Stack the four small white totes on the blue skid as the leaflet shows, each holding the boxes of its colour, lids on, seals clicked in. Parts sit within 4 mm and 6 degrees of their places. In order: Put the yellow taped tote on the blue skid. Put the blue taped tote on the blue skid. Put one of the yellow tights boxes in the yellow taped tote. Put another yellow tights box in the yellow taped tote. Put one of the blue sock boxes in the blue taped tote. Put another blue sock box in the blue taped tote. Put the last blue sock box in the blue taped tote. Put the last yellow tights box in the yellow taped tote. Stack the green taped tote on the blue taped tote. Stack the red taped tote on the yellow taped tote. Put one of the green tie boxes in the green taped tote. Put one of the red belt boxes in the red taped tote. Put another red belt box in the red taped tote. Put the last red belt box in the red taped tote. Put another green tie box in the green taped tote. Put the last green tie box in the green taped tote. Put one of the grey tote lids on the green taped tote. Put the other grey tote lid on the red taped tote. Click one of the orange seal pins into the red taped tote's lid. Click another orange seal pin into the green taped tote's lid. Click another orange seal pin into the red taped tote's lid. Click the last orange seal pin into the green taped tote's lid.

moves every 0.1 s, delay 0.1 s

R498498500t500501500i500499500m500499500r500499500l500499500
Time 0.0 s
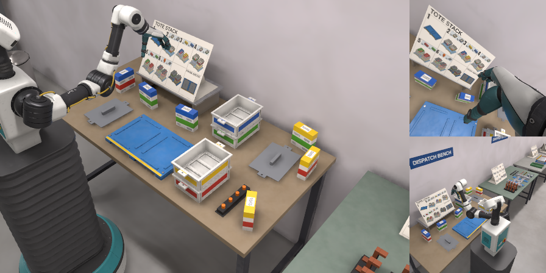C541 R440723652500600500573500568096t515488623i521606624m504606625r487607622l472604602e386738609

R498505500t500512501i500488501m500488500r500488500l500491505
R498516500t500511501i500486501l500492504
R498531500t500514501i500487501m500488500r500489500
R498541500t500513500i500488500m500488500r500488500l501489503
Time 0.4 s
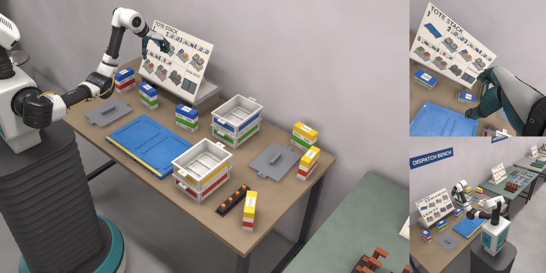C541 R440728652500600500573500568080t515499624i521593625m504595625r487596622l472596607e385741608

R499542500t500512500i500489500m500488500r500488500l500487502
R498534500t500512500i500490500m500488500r500488500l500488501
R498520500t500511500i500488500m500488500r500488500l500492499
R498507500t500510500i500495500m500489500r500489500l500493499
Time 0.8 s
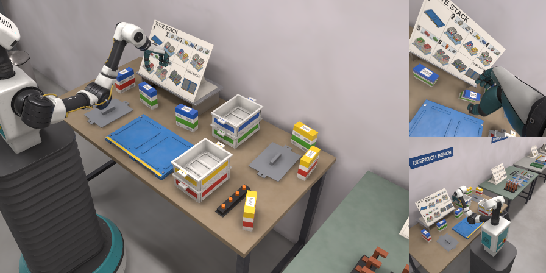C541 R440743652500600500573500568052t515513625i521580626m504581625r488581622l473580610e381753606

Rt500503500i500494500m500495500r500495500l500497500
Rt500502500m500496500r500497500l500497500
Ri500498500m500499500r500498500
Rt500509498i500495499m500497499l500498500
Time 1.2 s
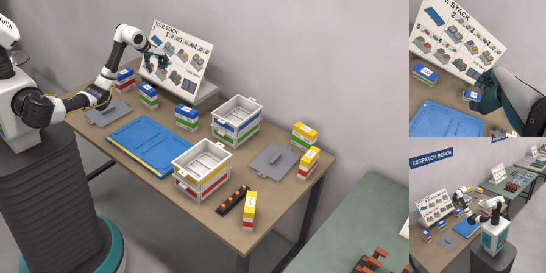C541 R440744652500600500573500568037t515520625i521572626m504572625r488573622l473575609e380754606

Rt500501500i500499500m500499500
R498498500t500506499i500496499m500498499
R497497500t500498501i500502500m500501500
hold
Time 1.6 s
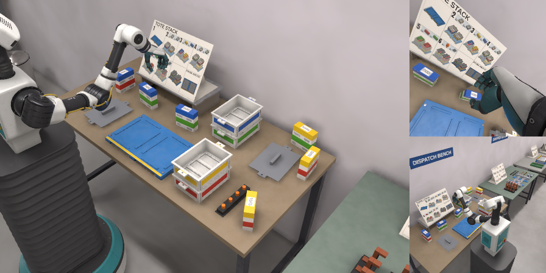C541 R440744652500600500573500568030t515525624i521569625m504570625r488572622l473574609e380754606

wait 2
R498498500
R498493500e500495499
R498485500e500486499
R498476500e500477498
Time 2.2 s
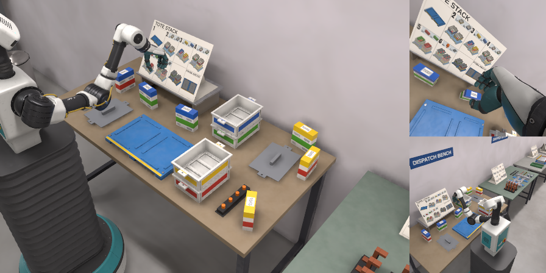C541 R440744652500600500573500568034t515523625i521571625m504572625r488572622l473574609e380754606

R498471500e500473498
R498470500e501471498
R499474500e500475498
R499476500e500477498
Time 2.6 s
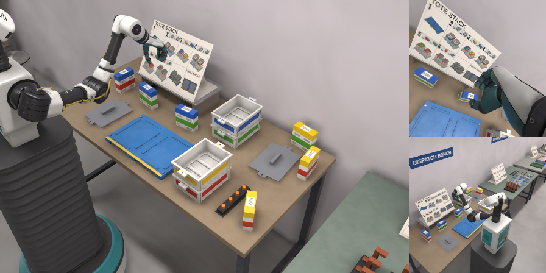C541 R439733652500600500573500568034t515523625i521571625m504572625r488572622l473574609e380743606

R499479500e500479498
R499480500e499480498
R498485500e497483498
hold
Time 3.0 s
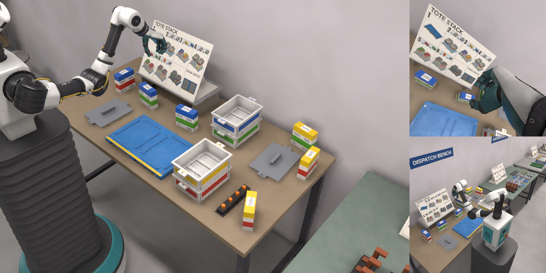C541 R440724652500600500573500568034t515523625i521571625m504572625r488572622l473574609e380734605

R498498501
hold
hold
hold
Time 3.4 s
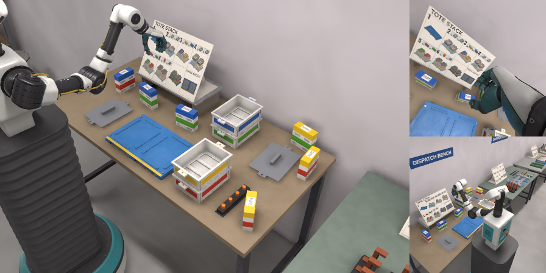C541 R440723652500600500573500568034t515523625i521571625m504572625r488572622l473574609e379732605

hold
B496500497
B483499490
B467499482
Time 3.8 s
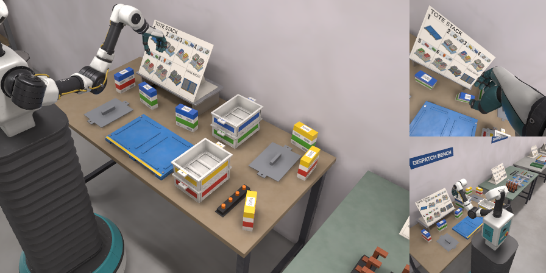C541 R440723651500600500573500568034t515523625i521571625m504572625r488572622l473574609e379732604

B456499476
B453499474
B459499477
B475500486
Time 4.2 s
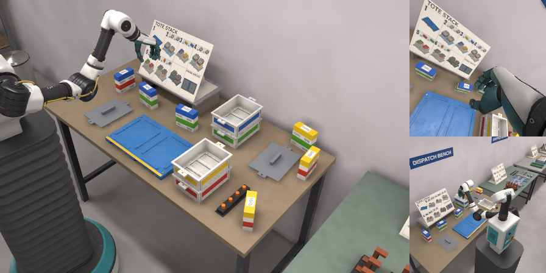C541 R432722631500600500577500563034t515523625i521571625m504572625r488572622l473574609e369732589

hold
hold
hold
hold
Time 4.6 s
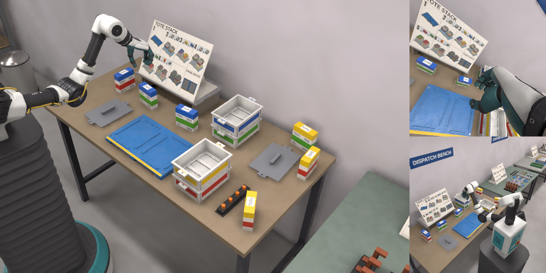C541 R430722625500600500579500561034t515523625i521571625m504572625r488572622l473574609e366731583

hold
hold
R495496498
hold
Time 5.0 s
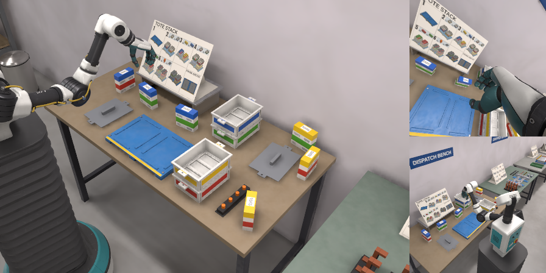C541 R430722624500600500579500561034t515523625i521571625m504572625r488572622l473574609e365732584

hold
hold
R505498492501504499500
R511497482501509498500
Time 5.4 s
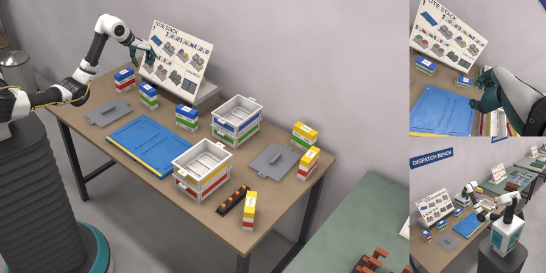C541 R430723625500600500579500561034t515523625i521571625m504572625r488572622l473574609e366731583

R519498472502514496500
R524499467502517495500
R527500464502519495500
R528500464502519495500
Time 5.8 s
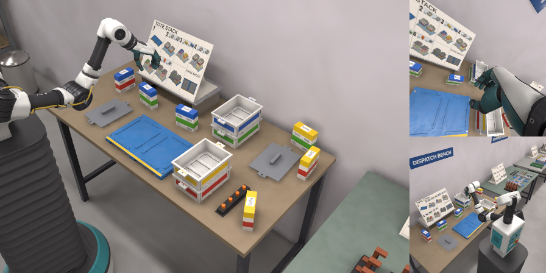C541 R438723615504600502588495547034t515523625i521571625m504572625r488572622l473574609e369735579

R528503464502519495500
R527504464501519495500
R527506464501519494500
R528509463500520494500
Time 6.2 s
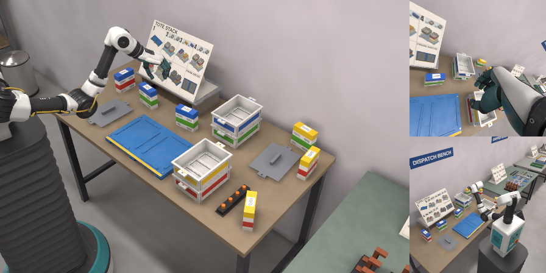C541 R451724601511599503597488522034t515523625i521571625m504572625r488572622l473574609e375739572

R528513464500520494500
R528516464499519494500
R527522464499519494500
R527527465499519494500
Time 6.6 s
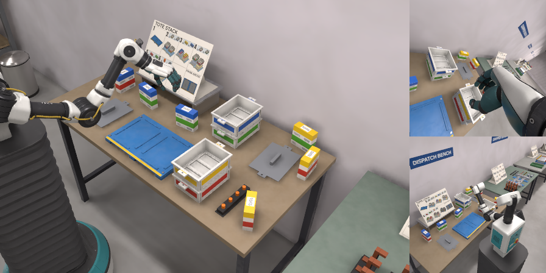C541 R463729586520598499598480495034t515523625i521571625m504572625r488572622l473574609e380743564

R526533467499518495500
R523538471498516496500
R520544475498514496500
R516548479499512496500
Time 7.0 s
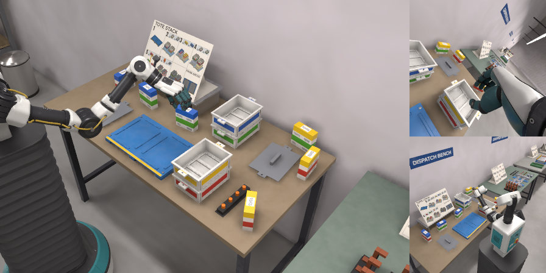C541 R475743572525597492592474471034t515523625i521571625m504572625r488572622l473574609e382749554

R512552483499509497500
R508553488499507498500
R505554493499504498500
R502552496500502499500
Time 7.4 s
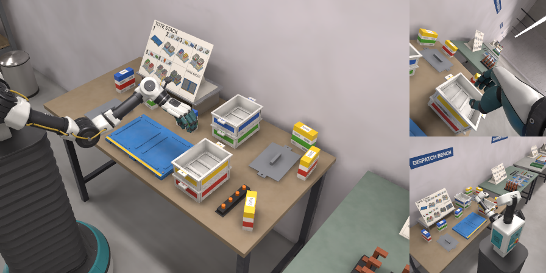C541 R481764565527595487586470459034t515523625i521571625m504572625r488572622l473574609e380755548

R499545498500501499500
R499533499
R498517501
R498504500500500500500
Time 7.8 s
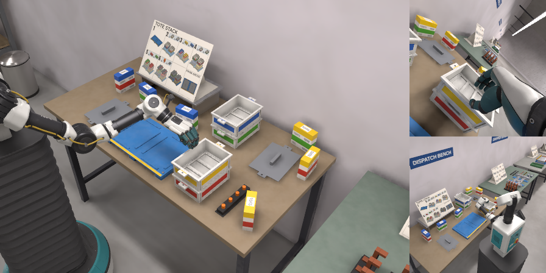C541 R482783564528595486585469457034t515523625i521571625m504572625r488572622l473574609e376760545

R498498500
hold
hold
hold
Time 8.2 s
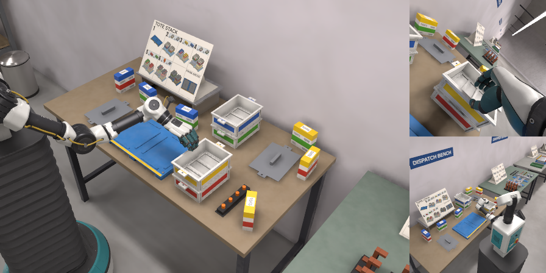C541 R482785564528595486585469457034t515523625i521571625m504572625r488572622l473574609e376760545

hold
hold
hold
R499497500
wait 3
R498502500
R497507501
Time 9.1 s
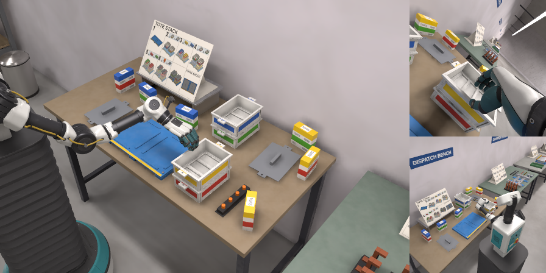C541 R482784563528595486585469457034t515523625i521571625m504572625r488572622l473574609e376760545

R497513501
R498516501
R498518500
R498518500
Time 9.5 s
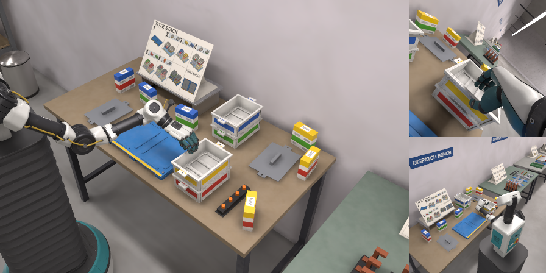C541 R482790564528595486585469457034t515523625i521571625m504572625r488572622l473574609e376761545

R498515500
R499510500
R499504500
hold
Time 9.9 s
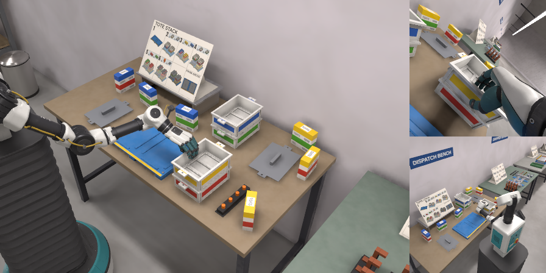C541 R482796564528595486585469457034t515523625i521571625m504572625r488572622l473574609e375761544

R498498500
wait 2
R499499500t500506500i500496500m500496500r500495500l500496500
hold
Ri500496500m500496500r500494500l500496500
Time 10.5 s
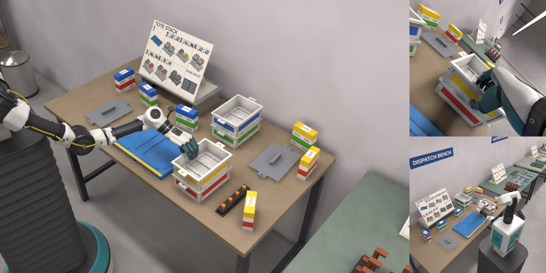C541 R481797564528595486585469457032t515524625i521571625m504571625r488571622l473573609e375761544

Rt500505500i500496500m500496500r500494500l500495500
Rt500504500i500496500m500496500r500495500l500495500
Rt500504500i500495500m500496500r500494500l500495500
Rt500505500i500495500m500496500r500494500l500495500
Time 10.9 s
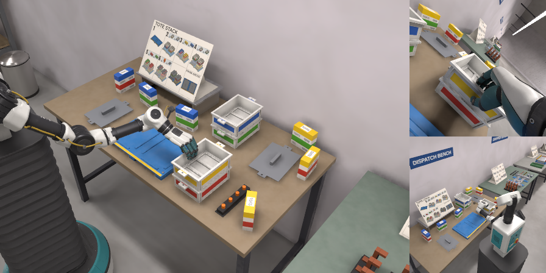C541 R482797564528595486585469457019t515531625i521565625m504565625r488563622l472566609e375761544

Rt500505500i500495500m500496500r500494500l500495500
Rt500505500i500495500m500496500r500494500l500495500
Rt500505500i500495500m500496500r500494500l500494500
Rt500500499i500495500m500496500l500494500
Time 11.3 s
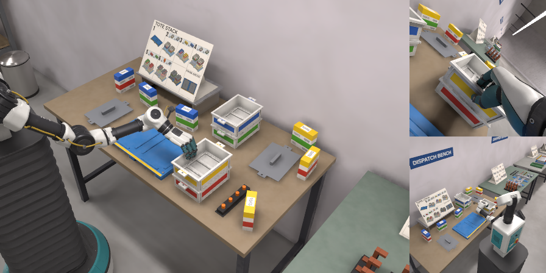C541 R482797564528595486585469457009t515536625i521559625m504560625r488556622l472560609e375761544

Rt500500499i500495500m500496500l500494500
Ri500497500m500496500
Ri500500499m500496500
Rm500495500
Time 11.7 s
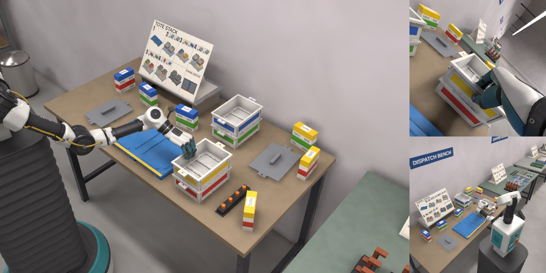C541 R482797563528595486585469457004t515536624i521555626m504555625r488551622l472553610e375761544

R498498501t500508498i500494498m500499499r500497500l500498500
Rt502525490i499484495m500496497
R498497500t505538479i498476489m501492495
R499489500t506540475i497473486m501491495
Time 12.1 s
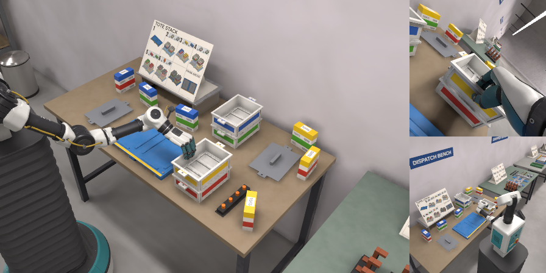C541 R482797564528595486585469457000t516538624i522555626m504552624r487549622l472551610e375761544

R499479500t505539476i497472485m501491495r500499500l500499500
R499466501i497471485m500490494
R499461501
R498463500m499489494r502492496l502497499
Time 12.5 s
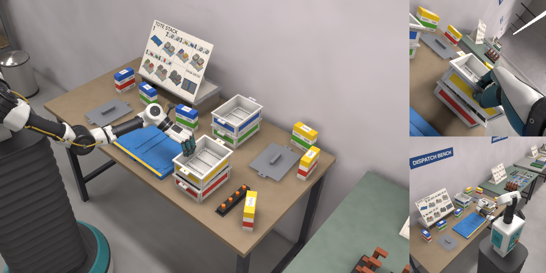C541 R482791564527595486585470457000t516541623i521554626m506552624r487549623l472551610e375761544

R498472500
R498483500
hold
hold
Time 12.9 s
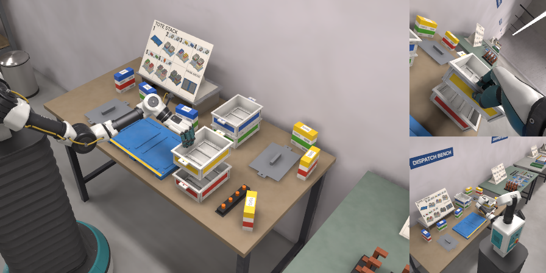C541 R481780564527595487585470457000t516540623i521554626m503550624r488547622l473549609e377759545

Rt505539476m502491495l499500500
hold
B497502505
B490509519
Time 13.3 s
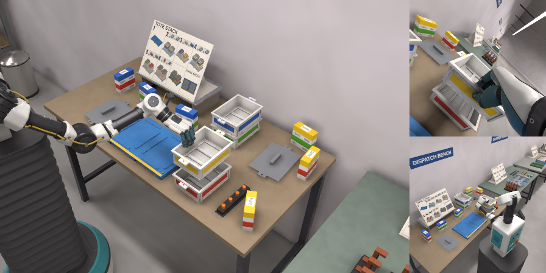C541 R481780564527595486585470457000t516540623i521554626m503551624r488547622l472549609e377759545

B481518537
B475523550
B475524552
B480520542
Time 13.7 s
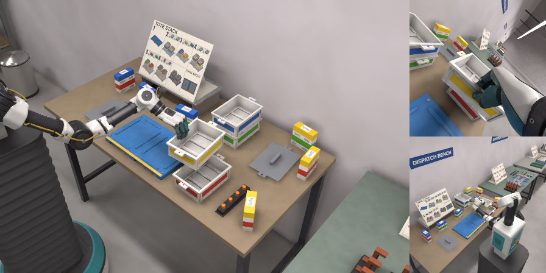C541 R471781581528595489589470465000t516540623i521554626m503551624r488547622l472549609e367760553

B488512524
hold
hold
hold
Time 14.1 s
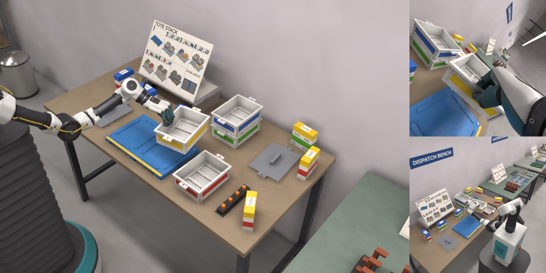C541 R458779596530595491591469472000t516540623i521553626m503551624r488547622l472549609e360759560

hold
hold
hold
hold
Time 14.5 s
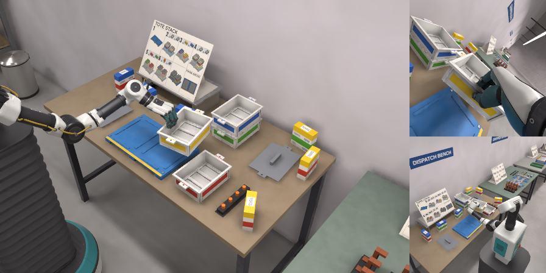C541 R461781596529595491591470472000t516540623i521553626m503551624r488547622l472549609e360759560

hold
hold
hold
R486497506500503499500
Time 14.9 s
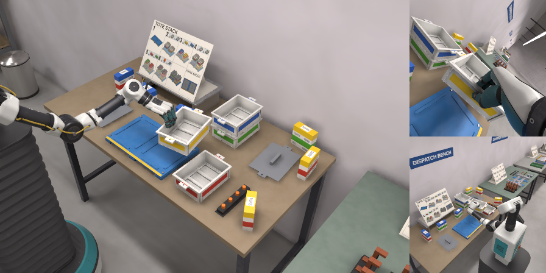C541 R460781596529595491591470472000t516540623i521553626m503551624r488547622l472549609e360759560

R471498513499507499500t504538477m502490494l501499500
R457504521499511499500
R452511523499513499500
R459527520499511499500m497491495
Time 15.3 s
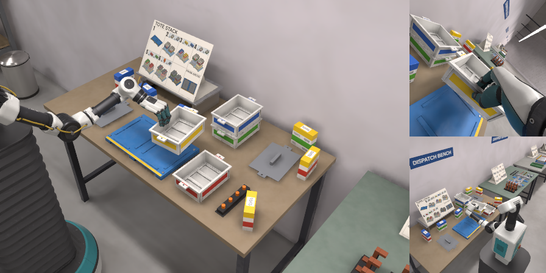C541 R451781600528595489588469465000t517540623i521553626m507551624r488547622l472548609e354761564

R470540514499508499500
R484542506
R493533502500501500500
R499517500
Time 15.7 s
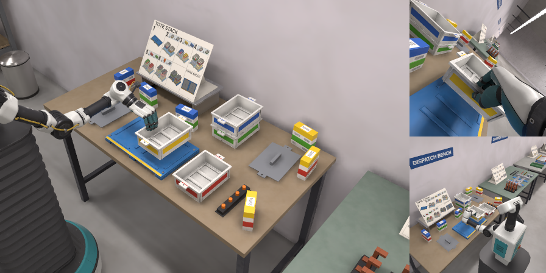C541 R438796606527595485583469455000t516540623i521553626m503550624r488547622l472548609e346762568

Rm502491494
hold
hold
hold
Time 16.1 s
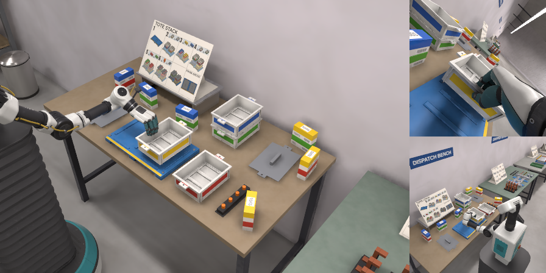C541 R438801606527595485584469455000t516540623i521553626m502550623r488547622l472548609e346762568

hold
R498503500499500499500
R498509500499499498500
R497512500
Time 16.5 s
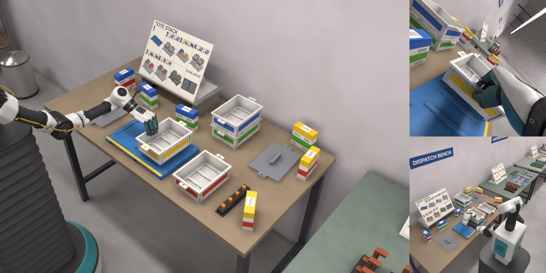C541 R438802606527595485584469455000t516540623i521553626m502550623r488547622l472548609e346762568

R498512499t503538477m503490494
R498511499
R498509499
R498504500
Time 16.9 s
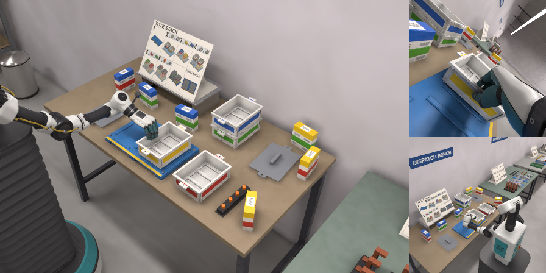C541 R438808606528595485584468456000t516540623i521553626m502550623r488547622l472548609e346763568

R499500500
hold
hold
Rt501530485i498478489m503491495r500496498
Rt500511496i499492497m501497498r500499499
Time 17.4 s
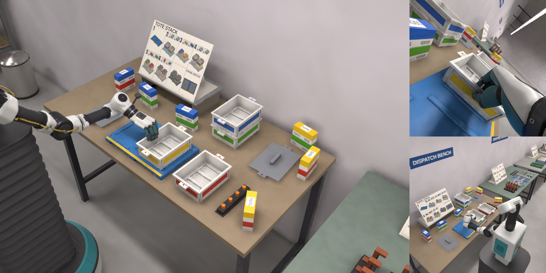C541 R438809606528595485584468456000t516540623i521553626m502550623r488547622l472548609e346763568

Rt500499500i500501500m499501500r500501500l500501500
Rt500497500i500503500m499503500r500503500l500504500
Rt500496500i500505500m499505500r501505500l499505500
Rt500485500i500518500m499514500r500519501l499521501
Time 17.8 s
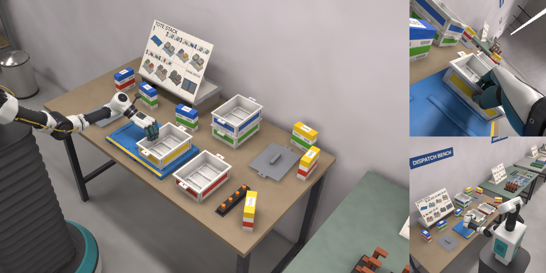C541 R438809606529595485584468456002t516537624i521556626m502552623r488549622l473550609e346763568

Rt499483500i500515499m500512501r500522502l500520500
Rt499491500i500509499m501511501r500514500
Ri500501499m502506501r500507499l501506499
R499496500t500502501i500499500r500501499
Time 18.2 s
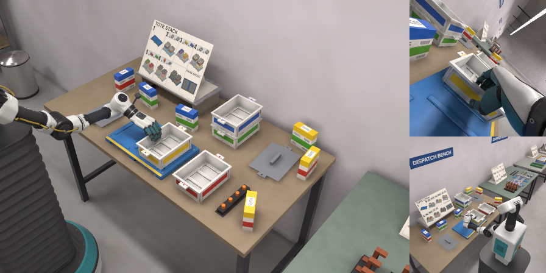C541 R438809606529595485584467456031t515523624i521570625m502567624r488569623l472570609e346763568

R499485500m502502501
R499472500
R498457500
R498447500
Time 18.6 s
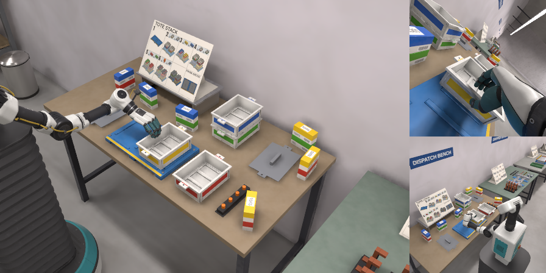C541 R438802606529595485584468456030t515524625i521570625m504570626r488570622l472572609e346763568

R499440500500499500500
R499440499
R500440499499497500500
R501440499499496500500
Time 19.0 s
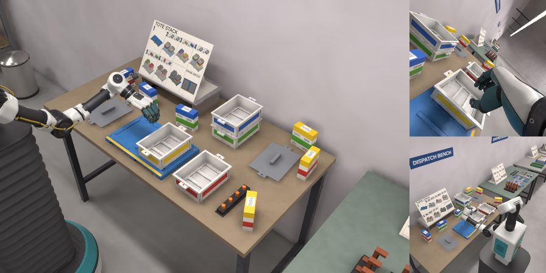C541 R438779605529595485584468457030t515524625i521570625m504570626r488570622l472572609e346762569

R501440498499495500500
R502440497500494500500
R503439495499491501500
R504440494499488501500
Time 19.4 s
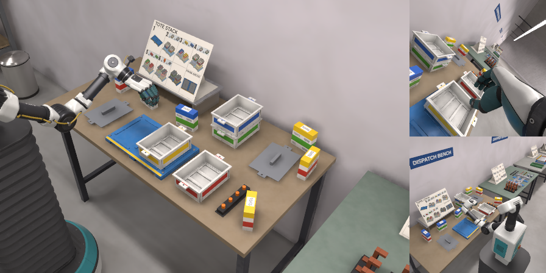C541 R440756605530595487588468464030t515524625i521570625m504570626r488570622l472572609e350757573

R505444493499485500500
R506449492499482500500
R507460491498481500500
R508469490498480500500
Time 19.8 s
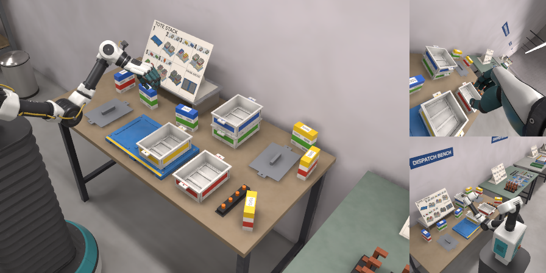C541 R442734602531595492594468485030t515524625i521570625m504570626r488570622l472572609e357751574

R508478490498480500500
R508484491499480500500
R507491491499480500500
R507495491498480500500
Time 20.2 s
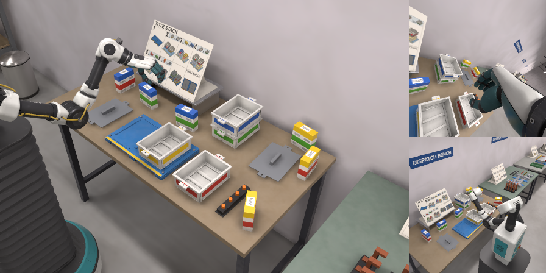C541 R447727599532595499594468512030t515524625i521570625m504570626r488570622l472572609e365749568

R507497490498480499500
R508498490499480499500
R508498490499479499500
R508497491499480500500
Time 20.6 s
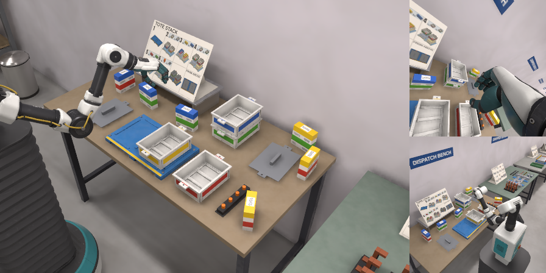C541 R450727595532595505587468539030t515524625i521570625m504570626r488570622l472572609e372750556

R508498491499480500500
R508498491499480499500
R508498491500480499500
R507498491500481499500
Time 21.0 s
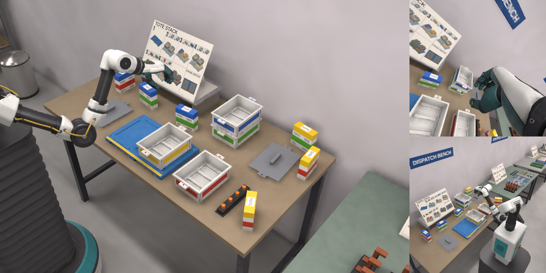C541 R454726592531594512572469562030t515524625i521570625m504570626r488570622l472572609e380748540

R506498492500484500500
R504498494500488500500
R502498497500493500500
hold
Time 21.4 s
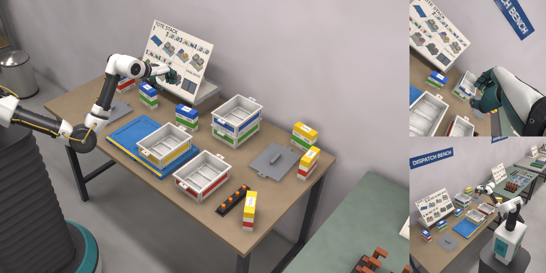C541 R457726589528594518557469576030t515524625i521570625m504570626r488570622l472572609e385744527

hold
hold
hold
hold
hold
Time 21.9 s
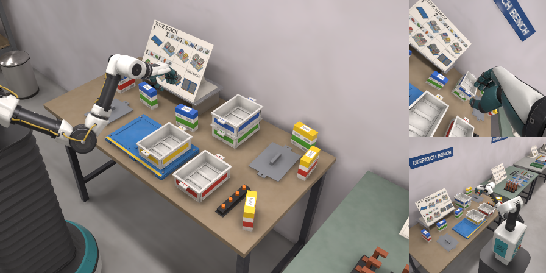C541 R457726589528594518557469576030t515524625i521570625m504570626r488570622l472572609e386743526

R498499501
hold
hold
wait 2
B499499501
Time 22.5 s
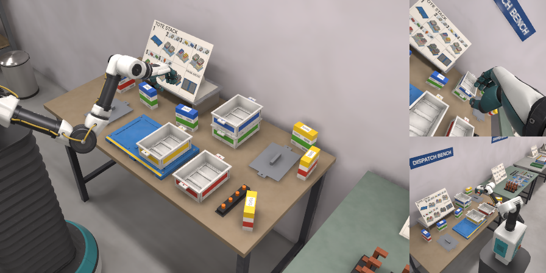C541 R457727589528594518557469576030t515524625i521570625m504570626r488570622l472572609e385743526

B499497503
B498494505
B497491507
B496489508
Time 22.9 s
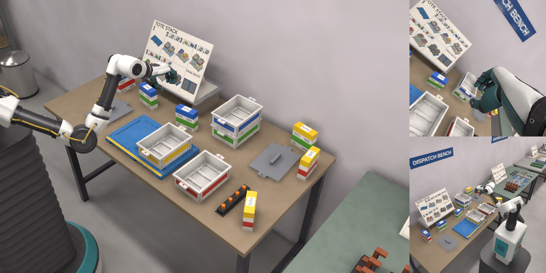C541 R457726590528594518556469577030t515524625i521570625m504570626r488570622l472572609e386743526

B496487510
B495484513
B494482515
B494480516
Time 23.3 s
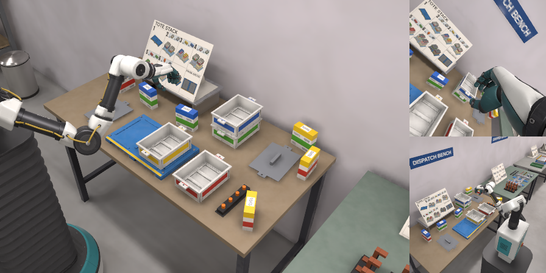C541 R459727590527594519553469579030t515524625i521570625m504570626r488570622l472572609e390743524

B493477518
B492475520
B491473522
B491471523
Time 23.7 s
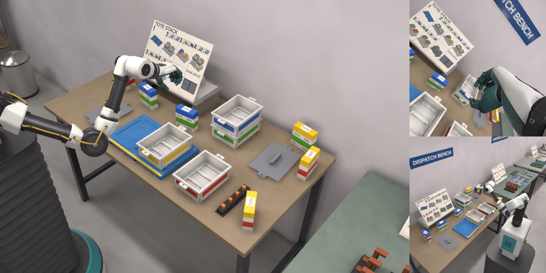C541 R462727591526594520549469581030t515524625i521570625m504570626r488570622l472572609e396743521

B490468525
B490466527
B489465528
B489463529
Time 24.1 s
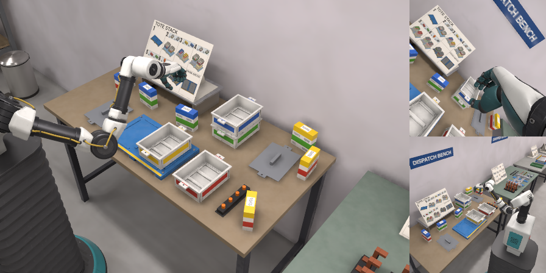C541 R466727592524594522543469585030t515524625i521570625m504570626r488570622l472572609e405743518

B488461531
B488460532
B488459533
B488458533
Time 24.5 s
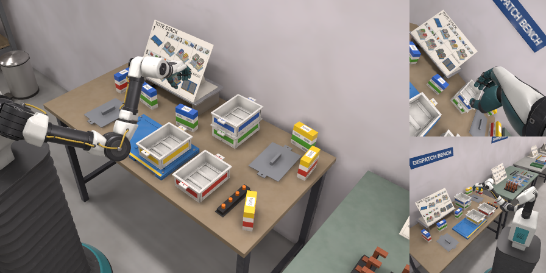C541 R471727594522594524535469588030t515524625i521570625m504570626r488570622l472572609e416743516

B487457535
B486455536
B486454536
B486454536
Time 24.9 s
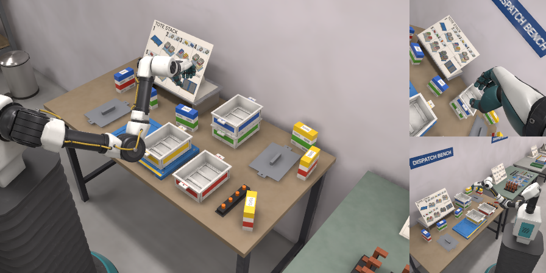C541 R476727598520594526526469591030t515524625i521570625m504570626r488570622l472572609e429743514

B486452538
B486452538
B486451539
B486452538
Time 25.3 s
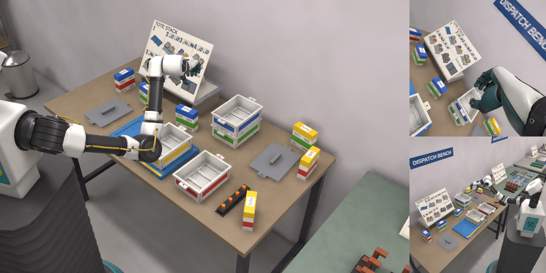C541 R481727601517594528516469594030t515524625i521570625m504570626r488570622l472572609e444743513

B486452539
B486452538
B485452538
B486452538
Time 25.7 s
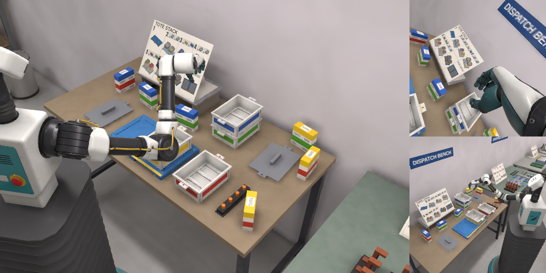C541 R485727606513594530505469595030t515524625i521570625m504570626r488570622l472572609e458743514

B486452538
B486453537
B486454537
B487455536
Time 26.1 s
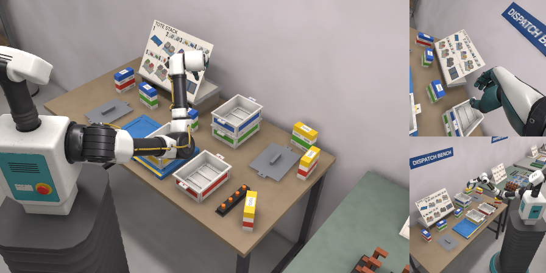C541 R490727610510594531495469595030t515524625i521570625m504570626r488570622l472572609e473743516

B487455536
B487457535
B487457534
B488460532
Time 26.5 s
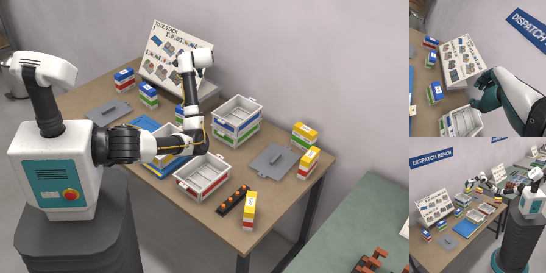C541 R492727615507594532485469594030t515524625i521570625m504570626r488570622l472572609e486743520

B488460531
B488462531
B488463529
B489466527
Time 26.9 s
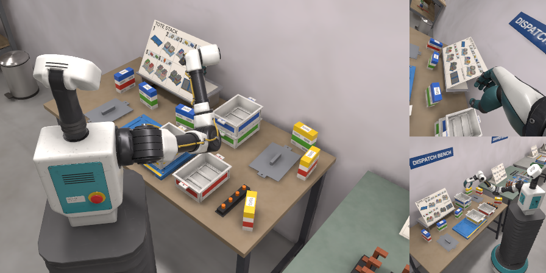C541 R495727620504594533477469592030t515524625i521570625m504570626r488570622l472572609e497743524

B490467526
B491469525
B492472523
B492473521
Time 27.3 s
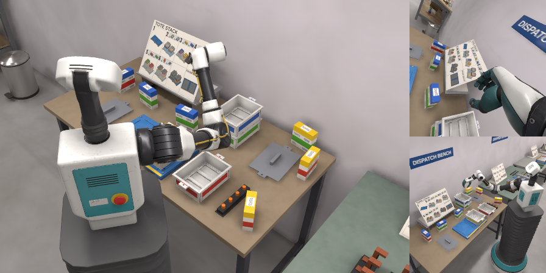C541 R497727624501594533470469590030t515524625i521570625m504570626r488570622l472572609e506743529

B492476519
B493478518
B494480516
B494482514
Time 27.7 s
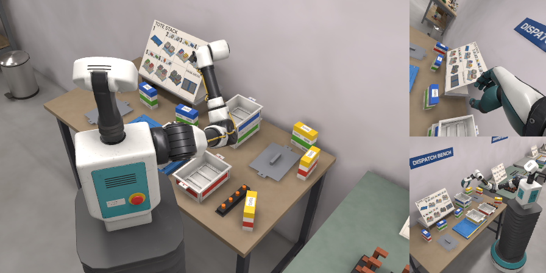C541 R498727627499594533465469588030t515524625i521570625m504570626r488570622l472572609e512743533

B495485512
B496488510
B497490508
B497492506
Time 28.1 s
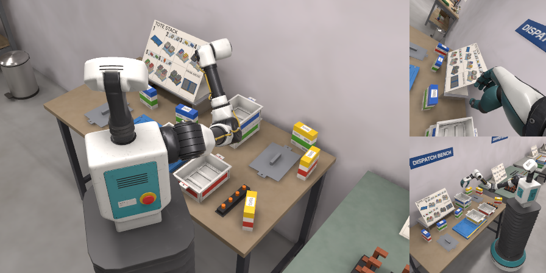C541 R499727629498594533462469587030t515524625i521570625m504570626r488570622l472572609e516743535

B498495504
hold
hold
hold
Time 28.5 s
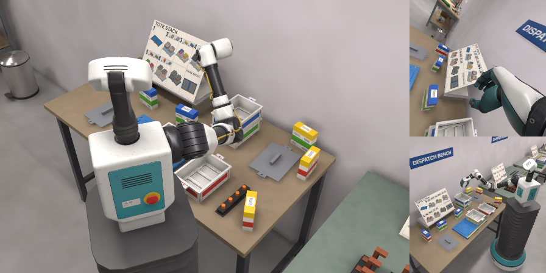C541 R499727629498594533461469587030t515524625i521570625m504570626r488570622l472572609e518743536

hold
hold
hold
R499499498
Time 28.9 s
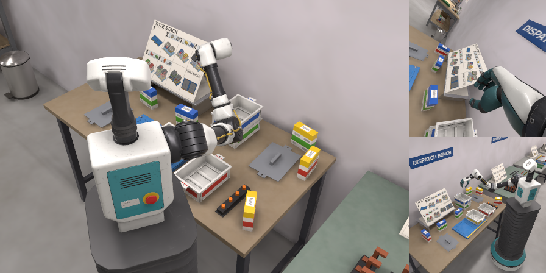C541 R498727629498594533461469587030t515524625i521570625m504570626r488570622l472572609e518743536

R499503498e502504499
R498508499e502510500
R499515499e503516500
R499519499e503520500
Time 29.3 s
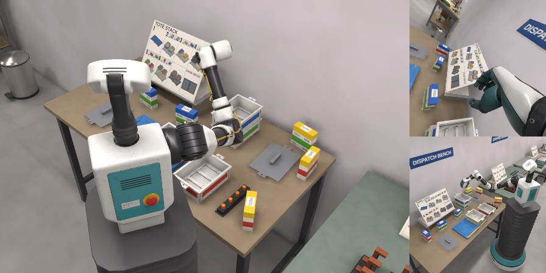C541 R498730629498594533461469587030t515524625i521570625m504570626r488570622l472572609e518745536

R499523498e504523499
R499526498e504525498
R499524499e504524499
R499520499e504522500
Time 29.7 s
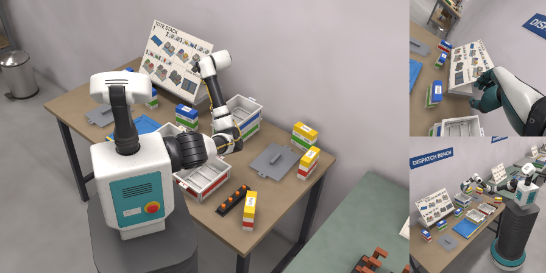C541 R498741629498595533461469587030t515524625i521570625m504570626r488570622l472572609e519755535

R499518499e504521501
R499520498e505522501
R499521498e505523501
R499521499e505523501
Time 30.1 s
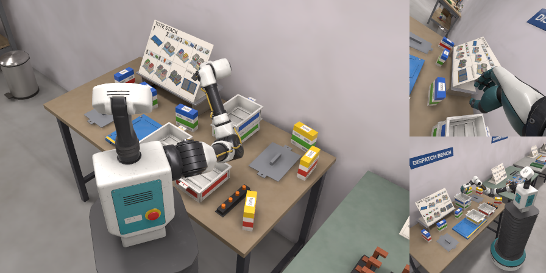C541 R498750629498594533461469587030t515524625i521570625m504570626r488570622l472572609e520764535

R499522499e505523501
R499522499e505522501
R499520499e506521501
R499520499500500500500e506521501
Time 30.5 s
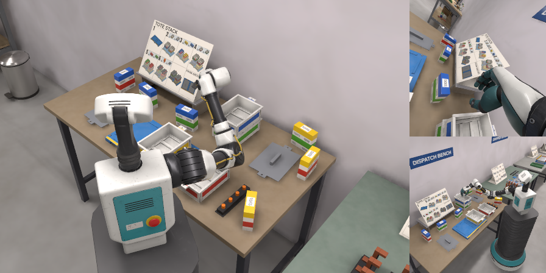C541 R498760629498594533461469587030t515524625i521570625m504570626r488570622l472572609e521774536

R500520498e506521501
R500521498e507522501
R499521499e507522501
R499521499e507522500
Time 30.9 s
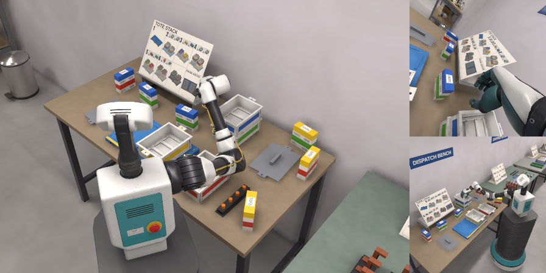C541 R498769629498595533461469587030t515524625i521570625m504570626r488570622l472572609e523783536

R499521498e508521500
R499520498e509520500
R499520498e509520500
R500519499e509519501
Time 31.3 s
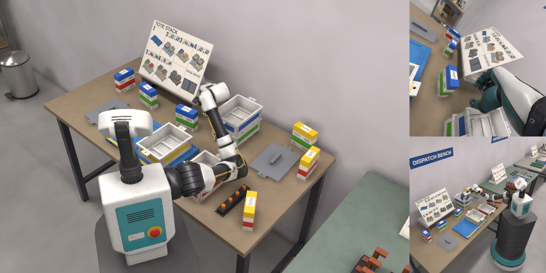C541 R498778629498595533461469587030t515524625i521570625m504570626r488570622l472572609e525792537

R499515499e509518502
R499509498e508514503
R499503498e506508502
hold
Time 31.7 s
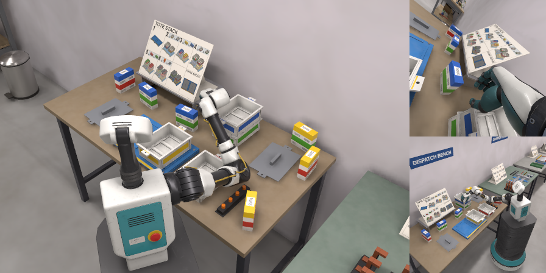C541 R498784629498594533461469587030t515524625i521570625m504570626r488570622l472572609e528800538

hold
hold
hold
R499500499
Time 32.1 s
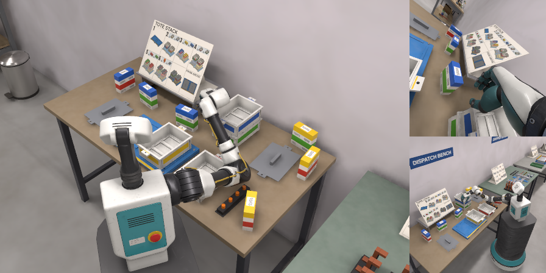C541 R498784629498594533461469587030t515524625i521570625m504570626r488570622l472572609e529800538

R500499499t500498500i500502500m500502500r500502500l500502500
R508494501500499500500
R518488504501497500500
R531480506501494499500
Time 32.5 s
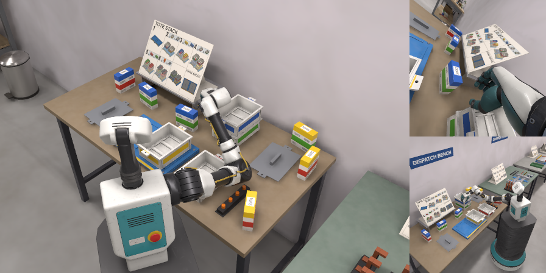C541 R500783630498594533460469586033t515523625i521571625m504571626r488571622l472573609e530799538

R541476508500492499500
R548473508500490499500
R550474508501489500500
R551477505501488499500
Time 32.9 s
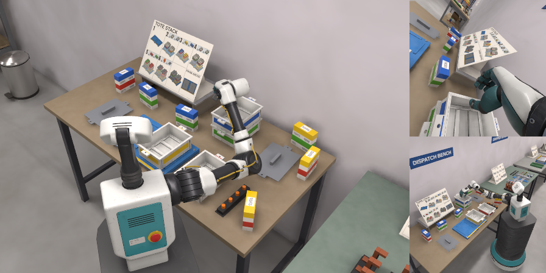C541 R517774633495594532450469581034t515522625i521571625m504572626r488571622l472574609e538787537

R551481502501486499500
R546489494502483498500
R537499486502481498500
R531506480501481498500
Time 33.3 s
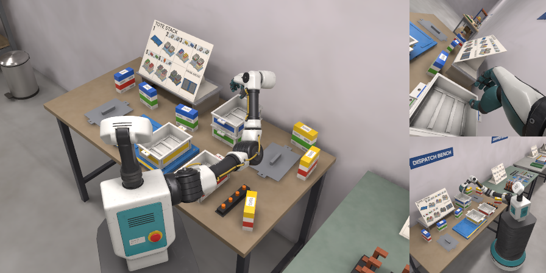C541 R537768634489594533434469568034t515522625i521571625m504572626r488572622l472574609e539776541

R526511477501481499500
R521520476501482499500
R518529478501483499500
R512532484500488499500
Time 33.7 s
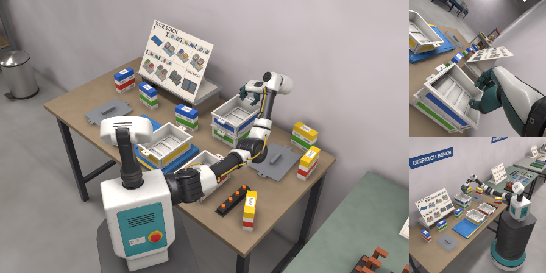C541 R547774625482594530418469548034t515522625i521571625m504572626r488572622l472574609e542770539

R504529492
R500519496
hold
hold
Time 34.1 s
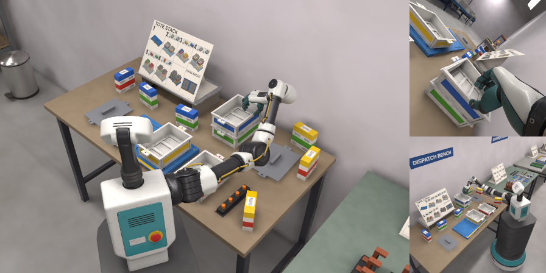C541 R550785623480594529414469541034t515522625i521571625m504572626r488572622l472574609e545772536

R498498498
hold
hold
hold
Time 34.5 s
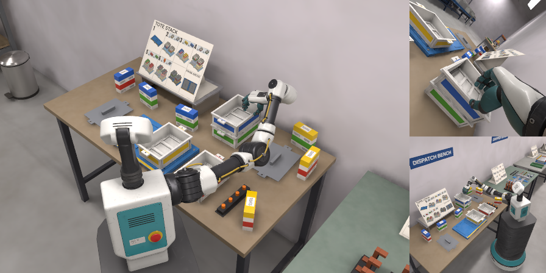C541 R550785623480594529414469541034t515522625i521571625m504572626r488572622l472574609e545772536

hold
hold
R498498497
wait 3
R497503497
R496508497
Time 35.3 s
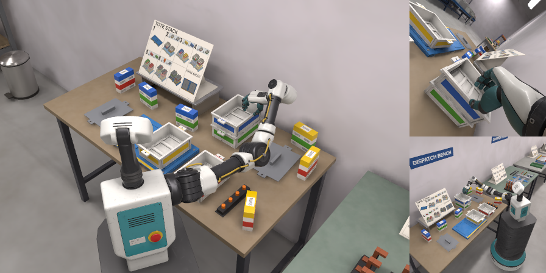C541 R550785623480594529414469541034t515522625i521571625m504572626r488572622l472574609e545772536

R497513498
R498516498
R498518498
R499519497
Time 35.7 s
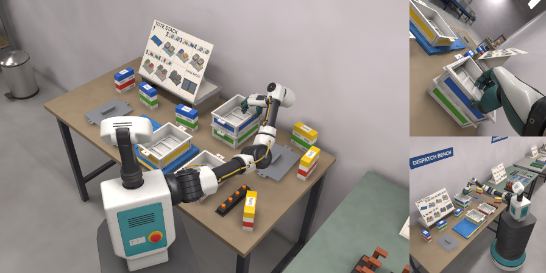C541 R549790623480594529414469542034t515522625i521571625m504572626r488572622l472574609e547774533

R499515498
R499511498
hold
hold
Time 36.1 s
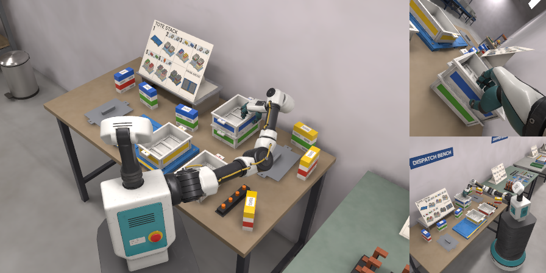C541 R549797623480594529414469541034t515522625i521571625m504572626r488572622l472574609e548776531

hold
hold
R499499498t500507500i500496500m500494500r500494500l500495500
hold
Ri500495500m500494500r500494500l500495500
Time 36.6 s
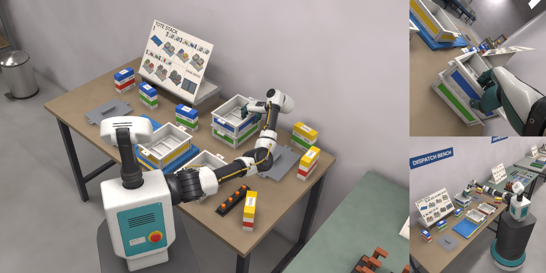C541 R549798623480594529414469541028t515525625i521570625m504569626r488569622l472571609e548776531

Rt500505500i500495500m500494500r500494500l500495500
R498498497t500505500i500495500m500494500r500494500l500495500
Rt500505500i500495500m500494500r500494500l500495500
Rt500505500i500495500m500494500r500494499l500495500
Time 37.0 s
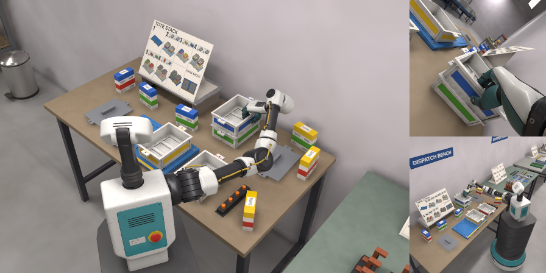C541 R549798623480594529414469541015t515532625i521563625m504561626r488561622l472565609e548776531

Rt500505500i500495500m500494500r500494500l500495500
Rt500505500i500495500m500494500r500494500l500495500
Rt500506499i500495500m500494499r500495500l501495500
Rt500500499i500495500l501495500
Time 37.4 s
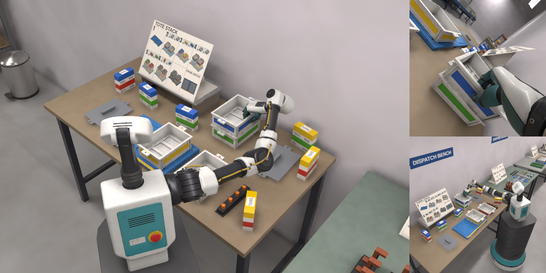C541 R549798623480594529414469541003t515537625i521557625m504554626r488554622l472559609e548776531

Ri500494500l500495500
Rt501511497i500495498m500498499r500497500l500494500
Rt503530488i499488494m500494497r500497500
Rt506544476i498480489m501490494
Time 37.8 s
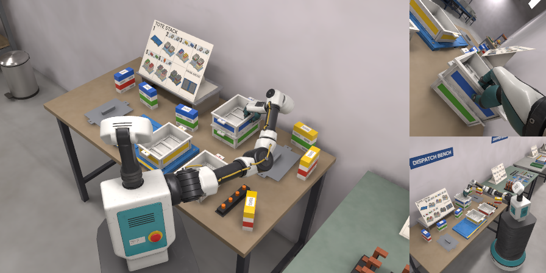C541 R549798623481594529414470542000t516538624i521554626m504551625r488550622l472552609e548776531

Rt506544472i498476487m501487492
Rt505541474m501486492r501492496l501497499
R499495498
R499484498r502492496
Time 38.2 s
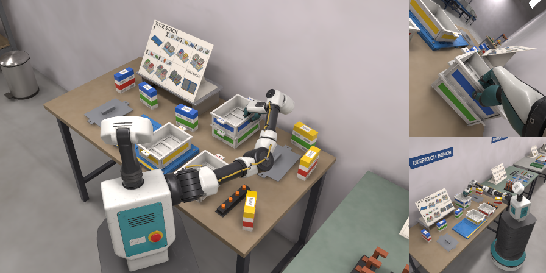C541 R549798623481594528414470541000t516542624i521555625m502551625r487549622l472550609e548776531

R498471498i498475486r502494497l501499500
R497456497501501501500
R496445497501502501500
R493440498501504501500
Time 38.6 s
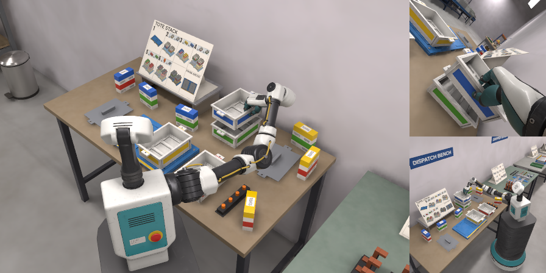C541 R549786623480594529415469542000t517542624i521556625m501551625r488548621l473549609e547774534

R489442499501507500500
R483446499501512500500
R478453499500516500500t503540475m504486492l500501500
R475464500500519501500
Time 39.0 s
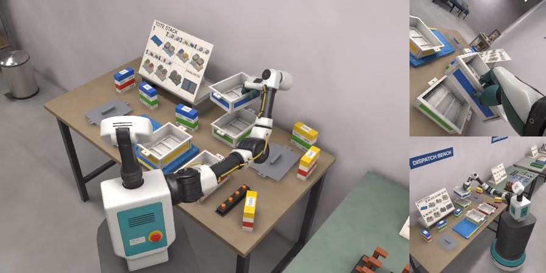C541 R544764623485594531420470552000t517542624i521556625m501551625r488548621l473549609e544769538

R474476501501519501500
R474488501501519500500
R473493501501519500500t502539475i498474486m502486491l500499499
R472496501501519501500
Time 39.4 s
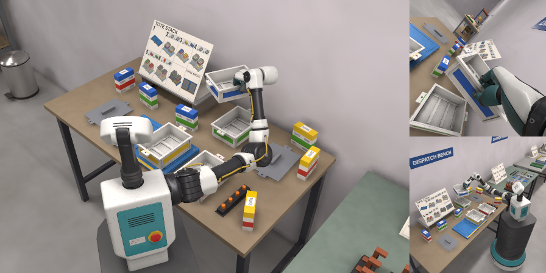C541 R534756624494594533437470572000t517542624i521556625m503551625r488548621l473550609e547771534

R472497501501519501500
R472497502502520501500
R474497502501519500500
R478497501501516500500
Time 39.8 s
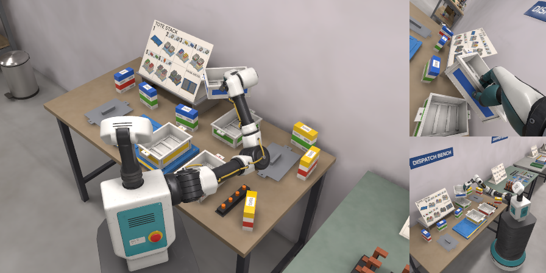C541 R524756625502594535459469586000t517542624i521556625m506551625r488548621l473549608e545776535

R483497501501512500500
R491497499
hold
Rt501539476
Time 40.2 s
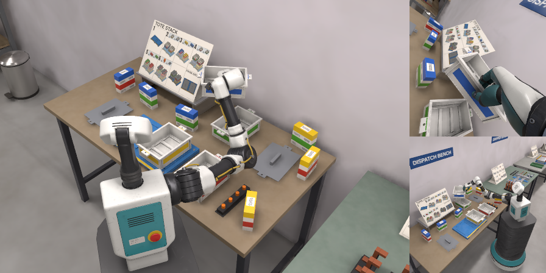C541 R519756626507594534472469591000t517542624i521556625m506551625r488548621l473549608e534783543

hold
hold
hold
hold
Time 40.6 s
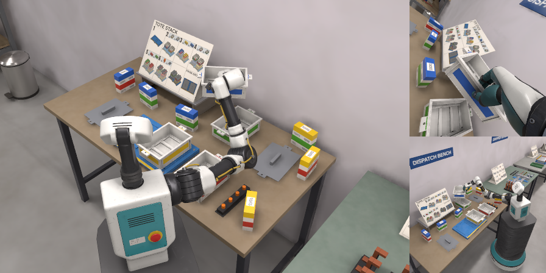C541 R519756625507594534471469591000t517542624i521556625m506551625r488548621l473549608e534783543

R499496500
Rt500539476
hold
hold
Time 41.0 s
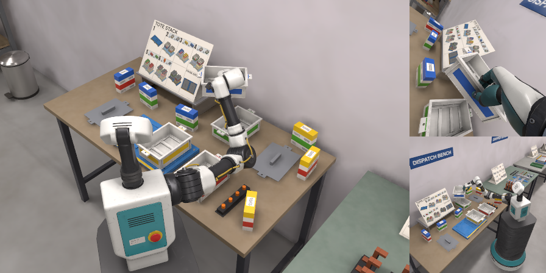C541 R519756626507594534471469591000t517542624i521556625m506551625r488548621l473549608e533783544

R499496498
R499493498
R499488498e498492500
R499482498502501500500e497486499
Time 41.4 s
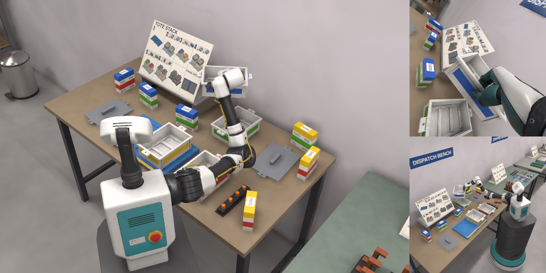C541 R519755626507594534471469591000t517542624i521556625m506551625r488548621l473549608e533783544

R500476497e497480498
R499474497t499538477r501494497e494479501
R499471498e491476503
R498473499e492476502
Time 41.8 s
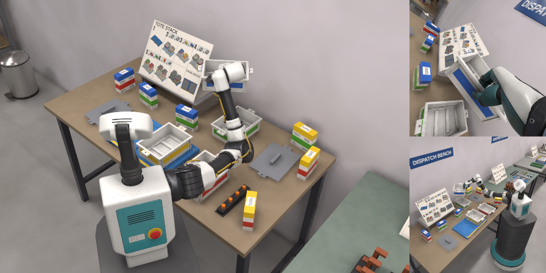C541 R519746625507593535472468591000t517542624i521556625m506551625r488548621l473549608e531777545

R499475499e495477499
R499478499e498479497
R499478498e498478497
R499476498e497477498
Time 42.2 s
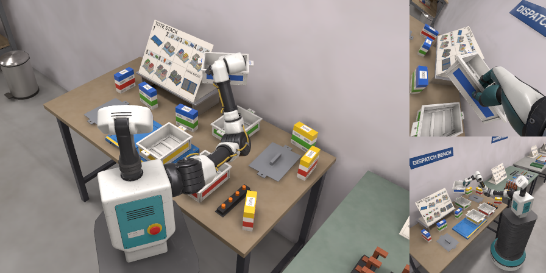C541 R519737625507593535472468591000t517542624i521556625m506551625r488547621l473549608e527768545

R499476498e497477498
R499477499e498478498
R499478499e499479497
R498478499e499478497
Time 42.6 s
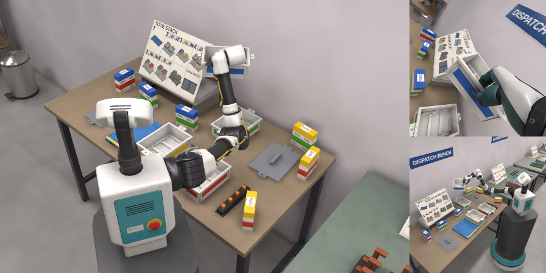C541 R519729625507593535472468591000t517542624i521556625m506551625r488547621l473549608e525759545

R498476498t498538477m500485490e498477498
R499476498e499477498
R499477499e499478498
R499479499e500479497
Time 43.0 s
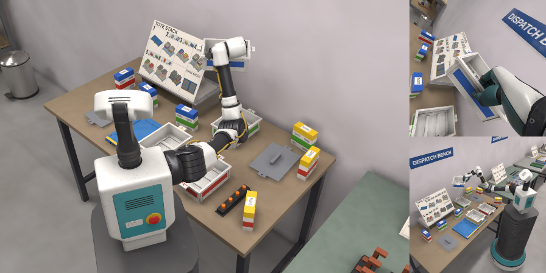C541 R519720625507593535472468591000t516542624i521556625m503551625r488547621l473549608e524750545

R498479499e501479497
R499479498e501479497
R499479498e501479498
R499479498e500479499
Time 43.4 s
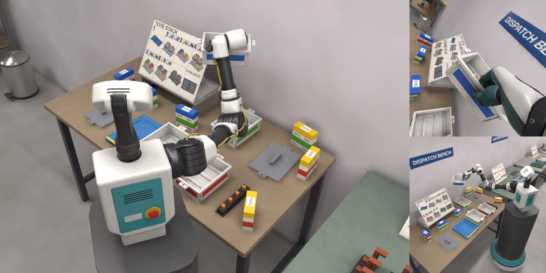C541 R519713626507593535472468591000t516542624i521556625m503551625r488547621l473549608e523742544

R498480499e501481498
R499479499e501480498
R499480499t498537477m502484489e502480497
R499480498e502480498
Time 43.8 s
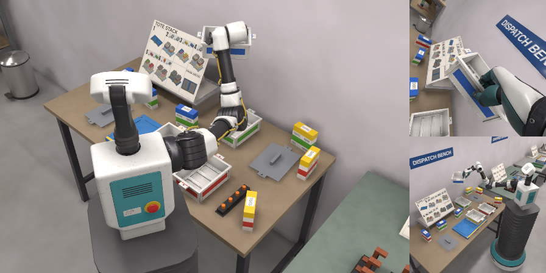C541 R519705626507593535472468591000t516542624i521556625m503551625r488547621l473549608e522735544

R498480498e502480498
R499482498e504481496
R498487498500499500500t497538477m501485490e506485495
R499492498e505491495
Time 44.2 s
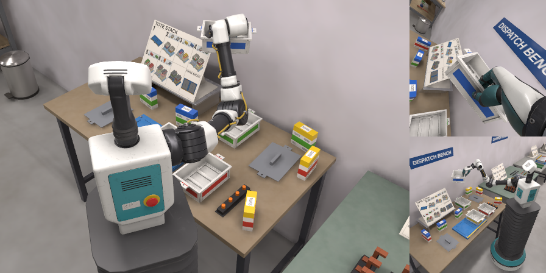C541 R519699626507593535472468591000t516542624i521556625m505551625r488547621l473549608e522728544

Re504497497
hold
hold
hold
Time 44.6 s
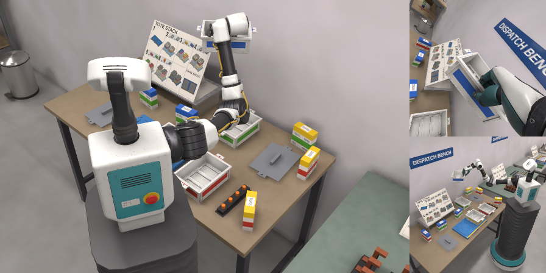C541 R519699626507594534471469591000t516542624i521556625m503551625r488547621l473549608e523726543

hold
hold
B502503499
B504507496
Rt497537478m502484489 B507512494
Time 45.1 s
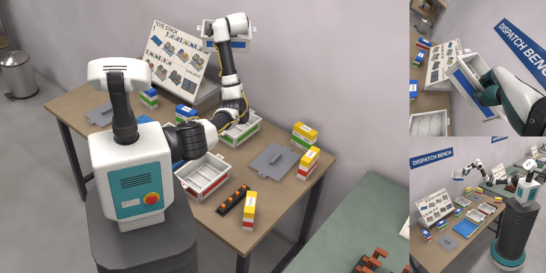C541 R519699626507594534472469591000t516542624i521556625m503551625r488547621l473549608e523726543

B510517492
B513522490
B515525488
B517529486
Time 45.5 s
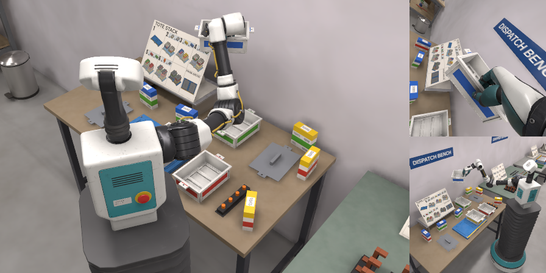C541 R515699626508594534474469591000t516542624i521556625m504551625r488547621l473549608e517726543

B519533484
B522537482
B524541481
R497497499 B527544479
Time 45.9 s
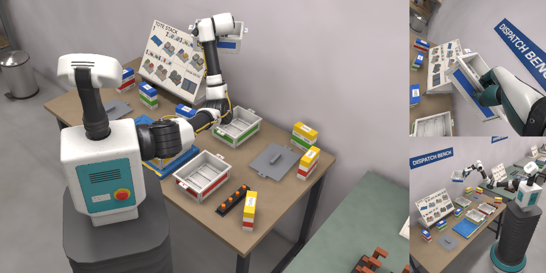C541 R508699625509594534478469592000t516542624i521556625m504551625r488547621l473549608e505726543

B529547477
B531551475
B532554474
B534557473
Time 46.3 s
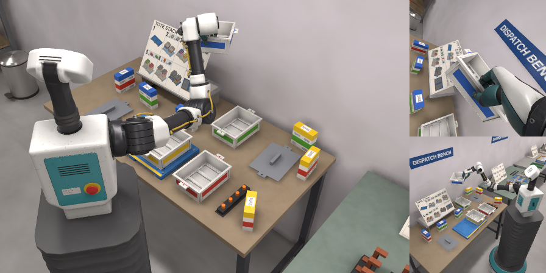C541 R496699626511594533484469594000t516542624i521556625m504551625r488547621l473549608e489726544

B536558472
B537559471
B538563469
B538563469
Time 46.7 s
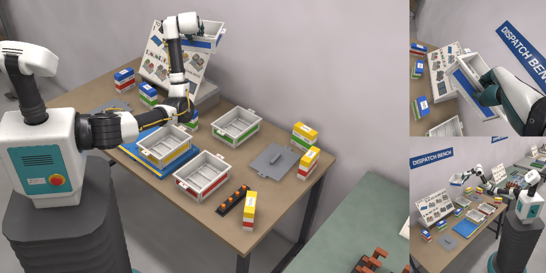C541 R482698628514594532492469595000t516542624i521556625m504551625r488547621l473549608e468726546

B540565469
B540565468
B541567467
B542567467
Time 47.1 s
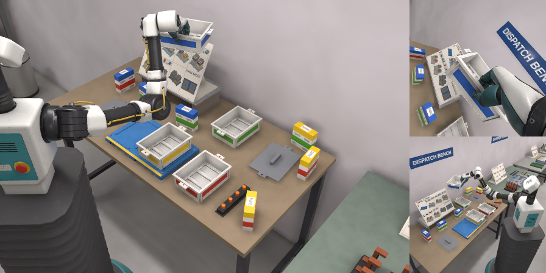C541 R467699631517594531500469595000t516542624i521556625m504551625r488547621l473549608e446726551

B541567468
B541567468
B540565468
B540565468
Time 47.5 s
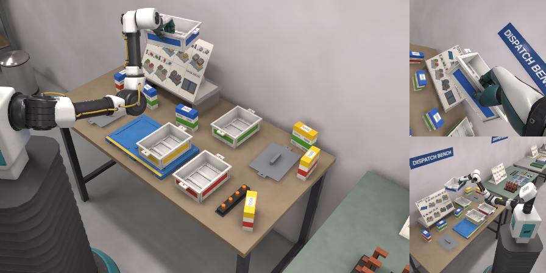C541 R452699637520594529509469595000t516542624i521556625m504551625r488547621l473549608e423726558

B539564469
B539564470
B538561470
B536559471
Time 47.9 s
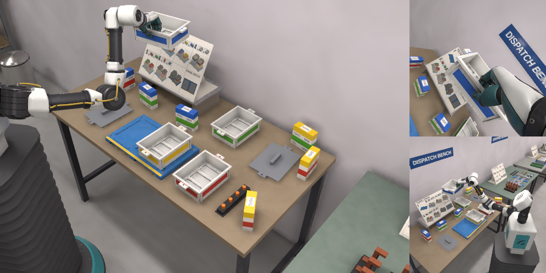C541 R438699642522594527518469593000t516542624i521556625m504551625r488547621l473549608e402726567

B534556473
B533555474
B531551475
B529548477
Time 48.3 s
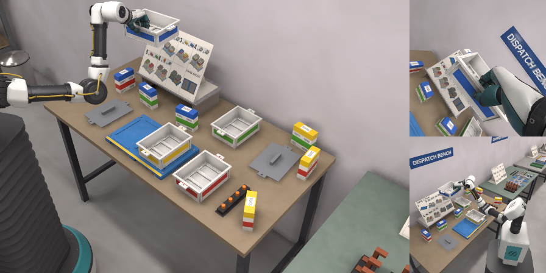C541 R426699649524594525525469592000t516542624i521556625m504551625r488547621l473549608e384725577

B527545478
B525542479
B523538481
B521535484
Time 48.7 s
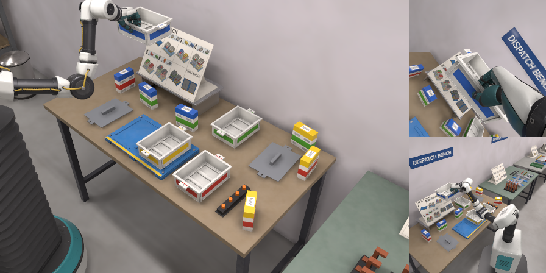C541 R417699655526594523531469590000t516542624i521556625m504551625r488547621l473549608e371725585

B519531485
B515526487
B513522489
B510518492
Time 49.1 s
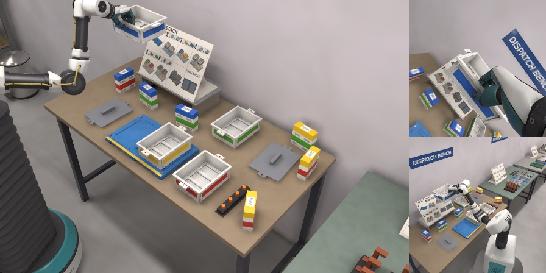C541 R410699660527594522535469588000t516542624i521556625m504551625r488547621l473549608e362725592

B507513494
B505509496
hold
hold
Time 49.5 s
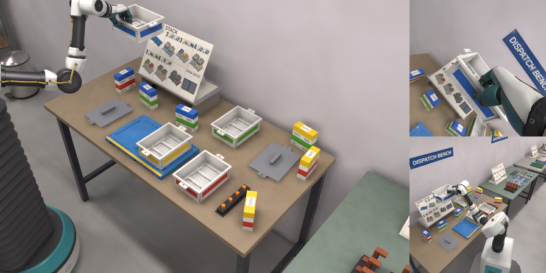C541 R408699661527594521537469588000t516542624i521556625m504551625r488547621l473549608e358725595

hold
hold
hold
hold
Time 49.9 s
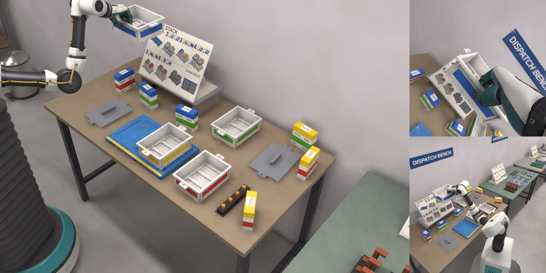C541 R408699661527594522537469588000t516542624i521556625m504551625r488547621l473549608e357725595

R496497498501505499500
R496498495501510499500
R496499492500515499500
R495499491500519500500
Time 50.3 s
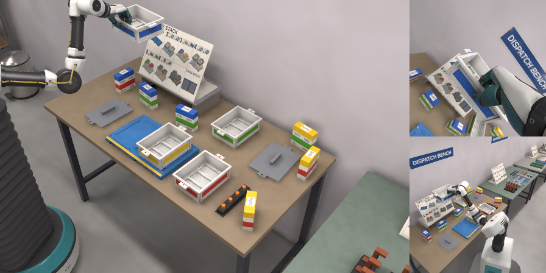C541 R407699661529594520542469585000t516542624i521556625m504551625r488547621l473549608e357727596

R494500491500521500500
R494501492500521499500
R494502492500521499500
R494504491500521499500
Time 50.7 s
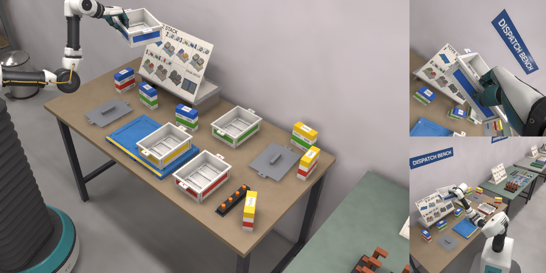C541 R406700657533594512564469571000t516542624i521556625m504551625r488547621l473549608e352730603

R494506490500521499500
R495508490500521499500
R495509491500521499500
R495511491500521499500
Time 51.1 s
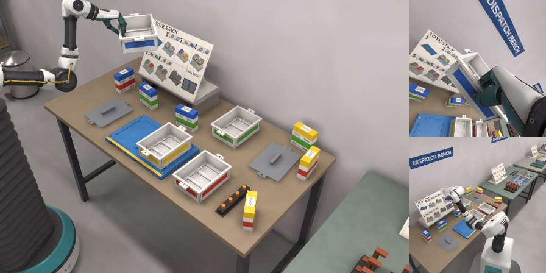C541 R405703653535594502581469549000t516542624i521556625m504551625r488547621l473549608e346734610

R495514491500522499500
R495516491499521500500
R495520491499521500500
R495523491500521499500
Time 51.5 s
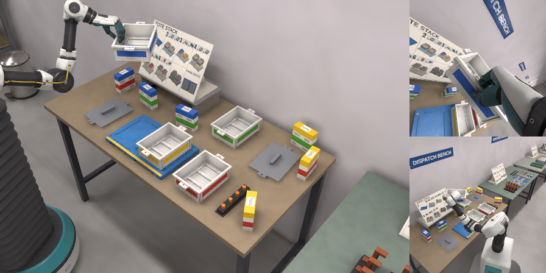C541 R404709649534594492592469523000t516542624i521556625m504551625r488547621l473549608e340738614

R496527491500521499500
R496531491499521499500
R496539491499521499500
R495546491500520500500
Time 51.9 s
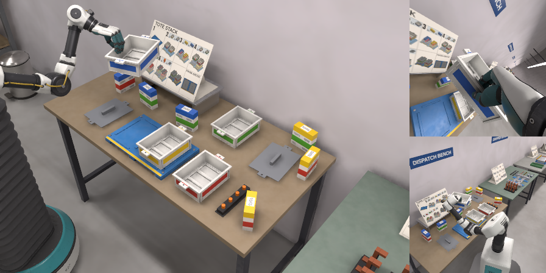C541 R403721645530594482595469495000t516542624i521556625m504551625r488547621l473549608e335744614

R496552491500519500500
R497555492499517499500
R497557493499514499500
R497556495500512499500t498538478i498473486m501483489
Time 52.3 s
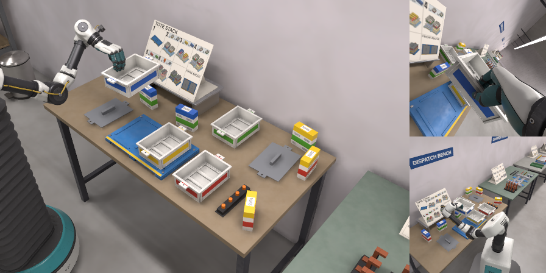C541 R402743642524594475590469470000t516542624i521556625m504551625r488547621l473549608e331753610

R497557496500509500500
R497557496499507500500
R498557497499505500500
R498557498500504499500
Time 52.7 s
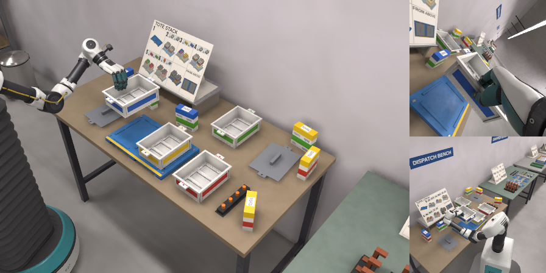C541 R401767640520594472586469458000t516541624i521555625m505551625r488547621l473549608e326760604

R498558498500503499500
R498554498
R498545499
R498534500
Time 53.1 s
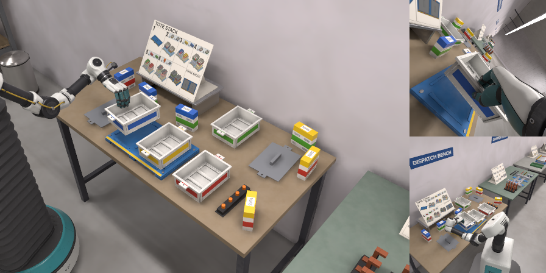C541 R401791639519594471583469454000t516541624i521555625m505551625r488547621l473549608e322765602

R499517500
hold
hold
hold
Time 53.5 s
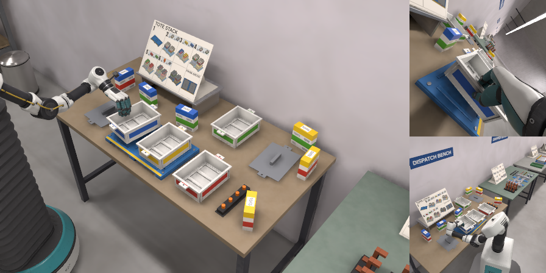C541 R401801640519594471583469454000t516541624i521555625m505551625r488547621l473549608e320766601

hold
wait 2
R499497499499500500500
hold
hold
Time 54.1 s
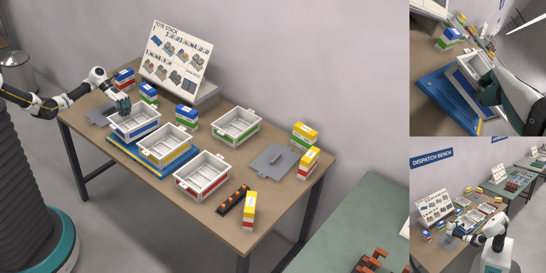C541 R401801639518594471584469455000t516541624i521555625m505551625r488547621l473549608e321765601

hold
R498497499499497499500
R498497499499494499500
R497497499500493499500
R497498499500494499500
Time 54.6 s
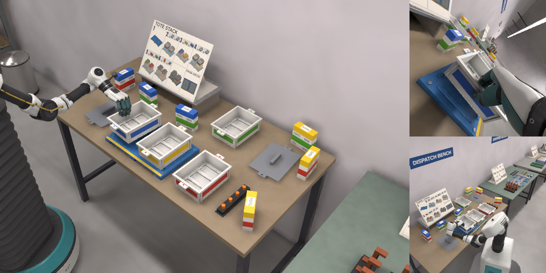C541 R401801639520594471586469459000t516541624i521555625m505551625r488547621l473549608e320766600

R498502499500496499500
R499506499
R499509499
R498509500
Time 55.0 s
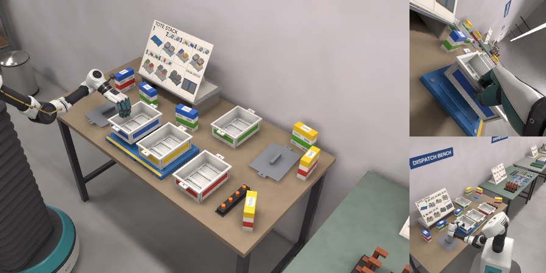C541 R401803639522594473588469463000t516541624i521555625m505551625r488547621l473549608e319768597

R498509500
R498509500
R498508499
R499506500
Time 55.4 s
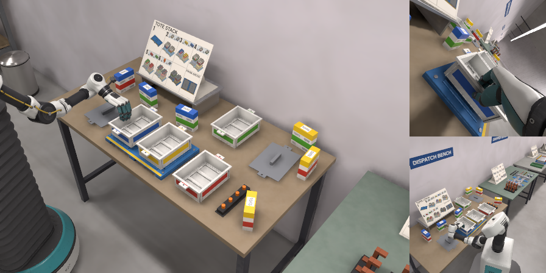C541 R401808639522594473588469463000t516541624i521555625m505551625r488547621l473549608e318768598

R499503499
hold
hold
R498498499500500500500t499530485i498480490m500488492r501495497
R498497500t498511496i499493497m500496497r500498499
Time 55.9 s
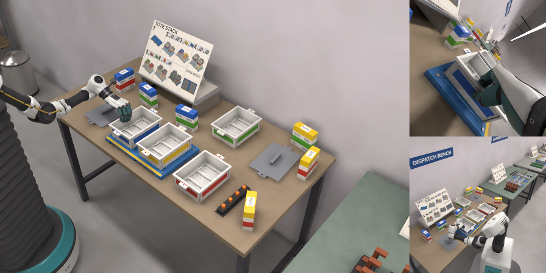C541 R401810639522594473588469463000t516541624i521555625m505551625r488547621l473549608e318768598

Rt500499500i500501500m500501500r500501500l500501500
Rt499497500i499503500m500503500r500503500l500503500
Rt499495500i500504500m500504500r500505500l500506500
R499498499t499484500i500515500m500514500r500520501l499518501
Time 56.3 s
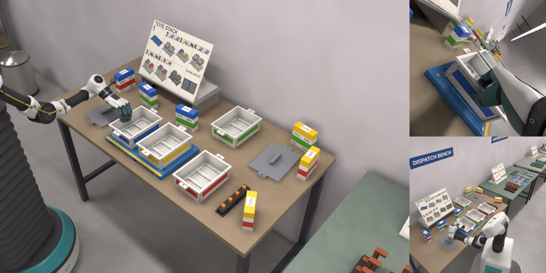C541 R401810639521594473588469463001t517539624i522558626m505553625r487549621l473550608e318768598

Rt499485500m499516500r500516500
Rt499490500i500507500m499512500r501509499l499511501
Rr500506500l500507500
R499497500
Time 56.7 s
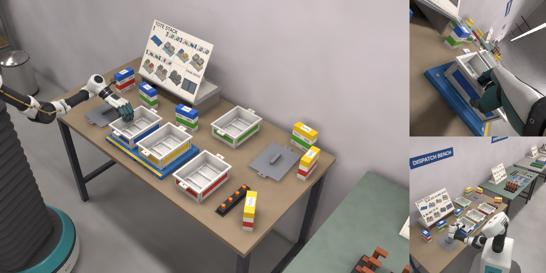C541 R401810639522594473588469463030t516524624i522571626m505568625r488565621l472567609e318768598

R498488500
R499477499r500501500
R500464497
R503455494501501500500
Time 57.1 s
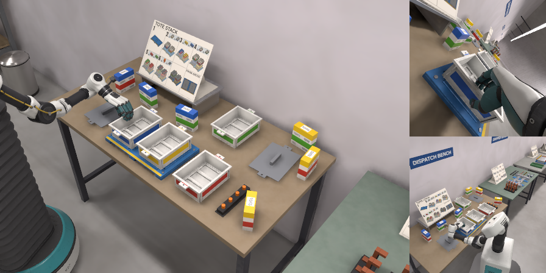C541 R401806639522594473588469463031t515524624i521569626m504570625r487570622l472571609e319768598

R510457485504505500500
R519465475506509501500
R526478466508512501500
R528489463509512501500
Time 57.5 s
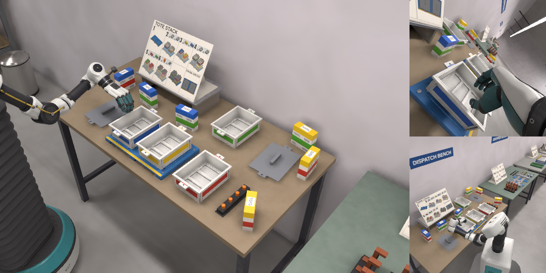C541 R405791634520595476585471456031t515524624i521569626m504570625r488570622l472571609e325766594

R523496468508511501500
R516497477506508500500
R507497488503505499500
hold
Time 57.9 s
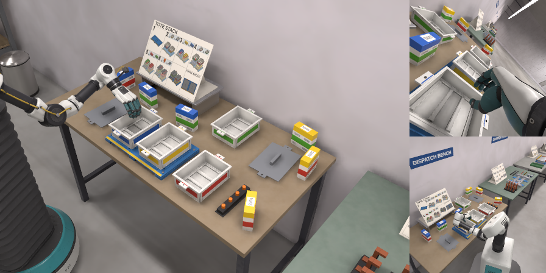C541 R415788622515598484578478441031t515524624i521569626m504570625r488570622l472571609e335762585

R499498500500500500500
hold
hold
hold
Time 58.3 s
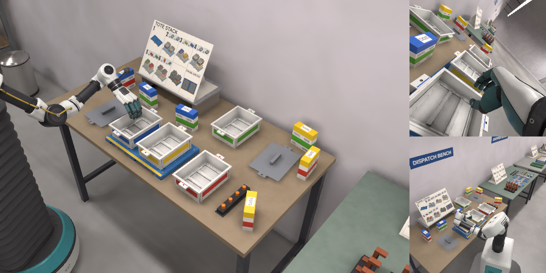C541 R416788621515598485577479440031t515524624i521569626m504570625r488570622l472571609e336762584

R498498499 B499498501
B498496501
B497494502
B497492503
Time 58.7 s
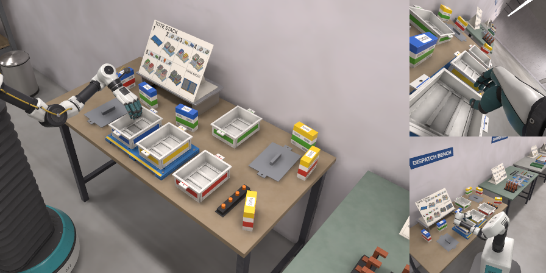C541 R416788621515598485577479440031t515524624i521569626m504570625r488570622l472571609e336762583

B496490504
B495488504
B494486505
B493485505
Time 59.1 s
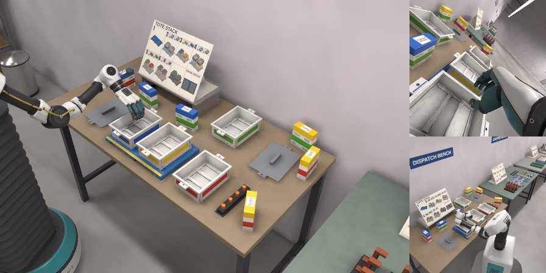C541 R419788619515598485578479441031t515524624i521569626m504570625r488570622l472571609e339762581

B492483506
B491480507
B490479508
B489477508
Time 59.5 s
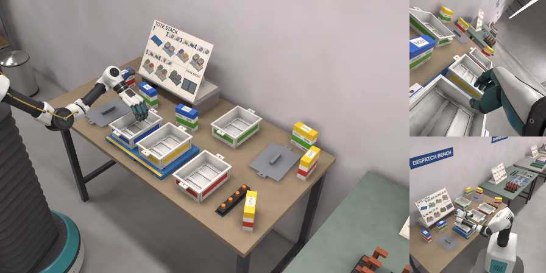C541 R424788617516598485579479443031t515524624i521569626m504570625r488570622l472571609e345762577

B489475509
B489473509
B487472510
B487471510
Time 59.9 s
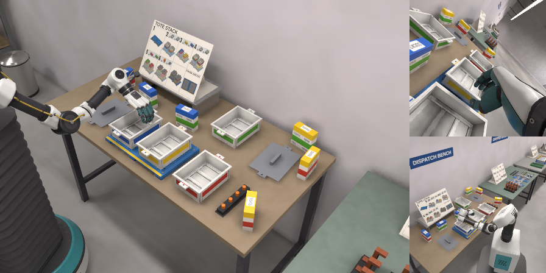C541 R431788613516598486581479445031t515524624i521569626m504570625r488570622l472571609e353762572

B486469511
B486467512
B485466512
B484464512
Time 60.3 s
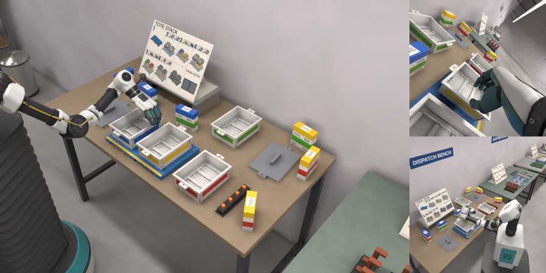C541 R440788609517598486582479447031t515524624i521569626m504570625r488570622l472571609e363762566

B483463513
B483462514
B483461514
B483461514
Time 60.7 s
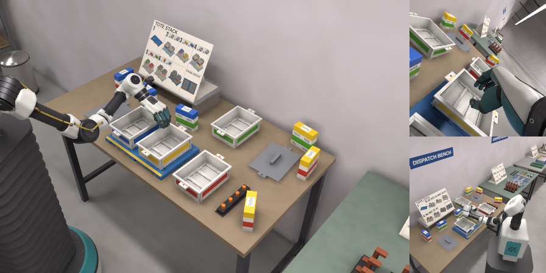C541 R451788604517598487584479451031t515524624i521569626m504570625r488570622l472571609e375762558

B482460514
B482458514
B481457515
B481456516
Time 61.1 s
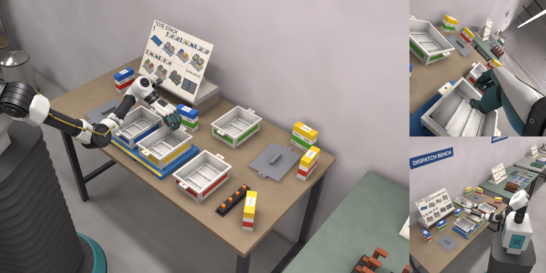C541 R463788600518598488586479454031t515524624i521569626m504570625r488570622l472571609e389762551

B481457515
B481456515
B480456516
B480455516
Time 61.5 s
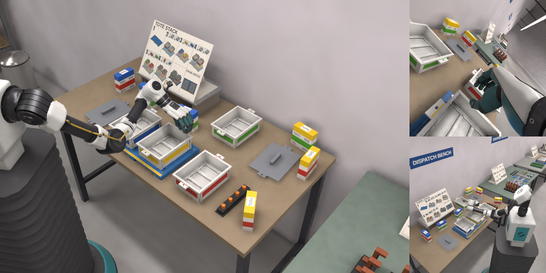C541 R476788596518598489588479458031t515524624i521569626m504570625r488570622l472571609e404762543

B480455516
B480454516
B480454516
R499498500 B480454516
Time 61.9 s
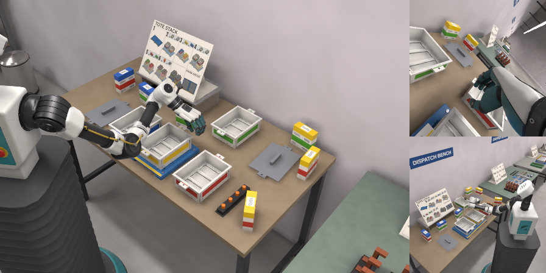C541 R490788592519598489590479462031t515524624i521569626m504570625r488570622l472571609e420762536

B480454516
B480454516
B480455516
B481456516
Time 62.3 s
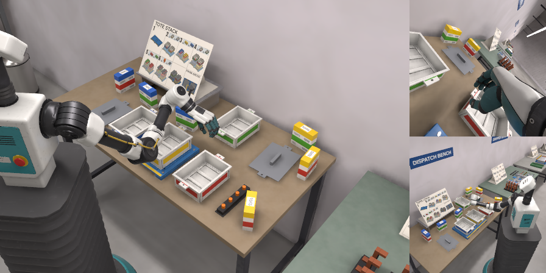C541 R504788589519598490592479466031t515524624i521569626m504570625r488570622l472571609e437762530

B481456515
B481457515
B481458515
B481458515
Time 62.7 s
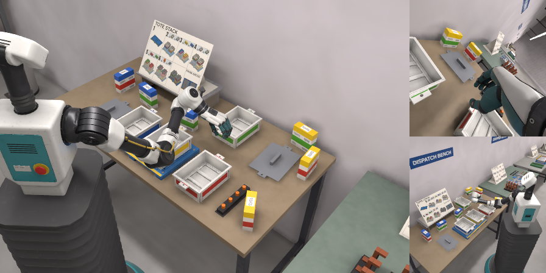C541 R517788587519598491593479471031t515524624i521569626m504570625r488570622l472571609e453762525

B482458515
B483459514
B483461514
B483462513
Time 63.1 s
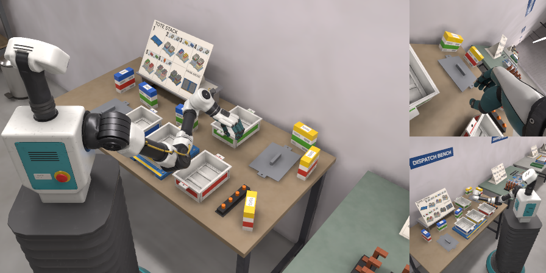C541 R530788585520598492594479474031t515524624i521569626m504570625r488570622l472571609e469762521

B483463513
B484464512
B485466512
B486468512
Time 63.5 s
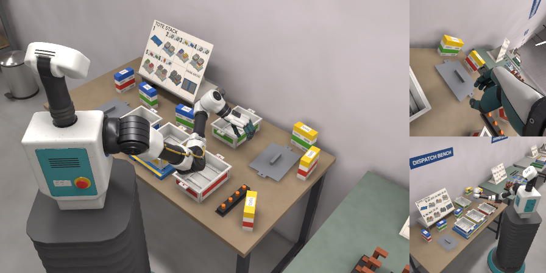C541 R541788584520598493595479478031t515524624i521569626m504570625r488570622l472571609e483762517

B486469512
B486469511
B487471510
B488473509
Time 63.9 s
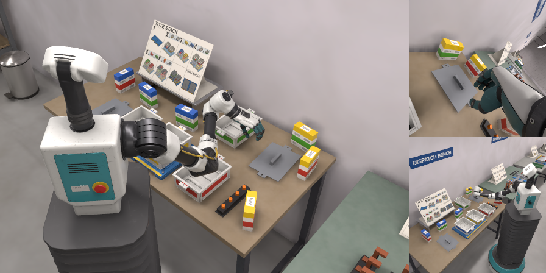C541 R551788584520598493596479481031t515524624i521569626m504570625r488570622l472571609e495762515

B489475509
B490477508
B491479507
B491481507
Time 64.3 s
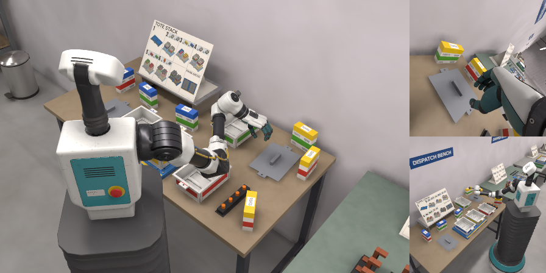C541 R559788583521598494596479484031t515524624i521569626m504570625r488570622l472571609e505762513

B492482506
B493484506
B494486505
B495488504
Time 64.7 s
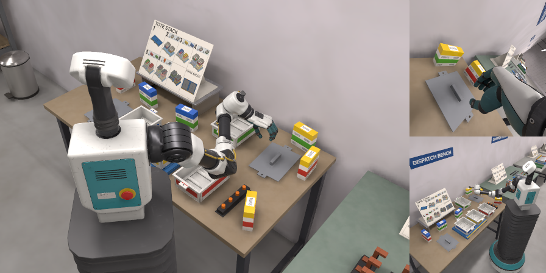C541 R564788583521598494597479485031t515524624i521569626m504570625r488570622l472571609e512762512

B495490503
B496492503
B497494503
B499496502
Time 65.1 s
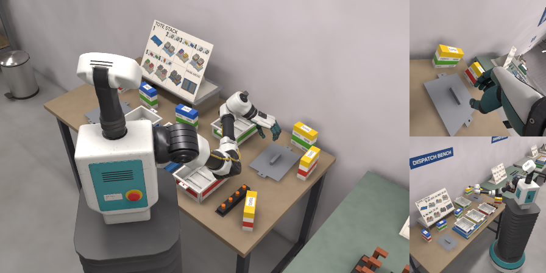C541 R567788583521598495597479486031t515524624i521569626m504570625r488570622l472571609e516762512

hold
hold
hold
hold
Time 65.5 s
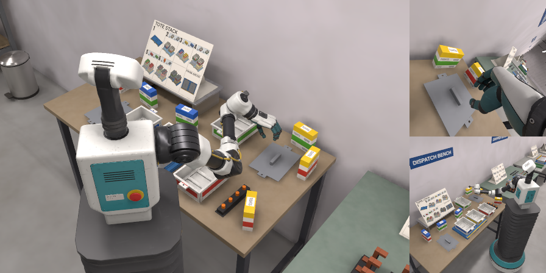C541 R568788584521598495597479486031t515524624i521569626m504570625r488570622l472571609e517762512

hold
R506488496501502501500t500498500i500502500m500502500r500503500l501503500
R515478493503505501500t500489500i500512500m500512500r500512500l501512500
R531476487507509503500t500489500
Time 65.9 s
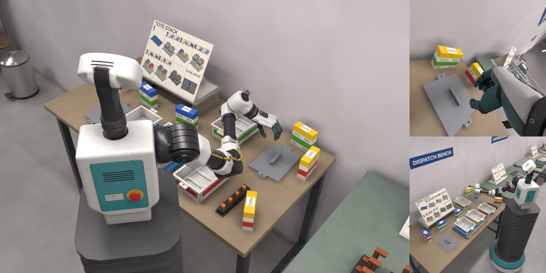C541 R569786583520598495597480485033t515523624i521571626m504571625r488571622l472573609e517762512

R544483481510513504500
R553490477511515504500
R555494476512516503500
R554498476512516503500
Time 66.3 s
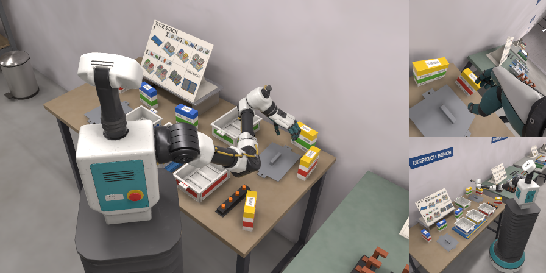C541 R587781577515599505593488465053t515513624i521581626m504581625r487581622l473583609e532754507

R552501477512516502500
R548511479511515501500
R541521482510513500500
R524528488506508500500
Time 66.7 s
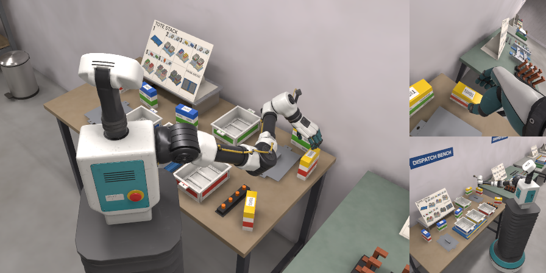C541 R608784569514597518584498445054t515513624i521581626m504582625r488581622l473583609e543744501

R509527495
R498518499
hold
hold
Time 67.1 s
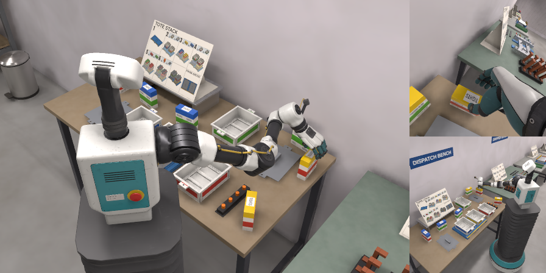C541 R613793567515597521581500441054t515513624i521581626m504582625r488581622l473583609e542746502

hold
hold
hold
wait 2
R498498500
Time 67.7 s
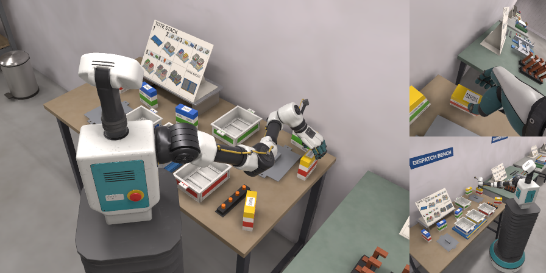C541 R613793567515597521581500441054t515513624i521581626m504582625r488581622l473583609e542746502

hold
hold
R499498499
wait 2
R498502499
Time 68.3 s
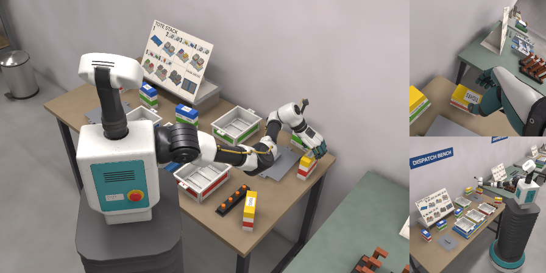C541 R613794567515597521581500441054t515513624i521581626m504582625r488581622l473583609e541746503

R497507500501500500500
R497513500
R498515500
R499515499
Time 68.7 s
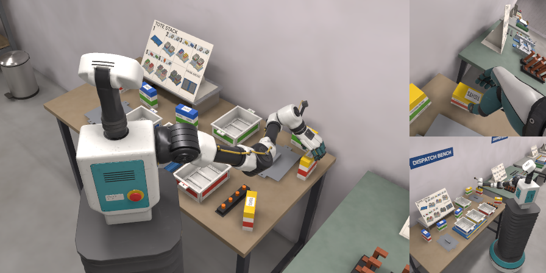C541 R612797568515597521581501441054t515513624i521581626m504582625r488581622l473583609e540747503

R498511499
R498505499
R498501499
hold
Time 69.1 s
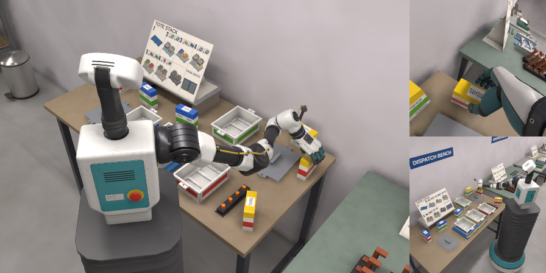C541 R612802568515597521581501441054t515513624i521581626m504582625r488581622l473583609e538749505

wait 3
R499498498
hold
hold
R499497499
hold
hold
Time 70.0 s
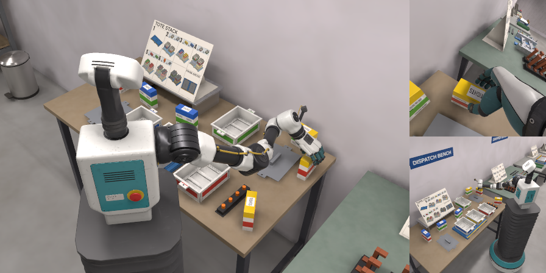C541 R613802568515597521581501441054t515513624i521581626m504582625r488581622l473583609e538749505

Rt500506500i500495500m500495500r500495500l500496500
hold
Ri500495500m500495500r500495500l500496500
Rt500504500i500494500m500495500r500495500l500496500
Rt500504500i500494500m500495500r500495500l500496500
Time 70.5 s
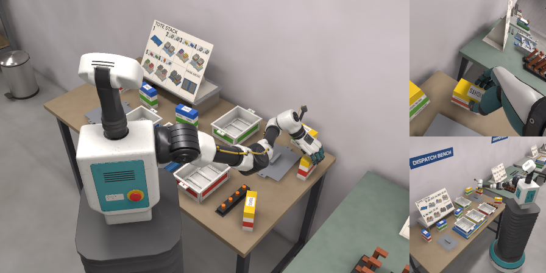C541 R613802568515597521581501441044t515517624i521577626m504577625r488577622l473579609e538749505

Rt500504500i500494500m500495500r500494500l500496500
Rt500499500i500497500m500495500r500494500l500496500
Ri500499500m500495500r500494500l500496500
Rt500503499i499498499m499500500r500499500l500493500
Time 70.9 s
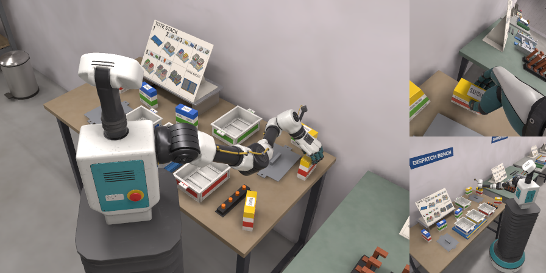C541 R613802568515597521581501441038t515518625i521571626m504571625r488570622l473574609e538749505

Rt500510499i499495499m500501500r500499500
Rt501516497i500493498m500500499r500498499
Rt501517497i500492498m500497499
R498492499i500491498
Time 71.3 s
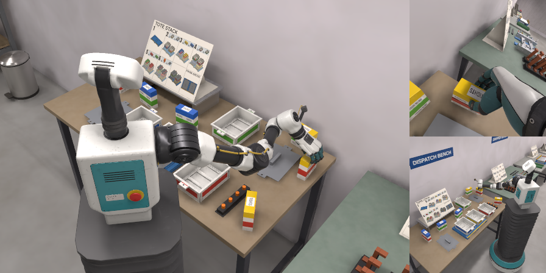C541 R613802568515597521581501441036t515519624i521570625m504571625r487569622l473568609e538749505

R498481499t500515497l500499500
R494468499500498500500
R486458500501495500500
R474461503501490500500
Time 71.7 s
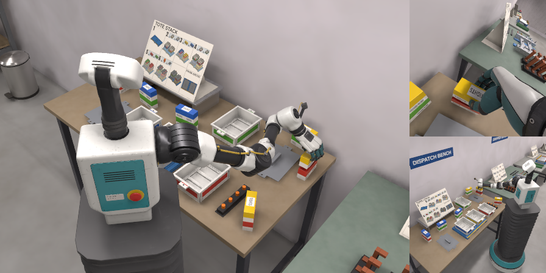C541 R612796568515597521581500442035t516520624i521570625m504570625r487569622l473568609e541747502

R463471505501485501500
R456485506500482502500
R454493507500482502500
R458498507500484503500
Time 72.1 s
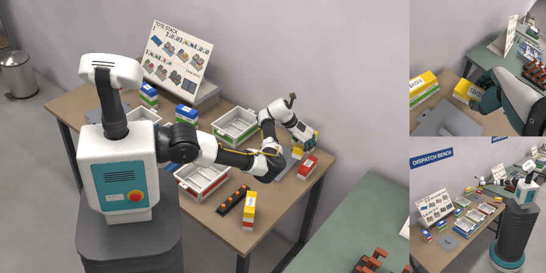C541 R599785570510596525590501457035t516520624i521570625m504570625r487569622l473568609e550740489

R467499505500487503500
R479498503500491502500t499515497l500499500
R490498502
hold
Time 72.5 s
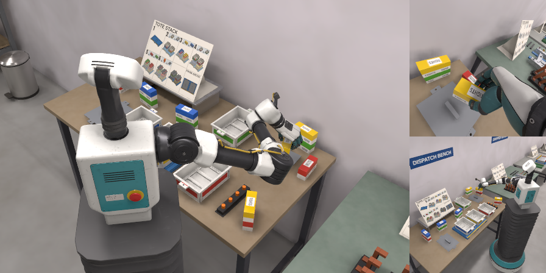C541 R585785572503596526597504475035t516520624i521570625m504570625r487569622l473567609e554735484

hold
hold
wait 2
R499498500
hold
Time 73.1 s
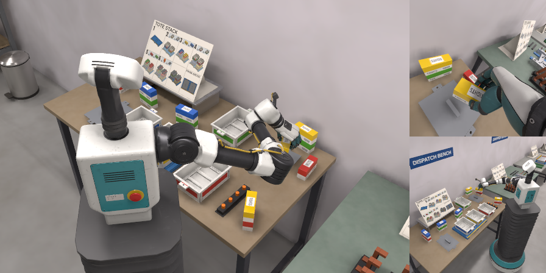C541 R585785572502596526597504476035t516520624i521570625m504570625r487569622l472567609e554735484

hold
R499498500
hold
Rt498515497l501498499
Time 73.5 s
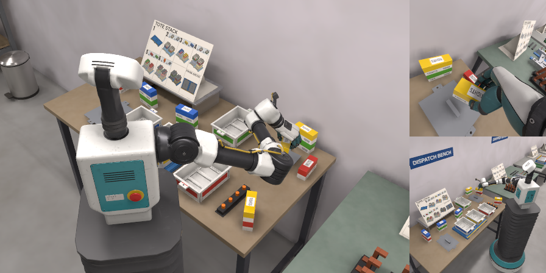C541 R585785572502596526597504476035t516520624i521570625m504570625r487569622l472567609e554735484

B500501501
B499507508
Rl500500501 B496518520
B492531535
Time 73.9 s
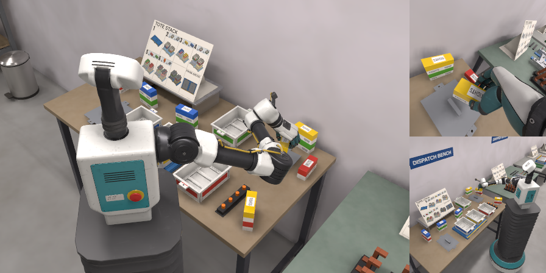C541 R582786574502597526597505477035t515520624i521570625m504570625r487568622l473567609e553736485

B489542548
B487551558
Rl500498499 B486555562
B486554562
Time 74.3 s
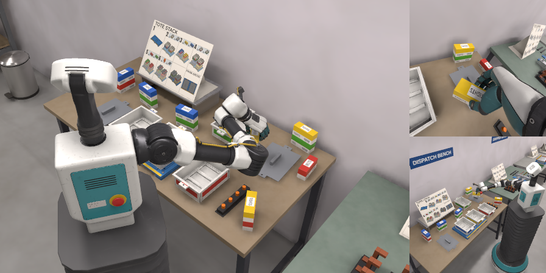C541 R546785586499597526600504491035t515520624i521570625m504570625r487569622l473568610e534735493

B487551559
B489544550
B491534539
B494522526
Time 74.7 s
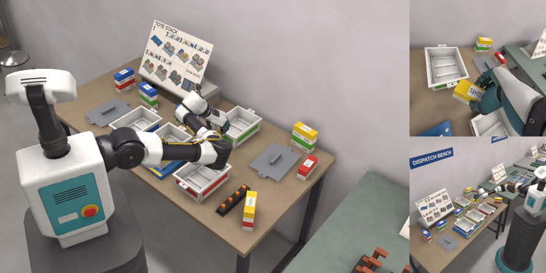C541 R506785594494597526600504507035t515520624i521570625m504570625r487569622l473567609e507736500

hold
hold
hold
hold
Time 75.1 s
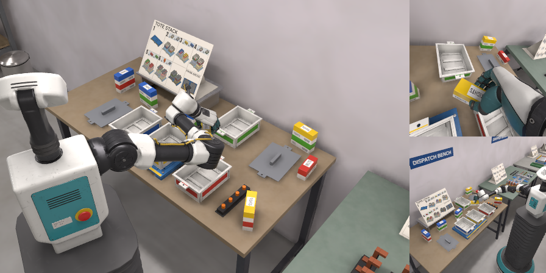C541 R500785594493597525599504510035t515520624i521570625m504570625r487569622l473567609e500736501

hold
hold
hold
hold
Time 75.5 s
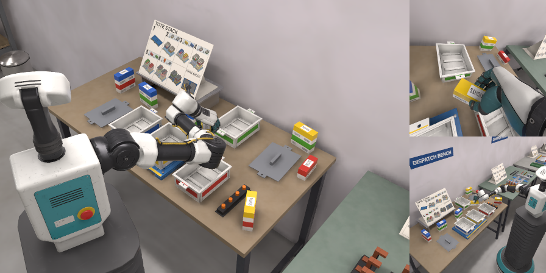C541 R499785594493596526599504510035t515520624i521570625m504570625r487569622l473567609e501736501

hold
hold
R498497499500499500500
R490492498500496500500
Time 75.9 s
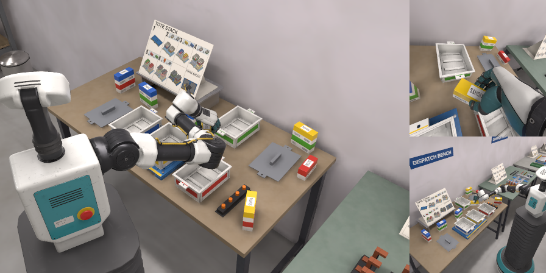C541 R500785594493596525599504510035t515520624i521570625m504570625r487569622l473567609e500736501

R479487496500492500500
R466488493500487501500
R457492492500483502500
R452495491499481502500
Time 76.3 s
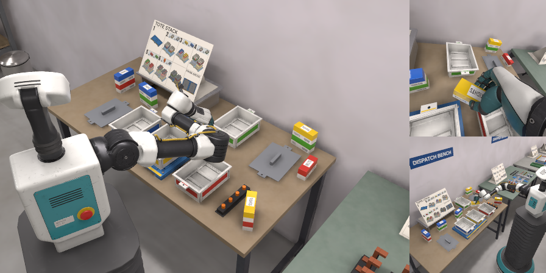C541 R490782593489596524597505523035t515520624i521570625m504570625r487569622l473567609e504729501

R451497492499480502500
R450498492499480502500
R451499493499480502500
R449500493499480502500
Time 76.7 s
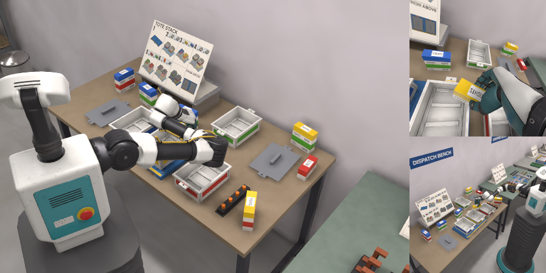C541 R470781589481596519587508549035t515520624i521570625m504570625r487569622l473567609e503733499

R450502493499481502500
R450507493499481502500
R453514493499482502500
R466529495500487501500
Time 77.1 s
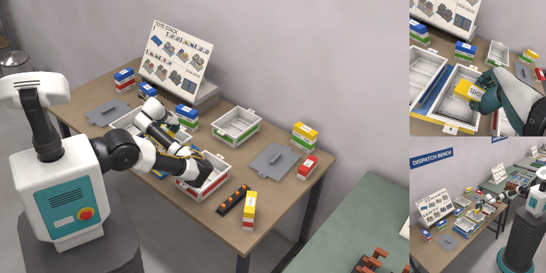C541 R450783585474596511571511570035t515520624i521570625m504570625r487569622l473567609e489754496

R481542497500492501500
R493543498
R498532499500499500500
R500517499
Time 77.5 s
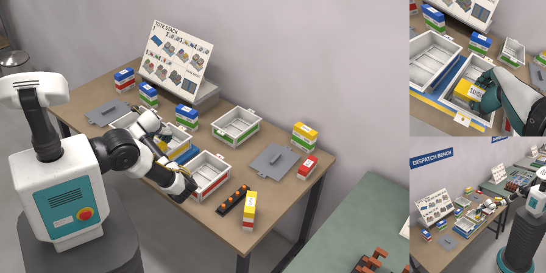C541 R443799584472596508563512577035t515520624i521570625m504570625r487569622l473567609e476767490

R500505499
hold
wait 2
R499502500500500501500
R498506501
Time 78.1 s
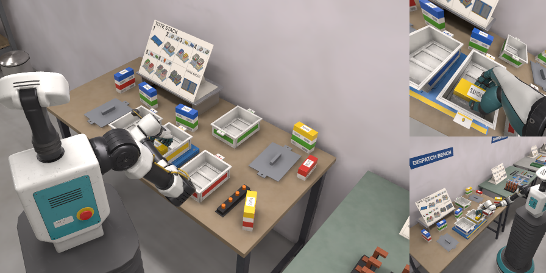C541 R443802584472596508563512577035t515520624i521570625m504570625r487569622l473567609e474769488

R498509501500500501500
R498509500
R499508499
R499507499
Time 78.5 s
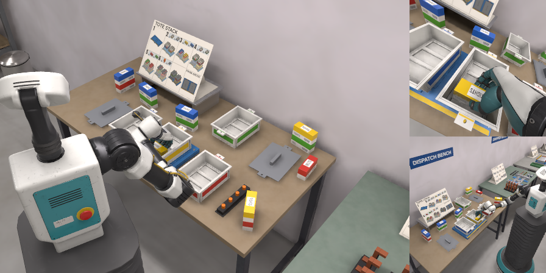C541 R443805585471595508563513577035t515520624i521570625m504570625r487569622l473567609e473770487

hold
hold
R499499500
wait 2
Rt500508499i500496499m500499500r500499500l500499500
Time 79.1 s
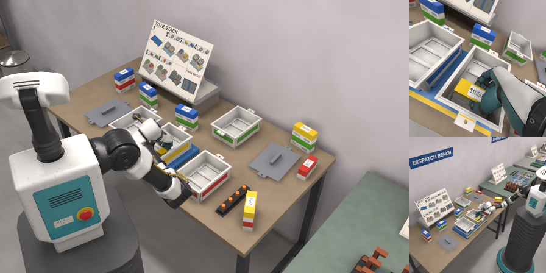C541 R443807584471595508563512577035t515520624i521570625m504570625r487569622l473567609e472771487

R499498500t501500500i500499500m500499500r500500501l500501500
Rt500498500i500502500m500502500r500502500l500502500
Rt500496500i500504500m500505500r500504500l500505500
Rt499496500i500507500m500507500r500509499l500511500
R499496499t500497500l500510500
R499489499t500499500i500503500
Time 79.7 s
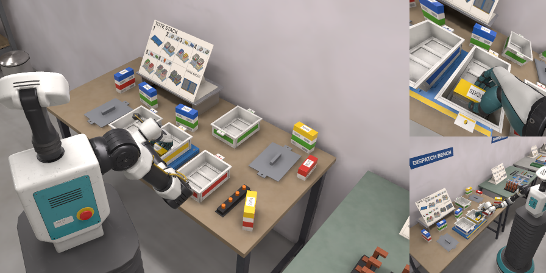C541 R443807585471595508563512577044t515515625i521574625m504575625r487573622l473573609e472771487

R500479500t500501500r500501500
R501468504500502498500
R502463508499503495500t500502500
R505473516497505491500
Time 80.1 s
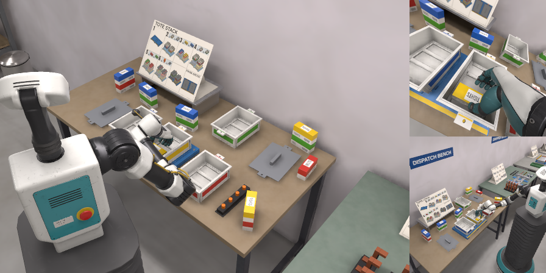C541 R444800585472596508563512576047t515515625i521577625m504577625r487578621l473579609e474769489

R507486523495507488500
R507495526494508486500
R506498525494507486500
R505499520495506488500
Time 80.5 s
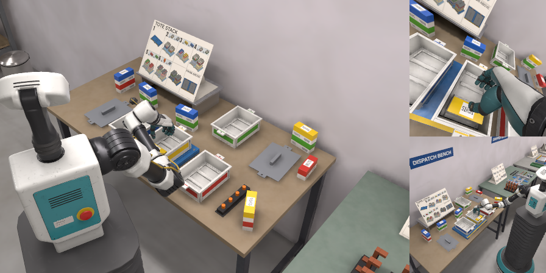C541 R447793593487599505571506570046t515516625i521577625m504577625r487578622l473580609e461770500

R504499514497504491500
R503498506499502495500
hold
hold
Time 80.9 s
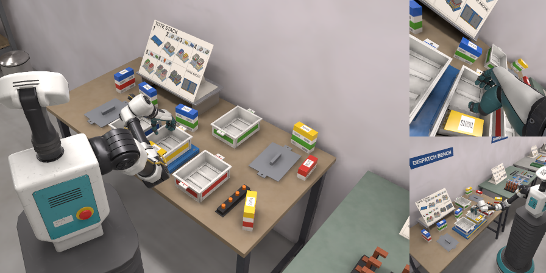C541 R449793600499600500576500565046t515516625i521577625m504577625r487578622l473580609e450768508

hold
hold
hold
R499499499
R499499498
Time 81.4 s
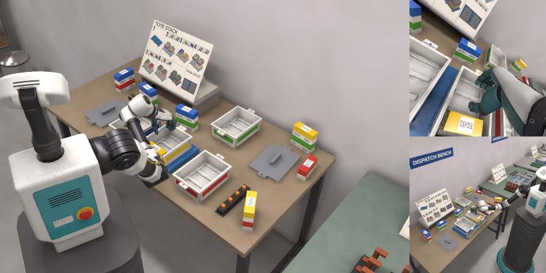C541 R449793600500600500576500565046t515516625i521577625m504577625r487578622l473580609e450768508

R499499498
hold
hold
B500501498
R499498499 B501503490
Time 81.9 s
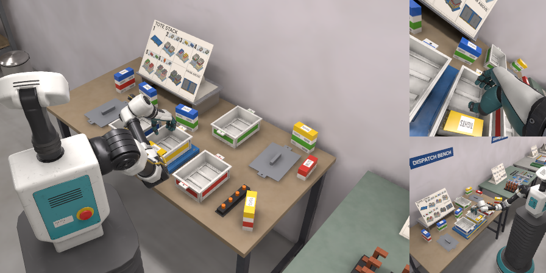C541 R449793599500600500576500565046t515516625i521577625m504577625r487578622l473580609e450769508

B503506480
B505509468
B506512458
B508515448
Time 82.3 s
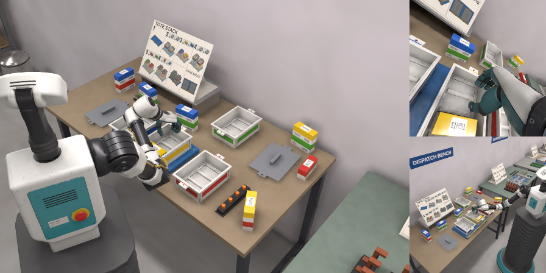C541 R457793595500600500580500560046t515516625i521577625m504577625r487578622l473580609e451769505

B510518440
B511520433
B511521427
B512522422
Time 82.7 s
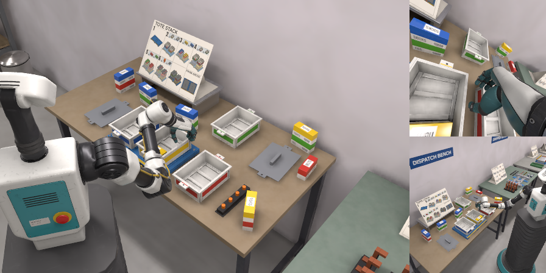C541 R475793582500600501589500545046t515516625i521577625m504577625r487578622l473580609e453769495

B513523419
B513523418
B513523418
B513524418
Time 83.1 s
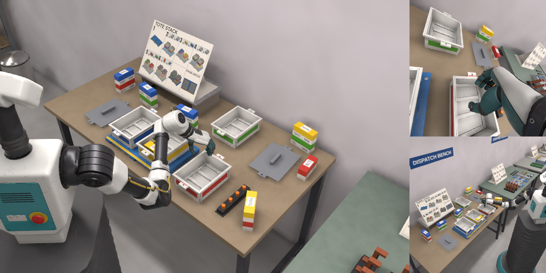C541 R495793561500600501597500523046t515516625i521577625m504577625r487578622l473580609e454769481

B512522423
B512521427
B511519432
B509517440
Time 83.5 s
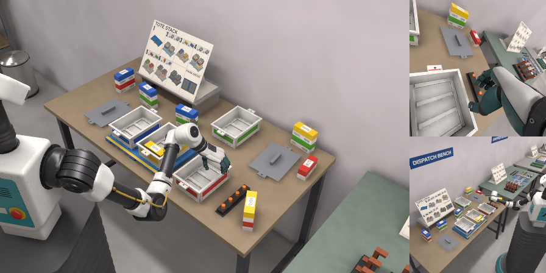C541 R509793536500600501600500500046t515516625i521577625m504577625r487578622l473580609e451769468

B508515449
B506513458
B505510468
B503506479
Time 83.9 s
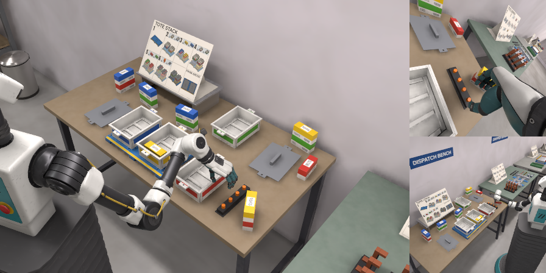C541 R515794520500600501599500486046t515516625i521577625m504577625r487578622l473580609e447768459

B502503490
hold
hold
hold
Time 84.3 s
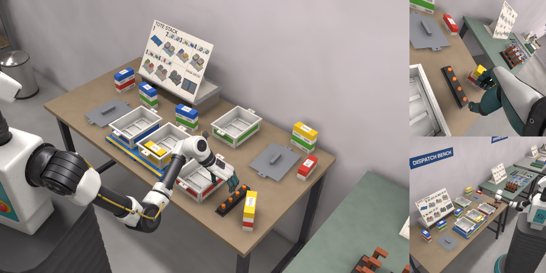C541 R516794517500600501599500484046t515516625i521577625m504577625r487578622l473580609e446768457

hold
R500487498t500497500i500504500m500504500r500504500l500504500
R506476495t500496500
R519471488
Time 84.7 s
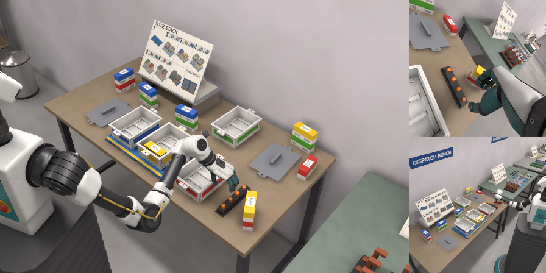C541 R516791516500600501599500484049t515515625i521579625m504579625r487580622l473582609e446768457

R532474480
R541483474
R544494472
R541508474
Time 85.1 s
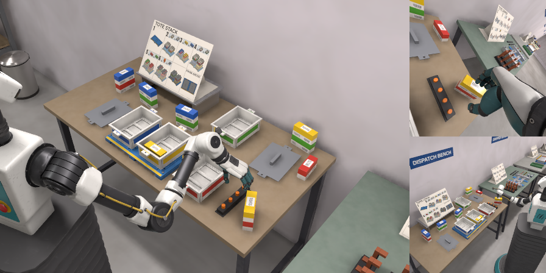C541 R530783509500600500599500484053t515512625i521581625m504581625r487582621l473583609e457761452

R534519478
R519525487
R506524495
R498516500
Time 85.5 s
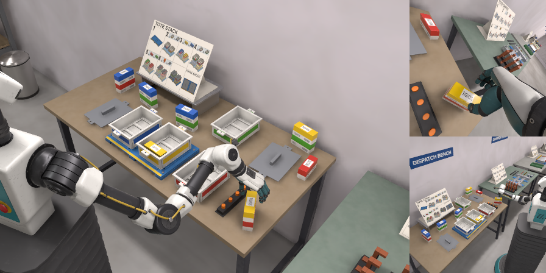C541 R542791501500600501599501484054t515512625i521581625m504581625r487582621l473583609e463757447

hold
hold
hold
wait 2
R499502500499500500500
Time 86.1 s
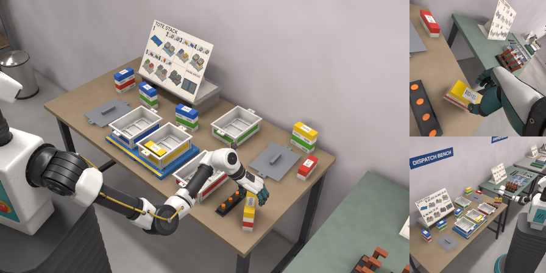C541 R542794501500600501599500484054t515512625i521581625m504581625r487582621l473583609e461758447

R500506500
R500510501
R499513500
R498513500
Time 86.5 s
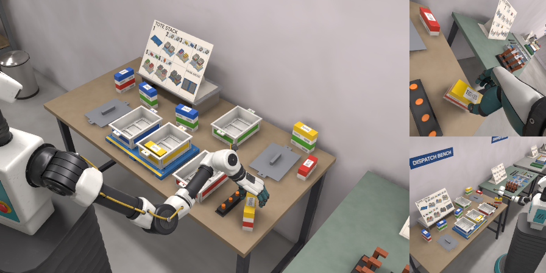C541 R543797501500600500599500484054t515512625i521581625m504581625r487582621l473583609e461759448

R498510499
R499504500
hold
hold
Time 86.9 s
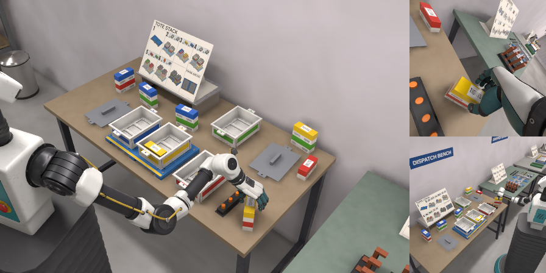C541 R542801501500600500599500484054t515512625i521581625m504581625r487582621l473583609e459760449

hold
hold
hold
R499498499
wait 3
Rt500506500i500495500m500495500r500495500l500495500
hold
Rt500506500i500495500m500495500r500495500l500495500
Rt500505500i500495500m500495500r500495500l500495500
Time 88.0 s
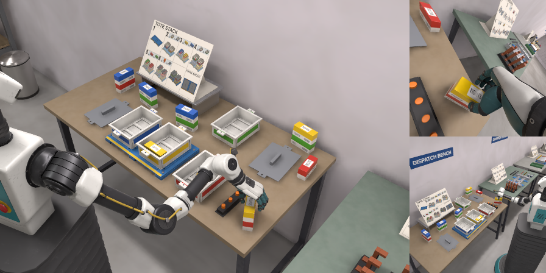C541 R543802501500600500599500484046t515516625i521577625m504578625r487578622l473580609e459760449

Ri500495500m500495500r500495500l500495500
Rt500504500i500495500m500495500r500495500l500495500
Rt500499500i500495500m500495500r500495500l500495500
Rt500502500i500499500m501500500r500495500l500495500
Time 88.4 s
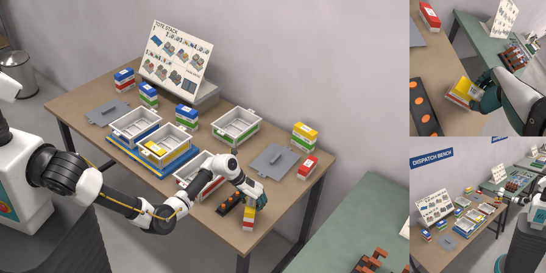C541 R542802501500600500599500484038t515519625i521572625m504572625r487572622l473574609e459760449

Rt501508498i500498499m500500499
Rt501515497i500497499m500500499r500499500
Rt501517496i500494498m500497499r501498499
Rt500515497i500492498r501497499
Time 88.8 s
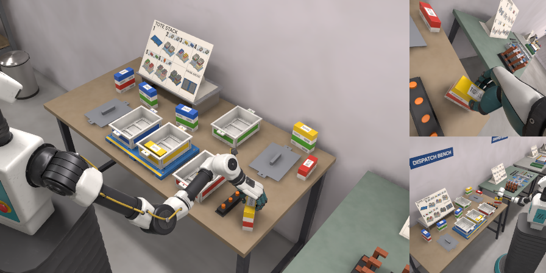C541 R543802501500600500599500484036t516521624i521572625m504572625r487570622l473569609e459760449

R498491500m500495499
R498479500r500497499
R496465504500499500500t499514497i499492499m500496499
R490455511500497499500
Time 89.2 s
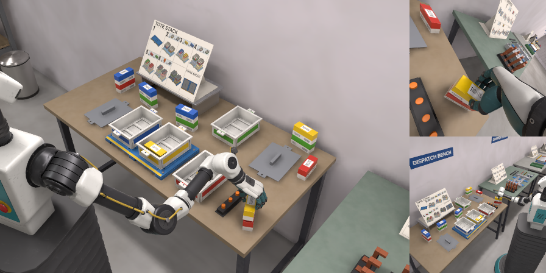C541 R542799501500600500599500484035t516521624i521572625m504571625r488570622l473569609e460759448

R481456521500494498500
R473465531499491498500
R467477538499488498500
R464488542500487497500
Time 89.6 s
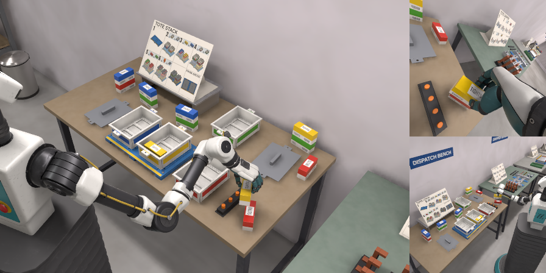C541 R536783509502600499600498491035t516521624i521572625m504571625r487570621l473569609e460758451

R464495543500487497500
R464498543500487497500
R463498544500487497500
R462498544501487497500
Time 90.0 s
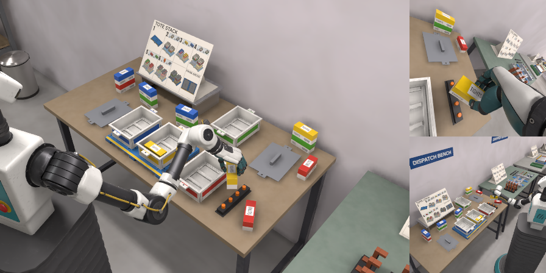C541 R522780526506600500599494509035t516521624i521572625m504571625r487570621l473569609e450764463

R462498543501487497500
R463498542501487497500t498514497r500498500
R463499543501487497500
R463498543501487497500
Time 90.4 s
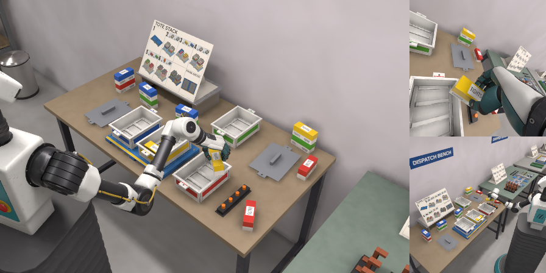C541 R507780544511599502596489527035t516521624i521572625m504571625r487570621l473569609e437767475

R463499542501487497500
R463498542502487497500
R463499543502487497500
R463498543502487498500
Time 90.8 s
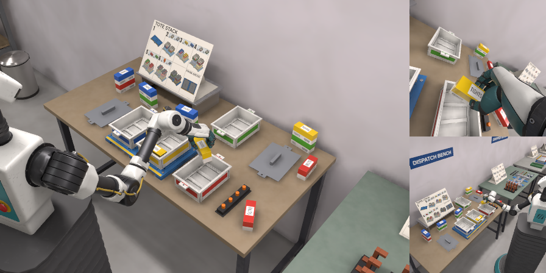C541 R492780562514599505588485544035t515521624i521572625m504571625r487570622l473569609e424766485

R463498542502487498500
R463498543502487497500
R463499543503487497500
R463499542503487497500
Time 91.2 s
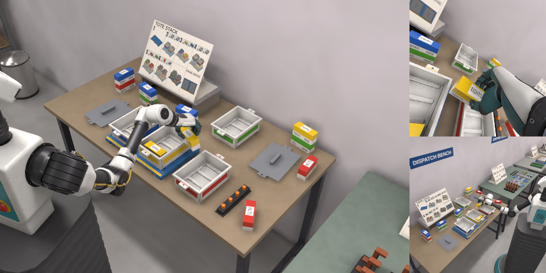C541 R478780579516598510578481559035t515521624i521571625m504571625r487570622l473569609e414763493

R463503541502487498500
R465509541502487498500
R471522533502489499500
R483536519502494499500
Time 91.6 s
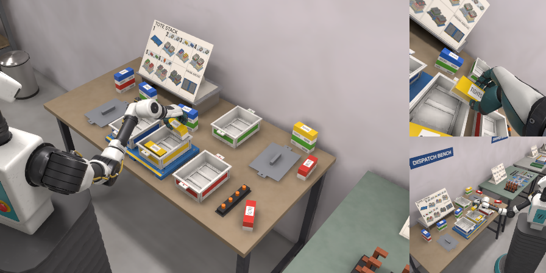C541 R463782597517597516566477572035t515521624i521571625m504571625r487570622l473569609e407757500

R492542507
R498538500501499500500
R499525498
R500511498
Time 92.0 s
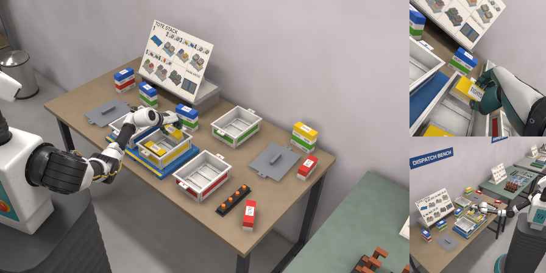C541 R459798602517597518561475575035t515521624i521571625m504571625r487570622l473569609e407757500

hold
Rt499513498r501496499
hold
hold
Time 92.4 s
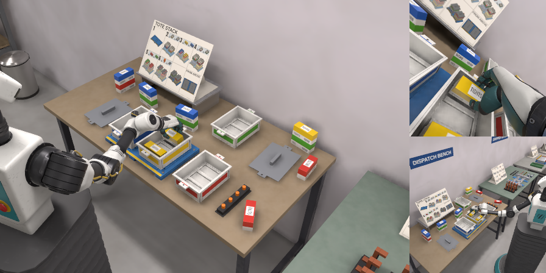C541 R459801602517597518561475575035t514521624i521571625m504571625r487570622l473569609e407757500

R499501499501500500500
R499505499502500499500
R499509498
R499509499
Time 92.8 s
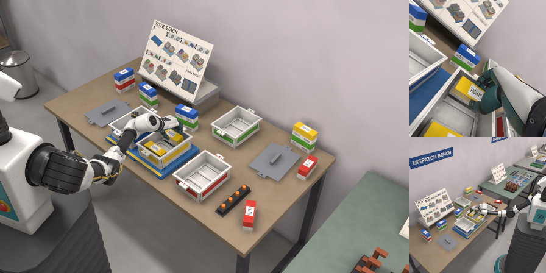C541 R459802602517597520561474575035t514521625i521571625m504571625r488570622l473569609e408758500

R499507499
R499505500
R499503499
Rt500515497i500493499r500497499
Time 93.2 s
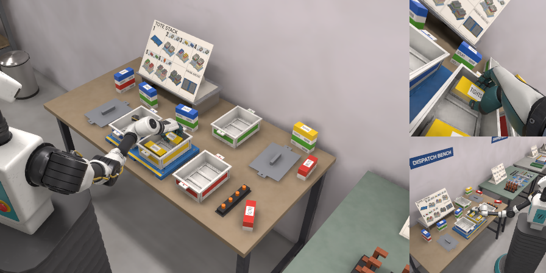C541 R459806602517596520561473575035t514521625i521571625m504571625r488570622l473569609e408758499

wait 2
Rt500507499i500496499m500498500r500499500
R499498500t500499500i500500499m500499500r501500500
Rt500498500i500502500m500502500r500502500l500502500
Rt500496500i500504500m500504500r500504500l500505500
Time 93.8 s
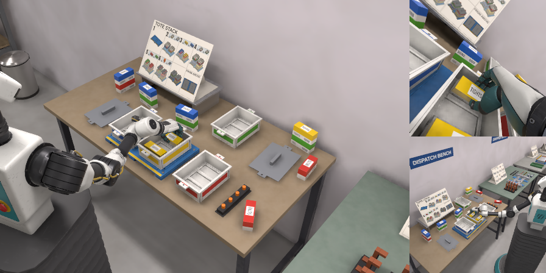C541 R459806602518596520561473575036t515520625i521572625m504571625r487570622l473569609e408758499

Rt500496500i500506500m500506500r500507500l500510500
R498496499i500504500m500505500l500509500
R498487499t500499500m500502500
R498475499
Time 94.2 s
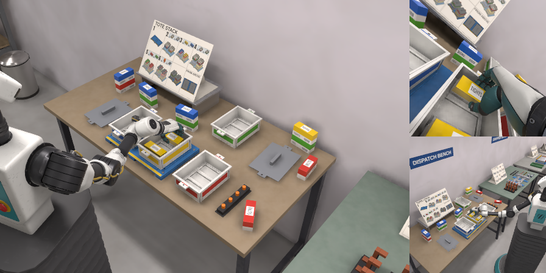C541 R459806602517596520561474575046t515516625i521577625m504577625r488577622l473578609e408758499

R499460500
R498452500l499500500
R498455500
R499466499
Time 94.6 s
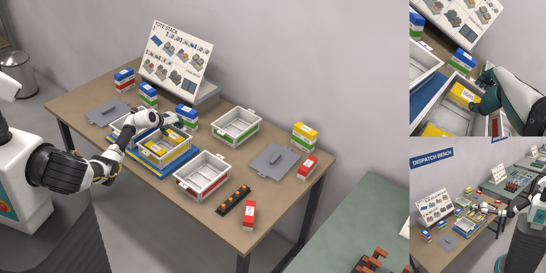C541 R459793602517596520561473575046t515516625i521578625m504577625r488578622l473580609e406758500

R499481499
hold
hold
hold
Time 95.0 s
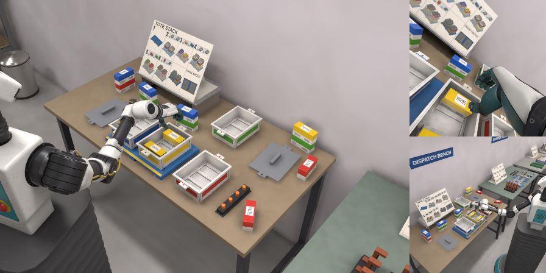C541 R459784602517596520561473575046t515516625i521578625m504577625r488578622l472580609e405756501

B500499502
B501496508
B502491517
B503486528
B504481537
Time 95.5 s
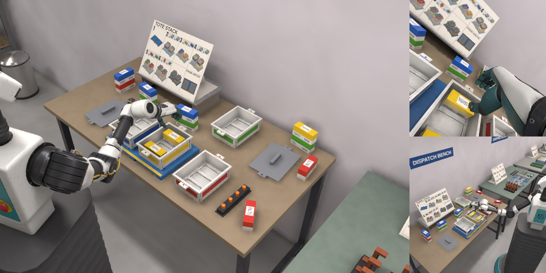C541 R456784604517596520559473576046t515516625i521578625m504577625r488578622l472580609e406756502

B505476546
B507472554
B508469562
B509466568
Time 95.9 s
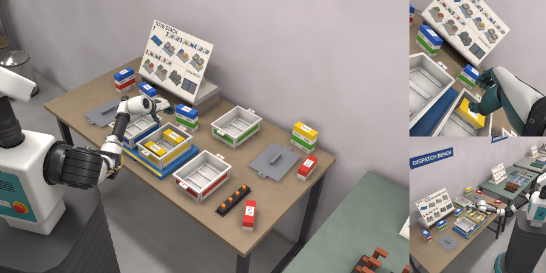C541 R447784613514596522549473583046t515516625i521578625m504577625r488578622l472580609e409756506

B509463574
B510460579
B511459581
B511458583
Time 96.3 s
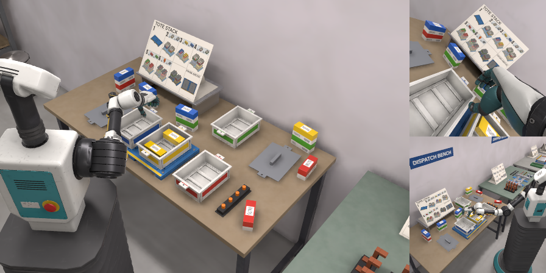C541 R427784627509596525530473592046t515516625i521578625m504577625r488578622l472580609e413756514

B511457585
B511458584
B512457585
B511459581
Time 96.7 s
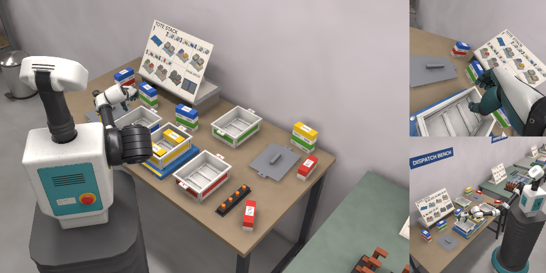C541 R402784636503596526507473596046t515516625i521578625m504577625r488578622l472580609e416756523

B510461578
B509464572
B509466568
B508469562
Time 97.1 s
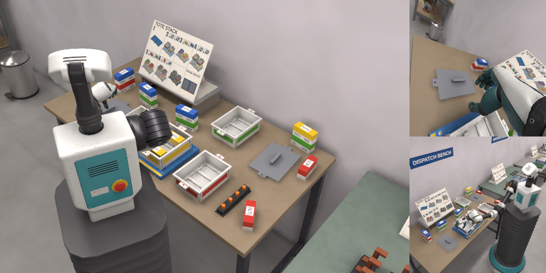C541 R377784640497596526486474595046t515516625i521578625m504577625r488578622l472580609e415756532

B506473553
B505477545
B504481537
B503486528
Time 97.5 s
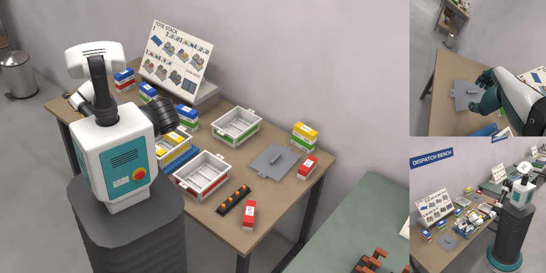C541 R359784639493596525470474592046t515516625i521578625m504577625r488578622l472580609e414756539

B502491518
hold
hold
hold
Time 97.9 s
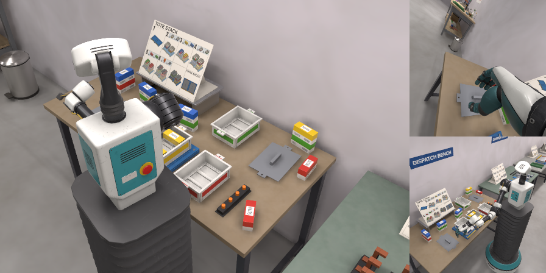C541 R353784638491596525465474590046t515516625i521578625m504577625r488578622l472580609e413756541

hold
hold
hold
hold
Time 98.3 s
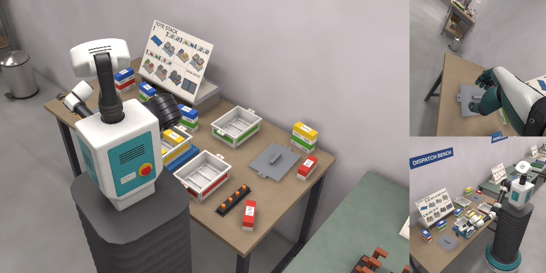C541 R353784637491596525465473590046t515516625i521578625m504577625r488578622l472580609e414756541

hold
hold
R507492499500496499500i500501500m500501500r500501500l500501500
R516487500499492498500
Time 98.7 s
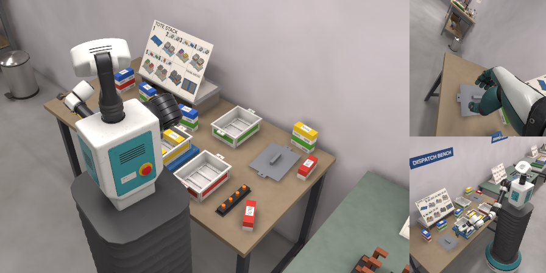C541 R353784638491596525465473590046t515516625i521578625m504577625r488578622l472580609e414756541

R527488502499487496500
R533493502498484495500
R536496502499482495500
R536497501499481495500
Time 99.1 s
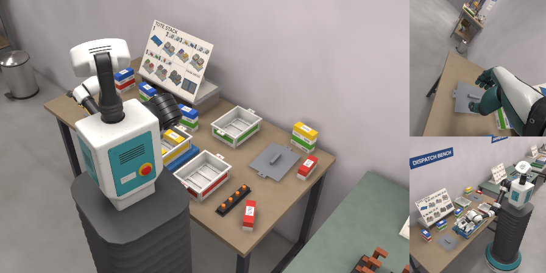C541 R362781638492597522450477584047t515516625i521578625m504578625r488578622l472580609e420760543

R536498501499481494500
R536497501500480494500
R535498501500481494500
R536498501500481495500
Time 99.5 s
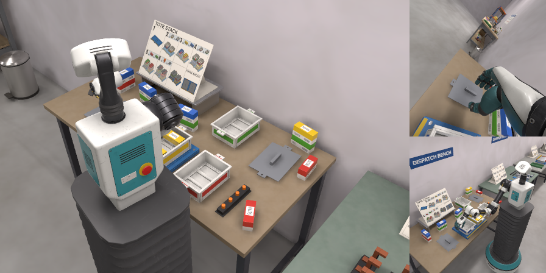C541 R377781640494598520428482567047t515516625i521578625m504578625r488578622l472581609e433765549

R537498502500481495500
R537498502501481495500
R536498501502481495500
R537498500502481494500
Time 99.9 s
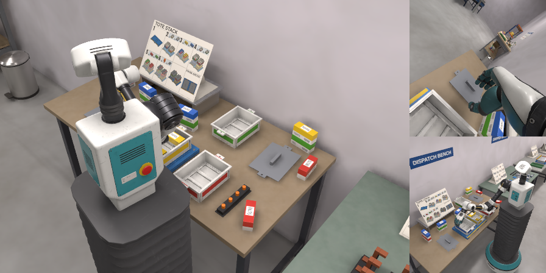C541 R392780641496598520412487545047t515516625i521578625m504578625r488578622l472581609e448765556

R536498501502481495500
R537498502502481495500
R537499501502481495500
R537498501503481496500
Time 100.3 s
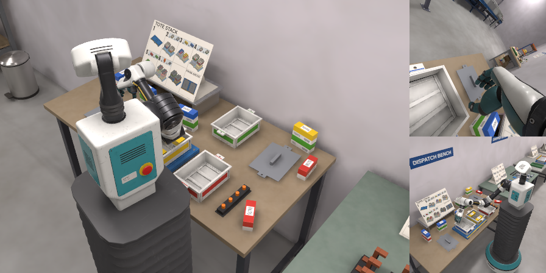C541 R407781642498597522402493520047t515516625i521578625m504578625r488578622l472581609e464763563

R536498501504481496500
R537498501504481496500
R537499500504481496500
R537498500504482497500
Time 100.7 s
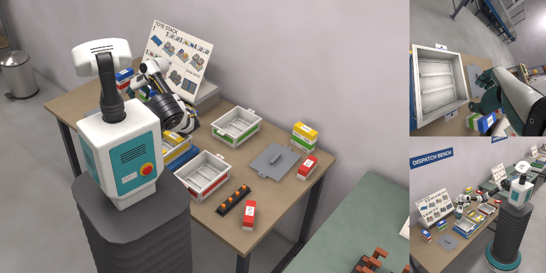C541 R422781643497596527400499493047t515516625i521578625m504578625r488578622l472581609e479757567

R537498501504482497500
R537498501504481498500
R536499501505481498500
R538498501505481498500
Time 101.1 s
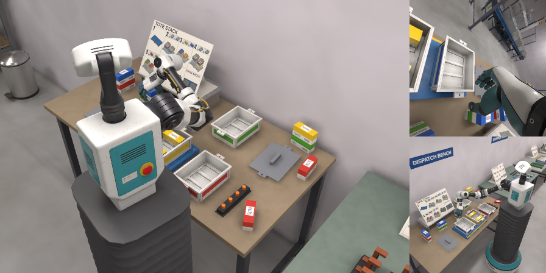C541 R436781644493595531406504467047t515516625i521578625m504578625r488578622l472581609e492750569

R537498501505481498500
R537499500505481499500
R537499500506481499500
R537499501505482499500
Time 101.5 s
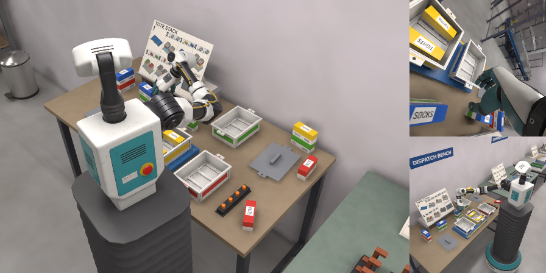C541 R452780646486592536418509443047t515516625i521578625m504578625r488578622l472581609e500743570

R538499501505481499500
R537502501505481500500
R534512501505483500500
R529523501505485501500
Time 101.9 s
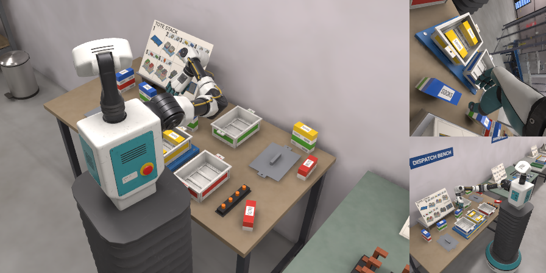C541 R467781647476590538436514425047t515516625i521578625m504578625r488578622l472581609e504737571

R517530499503490500500
R506527499
R500516498
R499505498
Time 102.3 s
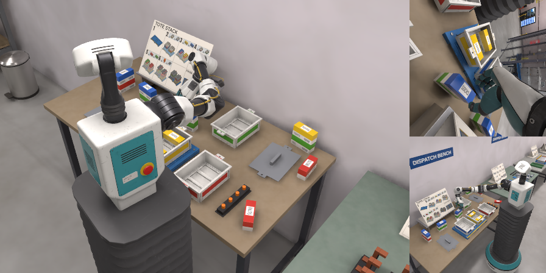C541 R475792648470588537447517417047t515516625i521578625m504578625r488578622l472581609e500739573

hold
hold
hold
R499503498
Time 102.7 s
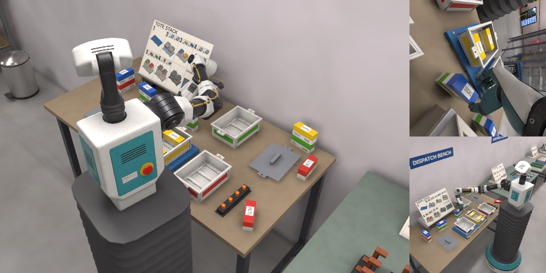C541 R474794648470588538447518417047t515516625i521578625m504578625r488578622l472581609e499740573

R498508498
R498514498
R499516498
R499517498
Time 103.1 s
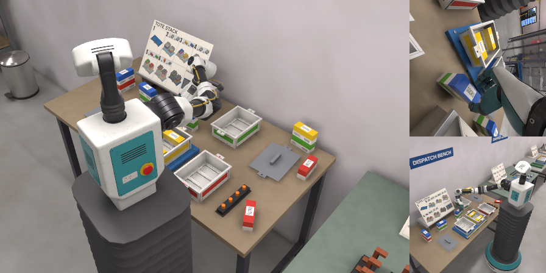C541 R474797648470588537447518417047t515516625i521578625m504578625r488578622l472581609e498741573

R499513498
R499507498
hold
R500498498
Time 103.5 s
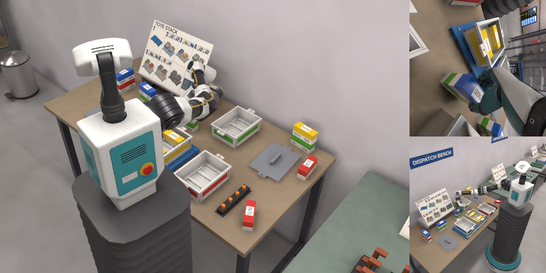C541 R474804648470588537447517417047t515516625i521578625m504578625r488578622l472581609e494742574

hold
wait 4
R499497497
hold
R499498497500500501500
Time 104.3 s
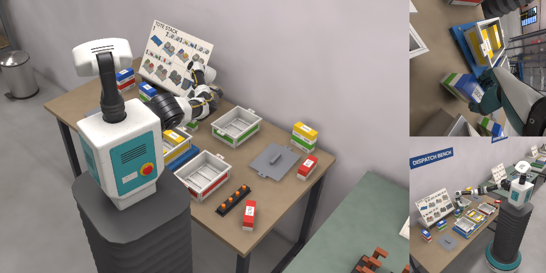C541 R474803648471588538447518417047t515516625i521578625m504578625r488578622l472581609e494742573

R499498498
hold
Rt500506500i500495500m500495500r500495500l500495500
hold
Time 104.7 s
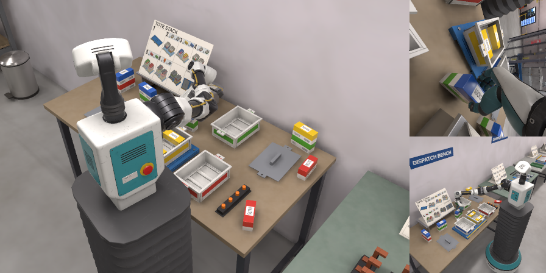C541 R474804648470588537447517417047t515516625i521578625m504578625r488578622l472580609e494742574

Ri500495500m500495500r500495500l500495500
Rt500505500i500495500m500495500r500495500l500495500
Rt501500500i501500500m500495500r500495500l500495500
Rt501502500i500499500m501500500r500495500l500495500
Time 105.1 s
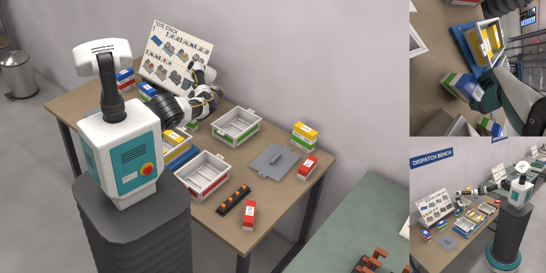C541 R474804648470588537447517417038t515520625i521573626m504572625r488571622l472573609e494742574

Rt501508498i500497499m500500499
Rt500515497i499494499m500499499
Rt500516496i500492498m500497499
Rr500497499
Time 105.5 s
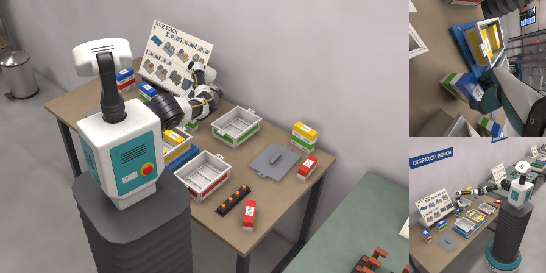C541 R474804648470588537447517417036t516521624i521573625m504572625r488569622l472570609e494742574

R500491498t500514497m500496499
R499479497i500491499
R495466496
R487455492499501501500
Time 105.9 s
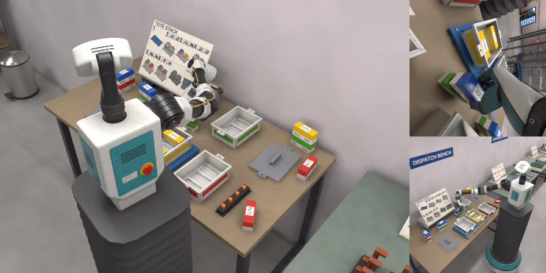C541 R474799647470588537447517417035t516522624i521573625m504572625r487569622l472569609e496742573

R475455487497502502500
R463463483496502503500
R454476479495502504500
R450487478495502504500
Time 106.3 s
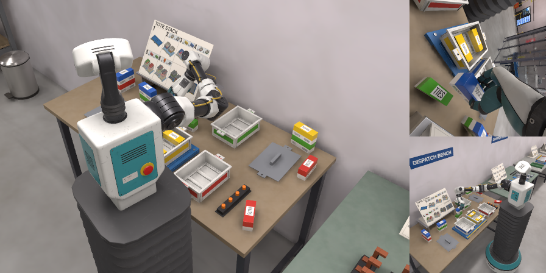C541 R463784642469588535444513418035t516522624i521573626m504572625r487569622l472569609e504739570

R448494478494502504500t499514497
R448498478494502504500
R448498478495502505500
R448498477495503505500
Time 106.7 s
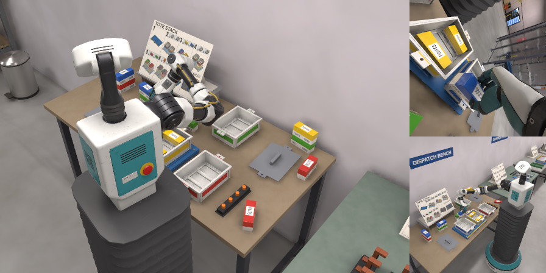C541 R442782633465589529441503419035t515522624i521573626m504572625r487569622l472569609e501744569

R448499477495503505500
R448499477495502505500
R448503477495502505500
R449509478496502505500
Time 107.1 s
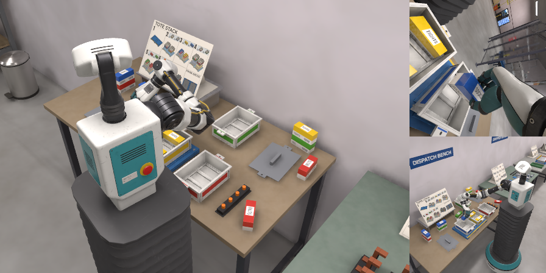C541 R421782624460589524439494421035t515522624i521573626m504572625r487569622l472569609e491753566

R459522482497502504500
R475537489498501502500
R491543494499501501500t498514497
R498537497
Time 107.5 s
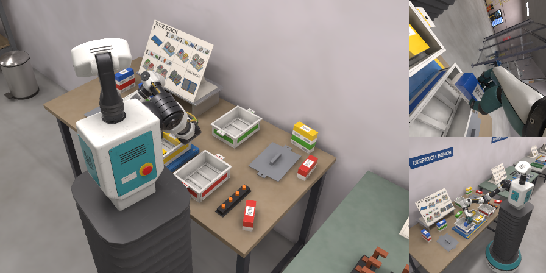C541 R407794618457588521437488423035t515522624i521573626m504572625r487569622l472569609e478763561

R500523498
R500509499
R500500499
hold
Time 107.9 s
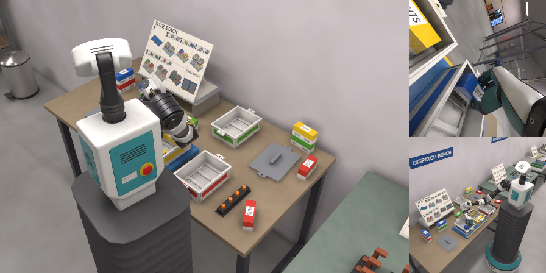C541 R407802618457588521437487423035t514522624i521572626m504572625r487569622l472569609e476765558

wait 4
R500499499
hold
hold
hold
R500498501497500501500
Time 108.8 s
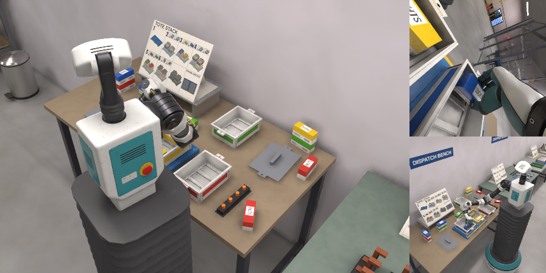C541 R407803618457588521437487423035t514522624i521572626m504572625r487569622l472569609e476765558

R501498502496500502500
R502501502497500502500
R501506499t500514497
R500509498
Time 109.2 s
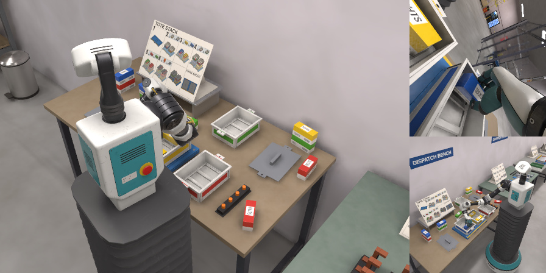C541 R407803619455588517437483424035t514522624i521572626m504572625r487569622l472569609e476764560

R499509498
R500508499
R500506499
R500503499
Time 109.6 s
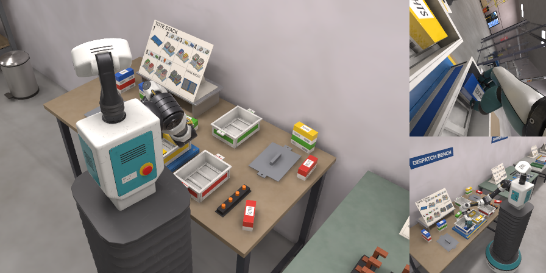C541 R407808619455587517437483424035t514522624i521573626m504572625r487569622l472569609e474765559

hold
hold
Rt500510499i500494499m500497500r501497499
R500498499t500503500i500498500m500499500r500499500
Rt500499500i500501500m500501500r500501500l500501500
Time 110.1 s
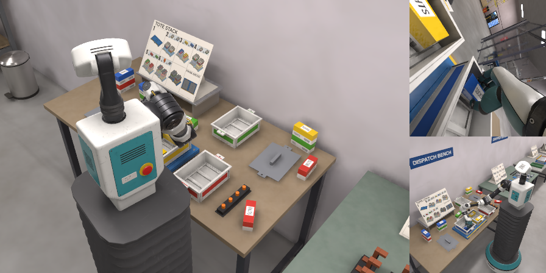C541 R407808619455587517437483424035t514522624i521573626m504572625r488569622l472569609e474765559

Rt500497500i500503500m500503500r500504500l500504500
Rt500496500i500505500m500505500r500505500l500505500
R500496499l500504500
R500486499i500502500
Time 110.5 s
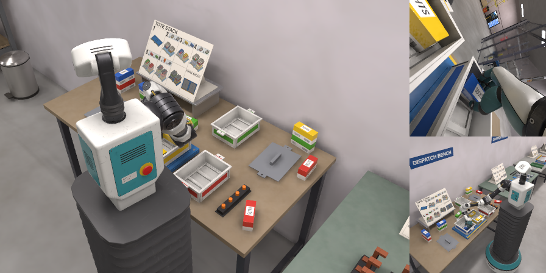C541 R407808619455588517437483424042t514518625i521576626m504575625r488573622l472573609e474765559

R500474499500501500500
R502464500499504498500
R506462501498508497500r500503500l500503500
R510471504497513495500l500505500
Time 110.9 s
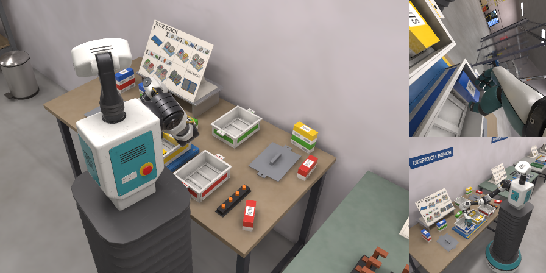C541 R408800619456588518435483425046t514517625i521578626m504577625r488575622l473575609e477764560

R512484505497516494500i500499500
R513493506496518494500
R514496507496519494500
R514497507495519494500
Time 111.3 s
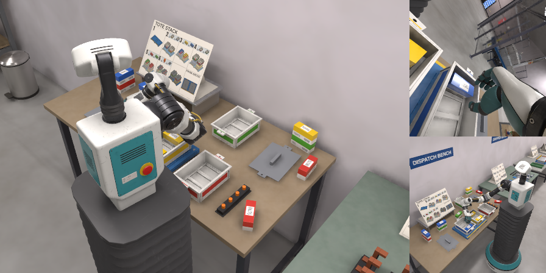C541 R413792622467592522420486441046t514516625i521578626m504577625r487577622l473579609e484762560

R514498507495518494500
R514499507494518495500
R514499507494519495500
R514498508494519495500
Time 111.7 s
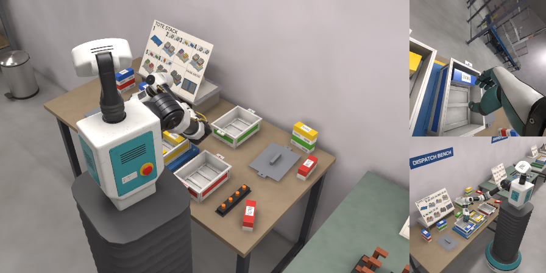C541 R419792625481596522407489465046t514516625i521577626m504577625r487577622l473579609e490761559

R513498507494517496500
R512500506495514497500t501500500
R509500504496511498500
R504500502498507499500
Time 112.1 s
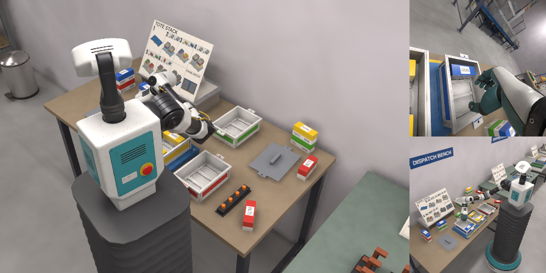C541 R425792628491598516401493489046t515516625i521577626m504577625r487577622l473579609e493760559

R501499500
hold
hold
hold
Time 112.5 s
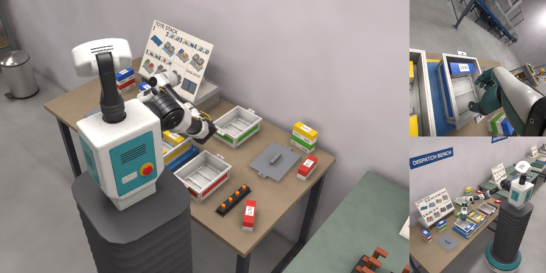C541 R426793629493599515400494496046t515516625i521577626m504577625r487577622l473579609e494760558

B501500500
B504502498
B509504496
B514506494
B518508493
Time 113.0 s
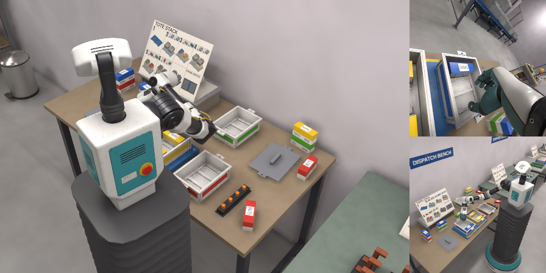C541 R426793630493599515400493496046t515516625i521577626m504577625r487577622l473579609e493760559

B523510491
B528511490
B532513488
B535515486
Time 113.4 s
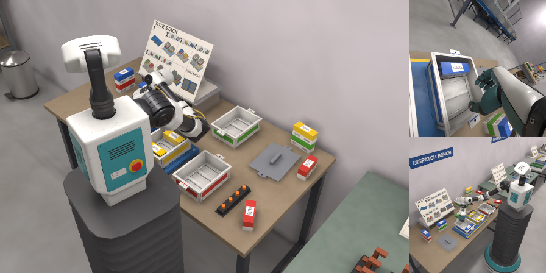C541 R421793634493599516400493498046t515516625i521577626m504577625r487577622l473579609e486760562

B539516484
B543517483
B546519482
B547520481
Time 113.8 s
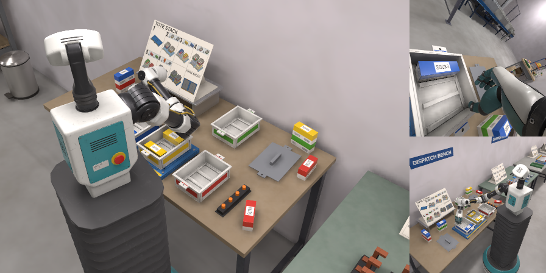C541 R413793643494599516400493503046t515516625i521577626m504577625r487577622l473579609e475760568

B549520481
B551521480
B554522479
B554522479
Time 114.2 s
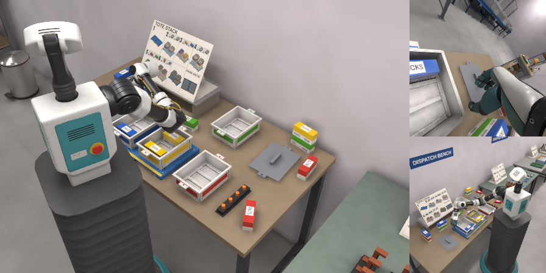C541 R403793656495599516401494508046t515516625i521577626m504577625r487577622l473579609e460760577

B554522479
B554522478
B554522478
B554522479
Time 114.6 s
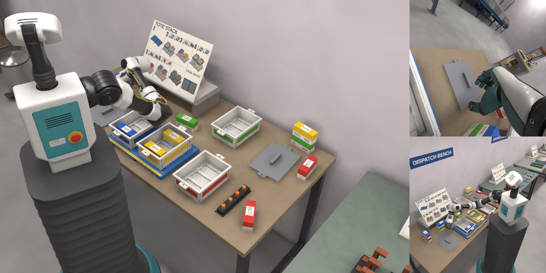C541 R393793670496599516401494515046t515516625i521577626m504577625r487577622l473579609e446760587

B552521480
B550520481
B549520481
B546519482
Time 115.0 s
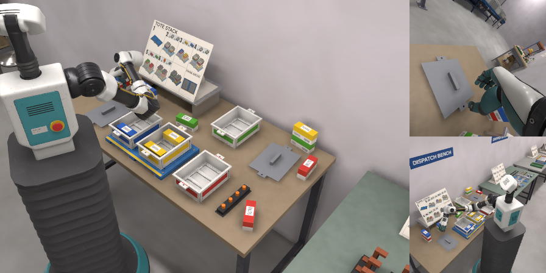C541 R384793684497599516402494520046t515516625i521577626m504577625r487577622l473579609e432759598

B543518483
B539516484
B535514486
B531513487
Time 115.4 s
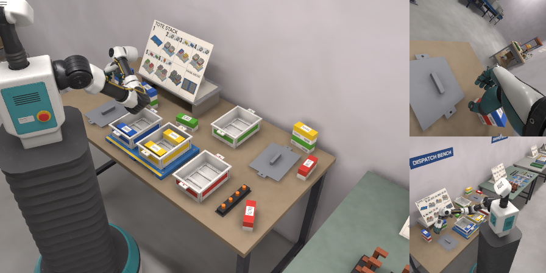C541 R377793696498599516403494525046t515516625i521577626m504577625r487577622l473579609e421759608

B527512489
B524510491
B519508493
B515506494
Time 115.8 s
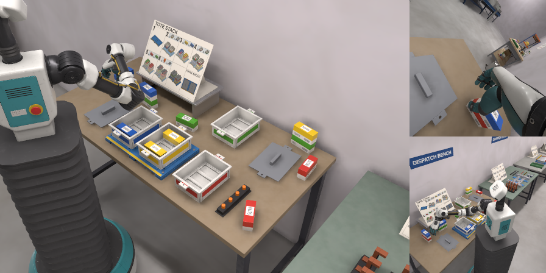C541 R373793704498599517404494529046t515516625i521577626m504577625r487577622l473579609e414759614

B509504496
B505502498
hold
hold
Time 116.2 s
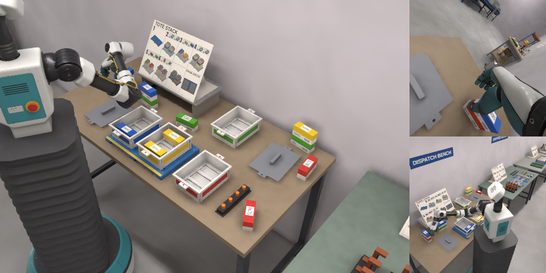C541 R372793707499599516405494530046t515516625i521577626m504577625r487577622l473579609e412759617

hold
hold
R500487503499501500500t500498500i500502500m500502500r500502500l500502500
R503476509498504500500t500496500i500504500m500504500r500504500l500504500
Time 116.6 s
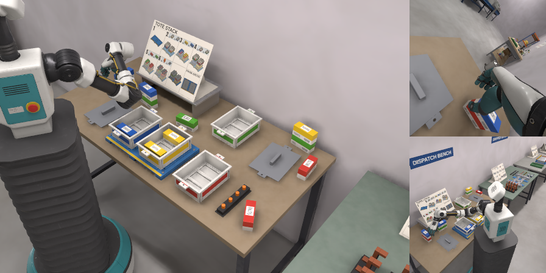C541 R372793706499599517405494530046t515516625i521577626m504577625r487577622l473579609e411760617

R508472523496509500500r500504500l500504500
R513478536494515500500
R515487544493517500500
R517495546493518500500
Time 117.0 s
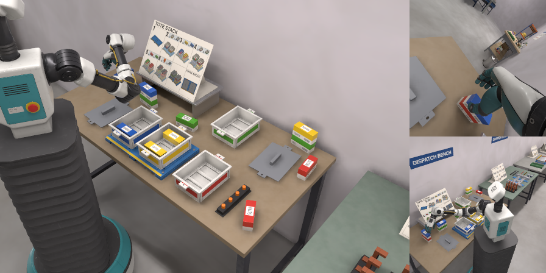C541 R375784715500599511409495541053t515513625i521581626m504581625r487581622l473584609e407756626

R516508542493517501500
R514517536494515501500
R508524522497510500500
R503525508
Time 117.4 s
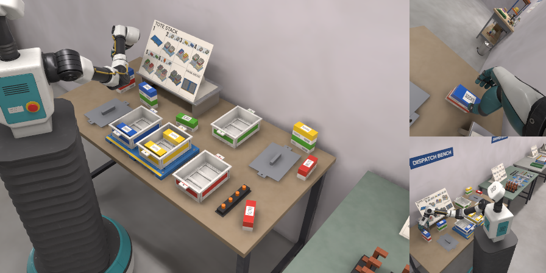C541 R382787732499600501421499561053t515513625i521581626m504581625r487582622l473584609e394750641

R501518499
hold
hold
R499499499500500500500
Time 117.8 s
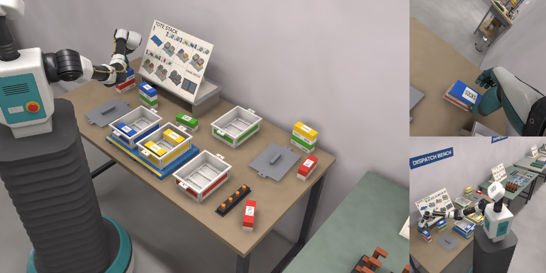C541 R383794734500600500423500564053t515513625i521581626m504581625r487582622l473584609e391749642

hold
hold
hold
R499497498
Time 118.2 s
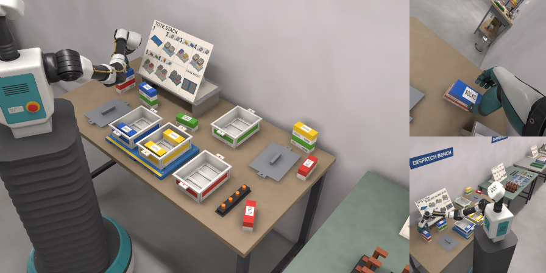C541 R383795735500600500423500564053t515513625i521581626m504581625r487582622l473584609e391749643

hold
R499499498
R498503498
R498508498
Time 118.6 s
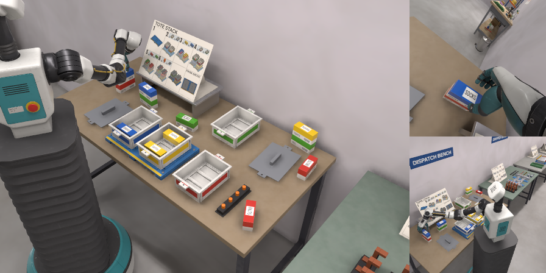C541 R383795735500600500423500564053t515513625i521581626m504581625r487582622l473584609e391749642

R498512498
R499513498
R499511498
R500507498
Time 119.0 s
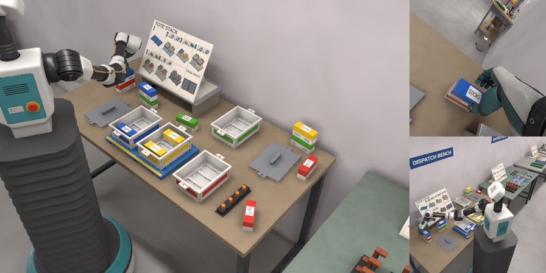C541 R382800734500600500423500564053t515513625i521581626m504581625r487582622l473584609e390750642

hold
hold
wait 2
Rt500506500i500495500m500495500r500495500l500496500
hold
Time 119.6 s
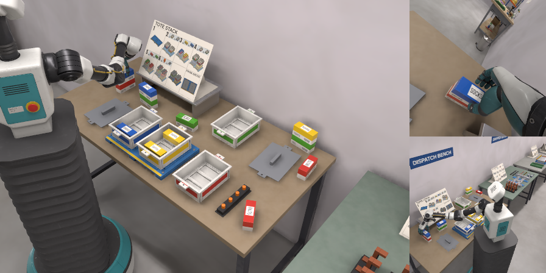C541 R382802734500600500423500564053t515513625i521581626m504581625r487582622l473584609e390750642

Ri500494500m500495500r500495500l500496500
Rt500505500i500494500m500495500r500495500l500496500
Ri500494500m500495500r500495500l500496500
R499498499t500504500i500493500m500495500r500495500l500496500
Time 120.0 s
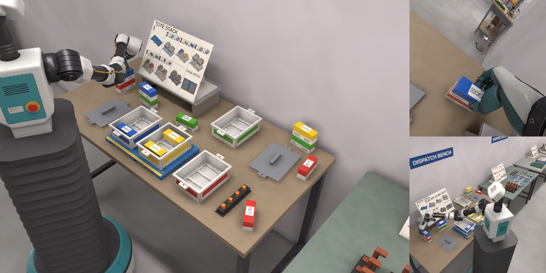C541 R383802734500600500423500564039t515519625i521573626m504574625r487575622l473578609e390750642

Rt500499500i500498500m500495500r500495500l500496500
Rm500498500r500495500l500496500
Rt500508499i500496499r500494500l500492500
Rt501515497i499492498r500497500
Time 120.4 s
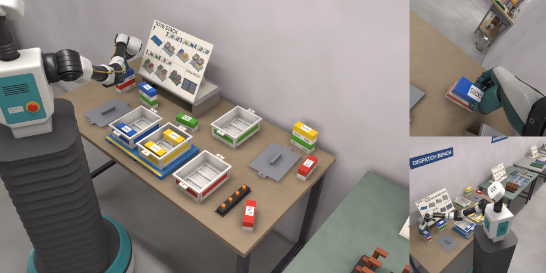C541 R382802734500600500423500564038t515517625i521571626m504570626r487569622l473573609e389750643

R499497498t501519496i499491498m500498499r500498499
R499486498r500497499
R499472497500501500500t500516497i500491498m500497499
R498456493501504501500t500515497i500490498
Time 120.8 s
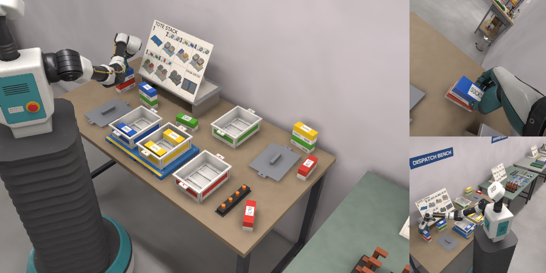C541 R382799735500600500423500564035t516521624i521570626m504570625r487569622l473567609e390750642

R496449485502507502500
R493454477504510503500
R490467470505513504500
R487480465506515505500
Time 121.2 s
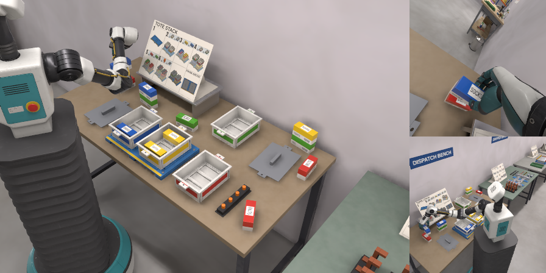C541 R381782728498600504431495572035t516520624i521570626m504570625r487569622l473567609e399753635

R486489463507517505500
R485495461507518505500
R484499460507518505500
R485499464507516504500
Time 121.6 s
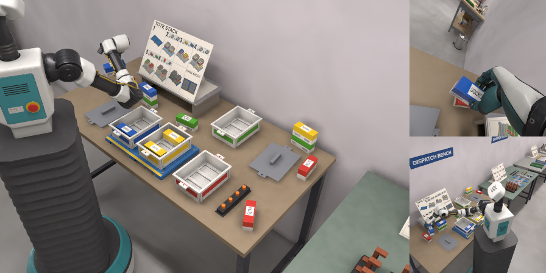C541 R376778714493599515451483586035t516520624i521570626m504570625r487569622l473567609e413759616

R487499471506513503500t499515497r501497499
R491498482504508502500
R496499492
hold
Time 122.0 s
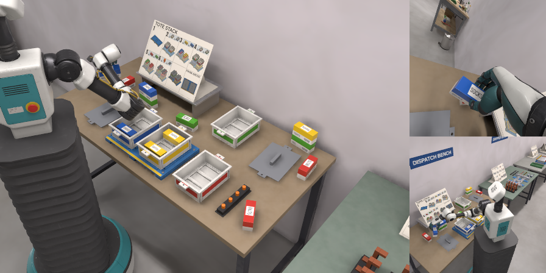C541 R372778704492597524466475591035t515520624i521570626m504570625r488569622l473567609e415764602

hold
hold
R498498500
hold
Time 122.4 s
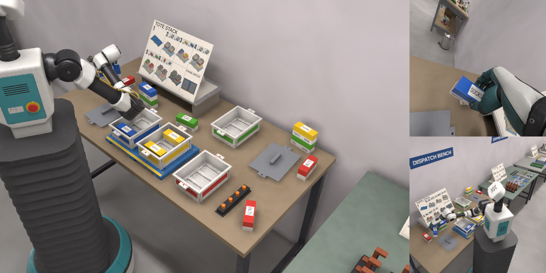C541 R372778704492597524466475591035t515520624i521570626m504570625r488569622l473567609e416763602

B501501498
B502503492
B504507482
B506511472
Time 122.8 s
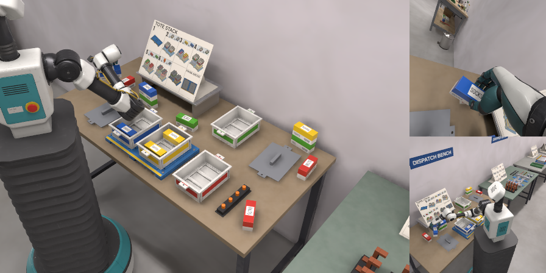C541 R373778703493597524467475591035t515520624i521570626m504570625r488569622l473567609e415764601

B509514463
B511517454
B513521445
B514524437
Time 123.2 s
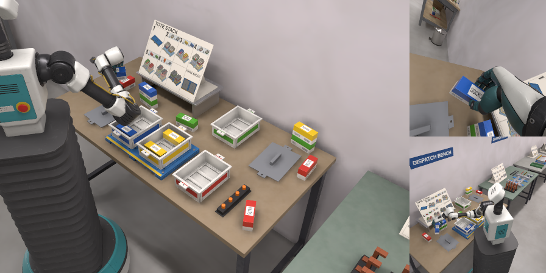C541 R381778698496597524478475594035t515520624i521570626m504570625r488569622l473567609e412764594

B516525432
B518528425
B519529423
B520530419
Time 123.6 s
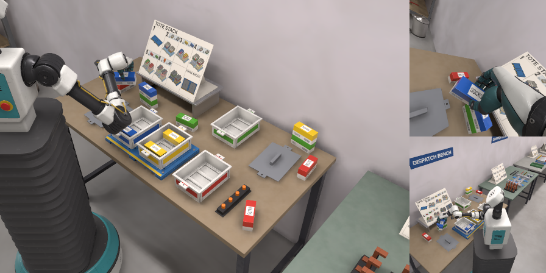C541 R395778688501597525497475597035t515520624i521570626m504570625r488569622l473567609e404764579

B521530417
B521531414
B521532414
Rt498515497i500491498 B521531417
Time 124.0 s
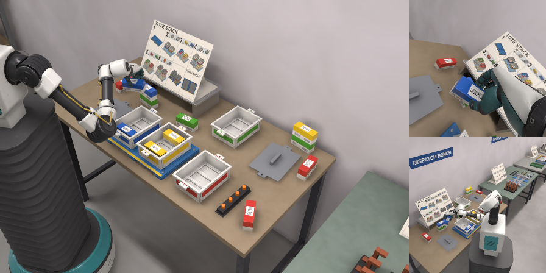C541 R408778672507597524521475595035t515520624i521570626m504570625r488569622l473567609e391764564

B520530418
B519528423
B517527428
B516525434
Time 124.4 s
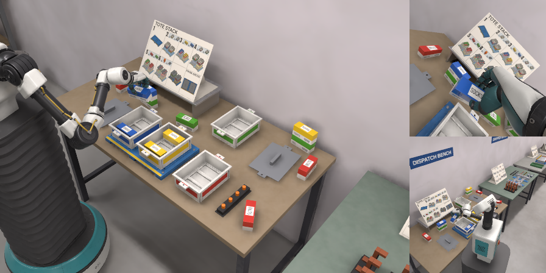C541 R417778655512597522542475587035t514520624i521570626m504570625r488569622l473567609e376763553

B514523440
B513520447
B510517455
B508513465
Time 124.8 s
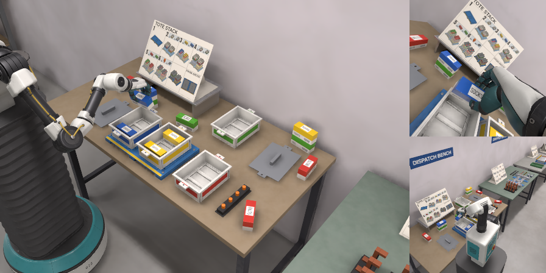C541 R421778641515597519556475579035t514520624i521570626m504570625r488569622l473567609e362763548

B506510474
B504506484
hold
Rt500515497
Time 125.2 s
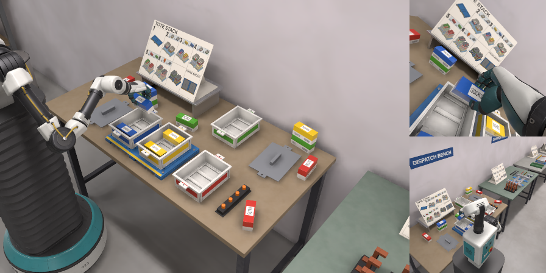C541 R422778635517597518561475575035t514520624i521570626m504570625r488569622l473567609e356763546

hold
hold
hold
hold
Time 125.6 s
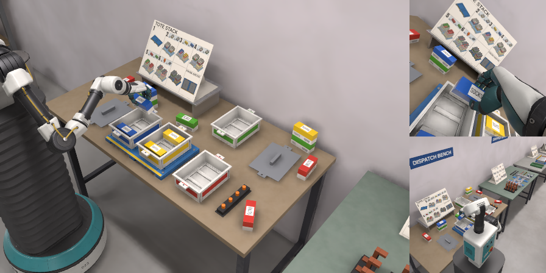C541 R422778635517597518561475575035t514520624i521570626m504570625r488569622l473567609e355764546

hold
hold
hold
R500510500
R500524500
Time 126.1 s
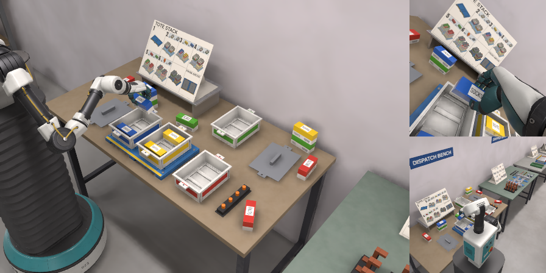C541 R422778635517597518561475575035t514520624i521570626m504570625r488569622l473567609e355764546

R500539500
R499545501
R499543501t501515497r500497499
R499532501
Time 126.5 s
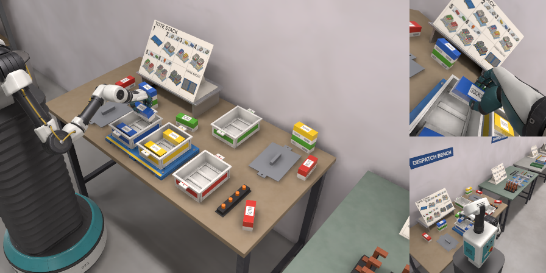C541 R422792635516597518561475575035t514520624i521570626m504570625r488569622l473567609e348769549

R499516501
hold
hold
hold
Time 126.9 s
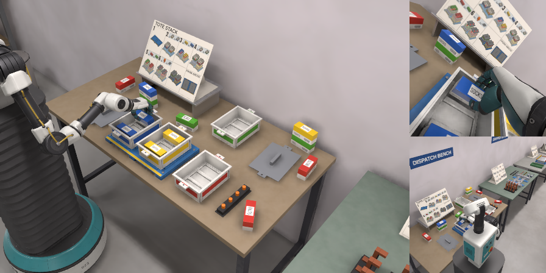C541 R422801635517597518561475575035t515520624i521570626m504570625r487569622l473567609e344772552

hold
hold
hold
R500498501
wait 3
R499503501501501500500
R499507501
R499509501501500501500
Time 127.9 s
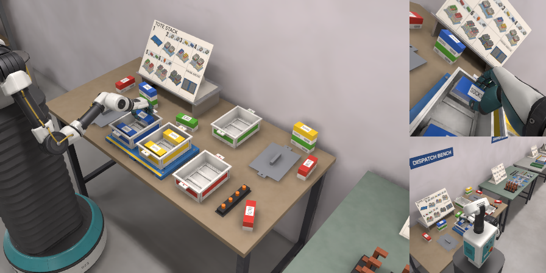C541 R422801636517597519561475575035t515520624i521570626m504570625r487569622l473567609e344772552

R499508501
R499508501
R499507500
R499503501
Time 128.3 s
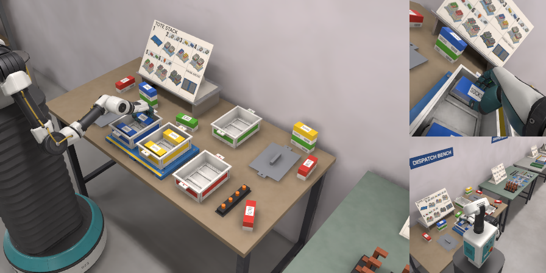C541 R422805636516597520562475575035t515520624i521570626m504570625r487569622l473567609e343773553

R499500501
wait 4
R499500500
hold
hold
Rt500507499i500495499m500498499r500499500
Rt500499500i500499500m500499500r500499500
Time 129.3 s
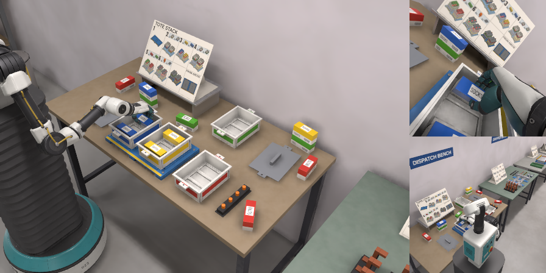C541 R422807636516597520561475575036t515519625i521571626m504570625r487570622l473567609e342773553

R500499501t500498500i500502500m500502500r500502500l500502500
Rt500496500i500504500m500505500r500504500l500505500
Rt500495500i500508500m500507500r500508500l500513500
R499497501t500497500r500507500l500511500
R499487501t500499500i500503500r500504500
R499475501t500501500
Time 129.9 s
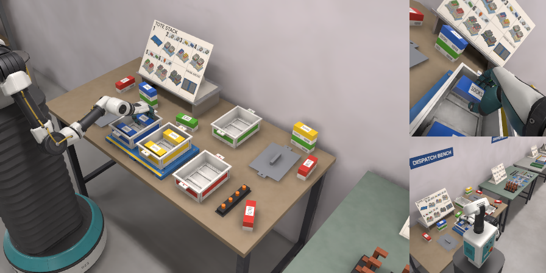C541 R422807636516597520562475575048t515515625i521578626m503577625r487577622l473578610e342773553

R499460503i500499500
R499451507499501500500t500501500
R499451519497502500500t500501500
R499459533494502500500
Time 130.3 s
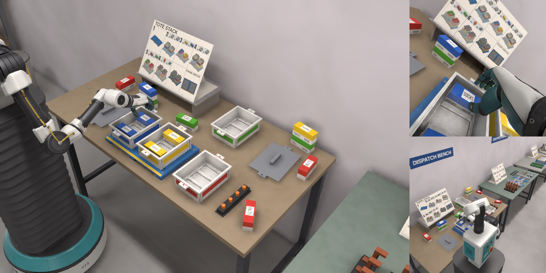C541 R422793637516597519562475574047t515515625i521578626m503578625r487578622l473580609e347771551

R500473547492503499500
R500483555491504499500
R498493558490504500500
R498497558490504500500
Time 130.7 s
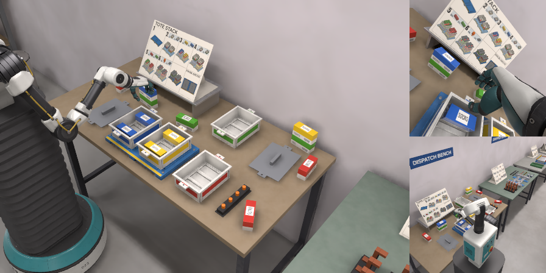C541 R422781652517598510565481574047t515516625i521578626m503578625r487578622l473580609e346775583

R498499557490504499500
R499499556490504499500
R499500557491504499500
R499504555491504499500
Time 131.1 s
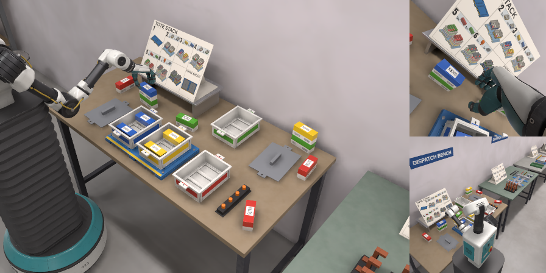C541 R422781675517598495569492572046t515516625i521578626m503578625r487578622l473580609e341768616

R498514551492503499500
R498523542493502499500
R498529524
R499527509499501499500
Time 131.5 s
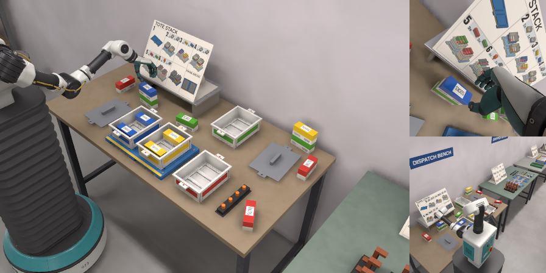C541 R421786695517597482572500569046t515516625i521578626m503578625r487578622l473580609e341755632

R499518499
hold
hold
hold
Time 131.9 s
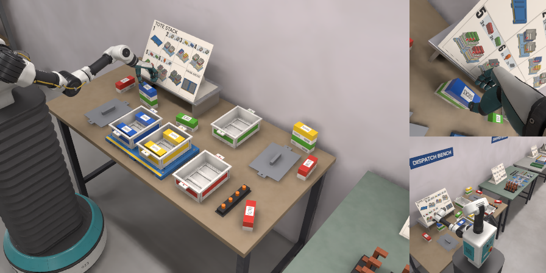C541 R421794697518597481573500569046t515516625i521578626m503578625r487578622l473580609e341755633

R499499500
hold
hold
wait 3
R498497499
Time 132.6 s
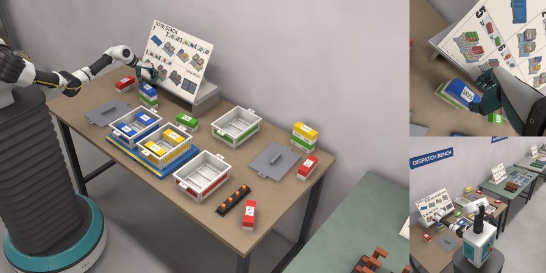C541 R421794697518597481573500569046t515516625i521578626m503578625r487578622l473580609e341755633

hold
hold
hold
R498503500t500499500i500501500r500501500l500501500
R497507500
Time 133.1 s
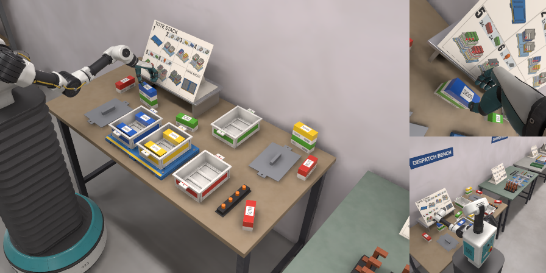C541 R421793697518597481573500569046t515516625i521578626m503578625r487578622l473580609e341755632

R497513499
R498515499
R498516499
R498512500
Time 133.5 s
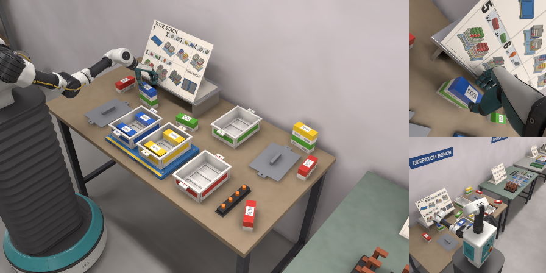C541 R421799697518597481573500569048t515515625i521578626m503578625r487578622l473581609e340756632

R499506500
hold
hold
hold
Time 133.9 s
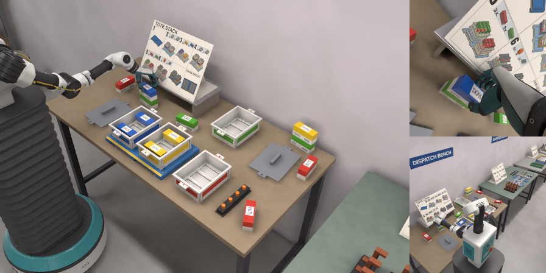C541 R421802697518597481573500569048t515515625i521578626m503578625r487579622l473581609e340756631

Rt500505500i500494500m501495500r500495500l500496500
hold
Rt500505500i500493500m500495500r500495500l500496500
Rt500505500i500493500m500495500r500495500l499496500
Rt500500499i500496500m500495500r500495500l499496500
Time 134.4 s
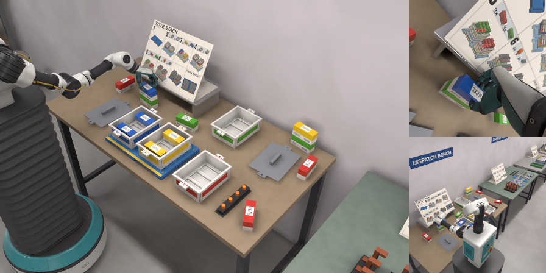C541 R421802697518597481573500569038t515519625i521572626m504573625r487573622l473576609e340756631

Ri500499500m500494500r500495500l500496500
Rt500507499i500495499m500500499r500494500l500492500
Rt501514498i500493498m500500499
Rt501519497i499491498m500499499r500498499
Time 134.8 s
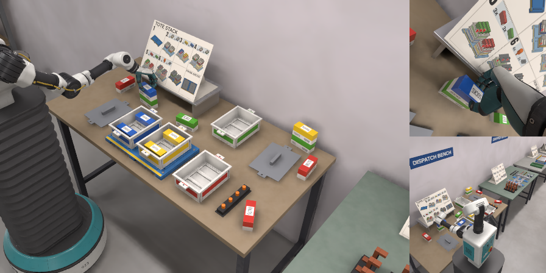C541 R421802697518597481573500569037t515518624i521570626m504570625r487568622l472569609e340756631

Rr501497499
R498491500t500516497i499491498m500497499
R498479500i500490497
R502465497r500497499
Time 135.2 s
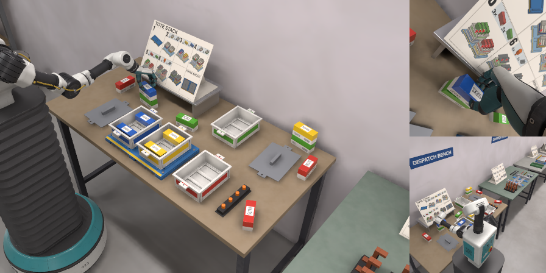C541 R421801697518597481573500569035t516520624i521570626m504570625r488568622l472566609e340756631

R507454492500499499500
R513454480501498499500
R518464465501497499500
R516480452501497499500
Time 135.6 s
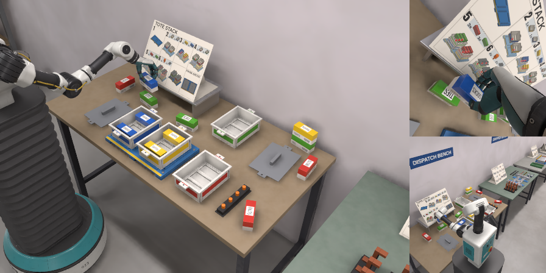C541 R425784692519597483572498570035t516520624i521570625m504570625r487567622l472566609e342756631

R510491446502496498500
R501497443502497498500
R494498442501497498500
R488498444501497499500
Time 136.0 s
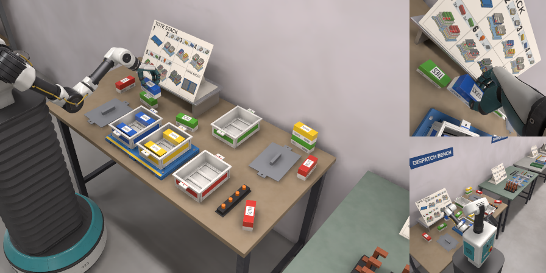C541 R429781670522597486568495573035t516520624i521570625m504570625r487567621l472566609e345765616

R484499445501498499500
R481500445501498499500
R479501446501498499500
R477505447
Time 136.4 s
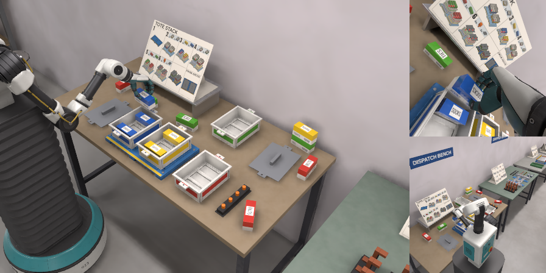C541 R423781647525596489565492576035t516520624i521570625m504570625r487567621l472566609e343775594

R476510449501499499500
R479521458
R485535473500499500500t499516497i500490498
R492541488
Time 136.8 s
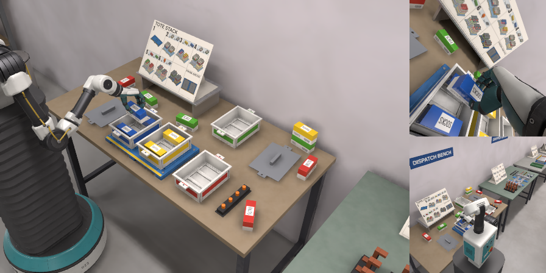C541 R415788628527596490564490577035t515520624i521570625m504570625r487567621l472566609e340777563

R496539497
R499525501
R500511502
R500501501
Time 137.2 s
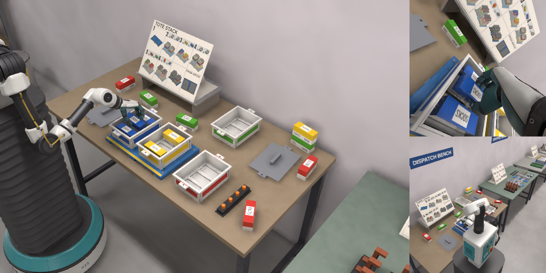C541 R413802627526596490563491577035t514520624i522570626m504571625r487566621l472566609e333778558

hold
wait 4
R500499502t502515497r500499500
hold
hold
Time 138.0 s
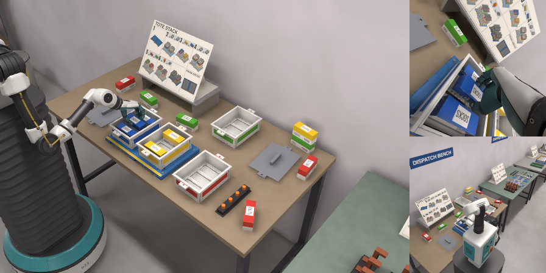C541 R414802627526596490563491577035t514520624i522570626m504571625r487566621l472566609e333778558

hold
R499498501499501498500
R499498502497502496500
R498499502496502495500
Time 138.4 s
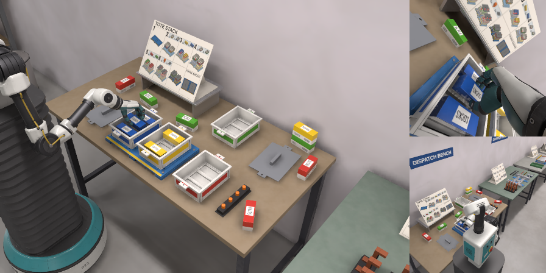C541 R414802627527596490564490577035t515520624i522570626m504570625r487566621l472566609e332778559

R498499502497502495500
R498503501
R499507500
R500509500
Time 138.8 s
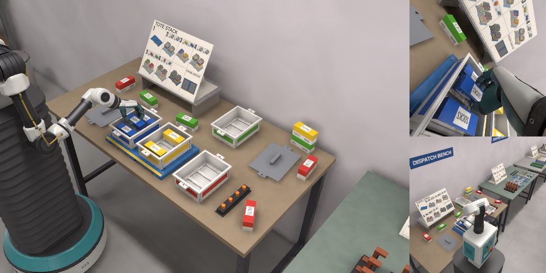C541 R414802627532594486565489575035t515520624i522570626m504570625r487566621l472566609e328780563

R500509501
R499508501
R499507501
R499504501
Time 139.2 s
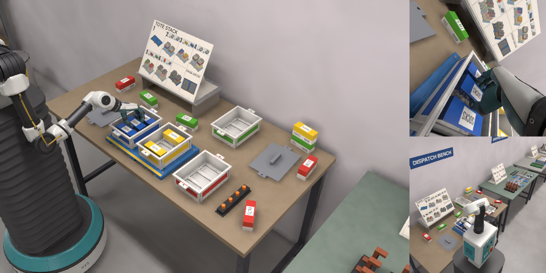C541 R414806627532593485565489575035t515520624i522570626m504571625r487566621l472566609e326780563

R498502501499500500500
hold
hold
hold
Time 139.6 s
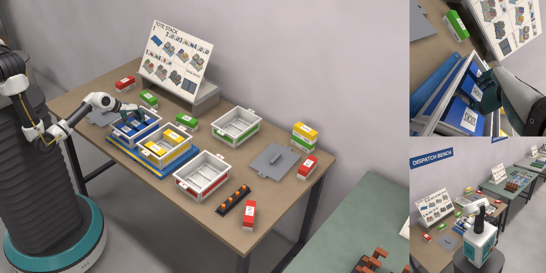C541 R414807627533593485565490575035t514521624i522570626m504571625r487567621l472566609e326781564

Rt501508499i499495499m500498499r500499500
R499499500t499500500i500499500m500499500r500500501
Rt500498500i500502500m500502500r500502500l500502500
Rt500496500i500504500m500504500r500505500l500505500
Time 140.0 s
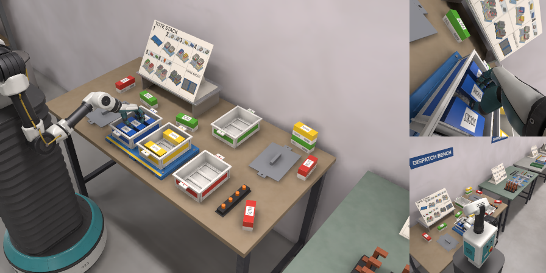C541 R414807627533593484565490575037t514520624i522571626m504572625r487567622l472566609e326781564

R500499500t501494500i500507500m500506500r500507500l500512500
R500497500i500506499r500510500l500512500
R499487500t502494500i500503500m500502500r500507500
R499473500i499500500
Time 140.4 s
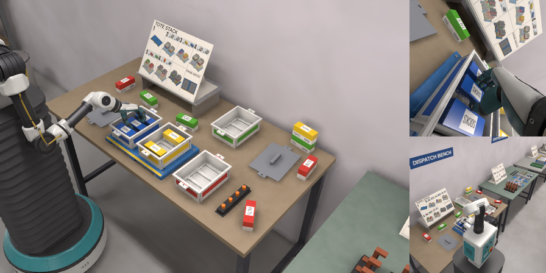C541 R414807627532593484565490575046t514516624i522578625m504578626r487576622l472579610e326780564

R500456501t501499500
R501446500501501500500t500502500
R503440499
R506442497500502501500
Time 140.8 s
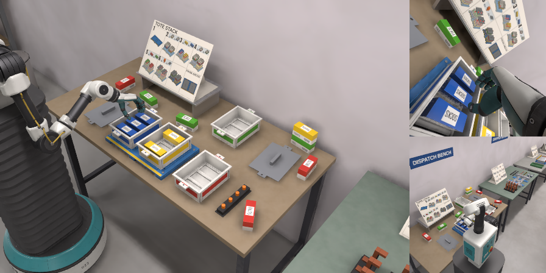C541 R414789627533593485566489575048t515515624i521577626m504578626r487578622l472580609e332779564

R511442495500504501500
R516443492501507501500
R522447488502509502500t500501500
R528452484502511503500
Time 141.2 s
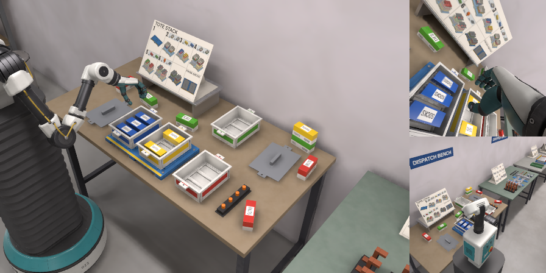C541 R419767624530594484571489570047t515515624i521577626m504578626r487578622l472580609e349773563

R536460479503514503500
R541470476504516503500
R546480473505517503500
R548488472505518503500
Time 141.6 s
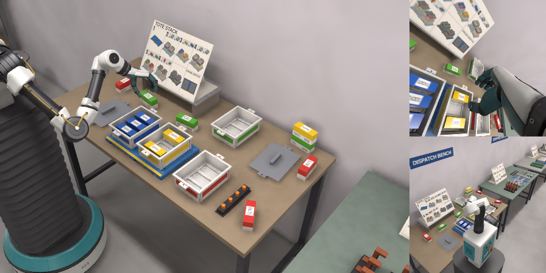C541 R435753615522596483583490554046t515516624i521577626m504578626r487578622l472580609e369756554

R550494471505519502500
R549497471505519502500
R549498471506519501500
R548499471506519501500
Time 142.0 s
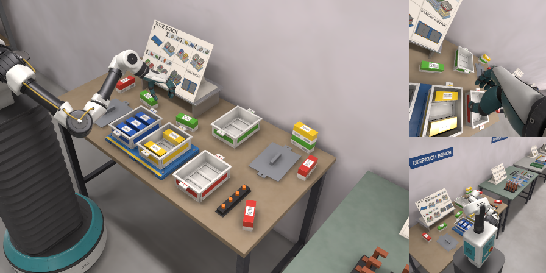C541 R455751603513598486595491530046t515516624i521577626m504578626r487578622l472580609e377745550

R540499476504515500500
R529499483503511499500
R515499492501506499500
hold
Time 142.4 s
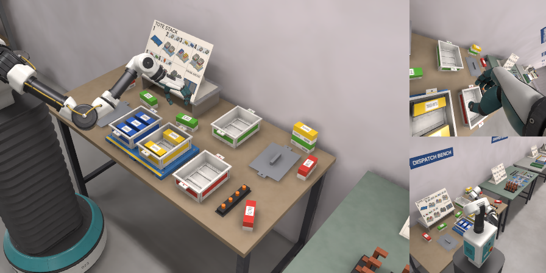C541 R470751594510599490599491510046t515516624i521577626m504578626r487578622l472580609e381742557

hold
hold
R498499500
hold
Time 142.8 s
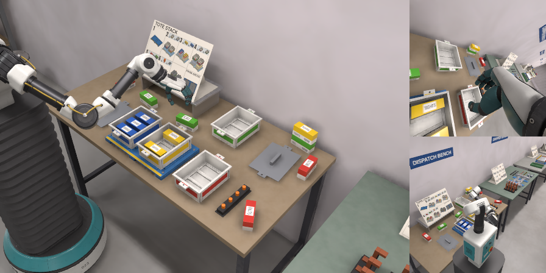C541 R471751594510599489599491509046t515516624i521577626m504578626r487578622l472580609e381742558

B500499501
B499498502
B497496503
B496494504
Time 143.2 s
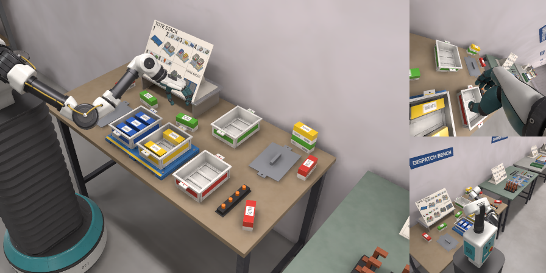C541 R471751594510599489599491510046t515516624i521577626m504578626r487578622l472580609e381742558

B496492505
B495491506
B494489508
B493487509
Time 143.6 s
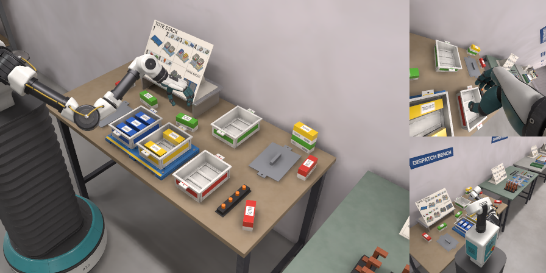C541 R472751593510599489599491511046t515516624i521577626m504578626r487578622l472580609e383742556

B492485511
B491484511
B490483512
B490481514
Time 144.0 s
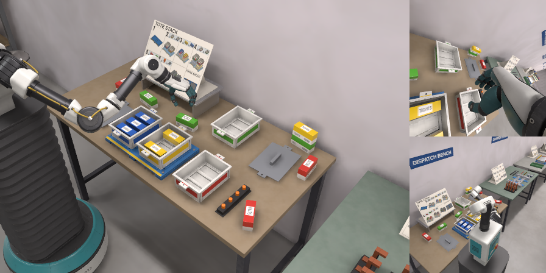C541 R475751593511599490599491514046t515516624i521577626m504578626r487578622l472580609e387742553

B489479515
B488478516
B487476517
B486474518
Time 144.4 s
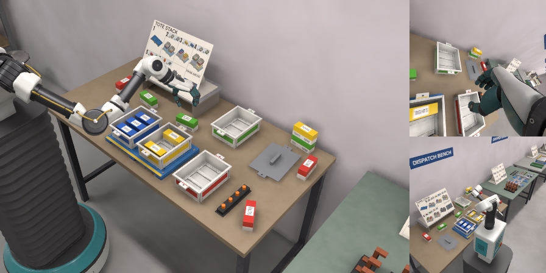C541 R479751592511599490598491519046t515516624i521577626m504578626r487578622l472580609e392742548

B485473519
B485472520
B484471521
B484469522
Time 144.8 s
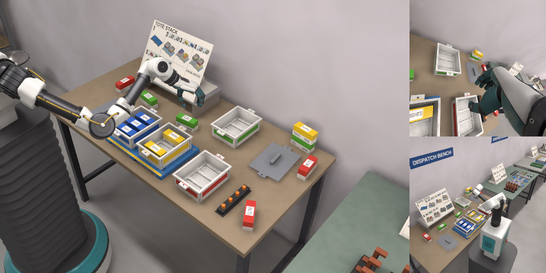C541 R484751591512599491597491524046t515516624i521577626m504578626r487578622l472580609e399742543

B483468523
B482467523
B481466524
B482466524
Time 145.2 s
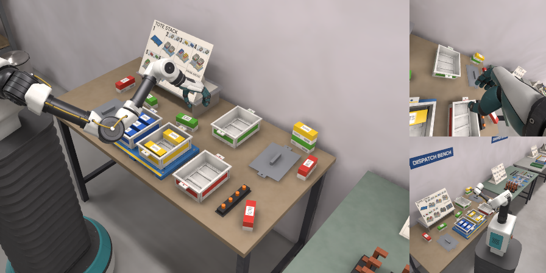C541 R490751591512599492595491530046t515516624i521577626m504578626r487578622l472580609e408742537

B481464526
B480463526
B480462527
B480462527
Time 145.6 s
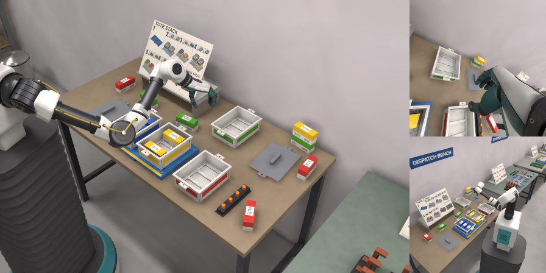C541 R496751591513599492592491537046t515516624i521577626m504578626r487578622l472580609e419742531

B479461528
B479461528
B478459529
B478458529
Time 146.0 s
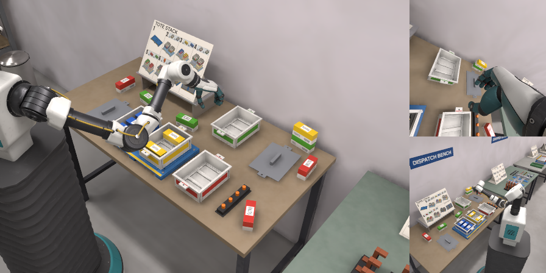C541 R503751591514599494589491545046t515516624i521577626m504578626r487578622l472580609e431742526

B478459529
B478459529
B478458530
B478458530
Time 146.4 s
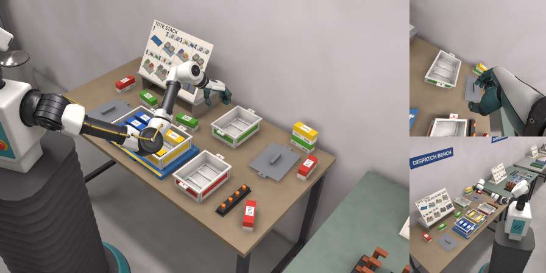C541 R511751592514599495585491552046t515516624i521577626m504578626r487578622l472580609e444742521

B478457530
B478458529
B477458530
B478458530
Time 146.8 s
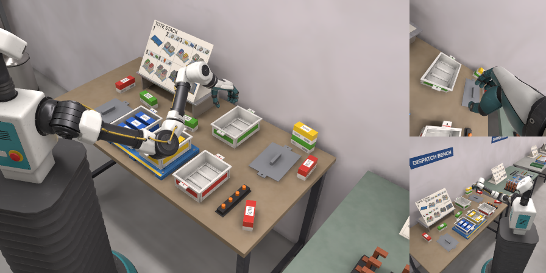C541 R518751594514599496580491559046t515516624i521577626m504578626r487578622l472580609e458742517

B478457530
B478458530
B478459530
B478459529
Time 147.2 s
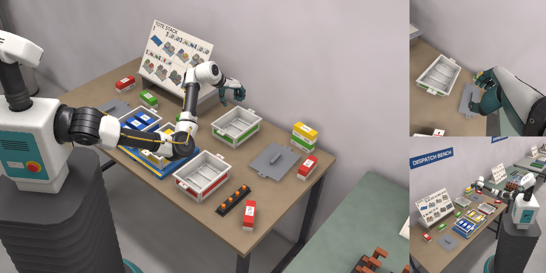C541 R525751597515599497574491566046t515516624i521577626m504578626r487578622l472580609e473742515

B478459528
B478460528
B479461528
B479461528
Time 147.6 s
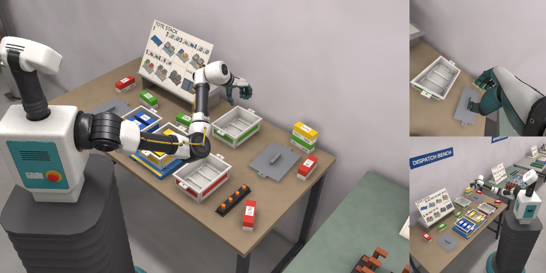C541 R532751599515599499569491572046t515516624i521577626m504578626r487578622l472580609e486742514

B480462527
B481463526
B481464525
B481465525
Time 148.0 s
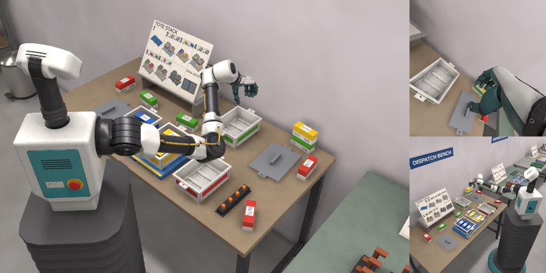C541 R538751602515599500563491577046t515516624i521577626m504578626r487578622l472580609e499742514

B481465525
B482466524
B483468523
B484469522
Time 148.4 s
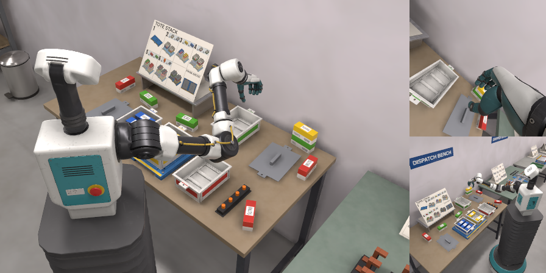C541 R544751606515599501557491581046t515516624i521577626m504578626r487578622l472580609e511743514

B484470521
B485472520
B485473519
B486475518
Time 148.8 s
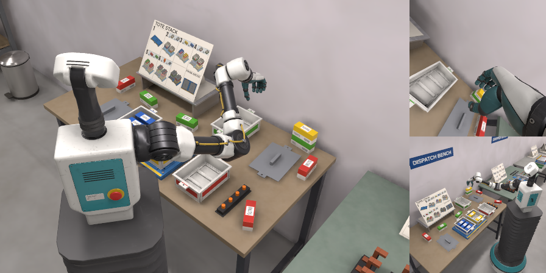C541 R548751609515599502552491585046t515516624i521577626m504578626r487578622l472580609e521743516

B487476517
B488477516
B488479515
B489480514
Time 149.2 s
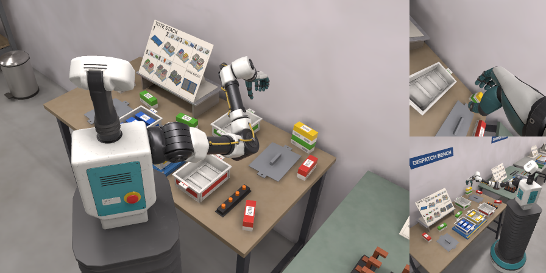C541 R551751612515599502548491587046t515516624i521577626m504578626r487578622l472580609e530743517

B490482513
B491483512
B492485511
B493487510
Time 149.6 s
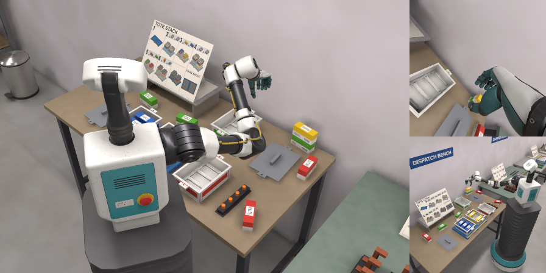C541 R554751614515599503545491589046t515516624i521577626m504578626r487578622l472580609e536743519

B494489508
B494490507
B495492506
B496494505
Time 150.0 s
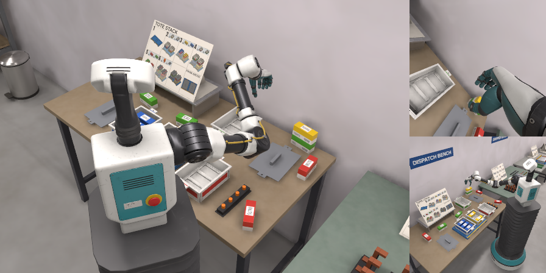C541 R555751616515599503543491590046t515516624i521577626m504578626r487578622l472580609e540743520

B498495503
hold
B499499501
hold
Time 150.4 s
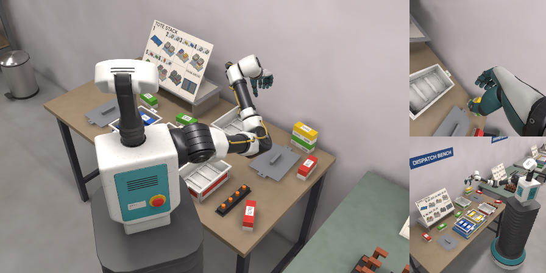C541 R556751616514599503542491590046t515516624i521577626m504578626r487578622l472580609e542743521

hold
hold
hold
hold
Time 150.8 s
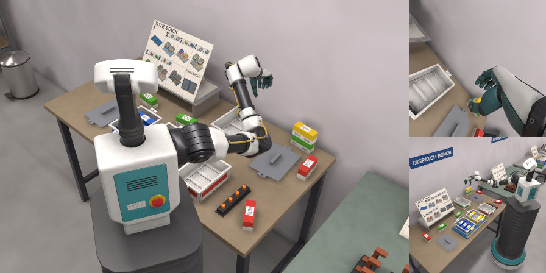C541 R556751616515599503542491590046t515516624i521577626m504578626r487578622l472580609e542743520

R499500499
R499503499e501504500
R499509499e501510500
R499516499e502517500
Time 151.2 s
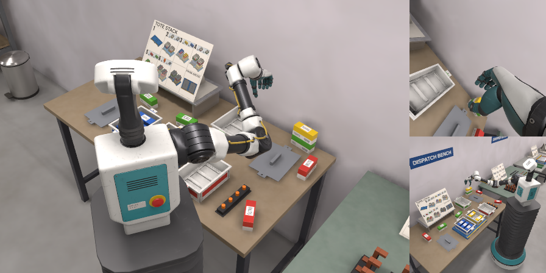C541 R556752616515599503542491590046t515516624i521577626m504578626r487578622l472580609e542743520

R499521499e502521499
R499525499e503524498
R499526499e503524498
R499523499e503523499
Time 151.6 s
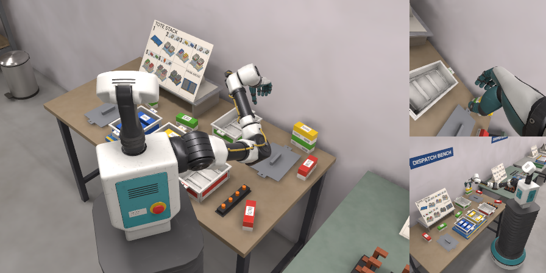C541 R556763616515599503542491590046t515516624i521577626m504578626r487578622l472580609e542751520

R499520499e503521500
R499518499e503520500
R499520499e504520500
R499521499e504521499
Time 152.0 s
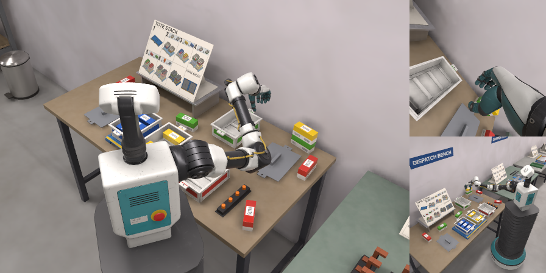C541 R556772616515599503542491590046t515516624i521577626m504578626r487578622l472580609e543761520

R499520499e504520500
R499519499500500500500e505519500
R499519498e505519499
R499520498e506519499
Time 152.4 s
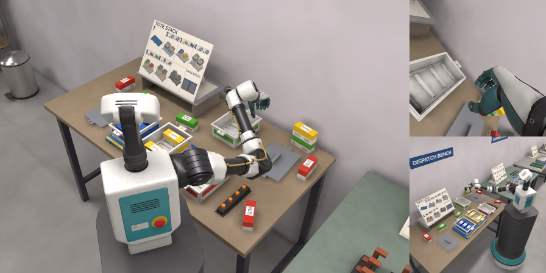C541 R556781616515599503542491590046t515516624i521577626m504578626r487578622l472580609e544769519

R499521499e506519499
R500521499e507518499
R500521499e508517498
R499520498e508516498
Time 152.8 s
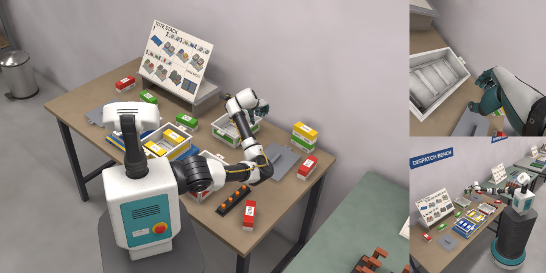C541 R556791616515599503542491590046t515516624i521577626m504578626r487578622l472580609e547777519

R499518498e509514498
R499513498e510511499
R499507499e509506499
hold
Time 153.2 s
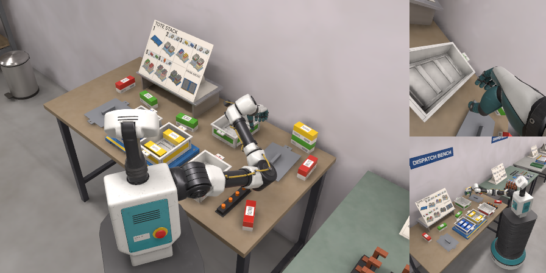C541 R555798616515599503542491590046t515516624i521577626m504578626r487578622l472580609e550783518

R499497499
hold
hold
hold
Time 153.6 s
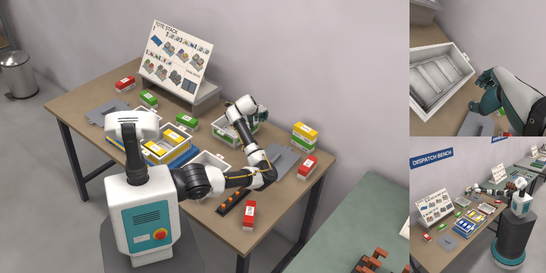C541 R555798616515599503542491590046t515516624i521577626m504578626r487578622l472580609e551784518

R500500499
R500493498t500499500i500501500m500501500r500501500
R501481498
R505466498501501500500
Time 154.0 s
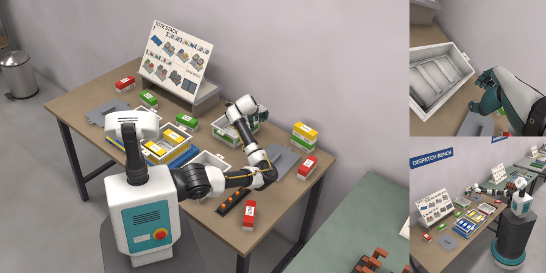C541 R556797616515599503542491590047t515516624i521578626m504578626r487579622l472580609e552783518

R512455498501502501500
R523452497501504501500
R534456496501506502500
R543467494501508502500
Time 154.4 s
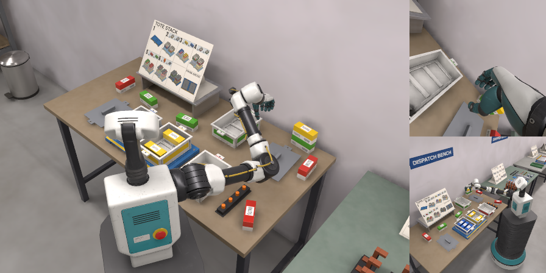C541 R562780615513599504546490588048t515515624i521578626m504578626r487579622l472580609e552777522

R550477494501509502500
R553486494501509502500
R554493494502510502500
R555497493502510502500
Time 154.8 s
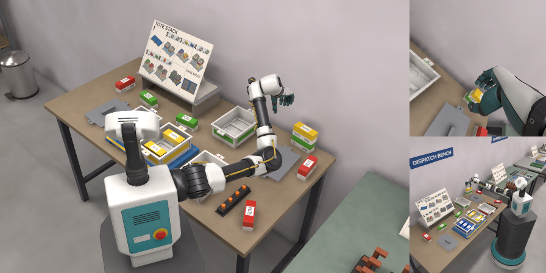C541 R583772614510599503556492582048t515515624i521578626m504579626r487579622l472580609e554769524

R556500493503510502500
R553507494502509502500
R549518494502509501500
R538530495502507500500
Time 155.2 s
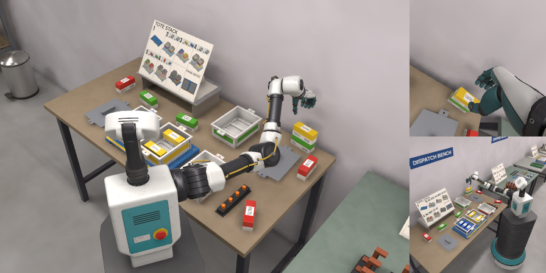C541 R605774612506600505567492574048t515515624i521578626m504579626r487579622l472580609e552765528

R527541496501505499500
R515544496501503499500
R505539497
R500523497
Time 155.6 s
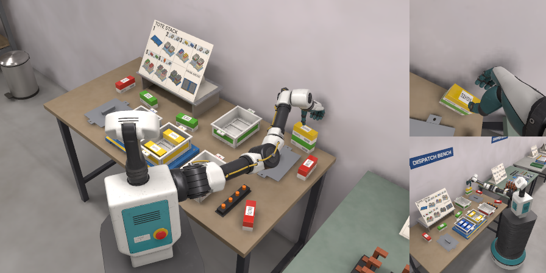C541 R616790612506600506572492569048t515515624i521578626m504579626r487579622l472580609e552767527

R498509498
R498501498500500500500
hold
hold
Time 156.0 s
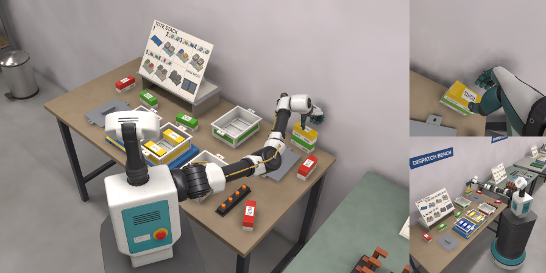C541 R616795612506600506572491569048t515515624i521578626m504578626r487579622l472580609e554769524

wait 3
R498498497
R498498496
R498497495
hold
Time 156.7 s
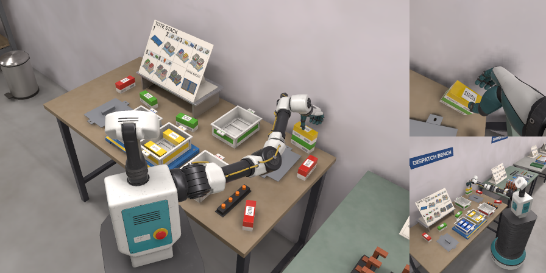C541 R616795611507600506572491569048t515515624i521578626m504578626r487579622l472580609e554769524

hold
hold
R497502498
R496507498500501500500
R497511498
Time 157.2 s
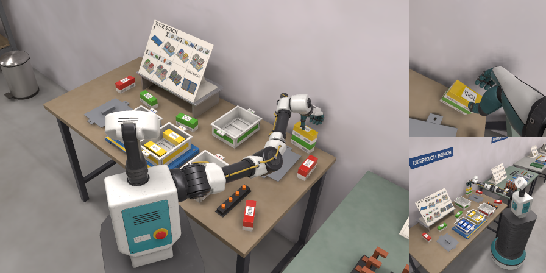C541 R615795611506600506572491569048t515515624i521578626m504578626r487579622l472580609e555769523

R498513498
R498513498
R498511498
R498506497
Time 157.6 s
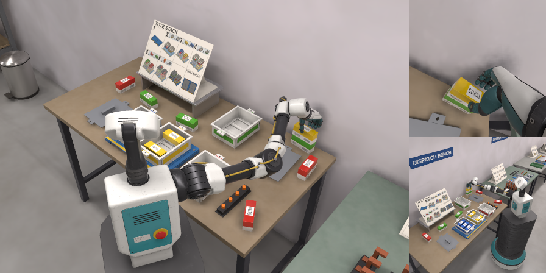C541 R615801611506600506572491568048t515515624i521578626m504578626r487579622l472580609e555771522

hold
hold
hold
hold
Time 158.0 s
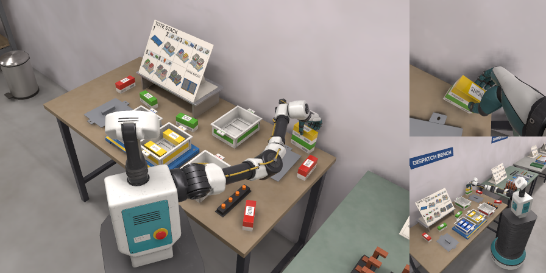C541 R615803611506600506572491568048t515515624i521578626m504578626r487579622l472580609e555772521

Rt500505500i500494500m500495500r500495500l500496500
hold
Ri500494500m500495500r500495500l500496500
Rt500504500i500494500m500494500r500495500l500496500
Rt500499500i500498500r500495500l500496500
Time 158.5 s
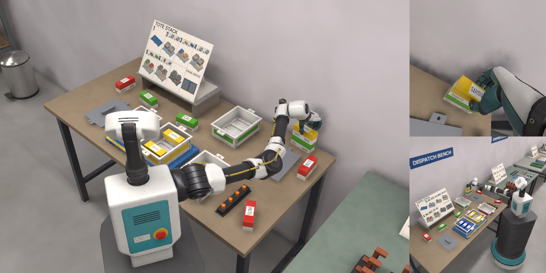C541 R615803611506600506572491568039t515519624i521572626m504573626r487574622l472576609e555772521

Rm500494500r500495500l500496500
Rt500506499i500496499m500500499r500494500l500493500
Rt500513498i500493498m500500499r500496500
Rt501518497i500491498m500499499r500499500
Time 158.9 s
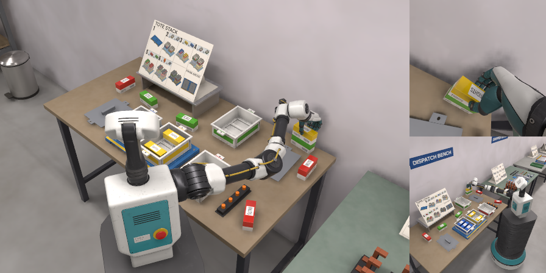C541 R615803611506600506572491568037t516518624i521570626m504570625r487569622l472569609e555772521

Ri500492498m500497499r501498499
R497491498m500496499
R494479498500501500500t500515497i500491498
R483472499501504500500r500498499
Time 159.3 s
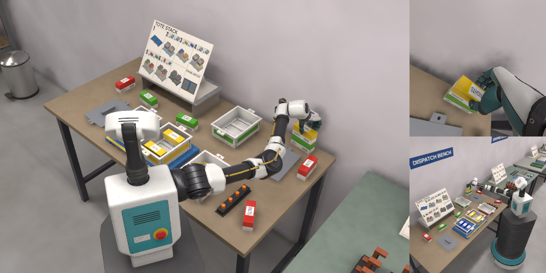C541 R614801612506600506572492568035t516520624i521570625m504570625r488569622l473567609e555772522

R464474500501508499500m500497499
R448483501501511498500
R441493502501512498500
R444507502501512499500
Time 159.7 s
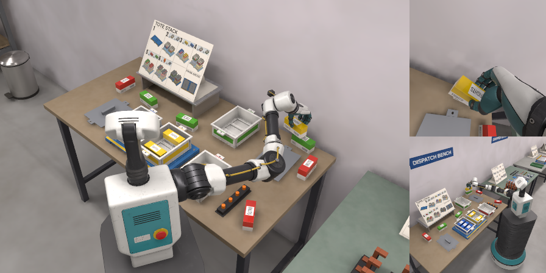C541 R600793612509599506580489559035t516520624i521570625m504570625r487569621l473567609e557771519

R449521503501511499500
R462529502500509500500
R477531500500505500500
R491523499
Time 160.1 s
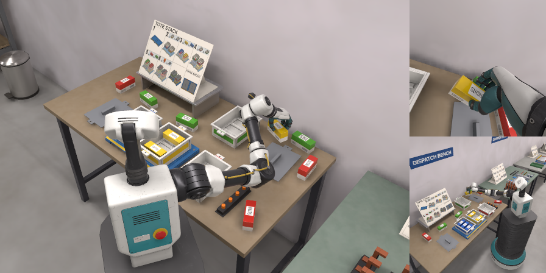C541 R582802614511599506587487547035t516520624i521570625m504570625r487569621l473567609e549784522

R498511498
hold
hold
hold
hold
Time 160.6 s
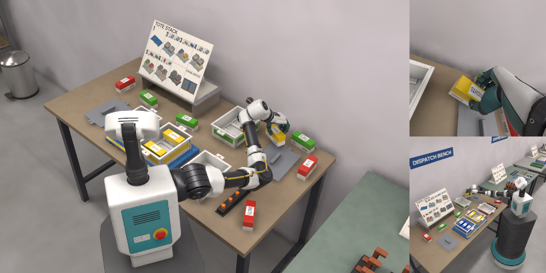C541 R581807614511599506587487547035t516520624i521570625m504570625r487569621l473567609e547787521

hold
R500498499
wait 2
R499497499
hold
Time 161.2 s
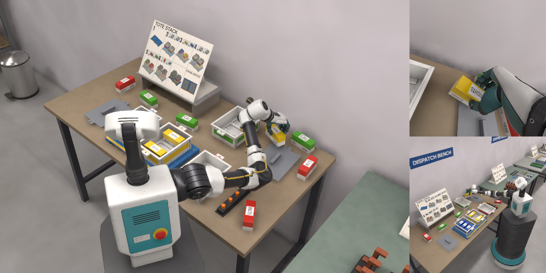C541 R581807614511599506587487547035t516520624i521570625m504570625r487569621l473567609e547787521

hold
R499496499
R499491499e498495502
R499485498e496490502
R500478498e495483501
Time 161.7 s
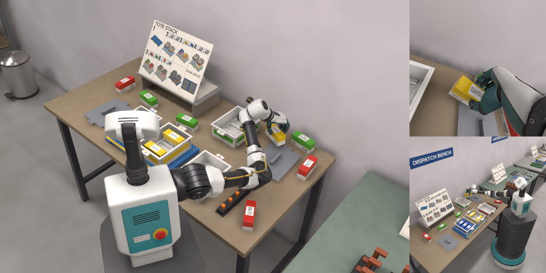C541 R581806614511599506587488547035t516520624i521570625m504570625r487569621l473567609e547787522

R499475498e494480502
R499470498501500500500e494477503
R499470498e494477504
R500472499e494478503
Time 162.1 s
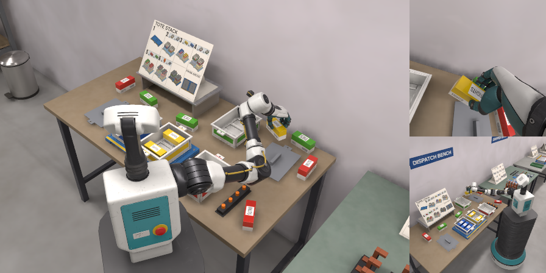C541 R581797614511599506587487547035t516520624i521570625m504570625r487569621l473567609e545779522

R499477499e494480503
R499479499e494480502
R499477498e495479502
R499476498e495478502
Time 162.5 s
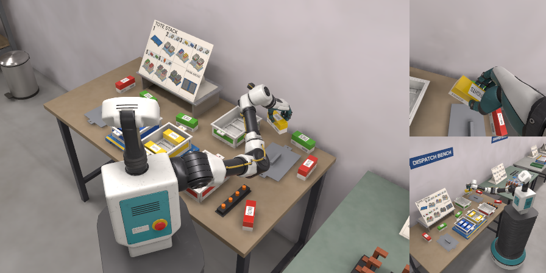C541 R581787614511599507587487547035t516520624i521570625m504570625r487569621l473567609e543771523

R499477498e495478502
R499478499500500500500e495478502
R499477499e496477502
R499477498e497477501
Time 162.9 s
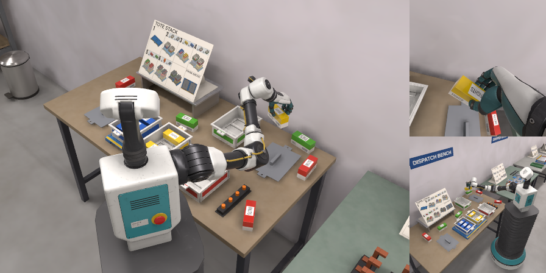C541 R581778614511599507587487547035t516520624i521570625m504570625r487569621l473567609e541762524

R499476498e497477501
R499477498t499515497m501497499r500499500e497477501
R499477499e497477501
R499477499e497477501
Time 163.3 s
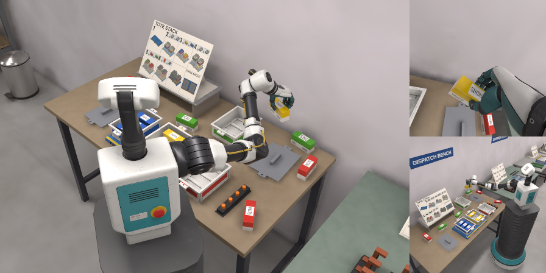C541 R581770614511599506587487547035t516520624i521570625m504570625r487569622l473567609e540753524

R499477498e498477501
R499480498e498479500
R499485498e498481500
R499491499e498488500
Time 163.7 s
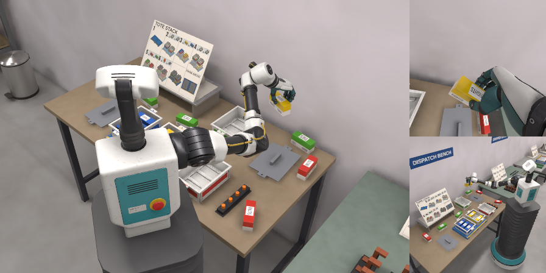C541 R581761614511599506587487547035t515520624i521570625m505570625r487570622l473567609e539744524

R499495499500500500500
hold
R499498498
hold
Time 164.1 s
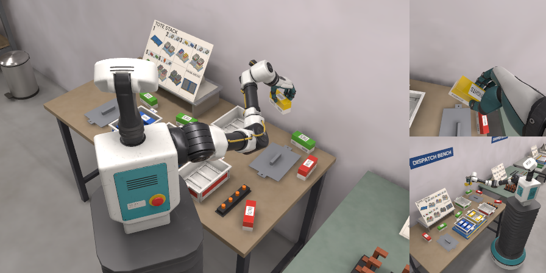C541 R581760614511599506587488547035t515520624i521570625m505570625r487570622l473567609e539741523

hold
B500500501
B498503508
B495509520
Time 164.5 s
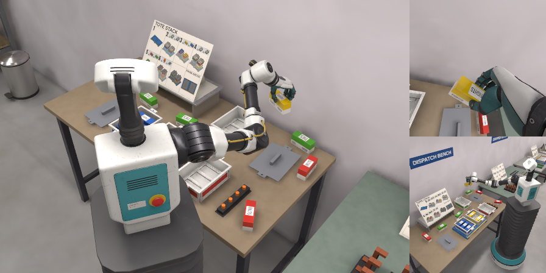C541 R580760614511599506587488547035t515520624i521570625m505570625r487570622l473567609e539741523

B491515535
R496494497500500499500t501515497i499492498 B487520549
B483525562
B480528570
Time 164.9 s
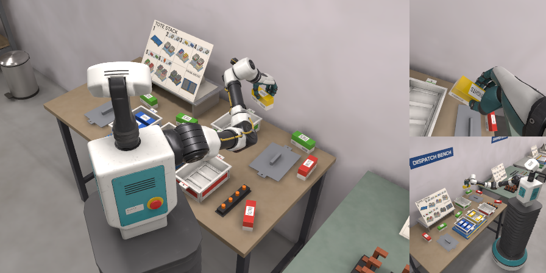C541 R557760622510599507581487557035t515520624i521570625m505570625r487570622l473567609e529741526

B480529574
B479530577
B480530574
B480528570
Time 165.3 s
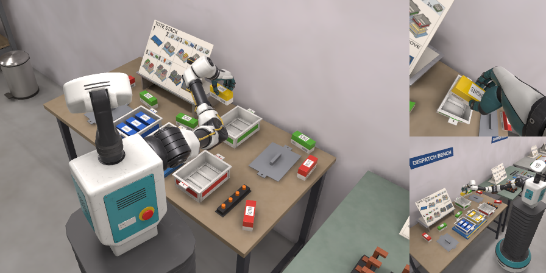C541 R510759629509599509567487573035t515520624i520570625m505570625r487570622l473567609e503741530

B483524561
R501498498 B487520550
B491515537
B494509522
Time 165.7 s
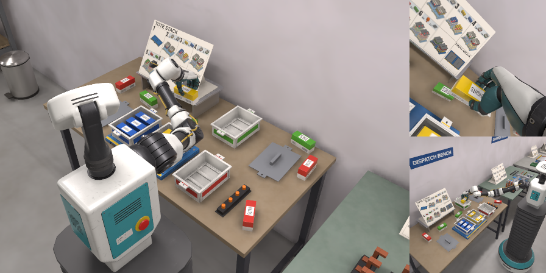C541 R473759627507599511554487583035t515520624i520570625m505570625r487570622l473567609e481741529

hold
hold
hold
hold
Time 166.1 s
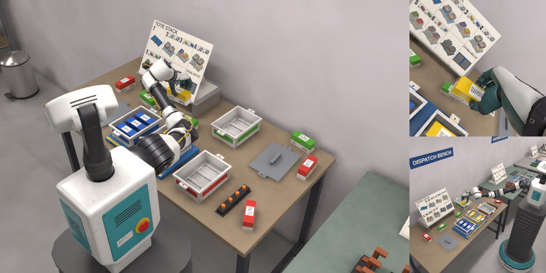C541 R468760627507599511552487584035t515520624i520570625m505570625r487570622l473567609e476741528

hold
R493497486500501500500
R488498475501502500500
R482501463501504500500
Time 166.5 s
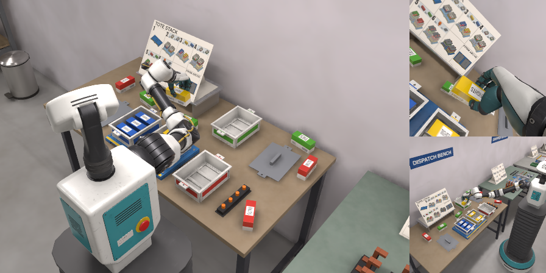C541 R466760624507599511553487584035t515520624i520570625m505570625r487570622l473567609e477742527

R479504455500505499500
R475512451500506499500
R476519453500505500500
R478529458500504500500
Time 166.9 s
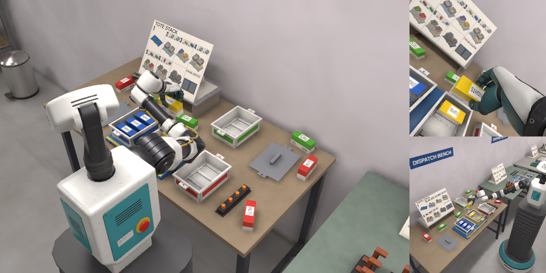C541 R458763607509599512559485580035t515520624i520570625m505570625r487570622l473567609e482749521

R482536465500504500500t501515497m499497499r501497499
R486545474
R491550483499502500500
R496552491
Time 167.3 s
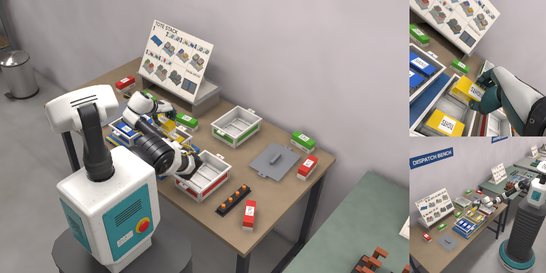C541 R452779594509599512562485577035t516520624i520570625m504570625r488569621l473567609e480760511

R498551496
R499543498
R499531498
R499516498
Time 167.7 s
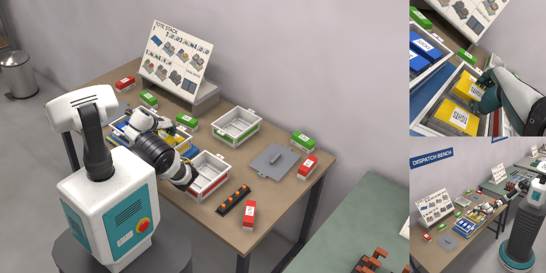C541 R451799593509599511563486577035t516520624i520570625m503570625r488569621l473567609e477767503

hold
hold
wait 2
Rr500499500
hold
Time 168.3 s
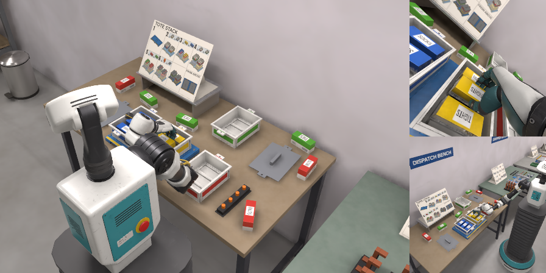C541 R451802593509599511563486577035t516520624i520570625m503570625r488569621l473567609e476768501

R499498500
hold
hold
hold
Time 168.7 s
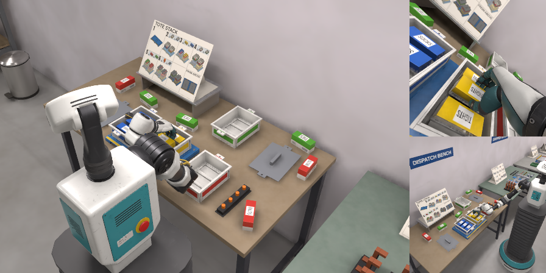C541 R451802593509599511563486577035t516520624i520570625m503570625r488570622l473567609e476768502

R501502500500500501500
R501506500499500502500
R501509500
R500508500
R500508499
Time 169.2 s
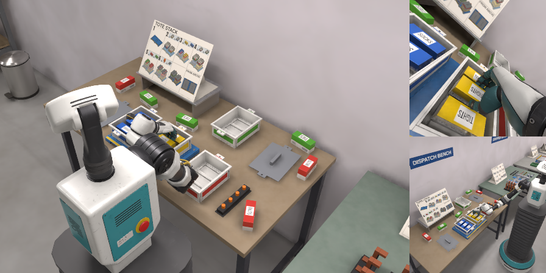C541 R451805593508599510563488577035t516520624i520570625m503570625r488570622l473567609e476768502

R500507499
hold
hold
hold
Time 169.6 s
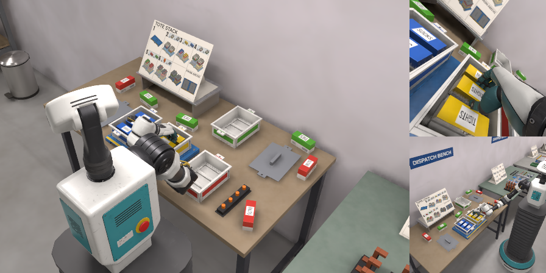C541 R452807593508599510563487577035t515521624i520570625m503570625r488570622l473567609e476769501

Rt500511498i501493499
Rt500504500i500498500m500499500r500499500
Rt500499500i500501500m500501500r500501500l500501500
Rt500497500i499503500m500503500r500503500l500504500
Rt500495500i500505500m500505500r500505500l500506500
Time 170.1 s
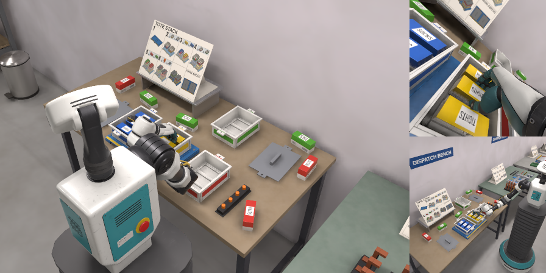C541 R452807594507599510563488577036t515520624i520572626m503571625r488571622l473567609e476769501

R499498499
R499488499t501495500m500504500r500503500
R499474499500499500500t501495500m500503500
R499457499t500498500
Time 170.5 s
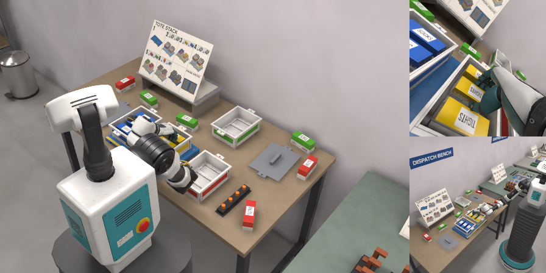C541 R451806593507599510563488577044t515516624i520576626m503576625r488575622l473573609e476768501

R499447499500499500500t500501500i500501500r500502500l500505500
R497442501500498500500l500507500
R496440503500495499500m501500500
R494440506500492499500
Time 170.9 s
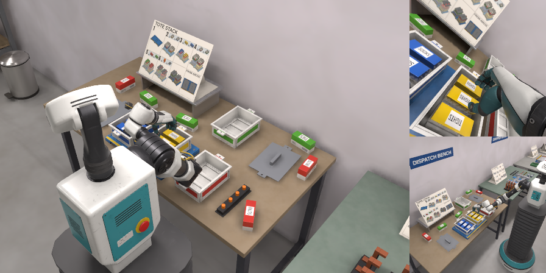C541 R451787594507599510561487578047t516515624i520577626m503577625r488577622l473577609e480763507

R492441509500490499500t499501500
R490444511500486498500i501500500
R488450512500483498500
R487457513501481498500
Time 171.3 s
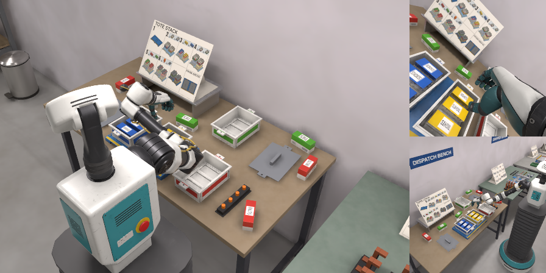C541 R448764597507599512550486586046t515516624i521577626m504577625r488578622l473580609e480755516

R487464513501480498500
R487472511501480498500
R487477510502480498500
R487482509502480499500
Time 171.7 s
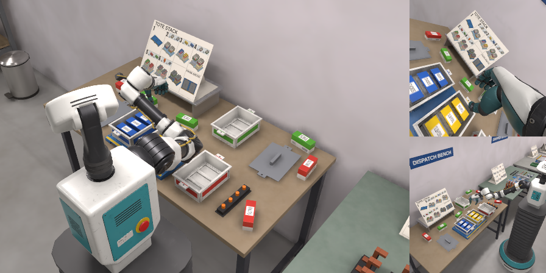C541 R443750603507599514524485596046t515516624i521577626m504577625r488578622l473580609e480748522

R488484509502480499500
R488487507502481499500
R488489506502481499500
R488491505502480499500
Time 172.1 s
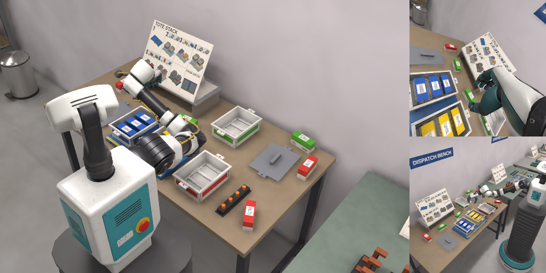C541 R438744607505598518497482598046t515516624i521577626m504577625r488578622l473580609e484744524

R489493504502480499500
R489495503503480499500
R489496502503480500500
R490497500502480500500
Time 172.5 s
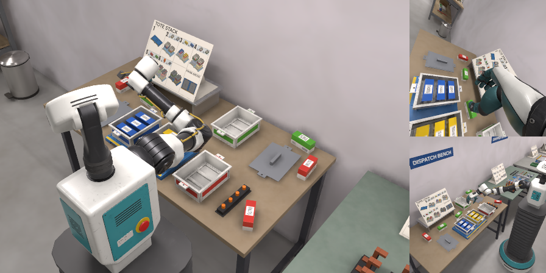C541 R433742609501598522469480593046t515516624i521577626m504577625r488578622l473580609e490738525

R490497500502481500500
R490498499502481500500
R490499498502480500500
R490498497503480500500
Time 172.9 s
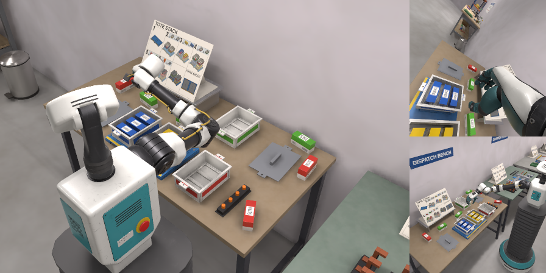C541 R429741610495597524445478580046t515516624i521577626m504577625r488578622l473580609e496733525

R491498496503480500500
R491498494502480501500
R491498493502481501500
R491498492502481501500
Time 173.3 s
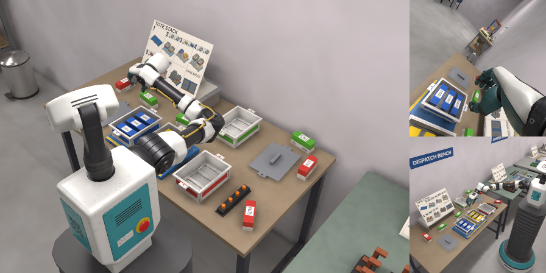C541 R426741609488596525425475561046t515516624i521577626m504577625r488578622l473580609e500727525

R491498492502480501500
R492498491502480501500
R492499490502480501500
R492499488502480501500
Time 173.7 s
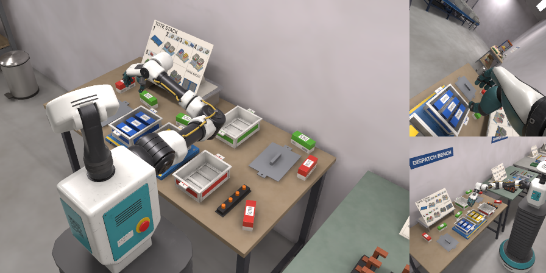C541 R422741606481595523411473537046t515516624i521577626m504577625r488578622l473580609e500724526

R492498487502480501500
R493498486502481501500
R493499486501481502500
R494499487501484501500
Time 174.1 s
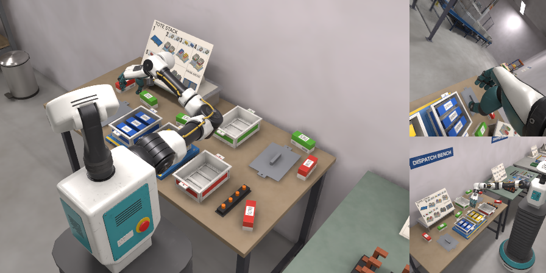C541 R419741601473594520405471511046t515516624i521577626m504577625r488578622l473580609e498725528

R495498490501488501500
hold
R499498496500497500500
R500498498
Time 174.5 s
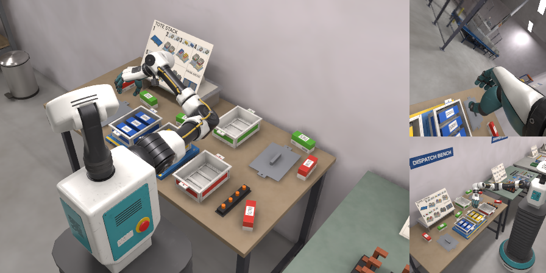C541 R417741597468594516405469494046t515516624i521577626m504577625r488578622l473580609e494726529

hold
hold
B501499497
B504495487
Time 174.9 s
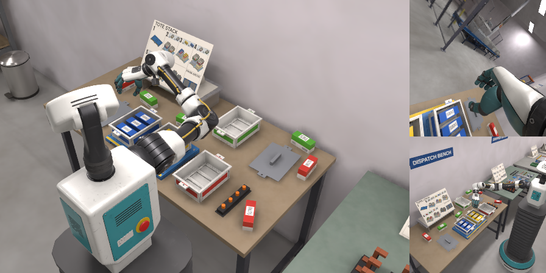C541 R417741597469594515405469493046t515516624i521577626m504577625r488578622l473580609e494726529

B508488472
B512482457
B515477445
B518473435
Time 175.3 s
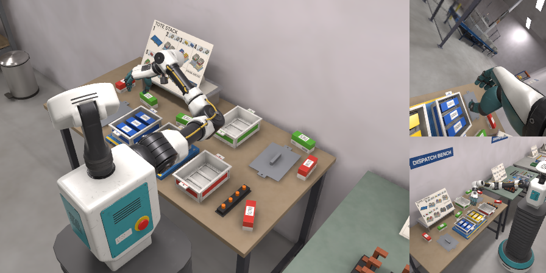C541 R430741602470594518405470500045t515516624i521577626m504577625r488578622l473580609e502726529

B519470428
B520468425
B520468424
B519471428
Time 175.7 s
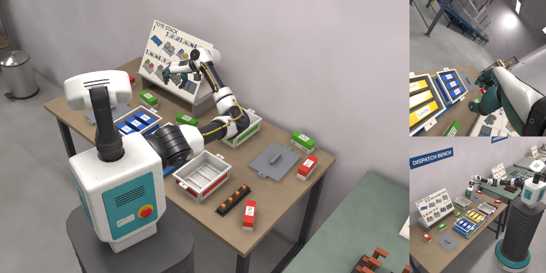C541 R469741614474594523407469519045t515516624i521577626m504577625r488578622l473580609e525726527

B517473434
B515477445
B512482457
B508488470
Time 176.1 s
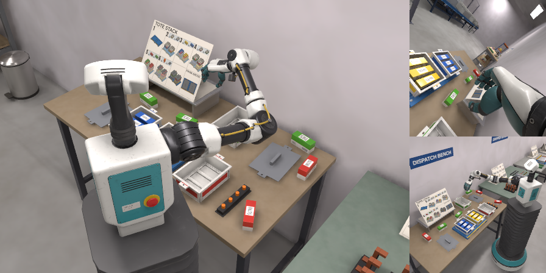C541 R508741617479594528412469536045t515516624i521577626m504577625r488578622l473580609e546726521

B504494485
hold
hold
hold
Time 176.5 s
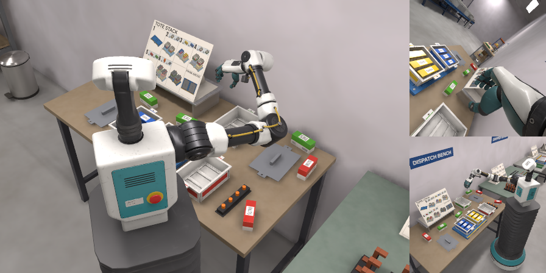C541 R519741616480594529414469541045t515516624i521577626m504577625r488578622l473580609e552726518

hold
hold
R500500500
R499502499e500503500
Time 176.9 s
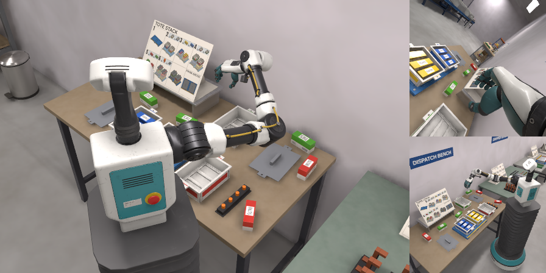C541 R519741616480594529414469541045t515516624i521577626m504577625r488578622l473580609e552726518

R498506498e500508500
R498512498e500514500
R498518499e500519501
R499522499e501521500
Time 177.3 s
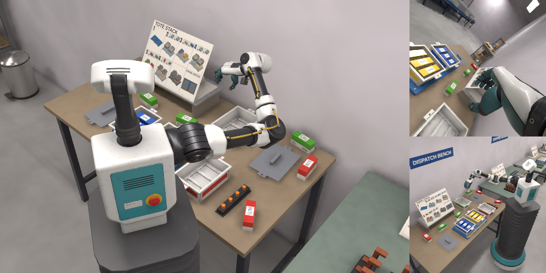C541 R518745616480594529414469541045t515516624i521577626m504577625r488578622l473580609e552729518

R499526499e501523499
R499525499e502523499
R499521499e502521500
R499519499e502520500
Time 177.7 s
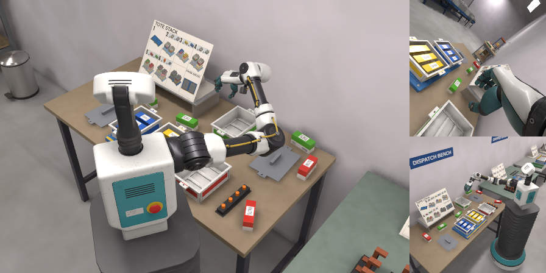C541 R518756616480594529414469541045t515516624i521577626m504577625r488578622l473580609e552739518

R499520499e502520501
R499521499e502520500
R499522499e502520500
R499520499e503518500
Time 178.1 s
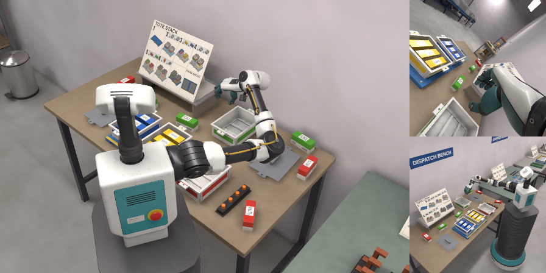C541 R518765616480594529414469541045t515516624i521577626m504577625r488578622l473580609e553747518

R499520499e503518500
R499521498e503518500
R499522498499500500500e504518500
R500522499e504517500
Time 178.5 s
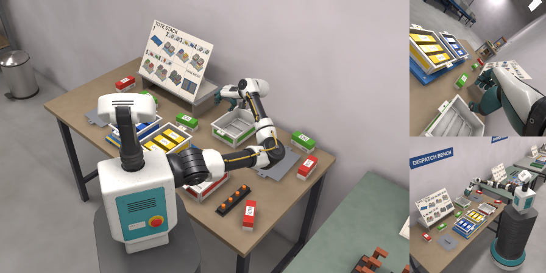C541 R518774616480594529414469541045t515516624i521577626m504577625r488578622l473580609e555754517

R499521499e504515499
R499519499e504513499
R499517499e504511499
R500517498e504510499
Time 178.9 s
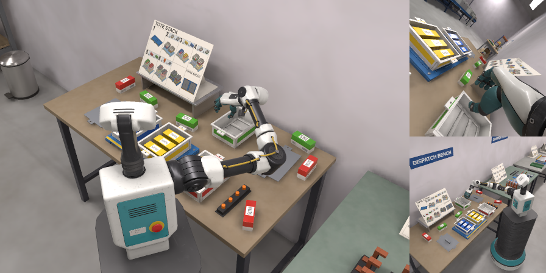C541 R518783616480594528414470541045t515516624i521577626m504577625r488578622l473580609e556760517

R499518498e505508498
R499518498e505507499
R499518499e505505499
R499517499e505501499
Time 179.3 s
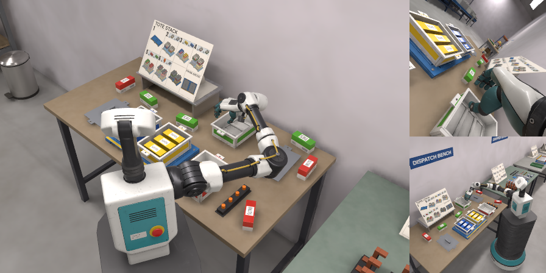C541 R518791616481594528414470541045t515516624i521577626m504577625r488578622l473580609e558763516

R499516498e505495499
R500510498501500500500e504489500
R500505498e502489499
R500499498e501493499
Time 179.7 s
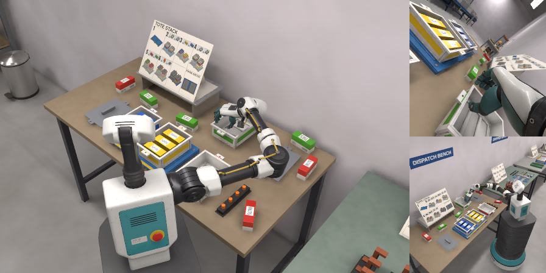C541 R518798616480594528414470541045t515516624i521577626m504577625r488578622l473580609e560761516

hold
hold
hold
hold
R511499500t500505500i500494500m500495500r500495500l500496500
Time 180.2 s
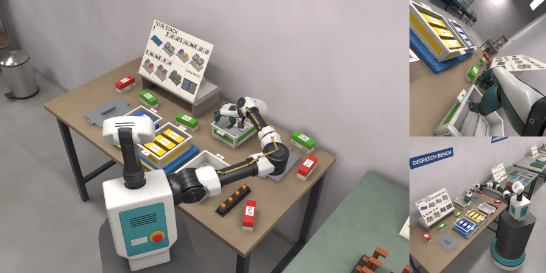C541 R519798616480594529414469541045t515516624i521577626m504577625r488578622l473580609e561758515

R524499503
R540499507t500505500r500495500l500496500
R549500508t500504499i500498499m500499500l500497500
R551501508t500501500m500499500
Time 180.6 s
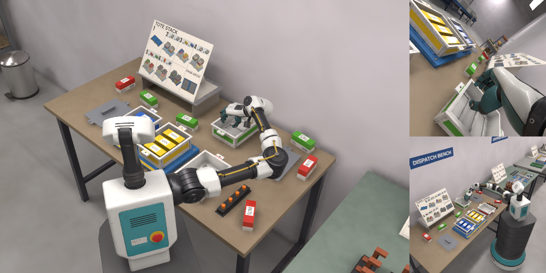C541 R528798618480594529414469541036t515521624i521572626m504572625r488573622l473576609e560766517

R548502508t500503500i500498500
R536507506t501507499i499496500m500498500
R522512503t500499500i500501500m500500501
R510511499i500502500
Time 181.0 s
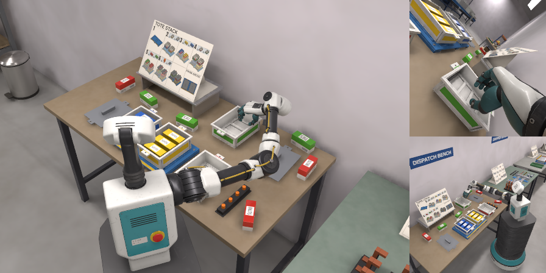C541 R547800622480593529414468541030t515525624i521569625m504571625r488572622l473574609e552777527

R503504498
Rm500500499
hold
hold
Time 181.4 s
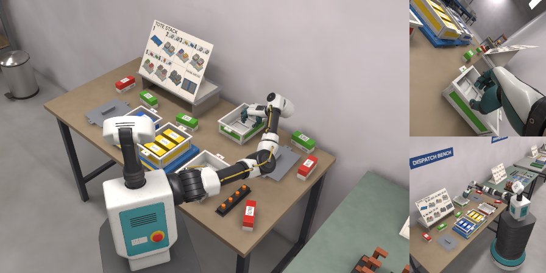C541 R550803623480594529414469541034t515522624i521571625m504572626r488572622l473574609e550778529

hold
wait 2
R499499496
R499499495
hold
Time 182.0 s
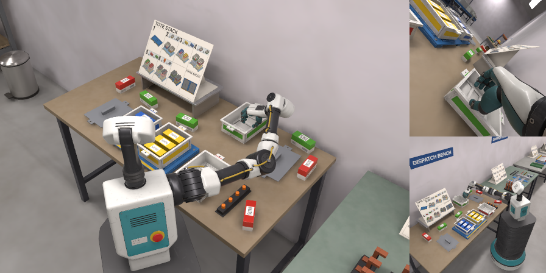C541 R549803623480594529414469541034t515522624i521571625m504571625r488572622l473574609e551778529

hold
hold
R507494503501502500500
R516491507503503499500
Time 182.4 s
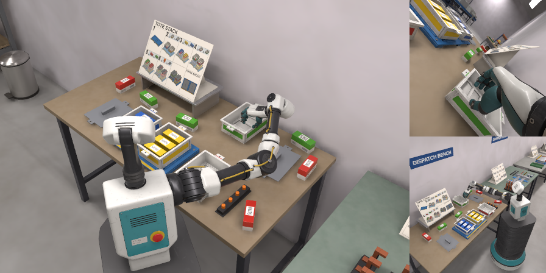C541 R550803622480594529414469541034t515522624i521571625m504571625r488572622l473574609e551778528

R519496510503503498500
R517503508503502498500
R509504504
R503500500501501499500
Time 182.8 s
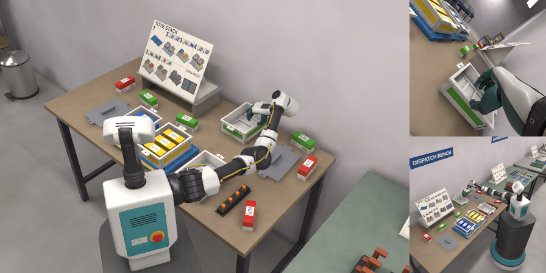C541 R557802626483593533415469543034t515522624i521571625m504571625r488572622l473574609e546776536

hold
hold
hold
hold
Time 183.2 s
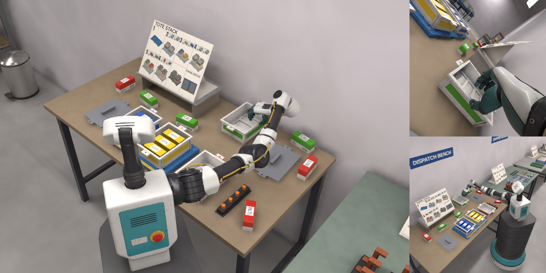C541 R558803627484593534415469543034t515522624i521571625m504571625r488572622l473574609e545776537

R498503499
R498508499
R497513499
R498516499
R498519498
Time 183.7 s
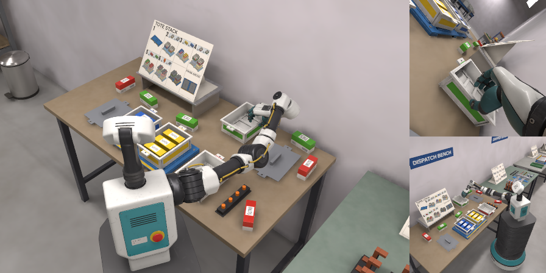C541 R558806628484593534415469544034t515522624i521571625m504571625r488572622l473574609e544776538

R498518497500500500500
R498515497
R498510497
R498504497
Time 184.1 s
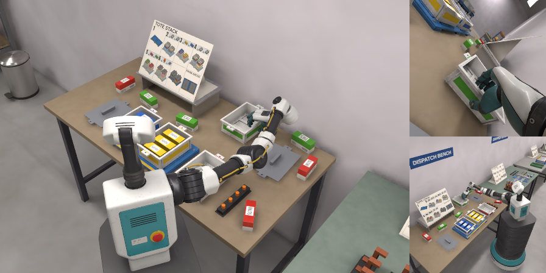C541 R558814628483593534415469544034t515522624i521571625m504571625r488572622l473574609e543778538

hold
R498498497
hold
hold
Rt500504500i500496500m500496500r500494500l500496500
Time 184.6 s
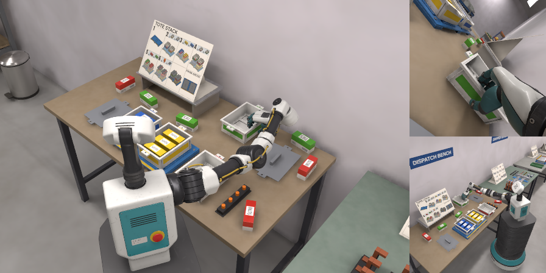C541 R558816628484593534415469544034t515522624i521571625m504571625r488572622l473574609e542779539

hold
Rt500504500i500495500m500496500r500494500l500496500
Rt500504500i500495500m500496500r500494500l500495500
Rm500496500r500494500l500495500
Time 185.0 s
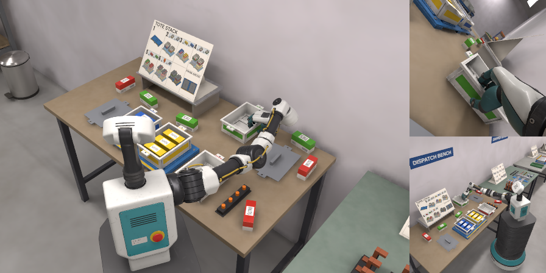C541 R558816628484593534415469544025t515526624i521566625m504567625r488565622l473570609e542779539

R498499497t500504500i500495500m500496500r500494500l500495500
Rt500504500i500495500m500496500r500494500l500495500
Rt500504500i500495500m500496500r500494500l500495500
Rt500504500i500495500m500496500r500494499l500494500
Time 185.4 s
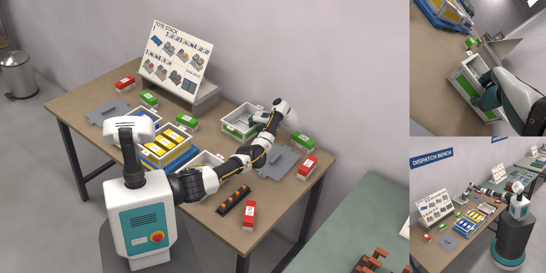C541 R558816628484593534415469544015t515531624i521560625m504562625r488558622l473563609e542778539

Rt500504500i500495500m500496500r500494499l500494500
Rt500504500i500495500m500496500l500494500
Rt500504500i500499500m500496500r500498500l500494500
Rt500504500m500496500
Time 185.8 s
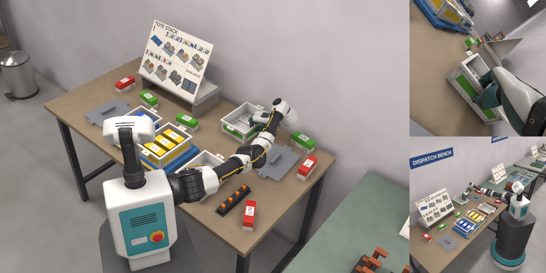C541 R558816628484593534415469544006t515535624i521555626m504557625r488551621l473556610e542778539

Rt500504500m500496500
Rt500499500m500496500
R497497497t500508497i500494498m500499499r500499500l500499500
Rt503525489i499485494m500495497
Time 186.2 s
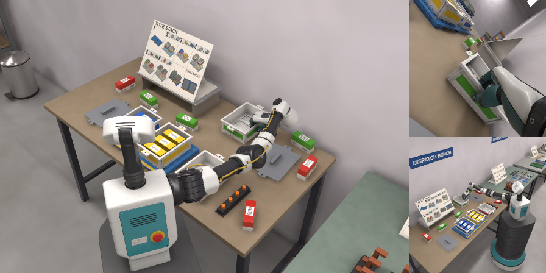C541 R558816628484593534415469544003t515537625i521556626m504553625r488551621l473552610e542778539

R498495497t505540478i498478490m500492495
R498483497t506541474i498476487m501490494r500499500
R497469496t505540475i497475487m501489494r501493497l501497499
R497453496i498474487r501492496
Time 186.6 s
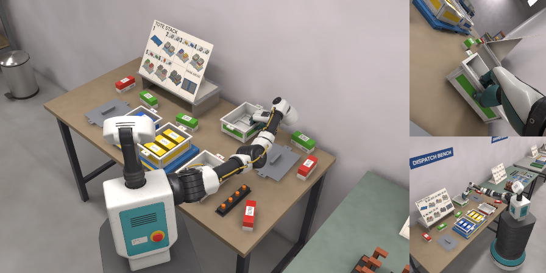C541 R558813628484593533415470544000t516542623i521555625m505553624r487551622l472553610e542778539

R496443496t505538476m500488494l501496498
R493437496501501501500m501489494
R489438496501502500500
R484440495501503500500i499473486l500500501
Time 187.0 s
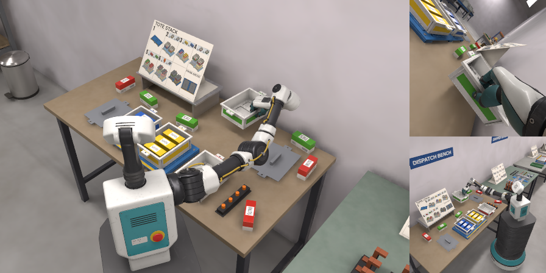C541 R556792628484593533416470544000t516542623i520555626m504552624r487548621l473549608e544773539

R479442495501504500500
R471447494501505501500
R464453494501507501500
R454464493501509501500
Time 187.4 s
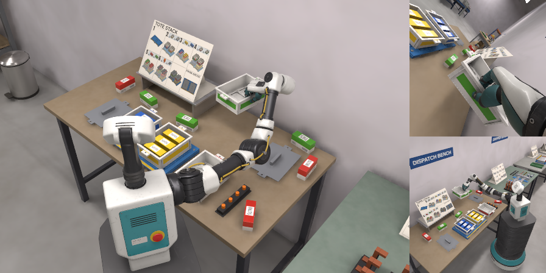C541 R547770626487593534418470550000t517542623i520555625m505552624r487548621l473550609e545770538

R447474492501510501500
R442486492501510501500
R440493492501510501500
R440497492501511501500t503539476l500501500
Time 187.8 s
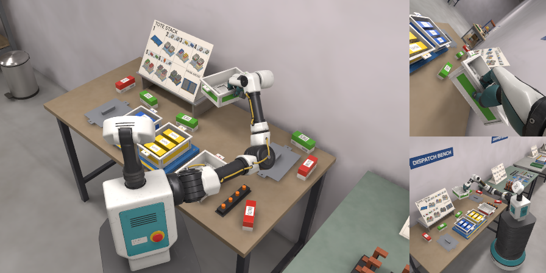C541 R527762624492593536426470561000t517542623i520555625m505552624r487548621l473550609e549773532

R441498492501511501500
R451497494501509501500
R463497495501506501500
R480497497
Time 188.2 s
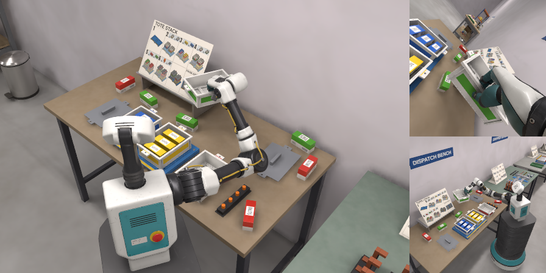C541 R506762621496593537436470570000t516542623i520555625m505552624r487549621l472551609e544782536

R493497498501501500500
hold
R499497498l500499499
hold
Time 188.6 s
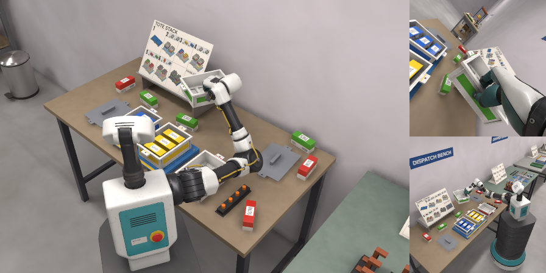C541 R503762620497593537437469571000t516542623i520555625m505552624r487549621l472550609e540785539

R498495499
R499491498e499495500
R499485498e498490499
R500479497502500500500e497484498
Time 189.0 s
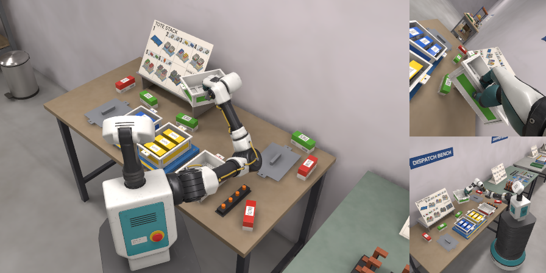C541 R502760620497593537437470571000t516541623i520555625m505552624r487549621l472550609e539785540

R499475497t502538477r502494497l501499500e494482500
R499473498e491481503
R499472499e491479503
R499476499e495480499
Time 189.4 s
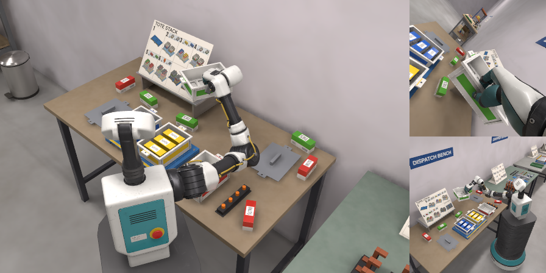C541 R503751620497592538437469571000t516541623i520555625m505552624r488549621l473550609e536778541

R499479499e496481498
R499478499e496480498
R499476499e496479499
R499476498e497479498
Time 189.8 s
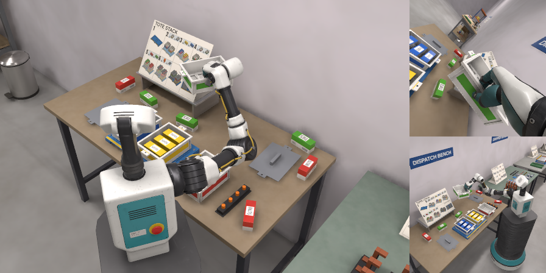C541 R503742620497593538437469571000t516541623i520555625m505552624r488548621l473550609e533770541

R498478498e497480498
R499479499e498480498
R499478499e498480498
R499479499e499481497
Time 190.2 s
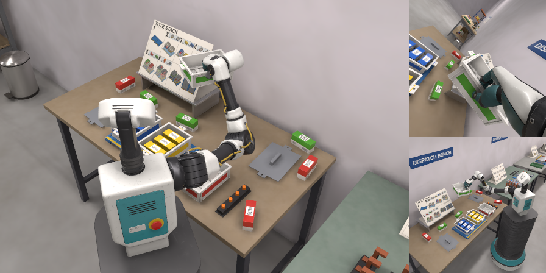C541 R503734620497593538437469571000t516541623i520555625m505552624r488548621l473550609e531762541

R498479498e499481497
R499479498e499480497
R499479498e499480498
R499480499e500481497
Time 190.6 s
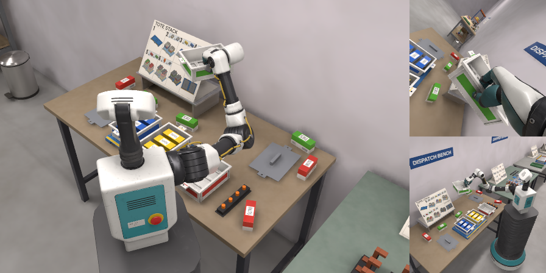C541 R503727620497593538437469571000t516541623i520555625m505552624r488548621l473550609e529755541

R499480499e500481497
R499480499e500480497
R498479498e500480498
R498479498e500480498
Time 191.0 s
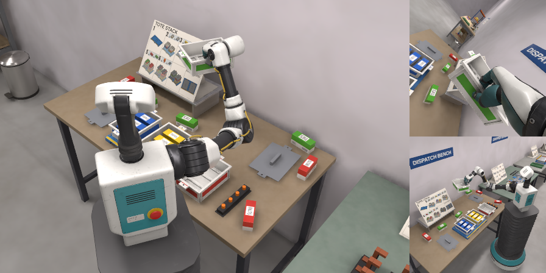C541 R503720620497593538437469571000t516541623i520555625m505552624r488548621l473550609e528747541

R499479499t501538477m500490494r501495497e500480498
R499480499e501480498
R499480499e501480498
R499481498e502481497
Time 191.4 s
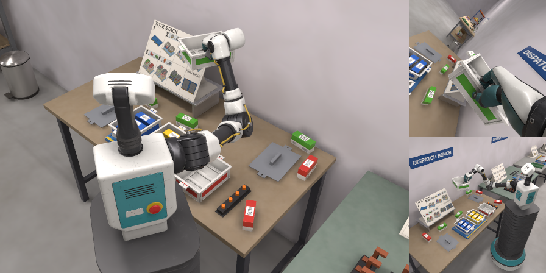C541 R502712620497593538437469571000t516541623i520555625m504552624r488549621l473550609e527740541

R499481498e502482497
R499482498e502482498
R499484498e503483497
R498489498e505486495
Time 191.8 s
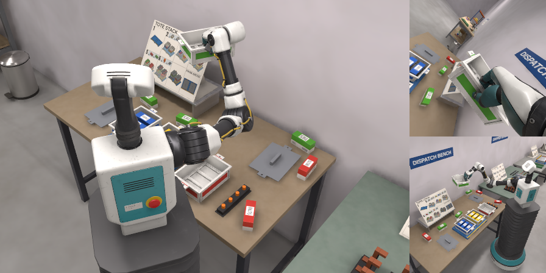C541 R503706621497593538437469571000t516541623i520555625m504552624r488549621l473550609e527733540

Re506491495
Rt501537478m501491495
hold
hold
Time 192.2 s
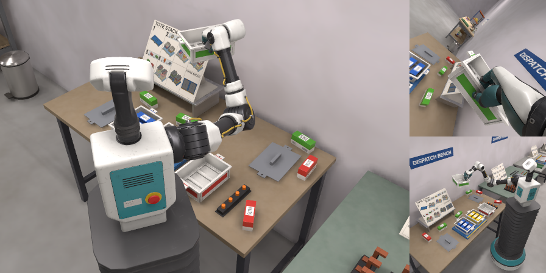C541 R502705620497593538437469571000t516541623i520555625m504552624r488549621l473550609e528730539

hold
R499495498
B499503506
B496510519
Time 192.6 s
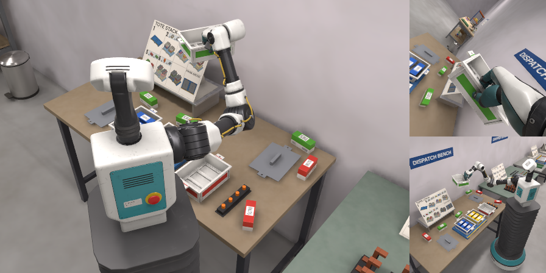C541 R502705621497593538437469571000t516541623i520555625m505552624r488549621l473550609e528730539

B493518537
B490525553
B487530564
B486533568
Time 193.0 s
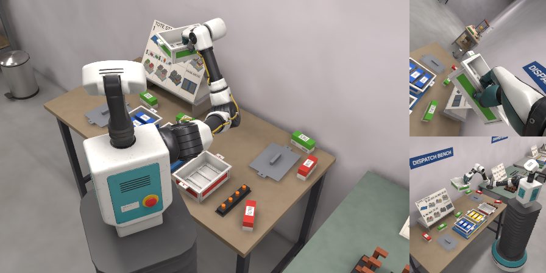C541 R476705621492593537429469563000t516541623i520555625m505552624r488549621l473550609e514730542

B487533568
B488529561
B490523549
B493516534
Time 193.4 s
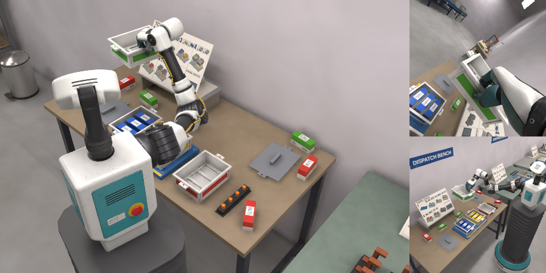C541 R434704613486593535418469549000t516541623i520555625m505552624r488549621l473550609e487730544

R504498501 B497508517
hold
R500498500500500500500t500537479l501499499
hold
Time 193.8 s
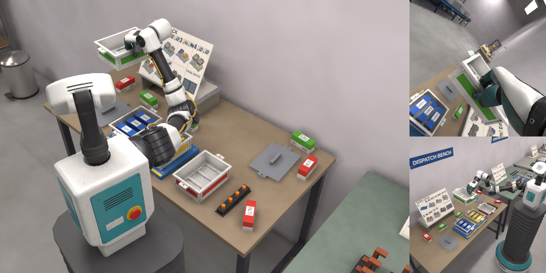C541 R426705611484593534416469545000t516541623i520555625m505552624r488549621l473550609e478730543

hold
hold
hold
Rt500537478i498473485r501495498
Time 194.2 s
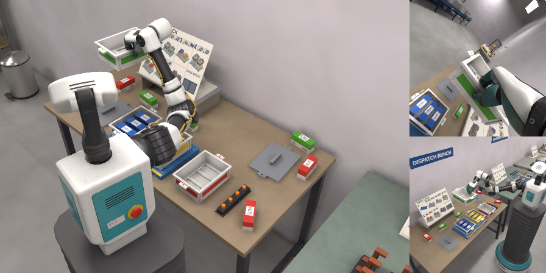C541 R426705611485593534416470545000t516541623i520555625m505552624r488549621l473550608e477730544

hold
hold
R500497499
R499502498i497474486
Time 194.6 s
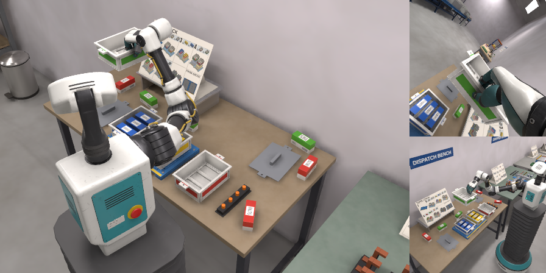C541 R426705611485593534416470545000t516541623i522555625m505552624r488549621l473550609e477730544

R498513498
R498527498
R498540499
R499549499
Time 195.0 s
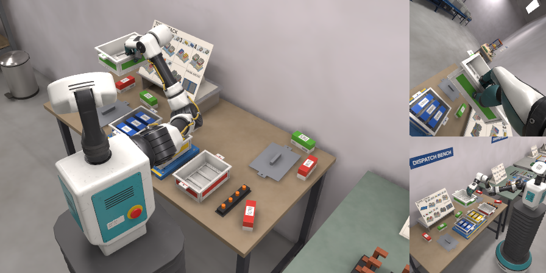C541 R425713611485593534416470545000t516541623i521555625m505552624r488549621l473550609e480733541

R499552499501500501500
R499551498
R499552498
R499552498
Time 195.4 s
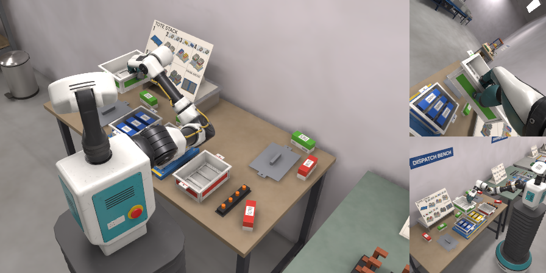C541 R425735612484593534416469545000t516541623i521555625m505552624r488549621l473550609e491741533

R499553499
R499552499
R499552499
R499552498
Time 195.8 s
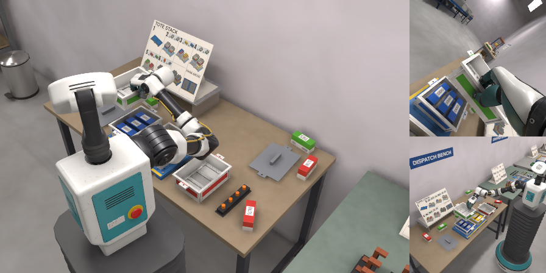C541 R425758612484593534416469545000t516541623i521555625m505552624r488549621l473550609e495749526

R500551498
R500546498
R499536498
R499523498
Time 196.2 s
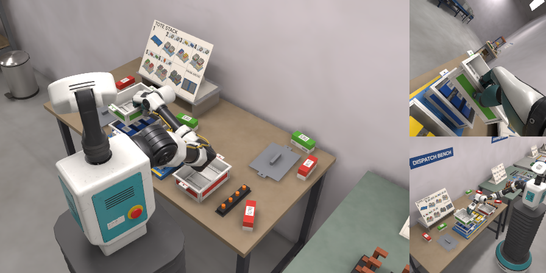C541 R425778612484593534416469545000t516541623i521555625m505552624r488549621l473550609e492758519

R499509498t500536479r501494497
R500500498
hold
hold
hold
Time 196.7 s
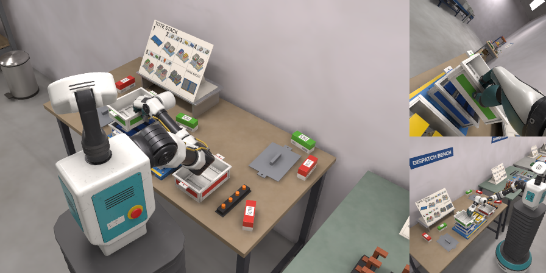C541 R425783612484593534416469545000t516541624i521555625m505552624r488549621l473550609e491760517

hold
hold
R499497500
hold
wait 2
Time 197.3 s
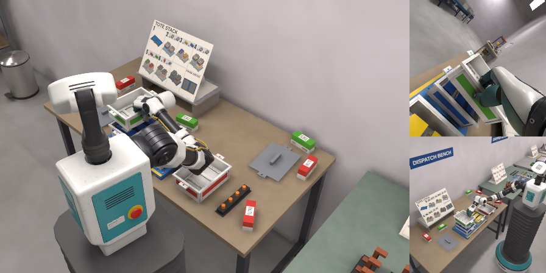C541 R425783612484593534416469545000t516541624i521555625m505552624r488549621l473550609e490760517

R500497499500497499500
R501497499500494498500
R501500499
R501505498501498500500
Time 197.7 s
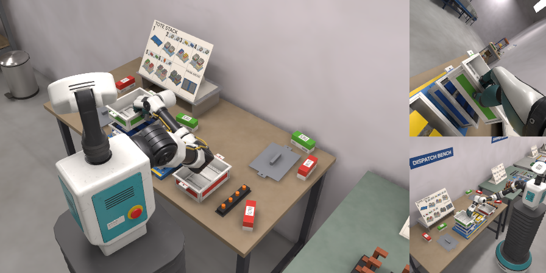C541 R425783612484593533414471541000t516541624i521555625m505552624r488549621l473550609e490759518

R500509498
R500509498
R499509498
R499509498
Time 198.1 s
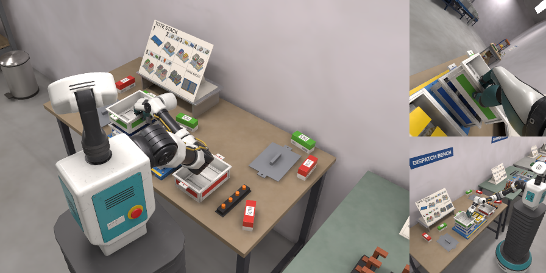C541 R425788612484593533413471541000t516541623i521555625m505552624r488549621l473550609e490760518

R499508499
R500506499r501493496l502498499
R500503499
R500500498
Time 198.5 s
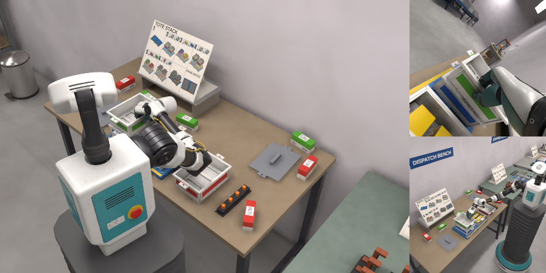C541 R425792612484593533413471540000t516541623i521555625m505552624r488549621l473550608e489761517

hold
hold
hold
hold
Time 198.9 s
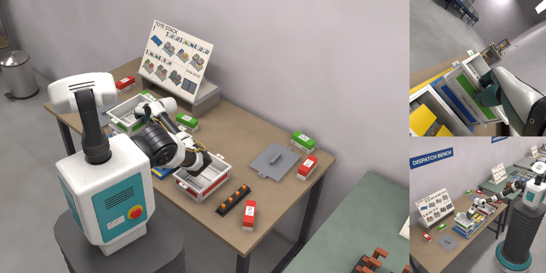C541 R425792612484593533413471540000t516541624i521555625m505552624r488549621l473550608e489762516

R499497499500500500500t499528486i498479490m500493497r500495497l501499500
Rt499510496i499493497m500498499r500498499l500499500
Rt500499500i500501500m500501500r500501500l500501500
R500497498t500497500i501503500m500503500r500503500l500502500
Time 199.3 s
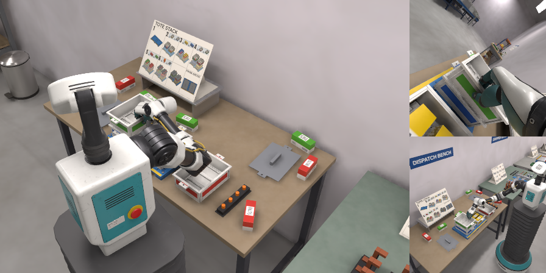C541 R425792612484593532413472540000t516540624i521555626m504552625r488549621l473550609e488761517

R500497498t500496500i501505500m500505500r500505500l501503500
Rt499485500i500515499m500512500r500517501l499516500
Rm500514500r501513500
Rt499490500i499508500r500510500l499514500
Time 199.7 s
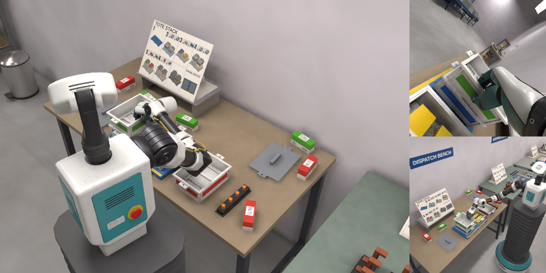C541 R425792612484593533413471540018t516530624i522565625m505561625r488561622l473560609e489761517

Rr500506500l500508500
R500497499r499505500
R500488499i500499500
R499476498l500501500
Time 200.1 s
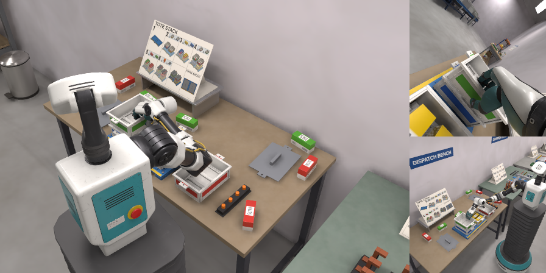C541 R425791612484593533413471541030t515524624i521570625m504569625r488569622l472571609e489761517

R499464494499497500500
R499459487498494501500
R499467478496489502500
R498482470495485503500
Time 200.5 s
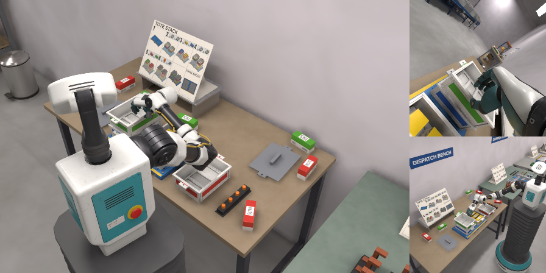C541 R425778609482594530411471536030t515524624i521569625m504569625r487570621l472571609e494757519

R498492467493483503500
R497496467493483503500
R497499466493482502500
R497502466493482502500
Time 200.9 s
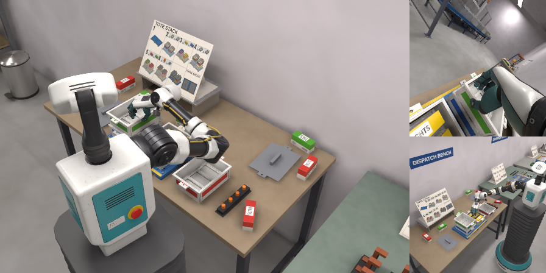C541 R424775596473595517406470518030t515524624i521569625m504569625r487570621l472571609e504748520

R497508467493482502500
R497513469493484501500
R497519476495488501500
R498520486497493500500
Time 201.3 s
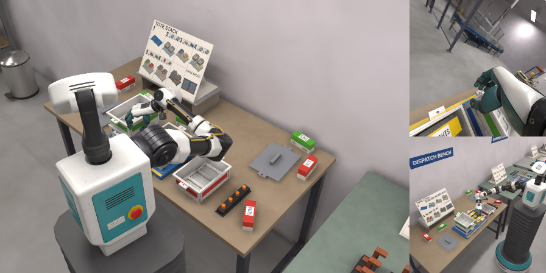C541 R423779583469595502405469498030t515524624i521569625m504569625r487570621l472571609e507746520

R499514494498497500500
hold
hold
hold
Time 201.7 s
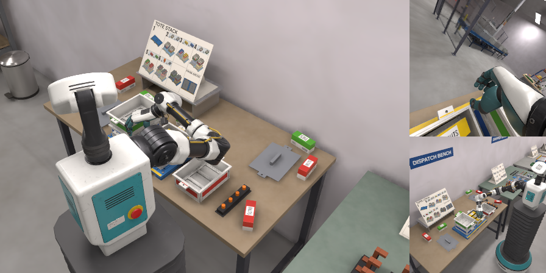C541 R423784580469595498405469495030t515524624i521569625m504569625r487570621l472571609e505749519

R499491499t500498500i500502500m500502500r500502500l500503500
R499485499
R499487499
hold
hold
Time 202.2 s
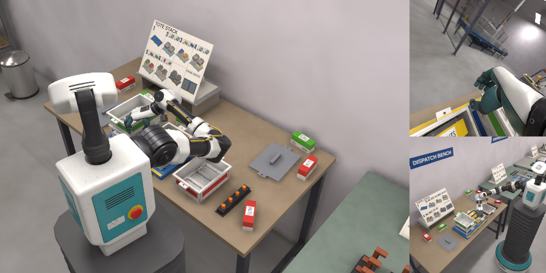C541 R423781580469595498405469495033t515522624i521571625m504571625r487572621l472574609e506747520

hold
hold
hold
R499499499
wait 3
B499500497
B495500487
B489499472
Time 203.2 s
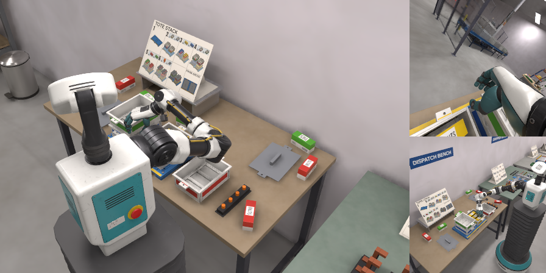C541 R423781580469595498405469495034t515522624i521571625m504571625r487572621l472574609e506747520

B484499457
B479499445
B476499435
B473498429
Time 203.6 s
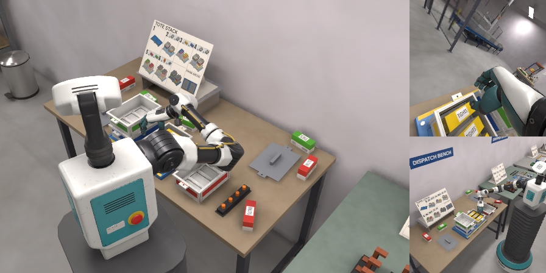C541 R443781575469595502405469506034t515522624i521571625m504571625r487572621l472574609e519746505

B472499425
B472499425
B474499428
B475499433
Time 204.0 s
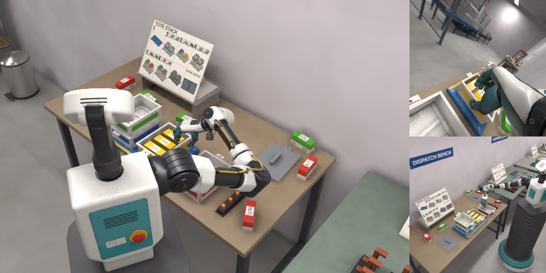C541 R479781560470595508409469526034t515522624i521571625m504571625r487572621l472574609e538747476

B479499444
B484499457
B489499470
B495500486
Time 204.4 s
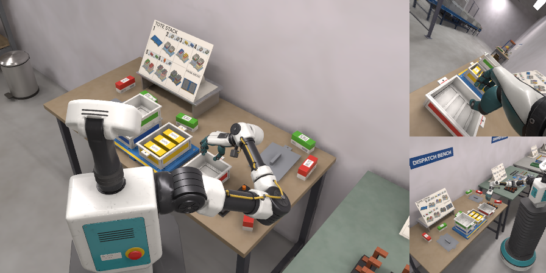C541 R504780542472595514414469541034t515522624i521571625m504571625r487572621l472574609e549747450

hold
hold
hold
hold
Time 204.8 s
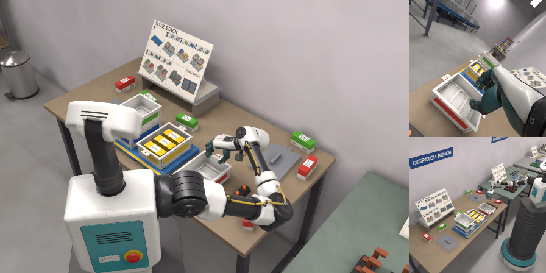C541 R508781540472595514415469543034t515522624i521571625m504571625r487572621l472574609e549747446

hold
R500509496
R500521495
R500537496
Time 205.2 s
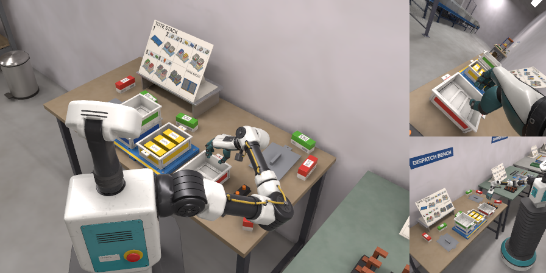C541 R508782540472595514415469543034t515522624i521571625m504571625r487572621l472574609e550747446

R500544498
R499540499
R499530499
R499515499
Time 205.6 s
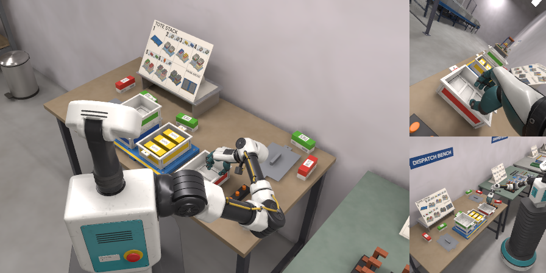C541 R508798539472595514415469543034t515522624i521571625m504571625r487572621l472574609e543755445

R499505499
hold
hold
R499498500
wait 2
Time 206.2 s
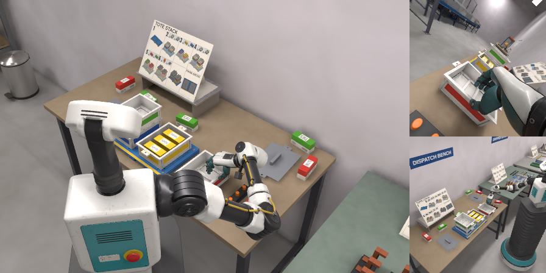C541 R508802539472595514415469543034t515522624i521571625m504571625r487572621l472574609e541757445

hold
R499502501500499500500
R499507503
R499513503500499500500
R499517502
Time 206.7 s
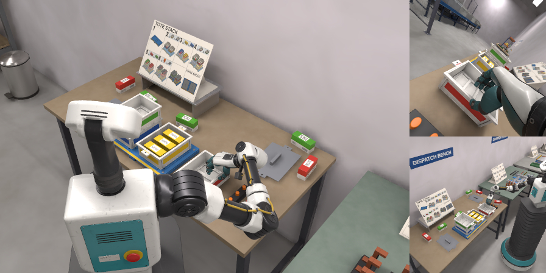C541 R508805539472595514415469542034t515522624i521571625m504571625r487572621l472574609e540758446

R499519500
R499518500
R499515499501500499500
R499510499
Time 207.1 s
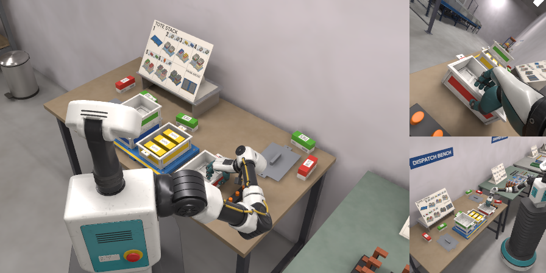C541 R508813540472595513415469542034t515522624i521571625m504571625r487572621l472574609e536761448

R499505499
hold
hold
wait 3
R500498499
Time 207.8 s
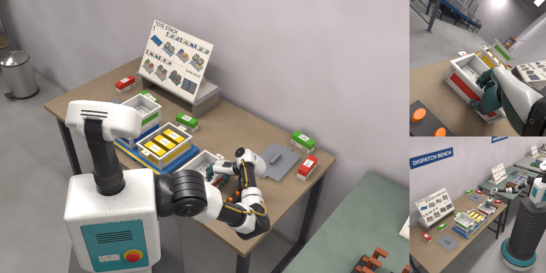C541 R508815540472595514414469542034t515522624i521571625m504571625r487572621l472574609e534762448

hold
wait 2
Rt500504500i500495500m500496500r500495500l500494500
hold
R499499500t500504500i500495500m500496500r500495500
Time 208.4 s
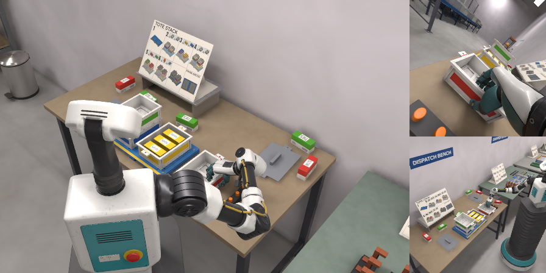C541 R508815540473595514414469542032t515523624i521570625m504570625r487571621l472573609e534762448

Rt500503500i500495500m500496500r500495500l501495500
Rt500503500i500495500m500496500r500495500l500495500
Rt500503500i500495500m499496500r500495500l500495500
R499498499t500503500i500495500m499496500r500495500l500495500
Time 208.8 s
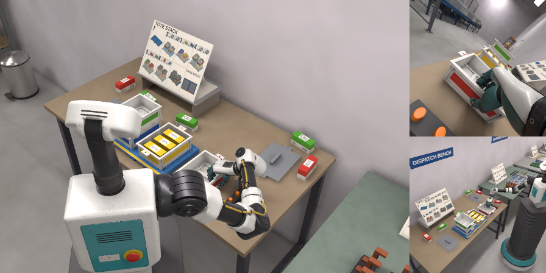C541 R508815540473595514414469542021t515527624i521563625m505565625r487564622l472565609e534762448

Rt500503500i500495500m500496500r500495500l500495500
Rt500504500i500495500m500496500r500495500l500495500
Rt500504500i500494500m500496500r500495500l500495500
Rt500504500i500494500m500496500r500495500l500495500
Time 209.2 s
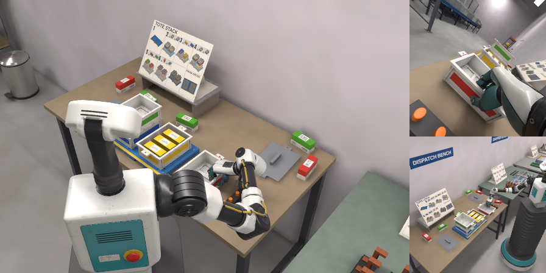C541 R508815540472595514414469542012t515531624i521557626m504560625r487558622l472559609e534762448

Rt500504500i500499499m500496500r500495500l501495500
Rt500504500i500500499m500495500r500496500
Rt500502500m500495500
Rt500501500i500499500m500501500r500498500l500498500
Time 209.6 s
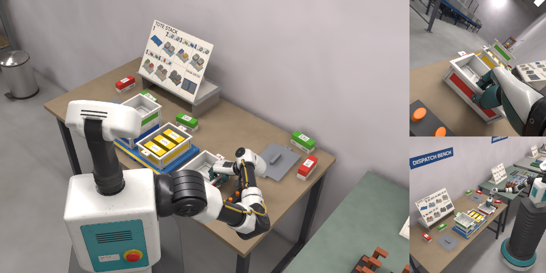C541 R508815540473595514414469542004t515535624i521555625m504555625r487552622l473553609e534762448

Rt502517494i499490497m500498498
Rt504531485i499482492m501494496
R498496499t505537479i498479489m501491495
R498486499t504535479i497476487
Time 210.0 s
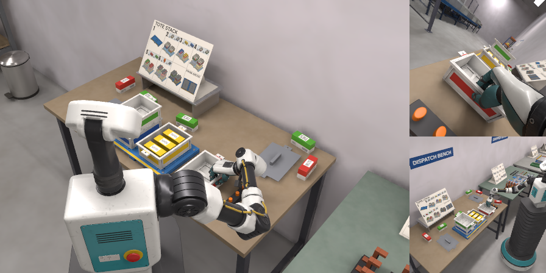C541 R509815540473595514414469542000t516540623i523555626m504552624r487550622l473551609e534762448

R499472499t503537477i494476487m500490495r501493497l501498499
R499458500i496475487r502492496
R497448502t504535478i498474486m501490494r501494497l502497499
R494443505r501497498l501499500
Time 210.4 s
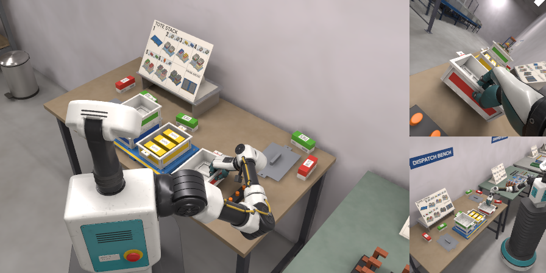C541 R508806540473595514414470542000t517542622i521555625m503551624r487549621l473551609e538759447

R490443508
R485446513
R479451518500501501500t503535479i498473486r501495498
R473458524
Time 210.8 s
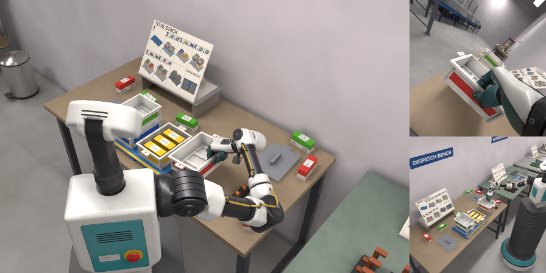C541 R505784543473595514414470542000t517542622i521555625m504552624r488549621l473550609e543753450

R468466530
R463476535501501501500r501497498
R460485537
R460492537501501500500
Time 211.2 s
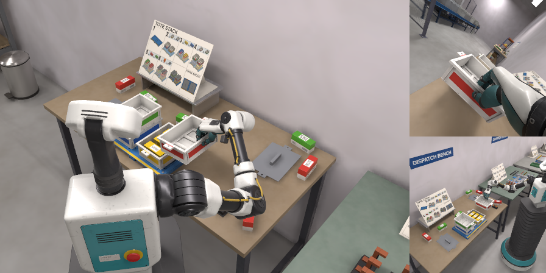C541 R493771555473595514415469543000t517542622i521555625m504552624r488548621l473550609e529757465

R459495537501501500500
R460499537501502500500
R460503536
R464513533t502534479i498473485r500496498
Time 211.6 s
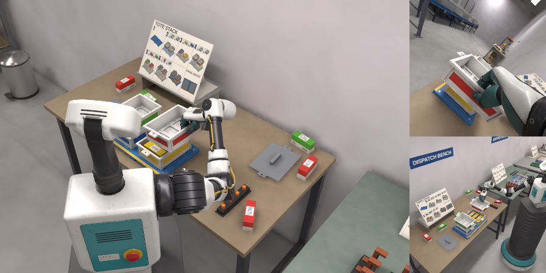C541 R477770570473595514416469544000t517542622i521555625m504552624r488549621l473550609e507756480

R471522527501501500500
R484527516
R494525505
R501515499
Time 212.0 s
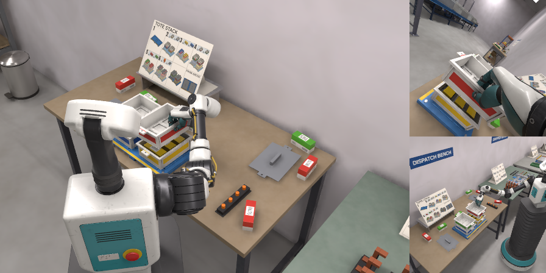C541 R464778582473595513416470545000t517542622i521555625m504551624r487548621l473550609e493750488

hold
hold
Rt502534480r501496498l501499499
hold
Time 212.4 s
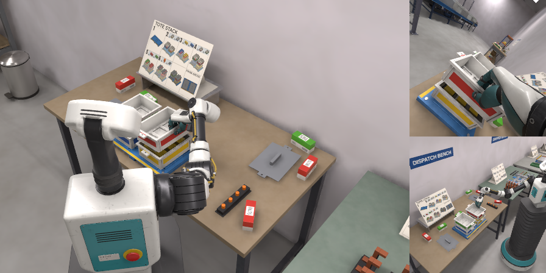C541 R465782582473595514416470545000t517541622i521555625m504551624r487548621l473550609e493751487

R499498498501500501500
hold
hold
Rt501533480
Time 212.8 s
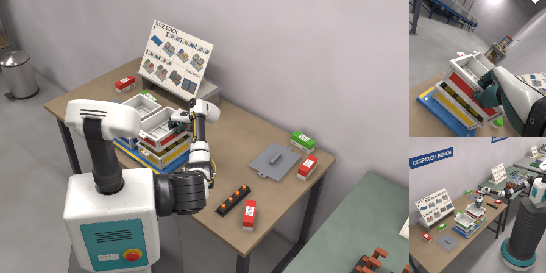C541 R465783582473595515416469545000t517541622i521555625m504551623r488548621l474550608e493752487

R500497499502500501500
R500497499503499503500
R501497499504499505500
R501498499504499505500
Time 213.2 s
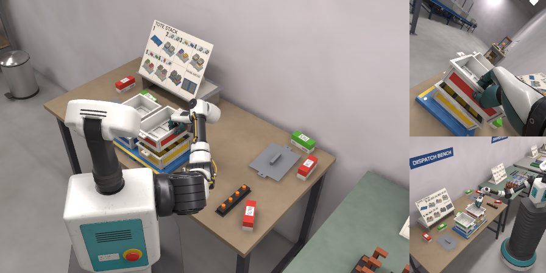C541 R465783582471594516417467544000t516541622i521555625m504551623r488548621l474550608e494752487

R500500499504499504500
R499504499
R499507499
R499509498t500533481
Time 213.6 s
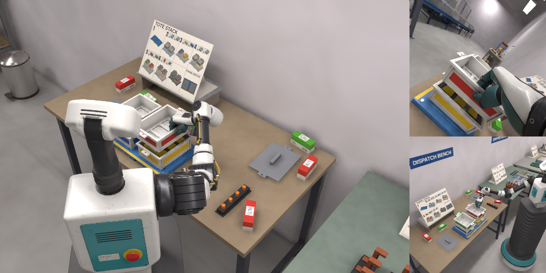C541 R465784582466592519418461542000t516541622i521555625m504551623r488548621l474550608e496753486

R499509498
R499509498
R499508499
R499507499
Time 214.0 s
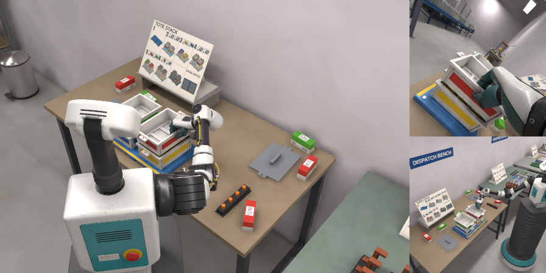C541 R465789582467592519418461542000t516541622i521555625m504551623r488548621l474550608e495753486

R499504499
hold
R499498498
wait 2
R499498499500500500500t499517493i499486494m500495498r500498499
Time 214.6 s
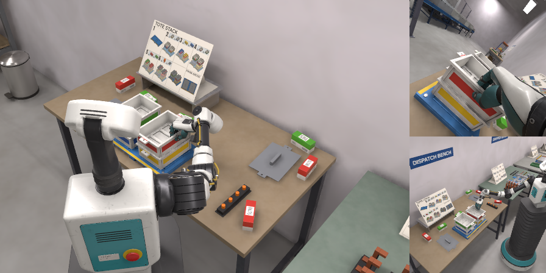C541 R465791582466592519418461542000t516541622i521555625m504551623r488548621l473550608e495753486

Rt501500500i500499500m500499500r500499500l501500500
Rt500498500i500502500m500502500r500502500l500502500
Rt500497500i500504500m500504500r500505500l500503500
R499498498t499490500i500510499m500511500r500516500l499513501
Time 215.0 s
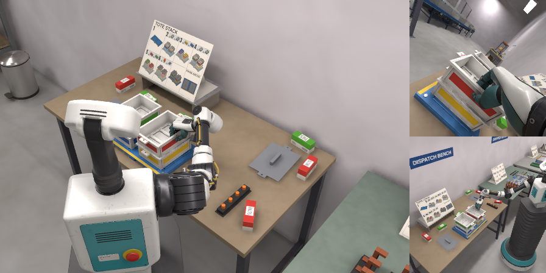C541 R465791582467592519418461542001t517538623i521557626m504553624r487549621l474551608e495752486

Rt499484501i500514500m500516501r500516501l499517501
Rt499487501i500510500m500512501r501510500
Rt499494501m500507501r500508500l500509500
Rl500505500
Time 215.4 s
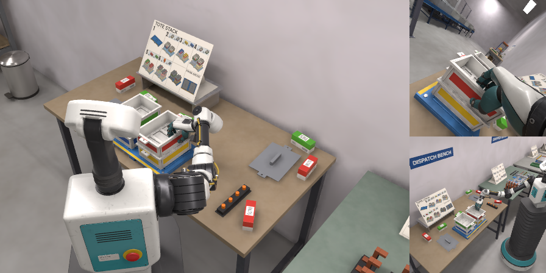C541 R465791582466592519418461542029t515524624i521570625m504568625r488565621l473567609e495753486

R499496499
R499486499l500502500
R500473499
R501458498500501500500
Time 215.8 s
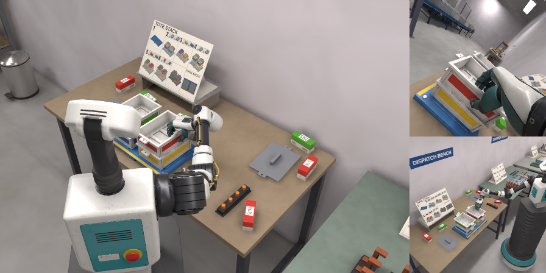C541 R465788582466592519418461542030t515524624i521570625m504569625r487570621l473571609e495753486

R504449498500503500500
R510447498499508499500
R517453498499514498500
R521467498499517498500
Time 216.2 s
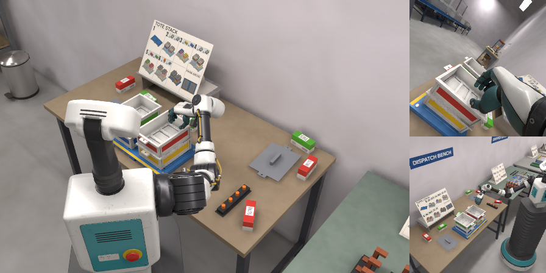C541 R468769582469593521421462548030t515524624i521570625m504569625r487570621l473572609e497753486

R523481498498519499500
R523491499498519499500
R523496499498520498500
R523498499499520498500
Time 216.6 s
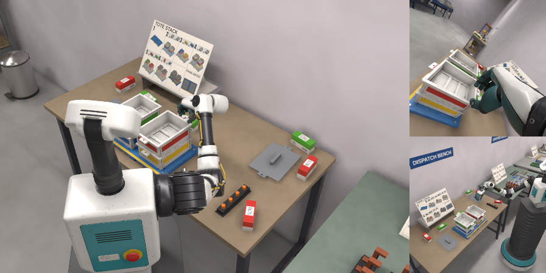C541 R478762582477594526436465568030t515524624i521570625m504569625r487570621l473572609e501756482

R523498498499519499500
R519498498499515499500
R514498499499512499500
R506499499499506499500
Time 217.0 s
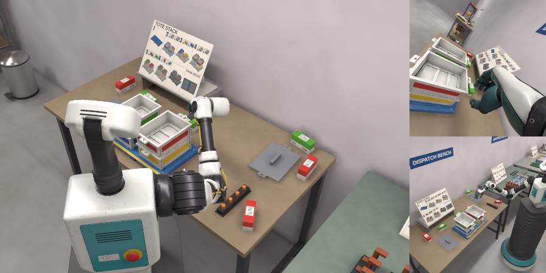C541 R487762582485594529454467582030t515524624i521570625m504569625r487570621l473572609e502759478

hold
R499498499
hold
hold
B502500500
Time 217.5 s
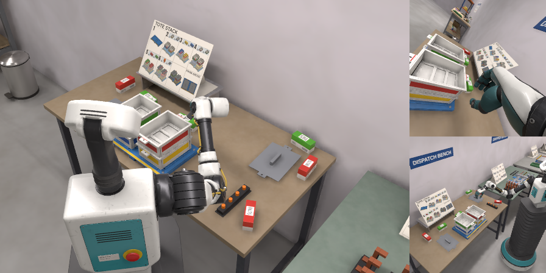C541 R489762582487595529457468584030t515524624i521570625m504569625r487570621l473572609e502760478

B508498500
B517496499
B527494499
B534493499
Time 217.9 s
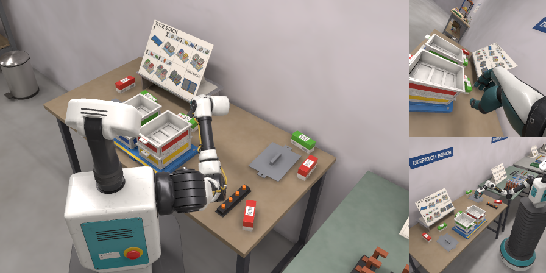C541 R489761586487595530457467584030t515524624i521570625m504569625r487570621l473572609e502760481

B539492500
B543491500
B544490499
R499497497 B543490499
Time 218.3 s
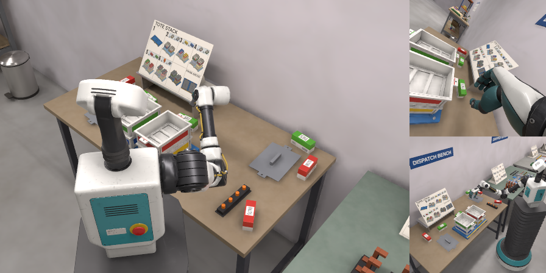C541 R491762604487595529457468584030t515524624i521570625m504569625r487570621l473572609e504760497

B540491499
B535493499
B528494499
B518496500
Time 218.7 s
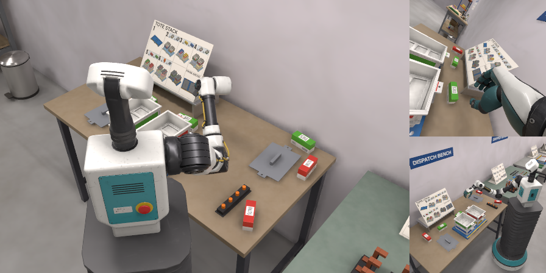C541 R493763620487595529457468584030t515524624i521570625m504569625r487570621l473572609e505760514

B509498500
hold
hold
hold
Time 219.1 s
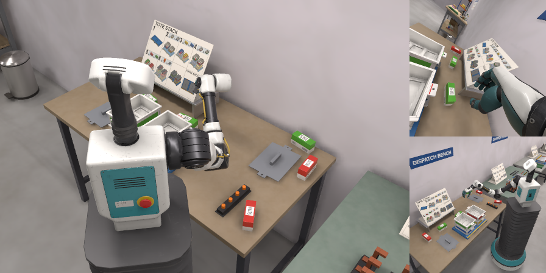C541 R493762623487595529457468584030t515524624i521570625m504569625r487570621l473572609e506760518

hold
hold
hold
hold
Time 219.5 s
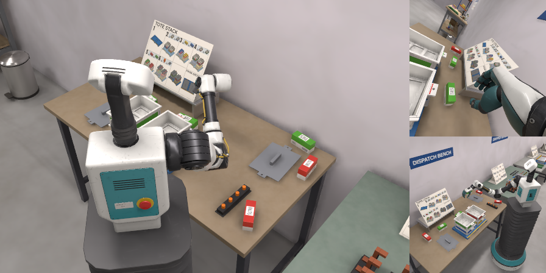C541 R493762624487595529457468584030t515524624i521570625m504569625r487570621l473572609e506760519

hold
hold
hold
R499499499
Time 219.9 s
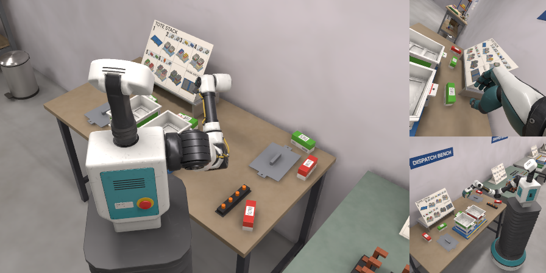C541 R493762623487595529457468584030t515524624i521570625m504569625r487570621l473572609e506760519

R499502499e501503500
R499506499e501508500
R499513499e502514500
R499517499e502519501
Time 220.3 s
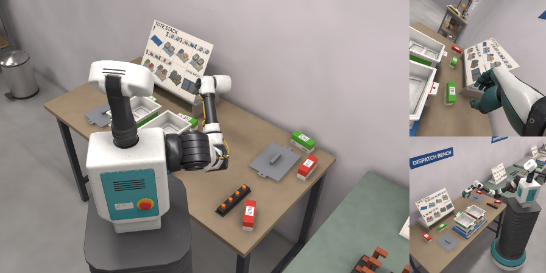C541 R493765623487595529457468584030t515524624i521570625m504569625r487570621l473572609e506761519

R499521499e502523500
R499526499e502526499
R499525499e502525500
R499521499e502524501
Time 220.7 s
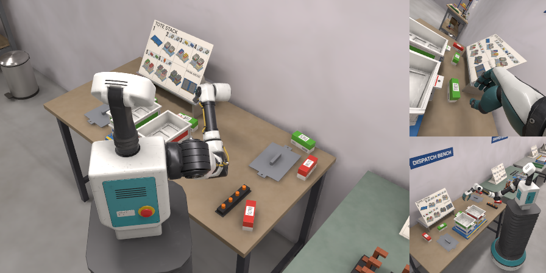C541 R493775623487595529457468584030t515524624i521570625m504569625r487570621l473572609e506770518

R499520499e502524501
R499520498e502524501
R499520498e503523501
R499519499e503523502
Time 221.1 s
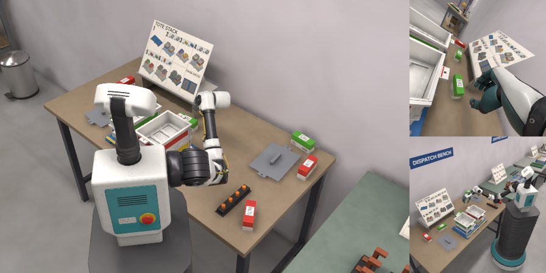C541 R493784623487595529457468584030t515524624i521570625m504569625r487570621l473572609e506780518

R499520499e502523502
R499519499500500500500e502523502
R499521499e503524502
R499521499e503524502
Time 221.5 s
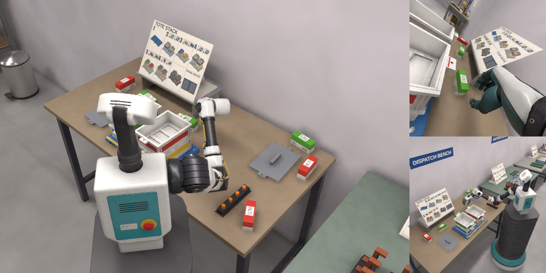C541 R493794623487595529457468585030t515524624i521570625m504569625r487570621l473572609e507790519

R499521499e503524502
R499519499e503524502
R499519499e503524502
R499521498e503525502
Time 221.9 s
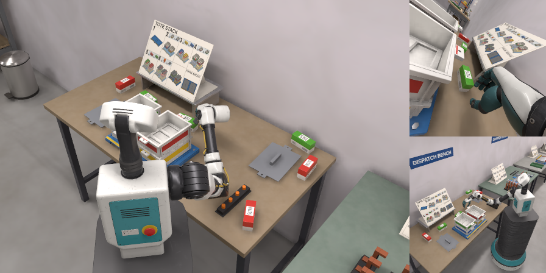C541 R493803623487595529457468585030t515524624i521570625m504569625r487570621l473572609e507800519

R499521498e504525502
R499520499e504525502
R500520499e504524503
R499519499e504524503
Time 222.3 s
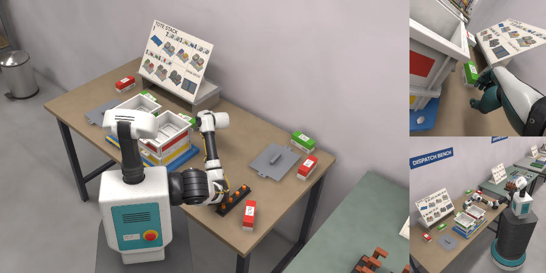C541 R493812623487595529457468585030t515524624i521570625m504569625r487570621l473572609e508810520

R500499499
R501502500
hold
hold
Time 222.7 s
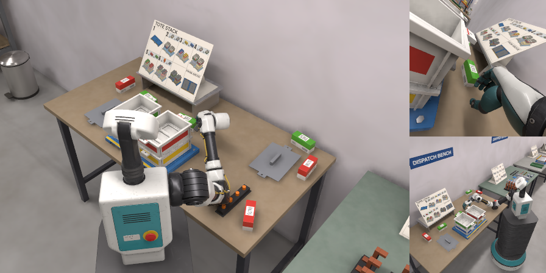C541 R493812624487595529457468584030t515524624i521570625m504569625r487570621l473572609e509811520

hold
R499487499t500494500i500506500m500506500r500506500l500506500
R499473499t500491500i500509500m500509500r500509500l500509500
R500456499
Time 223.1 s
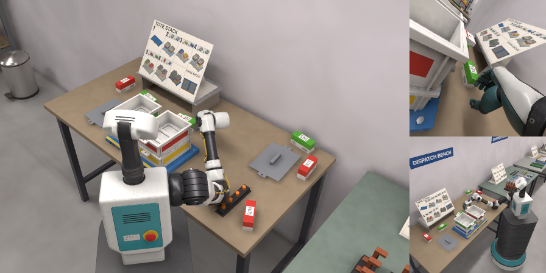C541 R493809624487595529457468584036t515521624i521573625m504572625r487573621l472575609e509811521

R502449498500501500500
R514449497499505500500i500501500
R528458495499509499500
R542471494498513499500
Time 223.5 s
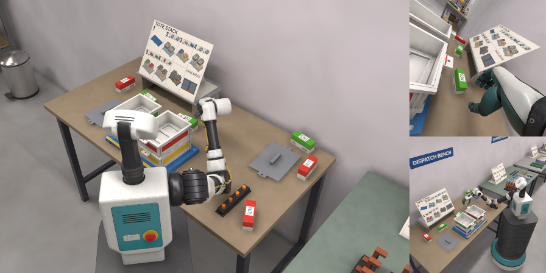C541 R497790623488595529461469587048t515515624i521579625m504578625r487579621l472581609e510804528

R550483493498515499500
R554493493498516500500
R554497493498517500500
R554499493498517499500
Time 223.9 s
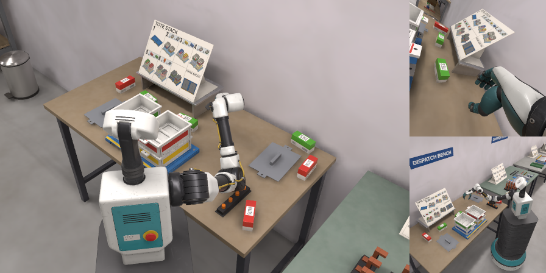C541 R518784621494596528480471594048t515515624i521579625m504578625r487579621l472581609e523798526

R553498493498517499500
R553498492498517500500
R555498492498517500500
R556498492498517500500
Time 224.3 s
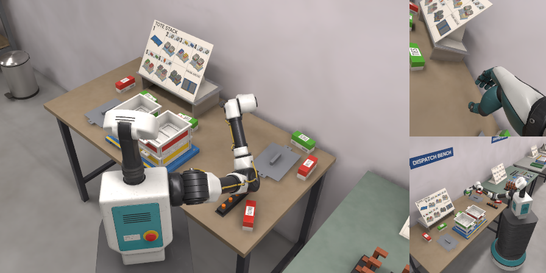C541 R540784619501597526503474597048t515515624i521579625m504578625r487579621l472581609e536794520

R555499493499517500500
R555498493499517500500
R554498493498517500500
R553497493498517500500
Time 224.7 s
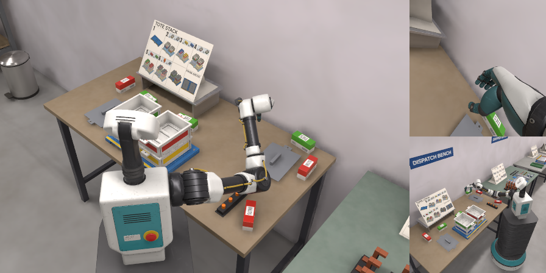C541 R563784616506597523525476594048t515515624i521579625m504578625r487579621l472581609e545788516

R554499493498517500500
R554498493499517500500
R555498492499517500500
R555500492498517500500
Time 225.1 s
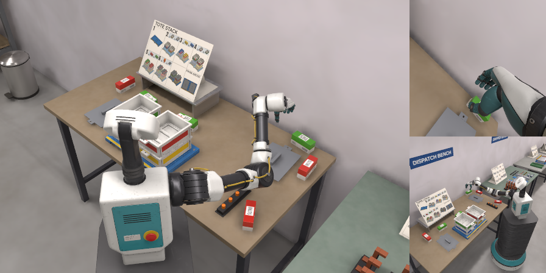C541 R586784614510598518547479586048t515515624i521579625m504578625r487579621l472581609e547782517

R553505493498516500500
R549514494499516500500
R544525494499514500500
R531537495499510500500
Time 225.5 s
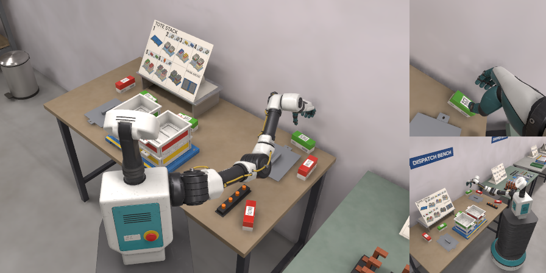C541 R608788612512598513566482573048t515515624i521579625m504578625r487579621l472581609e545776524

R518545497500506500500
R507543498500503499500
R501531498
R498516498
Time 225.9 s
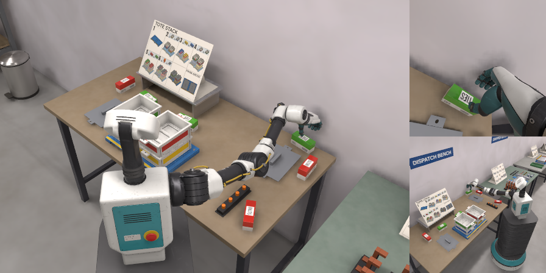C541 R615805611512599512571483568048t515515624i521579625m504578625r487579621l472581609e543776526

hold
hold
hold
hold
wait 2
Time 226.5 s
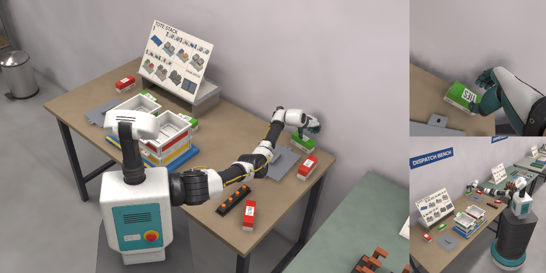C541 R615808611513598512571483568048t515515624i521579625m504578625r487579621l472581609e543778525

hold
R497497497
hold
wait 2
R498502499
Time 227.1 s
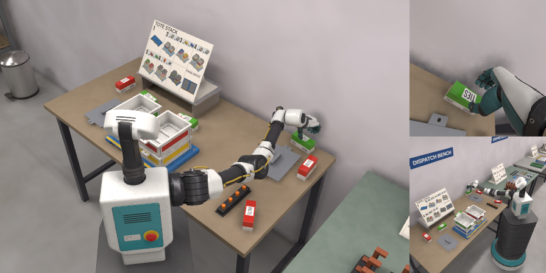C541 R615808611513598512571483568048t515515624i521579625m504578625r487579621l472581609e543778525

R497507500
R497512500
R498514499500501500500
R498513498
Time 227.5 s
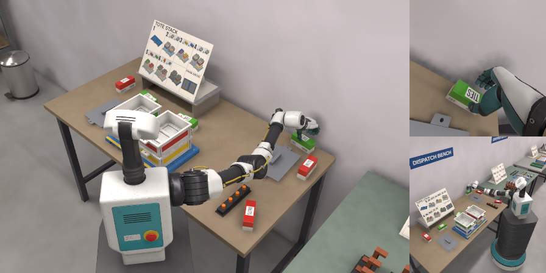C541 R615812611513599512571483568048t515515624i521579625m504578625r487579621l472581609e542779525

R498510498
R498505497
hold
hold
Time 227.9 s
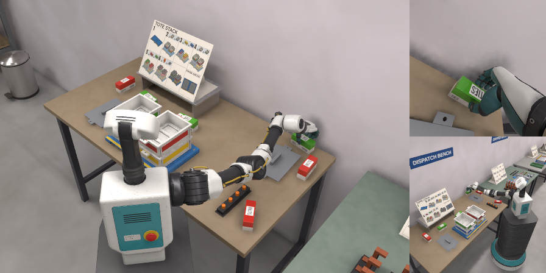C541 R615817611513599512572483568048t515515624i521579625m504578625r487579621l472581609e541780526

hold
Rt500505500i500495500m500495500r500495500l500495500
hold
Rt500505500i500495500m500495500r500495500l500495500
Rt500504500i500495500m500495500r500495500l500495500
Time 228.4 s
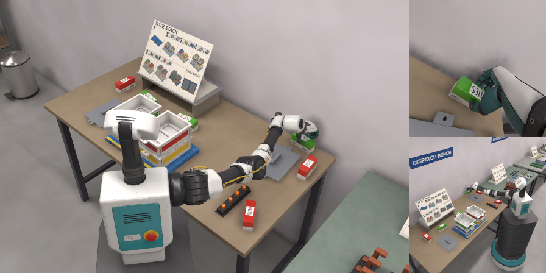C541 R615817611513599511572483568040t515519624i521574625m504574625r487574621l472576609e541780526

Rt500499500i500495500m500495500r500495500l500495500
Rt500502500i500499500m501500500r500495500l500495500
Rt501509498i500498499m500500499r500499500
Rt501516497i500496499m500500499l500499500
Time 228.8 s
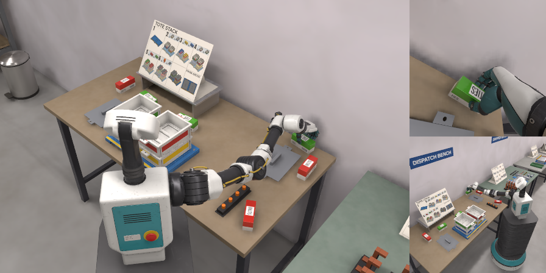C541 R615817611513599512572483568038t515518625i521572626m504571625r487570622l472570609e541780526

R498491498t501516497i500494499m500497499r500499500
R496479498i500492498m500495499l500499500
R486468499500504501500i500491498r501497499
R469467499498509503500t500513497
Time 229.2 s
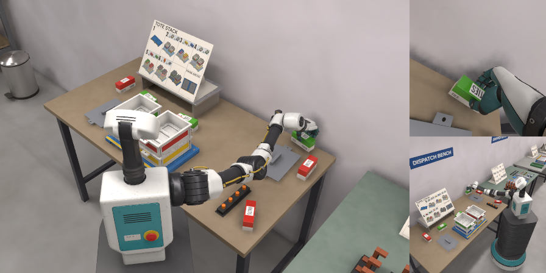C541 R614812611512599511572483567035t516521624i521572625m504572625r487571622l472569609e542780525

R453473499497514505500i500492499
R444483500496517506500
R441492500496519506500
R441497501497519506500
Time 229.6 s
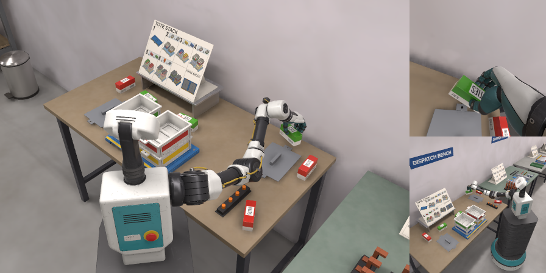C541 R595804611508600505585491552035t516521624i521572625m504571625r488571621l472569609e538784526

R441498500497518507500
R441498500497518507500
R447497500498517507500t499514497r500499500
R457498500498513505500
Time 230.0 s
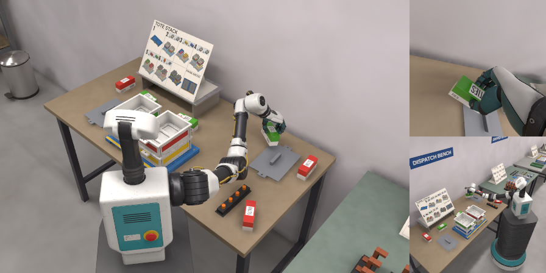C541 R572804611500600501596500529035t516521624i521572625m504571625r488571621l472569609e525788533

R472497499499508503500
R486498499499504502500
hold
hold
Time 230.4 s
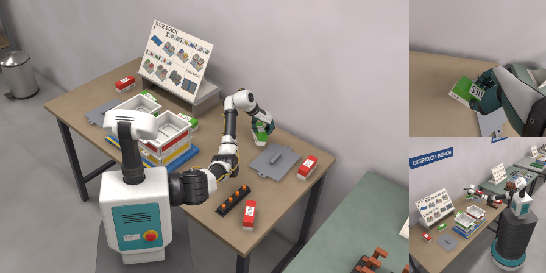C541 R562804611496600500598504519035t515521624i521572625m504571625r488571622l472569609e517789537

hold
hold
R499498499
R500498499
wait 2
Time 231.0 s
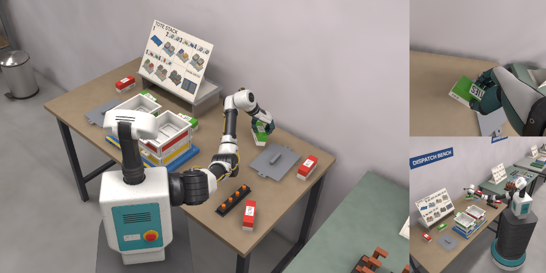C541 R562804611495600500598505519035t515521624i521572625m504571625r488571622l472569609e517789537

hold
R499496499
R499491499e500493501
R499485499e499485500
R499478498501500500500e499477499
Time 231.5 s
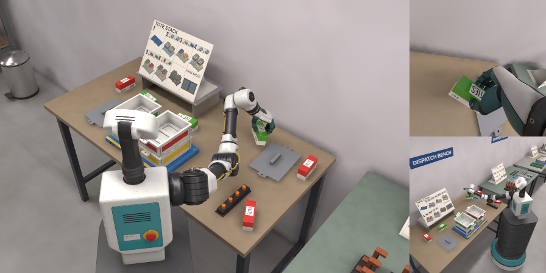C541 R563802612495600500598505519035t515521624i521572625m504571625r488571622l472569609e517788537

R499474498e498472498
R499470498e498469500
R499471499e497469501
R498475499e498472500
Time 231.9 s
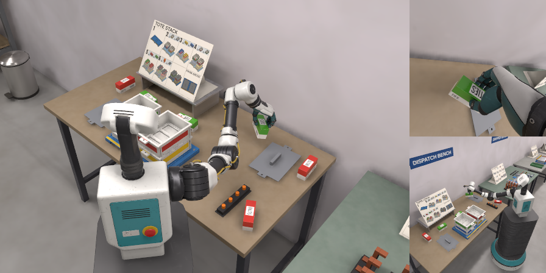C541 R563791611495600501598504519035t515521624i521572625m504571625r488571622l472569609e517778537

R498478499e498473499
R499479499e499474498
R499477498e499473499
R499476498e499473499
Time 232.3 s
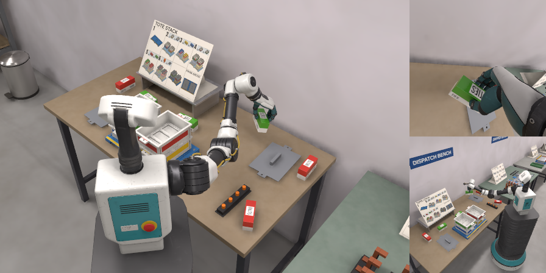C541 R563783612495600501598505519035t515521624i521572625m504571625r488571622l472569609e516767536

R499476498e499473499
R499477499e499473499
R499478499e499473499
R499476499e499472499
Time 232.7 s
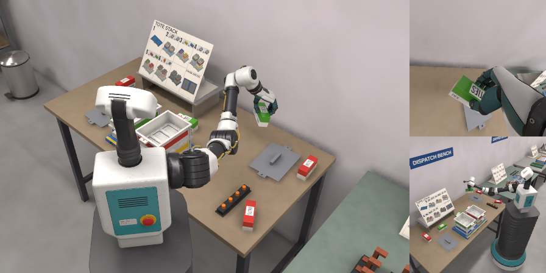C541 R563774612495600500598505519035t515521624i521572625m504571625r488571622l472569609e515757536

R499476498e499472499
R499475498e499472500
R499475499e499472500
R499476499e499473500
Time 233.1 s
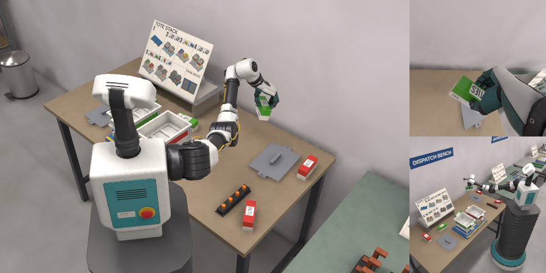C541 R563765611495600500598505519035t515521624i521572625m504571625r488571622l472569609e514746535

R499478499e500474500
R499482498e500477499
R498486498e500482499
Re500491500
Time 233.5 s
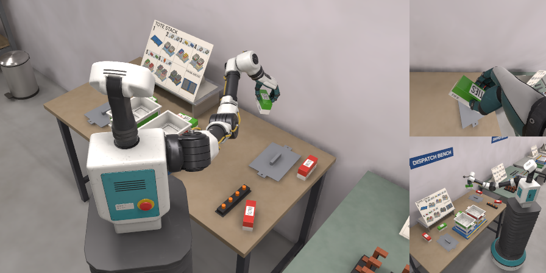C541 R563757612495600500598505519035t515521624i521572625m504571625r488571622l472569609e514736535

hold
hold
hold
R500495499500500500500
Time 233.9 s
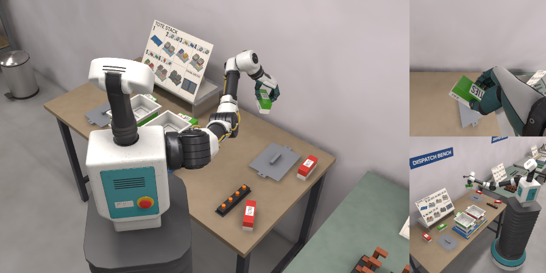C541 R562757612495600500598505519035t515521624i521572625m504571625r488571622l472569609e514734534

hold
R499496498 B500501502
B500503509
B500507521
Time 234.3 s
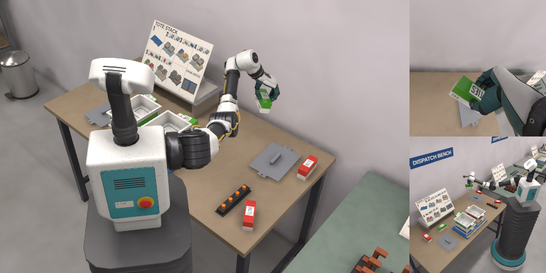C541 R562757612495600500598505519035t515521624i521572625m504571625r488571622l472569609e514734535

B500511534
B500516545
R497496499500500499500 B500519556
B500522565
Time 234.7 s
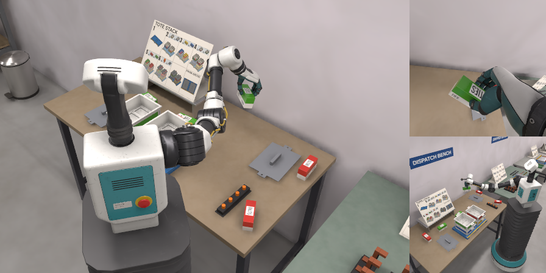C541 R539757623495600500595505530035t515521624i521572625m504571625r488571622l472569609e502734540

R499497498 B500524572
Rm501497499r500497499 B499526577
B499527580
B499528581
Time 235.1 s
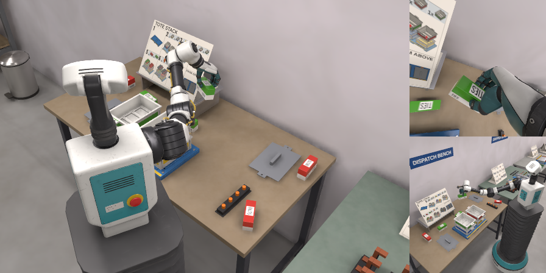C541 R492757637496600498587504549035t515521624i521572625m504571625r488571622l472569609e474734548

B499527579
B499525574
B500523568
B500521561
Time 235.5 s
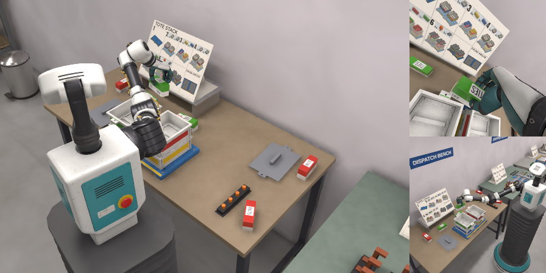C541 R439756641497600498574504567035t515521624i521572625m505571625r488571621l472569609e442734550

B500518551
B500514541
B500509529
B500505516
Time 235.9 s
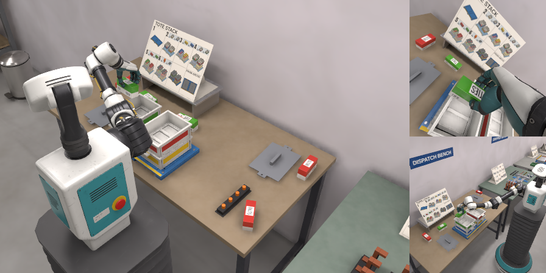C541 R406756637497600497564504577035t515521624i521572625m505571625r488571621l472569609e419734547

hold
hold
hold
hold
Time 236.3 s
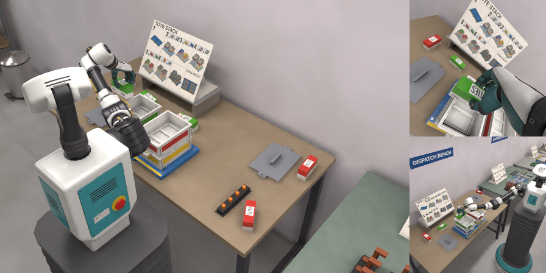C541 R403757637497600497563504578035t515521624i521572625m505571625r488571621l472569609e416734547

hold
hold
hold
hold
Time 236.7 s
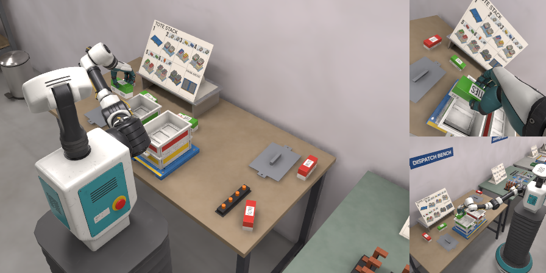C541 R403756637497600497563504578035t515521624i521572625m505571625r488571621l472569609e415734547

hold
R502498489
R504500477
R507507466
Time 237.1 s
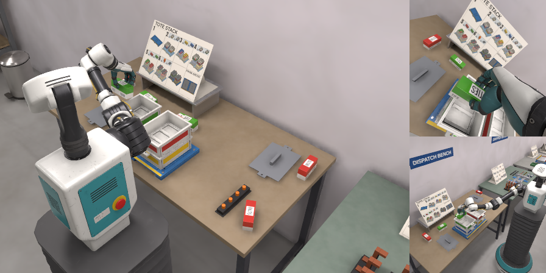C541 R403757634497600497563504578035t515521624i521572625m505571625r488571621l472569609e416735546

R509515461
R508527466
R505537476
R502544487
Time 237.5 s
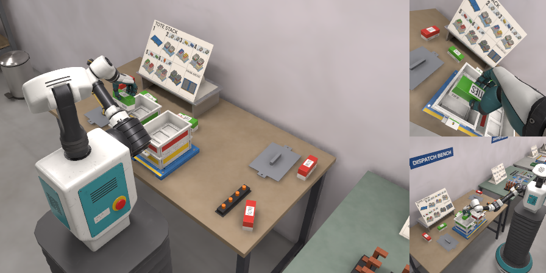C541 R406765621497600498563504578035t515521624i521572625m505571625r488571621l472569609e425750540

R501545494
R500536498
R500525498
R500513498
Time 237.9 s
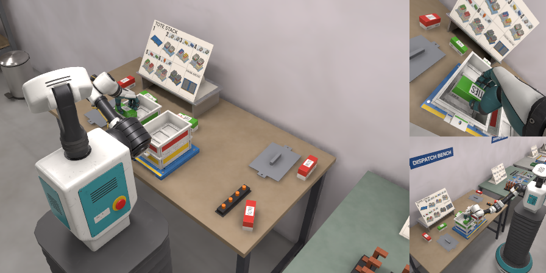C541 R407782620497600497563504578035t515521624i521572625m505571625r488571621l472569609e430757534

hold
hold
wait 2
R501501498500501501500
R501505497500501502500
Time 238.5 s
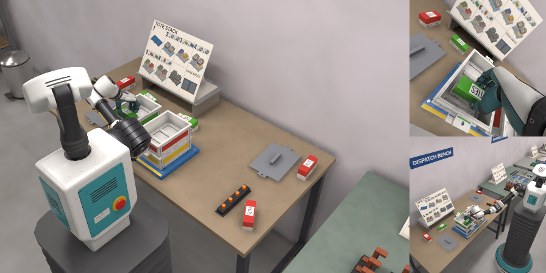C541 R407784619497600497563504578035t515521624i521572625m505571625r488571621l472569609e430758533

R501508497
R500508497
R500507498
R500506498
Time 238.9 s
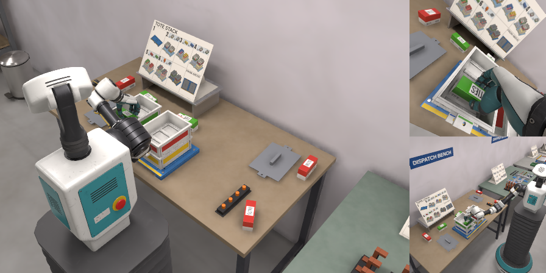C541 R407788619495600497563506577035t515521624i521572625m505571625r488571621l472569609e431760532

hold
R500500499
hold
hold
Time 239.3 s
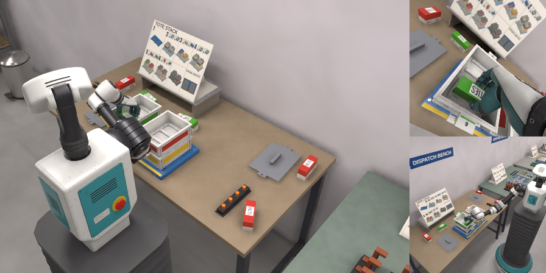C541 R407790619495600497563505577035t515521624i521571625m505571625r488571621l472569609e431760531

Rt500511499i500495499m500498500r500499500
R500498499t500504500i500498500m500499500
Rt500499500i500501500m500501500r500501500l500501500
Rt500497500i500504500m500504500r500503500l500504500
Rt500497500i500505500m500505500r500505500l500505500
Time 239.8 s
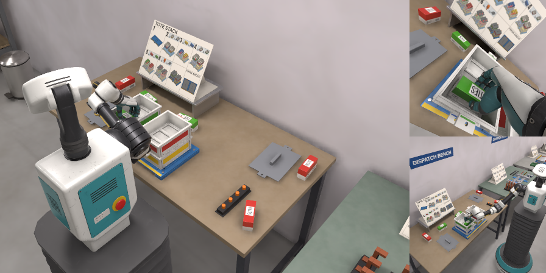C541 R407790619495600497563506577037t515519625i521572626m505572625r488571621l472569609e431760532

R500496498
R500486498
R500473498
R501457499
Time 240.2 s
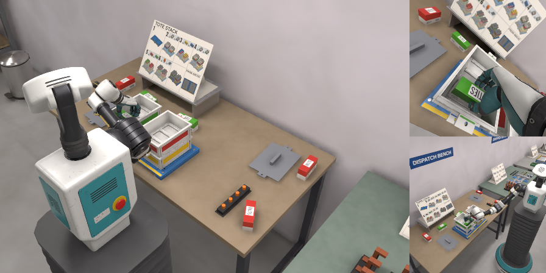C541 R407788619495600497563506577045t515516625i521576626m505576625r487576621l472574609e431760532

R500447500i500501500r500501500l500504500
R501442501500501500500r500502500l500506500
R502442503
R505441506500502500500m499501500
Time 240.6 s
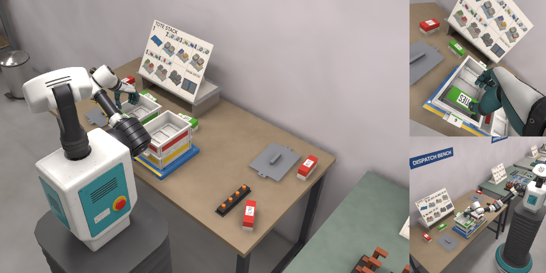C541 R407769619495600497563505577046t515516625i521577626m505576625r487577621l472577609e429754537

R508444511500503500500
R513450520500505500500
R518459529500507499500
R522474535501509499500
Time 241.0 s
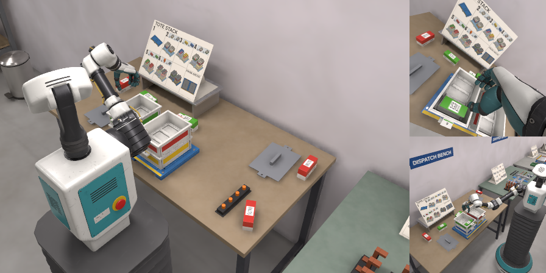C541 R410748625495600498567506574046t515516625i521577626m504577625r487578621l472580609e424741545

R524488539501509499500
R522497535501509499500
R518498529501507499500
R511498517501505499500
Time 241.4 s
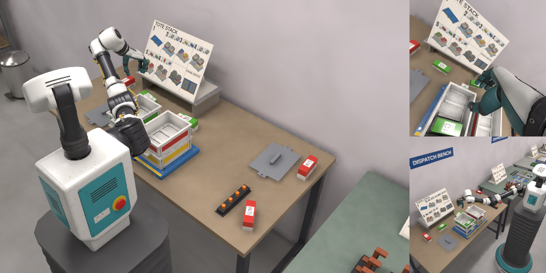C541 R419741640495600498575505565046t515516625i521577626m504577625r487578621l472580609e420724552

R505498506
hold
hold
hold
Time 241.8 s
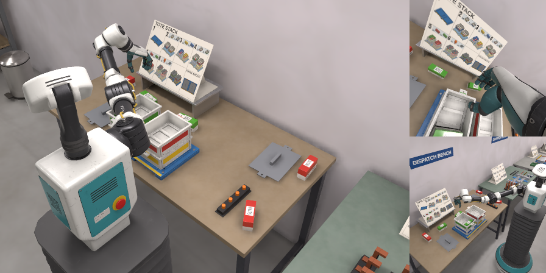C541 R422741645496600498578504562046t515516625i521577626m504577625r487578621l472580609e419716554

hold
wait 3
B500500499
B501499493
B503496483
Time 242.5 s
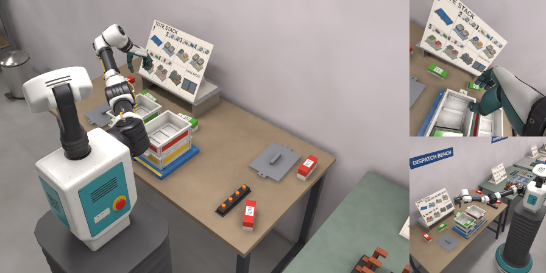C541 R422742645496600499578504562046t515516625i521577626m504577625r487578621l472580609e419717554

B506494472
R502499499 B508492461
B509490451
B510488442
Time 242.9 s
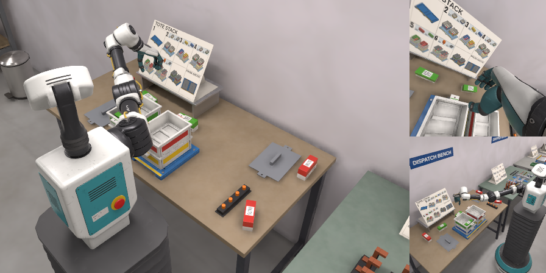C541 R437741647496600499583504556046t515516625i521577626m504577625r487578621l472580609e427716556

B512486434
B513485428
B514484423
B515483419
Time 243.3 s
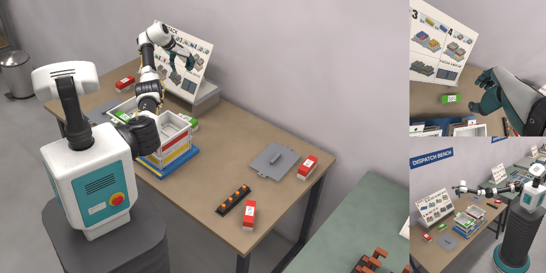C541 R475742646496600500592504540046t515516625i521577626m504577625r487578621l472580609e449717559

B515482417
B515482416
B515482417
R499498497 B514483421
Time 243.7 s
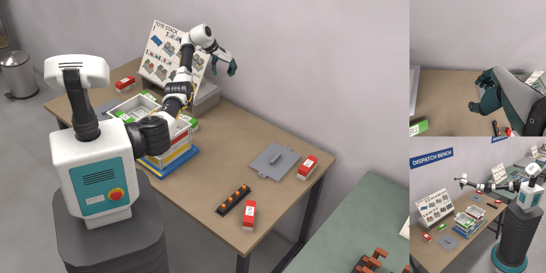C541 R523742636496600501598504517046t515516625i521577626m504577625r487578621l472580609e477717557

B513484425
B512485431
B512486436
B510489447
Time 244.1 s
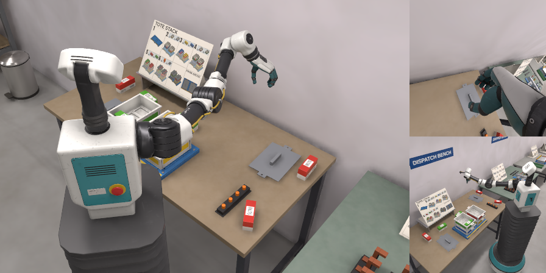C541 R563742616496600502600504495046t515516625i521577626m504577625r487578621l472580609e501717549

B508491456
B506493466
B504495476
B502498488
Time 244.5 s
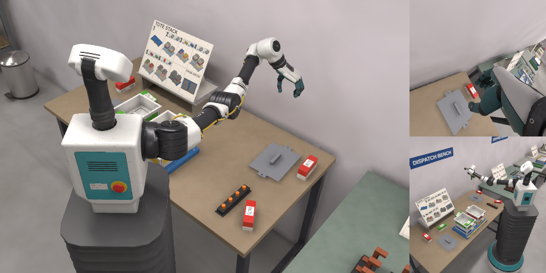C541 R586742600496600502598504482046t515516625i521577626m504577625r487578621l472580609e515717542

hold
hold
hold
hold
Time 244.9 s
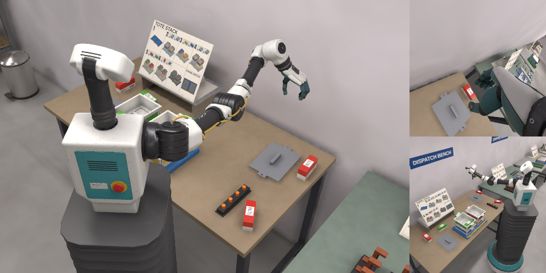C541 R589742596496600502598504480046t515516625i521577626m504577625r487578621l472580609e517717540

hold
hold
hold
hold
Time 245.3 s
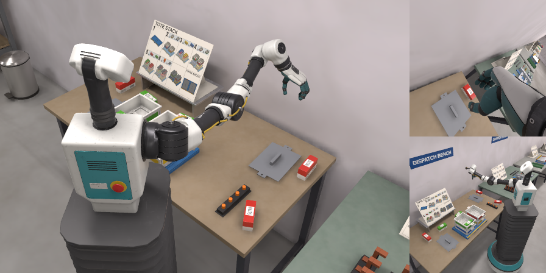C541 R589742597496600502598504480046t515516625i521577626m504577625r487578621l472580609e517717540

hold
R498501498
R498506498e501505500
R499512498e501512501
R499517498e501518501
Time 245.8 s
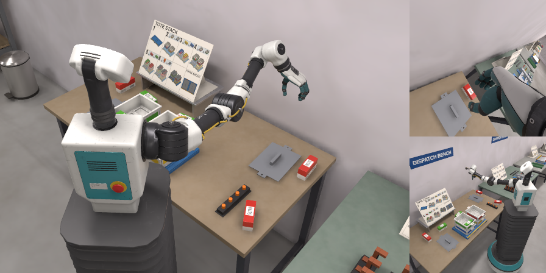C541 R589744597497600502598504480046t515516625i521577626m504577625r487578621l472580609e517718540

R498521498e501522501
R498522499e501523500
R498523499e501523500
R498521498e502523501
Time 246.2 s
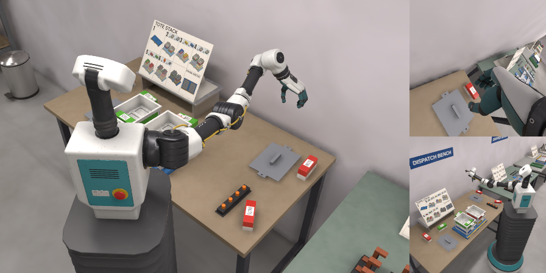C541 R589754597497600502598504480046t515516625i521577626m504577625r487578621l472580609e517727540

R499519498e502521501
R499518498e502521501
R498517498e502520502
R498516498e502520502
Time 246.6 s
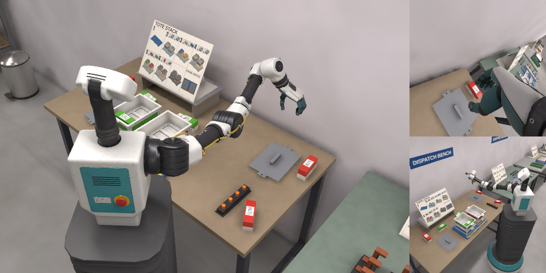C541 R589763597496600502598504480046t515516625i521577626m504577625r487578621l472580609e518737540

R498517498e502520502
R499516498e502519502
R499516499500500500500e502520502
R498519499e502523502
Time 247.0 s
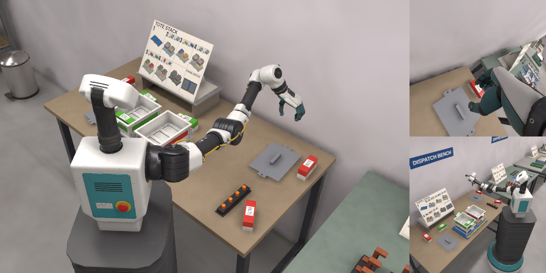C541 R589770597496600502598504480046t515516625i521577626m504577625r487578621l472580609e518747540

R498520499e502525502
R498520498e503525502
R499519498e503524502
R499518499e503523502
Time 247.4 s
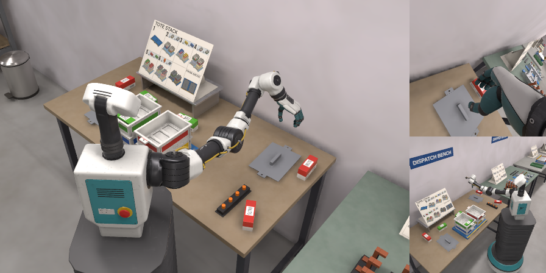C541 R589779597496600502598504480046t515516625i521577626m504577625r487578621l472580609e519757541

R499518499e503524503
R498520498e503527502
R498521498e503527501
R499518498e503524502
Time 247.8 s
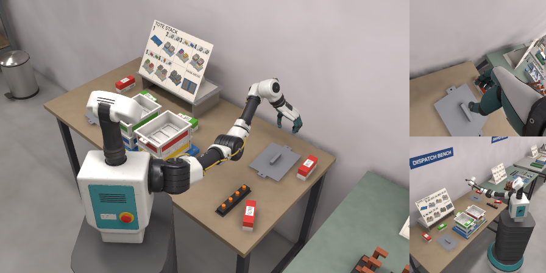C541 R589788597496600502598504480046t515516625i521577626m504577625r487578621l472580609e520768541

R499517498e503523502
R499517498e503525502
R498517499e504525503
R498513499e504524504
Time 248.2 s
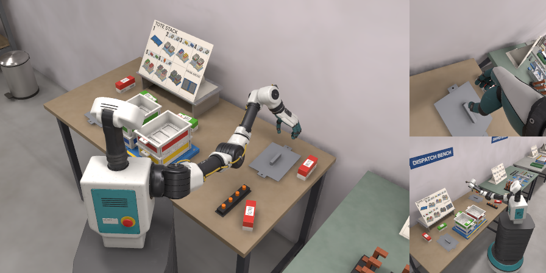C541 R589796597496600502598504480046t515516625i521577626m504577625r487578621l472580609e521779542

R499508498e504518503
R499502498e503510502
Re501501500
hold
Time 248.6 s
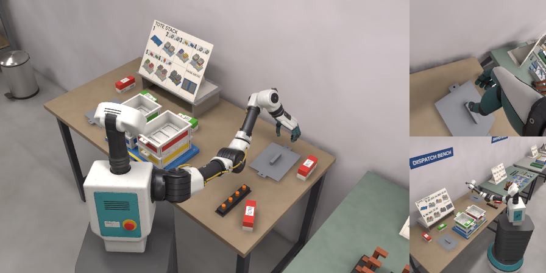C541 R589799597496600502598504480046t515516625i521577626m504577625r487578621l472580609e523787543

hold
hold
hold
R505494491500503499500t500496500i500504500m500504500r500504500l500504500
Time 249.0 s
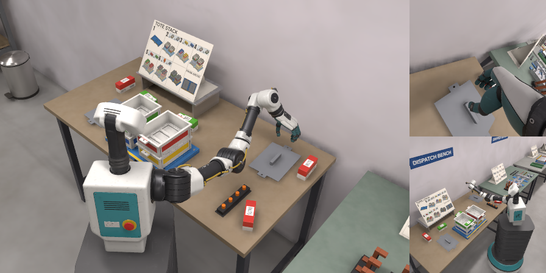C541 R589799596496600502598504480046t515516625i521577626m504577625r487578621l472580609e523787543

R513489481500507499500
R524488468500513499500t500497500
R531493459499517499500
R534498455498518499500
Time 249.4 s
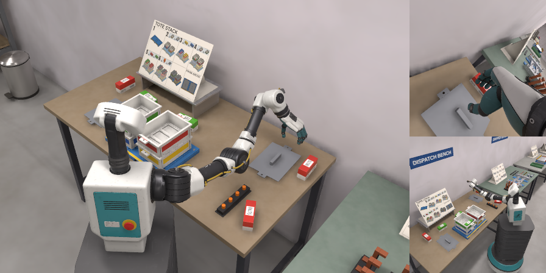C541 R596796588498600502595503468053t515513625i521581626m504581625r487581621l472583609e526785541

R534503455498518499500
R531513460499517498500
R526523465499515498500
R515528478499509499500
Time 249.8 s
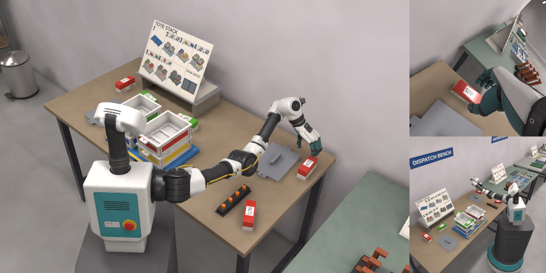C541 R610799572500600501584501446054t515512625i521581625m504581625r487582621l472583609e534782534

R505526490
R498516498
R497505499
hold
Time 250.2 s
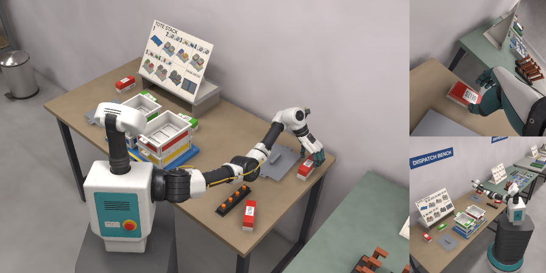C541 R613809568500600500581500441054t515512625i521581625m504581625r487582621l472583609e535785530

hold
hold
R498502499
R497506499
R497511499
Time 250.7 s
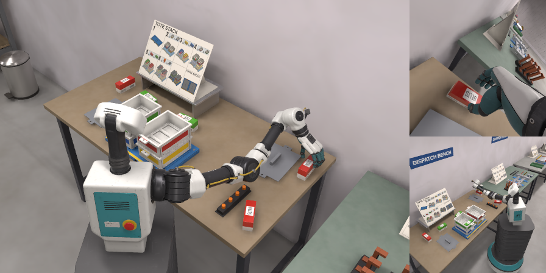C541 R613809568500600500581500441054t515512625i521581625m504581625r487582621l472583609e535786530

R497512499
R498512499
R498510499
hold
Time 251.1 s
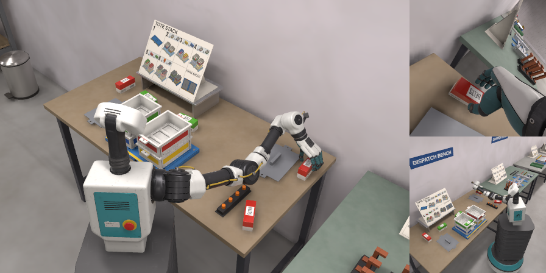C541 R612815568500600500581500441054t515512625i521581625m504581625r487582621l472583609e535789528

R498501498
hold
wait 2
Rt500506500i500495500m500495500r500495500l500495500
hold
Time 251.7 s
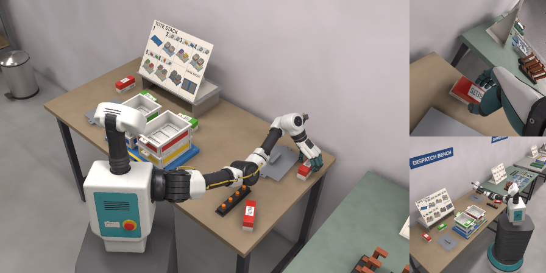C541 R612816568500600500581500441053t515513625i521581626m504581625r487582621l472583609e535790528

Ri500495500m500495500r500495500l500495500
Rt500505500i500495500m500495500r500495500l500495500
Ri500495500m500495500r500495500l500495500
Rt500504500i500495500m500495500r500495500l501495500
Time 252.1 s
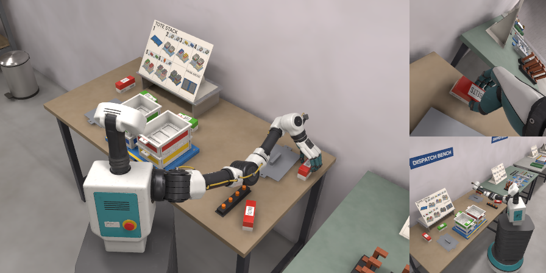C541 R612816568500600500581500441040t515519625i521574626m504574625r487575621l472576609e535790528

Rt500500499i500499500m500495500r500495500l501495500
Rt500504499i500498499m501500500r500495500l500496500
Rt501510498i500496499m500500499l500497500
Rt501517497i500493499m500499499r500499500
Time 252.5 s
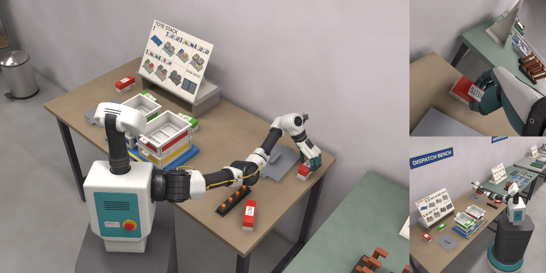C541 R612816568500600500581500441037t515519624i521572625m504571625r487570622l472570609e535790528

R498496499m500497499r500499500
R498485500i499492498r500498499
R498472502i499491498m500496499
R494460512500498500500t500513497
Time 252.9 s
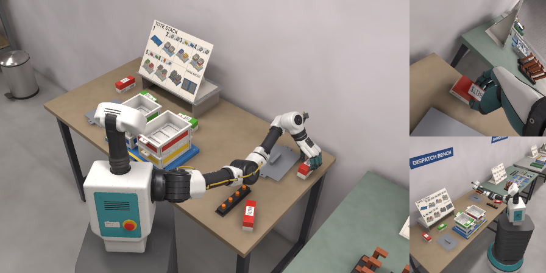C541 R612813568500600500581500441035t516522624i521572625m504572625r487570622l473569609e535789529

R489456524500495499500
R482464537500492499500t499514497
R477476545499490498500
R470488547499488498500
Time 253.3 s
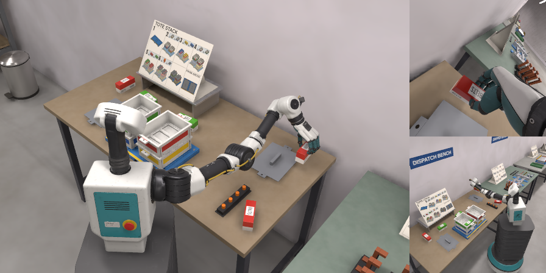C541 R608799580501600500585499448035t515522624i521572625m504571625r487570621l473569609e531778539

R464494546499488498500
R459497540499488498500
R454498536500488498500
R450499530500488498500
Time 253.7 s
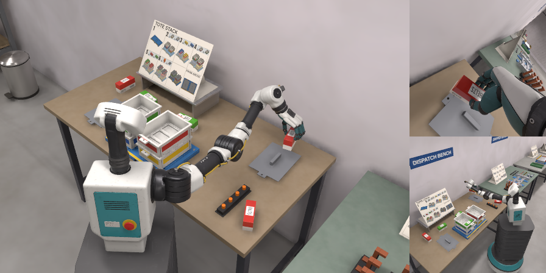C541 R593797598504600498593496463035t515522624i521572625m504571625r487570621l473569609e520775549

R447499525500488499500
R444498520499488499500
R443498515499489499500
R441498510500490499500
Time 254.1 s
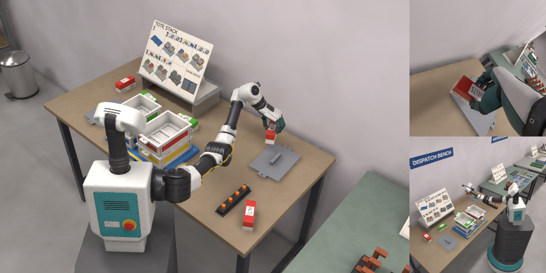C541 R572797608506600498597493479035t515522624i521572625m504571625r487570621l473569609e510786551

R443498506500490499500
R452498503500492499500
R464498501500494500500
R480499499
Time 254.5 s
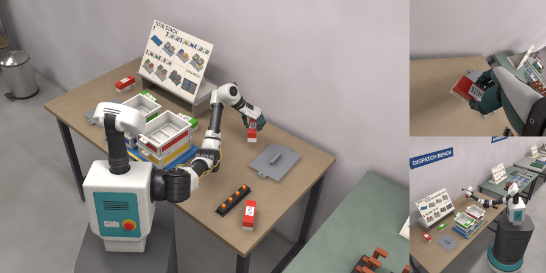C541 R551797611508600499599492491035t515522624i521572625m504571625r487570621l473569609e499796552

R493499499499499500500
R499498499t498514497
R499497499500500500500
hold
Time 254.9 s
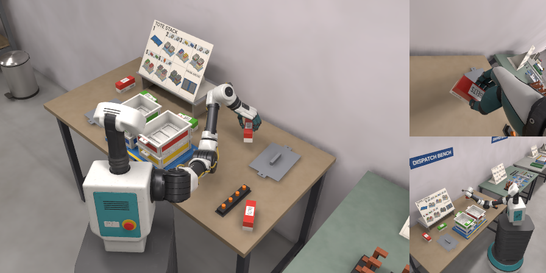C541 R548797610508600499599492493035t514522624i521572625m504571625r487570621l473569609e496798552

hold
R499496499
R499492499e501493500
R499486499e500486498
R499480498501500500500e499479497
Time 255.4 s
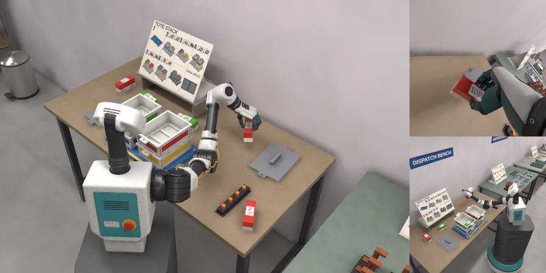C541 R548796610508600499599492493035t514522624i521572625m504571625r487571621l473569609e496797552

R499476498e499474496
R499473499e499470497
R499471499e498468498
R499472499e499470498
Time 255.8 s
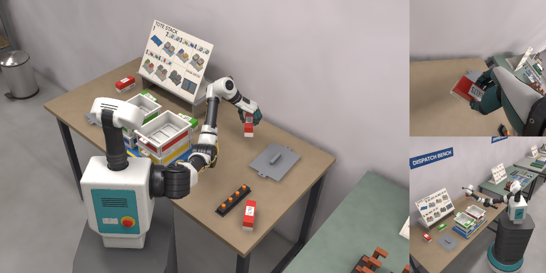C541 R548787610508600500599492493035t514522624i521572625m504571625r487571621l473569609e496787551

R499477499t500513497e499474497
R498479499e499475497
R498477499e499474497
R499477499e499474497
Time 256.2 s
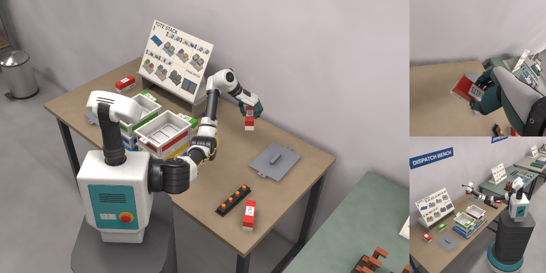C541 R548778610508600500599492493035t514521624i521571625m504571625r487571621l473569609e495776550

R499479499e499475497
R499477499e499474497
R499477499e499474497
R499477499e500474498
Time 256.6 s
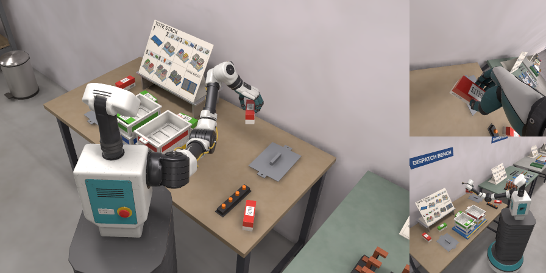C541 R548769610508600500599492493035t514521624i521571625m504571625r487571621l473569609e495766549

R499478499e500475498
R499479499e500476498
R499478499e500475498
R498477499e500475498
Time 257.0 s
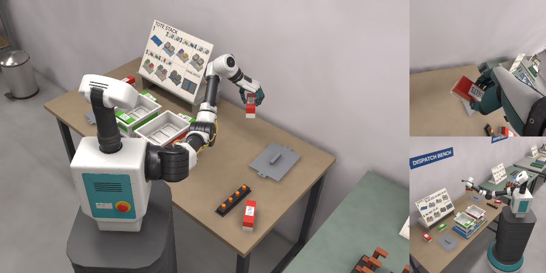C541 R548760610508600500599492493035t514521624i521571625m504571625r487571621l473569609e494756548

R498476499e500474498
R499477499e500474498
R499477499e500474498
R499476499t501514497e500474499
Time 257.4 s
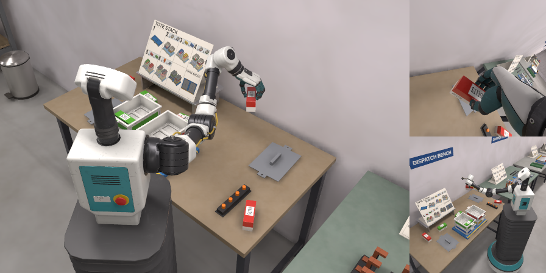C541 R548752610508600500599492493035t514521624i521571625m504571625r487571621l473569609e494746547

R498477499e500475499
R499478499e500476499
R499481499e500478498
R499485498e501483498
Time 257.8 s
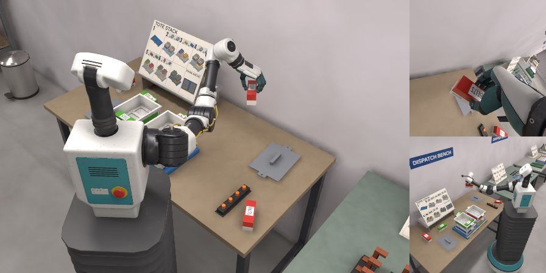C541 R548743611508600500599492493035t514521624i521572625m504571625r487570621l473569609e493736547

R498491498
hold
R499498499499500500500
R499496499
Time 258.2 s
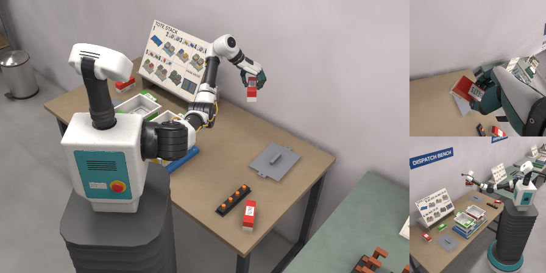C541 R548740610508600500599492493035t514521624i521572625m504571625r487570621l473569609e493732546

hold
hold
B499501499
B495506497
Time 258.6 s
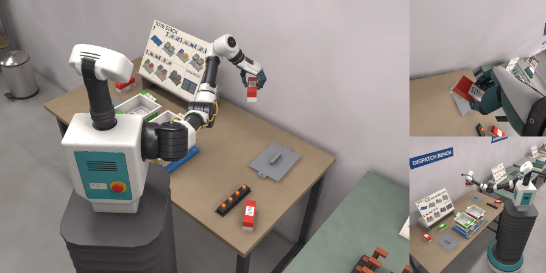C541 R548740610508600499599492493035t514521624i521572625m504571625r487570621l473569609e493731546

B488513493
B481521488
B474529484
B468536481
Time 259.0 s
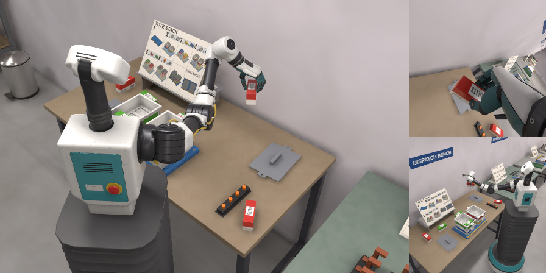C541 R546740605508600498599492491035t514521624i521572625m504571625r487570621l473569609e490732541

B465540479
B463542476
B461544475
B462543476
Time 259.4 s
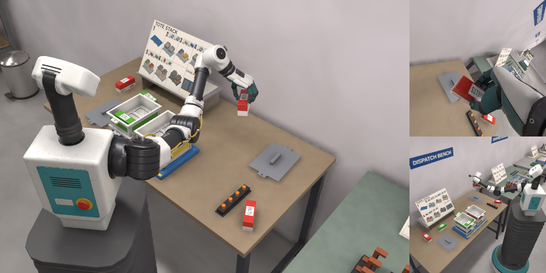C541 R536740583508600498599492485035t514521624i521572625m504571625r487570621l473569609e477732523

B463542477
B468537480
B471533482
B477526486
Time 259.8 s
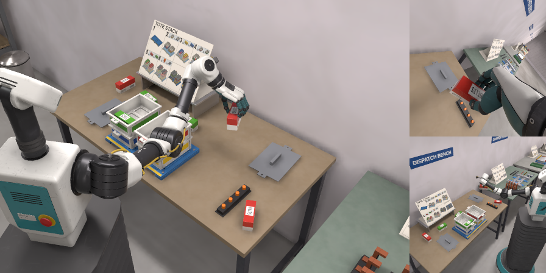C541 R525739561508600498597492479035t514521624i521572625m504571625r487570621l473569609e463731506

B484518490
B491510495
hold
hold
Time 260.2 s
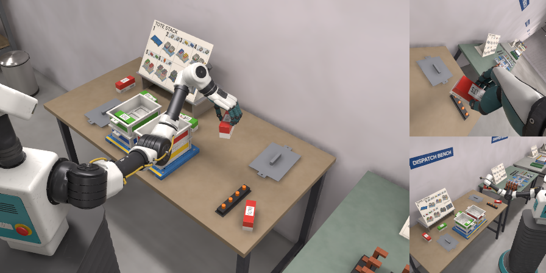C541 R519739550508600498597492475035t514521624i521572625m504571625r487570621l473569609e455731498

hold
hold
hold
hold
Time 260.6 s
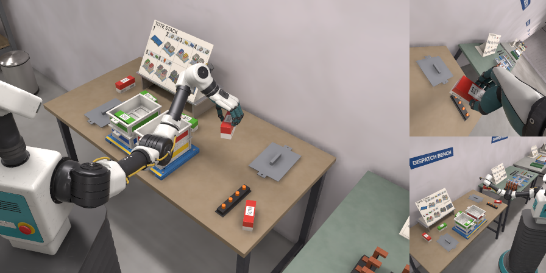C541 R521740552507600497597492475035t514521624i521572625m504571625r487570621l473569609e455731498

hold
hold
hold
hold
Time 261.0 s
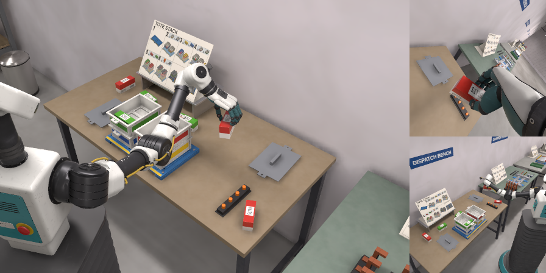C541 R520740551508600497597492476035t514521624i521572625m504571625r487570621l473569609e455731498

R491498505500496499500
R481497512500491499500
R471498521500486498500
R466497526500484497500
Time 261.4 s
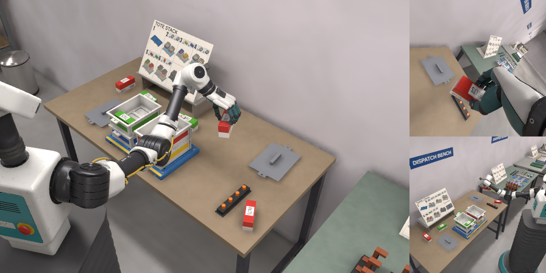C541 R517740554508600498598491481035t514521624i521572625m504571625r487570621l473569609e453732498

R463498529500482497500
R463498529500481497500
R463499529500481497500
R463498529500481497500
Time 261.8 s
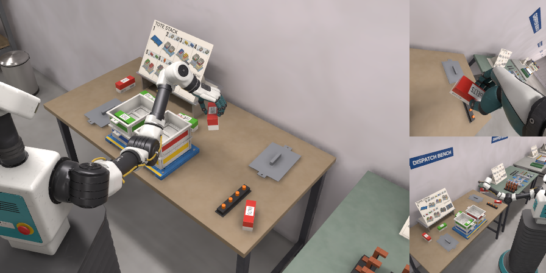C541 R504740565513599500599487505035t514521624i521572625m504571625r487570621l473569609e443735501

R463497529501481497500
R463498529501481497500
R462499529501481497500
R462500529501481498500
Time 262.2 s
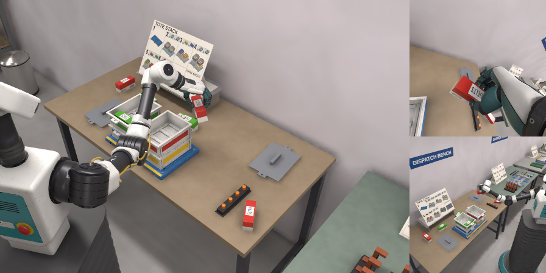C541 R489740577516599504594483531035t514521624i521572625m504571625r487570621l473569609e434736502

R463502528502481498500
R463505528502481498500
R464512528502481497500
R465519527502481498500
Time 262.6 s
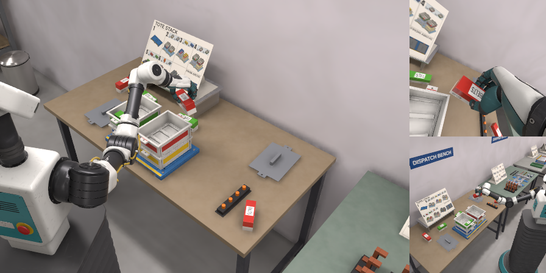C541 R474741589518598510582480554035t514521624i521572625m504571625r487570621l473569609e425737503

R467530525502483498500
R472537521502486499500
R479546515502490499500
R487550509502493499500
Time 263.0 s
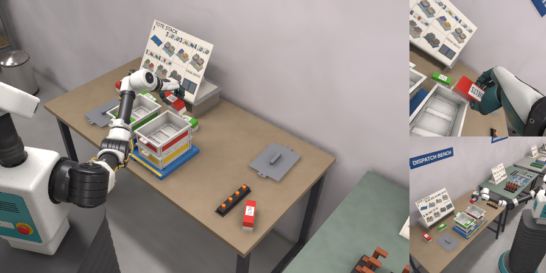C541 R461753600517597516566476571035t514521624i521572625m504571625r487570621l473569609e419740501

R494553504
R498551501
R499542499
R499530498
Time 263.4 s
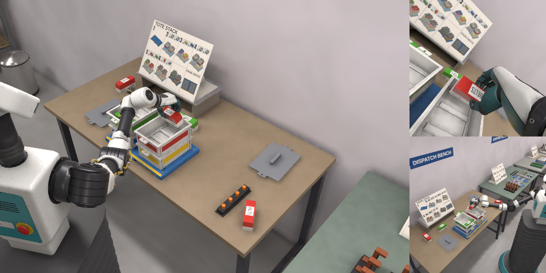C541 R458774603517597519561475575035t514521624i521572625m504571625r487570621l473569609e419746498

R499514499
hold
hold
hold
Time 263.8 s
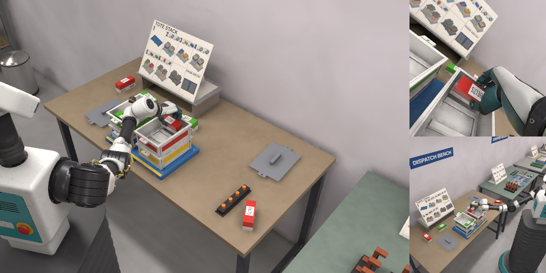C541 R458783603517597519561475575035t514521624i521572625m504571625r487570621l473569609e419748497

hold
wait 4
R500502498500499500500
R501506497
R501509497500499500500
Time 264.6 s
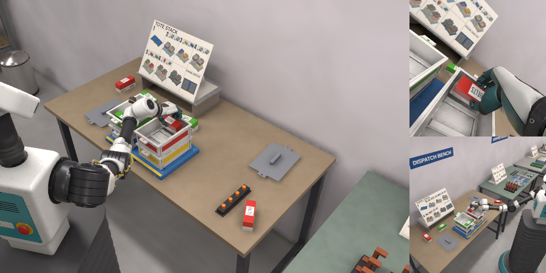C541 R458784602517597519561475575035t514521624i521572625m504571625r487570621l473569609e419748496

R499508499
R499508499
R499507499
R499504499
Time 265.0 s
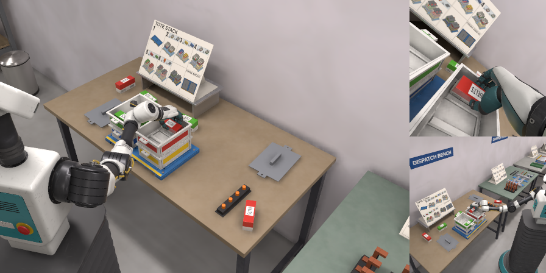C541 R459788602517597519561475575035t515521624i521572625m504571625r487570621l473569609e420749496

hold
hold
Rt500510498i501494499m500497499
R498497499t500503500i500498500m500499500r500499500
Rt500499500i500501500m500501500r500501500l500501500
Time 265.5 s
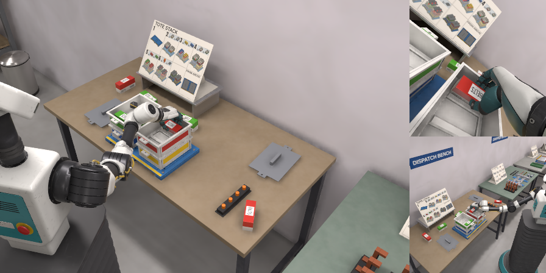C541 R459789602517597519561475575035t515521624i521572625m504571625r487570621l473569609e420749496

Rt500497500i499503500m500504500r500504500l500504500
Rt500496500i500505500m500505500r500505500l500505500
R499496499
R499486499i500502500
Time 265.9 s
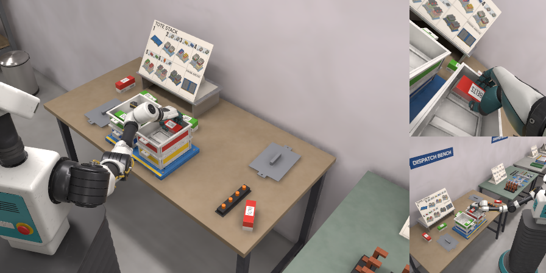C541 R459789602517597519561475575043t515517624i520576625m504576625r487575621l472573609e420749496

R500473498
R505460492500502501500r500501500l500502500
R512457483499504501500r500502500l500506500
R523466470498508501500
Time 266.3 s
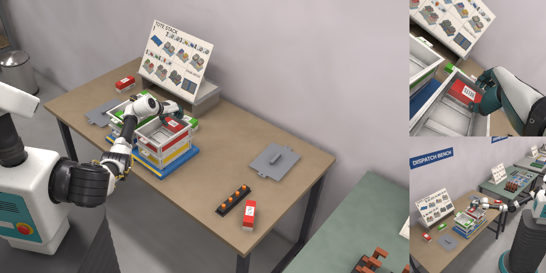C541 R460778600516597519562475574046t515516624i520577625m504577625r487576621l472575609e420749496

R531481459498512502500
R536493453497514503500m500501500
R537497454497514502500
R537498454497514502500i501500500
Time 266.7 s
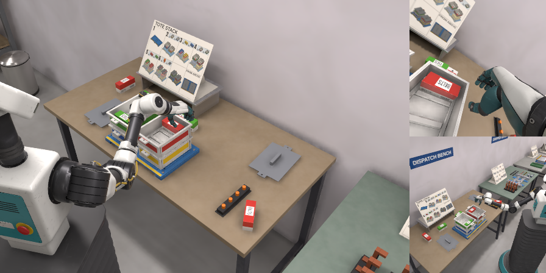C541 R473771584515598514574479564046t515516624i520577625m504577625r487577621l472580609e423755491

R536499454498514502500
R536498453498514503500
R536499454498514503500
R538498453498514503500
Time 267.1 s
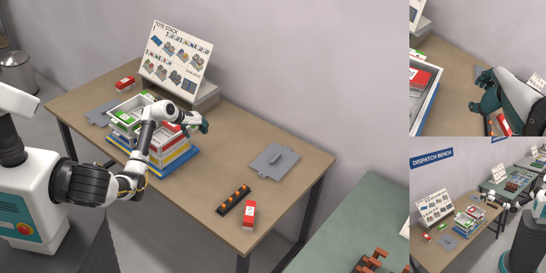C541 R488771566514599508585484549046t515516624i521577625m504578625r487577621l472580609e432761484

R537499453498514503500
R537498454498514503500
R536498454498514502500
R536497453498514502500
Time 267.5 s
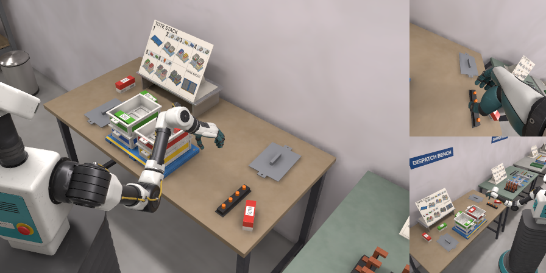C541 R504771548510599504594489532046t515516624i521577625m504578625r487577621l472580609e445765475

R536498454499513503500
R537498454499514503500
R536500454499514503500
R535504454500514503500
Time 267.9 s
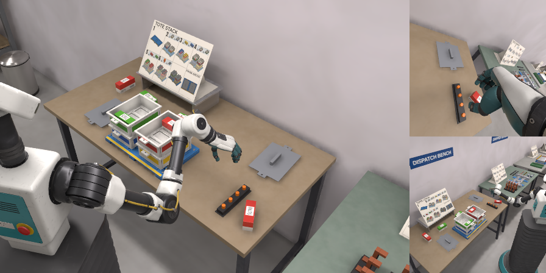C541 R520771529507600501599493513046t515516624i521577625m504578625r487577621l472580609e461764462

R535509455500513503500
R534517456500512503500
R531525460500511503500
R526535466500510502500
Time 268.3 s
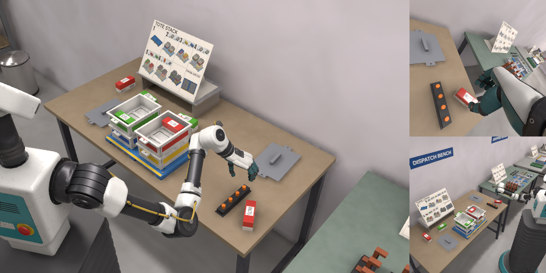C541 R534777512502600500600498496046t515516624i521577625m504578625r487577621l472580609e477759445

R520543473500508502500
R513550482500506501500
R507553489
R502546496
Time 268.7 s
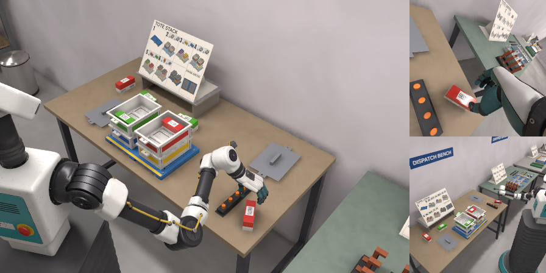C541 R542796502500600500599500485046t515516624i521577625m504578625r487577621l472580609e480758434

R500533499
R499518500
hold
hold
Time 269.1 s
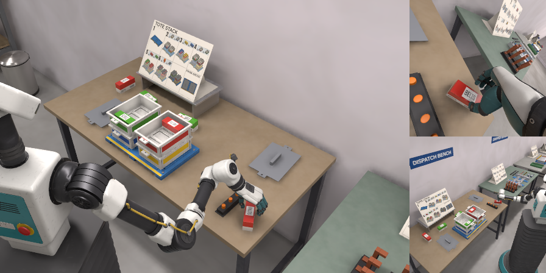C541 R543808501500600500599500485046t515516624i521577625m504578625r487577621l472580609e475763435

R499498500500501500500
hold
hold
R498498500
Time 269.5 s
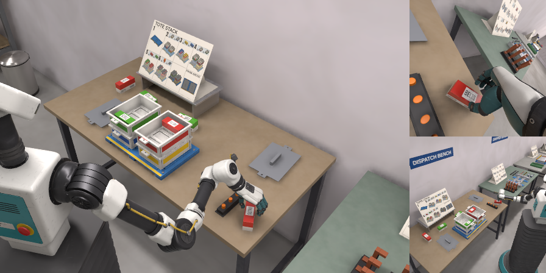C541 R543808501500600500599500484046t515516624i521577625m504578625r487577621l472580609e475763435

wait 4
R499498501
hold
hold
hold
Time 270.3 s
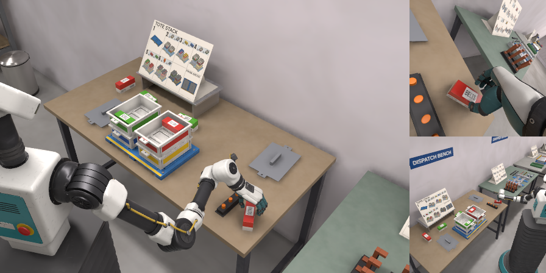C541 R542808501500600500599500484046t515516624i521577625m504578625r487577621l472580609e475763436

R499502500t500496500i500504500m500504500r501505500l500504500
R499506501
R499511501t500497500
R499513501r500501500
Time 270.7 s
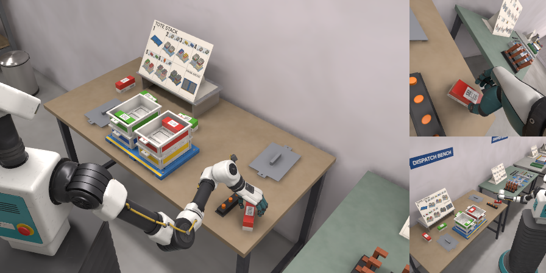C541 R543810502500600500599500484053t515513624i521580625m504581625r488582621l472584609e474763436

R499512500
R499510500
hold
R499501500
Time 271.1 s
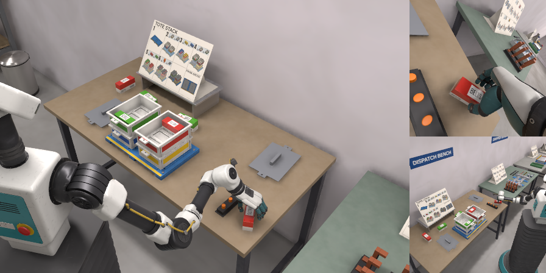C541 R543816502500600500599500484054t515512624i521581625m504581625r488582621l472584609e472765438

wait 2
Rt500505500i500495500m500495500r500495500l500496500
hold
Rt500505500i500495500r500495500l500496500
Rt500504500i500495500m500495500r500495500l500496500
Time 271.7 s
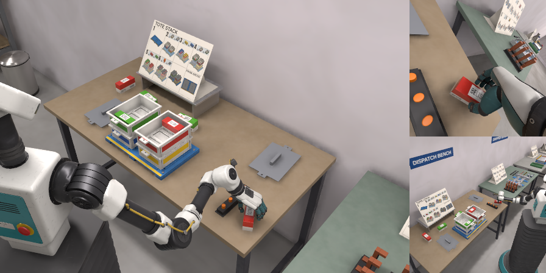C541 R543816502500600500599500484047t515516624i521577625m504578625r488578622l472581609e472765438

Rt500504500i500495500r500495500l500496500
Rt500504500i500495500m500496500r500495500l500496500
Rt500504500i500495500m500496500r500495500l500496500
Rt500499500i500499500m500496500r500495500l500495500
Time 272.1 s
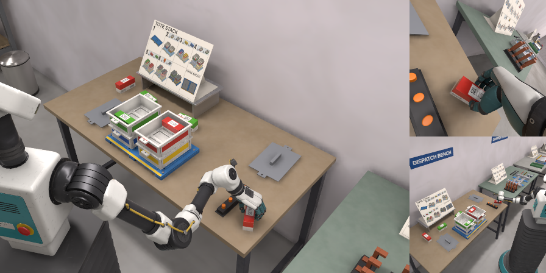C541 R543816502500600500599500484038t515519625i521572626m504573625r488572622l472576609e472765438

Rm500495501r500495500l500495500
Rt500505499i499497499m501500500r499500500l500494500
Rt501513498i499494499r500499500
Rt501518497i500492499m500500499
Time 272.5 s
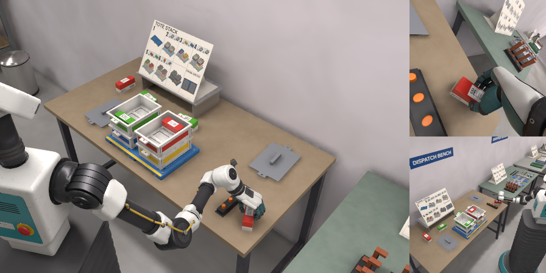C541 R543816502500600500599500484038t515517625i521571626m504570626r487568622l472570609e472765438

R499491500i500491498m500497499
R499479500i500490498m500496499r500497499l500499500
R498463501
R495450503500499500500
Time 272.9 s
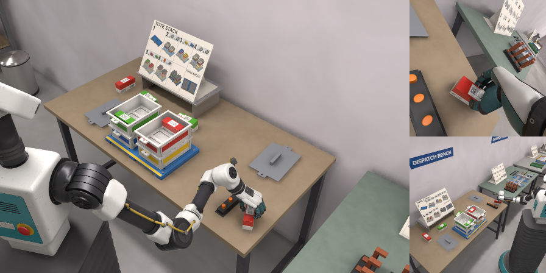C541 R543813502500600500599500484035t515521624i521571626m504571625r487570622l472567609e473764437

R491442506500498500500
R487442510500497501500
R482444515500495501500
R477448520500493501500
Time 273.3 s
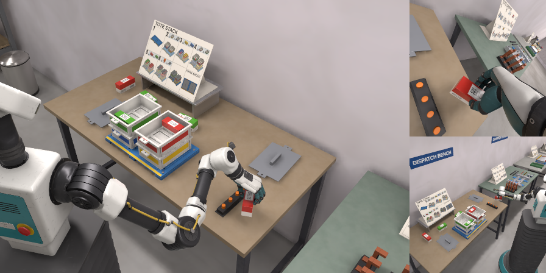C541 R540792504500600500599500487035t515521625i521571626m504570625r487569622l472567609e479759435

R471452524500491501500
R466459528500490501500
R463466531500489501500
R459472534500488502500
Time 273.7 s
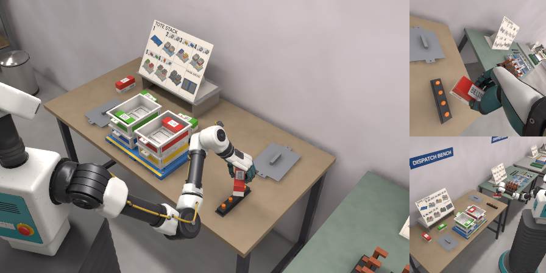C541 R529774513499600501600501498035t515521625i521571626m504570625r487569622l472567609e478759444

R457478536499487502500
R456483537500487502500t499515497
R456488537500487501500
R456492536500487501500
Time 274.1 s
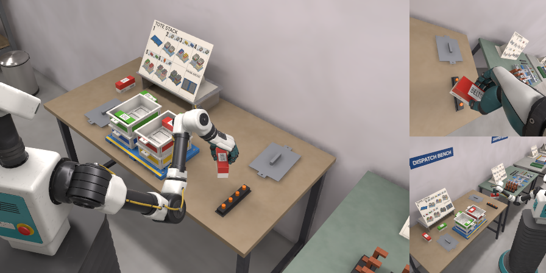C541 R512765527496600500599504515035t515521625i521571626m504570625r487569622l472567609e464762463

R455494537500486502500
R455496537500486502500
R455497538500486502500
R455499537500487501500
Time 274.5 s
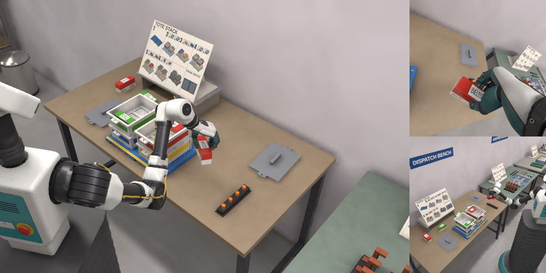C541 R494763542495600499594506534035t515521625i521571626m504570625r487569622l472567609e448762477

R454498537500487501500
R454498537500486501500
R455498537499486502500
R455499537499487502500
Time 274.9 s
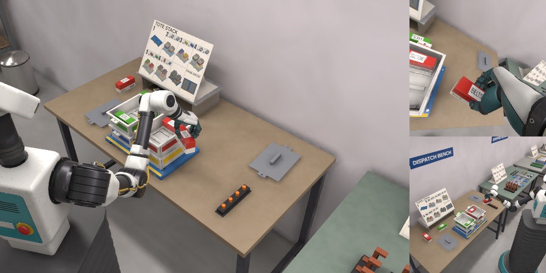C541 R476763557493600497586507551035t515521625i521571626m504570625r487569622l472567609e432758487

R454498538500487501500
R454499537500486501500
R455502537500486501500
R456507536500487501500
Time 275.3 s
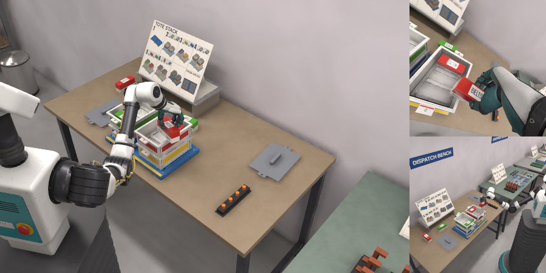C541 R458763573492600494574510566035t515521625i521571626m504570625r487569622l472567609e420751494

R464520529500490501500
R477536518500493501500
R489545507
R496540501
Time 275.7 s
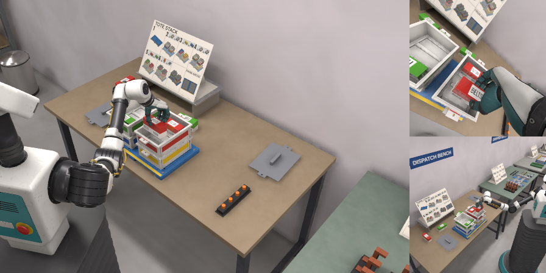C541 R444771584492599491564512576035t515521625i521571626m504570625r487569622l472567609e414747497

R499526499
R500511498
R499501499
hold
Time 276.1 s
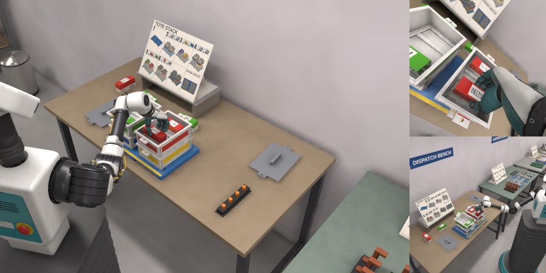C541 R443783585492599491563512577035t515521625i521571626m504570625r487569622l472567609e414750494

hold
hold
R499502499
R499506498500500501500
R499509498
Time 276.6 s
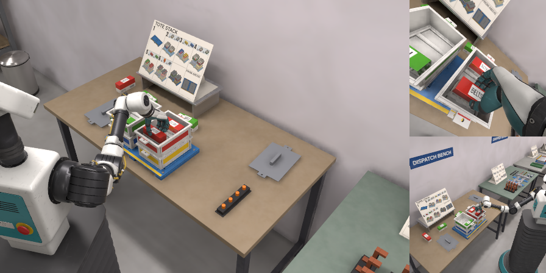C541 R443784585492599492563511577035t515521625i521571626m504570625r487569622l472567609e414750494

R499508499
R498507499
R498506499
hold
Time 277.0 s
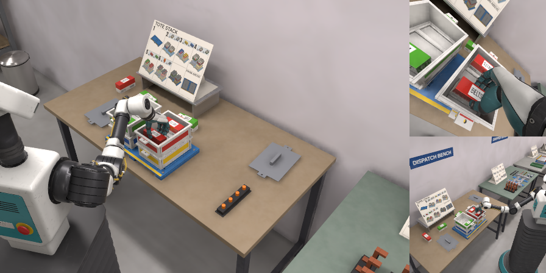C541 R443788585491599491563512577035t515521625i521571626m504570625r487569622l472567609e414751493

R499500499
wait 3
Rt500511498i500493499m499497499r501498500
Rt500504500i500498500m500499500r500499500
R499497500t500499500i500501500m500501500r500501500l500501500
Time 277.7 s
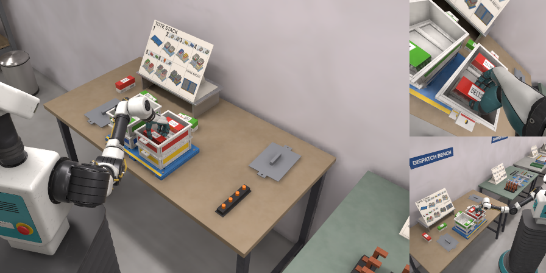C541 R443789585491599492563512577035t515520625i521571626m504570625r488570622l472567609e414752493

Rt500497500i500503500m501504500r500503500l500504500
Rt500496500i500505500m500506500r500506500l500506500
R499497499t500496500i500507500m500506500r500507500l500512500
R498489499t500498500i500504500m500503500
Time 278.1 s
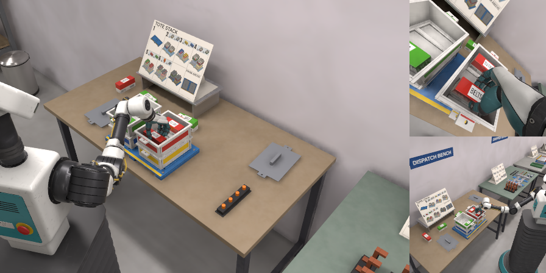C541 R443789585491599491563512577044t515516625i521575626m504575625r487574622l472572609e414752493

R498479499
R498465499
R499459499t500501500
R499461499
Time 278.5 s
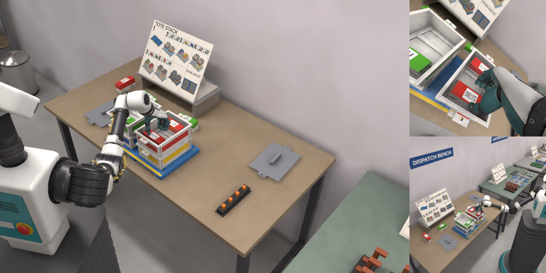C541 R443779585491599492563512577047t515515625i521578626m504577625r487578622l472580609e414750494

R499471499
R499484499
R499493499
hold
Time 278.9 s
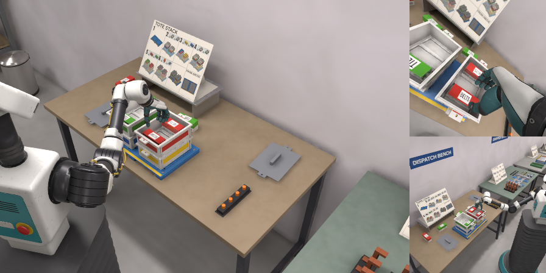C541 R443770585491599492563512577047t515516625i521578626m504577625r487578622l472580609e414746497

hold
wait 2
B503501502
B507503504
B511504506
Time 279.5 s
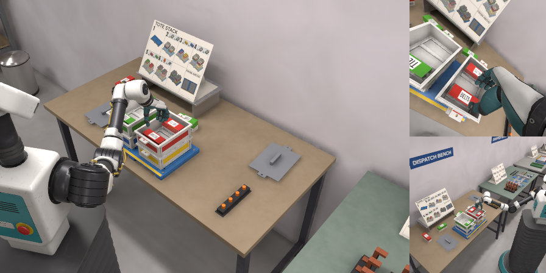C541 R442769585491599492563512577047t515516625i521578626m504577625r487578622l472580609e414746498

B515506507
B518507509
B522509511
B525510513
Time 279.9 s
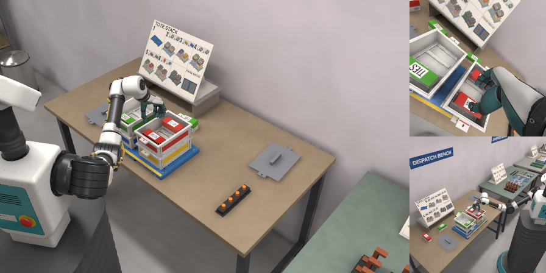C541 R438770594491599491561512578047t515516625i521578626m504577625r487578622l472580609e411746505

B528511515
B531512517
B534514518
B537515519
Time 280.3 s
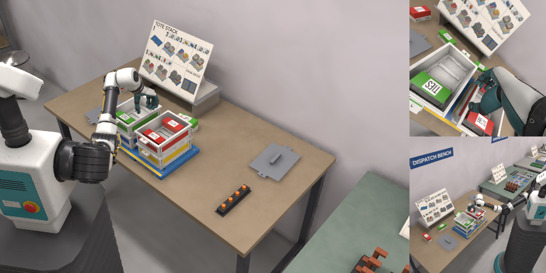C541 R428769609492599491557512581047t515516625i521578626m504577625r487578622l472580609e406746518

B540516521
B541516522
B544518523
B545519524
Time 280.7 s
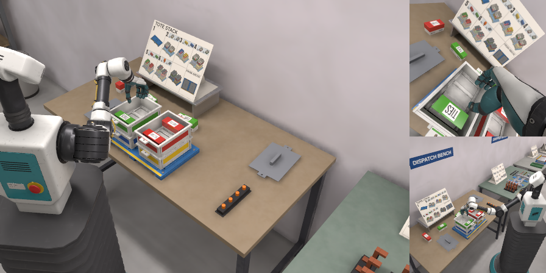C541 R414770630492599490552512584047t515516625i521578626m504577625r487578622l472580609e398746537

B547519525
B549520526
B549520526
B550520526
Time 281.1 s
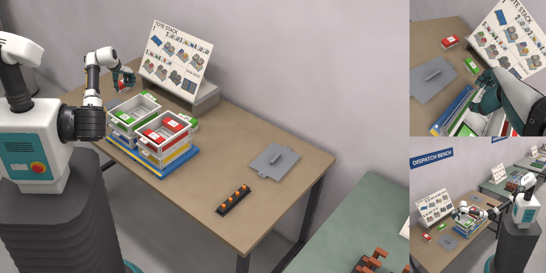C541 R396770653493599490546512588047t515516625i521578626m504577625r487578622l472580609e387746559

B551521527
B551521527
B550521527
B550520527
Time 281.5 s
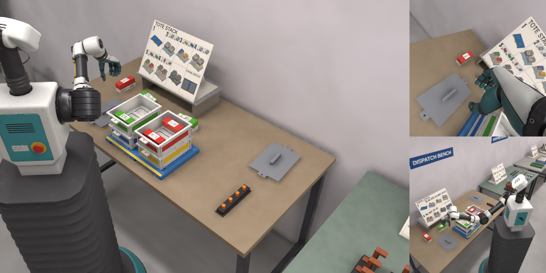C541 R375770677494599489539512591047t515516625i521578626m504577625r487578622l472580609e373746581

B549520526
B549520525
B547519525
B546519525
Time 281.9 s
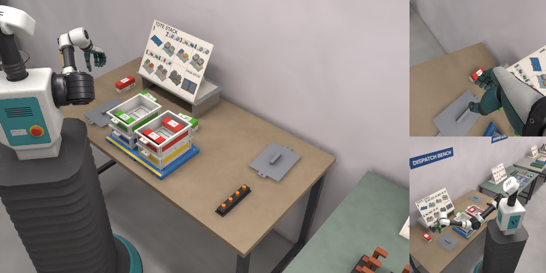C541 R352770697495599489532512594047t515516625i521578626m504577625r487578622l472580609e357746603

B545518524
B543517522
B541516521
B538516520
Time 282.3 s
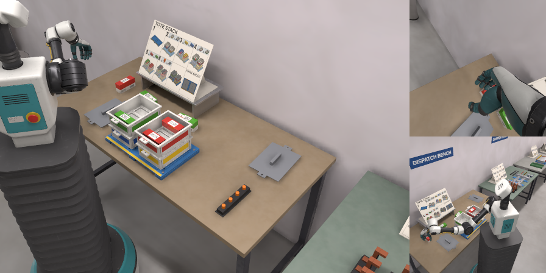C541 R331770715495599489526512596047t515516625i521578626m504577625r487578622l472580609e342746621

B536515519
B533513518
B529511516
B526510514
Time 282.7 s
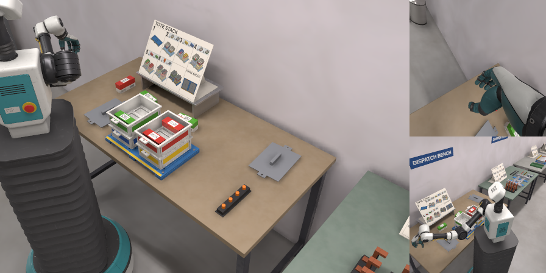C541 R313770727496599488520512597047t515516625i521578626m504577625r487578622l472580609e329746635

B524510512
B520508510
B516506508
B512505507
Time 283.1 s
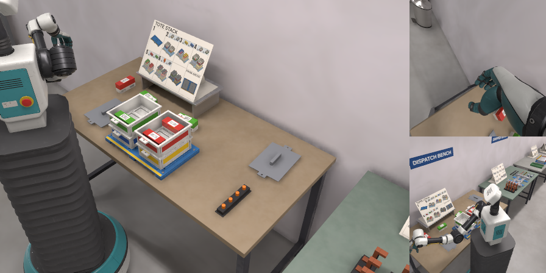C541 R301770735496599488517512598047t515516625i521578626m504577625r487578622l472580609e320746643

B509504505
hold
hold
hold
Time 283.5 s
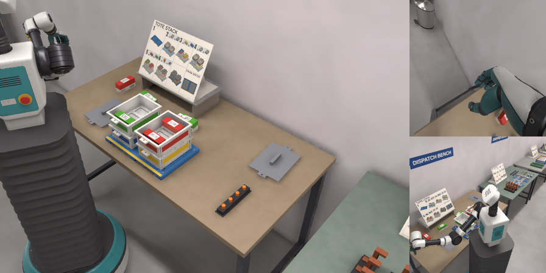C541 R297770737497599488516512598047t515516625i521578626m504577625r487578622l472580609e316746647

hold
hold
hold
hold
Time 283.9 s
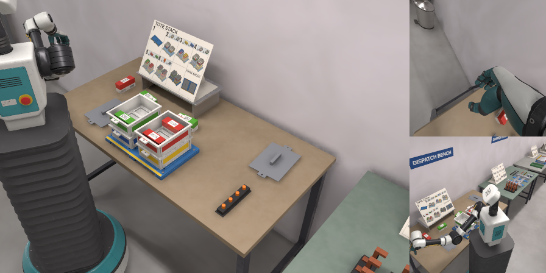C541 R298770737496599488516512598047t515516625i521578626m504577625r487578622l472580609e316746647

hold
hold
hold
R513498498501495500500t500497500i500503500m500504500r500504500l500504500
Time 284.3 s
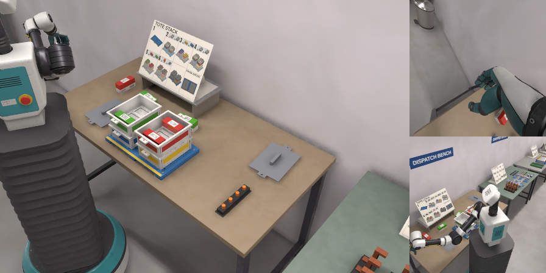C541 R298770737496599488516512598047t515516625i521578626m504577625r487578622l472580609e316746647

R527498497501490500500
R544499497502485499500
R553498496502482500500
R559498496502480500500
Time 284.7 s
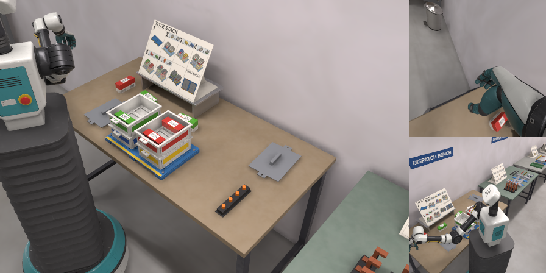C541 R310770737499599490501510599052t515513625i521581626m504581625r487581622l472583609e323751647

R558497496502479500500
R557498496503479500500
R558498495503479500500
R558499495502480500500
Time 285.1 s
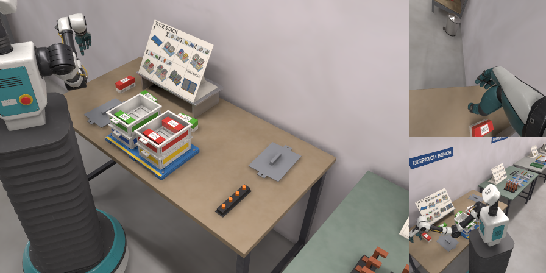C541 R334770736501600493472507596053t515513625i521581626m504581625r487581622l472584609e345759648

R558501495502480501500
R559505496502480502500
R558510496502480502500
R554519496502481502500
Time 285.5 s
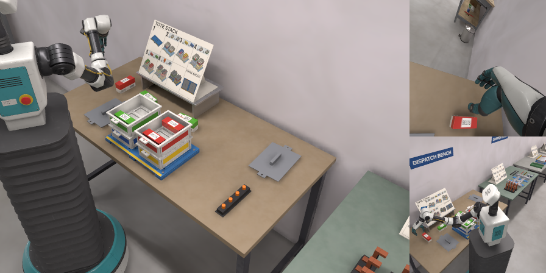C541 R358771735502600497446504584053t515513625i521581626m504581625r487582622l472584609e375758647

R550527496502482501500
R543537496501485501500
R532544497501489501500
R522552498501493501500
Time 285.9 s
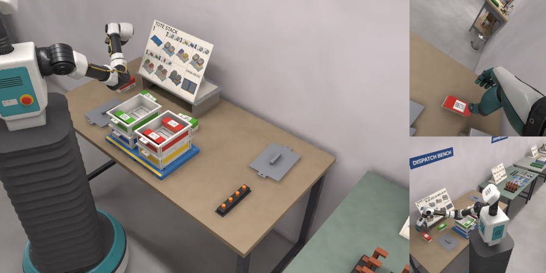C541 R378784734501600499427501569053t515513625i521581626m504581625r487582622l472584609e395753643

R513554498501495501500
R505547498
R501534498
R499518499
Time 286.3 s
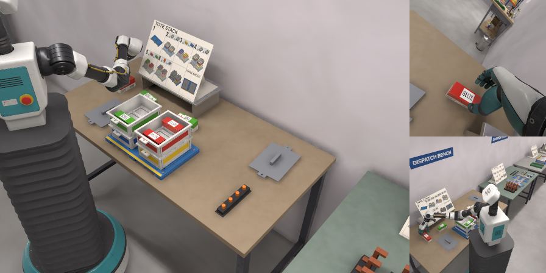C541 R383805734499600500423500564053t515513625i521581626m504581625r487582622l472584609e394754642

hold
hold
hold
hold
R498502499
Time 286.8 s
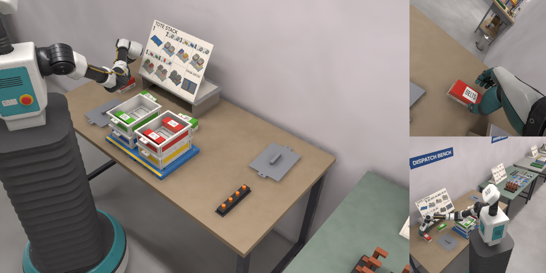C541 R383808734500600500424500564053t515513625i521581626m504581625r487582622l472584609e392755642

R497506499500500499500
R497510499
R498512499
R499512499
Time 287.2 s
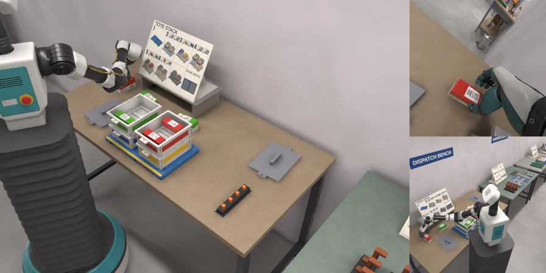C541 R382812734500600500424501564053t515513625i521581626m504581625r487582622l472584609e391756642

R499509499
R499504498
R499501498
hold
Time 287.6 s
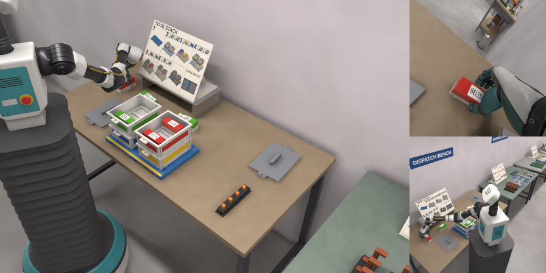C541 R382816734500600500423501564053t515513625i521581626m504581625r487582622l472584609e389756643

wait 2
Rt500506500i500495500m500495500r500495500l501496500
hold
Ri500494500m500495500r500495500l500496500
Rt500505500i500493500m500495500r500494500l500496500
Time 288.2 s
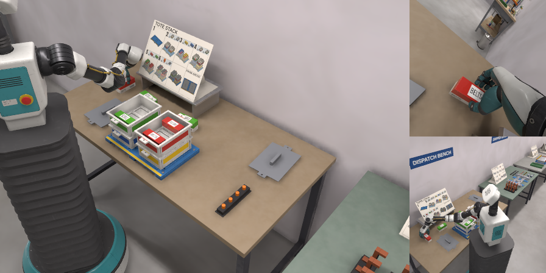C541 R382816735500600500424501564044t515517625i521576626m504577625r487577622l473580609e389756643

Rt500505500i500493500m500495500r500494500l500496500
Ri500493500m500495500r500494500l500496500
Rt500499499i500498499m500495500r500494500l500496500
Rm500498500r500494500l500496500
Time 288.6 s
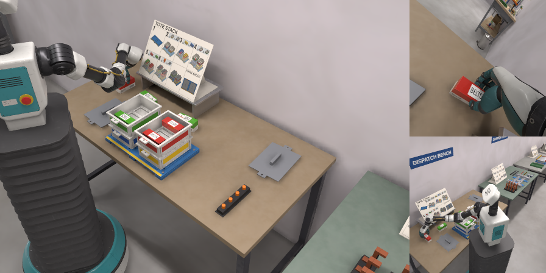C541 R382816735500600500424500564037t515519625i521571626m504572626r487571622l472575609e389756643

Rt501509499i500494499r500499499l500491500
Rt501517497i499491498m500500499r500499499
Rt501521496i499490498m500497498r500498499
Rt501518497r500499500
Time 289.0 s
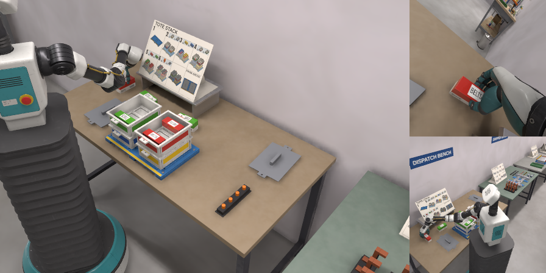C541 R382816735500600500424500564035t515520624i521570626m504571625r487569622l472566609e389756643

R500490499t501517497i500489498
R500477499r501498500
R499462498
R498448497
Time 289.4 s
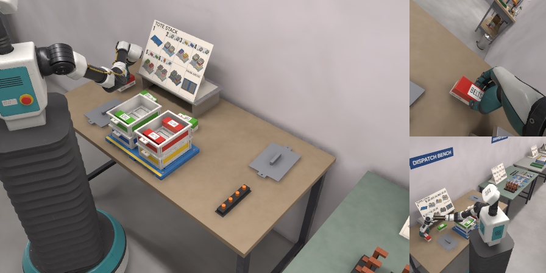C541 R382811735500600500424501564035t515520625i521570626m504570625r487570622l472566609e390756643

R498440496500501500500
R498437495500502500500
R496438493500503501500
R494440490500504501500
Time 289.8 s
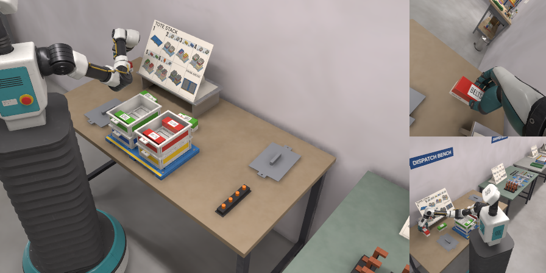C541 R382788733501600500425500566035t515520625i521570626m504570625r488570622l472566609e398753641

R491440486500507501500
R488444480501510501500
R483454472501513501500
R478468464501517501500
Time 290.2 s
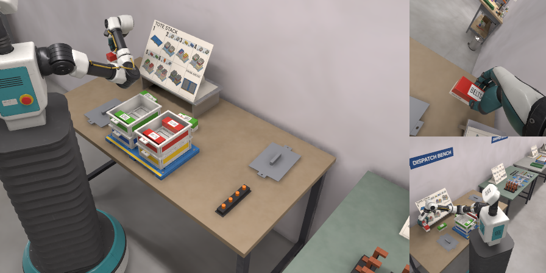C541 R378765727500600502433499574035t515520625i521570626m504570625r488570622l472566609e408746638

R475483459501519502500
R473492457502520502500
R475497461502518502500
R478499470501515502500
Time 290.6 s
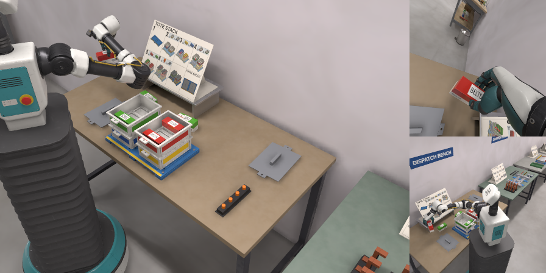C541 R369759711499600505454496589035t515520625i521570626m504570625r488569622l472566609e422738626

R485499481501510501500
hold
R497499499t500516497i499489497m500497500r500497499
R498499501499500500500
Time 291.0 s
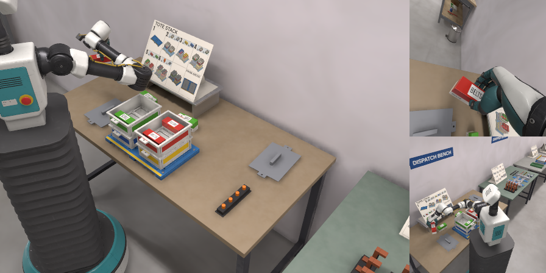C541 R365759704498600506465494593035t515520625i521570626m504570625r488569622l472566609e425738621

hold
hold
R498498500
hold
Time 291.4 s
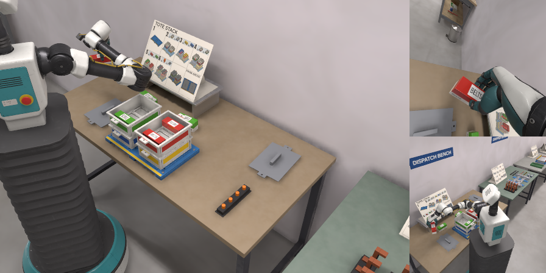C541 R365759704498600505465494594035t515520625i521570626m504570625r487569622l472566609e424739621

B500500498
B500500492
B500500482
B499500472
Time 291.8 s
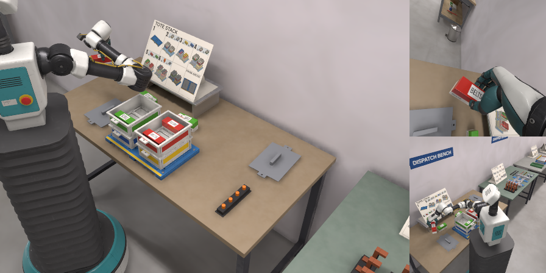C541 R367759704498600505466494594035t515520625i521570626m504570625r487569622l472566609e425738620

B499500463
B499500454
B499500445
B498501439
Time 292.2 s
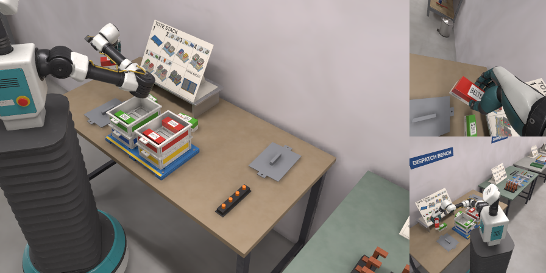C541 R381759696499600506477494597035t515520625i521570626m504570625r487569622l472566609e429738608

B498501431
B498500427
B498500421
B498501418
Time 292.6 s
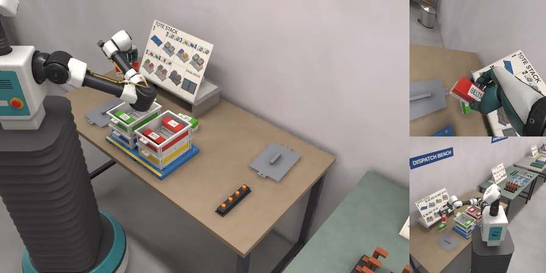C541 R404759680500600506497494600035t515520625i521570626m504570625r487569622l472566609e433738585

B498501415
B498500415
B498500416
B498501417
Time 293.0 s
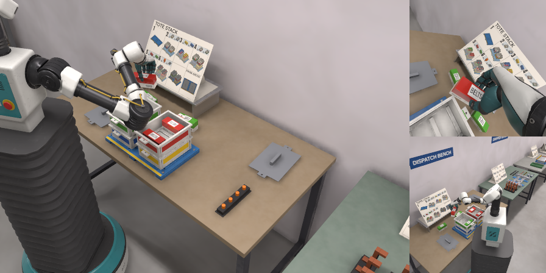C541 R427759654502600506521494597035t515520625i521570626m504570625r487569622l472566609e432738556

B498501418
B498500422
Rt499517496m500498499r500498499 B498500427
B499501432
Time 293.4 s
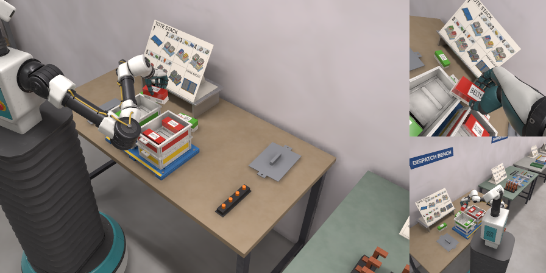C541 R442759625503600505543494590035t515520625i521570626m504570625r487569622l472566609e425738528

B499501440
B499500447
Rt501516497r500499500 B499500456
B499500464
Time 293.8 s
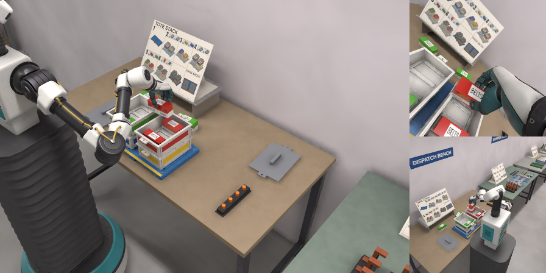C541 R449759603504600505558494581035t513520624i521570626m504570625r487570622l472566609e414738509

B499500473
B499500483
hold
hold
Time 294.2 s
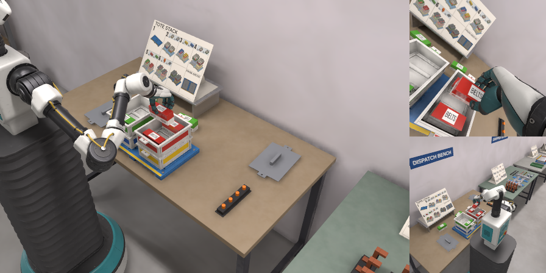C541 R451759593504600504563494577035t513520624i521570626m504571625r487570622l472566609e409738500

hold
hold
hold
hold
R500511503
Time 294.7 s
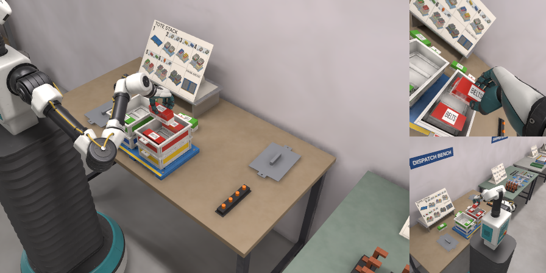C541 R451759593504600504563494577035t513520624i521570626m504571625r487570622l472566609e408738500

R501526504t502516497i500489497r500498499
R500542504
R500549502
R499546501
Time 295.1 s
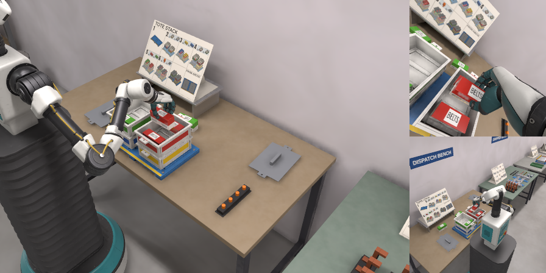C541 R451768594504600504563494577035t514520625i521570626m504570625r487570621l472566609e402751505

R499534501
R499517501
hold
hold
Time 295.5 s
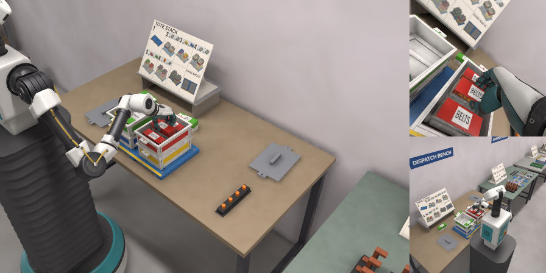C541 R451783594504600504563494577035t514520625i521570626m504570625r487570621l472566609e393762509

hold
hold
R499502500500502500500
R500506500500503501500
R500509500
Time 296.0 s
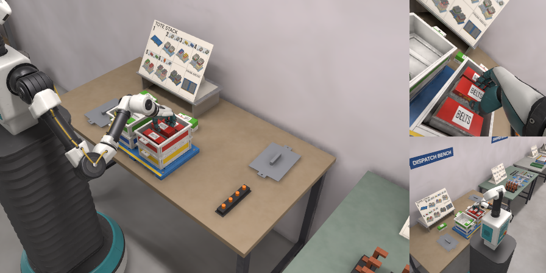C541 R451784594504600504565494576035t514520625i521570626m504570625r487570621l472566609e392762509

R500508501500501501500
R499508500
R499507501
R499504501t503517497m500498500r500499500
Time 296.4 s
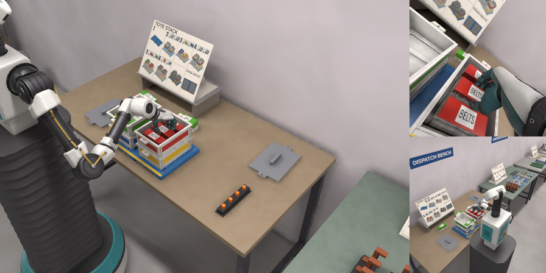C541 R451788593502600504566495575035t514520625i521570626m504570625r487570621l472566609e390764510

hold
hold
R499499501t501508499i500494499m500499500r500499500
Rt499500500i500499500r500499500
Rt500497500i500502500m500502500r500502500l500502500
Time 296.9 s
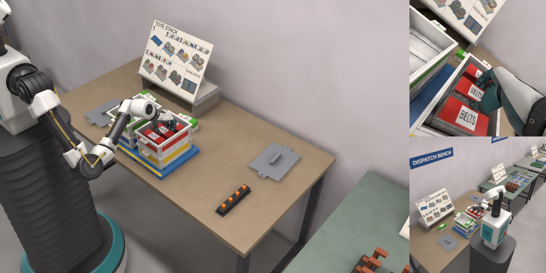C541 R451789593503600504566495575035t515520625i521570626m504571625r487570622l472566609e389765511

Rt500496500i500504500m500504500r500504500l500505500
Rt500495500i500507500m500507500r500507500l500512500
R499497501m500508500l500512500
R500487501i500503500m500507500
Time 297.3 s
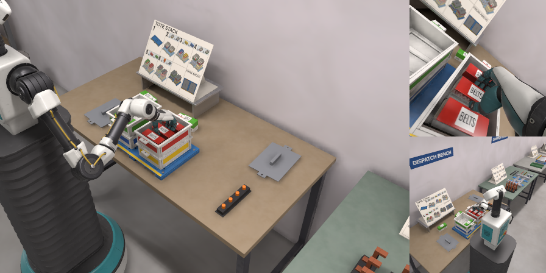C541 R451789593503600504566495575042t514517625i521575626m504573625r487574622l472571610e389765511

R501475503t501499499m500506500
R504463512500499500500t501501499m500501500
R509461523t501502500m500498500
R516469538499497500500m500497500
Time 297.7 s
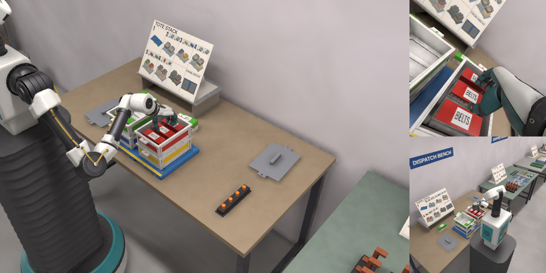C541 R452781595502600504566495575049t515515624i522578626m504581625r487577622l472579610e394762511

R520483549499496501500
R521494555498496501500
R522499555498496500500
R522504554499496500500
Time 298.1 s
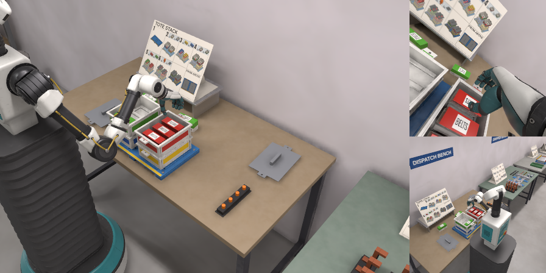C541 R459773612501600503562497578046t515516625i521578626m504578625r487577622l472580609e396768544

R521509552499496500500
R520516549499496499500
R519524546499496499500
R516535538499497499500
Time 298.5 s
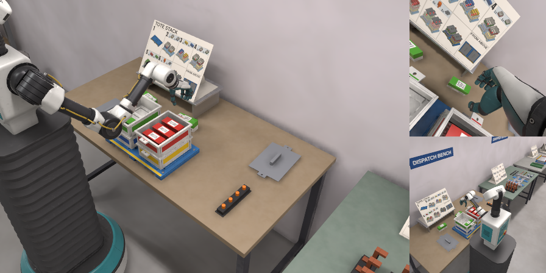C541 R468776634499600501557499582046t515516625i521578626m504578625r487577622l472580609e397761571

R513544531
R509552520500499499500
R505553510
R502546503
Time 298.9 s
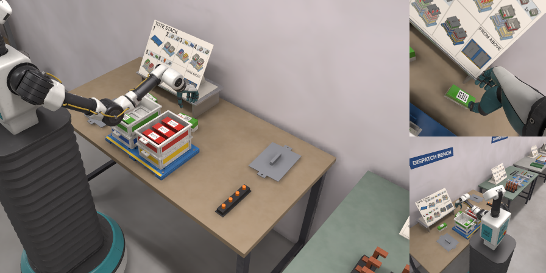C541 R473793648499600500554501584046t515516625i521578626m504578625r487577622l472580609e397755582

R500535499
R499519498
hold
hold
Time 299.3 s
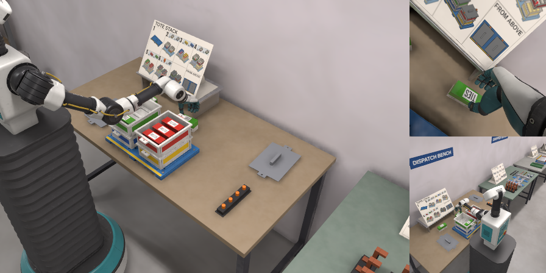C541 R474808648500600500554500584045t515516625i522578626m504576625r487577622l472580609e397755583

hold
Rm500502501
R500500499m500503501
hold
Rm500503500
hold
R500502500t500499500i499501500m500505500r501501500l500501500
R501505500498500501500m500505500
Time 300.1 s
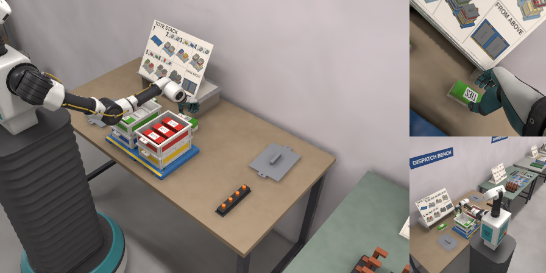C541 R474808648500600501554499584046t515516625i521578626m504576625r487577622l472580609e396755582

R501510500
R502516501m499506500r500501500
R502520501m499507500
R502522501m499508500
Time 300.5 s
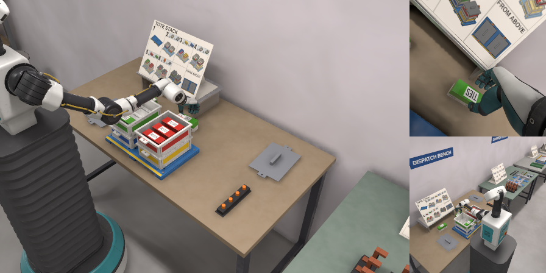C541 R474809648502600502554497584046t515515625i521578626m505575625r488579622l472580610e397754583

R501523501m499509500
R501522501m498509500
hold
Rm498507500
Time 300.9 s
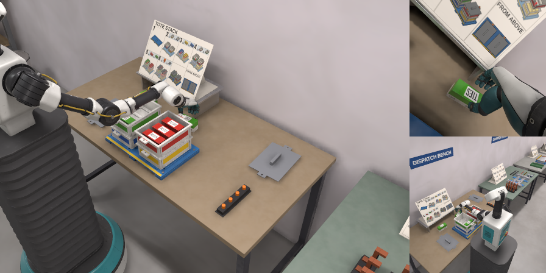C541 R474810648506600506554492584048t515515625i521578626m505578625r488579622l472580610e396755582

hold
Rt500506500i500494500m498499500r500495500l500496500
Rm499496500
Ri500494500m499495500r500495500
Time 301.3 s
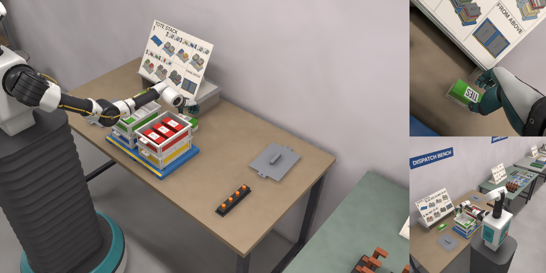C541 R475810648507600507553490584042t515518625i521575626m505575625r488576622l472578610e396756582

Rt500505500i500494500m499495500r500495500l500496500
Rt500501500i500498500m500499500r500493500l500494500
Rt500508499i500497499r500494500l500493500
Rt501515497i500496499m500502499
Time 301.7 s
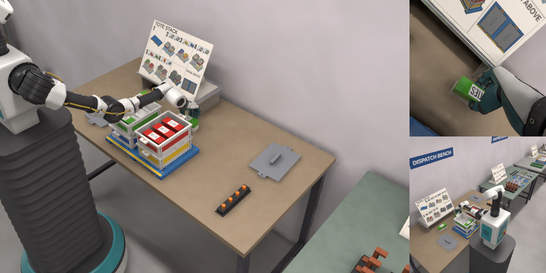C541 R475817649500600500554499584037t515518625i521571626m504570626r488569622l472572610e397754584

Rt501518496i500494498m500500499
R499494500t500516496i500493498m500498499r500497499
R499486500t499516496i500490498m500496499l500498500
R500474500t499515497r500496499
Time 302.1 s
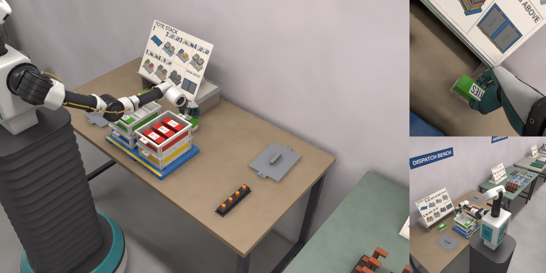C541 R475816649499600499554501584035t516522624i521572625m504571625r487570622l472569610e398752585

R500458500
R501445501
R500443501i500493498
R499447499
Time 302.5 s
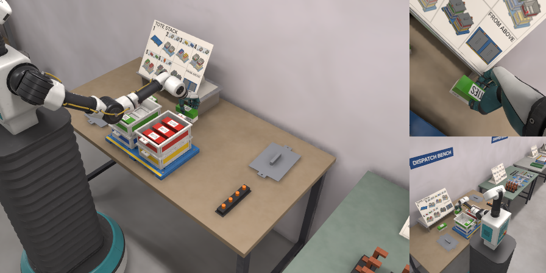C541 R475799649500600499554501584035t516520625i521570625m504570625r487569622l472567610e397754583

R498455499
R498466498
R498481499
hold
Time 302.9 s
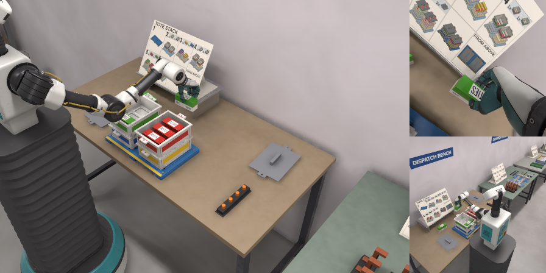C541 R475783648500600499554501584035t516521625i521571625m504570625r487569622l472567610e399752584

hold
hold
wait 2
R498498499t498516496i500492499
hold
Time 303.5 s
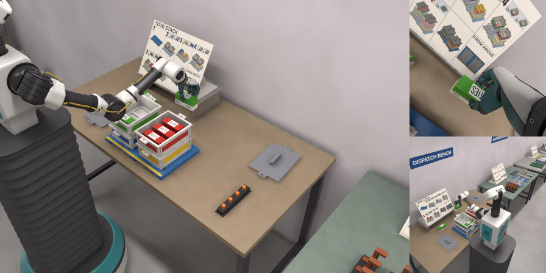C541 R475783649499600499554501584035t516521625i521571625m504570625r487569622l472567610e399751584

hold
R498498500
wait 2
B500503500
B500513500
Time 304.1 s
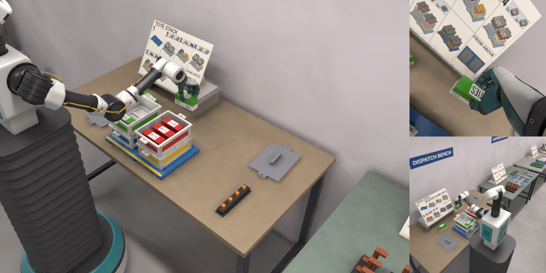C541 R475783648499600499554501584035t515521624i521571626m504571625r487569622l472567610e399752584

B500527500
B500540500
B500550500
B500558500
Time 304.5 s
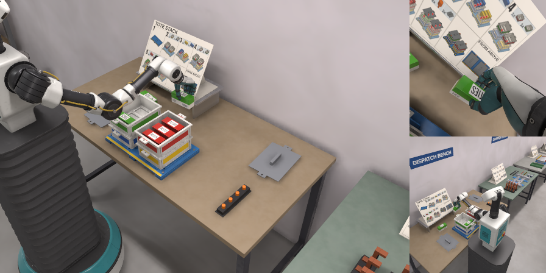C541 R468783654499600499554501584035t515521624i521571626m504571625r487569622l472567610e392752591

B501562499
B501559499
B500554500
B500546500
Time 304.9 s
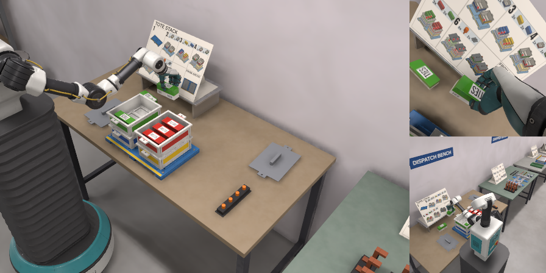C541 R449783672500600499554501584035t515521624i521571626m504571625r487569622l472567610e374752607

B500535500
B500521500
hold
hold
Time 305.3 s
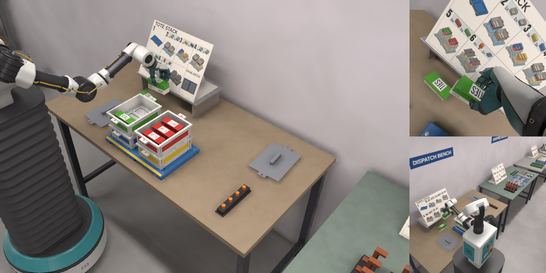C541 R437783682500600499554501584035t515521624i521571626m504571625r487569622l472567610e363752617

hold
hold
hold
hold
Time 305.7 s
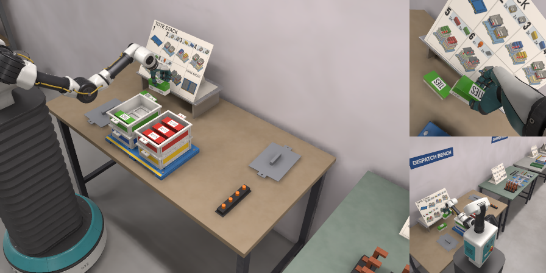C541 R439783681499600499554501584035t515521624i521571626m504571625r487569622l472567610e363752617

Rt499516497r501496498
hold
hold
Rr500497499
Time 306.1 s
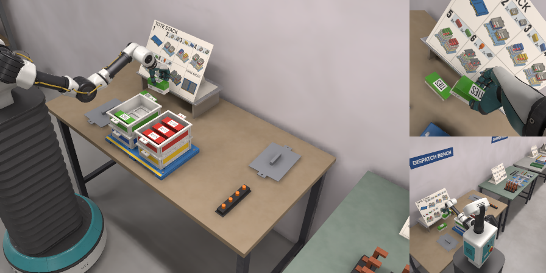C541 R438783682499600499554501584035t515521624i521571626m504571625r488569621l472567610e362752617

R498497500
R497488500
R497477498
R495463491501501499500
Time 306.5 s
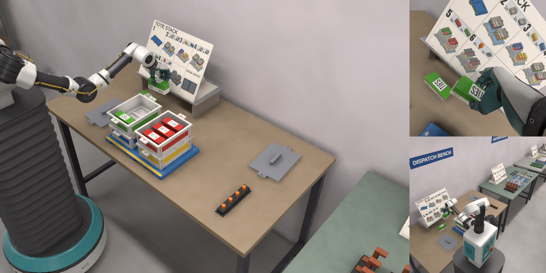C541 R438782681499600499554501584035t515521624i521571626m504571625r488570621l472567610e363752617

R492456482502501498500
R488458470504502497500
R484467459505503496500
R481479451506504496500
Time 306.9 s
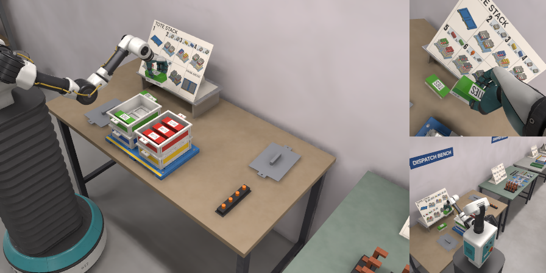C541 R436767675502600502555497583035t515521624i521571626m504571625r488570621l472567610e364754613

R480488448506504495500
R479496446506503495500
R478501446507503495500
R479508450506503496500
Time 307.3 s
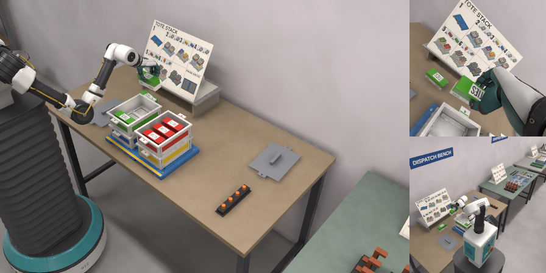C541 R429761655510599511559485579035t515521624i521571626m504571625r488570621l472567610e363764588

R481515455505503496500
R485527468504502497500
R491540485
R496543497
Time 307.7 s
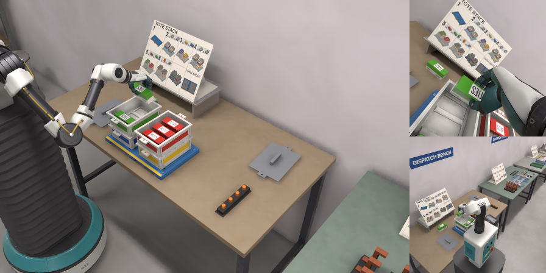C541 R423767637517597518561476575035t515521624i521571626m504571625r488570621l472567610e360762550

R499536502
R499523502
R500510500
hold
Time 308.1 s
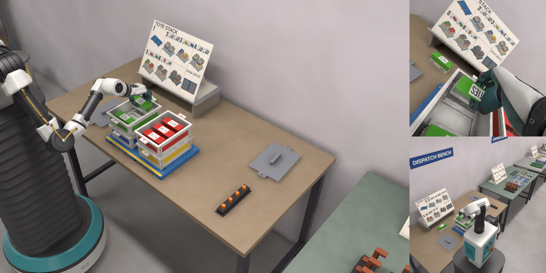C541 R422782636516597518561475575035t515521624i521571626m504571625r488570621l472567610e352767549

hold
hold
hold
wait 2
R499499502
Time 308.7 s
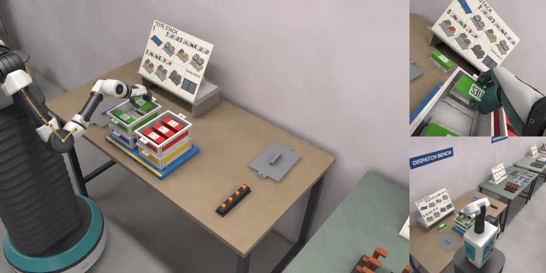C541 R422783636517597518561475575035t515521624i521571626m504571625r488570621l472567610e352767549

hold
hold
R500499501
R500503501501500500500t500516496r501498499
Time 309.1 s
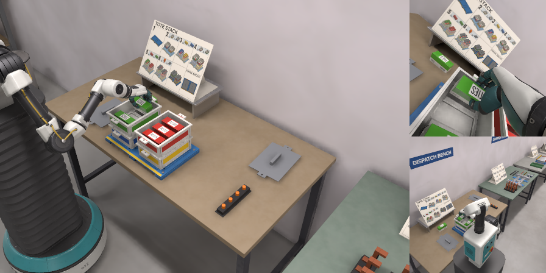C541 R422783636517597518561475575035t515521624i521571626m504571625r488570621l472567610e352768550

R500507501
R499510501
R499511501
R499511501
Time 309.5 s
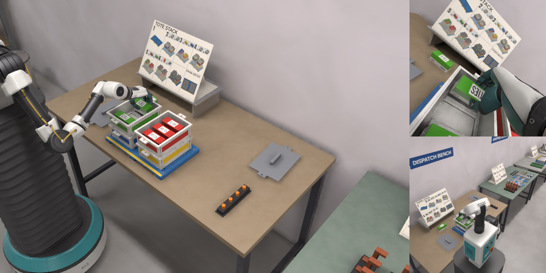C541 R422786636516597519561475575035t515521624i521571626m504571625r488570621l472567610e351768550

R499509501
hold
hold
hold
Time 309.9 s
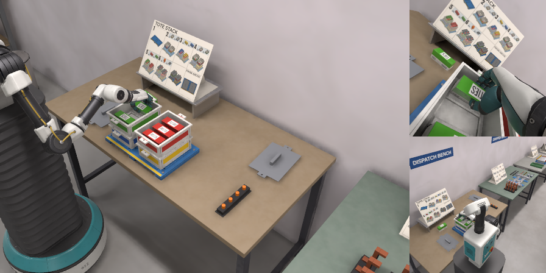C541 R422790636516597519561475575035t515521624i521571626m504571625r488570621l472567610e348770551

hold
hold
R499500500
hold
Rt501516497r500498500l501499500
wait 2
Rt500508499i500495499m500498500r500499500l500499500
R499499501t499500500i500499500m500499500r500500499l499500500
Rt500498500i500502500m500502500r500502500l500503500
Rt500496500i500504500m500504500r500504500l500505500
Rt500495500i500507500m500506500r500506500l500512500
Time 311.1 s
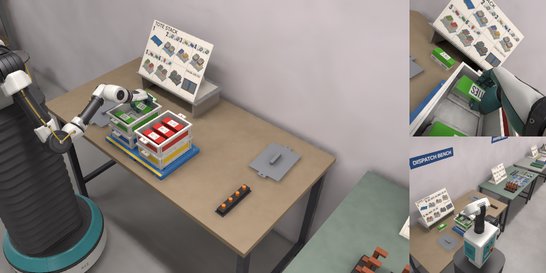C541 R422790636517597519561475575038t515519624i521573626m504573625r488572621l472569610e348770551

R499497501t500497500i500505500r500505500
R499487501i500502500
R499475502
R500462505
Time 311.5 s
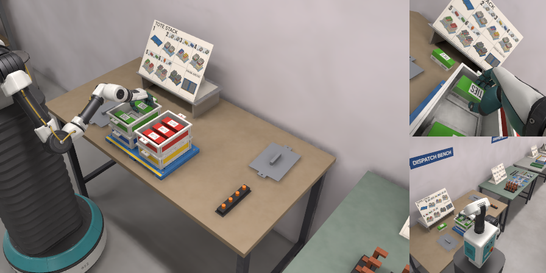C541 R422787636516597519561475575047t515516624i521578626m504578626r488577621l472580610e349769550

R500456512499500501500i500499500
R500463527498501502500r499500500
R499476543496503503500
R498488554495504504500
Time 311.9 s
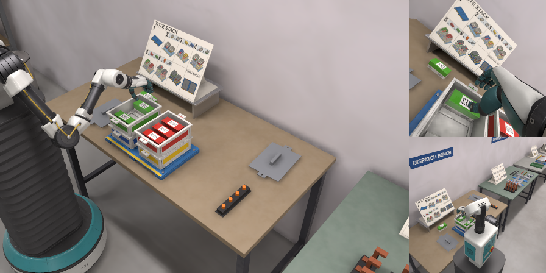C541 R422773643515597518562477575047t515516624i521578626m504578626r488577621l472580610e355768558

R498494557495503505500
R499499557495503505500
R499502555495503504500
R498507554495504504500
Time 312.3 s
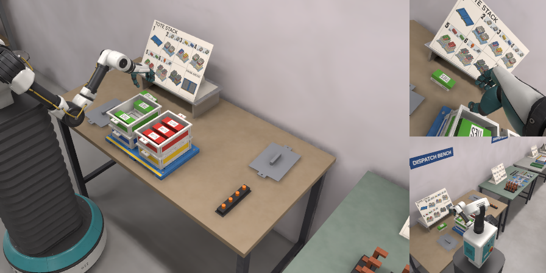C541 R422772665509599510567487573047t515516624i521577626m504578626r487577621l472580610e350771597

R498513552495504504500
R498521549496503503500
R498529544496503503500
R499538535497503502500
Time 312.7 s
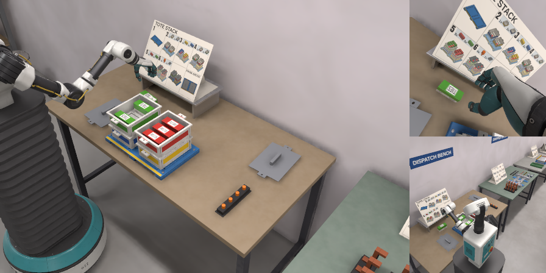C541 R421778686503600503571496570047t515516624i521577626m504578626r487577621l472580610e346762620

R499544528498502502500
R499549517
R499550510500501500500
R500545503
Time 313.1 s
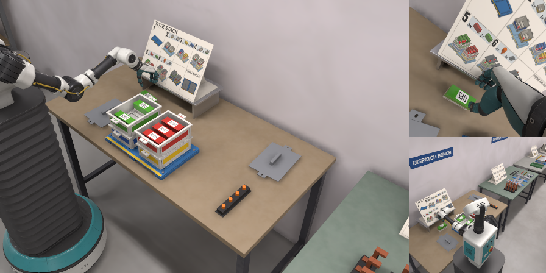C541 R420796696500600500572501569047t515516624i521577626m504578626r487577621l472580610e345757626

R500533500
R500518498
hold
hold
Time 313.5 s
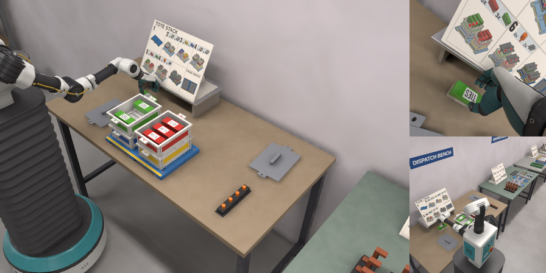C541 R421808697500600500573500569046t515516624i521577626m504577625r487577621l472580610e345758626

R499500499
hold
hold
hold
R499502500i500501500m500502500r500501500l500501500
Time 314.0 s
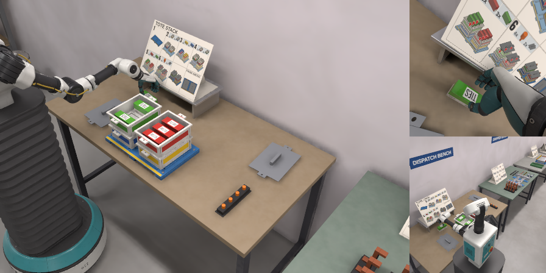C541 R421808696500600500573500569046t515516624i521577626m504577625r487577621l472580610e345758626

R499506500500500501500
R499511500
R500516501
R500520501m500503499
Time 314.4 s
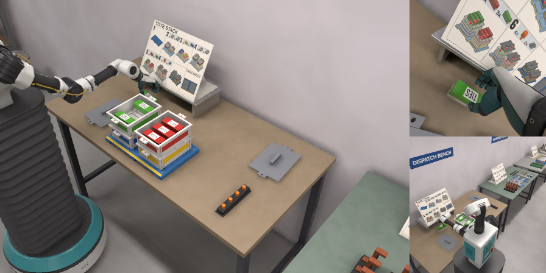C541 R421810696502600502573498568047t515516624i521578626m504577625r487578621l472581610e345758625

R500520501
R501506502m500501500
hold
hold
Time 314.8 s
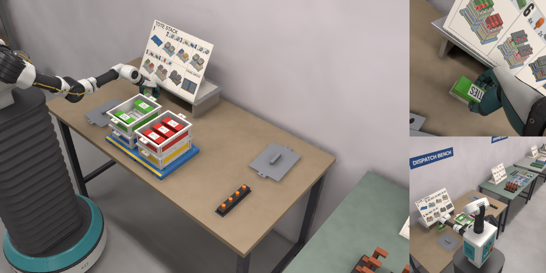C541 R421817697500600500573500568047t515516624i521578626m504578625r487578621l472581610e346758626

hold
hold
hold
Rt500505500i500494499m500496500r500495500l500497500
Rm500495500
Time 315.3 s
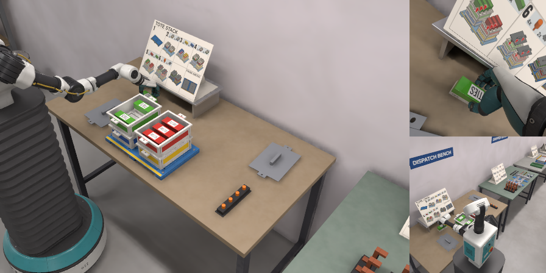C541 R421816696499600500573500568048t515516624i521578626m504579625r487578621l472581610e346757626

R499498500t500505500i500494500m500495500r500495500l500497500
Rt500504500i500496500m500495500r500495500l500497500
Rt500499500i500501500m500495500l500497500
Rm500495500r500496500l500497500
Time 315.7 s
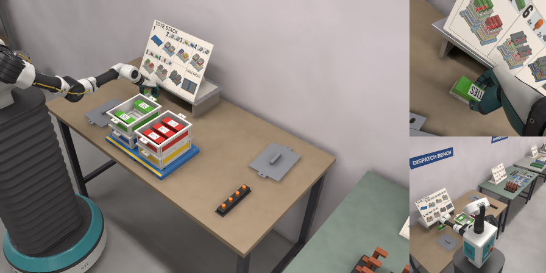C541 R421816697499600500573500568038t515520625i521572626m504573625r487572621l472577610e346757626

Rt500504499i500498500m500500499r501500500l500493500
Rt500512498i500494499m500500499r501499500
Rt500517497i500491499m500499499
Rm500497499r500498500
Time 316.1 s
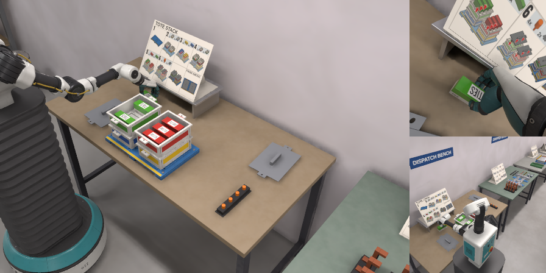C541 R421816697499600500573500569037t516520624i521572625m504572625r488571621l472570610e346757626

R499496500m500496499
R499486500i500492498r500497499
R499473500
R498458499
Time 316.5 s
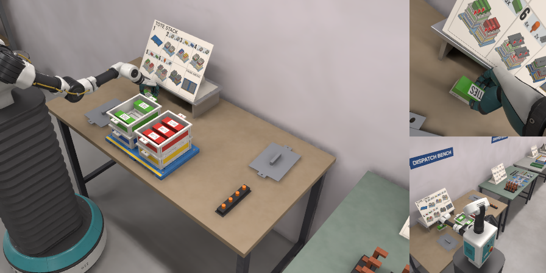C541 R421813696499600500573501568035t516521624i521571625m504571625r488570621l472569610e346758626

R498447497
R498444493
R498443490500499500500
R497444485
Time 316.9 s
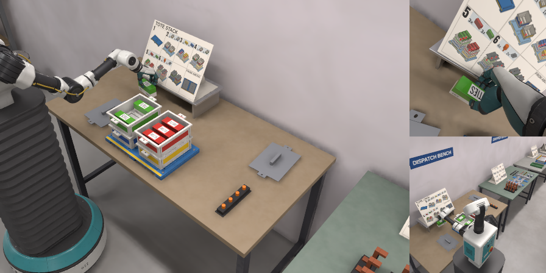C541 R421794695500600500573500569035t516521624i521571625m504571625r488570621l472569610e345758625

R496445480500499500500
R495450473500498500500
R495454466500498499500
R494462459500498499500
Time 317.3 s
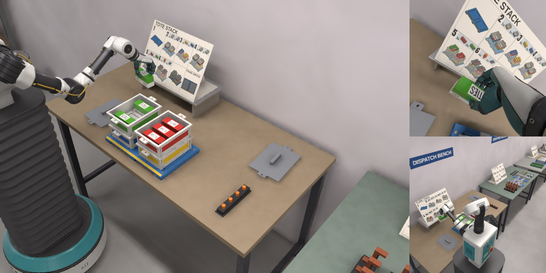C541 R420773686500600501571499570035t516521624i521571625m504571625r488570621l472569610e346758624

R494469453500498499500
R493480448500497500500
R493488445500497500500
R493495443501497499500
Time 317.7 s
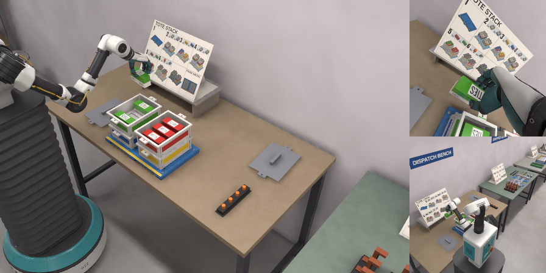C541 R418763667502600502569497572035t516521624i521571625m504571625r488570621l472569610e350763614

R493497443501497499500
R493499446501497500500
R493500450500497500500
R494504456500497500500
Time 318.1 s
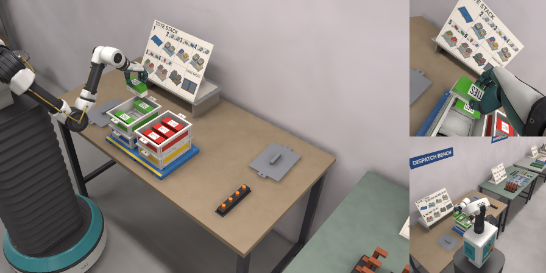C541 R416762645503600504566495575035t516521624i521571625m504571625r488570621l472569610e357769586

R494508463500498499500
R495511469
R495519477501499500500
R496534487
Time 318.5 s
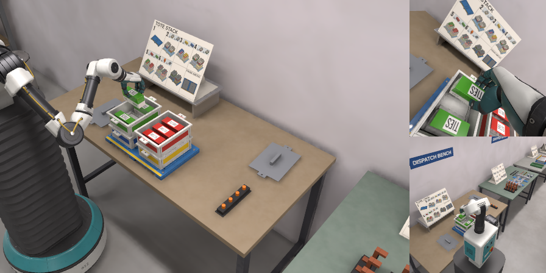C541 R415766630505600504564494576035t515521624i521571625m504571625r488570621l472569610e363760551

R497543495
R499539500
R500526502
R500512502
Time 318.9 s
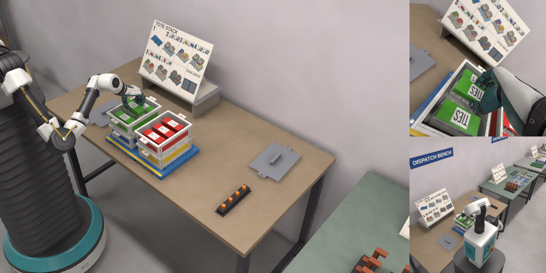C541 R414782627504600505564494577035t515521624i521571625m504571625r488570621l472569610e357760542

hold
hold
hold
hold
R499502500499499501500
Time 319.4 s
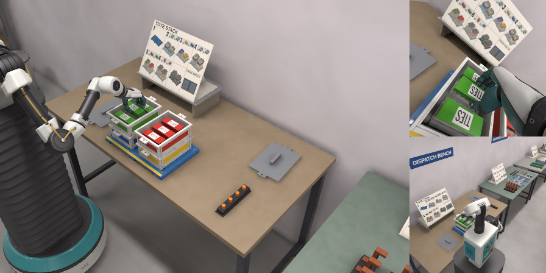C541 R414784627504600505564494577035t516521624i521571625m504571625r488570621l472569610e355763543

R500506499
R500509499499499501500
R499509500
R499508501
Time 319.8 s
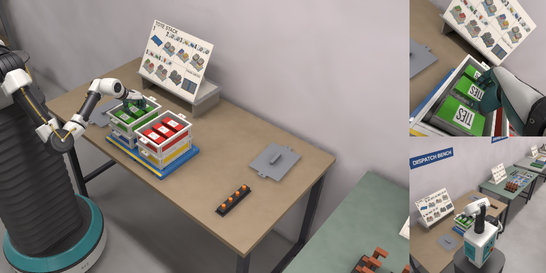C541 R414787627503600504563495578035t516521624i521571625m504571625r488570621l472569610e355763543

R499507501
R499504501
hold
hold
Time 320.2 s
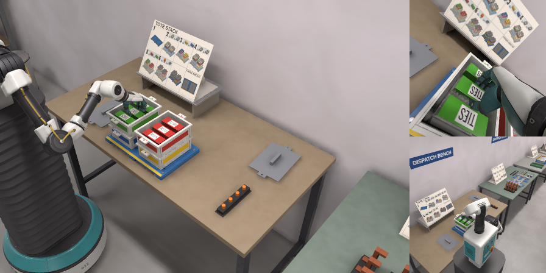C541 R414789627503600504563495578035t515521624i521571625m504571625r488570621l472569610e353764544

Rt501507499i500496499m500499500r500499500
R499500500t500499500i500499500m500499500r500499500
Rt500498500i500502500m500502500r500502500l500502500
Rt500496500i500504500m500504500r500504500l500505500
Rt500496500i500504500m500505500r500505500l500505500
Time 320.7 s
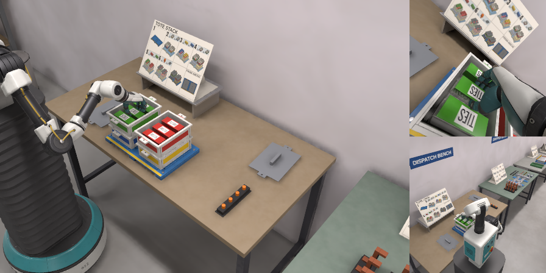C541 R414789627503600504563495578037t516519625i521572625m504572625r488571621l472569610e353764543

R499498501
R499489501m500504500
R500477502t500498500m500503500
R501462503500503500500t500499500m500501500
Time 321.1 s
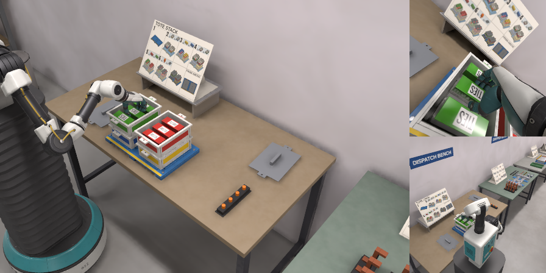C541 R414788627503600504563495578045t516516624i521576625m504576625r488575621l472574610e354763543

R502455504500506500500r500502500l500505500
R504463507499511501500i500501500l500506500
R506477510499516501500t499501500
R506489512500519501500
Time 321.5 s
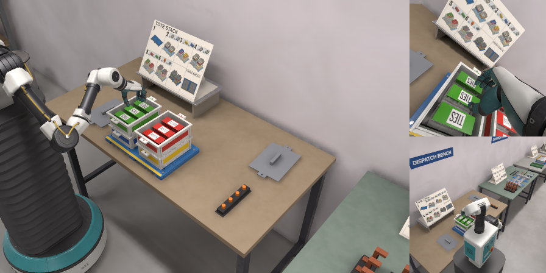C541 R415773628503600503569496572046t516515624i521576625m504577625r488577621l472578610e361760546

R507495512499519500500
R507499511499518500500
R506499510499518500500m500500501
R504499508499515500500
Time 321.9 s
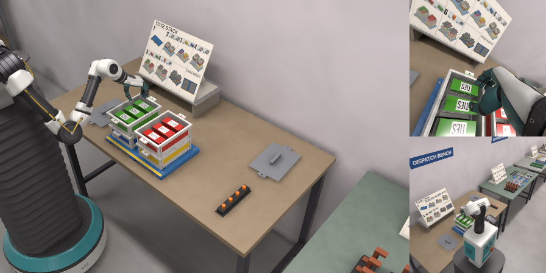C541 R418770632503600502585497552046t515516624i521577625m504577625r488577621l472580610e355770569

R503499506499511500500
R501499503499506500500
hold
hold
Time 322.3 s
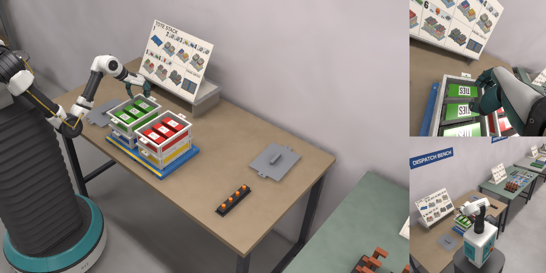C541 R420770634502600501593497538046t515516624i521577625m504577626r488577621l472580610e352772581

hold
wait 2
R498498501
hold
hold
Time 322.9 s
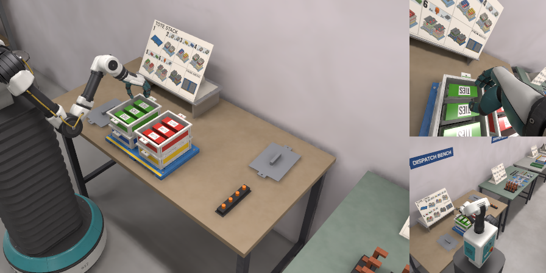C541 R420770634502600501593497538046t515516624i521577625m504577626r488577621l472580610e352773581

hold
B499502500
B497508500
B494517500
B490527500
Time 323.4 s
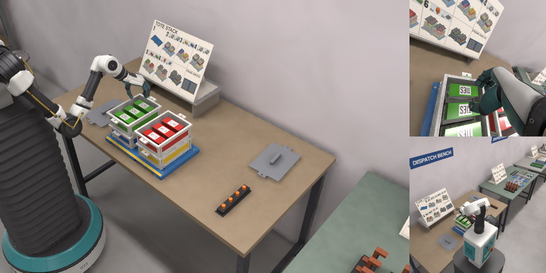C541 R419771635502600501593498538046t515516624i521577625m504577626r488577621l472580610e350773582

B487535501
B484542501
B483547500
B481551500
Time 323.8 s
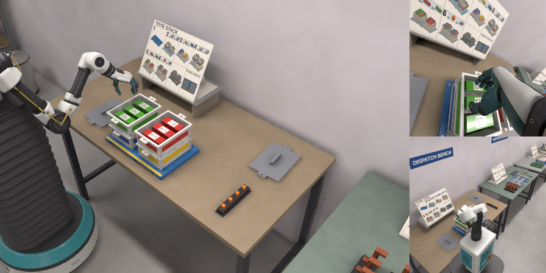C541 R402770642503600501593497538046t515516624i521577625m504577626r488577621l472580610e336773589

B480552501
B480553501
B481553500
B482550500
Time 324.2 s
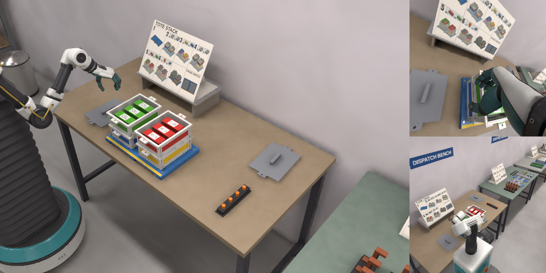C541 R381770650503600501592497538046t515516624i521577625m504577626r488577621l472580610e315773596

B483546501
B485540501
B488532500
B491524500
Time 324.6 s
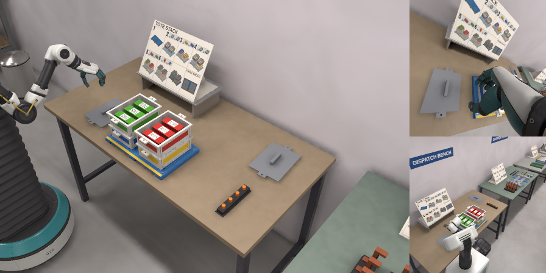C541 R362770658503600501592497538046t515516624i521577625m504577626r488577621l472580610e296773603

B494515500
hold
hold
hold
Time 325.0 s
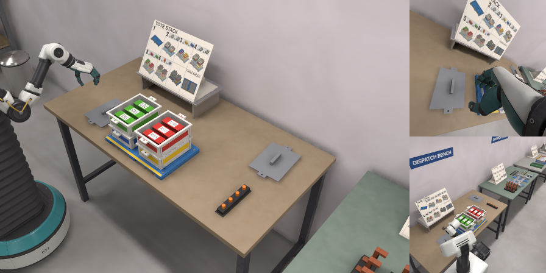C541 R357770660503600501592497538046t515516624i521577625m504577626r488577621l472580610e289772606

hold
hold
hold
hold
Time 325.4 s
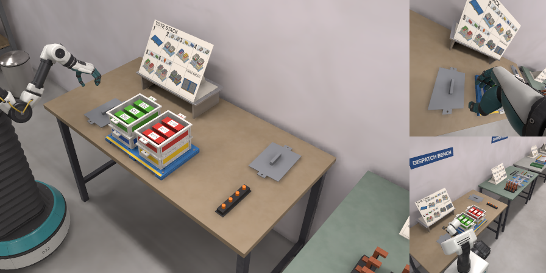C541 R358770659502600501592497538046t515516624i521577625m504577626r488577621l472580610e289773606

hold
hold
hold
R499498501500501500500t500502500i500499500m500498500r500499500l500501500
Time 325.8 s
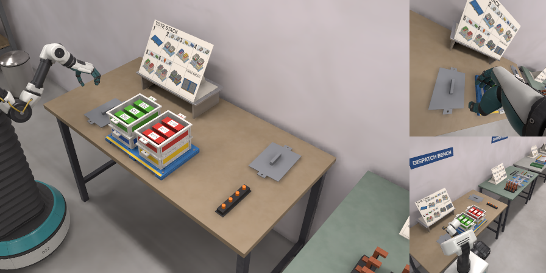C541 R357770659503600501592497538046t515516624i521577625m504577626r488577621l472580610e289773606

R500498503500504500500t500505500i500495500m500494500r500495500l500492500
R502498506500509500500t500505500
R504499508500514500500t500505500i500495500m500494500r500495500l500498499
R506499510500518500500t500501500i500499500m500499500r500496500l500498499
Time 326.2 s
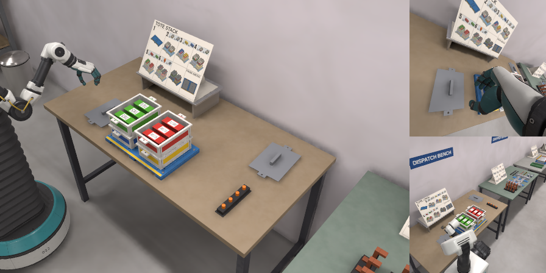C541 R358770661502600501595497530036t515521625i521573625m504572626r488573621l472573610e288773610

R508499511499520500500t500504499i500498500m500498499
R508500511499520500500t500502500i500498500m500499500
R507502511500520500500t500505499m500498499
R507503510500520500500t501509498i499495499m500497499
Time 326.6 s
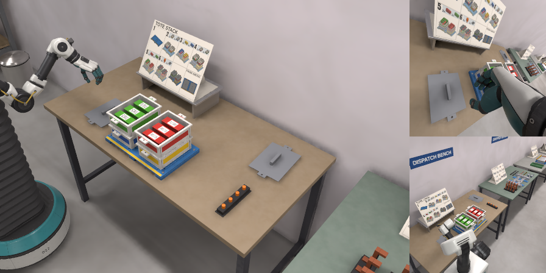C541 R362771665502600500600498503031t515524624i521570625m504569625r488570621l472572609e286771624

R507505510500520500500t500500501i500499500m500501500
R507508511500520500500t500497501m500501501
R507513511500520500500
R507517510500520501500i500501500
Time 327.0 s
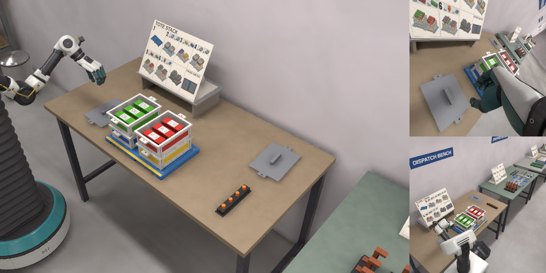C541 R365774669501600500597499475028t515525624i521568625m504569625r488570621l472572609e286767633

R507525510500520500500
R507533510500520500500
R505545509500517500500
R505551507501514500500
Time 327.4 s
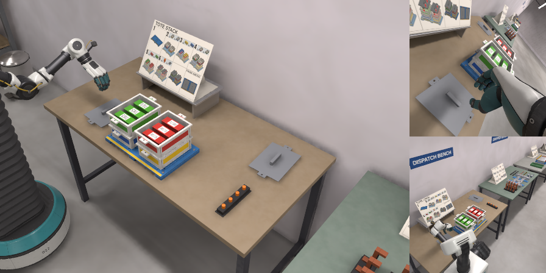C541 R368786674500600499586500449030t515524624i521569625m504569626r488570621l472572609e286764639

R502555504501509500500
R501553502501505500500
R499545501500502500500
R499532500500501499500
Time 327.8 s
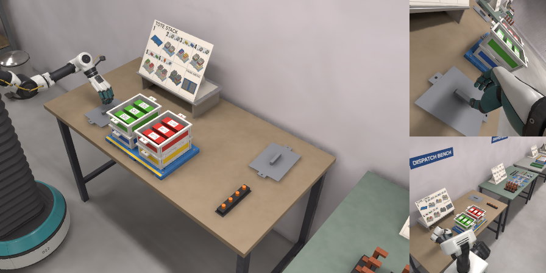C541 R370809675499600500580501440030t515524624i521569625m504569626r488570621l472572609e286763640

R498517500
hold
hold
hold
R499498500
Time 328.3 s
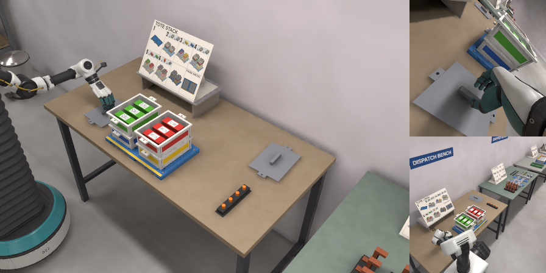C541 R370815675500600500579500439030t515524624i521569625m504569626r488570621l472572609e286763640

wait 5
R499497499
hold
hold
hold
R499503500
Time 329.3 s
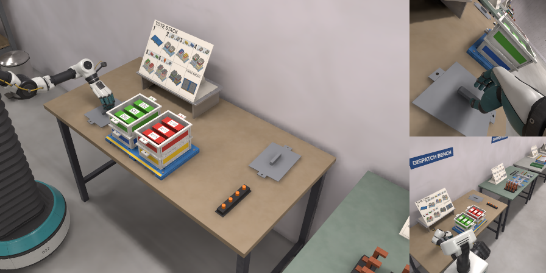C541 R370815675500600500579500439030t515524624i521569625m504569626r488570621l472572609e286763640

R498507499
R498512499
R499514499
R499514500
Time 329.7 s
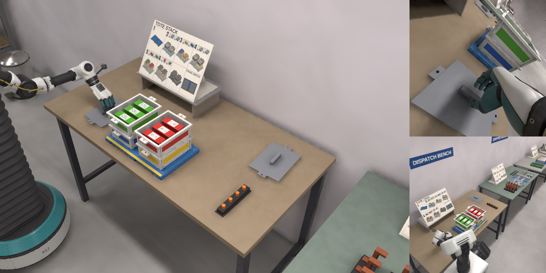C541 R370819675500600500579500439030t515524624i521569625m504569626r488570621l472572609e286763640

R499510500
R498505500
hold
hold
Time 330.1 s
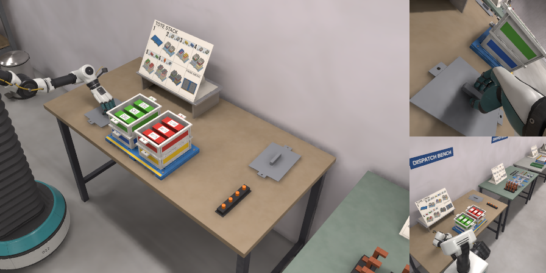C541 R370823675500600500579500439030t515524624i521569625m504569626r488570621l472572609e287763641

hold
Rt500506500i500496500m500494500r500495500l500495500
R499498500
Ri500496500m500494500r500495500l500495500
Ri500496500m500494500r500495500l500495500
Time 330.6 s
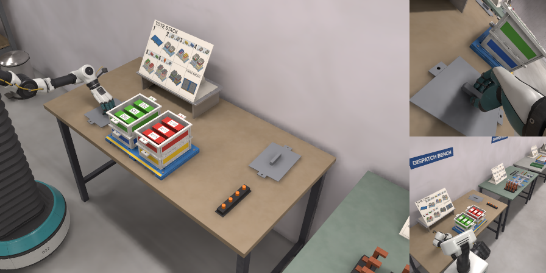C541 R370823675500600500579500439021t515529625i521566625m504564626r488565621l472568609e286763641

Rt500499500i500496500m500494500r500495500l500495500
Ri500496500m500494499r500495500l500496500
Ri500496500m500494499r500495500l500496500
Ri500496500m500494500r500495500l500496500
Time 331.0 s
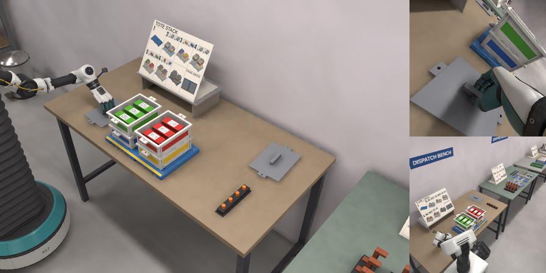C541 R370823675500600500579500439016t515528625i521561625m504558625r488559621l472562609e286763641

Ri500495500m501500500r500495500l500496500
Ri500495500m500501500r500495500l500496500
Ri500495500m500502499r500495500l500496500
Rt500507499i500499499m500497499l500495500
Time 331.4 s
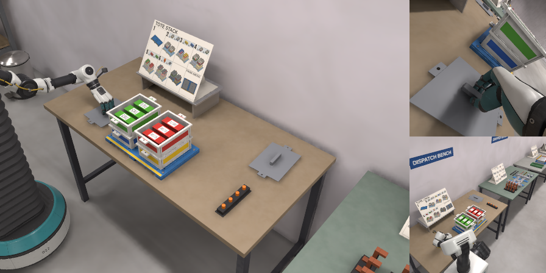C541 R370823675500600500579500439014t515527625i521557626m504556626r488553622l472557609e287763641

Rt501513497i499497498m500495499r500499499
Rt501519494i499494497m500494498r500498499
R499491500t501518494i499492497
R499479500t501518495i500491497m500494498l500499500
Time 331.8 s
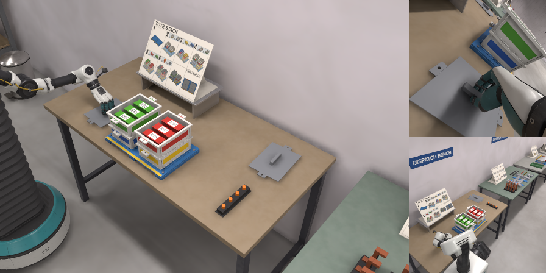C541 R370823675500600500580500439011t515530624i521557625m504555625r487553622l472553609e287763641

R500463500r501497499
R500449498
R501441497t500517495
R503438495
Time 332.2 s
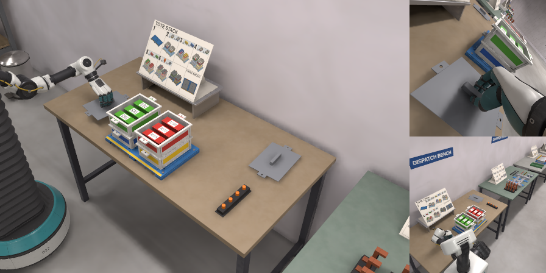C541 R370808674500600500579500439011t516530625i521557626m503554626r488552622l472552609e286764640

R506440493500500501500
R508441490
R511443487
R515444482
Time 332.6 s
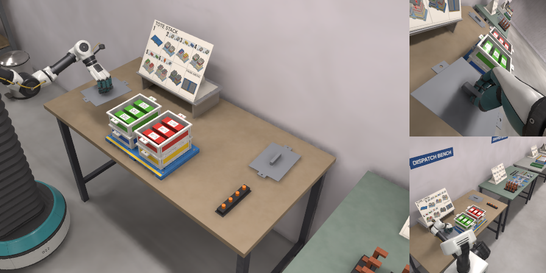C541 R373785671500600500580501439011t516530625i521557626m503554626r488552622l472552609e290761640

R520449476500499500500
R526456470t499517495m501494497
R531465465
R534477461
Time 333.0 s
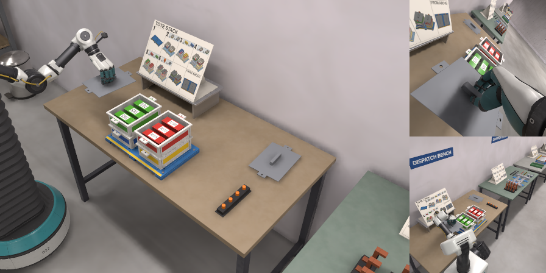C541 R383766661500600501580501440011t516530625i521557625m503554626r488552622l472552609e301754637

R536487458
R537493458499499499500
R537497457
R538499457500499499500t498517495
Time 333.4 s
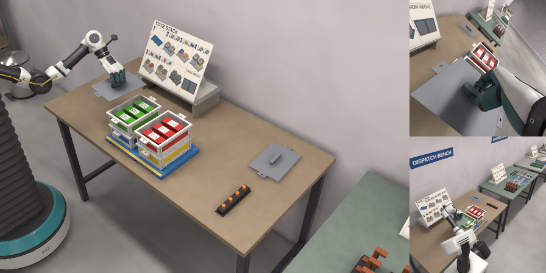C541 R398762645499600500581500441011t516530625i521557625m504554626r488552622l472552609e312748627

R536506459
R533516463
R522525473
R510528487
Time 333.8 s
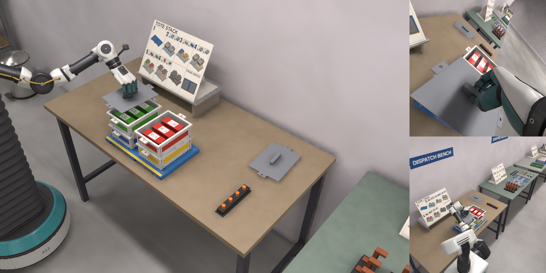C541 R413767629499600500581501441011t516530625i521557625m504554626r488552622l472552609e319742618

R501523497
hold
R497500501
hold
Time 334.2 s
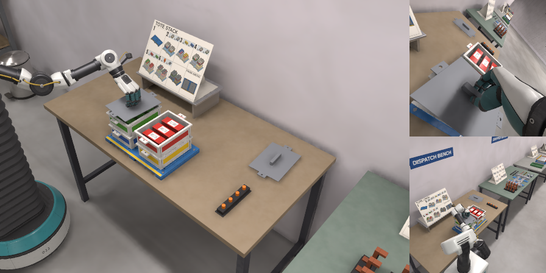C541 R415775627500600500581500441011t516529625i521557625m504554626r488552622l472552609e319743617

R498498499
hold
hold
hold
hold
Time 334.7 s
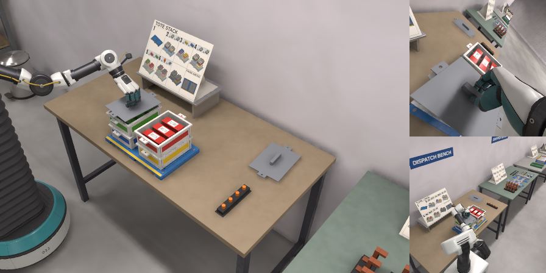C541 R415775627500600500581500441011t516529625i521557625m504554626r488552622l472552609e319743616

hold
Rt497517495m501493496
R497498500
hold
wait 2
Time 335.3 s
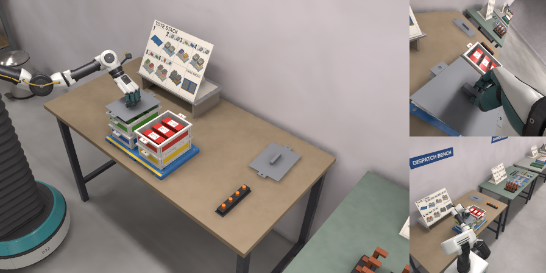C541 R415775627500600500581500441011t515529625i521556625m504554625r488552622l472552609e319743616

R498497500500496499500
R498497500500494499500
R498501499
R498505499500498500500
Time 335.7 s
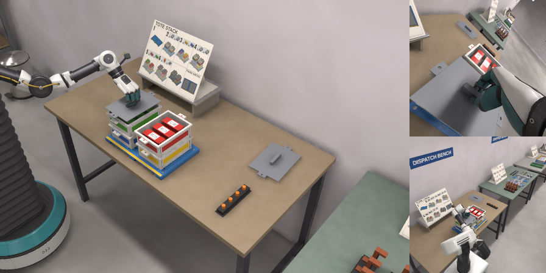C541 R415775627501600500584499445011t515529625i521556625m504554625r488552622l472552609e318745615

R498509499
R498509500
R498508501
R498506500
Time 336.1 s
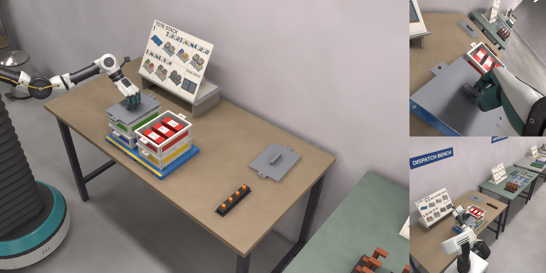C541 R415780627500600500584499446011t515529625i521556625m504554625r488552622l472552609e318746614

R498502500
hold
R498499500
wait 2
Rt499509498i500496499m500497499r500499499
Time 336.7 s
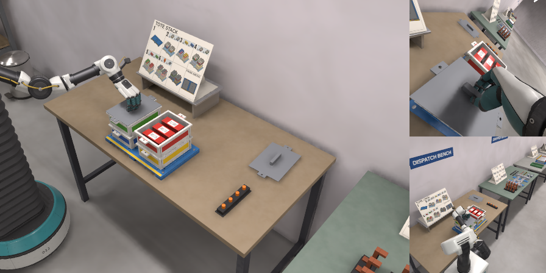C541 R415781627501600500584499446011t515529625i521557626m504554625r488552622l472552609e317746614

Rt500499500i500499500m500499500r500499500
Rt500498500i500502500m500502500r500502500l500502500
Rt500496500i500504500m500504500r500504500l500505500
Rt500492499i500511499m500514500r499516500l500515500
R498496500t500495500m500513500r500514500l499512500
R498489500t499500500m500508500l500509500
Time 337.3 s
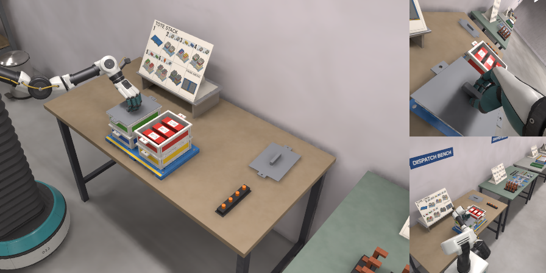C541 R415781627500600500584500446026t515523624i521564625m504563626r487562622l472562609e317746614

R498481499t500503500r501504500l500506500
R499471499t500504500i500500501
R499466500
R498468501
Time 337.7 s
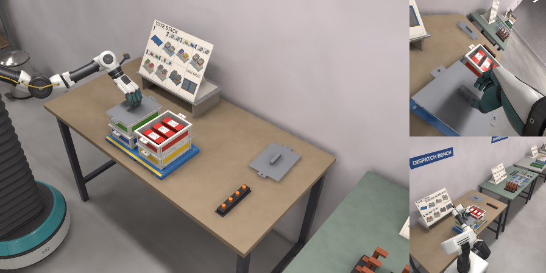C541 R415773627501600500584499446028t515525625i521568625m504568626r488568622l472570609e318745614

R498476500
R498486499
hold
R498498500
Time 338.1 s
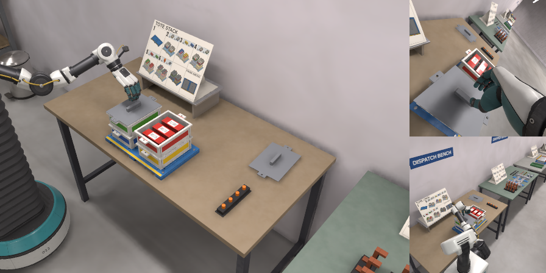C541 R415766627501600500584499446027t515526625i521568626m504568626r488569622l472570609e320742615

hold
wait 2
B500498501
B499496502
B498494503
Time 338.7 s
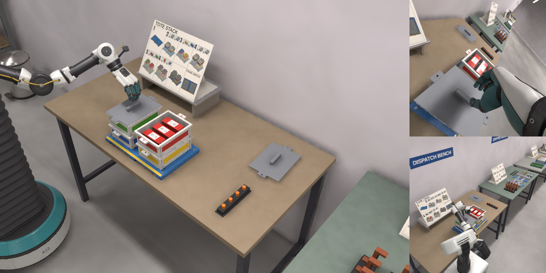C541 R415766627501600500584499446027t515526625i521568626m504568626r488569622l472570609e320742615

B498492503
B497489504
B497487505
B496485506
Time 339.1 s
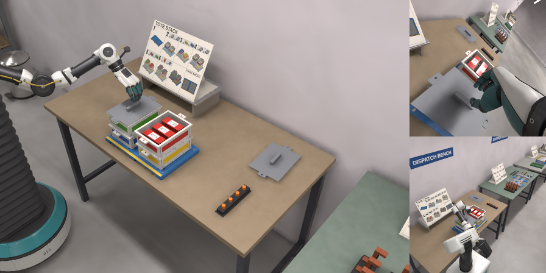C541 R417766626501600500585499447027t515526625i521568626m504568626r488569622l472570609e322742613

B496483507
B495481508
B495479509
B494476510
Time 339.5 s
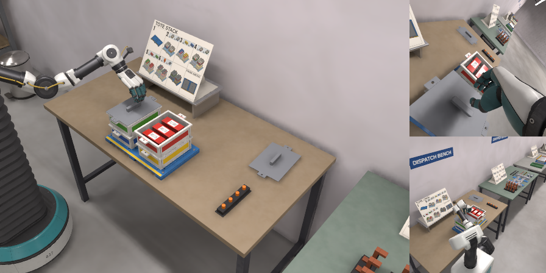C541 R421766624501600500586499449027t515526625i521568626m504568626r488569622l472570609e327742609

B494474510
B494473511
B493472512
B492470513
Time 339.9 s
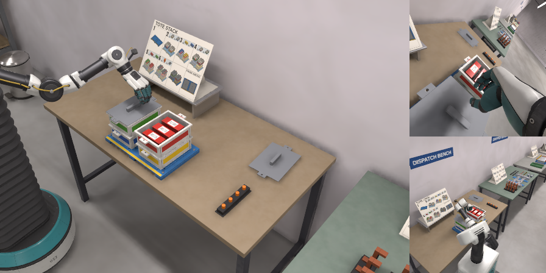C541 R428766621501600500588499452027t515526625i521568626m504568626r488569622l472570609e333742604

B492467513
B492466514
B492464515
B491462516
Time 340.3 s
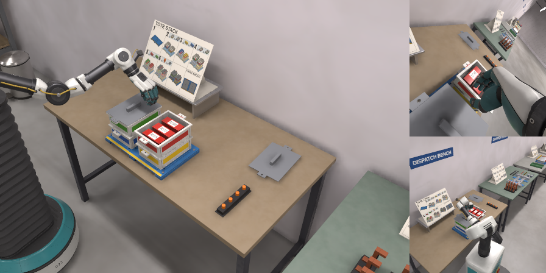C541 R436766618501600500589499455027t515526625i521568626m504568626r488569622l472570609e342742597

B491461516
B490460516
B490459516
B490458517
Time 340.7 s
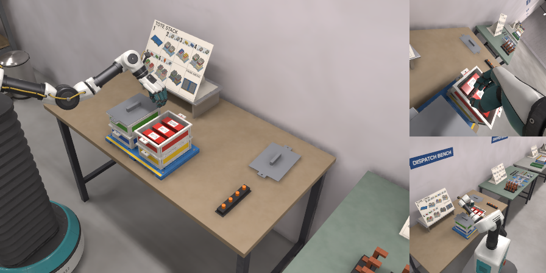C541 R446766615501600500591499459027t515526625i521568626m504568626r488569622l472570609e353742590

B490457518
B490456519
B489454519
B489454519
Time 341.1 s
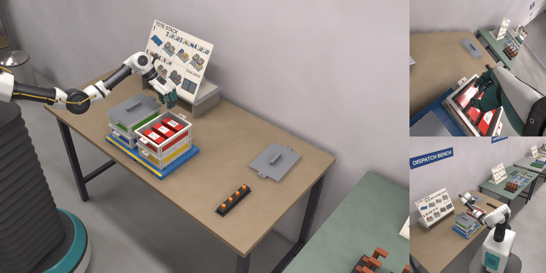C541 R457766612501600500593499464027t515526625i521568626m504568626r488569622l472570609e366742582

B489452519
B489451520
B489452520
B488450521
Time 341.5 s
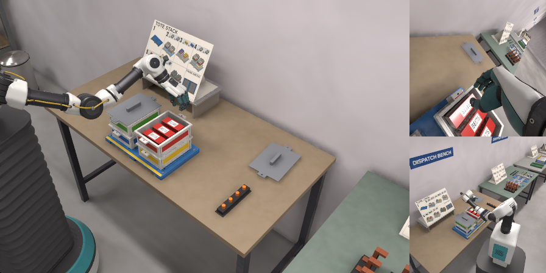C541 R470766609501600500595499470027t515526625i521568626m504568626r488569622l472570609e380742574

B488451520
B488450520
B489450520
B488449521
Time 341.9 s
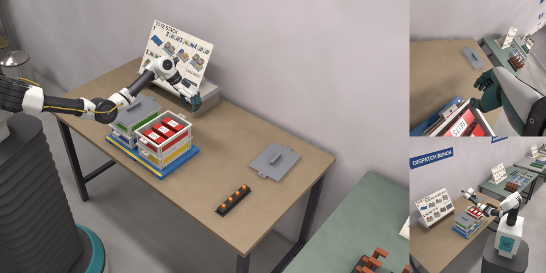C541 R483766607501600500597499475027t515526625i521568626m504568626r488569622l472570609e395742567

B488450521
R498497500 B488449521
B489450521
B489451520
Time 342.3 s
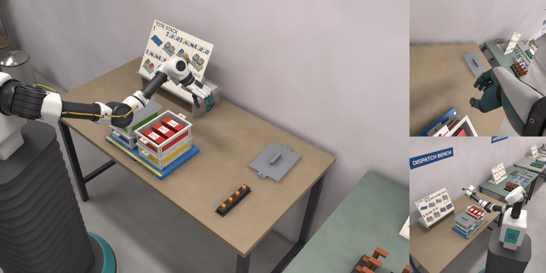C541 R497766606501600500598499481027t515526625i521568626m504568626r488569622l472570609e411742560

B488450521
B488451520
B489451520
B489453519
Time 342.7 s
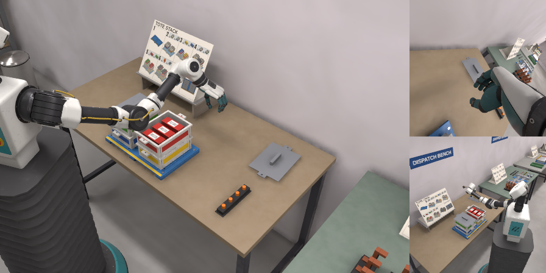C541 R510766605501600500599499487027t515526625i521568626m504568626r488569622l472570609e428742555

B489453519
B489453519
B490455519
B490457518
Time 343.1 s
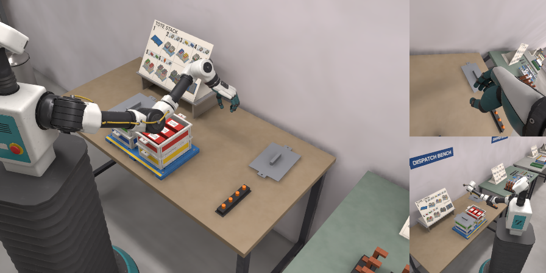C541 R523766606501600500600499493027t515526625i521568626m504568626r488569622l472570609e443742551

B490457518
B490457517
B490459517
B490460516
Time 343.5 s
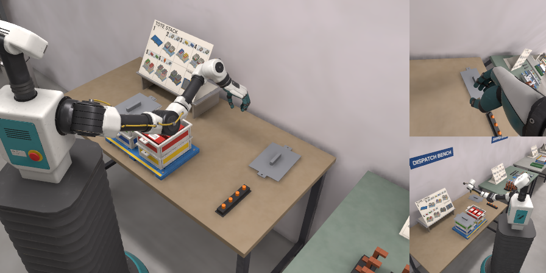C541 R534766607501600500600499498027t515526625i521568626m504568626r488569622l472570609e458742548

B491462516
B491463515
B492466514
B492467514
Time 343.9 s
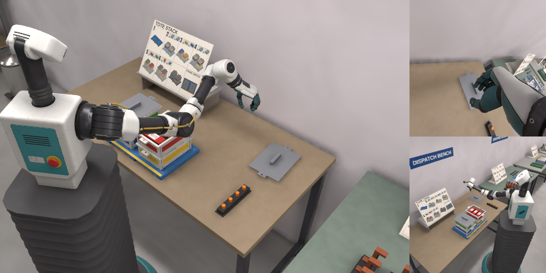C541 R545766608501600500600499502027t515526625i521568626m504568626r488569622l472570609e471742545

B493468514
B493470513
B493472511
B493474510
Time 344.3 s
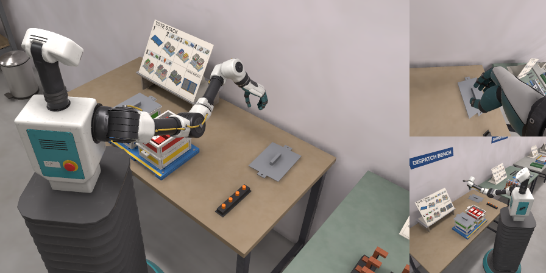C541 R553766610500600500600499506027t515526625i521568626m504568626r488569622l472570609e482742544

B494475510
B495478509
B495480509
B495482508
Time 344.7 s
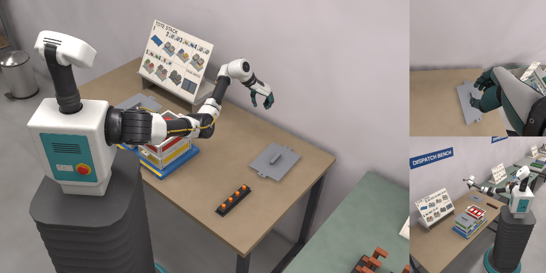C541 R559766610501600500600499509027t515526625i521568626m504568626r488569622l472570609e490742543

B496484507
B497486505
B497488505
B497490504
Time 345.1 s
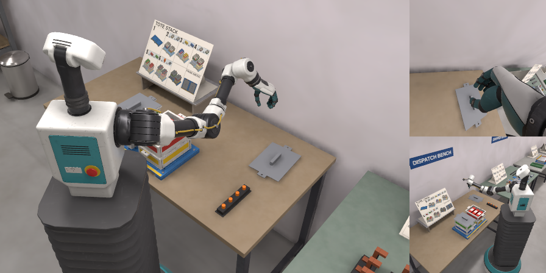C541 R563766611501600500599499511027t515526625i521568626m504568626r488569622l472570609e496742543

B498492503
B499494502
hold
hold
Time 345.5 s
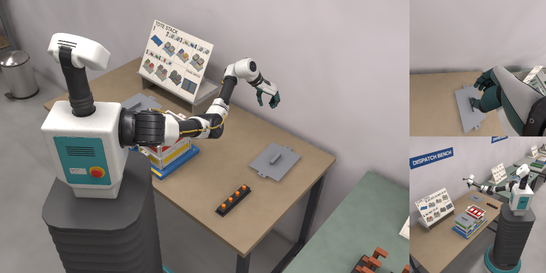C541 R565766612501600500599499512027t515526625i521568626m504568626r488569622l472570609e499742543

hold
R501498492502504500500t500499500i500501500m500501500r500501500l501502500
R505499485505509500500
R510501477508513500500
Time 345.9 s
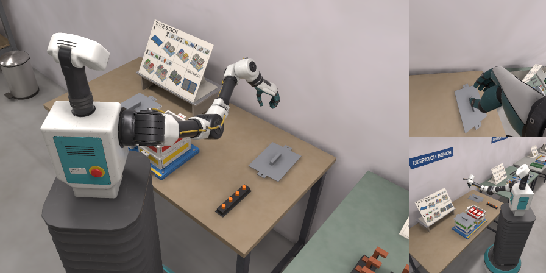C541 R565766611501600502600499508028t515526625i521568626m504568626r488569622l473571609e500742542

R511502473509516500500t500499500m500501500
R511505470510518500500
R510508470510518499500
R510512471510518498500
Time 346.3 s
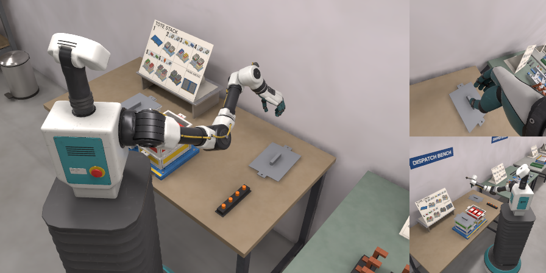C541 R571768601503599515599500485029t515525625i521569626m504569626r488570622l473572609e506747532

R510517471510518497500
R510526472510518497500
R509536472509518497500
R508545476507515497500
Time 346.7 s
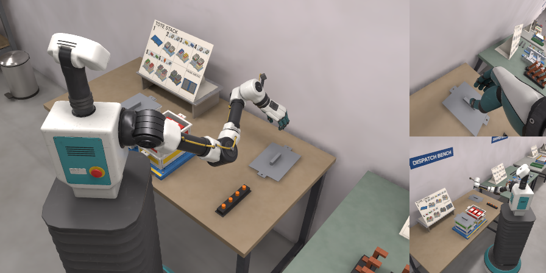C541 R576777590512596527592500461029t515525625i521569626m504569626r488570622l473572609e511751518

R506552481506512497500
R503556488504508498500
R501556493502505498500
R500547497
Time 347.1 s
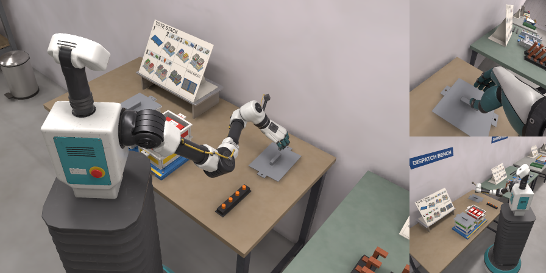C541 R579799583519593531585500447029t515525625i521569626m504569626r488570622l473572609e509757510

R499534498
R499517499
hold
hold
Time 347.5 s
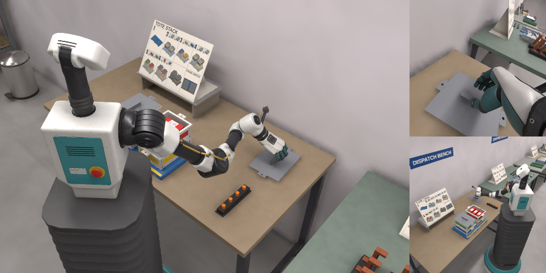C541 R579812583520593531584500446029t515525625i521569626m504569626r488570622l473572609e503761513

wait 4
R499499500
R500499500
hold
hold
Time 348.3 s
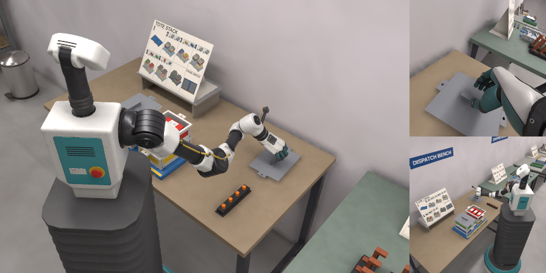C541 R579812583520593531584500446029t515525625i521569626m504569626r488570622l473572609e503761513

hold
R498502500501500500500
R498508501
R498515501
R498518501
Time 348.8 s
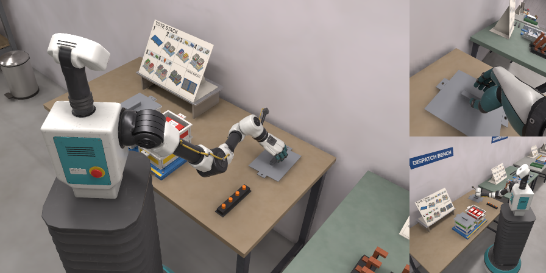C541 R579814583520593532584500446029t515525625i521569626m504569626r488570622l473572609e503761514

R499517500
R499514500
R499506499
hold
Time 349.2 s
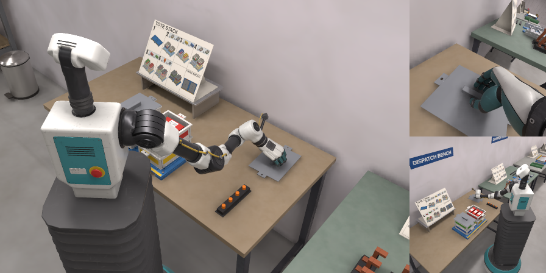C541 R579822584520593532584500446029t515525625i521569626m504569626r488570622l473572609e500762518

hold
R499498499
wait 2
Rt500506500i500493500m500494500r500494500l500495500
hold
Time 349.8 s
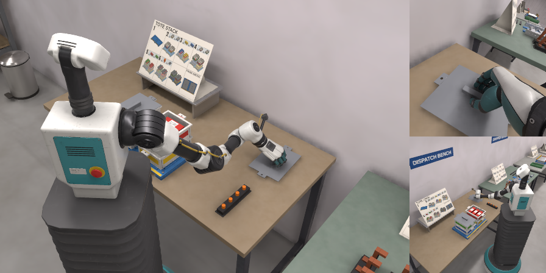C541 R579822584520593532584500446029t515525625i521569626m504569626r488570622l473572609e500762518

Rt500506500i500493500m500494500r500494500l500495500
Rt500505500i500493500m500494500r500494500l500496500
Rt500501500i500493500m500494500r500494500l500496500
Ri500497499m500494499r500494500l500496500
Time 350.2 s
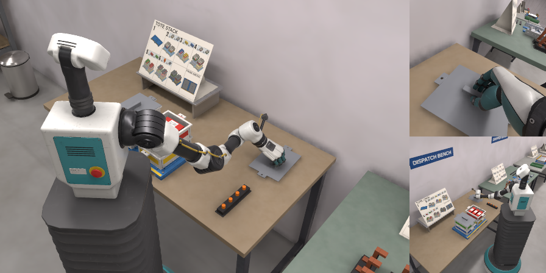C541 R579822584520593532584500446016t515531625i521561626m504562626r488562622l473566609e500762518

Rm500494500r500494499l500496500
Rm500494500r500494500l500496500
Rt500506498i499496499m500500499r500495500l500491500
Rt501513496i499493498m500500498
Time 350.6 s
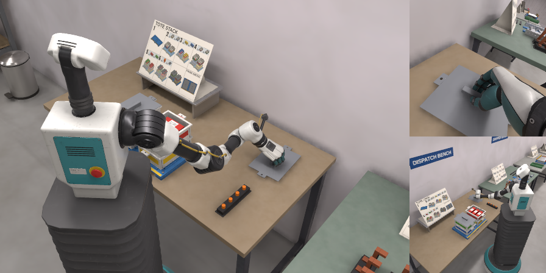C541 R579822584520593532584500446013t515529625i522558625m504556626r488555622l473561609e500762518

Rt501519494i499491497m500498497r500497499l500495500
Rt501519494
R499493499i500491497m500497499r500496498
R499483499
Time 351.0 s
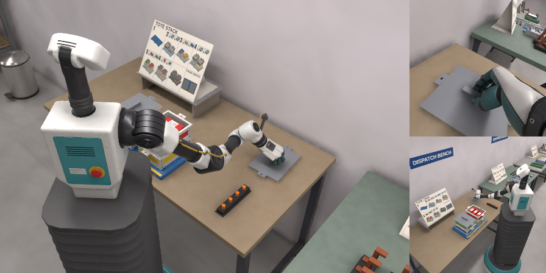C541 R579822584520593532584500447011t515530624i521557625m504556624r487554622l473554609e500762518

R499468499t501518495
R499454499
R499447499
R499445499
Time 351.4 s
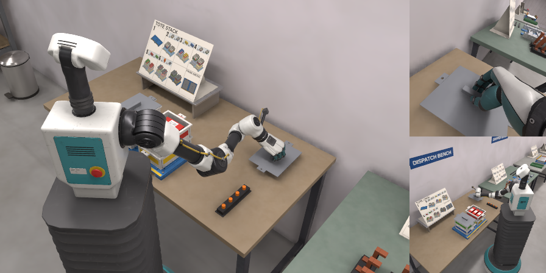C541 R579812584520593532584500446011t516531625i522558626m504556625r487553622l473554609e503761513

R499445500
R499446500
R499452500
R499461500
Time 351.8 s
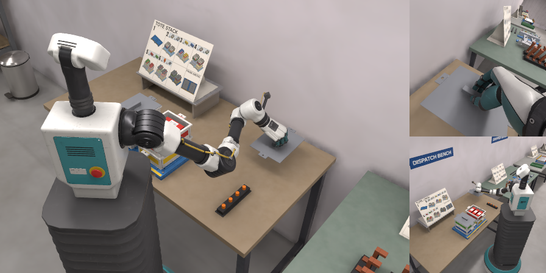C541 R579791584520592532584500446011t516531625i522558626m504556625r487553622l473554609e510756510

R499476499t499517495i499489496r501496498
R499487499
hold
hold
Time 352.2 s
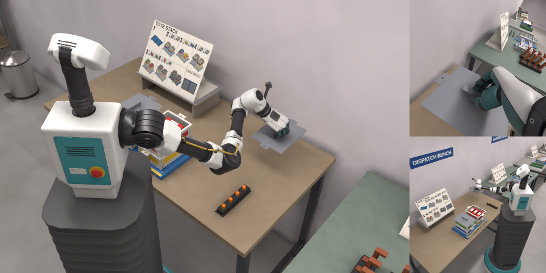C541 R579780584520593532584500446011t516531625i522558626m504556625r487553622l473554609e514753509

hold
B499501500
B497507500
B493515500
B490524500
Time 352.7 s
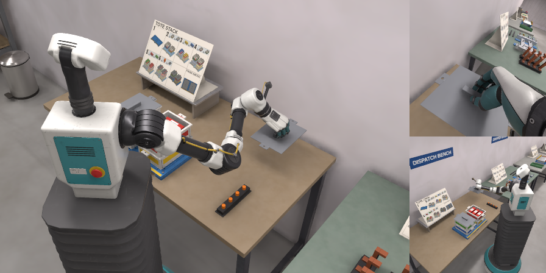C541 R578781583520593532584500446011t516531625i522557626m504556625r487553622l473554609e513753509

B486531501
B483538501
B481544501
B479549500
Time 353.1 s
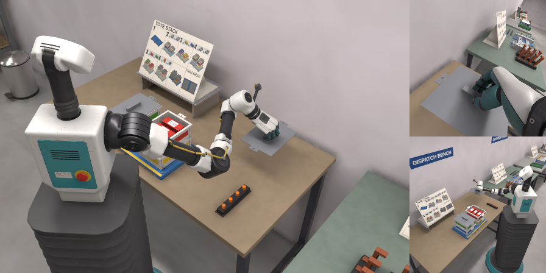C541 R565780579520593532585500447011t516531625i522557626m504556625r487553622l473554609e500753504

Rt498517494m500498499 B477553500
B476555501
B475557501
B475557501
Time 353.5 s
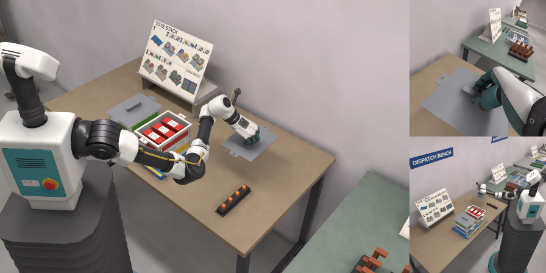C541 R543780571520593532585500447011t515531625i522557626m504556625r487553622l473554609e478753496

B475557501
B476554501
B478551500
B480546500
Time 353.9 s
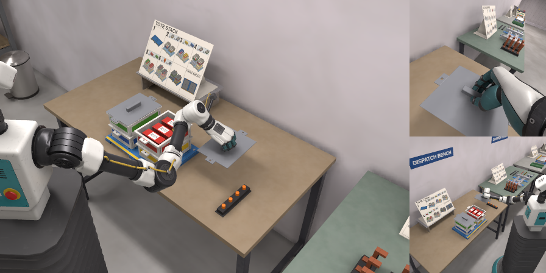C541 R519780561520593532585500447011t515531624i522557626m504556625r487553622l473554609e455753487

B483540501
B485533501
B489526500
B492519500
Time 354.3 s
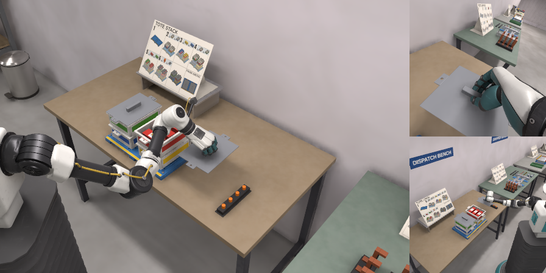C541 R501780555520592532585500447011t515531624i522557626m504556625r487553622l473554609e437753480

B495511500
Rt499517495m500499500r501495498
hold
hold
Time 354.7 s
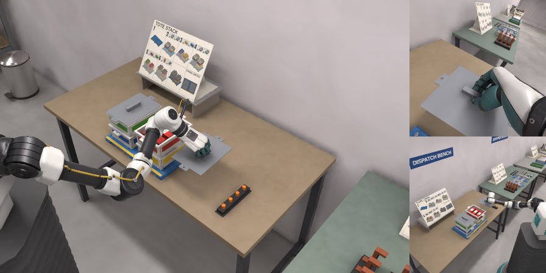C541 R496780552520593532585500447011t515531624i522557626m504556625r487553622l473554609e431752478

hold
hold
hold
R498497499
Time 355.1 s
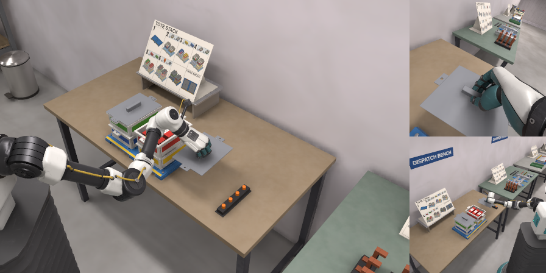C541 R496780553520593532585500447011t515531625i522557626m504557625r488554622l473554609e432753478

hold
hold
R498486500
R495473502
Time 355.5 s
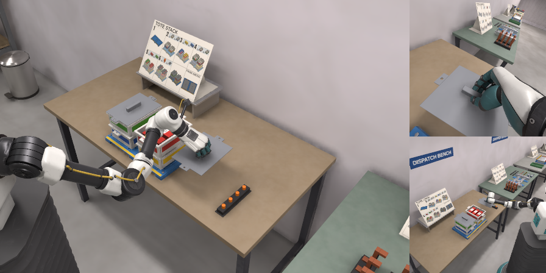C541 R496780553520593532585500447011t515531625i522557626m504557625r488554622l473554609e432753478

R488460509
R479457517500501500500
R470464526500502500500
R463475533
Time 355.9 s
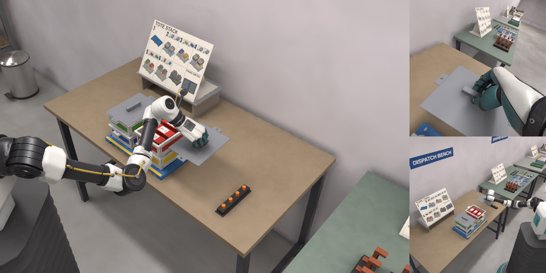C541 R492767556520592532585500447011t515531625i522557626m504557625r488554622l473554609e431751484

R459487537500502500500
R458493538500502500500
R457497538500502500500
R458498537500502500500
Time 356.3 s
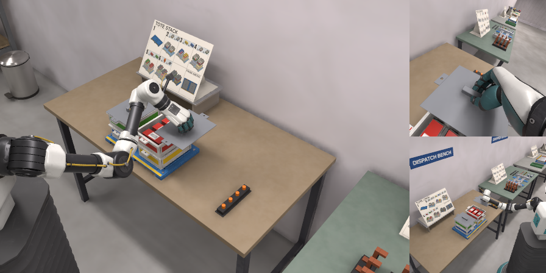C541 R477761570521593531583500444011t515531625i522557626m504557625r488554622l473554609e416752503

R458499537500502500500
R458503536500502500500
R462513532
R469522526501501500500
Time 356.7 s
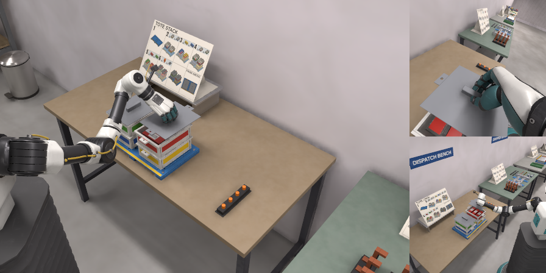C541 R460762586522593530581500442011t515531625i522557626m504557625r488554622l473554609e400748517

R481527515
R492525505
R499516499500500500500
hold
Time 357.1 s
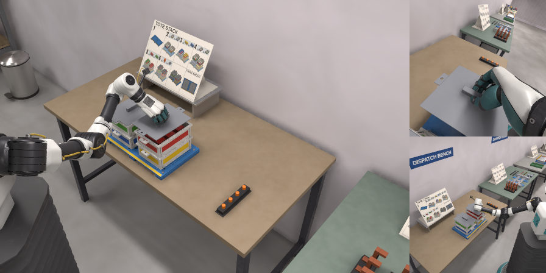C541 R451772593522593530581500441011t515531625i522557626m504557625r488554622l473554609e392748520

hold
hold
Rt499516495i499488496r501494497
hold
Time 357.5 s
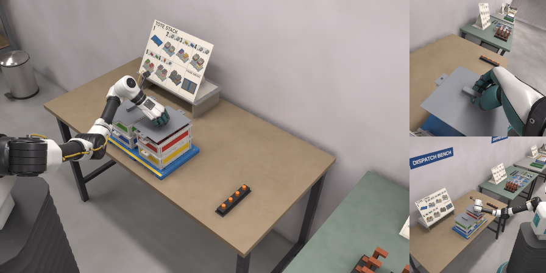C541 R452774593522593530581500441011t515531625i522557626m504557625r488554622l473554609e392748520

hold
R500501498500500498500
R500506499499499497500
R500509499
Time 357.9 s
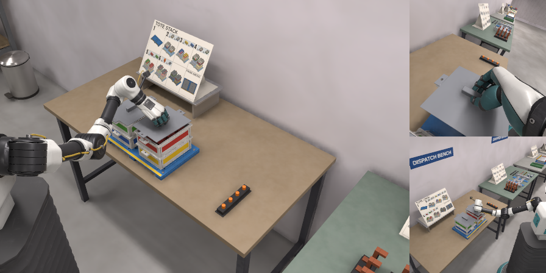C541 R452774593523593530581500441011t515530625i522557626m504556625r488553622l473554609e392748520

R499508499
R499508499500500499500
R499507499
R499503499
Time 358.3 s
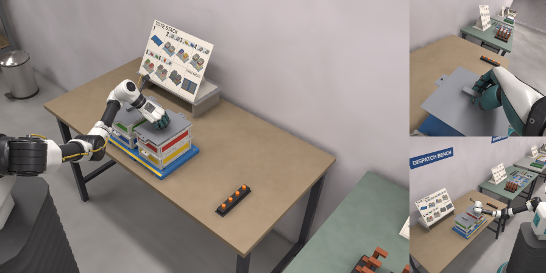C541 R452779593524592529581497442011t515530625i522557626m504556625r488553622l473554609e391749519

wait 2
Rt499508498i499494498r500498499
Rt499500500i499500500m500499500r500499500
R499498498t500498500i500502500m500502500r500502500l500502500
Rt500496500i501504500m500505500r500504500l500505500
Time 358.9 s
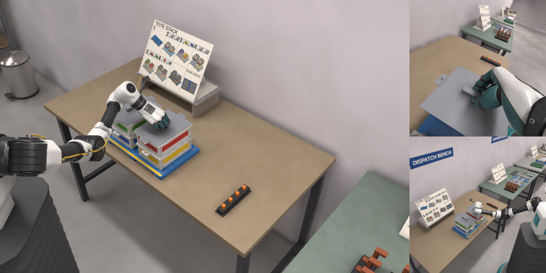C541 R452780593525592530581497442013t515529625i521557626m504556625r488554622l473554609e391749519

Rt500493499i501512499m500512500r500512500l500515500
R499496499i500510499m500510500r500509499
R499489499t500499500r500510500l500510500
R499480499t500503500i499501500l500504500
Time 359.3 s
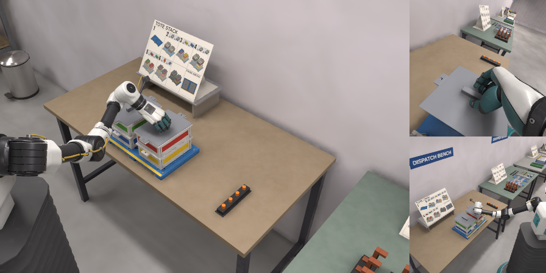C541 R452779593525592529581497442030t515522624i522568625m504567625r488564621l473567609e391749519

R499475499
R498477499l500501500
R498485499
R499493499
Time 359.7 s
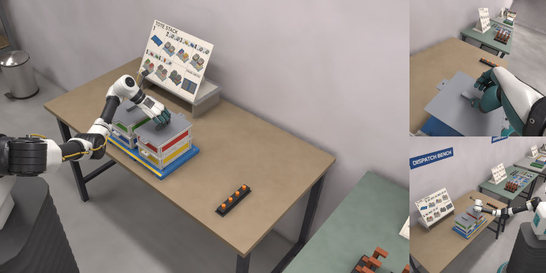C541 R452771593525592530581497442027t515526624i521568625m504568625r488568622l473570609e392748520

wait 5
R498498499
hold
hold
hold
Rt500499500i500502501
Rt500491502i501511503m500506502r500495497l500499500
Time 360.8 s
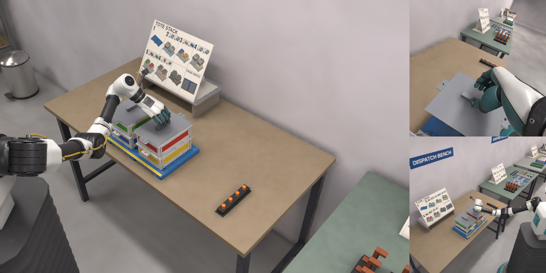C541 R452771593525592529581497442027t515526624i521568625m504568625r488568622l473570609e392747521

Rt499478502i502522502m501519502r501481485l503487495
Rt500468500i502531499m502530501r502471464l506472480
Rt500471497m502531498r502479454l506472462
Ri501515497m502520498r501492463l502484459
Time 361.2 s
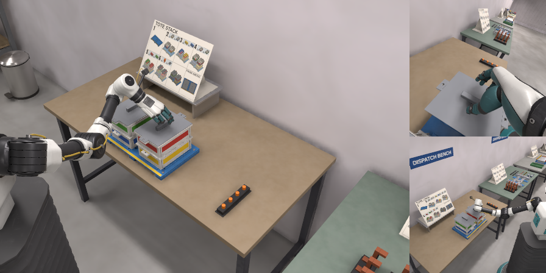C541 R452771593525592529581497442079t515500626i523596627m505592627r489542595l478548596e392747521

Ri501506498r501500484l500497473
Rr500502495l500500491
Rr500501497l501500496
R500493495499499500500t500516501i500489500m500489499
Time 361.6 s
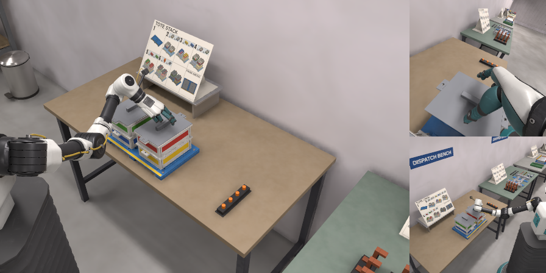C541 R452771593525592529581497442096t515488623i524603625m506606626r490540569l478539562e392747521

R504484490498497501500
R511479480497494502500t500514501i500490500m500488500l500500499
R521480467494490503500t500512500i500490500m500487501
R527487457492487504500t500514500i500488500m500487500
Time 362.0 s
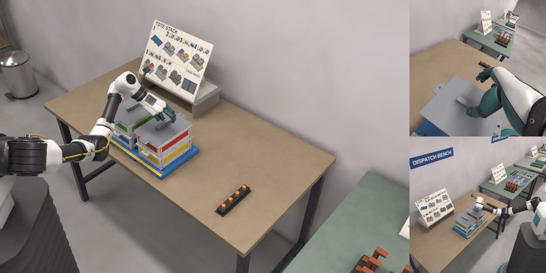C541 R455766588521594528584497447073t515504624i524592626m506593625r490540566l479539560e395749519

R531492453491486504500t500513500i500489500m500488500
R530498453490485503500t500511500i500489500m500488500
R529503454490485502500t500509500i500488500m500488500
R527509455490486502500t500498500i500499500m500498500
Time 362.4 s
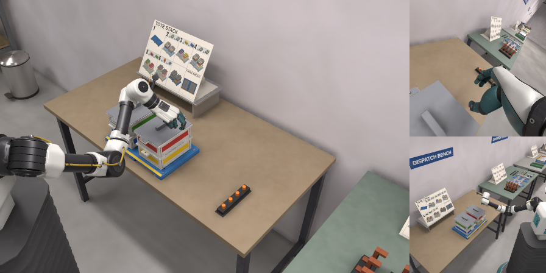C541 R467764569512598519594495465042t515519625i524577626m506577625r490540566l479539560e410755504

R527515457490486502500t500504499i500497499m500497499r500500499l500500499
R525522460491487501500t500503500i500496500m500495500l501500500
R523529463492488501500t500504500m500495500l501500500
R518537468493490501500t500499500i500500501m500500501
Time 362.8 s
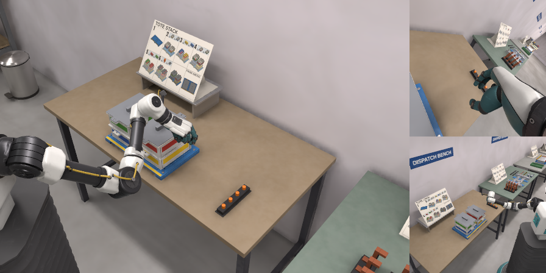C541 R479772553508599507599493485032t515523624i524571625m506570625r490540566l479539559e428755482

R514543475494493500500t501507499i500497499m500497499l500500499
R510548482496495500500t501500500i500498500m500499500l499500500
R507551488498496500500t500505499i500495499m500497499
R504547493499497500500t499499500i500501500m500500501r500500501l500500501
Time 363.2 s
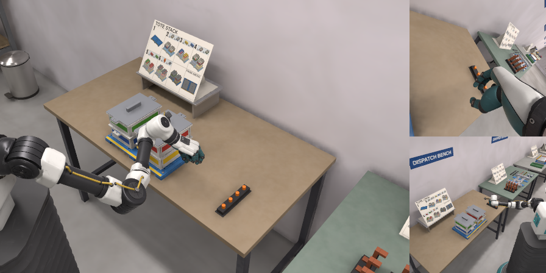C541 R485791543507600501600493495027t516526624i524568625m506568625r490540565l478539559e434754467

R501537496i500501500
R499524498m500501500
hold
R499500500
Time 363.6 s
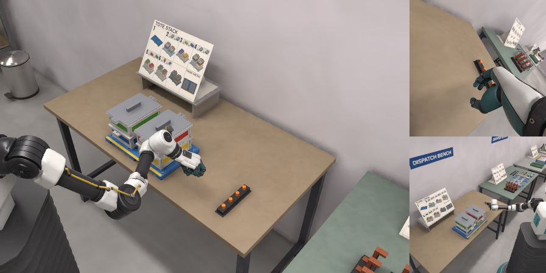C541 R485805541507600500600493497027t515526624i524568625m506568625r490540566l479539560e429759465

hold
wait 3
R499499501
hold
hold
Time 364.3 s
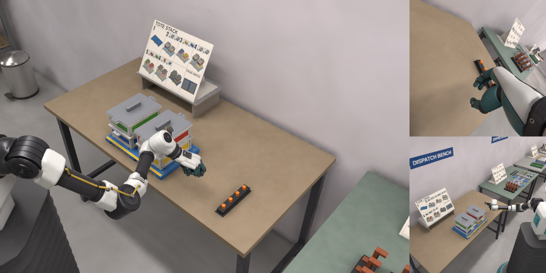C541 R486805542507600500600493497027t515526624i524568625m506569625r490540566l479539560e428759465

hold
B501499499
B505493494
B512481485
B521468474
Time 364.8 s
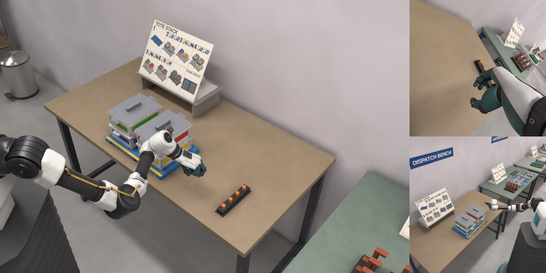C541 R486804541507600500600493496027t515526624i524568625m506569625r490540566l479539560e429760466

B527458465
B530453462
B531451461
B528456465
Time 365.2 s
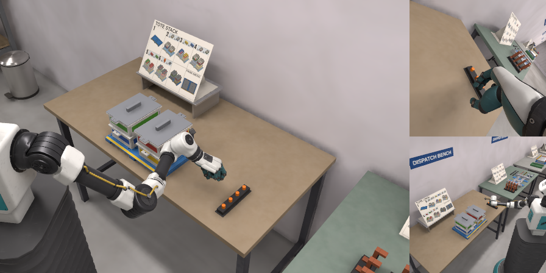C541 R510805536507600500599493487027t515526624i524568625m506569625r490540566l479539560e446760466

R496495499 B521467472
R493493498500500499500 B513480483
hold
hold
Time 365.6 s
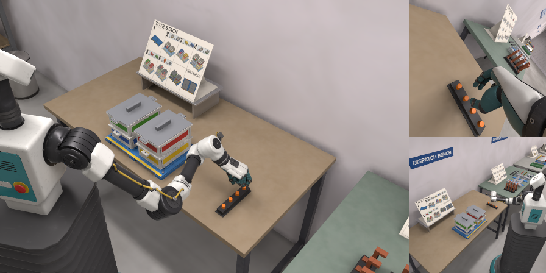C541 R533805530506600499598494479027t515526624i524568625m506569625r490540566l479539560e462759464

hold
hold
hold
hold
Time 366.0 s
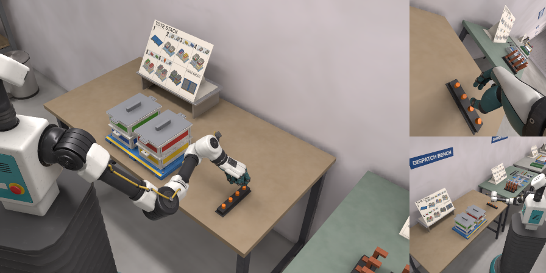C541 R530804529507600499598493479027t515526624i524568625m506569625r490540566l479539560e461760465

hold
hold
hold
hold
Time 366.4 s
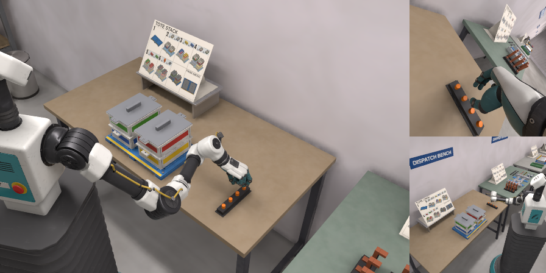C541 R532805529507600499598493479027t515526624i524568625m506569625r490540566l479539560e462760465

R499507500
R500517500
R500522500
R499519500
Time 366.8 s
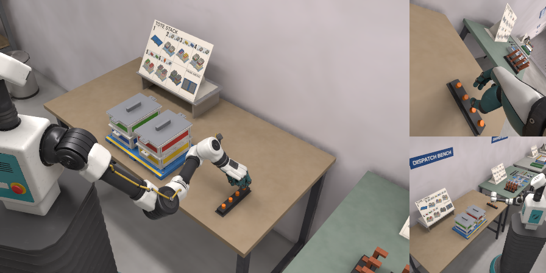C541 R531808529507600499598493479027t515526624i524568625m506569625r490540566l479539560e460761466

R499511500
hold
hold
R499498499
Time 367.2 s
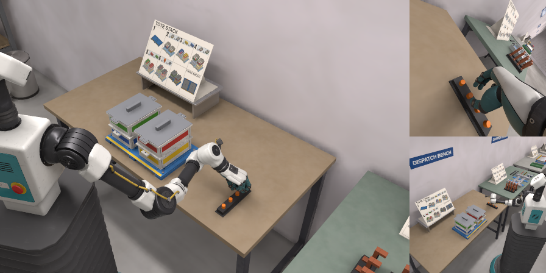C541 R532814529507600499598493479027t515526624i524568625m506569625r490540566l479539560e458763467

hold
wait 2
R499501500
R499505501
R499509501
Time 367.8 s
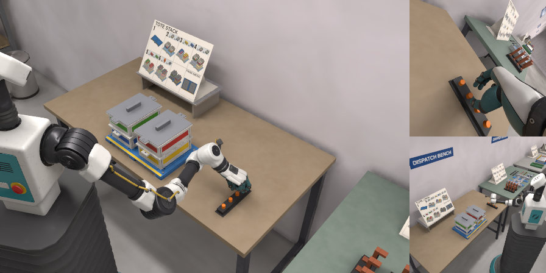C541 R532814529507600499598493479027t515526624i524568625m506569625r490540566l479539560e458763467

R499511501
R499511500
R498508500
R499503500
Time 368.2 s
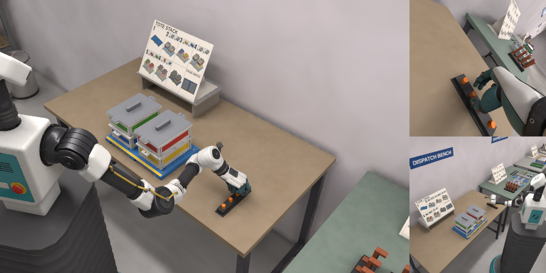C541 R532819529507600499598493479027t515526624i524568625m506569625r490540566l479539560e456764469

hold
hold
hold
Rt500504500i500495500m500496500
hold
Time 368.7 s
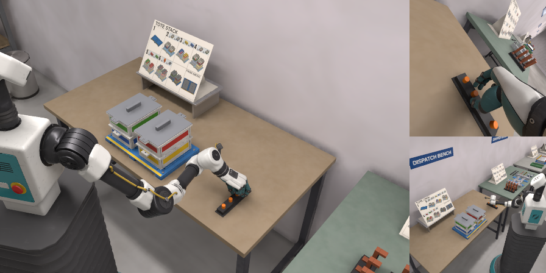C541 R532820529507600499598493479027t515526624i524568625m506569625r490540566l479539560e455765470

Ri500495500m500496500
Rt500503500i500495500m500496500
Rt500503500i500495500m500496500
Ri500494500m500496500
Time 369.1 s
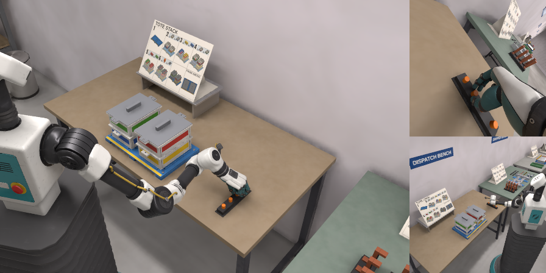C541 R532820529507600499598493479017t515530624i524561626m506563625r490540566l479539560e455765470

Rt500503500i500494499m500495500
Rt500503500i500494499m500495500
Rt500499500i500499500m500495500
Rm500495500
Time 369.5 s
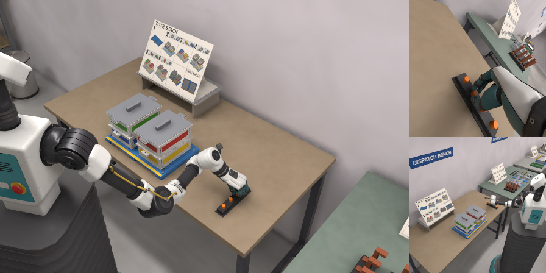C541 R532820529507600499598493479010t515532624i524556626m506557625r490540566l479539560e455765470

Rt501502500i499499500m500500499
Rt501508499i499496499m500499499r500500499l500500499
Rt501509498r500500497l501500497
Rm500498499
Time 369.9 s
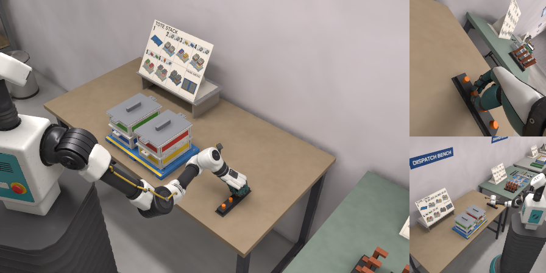C541 R532820529507600499598493479009t515532625i524556626m507557625r490540566l478539559e455765470

R499492500i499495498m500497499r500500497l501500497
R499480500r500500497l500500497
R499464501r500500497
R498451502500499500500
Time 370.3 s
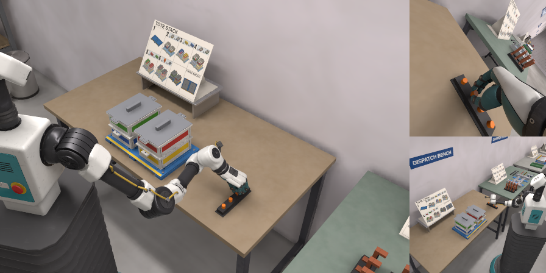C541 R532816529507600499598493479008t515533624i524556625m507556625r490540562l479539555e456764469

R495444505500498500500i499496499r500501498l500501499
R493442507499497500500t501508498m499497499l500501499
R490443512499496501500t501509498i499495499r500501498l501501498
R487445518500494501500i499494498m499496498r500501498
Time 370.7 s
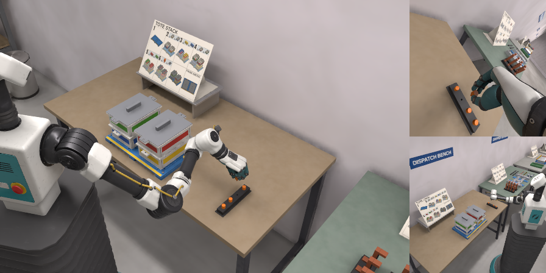C541 R530794531507600499598492482008t515533624i524556626m506556625r490541559l479540554e464757464

R483449523500492500500m500496498r500501498l500501498
R480453528500490500500r499501498
R476458533500489500500m500497499
R472465538500487500500
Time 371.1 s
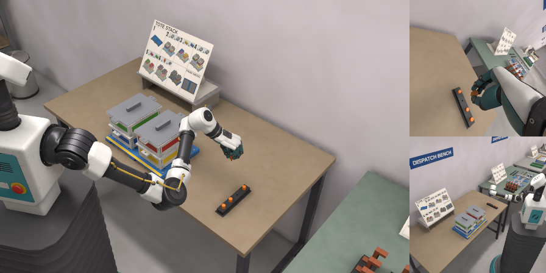C541 R523774541507600500600493494007t514533624i524555626m506556625r490542557l478541552e467754469

R470473541500486500500r500501499l500501499
R468478544500485500500
R467484546500484500500
R466489547500484500500
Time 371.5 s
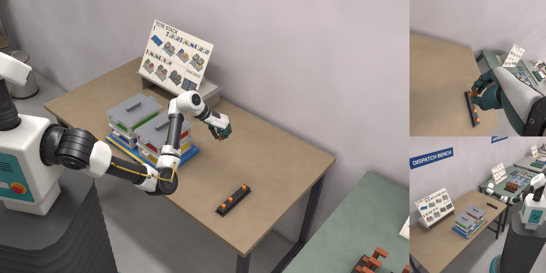C541 R511764558507600501599493514007t514533624i524555626m506556625r490543556l478542551e458758487

R466494546500484500500
R467496546500484500500
R467498546500483500500
R466498546501483500500
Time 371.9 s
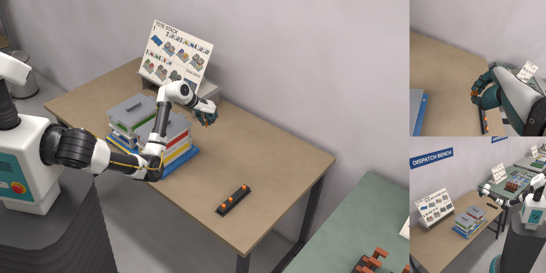C541 R498762577506600502593493536007t514533624i524555626m506556625r490543556l478542551e445760505

R465499545501484500500
R466498545501484500500
R466499546501483500500
R466501545501484500500
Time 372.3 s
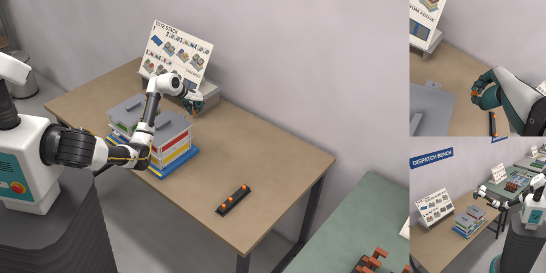C541 R484762596506600503582494556007t514533624i524555626m506556625r490543556l478542551e433757517

R468508543501485500500
R471517538501486499500
R479526527500489500500
R489528513
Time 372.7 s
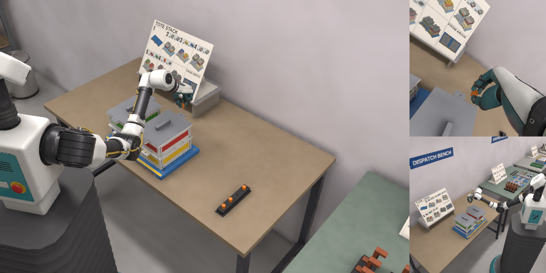C541 R472768613505600505569493572007t514533624i524555626m506556625r490543556l478542551e423753525

R497522502501499500500
R499511498
hold
R499498499
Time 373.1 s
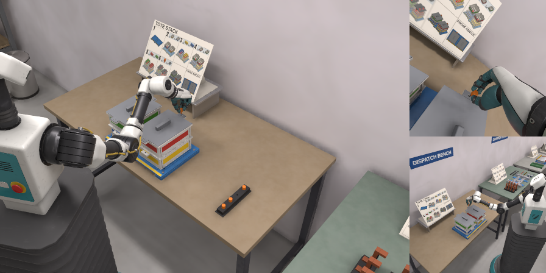C541 R470775615505600505567493574007t514533624i524555626m506556625r490543556l478542551e421755524

hold
hold
R499502500
R500505500
R500508499
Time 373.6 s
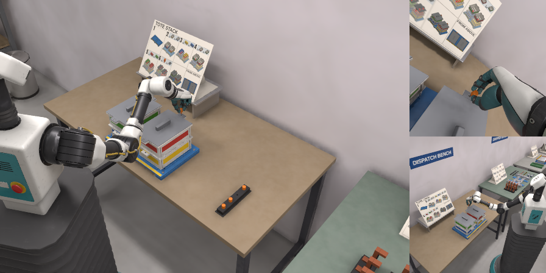C541 R470776615505600505567493574007t514533624i524555626m506556625r490543556l478542551e421755524

R499506499
R499504499
hold
hold
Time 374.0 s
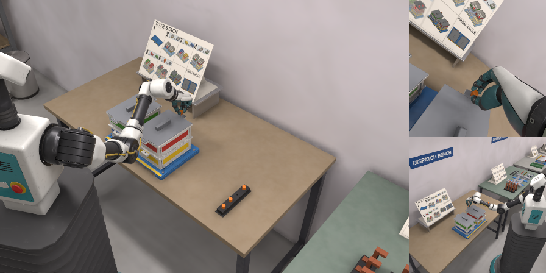C541 R471779615505600506567493574007t514533624i524555626m506556625r490543556l478542551e421755524

hold
R498502499t502515496i498491497m500495498l500500501
R498505499t503521492i497488495m500492496
R498507498t503522492
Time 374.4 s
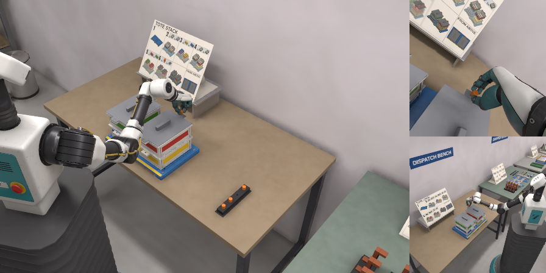C541 R471779615505600506567493574006t514534624i525555626m506555625r490543556l478542551e422755524

R498509498t503522492i496487495m499491496l501500500
R498509498
R497511498
R497513497
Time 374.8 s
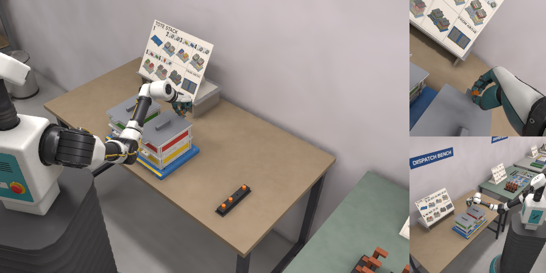C541 R470780615505600506567492574006t513535624i523555626m505555625r490543556l478542551e421756523

R498515497
R498515497498500501500
R498511498i498487495m500490495
R498508499
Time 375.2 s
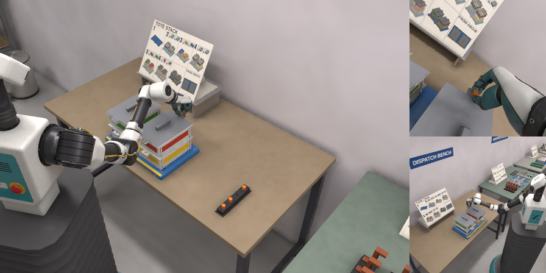C541 R470781615505600507567491574005t513535624i523556626m505556625r490543556l478542551e421756523

R499504499
R499501499
R499498499
hold
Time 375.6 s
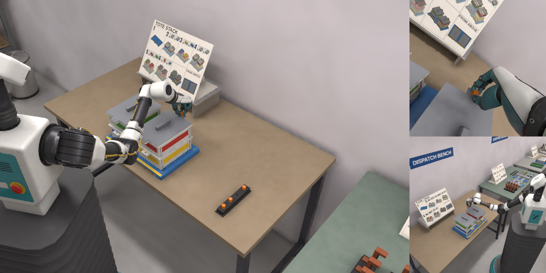C541 R470781615505600505567493574005t514535624i525555626m506555625r490543556l478542551e421756523

hold
R499498499t503516495i497491497m500492497
R499497499t501506499i499497499m500497499
Rt500499500i500501500m500501500
Rt500497500i500503500m500503500
Rt500495499i500505499m500505499
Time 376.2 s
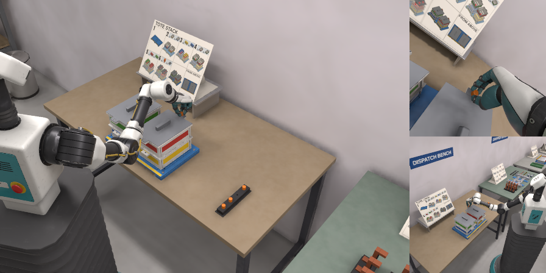C541 R471781615505600505567493574008t514533625i525556626m506556626r490543556l478542551e421756523

R499496499t501490499i501515499m500512499r500499502l501498502
R500487498t501493500i499512499m500510500r500498506l500499503
R503477494500502500500t501497501i499507500r500499504l501498505
R513473482500507500500i499500500m500501501r500499503l500499503
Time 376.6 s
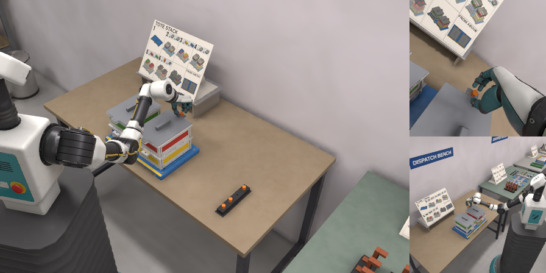C541 R471780615505600505567493574027t514525624i525568625m506567625r490541559l479541553e422756523

R524477469500512500500r500500502
R533485460500515500500l500500502
R536492457500516500500r500500502
R536496457500516500500r500500502
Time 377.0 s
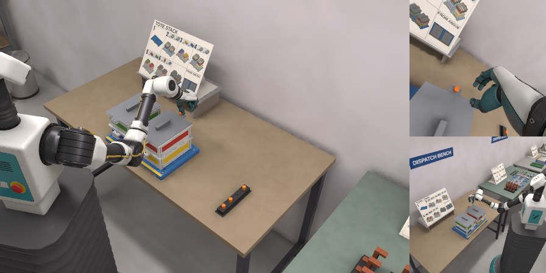C541 R480771604505600505577493564028t515525625i524568625m506568626r490541562l478540556e427757520

R534498458499516500500r500500502l500500502
R535498457499516500500r500500502
R535498457500516500500
R535498457500517500500r500499501
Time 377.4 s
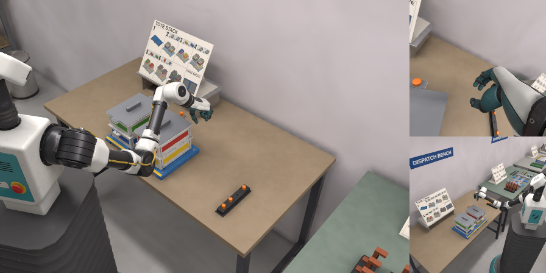C541 R495771587506600503589493545027t515525625i524568625m506568626r490541565l478540559e438760510

R535498457499517500500m501500500
R535499458499516500500l501499500
R535500458500516499500
R535504458500516499500
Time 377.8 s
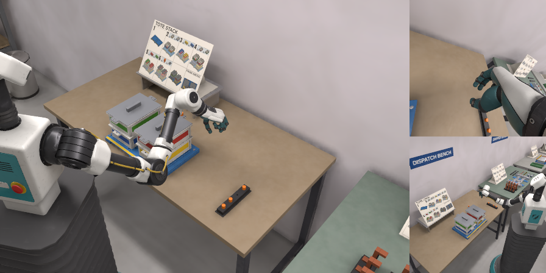C541 R510771570506600502597494523027t515525625i524568625m506568626r490540566l478539559e450760499

R535508457500516500500
R533513459500515500500
R531519462500515500500
R529528464499514500500
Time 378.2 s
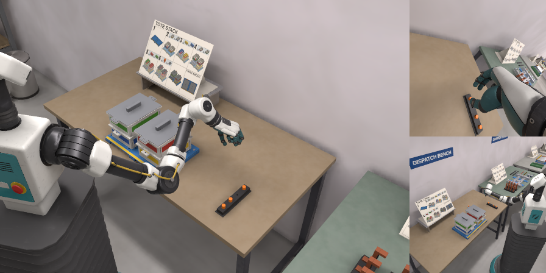C541 R525775554507600501600493501027t515525625i524568625m507568626r490540566l479539559e460757486

R525534469499512499500
R520542475500509499500
R515547481500507500500
R509551488500505500500
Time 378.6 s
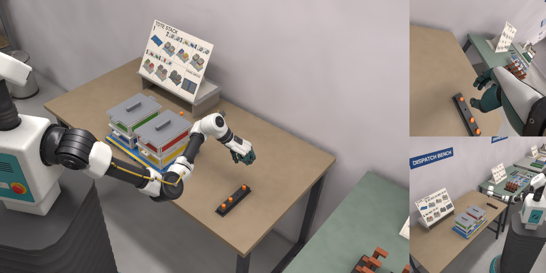C541 R536789541507600499598493484027t515525625i524568625m507568626r490540566l479539559e463756478

R504549494500503499500
R500542497
R499530499
R498516500
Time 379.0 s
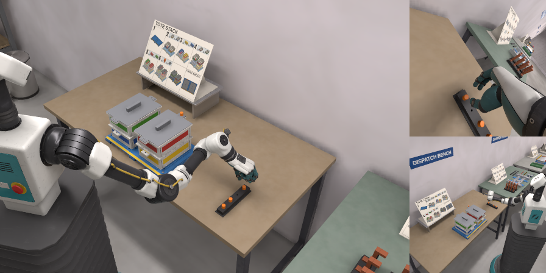C541 R539809537507600498598493479027t515525625i524568625m507568626r490540566l479539559e459760481

R498505500
hold
hold
hold
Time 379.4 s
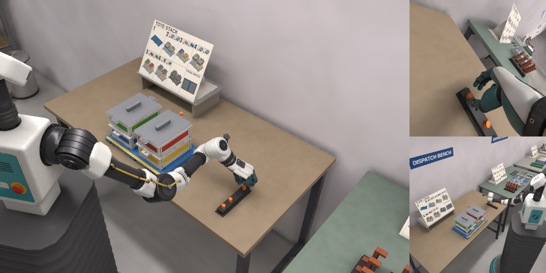C541 R539814538507600499598493479027t515525625i524568625m507568626r490540566l479539559e457761482

R499501500m500501500
R499505501
R499509501
R499510501500500500500
R499510500
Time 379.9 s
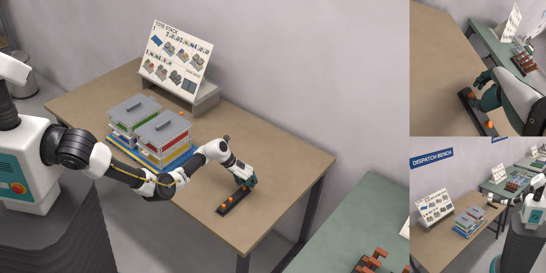C541 R539816538507600499598493479028t515525625i524568625m507569626r490540566l479539559e456761484

R498508500
R498504499
hold
hold
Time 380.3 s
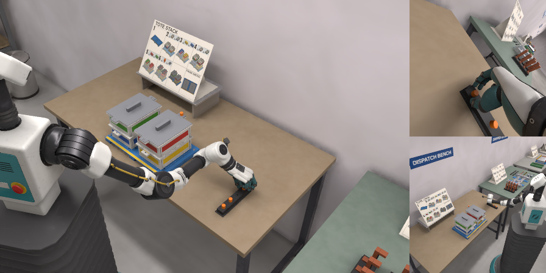C541 R539820538507600498598493479028t515525625i524568625m507569626r490540566l479539559e455762485

hold
hold
hold
R499497499
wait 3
Rt500506500i500495500m500494500
hold
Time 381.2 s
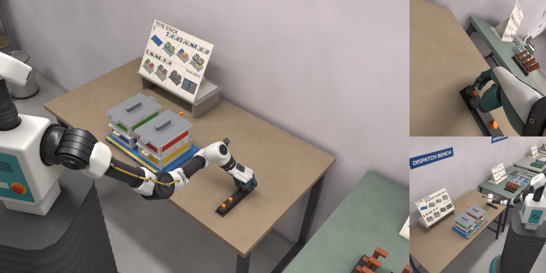C541 R539820538507600499598493479028t515525625i524568625m507569626r490540566l479539559e455762485

Rt500506500i500495500m500494500
Rt500506500i499495500m500494500
Rt500505500i500495500m500494500
Rt500506500i500495500m500494500
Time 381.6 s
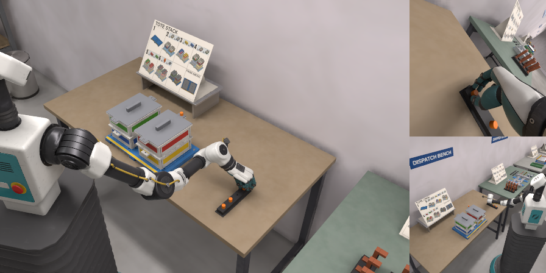C541 R539820538507600499598493479014t515532625i524562625m507561626r490540566l479539559e455762485

Rt500500499i500495500m500494499
Rt500500499i500495500m499499499
Rt500508498i499499499m499497498
Rt501514497i499499499m499496498r500501498l500501498
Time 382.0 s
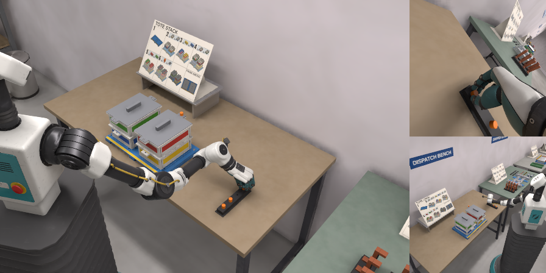C541 R539820538507600499598493479010t515532625i524557626m507557626r490540566l479539559e455762485

R499491500r500500497l501500497
R499479499t501509498i499497499m500496499r500500497l501500497
R500463499r500500497l500500498
R499450499i499495499m500495498r500500497l500500498
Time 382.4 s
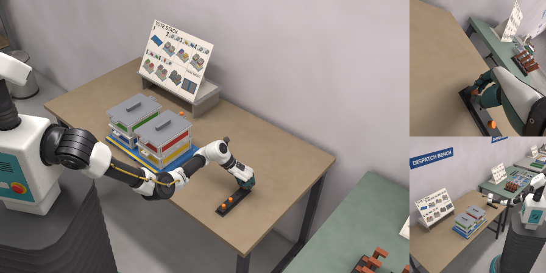C541 R539817538507600499598493479008t515535625i524559626m506558626r490540563l479539557e456761484

R499442500500499500500t501509497i499495498r500500497l500500498
R499440500t501511497m500494497r500500497l501501498
R500439502500498501500l501501498
R501438503500497501500r500501498l500501498
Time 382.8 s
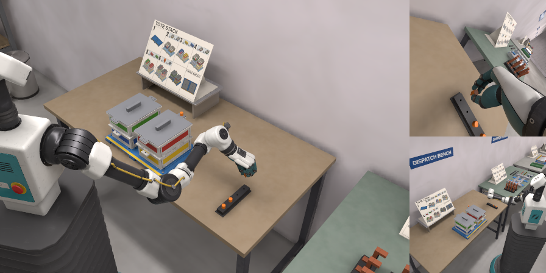C541 R539796538507600499598493480008t515535625i524558625m506557626r490540560l479539554e463757478

R503440505500494500500
R505442507500491500500
R508454511500487500500t500511497r499501499l500501499
R510472514499483500500
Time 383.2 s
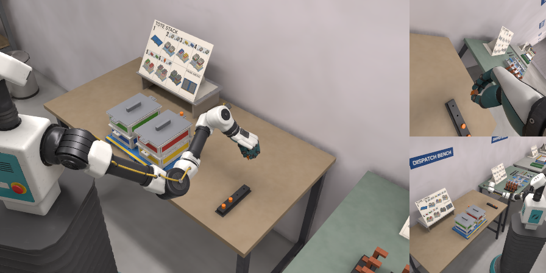C541 R541773540507600500599493488008t515535625i524559625m506557626r491541558l479540552e470749477

R510490515500483500500
R508496512500486500500r500501499
R505498508500491500500
hold
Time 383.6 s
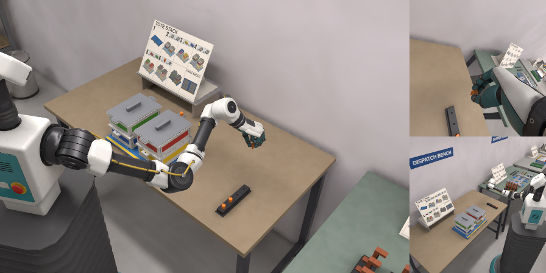C541 R545766546507600500599493509008t515535625i523558625m506557626r490541557l478541551e472745480

hold
hold
hold
hold
B500501506
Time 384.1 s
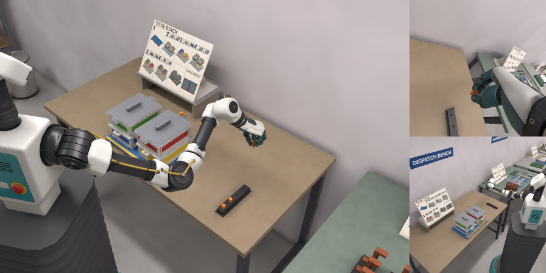C541 R546766547507600501599493513008t515535625i523558625m506557626r490542556l478541551e472744480

B500503517
B501506531
R497498501500499499500 B501508542
B501510553
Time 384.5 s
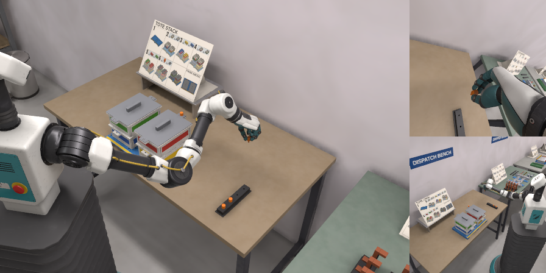C541 R539766558507600501598493519008t515535625i523558625m506557626r490542556l478541551e471744485

R498498500500500500500 B500512562
B500514571
B500515576
R499498499 B501515580
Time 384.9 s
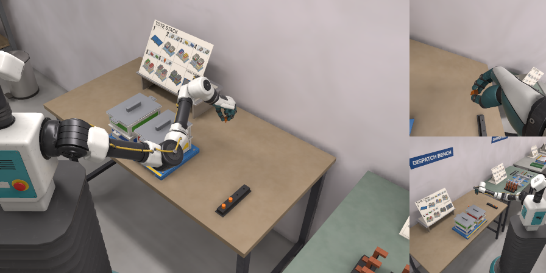C541 R515766591506600503593493537008t515535625i523558625m506557626r490542556l478541551e462744505

B500515582
B500515580
B500515576
B501514571
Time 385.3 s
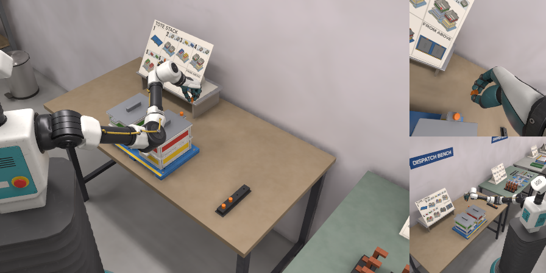C541 R477766625506600504582493557008t515535625i523558625m506557626r490542556l478541551e445744529

B501512564
B501510555
B500508544
B500506532
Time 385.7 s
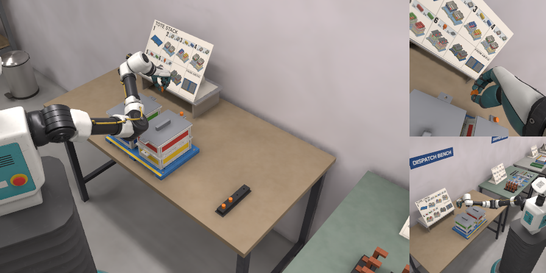C541 R443766645505600505570493571008t515535625i523558625m506557626r490542556l478541551e428744546

B500504519
hold
hold
hold
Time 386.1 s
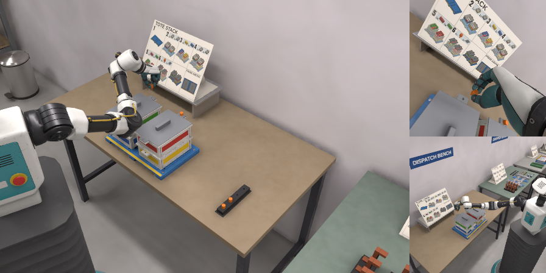C541 R434766649505600505567493574008t515535625i523558625m506557626r490542556l478541551e421744550

hold
hold
R497507498
R495516498t499511496m500495498r500501499
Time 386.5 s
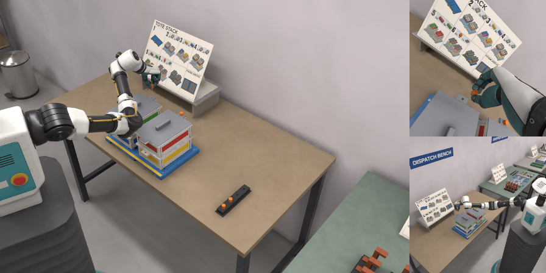C541 R434766649505600505567493574008t515535625i523558625m506557626r490542556l478541551e422744550

R496522499
R498519499
R500512499
hold
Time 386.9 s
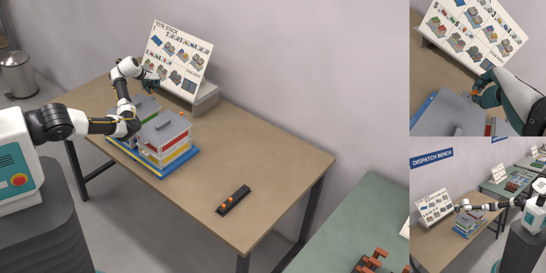C541 R433775649505600505567493574008t514535625i523558625m507558626r490543556l478541551e420748549

R499498499
R499498498
hold
hold
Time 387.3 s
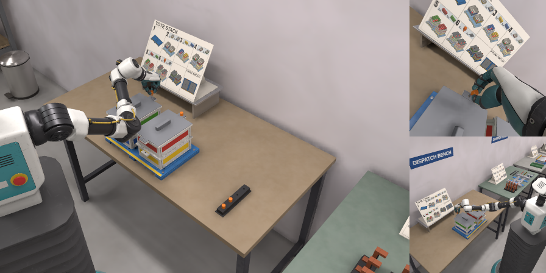C541 R433775649505600505567493574008t514535625i523558625m507558626r490543556l478541551e420748548

hold
hold
Rt501511497
R498498499
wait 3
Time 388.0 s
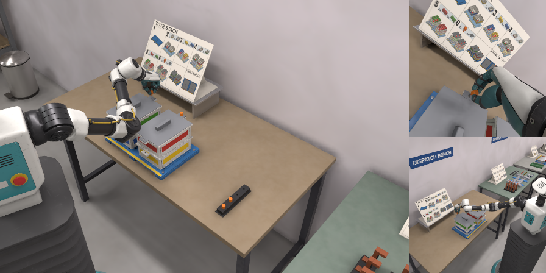C541 R433775649505600505567493574008t514535625i523558625m507558626r490543556l478541551e420748548

R499502498500499500500
R499505498
R499507498
R499506498
R499504498
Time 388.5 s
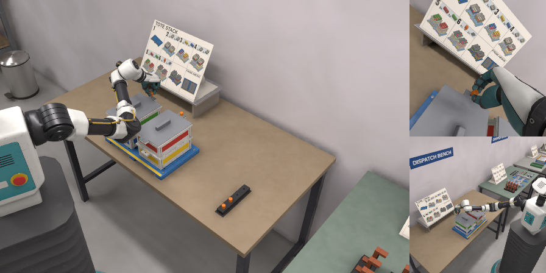C541 R433778649505600505566493575008t514535625i523558625m507558626r490543556l478541551e420749548

hold
hold
R499501499t502513496i499495498m499493497
R498504499t503520493i499492497m499490495r500500501
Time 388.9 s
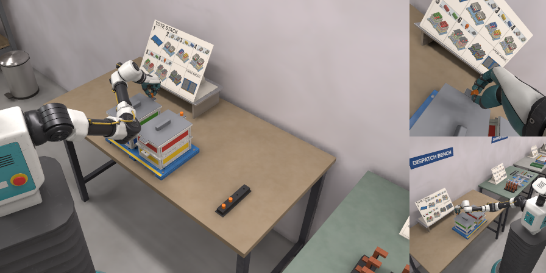C541 R433779648505600505566493575008t514535625i523558625m507558626r490543556l478541551e420749547

R498506498t504523491i498490496m499489494
R498509498i498490497m499489495
R498510498r500501499
R498511498
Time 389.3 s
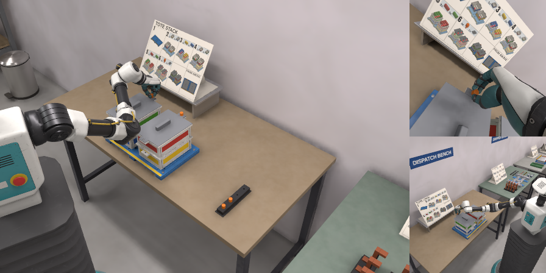C541 R433780648505600506566492575006t514536624i524558625m506557625r490543557l478541551e419750547

R498512498
R498514498t503520492i498488495
hold
Rt503521492i498489496
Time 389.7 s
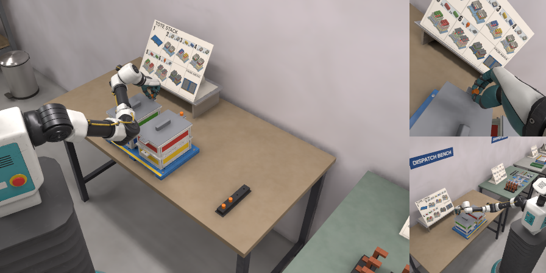C541 R433782648505600506566492575005t514538624i524559626m505557626r490543556l478541551e419751547

R499507499
R499503500
R499500500
R499498500
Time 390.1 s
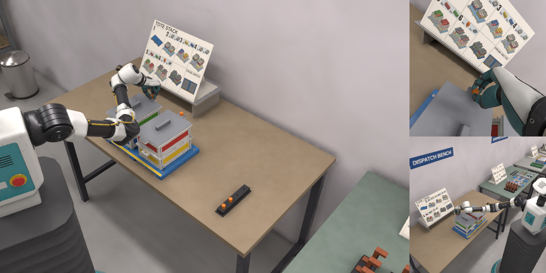C541 R433782648505600506566493575005t515538624i525559625m505557626r490543556l478541551e419750547

R499497500
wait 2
Rt502516494i498492497m500492496
R499497499t501506498i499497499m500497499
Rt500499500i500501500m500501500
Rt500497500i500503500m500503500
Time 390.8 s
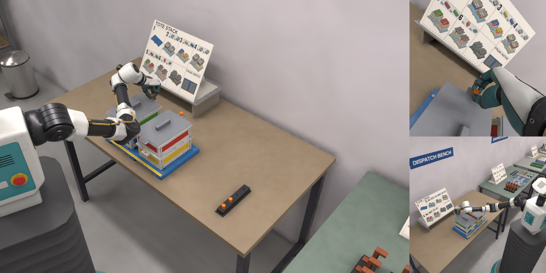C541 R433781648505600505566493575006t514537624i524559625m505557626r490543556l478541551e419750547

R499497499t500495500i500505500m500505500
R499495499t500489500i500510500m500511500r500498503l500499502
R499485499t501491500i499507500m501510499r500499503l500498505
R499474499t501495500i499503500m501505499r500498506l500499504
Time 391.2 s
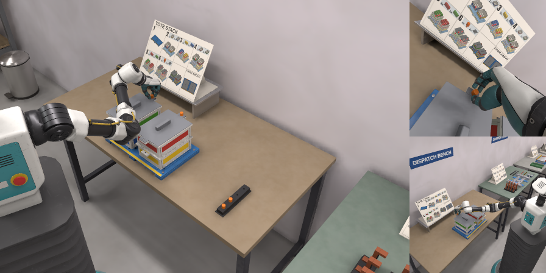C541 R433781648505600505566493575018t514531624i525565625m505563626r490543557l478541552e419750547

R500467499r500499503
R500469498l500500502
R500479498r500500502
R499491499
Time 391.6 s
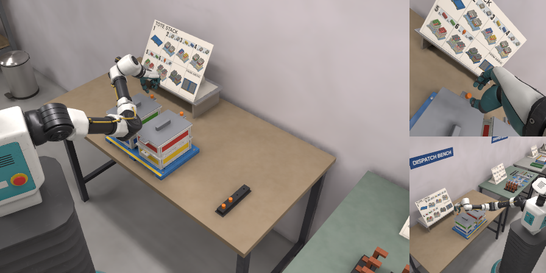C541 R433770648505600505566493575027t515526624i524568625m506569625r490541561l478540556e421746549

R499498499l501500502
Rr500500502
hold
Rr500500502l500500501 B499500497
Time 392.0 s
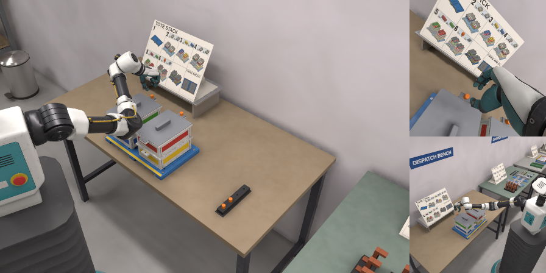C541 R433768648505600505566493575027t515526624i524568625m506568625r490541564l479540558e421746549

B498501489
Rr500499501 B495502477
B492503464
B489504452
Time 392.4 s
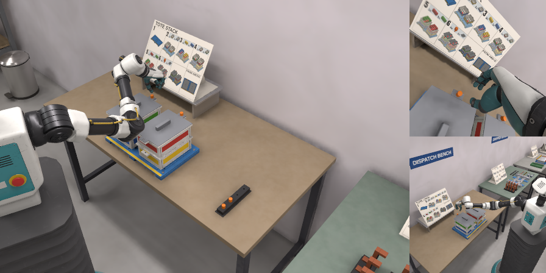C541 R441769643505600505569493572027t515526624i524568625m506568625r490540566l478540559e424746546

B487505442
B485505433
B484506425
B483507423
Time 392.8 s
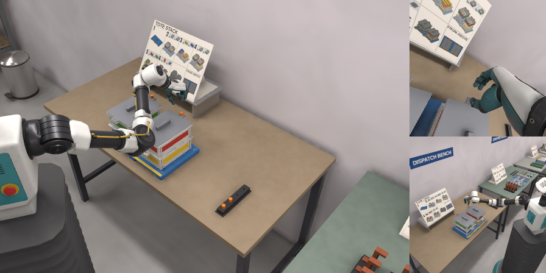C541 R470768616506600504581493558027t515526624i524568625m506568625r490540566l478540559e436746525

B483507420
B483507420
B483507421
B484506427
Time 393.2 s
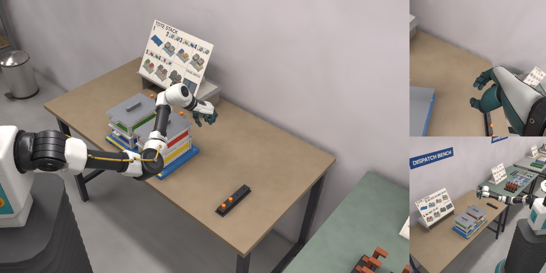C541 R500768575506600503592493538027t515526624i524568625m506568625r490540566l478540559e446746495

B486505434
B487505442
B489504452
B492503464
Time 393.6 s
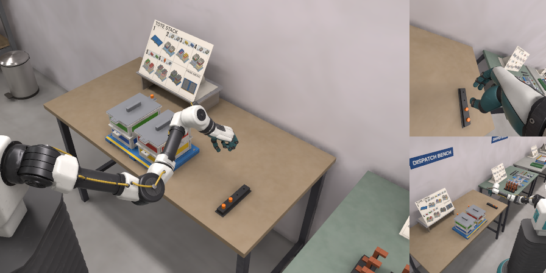C541 R517768537507600502598493521027t515526624i524568625m506568625r490540566l478540559e449746467

B495502476
B498501489
hold
hold
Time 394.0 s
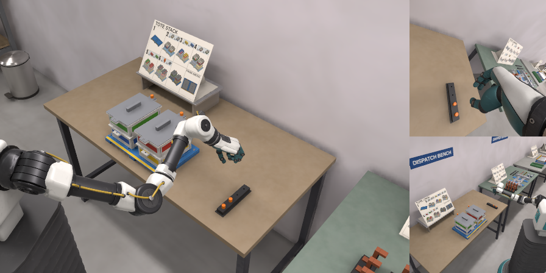C541 R521768525507600501599493515027t515526624i524568625m506568625r490540566l478540559e449746457

hold
hold
hold
R496499493500504500500t500499500
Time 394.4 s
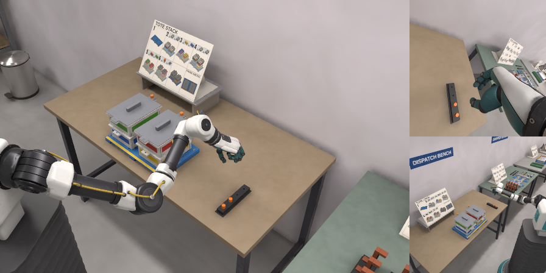C541 R521768526507600501599493515027t515526624i524568625m506568625r490540566l478540559e449746457

R494501488500509500500
R492509482500514500500
R491519478500517500500
R491534477500517500500
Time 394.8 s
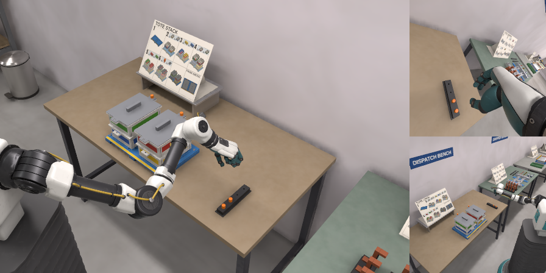C541 R519771520507600500600493501028t515525624i524568625m506568625r490540566l478540559e449746454

R492545481500515500500
R493553486500511500500
R495555491500507500500
R497555495500504500500
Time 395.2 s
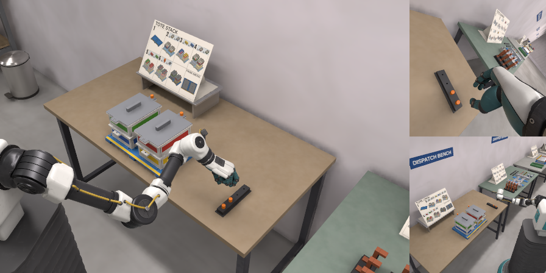C541 R517790513507600499598493482028t515525624i524568625m506568625r490540566l478540559e445753451

R497554497
R498543499
R498532500
R498516500500500499500
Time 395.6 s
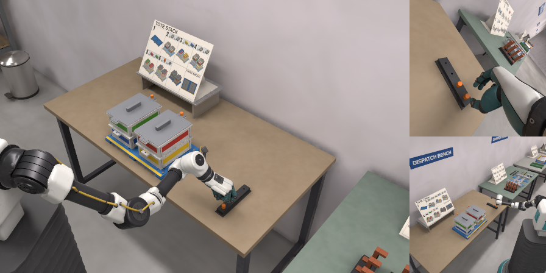C541 R517811512506600499598494480028t515525624i524568625m506568625r490540566l478540559e437760454

R498505500
hold
hold
hold
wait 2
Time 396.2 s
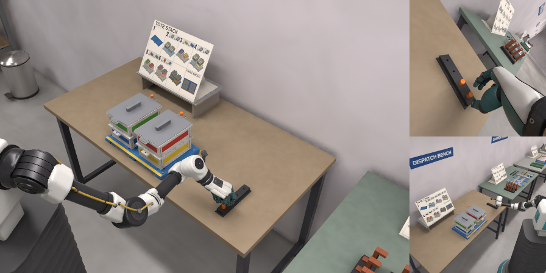C541 R516814512507600499598493480028t515525624i524568625m506568625r490540566l478540559e436761456

R500497499
hold
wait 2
R500501500
R500505500
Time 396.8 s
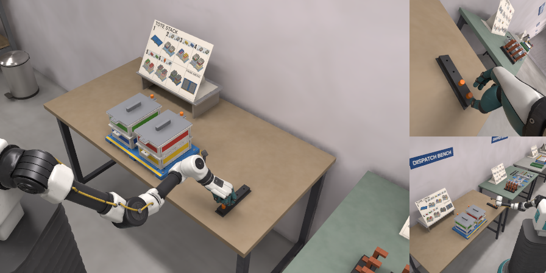C541 R517814512507600499598493479028t515525624i524568625m506568625r490540566l478540559e436761456

R500509500
R500511500
R499510500
R499508500
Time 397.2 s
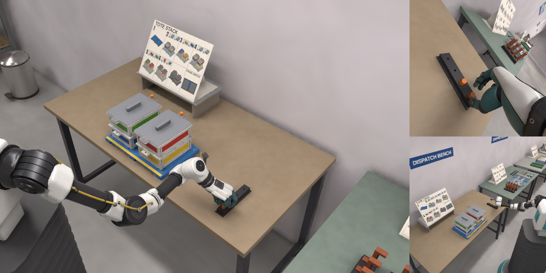C541 R517817512507600499598493479028t515525624i524568625m506568625r490540566l478540559e435761458

R498504499
hold
R499498499
hold
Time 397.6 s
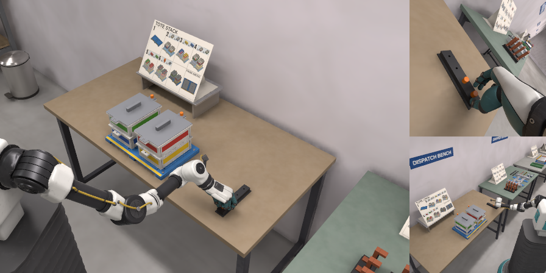C541 R517820512507600499598493479028t515525624i524568625m506568625r490540566l478540559e434762459

R499498500
Rt500505500i500495500m500496500
hold
Rt500505500i500494500m500496500
Rt500504500i500494500m500496500
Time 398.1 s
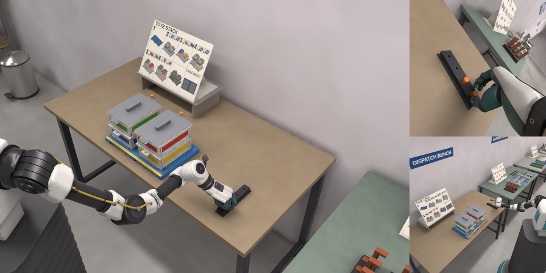C541 R517820512507600499598493479020t515529624i524564626m506565625r490540566l478540559e434762459

Rt500504500i500494500m500496500
Rt500499500i500494500m500496500
Ri500494500m500496500
Ri500494500m500496501
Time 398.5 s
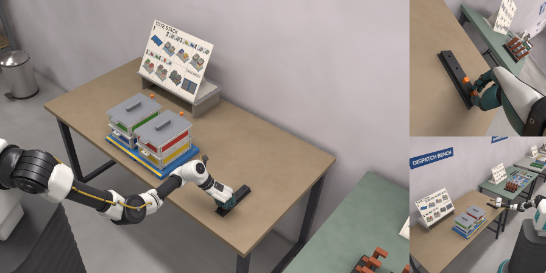C541 R517820512507600499598493479013t515530625i524557626m506560625r490540566l478540559e434762459

Ri500499499m500496500
Rm500495500
Rm500494500
Rm500495500
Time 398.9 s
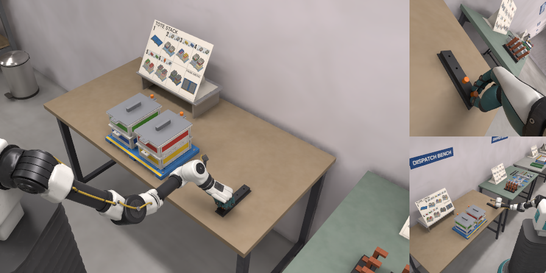C541 R517820512507600499598493479011t515529625i524555625m506555625r490540566l478540559e434762459

Rt500505499i499498500m500500499
Rt500509498i499497499m500500498r500500498l500500498
R499491499t500507499i500498500r500500497
R499478499i500497499m500497499l501500497
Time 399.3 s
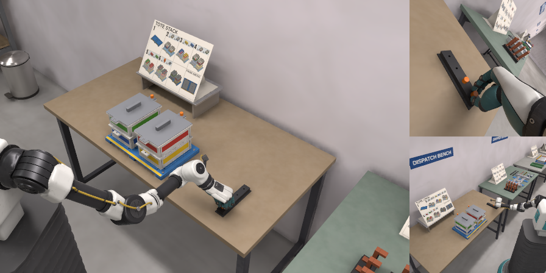C541 R517820512507600499598493479009t515531624i523555625m507555625r490540565l478540558e434762459

R498462500t501505499r500500497
R497449501500499500500t501506499i499496499l500501498
R494441503500497500500t501507498m499496498r500500497l500500498
R490439506499495501500t501508498l500500498
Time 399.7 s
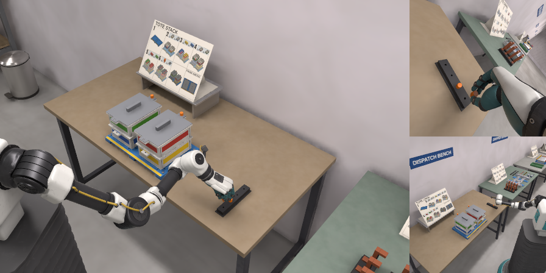C541 R517805513507600499598493480009t515531625i524555626m507554625r491540561l479540555e438760454

R484441510499493501500i499495498r499501498l500501498
R480442514500490500500t501509498r499501498l500501498
R474448517500487500500r500501498l500501498
R469452521500484501500r500501498l500501498
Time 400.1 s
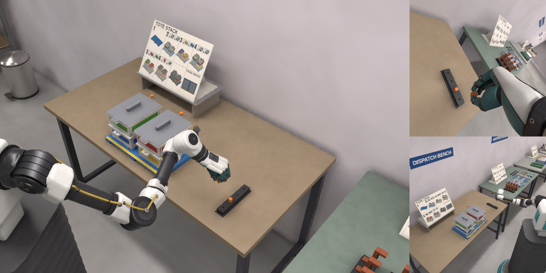C541 R511782517508600500599492491008t515531624i524555625m506553625r490541559l478541553e444754449

R464460525500481501500
R461467528500480500500
R460476528500480500500r500501499
R460482528500480501500t501507498m500498499
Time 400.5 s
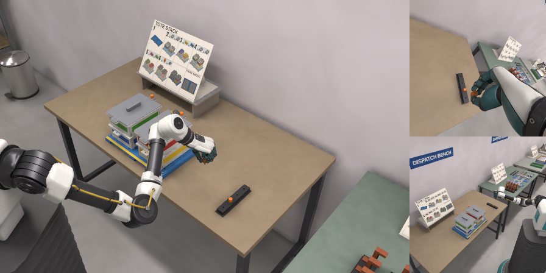C541 R496767527507600501598492517007t515531624i524555625m506553625r490542557l478542551e445753451

R461486528500479501500t501508498m500497499r500501499
R461490528500479500500t501506498i499496498m500498499r500501500
R461493528500479500500r500500501l501499501
R461497527500480500500
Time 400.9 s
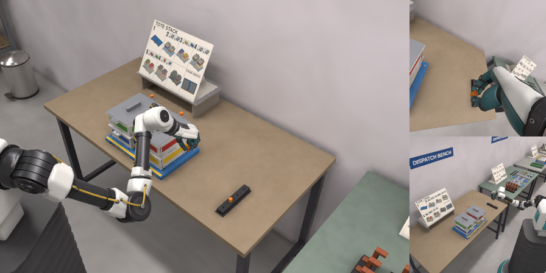C541 R480763538506600503589493545008t515531624i524555625m506554625r490543556l478542551e438758458

R460498527500480500500r500500501
R460498528501479500500
R460498528501479500500
R461498527500479500500
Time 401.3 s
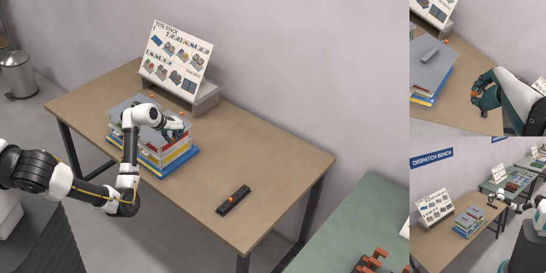C541 R465762549505600505572493569008t515531624i524555625m506553625r490542558l479541552e428764468

R461499527500480500500
R461498527500480501500
R460499527500480501500
R461500527501480500500
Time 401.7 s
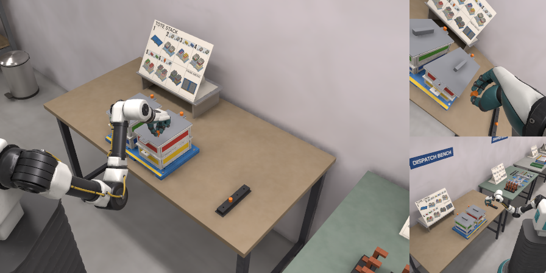C541 R449762560503600506550493586008t515531624i524555625m506553625r490542558l479541552e416766478

R461508527501480500500
R463517525500481500500
R471525518500485500500
R485528509m500499500r499500501l500500501
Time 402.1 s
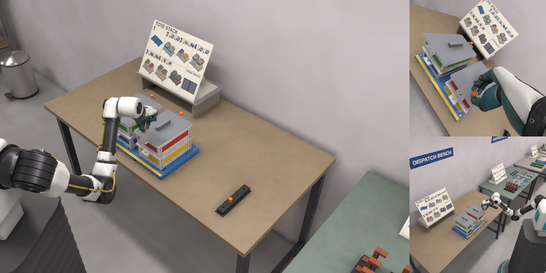C541 R434767571502600506525493597008t515531624i524555625m506553625r490542558l479541552e404767485

R496523501501498500500
R499512499
hold
hold
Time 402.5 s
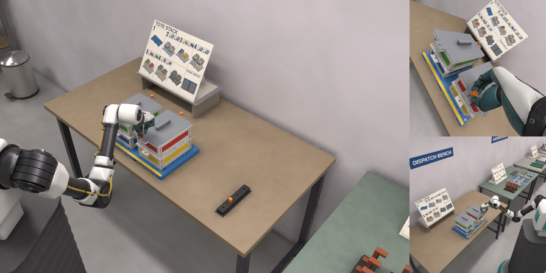C541 R432775572502600507521493597008t515531624i524555625m506554625r490542559l478541553e401769483

hold
hold
hold
hold
R500502499
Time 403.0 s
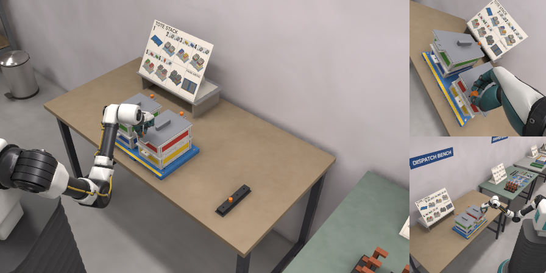C541 R432775573502600507521493597008t515531624i524555625m506554625r490542559l478541553e401769483

R500505499499499501500
R500508499
R499506500500500500500
R499504499
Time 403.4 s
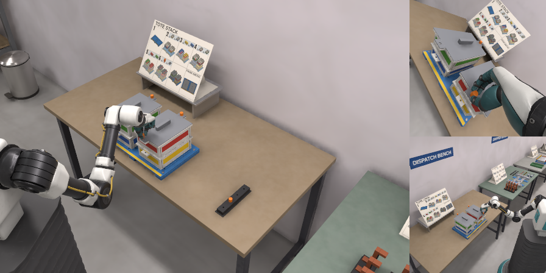C541 R432778573501600506521494598008t515531624i524555625m506554625r490542559l478541553e402769482

Ri498495499m500498499
Rm500497499r500500499
Rt501507499i498494498l500500499
Rt501508498r500500498
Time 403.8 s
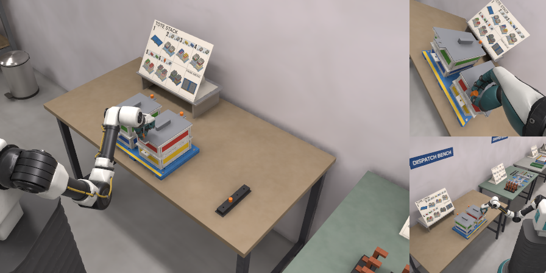C541 R432778573501600507521493598008t515531624i524555626m506554625r490542558l478541553e401770481

R499498500r500501498l500501498
R499491499
R499488499i499494498
Rt501505499i499495498m500499499
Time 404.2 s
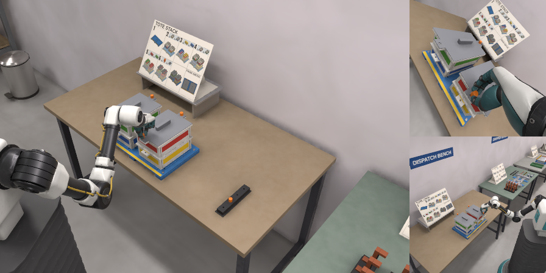C541 R432776573501600507521493598008t515531624i523555625m506554625r490543556l478542551e401770482

Rr500499501l501499501
R498497499
Rl501499502
hold
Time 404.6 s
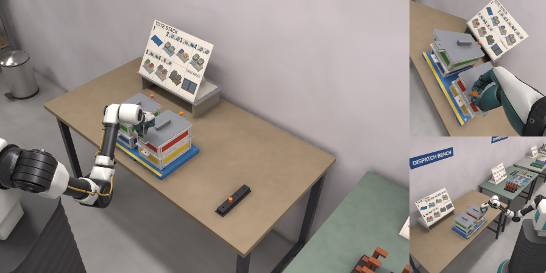C541 R432775572501600507521493598008t515531624i524554625m506554625r490542557l478541552e402769483

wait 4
R498499499
hold
hold
hold
R499502500
R499506500
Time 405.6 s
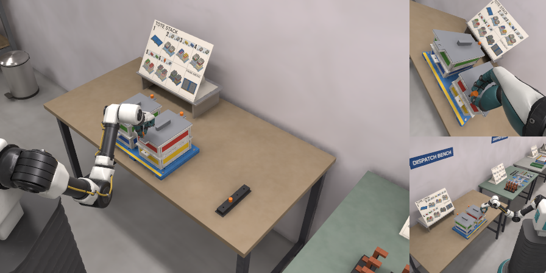C541 R432775572501600507521493598008t515531624i524554625m506554625r490542558l479541553e401769483

R499508500
R499506499
R499503499
hold
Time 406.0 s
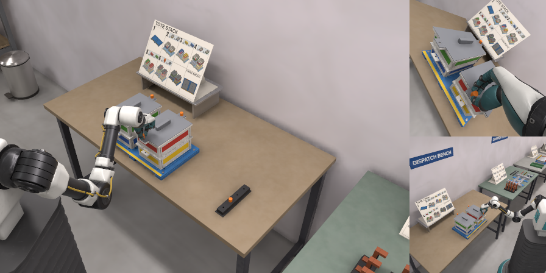C541 R432778573501600507521493598008t515531624i524554625m506554625r490542558l479541553e401770482

hold
Rt502507499
Rt502508498m500498499
R498500499t503514496i498492497m500495498
R498502499t503521493i497489496m499492496l500501499
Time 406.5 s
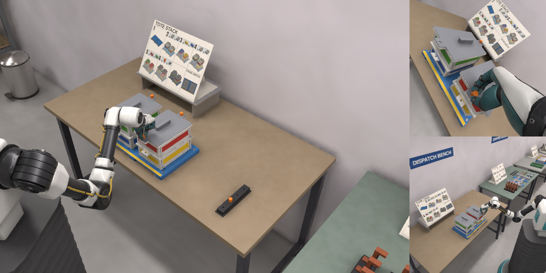C541 R432779573501600507521493598008t515531624i524554625m506554625r490542558l479541553e401770481

R498505498i497488495m499491496r500501499
R498507498t503520493
R498509497r500501499l500500499
R498509497
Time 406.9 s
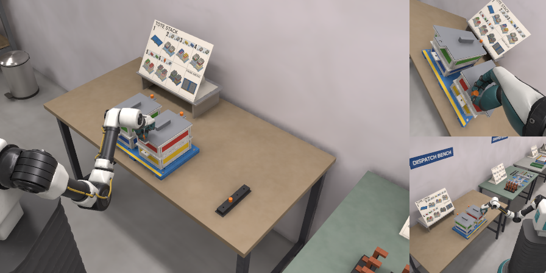C541 R432780573501600507521493597006t515533624i523555625m505554625r490543557l478542552e401770481

R498511497
R498513497
R498514497
Rt502520493i498489496m500491495r500500499
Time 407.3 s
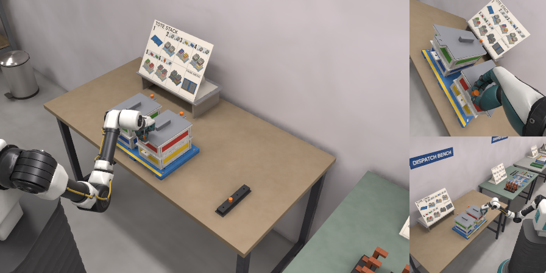C541 R432782572502600508521492597006t515534624i523555625m505554625r490543557l478541551e401771480

R499507498
R498503499
R498500500
R498497500
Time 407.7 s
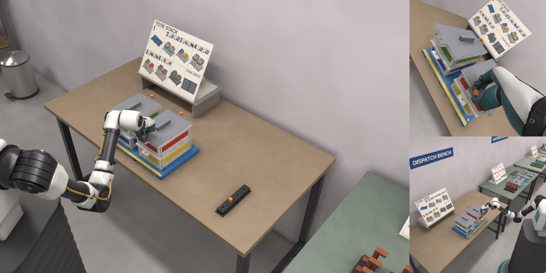C541 R432782572501600507521493597006t515534624i524556626m506554625r490543556l478541551e401771479

R498496500
hold
Rt502512496i498491496m500492496
hold
Rt502513496
Rt502516495i497489496m500491495
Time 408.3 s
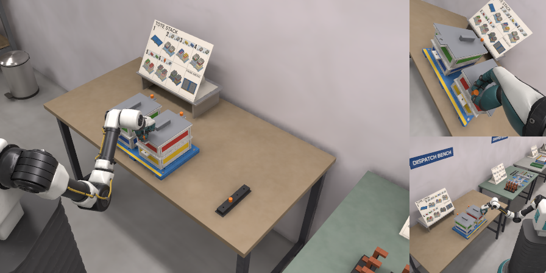C541 R432782572501600506521494598006t515534624i524556625m506555626r490543556l478541551e401771480

Rt502513496i498492497m500493496
R499496499t501504499i499497499m500497499
Rt500499500i500501500m500501500
Rt500497500i500503500m500503500
Rt500495500i500505500m500505500
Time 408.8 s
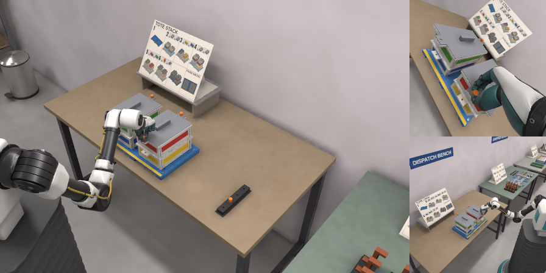C541 R432781572501600507521493598008t515533624i524557626m506555626r490543556l478541551e401771480

Rt500490500i500512499m499514499r500498504l500499501
R499496499t500494500i500509500m500513499r500499504l501498505
R499486499t500498500m500507499r500498507l501499504
R502475498
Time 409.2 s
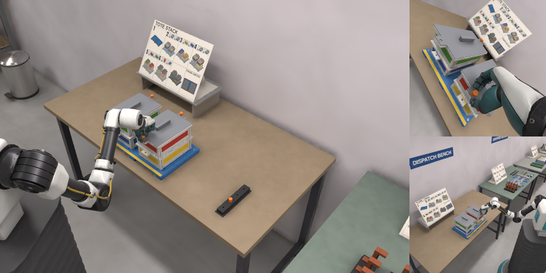C541 R432781572501600507521493598028t515524624i524567625m506567625r490541559l478540553e401771480

R515469490500505500500r500500503l500500502
R531471480500511500500r500500502
R543480473500515500500r500500502l500500502
R548489470500516500500r500500502l500500502
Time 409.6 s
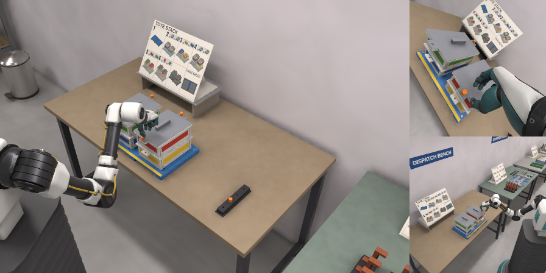C541 R438771569502600507528493596028t515525624i524568626m506569625r490541564l478540556e407768481

R548496470500516500500r500500502
R549497470500517499500
R549498470500517499500l501500501
R549498470500517500500
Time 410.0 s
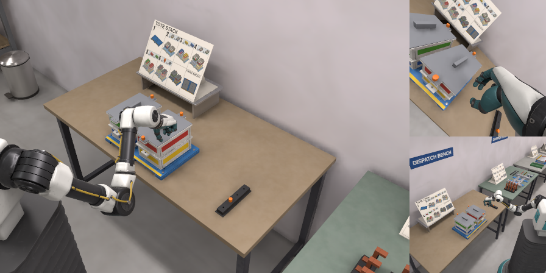C541 R459768557503600506549493587028t515525624i524568626m506569625r490541566l478540558e425765469

R549498470500516500500
R549499470500517500500l500499501
R549499470500517500500
R548501471500517500500
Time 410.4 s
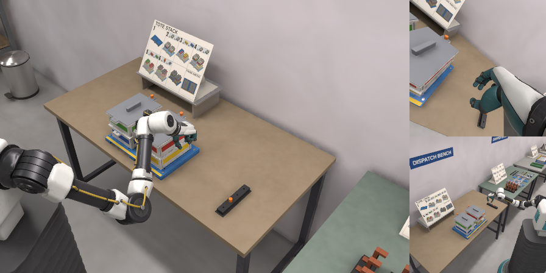C541 R479768546504600505568493573028t515525624i524568626m506569625r490541566l479539559e440757455

R549504471500516499500
R548510471499516499500
R547515472499516499500
R543521474500515500500
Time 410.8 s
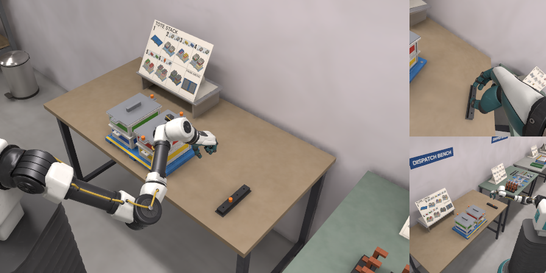C541 R500771534505600504583493556028t515525624i524568626m506569625r490541566l479539560e450747445

R540530476500514500500
R535537478500512499500
R527545483500510499500
R520550487500508499500
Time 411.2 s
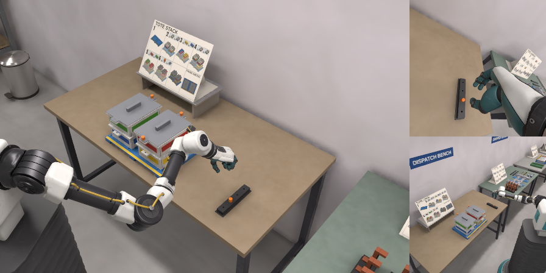C541 R517782524506600503592494539028t515526624i524568626m506569625r490541566l479539560e450747444

R512554492500505499500
R506553496
R501545499500501499500
R499535500
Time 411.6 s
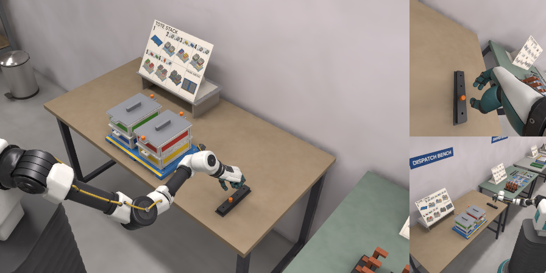C541 R524804520506600502595494531028t515526624i524568626m506569625r490541566l479539560e444754450

R498518501
R497505500
hold
hold
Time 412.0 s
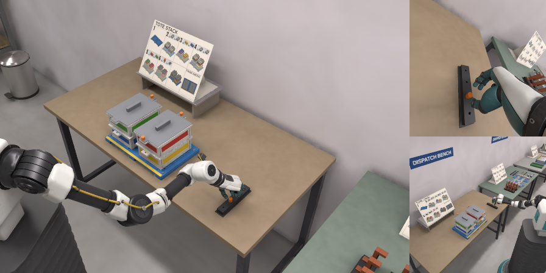C541 R524814521506600502595493531028t515526624i524568626m506569625r490541566l479539560e440757454

R499498500
hold
hold
hold
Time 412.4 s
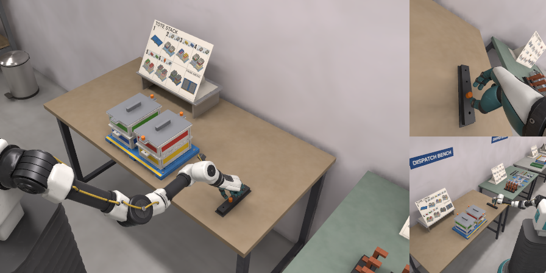C541 R524814520507600502595493531028t515526624i524568626m506569625r490541566l479539560e440757454

R498501501
R498505503
R498509503
R499510502
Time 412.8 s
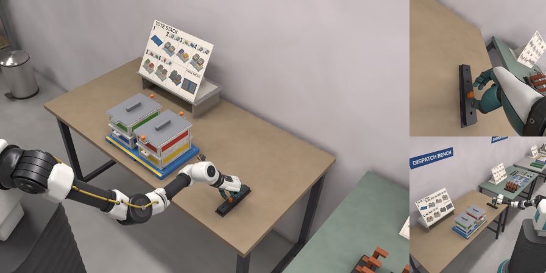C541 R524816521507600502595493531028t515526624i524568626m506569625r490541566l479539560e440757456

R499510500
R499508500
R498503499500500500500
hold
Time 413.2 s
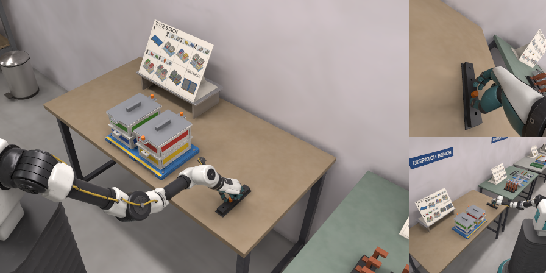C541 R524820522506600502595493531028t515526624i524568626m506569625r490541566l479539560e438758459

R499498499
R499498499
hold
Rt500504501i500494500m500496501
hold
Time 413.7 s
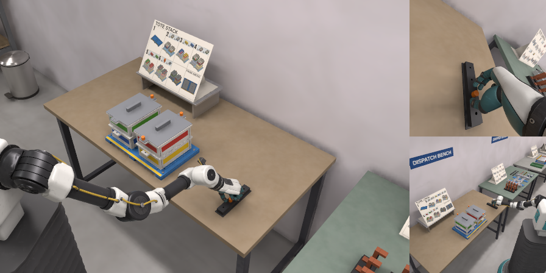C541 R524820522506600502595493531028t515526624i524568626m506569625r490541566l479539560e438758460

Rt500504500i499494500m500495500
Rt500506500i499494500m500494500
Rt500506500i500494500m500494500
Rt500505500i500494500m500495500
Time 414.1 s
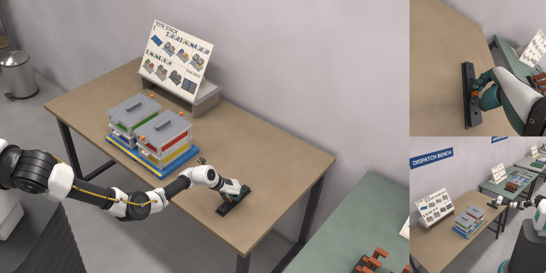C541 R524820521506600502595493531016t515530625i524561626m506563625r490541566l479539560e438758460

Rt500506500i500494500m500494500
Rt500501499i500493499m500499499
Rt500506498i499497498m500498498r500500499l500500499
Rt501511496i499497498m500496497r500500497l501500498
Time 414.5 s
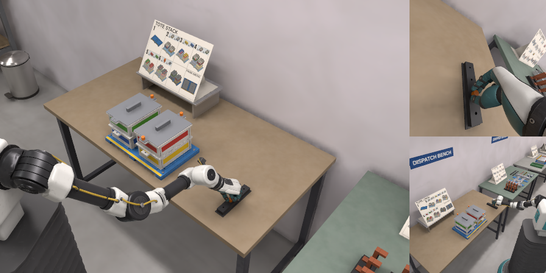C541 R524820522506600502595493531009t515533625i524555626m506558626r490541566l479539560e438758460

R499491500t501510497i499500499m500497499l501500497
R499479500t501508498i499498499r500500497
R498463500i499497499r500500497l501500497
R496450501500499500500m500496498r500500497
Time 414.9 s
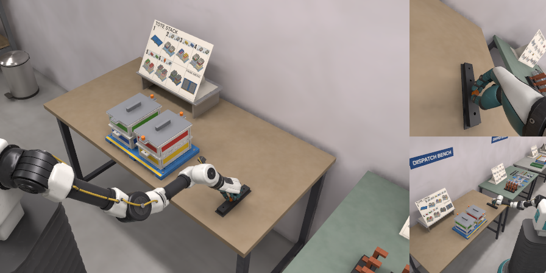C541 R524817522506600502595493531008t515534624i524556626m506559626r490540563l479539557e439758458

R493443503500498500500i499496499r500500497l500501498
R489442505500496500500t501508498i499495499m500495498r500500497l500501498
R484444509500494501500t501509497i499495498
R479446513500493501500r500501498l500501498
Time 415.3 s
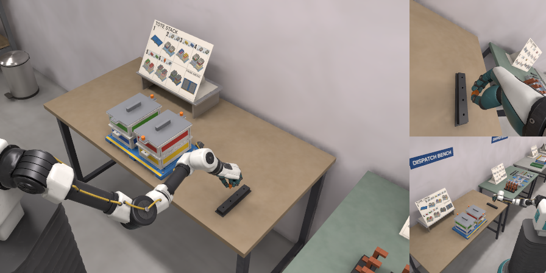C541 R522797523507600503594492533008t515534625i524556626m506559625r490540560l479540554e445753449

R473450517499491501500r500501498
R468455521499489500500l500501498
R463459525500487500500
R459467527500486501500r499501499l500501499
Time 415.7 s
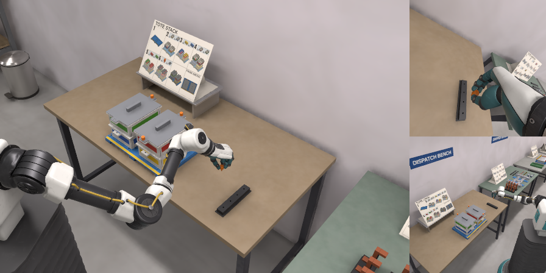C541 R512777529507600503589493544007t515534624i524556625m507559625r491541558l479541552e449747446

R456472528500485501500
R454478530500484500500
R453483531500483500500i499496499r500501499
R453488531500483500500
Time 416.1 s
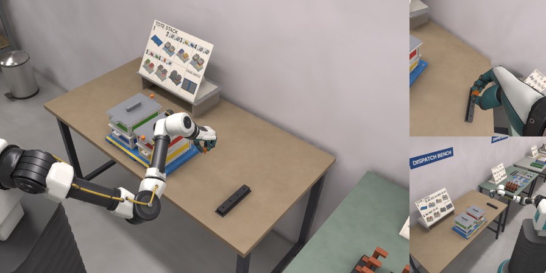C541 R495766540506600504578493562007t515534624i524556625m507559625r490542557l478542551e446750453

R453491531500483500500
R451494532500483501500
R451496532500483501500
R451497532500483500500
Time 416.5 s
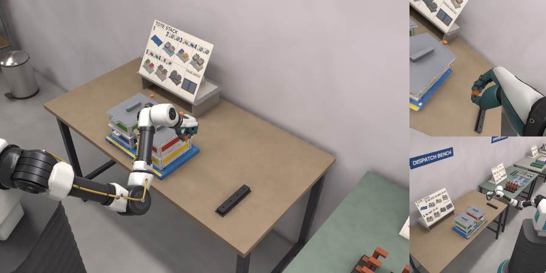C541 R476763553504600505562493578008t515535624i524556626m507559625r490543556l478542551e436757466

R452498531500484500500
R451498531501483500500
R451498531501483500500
R451498531500483500500
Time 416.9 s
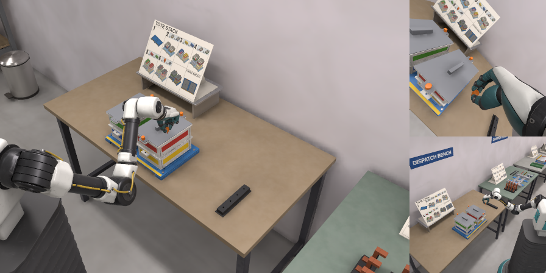C541 R456762566503600506541493591008t515535624i524556626m507559625r490543556l478542551e421762480

R451498531500483500500
R451498531500483500500
R451499531501483500500
R451498531501483500500
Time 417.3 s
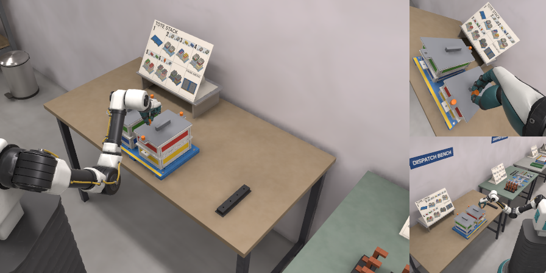C541 R437762578502600507519493598008t515535624i524556626m507559625r490543556l478542551e406761492

R452498531500484500500
R451498531500483501500
R451499531500483501500
R451500531501483500500
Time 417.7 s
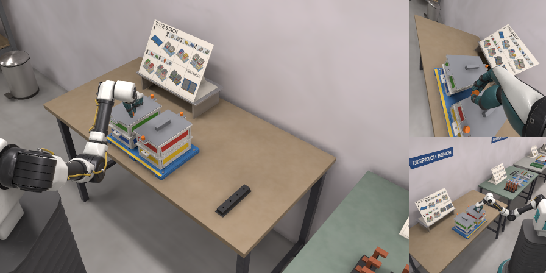C541 R417762591500600507495493600008t515535624i524556626m507559625r490543556l478542551e394756502

R454507529501484500500
R459518526501486500500
R469526519501490500500
R484528508501495500500
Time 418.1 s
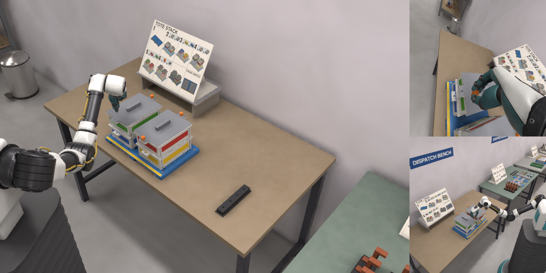C541 R399766603498600506473493596008t515535624i524556626m507559625r490543556l478542551e385749508

R496522501
R500511498
hold
hold
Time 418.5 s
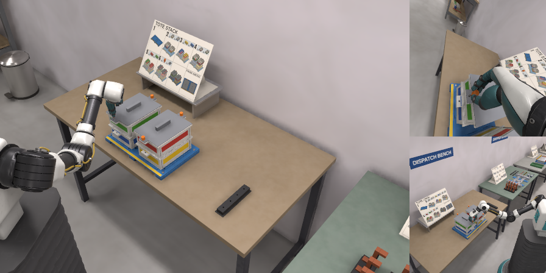C541 R395775606497600507468493595008t515535624i524556626m507559625r490543556l478542551e383750508

hold
hold
R499502501
R500505502499501500500
R500507501
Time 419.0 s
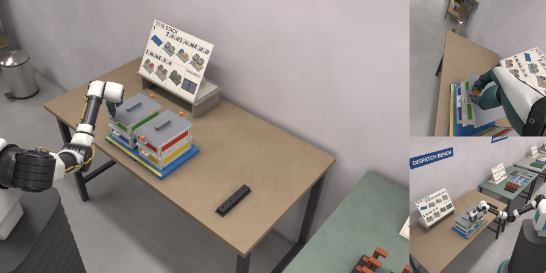C541 R395776606497600507469492595008t515535624i524556626m507559625r490543556l478542551e383750508

R499506500
R499504499
hold
hold
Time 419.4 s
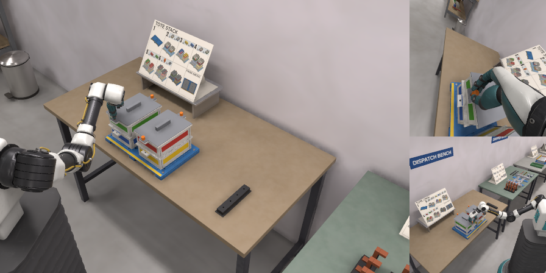C541 R395779606497600506469493595007t515535624i524556626m507559625r490543556l478542551e383750508

hold
R499501499t501514496i499493497m499492496
R499504498t502520493i498490496m499489495
R499506498t502521493i498490496
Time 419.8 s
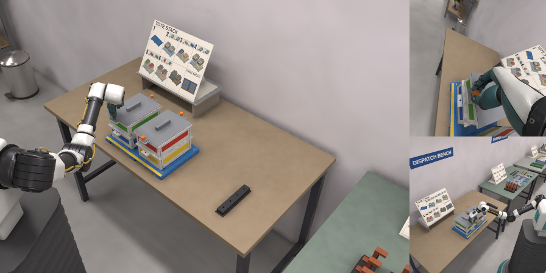C541 R395779606497600506469493595007t515535624i524556625m506558625r490543556l478542551e383750508

R499508498
R499510498
R499510498m499489495
R499512498
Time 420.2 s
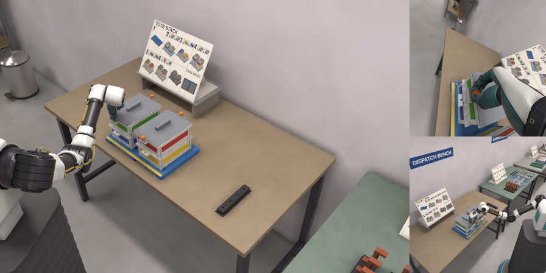C541 R395780606498600507470493595005t516536624i524555625m506558625r490543556l478542551e383751507

R499513498
R499513498
hold
R499507500t501520492m501490496
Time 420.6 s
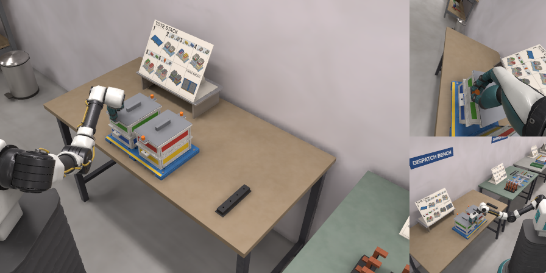C541 R395782606498600507470492595004t516537624i525555625m505558625r490543556l478542551e383751507

R499503500
R499500501
R498497501
R498497500
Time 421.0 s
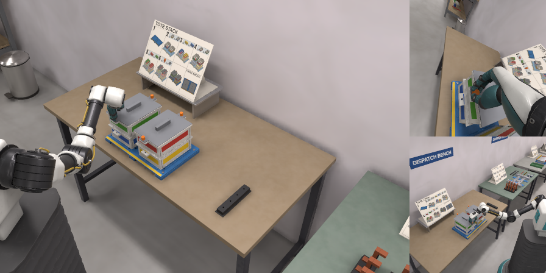C541 R395782606498600506469493595005t516537624i525555625m506558625r490543556l478542551e383751507

hold
hold
R498497500t500510497i498495499m500495498
R498496500t500499500i500499500m500499500
Rt500498500i500502500m500502500
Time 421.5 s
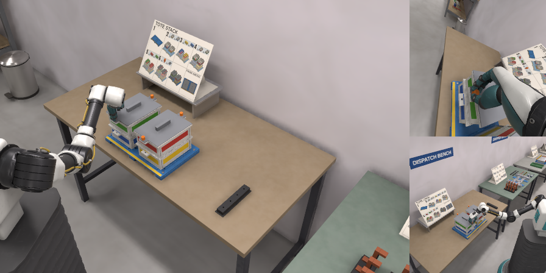C541 R395781606498600506469493595006t517536624i525555626m506558625r490543556l478542551e383751507

Rt500496500i500504500m500504500
R499497499t499491500i500513500m500511500r500499502l500499501
R499496499t499491500i499512500m500509500r500497503l501497503
R499486499t499494500i499508500m500505500r500498506l500498505
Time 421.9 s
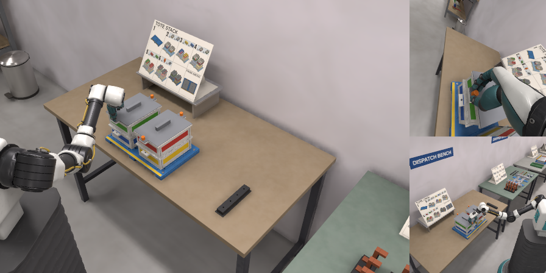C541 R395781606497600506469493595021t516529625i525564626m506566625r490542557l478541552e383751507

R499473499t499499500i499502500r500499504l500499503
R499457499l500500502
R499450499r500500502l501500502
R499452499
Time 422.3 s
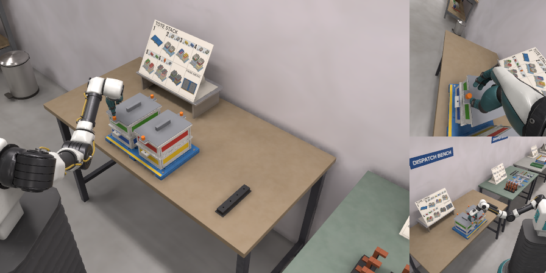C541 R395769606498600507470493595028t515525625i524568626m506568625r490540562l478539556e383748509

R498463499r500500502
R498479499r500500502l500500502
Rr500500502
Rr500500502l500500502
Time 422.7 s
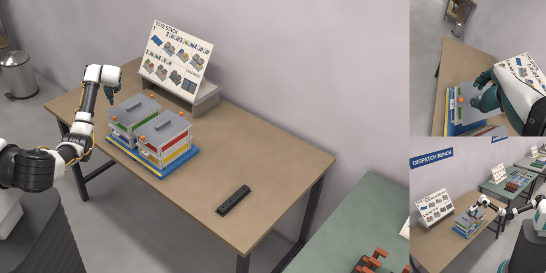C541 R395757606498600506470493595027t515526625i524568626m506568625r490540564l479539558e383743513

hold
hold
hold
hold
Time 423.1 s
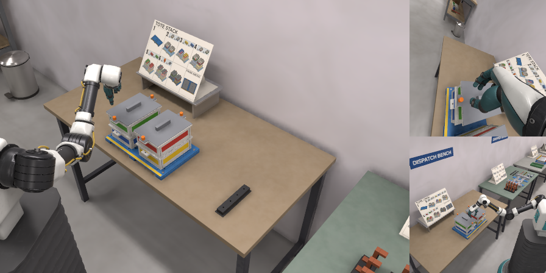C541 R395757606497600506469493595027t515526625i524568626m506568625r490540566l479539559e383743513

hold
hold
hold
hold
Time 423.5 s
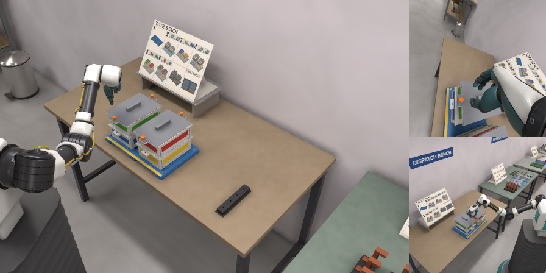C541 R395757606497600506469493595027t515526625i524568626m506568625r490540566l479539559e383743513

done
